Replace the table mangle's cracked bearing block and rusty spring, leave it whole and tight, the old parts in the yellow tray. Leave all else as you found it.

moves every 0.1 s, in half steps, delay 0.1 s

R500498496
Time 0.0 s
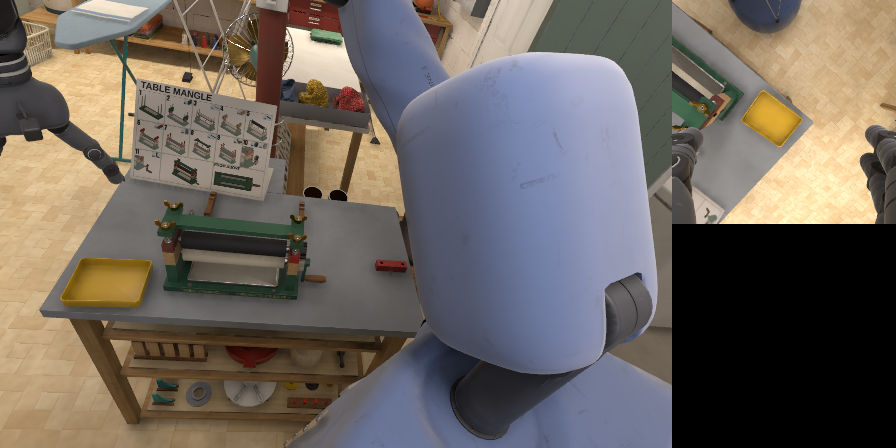C542 R406608365500600500423500437152t500408677i515590678m485590678e508518405

R500494496
R499484497e497490501
R499472497e497476501
R502458496e497464501
R502448496e498458499
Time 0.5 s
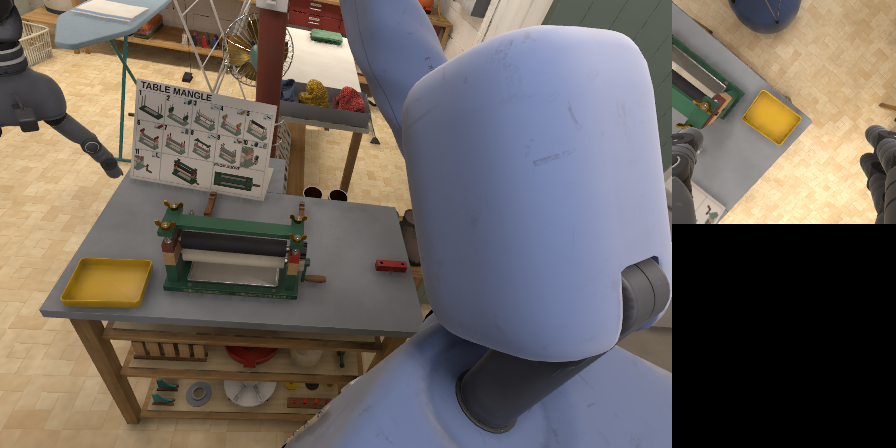C542 R406604365500600500423500437152t500408677i515590678m485590678e508515405

R499444497e499454497
R499452497e496458498
R500456496e496462500
R500456496e496462500
R500456496e497462501
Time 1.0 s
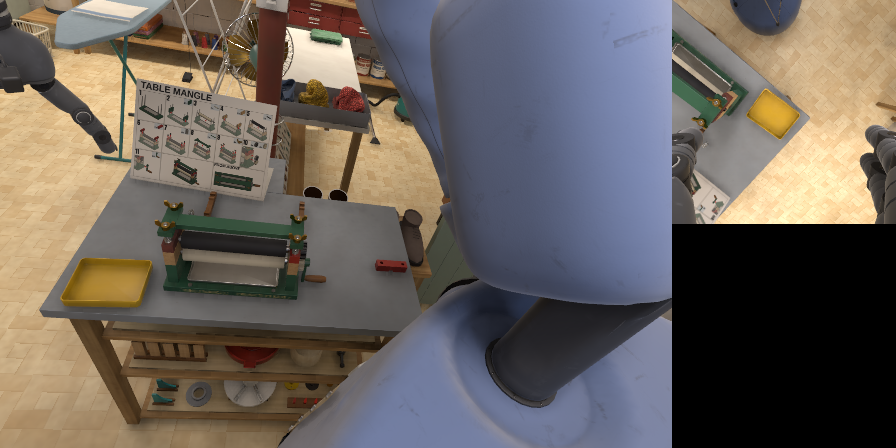C542 R406591365500600500423500437152t500408677i515590678m485590678e508503405

R499456497e497462501
R499456497e497462501
R500458496e495464502
R500460496e495464502
R500458496e497462501
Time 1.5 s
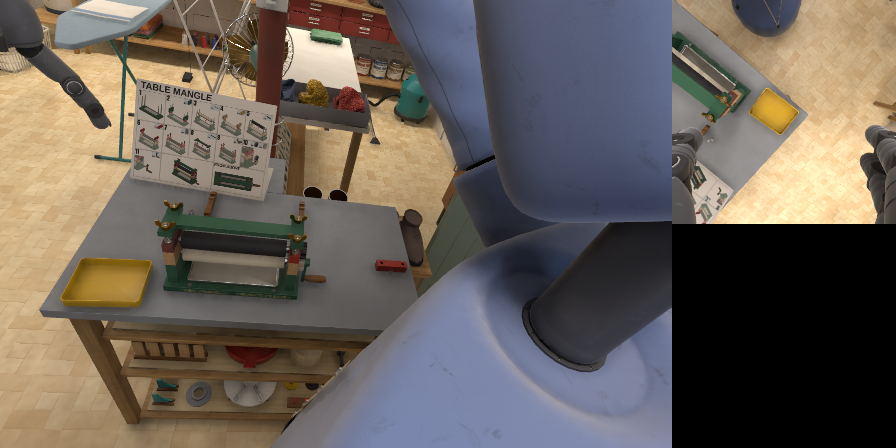C542 R406580365500600500423500437152t500408677i515590678m485590678e508492405

R500458496e497462501
R500460496e496464503
R499470497e496470505
R499484497e496484505
hold
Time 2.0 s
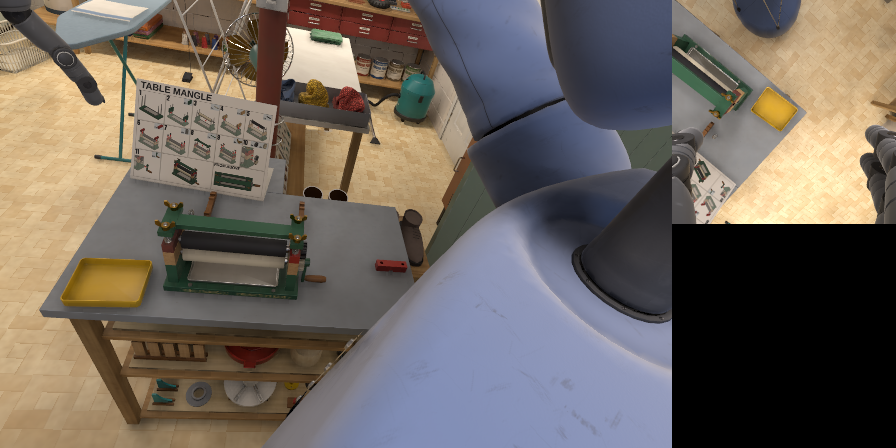C542 R406571365500600500423500437152t500408677i515590678m485590678e508482405

hold
hold
hold
hold
B494501493
B481502478
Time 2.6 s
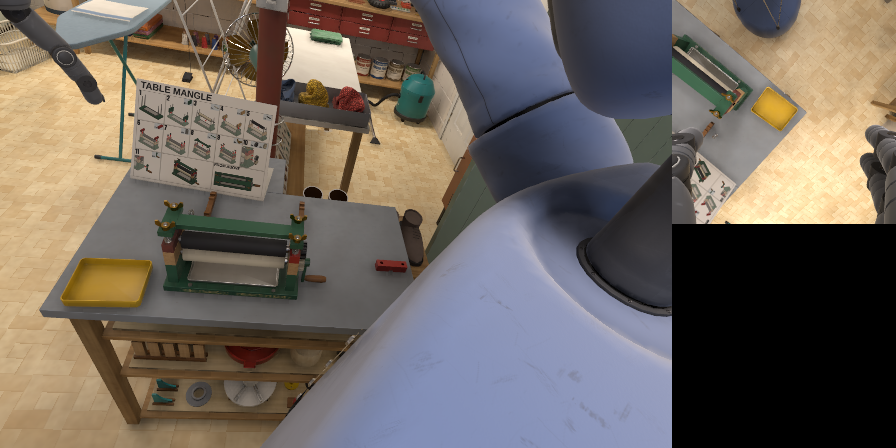C542 R406571365500600500423500437152t500408677i515590678m485590678e508481405

B470503464
B468503461
B476502471
hold
hold
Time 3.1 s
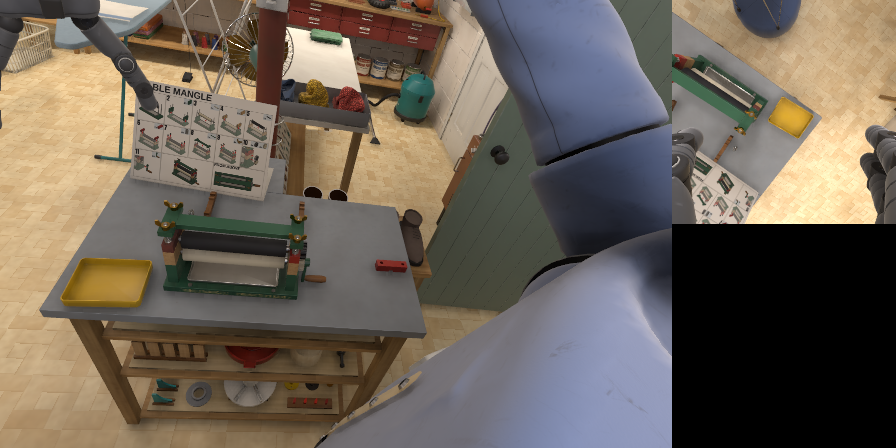C542 R425569367499600501417499445152t500408677i515590678m485590678e530481398

hold
hold
hold
hold
hold
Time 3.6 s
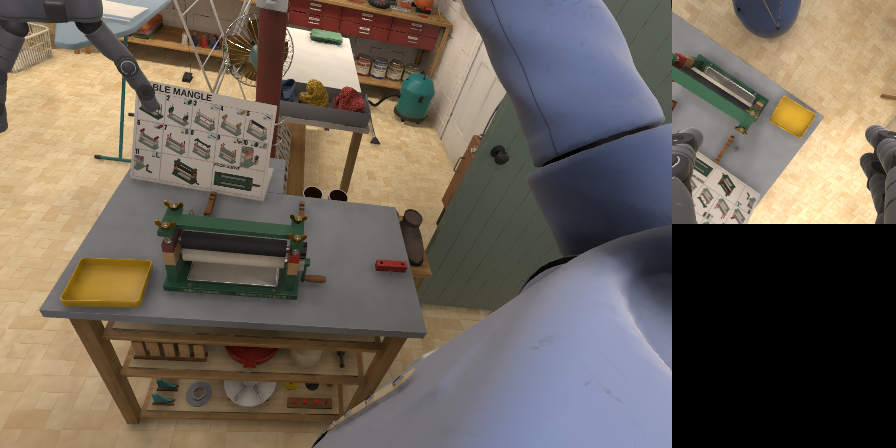C542 R423572370500600500416500445152t500408677i515590678m485590678e530481398

R499500497
hold
hold
hold
hold
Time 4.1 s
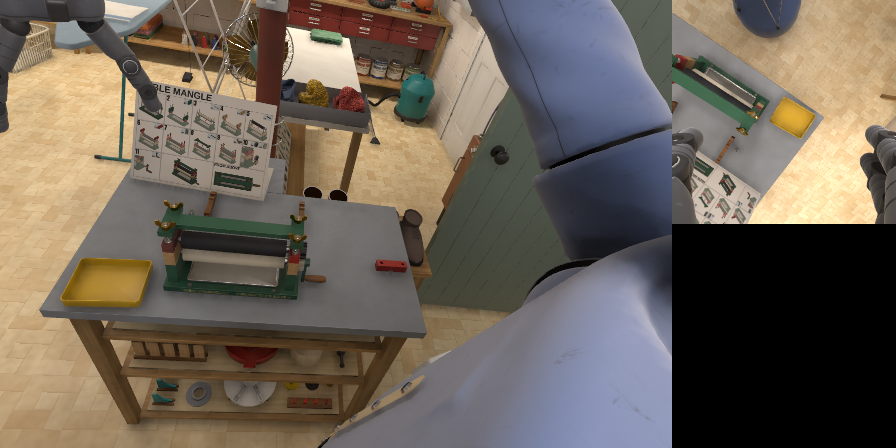C542 R424571369500600500416500445152t500408677i515590678m485590678e530481398

hold
hold
hold
hold
hold
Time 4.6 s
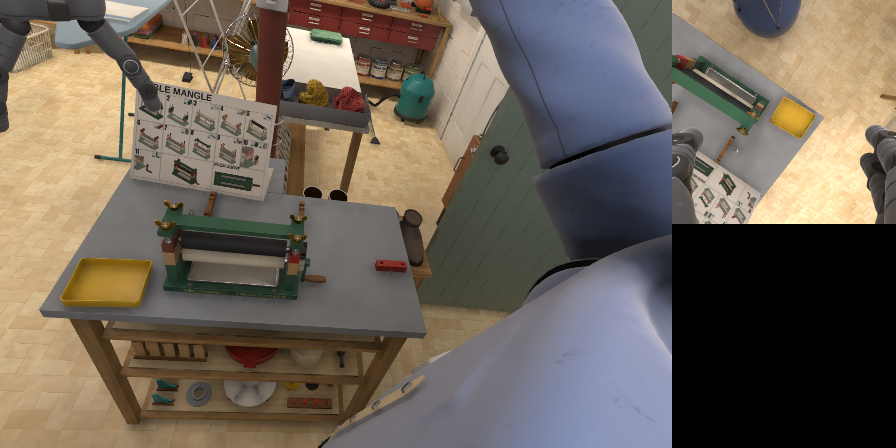C542 R424571369500600500416500445152t500408677i515590678m485590678e530481398

hold
hold
R502510507500508500500t500502500i500498500m500498500e503496499
R502526520500516500500t500511500i500489500m500489500e510488497
R503550539500522500500t500512500i500488500m500488500e514484496
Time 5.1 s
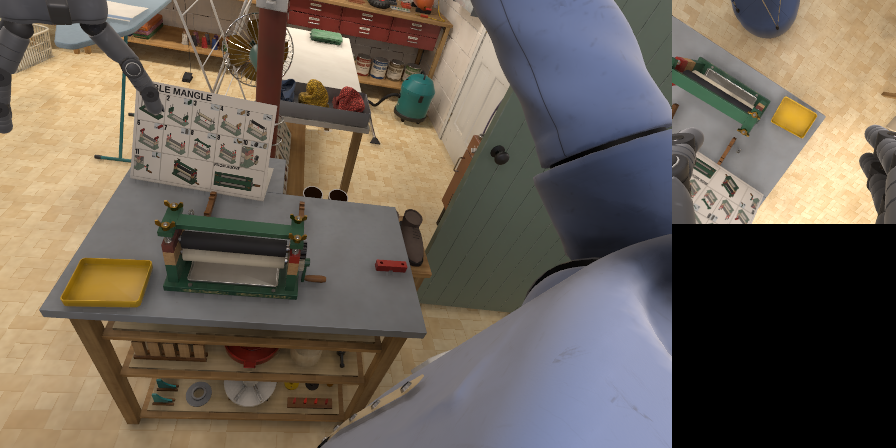C542 R425573371500600500414500449152t500410677i515588678m485588678e530481397

R506570555500526500500t500510499i500489499m500489499e516486497
R510584565500528500500t500508499i500490499m500490499e514494503
R511588567501526503500t500506500i500489500m500489500e508518520
R510590563501524503500t500506500i500488500m500488500e503546539
R509594560499522502500t500507500i500488500m500488500e498564548
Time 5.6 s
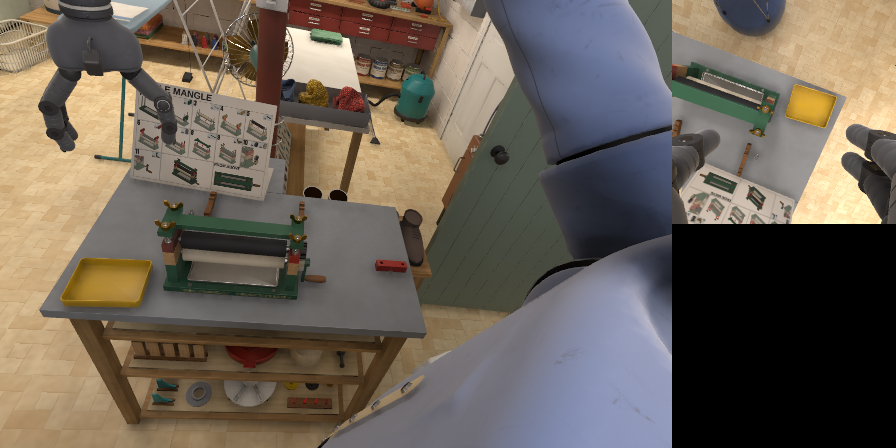C542 R427593386500600500405500470120t500426677i515569678m485569678e533478397

R508596556502522501500t500507500i500488500m500488500
R506598551502522501500t500508500i500488500m500488500e494582553
R507600542502520501500t500508500i500488500m500488500
R505600534502518501500t500509500i500495500m500495500
R504584520502514501500t500510500i500495500m500495500
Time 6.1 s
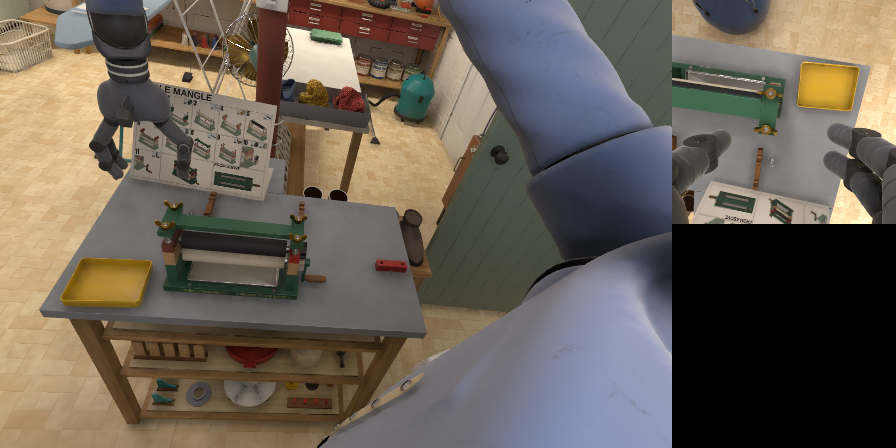C542 R429620401501600500401501489090t500438677i515550678m485550678e533497410

R501566509502512501500t500510500
R500542500t500509500
R501522498t500501500i500496500m500496500
R501508496t500506499i500492499m500492499
Rt500502500i500499500m500499500
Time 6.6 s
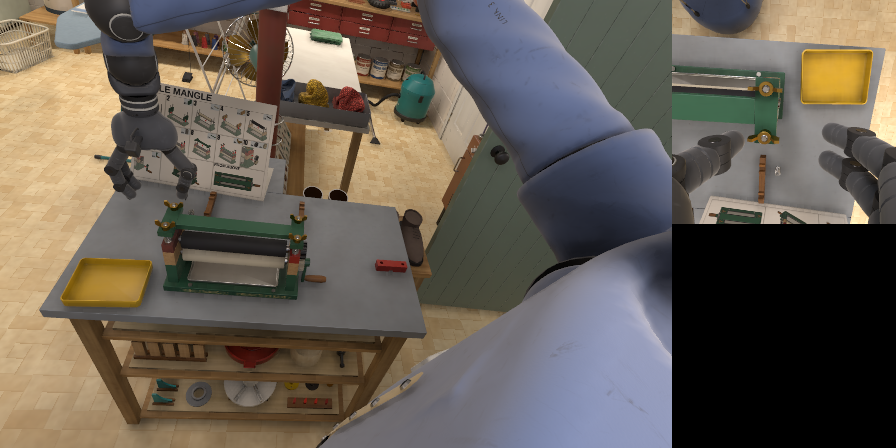C542 R429633404500600500400500496074t500449677i515546678m485546678e531508415

R499498497t500507500i500497500m500497500
Rt500500501i500504500m500504500
Rt500499500i500503500m500503500
Rt500498500
R500496494e499496497
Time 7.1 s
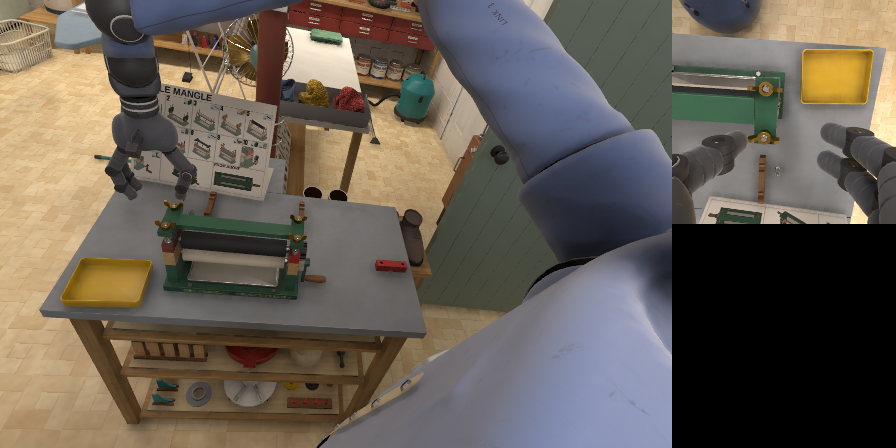C542 R429633404500600500400500496070t500452677i515545678m485545678e531508415

hold
R500496494
hold
hold
hold
R490514492
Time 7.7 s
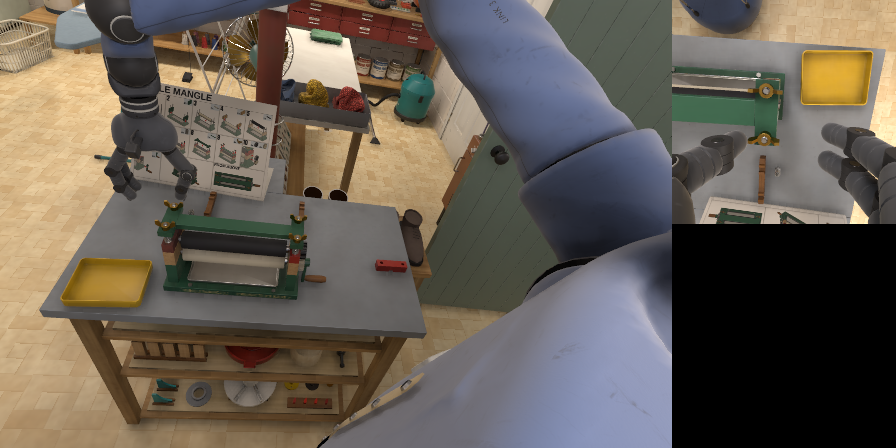C542 R429633403500600500400500496071t500452677i515546678m485546678e531507414

R481530487
R482536490
R491532495
R501526498
R506520502
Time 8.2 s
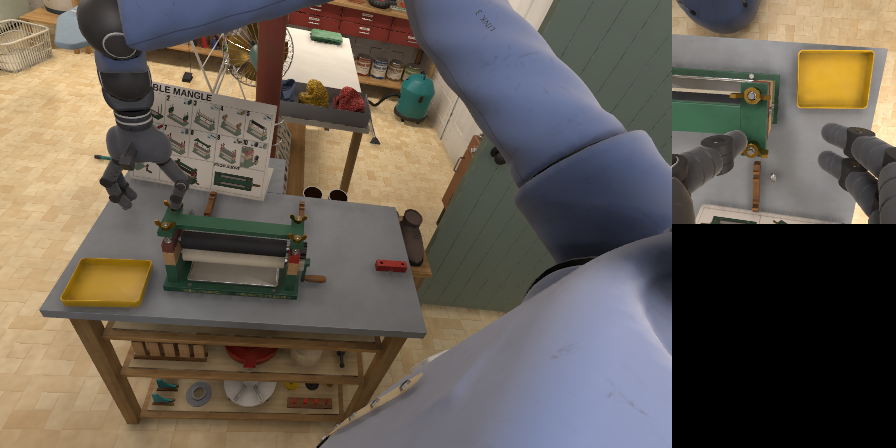C542 R426640402501600500400501496071t500452677i515546678m485546678e527512414

R514510520
R517502537e521506513
R501498547e505504504
R476496545500498500500e483510494
R454496524e460512482
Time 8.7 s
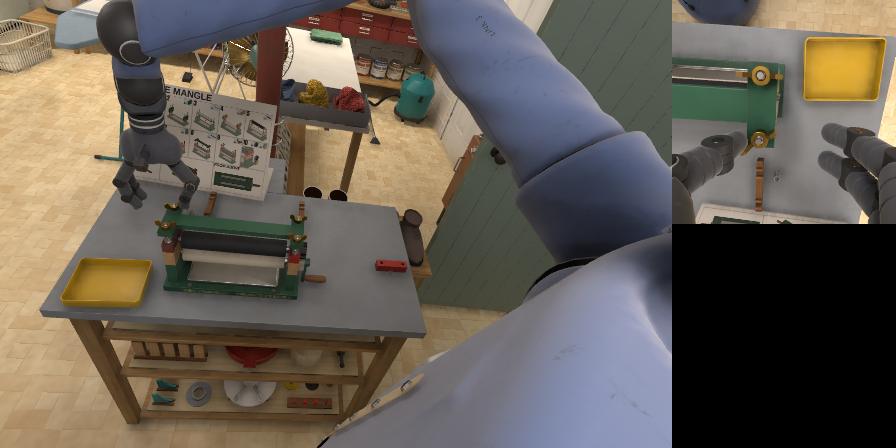C542 R428643409500600500400500496071t500452677i515546678m485546678e529514417

R444498498e450512474
R452498469502500501500e455510476
R469496449t500503499
R499494442
R525496445t500503500
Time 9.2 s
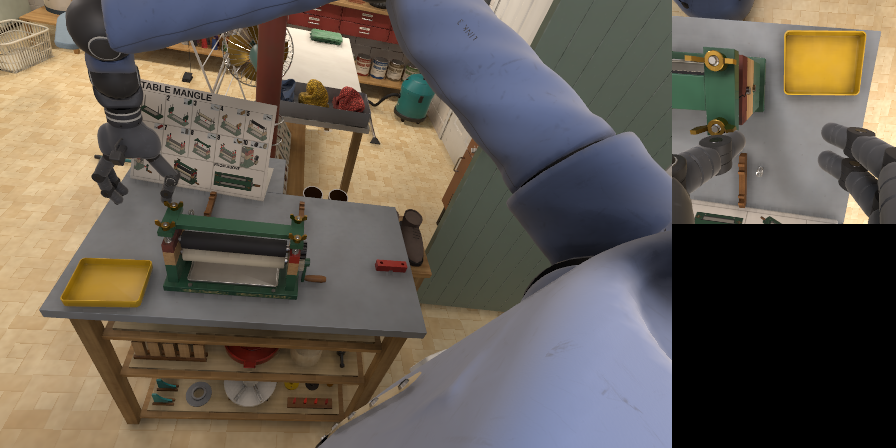C542 R417643408500600500400500495072t500451677i515546678m485546678e520516412

R547496467
R554498491t500499500e541494522
R547498523t500497500e539496522
R532498543t500496500e528502516
R504498550t500495501e506510506
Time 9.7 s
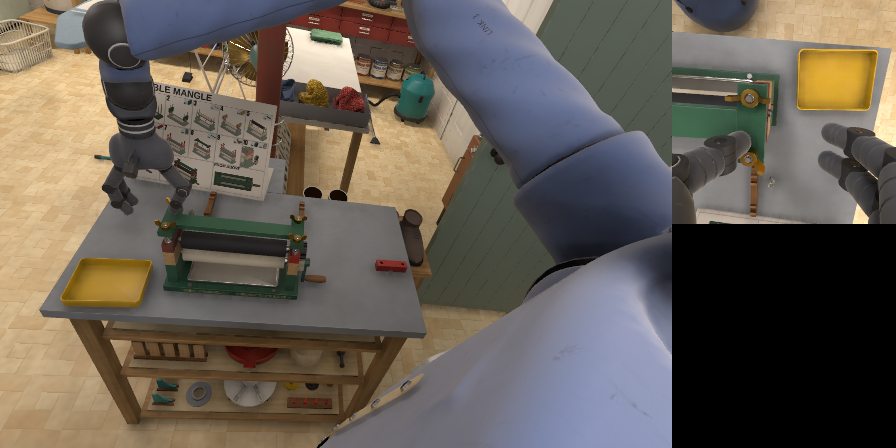C542 R427643403499600501400499495068t500456676i515546678m485546678e528514416

R477498547e482514496
R454498529e459514484
R444498502e449514476
R450496472e453512476
R466496450t500503500e466510482
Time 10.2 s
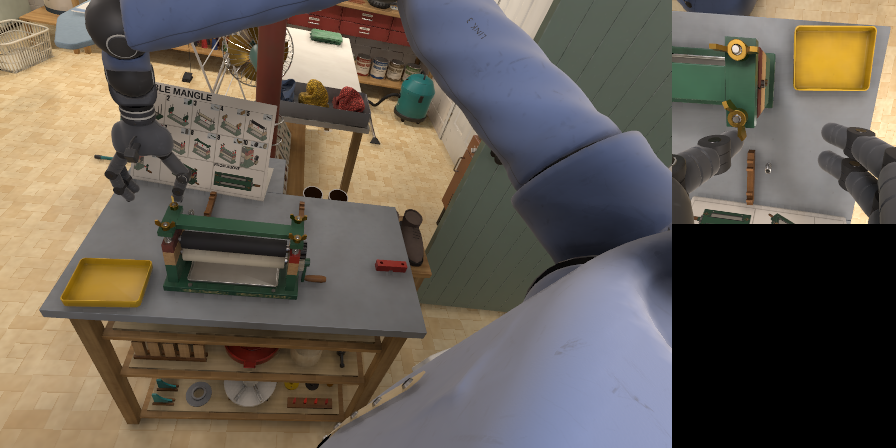C542 R421643412500600500400500495075t500448677i515546678m485546678e523515414

R494496443t500504499e487504494
R520498441e509498505
R544496464t500501500e530496517
R554496489e542498525
R550498519e542500525
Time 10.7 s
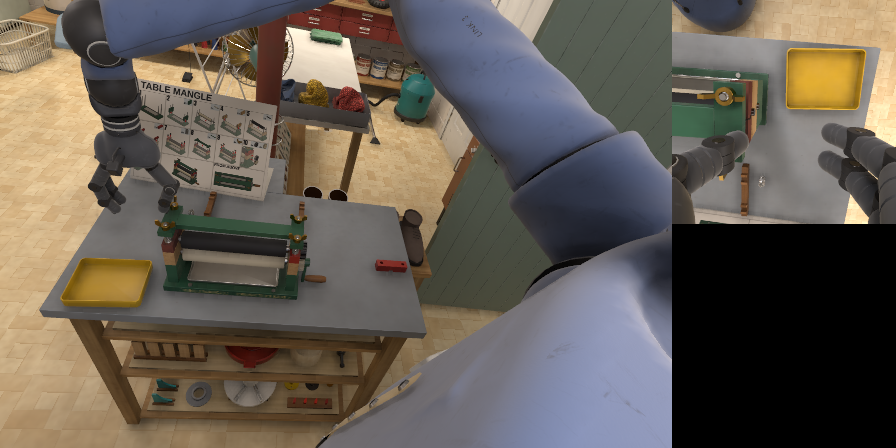C542 R421642401500600501400500495069t500454676i515546678m485546678e523514413

R534498541t500497500
R506500551t500496500
R479498548
R456498529
R446496505
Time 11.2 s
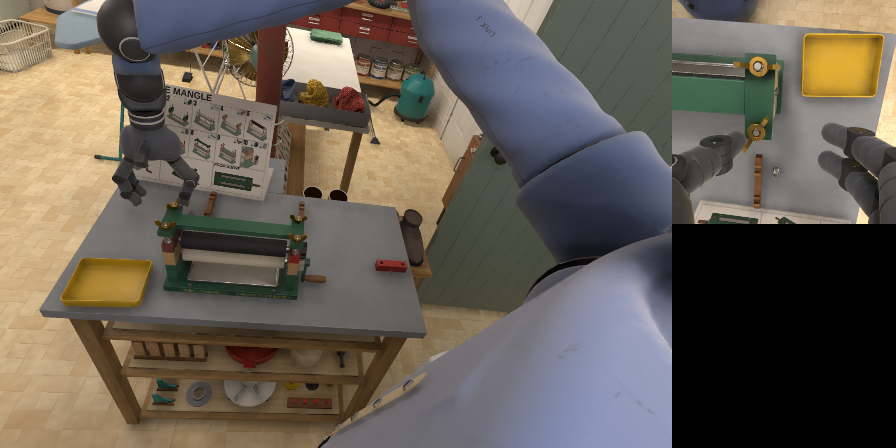C542 R427642411500600500400500495073t500450676i515546678m485546678e528515416

R449496476e452508473
R464496456t500503500e464502477
R492496442t500504500e484500490
R518496441e507500504
R543498462e528500518
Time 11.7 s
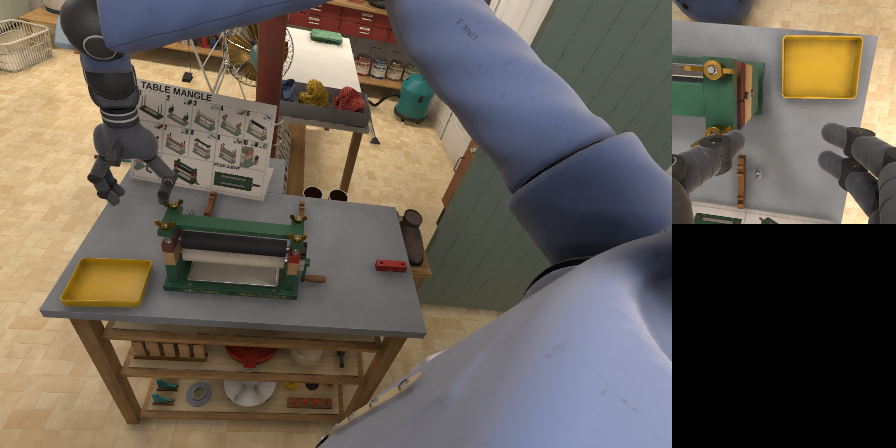C542 R417642406500600500400500495072t500452676i515546678m485546678e520515411

R553498487e540498524
R550498515t500498501e542500525
R536498536e533504520
R509498548e510508508
R484498545t500497500e488510498
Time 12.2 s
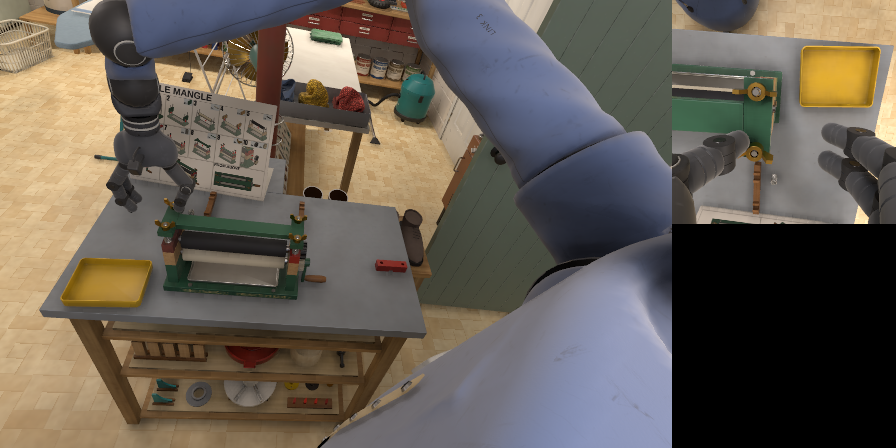C542 R428642405499600500400499495069t500454677i515546678m485546678e529514416

R481498525t500499499e483508494
hold
hold
hold
hold
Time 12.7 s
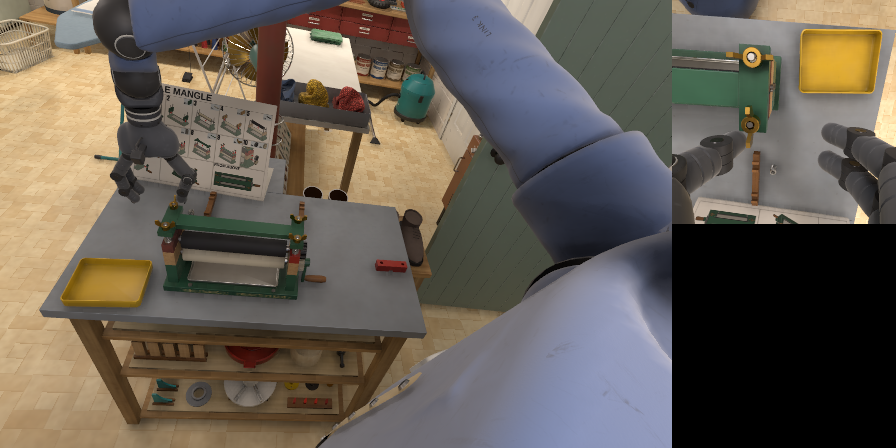C542 R426642411500600500400500495071t500452676i515546678m485546678e528514416

hold
R517500489t500505493i500495493m500495493
R537500479
R546500478t500505493i500496493m500496493
R538504481t500505493i500497493m500497493
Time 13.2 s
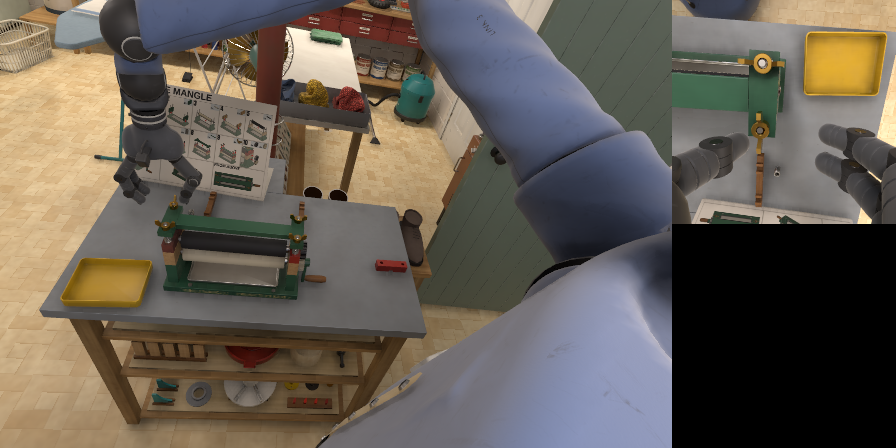C542 R430642409500600500400500495062t500456671i515541672m485541672e531514417

R519512488t500504494i500496493m500496493
R504518493i500496493m500496493
R497518497t500501497i500496494m500496494
R499514497t500501497i500496496m500496496
R501510498t500502496i500496498m500496498
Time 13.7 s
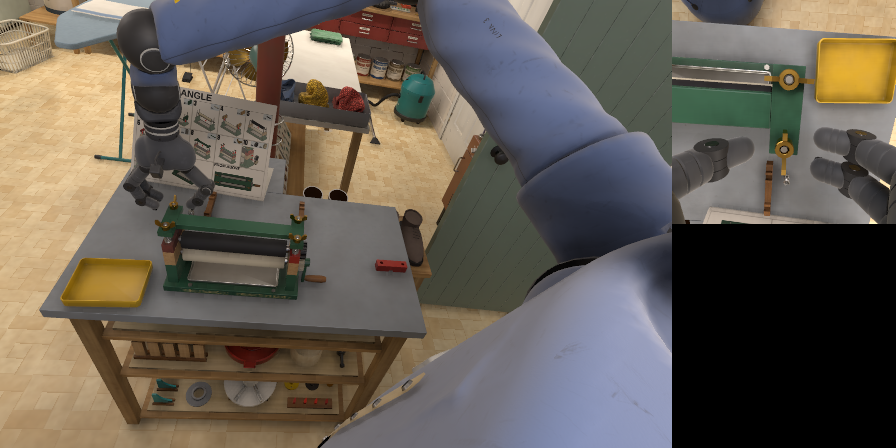C542 R435646407500600500400500495050t500462663i515535662m485535662e534516420

R501506496t500503497i500495500m500495500e496506501
R501502496t500504498i500495500m500495500e494502498
Rt500504500i500495500m500495500
Rt500503500i500495500m500495500
Rt500506500i500495500m500495500
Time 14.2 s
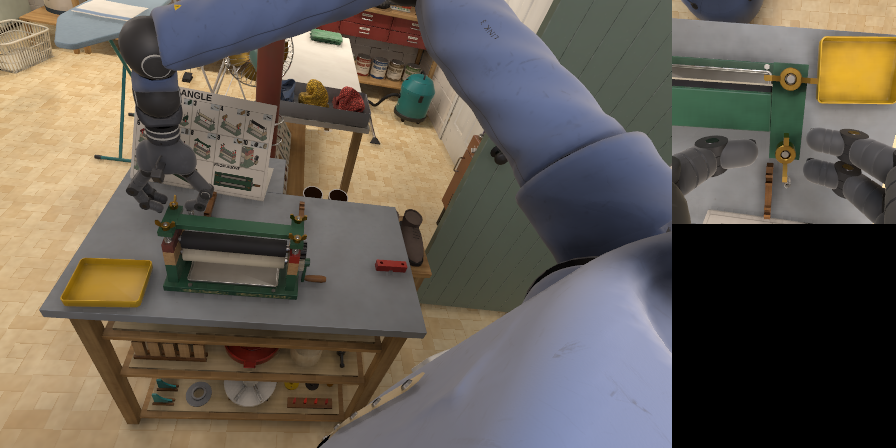C542 R435648407500600500400500495039t500466658i515528660m485528660e534516420

R499498497i500495500m500495500
Rt500505500i500495500m500495500
Rt500504500i500495500m500495500
Rt500504500i500495500m500495500
Rt500504500i500495500m500495500
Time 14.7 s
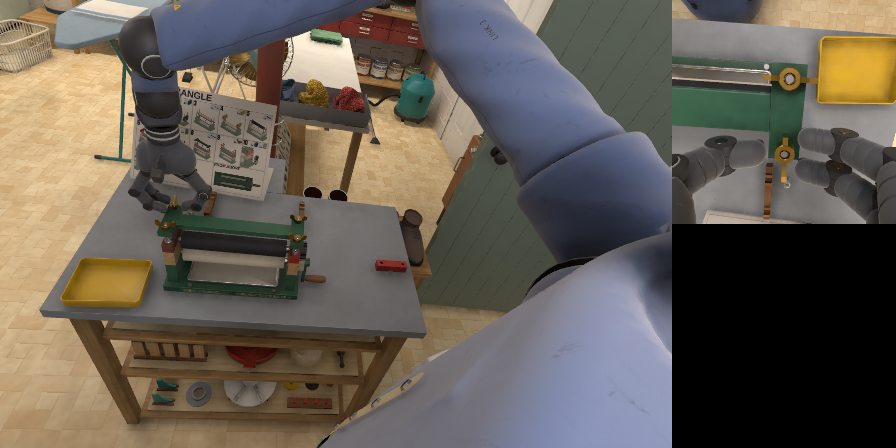C542 R435648407500600500400500495024t500473659i515520660m485520660e534516420

Rt500504500i500495500m500495500
Rt500505500i500495500m500495500
Rt500505500i500495500m500495500
Rt500505500i500495500m500495500
Rt500505500i500495500m500495500
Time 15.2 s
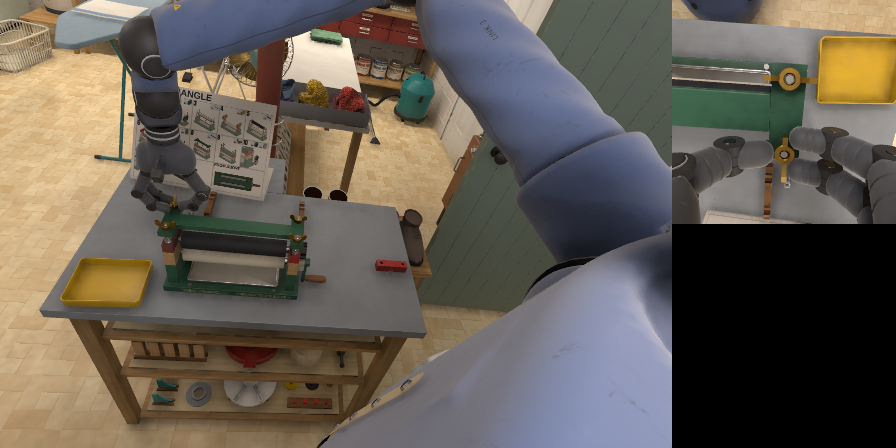C542 R435648407500600500400500495010t500480659i515513660m485513660e534516420

Rt500501499i500499499m500499499
Rt500502498i500498498m500498498
Rt500505496i500497497m500496497
hold
Rt500506497i500496498m500495497
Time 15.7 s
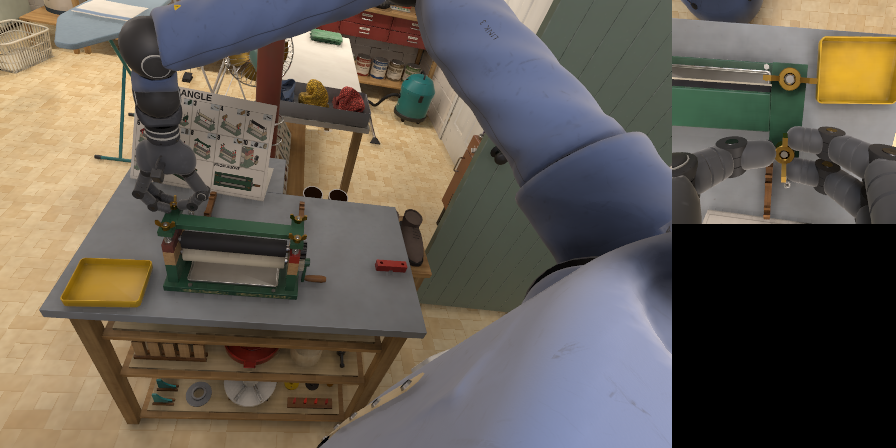C542 R435648407500600500400500495007t500482658i515511660m485512660e534516420

R499492497t500505498i500496499m500495498
R499484497t500504499i500497500m500496499
R499470497i500497499
R499460497m500496498
R487450506
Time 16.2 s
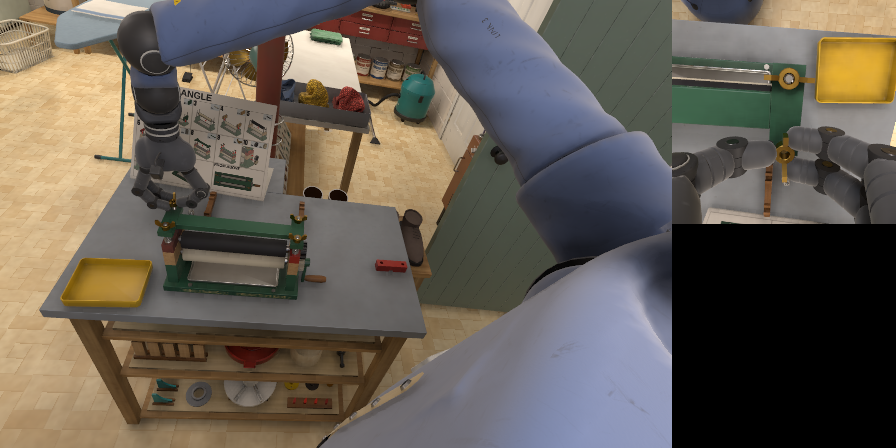C542 R435645407500600500400500495007t500482659i515511660m485512661e535515420

R473454516
R454482531e462502481
R439518542e443526481
R439556542e436550484
R449582537t500505498i500496498m500495498e443570493
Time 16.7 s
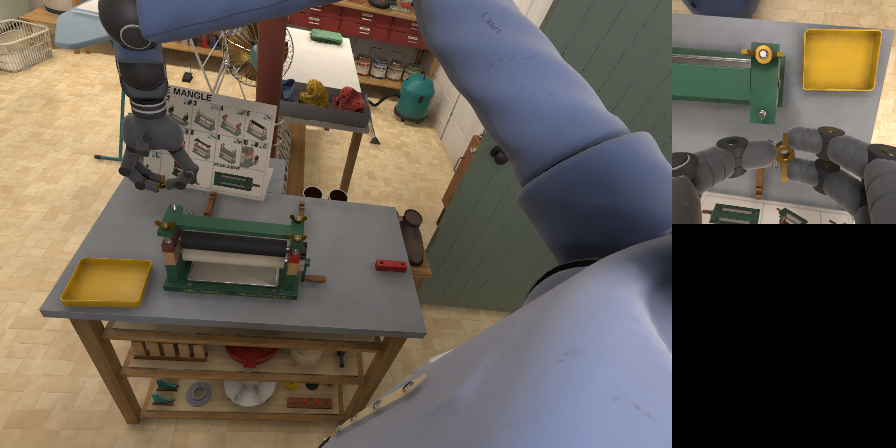C542 R426639414500600500400500495007t500482659i515511660m485512660e528513416

R463598527t500505497m500495497e448582497
R472606520e454582497
R479608512e461582497
R485612507e465584497
R490612505e471590498
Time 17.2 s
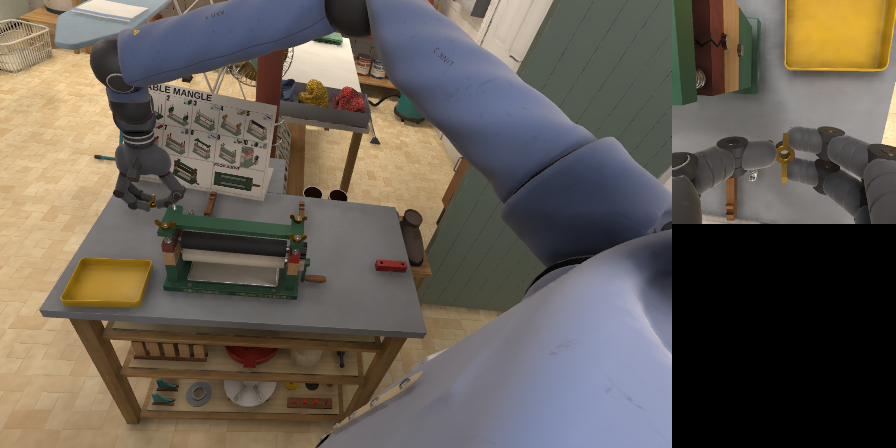C542 R416665422501600499400501495006t500482658i515511660m485511660e515532414

R495610502e472584495
R497596501
R499578497
R499554496
R501536496e497550501
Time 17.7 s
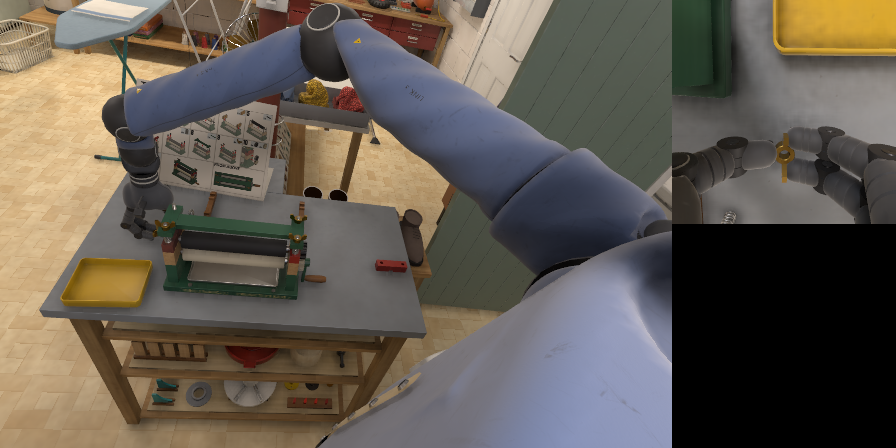C542 R414691423500600500400500495006t500482658i515511660m485511660e509550413

R501518496e502538505
R501510496t500503499i500497498m500496498e501530503
Re498520499
Rt500504499
Rt500505498i500496498m500496498
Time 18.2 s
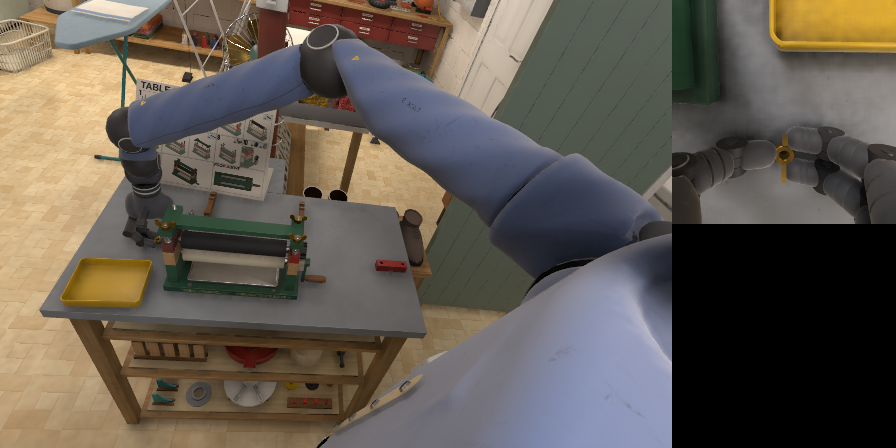C542 R414696423500600500400500495006t500482658i515510660m485511660e510557414

Rm500495498
Rt500504499i500497499m500496499
Rt500501500i500499500m500499500
R501500498t500499500i500501500m500501500
Rt500498500i500502500m500502500
R501498496t500497500i500504500m500504500
R501490496t500495500i500505500m500505500
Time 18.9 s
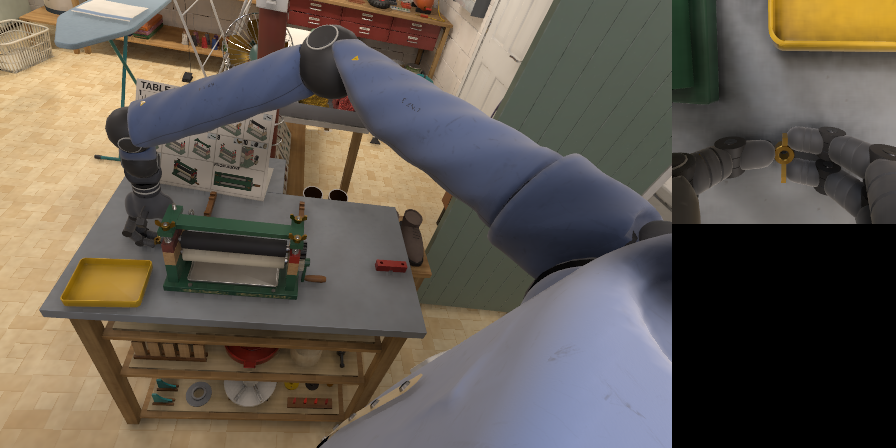C542 R414696423500600500400500495009t500480658i515512659m485512660e510557414

R501478496t500487501i500516500m500516500
R501458498t500484502i500520500m500517500
R501440496t500489501m500516500
R501416496
R500400494m500504500e507438498
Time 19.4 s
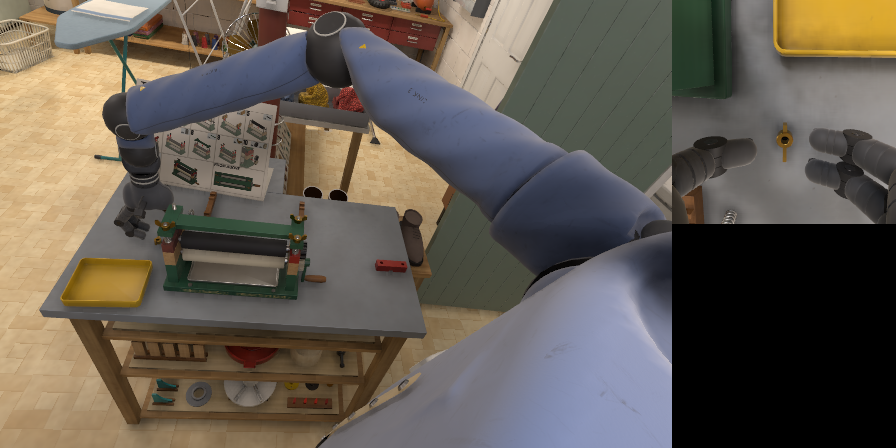C542 R414687423499600500400499495045t500464660i515532660m485532660e512552415

R501390490e508430496
R503388486t500501499e508432494
R506390483e514438496
R507390479e515438494
R509390474e515438493
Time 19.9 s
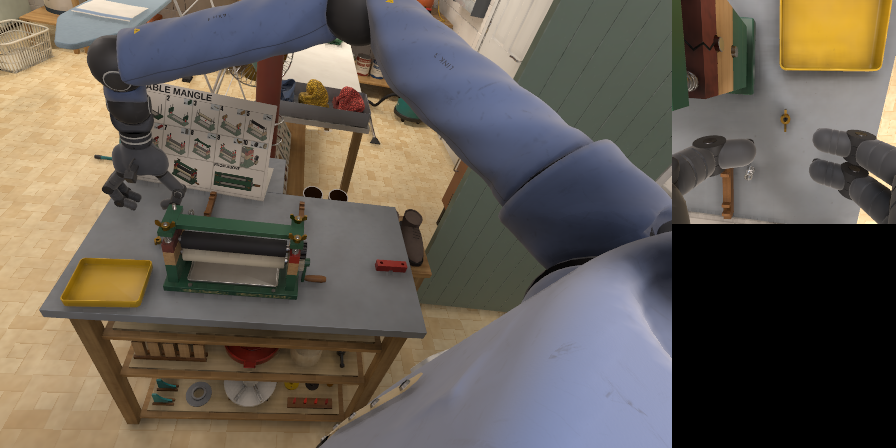C542 R415659420499600501400499495047t500464659i515534660m485534660e517533416

R510394465e514438490
R516400455e518442491
R519406443e520446492
R527424427e521454494
R532446414e520466498
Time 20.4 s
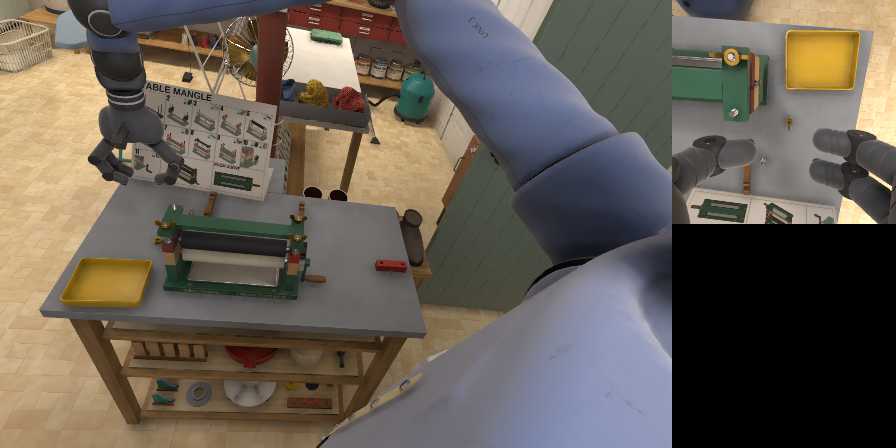C542 R420633409499600501400499495047t500464659i515534660m485534660e525515414

R535478404e514486503
R535508404e506508506
R526528424e498518506
R518534449
R508530471
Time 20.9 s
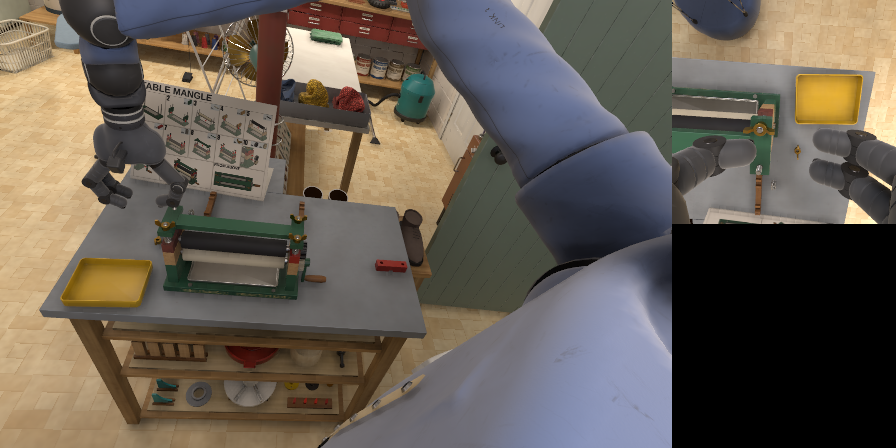C542 R428632388499600501400499495047t500464659i515534660m485534660e529511415

R503522486
R501510496
hold
hold
R499498496
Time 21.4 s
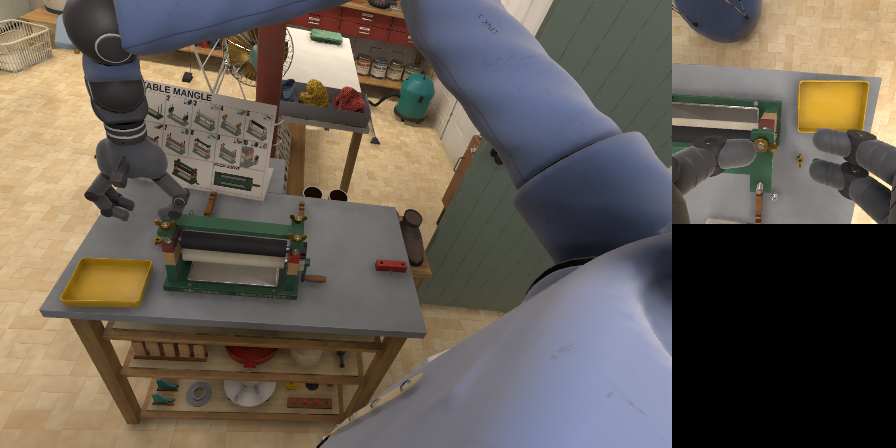C542 R429636386500600500400500495047t500464659i515534660m485534660e528514416

R498500495t500498503i500505507m500505507
R491504495t500494512i500509517m500509517
R487508495t500490517
R489518496i500503508m500503508
R494524498i500503504m500503504
R500526500t500496503i500503502m500503502
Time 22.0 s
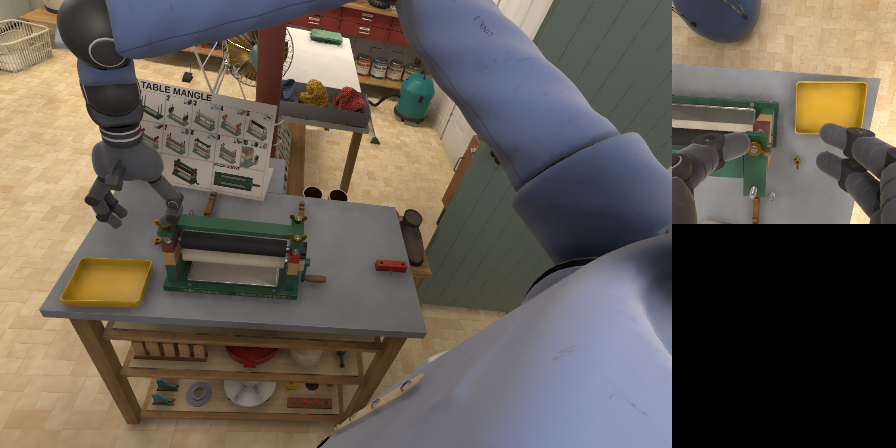C542 R427638386500600500400500495066t500454675i515544676m485544676e526516415

R505522504t500500499
R514512520t500499499
R519502536e525502515
R502496545t500499500e511500506
R474496544e487502494
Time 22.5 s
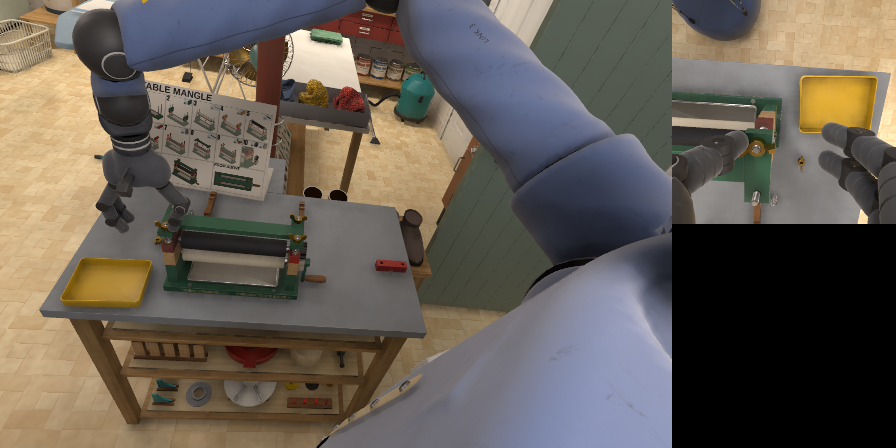C542 R429643390500600500400500495071t500453676i515546678m485546678e528519418

R451498525
R443498499
R452498469
R469496449t500503500
R499496442
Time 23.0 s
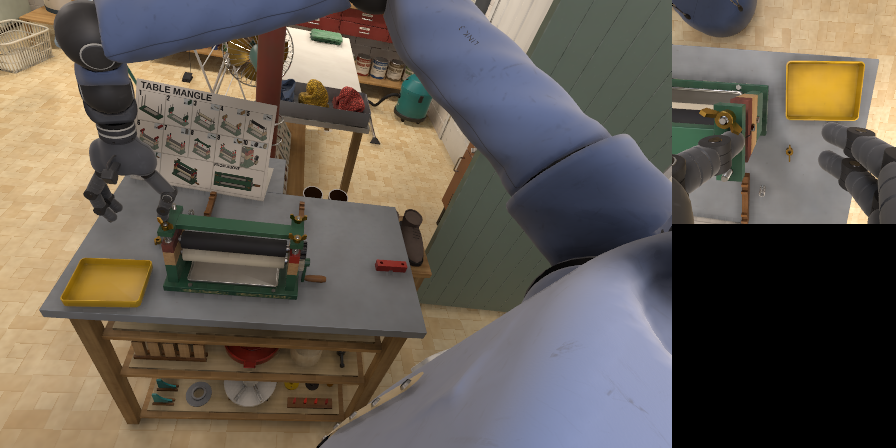C542 R419643395500600500400500495074t500450677i515546678m485546678e520520414

R525496445t500503500e507500504
R548498466e528496516
R556498492t500499500e540498524
R549498523t500497500e543504528
R532498543e535502521
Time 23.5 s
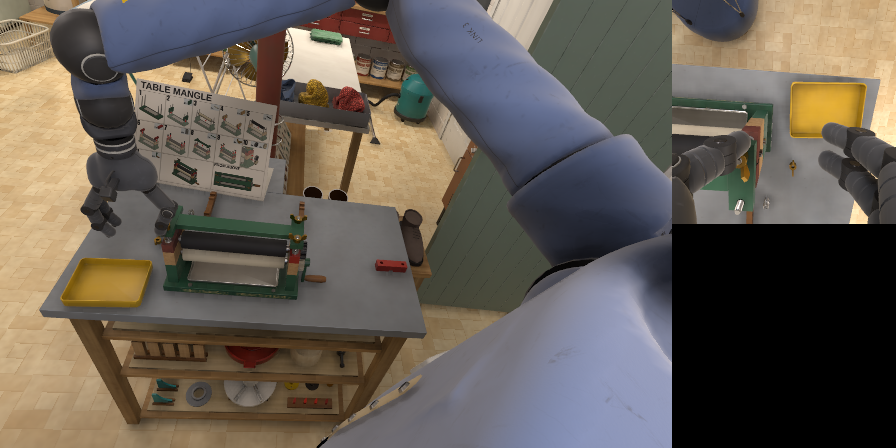C542 R426643385500600501400500495068t500456676i515546678m485546678e524519415

R503500552t500496500e514504509
R476498547e489506496
R453496526t500498501
R444498502
R452498473t500502500
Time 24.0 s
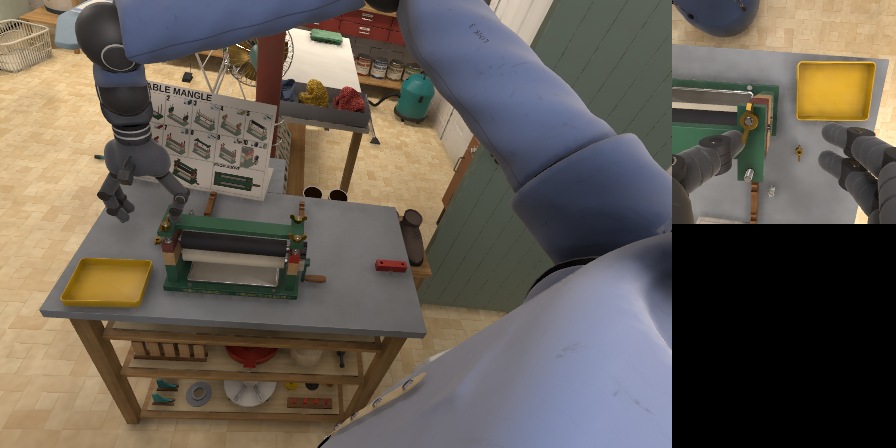C542 R425643396500600500400500496074t500449677i515546678m485546678e525519416

R468496453t500504500
R495496441t500504500
R521498439t500503500e504498501
R545498462
R556498490
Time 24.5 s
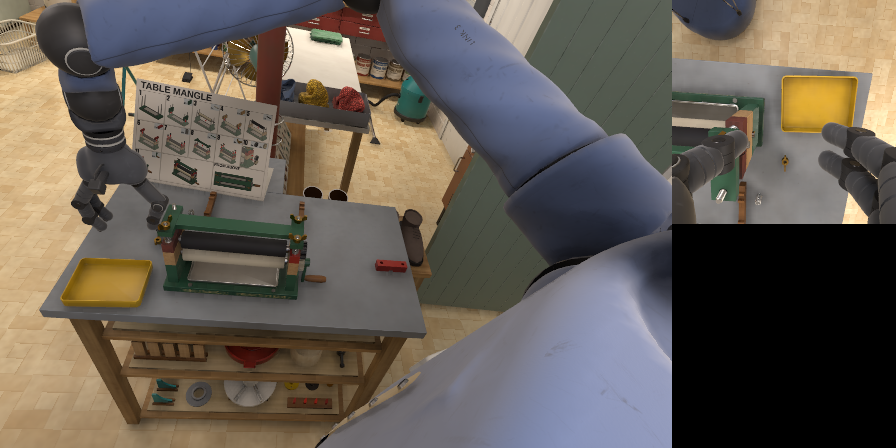C542 R420643387500600500400500495070t500454677i515546678m485546678e519520413

R550498521t500497500
R534498541
R506498551t500496500
R479498548e492504497
R456498529t500498499e468502483
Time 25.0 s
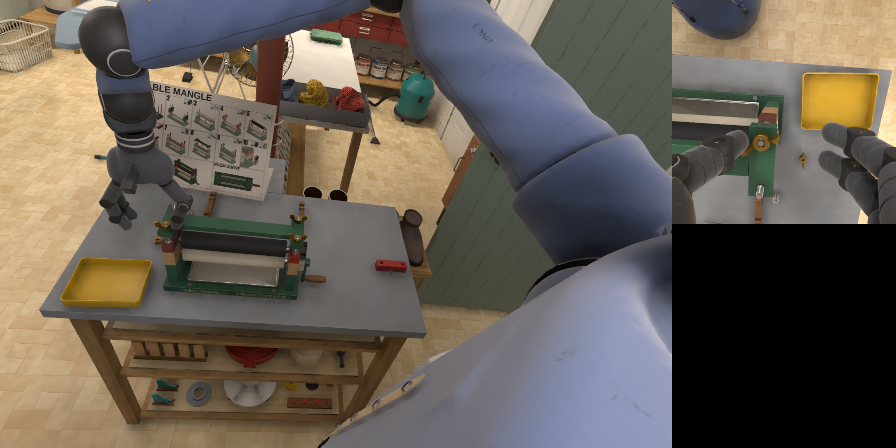C542 R429643392500600500400500495071t500452677i515546678m485546678e528519418

R443496506
R449496476
R464496456t500504500
R492496444t500505500
R519498439t500504500
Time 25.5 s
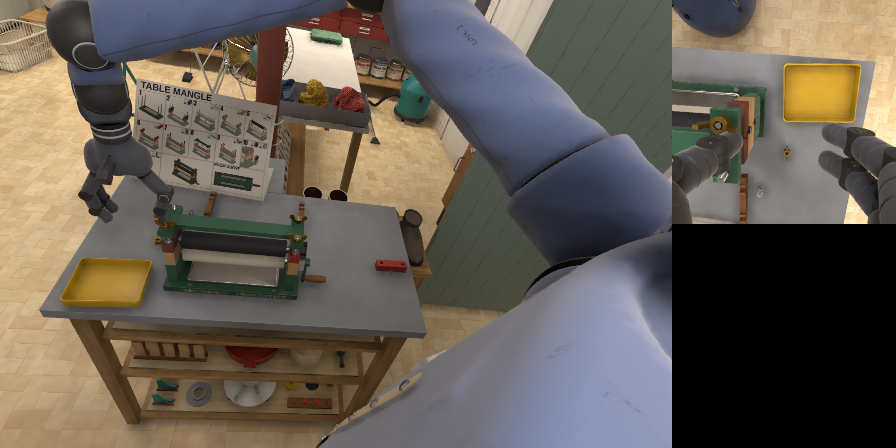C542 R418642393500600500400500495074t500449676i515546678m485546678e519520413

R541496459e523498514
R556498485e537496521
R552498516t500498501e544498526
R538500538t500497501e538504524
R508498549t500496501e517506512
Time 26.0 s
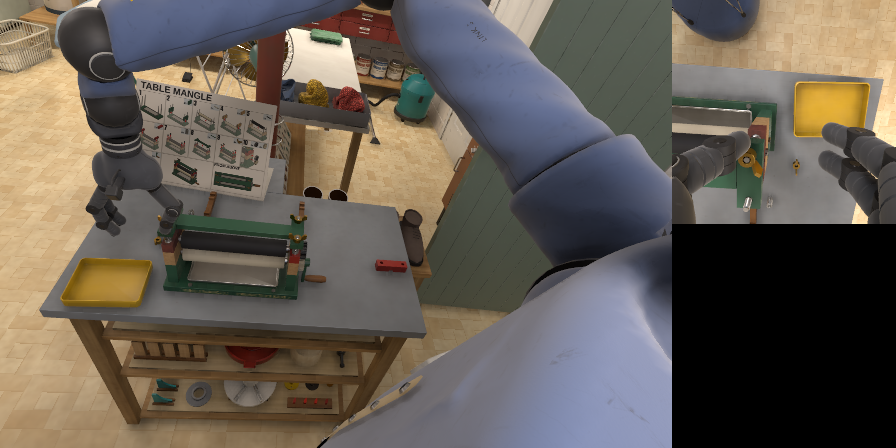C542 R428642386500600501400500495068t500455676i515546678m485546678e526518416

R484498545t500496501e496508501
R479498524t500499500e489506496
hold
hold
hold
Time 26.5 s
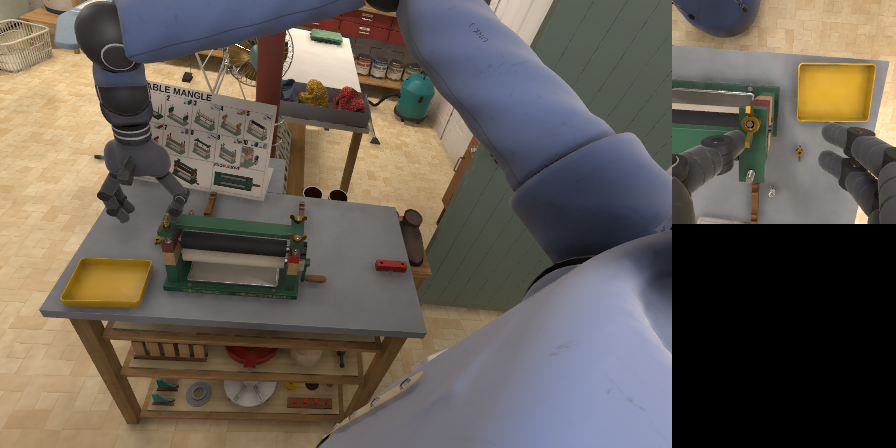C542 R427643395500600500400500495072t500452677i515546678m485546678e527519417

hold
hold
R519498488t500505492i500495492m500495492
R539498478
R546500478t500504493i500496493m500496493
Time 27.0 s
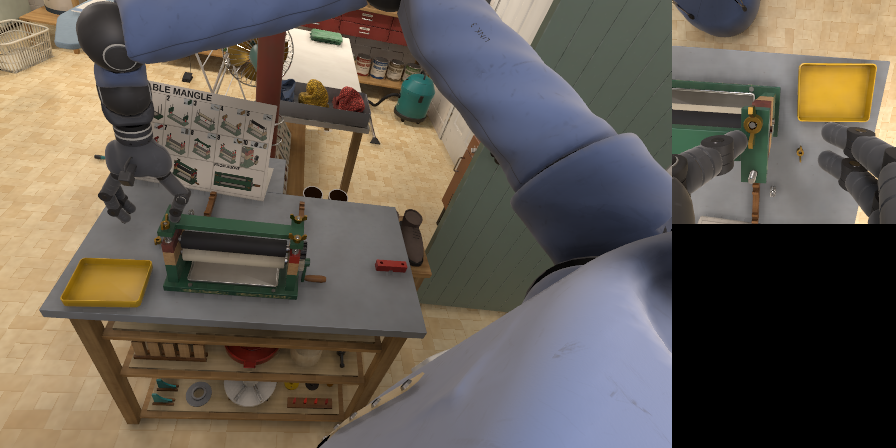C542 R428643395500600500400500495068t500454675i515544676m485544676e528519418

R536504481t500504493i500496493m500496493
R519512488t500504494i500496492m500496492
R504516495i500496493m500496493
R499516497t500502497i500496495m500496495
R499514497t500502497i500495497m500496497
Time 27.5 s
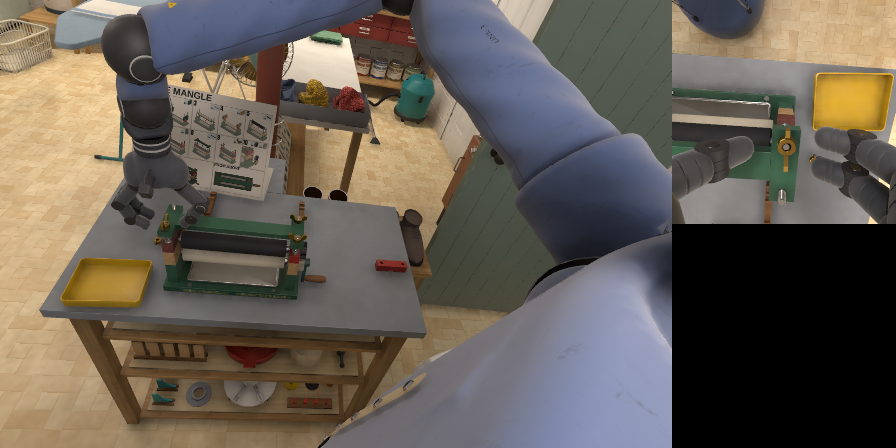C542 R436645391500600500400500495052t500461663i515536663m485536663e533520421

R501510496t500502496m500496498e497508501
R501506496t500503497i500495499m500496499e496504499
Rt500503499i500495500m500495500
R499500497t500504500i500495500m500495500
Ri500495500m500495500
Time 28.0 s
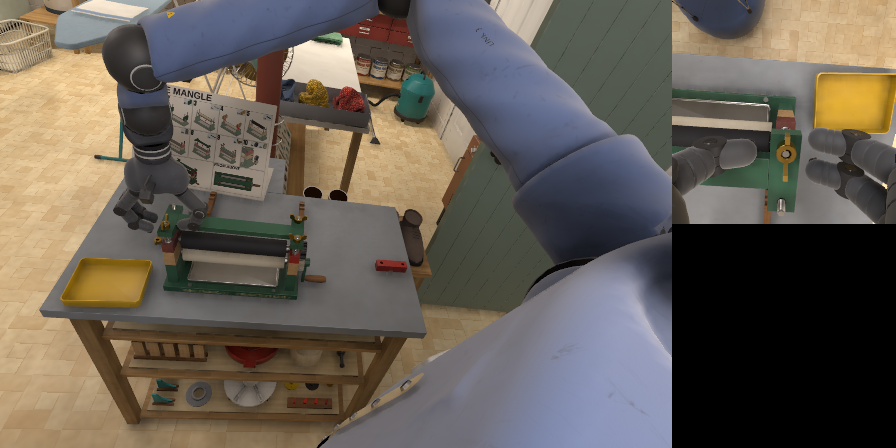C542 R436648391500600500400500495042t500465658i515529660m485530660e533521421

Rt500505500i500495500m500495500
Rt500505500i500495500m500495500
Rt500505500i500495500m500495500
Rt500504500i500495500m500495500
Rt500504500i500495500m500495500
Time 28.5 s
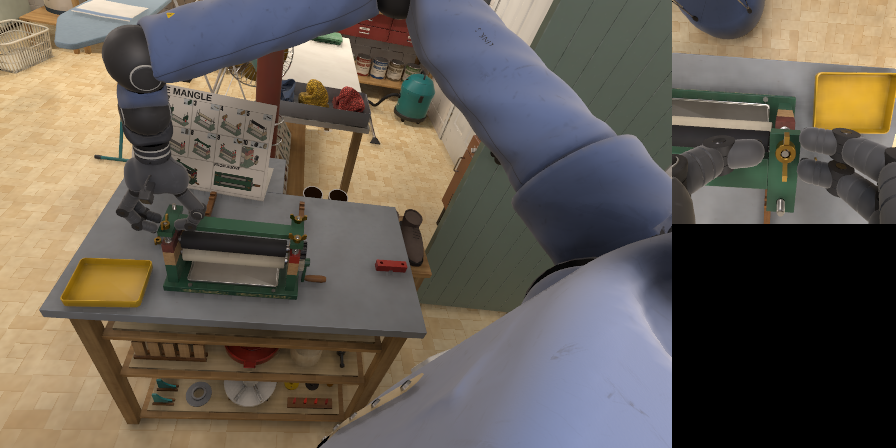C542 R436648391500600500400500495027t500472659i515522660m485522660e533521421

Rt500504500i500495500m500495500
Rt500505500i500495500m500495500
Rt500505500i500495500m500495500
Rt500505499i500495500m500495500
Rt500505499i500495500m500495500
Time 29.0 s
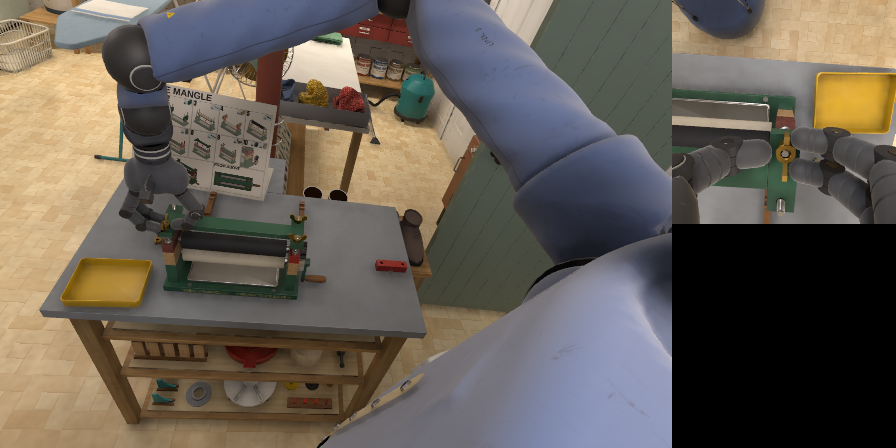C542 R436648391500600500400500495013t500479659i515514660m485515660e533521421

Rt500505500i500495500m500495500
Rt500501499i500499499m500499499
Rt500502498i500498498m500498498
Rt500504496i500497497m500497497
Rt500505497m500496498
Rt500506498i500495498m500495498
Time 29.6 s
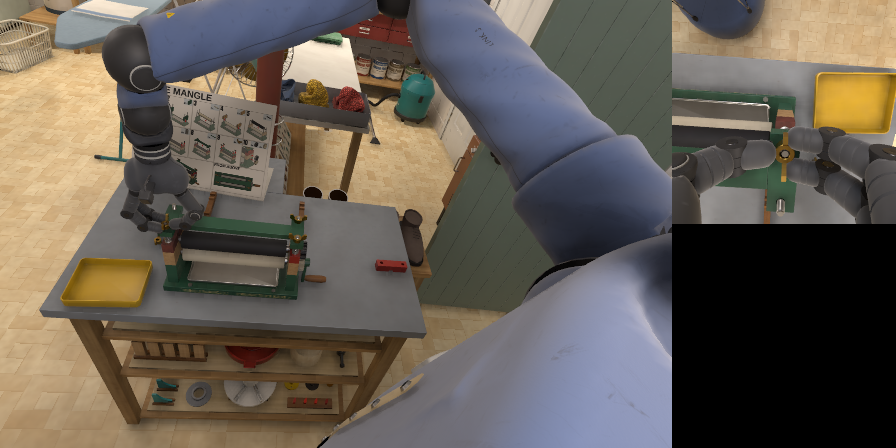C542 R436648391500600500400500495007t500482658i515511660m485512660e532521421

R501492496t500505498
R501484496
R499470496
R498460499
R491454514
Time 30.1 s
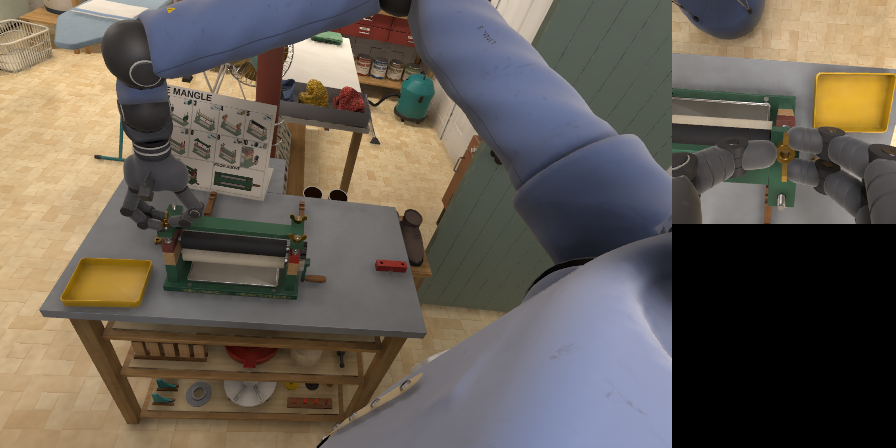C542 R436645391500600500400500495006t500482658i515511660m485512660e533520421

R482454534
R469468559e491486490
R460488579e480500491
R455510588e471518492
R457526587e467530493
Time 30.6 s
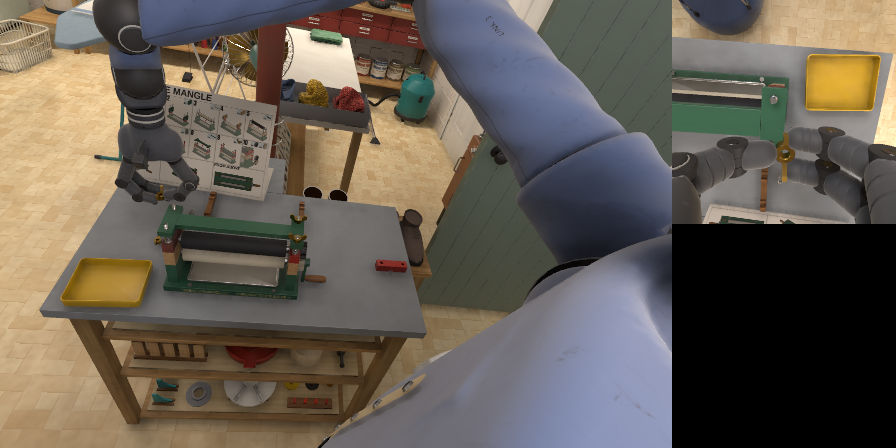C542 R430637403500600500400500495006t500482658i515511660m485512660e532515419

R459542581e462542493
R463554576e460550495
R467566565e458556494
R472576558
R475584548
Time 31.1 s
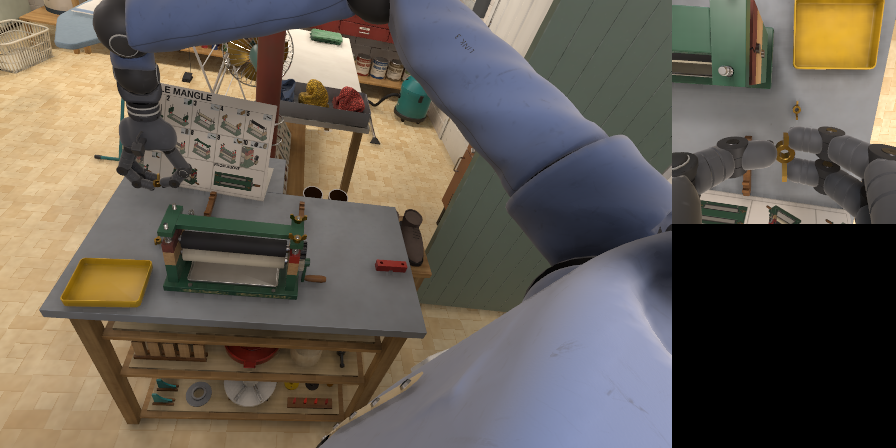C542 R420649425501600499400501495006t500482658i515511660m485512660e523525417

R478590539
R485596531e465574492
R488600523
R490600516
R493600508
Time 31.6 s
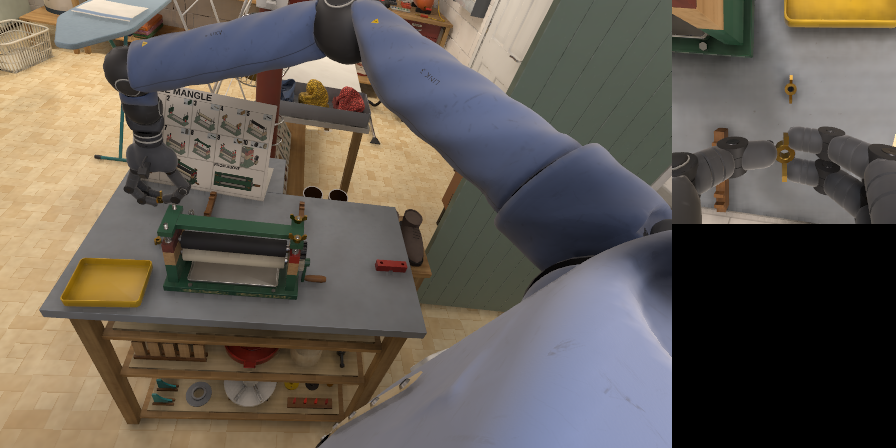C542 R415673436501600499400501495006t500482658i515511660m485512660e514543415

R497588503
R500570500e482554490
R501548498
R499532496
R499518496
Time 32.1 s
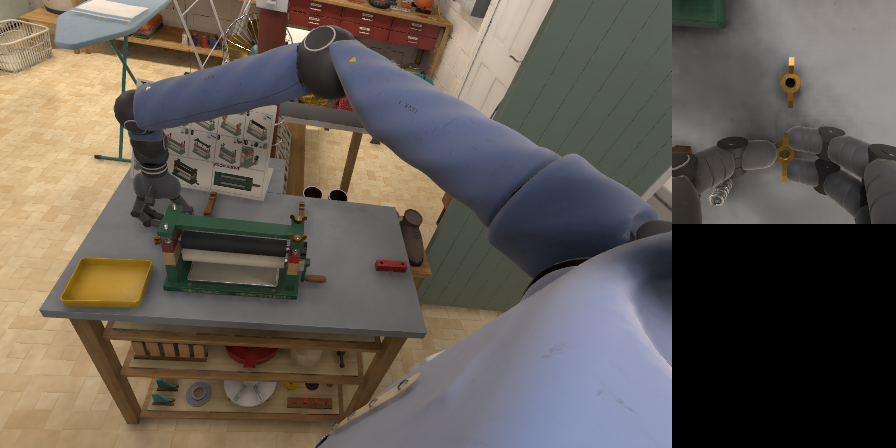C542 R414694438500600500400500495006t500482658i515511660m485512660e510558413

R499510496
hold
hold
Rt500502499i500498499m500498499
R501500496t500500501i500499500m500499500
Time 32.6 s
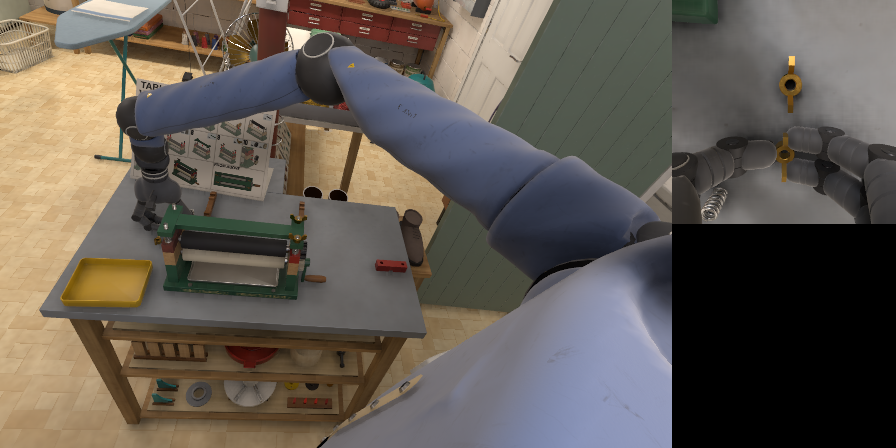C542 R413696438500600500400500495006t500482658i515510659m485511659e509560413

Rt500499500i500502500m500502500
R501498496t500497500i500503500m500503500
R499490496t500496500i500504500m500504500
R499478496t500492500i500511500m500511500
R501456496t500485500i500517500m500518500
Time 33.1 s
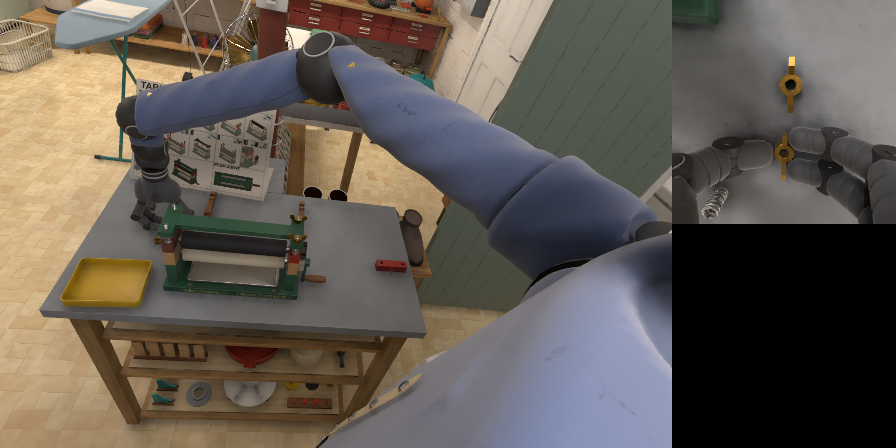C542 R413696438500600500400500495014t500478658i515514660m485515660e510560413

R506436496t500486502i500517500m500517500
R518416491t500492501i500512501e521446512
R530402487t500498500e531430515
R543400481e542426519
R553404476
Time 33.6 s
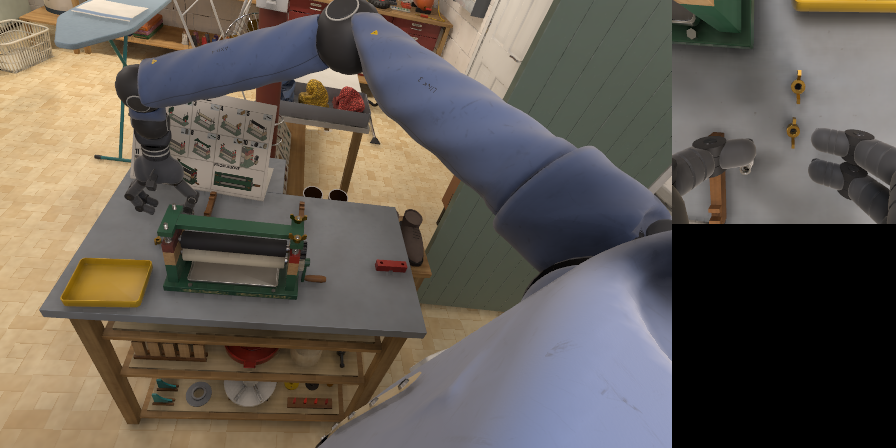C542 R418676437499600501400499495046t500464659i515533660m485533660e516546417

R565410471i500501500
R572418470
R579426468
R584434465e577452522
R587440462e578452518
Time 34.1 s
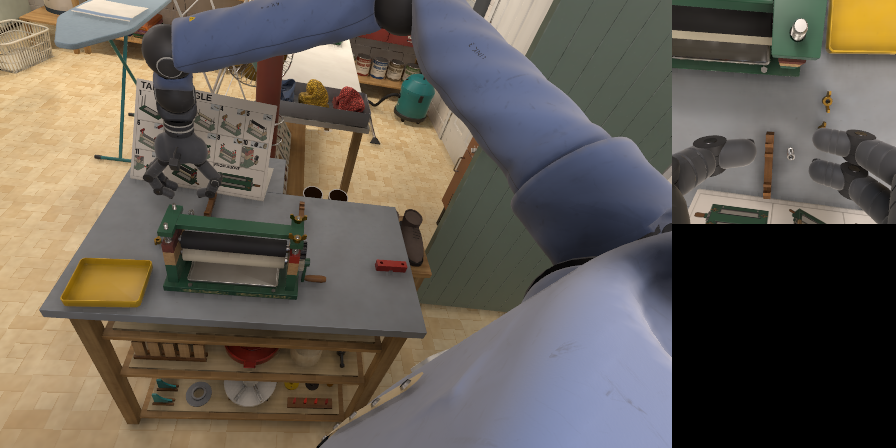C542 R436655429499600501400499495047t500464659i515534660m485534660e536528425

R590444461e581458517
R594448460e585466517
R597454459e586470515
R598460460e587474513
R597462459e587478511
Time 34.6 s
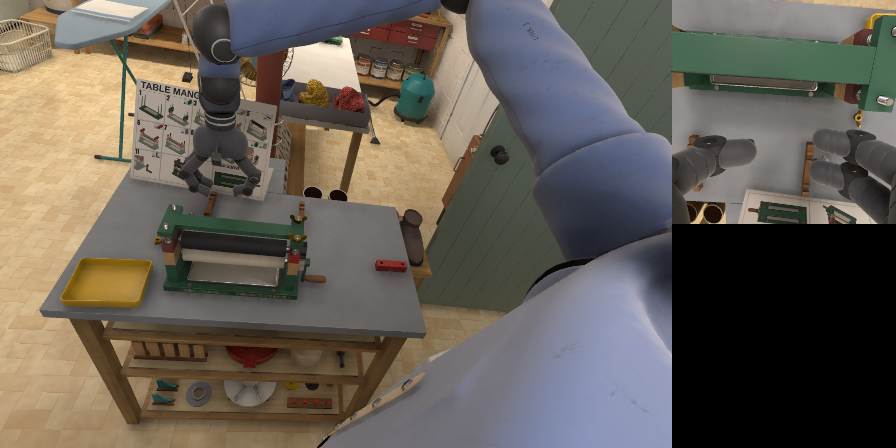C542 R461642420499600501400499495047t500464659i515534660m485534660e560516429

R599466458e588480507
R602470457e589484505
R602476457e590488503
R597482459e586492502
R582492465
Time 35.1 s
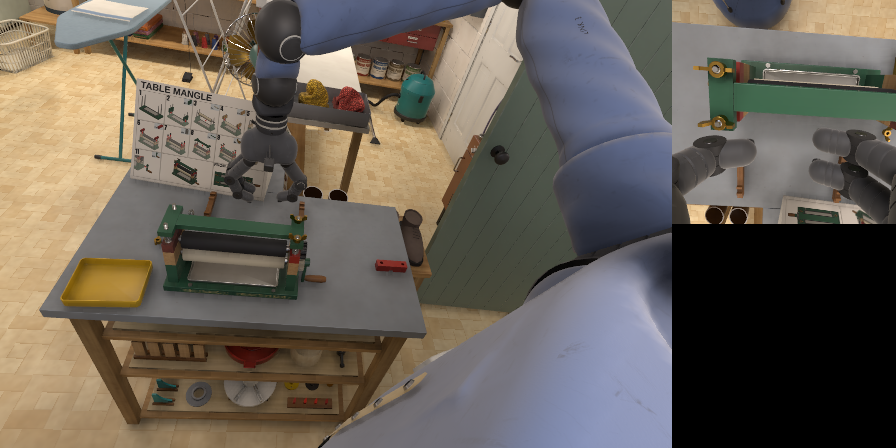C542 R487634409499600501400499495047t500464659i515534660m485534660e585510431

R560500474
R533510484
R509514492
R499510497
hold
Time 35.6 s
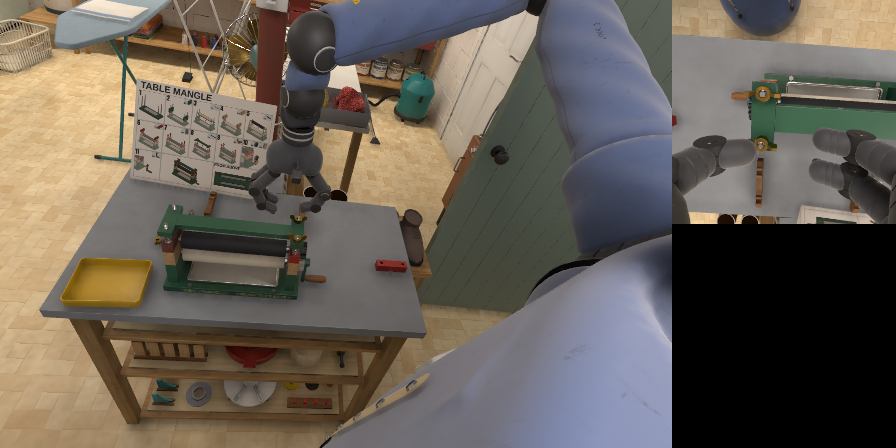C542 R498636405500600500400500495047t500464659i515534660m485534660e596511431

R501498496
hold
hold
hold
R491502497t500497506i500509512m500509513
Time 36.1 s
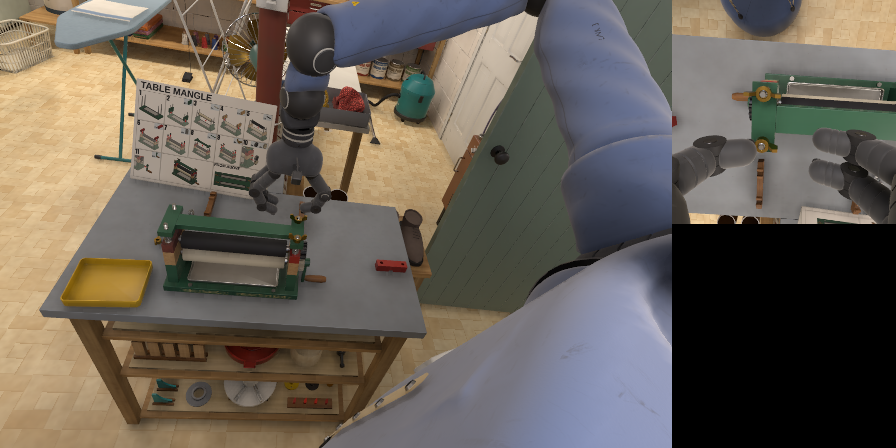C542 R498636405500600500400500495047t500464659i515534660m485534660e596511432

R485508495t500490516i500512517m500512518
R487518495t500489516i500509514
R494524498i500504506m500504506
R501526498t500494504m500501502e498516506
R506522500t500499501i500500501
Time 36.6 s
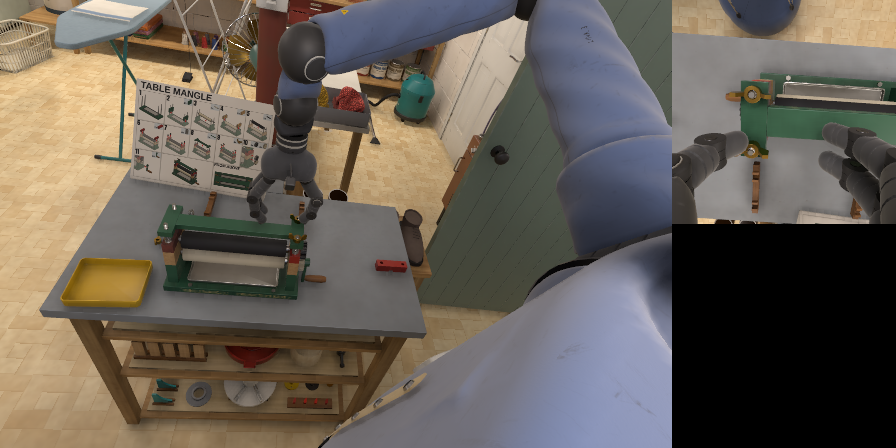C542 R496641405500600500400500495071t500452677i515547677m485546677e592513432

R513510517t500501499
R517502537
R501496547
R476496545t500499500
R452496524e460500501
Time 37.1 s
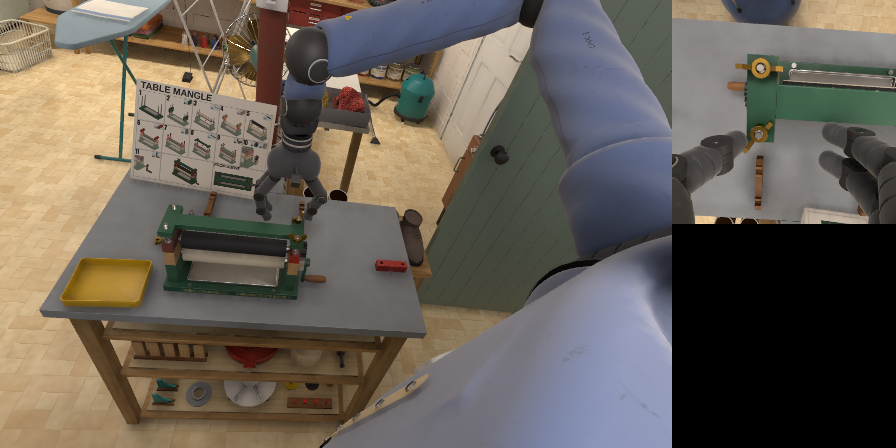C542 R498643413500600500400500495072t500452676i515547678m485547678e596516433

R441498499e446496498
R452496469
R471496450t500503500
R500496443
R526496448t500503500
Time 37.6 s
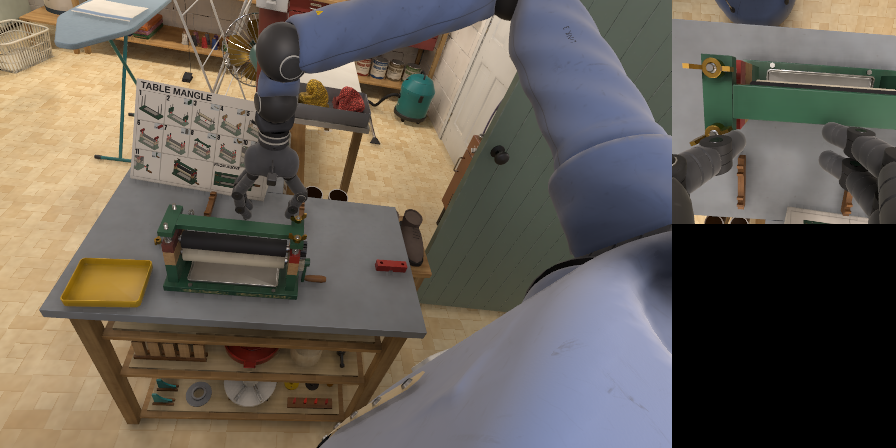C542 R487643409500600500400500495072t500452677i515547678m485547678e584515433

R547496468e541502504
R555498494t500499500e556500502
R547500523t500497500
R532498543t500496500
R501498551t500496500
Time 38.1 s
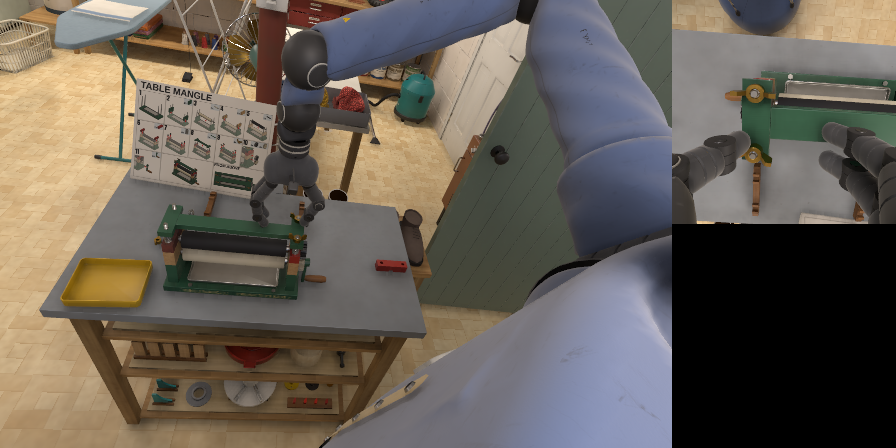C542 R498643407499600500400500495069t500455676i515547678m485547678e593515433

R476498547t500496500
R453496526e462498500
R444496502
R450496472t500502500
R468496453t500504500
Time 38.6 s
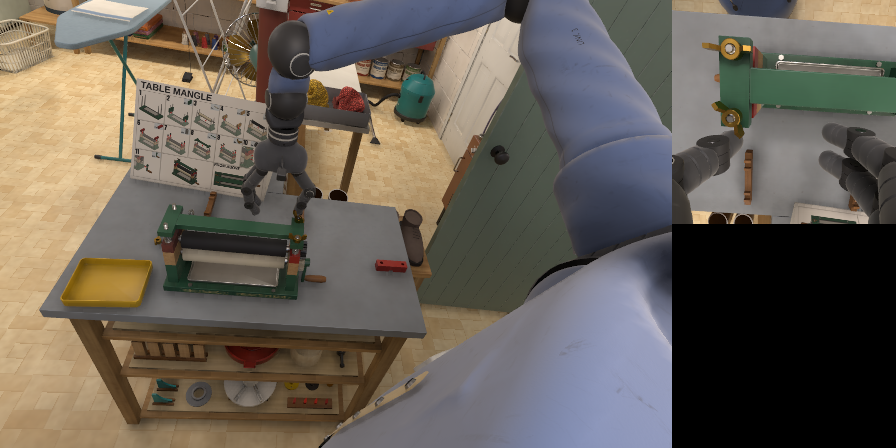C542 R490643415500600500400500495076t500448676i515547678m485547678e589515433

R496496444
R523496445t500503500e512502502
R545496462e537500502
R555498487e554504504
R550500519e558508503
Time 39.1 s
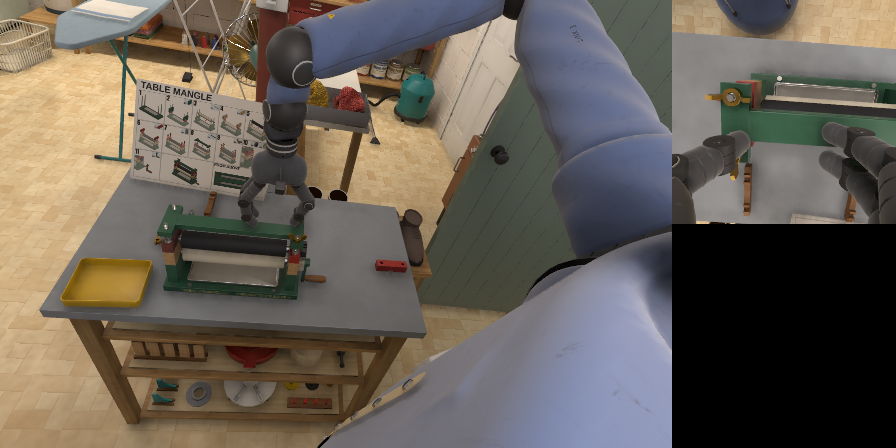C542 R493643404500600501400500495069t500455676i515547678m485547678e587514433

R534498541t500497501
R504498550t500496501
R479498548
R454498529t500498500
R443496506e451498500
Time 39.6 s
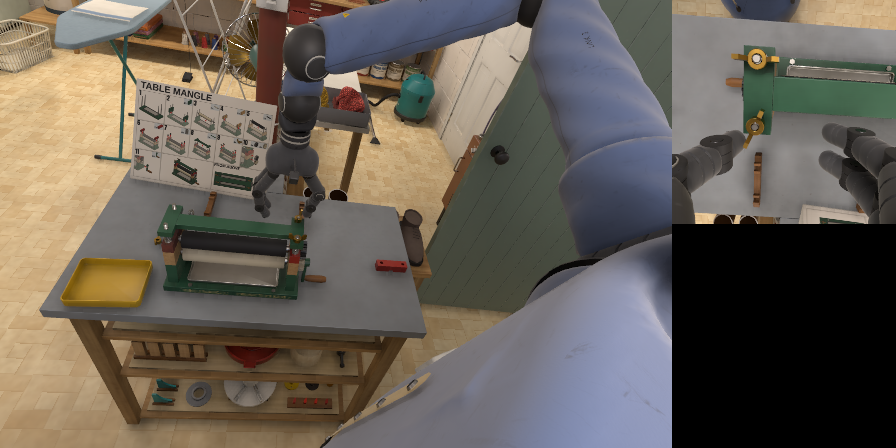C542 R496643415500600500400500496074t500450677i515547678m485547678e595516433

R449496476e450496498
R465496454t500503500e461498497
R492496444t500504500
R518496441
R543496460t500501499
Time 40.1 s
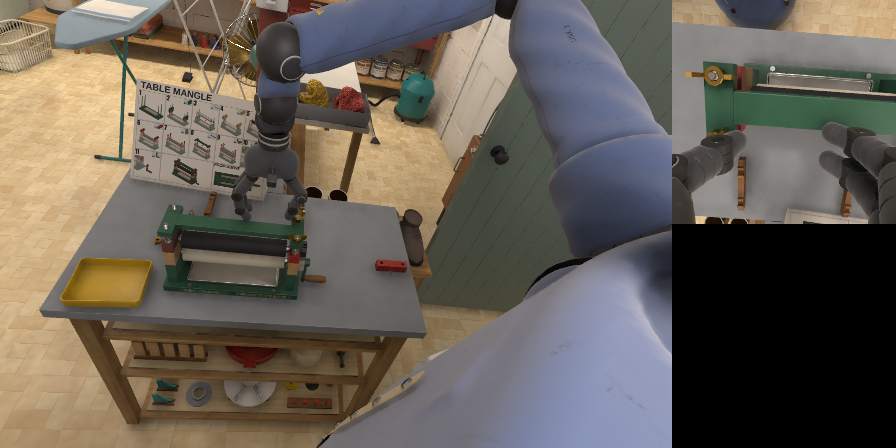C542 R488643408500600500400500495071t500453677i515547678m485547678e584514432

R556498485
R552498516e558506503
R536498538t500497500e548504502
R507498547t500496501e523504501
R483498545
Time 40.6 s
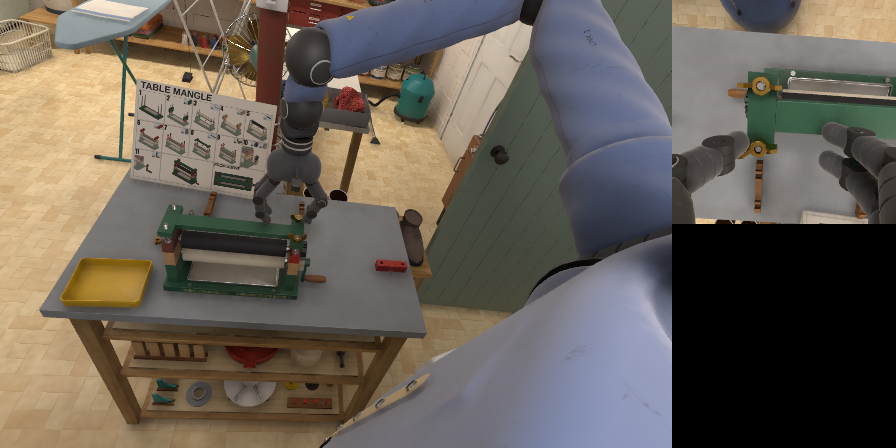C542 R499642409500600500400500495071t500453676i515547678m485547678e595515433

R479498524t500499500
R489496507
Rt500501500
hold
hold
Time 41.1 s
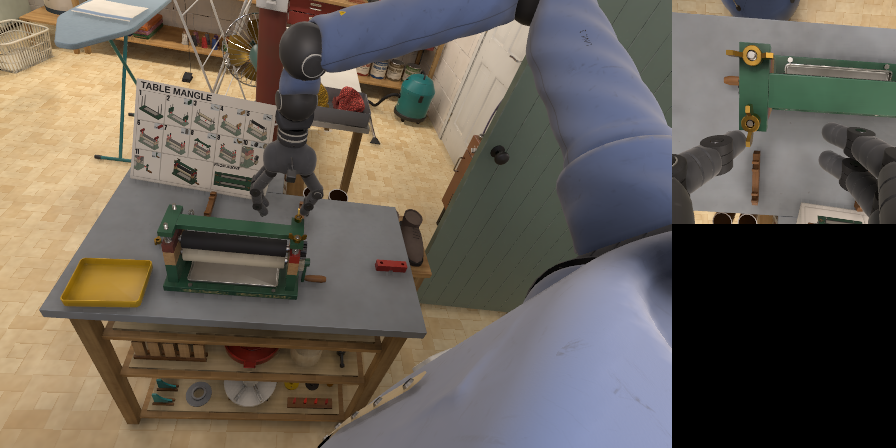C542 R496642415500600500400500495072t500452677i515547678m485547678e594515433

hold
R519498488t500505492i500495492m500495493
R539498478
R546500476t500504493i500496493m500496493
R537504479t500504493i500496493m500496493
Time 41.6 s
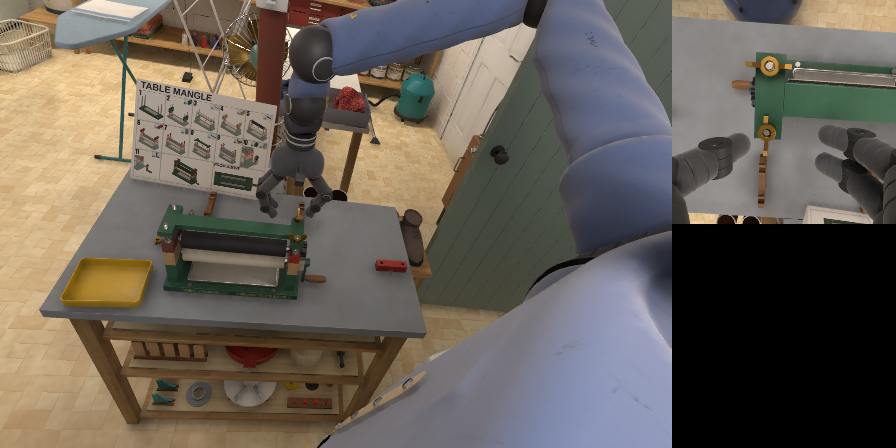C542 R501642412500600500400500495062t500457670i515541671m485541672e598516433

R519512488t500504494i500496492m500496492e516506501
R504518493i500496493m500496493
R497516497t500501497i500496495m500496494
R499512497t500501497i500495497m500495496
R501508498t500502496i500496498m500496498
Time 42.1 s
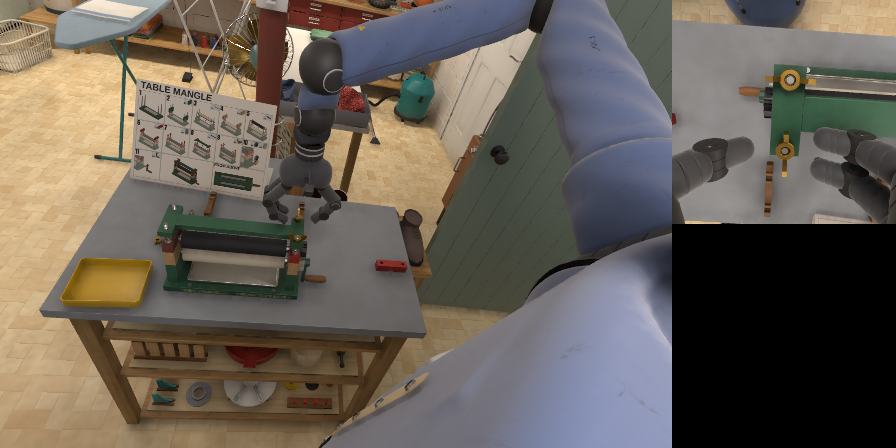C542 R505646410500600500400500495050t500462662i515534661m485534661e601517434

R501508496t500503497i500497499m500495499
Rt500504499i500495500m500495500
Rt500504500i500495500m500495500
Rt500503500i500495500m500495500
Rt500505500i500495500m500495500
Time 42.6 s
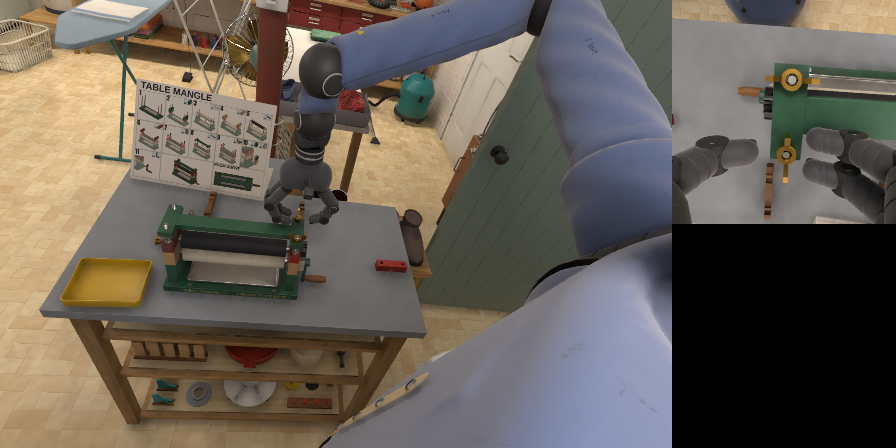C542 R505648410500600500400500495038t500467659i515528660m485527660e601519434

Rt500505500i500495500m500495500
Rt500505500i500495500m500495500
Rt500504500i500495500m500495500
Rt500504500i500495500m500495500
Rt500504500i500495500m500495500
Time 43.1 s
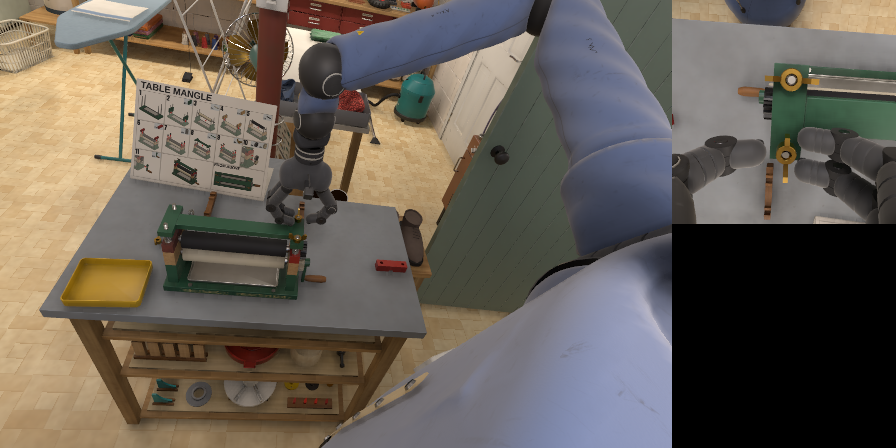C542 R505648410500600500400500495024t500473659i515520660m485520660e601519434

Rt500505500i500495500m500495500
Rt500505500i500495500m500495500
Rt500505500i500495500m500495500
Rt500505500i500495500m500495500
Rt500505500i500495500m500500501
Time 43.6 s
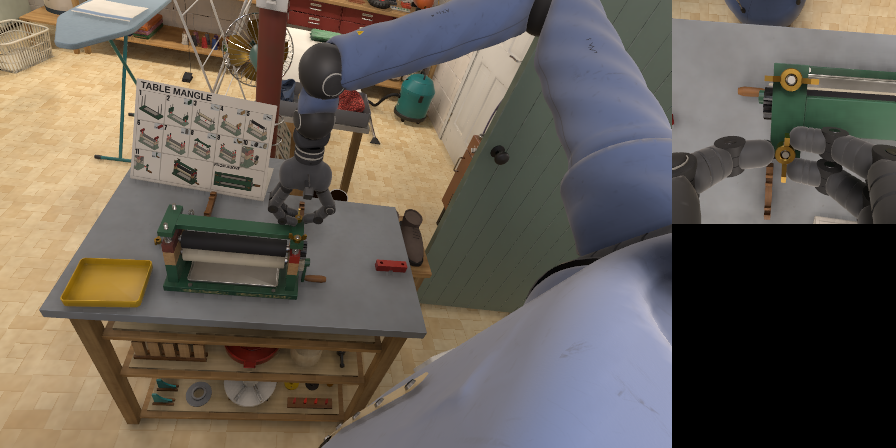C542 R505648410500600500400500495010t500481659i515513660m485513660e601519434

Rt500501499i500499499m500499499
Rt500502497i500499498m500497498
R499498497t500503497i500498498
hold
Ri500497499m500496499
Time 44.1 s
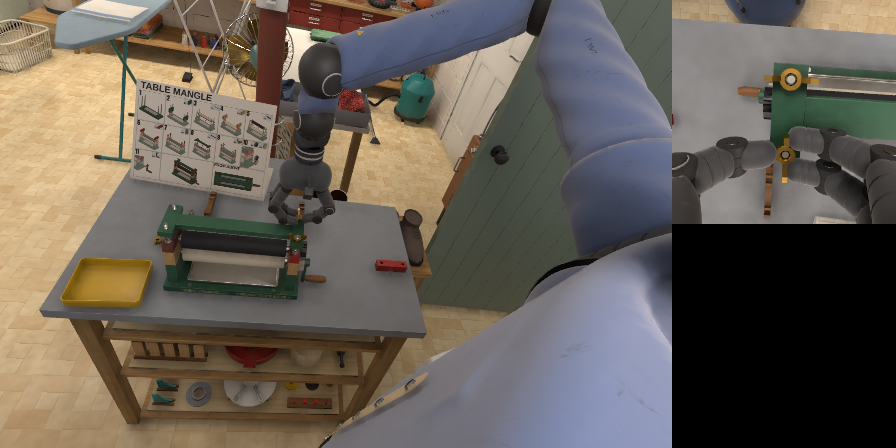C542 R505648410500600500400500495007t500482658i515512660m485512660e601519434

R499492496m500496498
R499484497
R501470498
R498460499
R492454506
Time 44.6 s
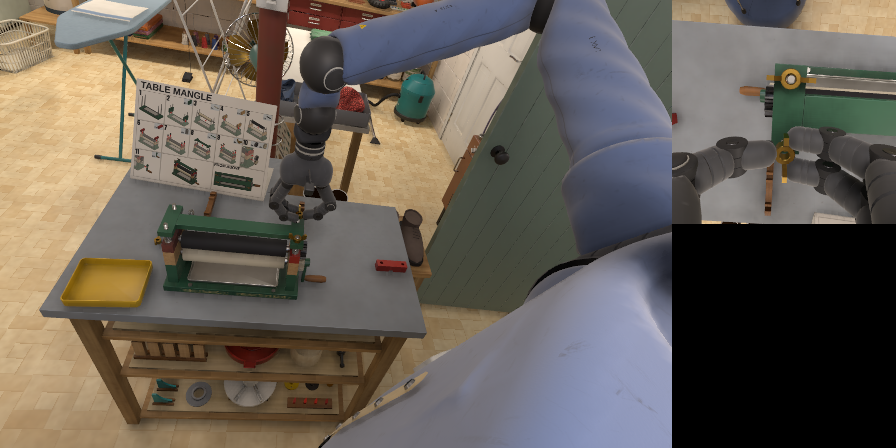C542 R505644411500600500400500495007t500482658i515511660m485512660e602517433

R483458518e500480494
R470490538e483496500
R458526555e465520509
R453560562e457540515
R456578559t500504499i500497499m500495498e454550516
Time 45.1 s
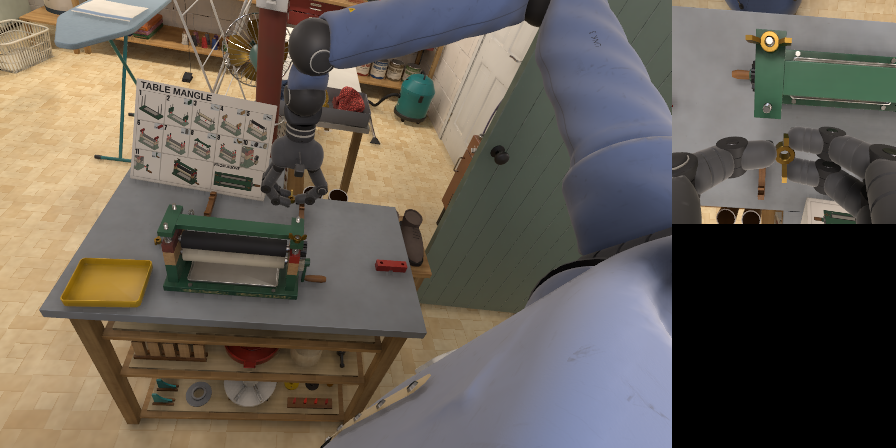C542 R498643420500600500400500495007t500482658i515511660m485512660e598515433

R463592551t500505498i500496498e454562518
R469596542e458566517
R473600535e459570515
R478604528e459574514
R482610521e462576512
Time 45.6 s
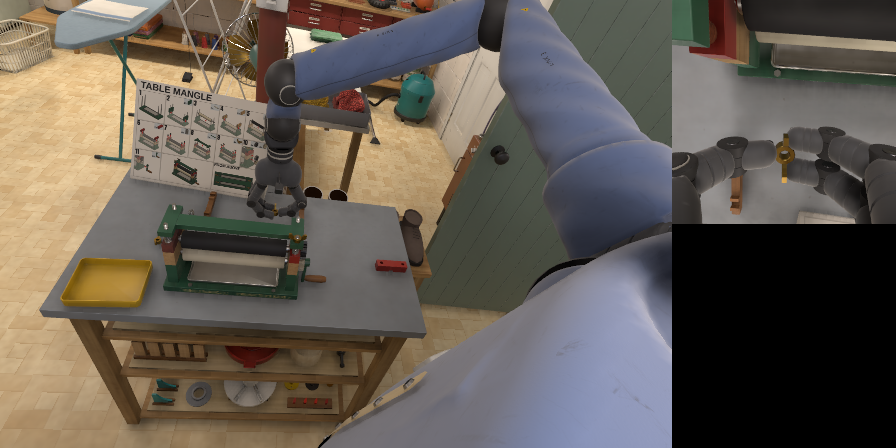C542 R489668433501600499400501495006t500482658i515511660m485512660e586529437

R487608514e467576510
R493596508e478568507
R497578501e482556504
R499554497
R501534496
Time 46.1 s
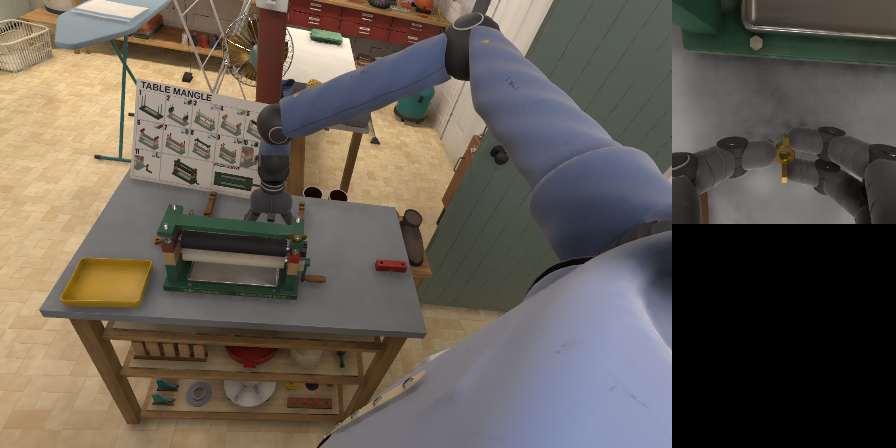C542 R486693437500600500400500495006t500482658i515511660m485512660e577546439

R501518496t500504499i500497499
R499508497t500503499i500498499m500496498
hold
Ri500497499
Rt500504498m500496498
Rt500505498m500495498
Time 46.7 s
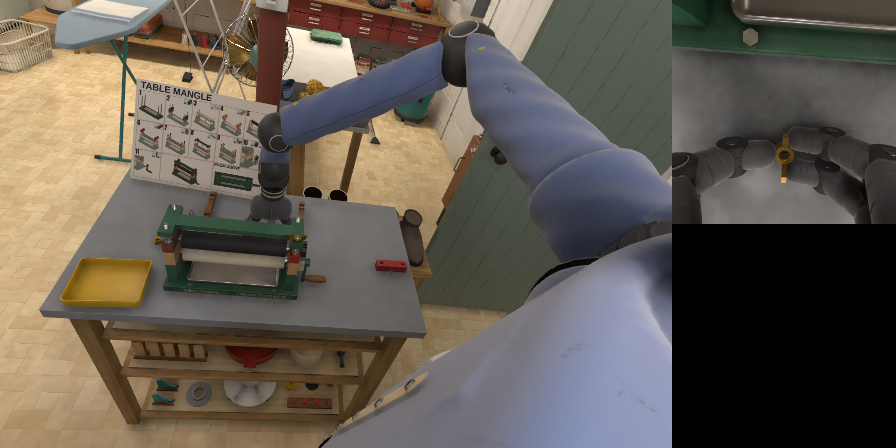C542 R486697437500600500400500495007t500482658i515511660m485511660e577550439

Rt500504499m500496499
R501500498t500501500i500499500m500499500
Rt500499500i500501500m500501500
Rt500498500i500503500m500502500
R501498496t500496500i500504500m500504500
R501490496t500495500i500505500m500505500
R499478496t500487501i500515500m500516500
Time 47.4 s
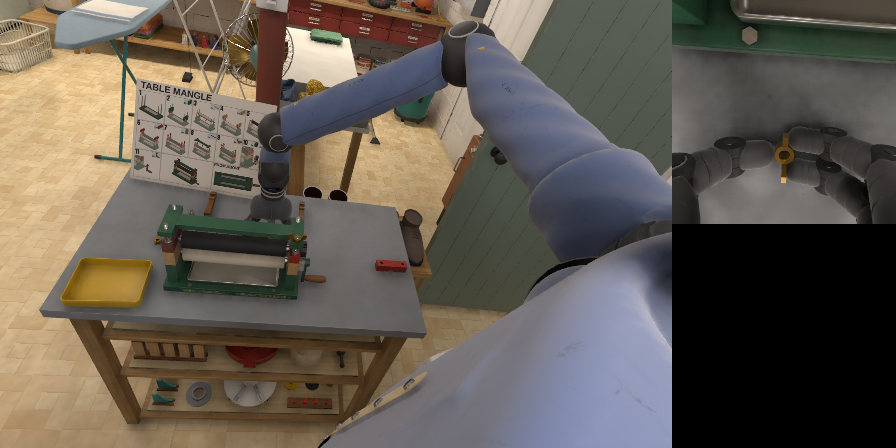C542 R486697437500600500400500495010t500480658i515513659m485513659e577549439

R499456496t500484502i500517500m500518500
R499436496t500489501i500516500m500515500e510464497
R501414492e516446495
R501400485e517442493
R503392480e520442492
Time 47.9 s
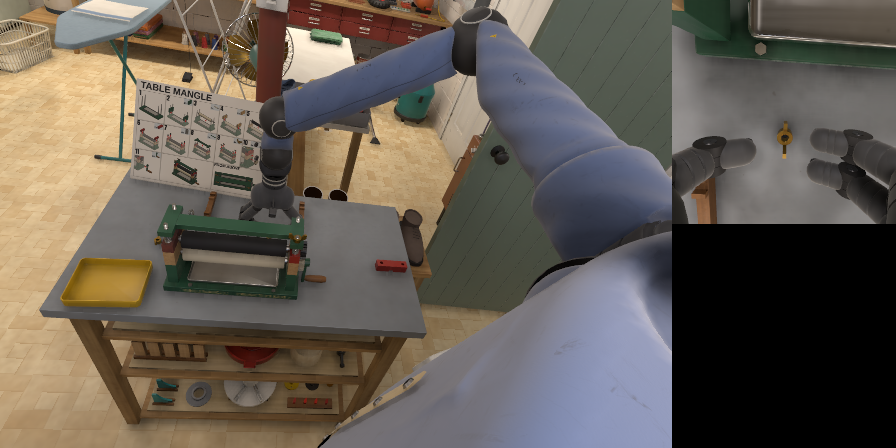C542 R487684436499600501400499495046t500464659i515533660m485533660e580541439

R505392474t500501499e520442490
R507392467e521442488
R508396458e524442487
R512400447e522446486
R513406439e522450486
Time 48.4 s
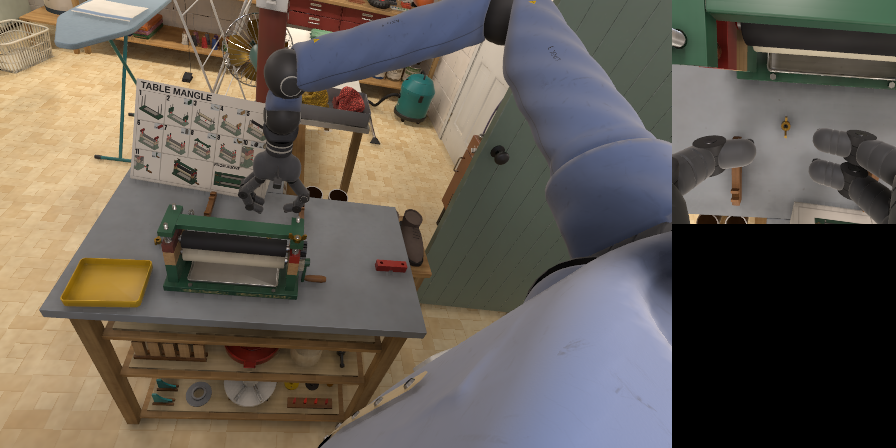C542 R489657429499600501400499495047t500464658i515534660m485534660e587524436

R516412429e520452486
R518422422e518458485
R522432412e515462486
R522446406e510470489
R522464400e503480492
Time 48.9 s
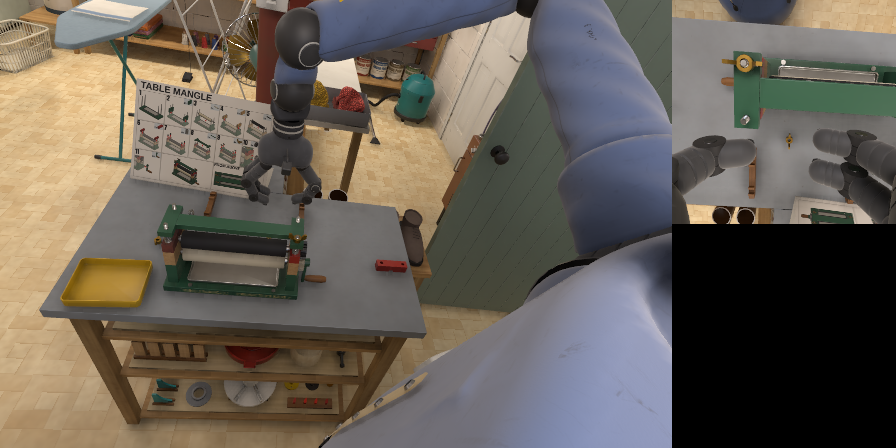C542 R494635411499600501400499495047t500464658i515534660m485534660e593511432

R524484400e496488494
R518506424
R511522451
R504528476
R501522490
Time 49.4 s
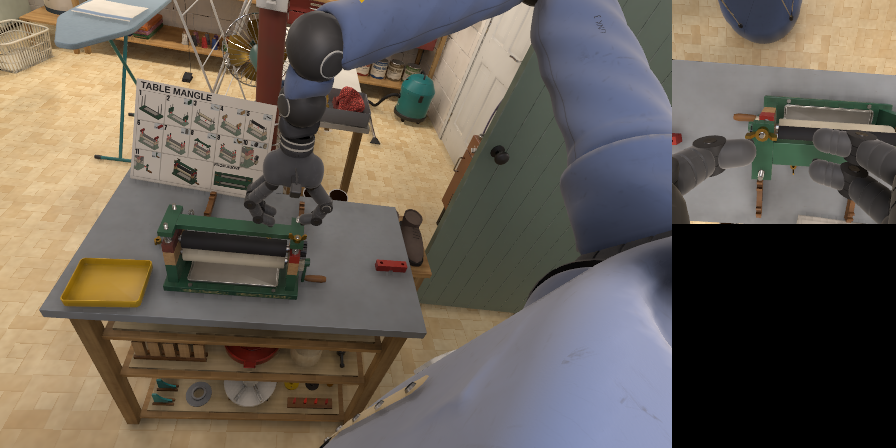C542 R499633390500600501400500495047t500464658i515534660m485534660e591508430

R499510496
hold
hold
hold
hold
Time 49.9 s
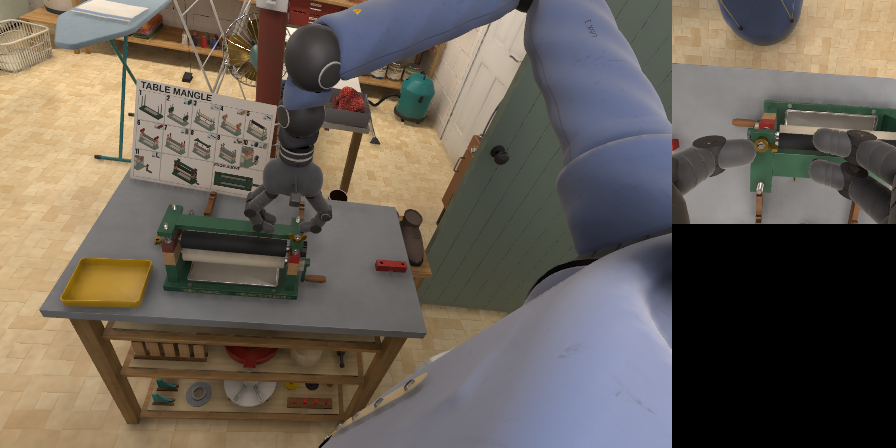C542 R499636389500600500400500495047t500464658i515534660m485534660e590510431

R491504495t500497507i500509513m500509513
R487510495t500490516i500512518m500513518
R489518496t500489516
R494524498
R499526497t500494505m500500502
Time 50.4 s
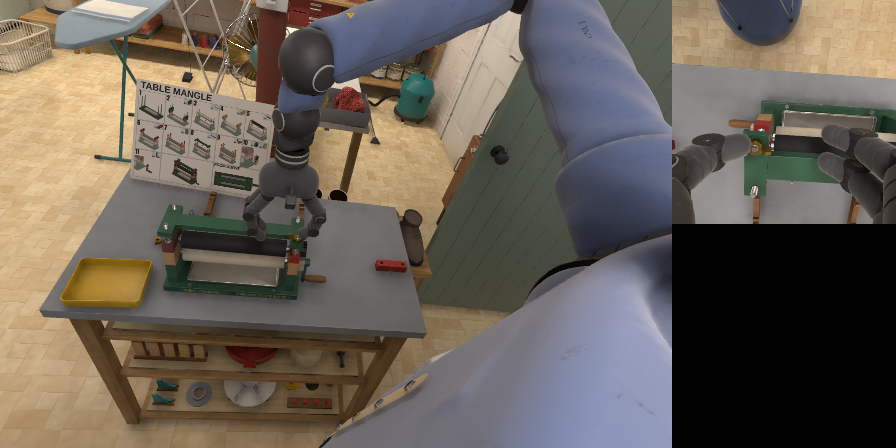C542 R497639389500600500400500495069t500455673i515546676m485546676e587512432

R504520501t500499501i500500501e506514506
R514510520t500501499e526508505
R517502537e541506504
R499498546
R476498545t500499500
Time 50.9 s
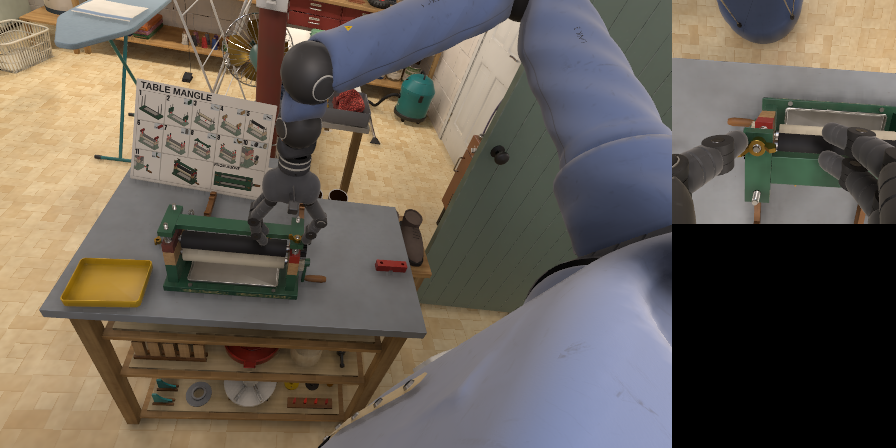C542 R499643393500600500400500495071t500453677i515547678m485547678e590515433

R454496524
R444498498
R452498469e448498497
R469496449t500503500e459496496
R499494442e484498499
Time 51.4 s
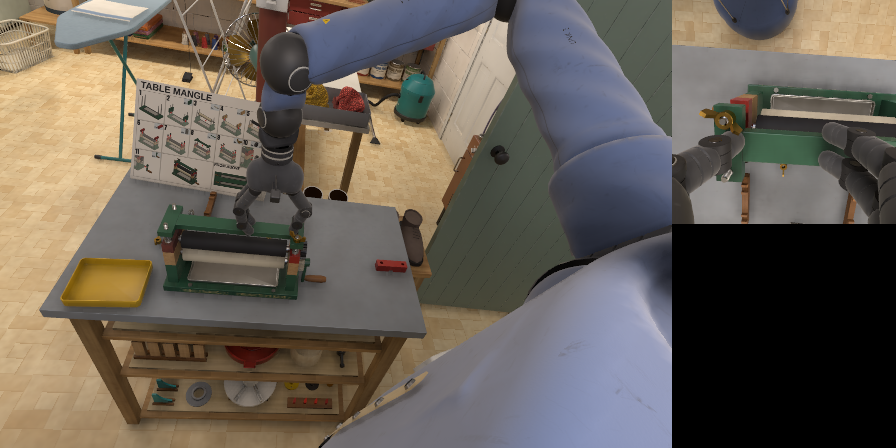C542 R489644398500600500400500495074t500450677i515547678m485547678e582515433

R527496446t500502500e510504501
R549496468e539504505
R557498494e557506507
R547498523t500498500e563508507
R530500542t500497500e555512506
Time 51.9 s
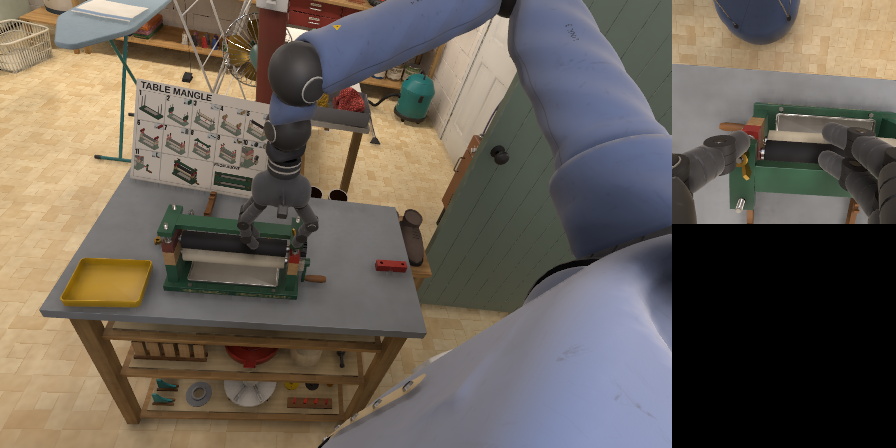C542 R496643388500600501400500495069t500455677i515547678m485547678e585514433

R501498551t500496500e530510504
R475498548e501506503
R453498526e470504500
R443496499e452500498
R450496472e450502498
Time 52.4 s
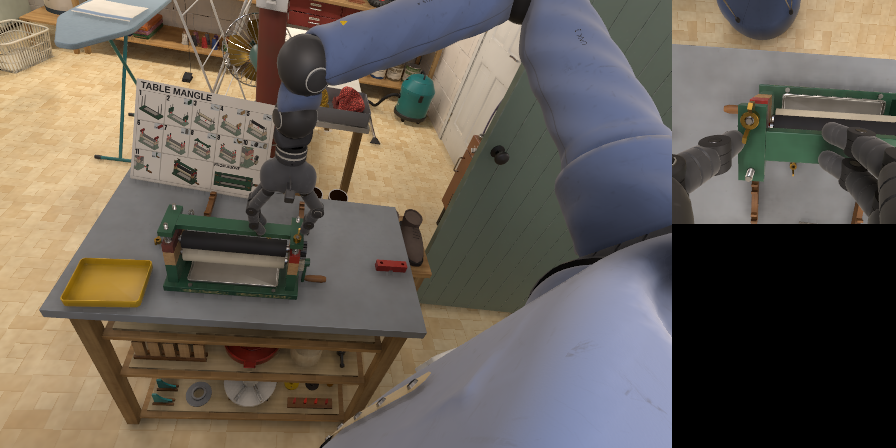C542 R495643400500600500400500496075t500449677i515547678m485547678e588515433

R466496452t500503500e459500496
R496496444t500504499e482500498
R523496445e506502502
R546496463t500501500e534504505
R555498487e553504506
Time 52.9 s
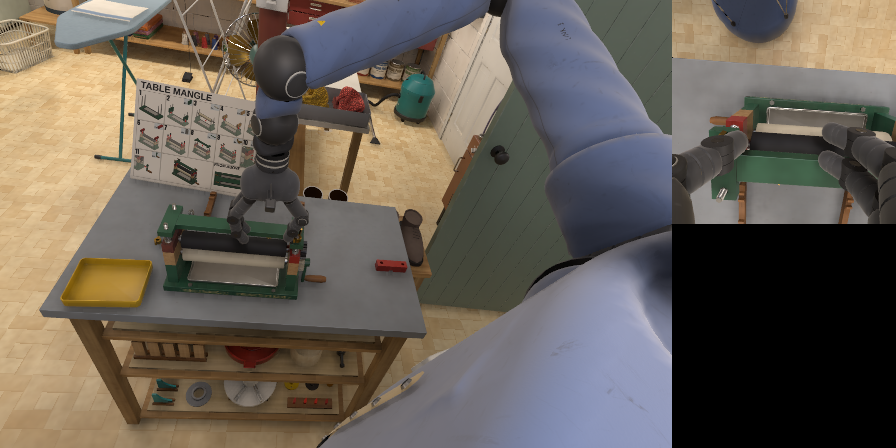C542 R490643390500600501400500495070t500454676i515547678m485547678e579514432

R548498521t500498501
R533498541t500497501
R506498551t500496501
R479498550
R454498529t500498500
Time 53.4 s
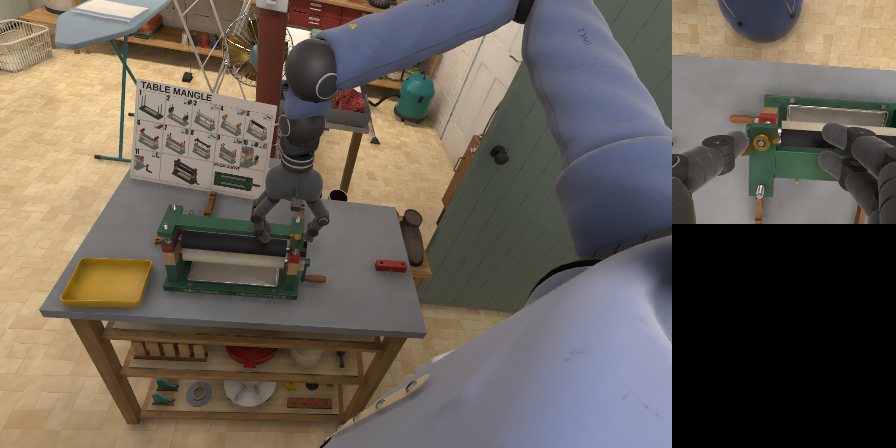C542 R499643395500600500400500496071t500452677i515547678m485546678e591515433

R444498504e454498499
R449496476e449494495
R462496455t500503500e457496496
R492496442t500504499
R520496441t500503500
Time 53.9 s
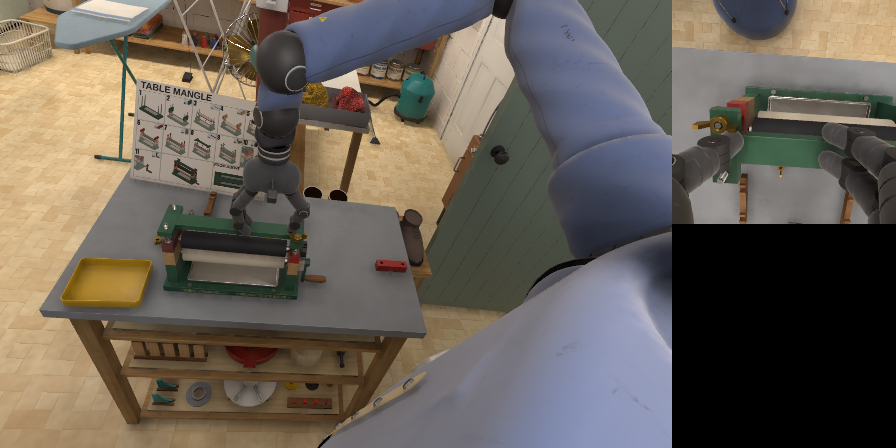C542 R488643396500600500400500495074t500450677i515547678m485547678e580514432

R543496460t500502500
R554498485
R551498518t500498500e563508507
R536500538t500497500e558506505
R507498547t500496500e535504503
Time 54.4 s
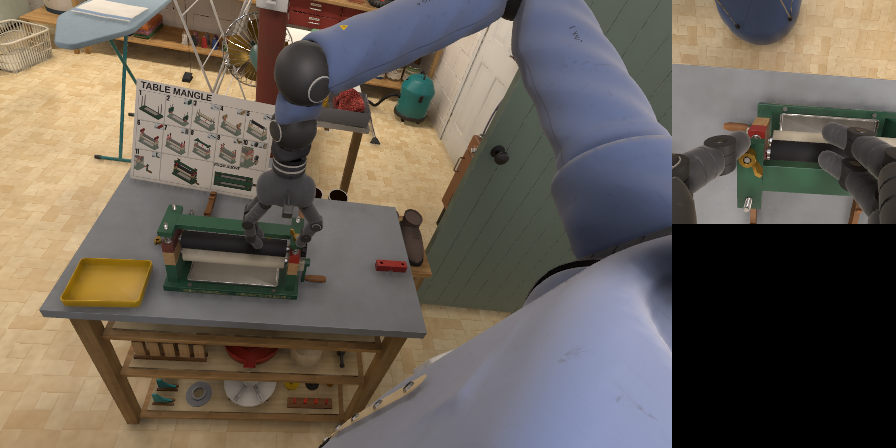C542 R498642389500600501400500495069t500455676i515547678m485546678e587515433

R483498545e508504501
R479496524t500499500
hold
hold
hold
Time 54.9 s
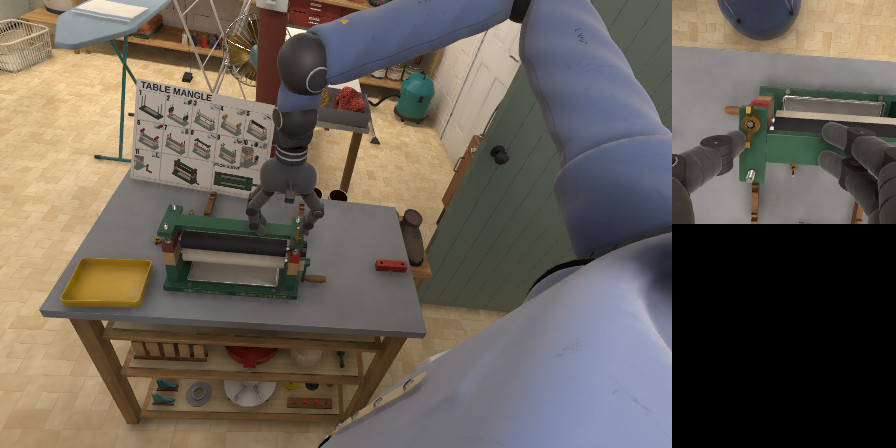C542 R497642398500600500400500495072t500452676i515547678m485546678e590515433

R501498498
hold
hold
R499498497
R499498497
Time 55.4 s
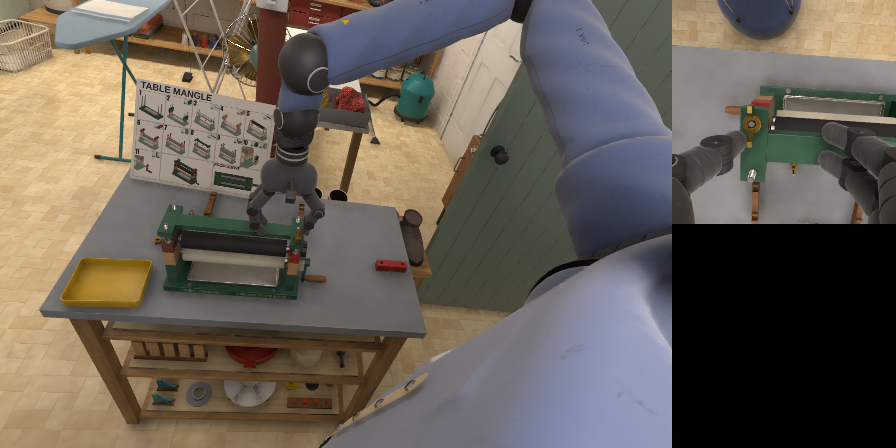C542 R497642399500600500400500495072t500452676i515547678m485546678e590515433

hold
hold
R519498488t500505493i500495493m500495493
R539498478
R546500476t500505493i500496493m500496493
R536504481t500504493i500496493m500496493
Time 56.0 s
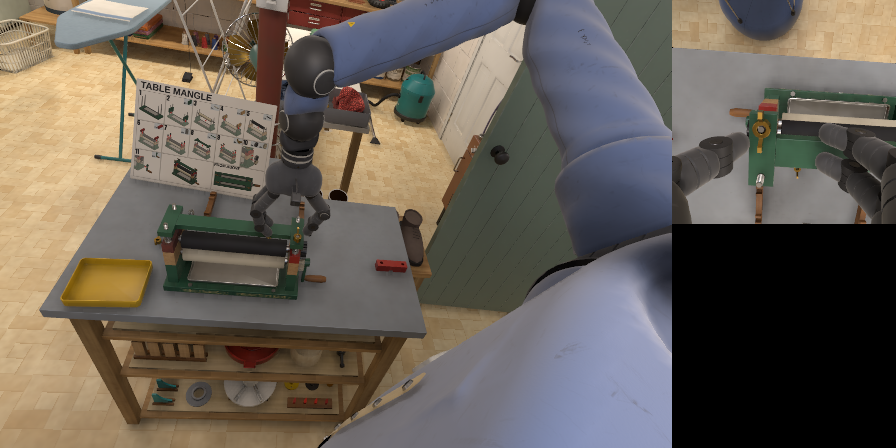C542 R501643397500600500400500495063t500456671i515542673m485542673e594515433

R519512488t500504494i500496493m500496493
R504518493i500496493m500496493
R497518497t500501497i500496494m500496494
R497514497t500501497i500496496m500496496
R501508496t500502496i500496498m500496498e503508503
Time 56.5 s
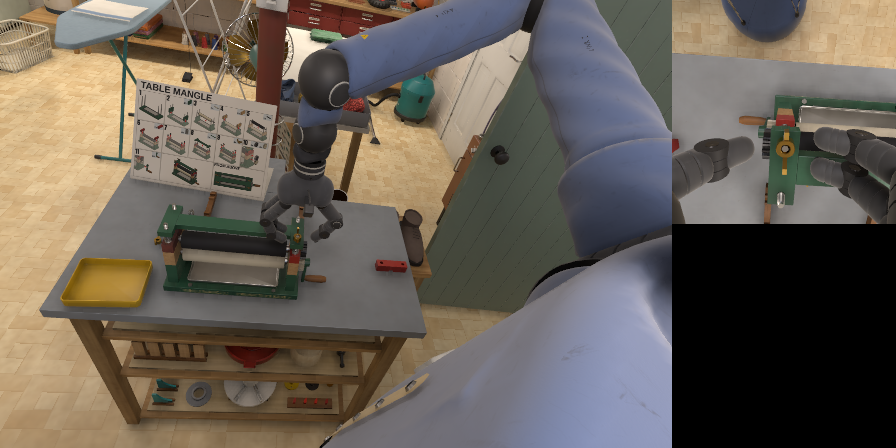C542 R506646395500600500400500495050t500462663i515535662m485535662e596518434

R501506496t500503497i500497499m500497499e504504501
Rt500504499i500495500m500495500
Rt500504500i500495500m500495500
Rt500503500i500495500m500495500
Rt500505500i500495500m500495500
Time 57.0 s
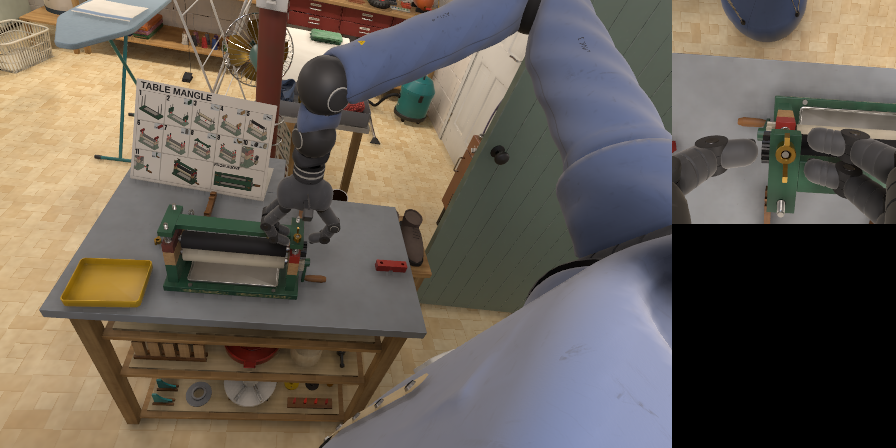C542 R506648394500600500400500495040t500466659i515529660m485529660e596519434

Rt500506500i500495500m500495500
Ri500495500m500495500
Rt500504500i500495500m500495500
Rt500504500i500495500m500495500
Rt500504500i500495500m500495500
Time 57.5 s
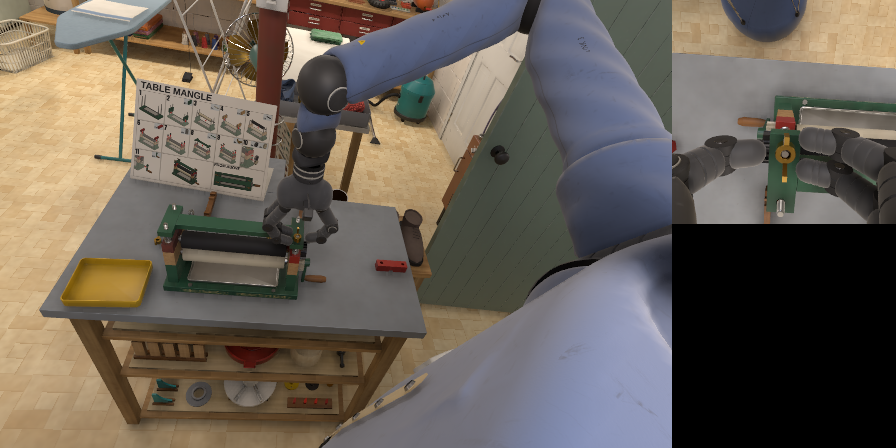C542 R506648394500600500400500495025t500473659i515521660m485521660e596519434

Rt500504499i500495500m500495500
Rt500505499i500495500m500495500
Rt500505500i500495500m500495500
Rt500504500i500495500m500495500
Rt500504500i500495500m500495500
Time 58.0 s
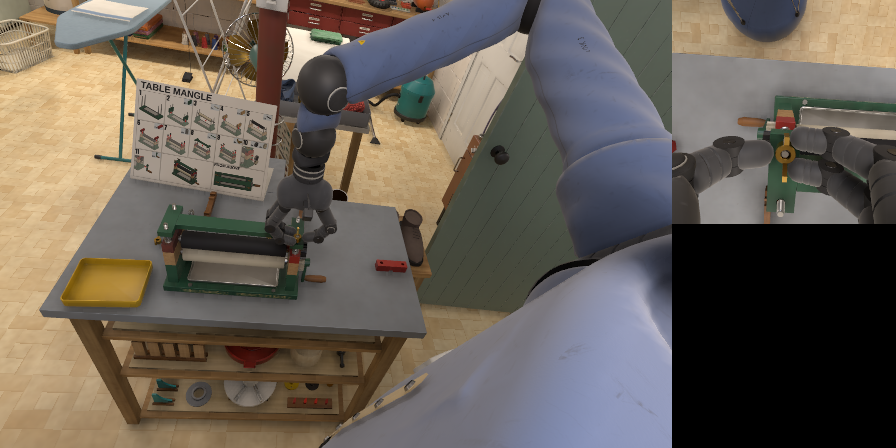C542 R506648394500600500400500495011t500480659i515514660m485514660e596519434

Rt500500499i500499500m500499500
Rt500502498i500499498m500499498
Rt500504497i500497497m500497497
Rt500506497m500496497
Rt500505498m500496498
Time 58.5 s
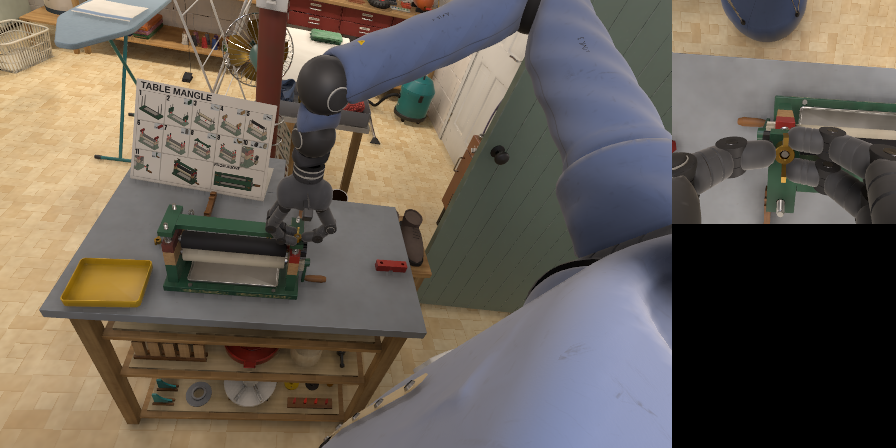C542 R506648395500600500400500495007t500482658i515511659m485512660e596519434

Rt500505498i500496498m500495498
hold
R499496496
hold
hold
hold
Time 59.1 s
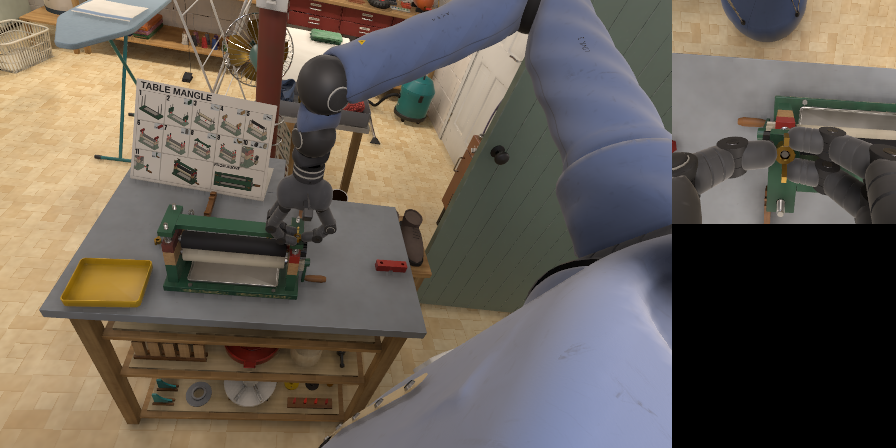C542 R506648394500600500400500495006t500482658i515511659m485511660e596519434

R501492496
R501484496
R499470496
R501460498
R507454504
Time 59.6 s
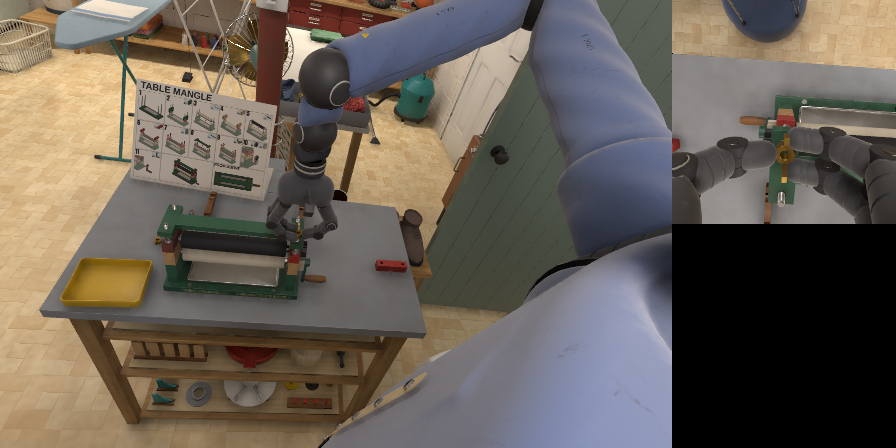C542 R506644394500600500400500495006t500482658i515511659m485511660e597517434

R518458517e543480492
R540476539e568494494
R560500559e590514495
R573522571e601532496
R575534572e594540496
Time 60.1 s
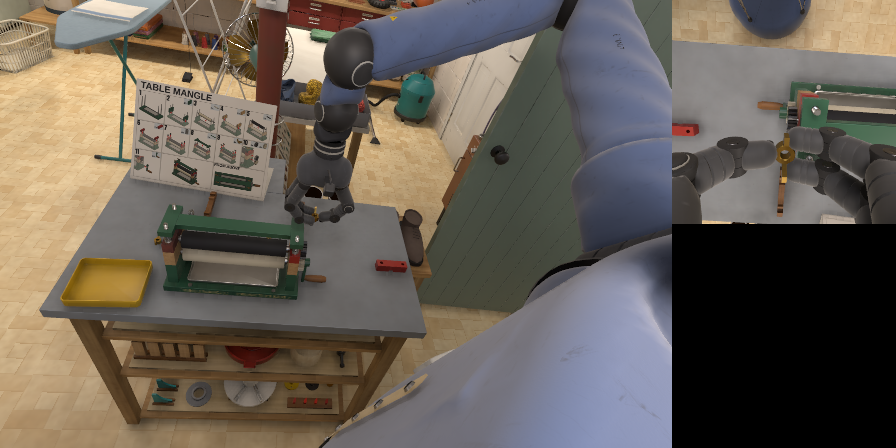C542 R516639404500600500400500495006t500482658i515511659m485511660e611514432

R570550566e579548498
R560566559e566552499
R548582546e547558504
R535594533e525560508
R523604519e506564513
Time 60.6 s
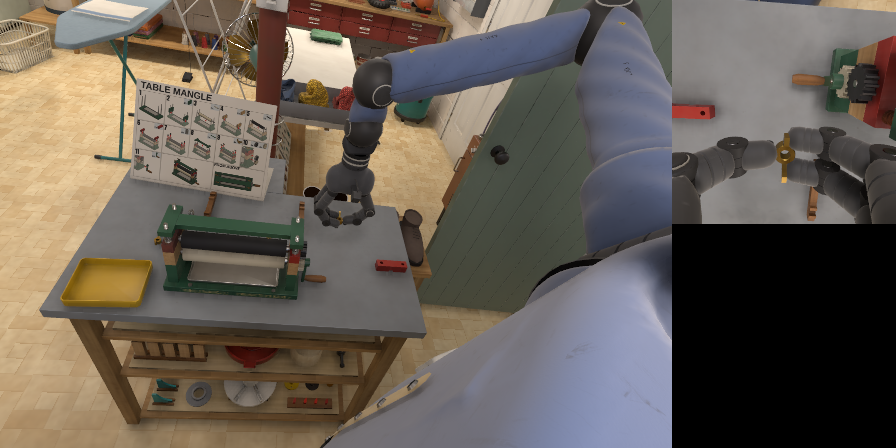C542 R532656421500600499400500495006t500482658i515511659m485511660e630526431

R513610511e495566515
R508610503e488566515
R503606499
R499594496502500501500e492582512
R499578496e513590506
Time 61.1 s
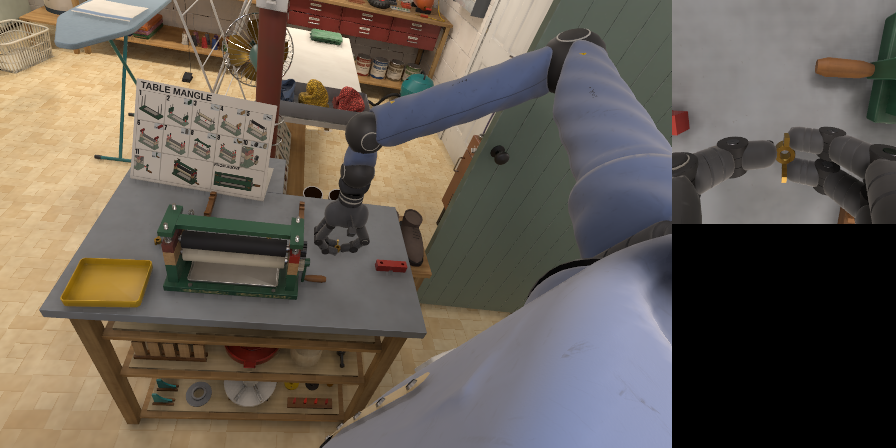C542 R535685424500600500400500495006t500482658i515511659m485511660e627542435

R499554496e516578501
R499534496e511554499
R497518497e509532499
R499508496e507516498
Re507506498
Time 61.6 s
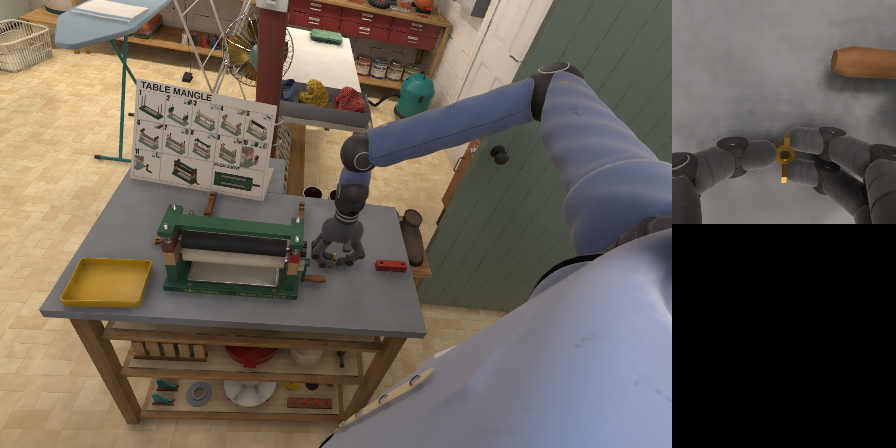C542 R535697424500600500400500495006t500482658i515511659m485511659e628558436

R499500496
hold
hold
R499498497t500503499i500497499m500497499
Rt500501500i500499500m500499500
Rt500499500i500501500m500501500
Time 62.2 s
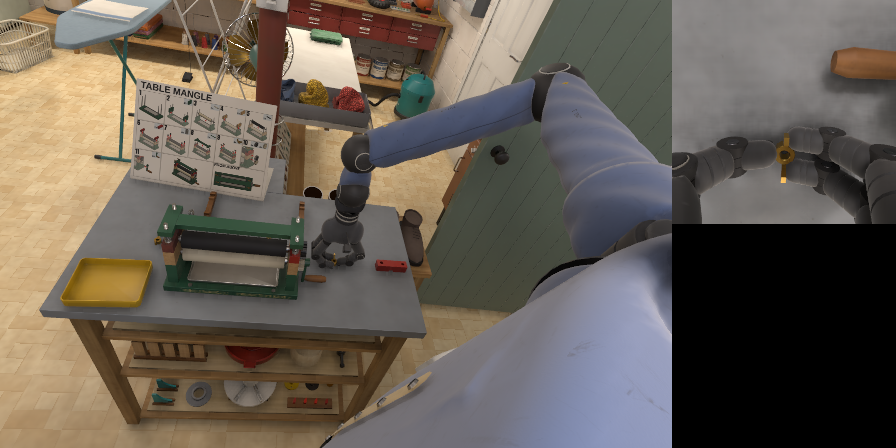C542 R535697424500600500400500495006t500482658i515511659m485511659e628559436

R499496497t500498500i500502500m500502500
R499488497t500497500i500504500m500504500
R499476497t500496500i500505500m500504500
R499454497500498500500t500488501i500514500m500514500
R499432497500496500500t500484503i500519502m500518502e515462494
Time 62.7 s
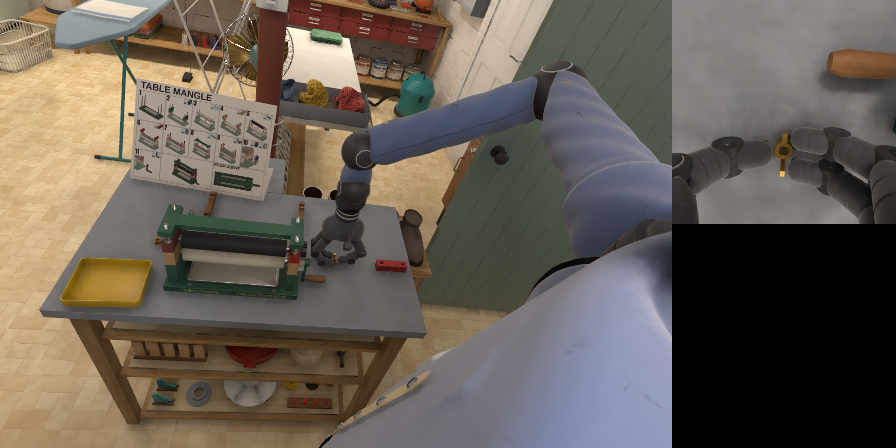C542 R535694424500600500400500495016t500477658i515516659m485516659e629558436

R497410497500492500500t500488502i500517502m500517502
R497394497500490500500
R495384496499488497500
R493382496499486497500m500502500e517438489
R489382494499482497500e510436489
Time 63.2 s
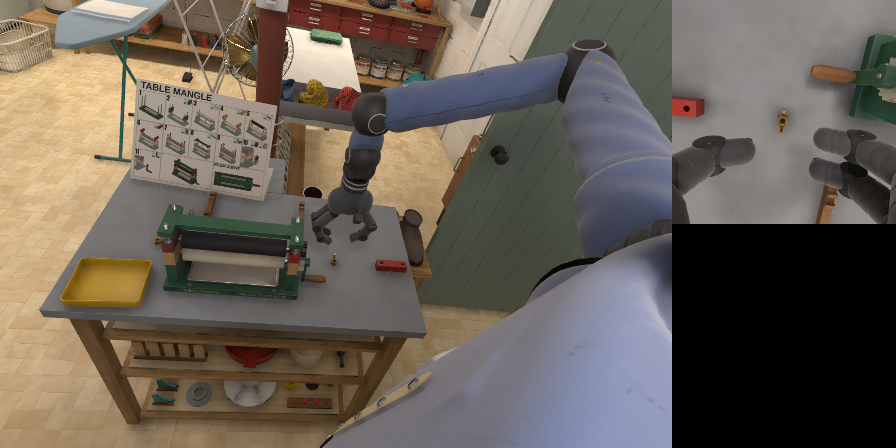C542 R534668423499600500401499487049t500463660i515535661m485534661e634546434

R484382492499478497500m500501500e506436489
R472386488499472497500e486440493
R459394484501466498500e474438495
R446412479500464500500e450414491
R434432475498462499500e431392487
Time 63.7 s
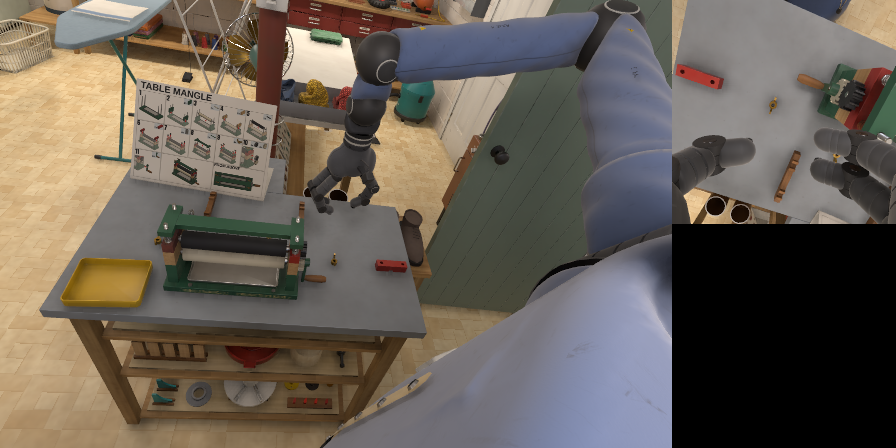C542 R528640421499600501407500463049t500463660i515535661m485535661e633528431

R427454473498460499500e420418492
R422470469500460500500e420456500
R420486468500462500500e417482507
R416496469500462500500e413490508
R414506468500460500500e408498509
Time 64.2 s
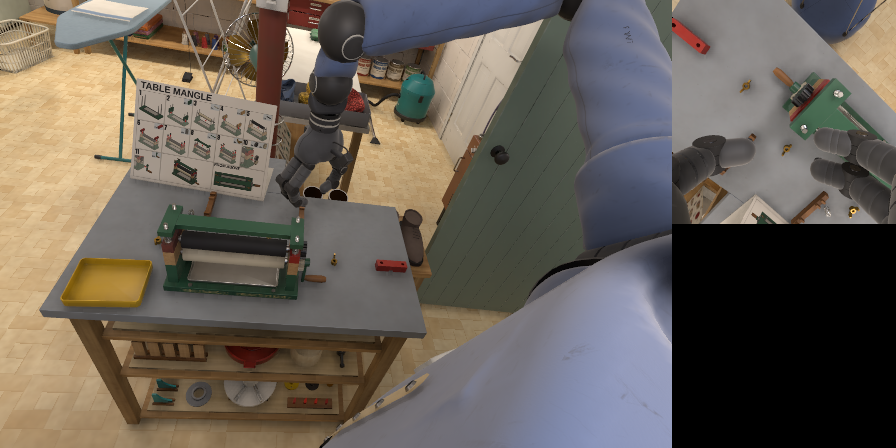C542 R508631414500600500426500433049t500463660i515535661m485535661e611510430

R412510466500460500500e407502506
R415514464499460502500e410504503
R417516465499460502500e415504501
R424518468499462502500e420508498
R429520472499462502500e429526503
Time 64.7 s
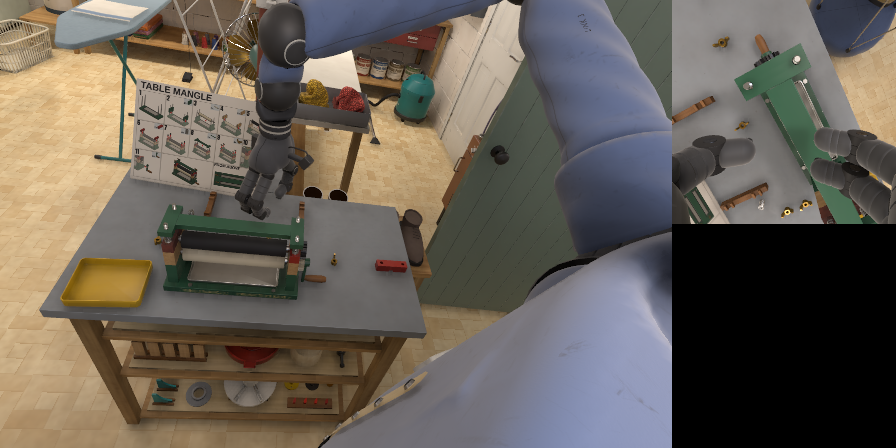C542 R486635406501600500455500410049t500463660i515535661m485535661e585508430

R438520477501462503500e442528503
R450520479501460503500e449520500
R462518483499460502500
R471516486500462500500
R484516490500470500500
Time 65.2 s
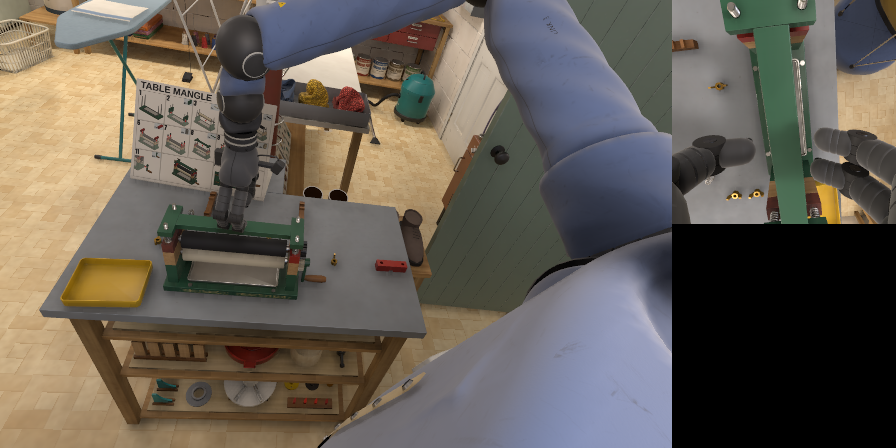C542 R472641401500600499490500400049t500463660i515535661m485535661e568512430

R494514494501478503500
R499514496501488503500
R501514498
R499508497500498500500
hold
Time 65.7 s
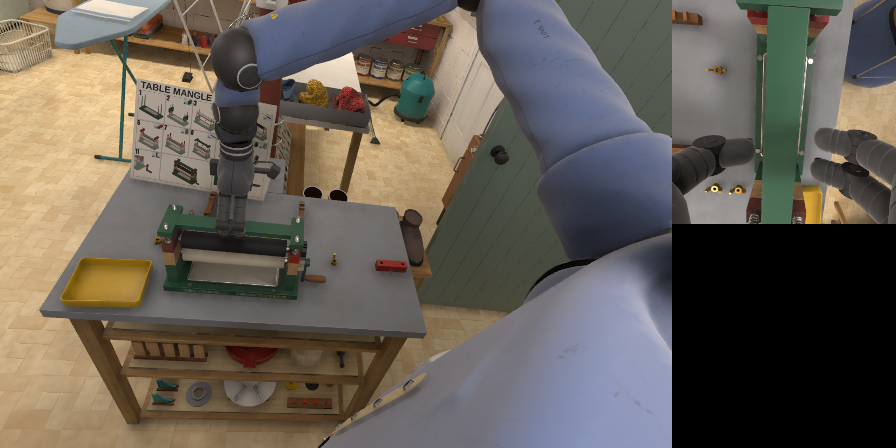C542 R471646400500600500504500400049t500463660i515535661m485535661e565514430

R499498496500500500500
hold
hold
R499496497
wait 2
R499496497
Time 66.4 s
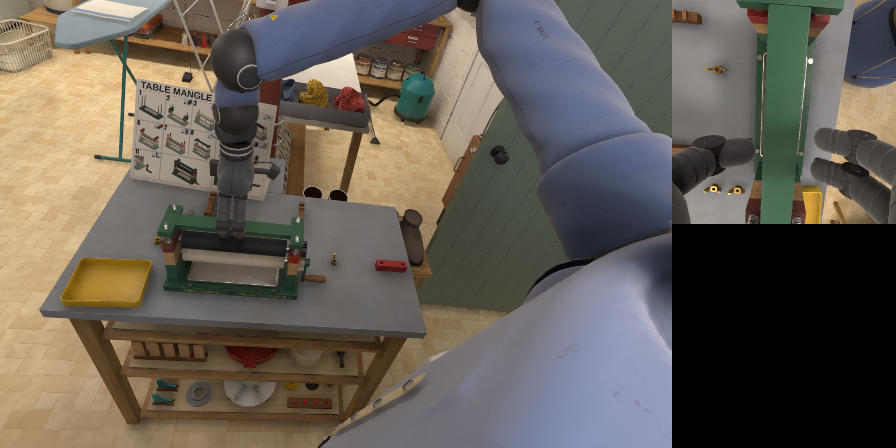C542 R471646400500600500504500400049t500463660i515535661m485535661e565515430

hold
R499498497
hold
R499510497t500505498i500495499m500495499
R499528497
R499538497m500496499e491526508
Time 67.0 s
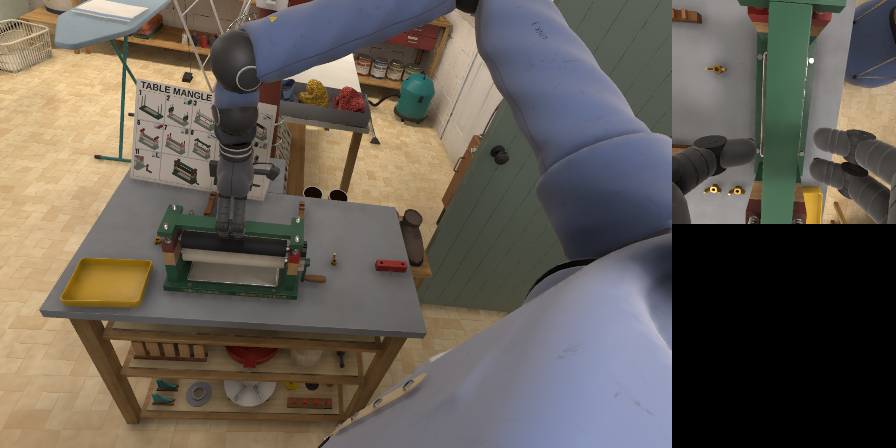C542 R470647400500600500504500400045t500466659i515533661m485533661e565515430

R499530497t500504499i500494499m500494499e490516503
R499514497t500506500e497512503
R501506496i500495500m500495500
R501502496t500499500i500495500m500495500
Rt500500499i500498499m500498499
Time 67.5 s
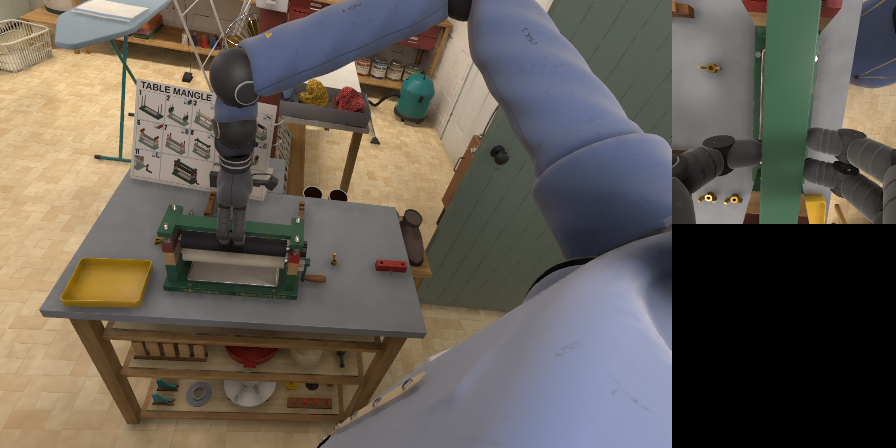C542 R470653401500600500504500400033t500471659i515527660m485527660e563519431

Rt500506497i500495498m500495498
Rt500512495i500492496m500492496
Rt500513495i500491496m500491496
Rt500513495i500489496m500489496
hold
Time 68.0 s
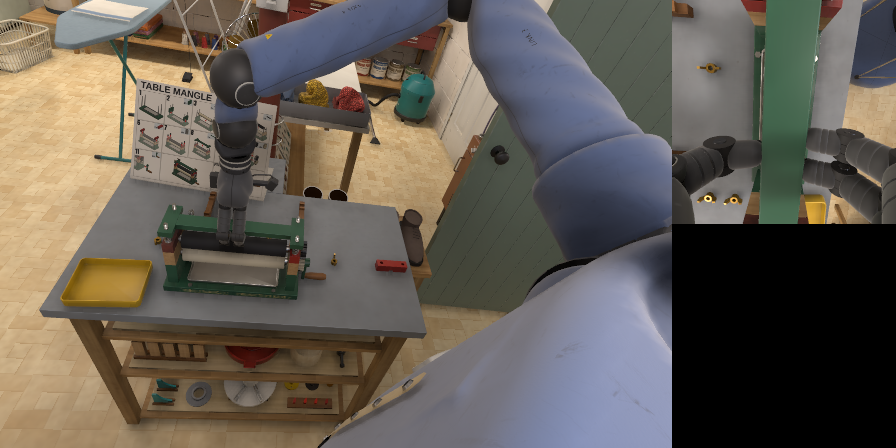C542 R470654401500600500504500400030t500472658i515525659m485525659e563519431

hold
R501494496
R501492498
R499488497
R499486497
R499484496
R499484496
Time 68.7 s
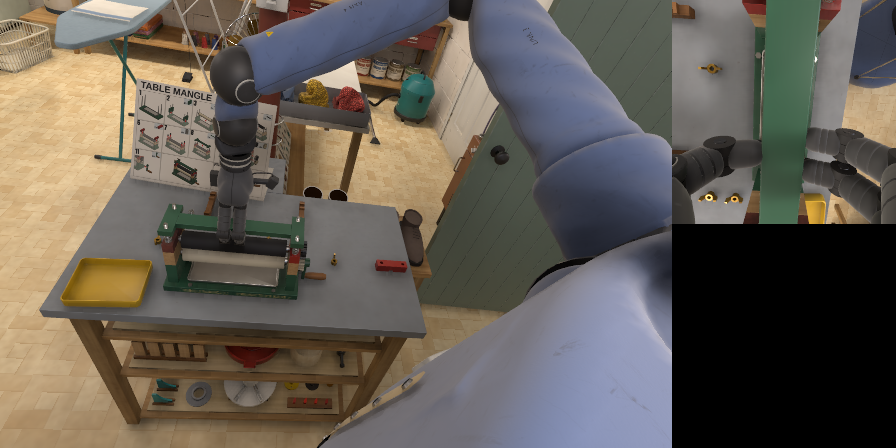C542 R470652401500600500504500400030t500472658i515525660m485525660e563518431

R499484497
R499484497
R499484497
R499486496
hold
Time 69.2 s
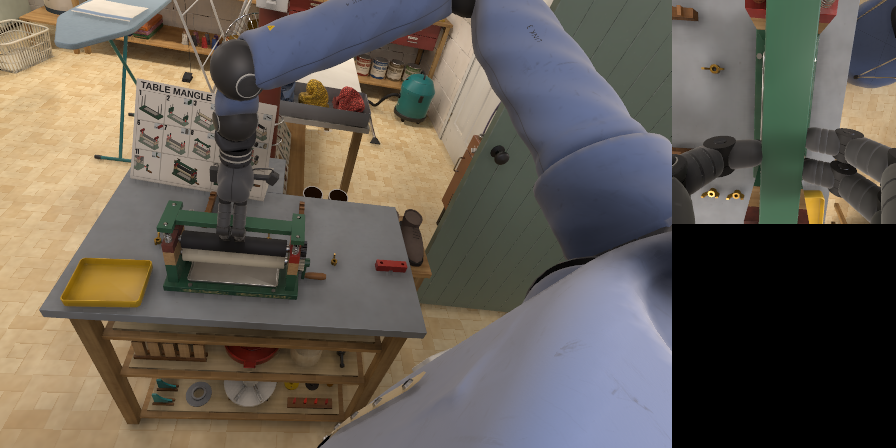C542 R470650401500600500504500400030t500472658i515525660m485525660e564517431

R499490496
hold
hold
R499488497
R499480497
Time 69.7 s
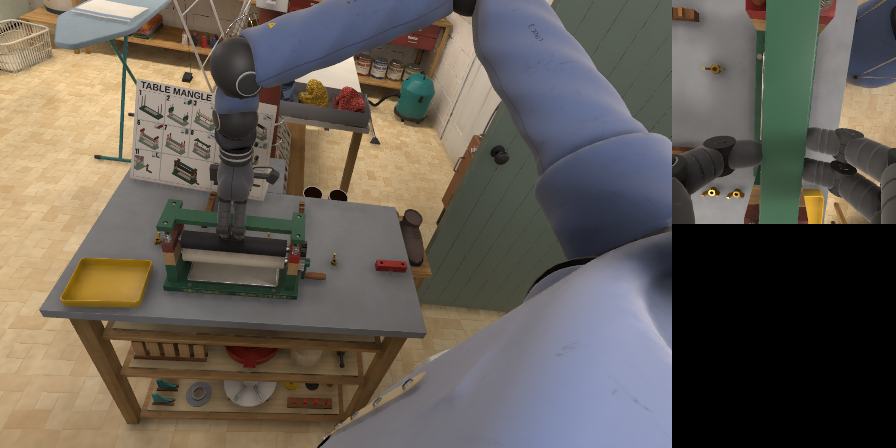C542 R470649401500600500504500400030t500472658i515525660m485525660e564516430

R499472497
R499466496
R499458496
R500454500e509476492
R500454513e513474492
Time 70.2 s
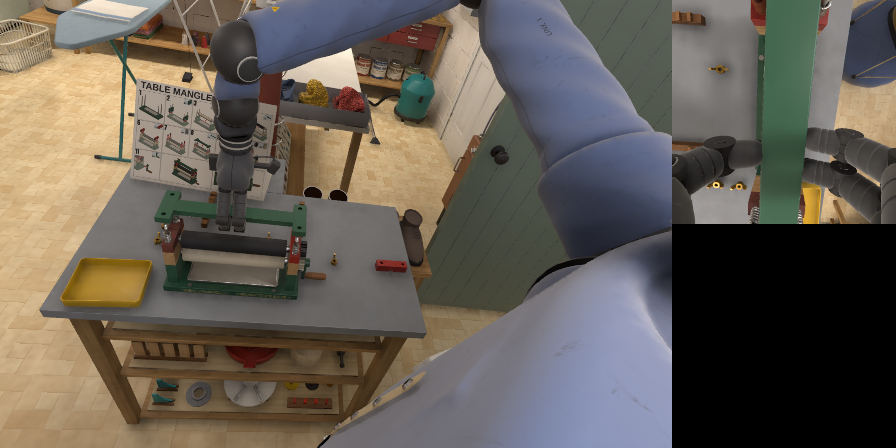C542 R470641401500600500504500400030t500472658i515525660m485525660e566513430

R503460528e518480496
R506480557e525494502
R509502579
R509524592
R509534592
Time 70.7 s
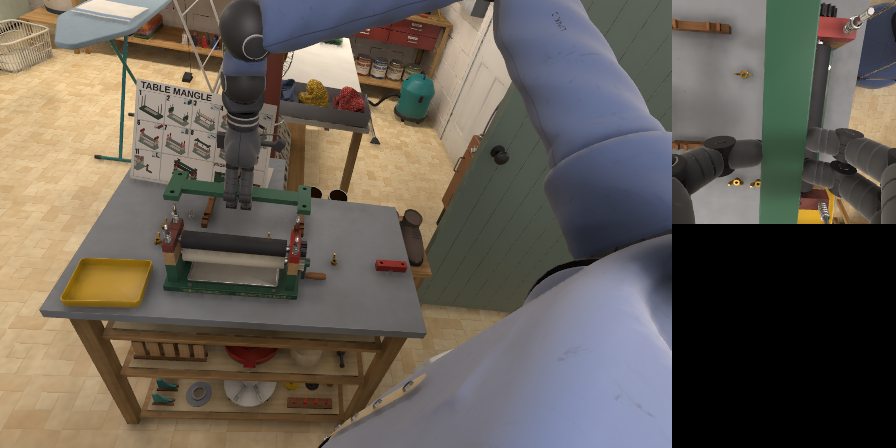C542 R472638415500600499505499400030t500472658i515525660m485525660e571509429

R508544587
R509548584e502538513
R508554581e496538511
R507556578e494542513
R508562575e489550513
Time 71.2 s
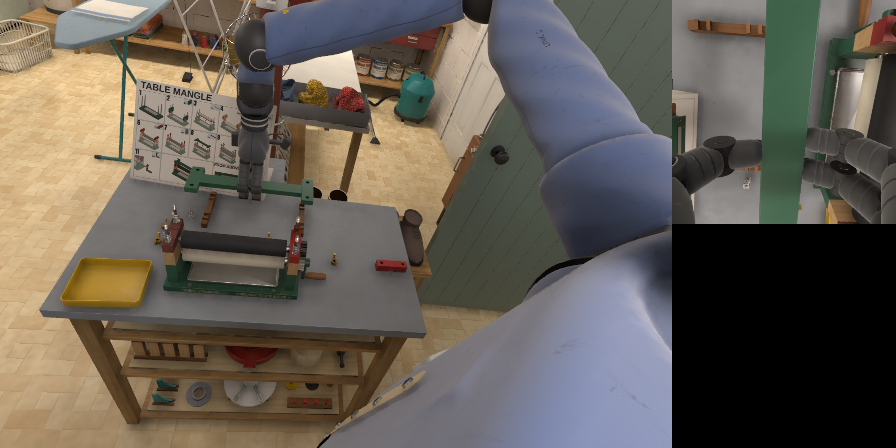C542 R474652438500600499505499400030t500472658i515525660m485525660e573518433

R507564572e487552513
R507572566
R507576560e494582517
R506582551e494592517
R505586540e483582511
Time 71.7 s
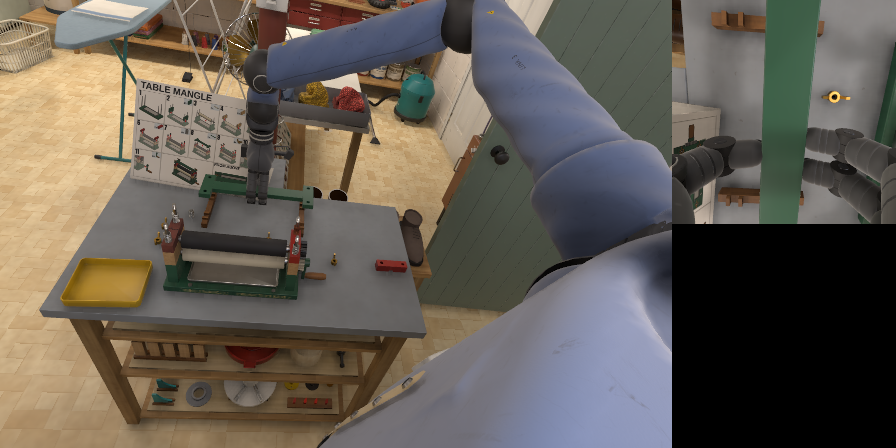C542 R476672457500600499504499400030t500472658i515525660m485525660e571533436

R502576526e479562506
R501562511e484548503
R500542500e485536501
R499528496
R499514496
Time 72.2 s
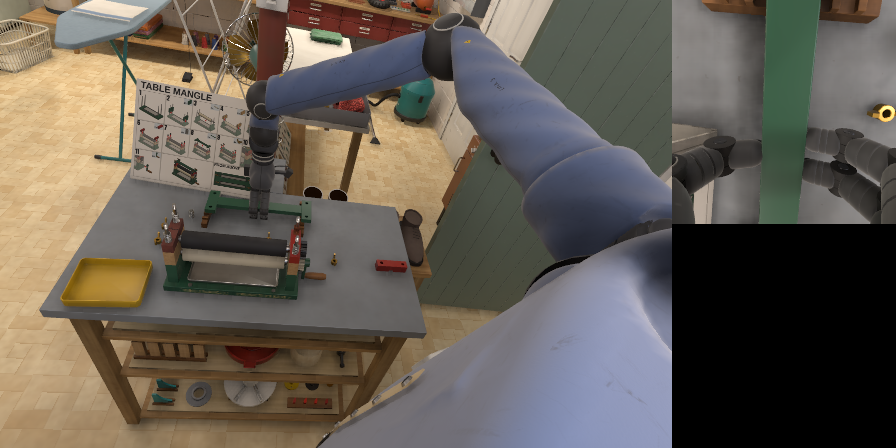C542 R476690462500600499505499400030t500472658i515525660m485525660e568547438

R501506498
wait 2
R501504496t500509497i500492497m500492497
R501502496t500503499i500497499m500497499
Rt500499500i500501500m500501500
Rt500498500i500502500m500502500
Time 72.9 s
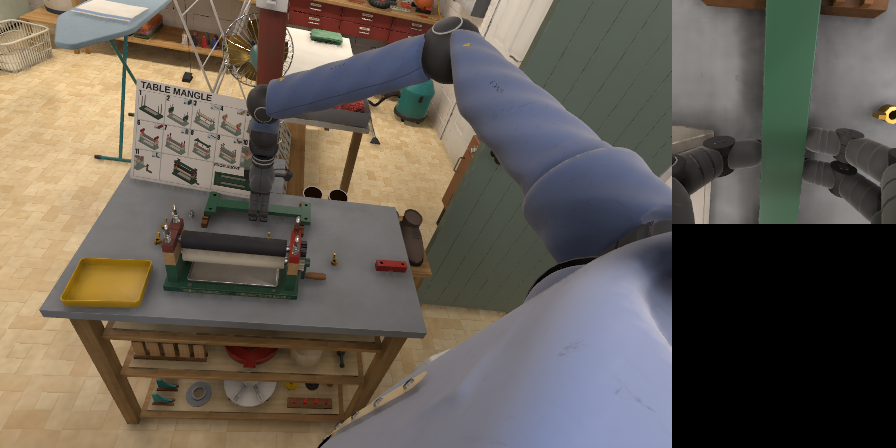C542 R476691462499600500505500400031t500471658i515525660m485525660e568549438

R501492498t500497500i500503500m500503500
R499480496500502500500t500496501i500504500m500504500
R496460492500510500500t500495500i500506500m500506500
R492446487501520498500t500498500
R482432477501528498500i500502500m500502500
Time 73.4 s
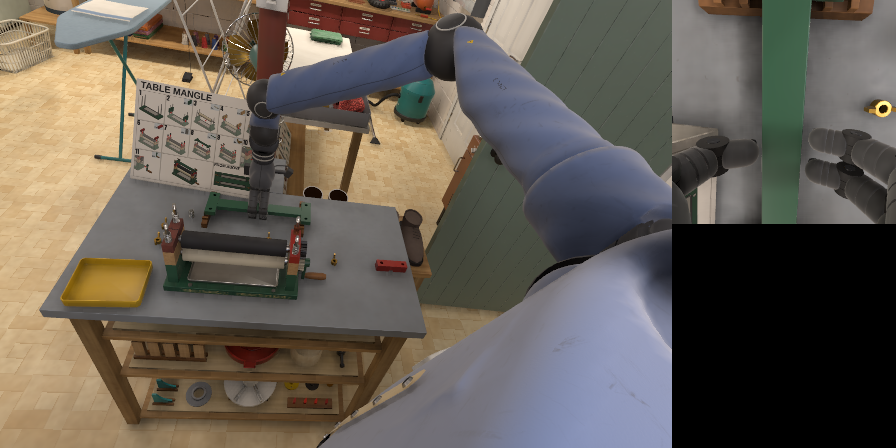C542 R476686462499600500500500400043t500466658i515531660m485531660e569547438

R476426466500534500500e493472496
R471424456500538500500
R466426452500538500500
R463432447499538497500
R459436446498538499500
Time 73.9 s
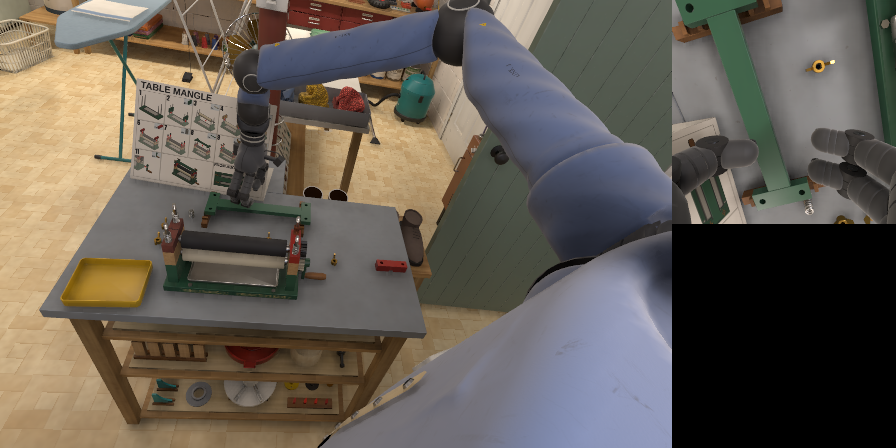C542 R469668452499600501468500405044t500466658i515533660m485533660e569539437

R456438443498538499500
R457440441500538500500e465482490
R458442439501538498500e458472486
R458444439498538499500e456456481
R457448441498538499500e456462481
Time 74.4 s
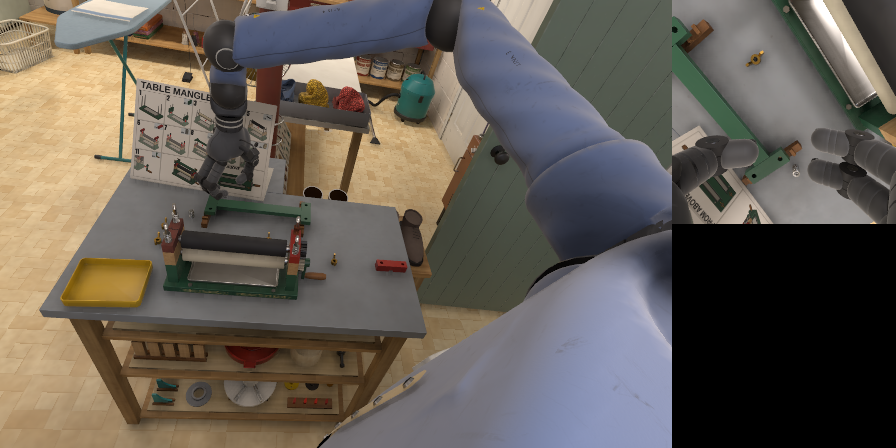C542 R458653438500600501437500423044t500466658i515533660m485533660e562533435

R456450438500538500500e460470482
R457458441500536500500e455468478
R459460441498538499500e455466476
R459464441498538499500e458480481
R460468444500538500500e458480479
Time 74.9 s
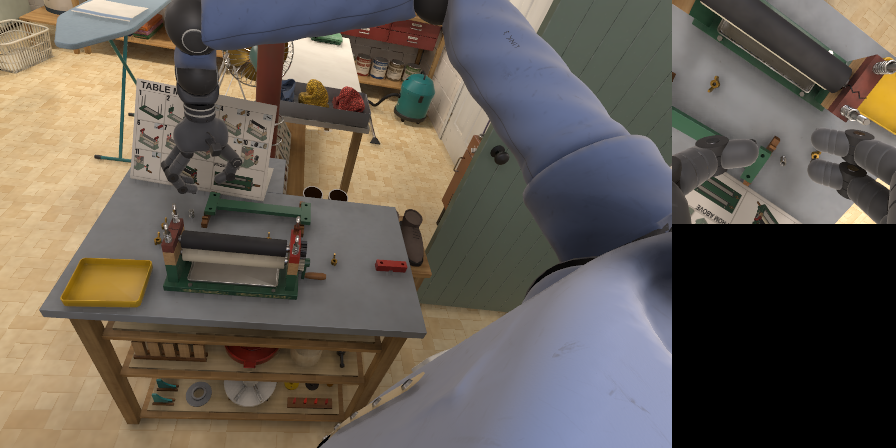C542 R447641422500600500414500449044t500466658i515533660m485533660e551522429

R461476447500538500500e457476477
R464482450500536500500e460486480
R469492455500536500500e466506488
R475504462500536500500e472520495
R483514475500530500500
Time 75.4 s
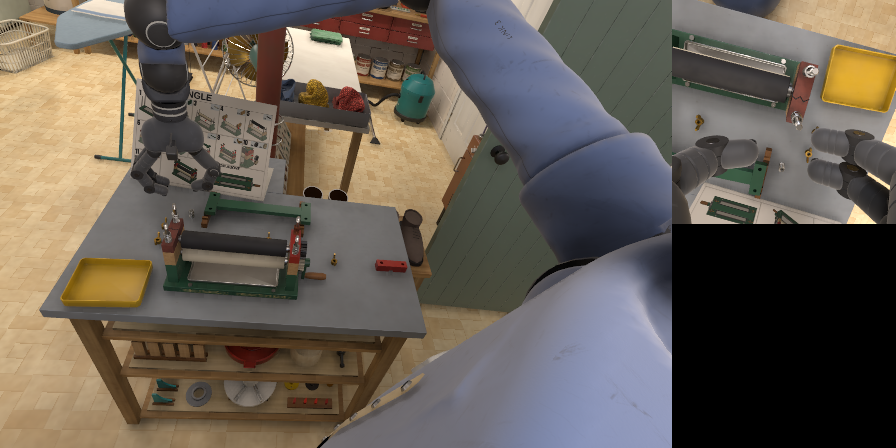C542 R438637410500600500402500482044t500466658i515533660m485533660e541517424

R490518486500522500500
R496520492500512500500
R498518493
hold
R499500496
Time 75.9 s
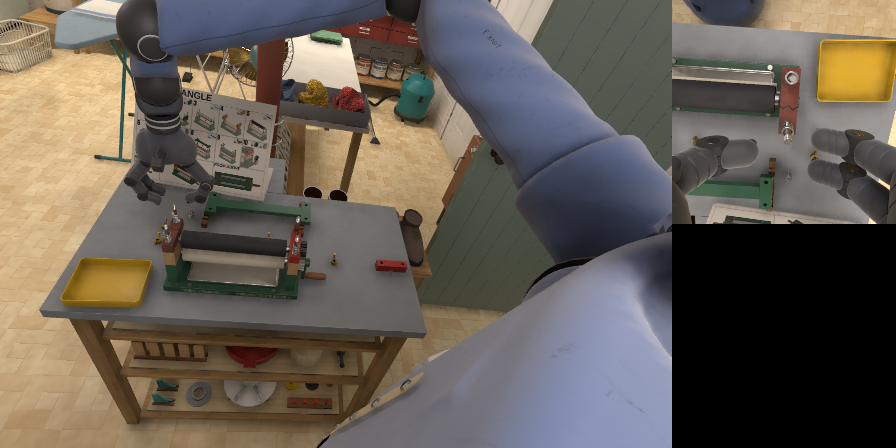C542 R436642407500600500400500495044t500466658i515533660m485533660e538522424

hold
R501498498
hold
hold
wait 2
R501498496
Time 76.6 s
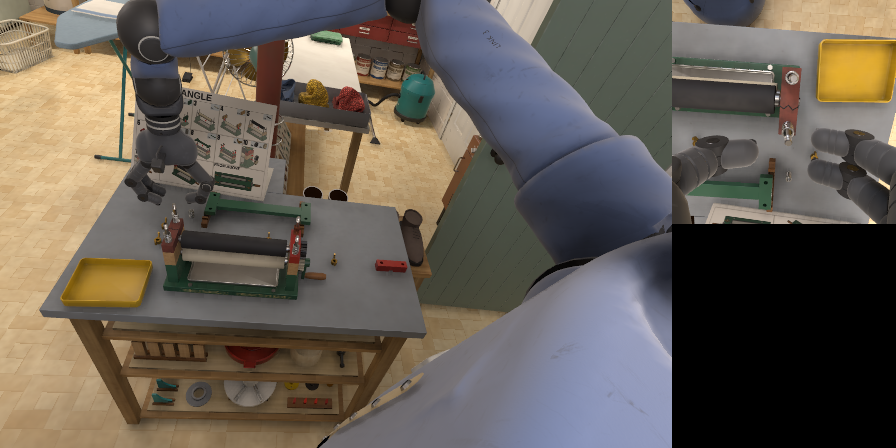C542 R436643408500600500400500495044t500466658i515533660m485533660e538523424

hold
hold
R499498497
R497508497t500506500i500495500m500495500
R497526497
R499540497t500505500i500495500m500495500
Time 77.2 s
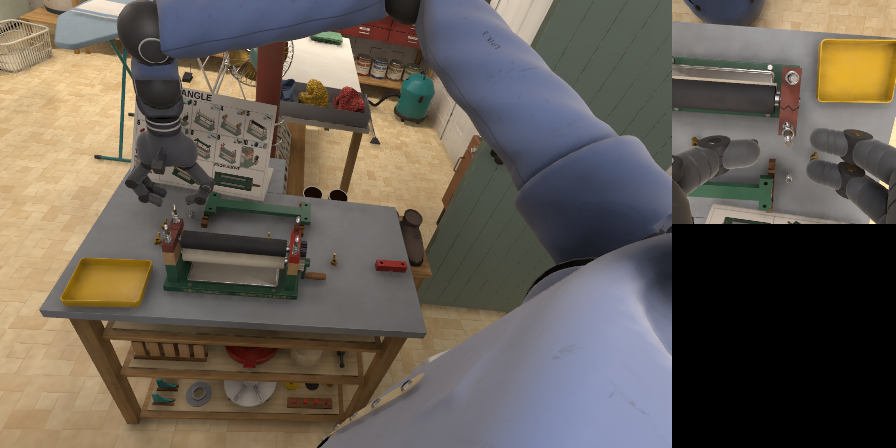C542 R436644407500600500400500495038t500469658i515530660m485530660e538523424

R499546497t500503500i500495500m500495500
R499542496i500495500m500495500e492526504
R499532496t500502500i500495500m500495500
R499522496t500503500i500495500m500495500
R501516498t500503500i500495500m500495500
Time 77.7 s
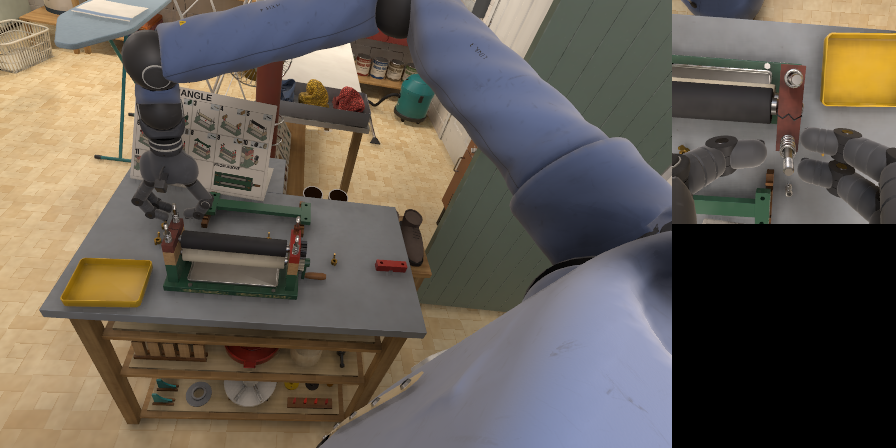C542 R436655407500600500400500495026t500474658i515523660m485523660e536529425

R501508498t500503500i500495500m500495500
R501502498t500504500i500495500m500495500
Rt500504500i500495500m500495500
Rt500504500i500495500m500495500
Rt500504500i500495500m500495500
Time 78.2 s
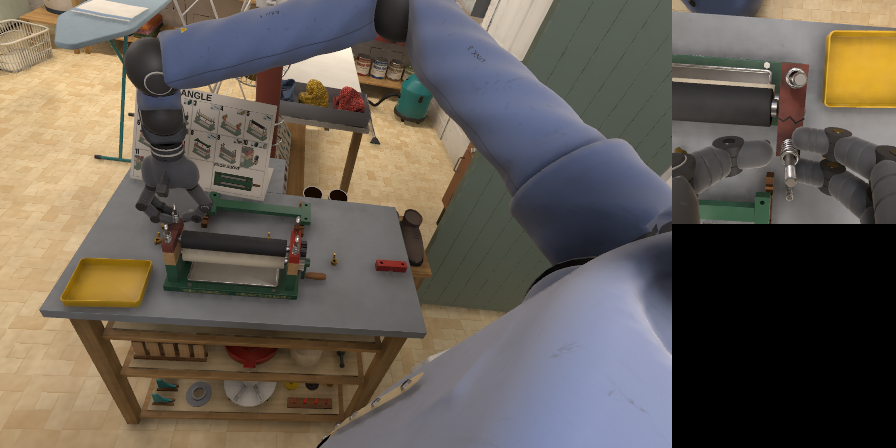C542 R436657408500600500400500495013t500479659i515515660m485515660e536531425

Rt500504500i500495500m500495500
Rt500505500i500495500m500495500
Rt500505500i500495500m500495500
Rt500505500
Rt500500499i500499499m500499499
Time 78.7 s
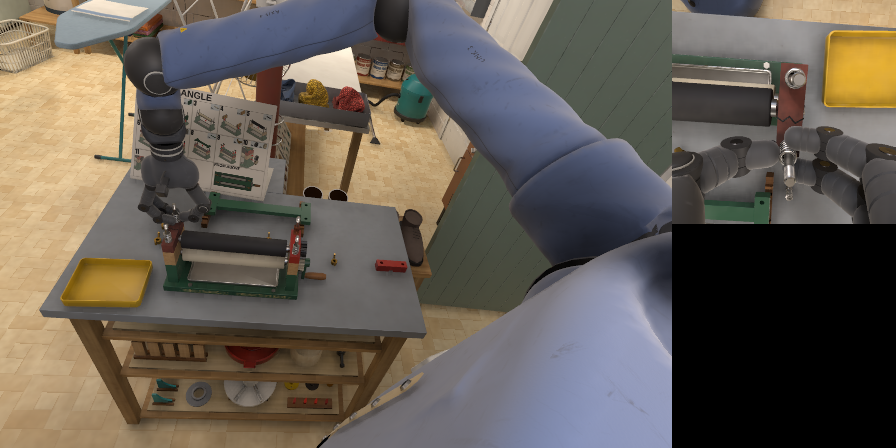C542 R436657408500600500400500495001t500485659i515509661m485509661e536531425

Rt500501498i500499498m500499498
hold
Rt500503499i500497499m500496499
Rt500503499
hold
R499494497
R499486497
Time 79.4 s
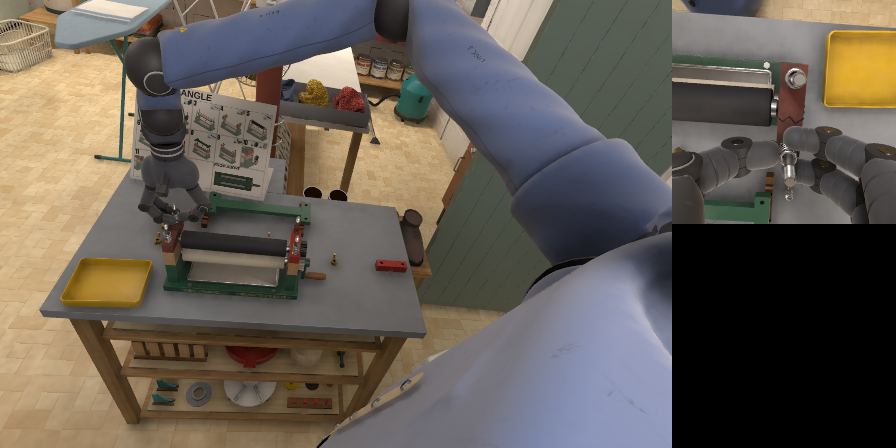C542 R436657408500600500400500495001t500485659i515509660m485508661e536531425

R499470496
R499452496
R501434498500502500500e508466494
R499422497e511458493
R486428497e498464489
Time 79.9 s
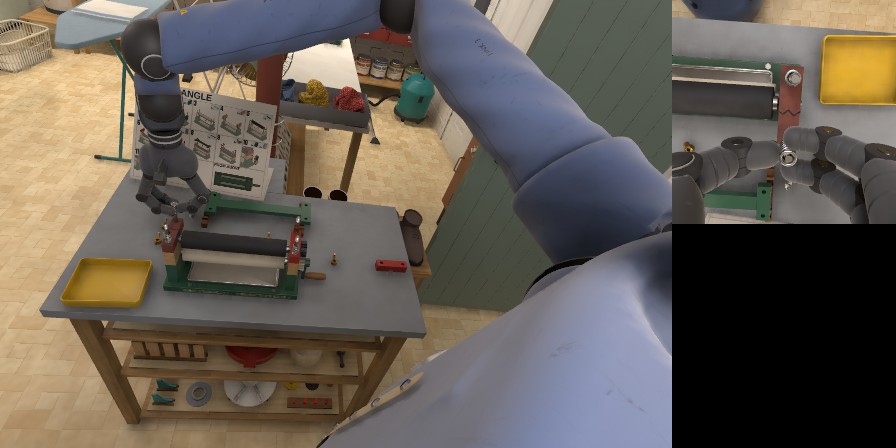C542 R436648408500600500400500496000t500486659i515509660m485508661e537526425

R465454498e470472477
R437488499e436472459
R410518503e411496452
R399542503e403532456
R406564504e407560462
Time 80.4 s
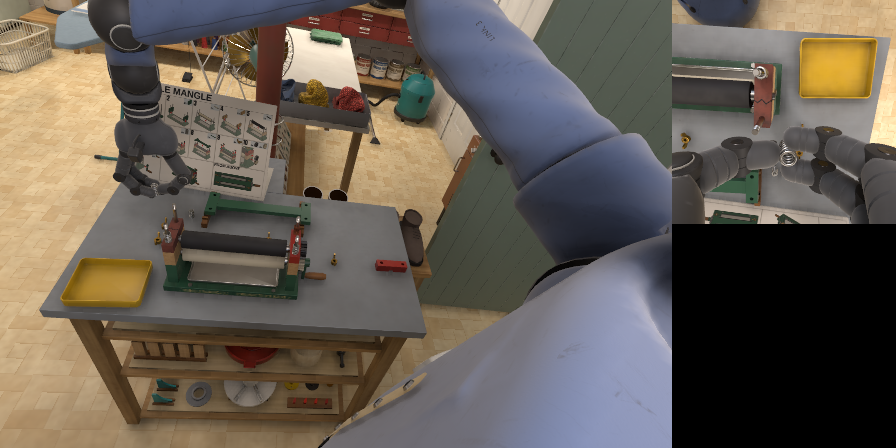C542 R424640408500600500400500496000t500486659i515509660m485508661e527518417

R418578504e418576468
R429586503e429590473
R441596501e435594474
R452604498e442588472
R463610498
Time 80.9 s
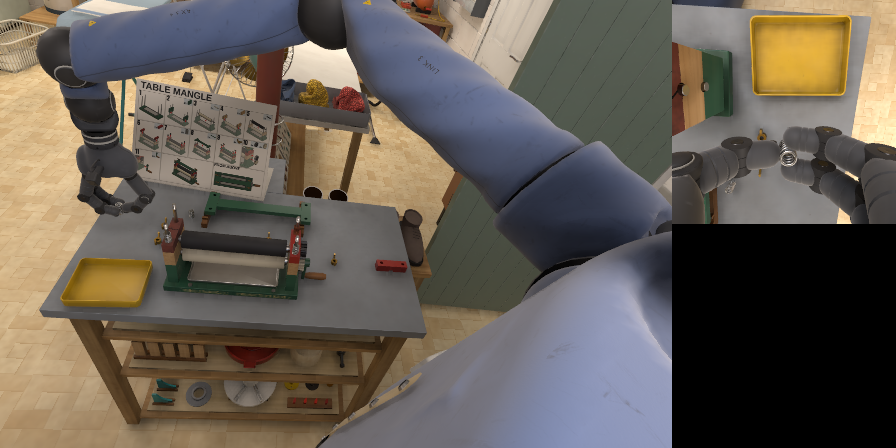C542 R403660410501600499400501496000t500486659i515509660m485508661e505536408

R473612499
R484606499
R492592497
R499570497e482552490
R503546499
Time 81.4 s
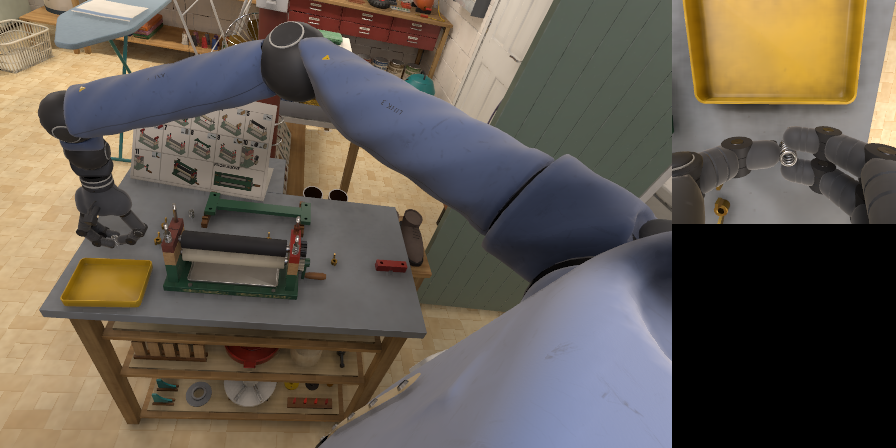C542 R395688410501600499400501496000t500486659i515509660m485508661e496557402

R501524498
R503514499
hold
hold
R501504498m500498499
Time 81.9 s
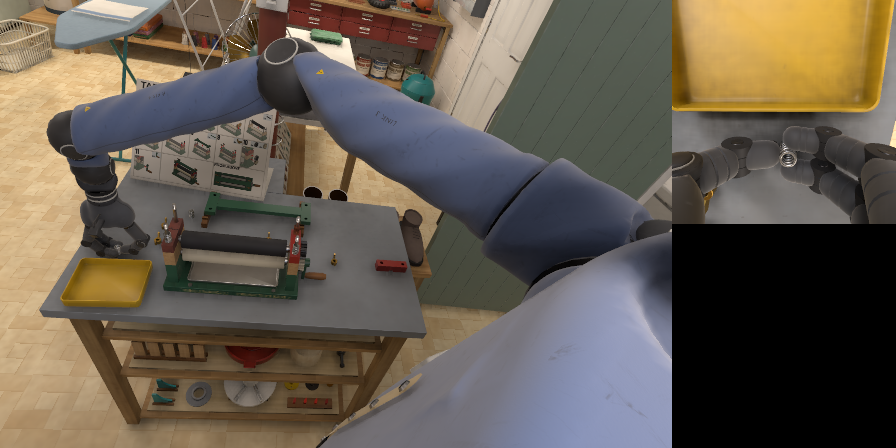C542 R395695410500600500400500496000t500486658i515508660m485508660e495561401

Rt500499500i500503500m500503500
R501504496t500492501i500511500m500510500
Rt500487501i500513500m500512500
R501490498i500512500m500511499
R501472498i500510500m500511500
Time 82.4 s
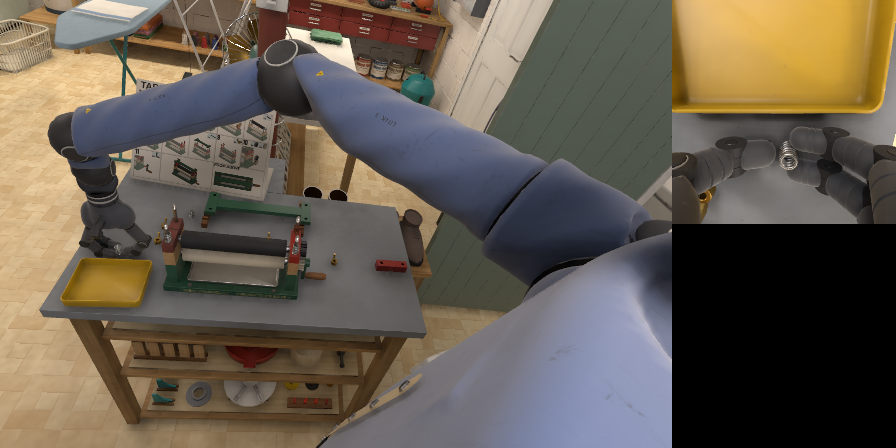C542 R396696410500600500400500496015t500478659i515517660m485515660e495562401

R501450496t500498499
R504434495t500499500
R506410496e509444505
R511398493e513436506
R518390491e523430512
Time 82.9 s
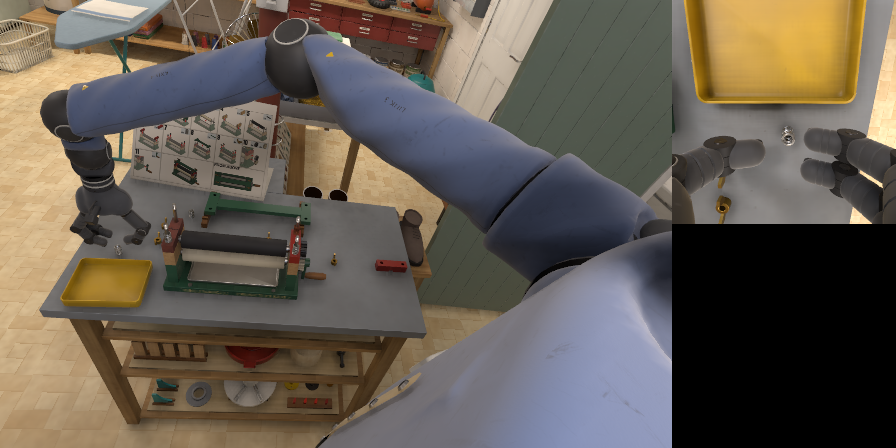C542 R396682410500600500400500496031t500472659i515526660m485526660e498552403

R524394487e527436514
R533396484e535434516
R544400477e540436518
R556406473e548436521
R564418467
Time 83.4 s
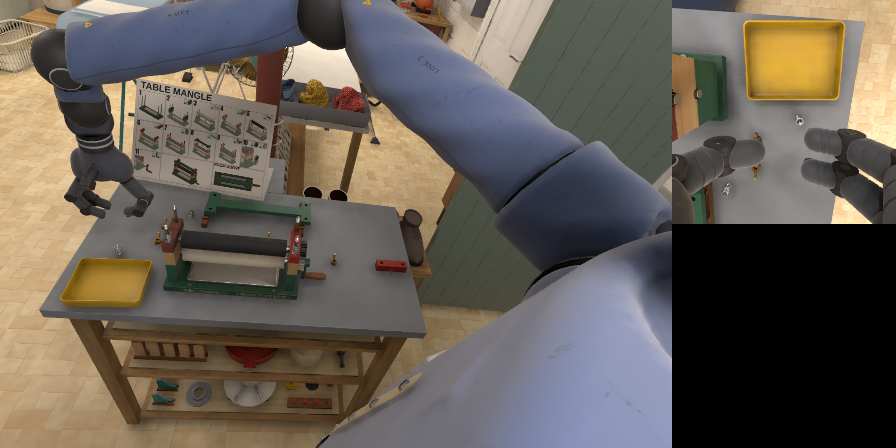C542 R404655406499600501400499496032t500472659i515527660m485526660e508532409

R576432463
R584444459
R591464455e567472532
R590482455e562480528
R574502462
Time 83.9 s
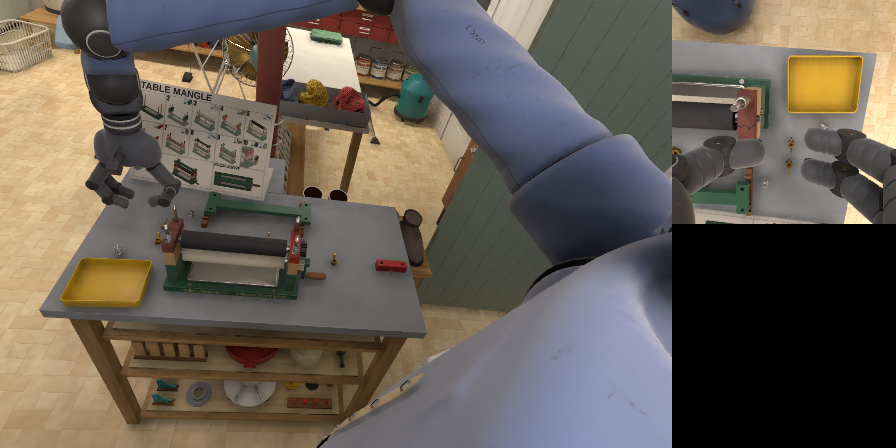C542 R424639397499600501400499496032t500472659i515527660m485526660e527519417

R552516471
R527520482
R509518492
R499510496
hold
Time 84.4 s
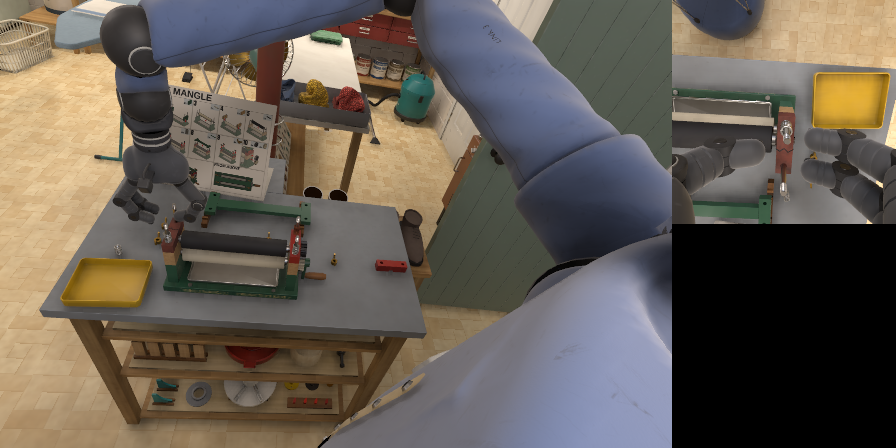C542 R436642392500600500400500496032t500472659i515527660m485526660e535520422

hold
hold
hold
R501528498t500506499i500496500m500496500
R501554498t500507499i500495500m500495500
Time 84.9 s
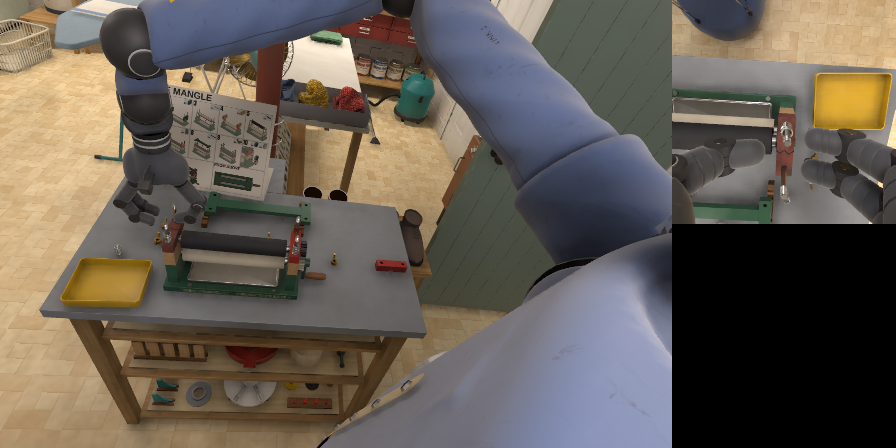C542 R436643391500600500400500496032t500472659i515527660m485526660e534521422

R501564496t500506500m500495500e487542506
R499550497i500495500m500495500e490534505
R499534496i500495500m500495500e494524504
R499518496t500502500i500495500m500495500
Rt500503499i500495500m500495500
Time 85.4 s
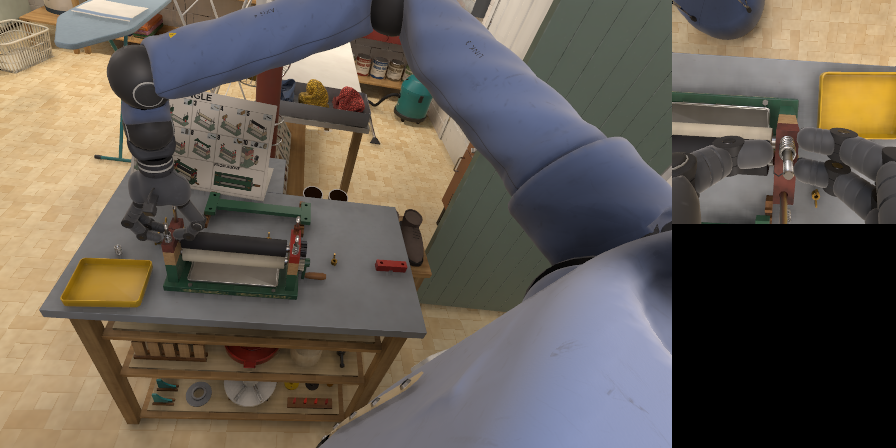C542 R436656391500600500400500496017t500479659i515520660m485519660e532529423

Rt500504499i500495500m500495500
Rt500504500i500495500m500495500
R501498498t500503500i500495500m500495500
Rt500504500i500495500m500495500
Rt500504500i500495500m500495500
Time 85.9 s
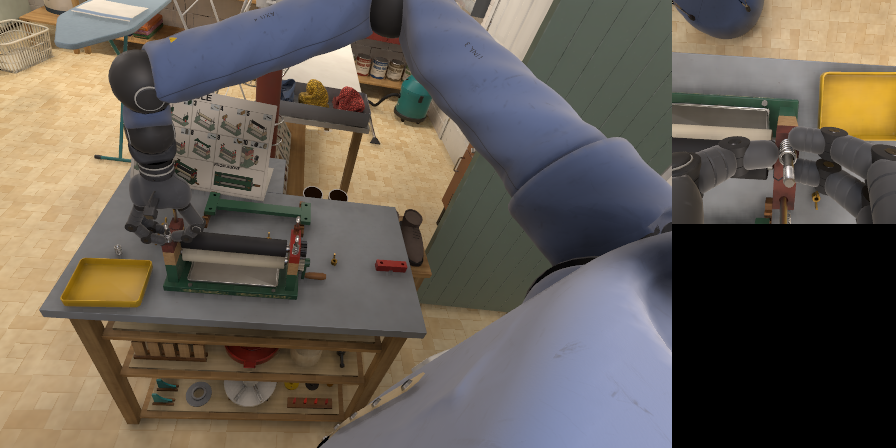C542 R436657391500600500400500496005t500484659i515512660m485512660e532529423

Rt500499500i500500499m500500499
Rt500501499i500499499m500499499
hold
Ri500498499m500498499
Rt500502499
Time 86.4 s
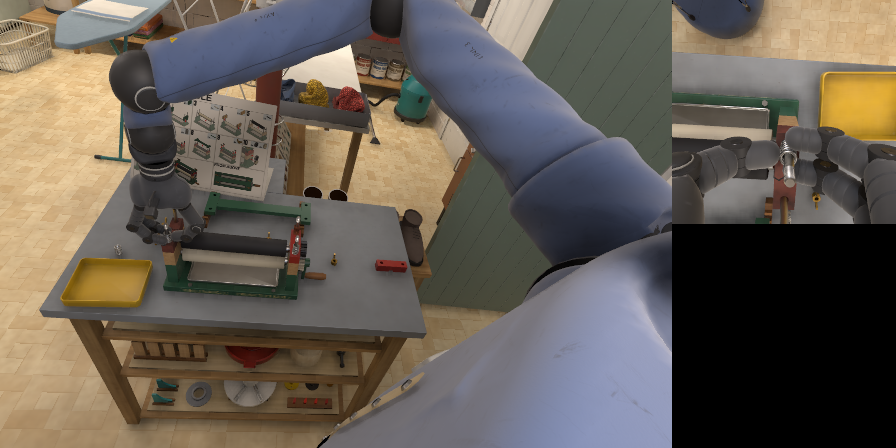C542 R437657391500600500400500496002t500485658i515510660m485510660e532529423

Rm500498499
R499496497
R499490497
R499480496
R499462496t500502499
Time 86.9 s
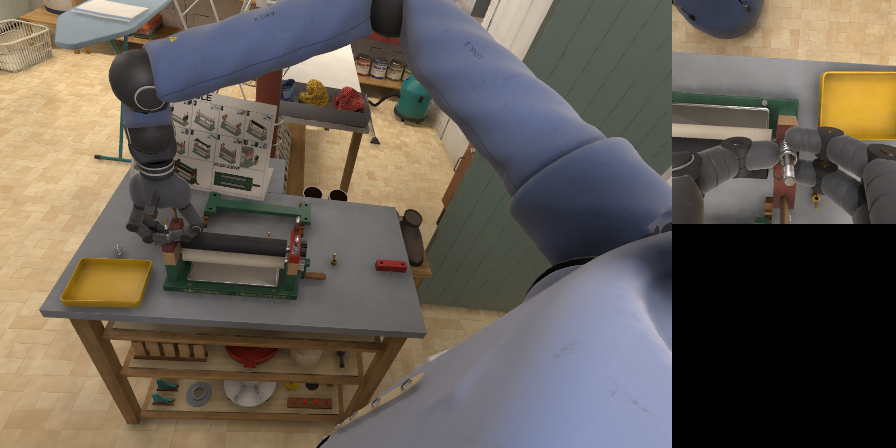C542 R436656391500600500400500496002t500485658i515510660m485510660e532529423

R499444497
R499426497e515458494
R496420499e510450489
R482436509
R462462523
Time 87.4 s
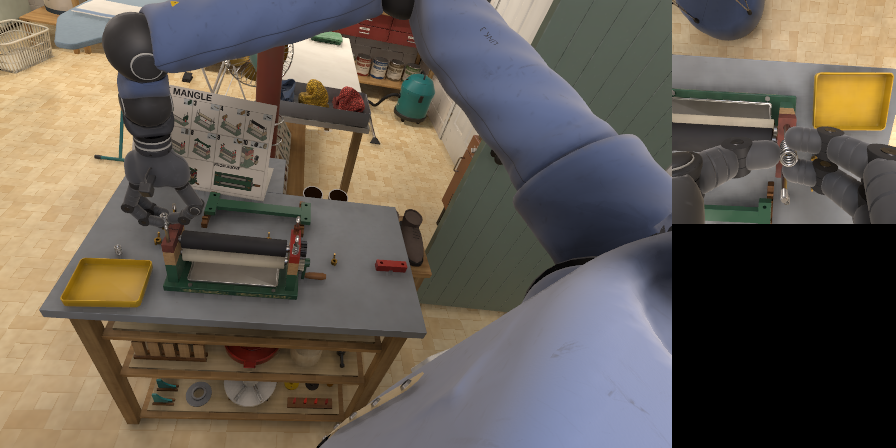C542 R436642392500600500400500496001t500486658i515510660m485510660e535520421

R438496540
R420522555
R414540559e429540473
R419550557e428544471
R422558554e428552469
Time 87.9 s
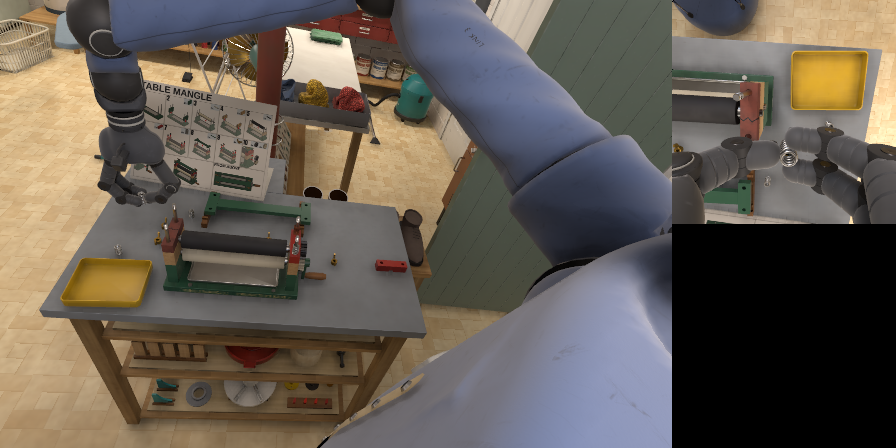C542 R420642403501600499400501496001t500486658i515510660m485510660e523522416

R426566551e427562466
R431574548e426572464
R434582545e425578459
R441590541e431584460
R448596535e435590456
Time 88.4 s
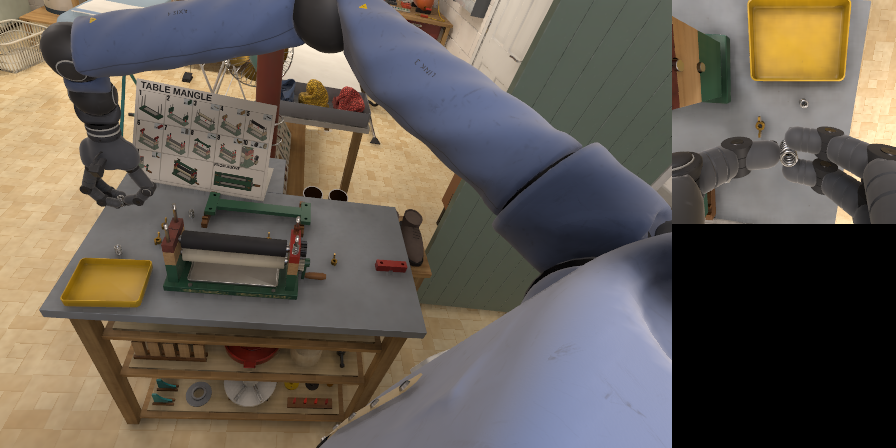C542 R401660417501600499400501496001t500486658i515510660m485510660e504538406

R459602528
R468604521
R481596512
R490580503e477586473
R498556499e489568483
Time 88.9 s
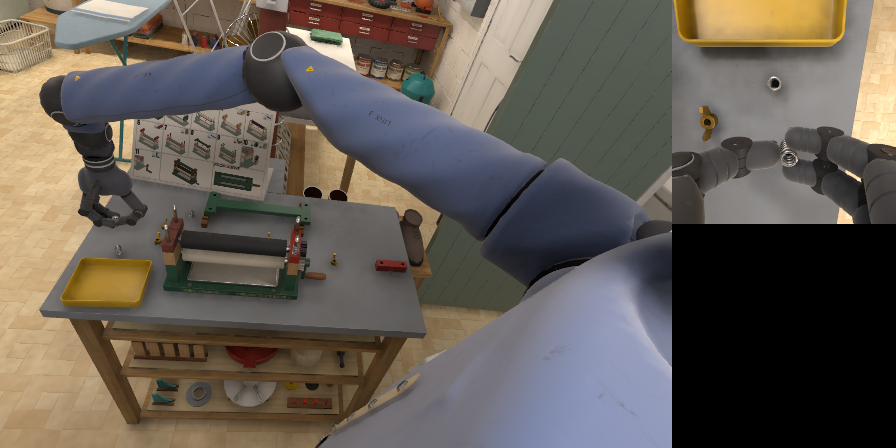C542 R390686425501600499400501496001t500486658i515510660m485510660e490560396

R503538497
R503518499
R503508499
R501504496
hold
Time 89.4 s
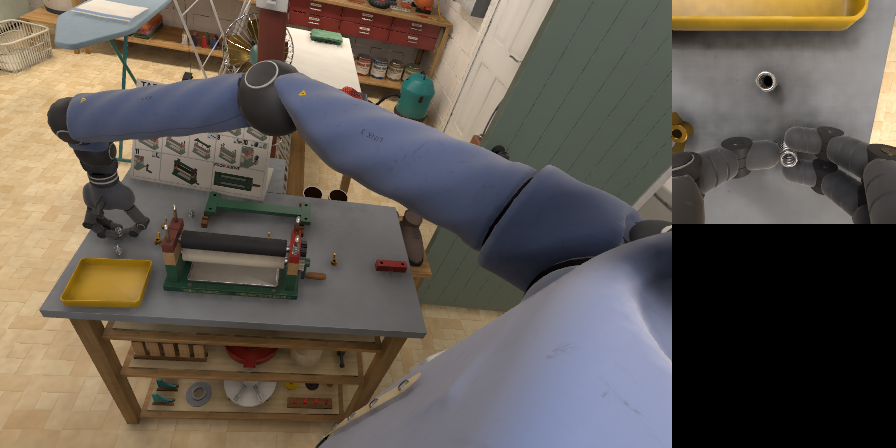C542 R390695425500600500400500496001t500486658i515510659m485509660e489569394

hold
hold
Rt500501500i500501500m500500501
R501502496t500494501i500507501m500507501
R501504496t500488501i500514501m500511500
R501502496t500487502i500515501
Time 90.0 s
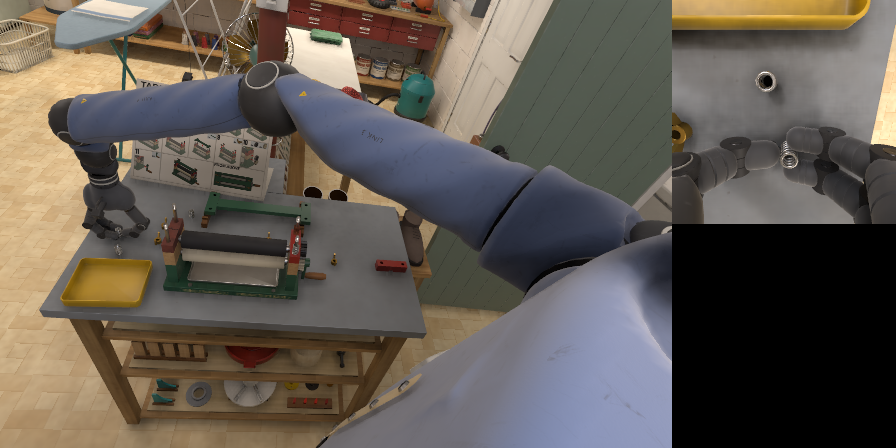C542 R390696425500600500400500496007t500483658i515513659m485512660e489569395

R501488496i500511500m500512500
R503472499
R505450498t500499499i500502500
R510430497
R518408496
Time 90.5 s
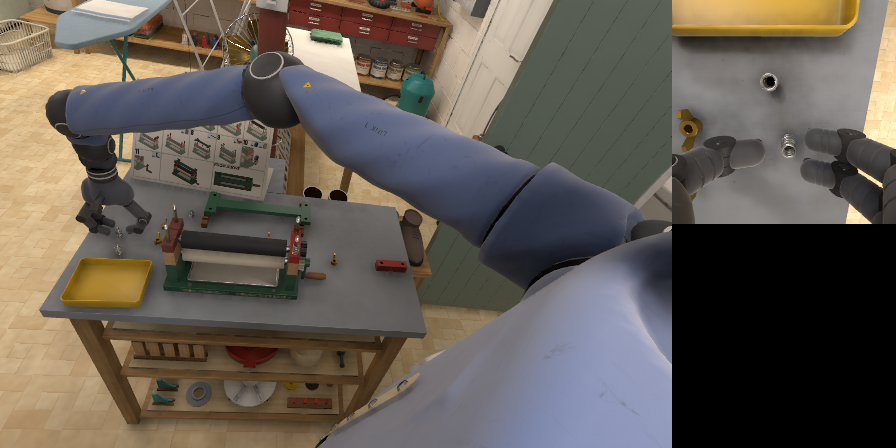C542 R390689425500600500400500496031t500472659i515526660m485526660e490566396

R532398494e535426533
R547396493e548420540
R560402491e557426543
R571410491
R580420487
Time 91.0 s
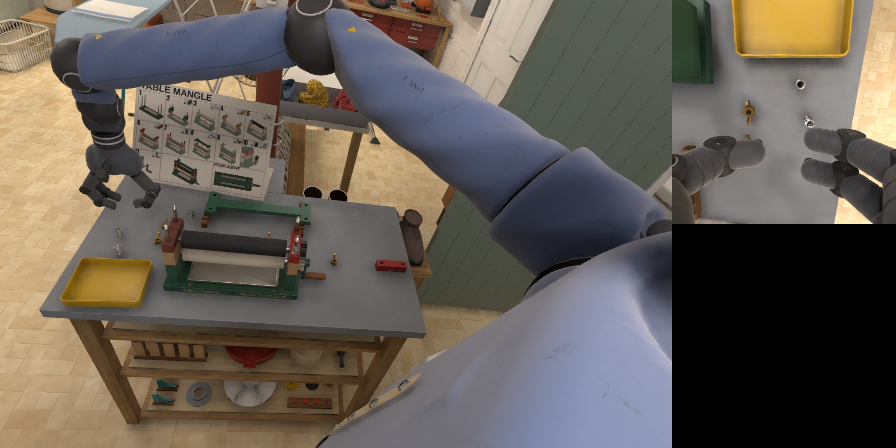C542 R401664423499600501400499496032t500472659i515526660m485526660e504545408

R589428486
R594434486
R598442485e588456541
R603450484e588454534
R603456484e585438523
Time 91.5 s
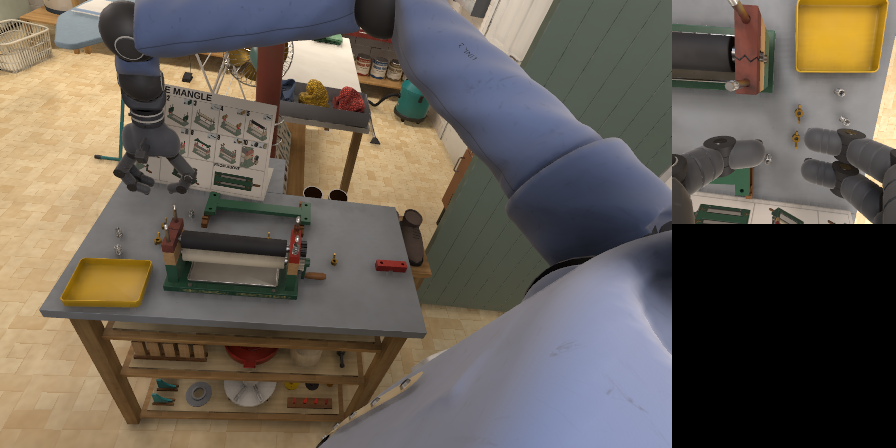C542 R425647421499600501400499496032t500472659i515526660m485526660e528530421

R607462484e588446522
R610466483e593460524
R611474483e597476525
R611478483e598482523
R611482483e598488521
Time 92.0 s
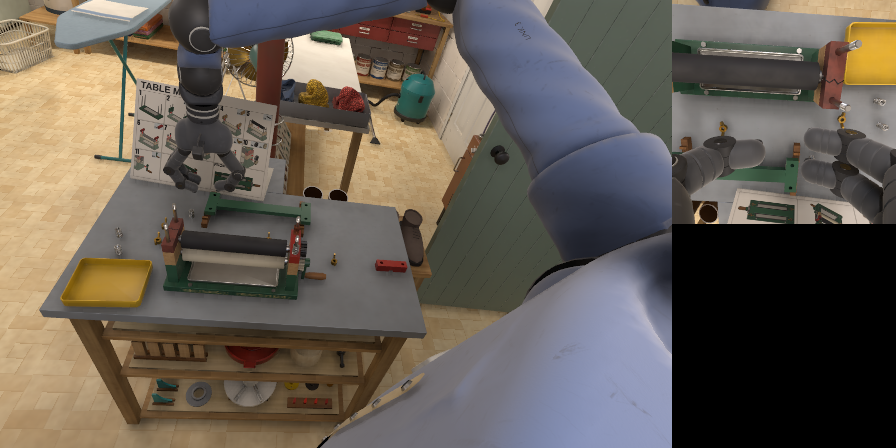C542 R454638417499600501400499496032t500472659i515526660m485526660e554517428

R611484483e600492517
R611488483e601494514
R614494482
R614498482
R611508483
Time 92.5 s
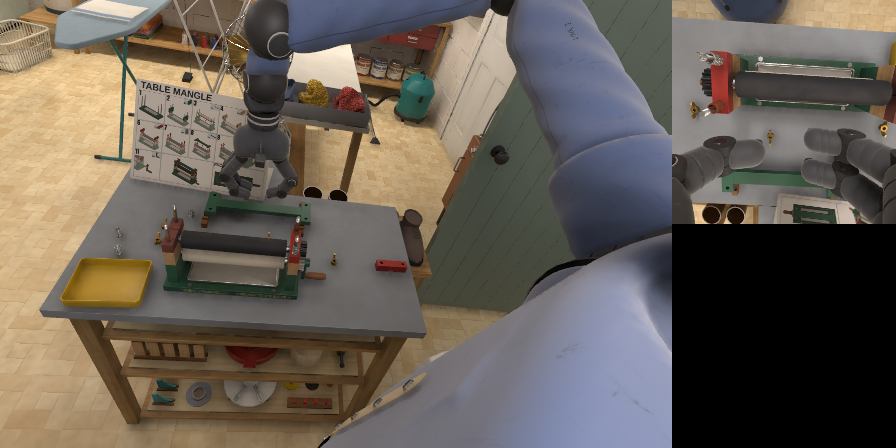C542 R484635413499600501400499496032t500472659i515526660m485526660e582513432

R607514484e600512505
R585522487
R557526488
R526526492
R508520496
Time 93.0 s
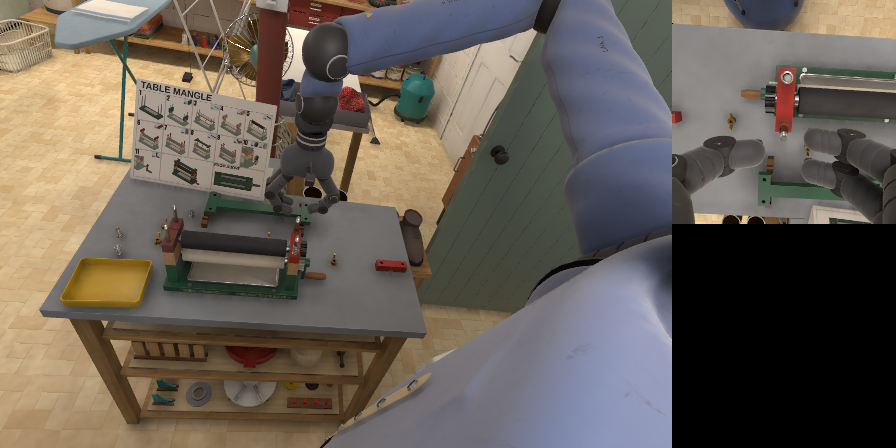C542 R506641410499600500400499496032t500472659i515526660m485526660e603517433

R499510497
hold
hold
hold
hold
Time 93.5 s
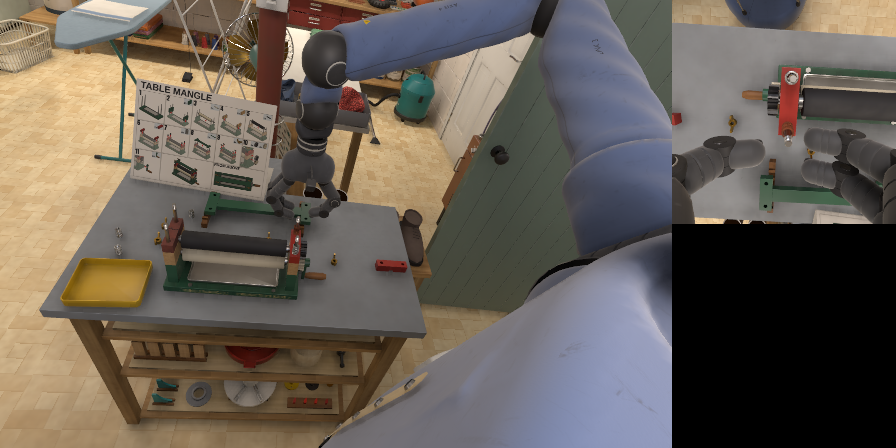C542 R506643411500600500400500496032t500472659i515526660m485526660e604519434

hold
R498496495
hold
hold
hold
R499526497t500507500i500495500m500495500
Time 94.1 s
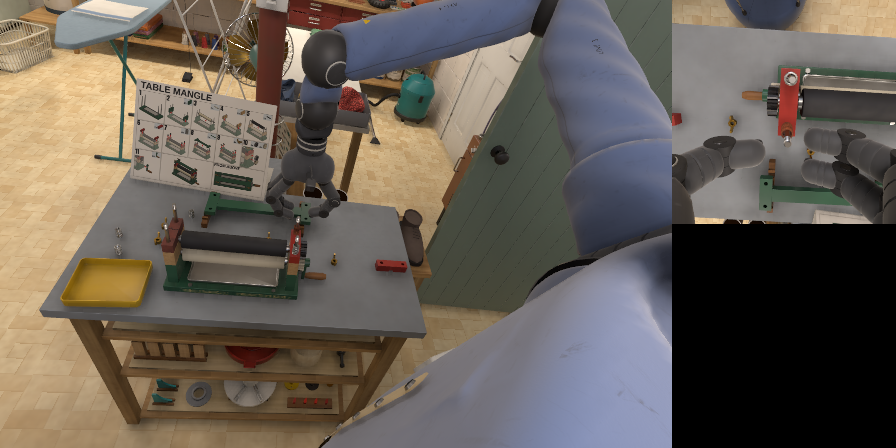C542 R506643410500600500400500496032t500472659i515526660m485526660e604519434

R499554497e490534511
R499562497i500495500m500495500e492536512
R499550497i500495500m500495500
R501534496t500502500i500495500m500495500
R501516496t500502500i500495500m500495500
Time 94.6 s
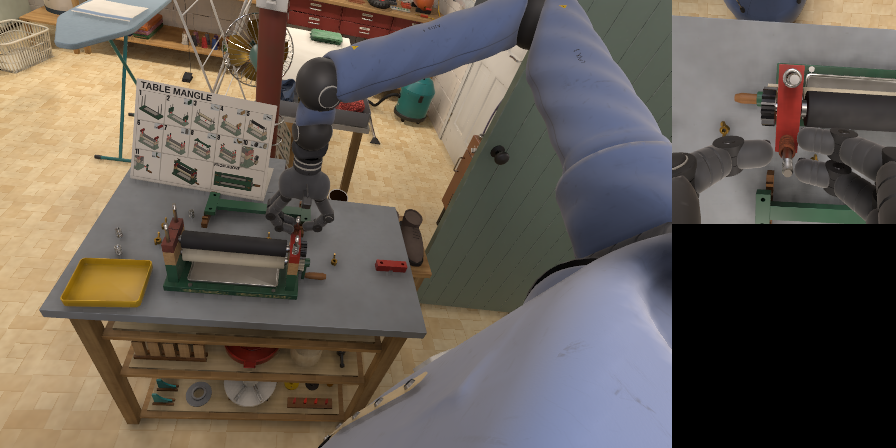C542 R505656410500600500400500496018t500479659i515520660m485520660e600525436

R499504496t500503500i500495500m500495500
Rt500504500i500495500m500495500
Rt500504500i500495500m500495500
Rt500504500i500495500m500495500
Rt500504500i500495500m500495500
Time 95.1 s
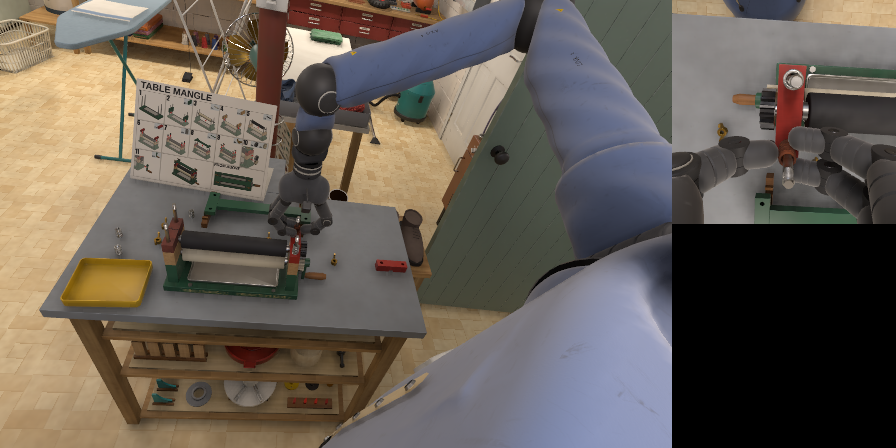C542 R506657410500600500400500496006t500484659i515512660m485513660e600527436

R501498498t500499500i500495500m500495500
Rt500501498i500500499m500499499
Rt500502498i500500499
hold
Rt500503499i500498499m500498499
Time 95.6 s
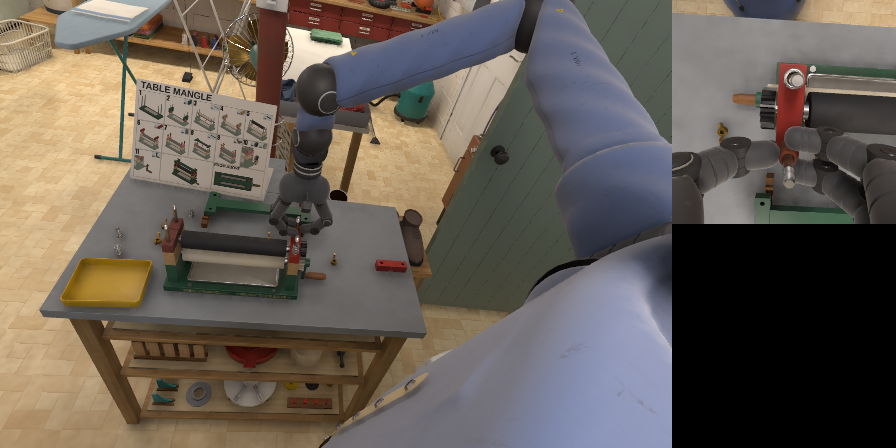C542 R506657410500600500400500496002t500485658i515510660m485510660e600527436

hold
hold
R499490496
R499478497
R499460497
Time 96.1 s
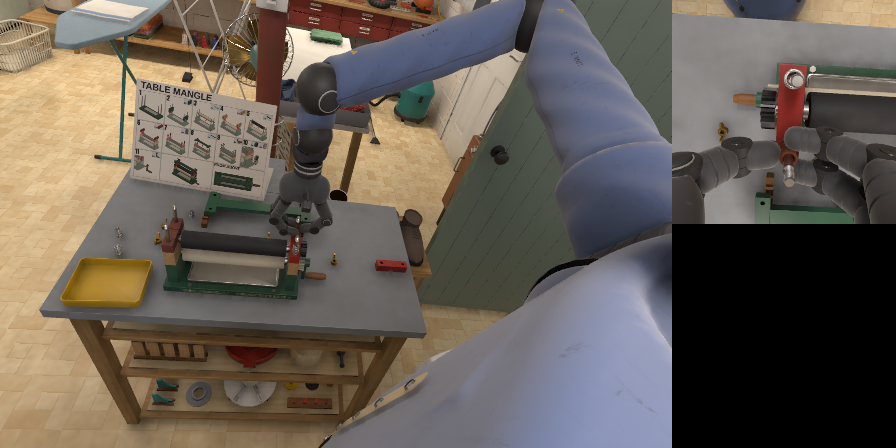C542 R506656410500600500400500496001t500486658i515509660m485510660e600527436

R499444496e516468491
R499428496e517458487
R495420496e515458486
R479436493500498500500e495468490
R457458489
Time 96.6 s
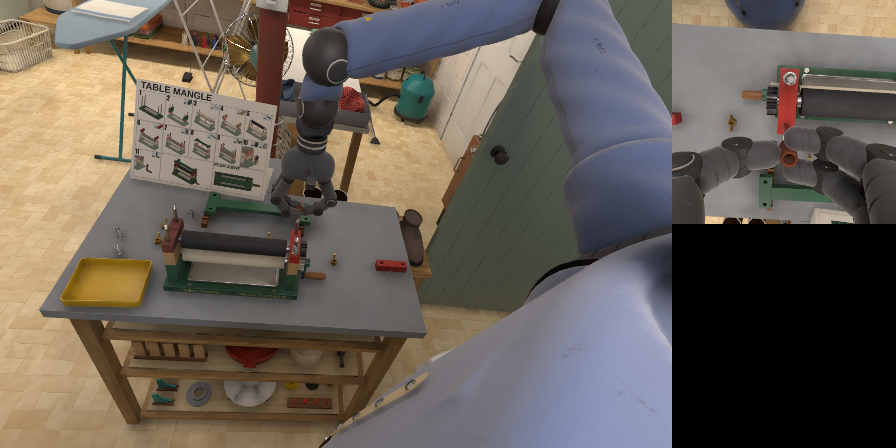C542 R505640410499600500400500496001t500486658i515509659m485510660e604518433

R429476486
R405486480e408492498
R394490476500498500500e396490494
R393492474500498500500
R395492474
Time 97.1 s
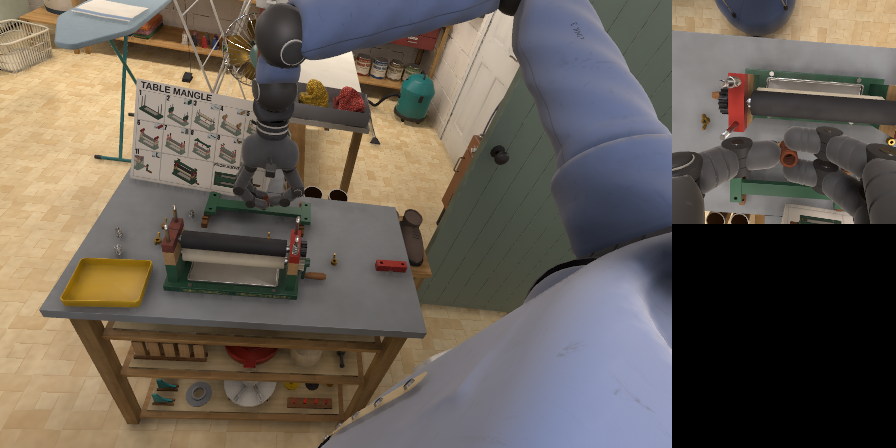C542 R484635406500600500400500494001t500486658i515509659m485510660e585513432

R396494477
R396498477e400506483
R394500476e402506479
R392500476501498503500e401508474
R394502476e404510471
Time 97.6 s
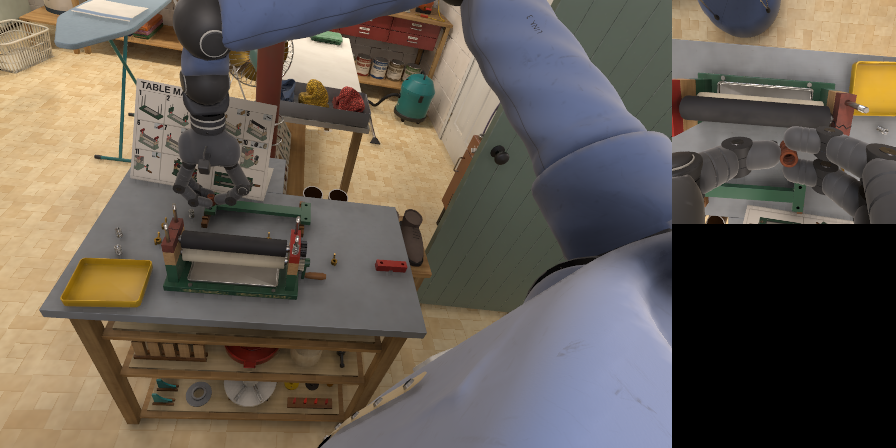C542 R456635401501600500400501494001t500486658i515509659m485510660e557513427

R395504474
R394508476
R396514477502498501500
R398520478e404526459
R400530476e409532458
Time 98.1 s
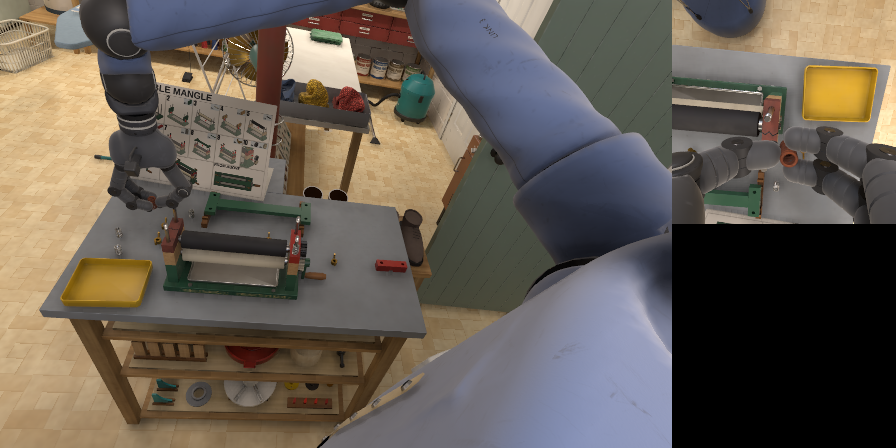C542 R427638395501600500400501493001t500486658i515509659m485510660e530517418

R404540478e413540457
R416558480501498503500e420552462
R432574483e431560468
R451590489e446572479
R469600492e456576485
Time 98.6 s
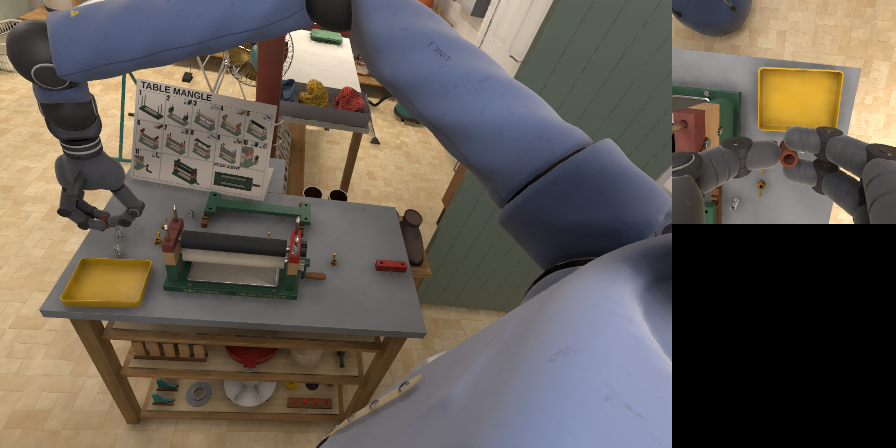C542 R405653390501600499400501492001t500486658i515509659m485510660e508527407

R485604495e472578495
R495600496e480572497
R501586498e487562500
R503568499e490552499
R503546499e496536501
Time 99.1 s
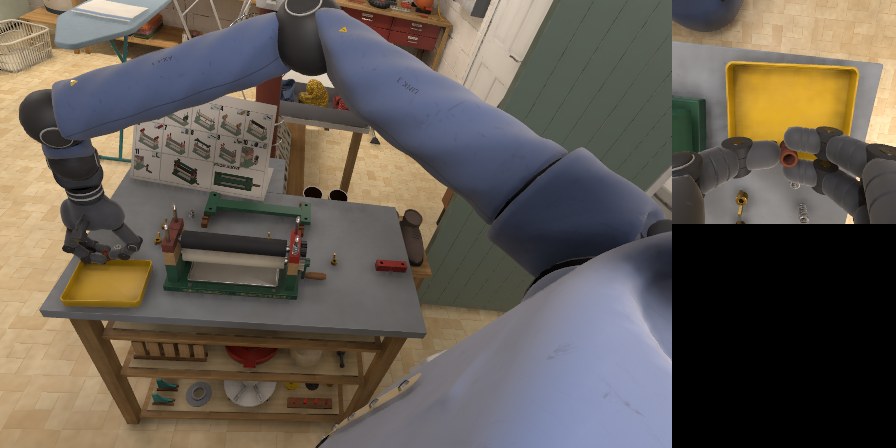C542 R402678390501600500400501492001t500486658i515509659m485510660e500545405

R501528498
R501512498
hold
hold
hold
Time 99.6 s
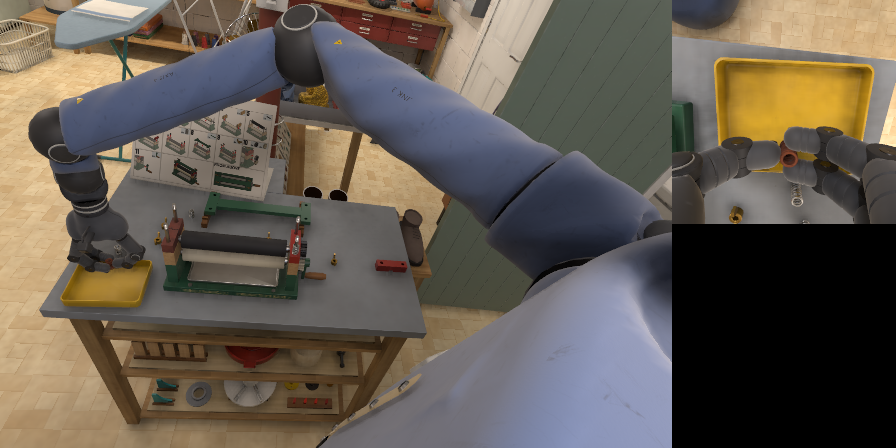C542 R402684390500600500400500492001t500486658i515509659m485510660e499550405

hold
hold
R501498498
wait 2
R498522499500498500500
R495544502500496500500
R496548501
R496534499
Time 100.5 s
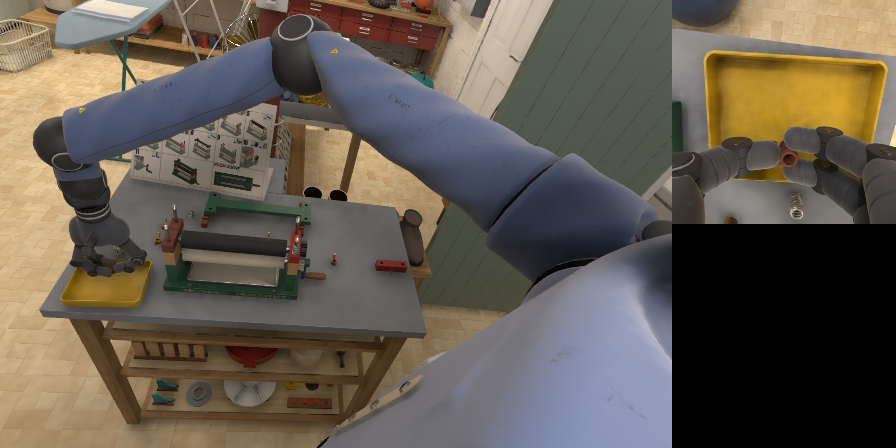C542 R401690390500600500400500490001t500486658i515509659m485510660e498553404

R501520498
R503510497
R501502496
hold
hold
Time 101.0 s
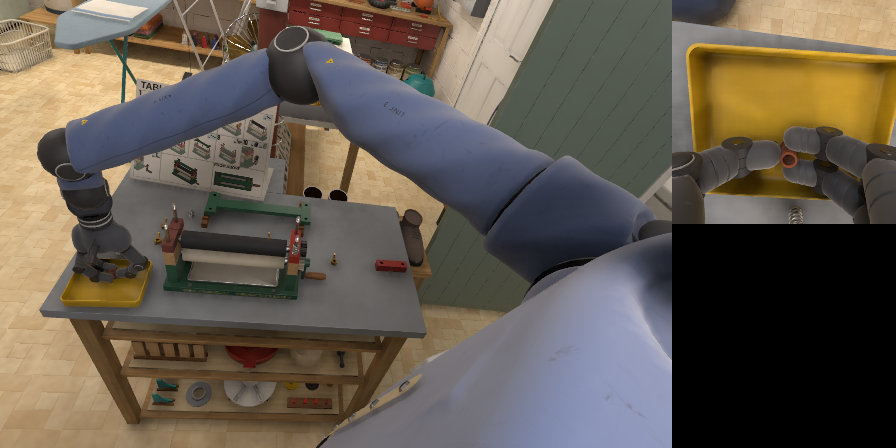C542 R401694390500600500400500490001t500486658i515509659m485510660e498557404

hold
Rt500501500i500501500m500500499
R501498498t500495501i500507501m500507500
Rt500489501i500515501m500514501
Rt500487502i500514501m500515501
R499490497i500511500
R501478498t500495500
R501462498e499476497
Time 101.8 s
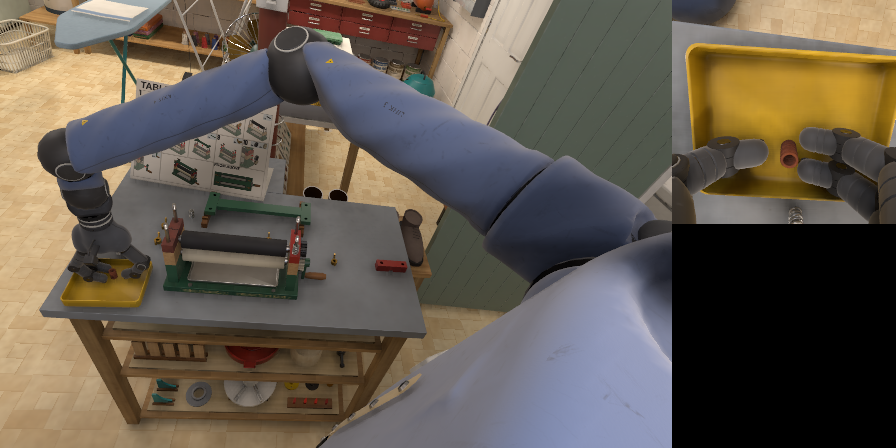C542 R401694390500600500400500490028t500473660i515524660m485525660e498557404

R501450496t500500499
R499442497
R501444498
R501466498
R499486497
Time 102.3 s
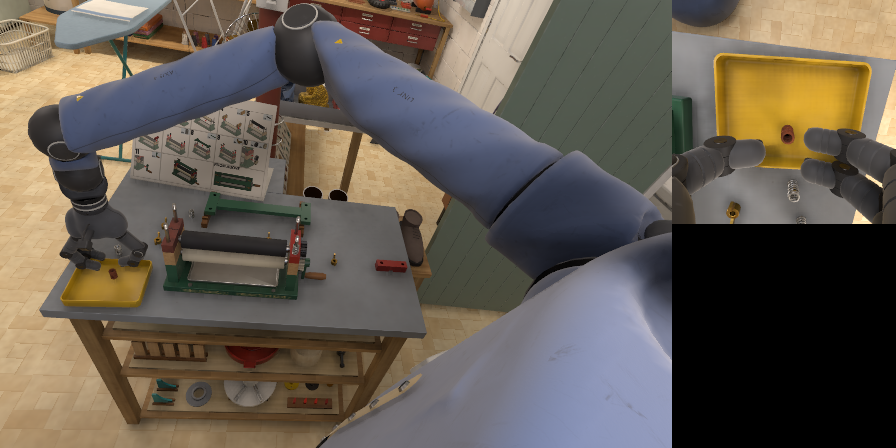C542 R401682390500600500400500490031t500472659i515526660m485526660e500549405

R499498497
hold
R499494497t500496500i500504500m500504500
R493476496500494500500t500490503i500512506m500512506
R489452496500486500500t500486512i500515516m500515516
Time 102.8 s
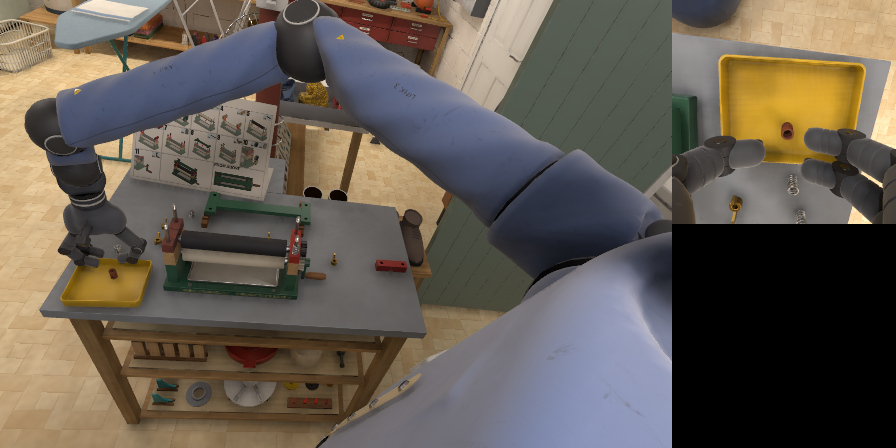C542 R401680391500600500400500490033t500472659i515527660m485527660e500548405

R488430498500476500500t500477517i500523516m500523516e493448485
R489416501500466500500t500475513i500525510m500525510
R499414502500462500500t500477506i500519503m500519503
R514418503500462500500i500514501m500514501
R528422505500462500500t500494499m500507500e523436501
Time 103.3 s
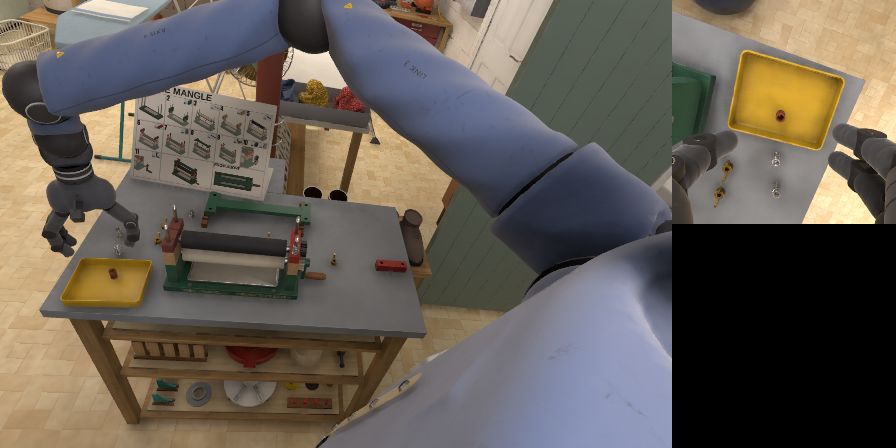C542 R399663391500600500406500467098t500439677i515559678m485559678e500534402

R535422508501462498500t500498499e529430502
R541424510501462498500e537432504
R545424509498462499500e542436508
R552426509498462499500e548434508
R554426510499462497500e549436506
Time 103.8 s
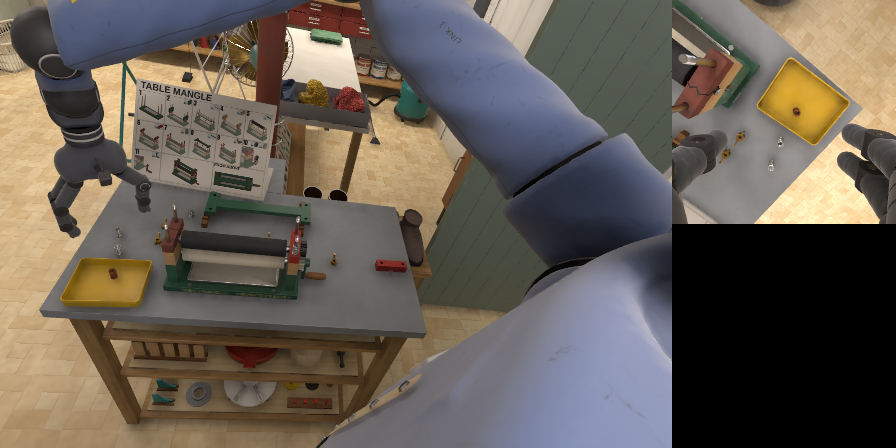C542 R408643393499600500423500436111t500433676i515566678m485566678e510515404

R554430510501462498500e549442506
R552434507500462500500e549444504
R552442509498462499500
R552450509499462497500
R548460508499462497500
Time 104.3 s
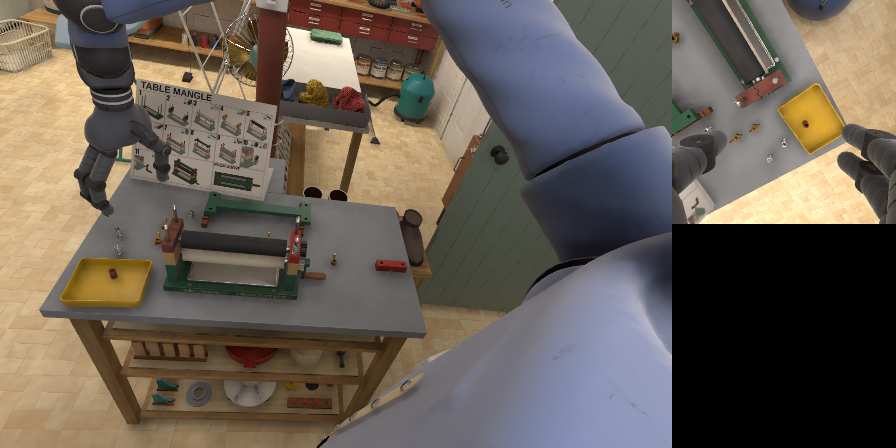C542 R423626396499600500450500413111t500433676i515566678m485566678e526497406

R542472506501462498500
R534492505501462498500
R528514503500462500500e512492502
R521544501500462500500
R515568499500466500500
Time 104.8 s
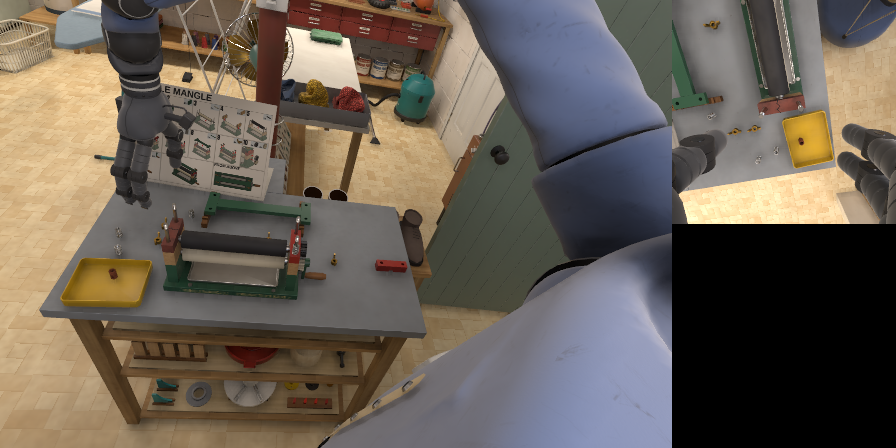C542 R433622399500600500483500401111t500433676i515566678m485566678e535489406

R507574498500474500500
R501562498500484500500
R499542496500492500500e482526504
R499522496
R501506496
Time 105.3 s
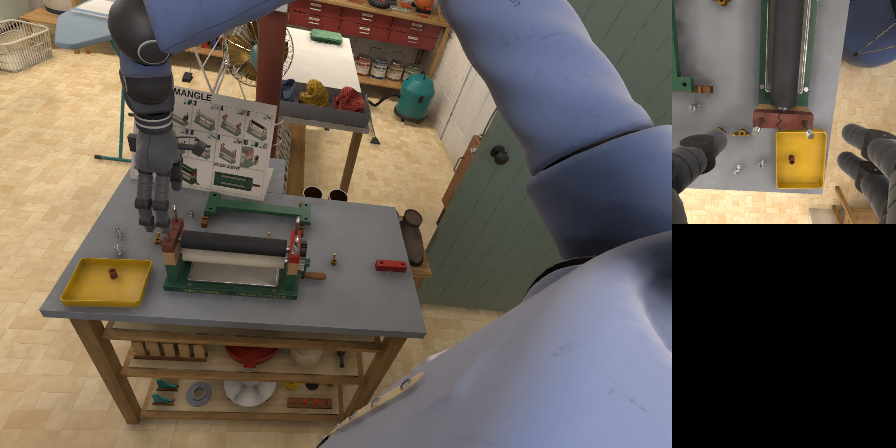C542 R435639399500600500504500400111t500433676i515566678m485566678e531497409

R501500496
hold
hold
hold
hold
hold
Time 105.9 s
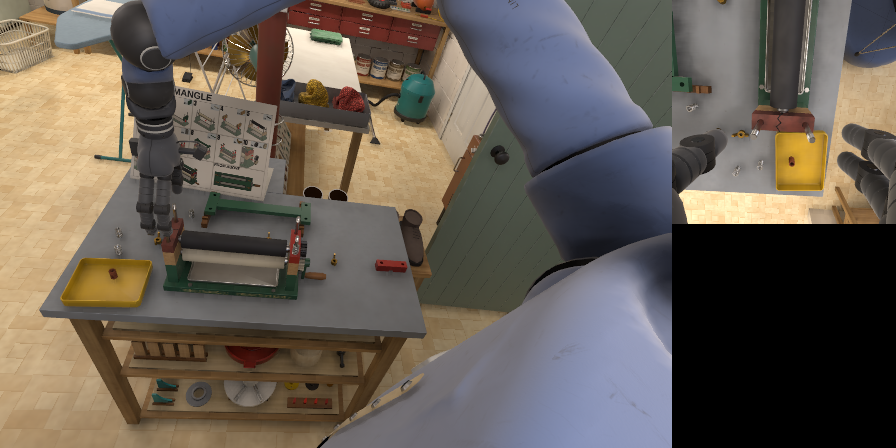C542 R435640399500600500504500400111t500433676i515566678m485566678e531497409

R499498496
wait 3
R499536496t500507500i500496500m500495500
R499572496
R499586497i500495500m500495500e471560516
R498570499t500501500i500495500m500495500
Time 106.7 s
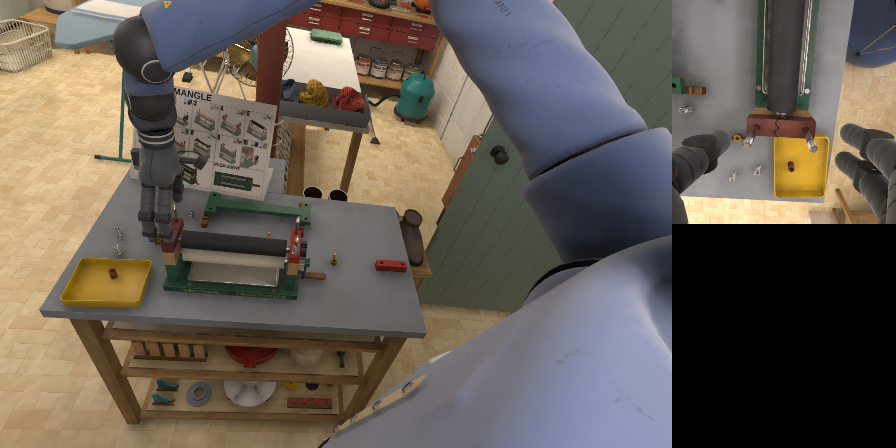C542 R436648399500600500504500400103t500438676i515564678m485563678e529503411

R501546496i500495500m500495500e487544513
R502526494t500501500i500495500m500495500e497536514
R501508496t500503500i500495500m500495500e499524510
Rt500504500i500495500m500495500e498516506
Ri500495500m500495500
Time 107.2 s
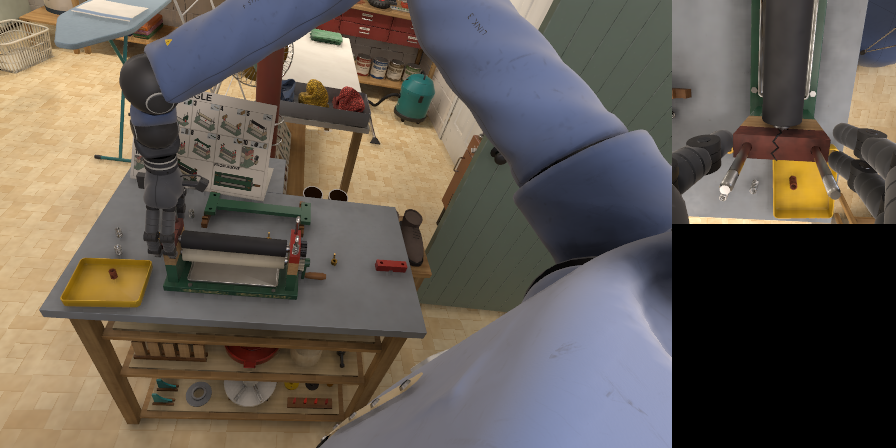C542 R435659399500600500504500400094t500440676i515557678m485556678e526511414

Rt500503500i500495500m500495500
Rt500498500i500495500m500495500
Ri500495500m500500499
Rt500503500i500499500m500498500
Rt500509500i500495500m500495500
Rt500514500i500492499m500491500
Ri500491499m500491499
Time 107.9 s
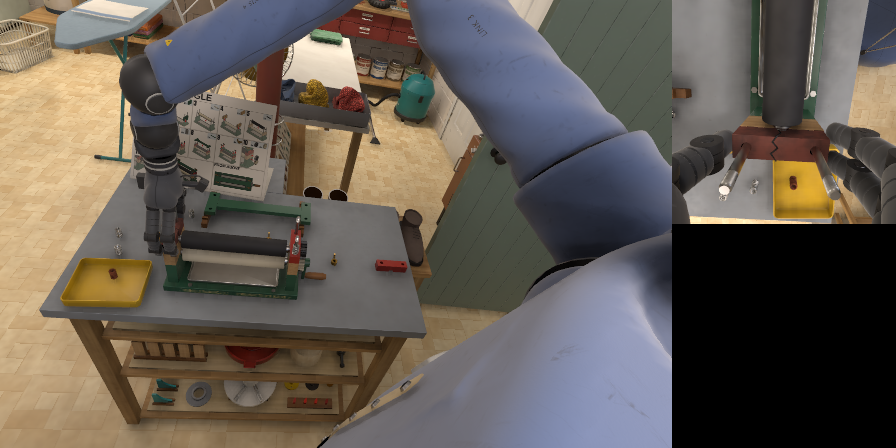C542 R435659399500600500504500400085t500443676i515551678m485551678e526512414

Rt500513499i500489499m500489499
R499488496t500513499
R499474496
R499450497
R499426497
R501402498e518444483
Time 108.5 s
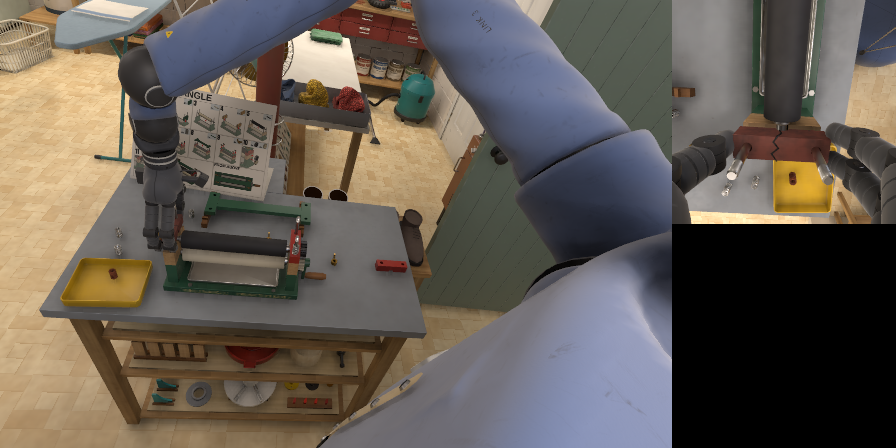C542 R435654399500600500504500400084t500444677i515550678m485550678e528509413

R499394497501502498500e520438479
R492422493501516498500e509464486
R487460489501530498500e498494495
R479480487498536499500e486510497
R473482486500538500500
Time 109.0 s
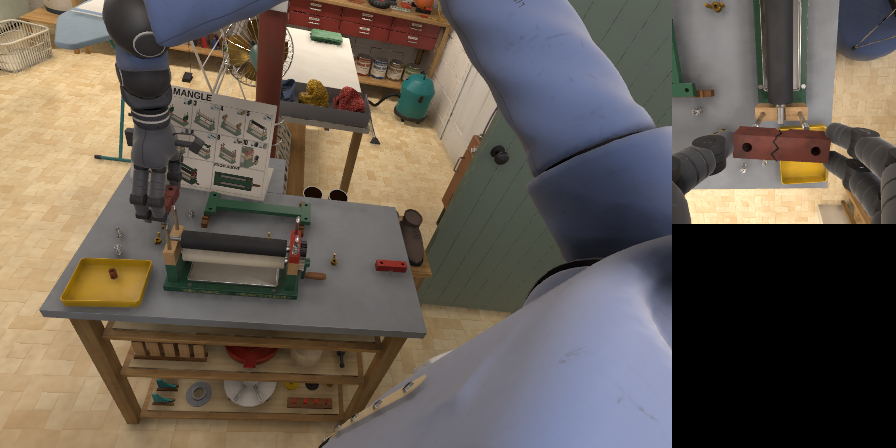C542 R434634398500600500493500400084t500444677i515550678m485550678e532497410

R470482483500538500500
R468484476501538498500
R466486476500538500500
R464490477500536500500
R463496479500536500500
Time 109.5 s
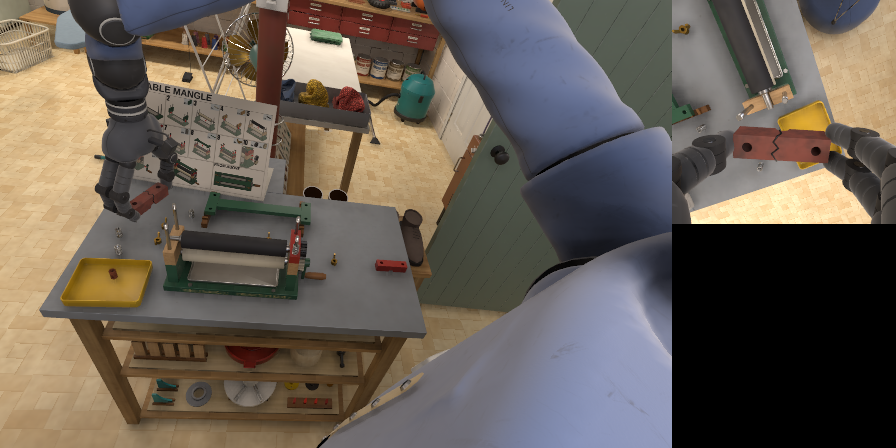C542 R426631394500600500459500409084t500444677i515550678m485550678e527500409

R464500477500538500500e464520488
R462504476500538500500e462524487
R462508476502536501500
R464516477502538501500
R464522477500538500500
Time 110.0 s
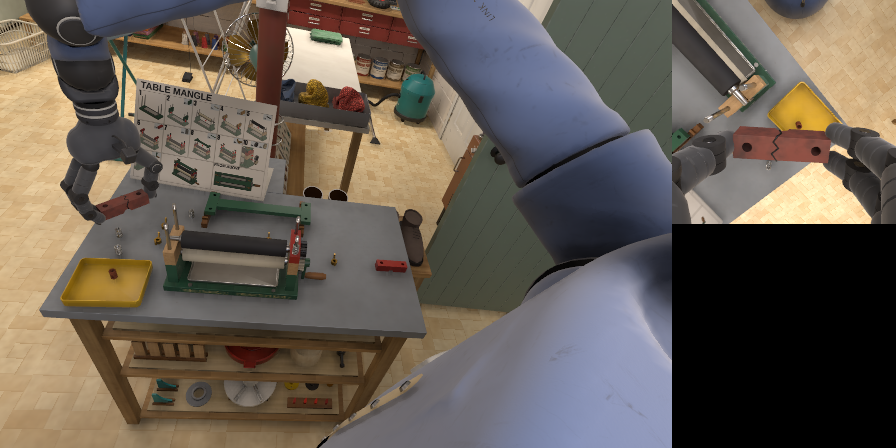C542 R416632389500600500431500428084t500444677i515550678m485550678e518506406

R464530477500538500500
R465540478502536501500
R465552478502536501500
R467564478500536500500e458562492
R471580480500536500500e458572492
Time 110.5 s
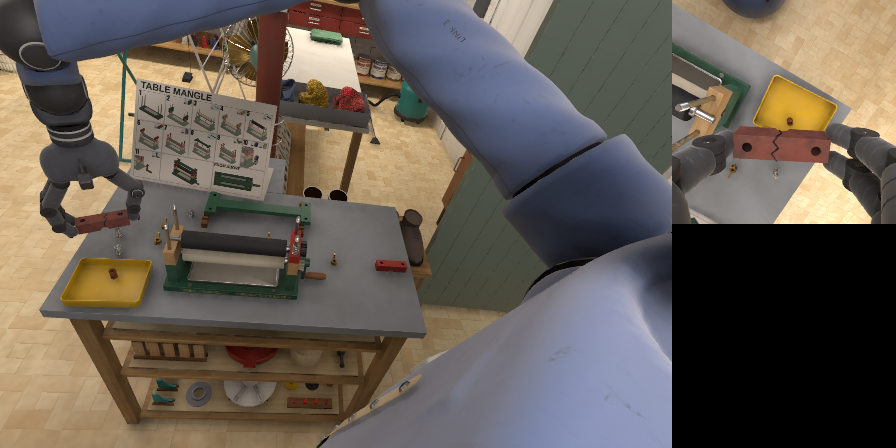C542 R407642384500600500410500456084t500444677i515550678m485550678e508518404

R476592483502536501500e465580497
R482602485502530501500e469588498
R488602492501524503500e477584500
R494590494501518503500e483574500
R499570496502512501500e484560497
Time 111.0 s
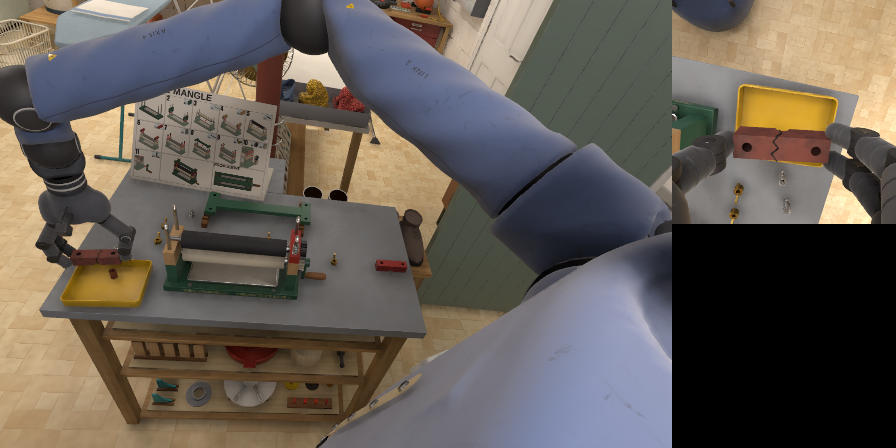C542 R401667380501600500401500484084t500444677i515550678m485550678e499538403

R499546496502506501500e489540496
R501528496e497526501
R501510498e501512503
Re498510499
hold
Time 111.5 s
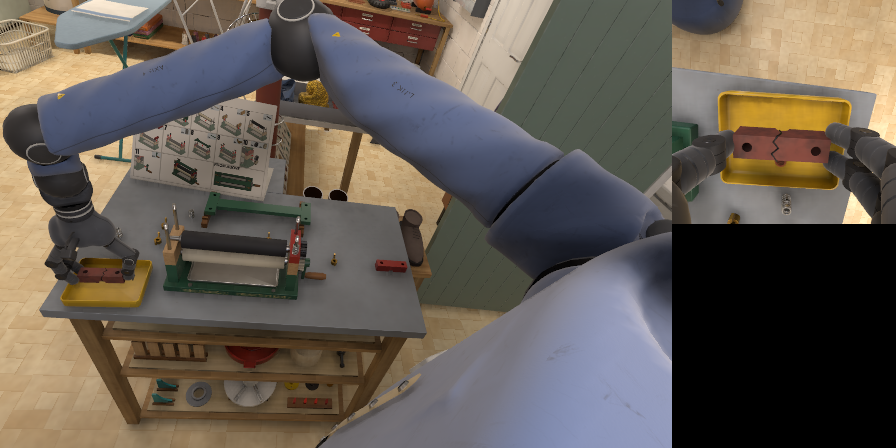C542 R401679380500600500401500490084t500444677i515550678m485550678e497547402

hold
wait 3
R503496499
hold
hold
R499498497
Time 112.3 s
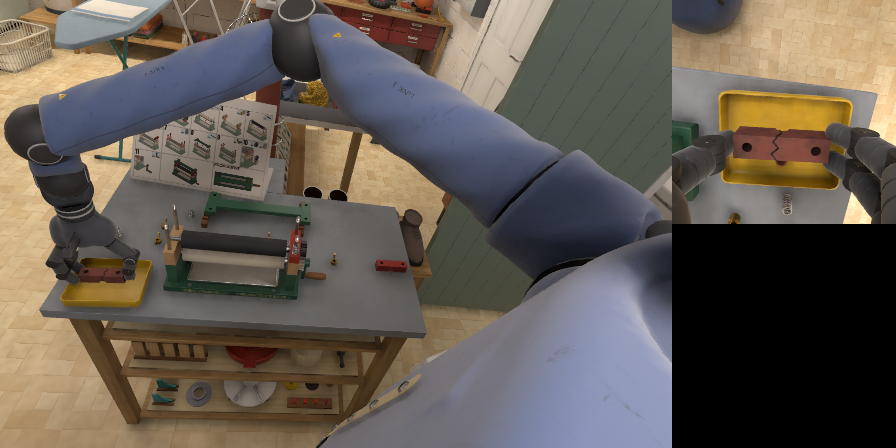C542 R401679380500600500401500490084t500444677i515550678m485550678e498547403

hold
R501512496
R501536496
R501548496e489538494
R499542497e491530495
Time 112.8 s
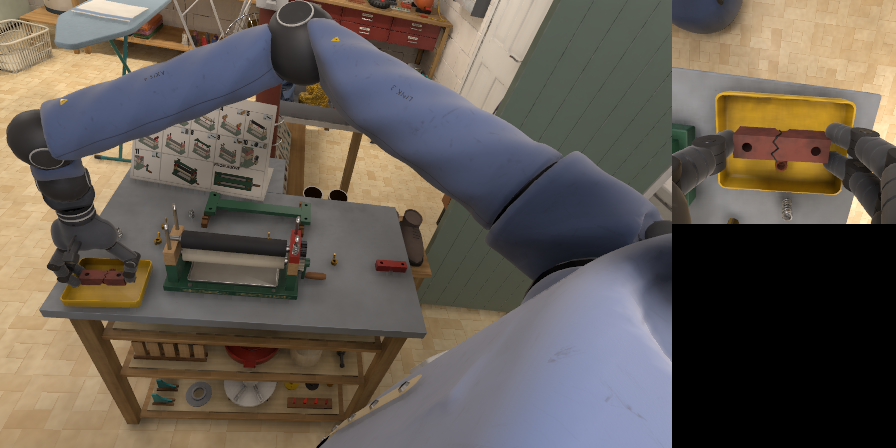C542 R401682380500600500401500489084t500444677i515550678m485550678e497550402

R499528497e493522496
R501516496e495520496
R501504498e498512499
Re498506499
hold
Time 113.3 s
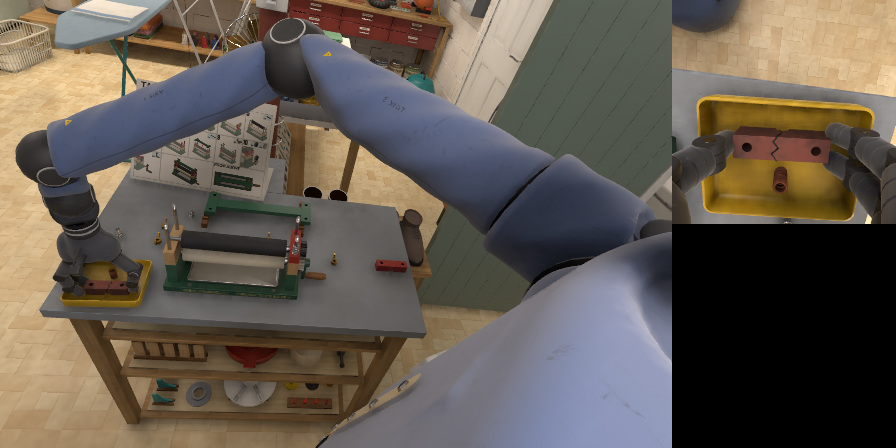C542 R401690380500600500401500490084t500444677i515550678m485550678e496555402

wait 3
R501500498t500510500i500492500m500492500
Rt500503500i500497500m500497500
Rt500499500i500501500m500501500
R501498498t500498500i500502500m500502500
R501488498t500497500i500503500m500503500
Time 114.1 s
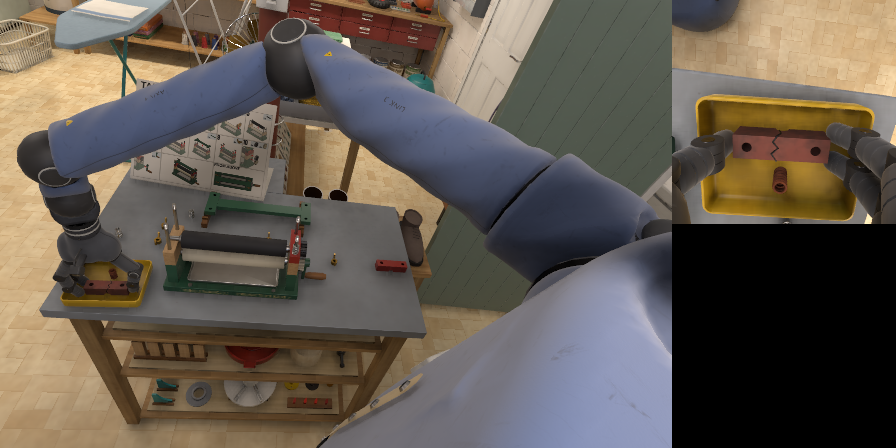C542 R401690380500600500401500490087t500442677i515551678m485552678e496555402

R501472498t500496500i500504500m500504500
R499456497i500507500m500507500
R499448497t500499500m500505500e506468502
R501464498t500501500
Ri500501500
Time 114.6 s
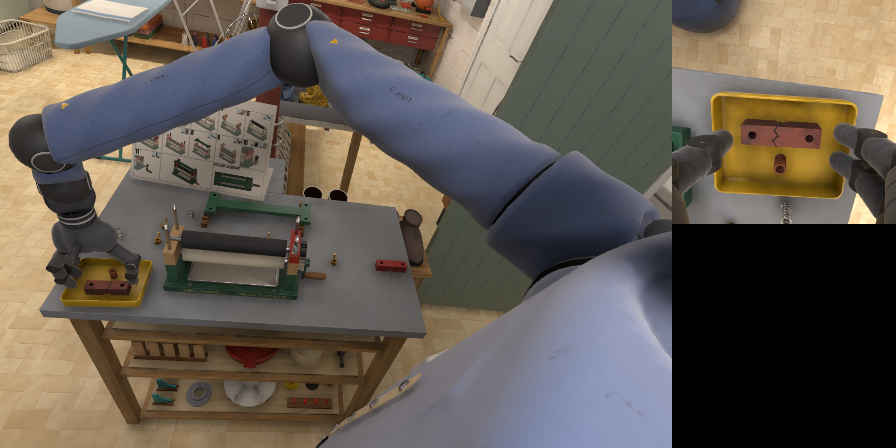C542 R401682380500600500401500489097t500438677i515558678m485558678e497549402

hold
hold
hold
R499472497t500496500i500504500m500505500
R495444496t500493500i500508500m500508500
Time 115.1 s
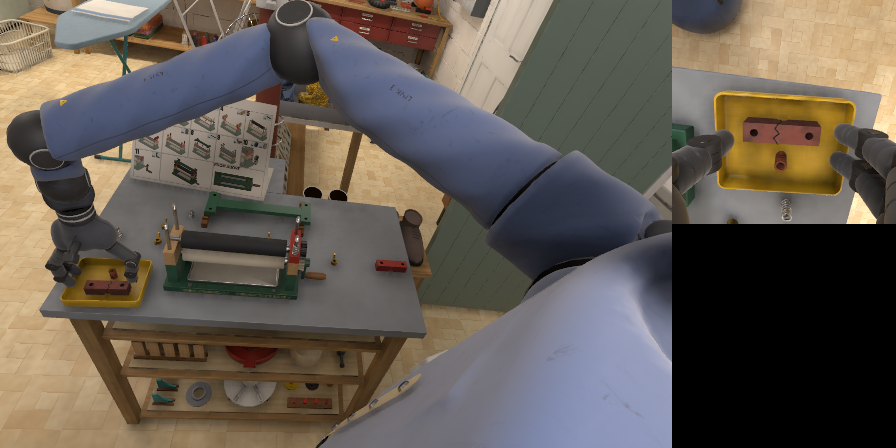C542 R401681380500600500401500490097t500439677i515559678m485559678e497548402

R492416497e505456498
R492402497500502500500e504442493
R499390502e510434495
R508388503e519434500
R523392506498500499500e531434508
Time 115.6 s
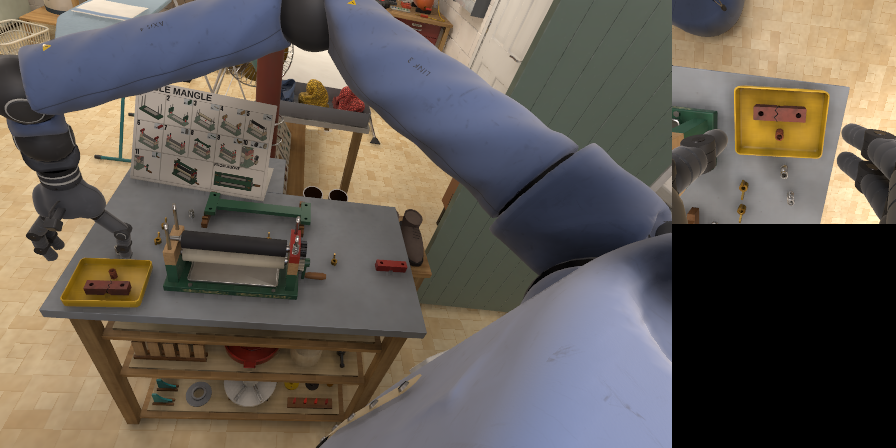C542 R400657381500600501400500490111t500432677i515566678m485566678e500535402

R542400512
R566414516
R584430520
R596446522e584462544
R602462524e586448534
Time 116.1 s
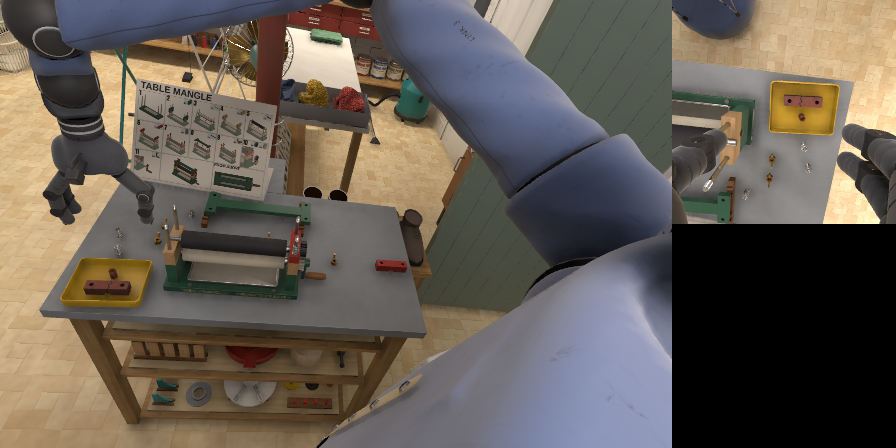C542 R415635385499600500400499490111t500432677i515566678m485566678e515518409

R605472526e586440525
R608478524e591460531
R610484523e597480538
R610490525499502497500e597490538
R610492525e598492534
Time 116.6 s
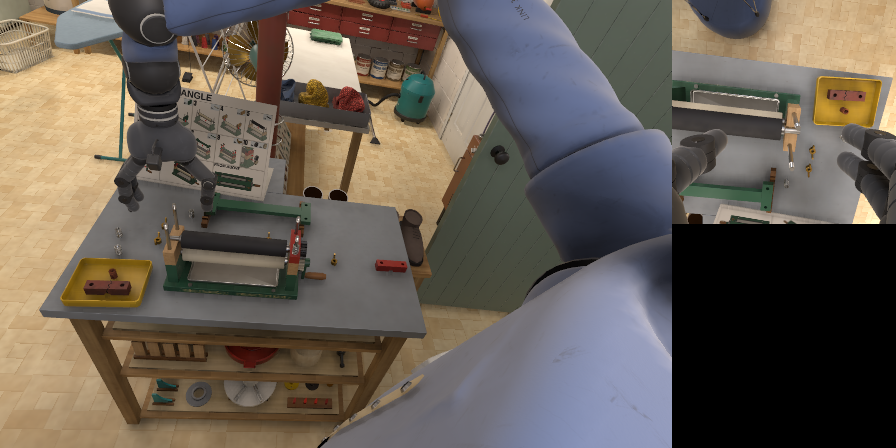C542 R444629392499600500400499490111t500432677i515566678m485566678e541506419

R608494524e601498533
R609498522e600500528
R610500523e604502525
R610500525e607504522
R610502525e608508518
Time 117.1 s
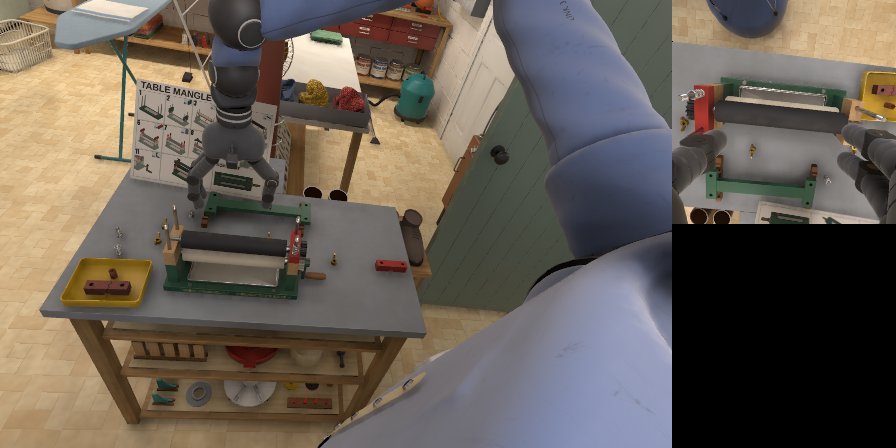C542 R473628399499600500400499491111t500432677i515566678m485566678e569504427

R609504522e607508514
R609506522e609514510
R606506524e610516506
R608508524e614518501
R609508522e615520497
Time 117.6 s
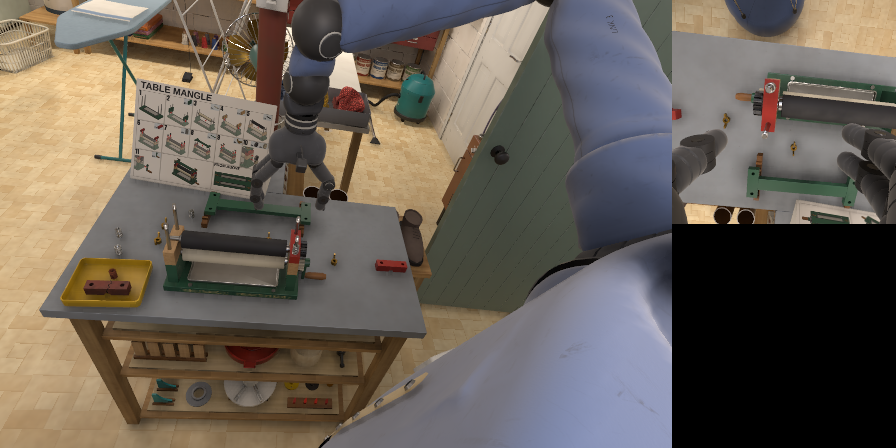C542 R502630407499600500400499491111t500432677i515566678m485566678e598506430

R609510522e615524493
R609512522501502498500e614528488
R607516522e613534484
R604518523e615538480
R606520524e615542474
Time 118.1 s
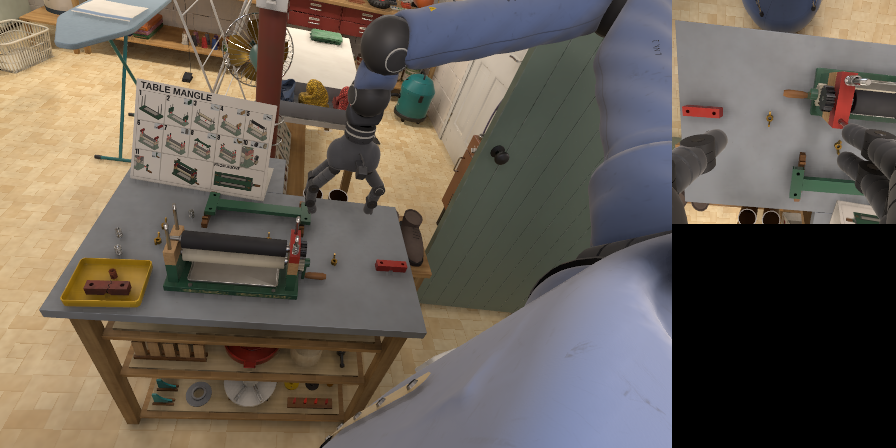C542 R531634413499600500400499492111t500432677i515566678m485566678e630512427

R607524522e614546469
R605528521e609550466
R600534522e605556464
R597544520e599572464
R591556519
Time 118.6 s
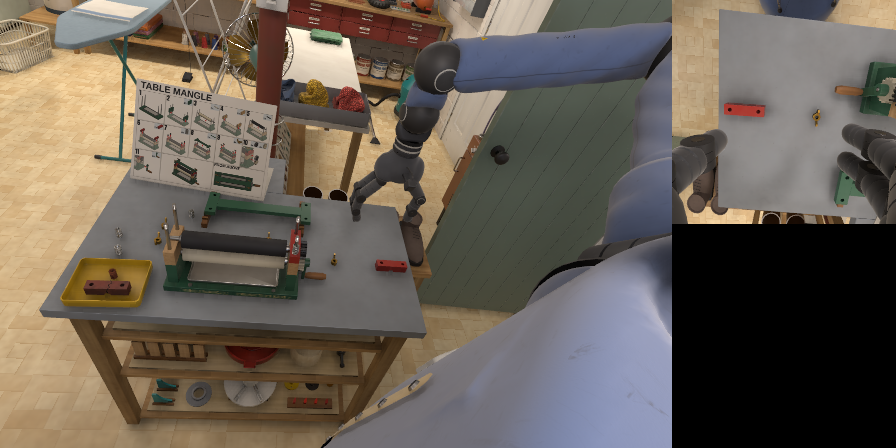C542 R558642420499600500400499492111t500432677i515566678m485566678e660525418

R583568516
R566582512501502498500
R548594508
R528602505e511540499
R515600501e497532508
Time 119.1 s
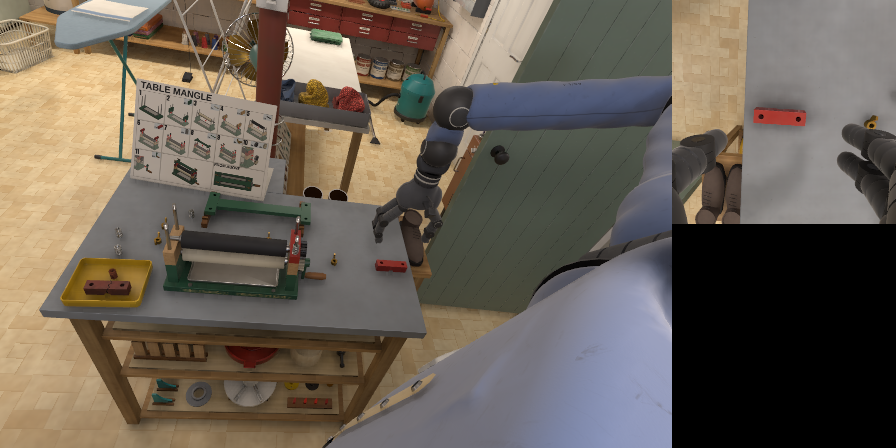C542 R576664425500600499400500493111t500432677i515566678m485566678e676542412

R505586498e487524513
R501564496e493524508
R499540497e501524503
R499522496e507524498
R499508497502500501500
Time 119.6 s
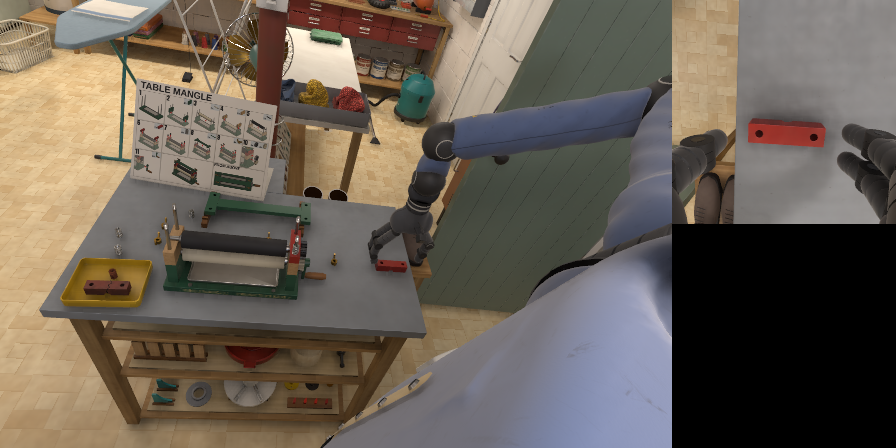C542 R578683425500600499400500493111t500432677i515566678m485566678e673548415

hold
hold
hold
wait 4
R495512496t500508500i500495500m500495500e502518501
R492526497e501534503
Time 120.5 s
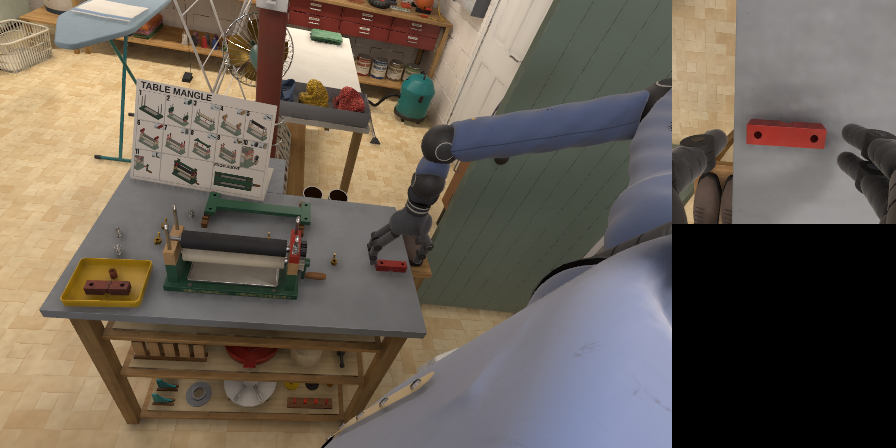C542 R578683425500600500400500493111t500432677i515566678m485566678e673549415

R494532498t500506500i500495500m500495500e504540501
R498528499t500501500i500495500m500495500e505536498
R501518496i500495500m500495500e505524498
R499508496t500501500i500495500m500495500
Rt500502500i500495500m500495500
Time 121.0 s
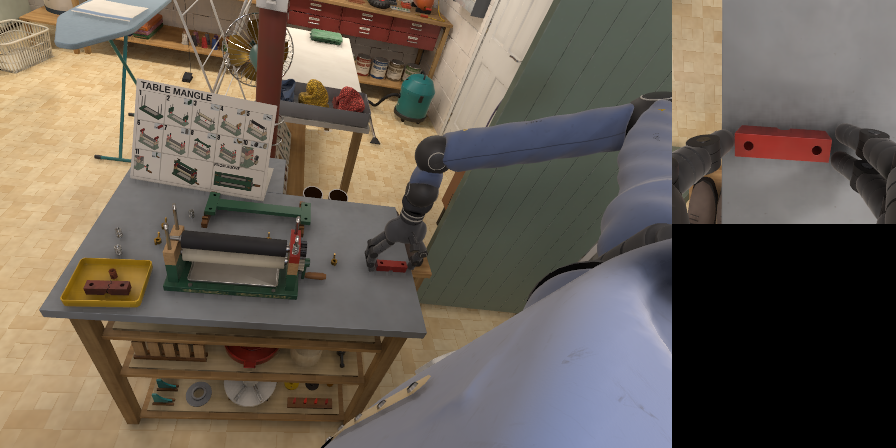C542 R577691425500600500400500493097t500439677i515559678m485559678e673558416

Rt500503500i500495500m500495500
Rt500504500i500495500m500495500
Ri500495500m500495500
Rt500499500i500495500m500495500
Rt500499500i500499500m500499500
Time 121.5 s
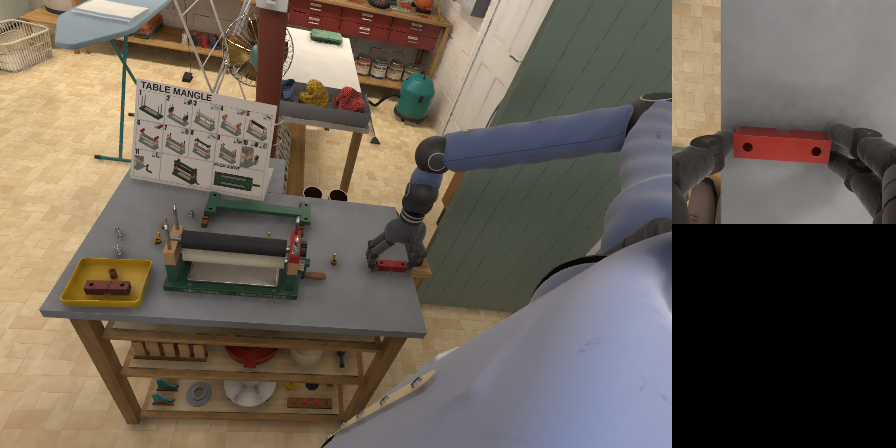C542 R576691425500600500400500493087t500442677i515552678m485552678e673557416

Rt500505500i500497500m500497500
Rt500512500i500495500m500494500
Rt500514499i500492499m500492499
Rm500491499
R501496498t500513499i500489499m500489499
R501488498
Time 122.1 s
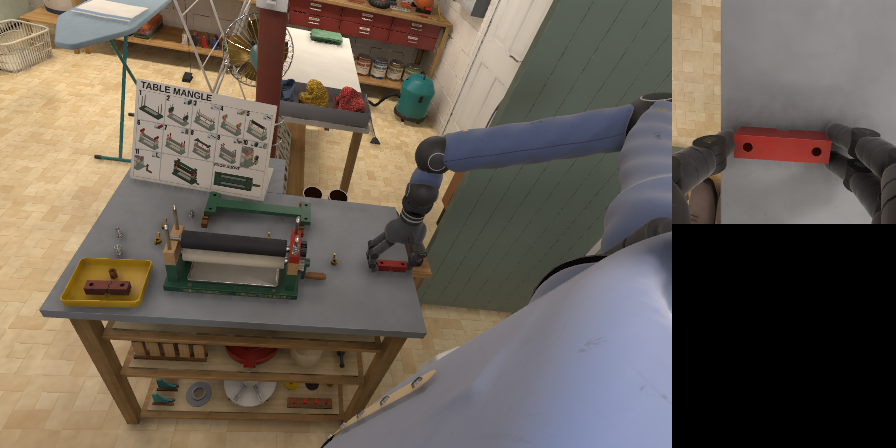C542 R576691425500600500400500493084t500444676i515551678m485551678e673557416

R499478497
R499464497
R497448497
R493426496500494500500
R485408495500486500500
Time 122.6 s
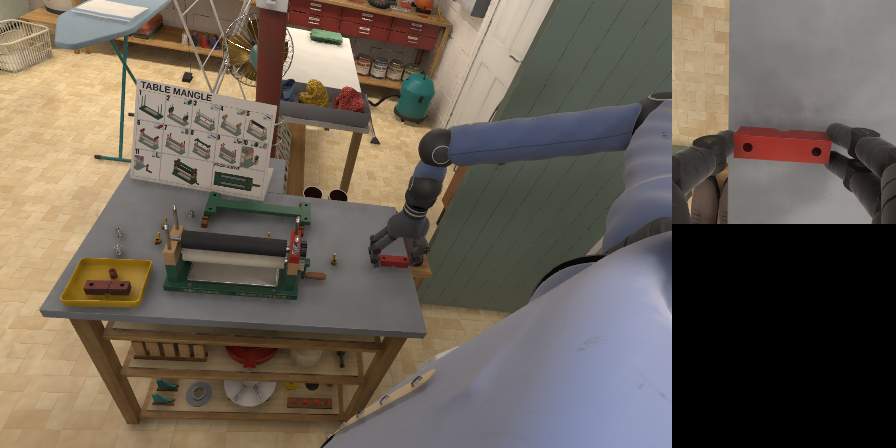C542 R577685425500600500400500493084t500444676i515551678m485551678e675556414

R471398492501480498500e495462502
R455396491501478498500e471454516
R437402487499476497500e455454527
R425410485498474499500e443452531
R415422483498472499500e428450537
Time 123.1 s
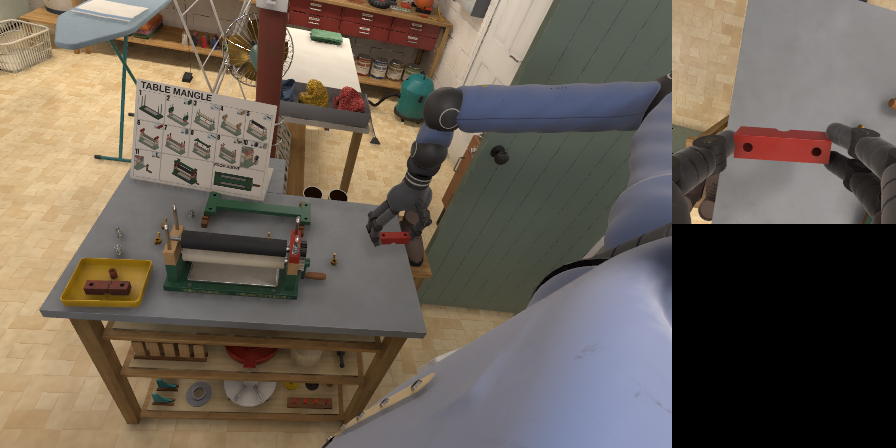C542 R568660423500600501403500476084t500444676i515551678m485551678e671546416

R407428483498470499500e412444540
R401438481498470499500e403428536
R397444479500472500500e400426531
R394452476500472500500e392426526
R394458476500472500500e390426519
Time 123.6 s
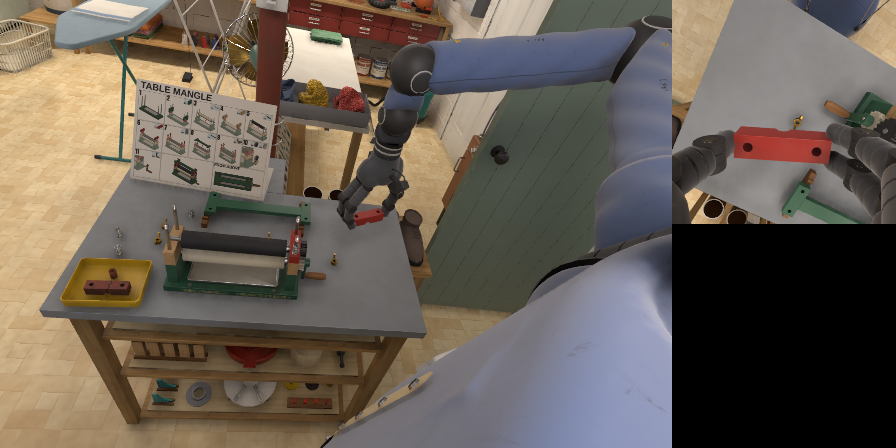C542 R544643419500600500412500452084t500444676i515551678m485551678e646528426

R391462478499472502500e394438514
R391466479499472502500
R391470478499472502500
R390474477499474502500e396476509
R390478477499474502500
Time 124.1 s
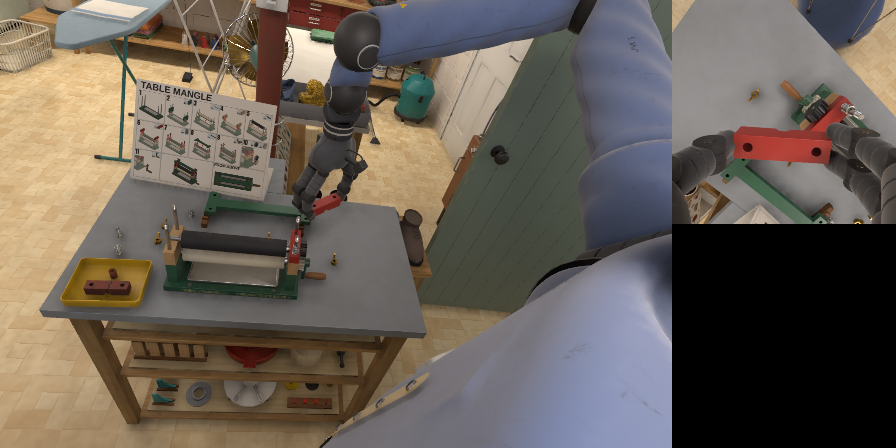C542 R515634414501600500428500431084t500444676i515551678m485551678e615513430

R388480476500472500500
R388484476502472501500e392488499
R388488476501472503500e394490493
R388490476499470502500e397496492
R390494477499470502500e396498488
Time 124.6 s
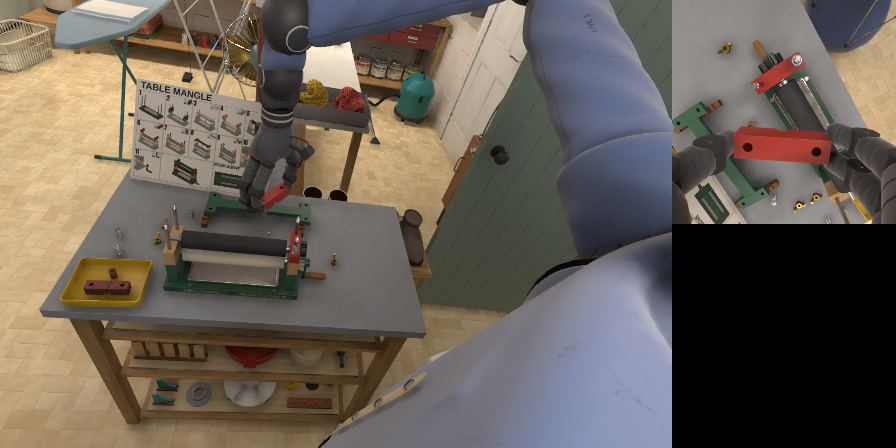C542 R485630408501600500447500415084t500444676i515551678m485551678e585508430

R388496476501470503500e394498483
R388500476501470503500e395500479
R390502477501468503500e396504475
R390508477501466503500e397512473
R398514478501464503500e402514471
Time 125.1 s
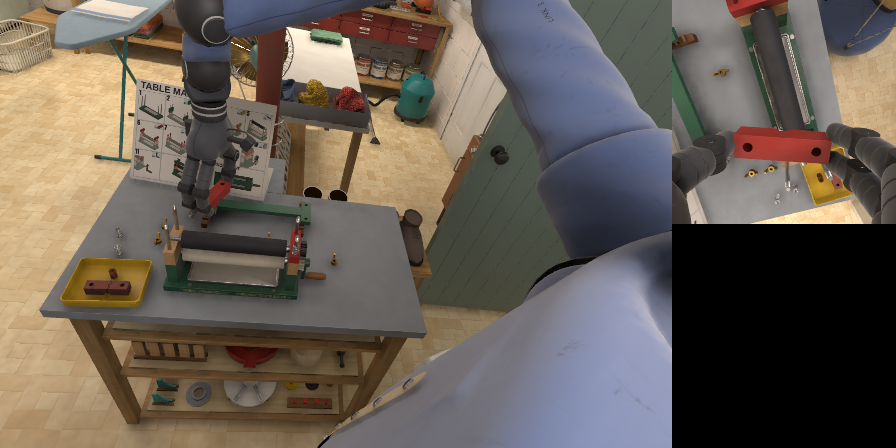C542 R456630403501600500474500404084t500444676i515551678m485551678e555506424

R410520480499464502500e413512470
R437520487501470503500e439516481
R467518493501476503500e469528498
R489516496e489534509
R499516497
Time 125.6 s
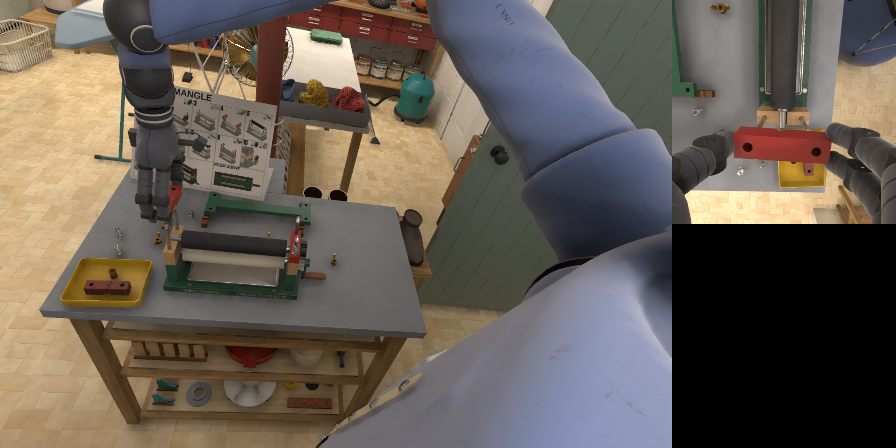C542 R436635399501600500503500400084t500444676i515551678m485551678e536510418

R501508496
R499502496
hold
hold
hold
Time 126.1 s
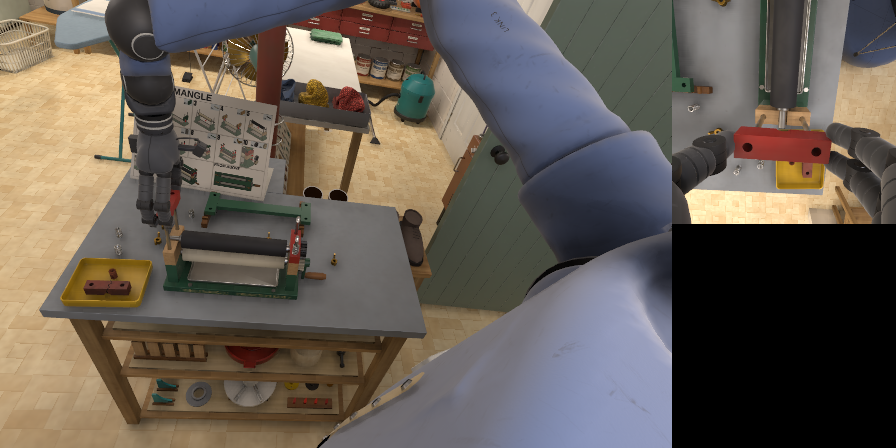C542 R435638399500600500504500400084t500444676i515551678m485551678e536513419

R503500497500498500500
R503504497
R501508496
R499508497
R499508497
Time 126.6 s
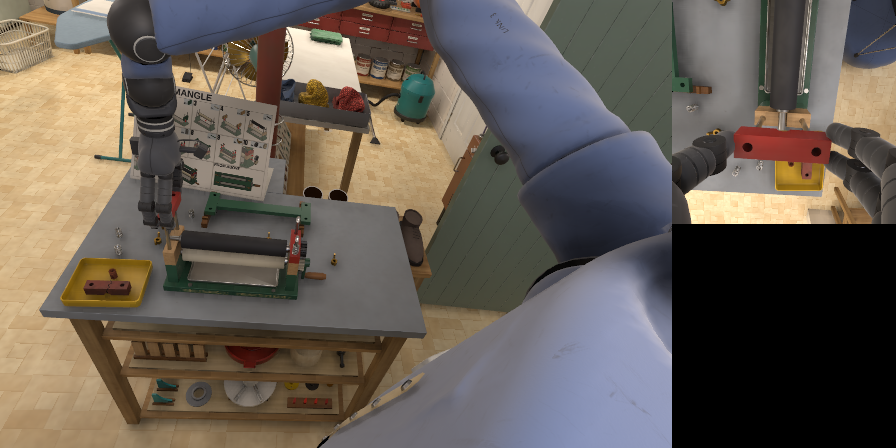C542 R436639399500600500505500400084t500444676i515551678m485551678e536513420

R501508496
R501508496
R501508498
R501508498
R501508496
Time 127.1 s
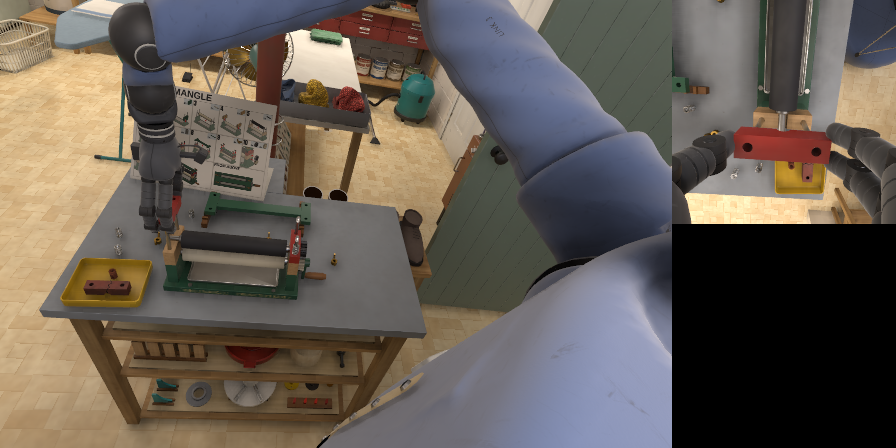C542 R436642399500600500505500400084t500444676i515551678m485551678e535515420

R501506496
R499496497
R501492498
R501494496
hold
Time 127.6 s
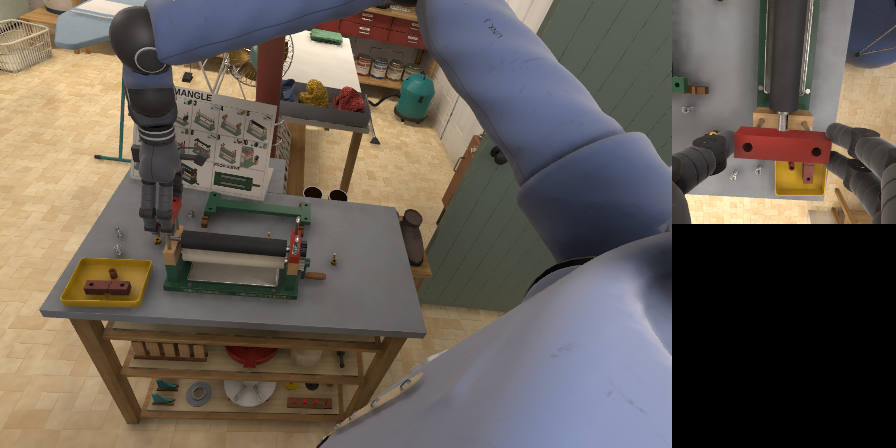C542 R436643399500600500505500400084t500444676i515550678m485551678e535516420

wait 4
R499498497
R499500497
R499502496
hold
R499502497
hold
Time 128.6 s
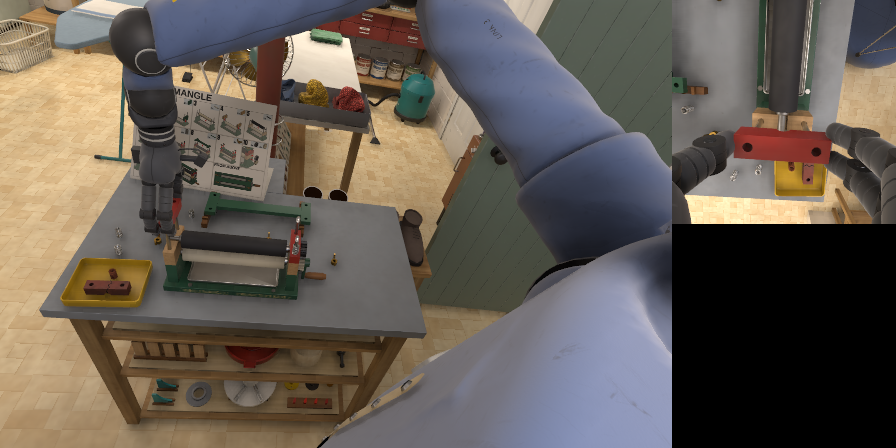C542 R436644399500600500505500400084t500444676i515550678m485551678e535517420

hold
R501520496
R501544496
R501556498
R501552498
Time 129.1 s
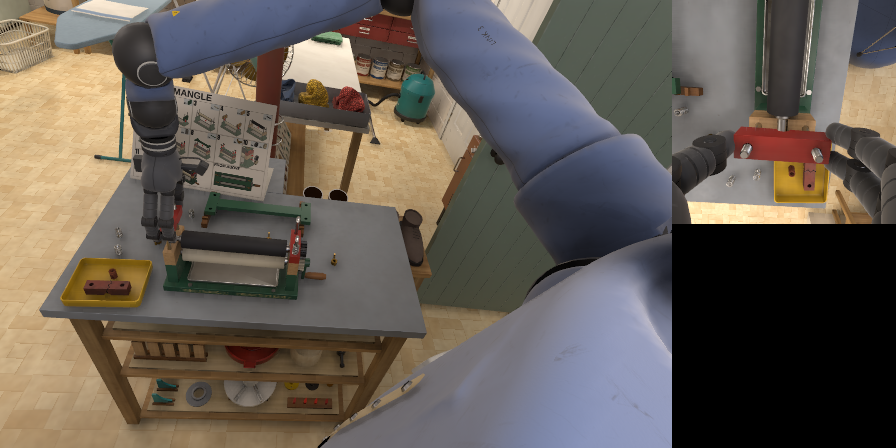C542 R436650399500600500505500400084t500444676i515550678m485551678e534520421

R501538496
R501524496
R501512498e494510500
R501506498
R501500498
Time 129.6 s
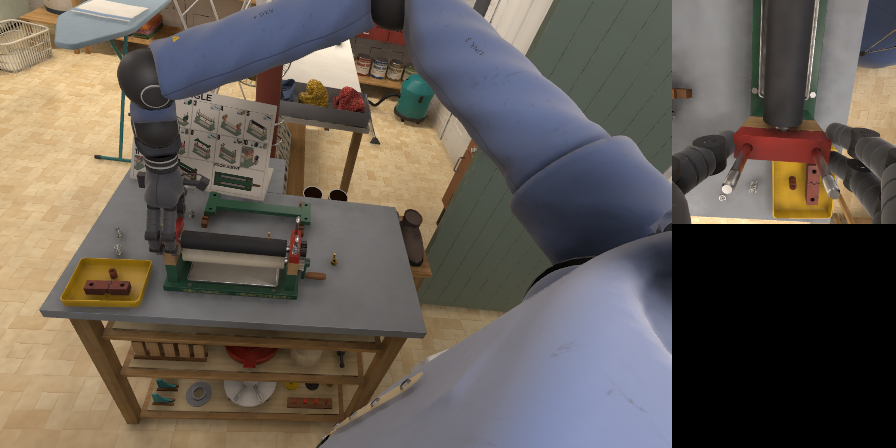C542 R436659399500600500505500400084t500444676i515550678m485551678e532526422

hold
R501498498
hold
Rt500510500i500493500m500491500
R501498498t500503500i500497500m500497500
Rt500499500i500501500m500501500
Rt500498500i500502500m500502500
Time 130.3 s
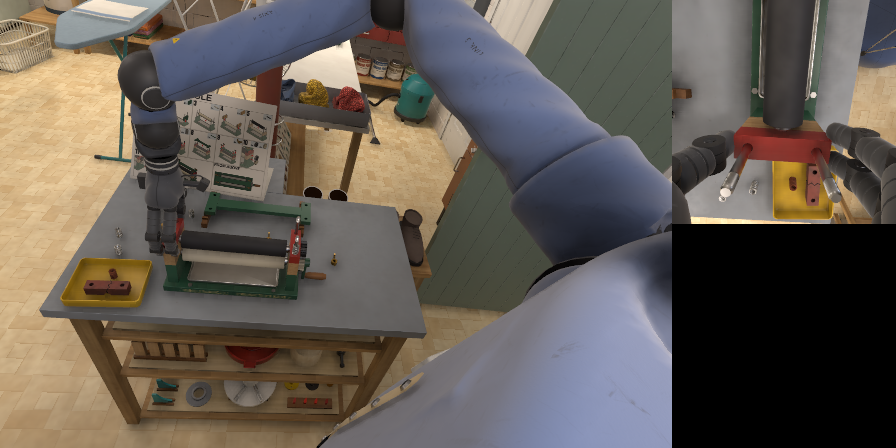C542 R436659399500600500505500400086t500443676i515551678m485552678e532526422

Rt500497500i500503500m500503500
R499486497t500496500i500504500m500504500
R499470497t500496500i500507500m500506500
R499448497t500498500
R499430496
R498422495e508452488
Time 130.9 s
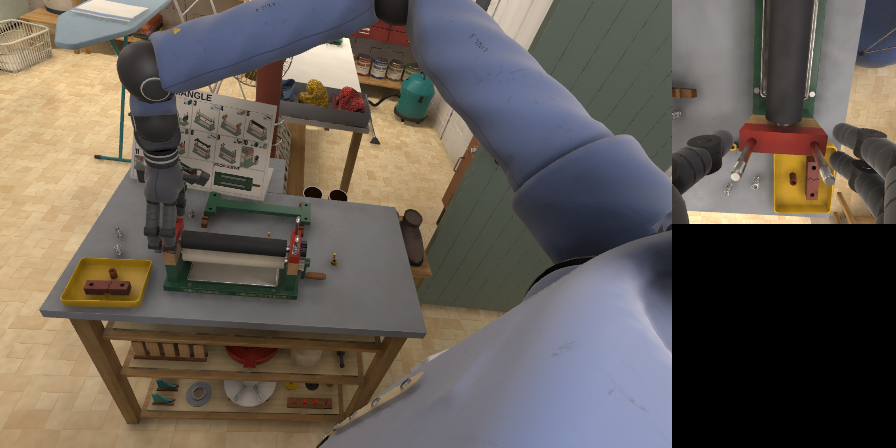C542 R436654399500600500505500400097t500438676i515558678m485559678e533523422

R498426495e506456487
R499454497
hold
R499498497
hold
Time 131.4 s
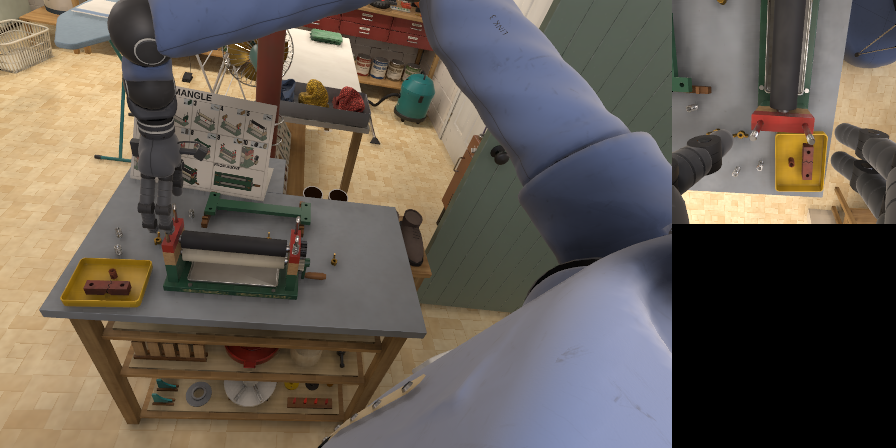C542 R436640399500600500505500400098t500438676i515559678m485559678e536514420

hold
hold
R499490497500506500500t500511500i500492500m500491500
R494486500500516500500t500514499i500488500m500488500
R484486505502526501500t500512499i500488499m500488499
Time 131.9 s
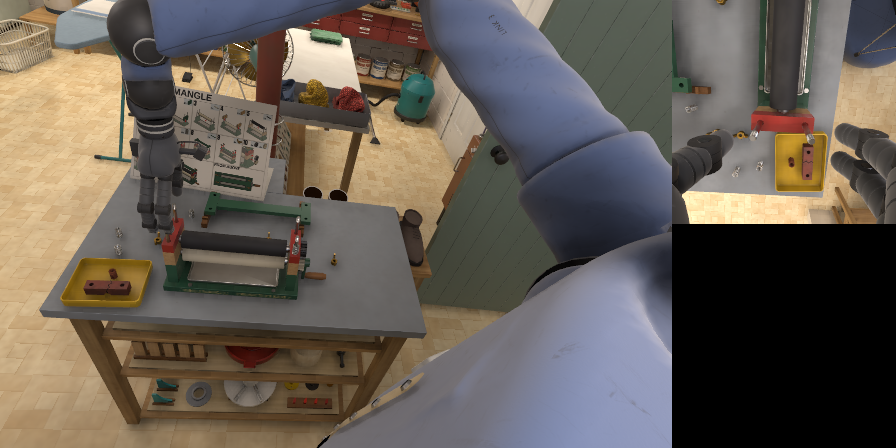C542 R436640399500600500503500400094t500441677i515558678m485558678e536514420

R475494511503534499500t500510493i500488492m500488491
R467502516501538498500t500510488i500488486m500488486
R462510519500538500500t500512485i500488485m500488485
R459518522500540500500t500510489i500490490m500489491
R457522521502538501500i500490495m500490495e461534491
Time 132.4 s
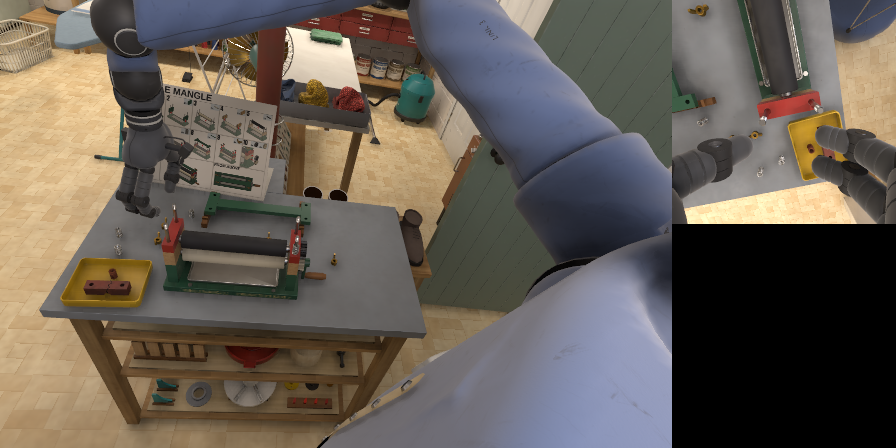C542 R429639403500600500473500404051t500462664i515536665m485536664e531518419

R455526520502538501500t500503498i500492498m500492498e458536488
R454530522502538501500t500503500e458540488
R452534522502538501500t500504500m500498500
R452536524502538501500t500495503
R452540524502538501500t500501499i500497499m500497499
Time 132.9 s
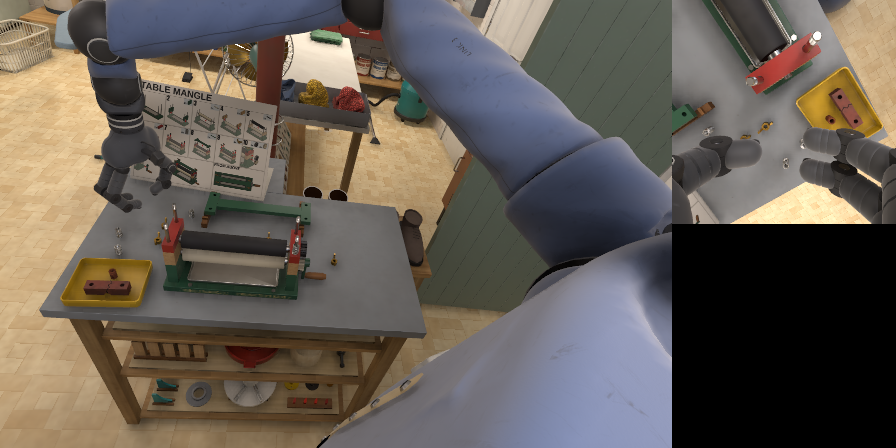C542 R417647410500600499441500419032t500470659i515525660m485525660e520528416

R453544526502540501500t500502499i500499500m500499500
R454546524502540501500t500506498i500498500m500498500
R454546522504538501500t500504500i500501501m500501501
R454550522504538501500
R455552520502538501500
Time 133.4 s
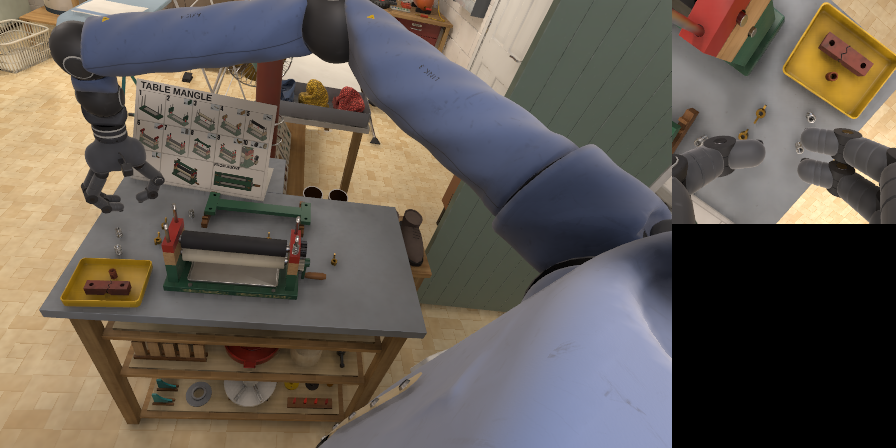C542 R404659417501600499416500445028t500473658i515524660m485523660e508542411

R457558521502538501500i500501500m500501500
R460562518502538501500
R465566515504538501500
R472566514504538501500
R482558509504532501500e464558464
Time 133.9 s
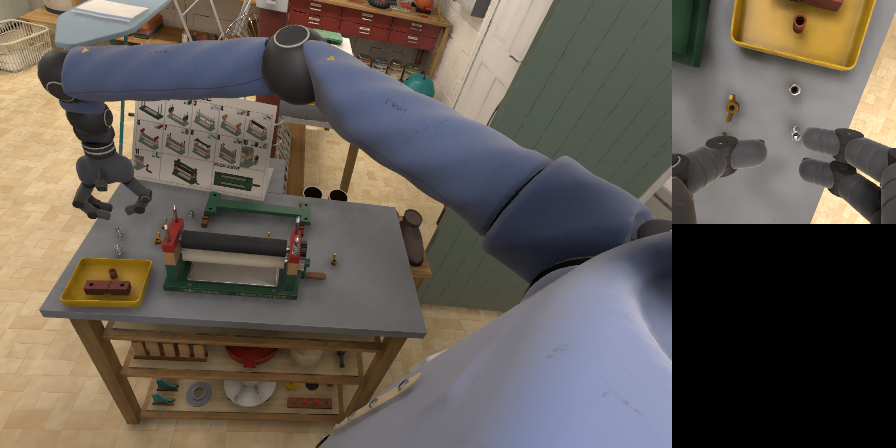C542 R393675423501600499403501478028t500474659i515525660m485525660e495559402

R490548503501522503500e479546476
R496534499501512503500e484534484
R501522498
hold
R503502499
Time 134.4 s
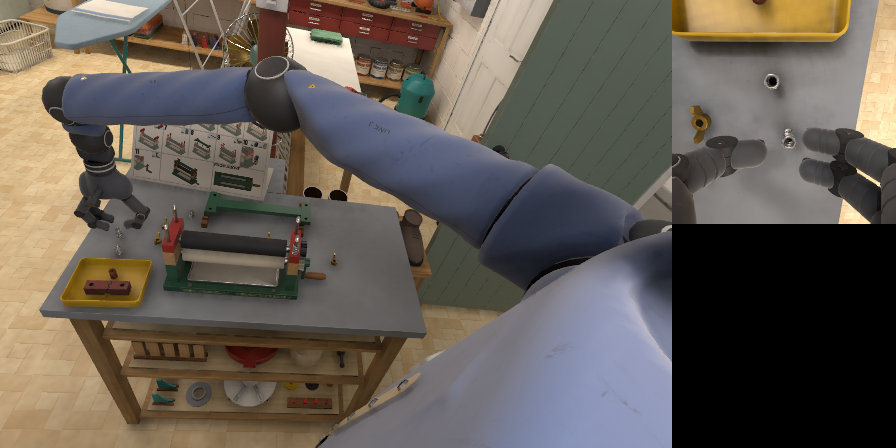C542 R390687425500600500400500496028t500474659i515525660m485525660e491568397

hold
R501498496
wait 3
R503498497
hold
hold
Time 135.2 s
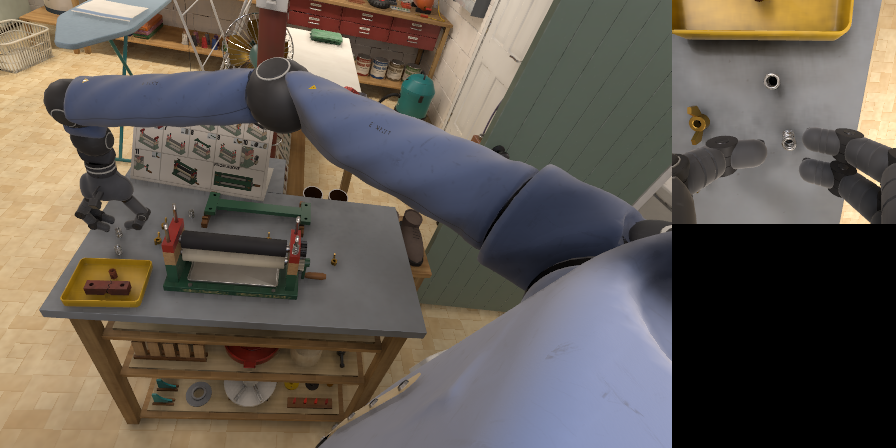C542 R390688425500600500400500495028t500474659i515525660m485525660e492569398

hold
R499510497t500505500i500495500m500495500
R497522497
R499532496i500495500m500495500
R501532498t500503500i500495500m500495500
R503524499i500495500m500495500
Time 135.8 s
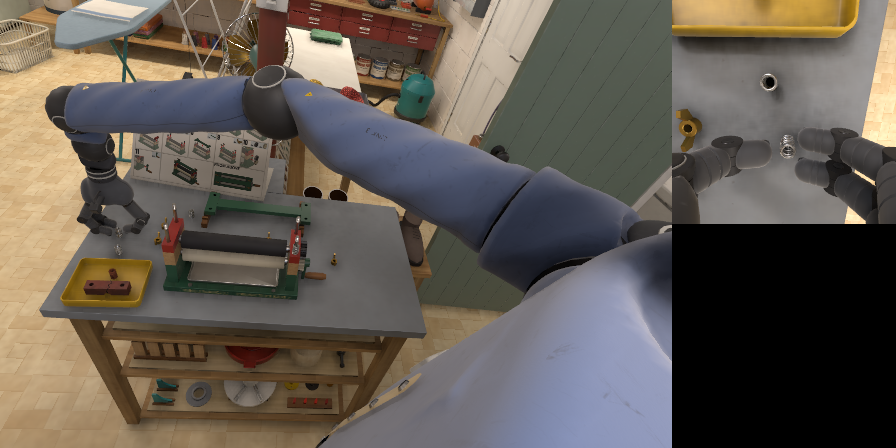C542 R390692425500600500400500495019t500478659i515520660m485520660e490572396

R501512496t500503500i500495500m500495500
R501502498t500504500i500495500m500495500
Rt500504500i500495500m500495500
Rt500504500i500495500m500495500
Rt500504500i500495500m500495500
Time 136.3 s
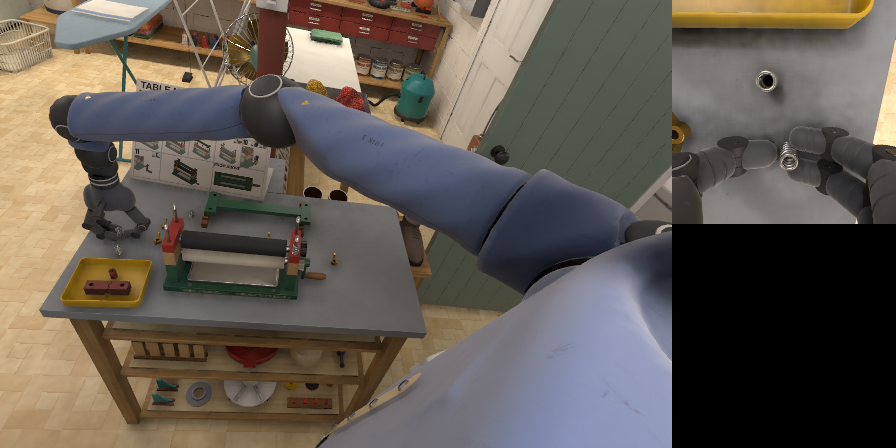C542 R390696425500600500400500495007t500483659i515513660m485513660e490575395

Rt500500499i500498500m500498500
Rt500501499i500499499m500499499
Rt500502498i500499498m500499498
hold
Rt500503499i500497499m500497499
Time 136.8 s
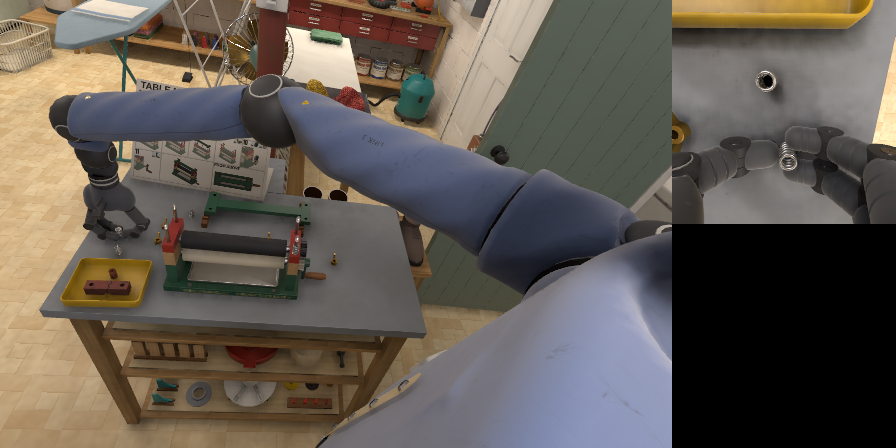C542 R390696425500600500400500495003t500485658i515510660m485510660e490575395

Rt500503499
R501494496
R501486496
R503472497t500503499
R503454497
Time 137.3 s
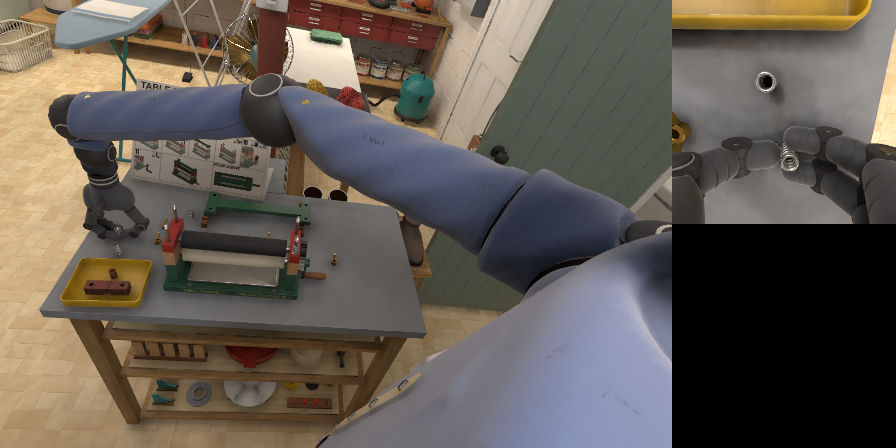C542 R390695425500600500400500495001t500486658i515509660m485509660e490574395

R506438496
R511418491
R517404487e519436524
R526398479500500500500e529414527
R534402474e533408526
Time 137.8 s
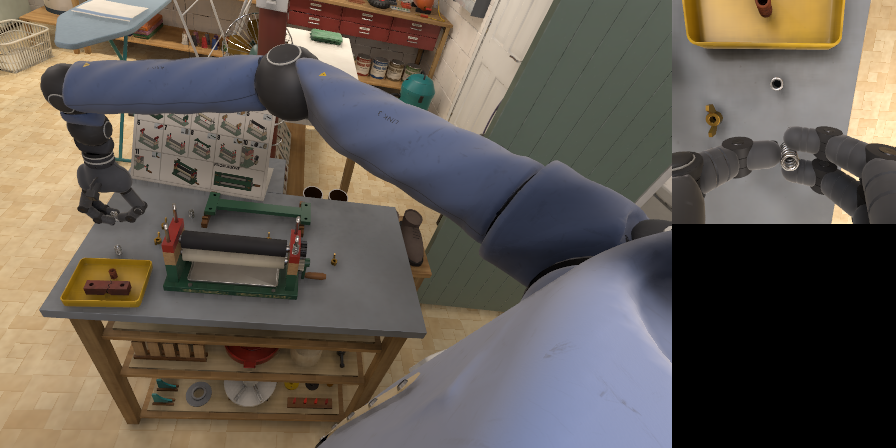C542 R391678424499600501400499495000t500486658i515509660m485509660e495562402

R543406468e542410527
R548412464498500499500e546418526
R555422457e552434528
R561428453498500499500e555430525
R568436449e558426522
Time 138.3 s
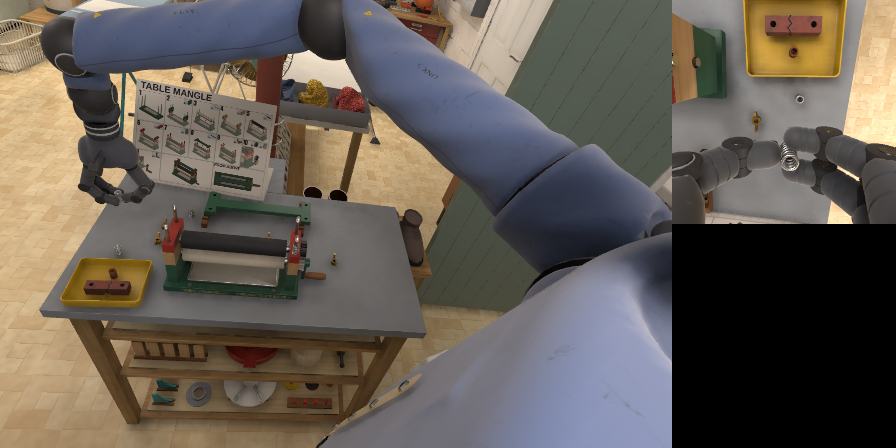C542 R403654415498600501400498495000t500486658i515509660m485509660e510537411

R574442445498500499500e563442526
R575452441e564462528
R578460440496500499500e562472528
R580472441496500499500e560482527
R577482442e557490526
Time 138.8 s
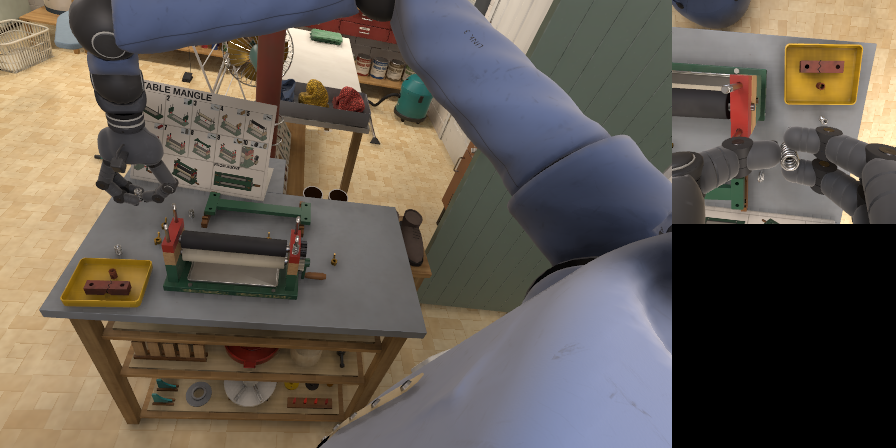C542 R422640402497600501400497495000t500486658i515509660m485509660e527522418

R561500451498500499500e542502521
R544514464498500499500e526510515
R522522478
R507522492
R499514496
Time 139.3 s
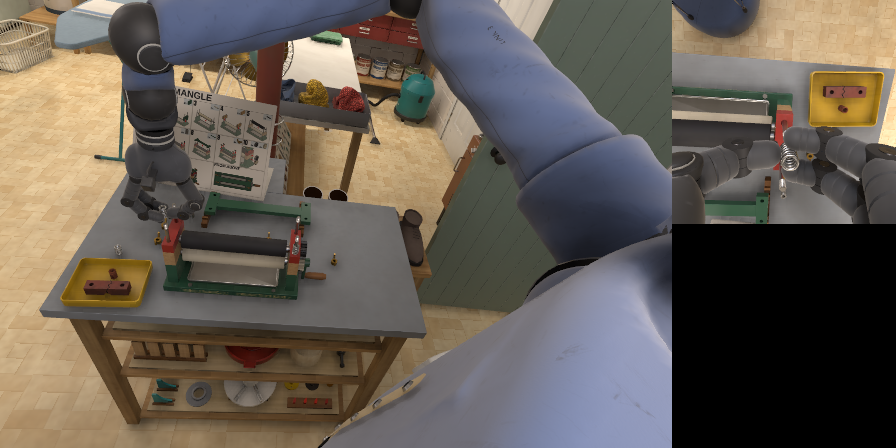C542 R437641391496600501400496495000t500486658i515509660m485509660e538521423

hold
hold
hold
R501500496
R501504498
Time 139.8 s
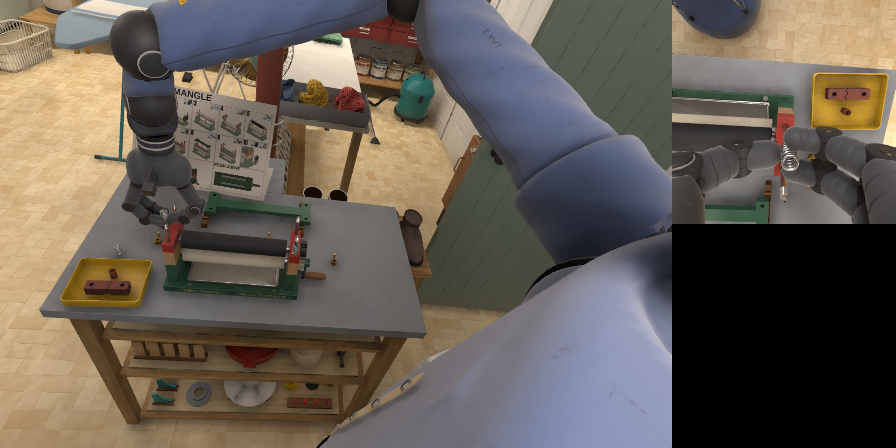C542 R437643391497600500400497495000t500486658i515509660m485509660e537522423

R501508498
R499508497
R499508496
R499510496
R501510496
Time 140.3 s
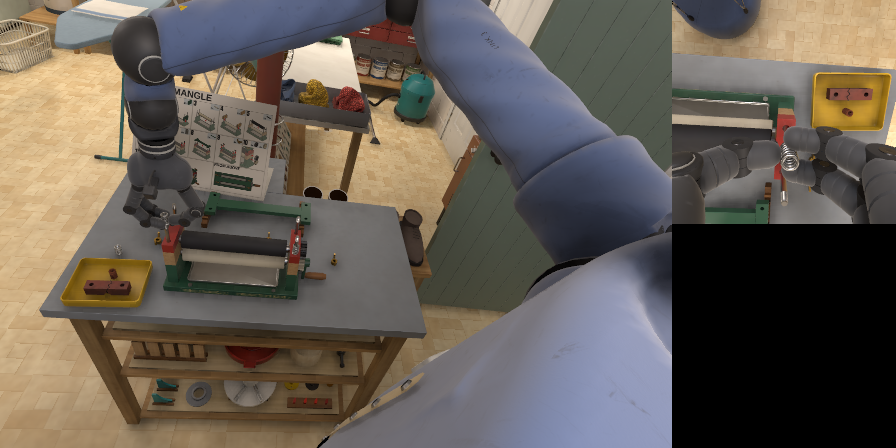C542 R437645391497600500400497495000t500486658i515509660m485509660e537524424

R501510496
R501510498
R499494497
hold
hold
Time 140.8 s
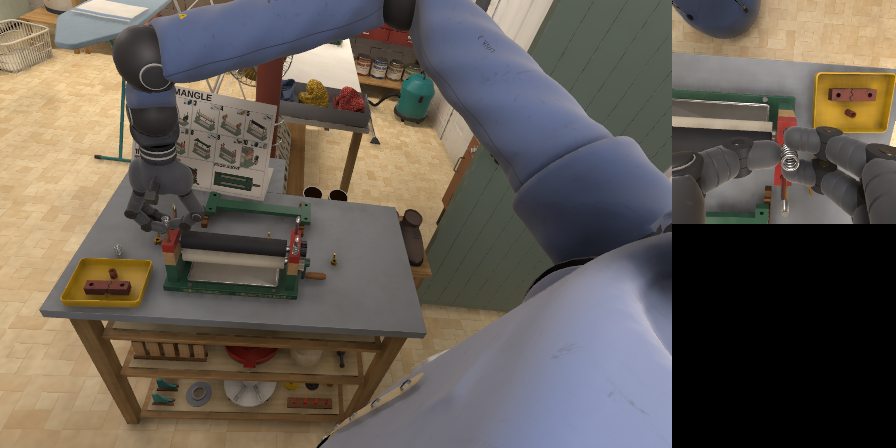C542 R437647391497600500400497495000t500486658i515509660m485509660e536526424

R501500496
hold
hold
hold
hold
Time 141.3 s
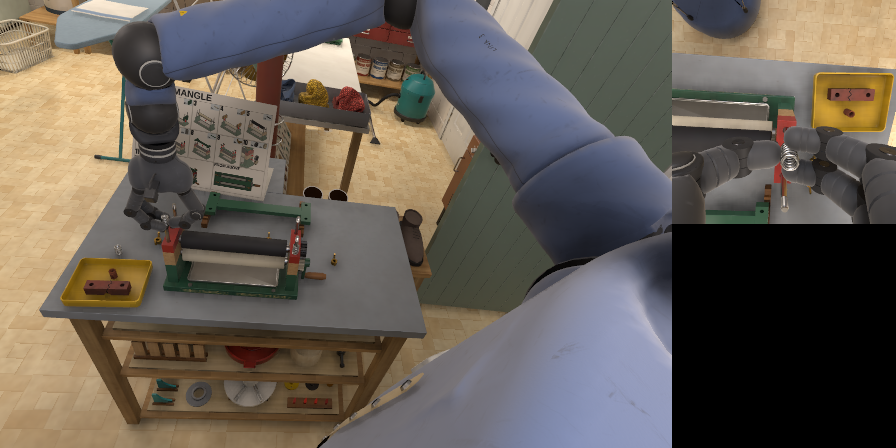C542 R437647391497600500400497495000t500486658i515509660m485509660e537525424

R499498497
R499502497
R499506497
R499508497
R499508496
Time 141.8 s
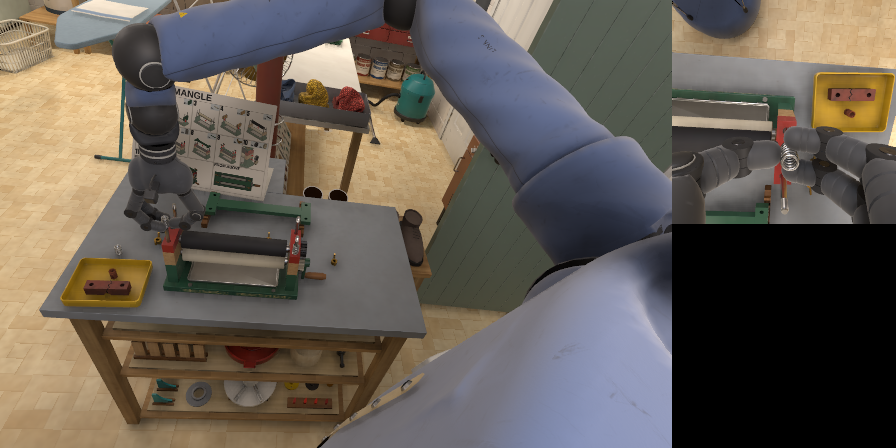C542 R437648392497600500400497495000t500486658i515509660m485509660e536526424

hold
hold
hold
R499514497
R499532497
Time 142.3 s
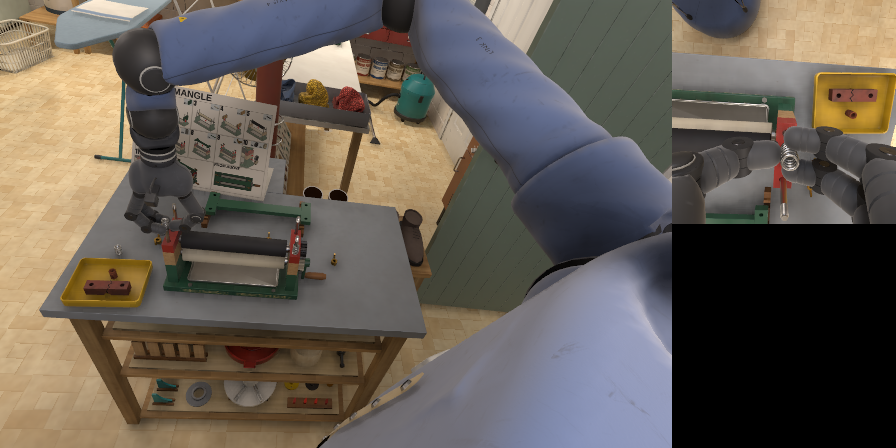C542 R437649391497600500400497495000t500486658i515509660m485509660e536527424

R501538498
R501532498
R499520497
R499510496
hold
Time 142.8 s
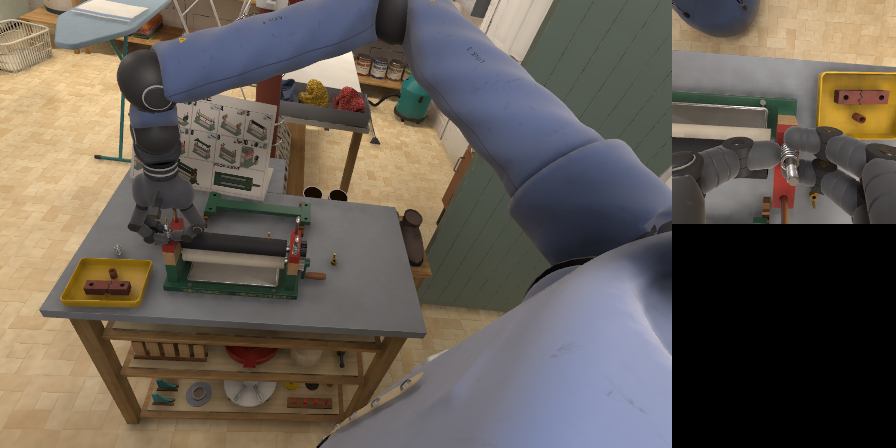C542 R437657392497600500400497495000t500486658i515509660m485509660e535532425

Re498500499
hold
hold
hold
hold
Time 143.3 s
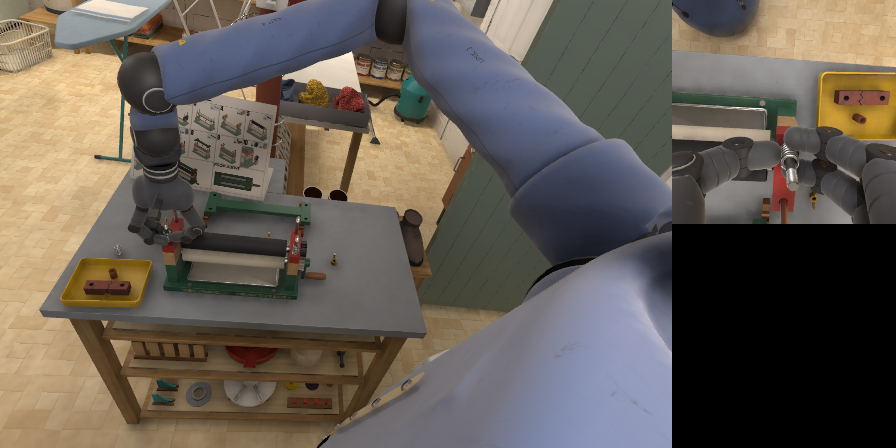C542 R437658391497600500400497495000t500486658i515509660m485509660e535532425

R501500498t500501499i500499499m500499499
Rt500495501i500506500m500506500
Rt500489501i500510500m500510500
R499496496t500488501i500510500m500510500
R499484496t500492500i500513500m500513500
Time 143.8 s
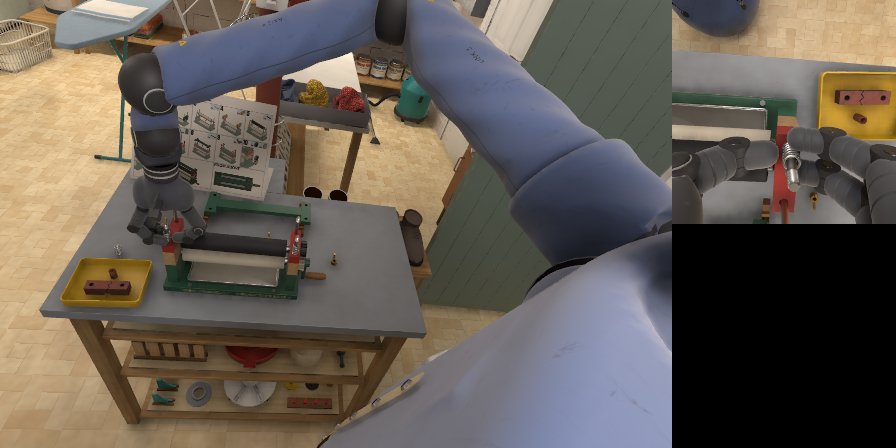C542 R437658392497600500400497495010t500482659i515514660m485514660e535532425

R499468497i500508500m500508500
R499446497
R496430499e509458492
R484426503
R467434510
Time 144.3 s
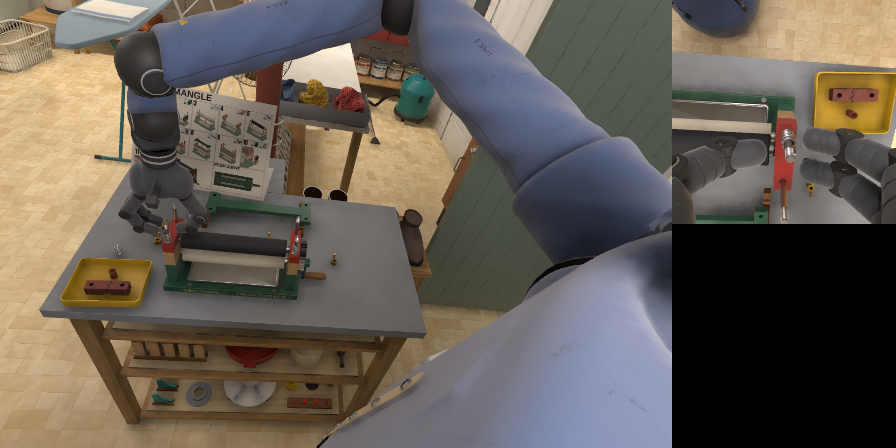C542 R437648392496600500400496495029t500473659i515525660m485525660e537526424

R442458522
R418480535501500498500e435498467
R409508538501500496500e420514462
R411528537e418528461
R419550533e423546465
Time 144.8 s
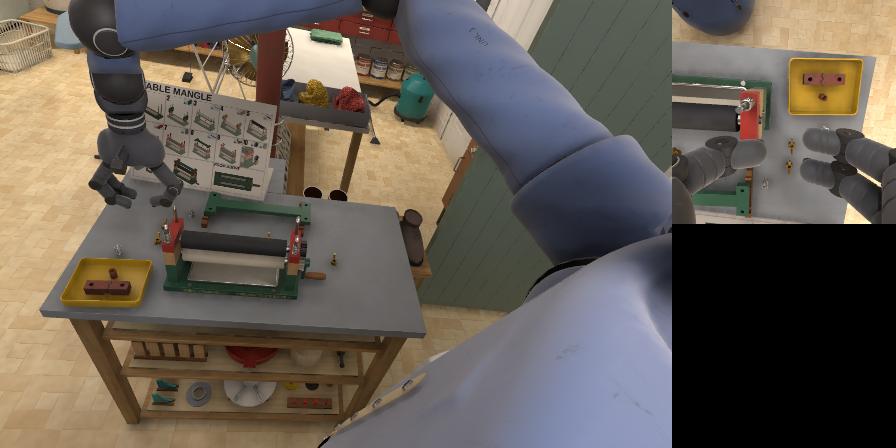C542 R420640399498600500400498495029t500473659i515525660m485525660e525522417

R428562530502500501500e427554466
R438574525
R446582522502500501500
R456592517
R466598512e453576476
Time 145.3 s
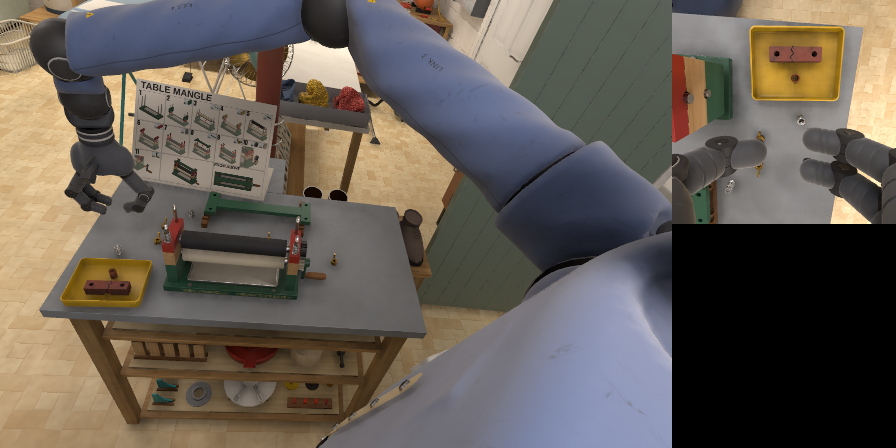C542 R402657407500600499400500495029t500473659i515525660m485525660e506536408

R478600507e461576478
R484596503502500501500e469570481
R493580502
R498562499
R501540498
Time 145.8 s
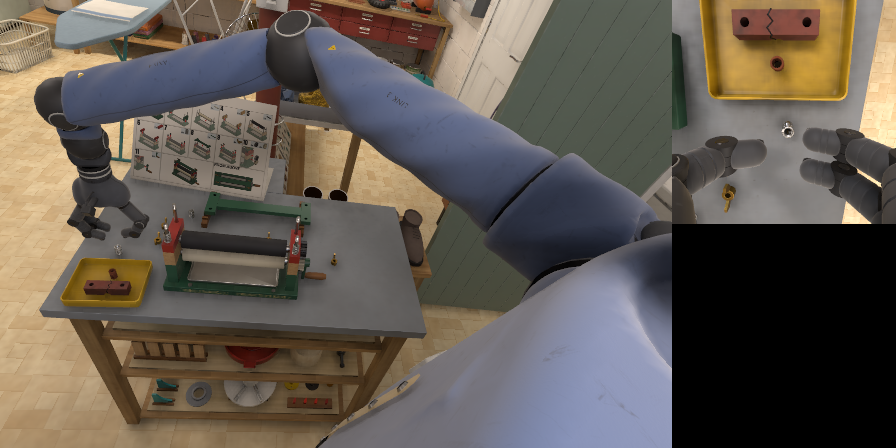C542 R396681410501600499400501495029t500473659i515525660m485525660e497553403

R501524496
R501510496
hold
hold
hold
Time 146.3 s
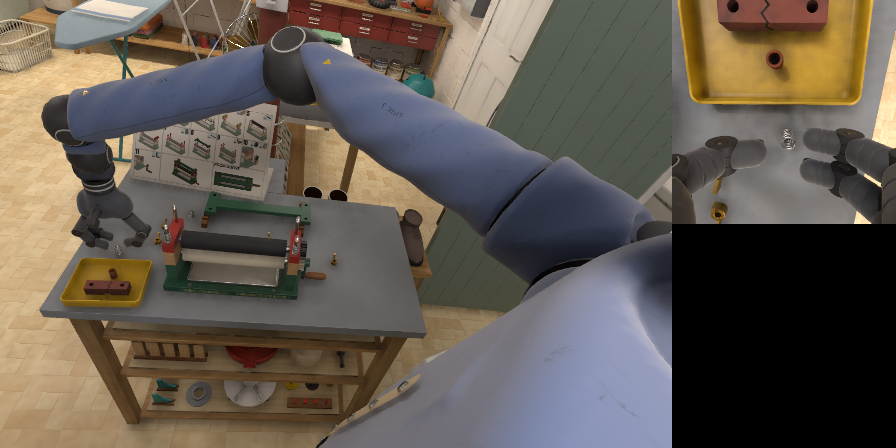C542 R396688410500600500400500495029t500473659i515525660m485525660e496558403

R501510498t500507500i500495500m500495500
R499522497
R499532496i500495500m500495500
R499532497t500503500i500495500m500495500
R501526496i500495500m500495500
R501512496t500502499i500495500m500495500
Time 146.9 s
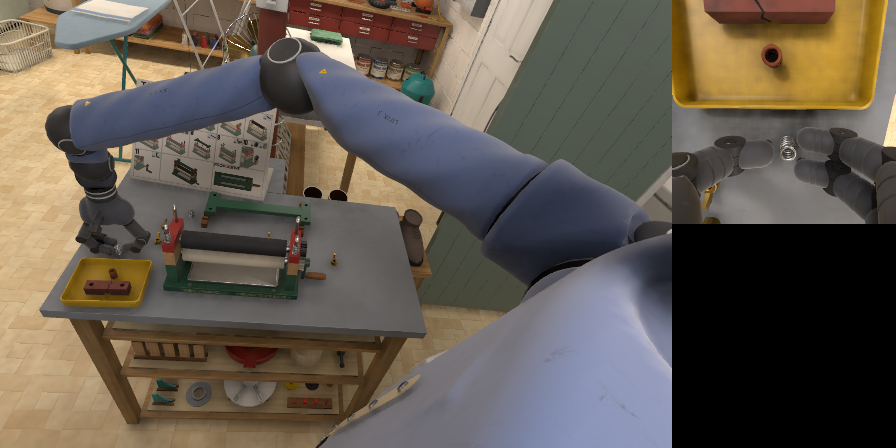C542 R395694410500600500400500495016t500480659i515519660m485519660e495562402

R501502498t500503499i500495500m500495500
Rt500504500i500495500m500495500
Ri500495500m500495500
Rt500504500i500495500m500495500
Rt500499500i500495500m500495500
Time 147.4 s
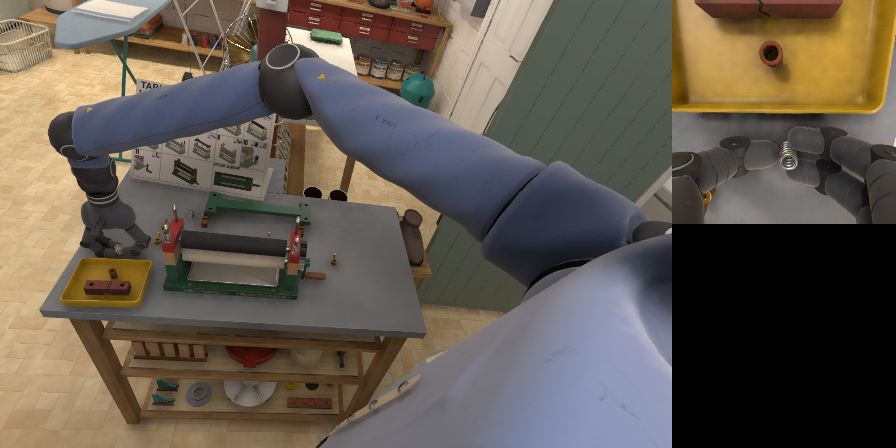C542 R396696410500600500400500495005t500485659i515512660m485512660e495564402

Rt500500499i500500499m500500499
Rt500502498i500499498m500499498
hold
Rt500503498i500498499m500498499
Rt500503499
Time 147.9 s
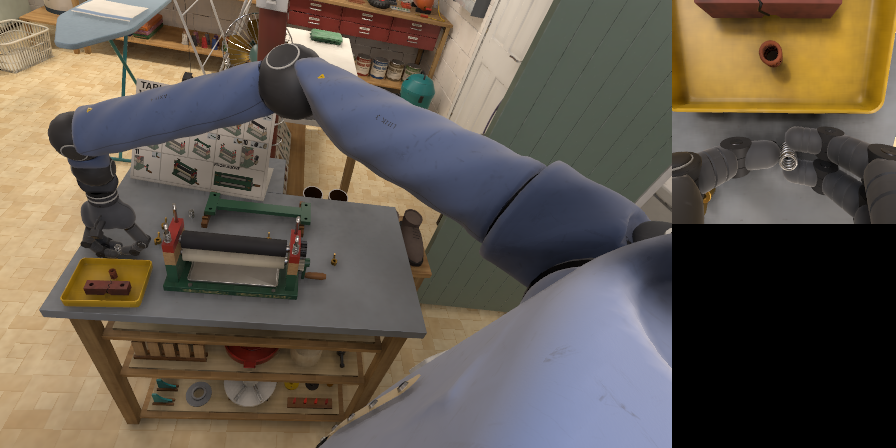C542 R396696410500600500400500495002t500485658i515510659m485510659e495564402

R501494498
R501486498
R501472498
R499454497e497474497
R499438496e498460499
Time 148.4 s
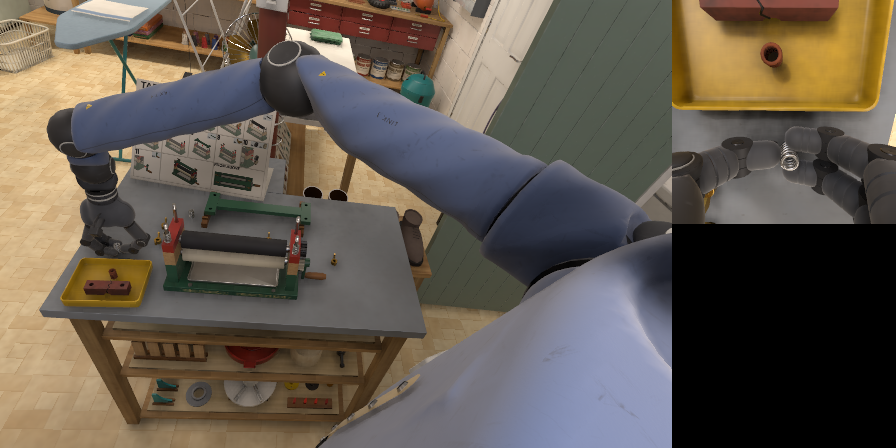C542 R396693410500600500400500495001t500486658i515510659m485510659e496562402

R504418495
R510402497
R518396498
R527398496500500500500e533438520
R537402496e541434522
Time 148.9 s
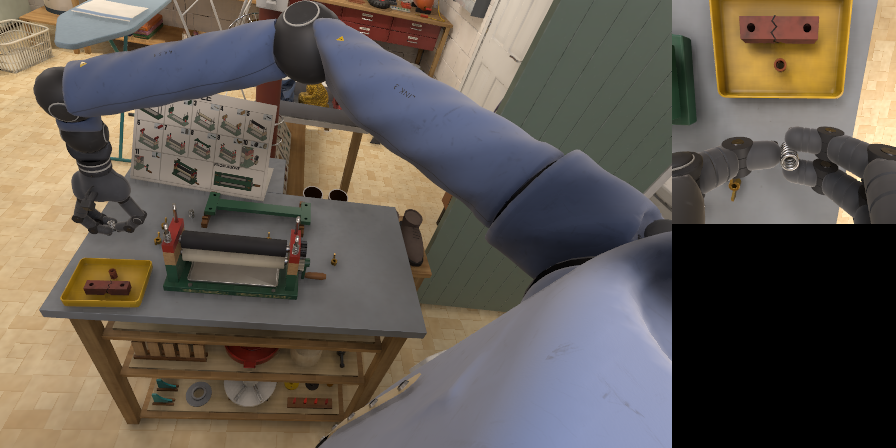C542 R397672410499600500400500495001t500486658i515510659m485510659e501547406

R547406493498500499500e548436525
R558412492e559444531
R568420494498500499500e567448533
R577430492e574454536
R585440493498500499500e581458536
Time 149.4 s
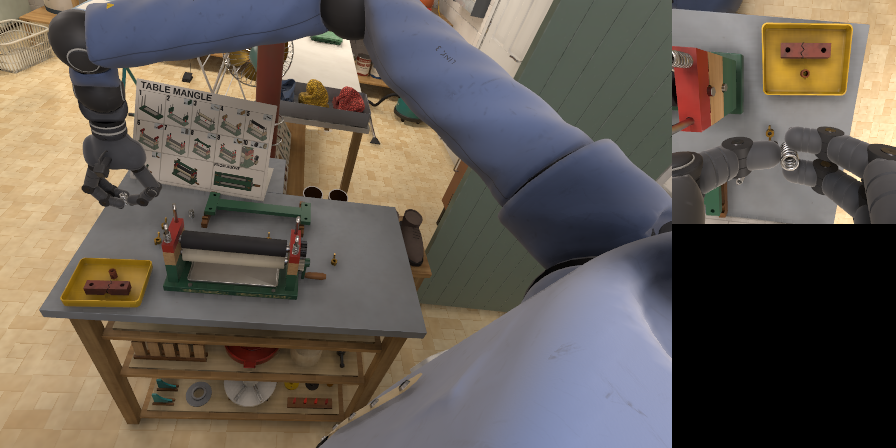C542 R411649409498600501400498495001t500486658i515510659m485510659e517529414

R590454491497500501500
R590470491
R574492494
R549510493498500499500
R523522495
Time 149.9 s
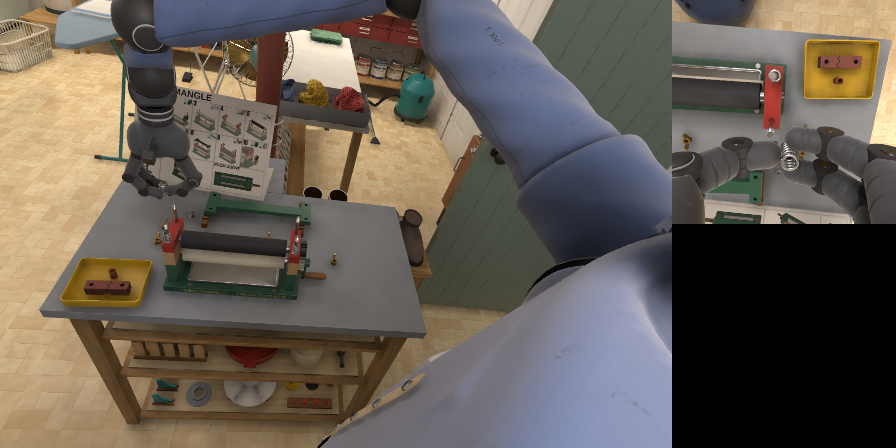C542 R433639408496600500400496495001t500486658i515510659m485510659e539521424

R508522496
R499512496
hold
hold
hold
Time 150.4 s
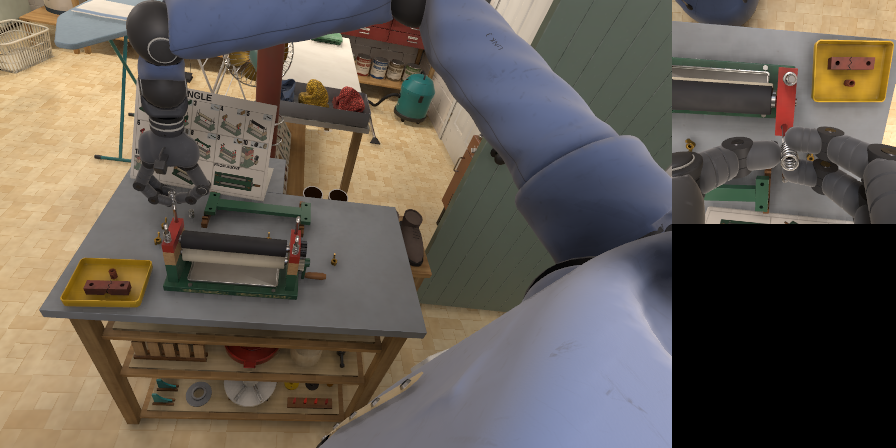C542 R436643407496600499400496495001t500486658i515510659m485510659e541524426

R501500498
R501504498
R499508497
R499508496e492502497
R499508496e492502497
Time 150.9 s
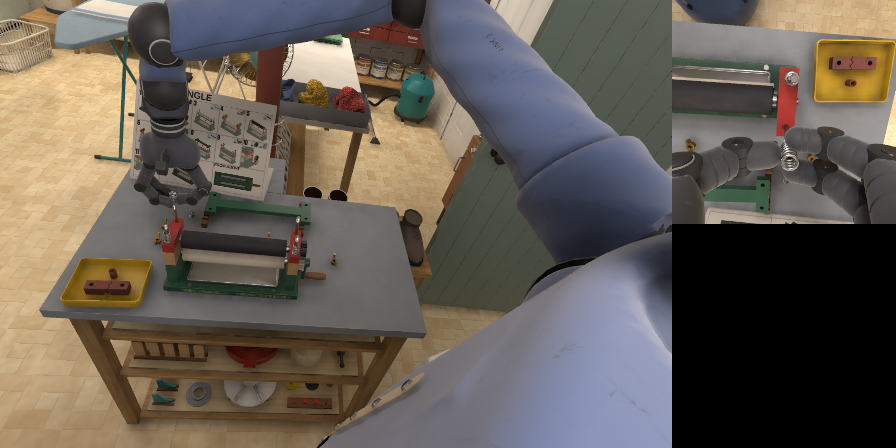C542 R436644408496600499400496495001t500486658i515510659m485510659e541525426

R501508496e497508501
R501510498e497514503
R501510498e497514503
R499510497
R499510496
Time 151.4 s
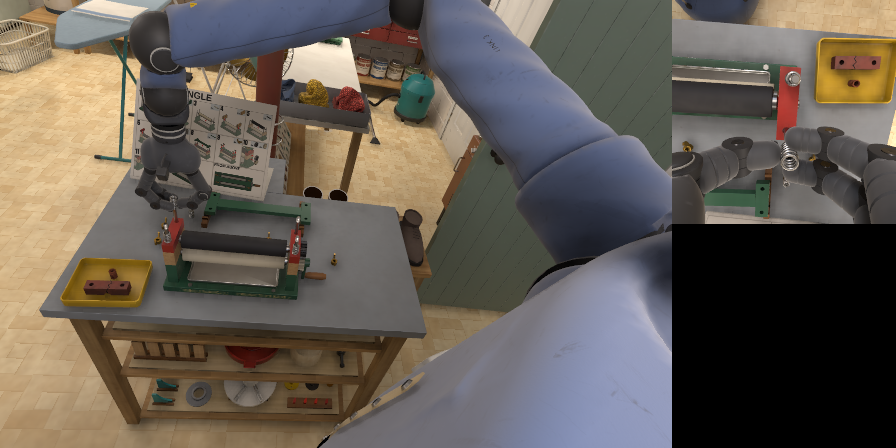C542 R436647407497600499400496495001t500486658i515510659m485510659e540525426

R499506496
hold
hold
hold
R499514497
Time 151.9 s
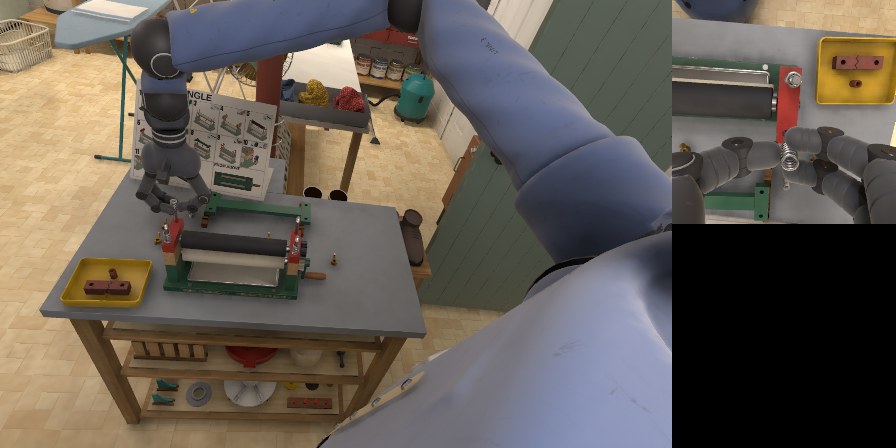C542 R436649407496600499400496495001t500486658i515510659m485510659e540527426

R499532497
R501538498
R501532498
R501520496
R499510496
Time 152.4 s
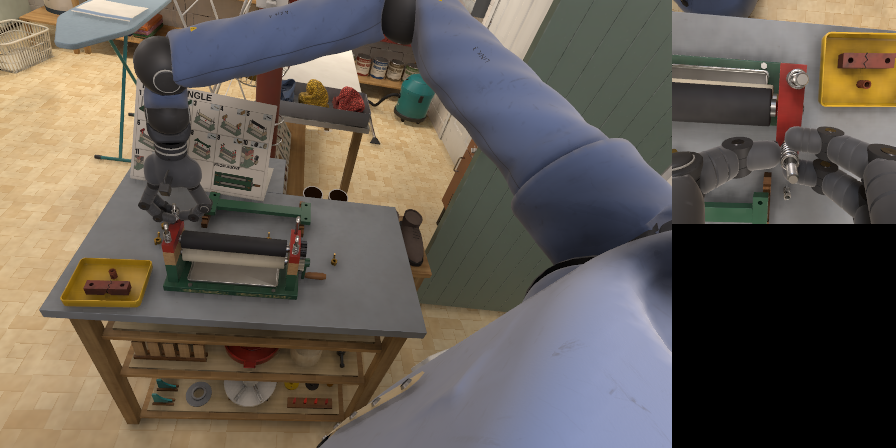C542 R436657408497600499400496495001t500486658i515510659m485510659e539532427

hold
hold
hold
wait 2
R499498497
hold
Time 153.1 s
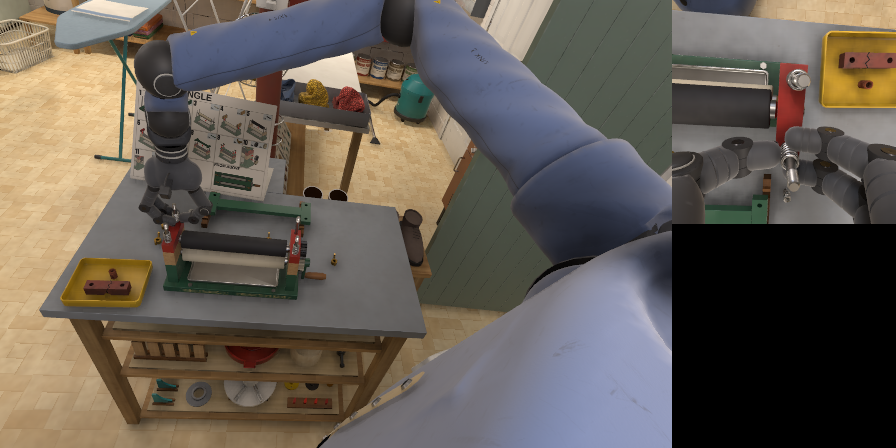C542 R436658407496600499400496495001t500486658i515510659m485510659e539533427

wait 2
R499500497t500501500i500499500m500499500
Rt500495501i500506501m500506501
Rt500489501i500511500m500511500
R501496496t500488501m500514500
R501484496i500511500m500511500
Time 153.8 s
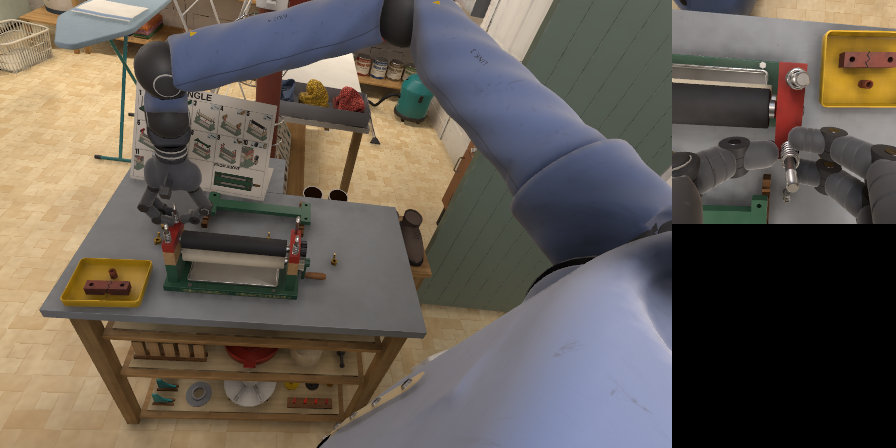C542 R436658408496600499400496495011t500481659i515515660m485515660e539533427

R499468497i500506501e501482496
R499446497m500502500e503466492
R499430497502498501500i500501500
R499430504501486498500
R496442511501472498500
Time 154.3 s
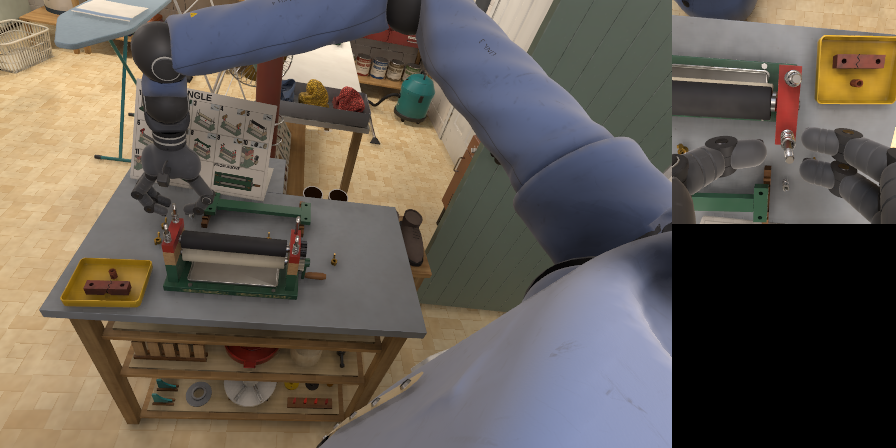C542 R436649408496600500400496495029t500473659i515524660m485525660e540526426

R493462521501464498500
R494480530501464498500
R495494532499464497500e492488493
R494502536500462500500e489494494
R493510538500462500500e489502496
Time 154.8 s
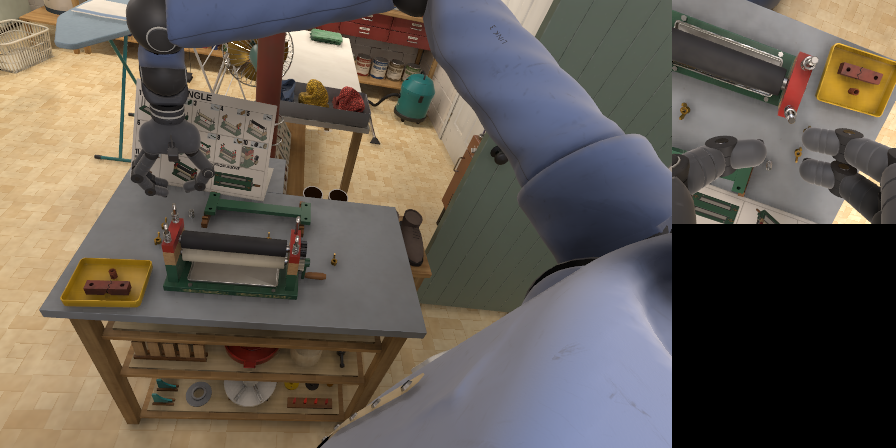C542 R435640414498600499406497466029t500473659i515525660m485525660e540519424

R495518540502464501500e485506495
R492522542502464501500
R492526542503464499500
R491532544503464499500
R493536544502462501500
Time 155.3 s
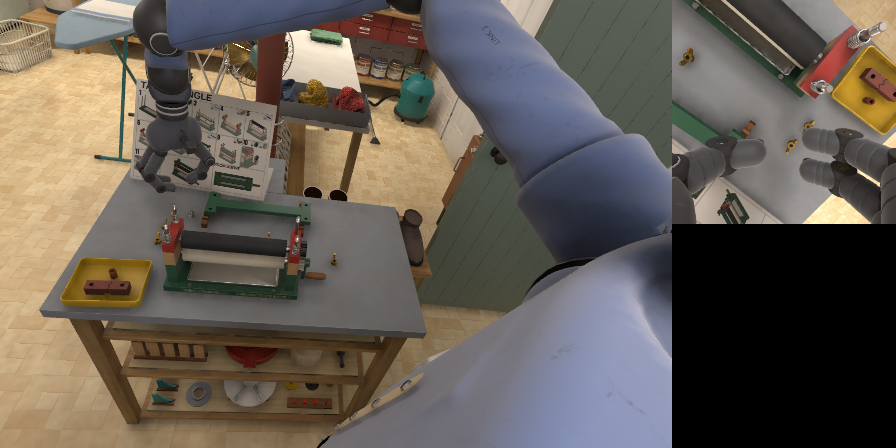C542 R433645426499600499423498436029t500473659i515525660m485525660e537519422

R493538544502462501500
R494540542502464501500
R494544542502464501500
R494546542502464501500
R492550542502464501500e474552502
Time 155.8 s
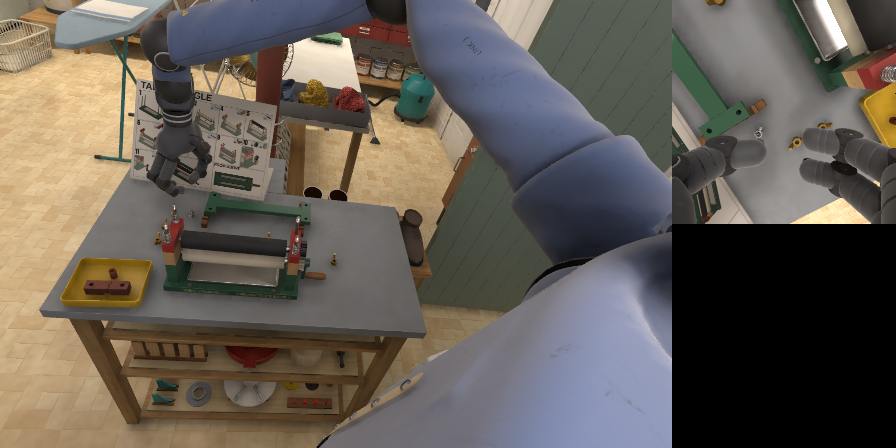C542 R431657438499600498449498414029t500473659i515525660m485525660e531525421

R493554540502464501500e478570507
R494558536502464501500e481572506
R495560534502464501500e477566500
R496564530504462501500e477572500
R496564524504464501500e481570500
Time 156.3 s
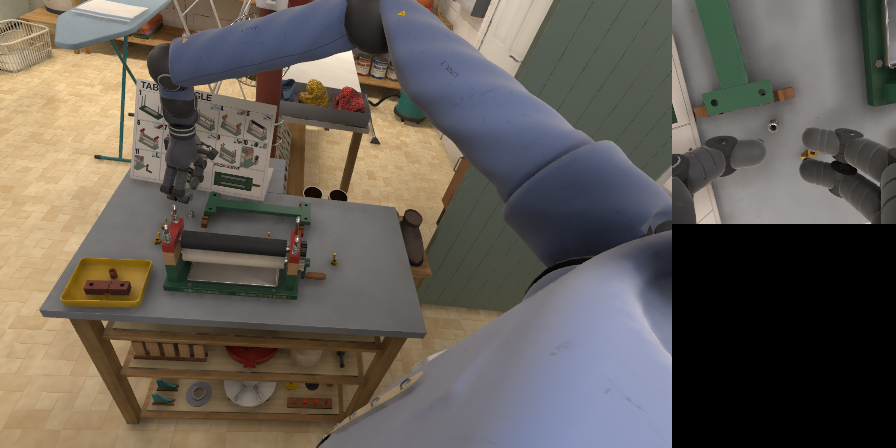C542 R429672449500600498481498402029t500473659i515525660m485525660e526539422

R498560512502472501500e485564499
R500548506502480501500e488556498
R500532500502488501500e494546500
R501520498e492530497
Re492514497
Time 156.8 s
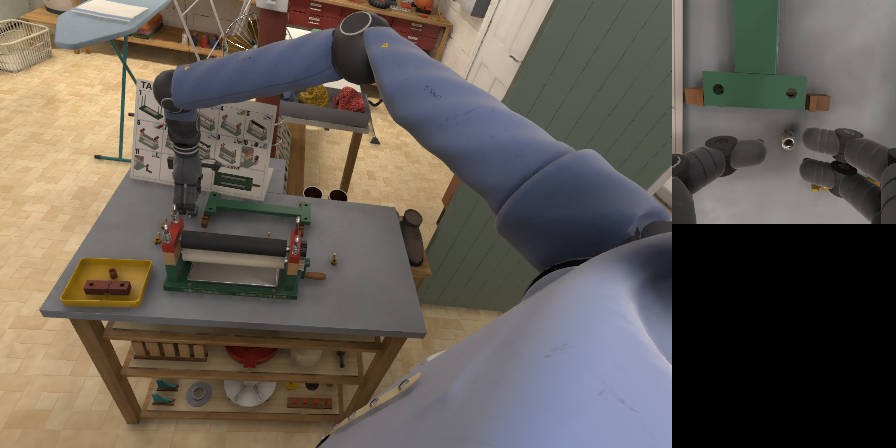C542 R429686453500600499504499400029t500473659i515525660m485525660e524552422

hold
hold
hold
R501492498500508500500
R501488496500518500500
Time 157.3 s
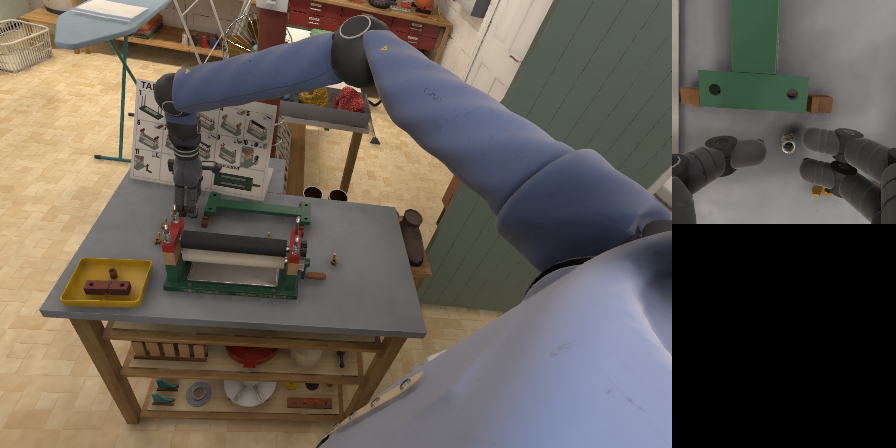C542 R429688453500600500504500400029t500473659i515525660m485525660e524553422

R503484497501528498500
R508484496501534498500
R510486497502538501500
R511490498502538501500
R513492498500538500500
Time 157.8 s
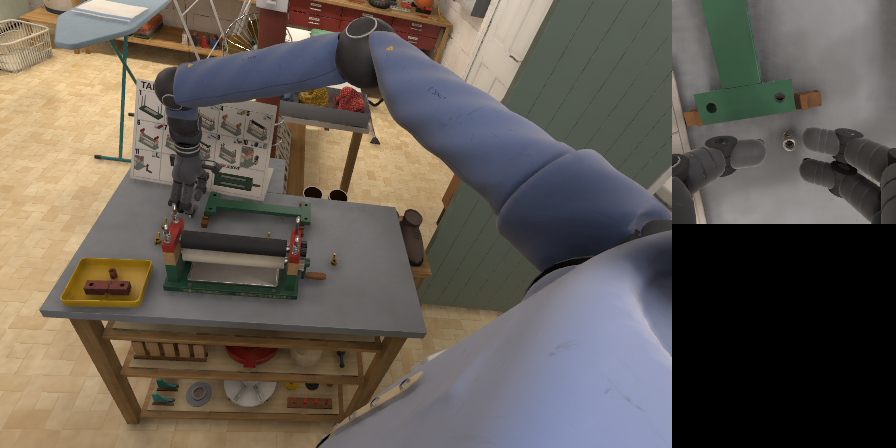C542 R430685453500600500479500402029t500473659i515525660m485525660e527554424

R514494496500538500500
R514496496500540500500
R514498496500540500500
R514498496500538500500
R514500496501538498500
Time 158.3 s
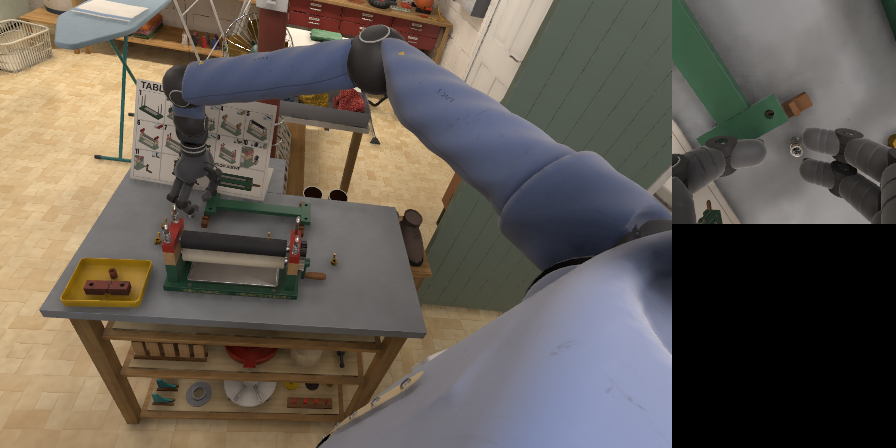C542 R434684453499600500445500416029t500473659i515525660m485525660e533557427

R514500496501538498500e504516501
R514502496500538500500e509516505
R514500496500538500500e511520506
R515502494500540500500e511520504
R514504496500540500500
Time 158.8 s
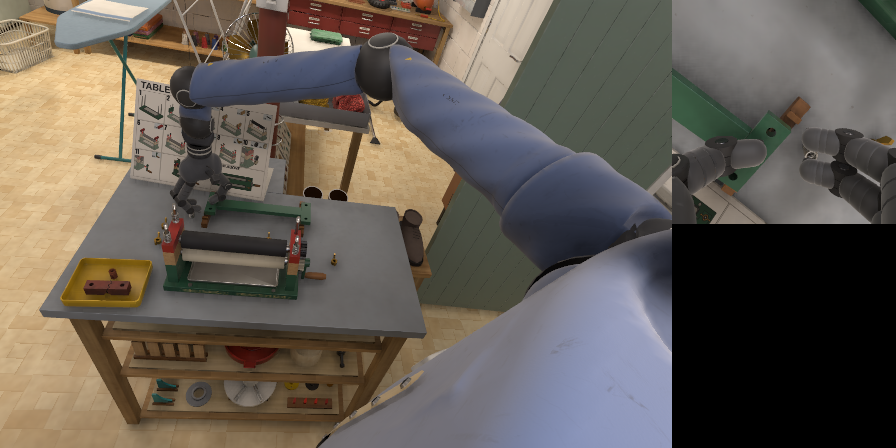C542 R437684453500600501420500440029t500473659i515525660m485525660e537560429

R513502498500538500500
R514504496500538500500
R512504496500538500500
R510506497500538500500e502510501
R508506496500536500500e496496499
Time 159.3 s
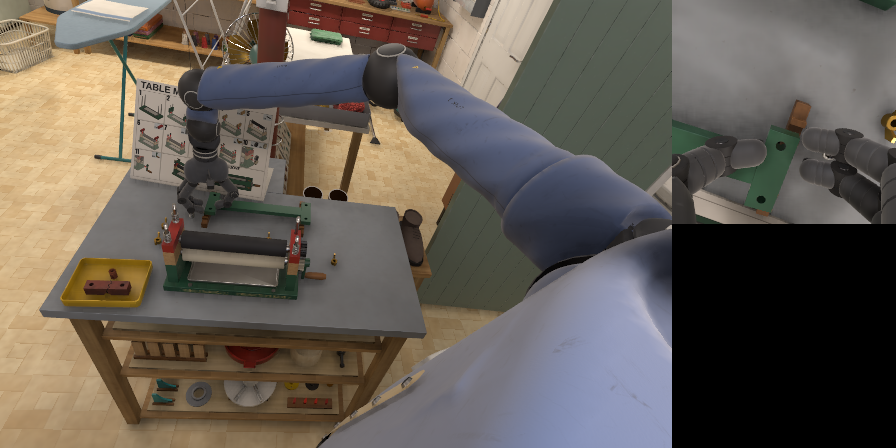C542 R441686453500600500404500473029t500473659i515525660m485525660e542565431

R503502497500528500500
R503500497500520500500
R501500496500512500500
hold
hold
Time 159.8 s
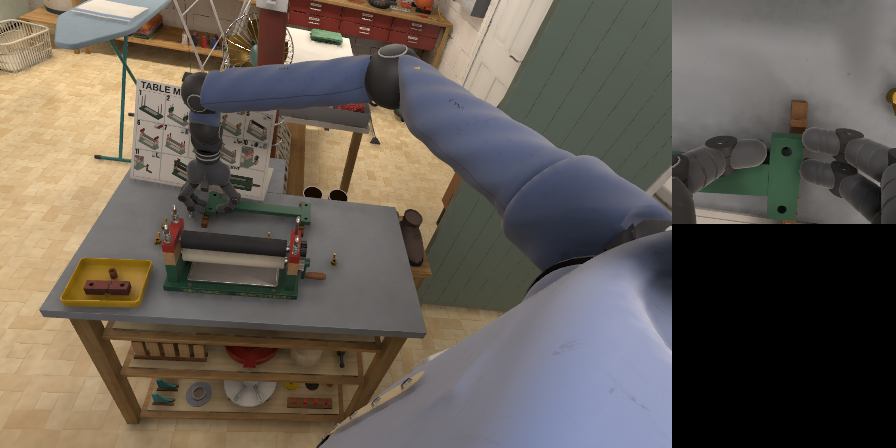C542 R442688453500600500400500496029t500473659i515525660m485525660e543564431

R501490498
R501484498
R501482498500492500500
R497486497500482500500e486488497
R495488496500472500500
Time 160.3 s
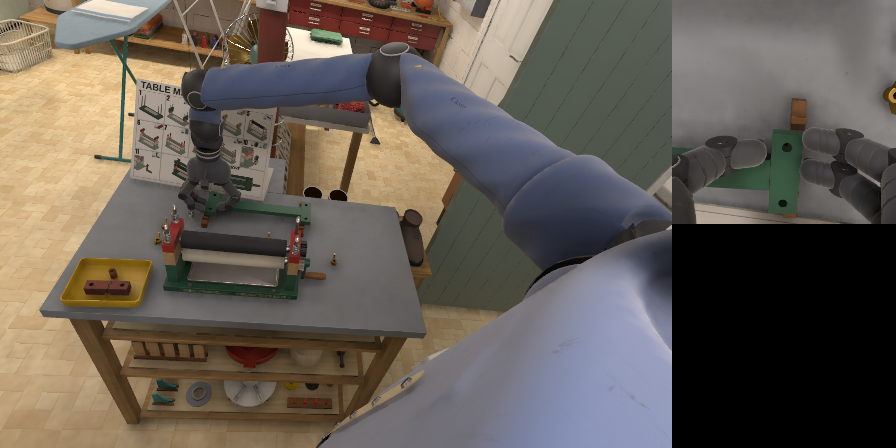C542 R442685453500600500400500494029t500473659i515525660m485525660e543563432

R491486497500464500500
R488486498500462500500
R486488497500462500500
R486492497500462500500
R486492497500460500500
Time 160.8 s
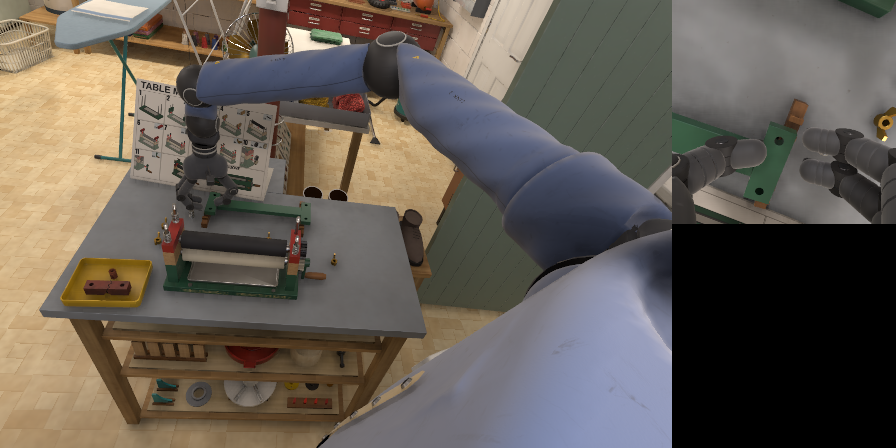C542 R440683453500600500407500464029t500473659i515525660m485525660e540558430

R484494497500460500500e472490488
R484494497502462501500e471488486
R486496497502462501500e471488486
R484496497500462500500e469496485
R484494499500462500500
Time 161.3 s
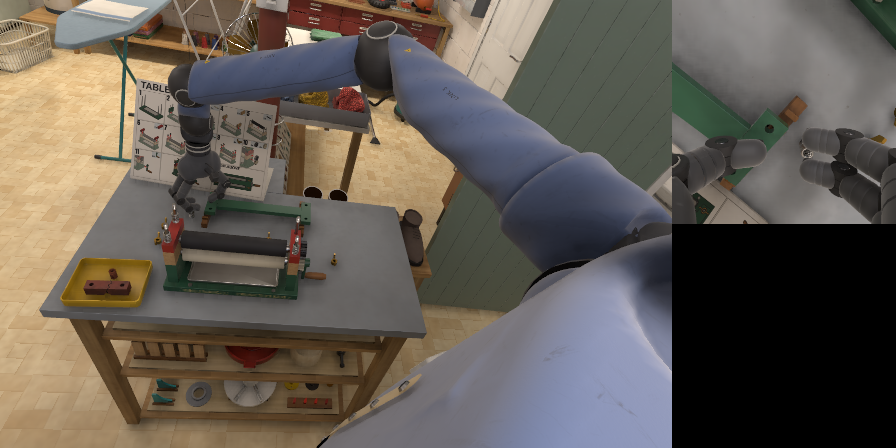C542 R436683453500600500426500433029t500473659i515525660m485525660e535554428

R486502497500462500500
R484498499500462500500
R482500496500462500500
R484502497502460501500
R486502497502462501500
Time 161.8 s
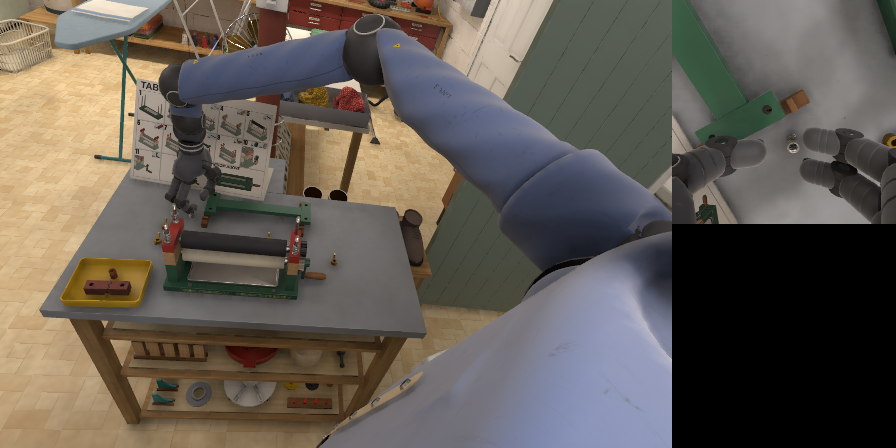C542 R432683453500600500454500411029t500473659i515525660m485525660e529552425

R487506495500462500500
R488506498500462500500e470498483
R490510499500462500500e472500484
R490510499502464501500e482516492
R495512496500472500500e489528496
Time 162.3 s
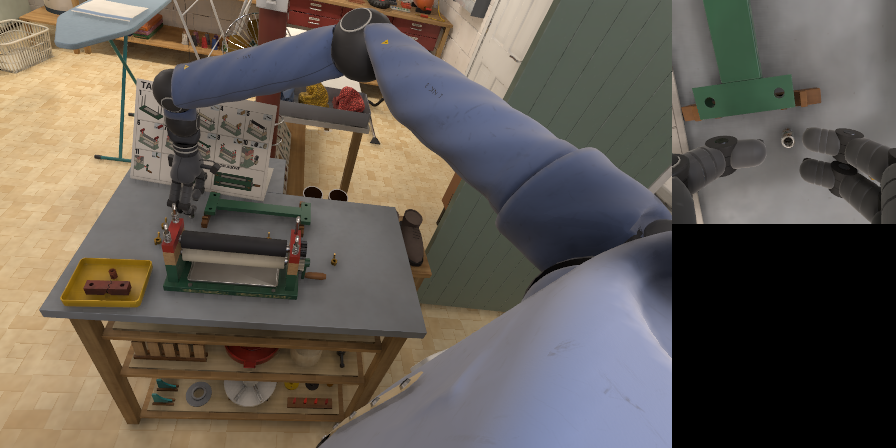C542 R428685453500600500488500401029t500473659i515525660m485525660e523550422

R499510497500480500500e492528497
R501508498500488500500
hold
hold
hold
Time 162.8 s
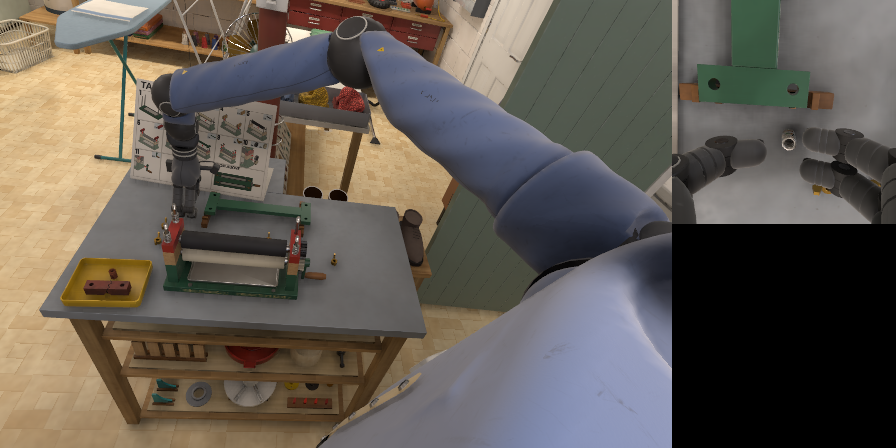C542 R428688453500600500505500400029t500473659i515525660m485525660e522553422

R499510496t500505499i500496500m500496500
R501522496t500506499i500495500m500495500
R501532496i500495500m500495500
R501532498t500503500i500495500m500495500
R499524496t500502500i500495500m500495500
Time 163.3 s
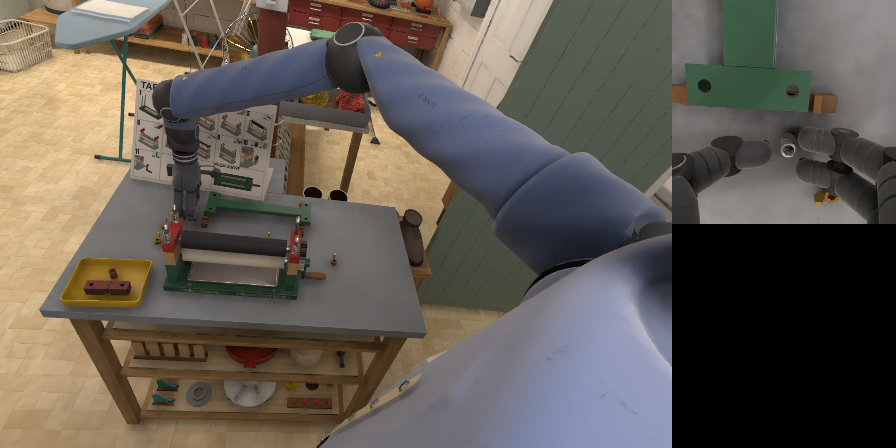C542 R428692453500600500504500400020t500478658i515521660m485521660e522556421

R499512496t500502500i500495500m500495500
Rt500503500i500495500m500495500
Rt500504500i500495500m500495500
Rt500504500i500495500m500495500
Rt500504500i500495500m500495500
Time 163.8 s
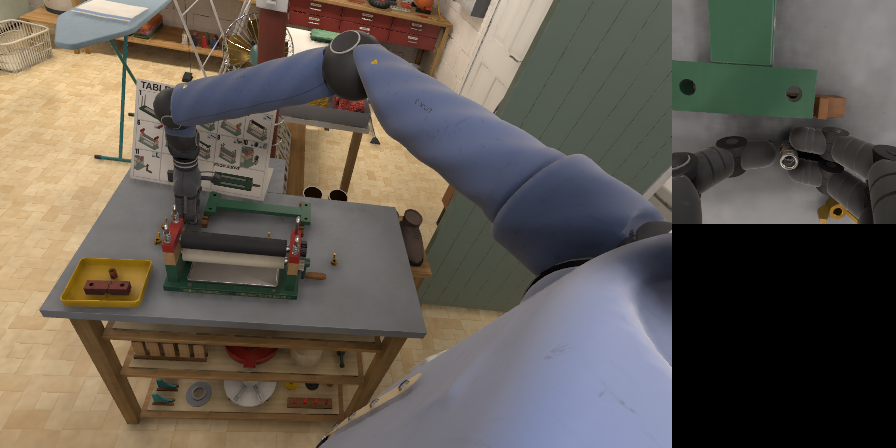C542 R428696453500600500504500400009t500482659i515513660m485514660e521559421

Rt500504500i500495500m500495500
Rt500500499i500500499m500500499
Rt500501498i500499498m500500499
Rt500502498m500500499
Rt500503499i500497499m500498500
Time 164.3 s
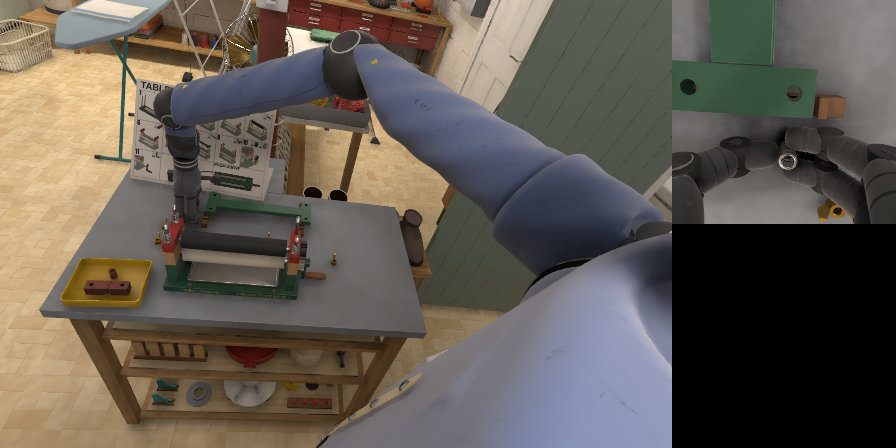C542 R428696453500600500504500400003t500485658i515510660m485510660e521559421

hold
Rm500498499
R501486498i500497499m500498499
R501472496500502500500
R501456496500510500500
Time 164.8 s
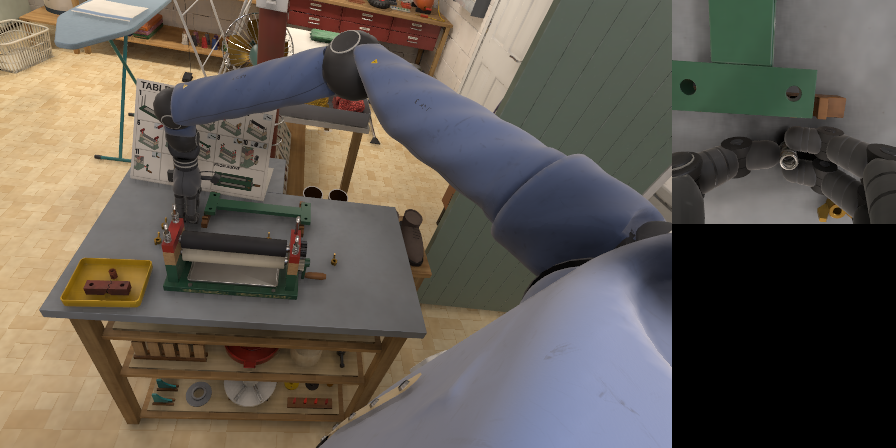C542 R428695453500600500504500400001t500486658i515510660m485509660e521559421

R506444494500522500500
R517436489500532500500
R529434483500536500500e540470520
R546436471498538499500e555468525
R558438465498540499500e567466527
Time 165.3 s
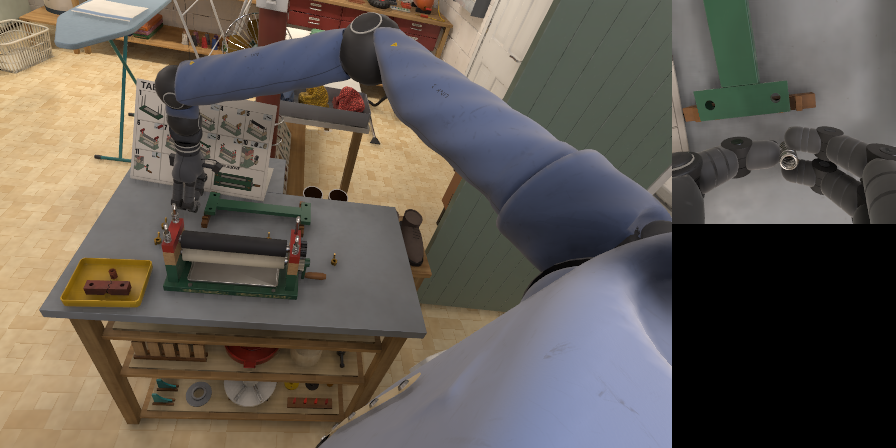C542 R431681451499600500483500401001t500486658i515510660m485509660e530551425

R572442457498540499500
R579436453498538499500
R585438449496536499500
R590442448496536499500
R590442448496536499500e593474519
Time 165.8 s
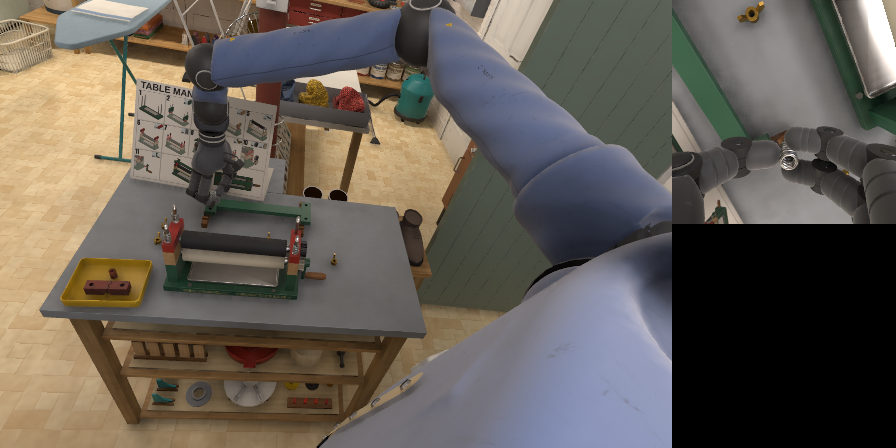C542 R450666441498600500450499413001t500486658i515510660m485509660e554541434

R590444446499534497500e583452510
R588444446499534497500e579446504
R589446444496534499500e582460503
R593448445496536499500e590476503
R592450447496536499500e591476500
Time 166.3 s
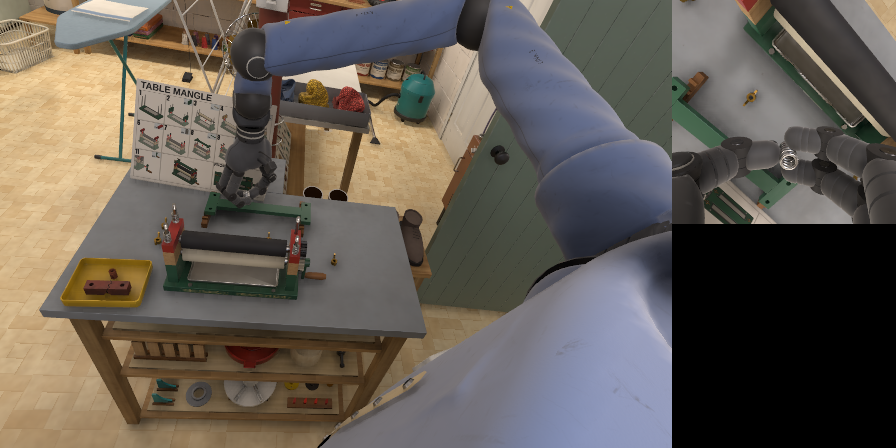C542 R474651428498600500425498434001t500486658i515510660m485509660e578530436

R590452448496538499500e582452490
R585454451496538499500e577452486
R576462452496538499500e573472489
R565474459498540499500
R551486469498540499500
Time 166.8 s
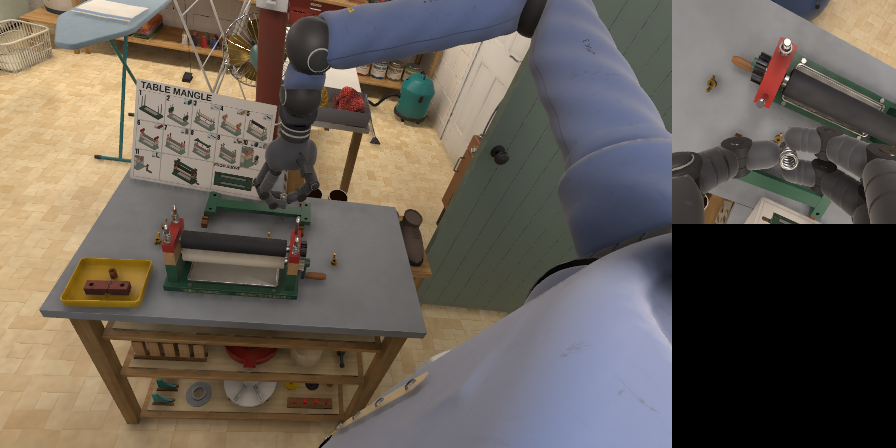C542 R497640415496600500407497463001t500486658i515510660m485509660e601520434

R535498478497538497500
R520510486499532497500
R507516492498526499500
R502520494
R499518496500504500500
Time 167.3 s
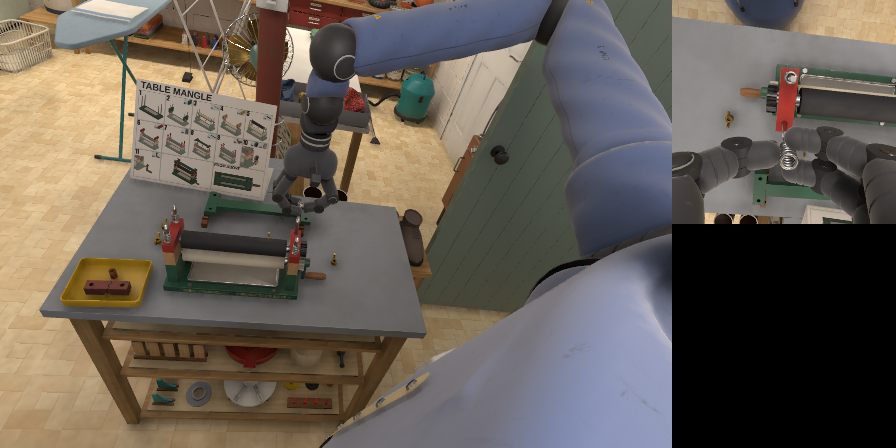C542 R506640410496600500400496494001t500486658i515510660m485509660e608522434

R499512496
hold
hold
hold
R499500497
R501502498i500496498
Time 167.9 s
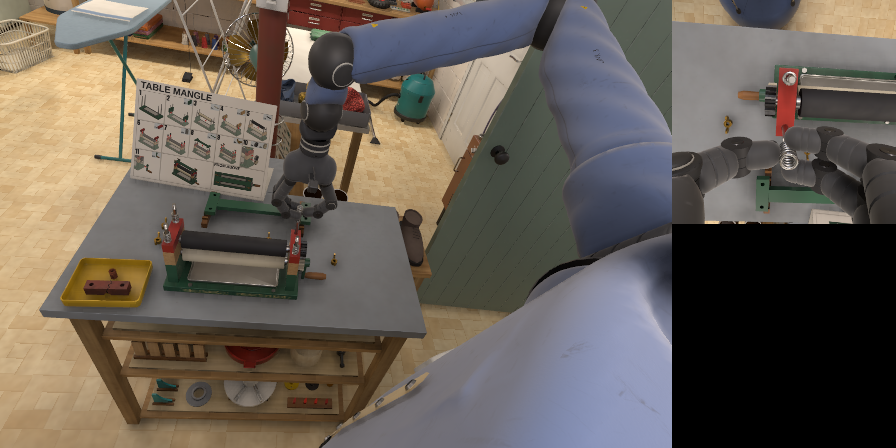C542 R506643410496600500400496496001t500486658i515510660m485509660e608524435

R501506498
R499506497e502502501
R499508496i500498499
R499508496
R499510496
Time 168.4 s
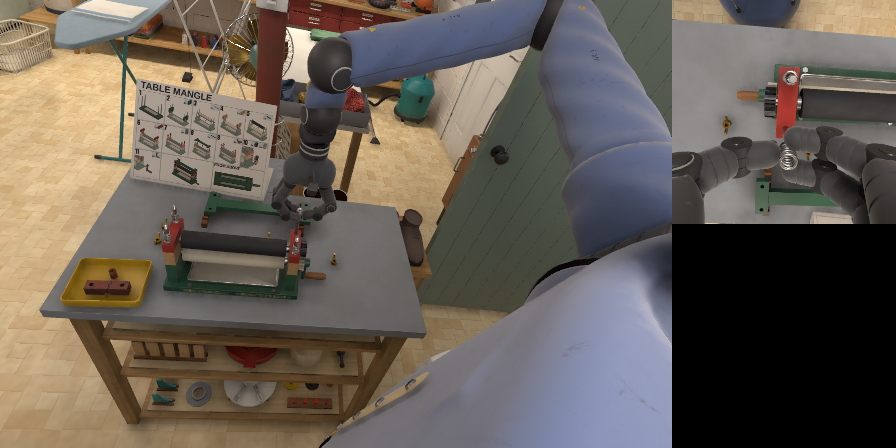C542 R506646410496600500400496496001t500486658i515509660m485509660e607524435

R499510497
R501510498
R501508496
R499506496
hold
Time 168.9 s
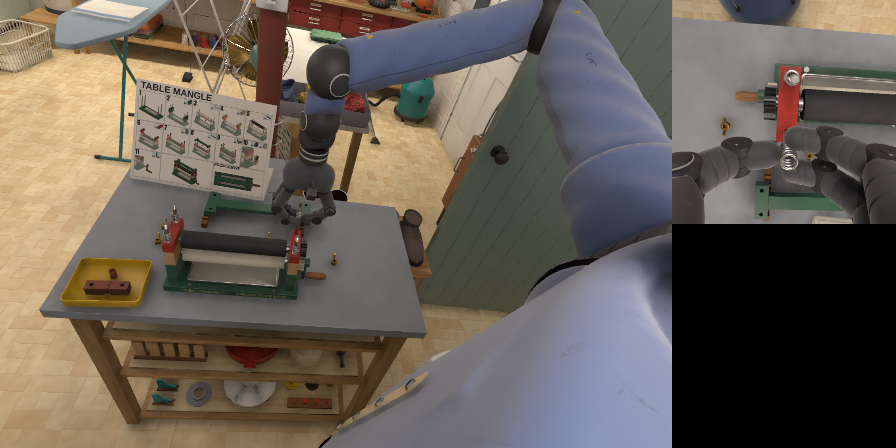C542 R506649410496600500400496496001t500486658i515509660m485509660e607527436

hold
hold
R501514496
R501530496
R499538497i500497499
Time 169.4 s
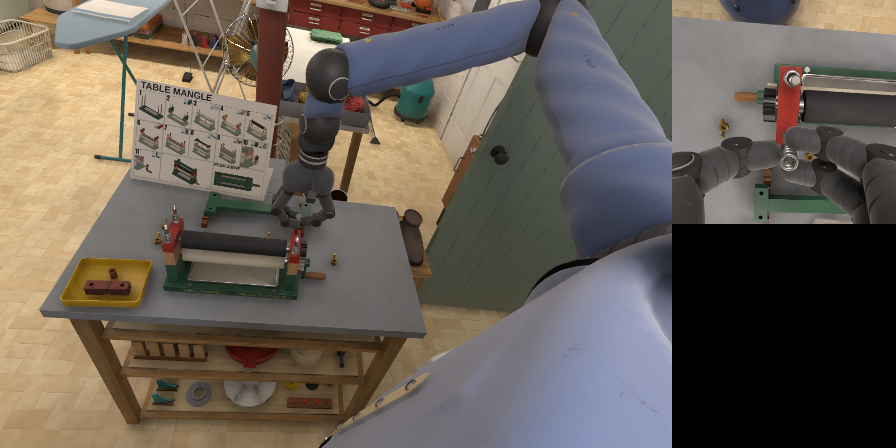C542 R506651410496600500400496496001t500486658i515509660m485509660e607528436

R499532497t500503499m500498499
R499522496
R499510496e502502501
Re500502500
hold
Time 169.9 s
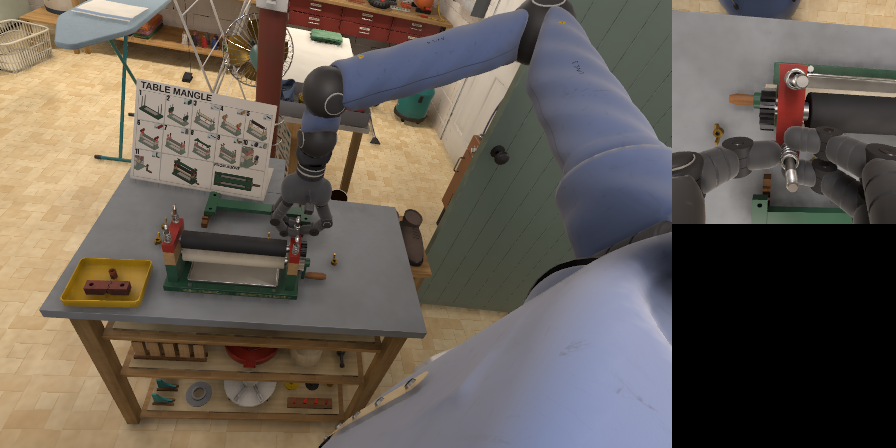C542 R506658410496600500400496496000t500486658i515509660m485509660e605532437

R501498498
hold
Rt500502499
Rt500496500i500504500m500505501
R499498496t500485502i500515501m500516502
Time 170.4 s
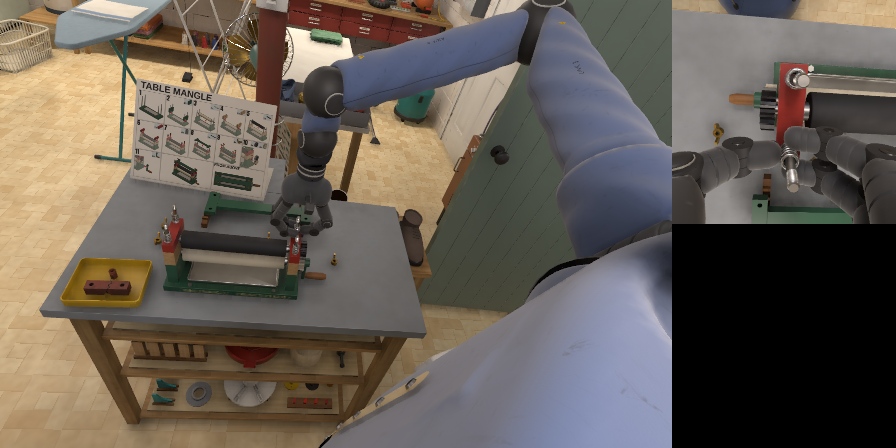C542 R506658410496600500400496496001t500486658i515509660m485509660e605532437

Rt500483502i500522501m500522502
R499496497t500482502m500518501
R499484497t500489500i500514500m500513500
R499468497t500494500
R499446497i500504500
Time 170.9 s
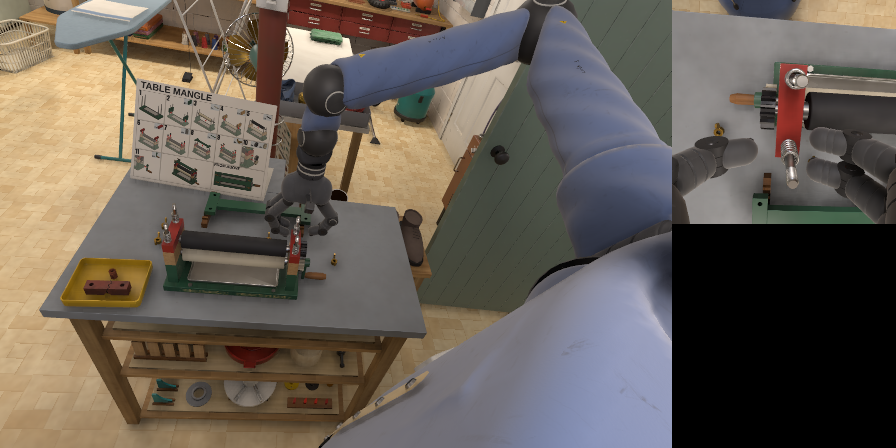C542 R506656410496600500400496496046t500464660i515533661m485533662e605532437

R498432499500498500500e515460488
R494440504501486498500e508462490
R490458511501472498500e500476494
R483480524501464498500e494490498
R480496533501462498500e489496501
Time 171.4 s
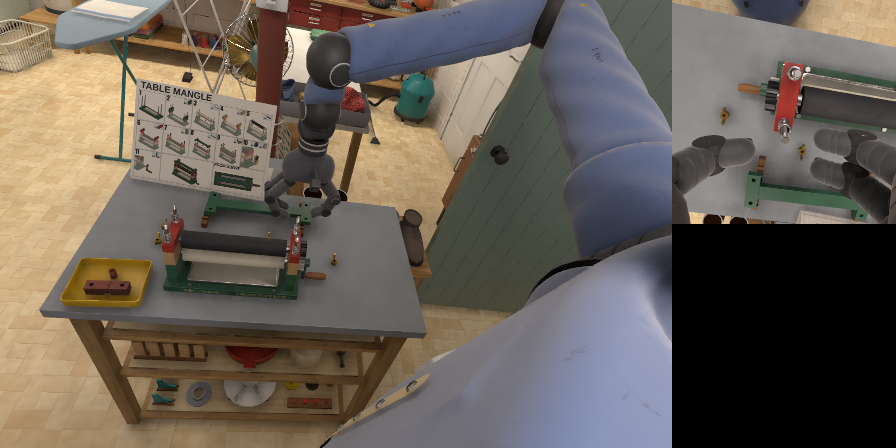C542 R504643412497600500402497482049t500463660i515535661m485535661e607523435

R476510538501462498500
R473516541500464500500
R472522543500464500500
R472526545500464500500
R471530547503464499500e466510505
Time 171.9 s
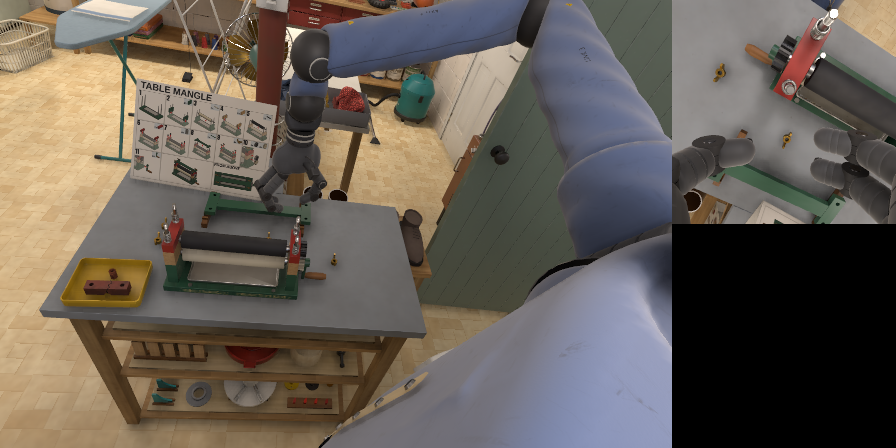C542 R498648424498600498414497450049t500463660i515535661m485535661e601524436

R472534550503464499500e463510504
R470534549502462501500
R470538549502464501500
R470538549504464501500
R470540549502464501500
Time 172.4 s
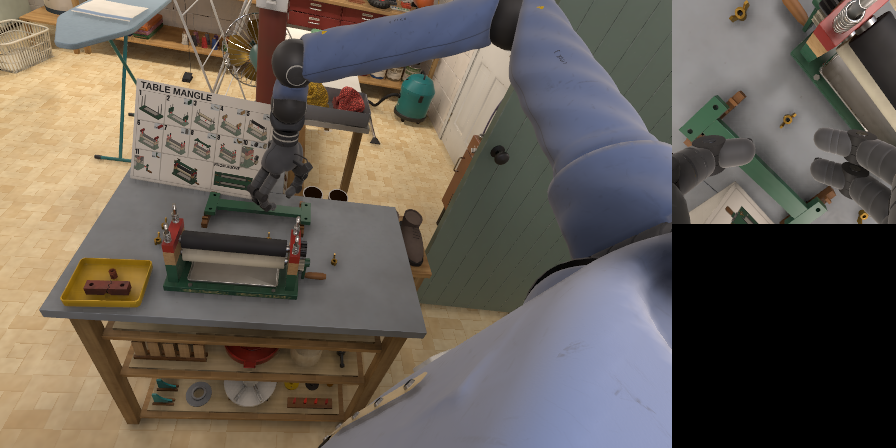C542 R490658438499600498435498424049t500463660i515535661m485535661e591528437

R470542549502464501500e457516502
R470542549504464501500
R472542545504462501500
R472542543502462501500
R475540542502464501500e465548505
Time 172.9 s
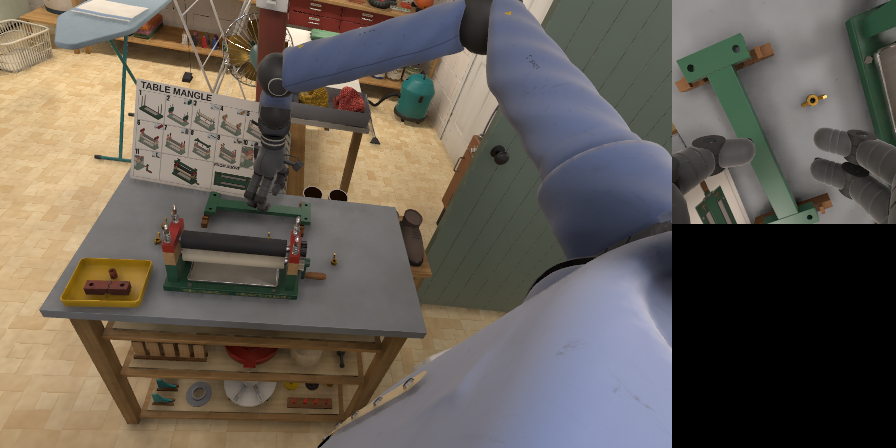C542 R482670451500600498465499406049t500463660i515535661m485535661e579532437

R476540540504464501500e473552505
R479540535504464501500e470540502
R484532528502466501500
R488522517502472501500
R492514506504478501500e487528502
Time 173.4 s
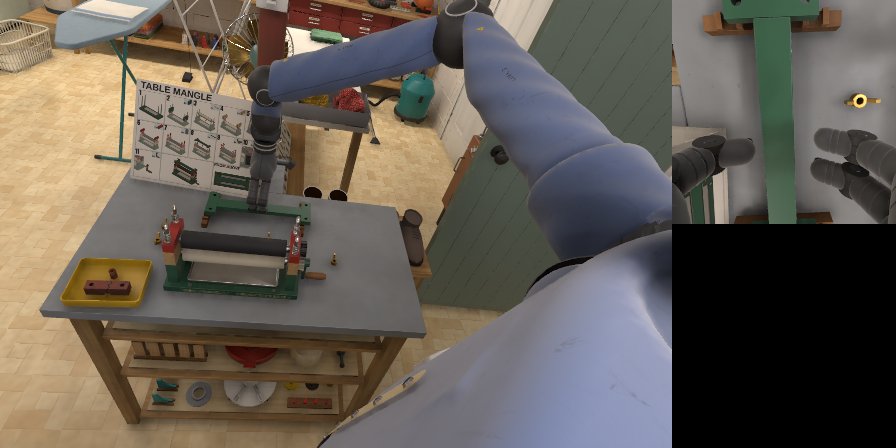C542 R477680462500600499496499400049t500463660i515535661m485535661e570541437

R498514499502488501500e501534504
R503514499e502538505
R500508500
hold
hold
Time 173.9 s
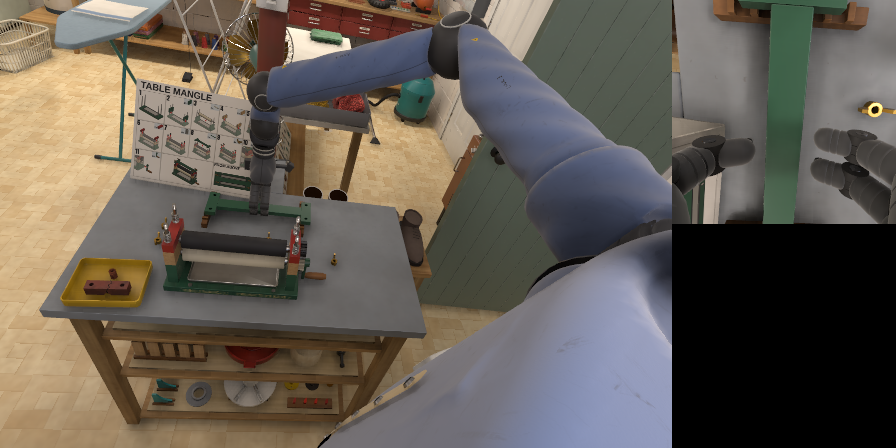C542 R477684463500600500504500400049t500463660i515535661m485535661e570546438

hold
hold
hold
R499518496t500505499i500495499m500495499
R499536496
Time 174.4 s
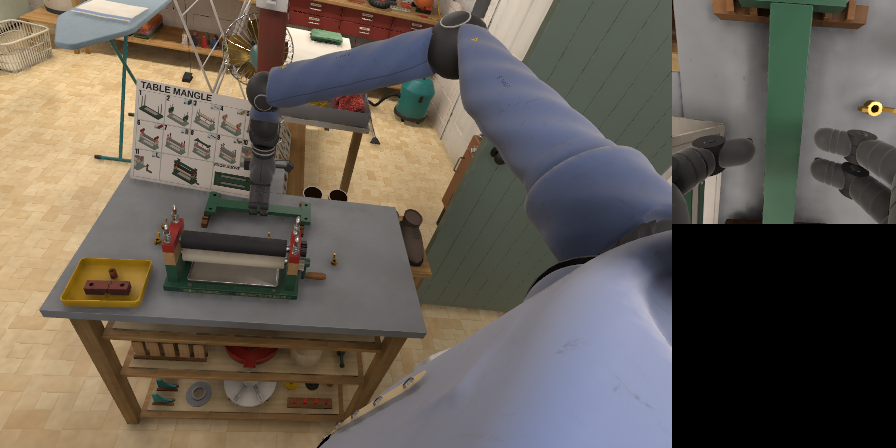C542 R476684463500600500504500400049t500463660i515535661m485535661e570546438

R499536496t500504499m500496499
R499520497t500504499i500494499m500494499
R501510496t500506499m500494499
R501502496i500495500m500495500
Rt500499500i500495500m500495500
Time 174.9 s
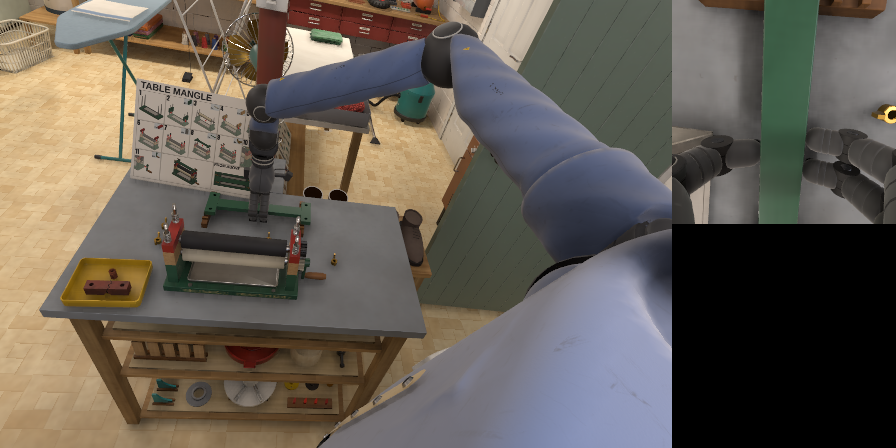C542 R476691462500600500504500400034t500471659i515527660m485527660e569551438

Rt500499500i500500501m500499500
Rt500504497i500497498m500496498
Rt500511495i500494496m500493496
Rt500513494i500491495m500490495
Rm500491496
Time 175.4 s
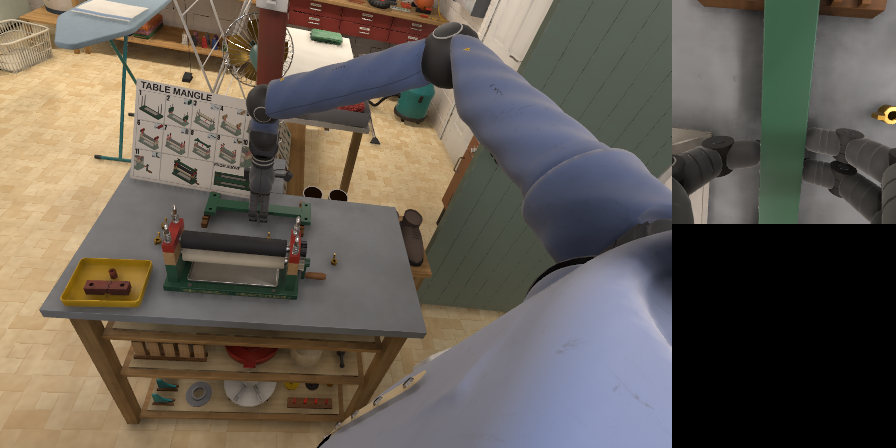C542 R476691462500600500504500400031t500471658i515525659m485525659e569551438

R499496497t500513495i500490496m500489496
hold
hold
R499494497
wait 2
R499490497
R499482497
R499470497
R499456496
R498436489
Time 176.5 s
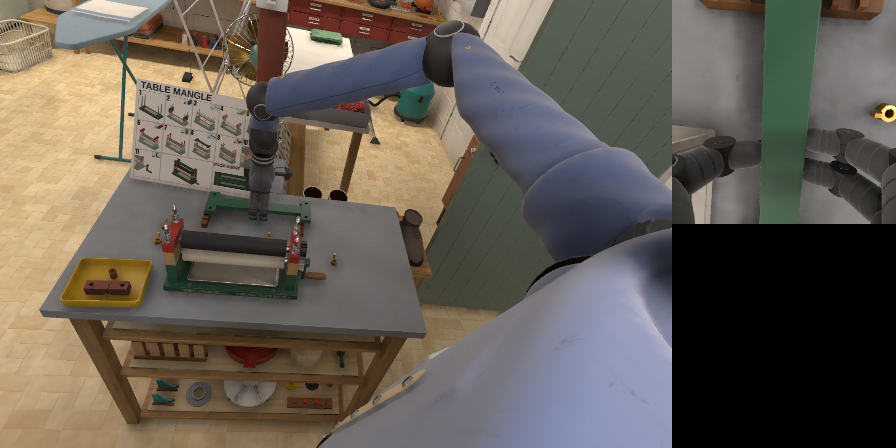C542 R476689462500600500504500400030t500472658i515525659m485525660e569550438

R497424478e508456496
R495412465
R494408449
R494408437
R492414430
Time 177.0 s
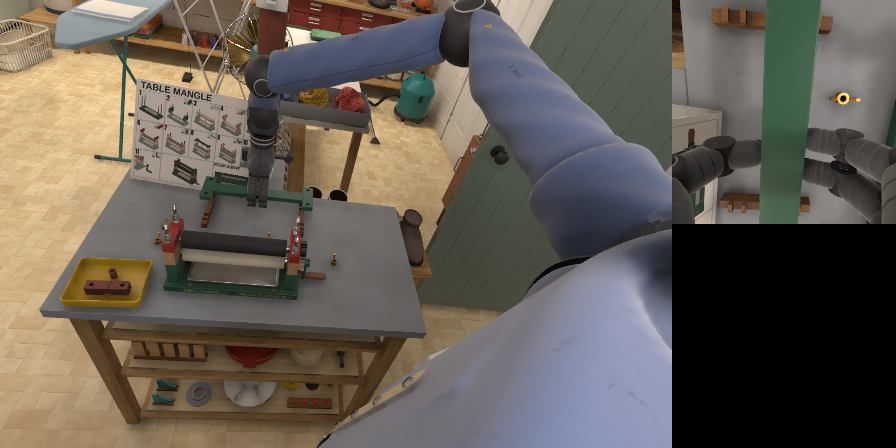C542 R475670456500600500504500400030t500472658i515525659m485525660e573538437

R492420425e499458491
R489422420e495458490
R489424416e495460490
R489428414e495464490
R490434412e491464489
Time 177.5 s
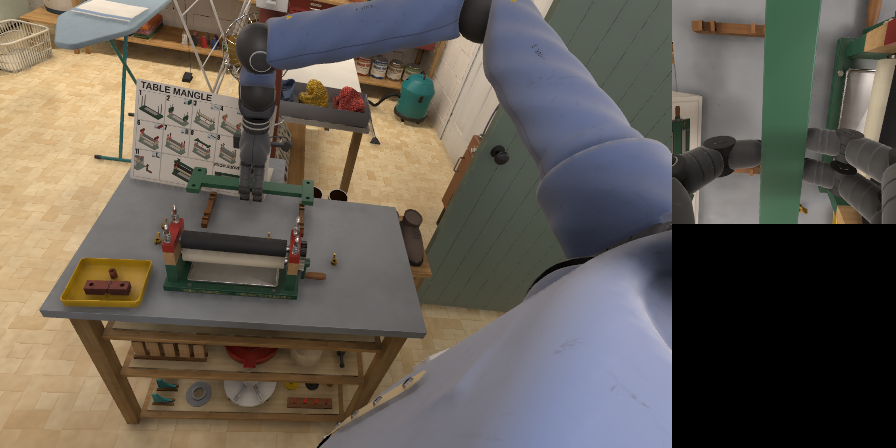C542 R474650436500600501504501400030t500472658i515525659m485525660e576526435

R489440408
R489444403
R489454403e477474488
R488472407e467458480
R488494418e464464481
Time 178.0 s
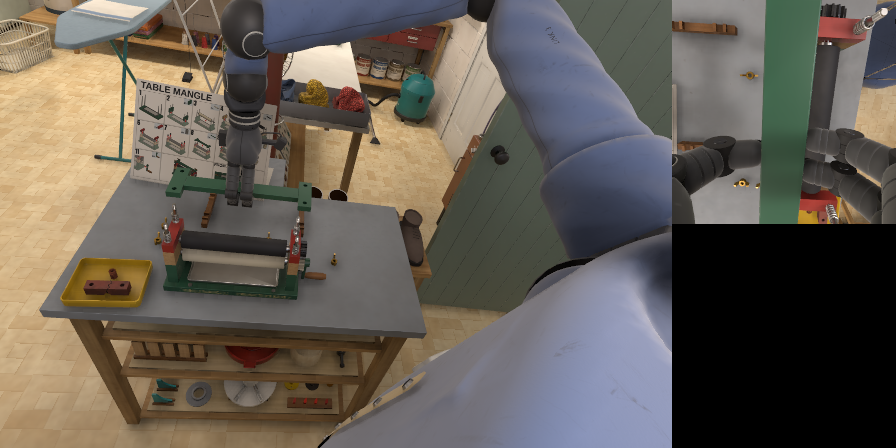C542 R472636413500600501504501400030t500472658i515525659m485525660e573516432

R494518443e473494493
R498532470
R500532487
R499520496
R499506496
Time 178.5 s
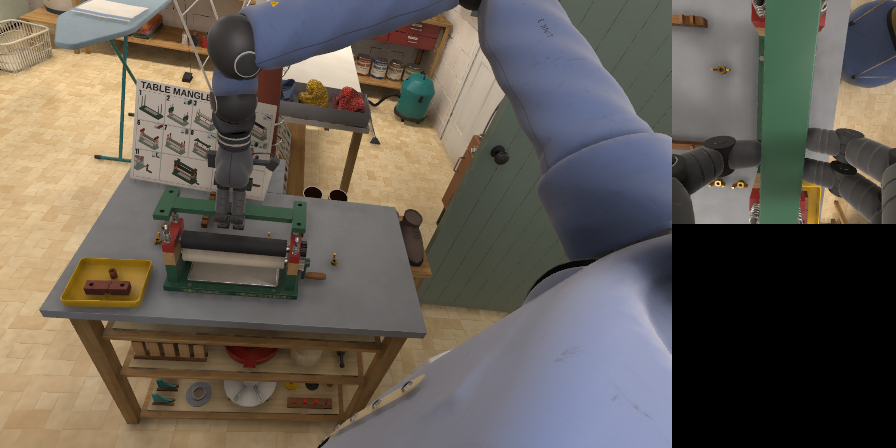C542 R470642400500600500504500400030t500472658i515525659m485525660e566514430

hold
hold
hold
hold
hold
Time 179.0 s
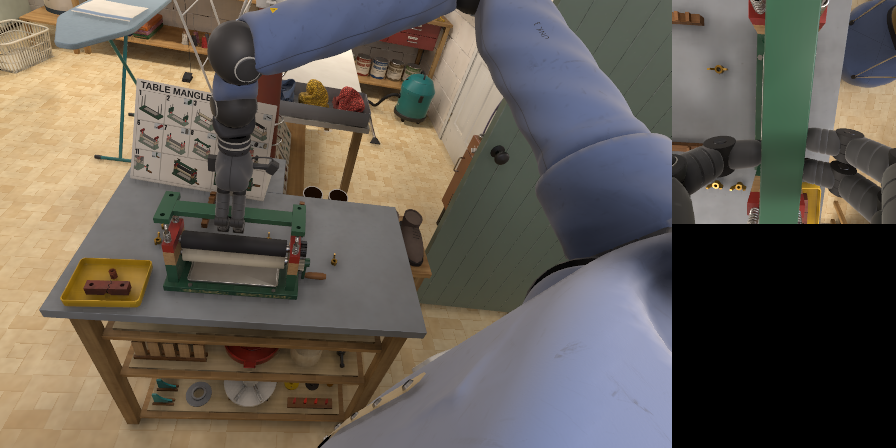C542 R470643400500600500504500400030t500472658i515525659m485525660e565515430

R501496498
hold
hold
hold
R501498498502500501500
R501502498
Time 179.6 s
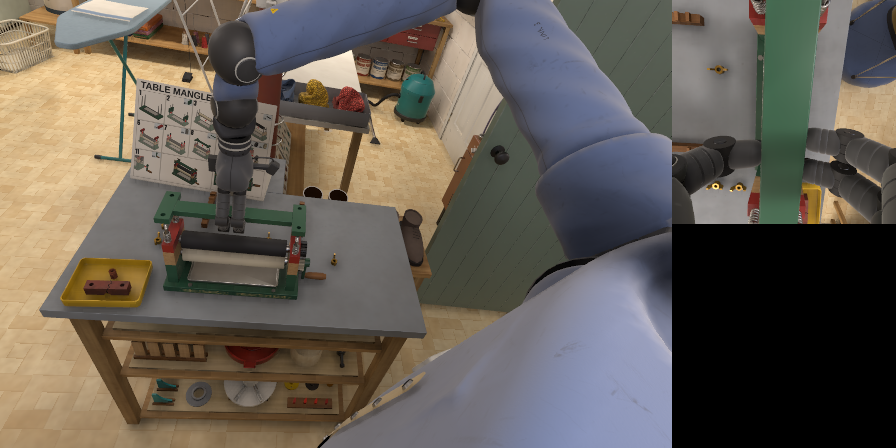C542 R470643400500600500504500400030t500472658i515525659m485525660e566516430

R500504500501500503500
R500506500
R501506498
R499506496
R499504497
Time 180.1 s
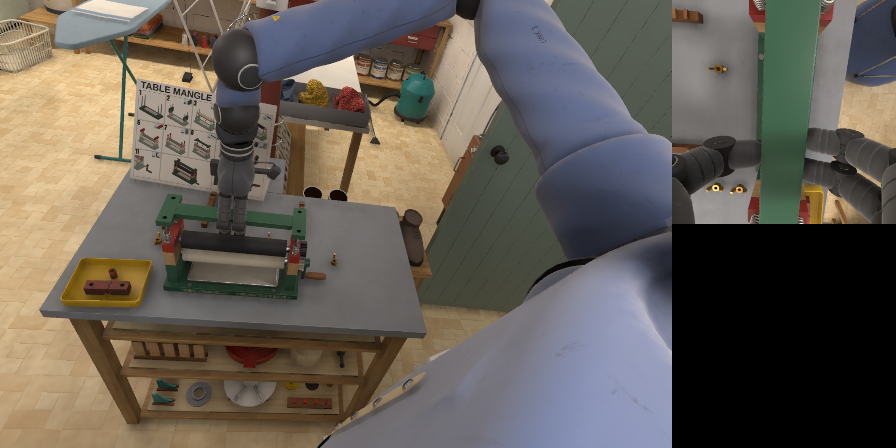C542 R470646401499600500504500400030t500472658i515525659m485525660e566518431

R499504497
R499506497
R499506496
R501506496
R501504496
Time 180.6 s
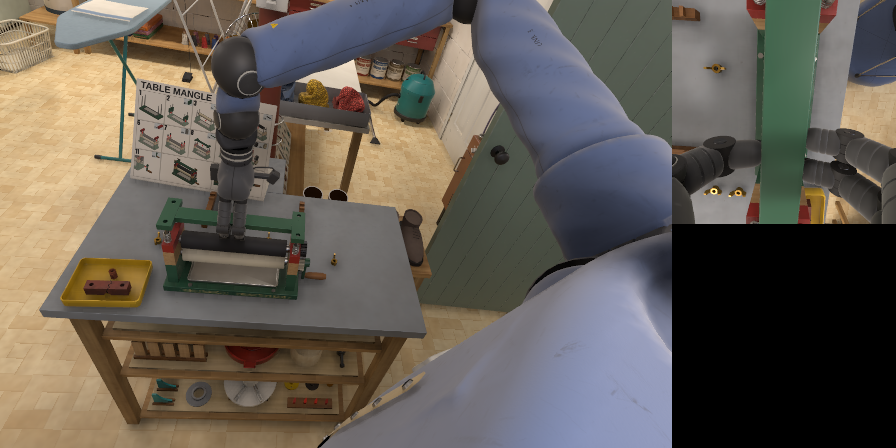C542 R470649401499600500504500400030t500472658i515525659m485525660e565520432

R499502496t500512495m500488494
R499500496
hold
R499496497
R498494499
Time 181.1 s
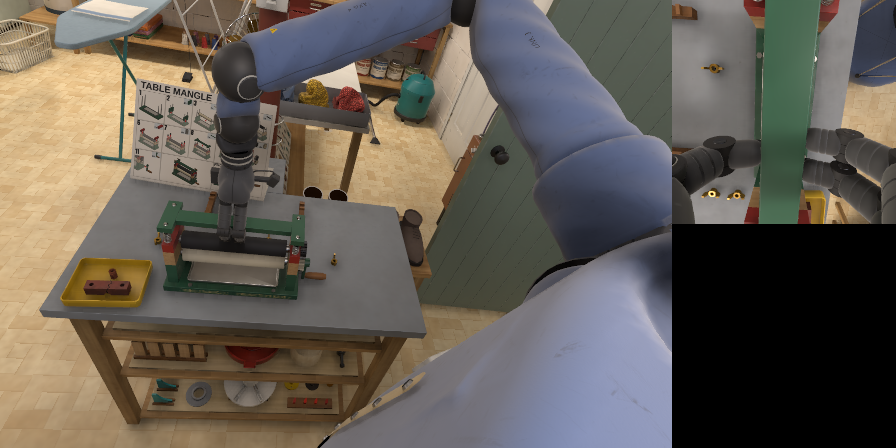C542 R470651401499600500504500400030t500472658i515525659m485525660e565521432

hold
R501496496
R501498496
R499500496
R499504497e497504501
R499504497e497506501
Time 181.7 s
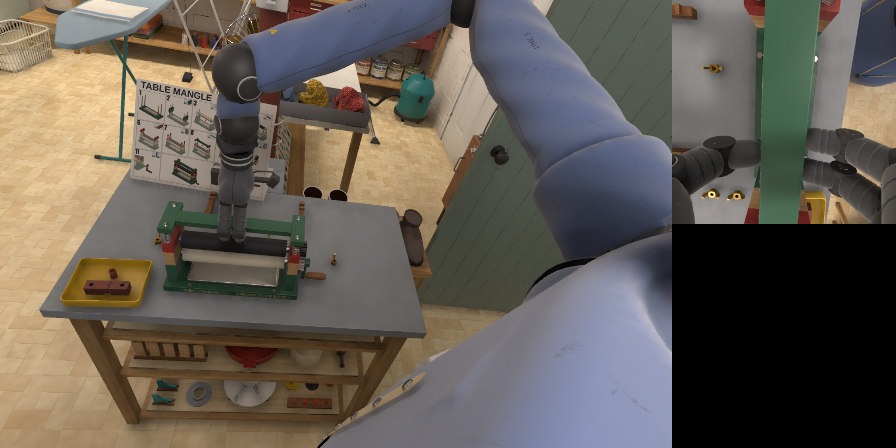C542 R470651401499600500504500400030t500472658i515525659m485525660e565521432

R499504497e499508502
R501504496e501510503
R501502496e503508503
Re502502501
hold
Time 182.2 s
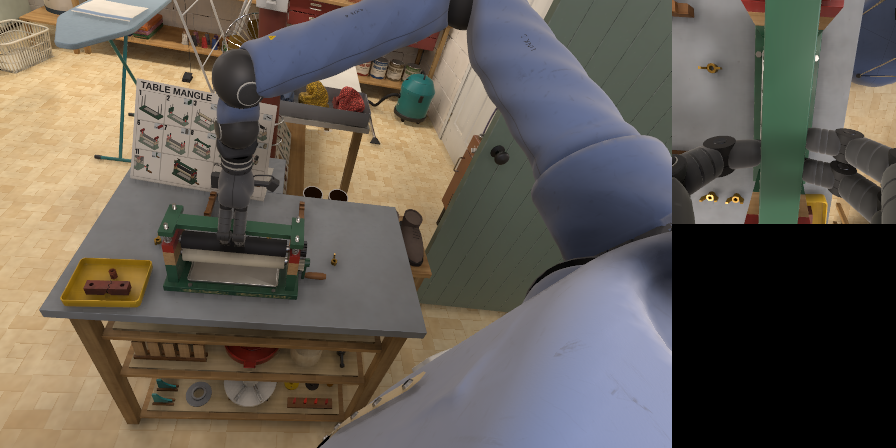C542 R470654401499600500504501400030t500472658i515525659m485525660e564522432

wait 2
R499500497t500507497i500494498m500493497
R499502497t500501500i500499500m500499500
Rt500499500i500501500m500501500
R499500497t500497500i500503500m500503500
R499490497t500496500i500504500m500504500
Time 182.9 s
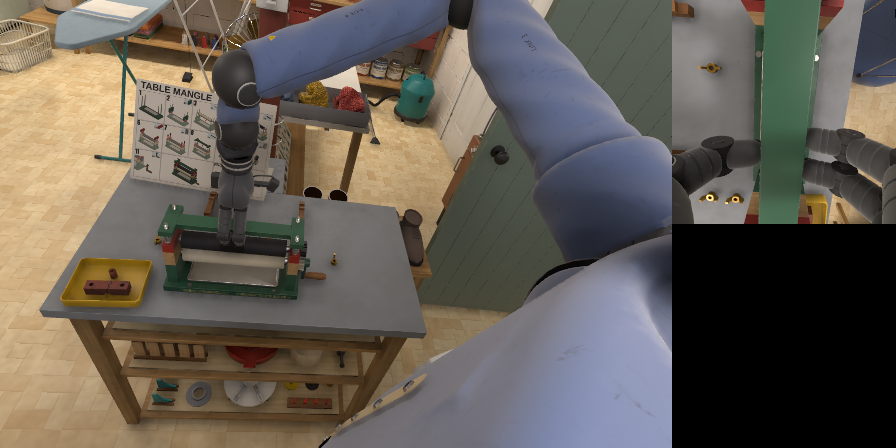C542 R470654401499600500504501400033t500470658i515526659m485526660e564522432

R501480498
R501472496500510500500t500499500
R503470497500520500500i500501500m500501500
R511470499500528500500m500501500
R520472505500534500500
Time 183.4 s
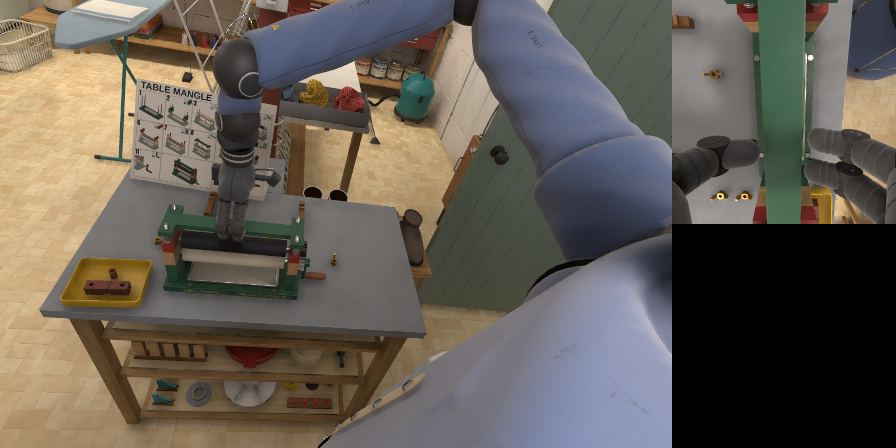C542 R471649401499600501495500400040t500467658i515530660m485530660e566520432

R533474509501536498500e539492505
R542474512501536498500e547490505
R552472516500538500500e561494506
R559472518500538500500e572496506
R569474521498536499500e579498504
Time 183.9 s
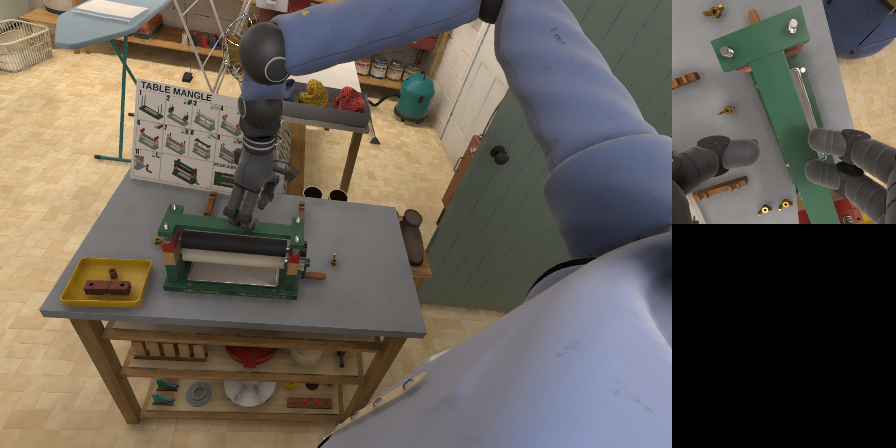C542 R482642405499600501461500408040t500467658i515530660m485530660e578518433

R574476523499536497500
R576478524501538498500
R578482525501538498500
R580486525501536498500e592508498
R580488525499536497500e587488488
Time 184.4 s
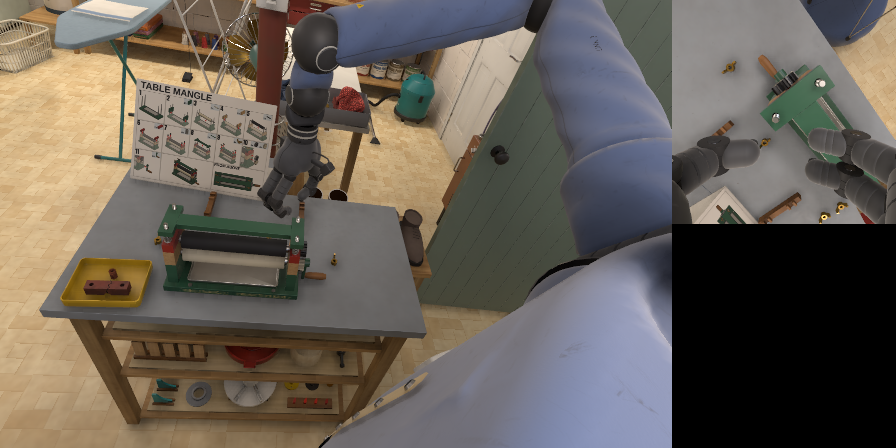C542 R502637412499600501433500426040t500467658i515530660m485530660e600517434

R580494525499538497500e580476481
R576500524501538498500e579492485
R573512523501536498500e577516491
R567526521500536500500e568534494
R559544518501538498500e559542499
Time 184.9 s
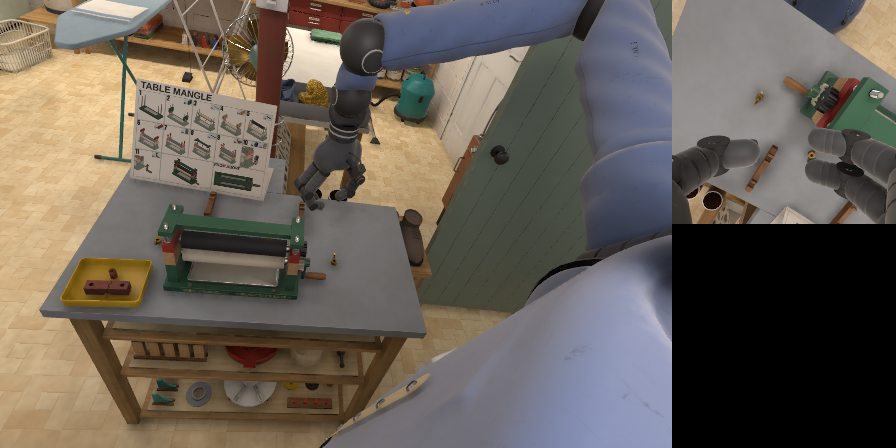C542 R523638419500600500412500453040t500467658i515530660m485530660e622516430

R552560516501536498500e551558505
R538582511501534498500e532572511
R529598508500530500500e521572512
R518604502502526501500e506566513
R511606499502520501500e497566514
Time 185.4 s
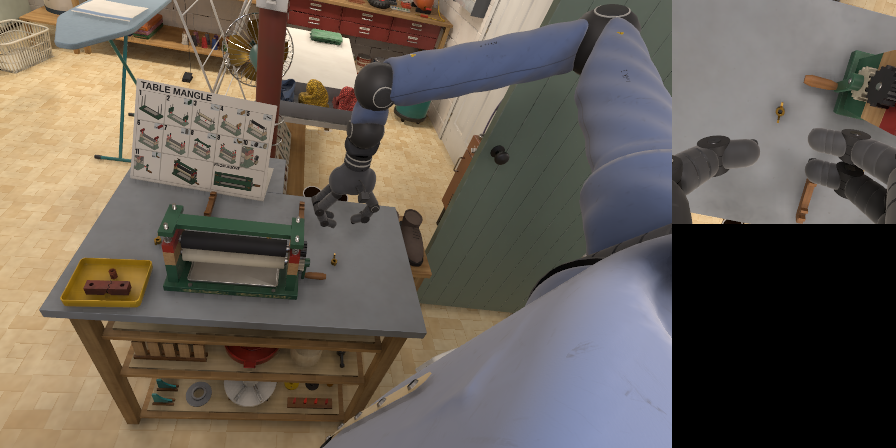C542 R534659424500600500402500482040t500467658i515530660m485530660e632530432

R503604497502516501500e487564514
R501598496502512501500
R501582496502510501500e497566509
R501564498502506501500
R499542496
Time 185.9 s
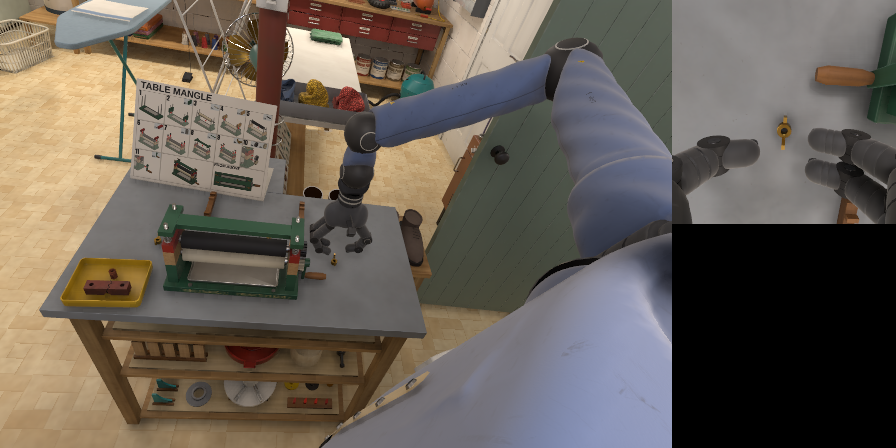C542 R535685424501600500400501495040t500467658i515530660m485530660e629546435

R499524497
R499508496
R499500496
hold
hold
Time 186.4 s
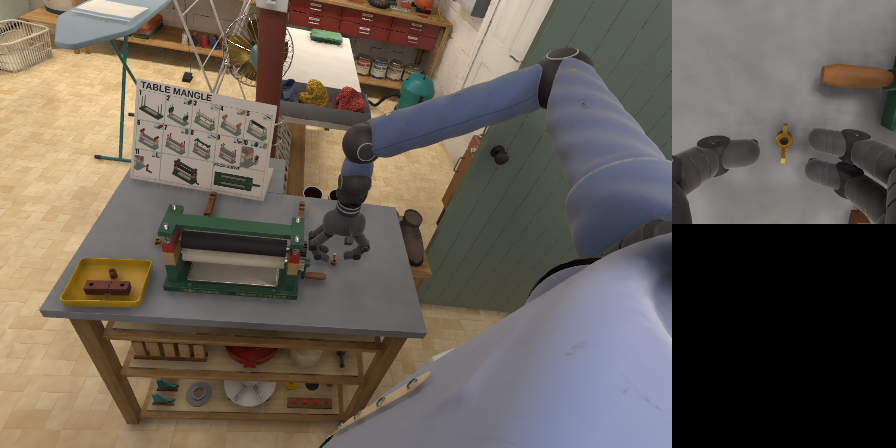C542 R535690424500600500400501495040t500467658i515530660m485530660e628551436

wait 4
R499496497
hold
hold
hold
R501512496500502500500t500506500i500496500m500495500
R503528497
R503530499i500496500m500495500
R501524498t500503500i500496500m500495500
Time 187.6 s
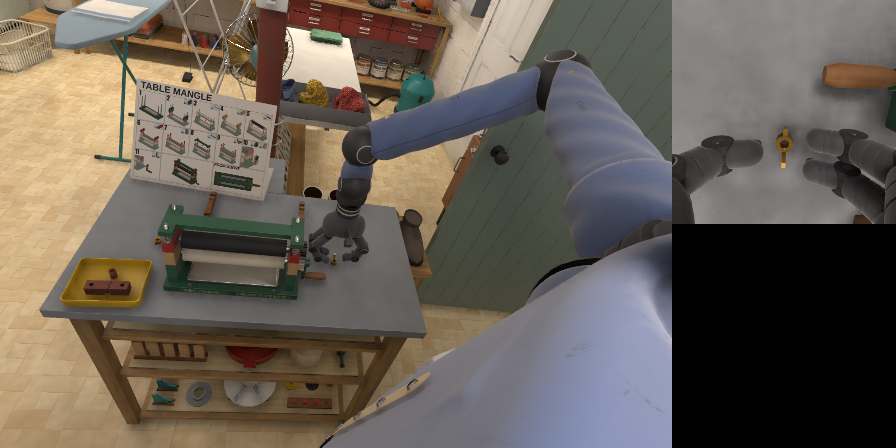C542 R535693424501600500400501496032t500472658i515527660m485527660e627553436

R499514497i500496500m500495500
R499508497t500502500i500496500m500495500
Rt500503500i500496500m500495500
Rt500504500i500496500m500496500
Rt500504500i500496500m500496500
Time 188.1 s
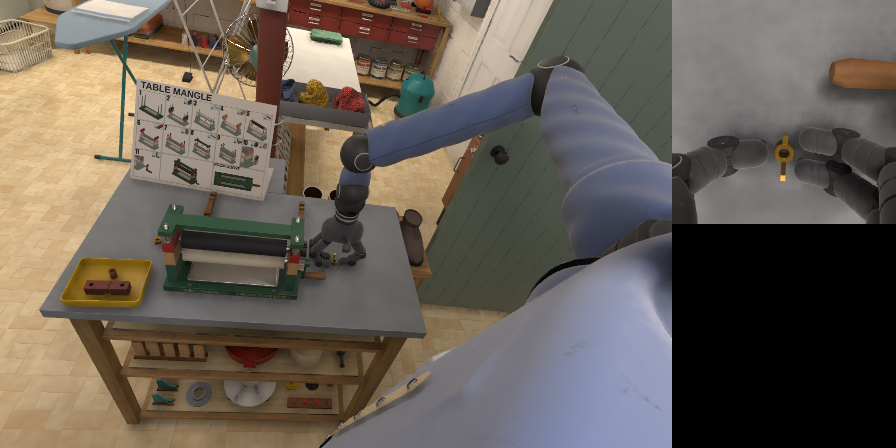C542 R535697424500600500400500496023t500475658i515521659m485520660e627556436

Rt500504501i500496501m500496501
Ri500496501m500496501
Rt500504500i500496500m500496500
Rt500504500i500495500m500495500
Rt500504500i500495500m500495500
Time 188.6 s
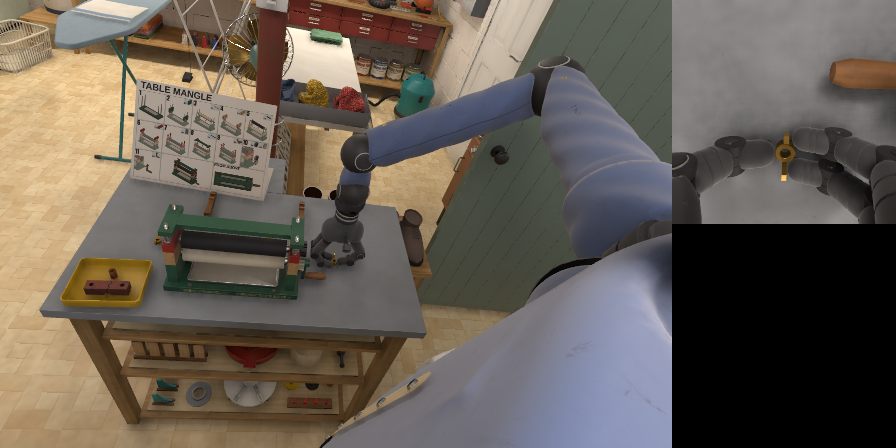C542 R535697424500600500400500496011t500481659i515516660m485514660e627556436

Rt500499500i500499500m500501500
Rt500501498m500499499
Rt500503497i500498498m500498498
R501494496t500505497i500497498m500496498
R501486496t500505498e503490499
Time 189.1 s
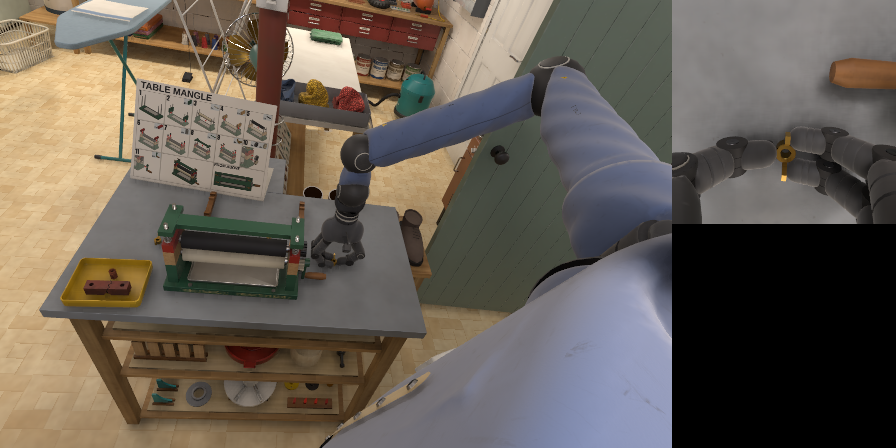C542 R535697424500600500400500496008t500482658i515513659m485512659e627556436

R499472497i500497499
R497460497i500496499m500496499
R497440497
R498424495
R496406494e522450491
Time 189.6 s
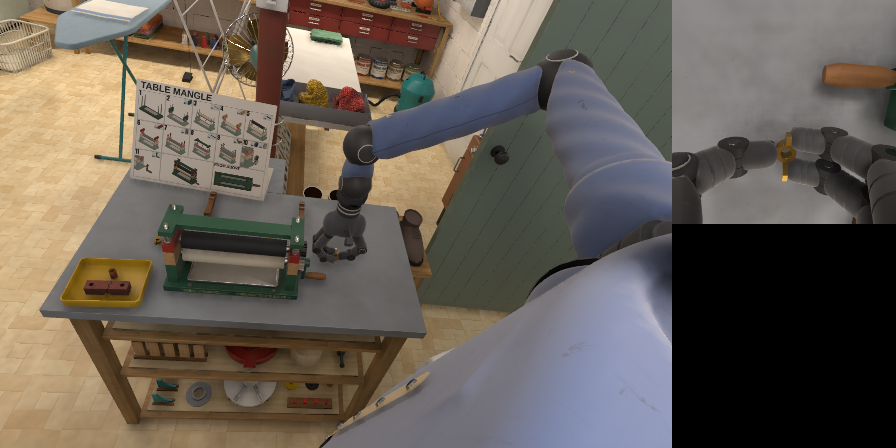C542 R535689424500600500400500496007t500483658i515513660m485512660e629551436

R492394491e518442489
R487388487e512442489
R482388483e503444491
R476390479e496446492
R470394471e487446494
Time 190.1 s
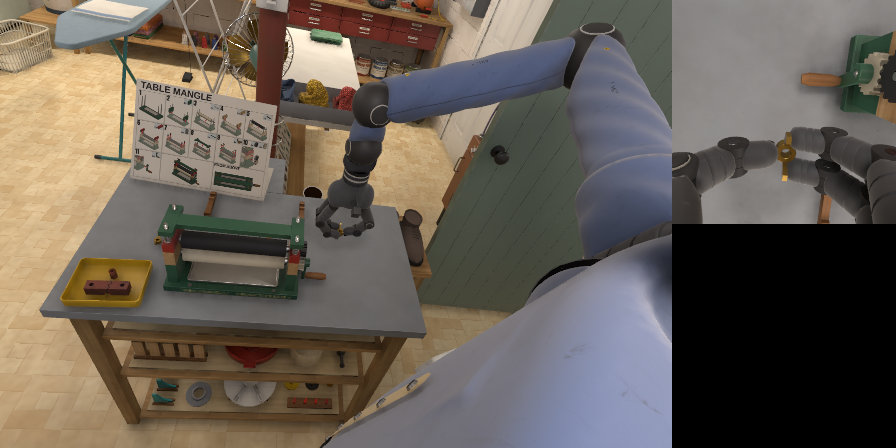C542 R533662421500600501400500496006t500483658i515513660m485512660e632537433

R461402461e476446496
R451412451e461438497
R438430441e434424496
R429452429i500496498m500495498e416430499
R424480425e403462505
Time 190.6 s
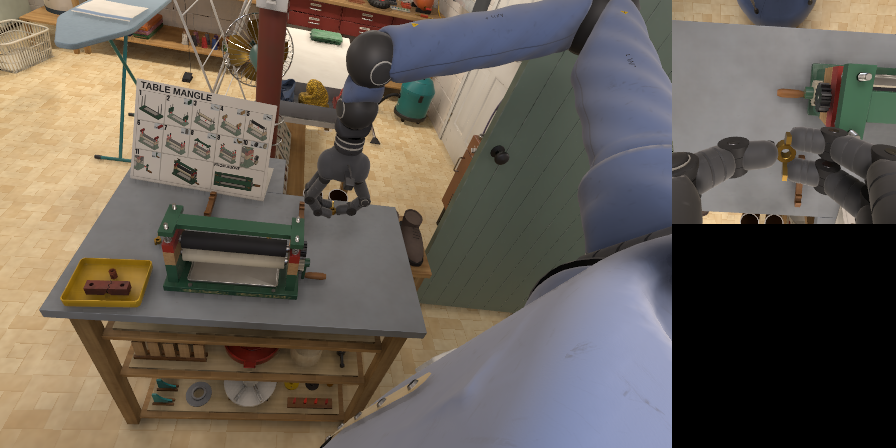C542 R522639411500600501400500496006t500483658i515513660m485512660e622520431

R426506426e408490511
R442524440e424510512
R462530457e449520512
R482526477e479526512
R494520492e499518508
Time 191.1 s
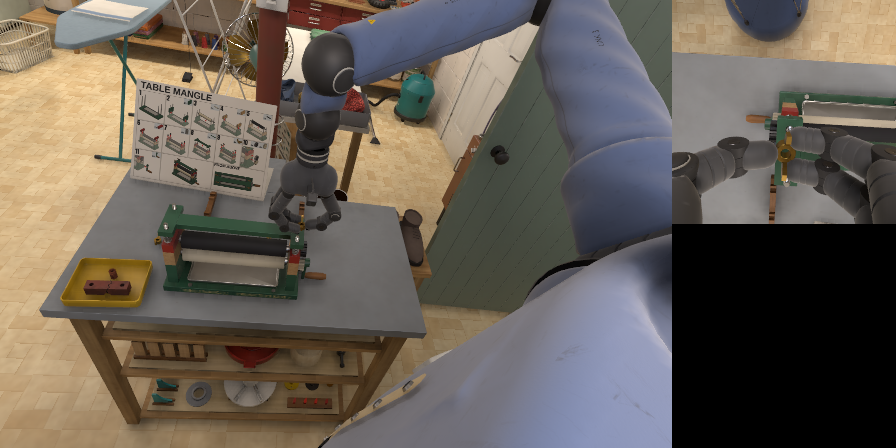C542 R506641395501600501400501496006t500483658i515513660m485511660e598515433

R499510497
hold
hold
hold
R499498497499500502500
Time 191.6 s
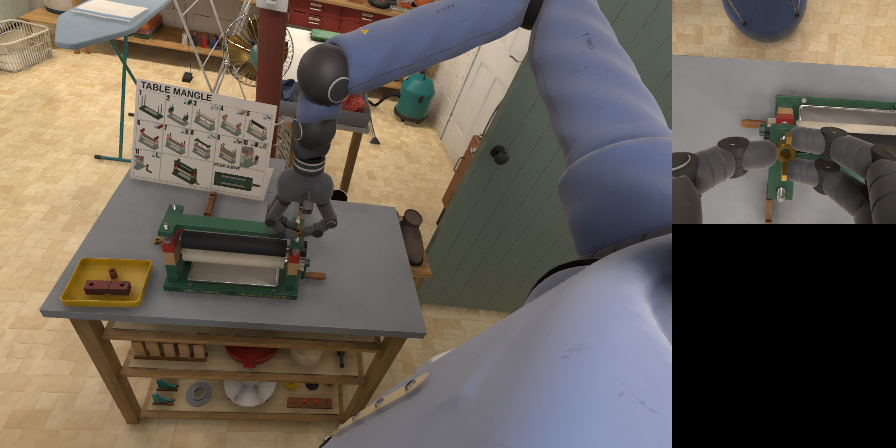C542 R506644394501600500400501496006t500483658i515513660m485511660e596517434

R501502498
R503506497
R501508496
R499506497
R499506497
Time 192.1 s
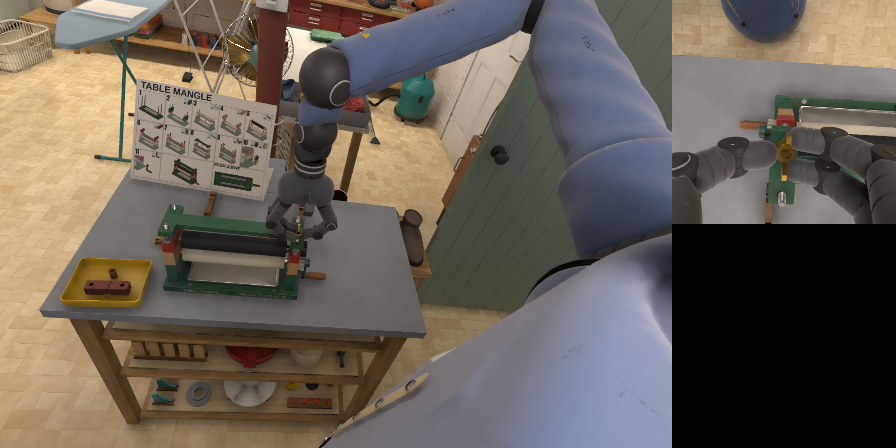C542 R506645394500600500400500496006t500483658i515513660m485511660e597518434

R499506496
R499508496
R499506497
R499504497
hold
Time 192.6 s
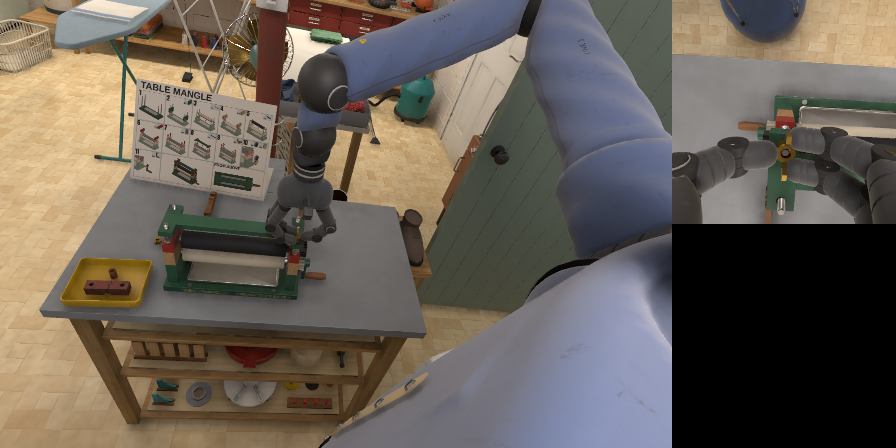C542 R506648395500600500400500496006t500483658i515513660m485511660e597520435

hold
R499496496
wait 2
R499498496t500502500i500498499m500498499
Rt500500499i500499500m500499500
Rt500499500i500502500m500502500
Rt500497500i500503500m500503500
R499486496t500496500i500504500m500504500
R496470494t500492500i500508500m500511500
R479456482t500486500i500516500m500518499
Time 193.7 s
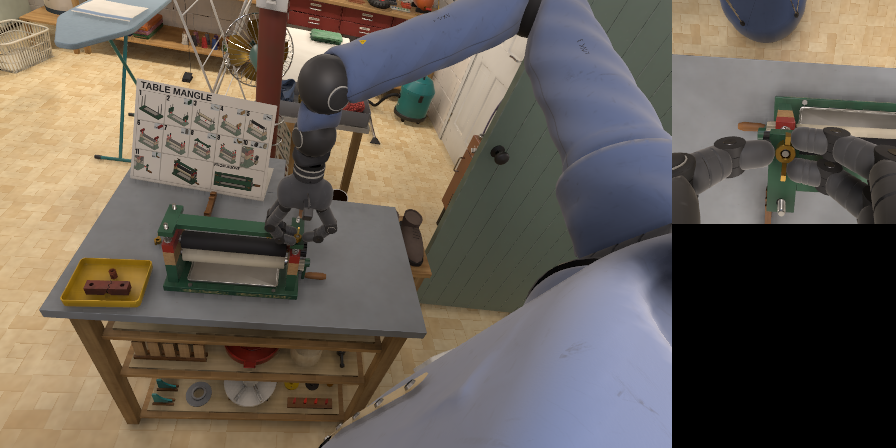C542 R506647394500600500400500496013t500479659i515515660m485514660e597520435

R463450472t500487501i500516500m500517500e464466488
R469464474i500512500
R484482484
R498492493m500502500
Rt500500499
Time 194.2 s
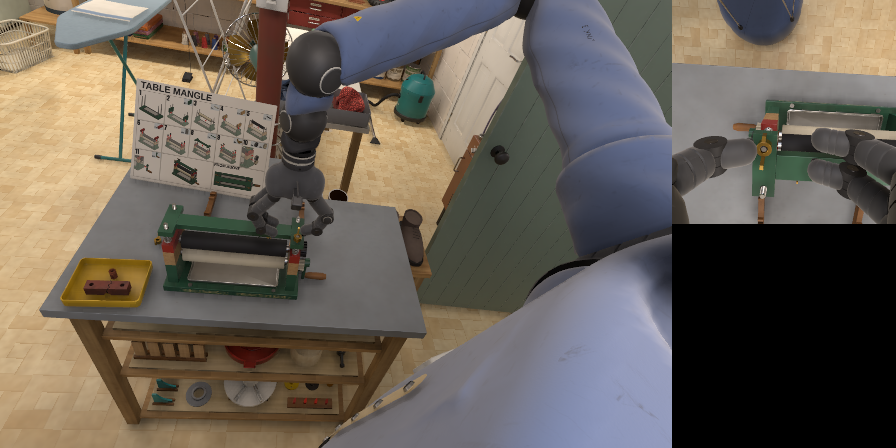C542 R500638390500600500400500496046t500464659i515533660m485533660e591513432

hold
hold
R498498495
hold
R499498496
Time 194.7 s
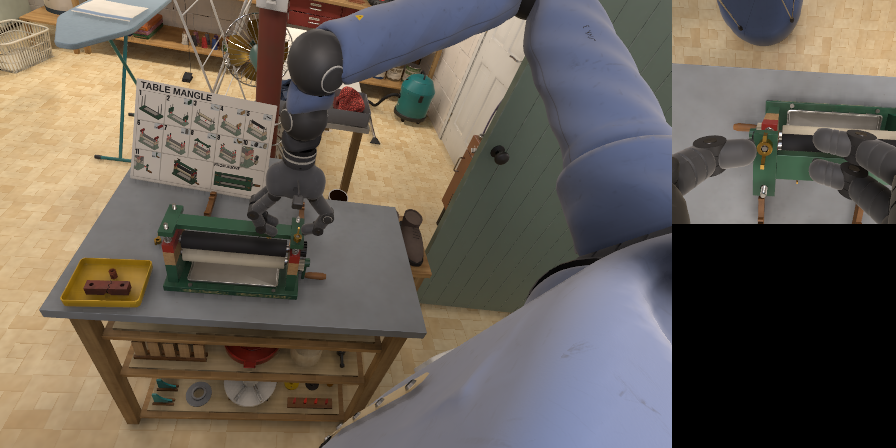C542 R500638390500600500400500496047t500464658i515534660m485534660e591513432

R499498496
hold
hold
R493504496t500497507i500509513m500509513
R487510495t500490517i500512518m500512518
R489516496t500489516i500509514
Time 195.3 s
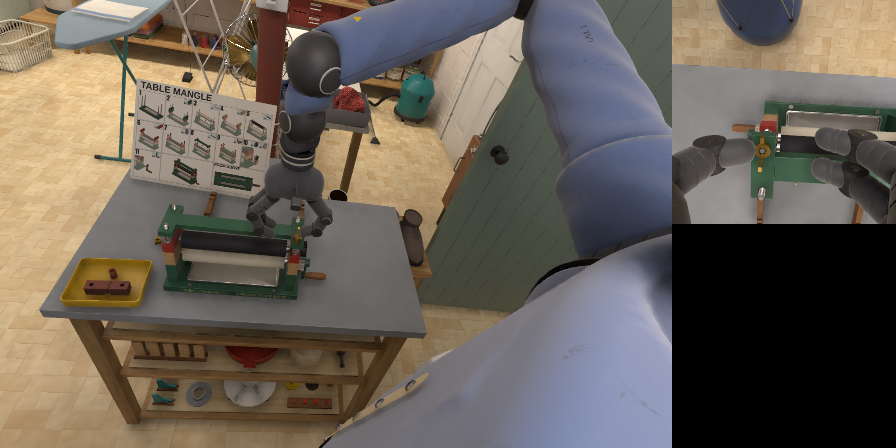C542 R499639389500600500400500496055t500462663i515540668m485540668e590513432

R487520495i500503506
R472514488t500497503m500501501
R452504486t500498501
R446498505t500501499e455498495
R454498531
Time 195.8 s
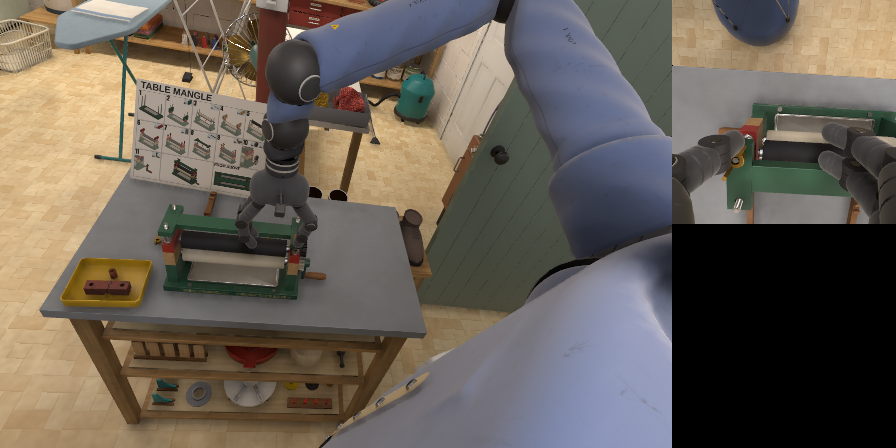C542 R492643388500600500400500496075t500449677i515546678m485547678e582516433

R483498549t500504499
R515498554t500504499
R544498538
R559498512502498501500
R553498476t500497501e542496500
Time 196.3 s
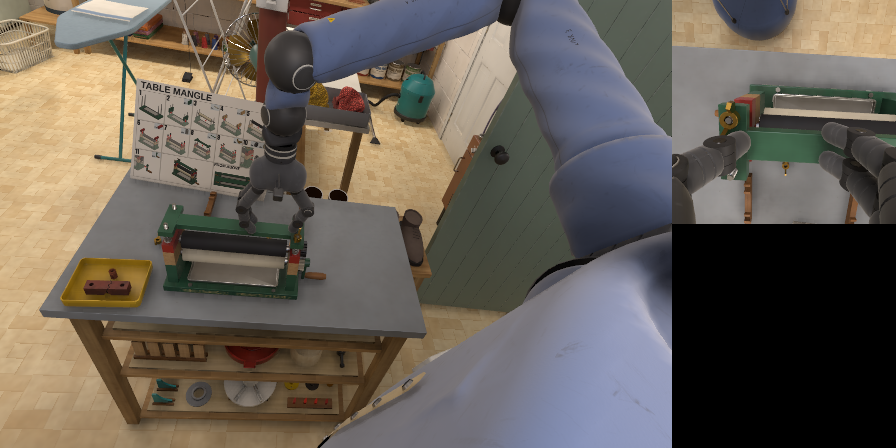C542 R493643399500600500400500496068t500456676i515546678m485547678e586517434

R535498448t500496501
R501498437t500496501
R471498443t500497501
R450498468t500498500
R442498497
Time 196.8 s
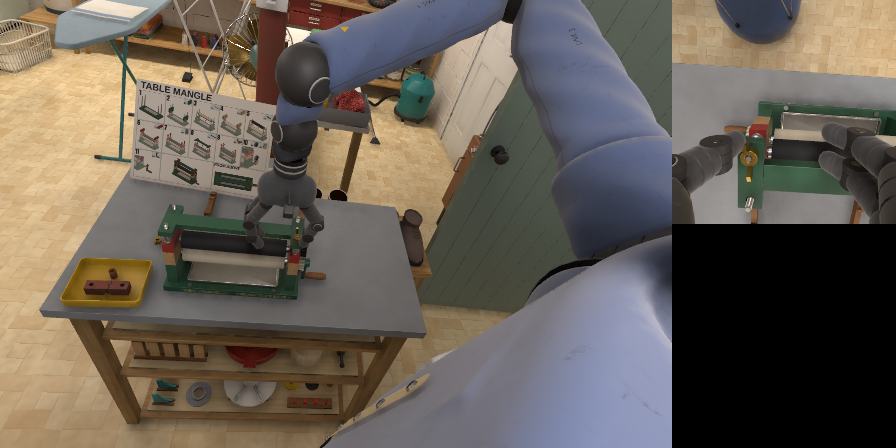C542 R496643388500600501400500495074t500450677i515546678m485547678e585516433

R452498528t500502500e477502499
R474498550t500504500e506502502
R509498554t500505500e539506505
R538498545e559506506
R556498517
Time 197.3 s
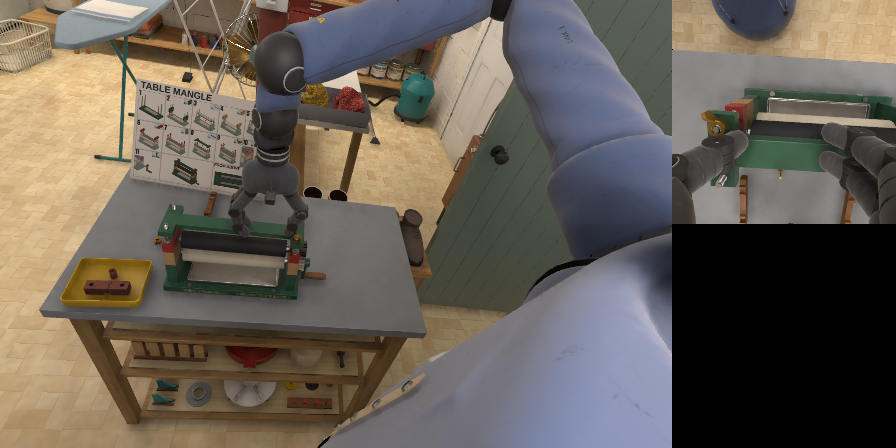C542 R490643398500600500400500496070t500454677i515546678m485547678e581516433

R558498486t500498500
R539498454t500496500
R513498439
R478498442t500496500
R453500458e440498496
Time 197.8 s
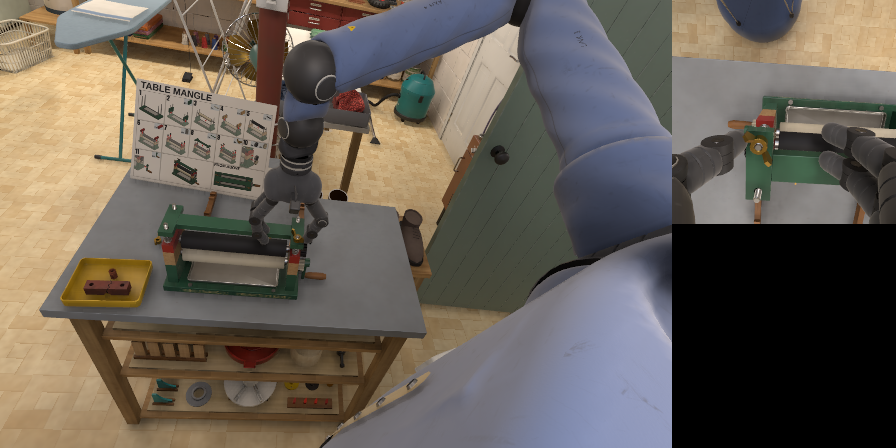C542 R499643391499600501400500495073t500451677i515546678m485547678e590516433

R442498491e447496494
R444498521t500502500
R470498545t500503500
R500498555t500504500
R533498547t500504500
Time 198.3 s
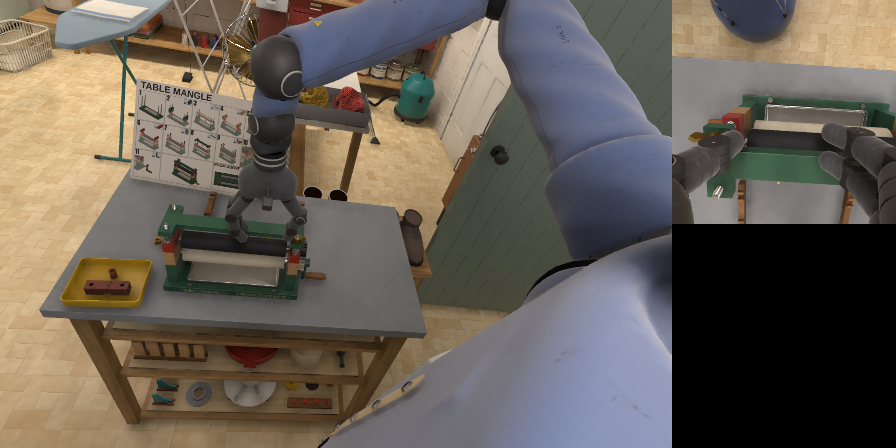C542 R488643394500600500400500496073t500451677i515546678m485547678e579516433

R553498524e564504505
R556498490e552498501
R545498461t500497500
R518498443
R489498441t500496500
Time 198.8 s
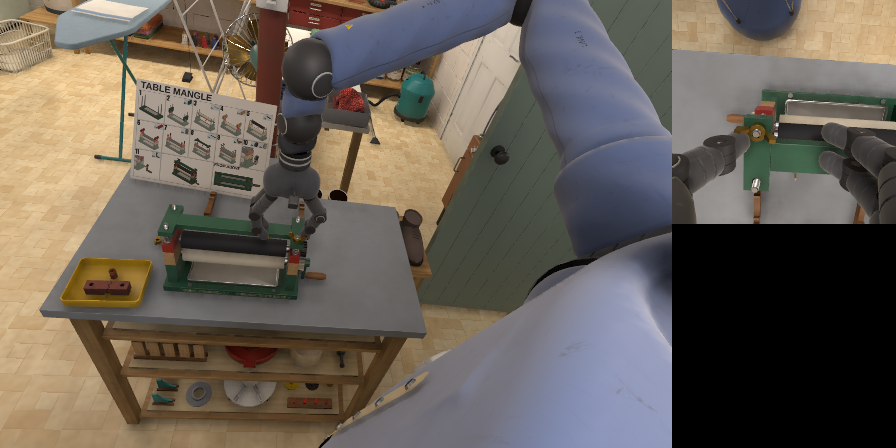C542 R499643395499600500400500496070t500454676i515546678m485547678e591516433

R462498457
R450498479
R455498501t500502500e467498497
R466498514t500504500e484500499
R478496514t500507500
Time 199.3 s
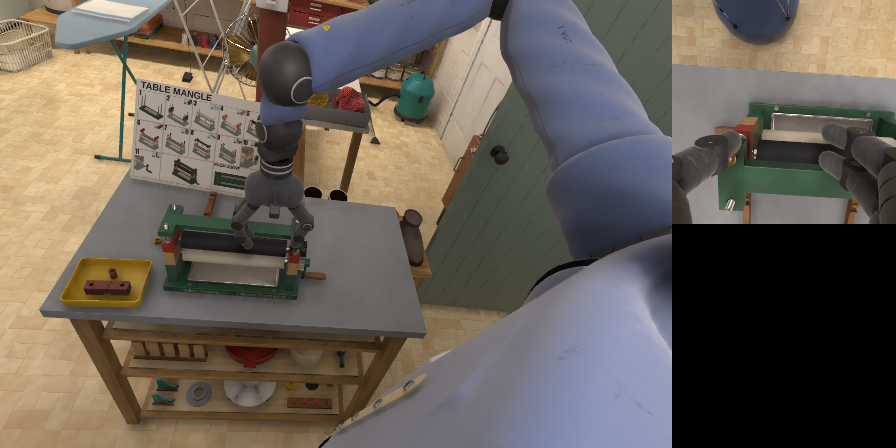C542 R491644389501600500400501496078t500446677i515546678m485547678e580516433

R492496506t500510500
R506496496t500512500
R520490486t500513500
R531470490t500512499
R537452498t500506499
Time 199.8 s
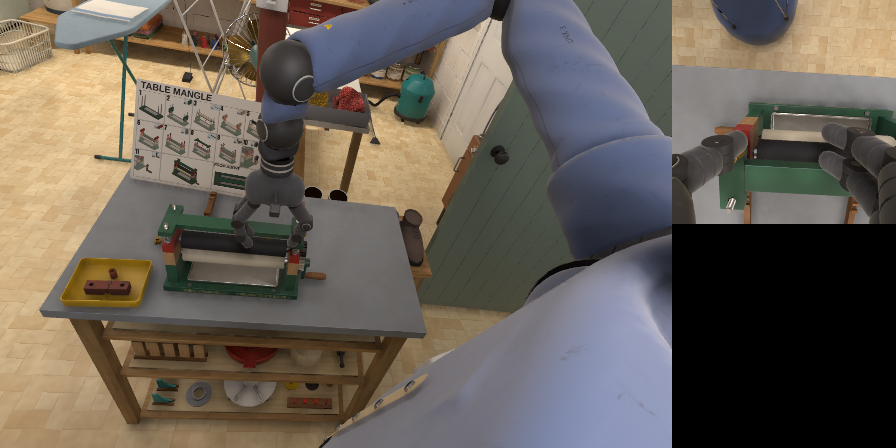C542 R492643388500600500400500496069t500455677i515546678m485547678e580516433

R528462499t500498500
Rt500495500
Rt500495500
Rt500497500
hold
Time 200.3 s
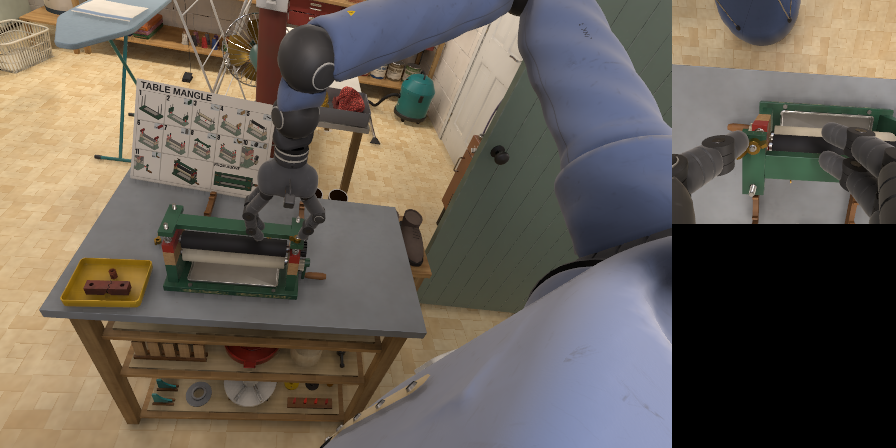C542 R497637389500600500400500496071t500453676i515546678m485547678e587512432

hold
R503496499
hold
hold
hold
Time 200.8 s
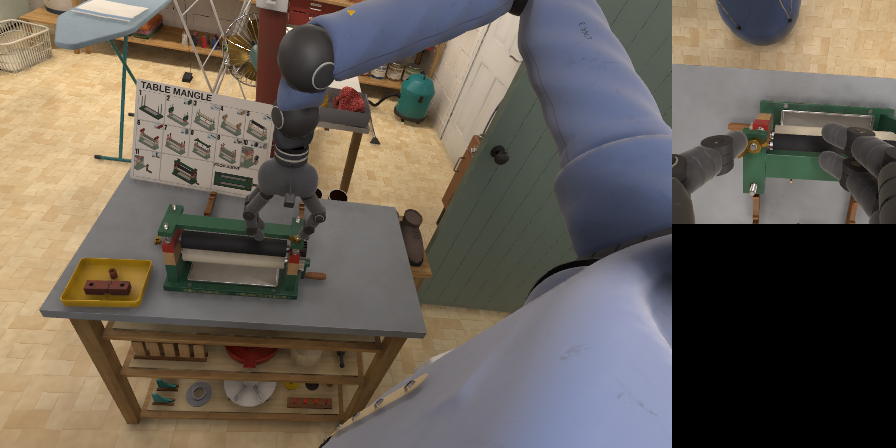C542 R497637389500600500400500496071t500452676i515546678m485547678e588512432

R494492517t500504494i500496494m500495494e511496499
R490486543t500508489i500488482m500487483e518492498
R484490573t500511484m500488484
R481502591t500511488i500491490m500491490
R479518603t500506499i500501503m500502503e510524508
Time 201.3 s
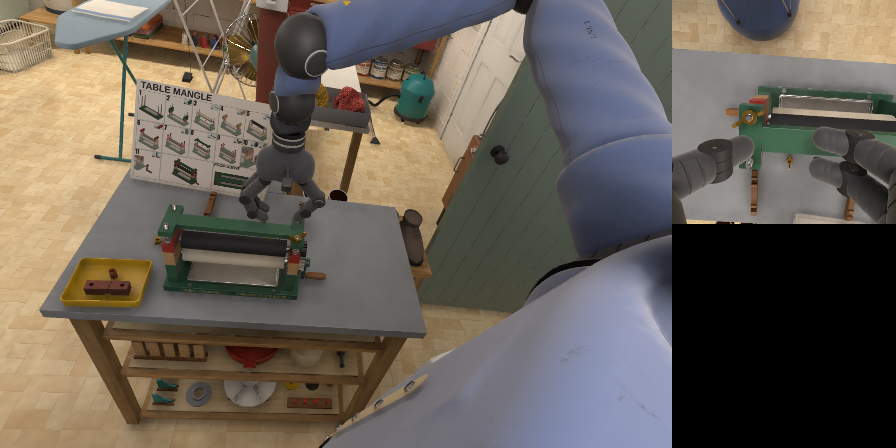C542 R494635400500600500400500496048t500463663i515534662m485533662e590511432

R478532600t500494505i500499499m500500499e497530509
R479550592t500496500i500498498m500498498e492536512
R481564580t500501495i500498497m500498497
R485580567t500505495i500498499m500498499
R487590557t500502498i500497499m500497499
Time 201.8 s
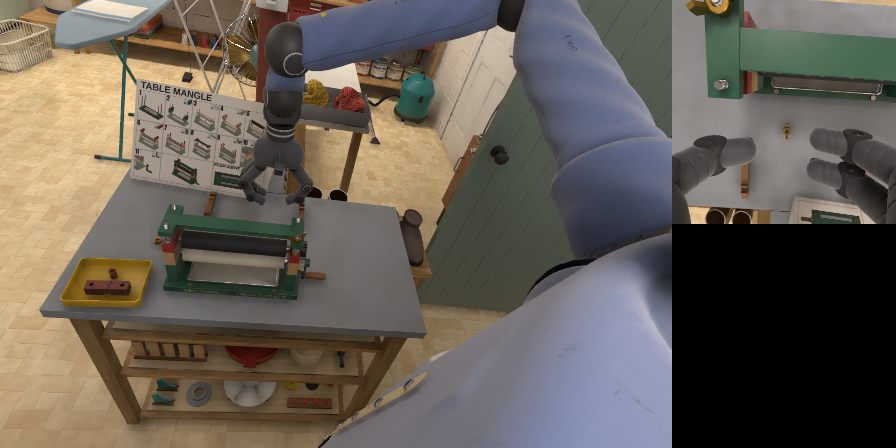C542 R489648425500600499400500496044t500465660i515531660m485532660e589519434

R491600544t500505499i500494498m500494498e476564515
R493604532t500502500i500499500m500499500e476562513
R495606520502500501500t500501500i500502501m500502501e475568512
R496604511i500503501m500503501e477570511
R499588504e480564508
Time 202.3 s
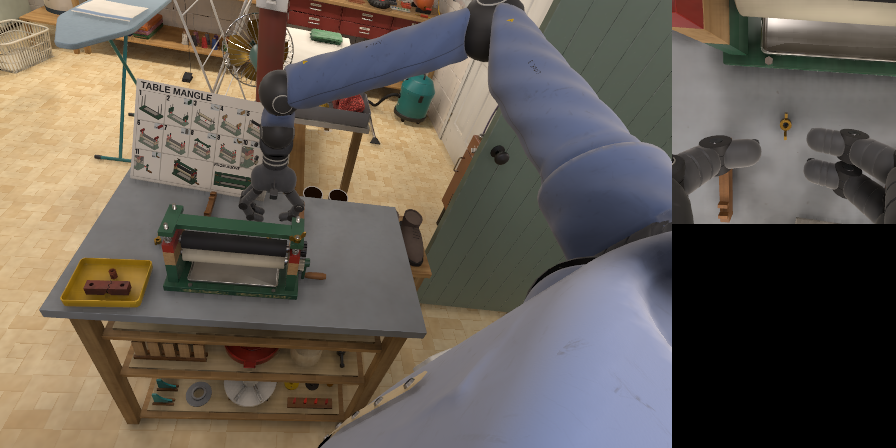C542 R487675436501600499400501496038t500468659i515529660m485530660e582535438

R498568499e485552506
R499544496e490536503
R499526496e499520502
hold
R499500496
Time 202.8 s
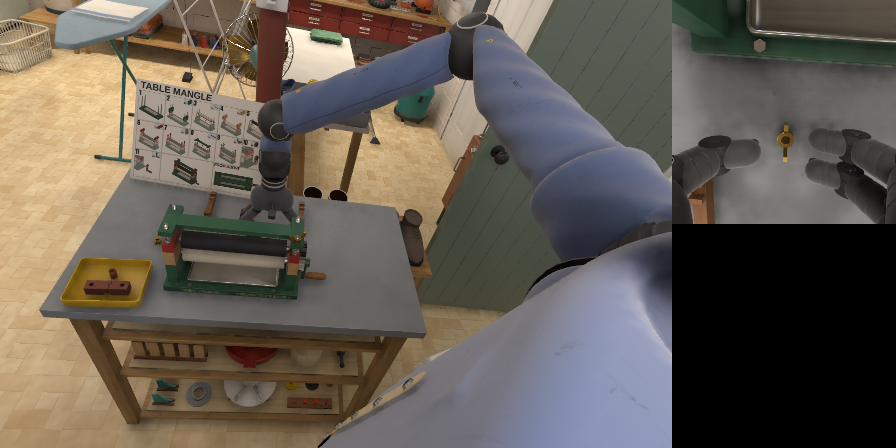C542 R487689437500600500400500496039t500468659i515530660m485531660e579545439

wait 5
R499496497
hold
hold
R499498497
hold
R499506497500498500500t500506500i500495500m500495500
R500520500500496500500
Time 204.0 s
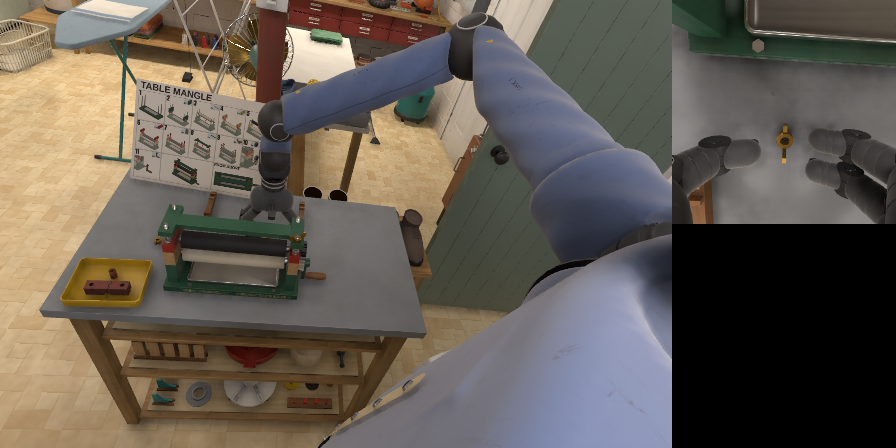C542 R487689437500600500400500496039t500468659i515530660m485531660e579546439

R500530500500494500500t500505500i500495500m500495500
R501528498t500503500i500495500m500495500
R499518496i500495500m500495500
R499510497t500502500i500495500m500495500
Rt500503500i500495500m500495500
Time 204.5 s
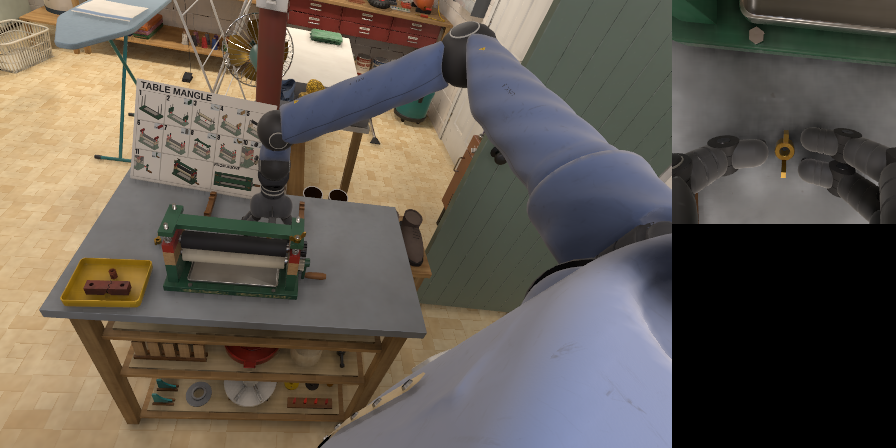C542 R486696437500600500400500493025t500475659i515523660m485523660e577550439

R501500498t500503500i500495500m500495500
Rt500504500i500495500m500495500
Rt500504500i500495500m500495500
Rt500504500i500495500m500495500
Rt500504500i500495500m500495500
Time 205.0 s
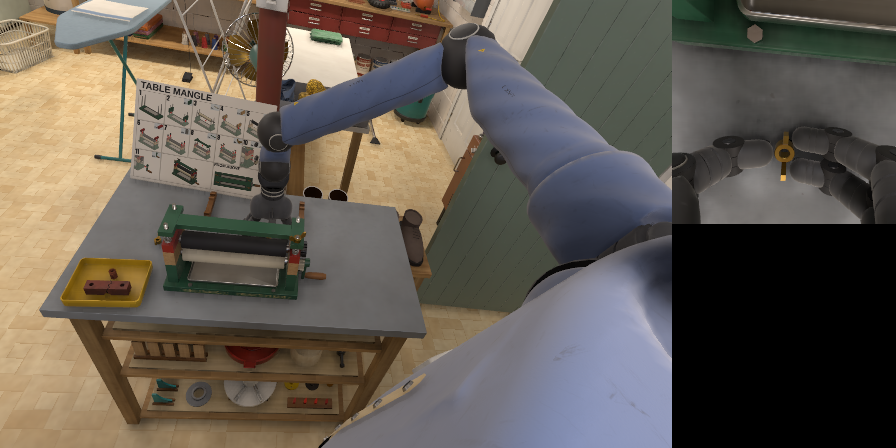C542 R486696437500600500400500493013t500480659i515515660m485516660e577550439

Rt500504500i500495500m500495500
Rt500500499i500499500m500501500
Rt500502498i500499499m500499499
Rt500504497i500497498m500498498
Rt500505497m500496498
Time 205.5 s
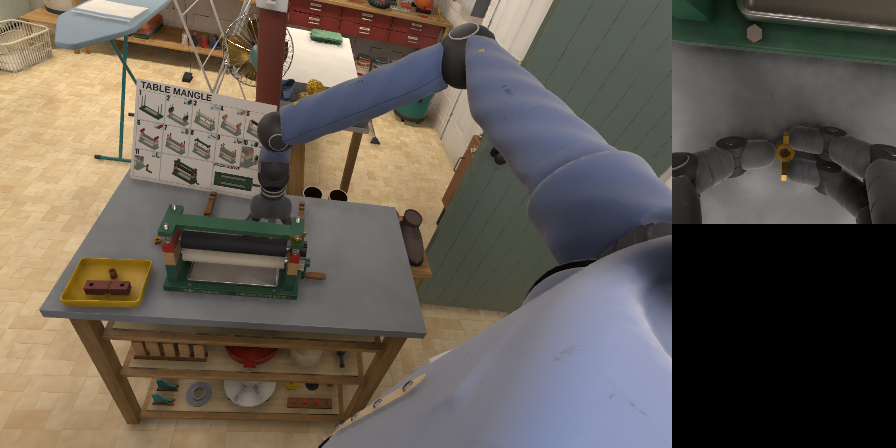C542 R486696437500600500400500493008t500481658i515512660m485513660e577551439

R501496496i500497498
R501490496t500505498i500496498
R499480497m500496499
R499466497
R499450496e507468498
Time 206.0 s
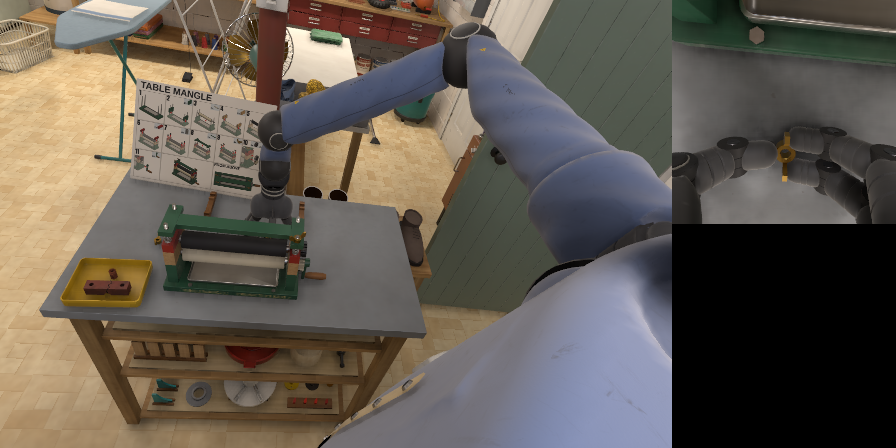C542 R487695437500600500400500493007t500483658i515512659m485512659e578550439

R499432496
R500416494
R504402489e521448494
R510396482501502498500e526440492
R512392477e529440491
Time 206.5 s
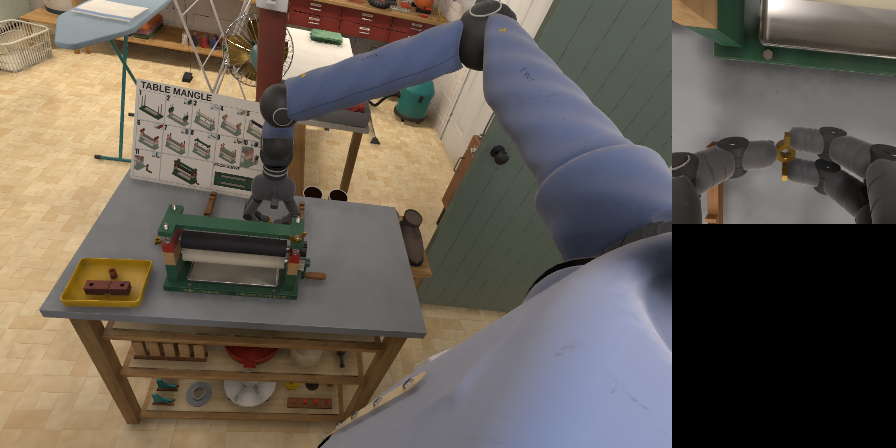C542 R487677436500600500400500493006t500483658i515512659m485512660e582538438

R519396469e534442488
R523400464e538442488
R529408453498502499500e542450487
R534414444e544454488
R544428435e546464488
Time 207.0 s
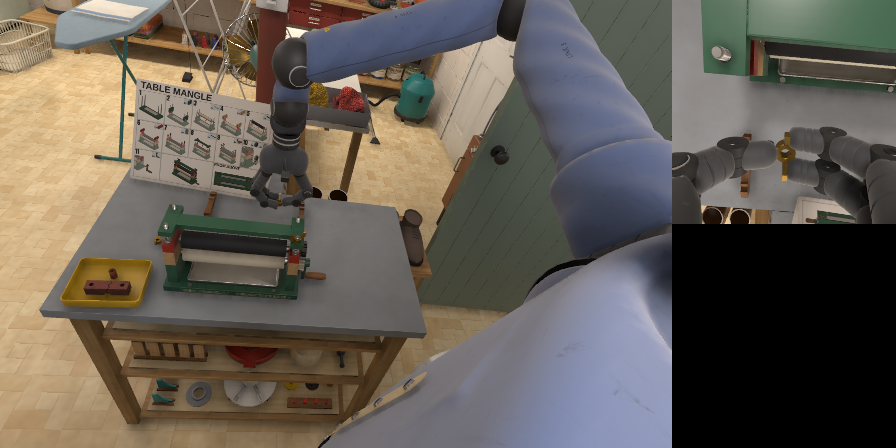C542 R493651428499600501400499494006t500483658i515512659m485512660e593522435

R549446426499502497500e546474490
R543472430e538486494
R533498448
R519516470
R507522486
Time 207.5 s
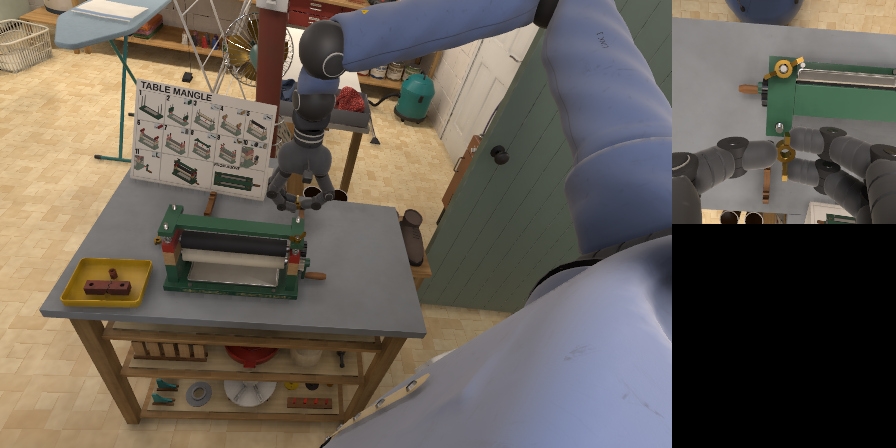C542 R504640412499600501400499495006t500483658i515512659m485512660e602515433

R500516494t500504499m500495497
hold
hold
hold
hold
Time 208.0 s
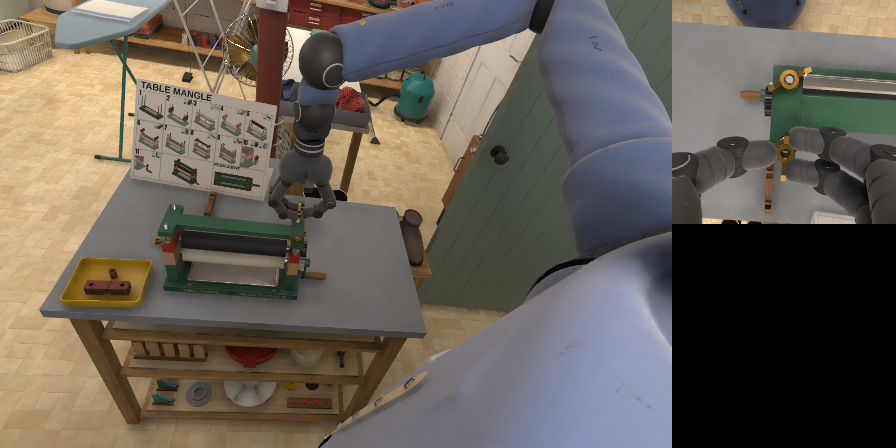C542 R505644410500600500400500495006t500482659i515512659m485511659e602517433

hold
R500502500
R500506500
R501508498
R499508496
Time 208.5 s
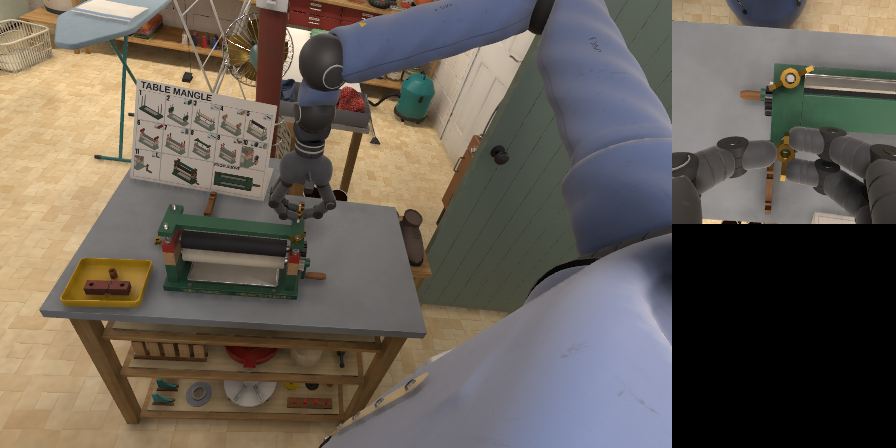C542 R505645411500600500400500495006t500482659i515512659m485511659e602518434

R499508496
R499506496
R499506497
R499506497
hold
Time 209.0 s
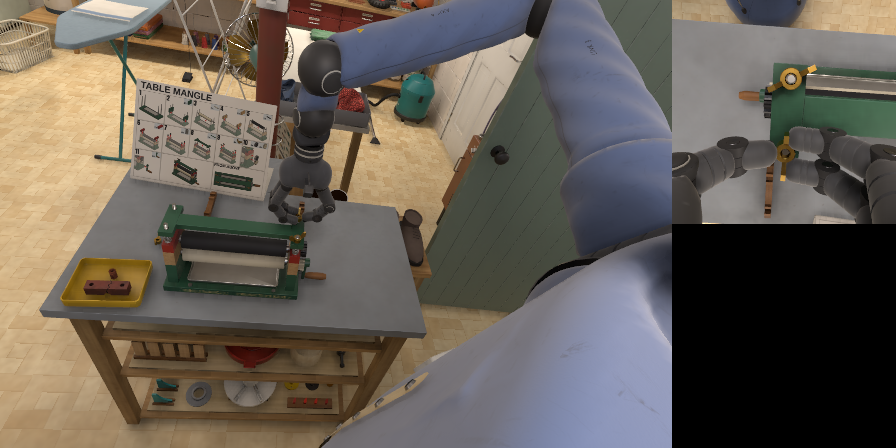C542 R505647411500600500400500495006t500482659i515512659m485511659e601520434

R499500496
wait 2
Rt500502499i500498499m500498499
Rt500500501i500499500m500499500
Rt500498500i500502500m500501500
Rt500497500i500503500m500503500
R499486496t500496500i500504500m500504500
R496470494t500493500i500509500m500510500
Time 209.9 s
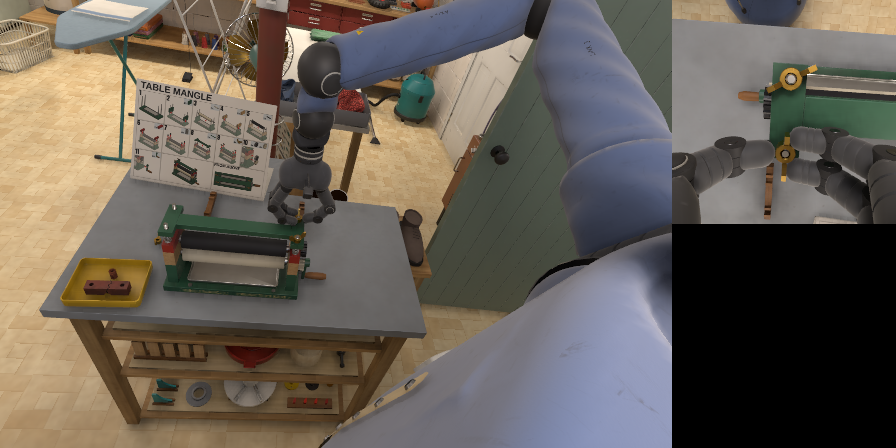C542 R505648410500600500400500495011t500480659i515514660m485514660e601520434

R478454484t500486500i500516500m500518500e490472492
R463452472t500487501i500517500m500518500e469468492
R469464474m500512500
R484480484500502500500
hold
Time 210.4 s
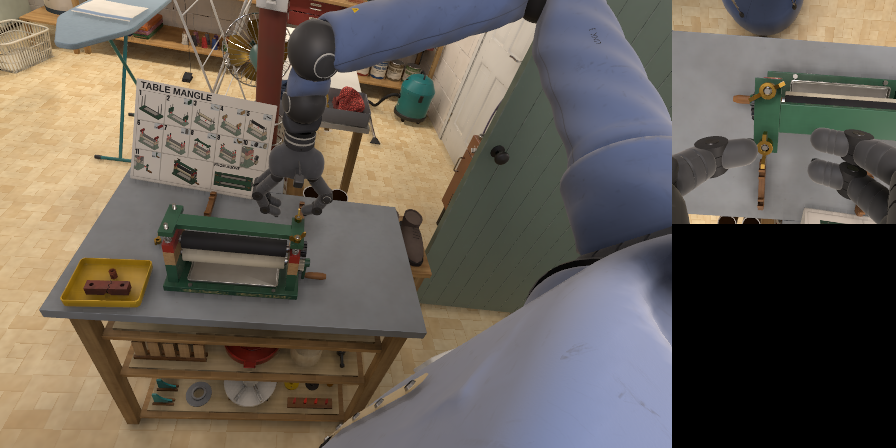C542 R499638406500600500400500495046t500465660i515533660m485533660e597514432

R501498496500500500500t500500499
R501498496
hold
hold
hold
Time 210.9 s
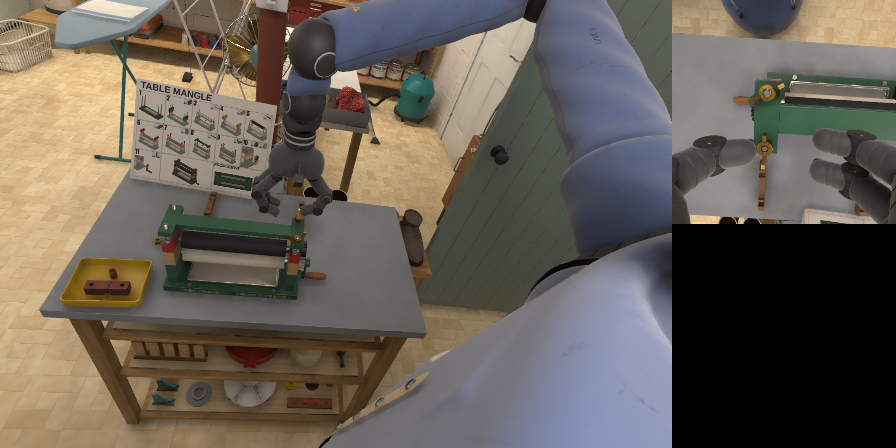C542 R500638406500600500400500496047t500464659i515534660m485534660e597513432

R492502497t500497506i500509513m500509513
R489508496t500490516i500512518m500512518
R489518496t500489516
R487522495
R470514488t500494505
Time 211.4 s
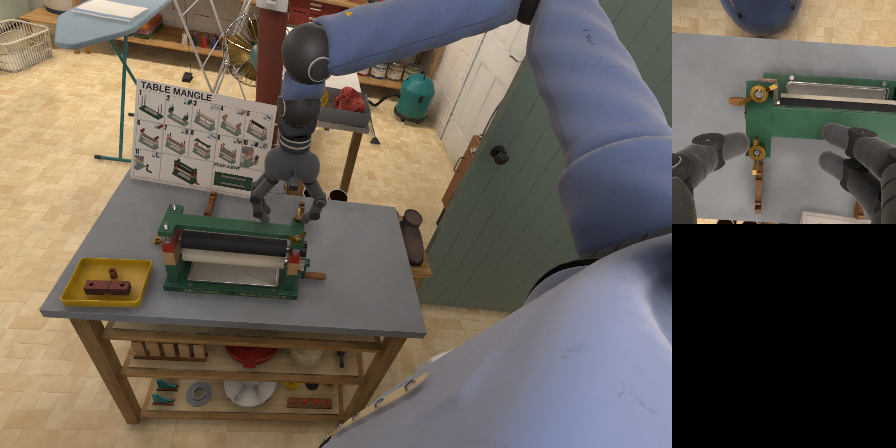C542 R498641406500600500400500496070t500454675i515547677m485547677e594515433

R453502484t500499500
R446498505t500502498e456500500
R453498532t500505498e475500500
R482496551t500505499
R515498554
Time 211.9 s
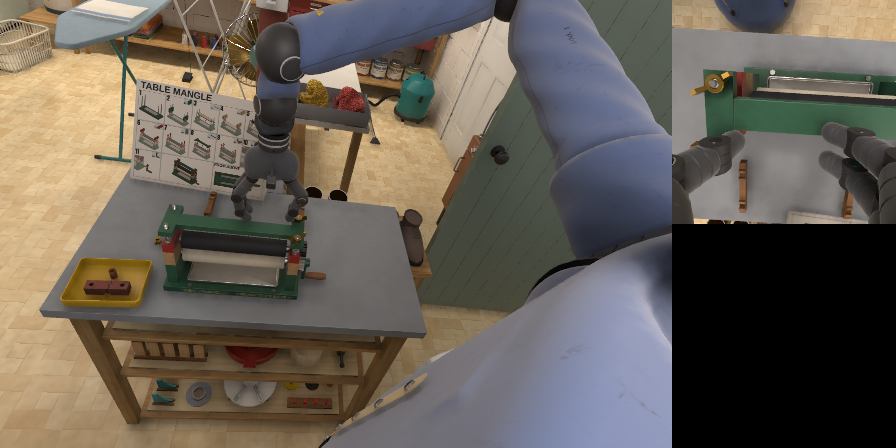C542 R487643409501600500400501496072t500451676i515546678m485546678e584516433

R545498536t500502500
R559498512
R553498476t500498500e549500500
R535498448t500496501e523498500
R501498437t500496501e487498500
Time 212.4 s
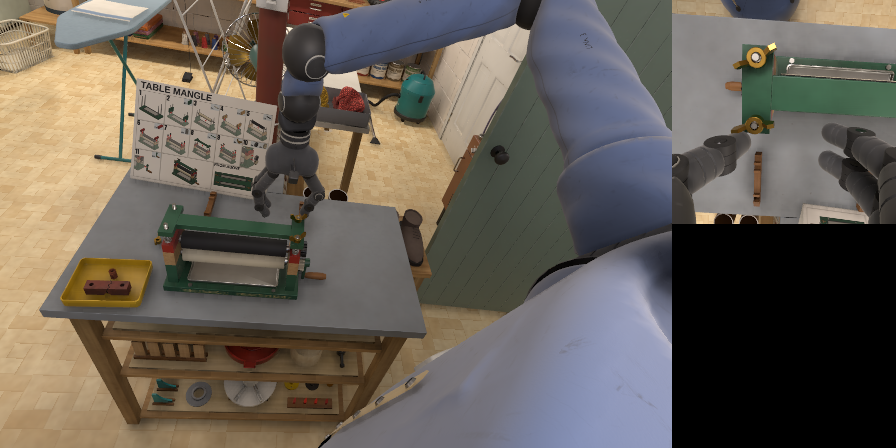C542 R498643413500600500400500496068t500456676i515546678m485546678e595517434

R471496443t500496501e461502502
R448498467e447502501
R442498497e449504500
R452500528t500502500e470506500
R474498550t500503499e497510503
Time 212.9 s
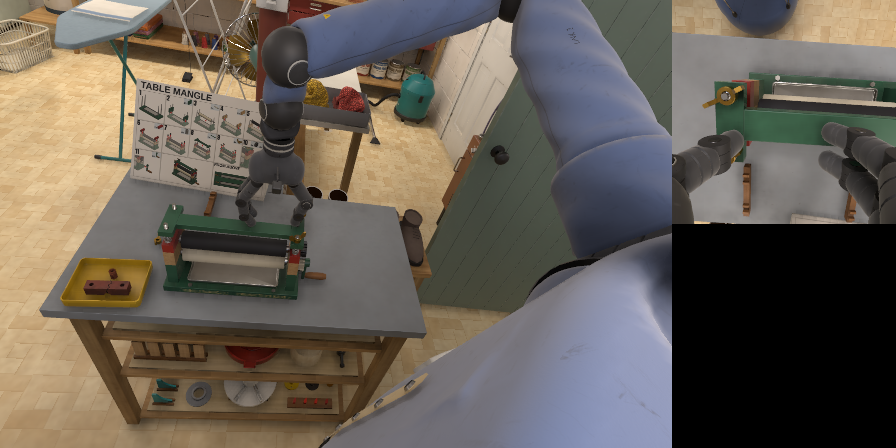C542 R489643405501600500400501496075t500449677i515546678m485546678e585516433

R509498554t500504499e530506504
R538498545
R556498517
R558496486t500498501
R539498454t500497501
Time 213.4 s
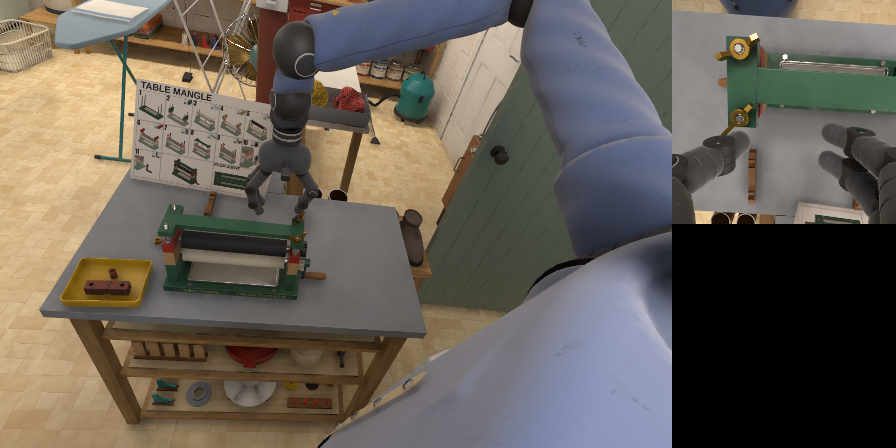C542 R495643415500600500400500496068t500455676i515546678m485546678e592517434

R513498439t500497501e500498500
R477498443t500497500e465494498
R452498460t500498500
R442498491
R447498520t500502500
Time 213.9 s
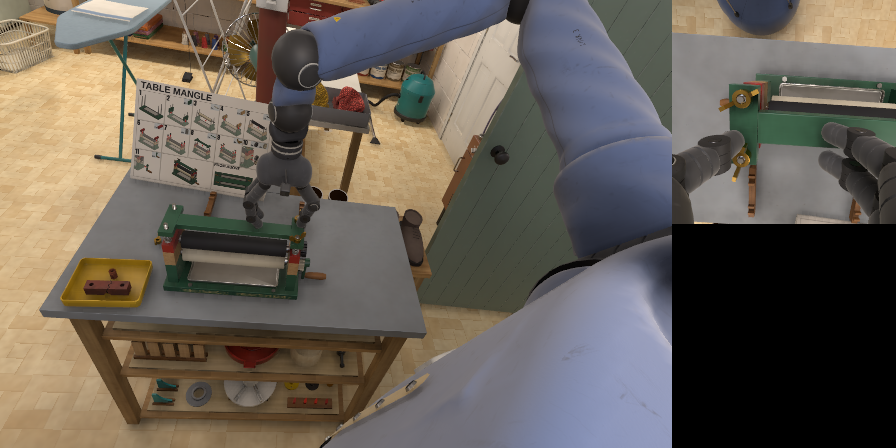C542 R493643404500600501400500495075t500449677i515546678m485546678e589516433

R470498545t500504500
R498498556t500505500e520508505
R533498547e546502503
R555498525e563500502
R556496490
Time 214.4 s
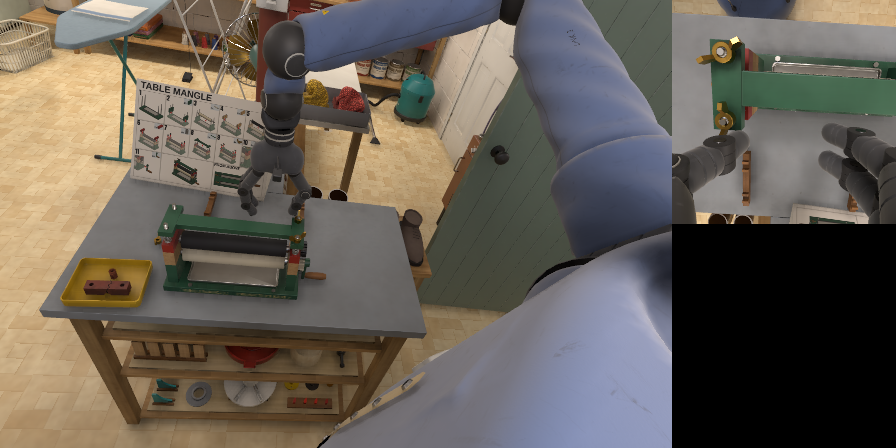C542 R491643415500600500400500496068t500455677i515546678m485546678e588516433

R547498463t500497500
R517498445
R488498443t500496500
R462498455
R451498477e452498498
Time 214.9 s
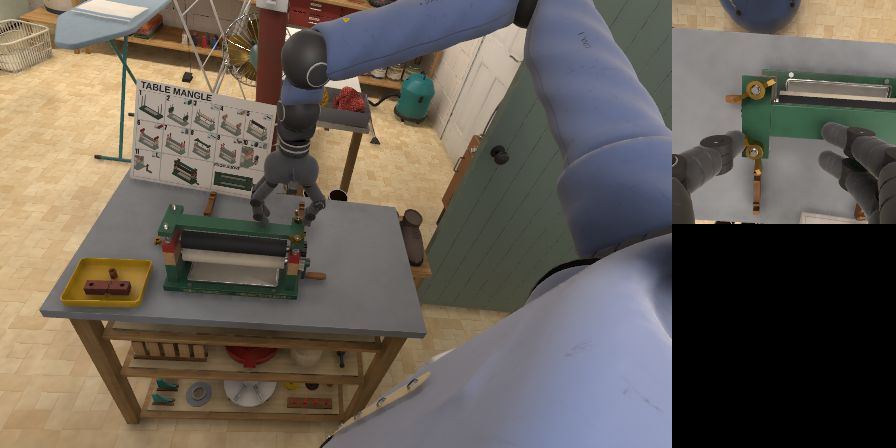C542 R497643406500600501400500496073t500450677i515546678m485546678e593516434

R454498499
R465498516t500503500
R480498514t500507500
R491496508t500510500
R506496496t500512499
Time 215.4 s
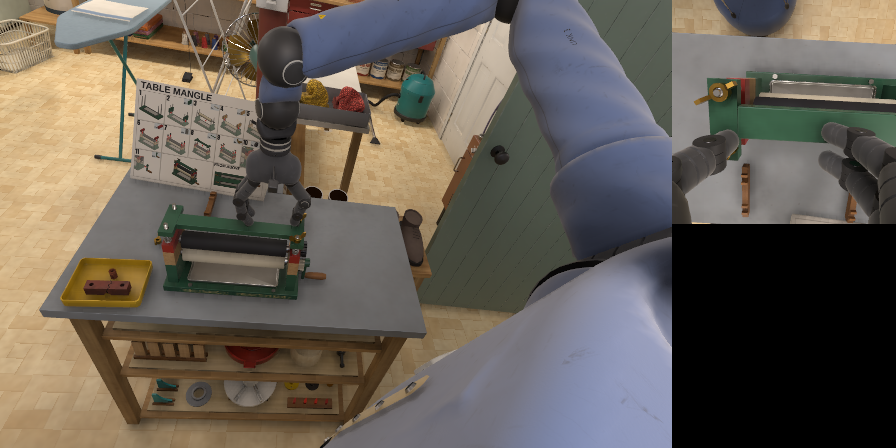C542 R489643406501600500400501497080t500444677i515546678m485546678e584516433

R519490488t500513499
R533470490t500512499
R539452498t500507500e553474493
R528462499t500499500
Rt500495500
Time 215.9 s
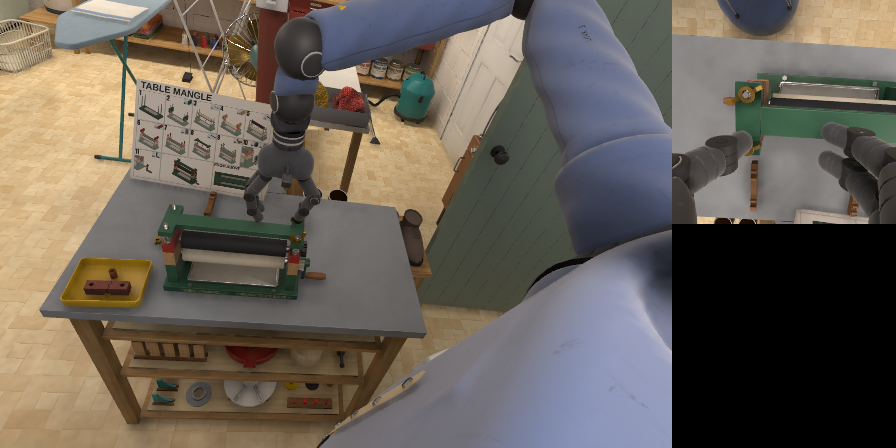C542 R495637405500600500400500496066t500458676i515546678m485546678e591513432

R499498497
hold
hold
hold
hold
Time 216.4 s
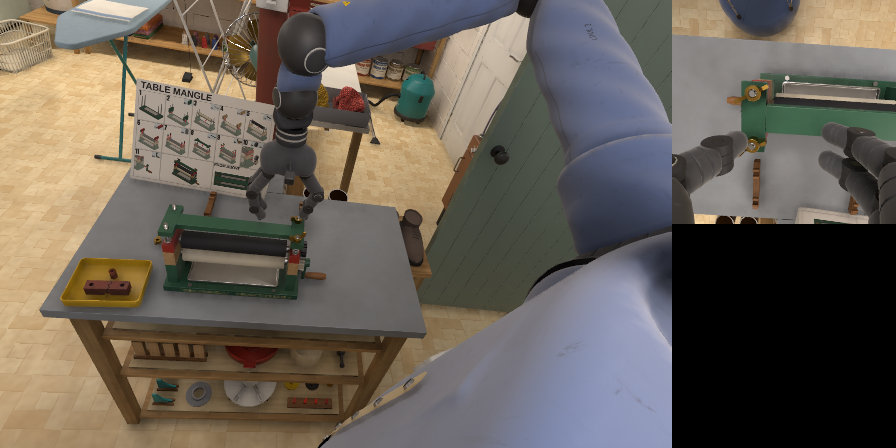C542 R496637405500600500400500496071t500453676i515546678m485546678e593512432

R502496494
hold
hold
R499498497
hold
R489496502t500506492i500492488m500492488
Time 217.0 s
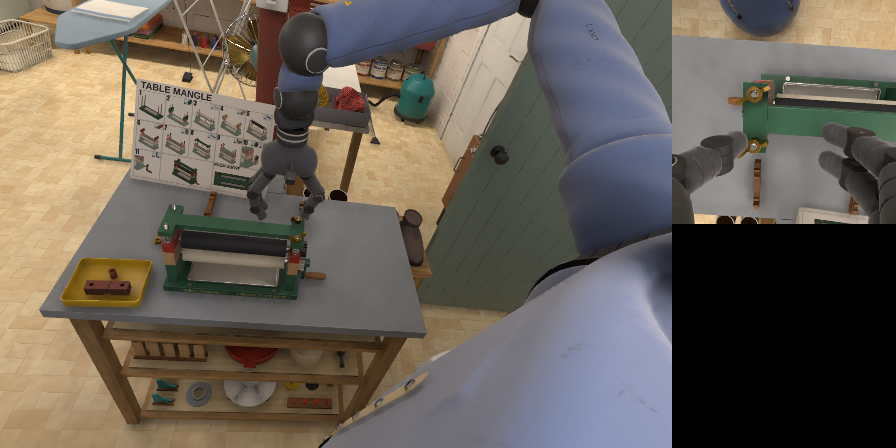C542 R496637405500600500400500496071t500453676i515546678m485546678e593512432

R469494510t500510486i500488482m500488482
R440498520t500511484i500490485m500489485
R413506531t500509491i500501499m500501499e429508499
R398514537t500502503i500501503m500501503e414512498
R395520540t500493507i500498498m500498498e410520497
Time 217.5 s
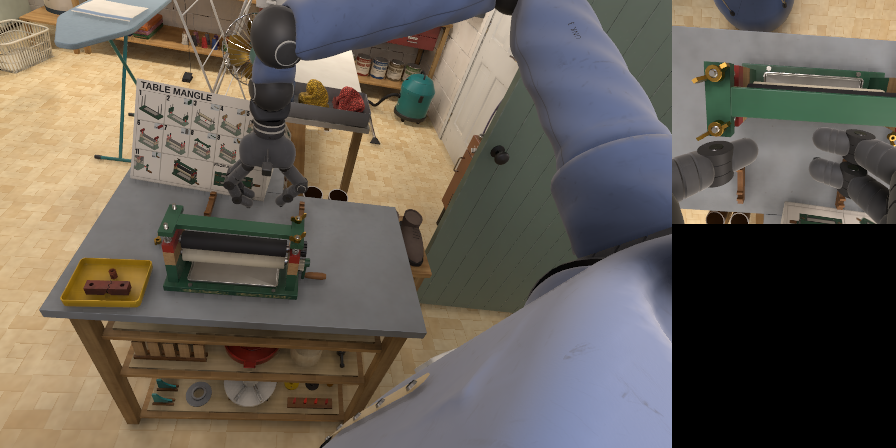C542 R482638411501600500400501496046t500467660i515536664m485536664e583513432

R398524539t500496500e413526495
R400530540t500503494e412530493
R398532539t500506494i500498499m500498499e408534490
R400538538e407538487
R400542538e408542483
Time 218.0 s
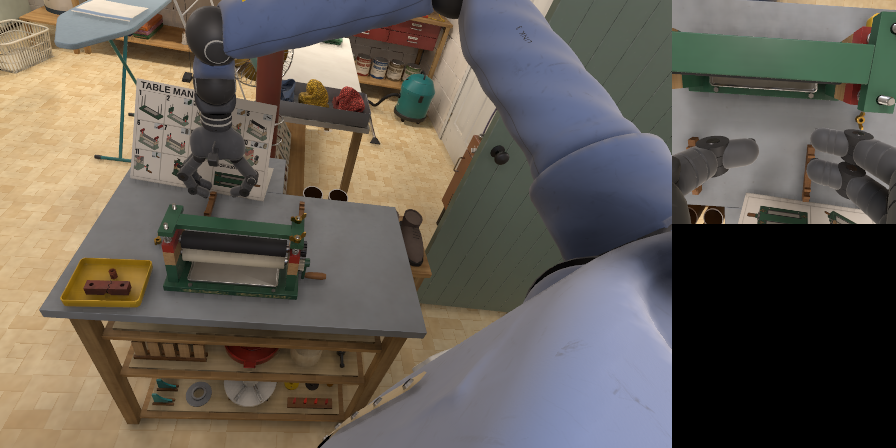C542 R455645422501600499400501496042t500467659i515532660m485532660e558518429

R403546536i500497499m500497499e409548481
R405552535i500499500m500499500e408552477
R410558535
R414566534m500501500
R422572530
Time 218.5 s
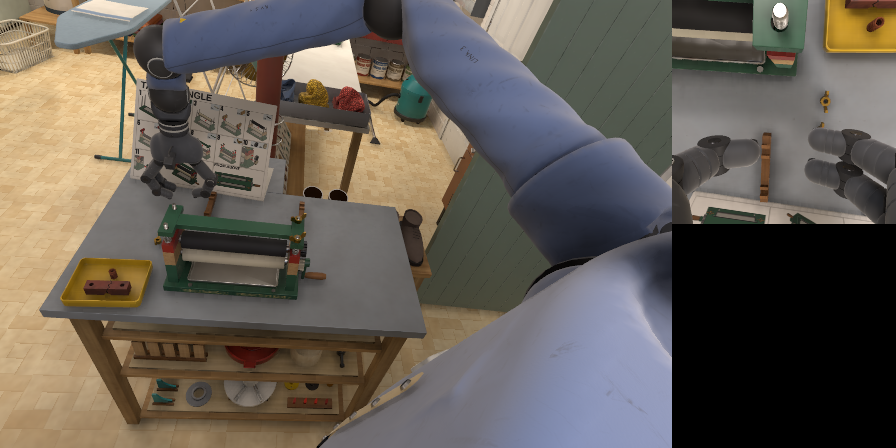C542 R430660432501600499400501496040t500468659i515530660m485530660e532530423

R432582525
R444592521e427580466
R459592515
R478578507
R493556502
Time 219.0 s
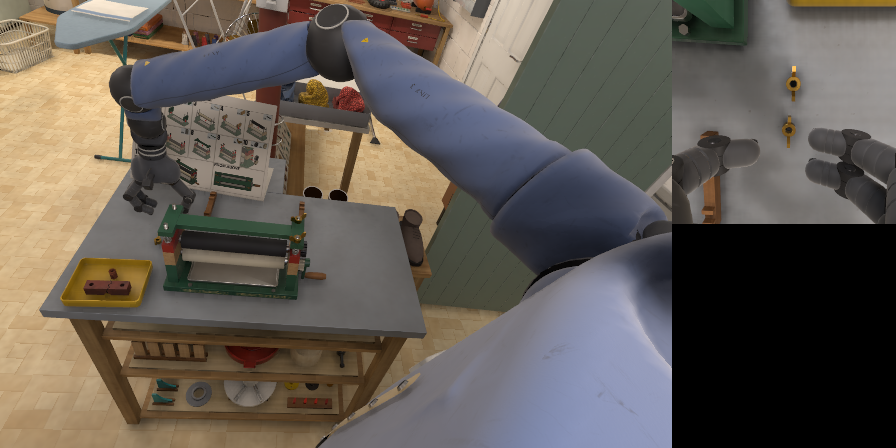C542 R414682438501600499400501496040t500468659i515530660m485530660e513549415

R500532500
R503516499
R501504498
hold
hold
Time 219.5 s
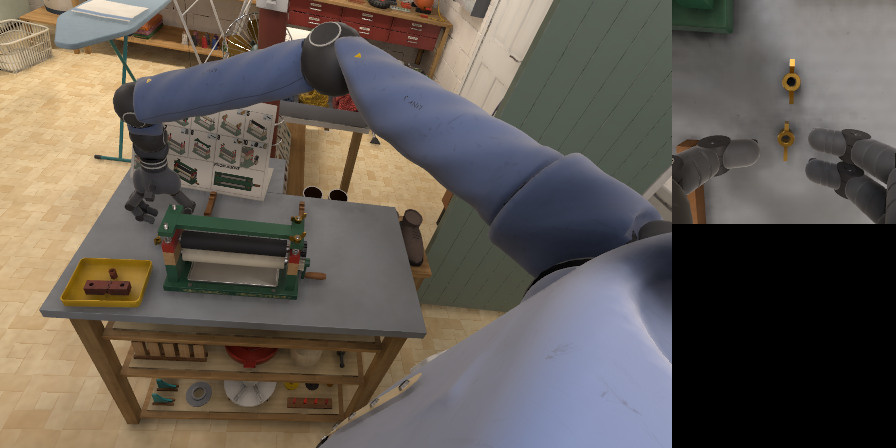C542 R414689439500600500400500496040t500468659i515530660m485530660e511556414

hold
R499512496500496500500t500506500i500495500m500495500
R499528496500494500500
R499532496i500495500m500495500
R499524497t500503500i500495500m500495500
R499514496i500495500m500495500
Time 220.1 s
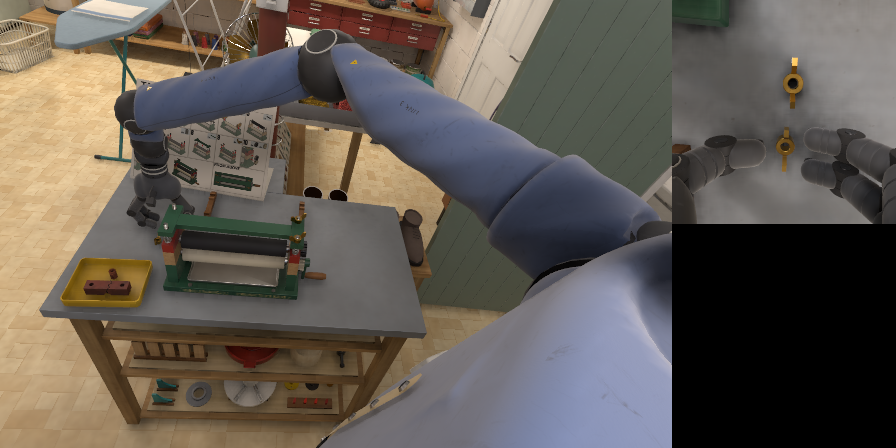C542 R414694439500600500400500493030t500473659i515526660m485526660e510559414

R501506496t500503500i500495500m500495500
Rt500503500i500495500m500495500
R501500498t500504500i500495500m500495500
Rt500504500i500495500m500495500
Rt500504500i500495500m500495500
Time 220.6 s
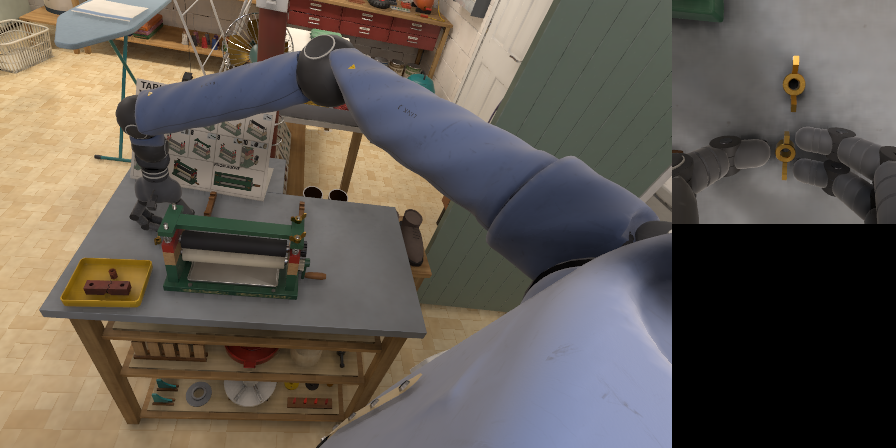C542 R414696439500600500400500493019t500477659i515518660m485518660e510561414

Rt500504500i500495500m500495500
Rt500504500i500495500m500495500
Rt500504500i500495500m500495500
Rt500500499i500499500m500501500
Rt500502498i500499499m500499499
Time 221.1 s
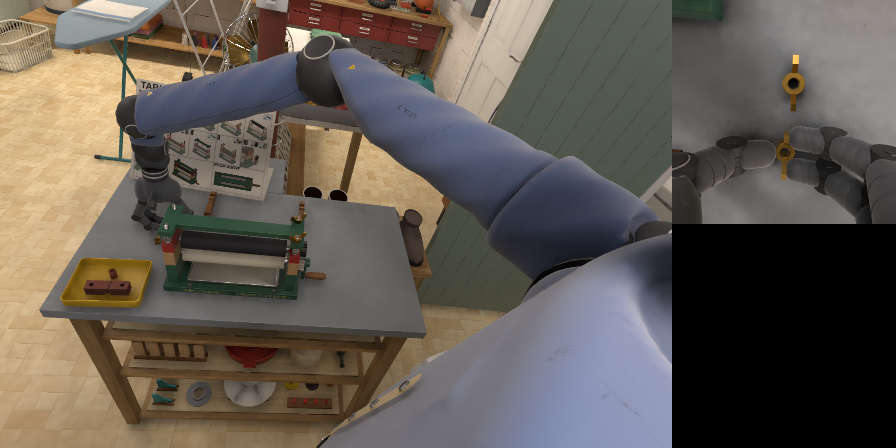C542 R414696439500600500400500493008t500482659i515512660m485512660e510561414

Rt500504497i500497498m500498498
Rt500505497m500496498
R501494496t500505498
R501486496t500505498i500495498e492492493
R499472497e492484493
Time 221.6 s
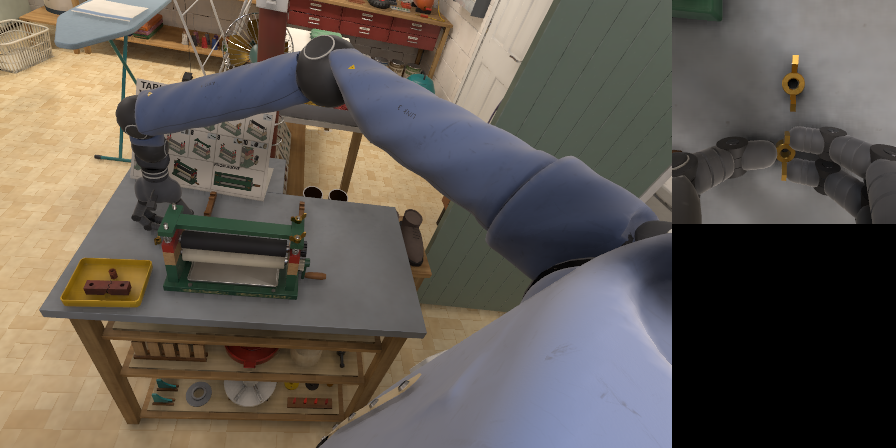C542 R414696438500600500400500493007t500482658i515512660m485512659e510561414

R499458496m500496499
R500440494
R502420494
R503400491
R506388483e516434503
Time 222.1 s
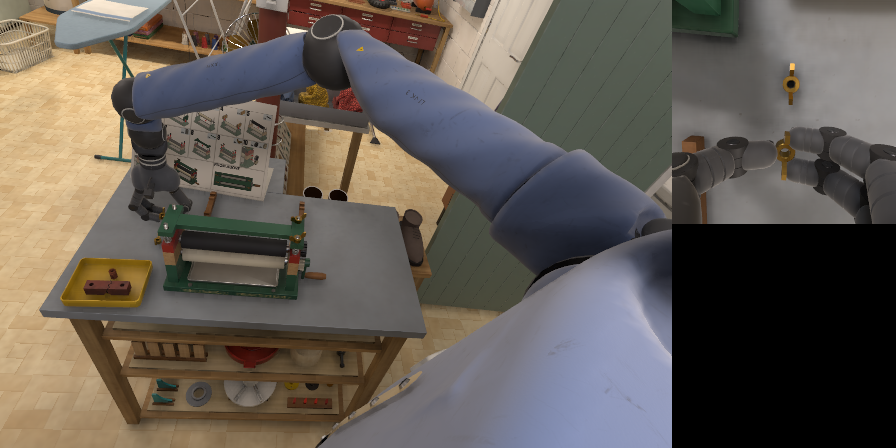C542 R414684438500600500400500493006t500482658i515512660m485511660e512552415

R510386472e517424500
R515388463
R521394452
R525402441
R531414428499502497500e533444503
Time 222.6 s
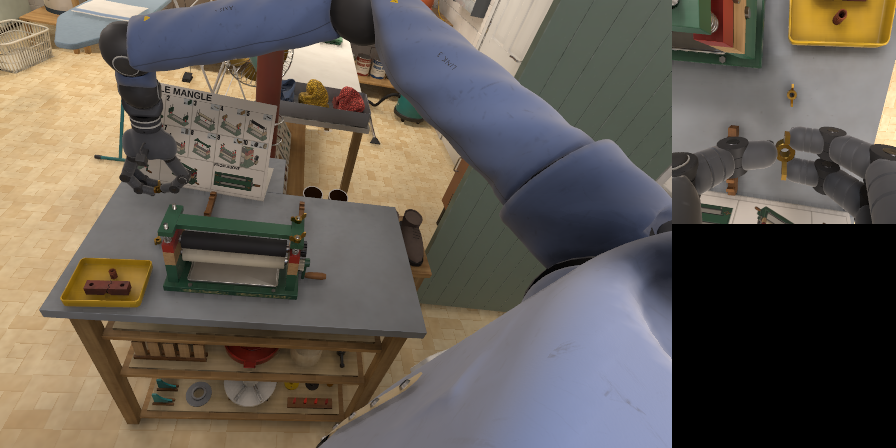C542 R417656430499600501400499493006t500482658i515512660m485511660e521531417

R537426417e531448502
R542442409499502497500e532460505
R543458400e530472506
R546480397e525488508
R543496399498502499500e518498508
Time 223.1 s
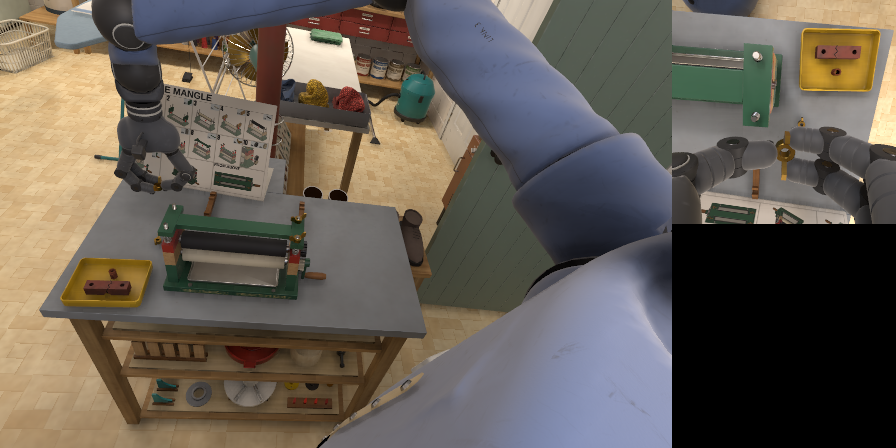C542 R428639409499600501400500494006t500482658i515512660m485511660e531518419

R535516417e509514510
R525526441e500520506
R513528468497502497500
R505520487
R499510496
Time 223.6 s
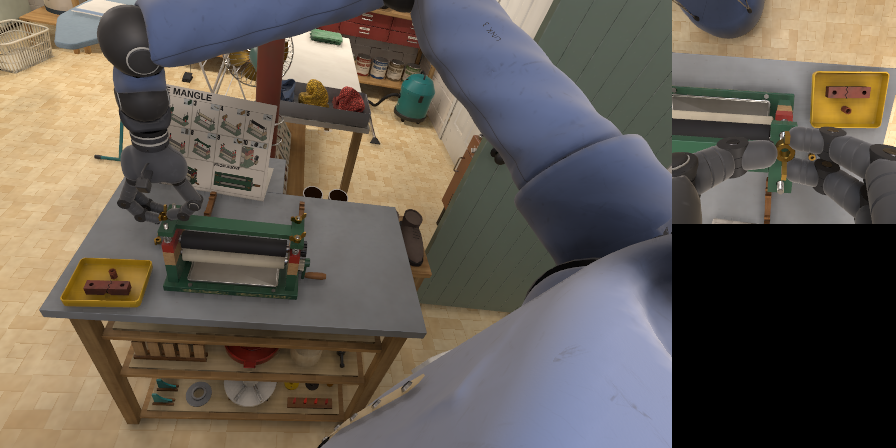C542 R436642391500600501400500496006t500482658i515512660m485511660e534519421

hold
hold
hold
R501500498
R501504498
R501506498
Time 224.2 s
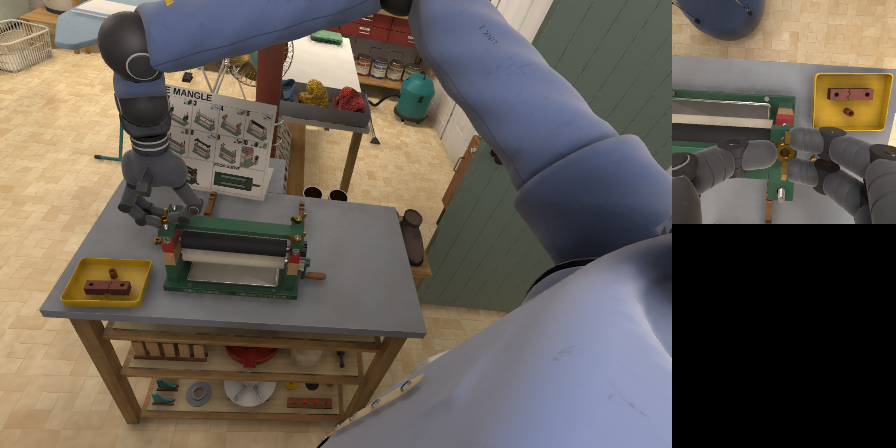C542 R436644391500600500400500496006t500482658i515512660m485511660e533520421

R501508498
R501508498
R499508496
R499508496
R499506496
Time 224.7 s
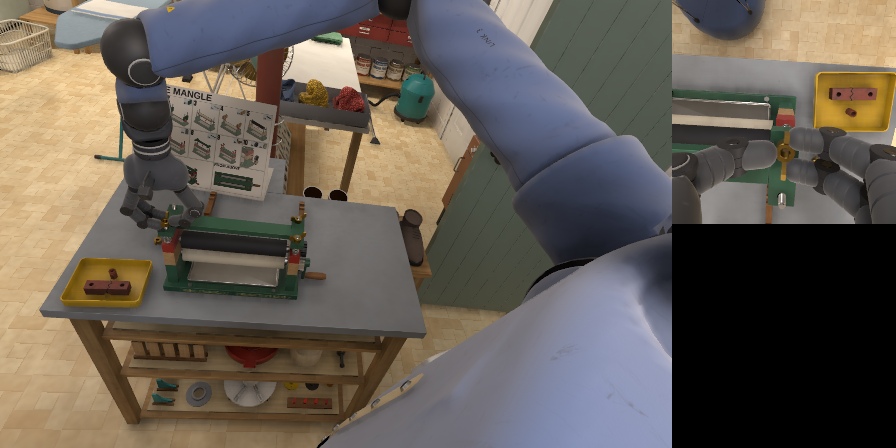C542 R436646392500600500400500496006t500482658i515512660m485511660e533522421

R501504496
Rt500504499m500496498
hold
hold
hold
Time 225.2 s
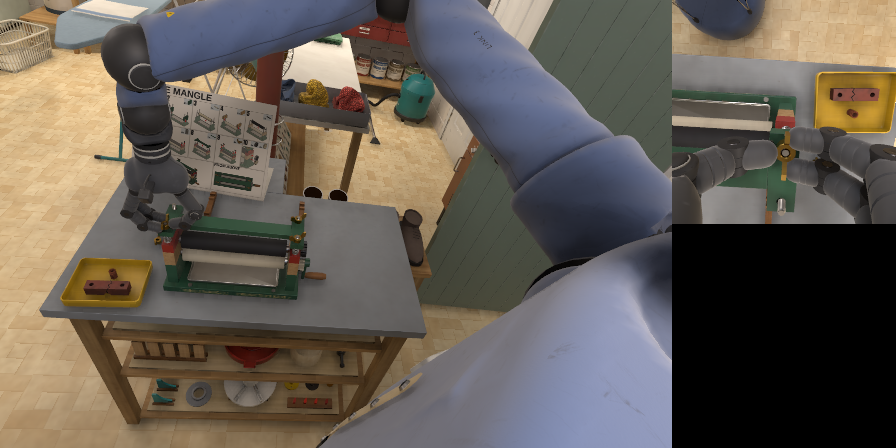C542 R436648392500600500400500496007t500482659i515513660m485512660e533523421

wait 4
R501498496t500503499i500496498m500496498
Rt500501499i500498499m500499499
Rt500499500i500501500m500501500
R499496496t500498500i500502500m500502500
R499486496t500496500i500503500m500503500
R496472492t500495500i500504500m500504500
R479456480t500489500i500513500m500514500
R464450469502498501500t500485501i500517500m500517500
R469462473t500489500i500515500m500516500
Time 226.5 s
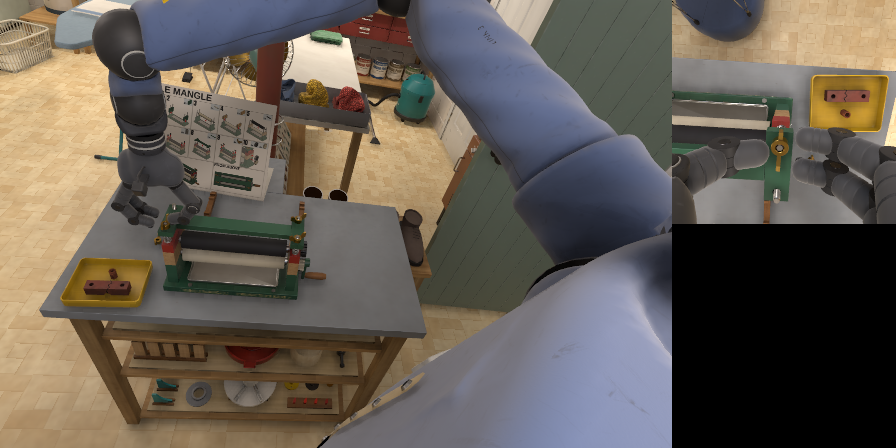C542 R434641389500600500400500496026t500473659i515522660m485522660e532520420

R485482482m500509500
R498494495
hold
hold
hold
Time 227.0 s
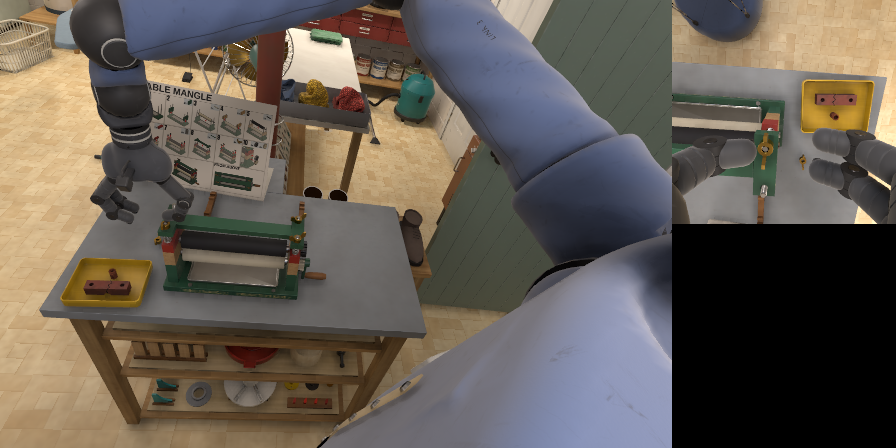C542 R431638387500600501400500495047t500464659i515534660m485534660e529518418

hold
hold
R499498496
R497498497
hold
hold
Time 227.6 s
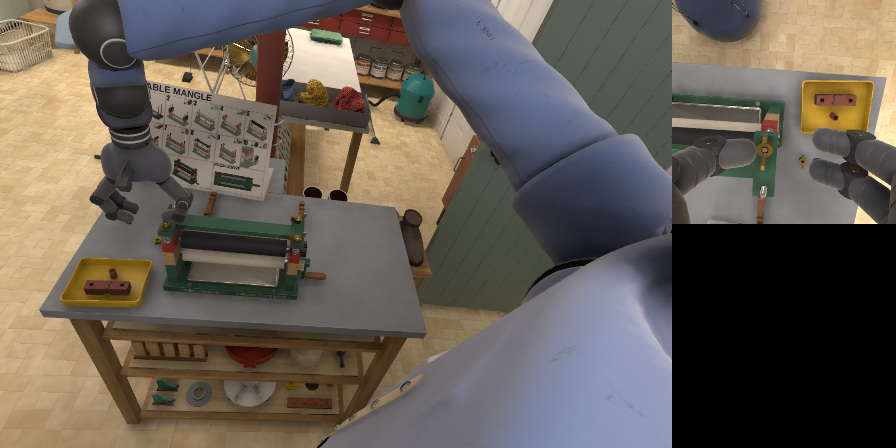C542 R430638387500600501400500495047t500464659i515534660m485534660e529518418

hold
R495502496t500497506i500509512m500509512
R491508497t500490516i500511517m500511517
R489518496t500489516
R487522494i500504506m500504506e484516497
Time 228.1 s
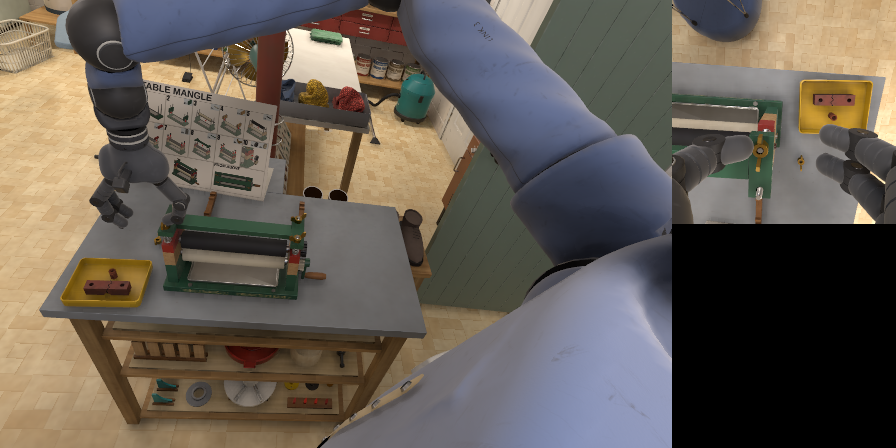C542 R429639387500600501400500495064t500457670i515544674m485544674e528519417

R471516486t500494504m500501502e470512488
R453504484t500499500i500501501e458512479
R446498505t500502499e460512480
R454498531e473512486
R482498551t500505499e499506502
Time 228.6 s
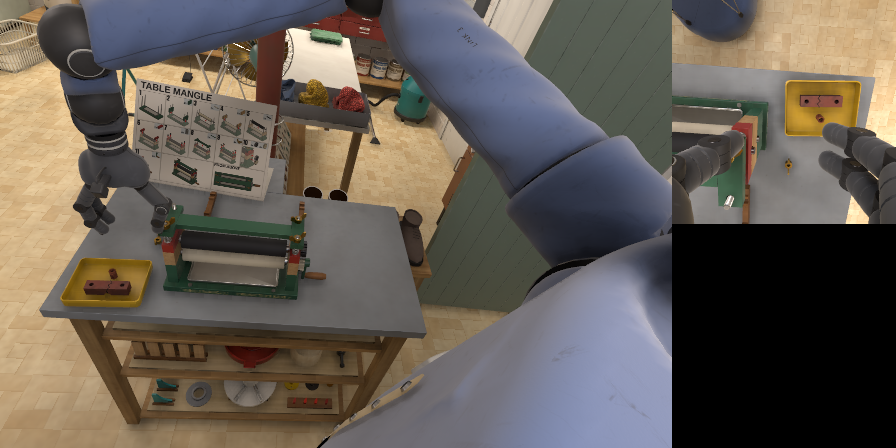C542 R420642387500600500400500495075t500449677i515547678m485546678e520521414

R513498555499500502500e523500514
R543496540
R561498513
R556498477t500497501
R538498452t500496501
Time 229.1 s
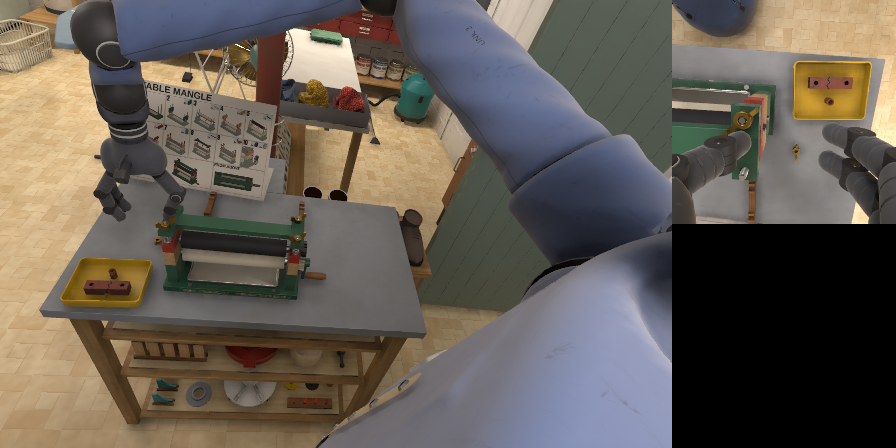C542 R426642396499600500400499496068t500456676i515547678m485546678e526521417

R504498438t500496501
R473500442t500497500
R448500465t500498500e447506471
R440500496
R452498528t500502500
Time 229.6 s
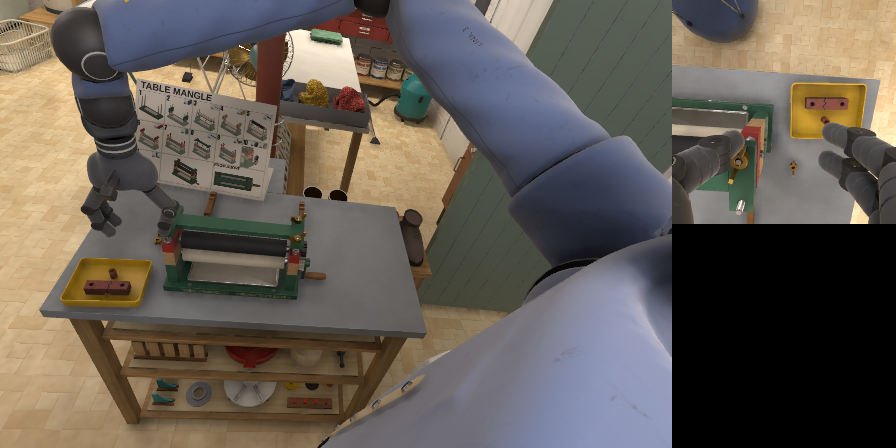C542 R423643385500600500400500495075t500449677i515547678m485546678e523521415

R474498550t500504500
R508496556
R537498546t500503500e537496521
R556498517
R560498485t500498500
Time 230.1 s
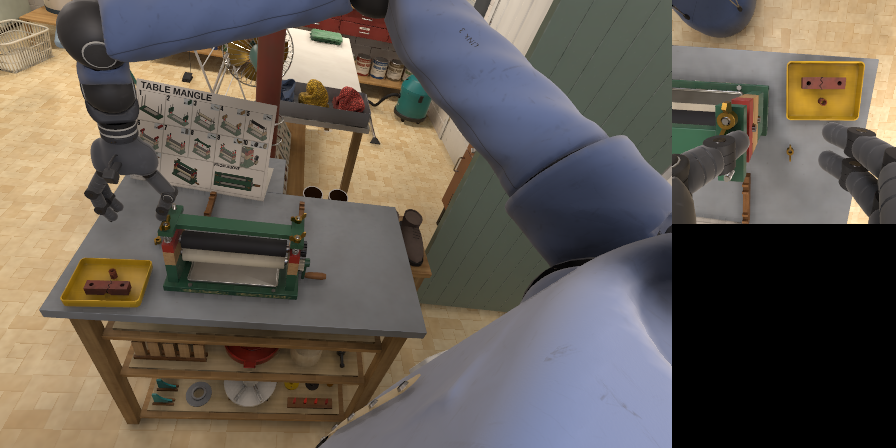C542 R422643397500600500400500496069t500455676i515547678m485546678e523522416

R543498455
R514498439t500496500
R480498442t500496500
R453498458e447504471
R441500488
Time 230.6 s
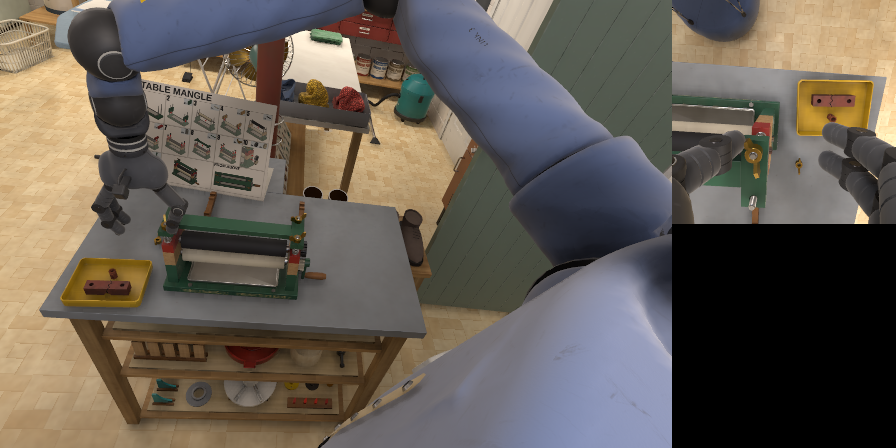C542 R427643386499600500400499495074t500450676i515547678m485546678e526521417

R445498519
R471498547t500503500
R499498559t500504500
R533498547t500504500
R554498527e546496526
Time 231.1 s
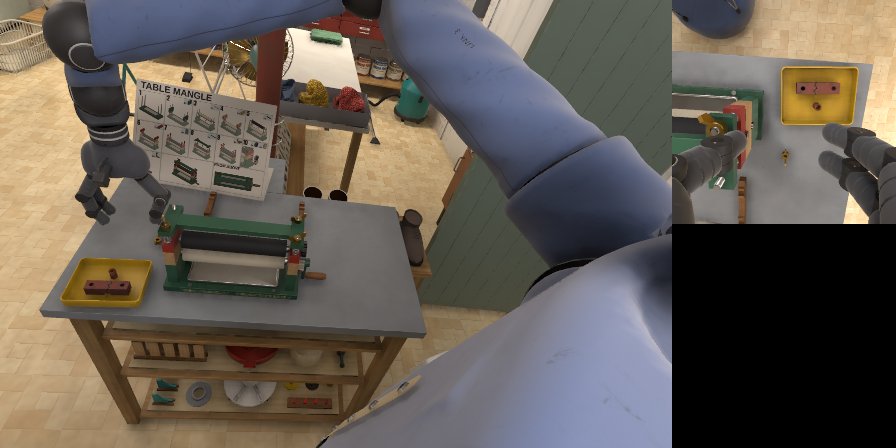C542 R419643394500600500400500496071t500453676i515547678m485546678e520522414

R560498493t500499501e542490521
R549498462t500497501e527496514
R518498443
R489498441t500497500
R462500457t500498500
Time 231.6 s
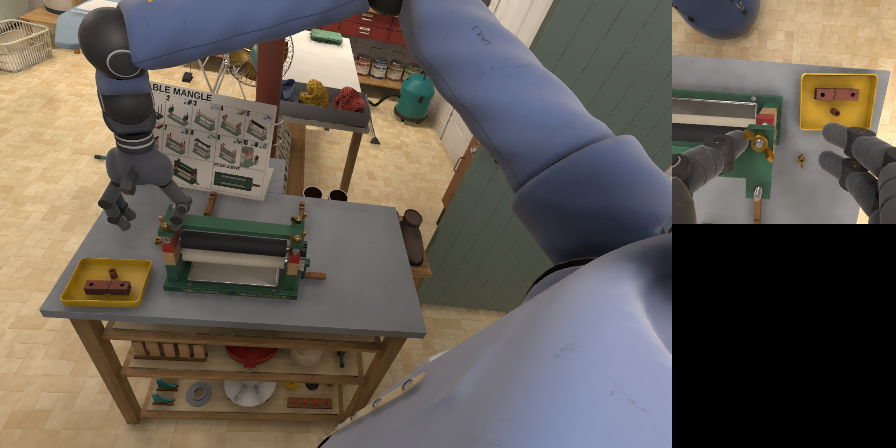C542 R429643389499600500400499495072t500452677i515547678m485546678e528520418

R451500477
R453498501
R466496514t500504499
R478496514t500508499
Rt500511499
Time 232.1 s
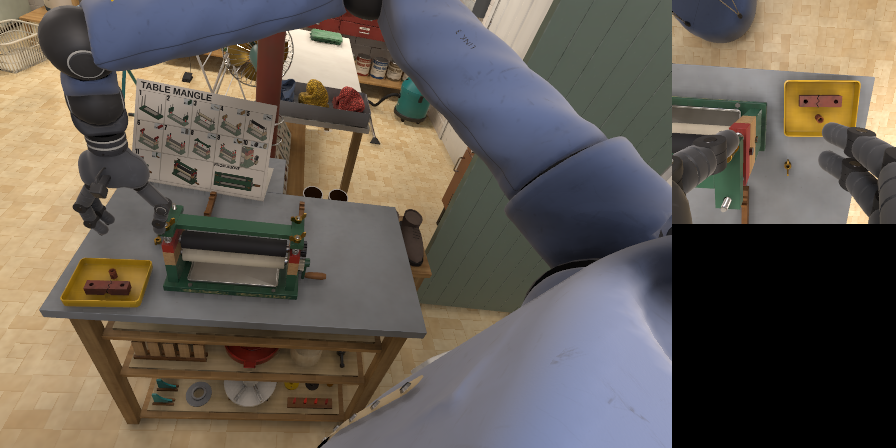C542 R420643386500600500400500496081t500443677i515547678m485546678e520522414

R505494498t500513499
R519490488t500515499e515488505
R531470490t500514499
R537450498t500509499
R527460501t500499500
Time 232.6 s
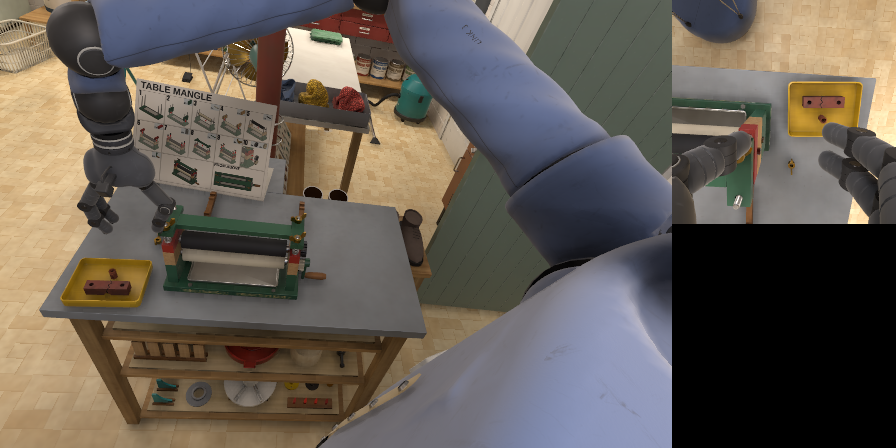C542 R424640385499600500400499496066t500458676i515547678m485546678e523520415

Rt500494501
hold
hold
R499498497t500498500
hold
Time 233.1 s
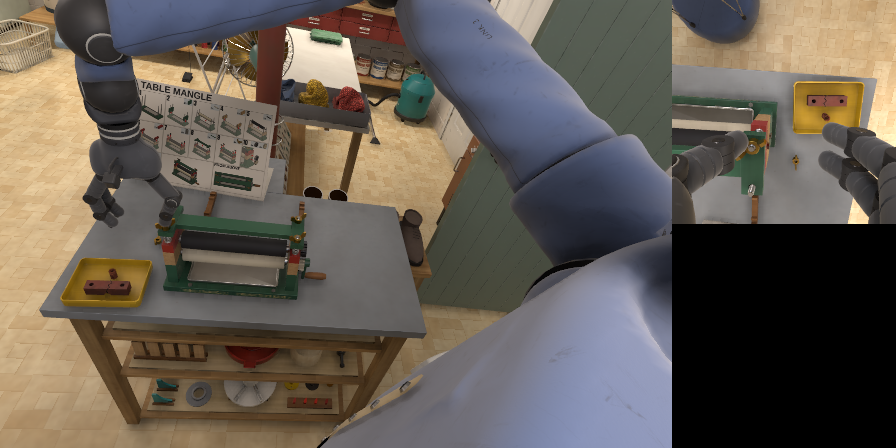C542 R426637386500600500400500495071t500453677i515547678m485546678e526517416

R503496499
hold
R501498498
hold
hold
R493492514t500506491i500492487m500492487
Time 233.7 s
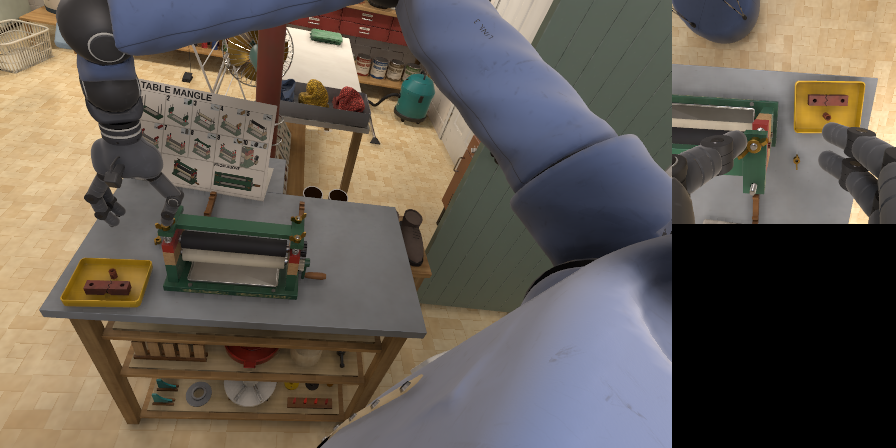C542 R427637386500600500400500495072t500452676i515547678m485546678e527517416

R488490536t500511486i500488482m500488482
R479496562t500512484i500489485m500489485e492504497
R471508583t500509490i500497493m500497493e486512497
R468518595i500497498m500497498e480520497
R468530593t500501504i500499499m500499499e477532499
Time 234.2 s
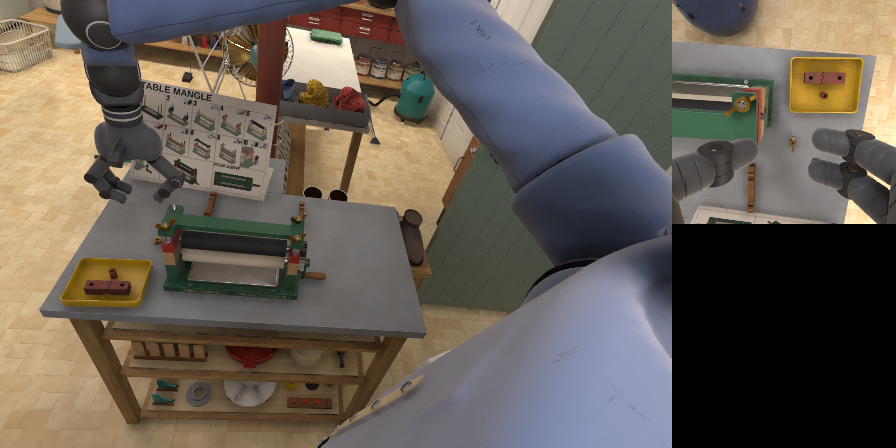C542 R422637401500600499400500495044t500467659i515533660m485533660e526517416

R471546585t500498506i500495498m500495498e475544500
R475566572t500497501i500498500m500498500e469554498
R482582551t500500496i500498500
R488594534t500506493i500496499m500496499
R494604519t500499498i500500501m500500501
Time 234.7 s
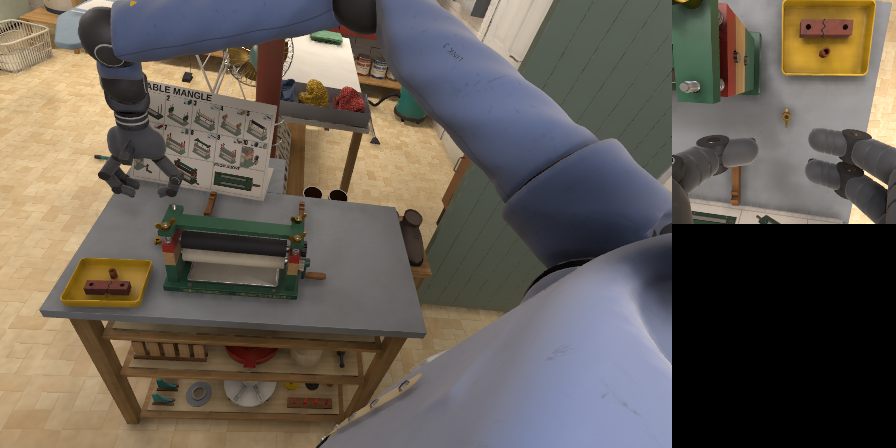C542 R415653421500600499400500495041t500466660i515530659m485530659e519528415

R497608508t500501500m500501501e475574500
R498606499t500499501i500502501
R499598497
R501584496
R501562498502500501500
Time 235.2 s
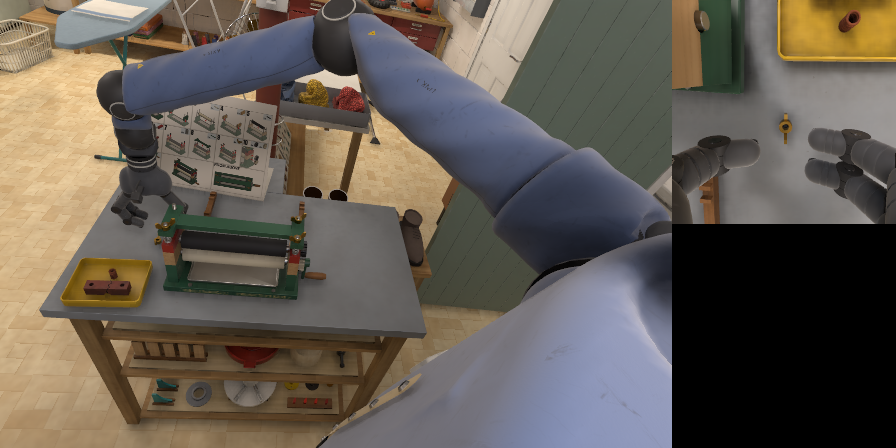C542 R414681423500600499400500495040t500468659i515530660m485530660e514546416

R501540496
R499522496
R499510496
hold
hold
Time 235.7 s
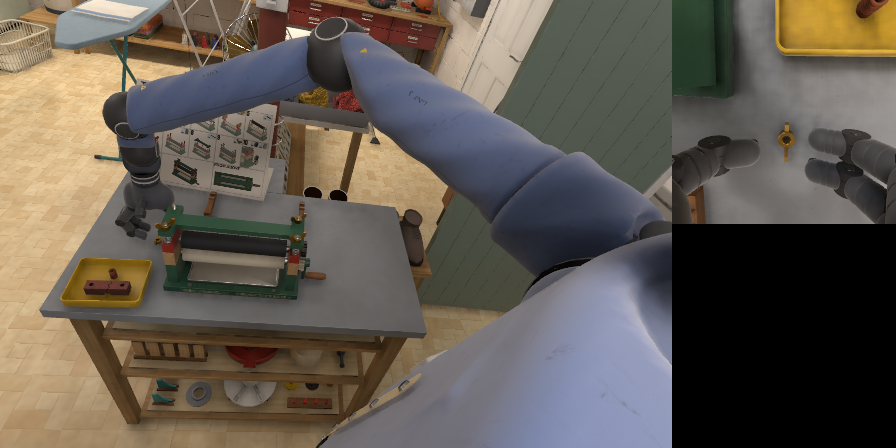C542 R414689423500600500400500495040t500468659i515530660m485530660e513554416

hold
R499512497500494500500t500506500i500495500m500495500e486506491
R497528497500490500500e482516490
R497530497500492500500t500505500i500495500m500495500
R501524496t500503500i500495500m500495500
R501514498i500495500m500495500
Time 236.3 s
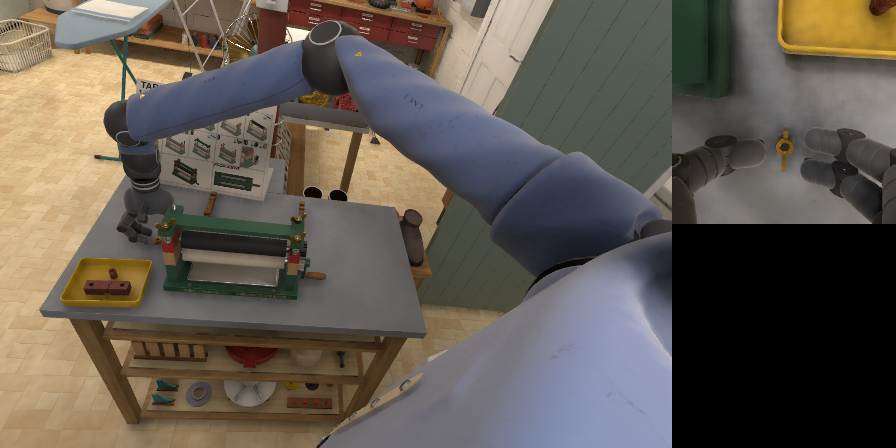C542 R414694423500600500400500491030t500473659i515526660m485525660e511556414

R501508498t500502500i500495500m500495500
R499502497t500503500i500495500m500495500
Rt500504500i500495500m500495500
Rt500504500i500495500m500495500
Rt500504500i500495500m500495500
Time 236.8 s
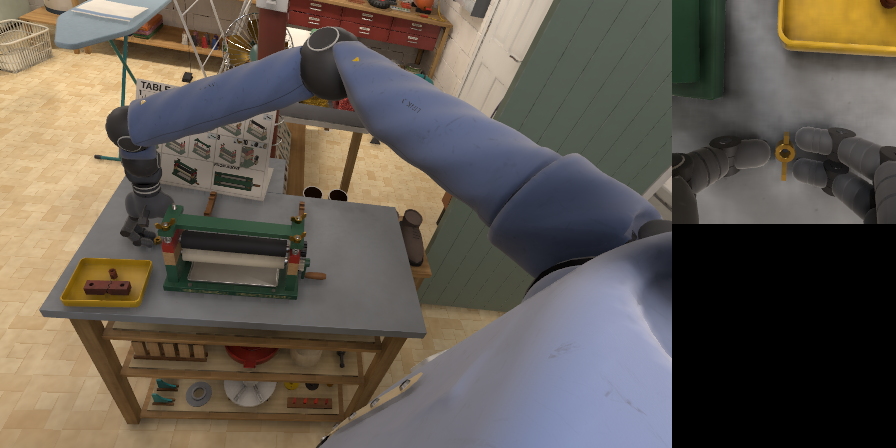C542 R414696423500600500400500490018t500477659i515518660m485518660e511558414

Rt500504500i500495500m500495500
Rt500504500i500495500m500495500
Rt500504500i500495500m500495500
Rt500500499i500500499m500500499
Rt500502497i500499498m500499498
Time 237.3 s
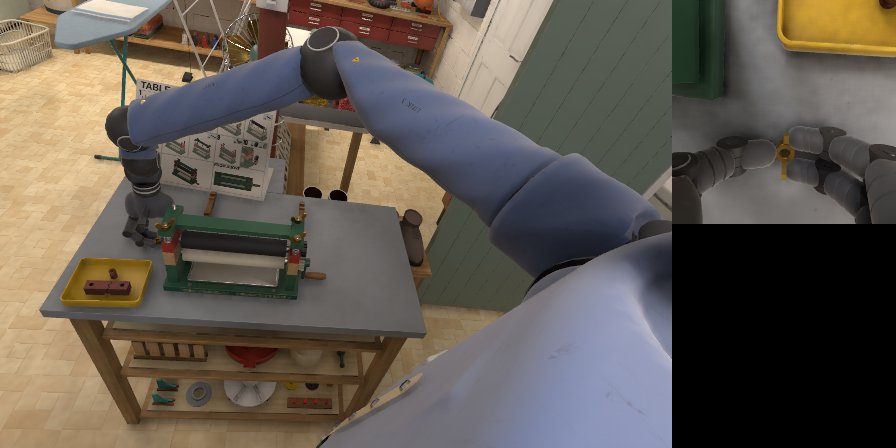C542 R414696423500600500400500490007t500482659i515512661m485512661e511558414

Rt500504497i500497498m500497498
Rt500505497i500496498m500496498
Rt500505498
R501494498m500496499
R501488498i500496499
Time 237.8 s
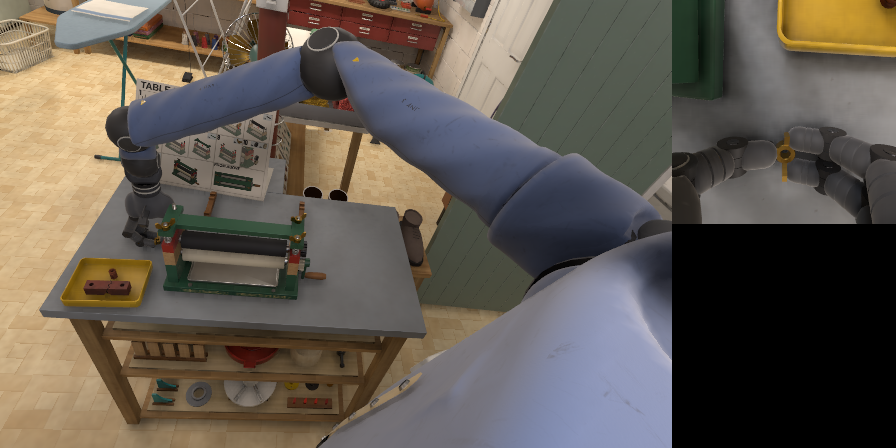C542 R414696423500600500400500490007t500482658i515512659m485512659e511558414

R501478498
R499468496
R499454496
R501436496
R503418497e506450500
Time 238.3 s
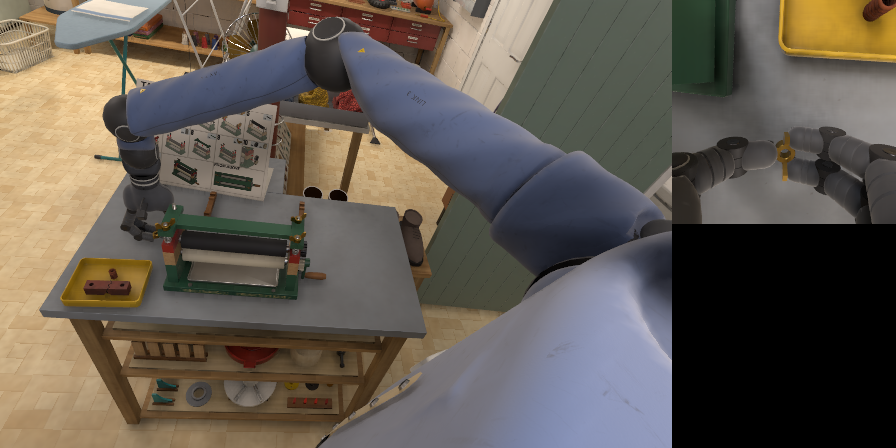C542 R414689423500600500400500490006t500483658i515512660m485512660e512554415

R504404495e509438499
R505394491
R510394489
R516396484501502498500
R522396480e525436500
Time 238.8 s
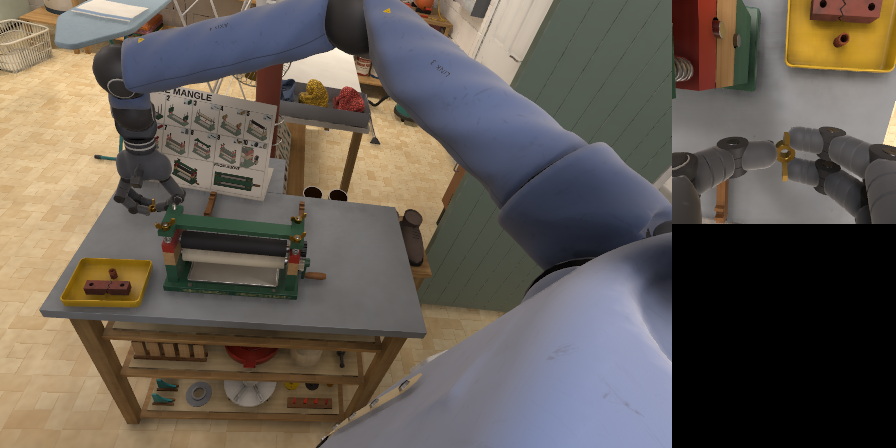C542 R416663422499600500400499491006t500483658i515512660m485512660e518537417

R529400476498502499500e531436502
R536406468498502499500t500504499i500496498m500495498
R550424458499504497500
R562448449499504497500
R559480451499504497500e545484517
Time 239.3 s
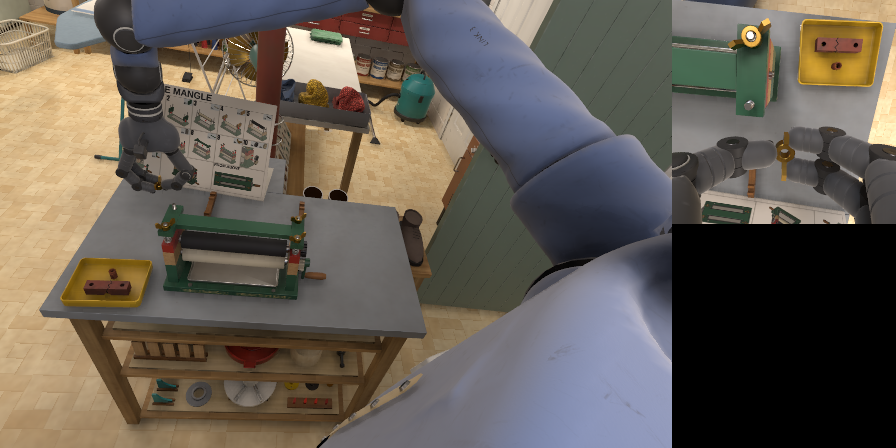C542 R426640414499600501400499493006t500482658i515511660m485511660e529520419

R547506461498504499500e531500515
R530520474e513514511
R513524486499502497500
R500514494
hold
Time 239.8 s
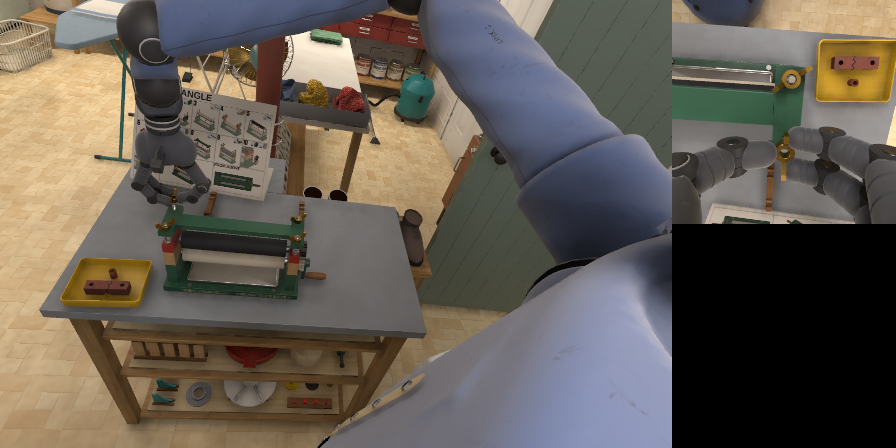C542 R436643407500600500400500496006t500482659i515511660m485511660e537519422

hold
R501498496
hold
hold
hold
hold
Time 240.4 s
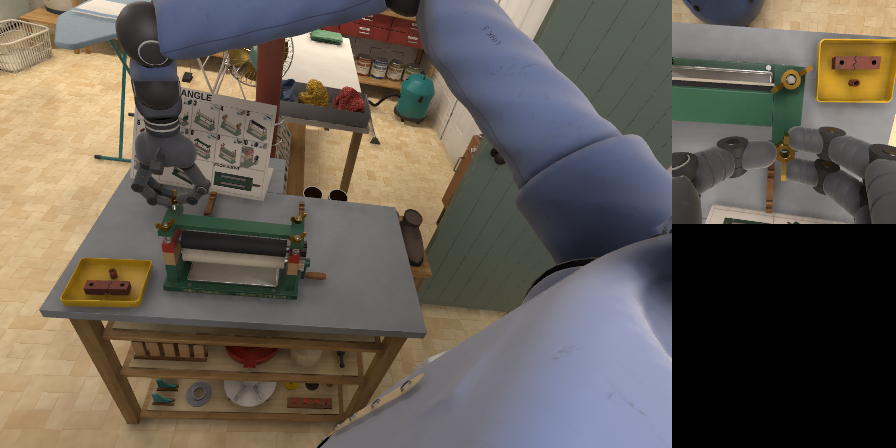C542 R435644407500600500400500496006t500482659i515511660m485511660e537520422

hold
R499500497
R497504497
R497508497
R499508497
R501506498
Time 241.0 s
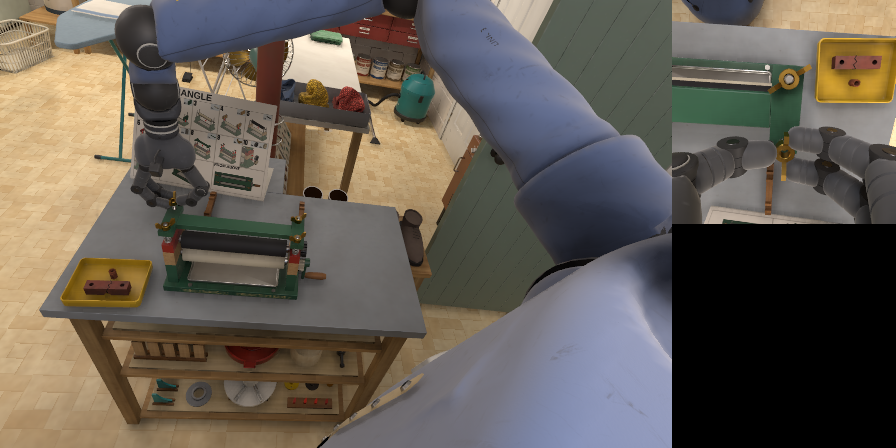C542 R435645407500600500400500496006t500482659i515511660m485511660e536521422

R501506496
R499508496
R499508496
R499504497
hold
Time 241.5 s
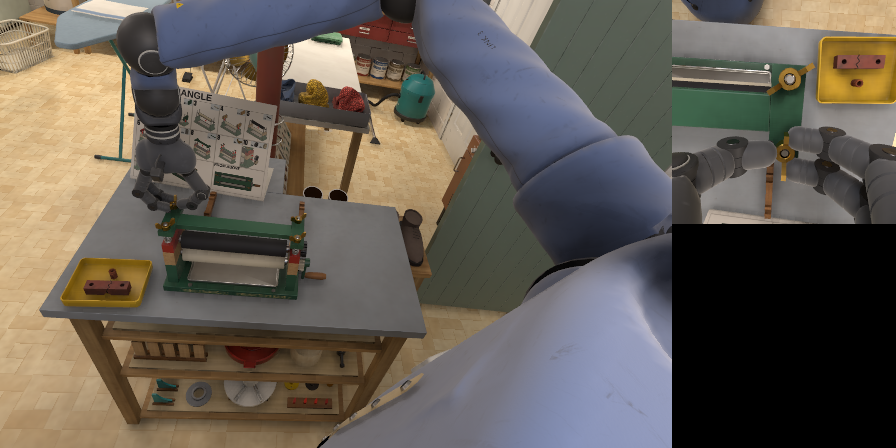C542 R435648407500600500400500496007t500482659i515511660m485511660e536523423

hold
R499500496t500504498i500497498m500497498
Rt500501499i500499499m500499499
Rt500499500i500501500m500501500
R499496497t500498500i500502500m500502500
R499486496t500497500i500504500m500503500
R496472494t500496500i500505500m500505500
R481456483t500489500i500513500m500514500
R465450471t500484502i500517500m500517500e472474478
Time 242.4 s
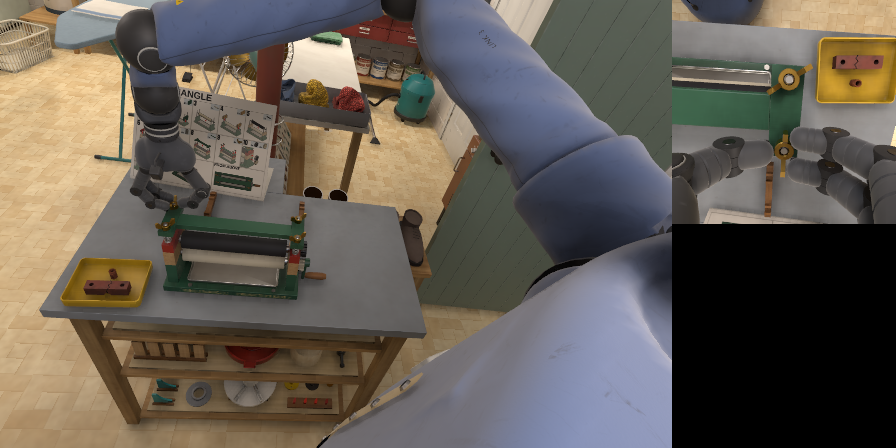C542 R435645407500600500400500496014t500478659i515515660m485515660e536522423

R471464473t500489500i500516500m500516500
R484482484
R498494493i500504500
hold
hold
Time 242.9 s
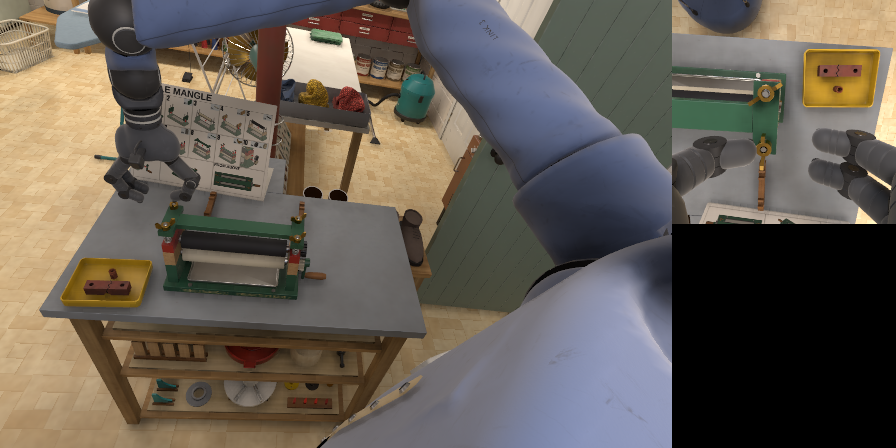C542 R430638403500600500400500496047t500464659i515534660m485534660e532517419

hold
hold
hold
R492502497t500497507i500509513m500509513
R488508498t500490516i500512518m500512518
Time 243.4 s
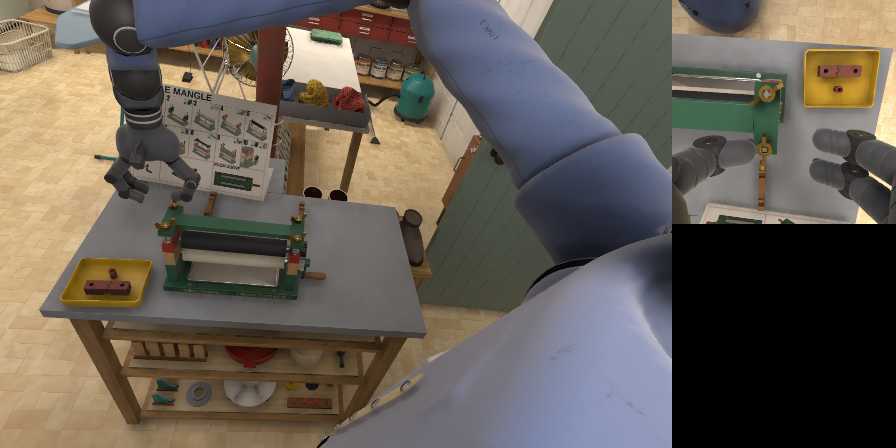C542 R430638403500600500400500496047t500464659i515534660m485534660e532517419

R489518496t500489516
R487522494
R470514488t500494504
R452504486t500499500
R448498503t500502498
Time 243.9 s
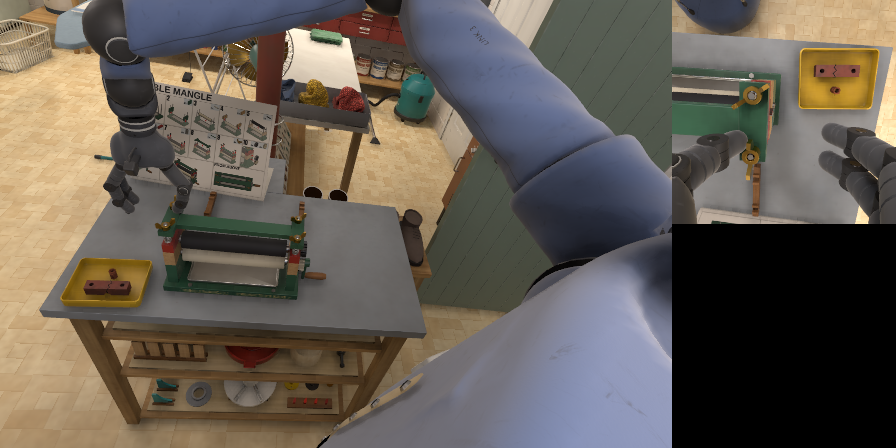C542 R425642402500600500400500496073t500450678i515546678m485546678e527521418

R454498531t500505499i500501500e466508482
R482498551t500505499
R515498556t500504500
R544498538
R559498514
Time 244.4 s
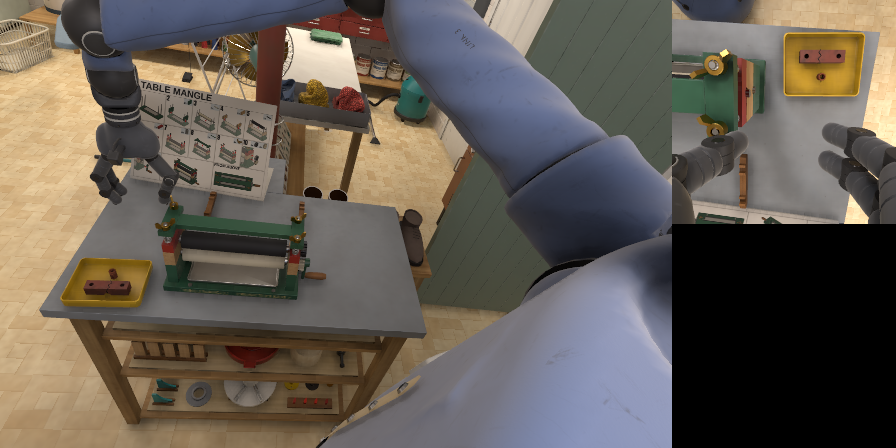C542 R418643410501600500400501496069t500454676i515547678m485546678e522522415

R556498477t500498500e543494521
R537496449t500496500e524494510
R502496437t500496500e489500494
R471498442t500496500
R448500465
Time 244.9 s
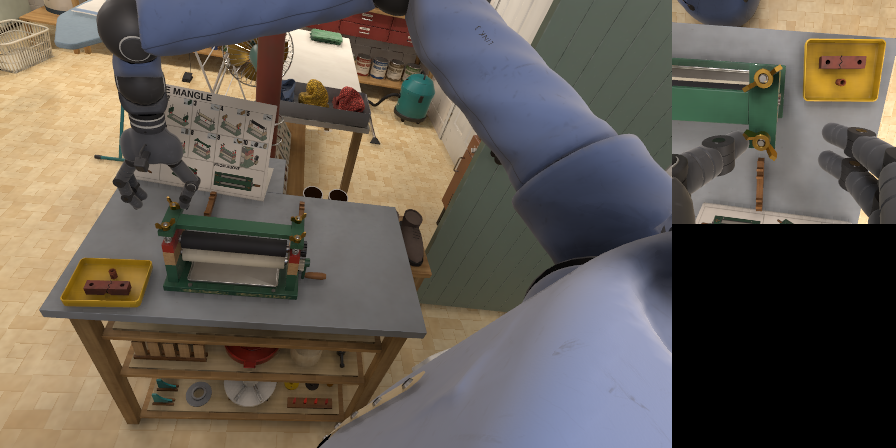C542 R429642405500600501400500496071t500453676i515547678m485546678e530520419

R439500498
R452500530t500502501
R474498550
R509498554t500503500e514502509
R538498545t500502500e535498521
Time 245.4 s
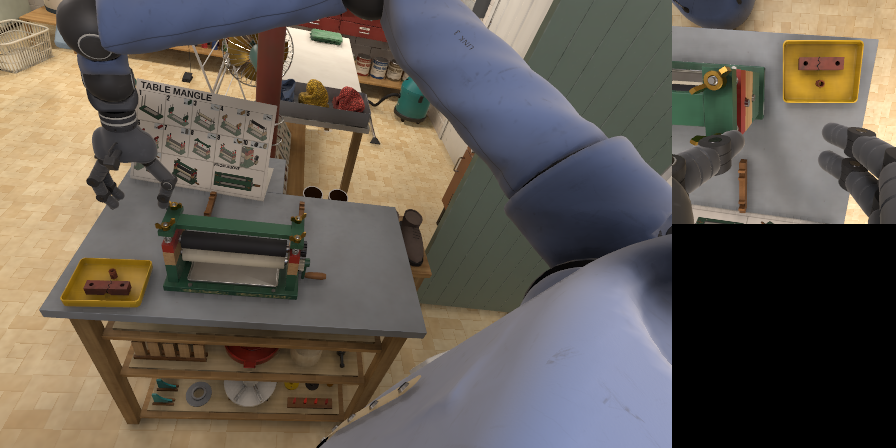C542 R417643407501600500400501496073t500451677i515547678m485546678e521523415

R556496517e552496528
R560498487e548496525
R540498457t500497500e527498514
R513498439e500502500
R478498440t500497500e469506485
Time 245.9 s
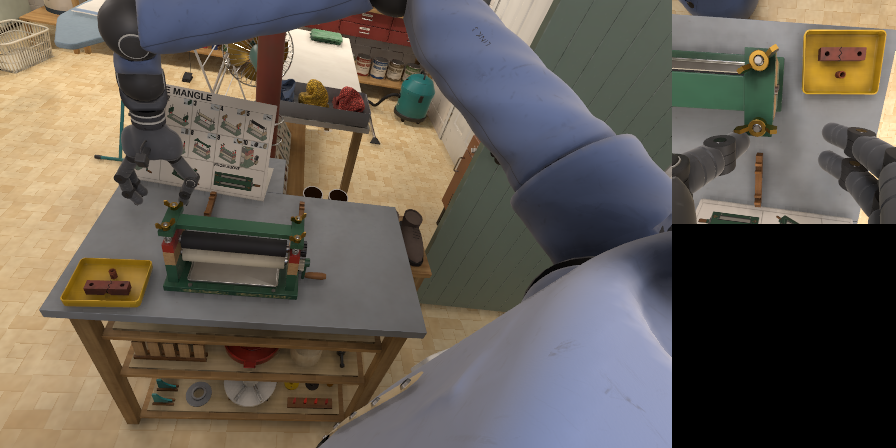C542 R428643409500600500400500496069t500454677i515547678m485546678e531520420

R454498457t500498500e451510477
R442498491e451514477
R447500520t500502500e457514479
R471500547e480512491
R498498556t500504500e505504504
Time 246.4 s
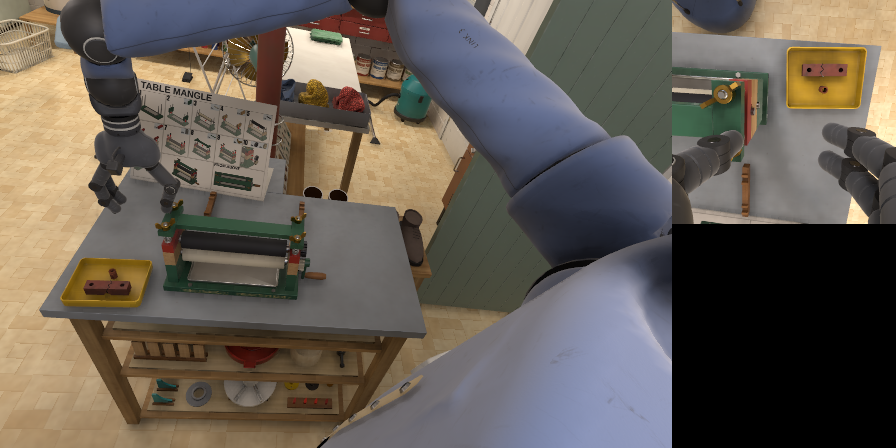C542 R419643403501600500400501496075t500448677i515547678m485546678e521522415

R530496548t500504500
R554496527
R560498493t500499500
R548498464t500497500
R519498445t500496500
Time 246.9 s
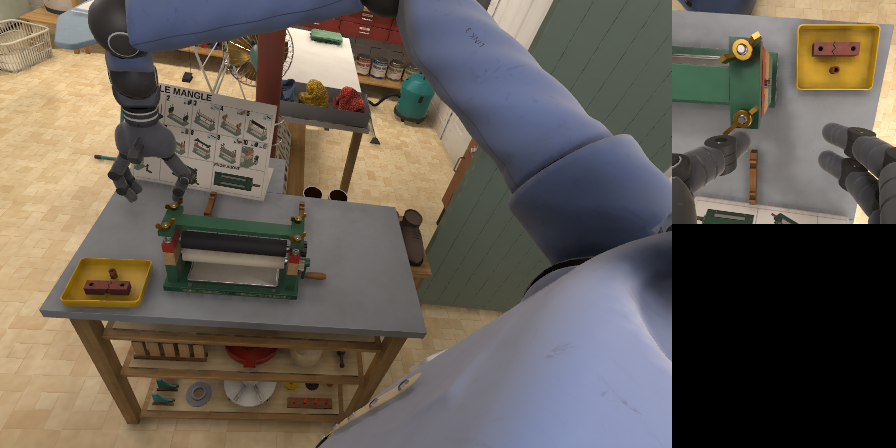C542 R426643412500600500400500496068t500456676i515547678m485546678e529521419

R489498441t500496500
R463498453t500497500e458506479
R451500477e453506476
R453498501t500501500
R466498514t500503500
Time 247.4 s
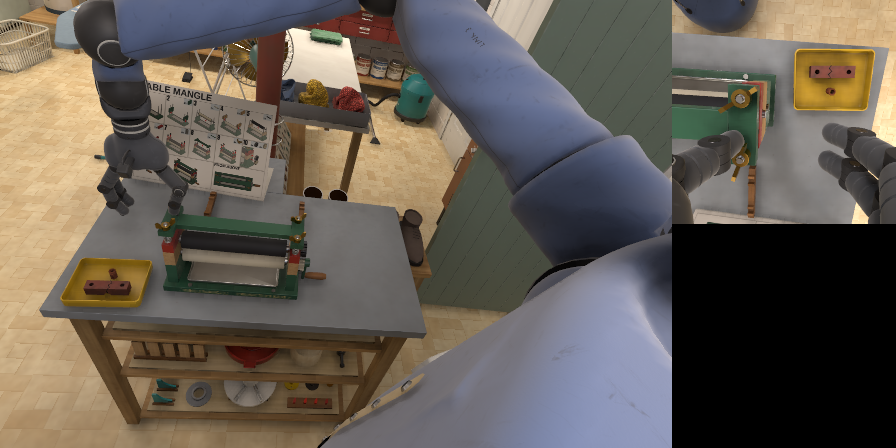C542 R423643401500600500400500495075t500448677i515547678m485546678e524521416

R480496514t500506500
R493496508t500510500
R508496496t500512500
R522490486t500513500
R533470490t500512499
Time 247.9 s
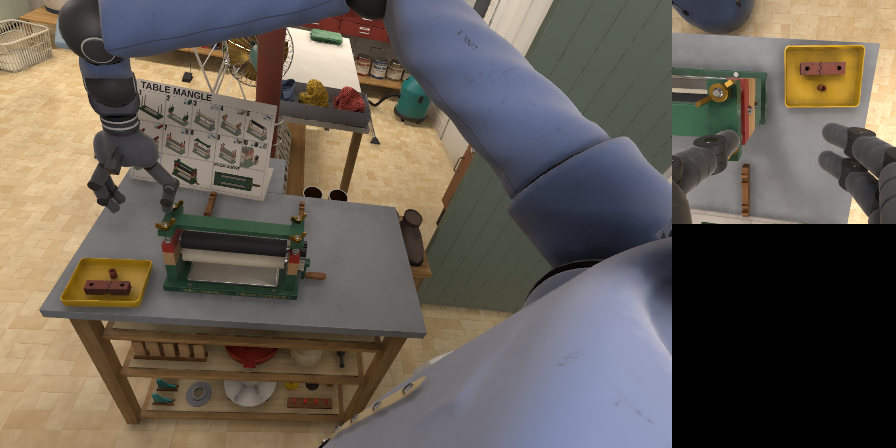C542 R419643402501600500400500497077t500447677i515547678m485546678e522522415

R539452498
R527460501t500498500e527476507
Rt500495500e506490500
hold
Rt500497500
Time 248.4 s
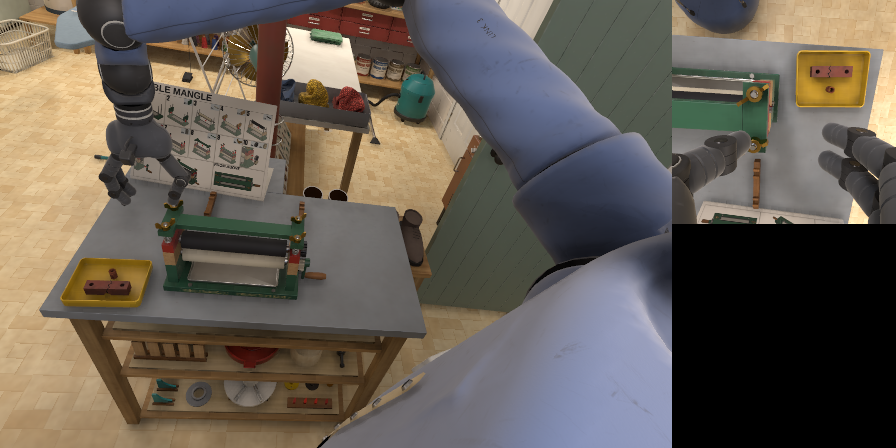C542 R426636402500600500400500496069t500455676i515547678m485546678e529516417

hold
hold
R503496497
R503496497
hold
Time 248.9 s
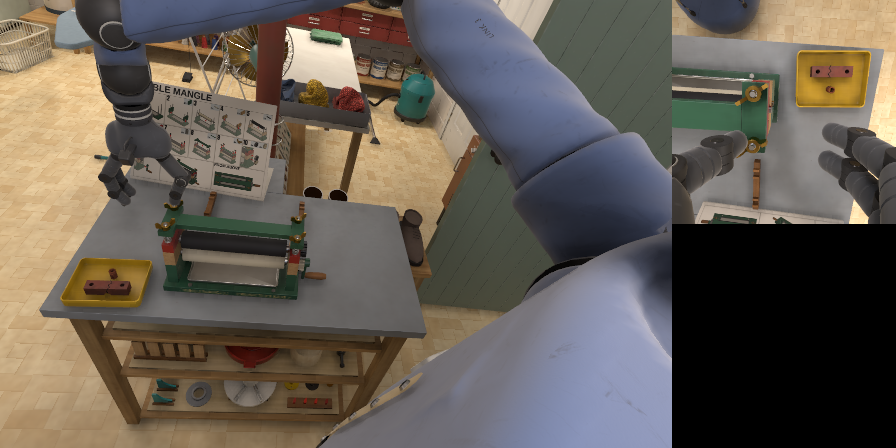C542 R426637402500600500400500496071t500452676i515547678m485546678e529517417

hold
R499498496
hold
R508492494t500492500i500508500m500509500
R523480495t500486500i500514500m500514500
R543468492
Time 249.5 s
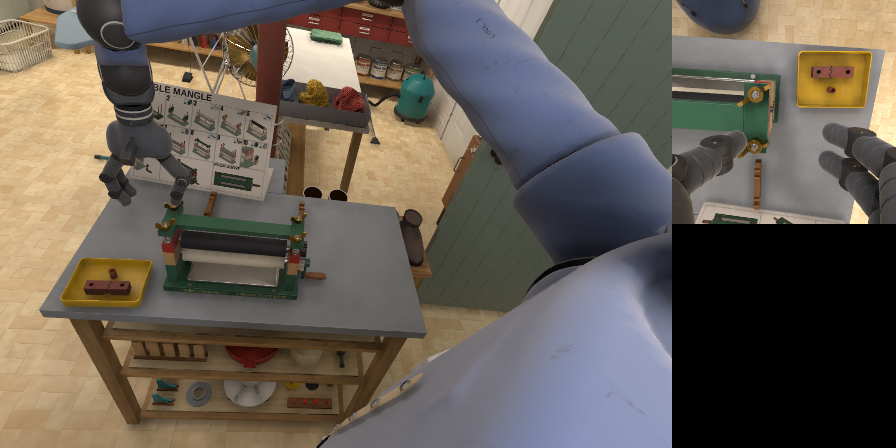C542 R427636402500600500400500496075t500450676i515548678m485548678e529516418

R565458489t500493500m500507500
R579452485e574466519
R586450485e574444506
R586452485e575434498
R586452483e580446502
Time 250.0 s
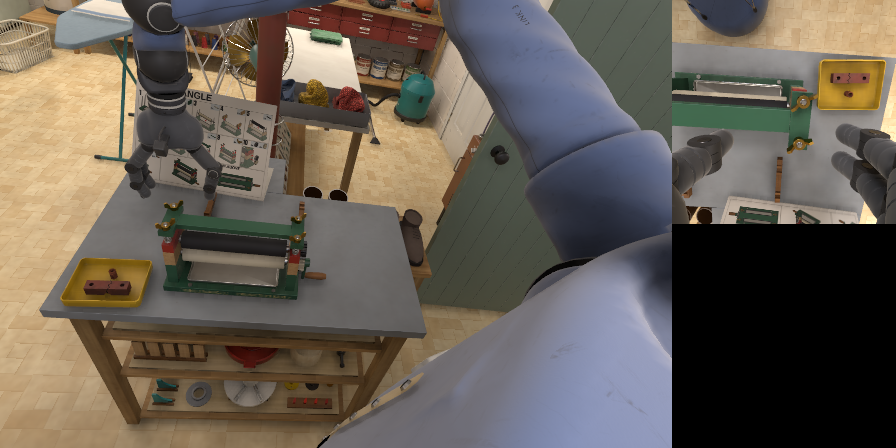C542 R444626400499600501400499496099t500438676i515560678m485560678e546507421

R588454484e584464508
R587456486e583474510
R574464487e571480508
R556476490
R533486490
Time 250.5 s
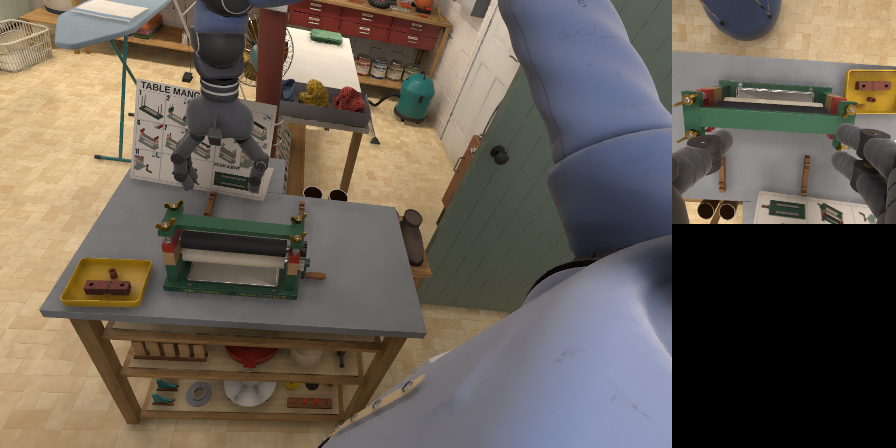C542 R466615396499600501400499496099t500438676i515560678m485560678e567496422

R513494494
hold
hold
R499496497500500500500
hold
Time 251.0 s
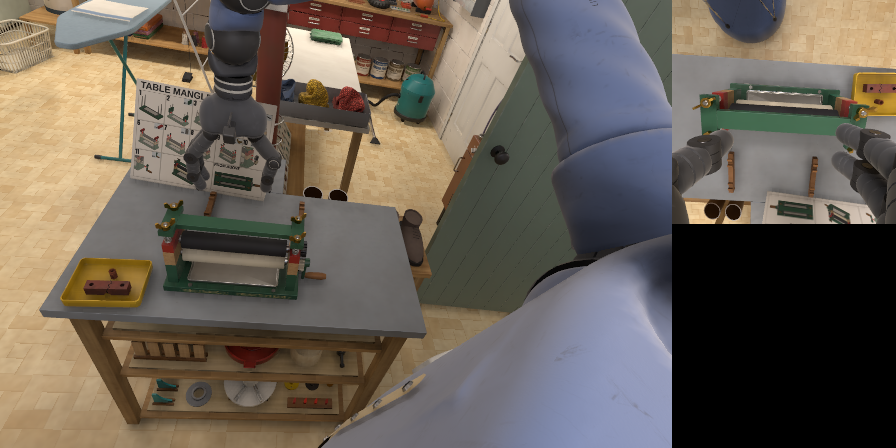C542 R471614396500600500400500496099t500438676i515560678m485560678e571495422

hold
hold
hold
hold
hold
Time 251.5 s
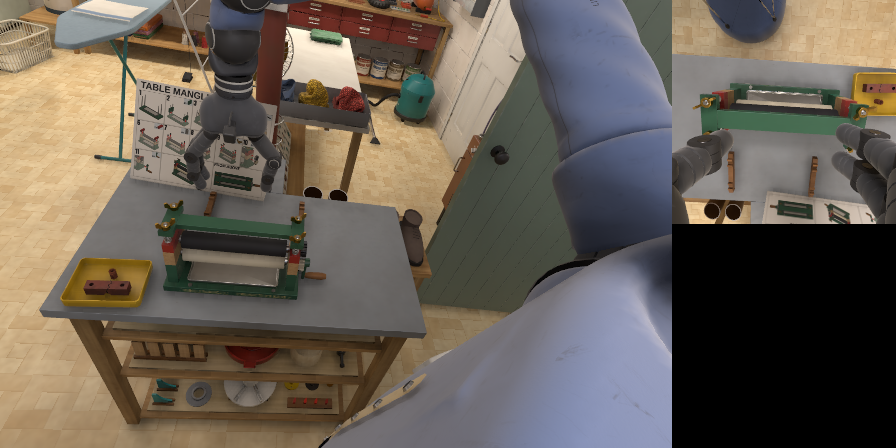C542 R471614396500600500400500496099t500438676i515560678m485560678e571495422

hold
R499496496
hold
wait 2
R499498497
hold
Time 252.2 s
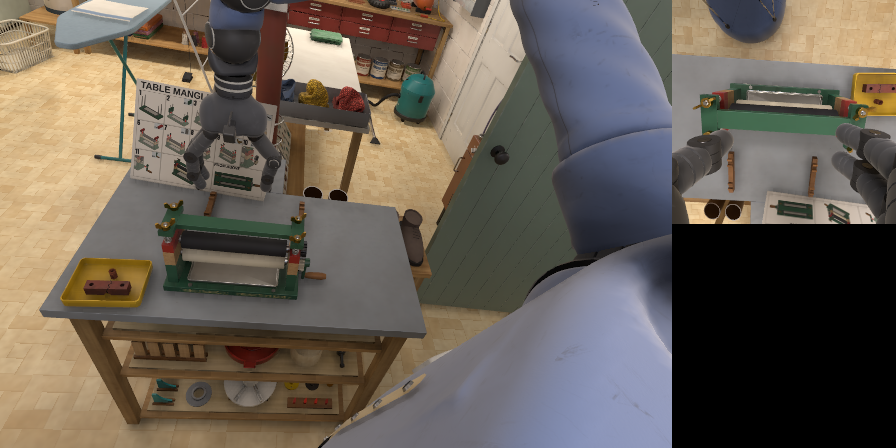C542 R471614396500600500400500496099t500438676i515560678m485560678e571495422

hold
hold
hold
hold
hold
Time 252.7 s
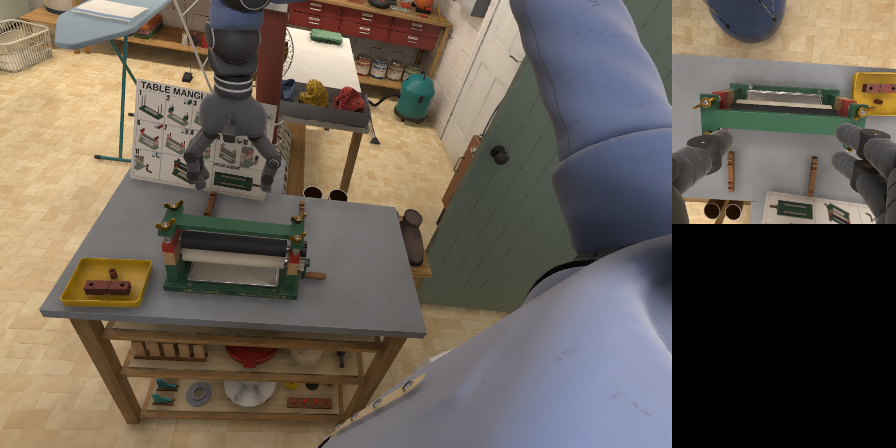C542 R471614396500600500400500496099t500438676i515560678m485560678e571495422

done
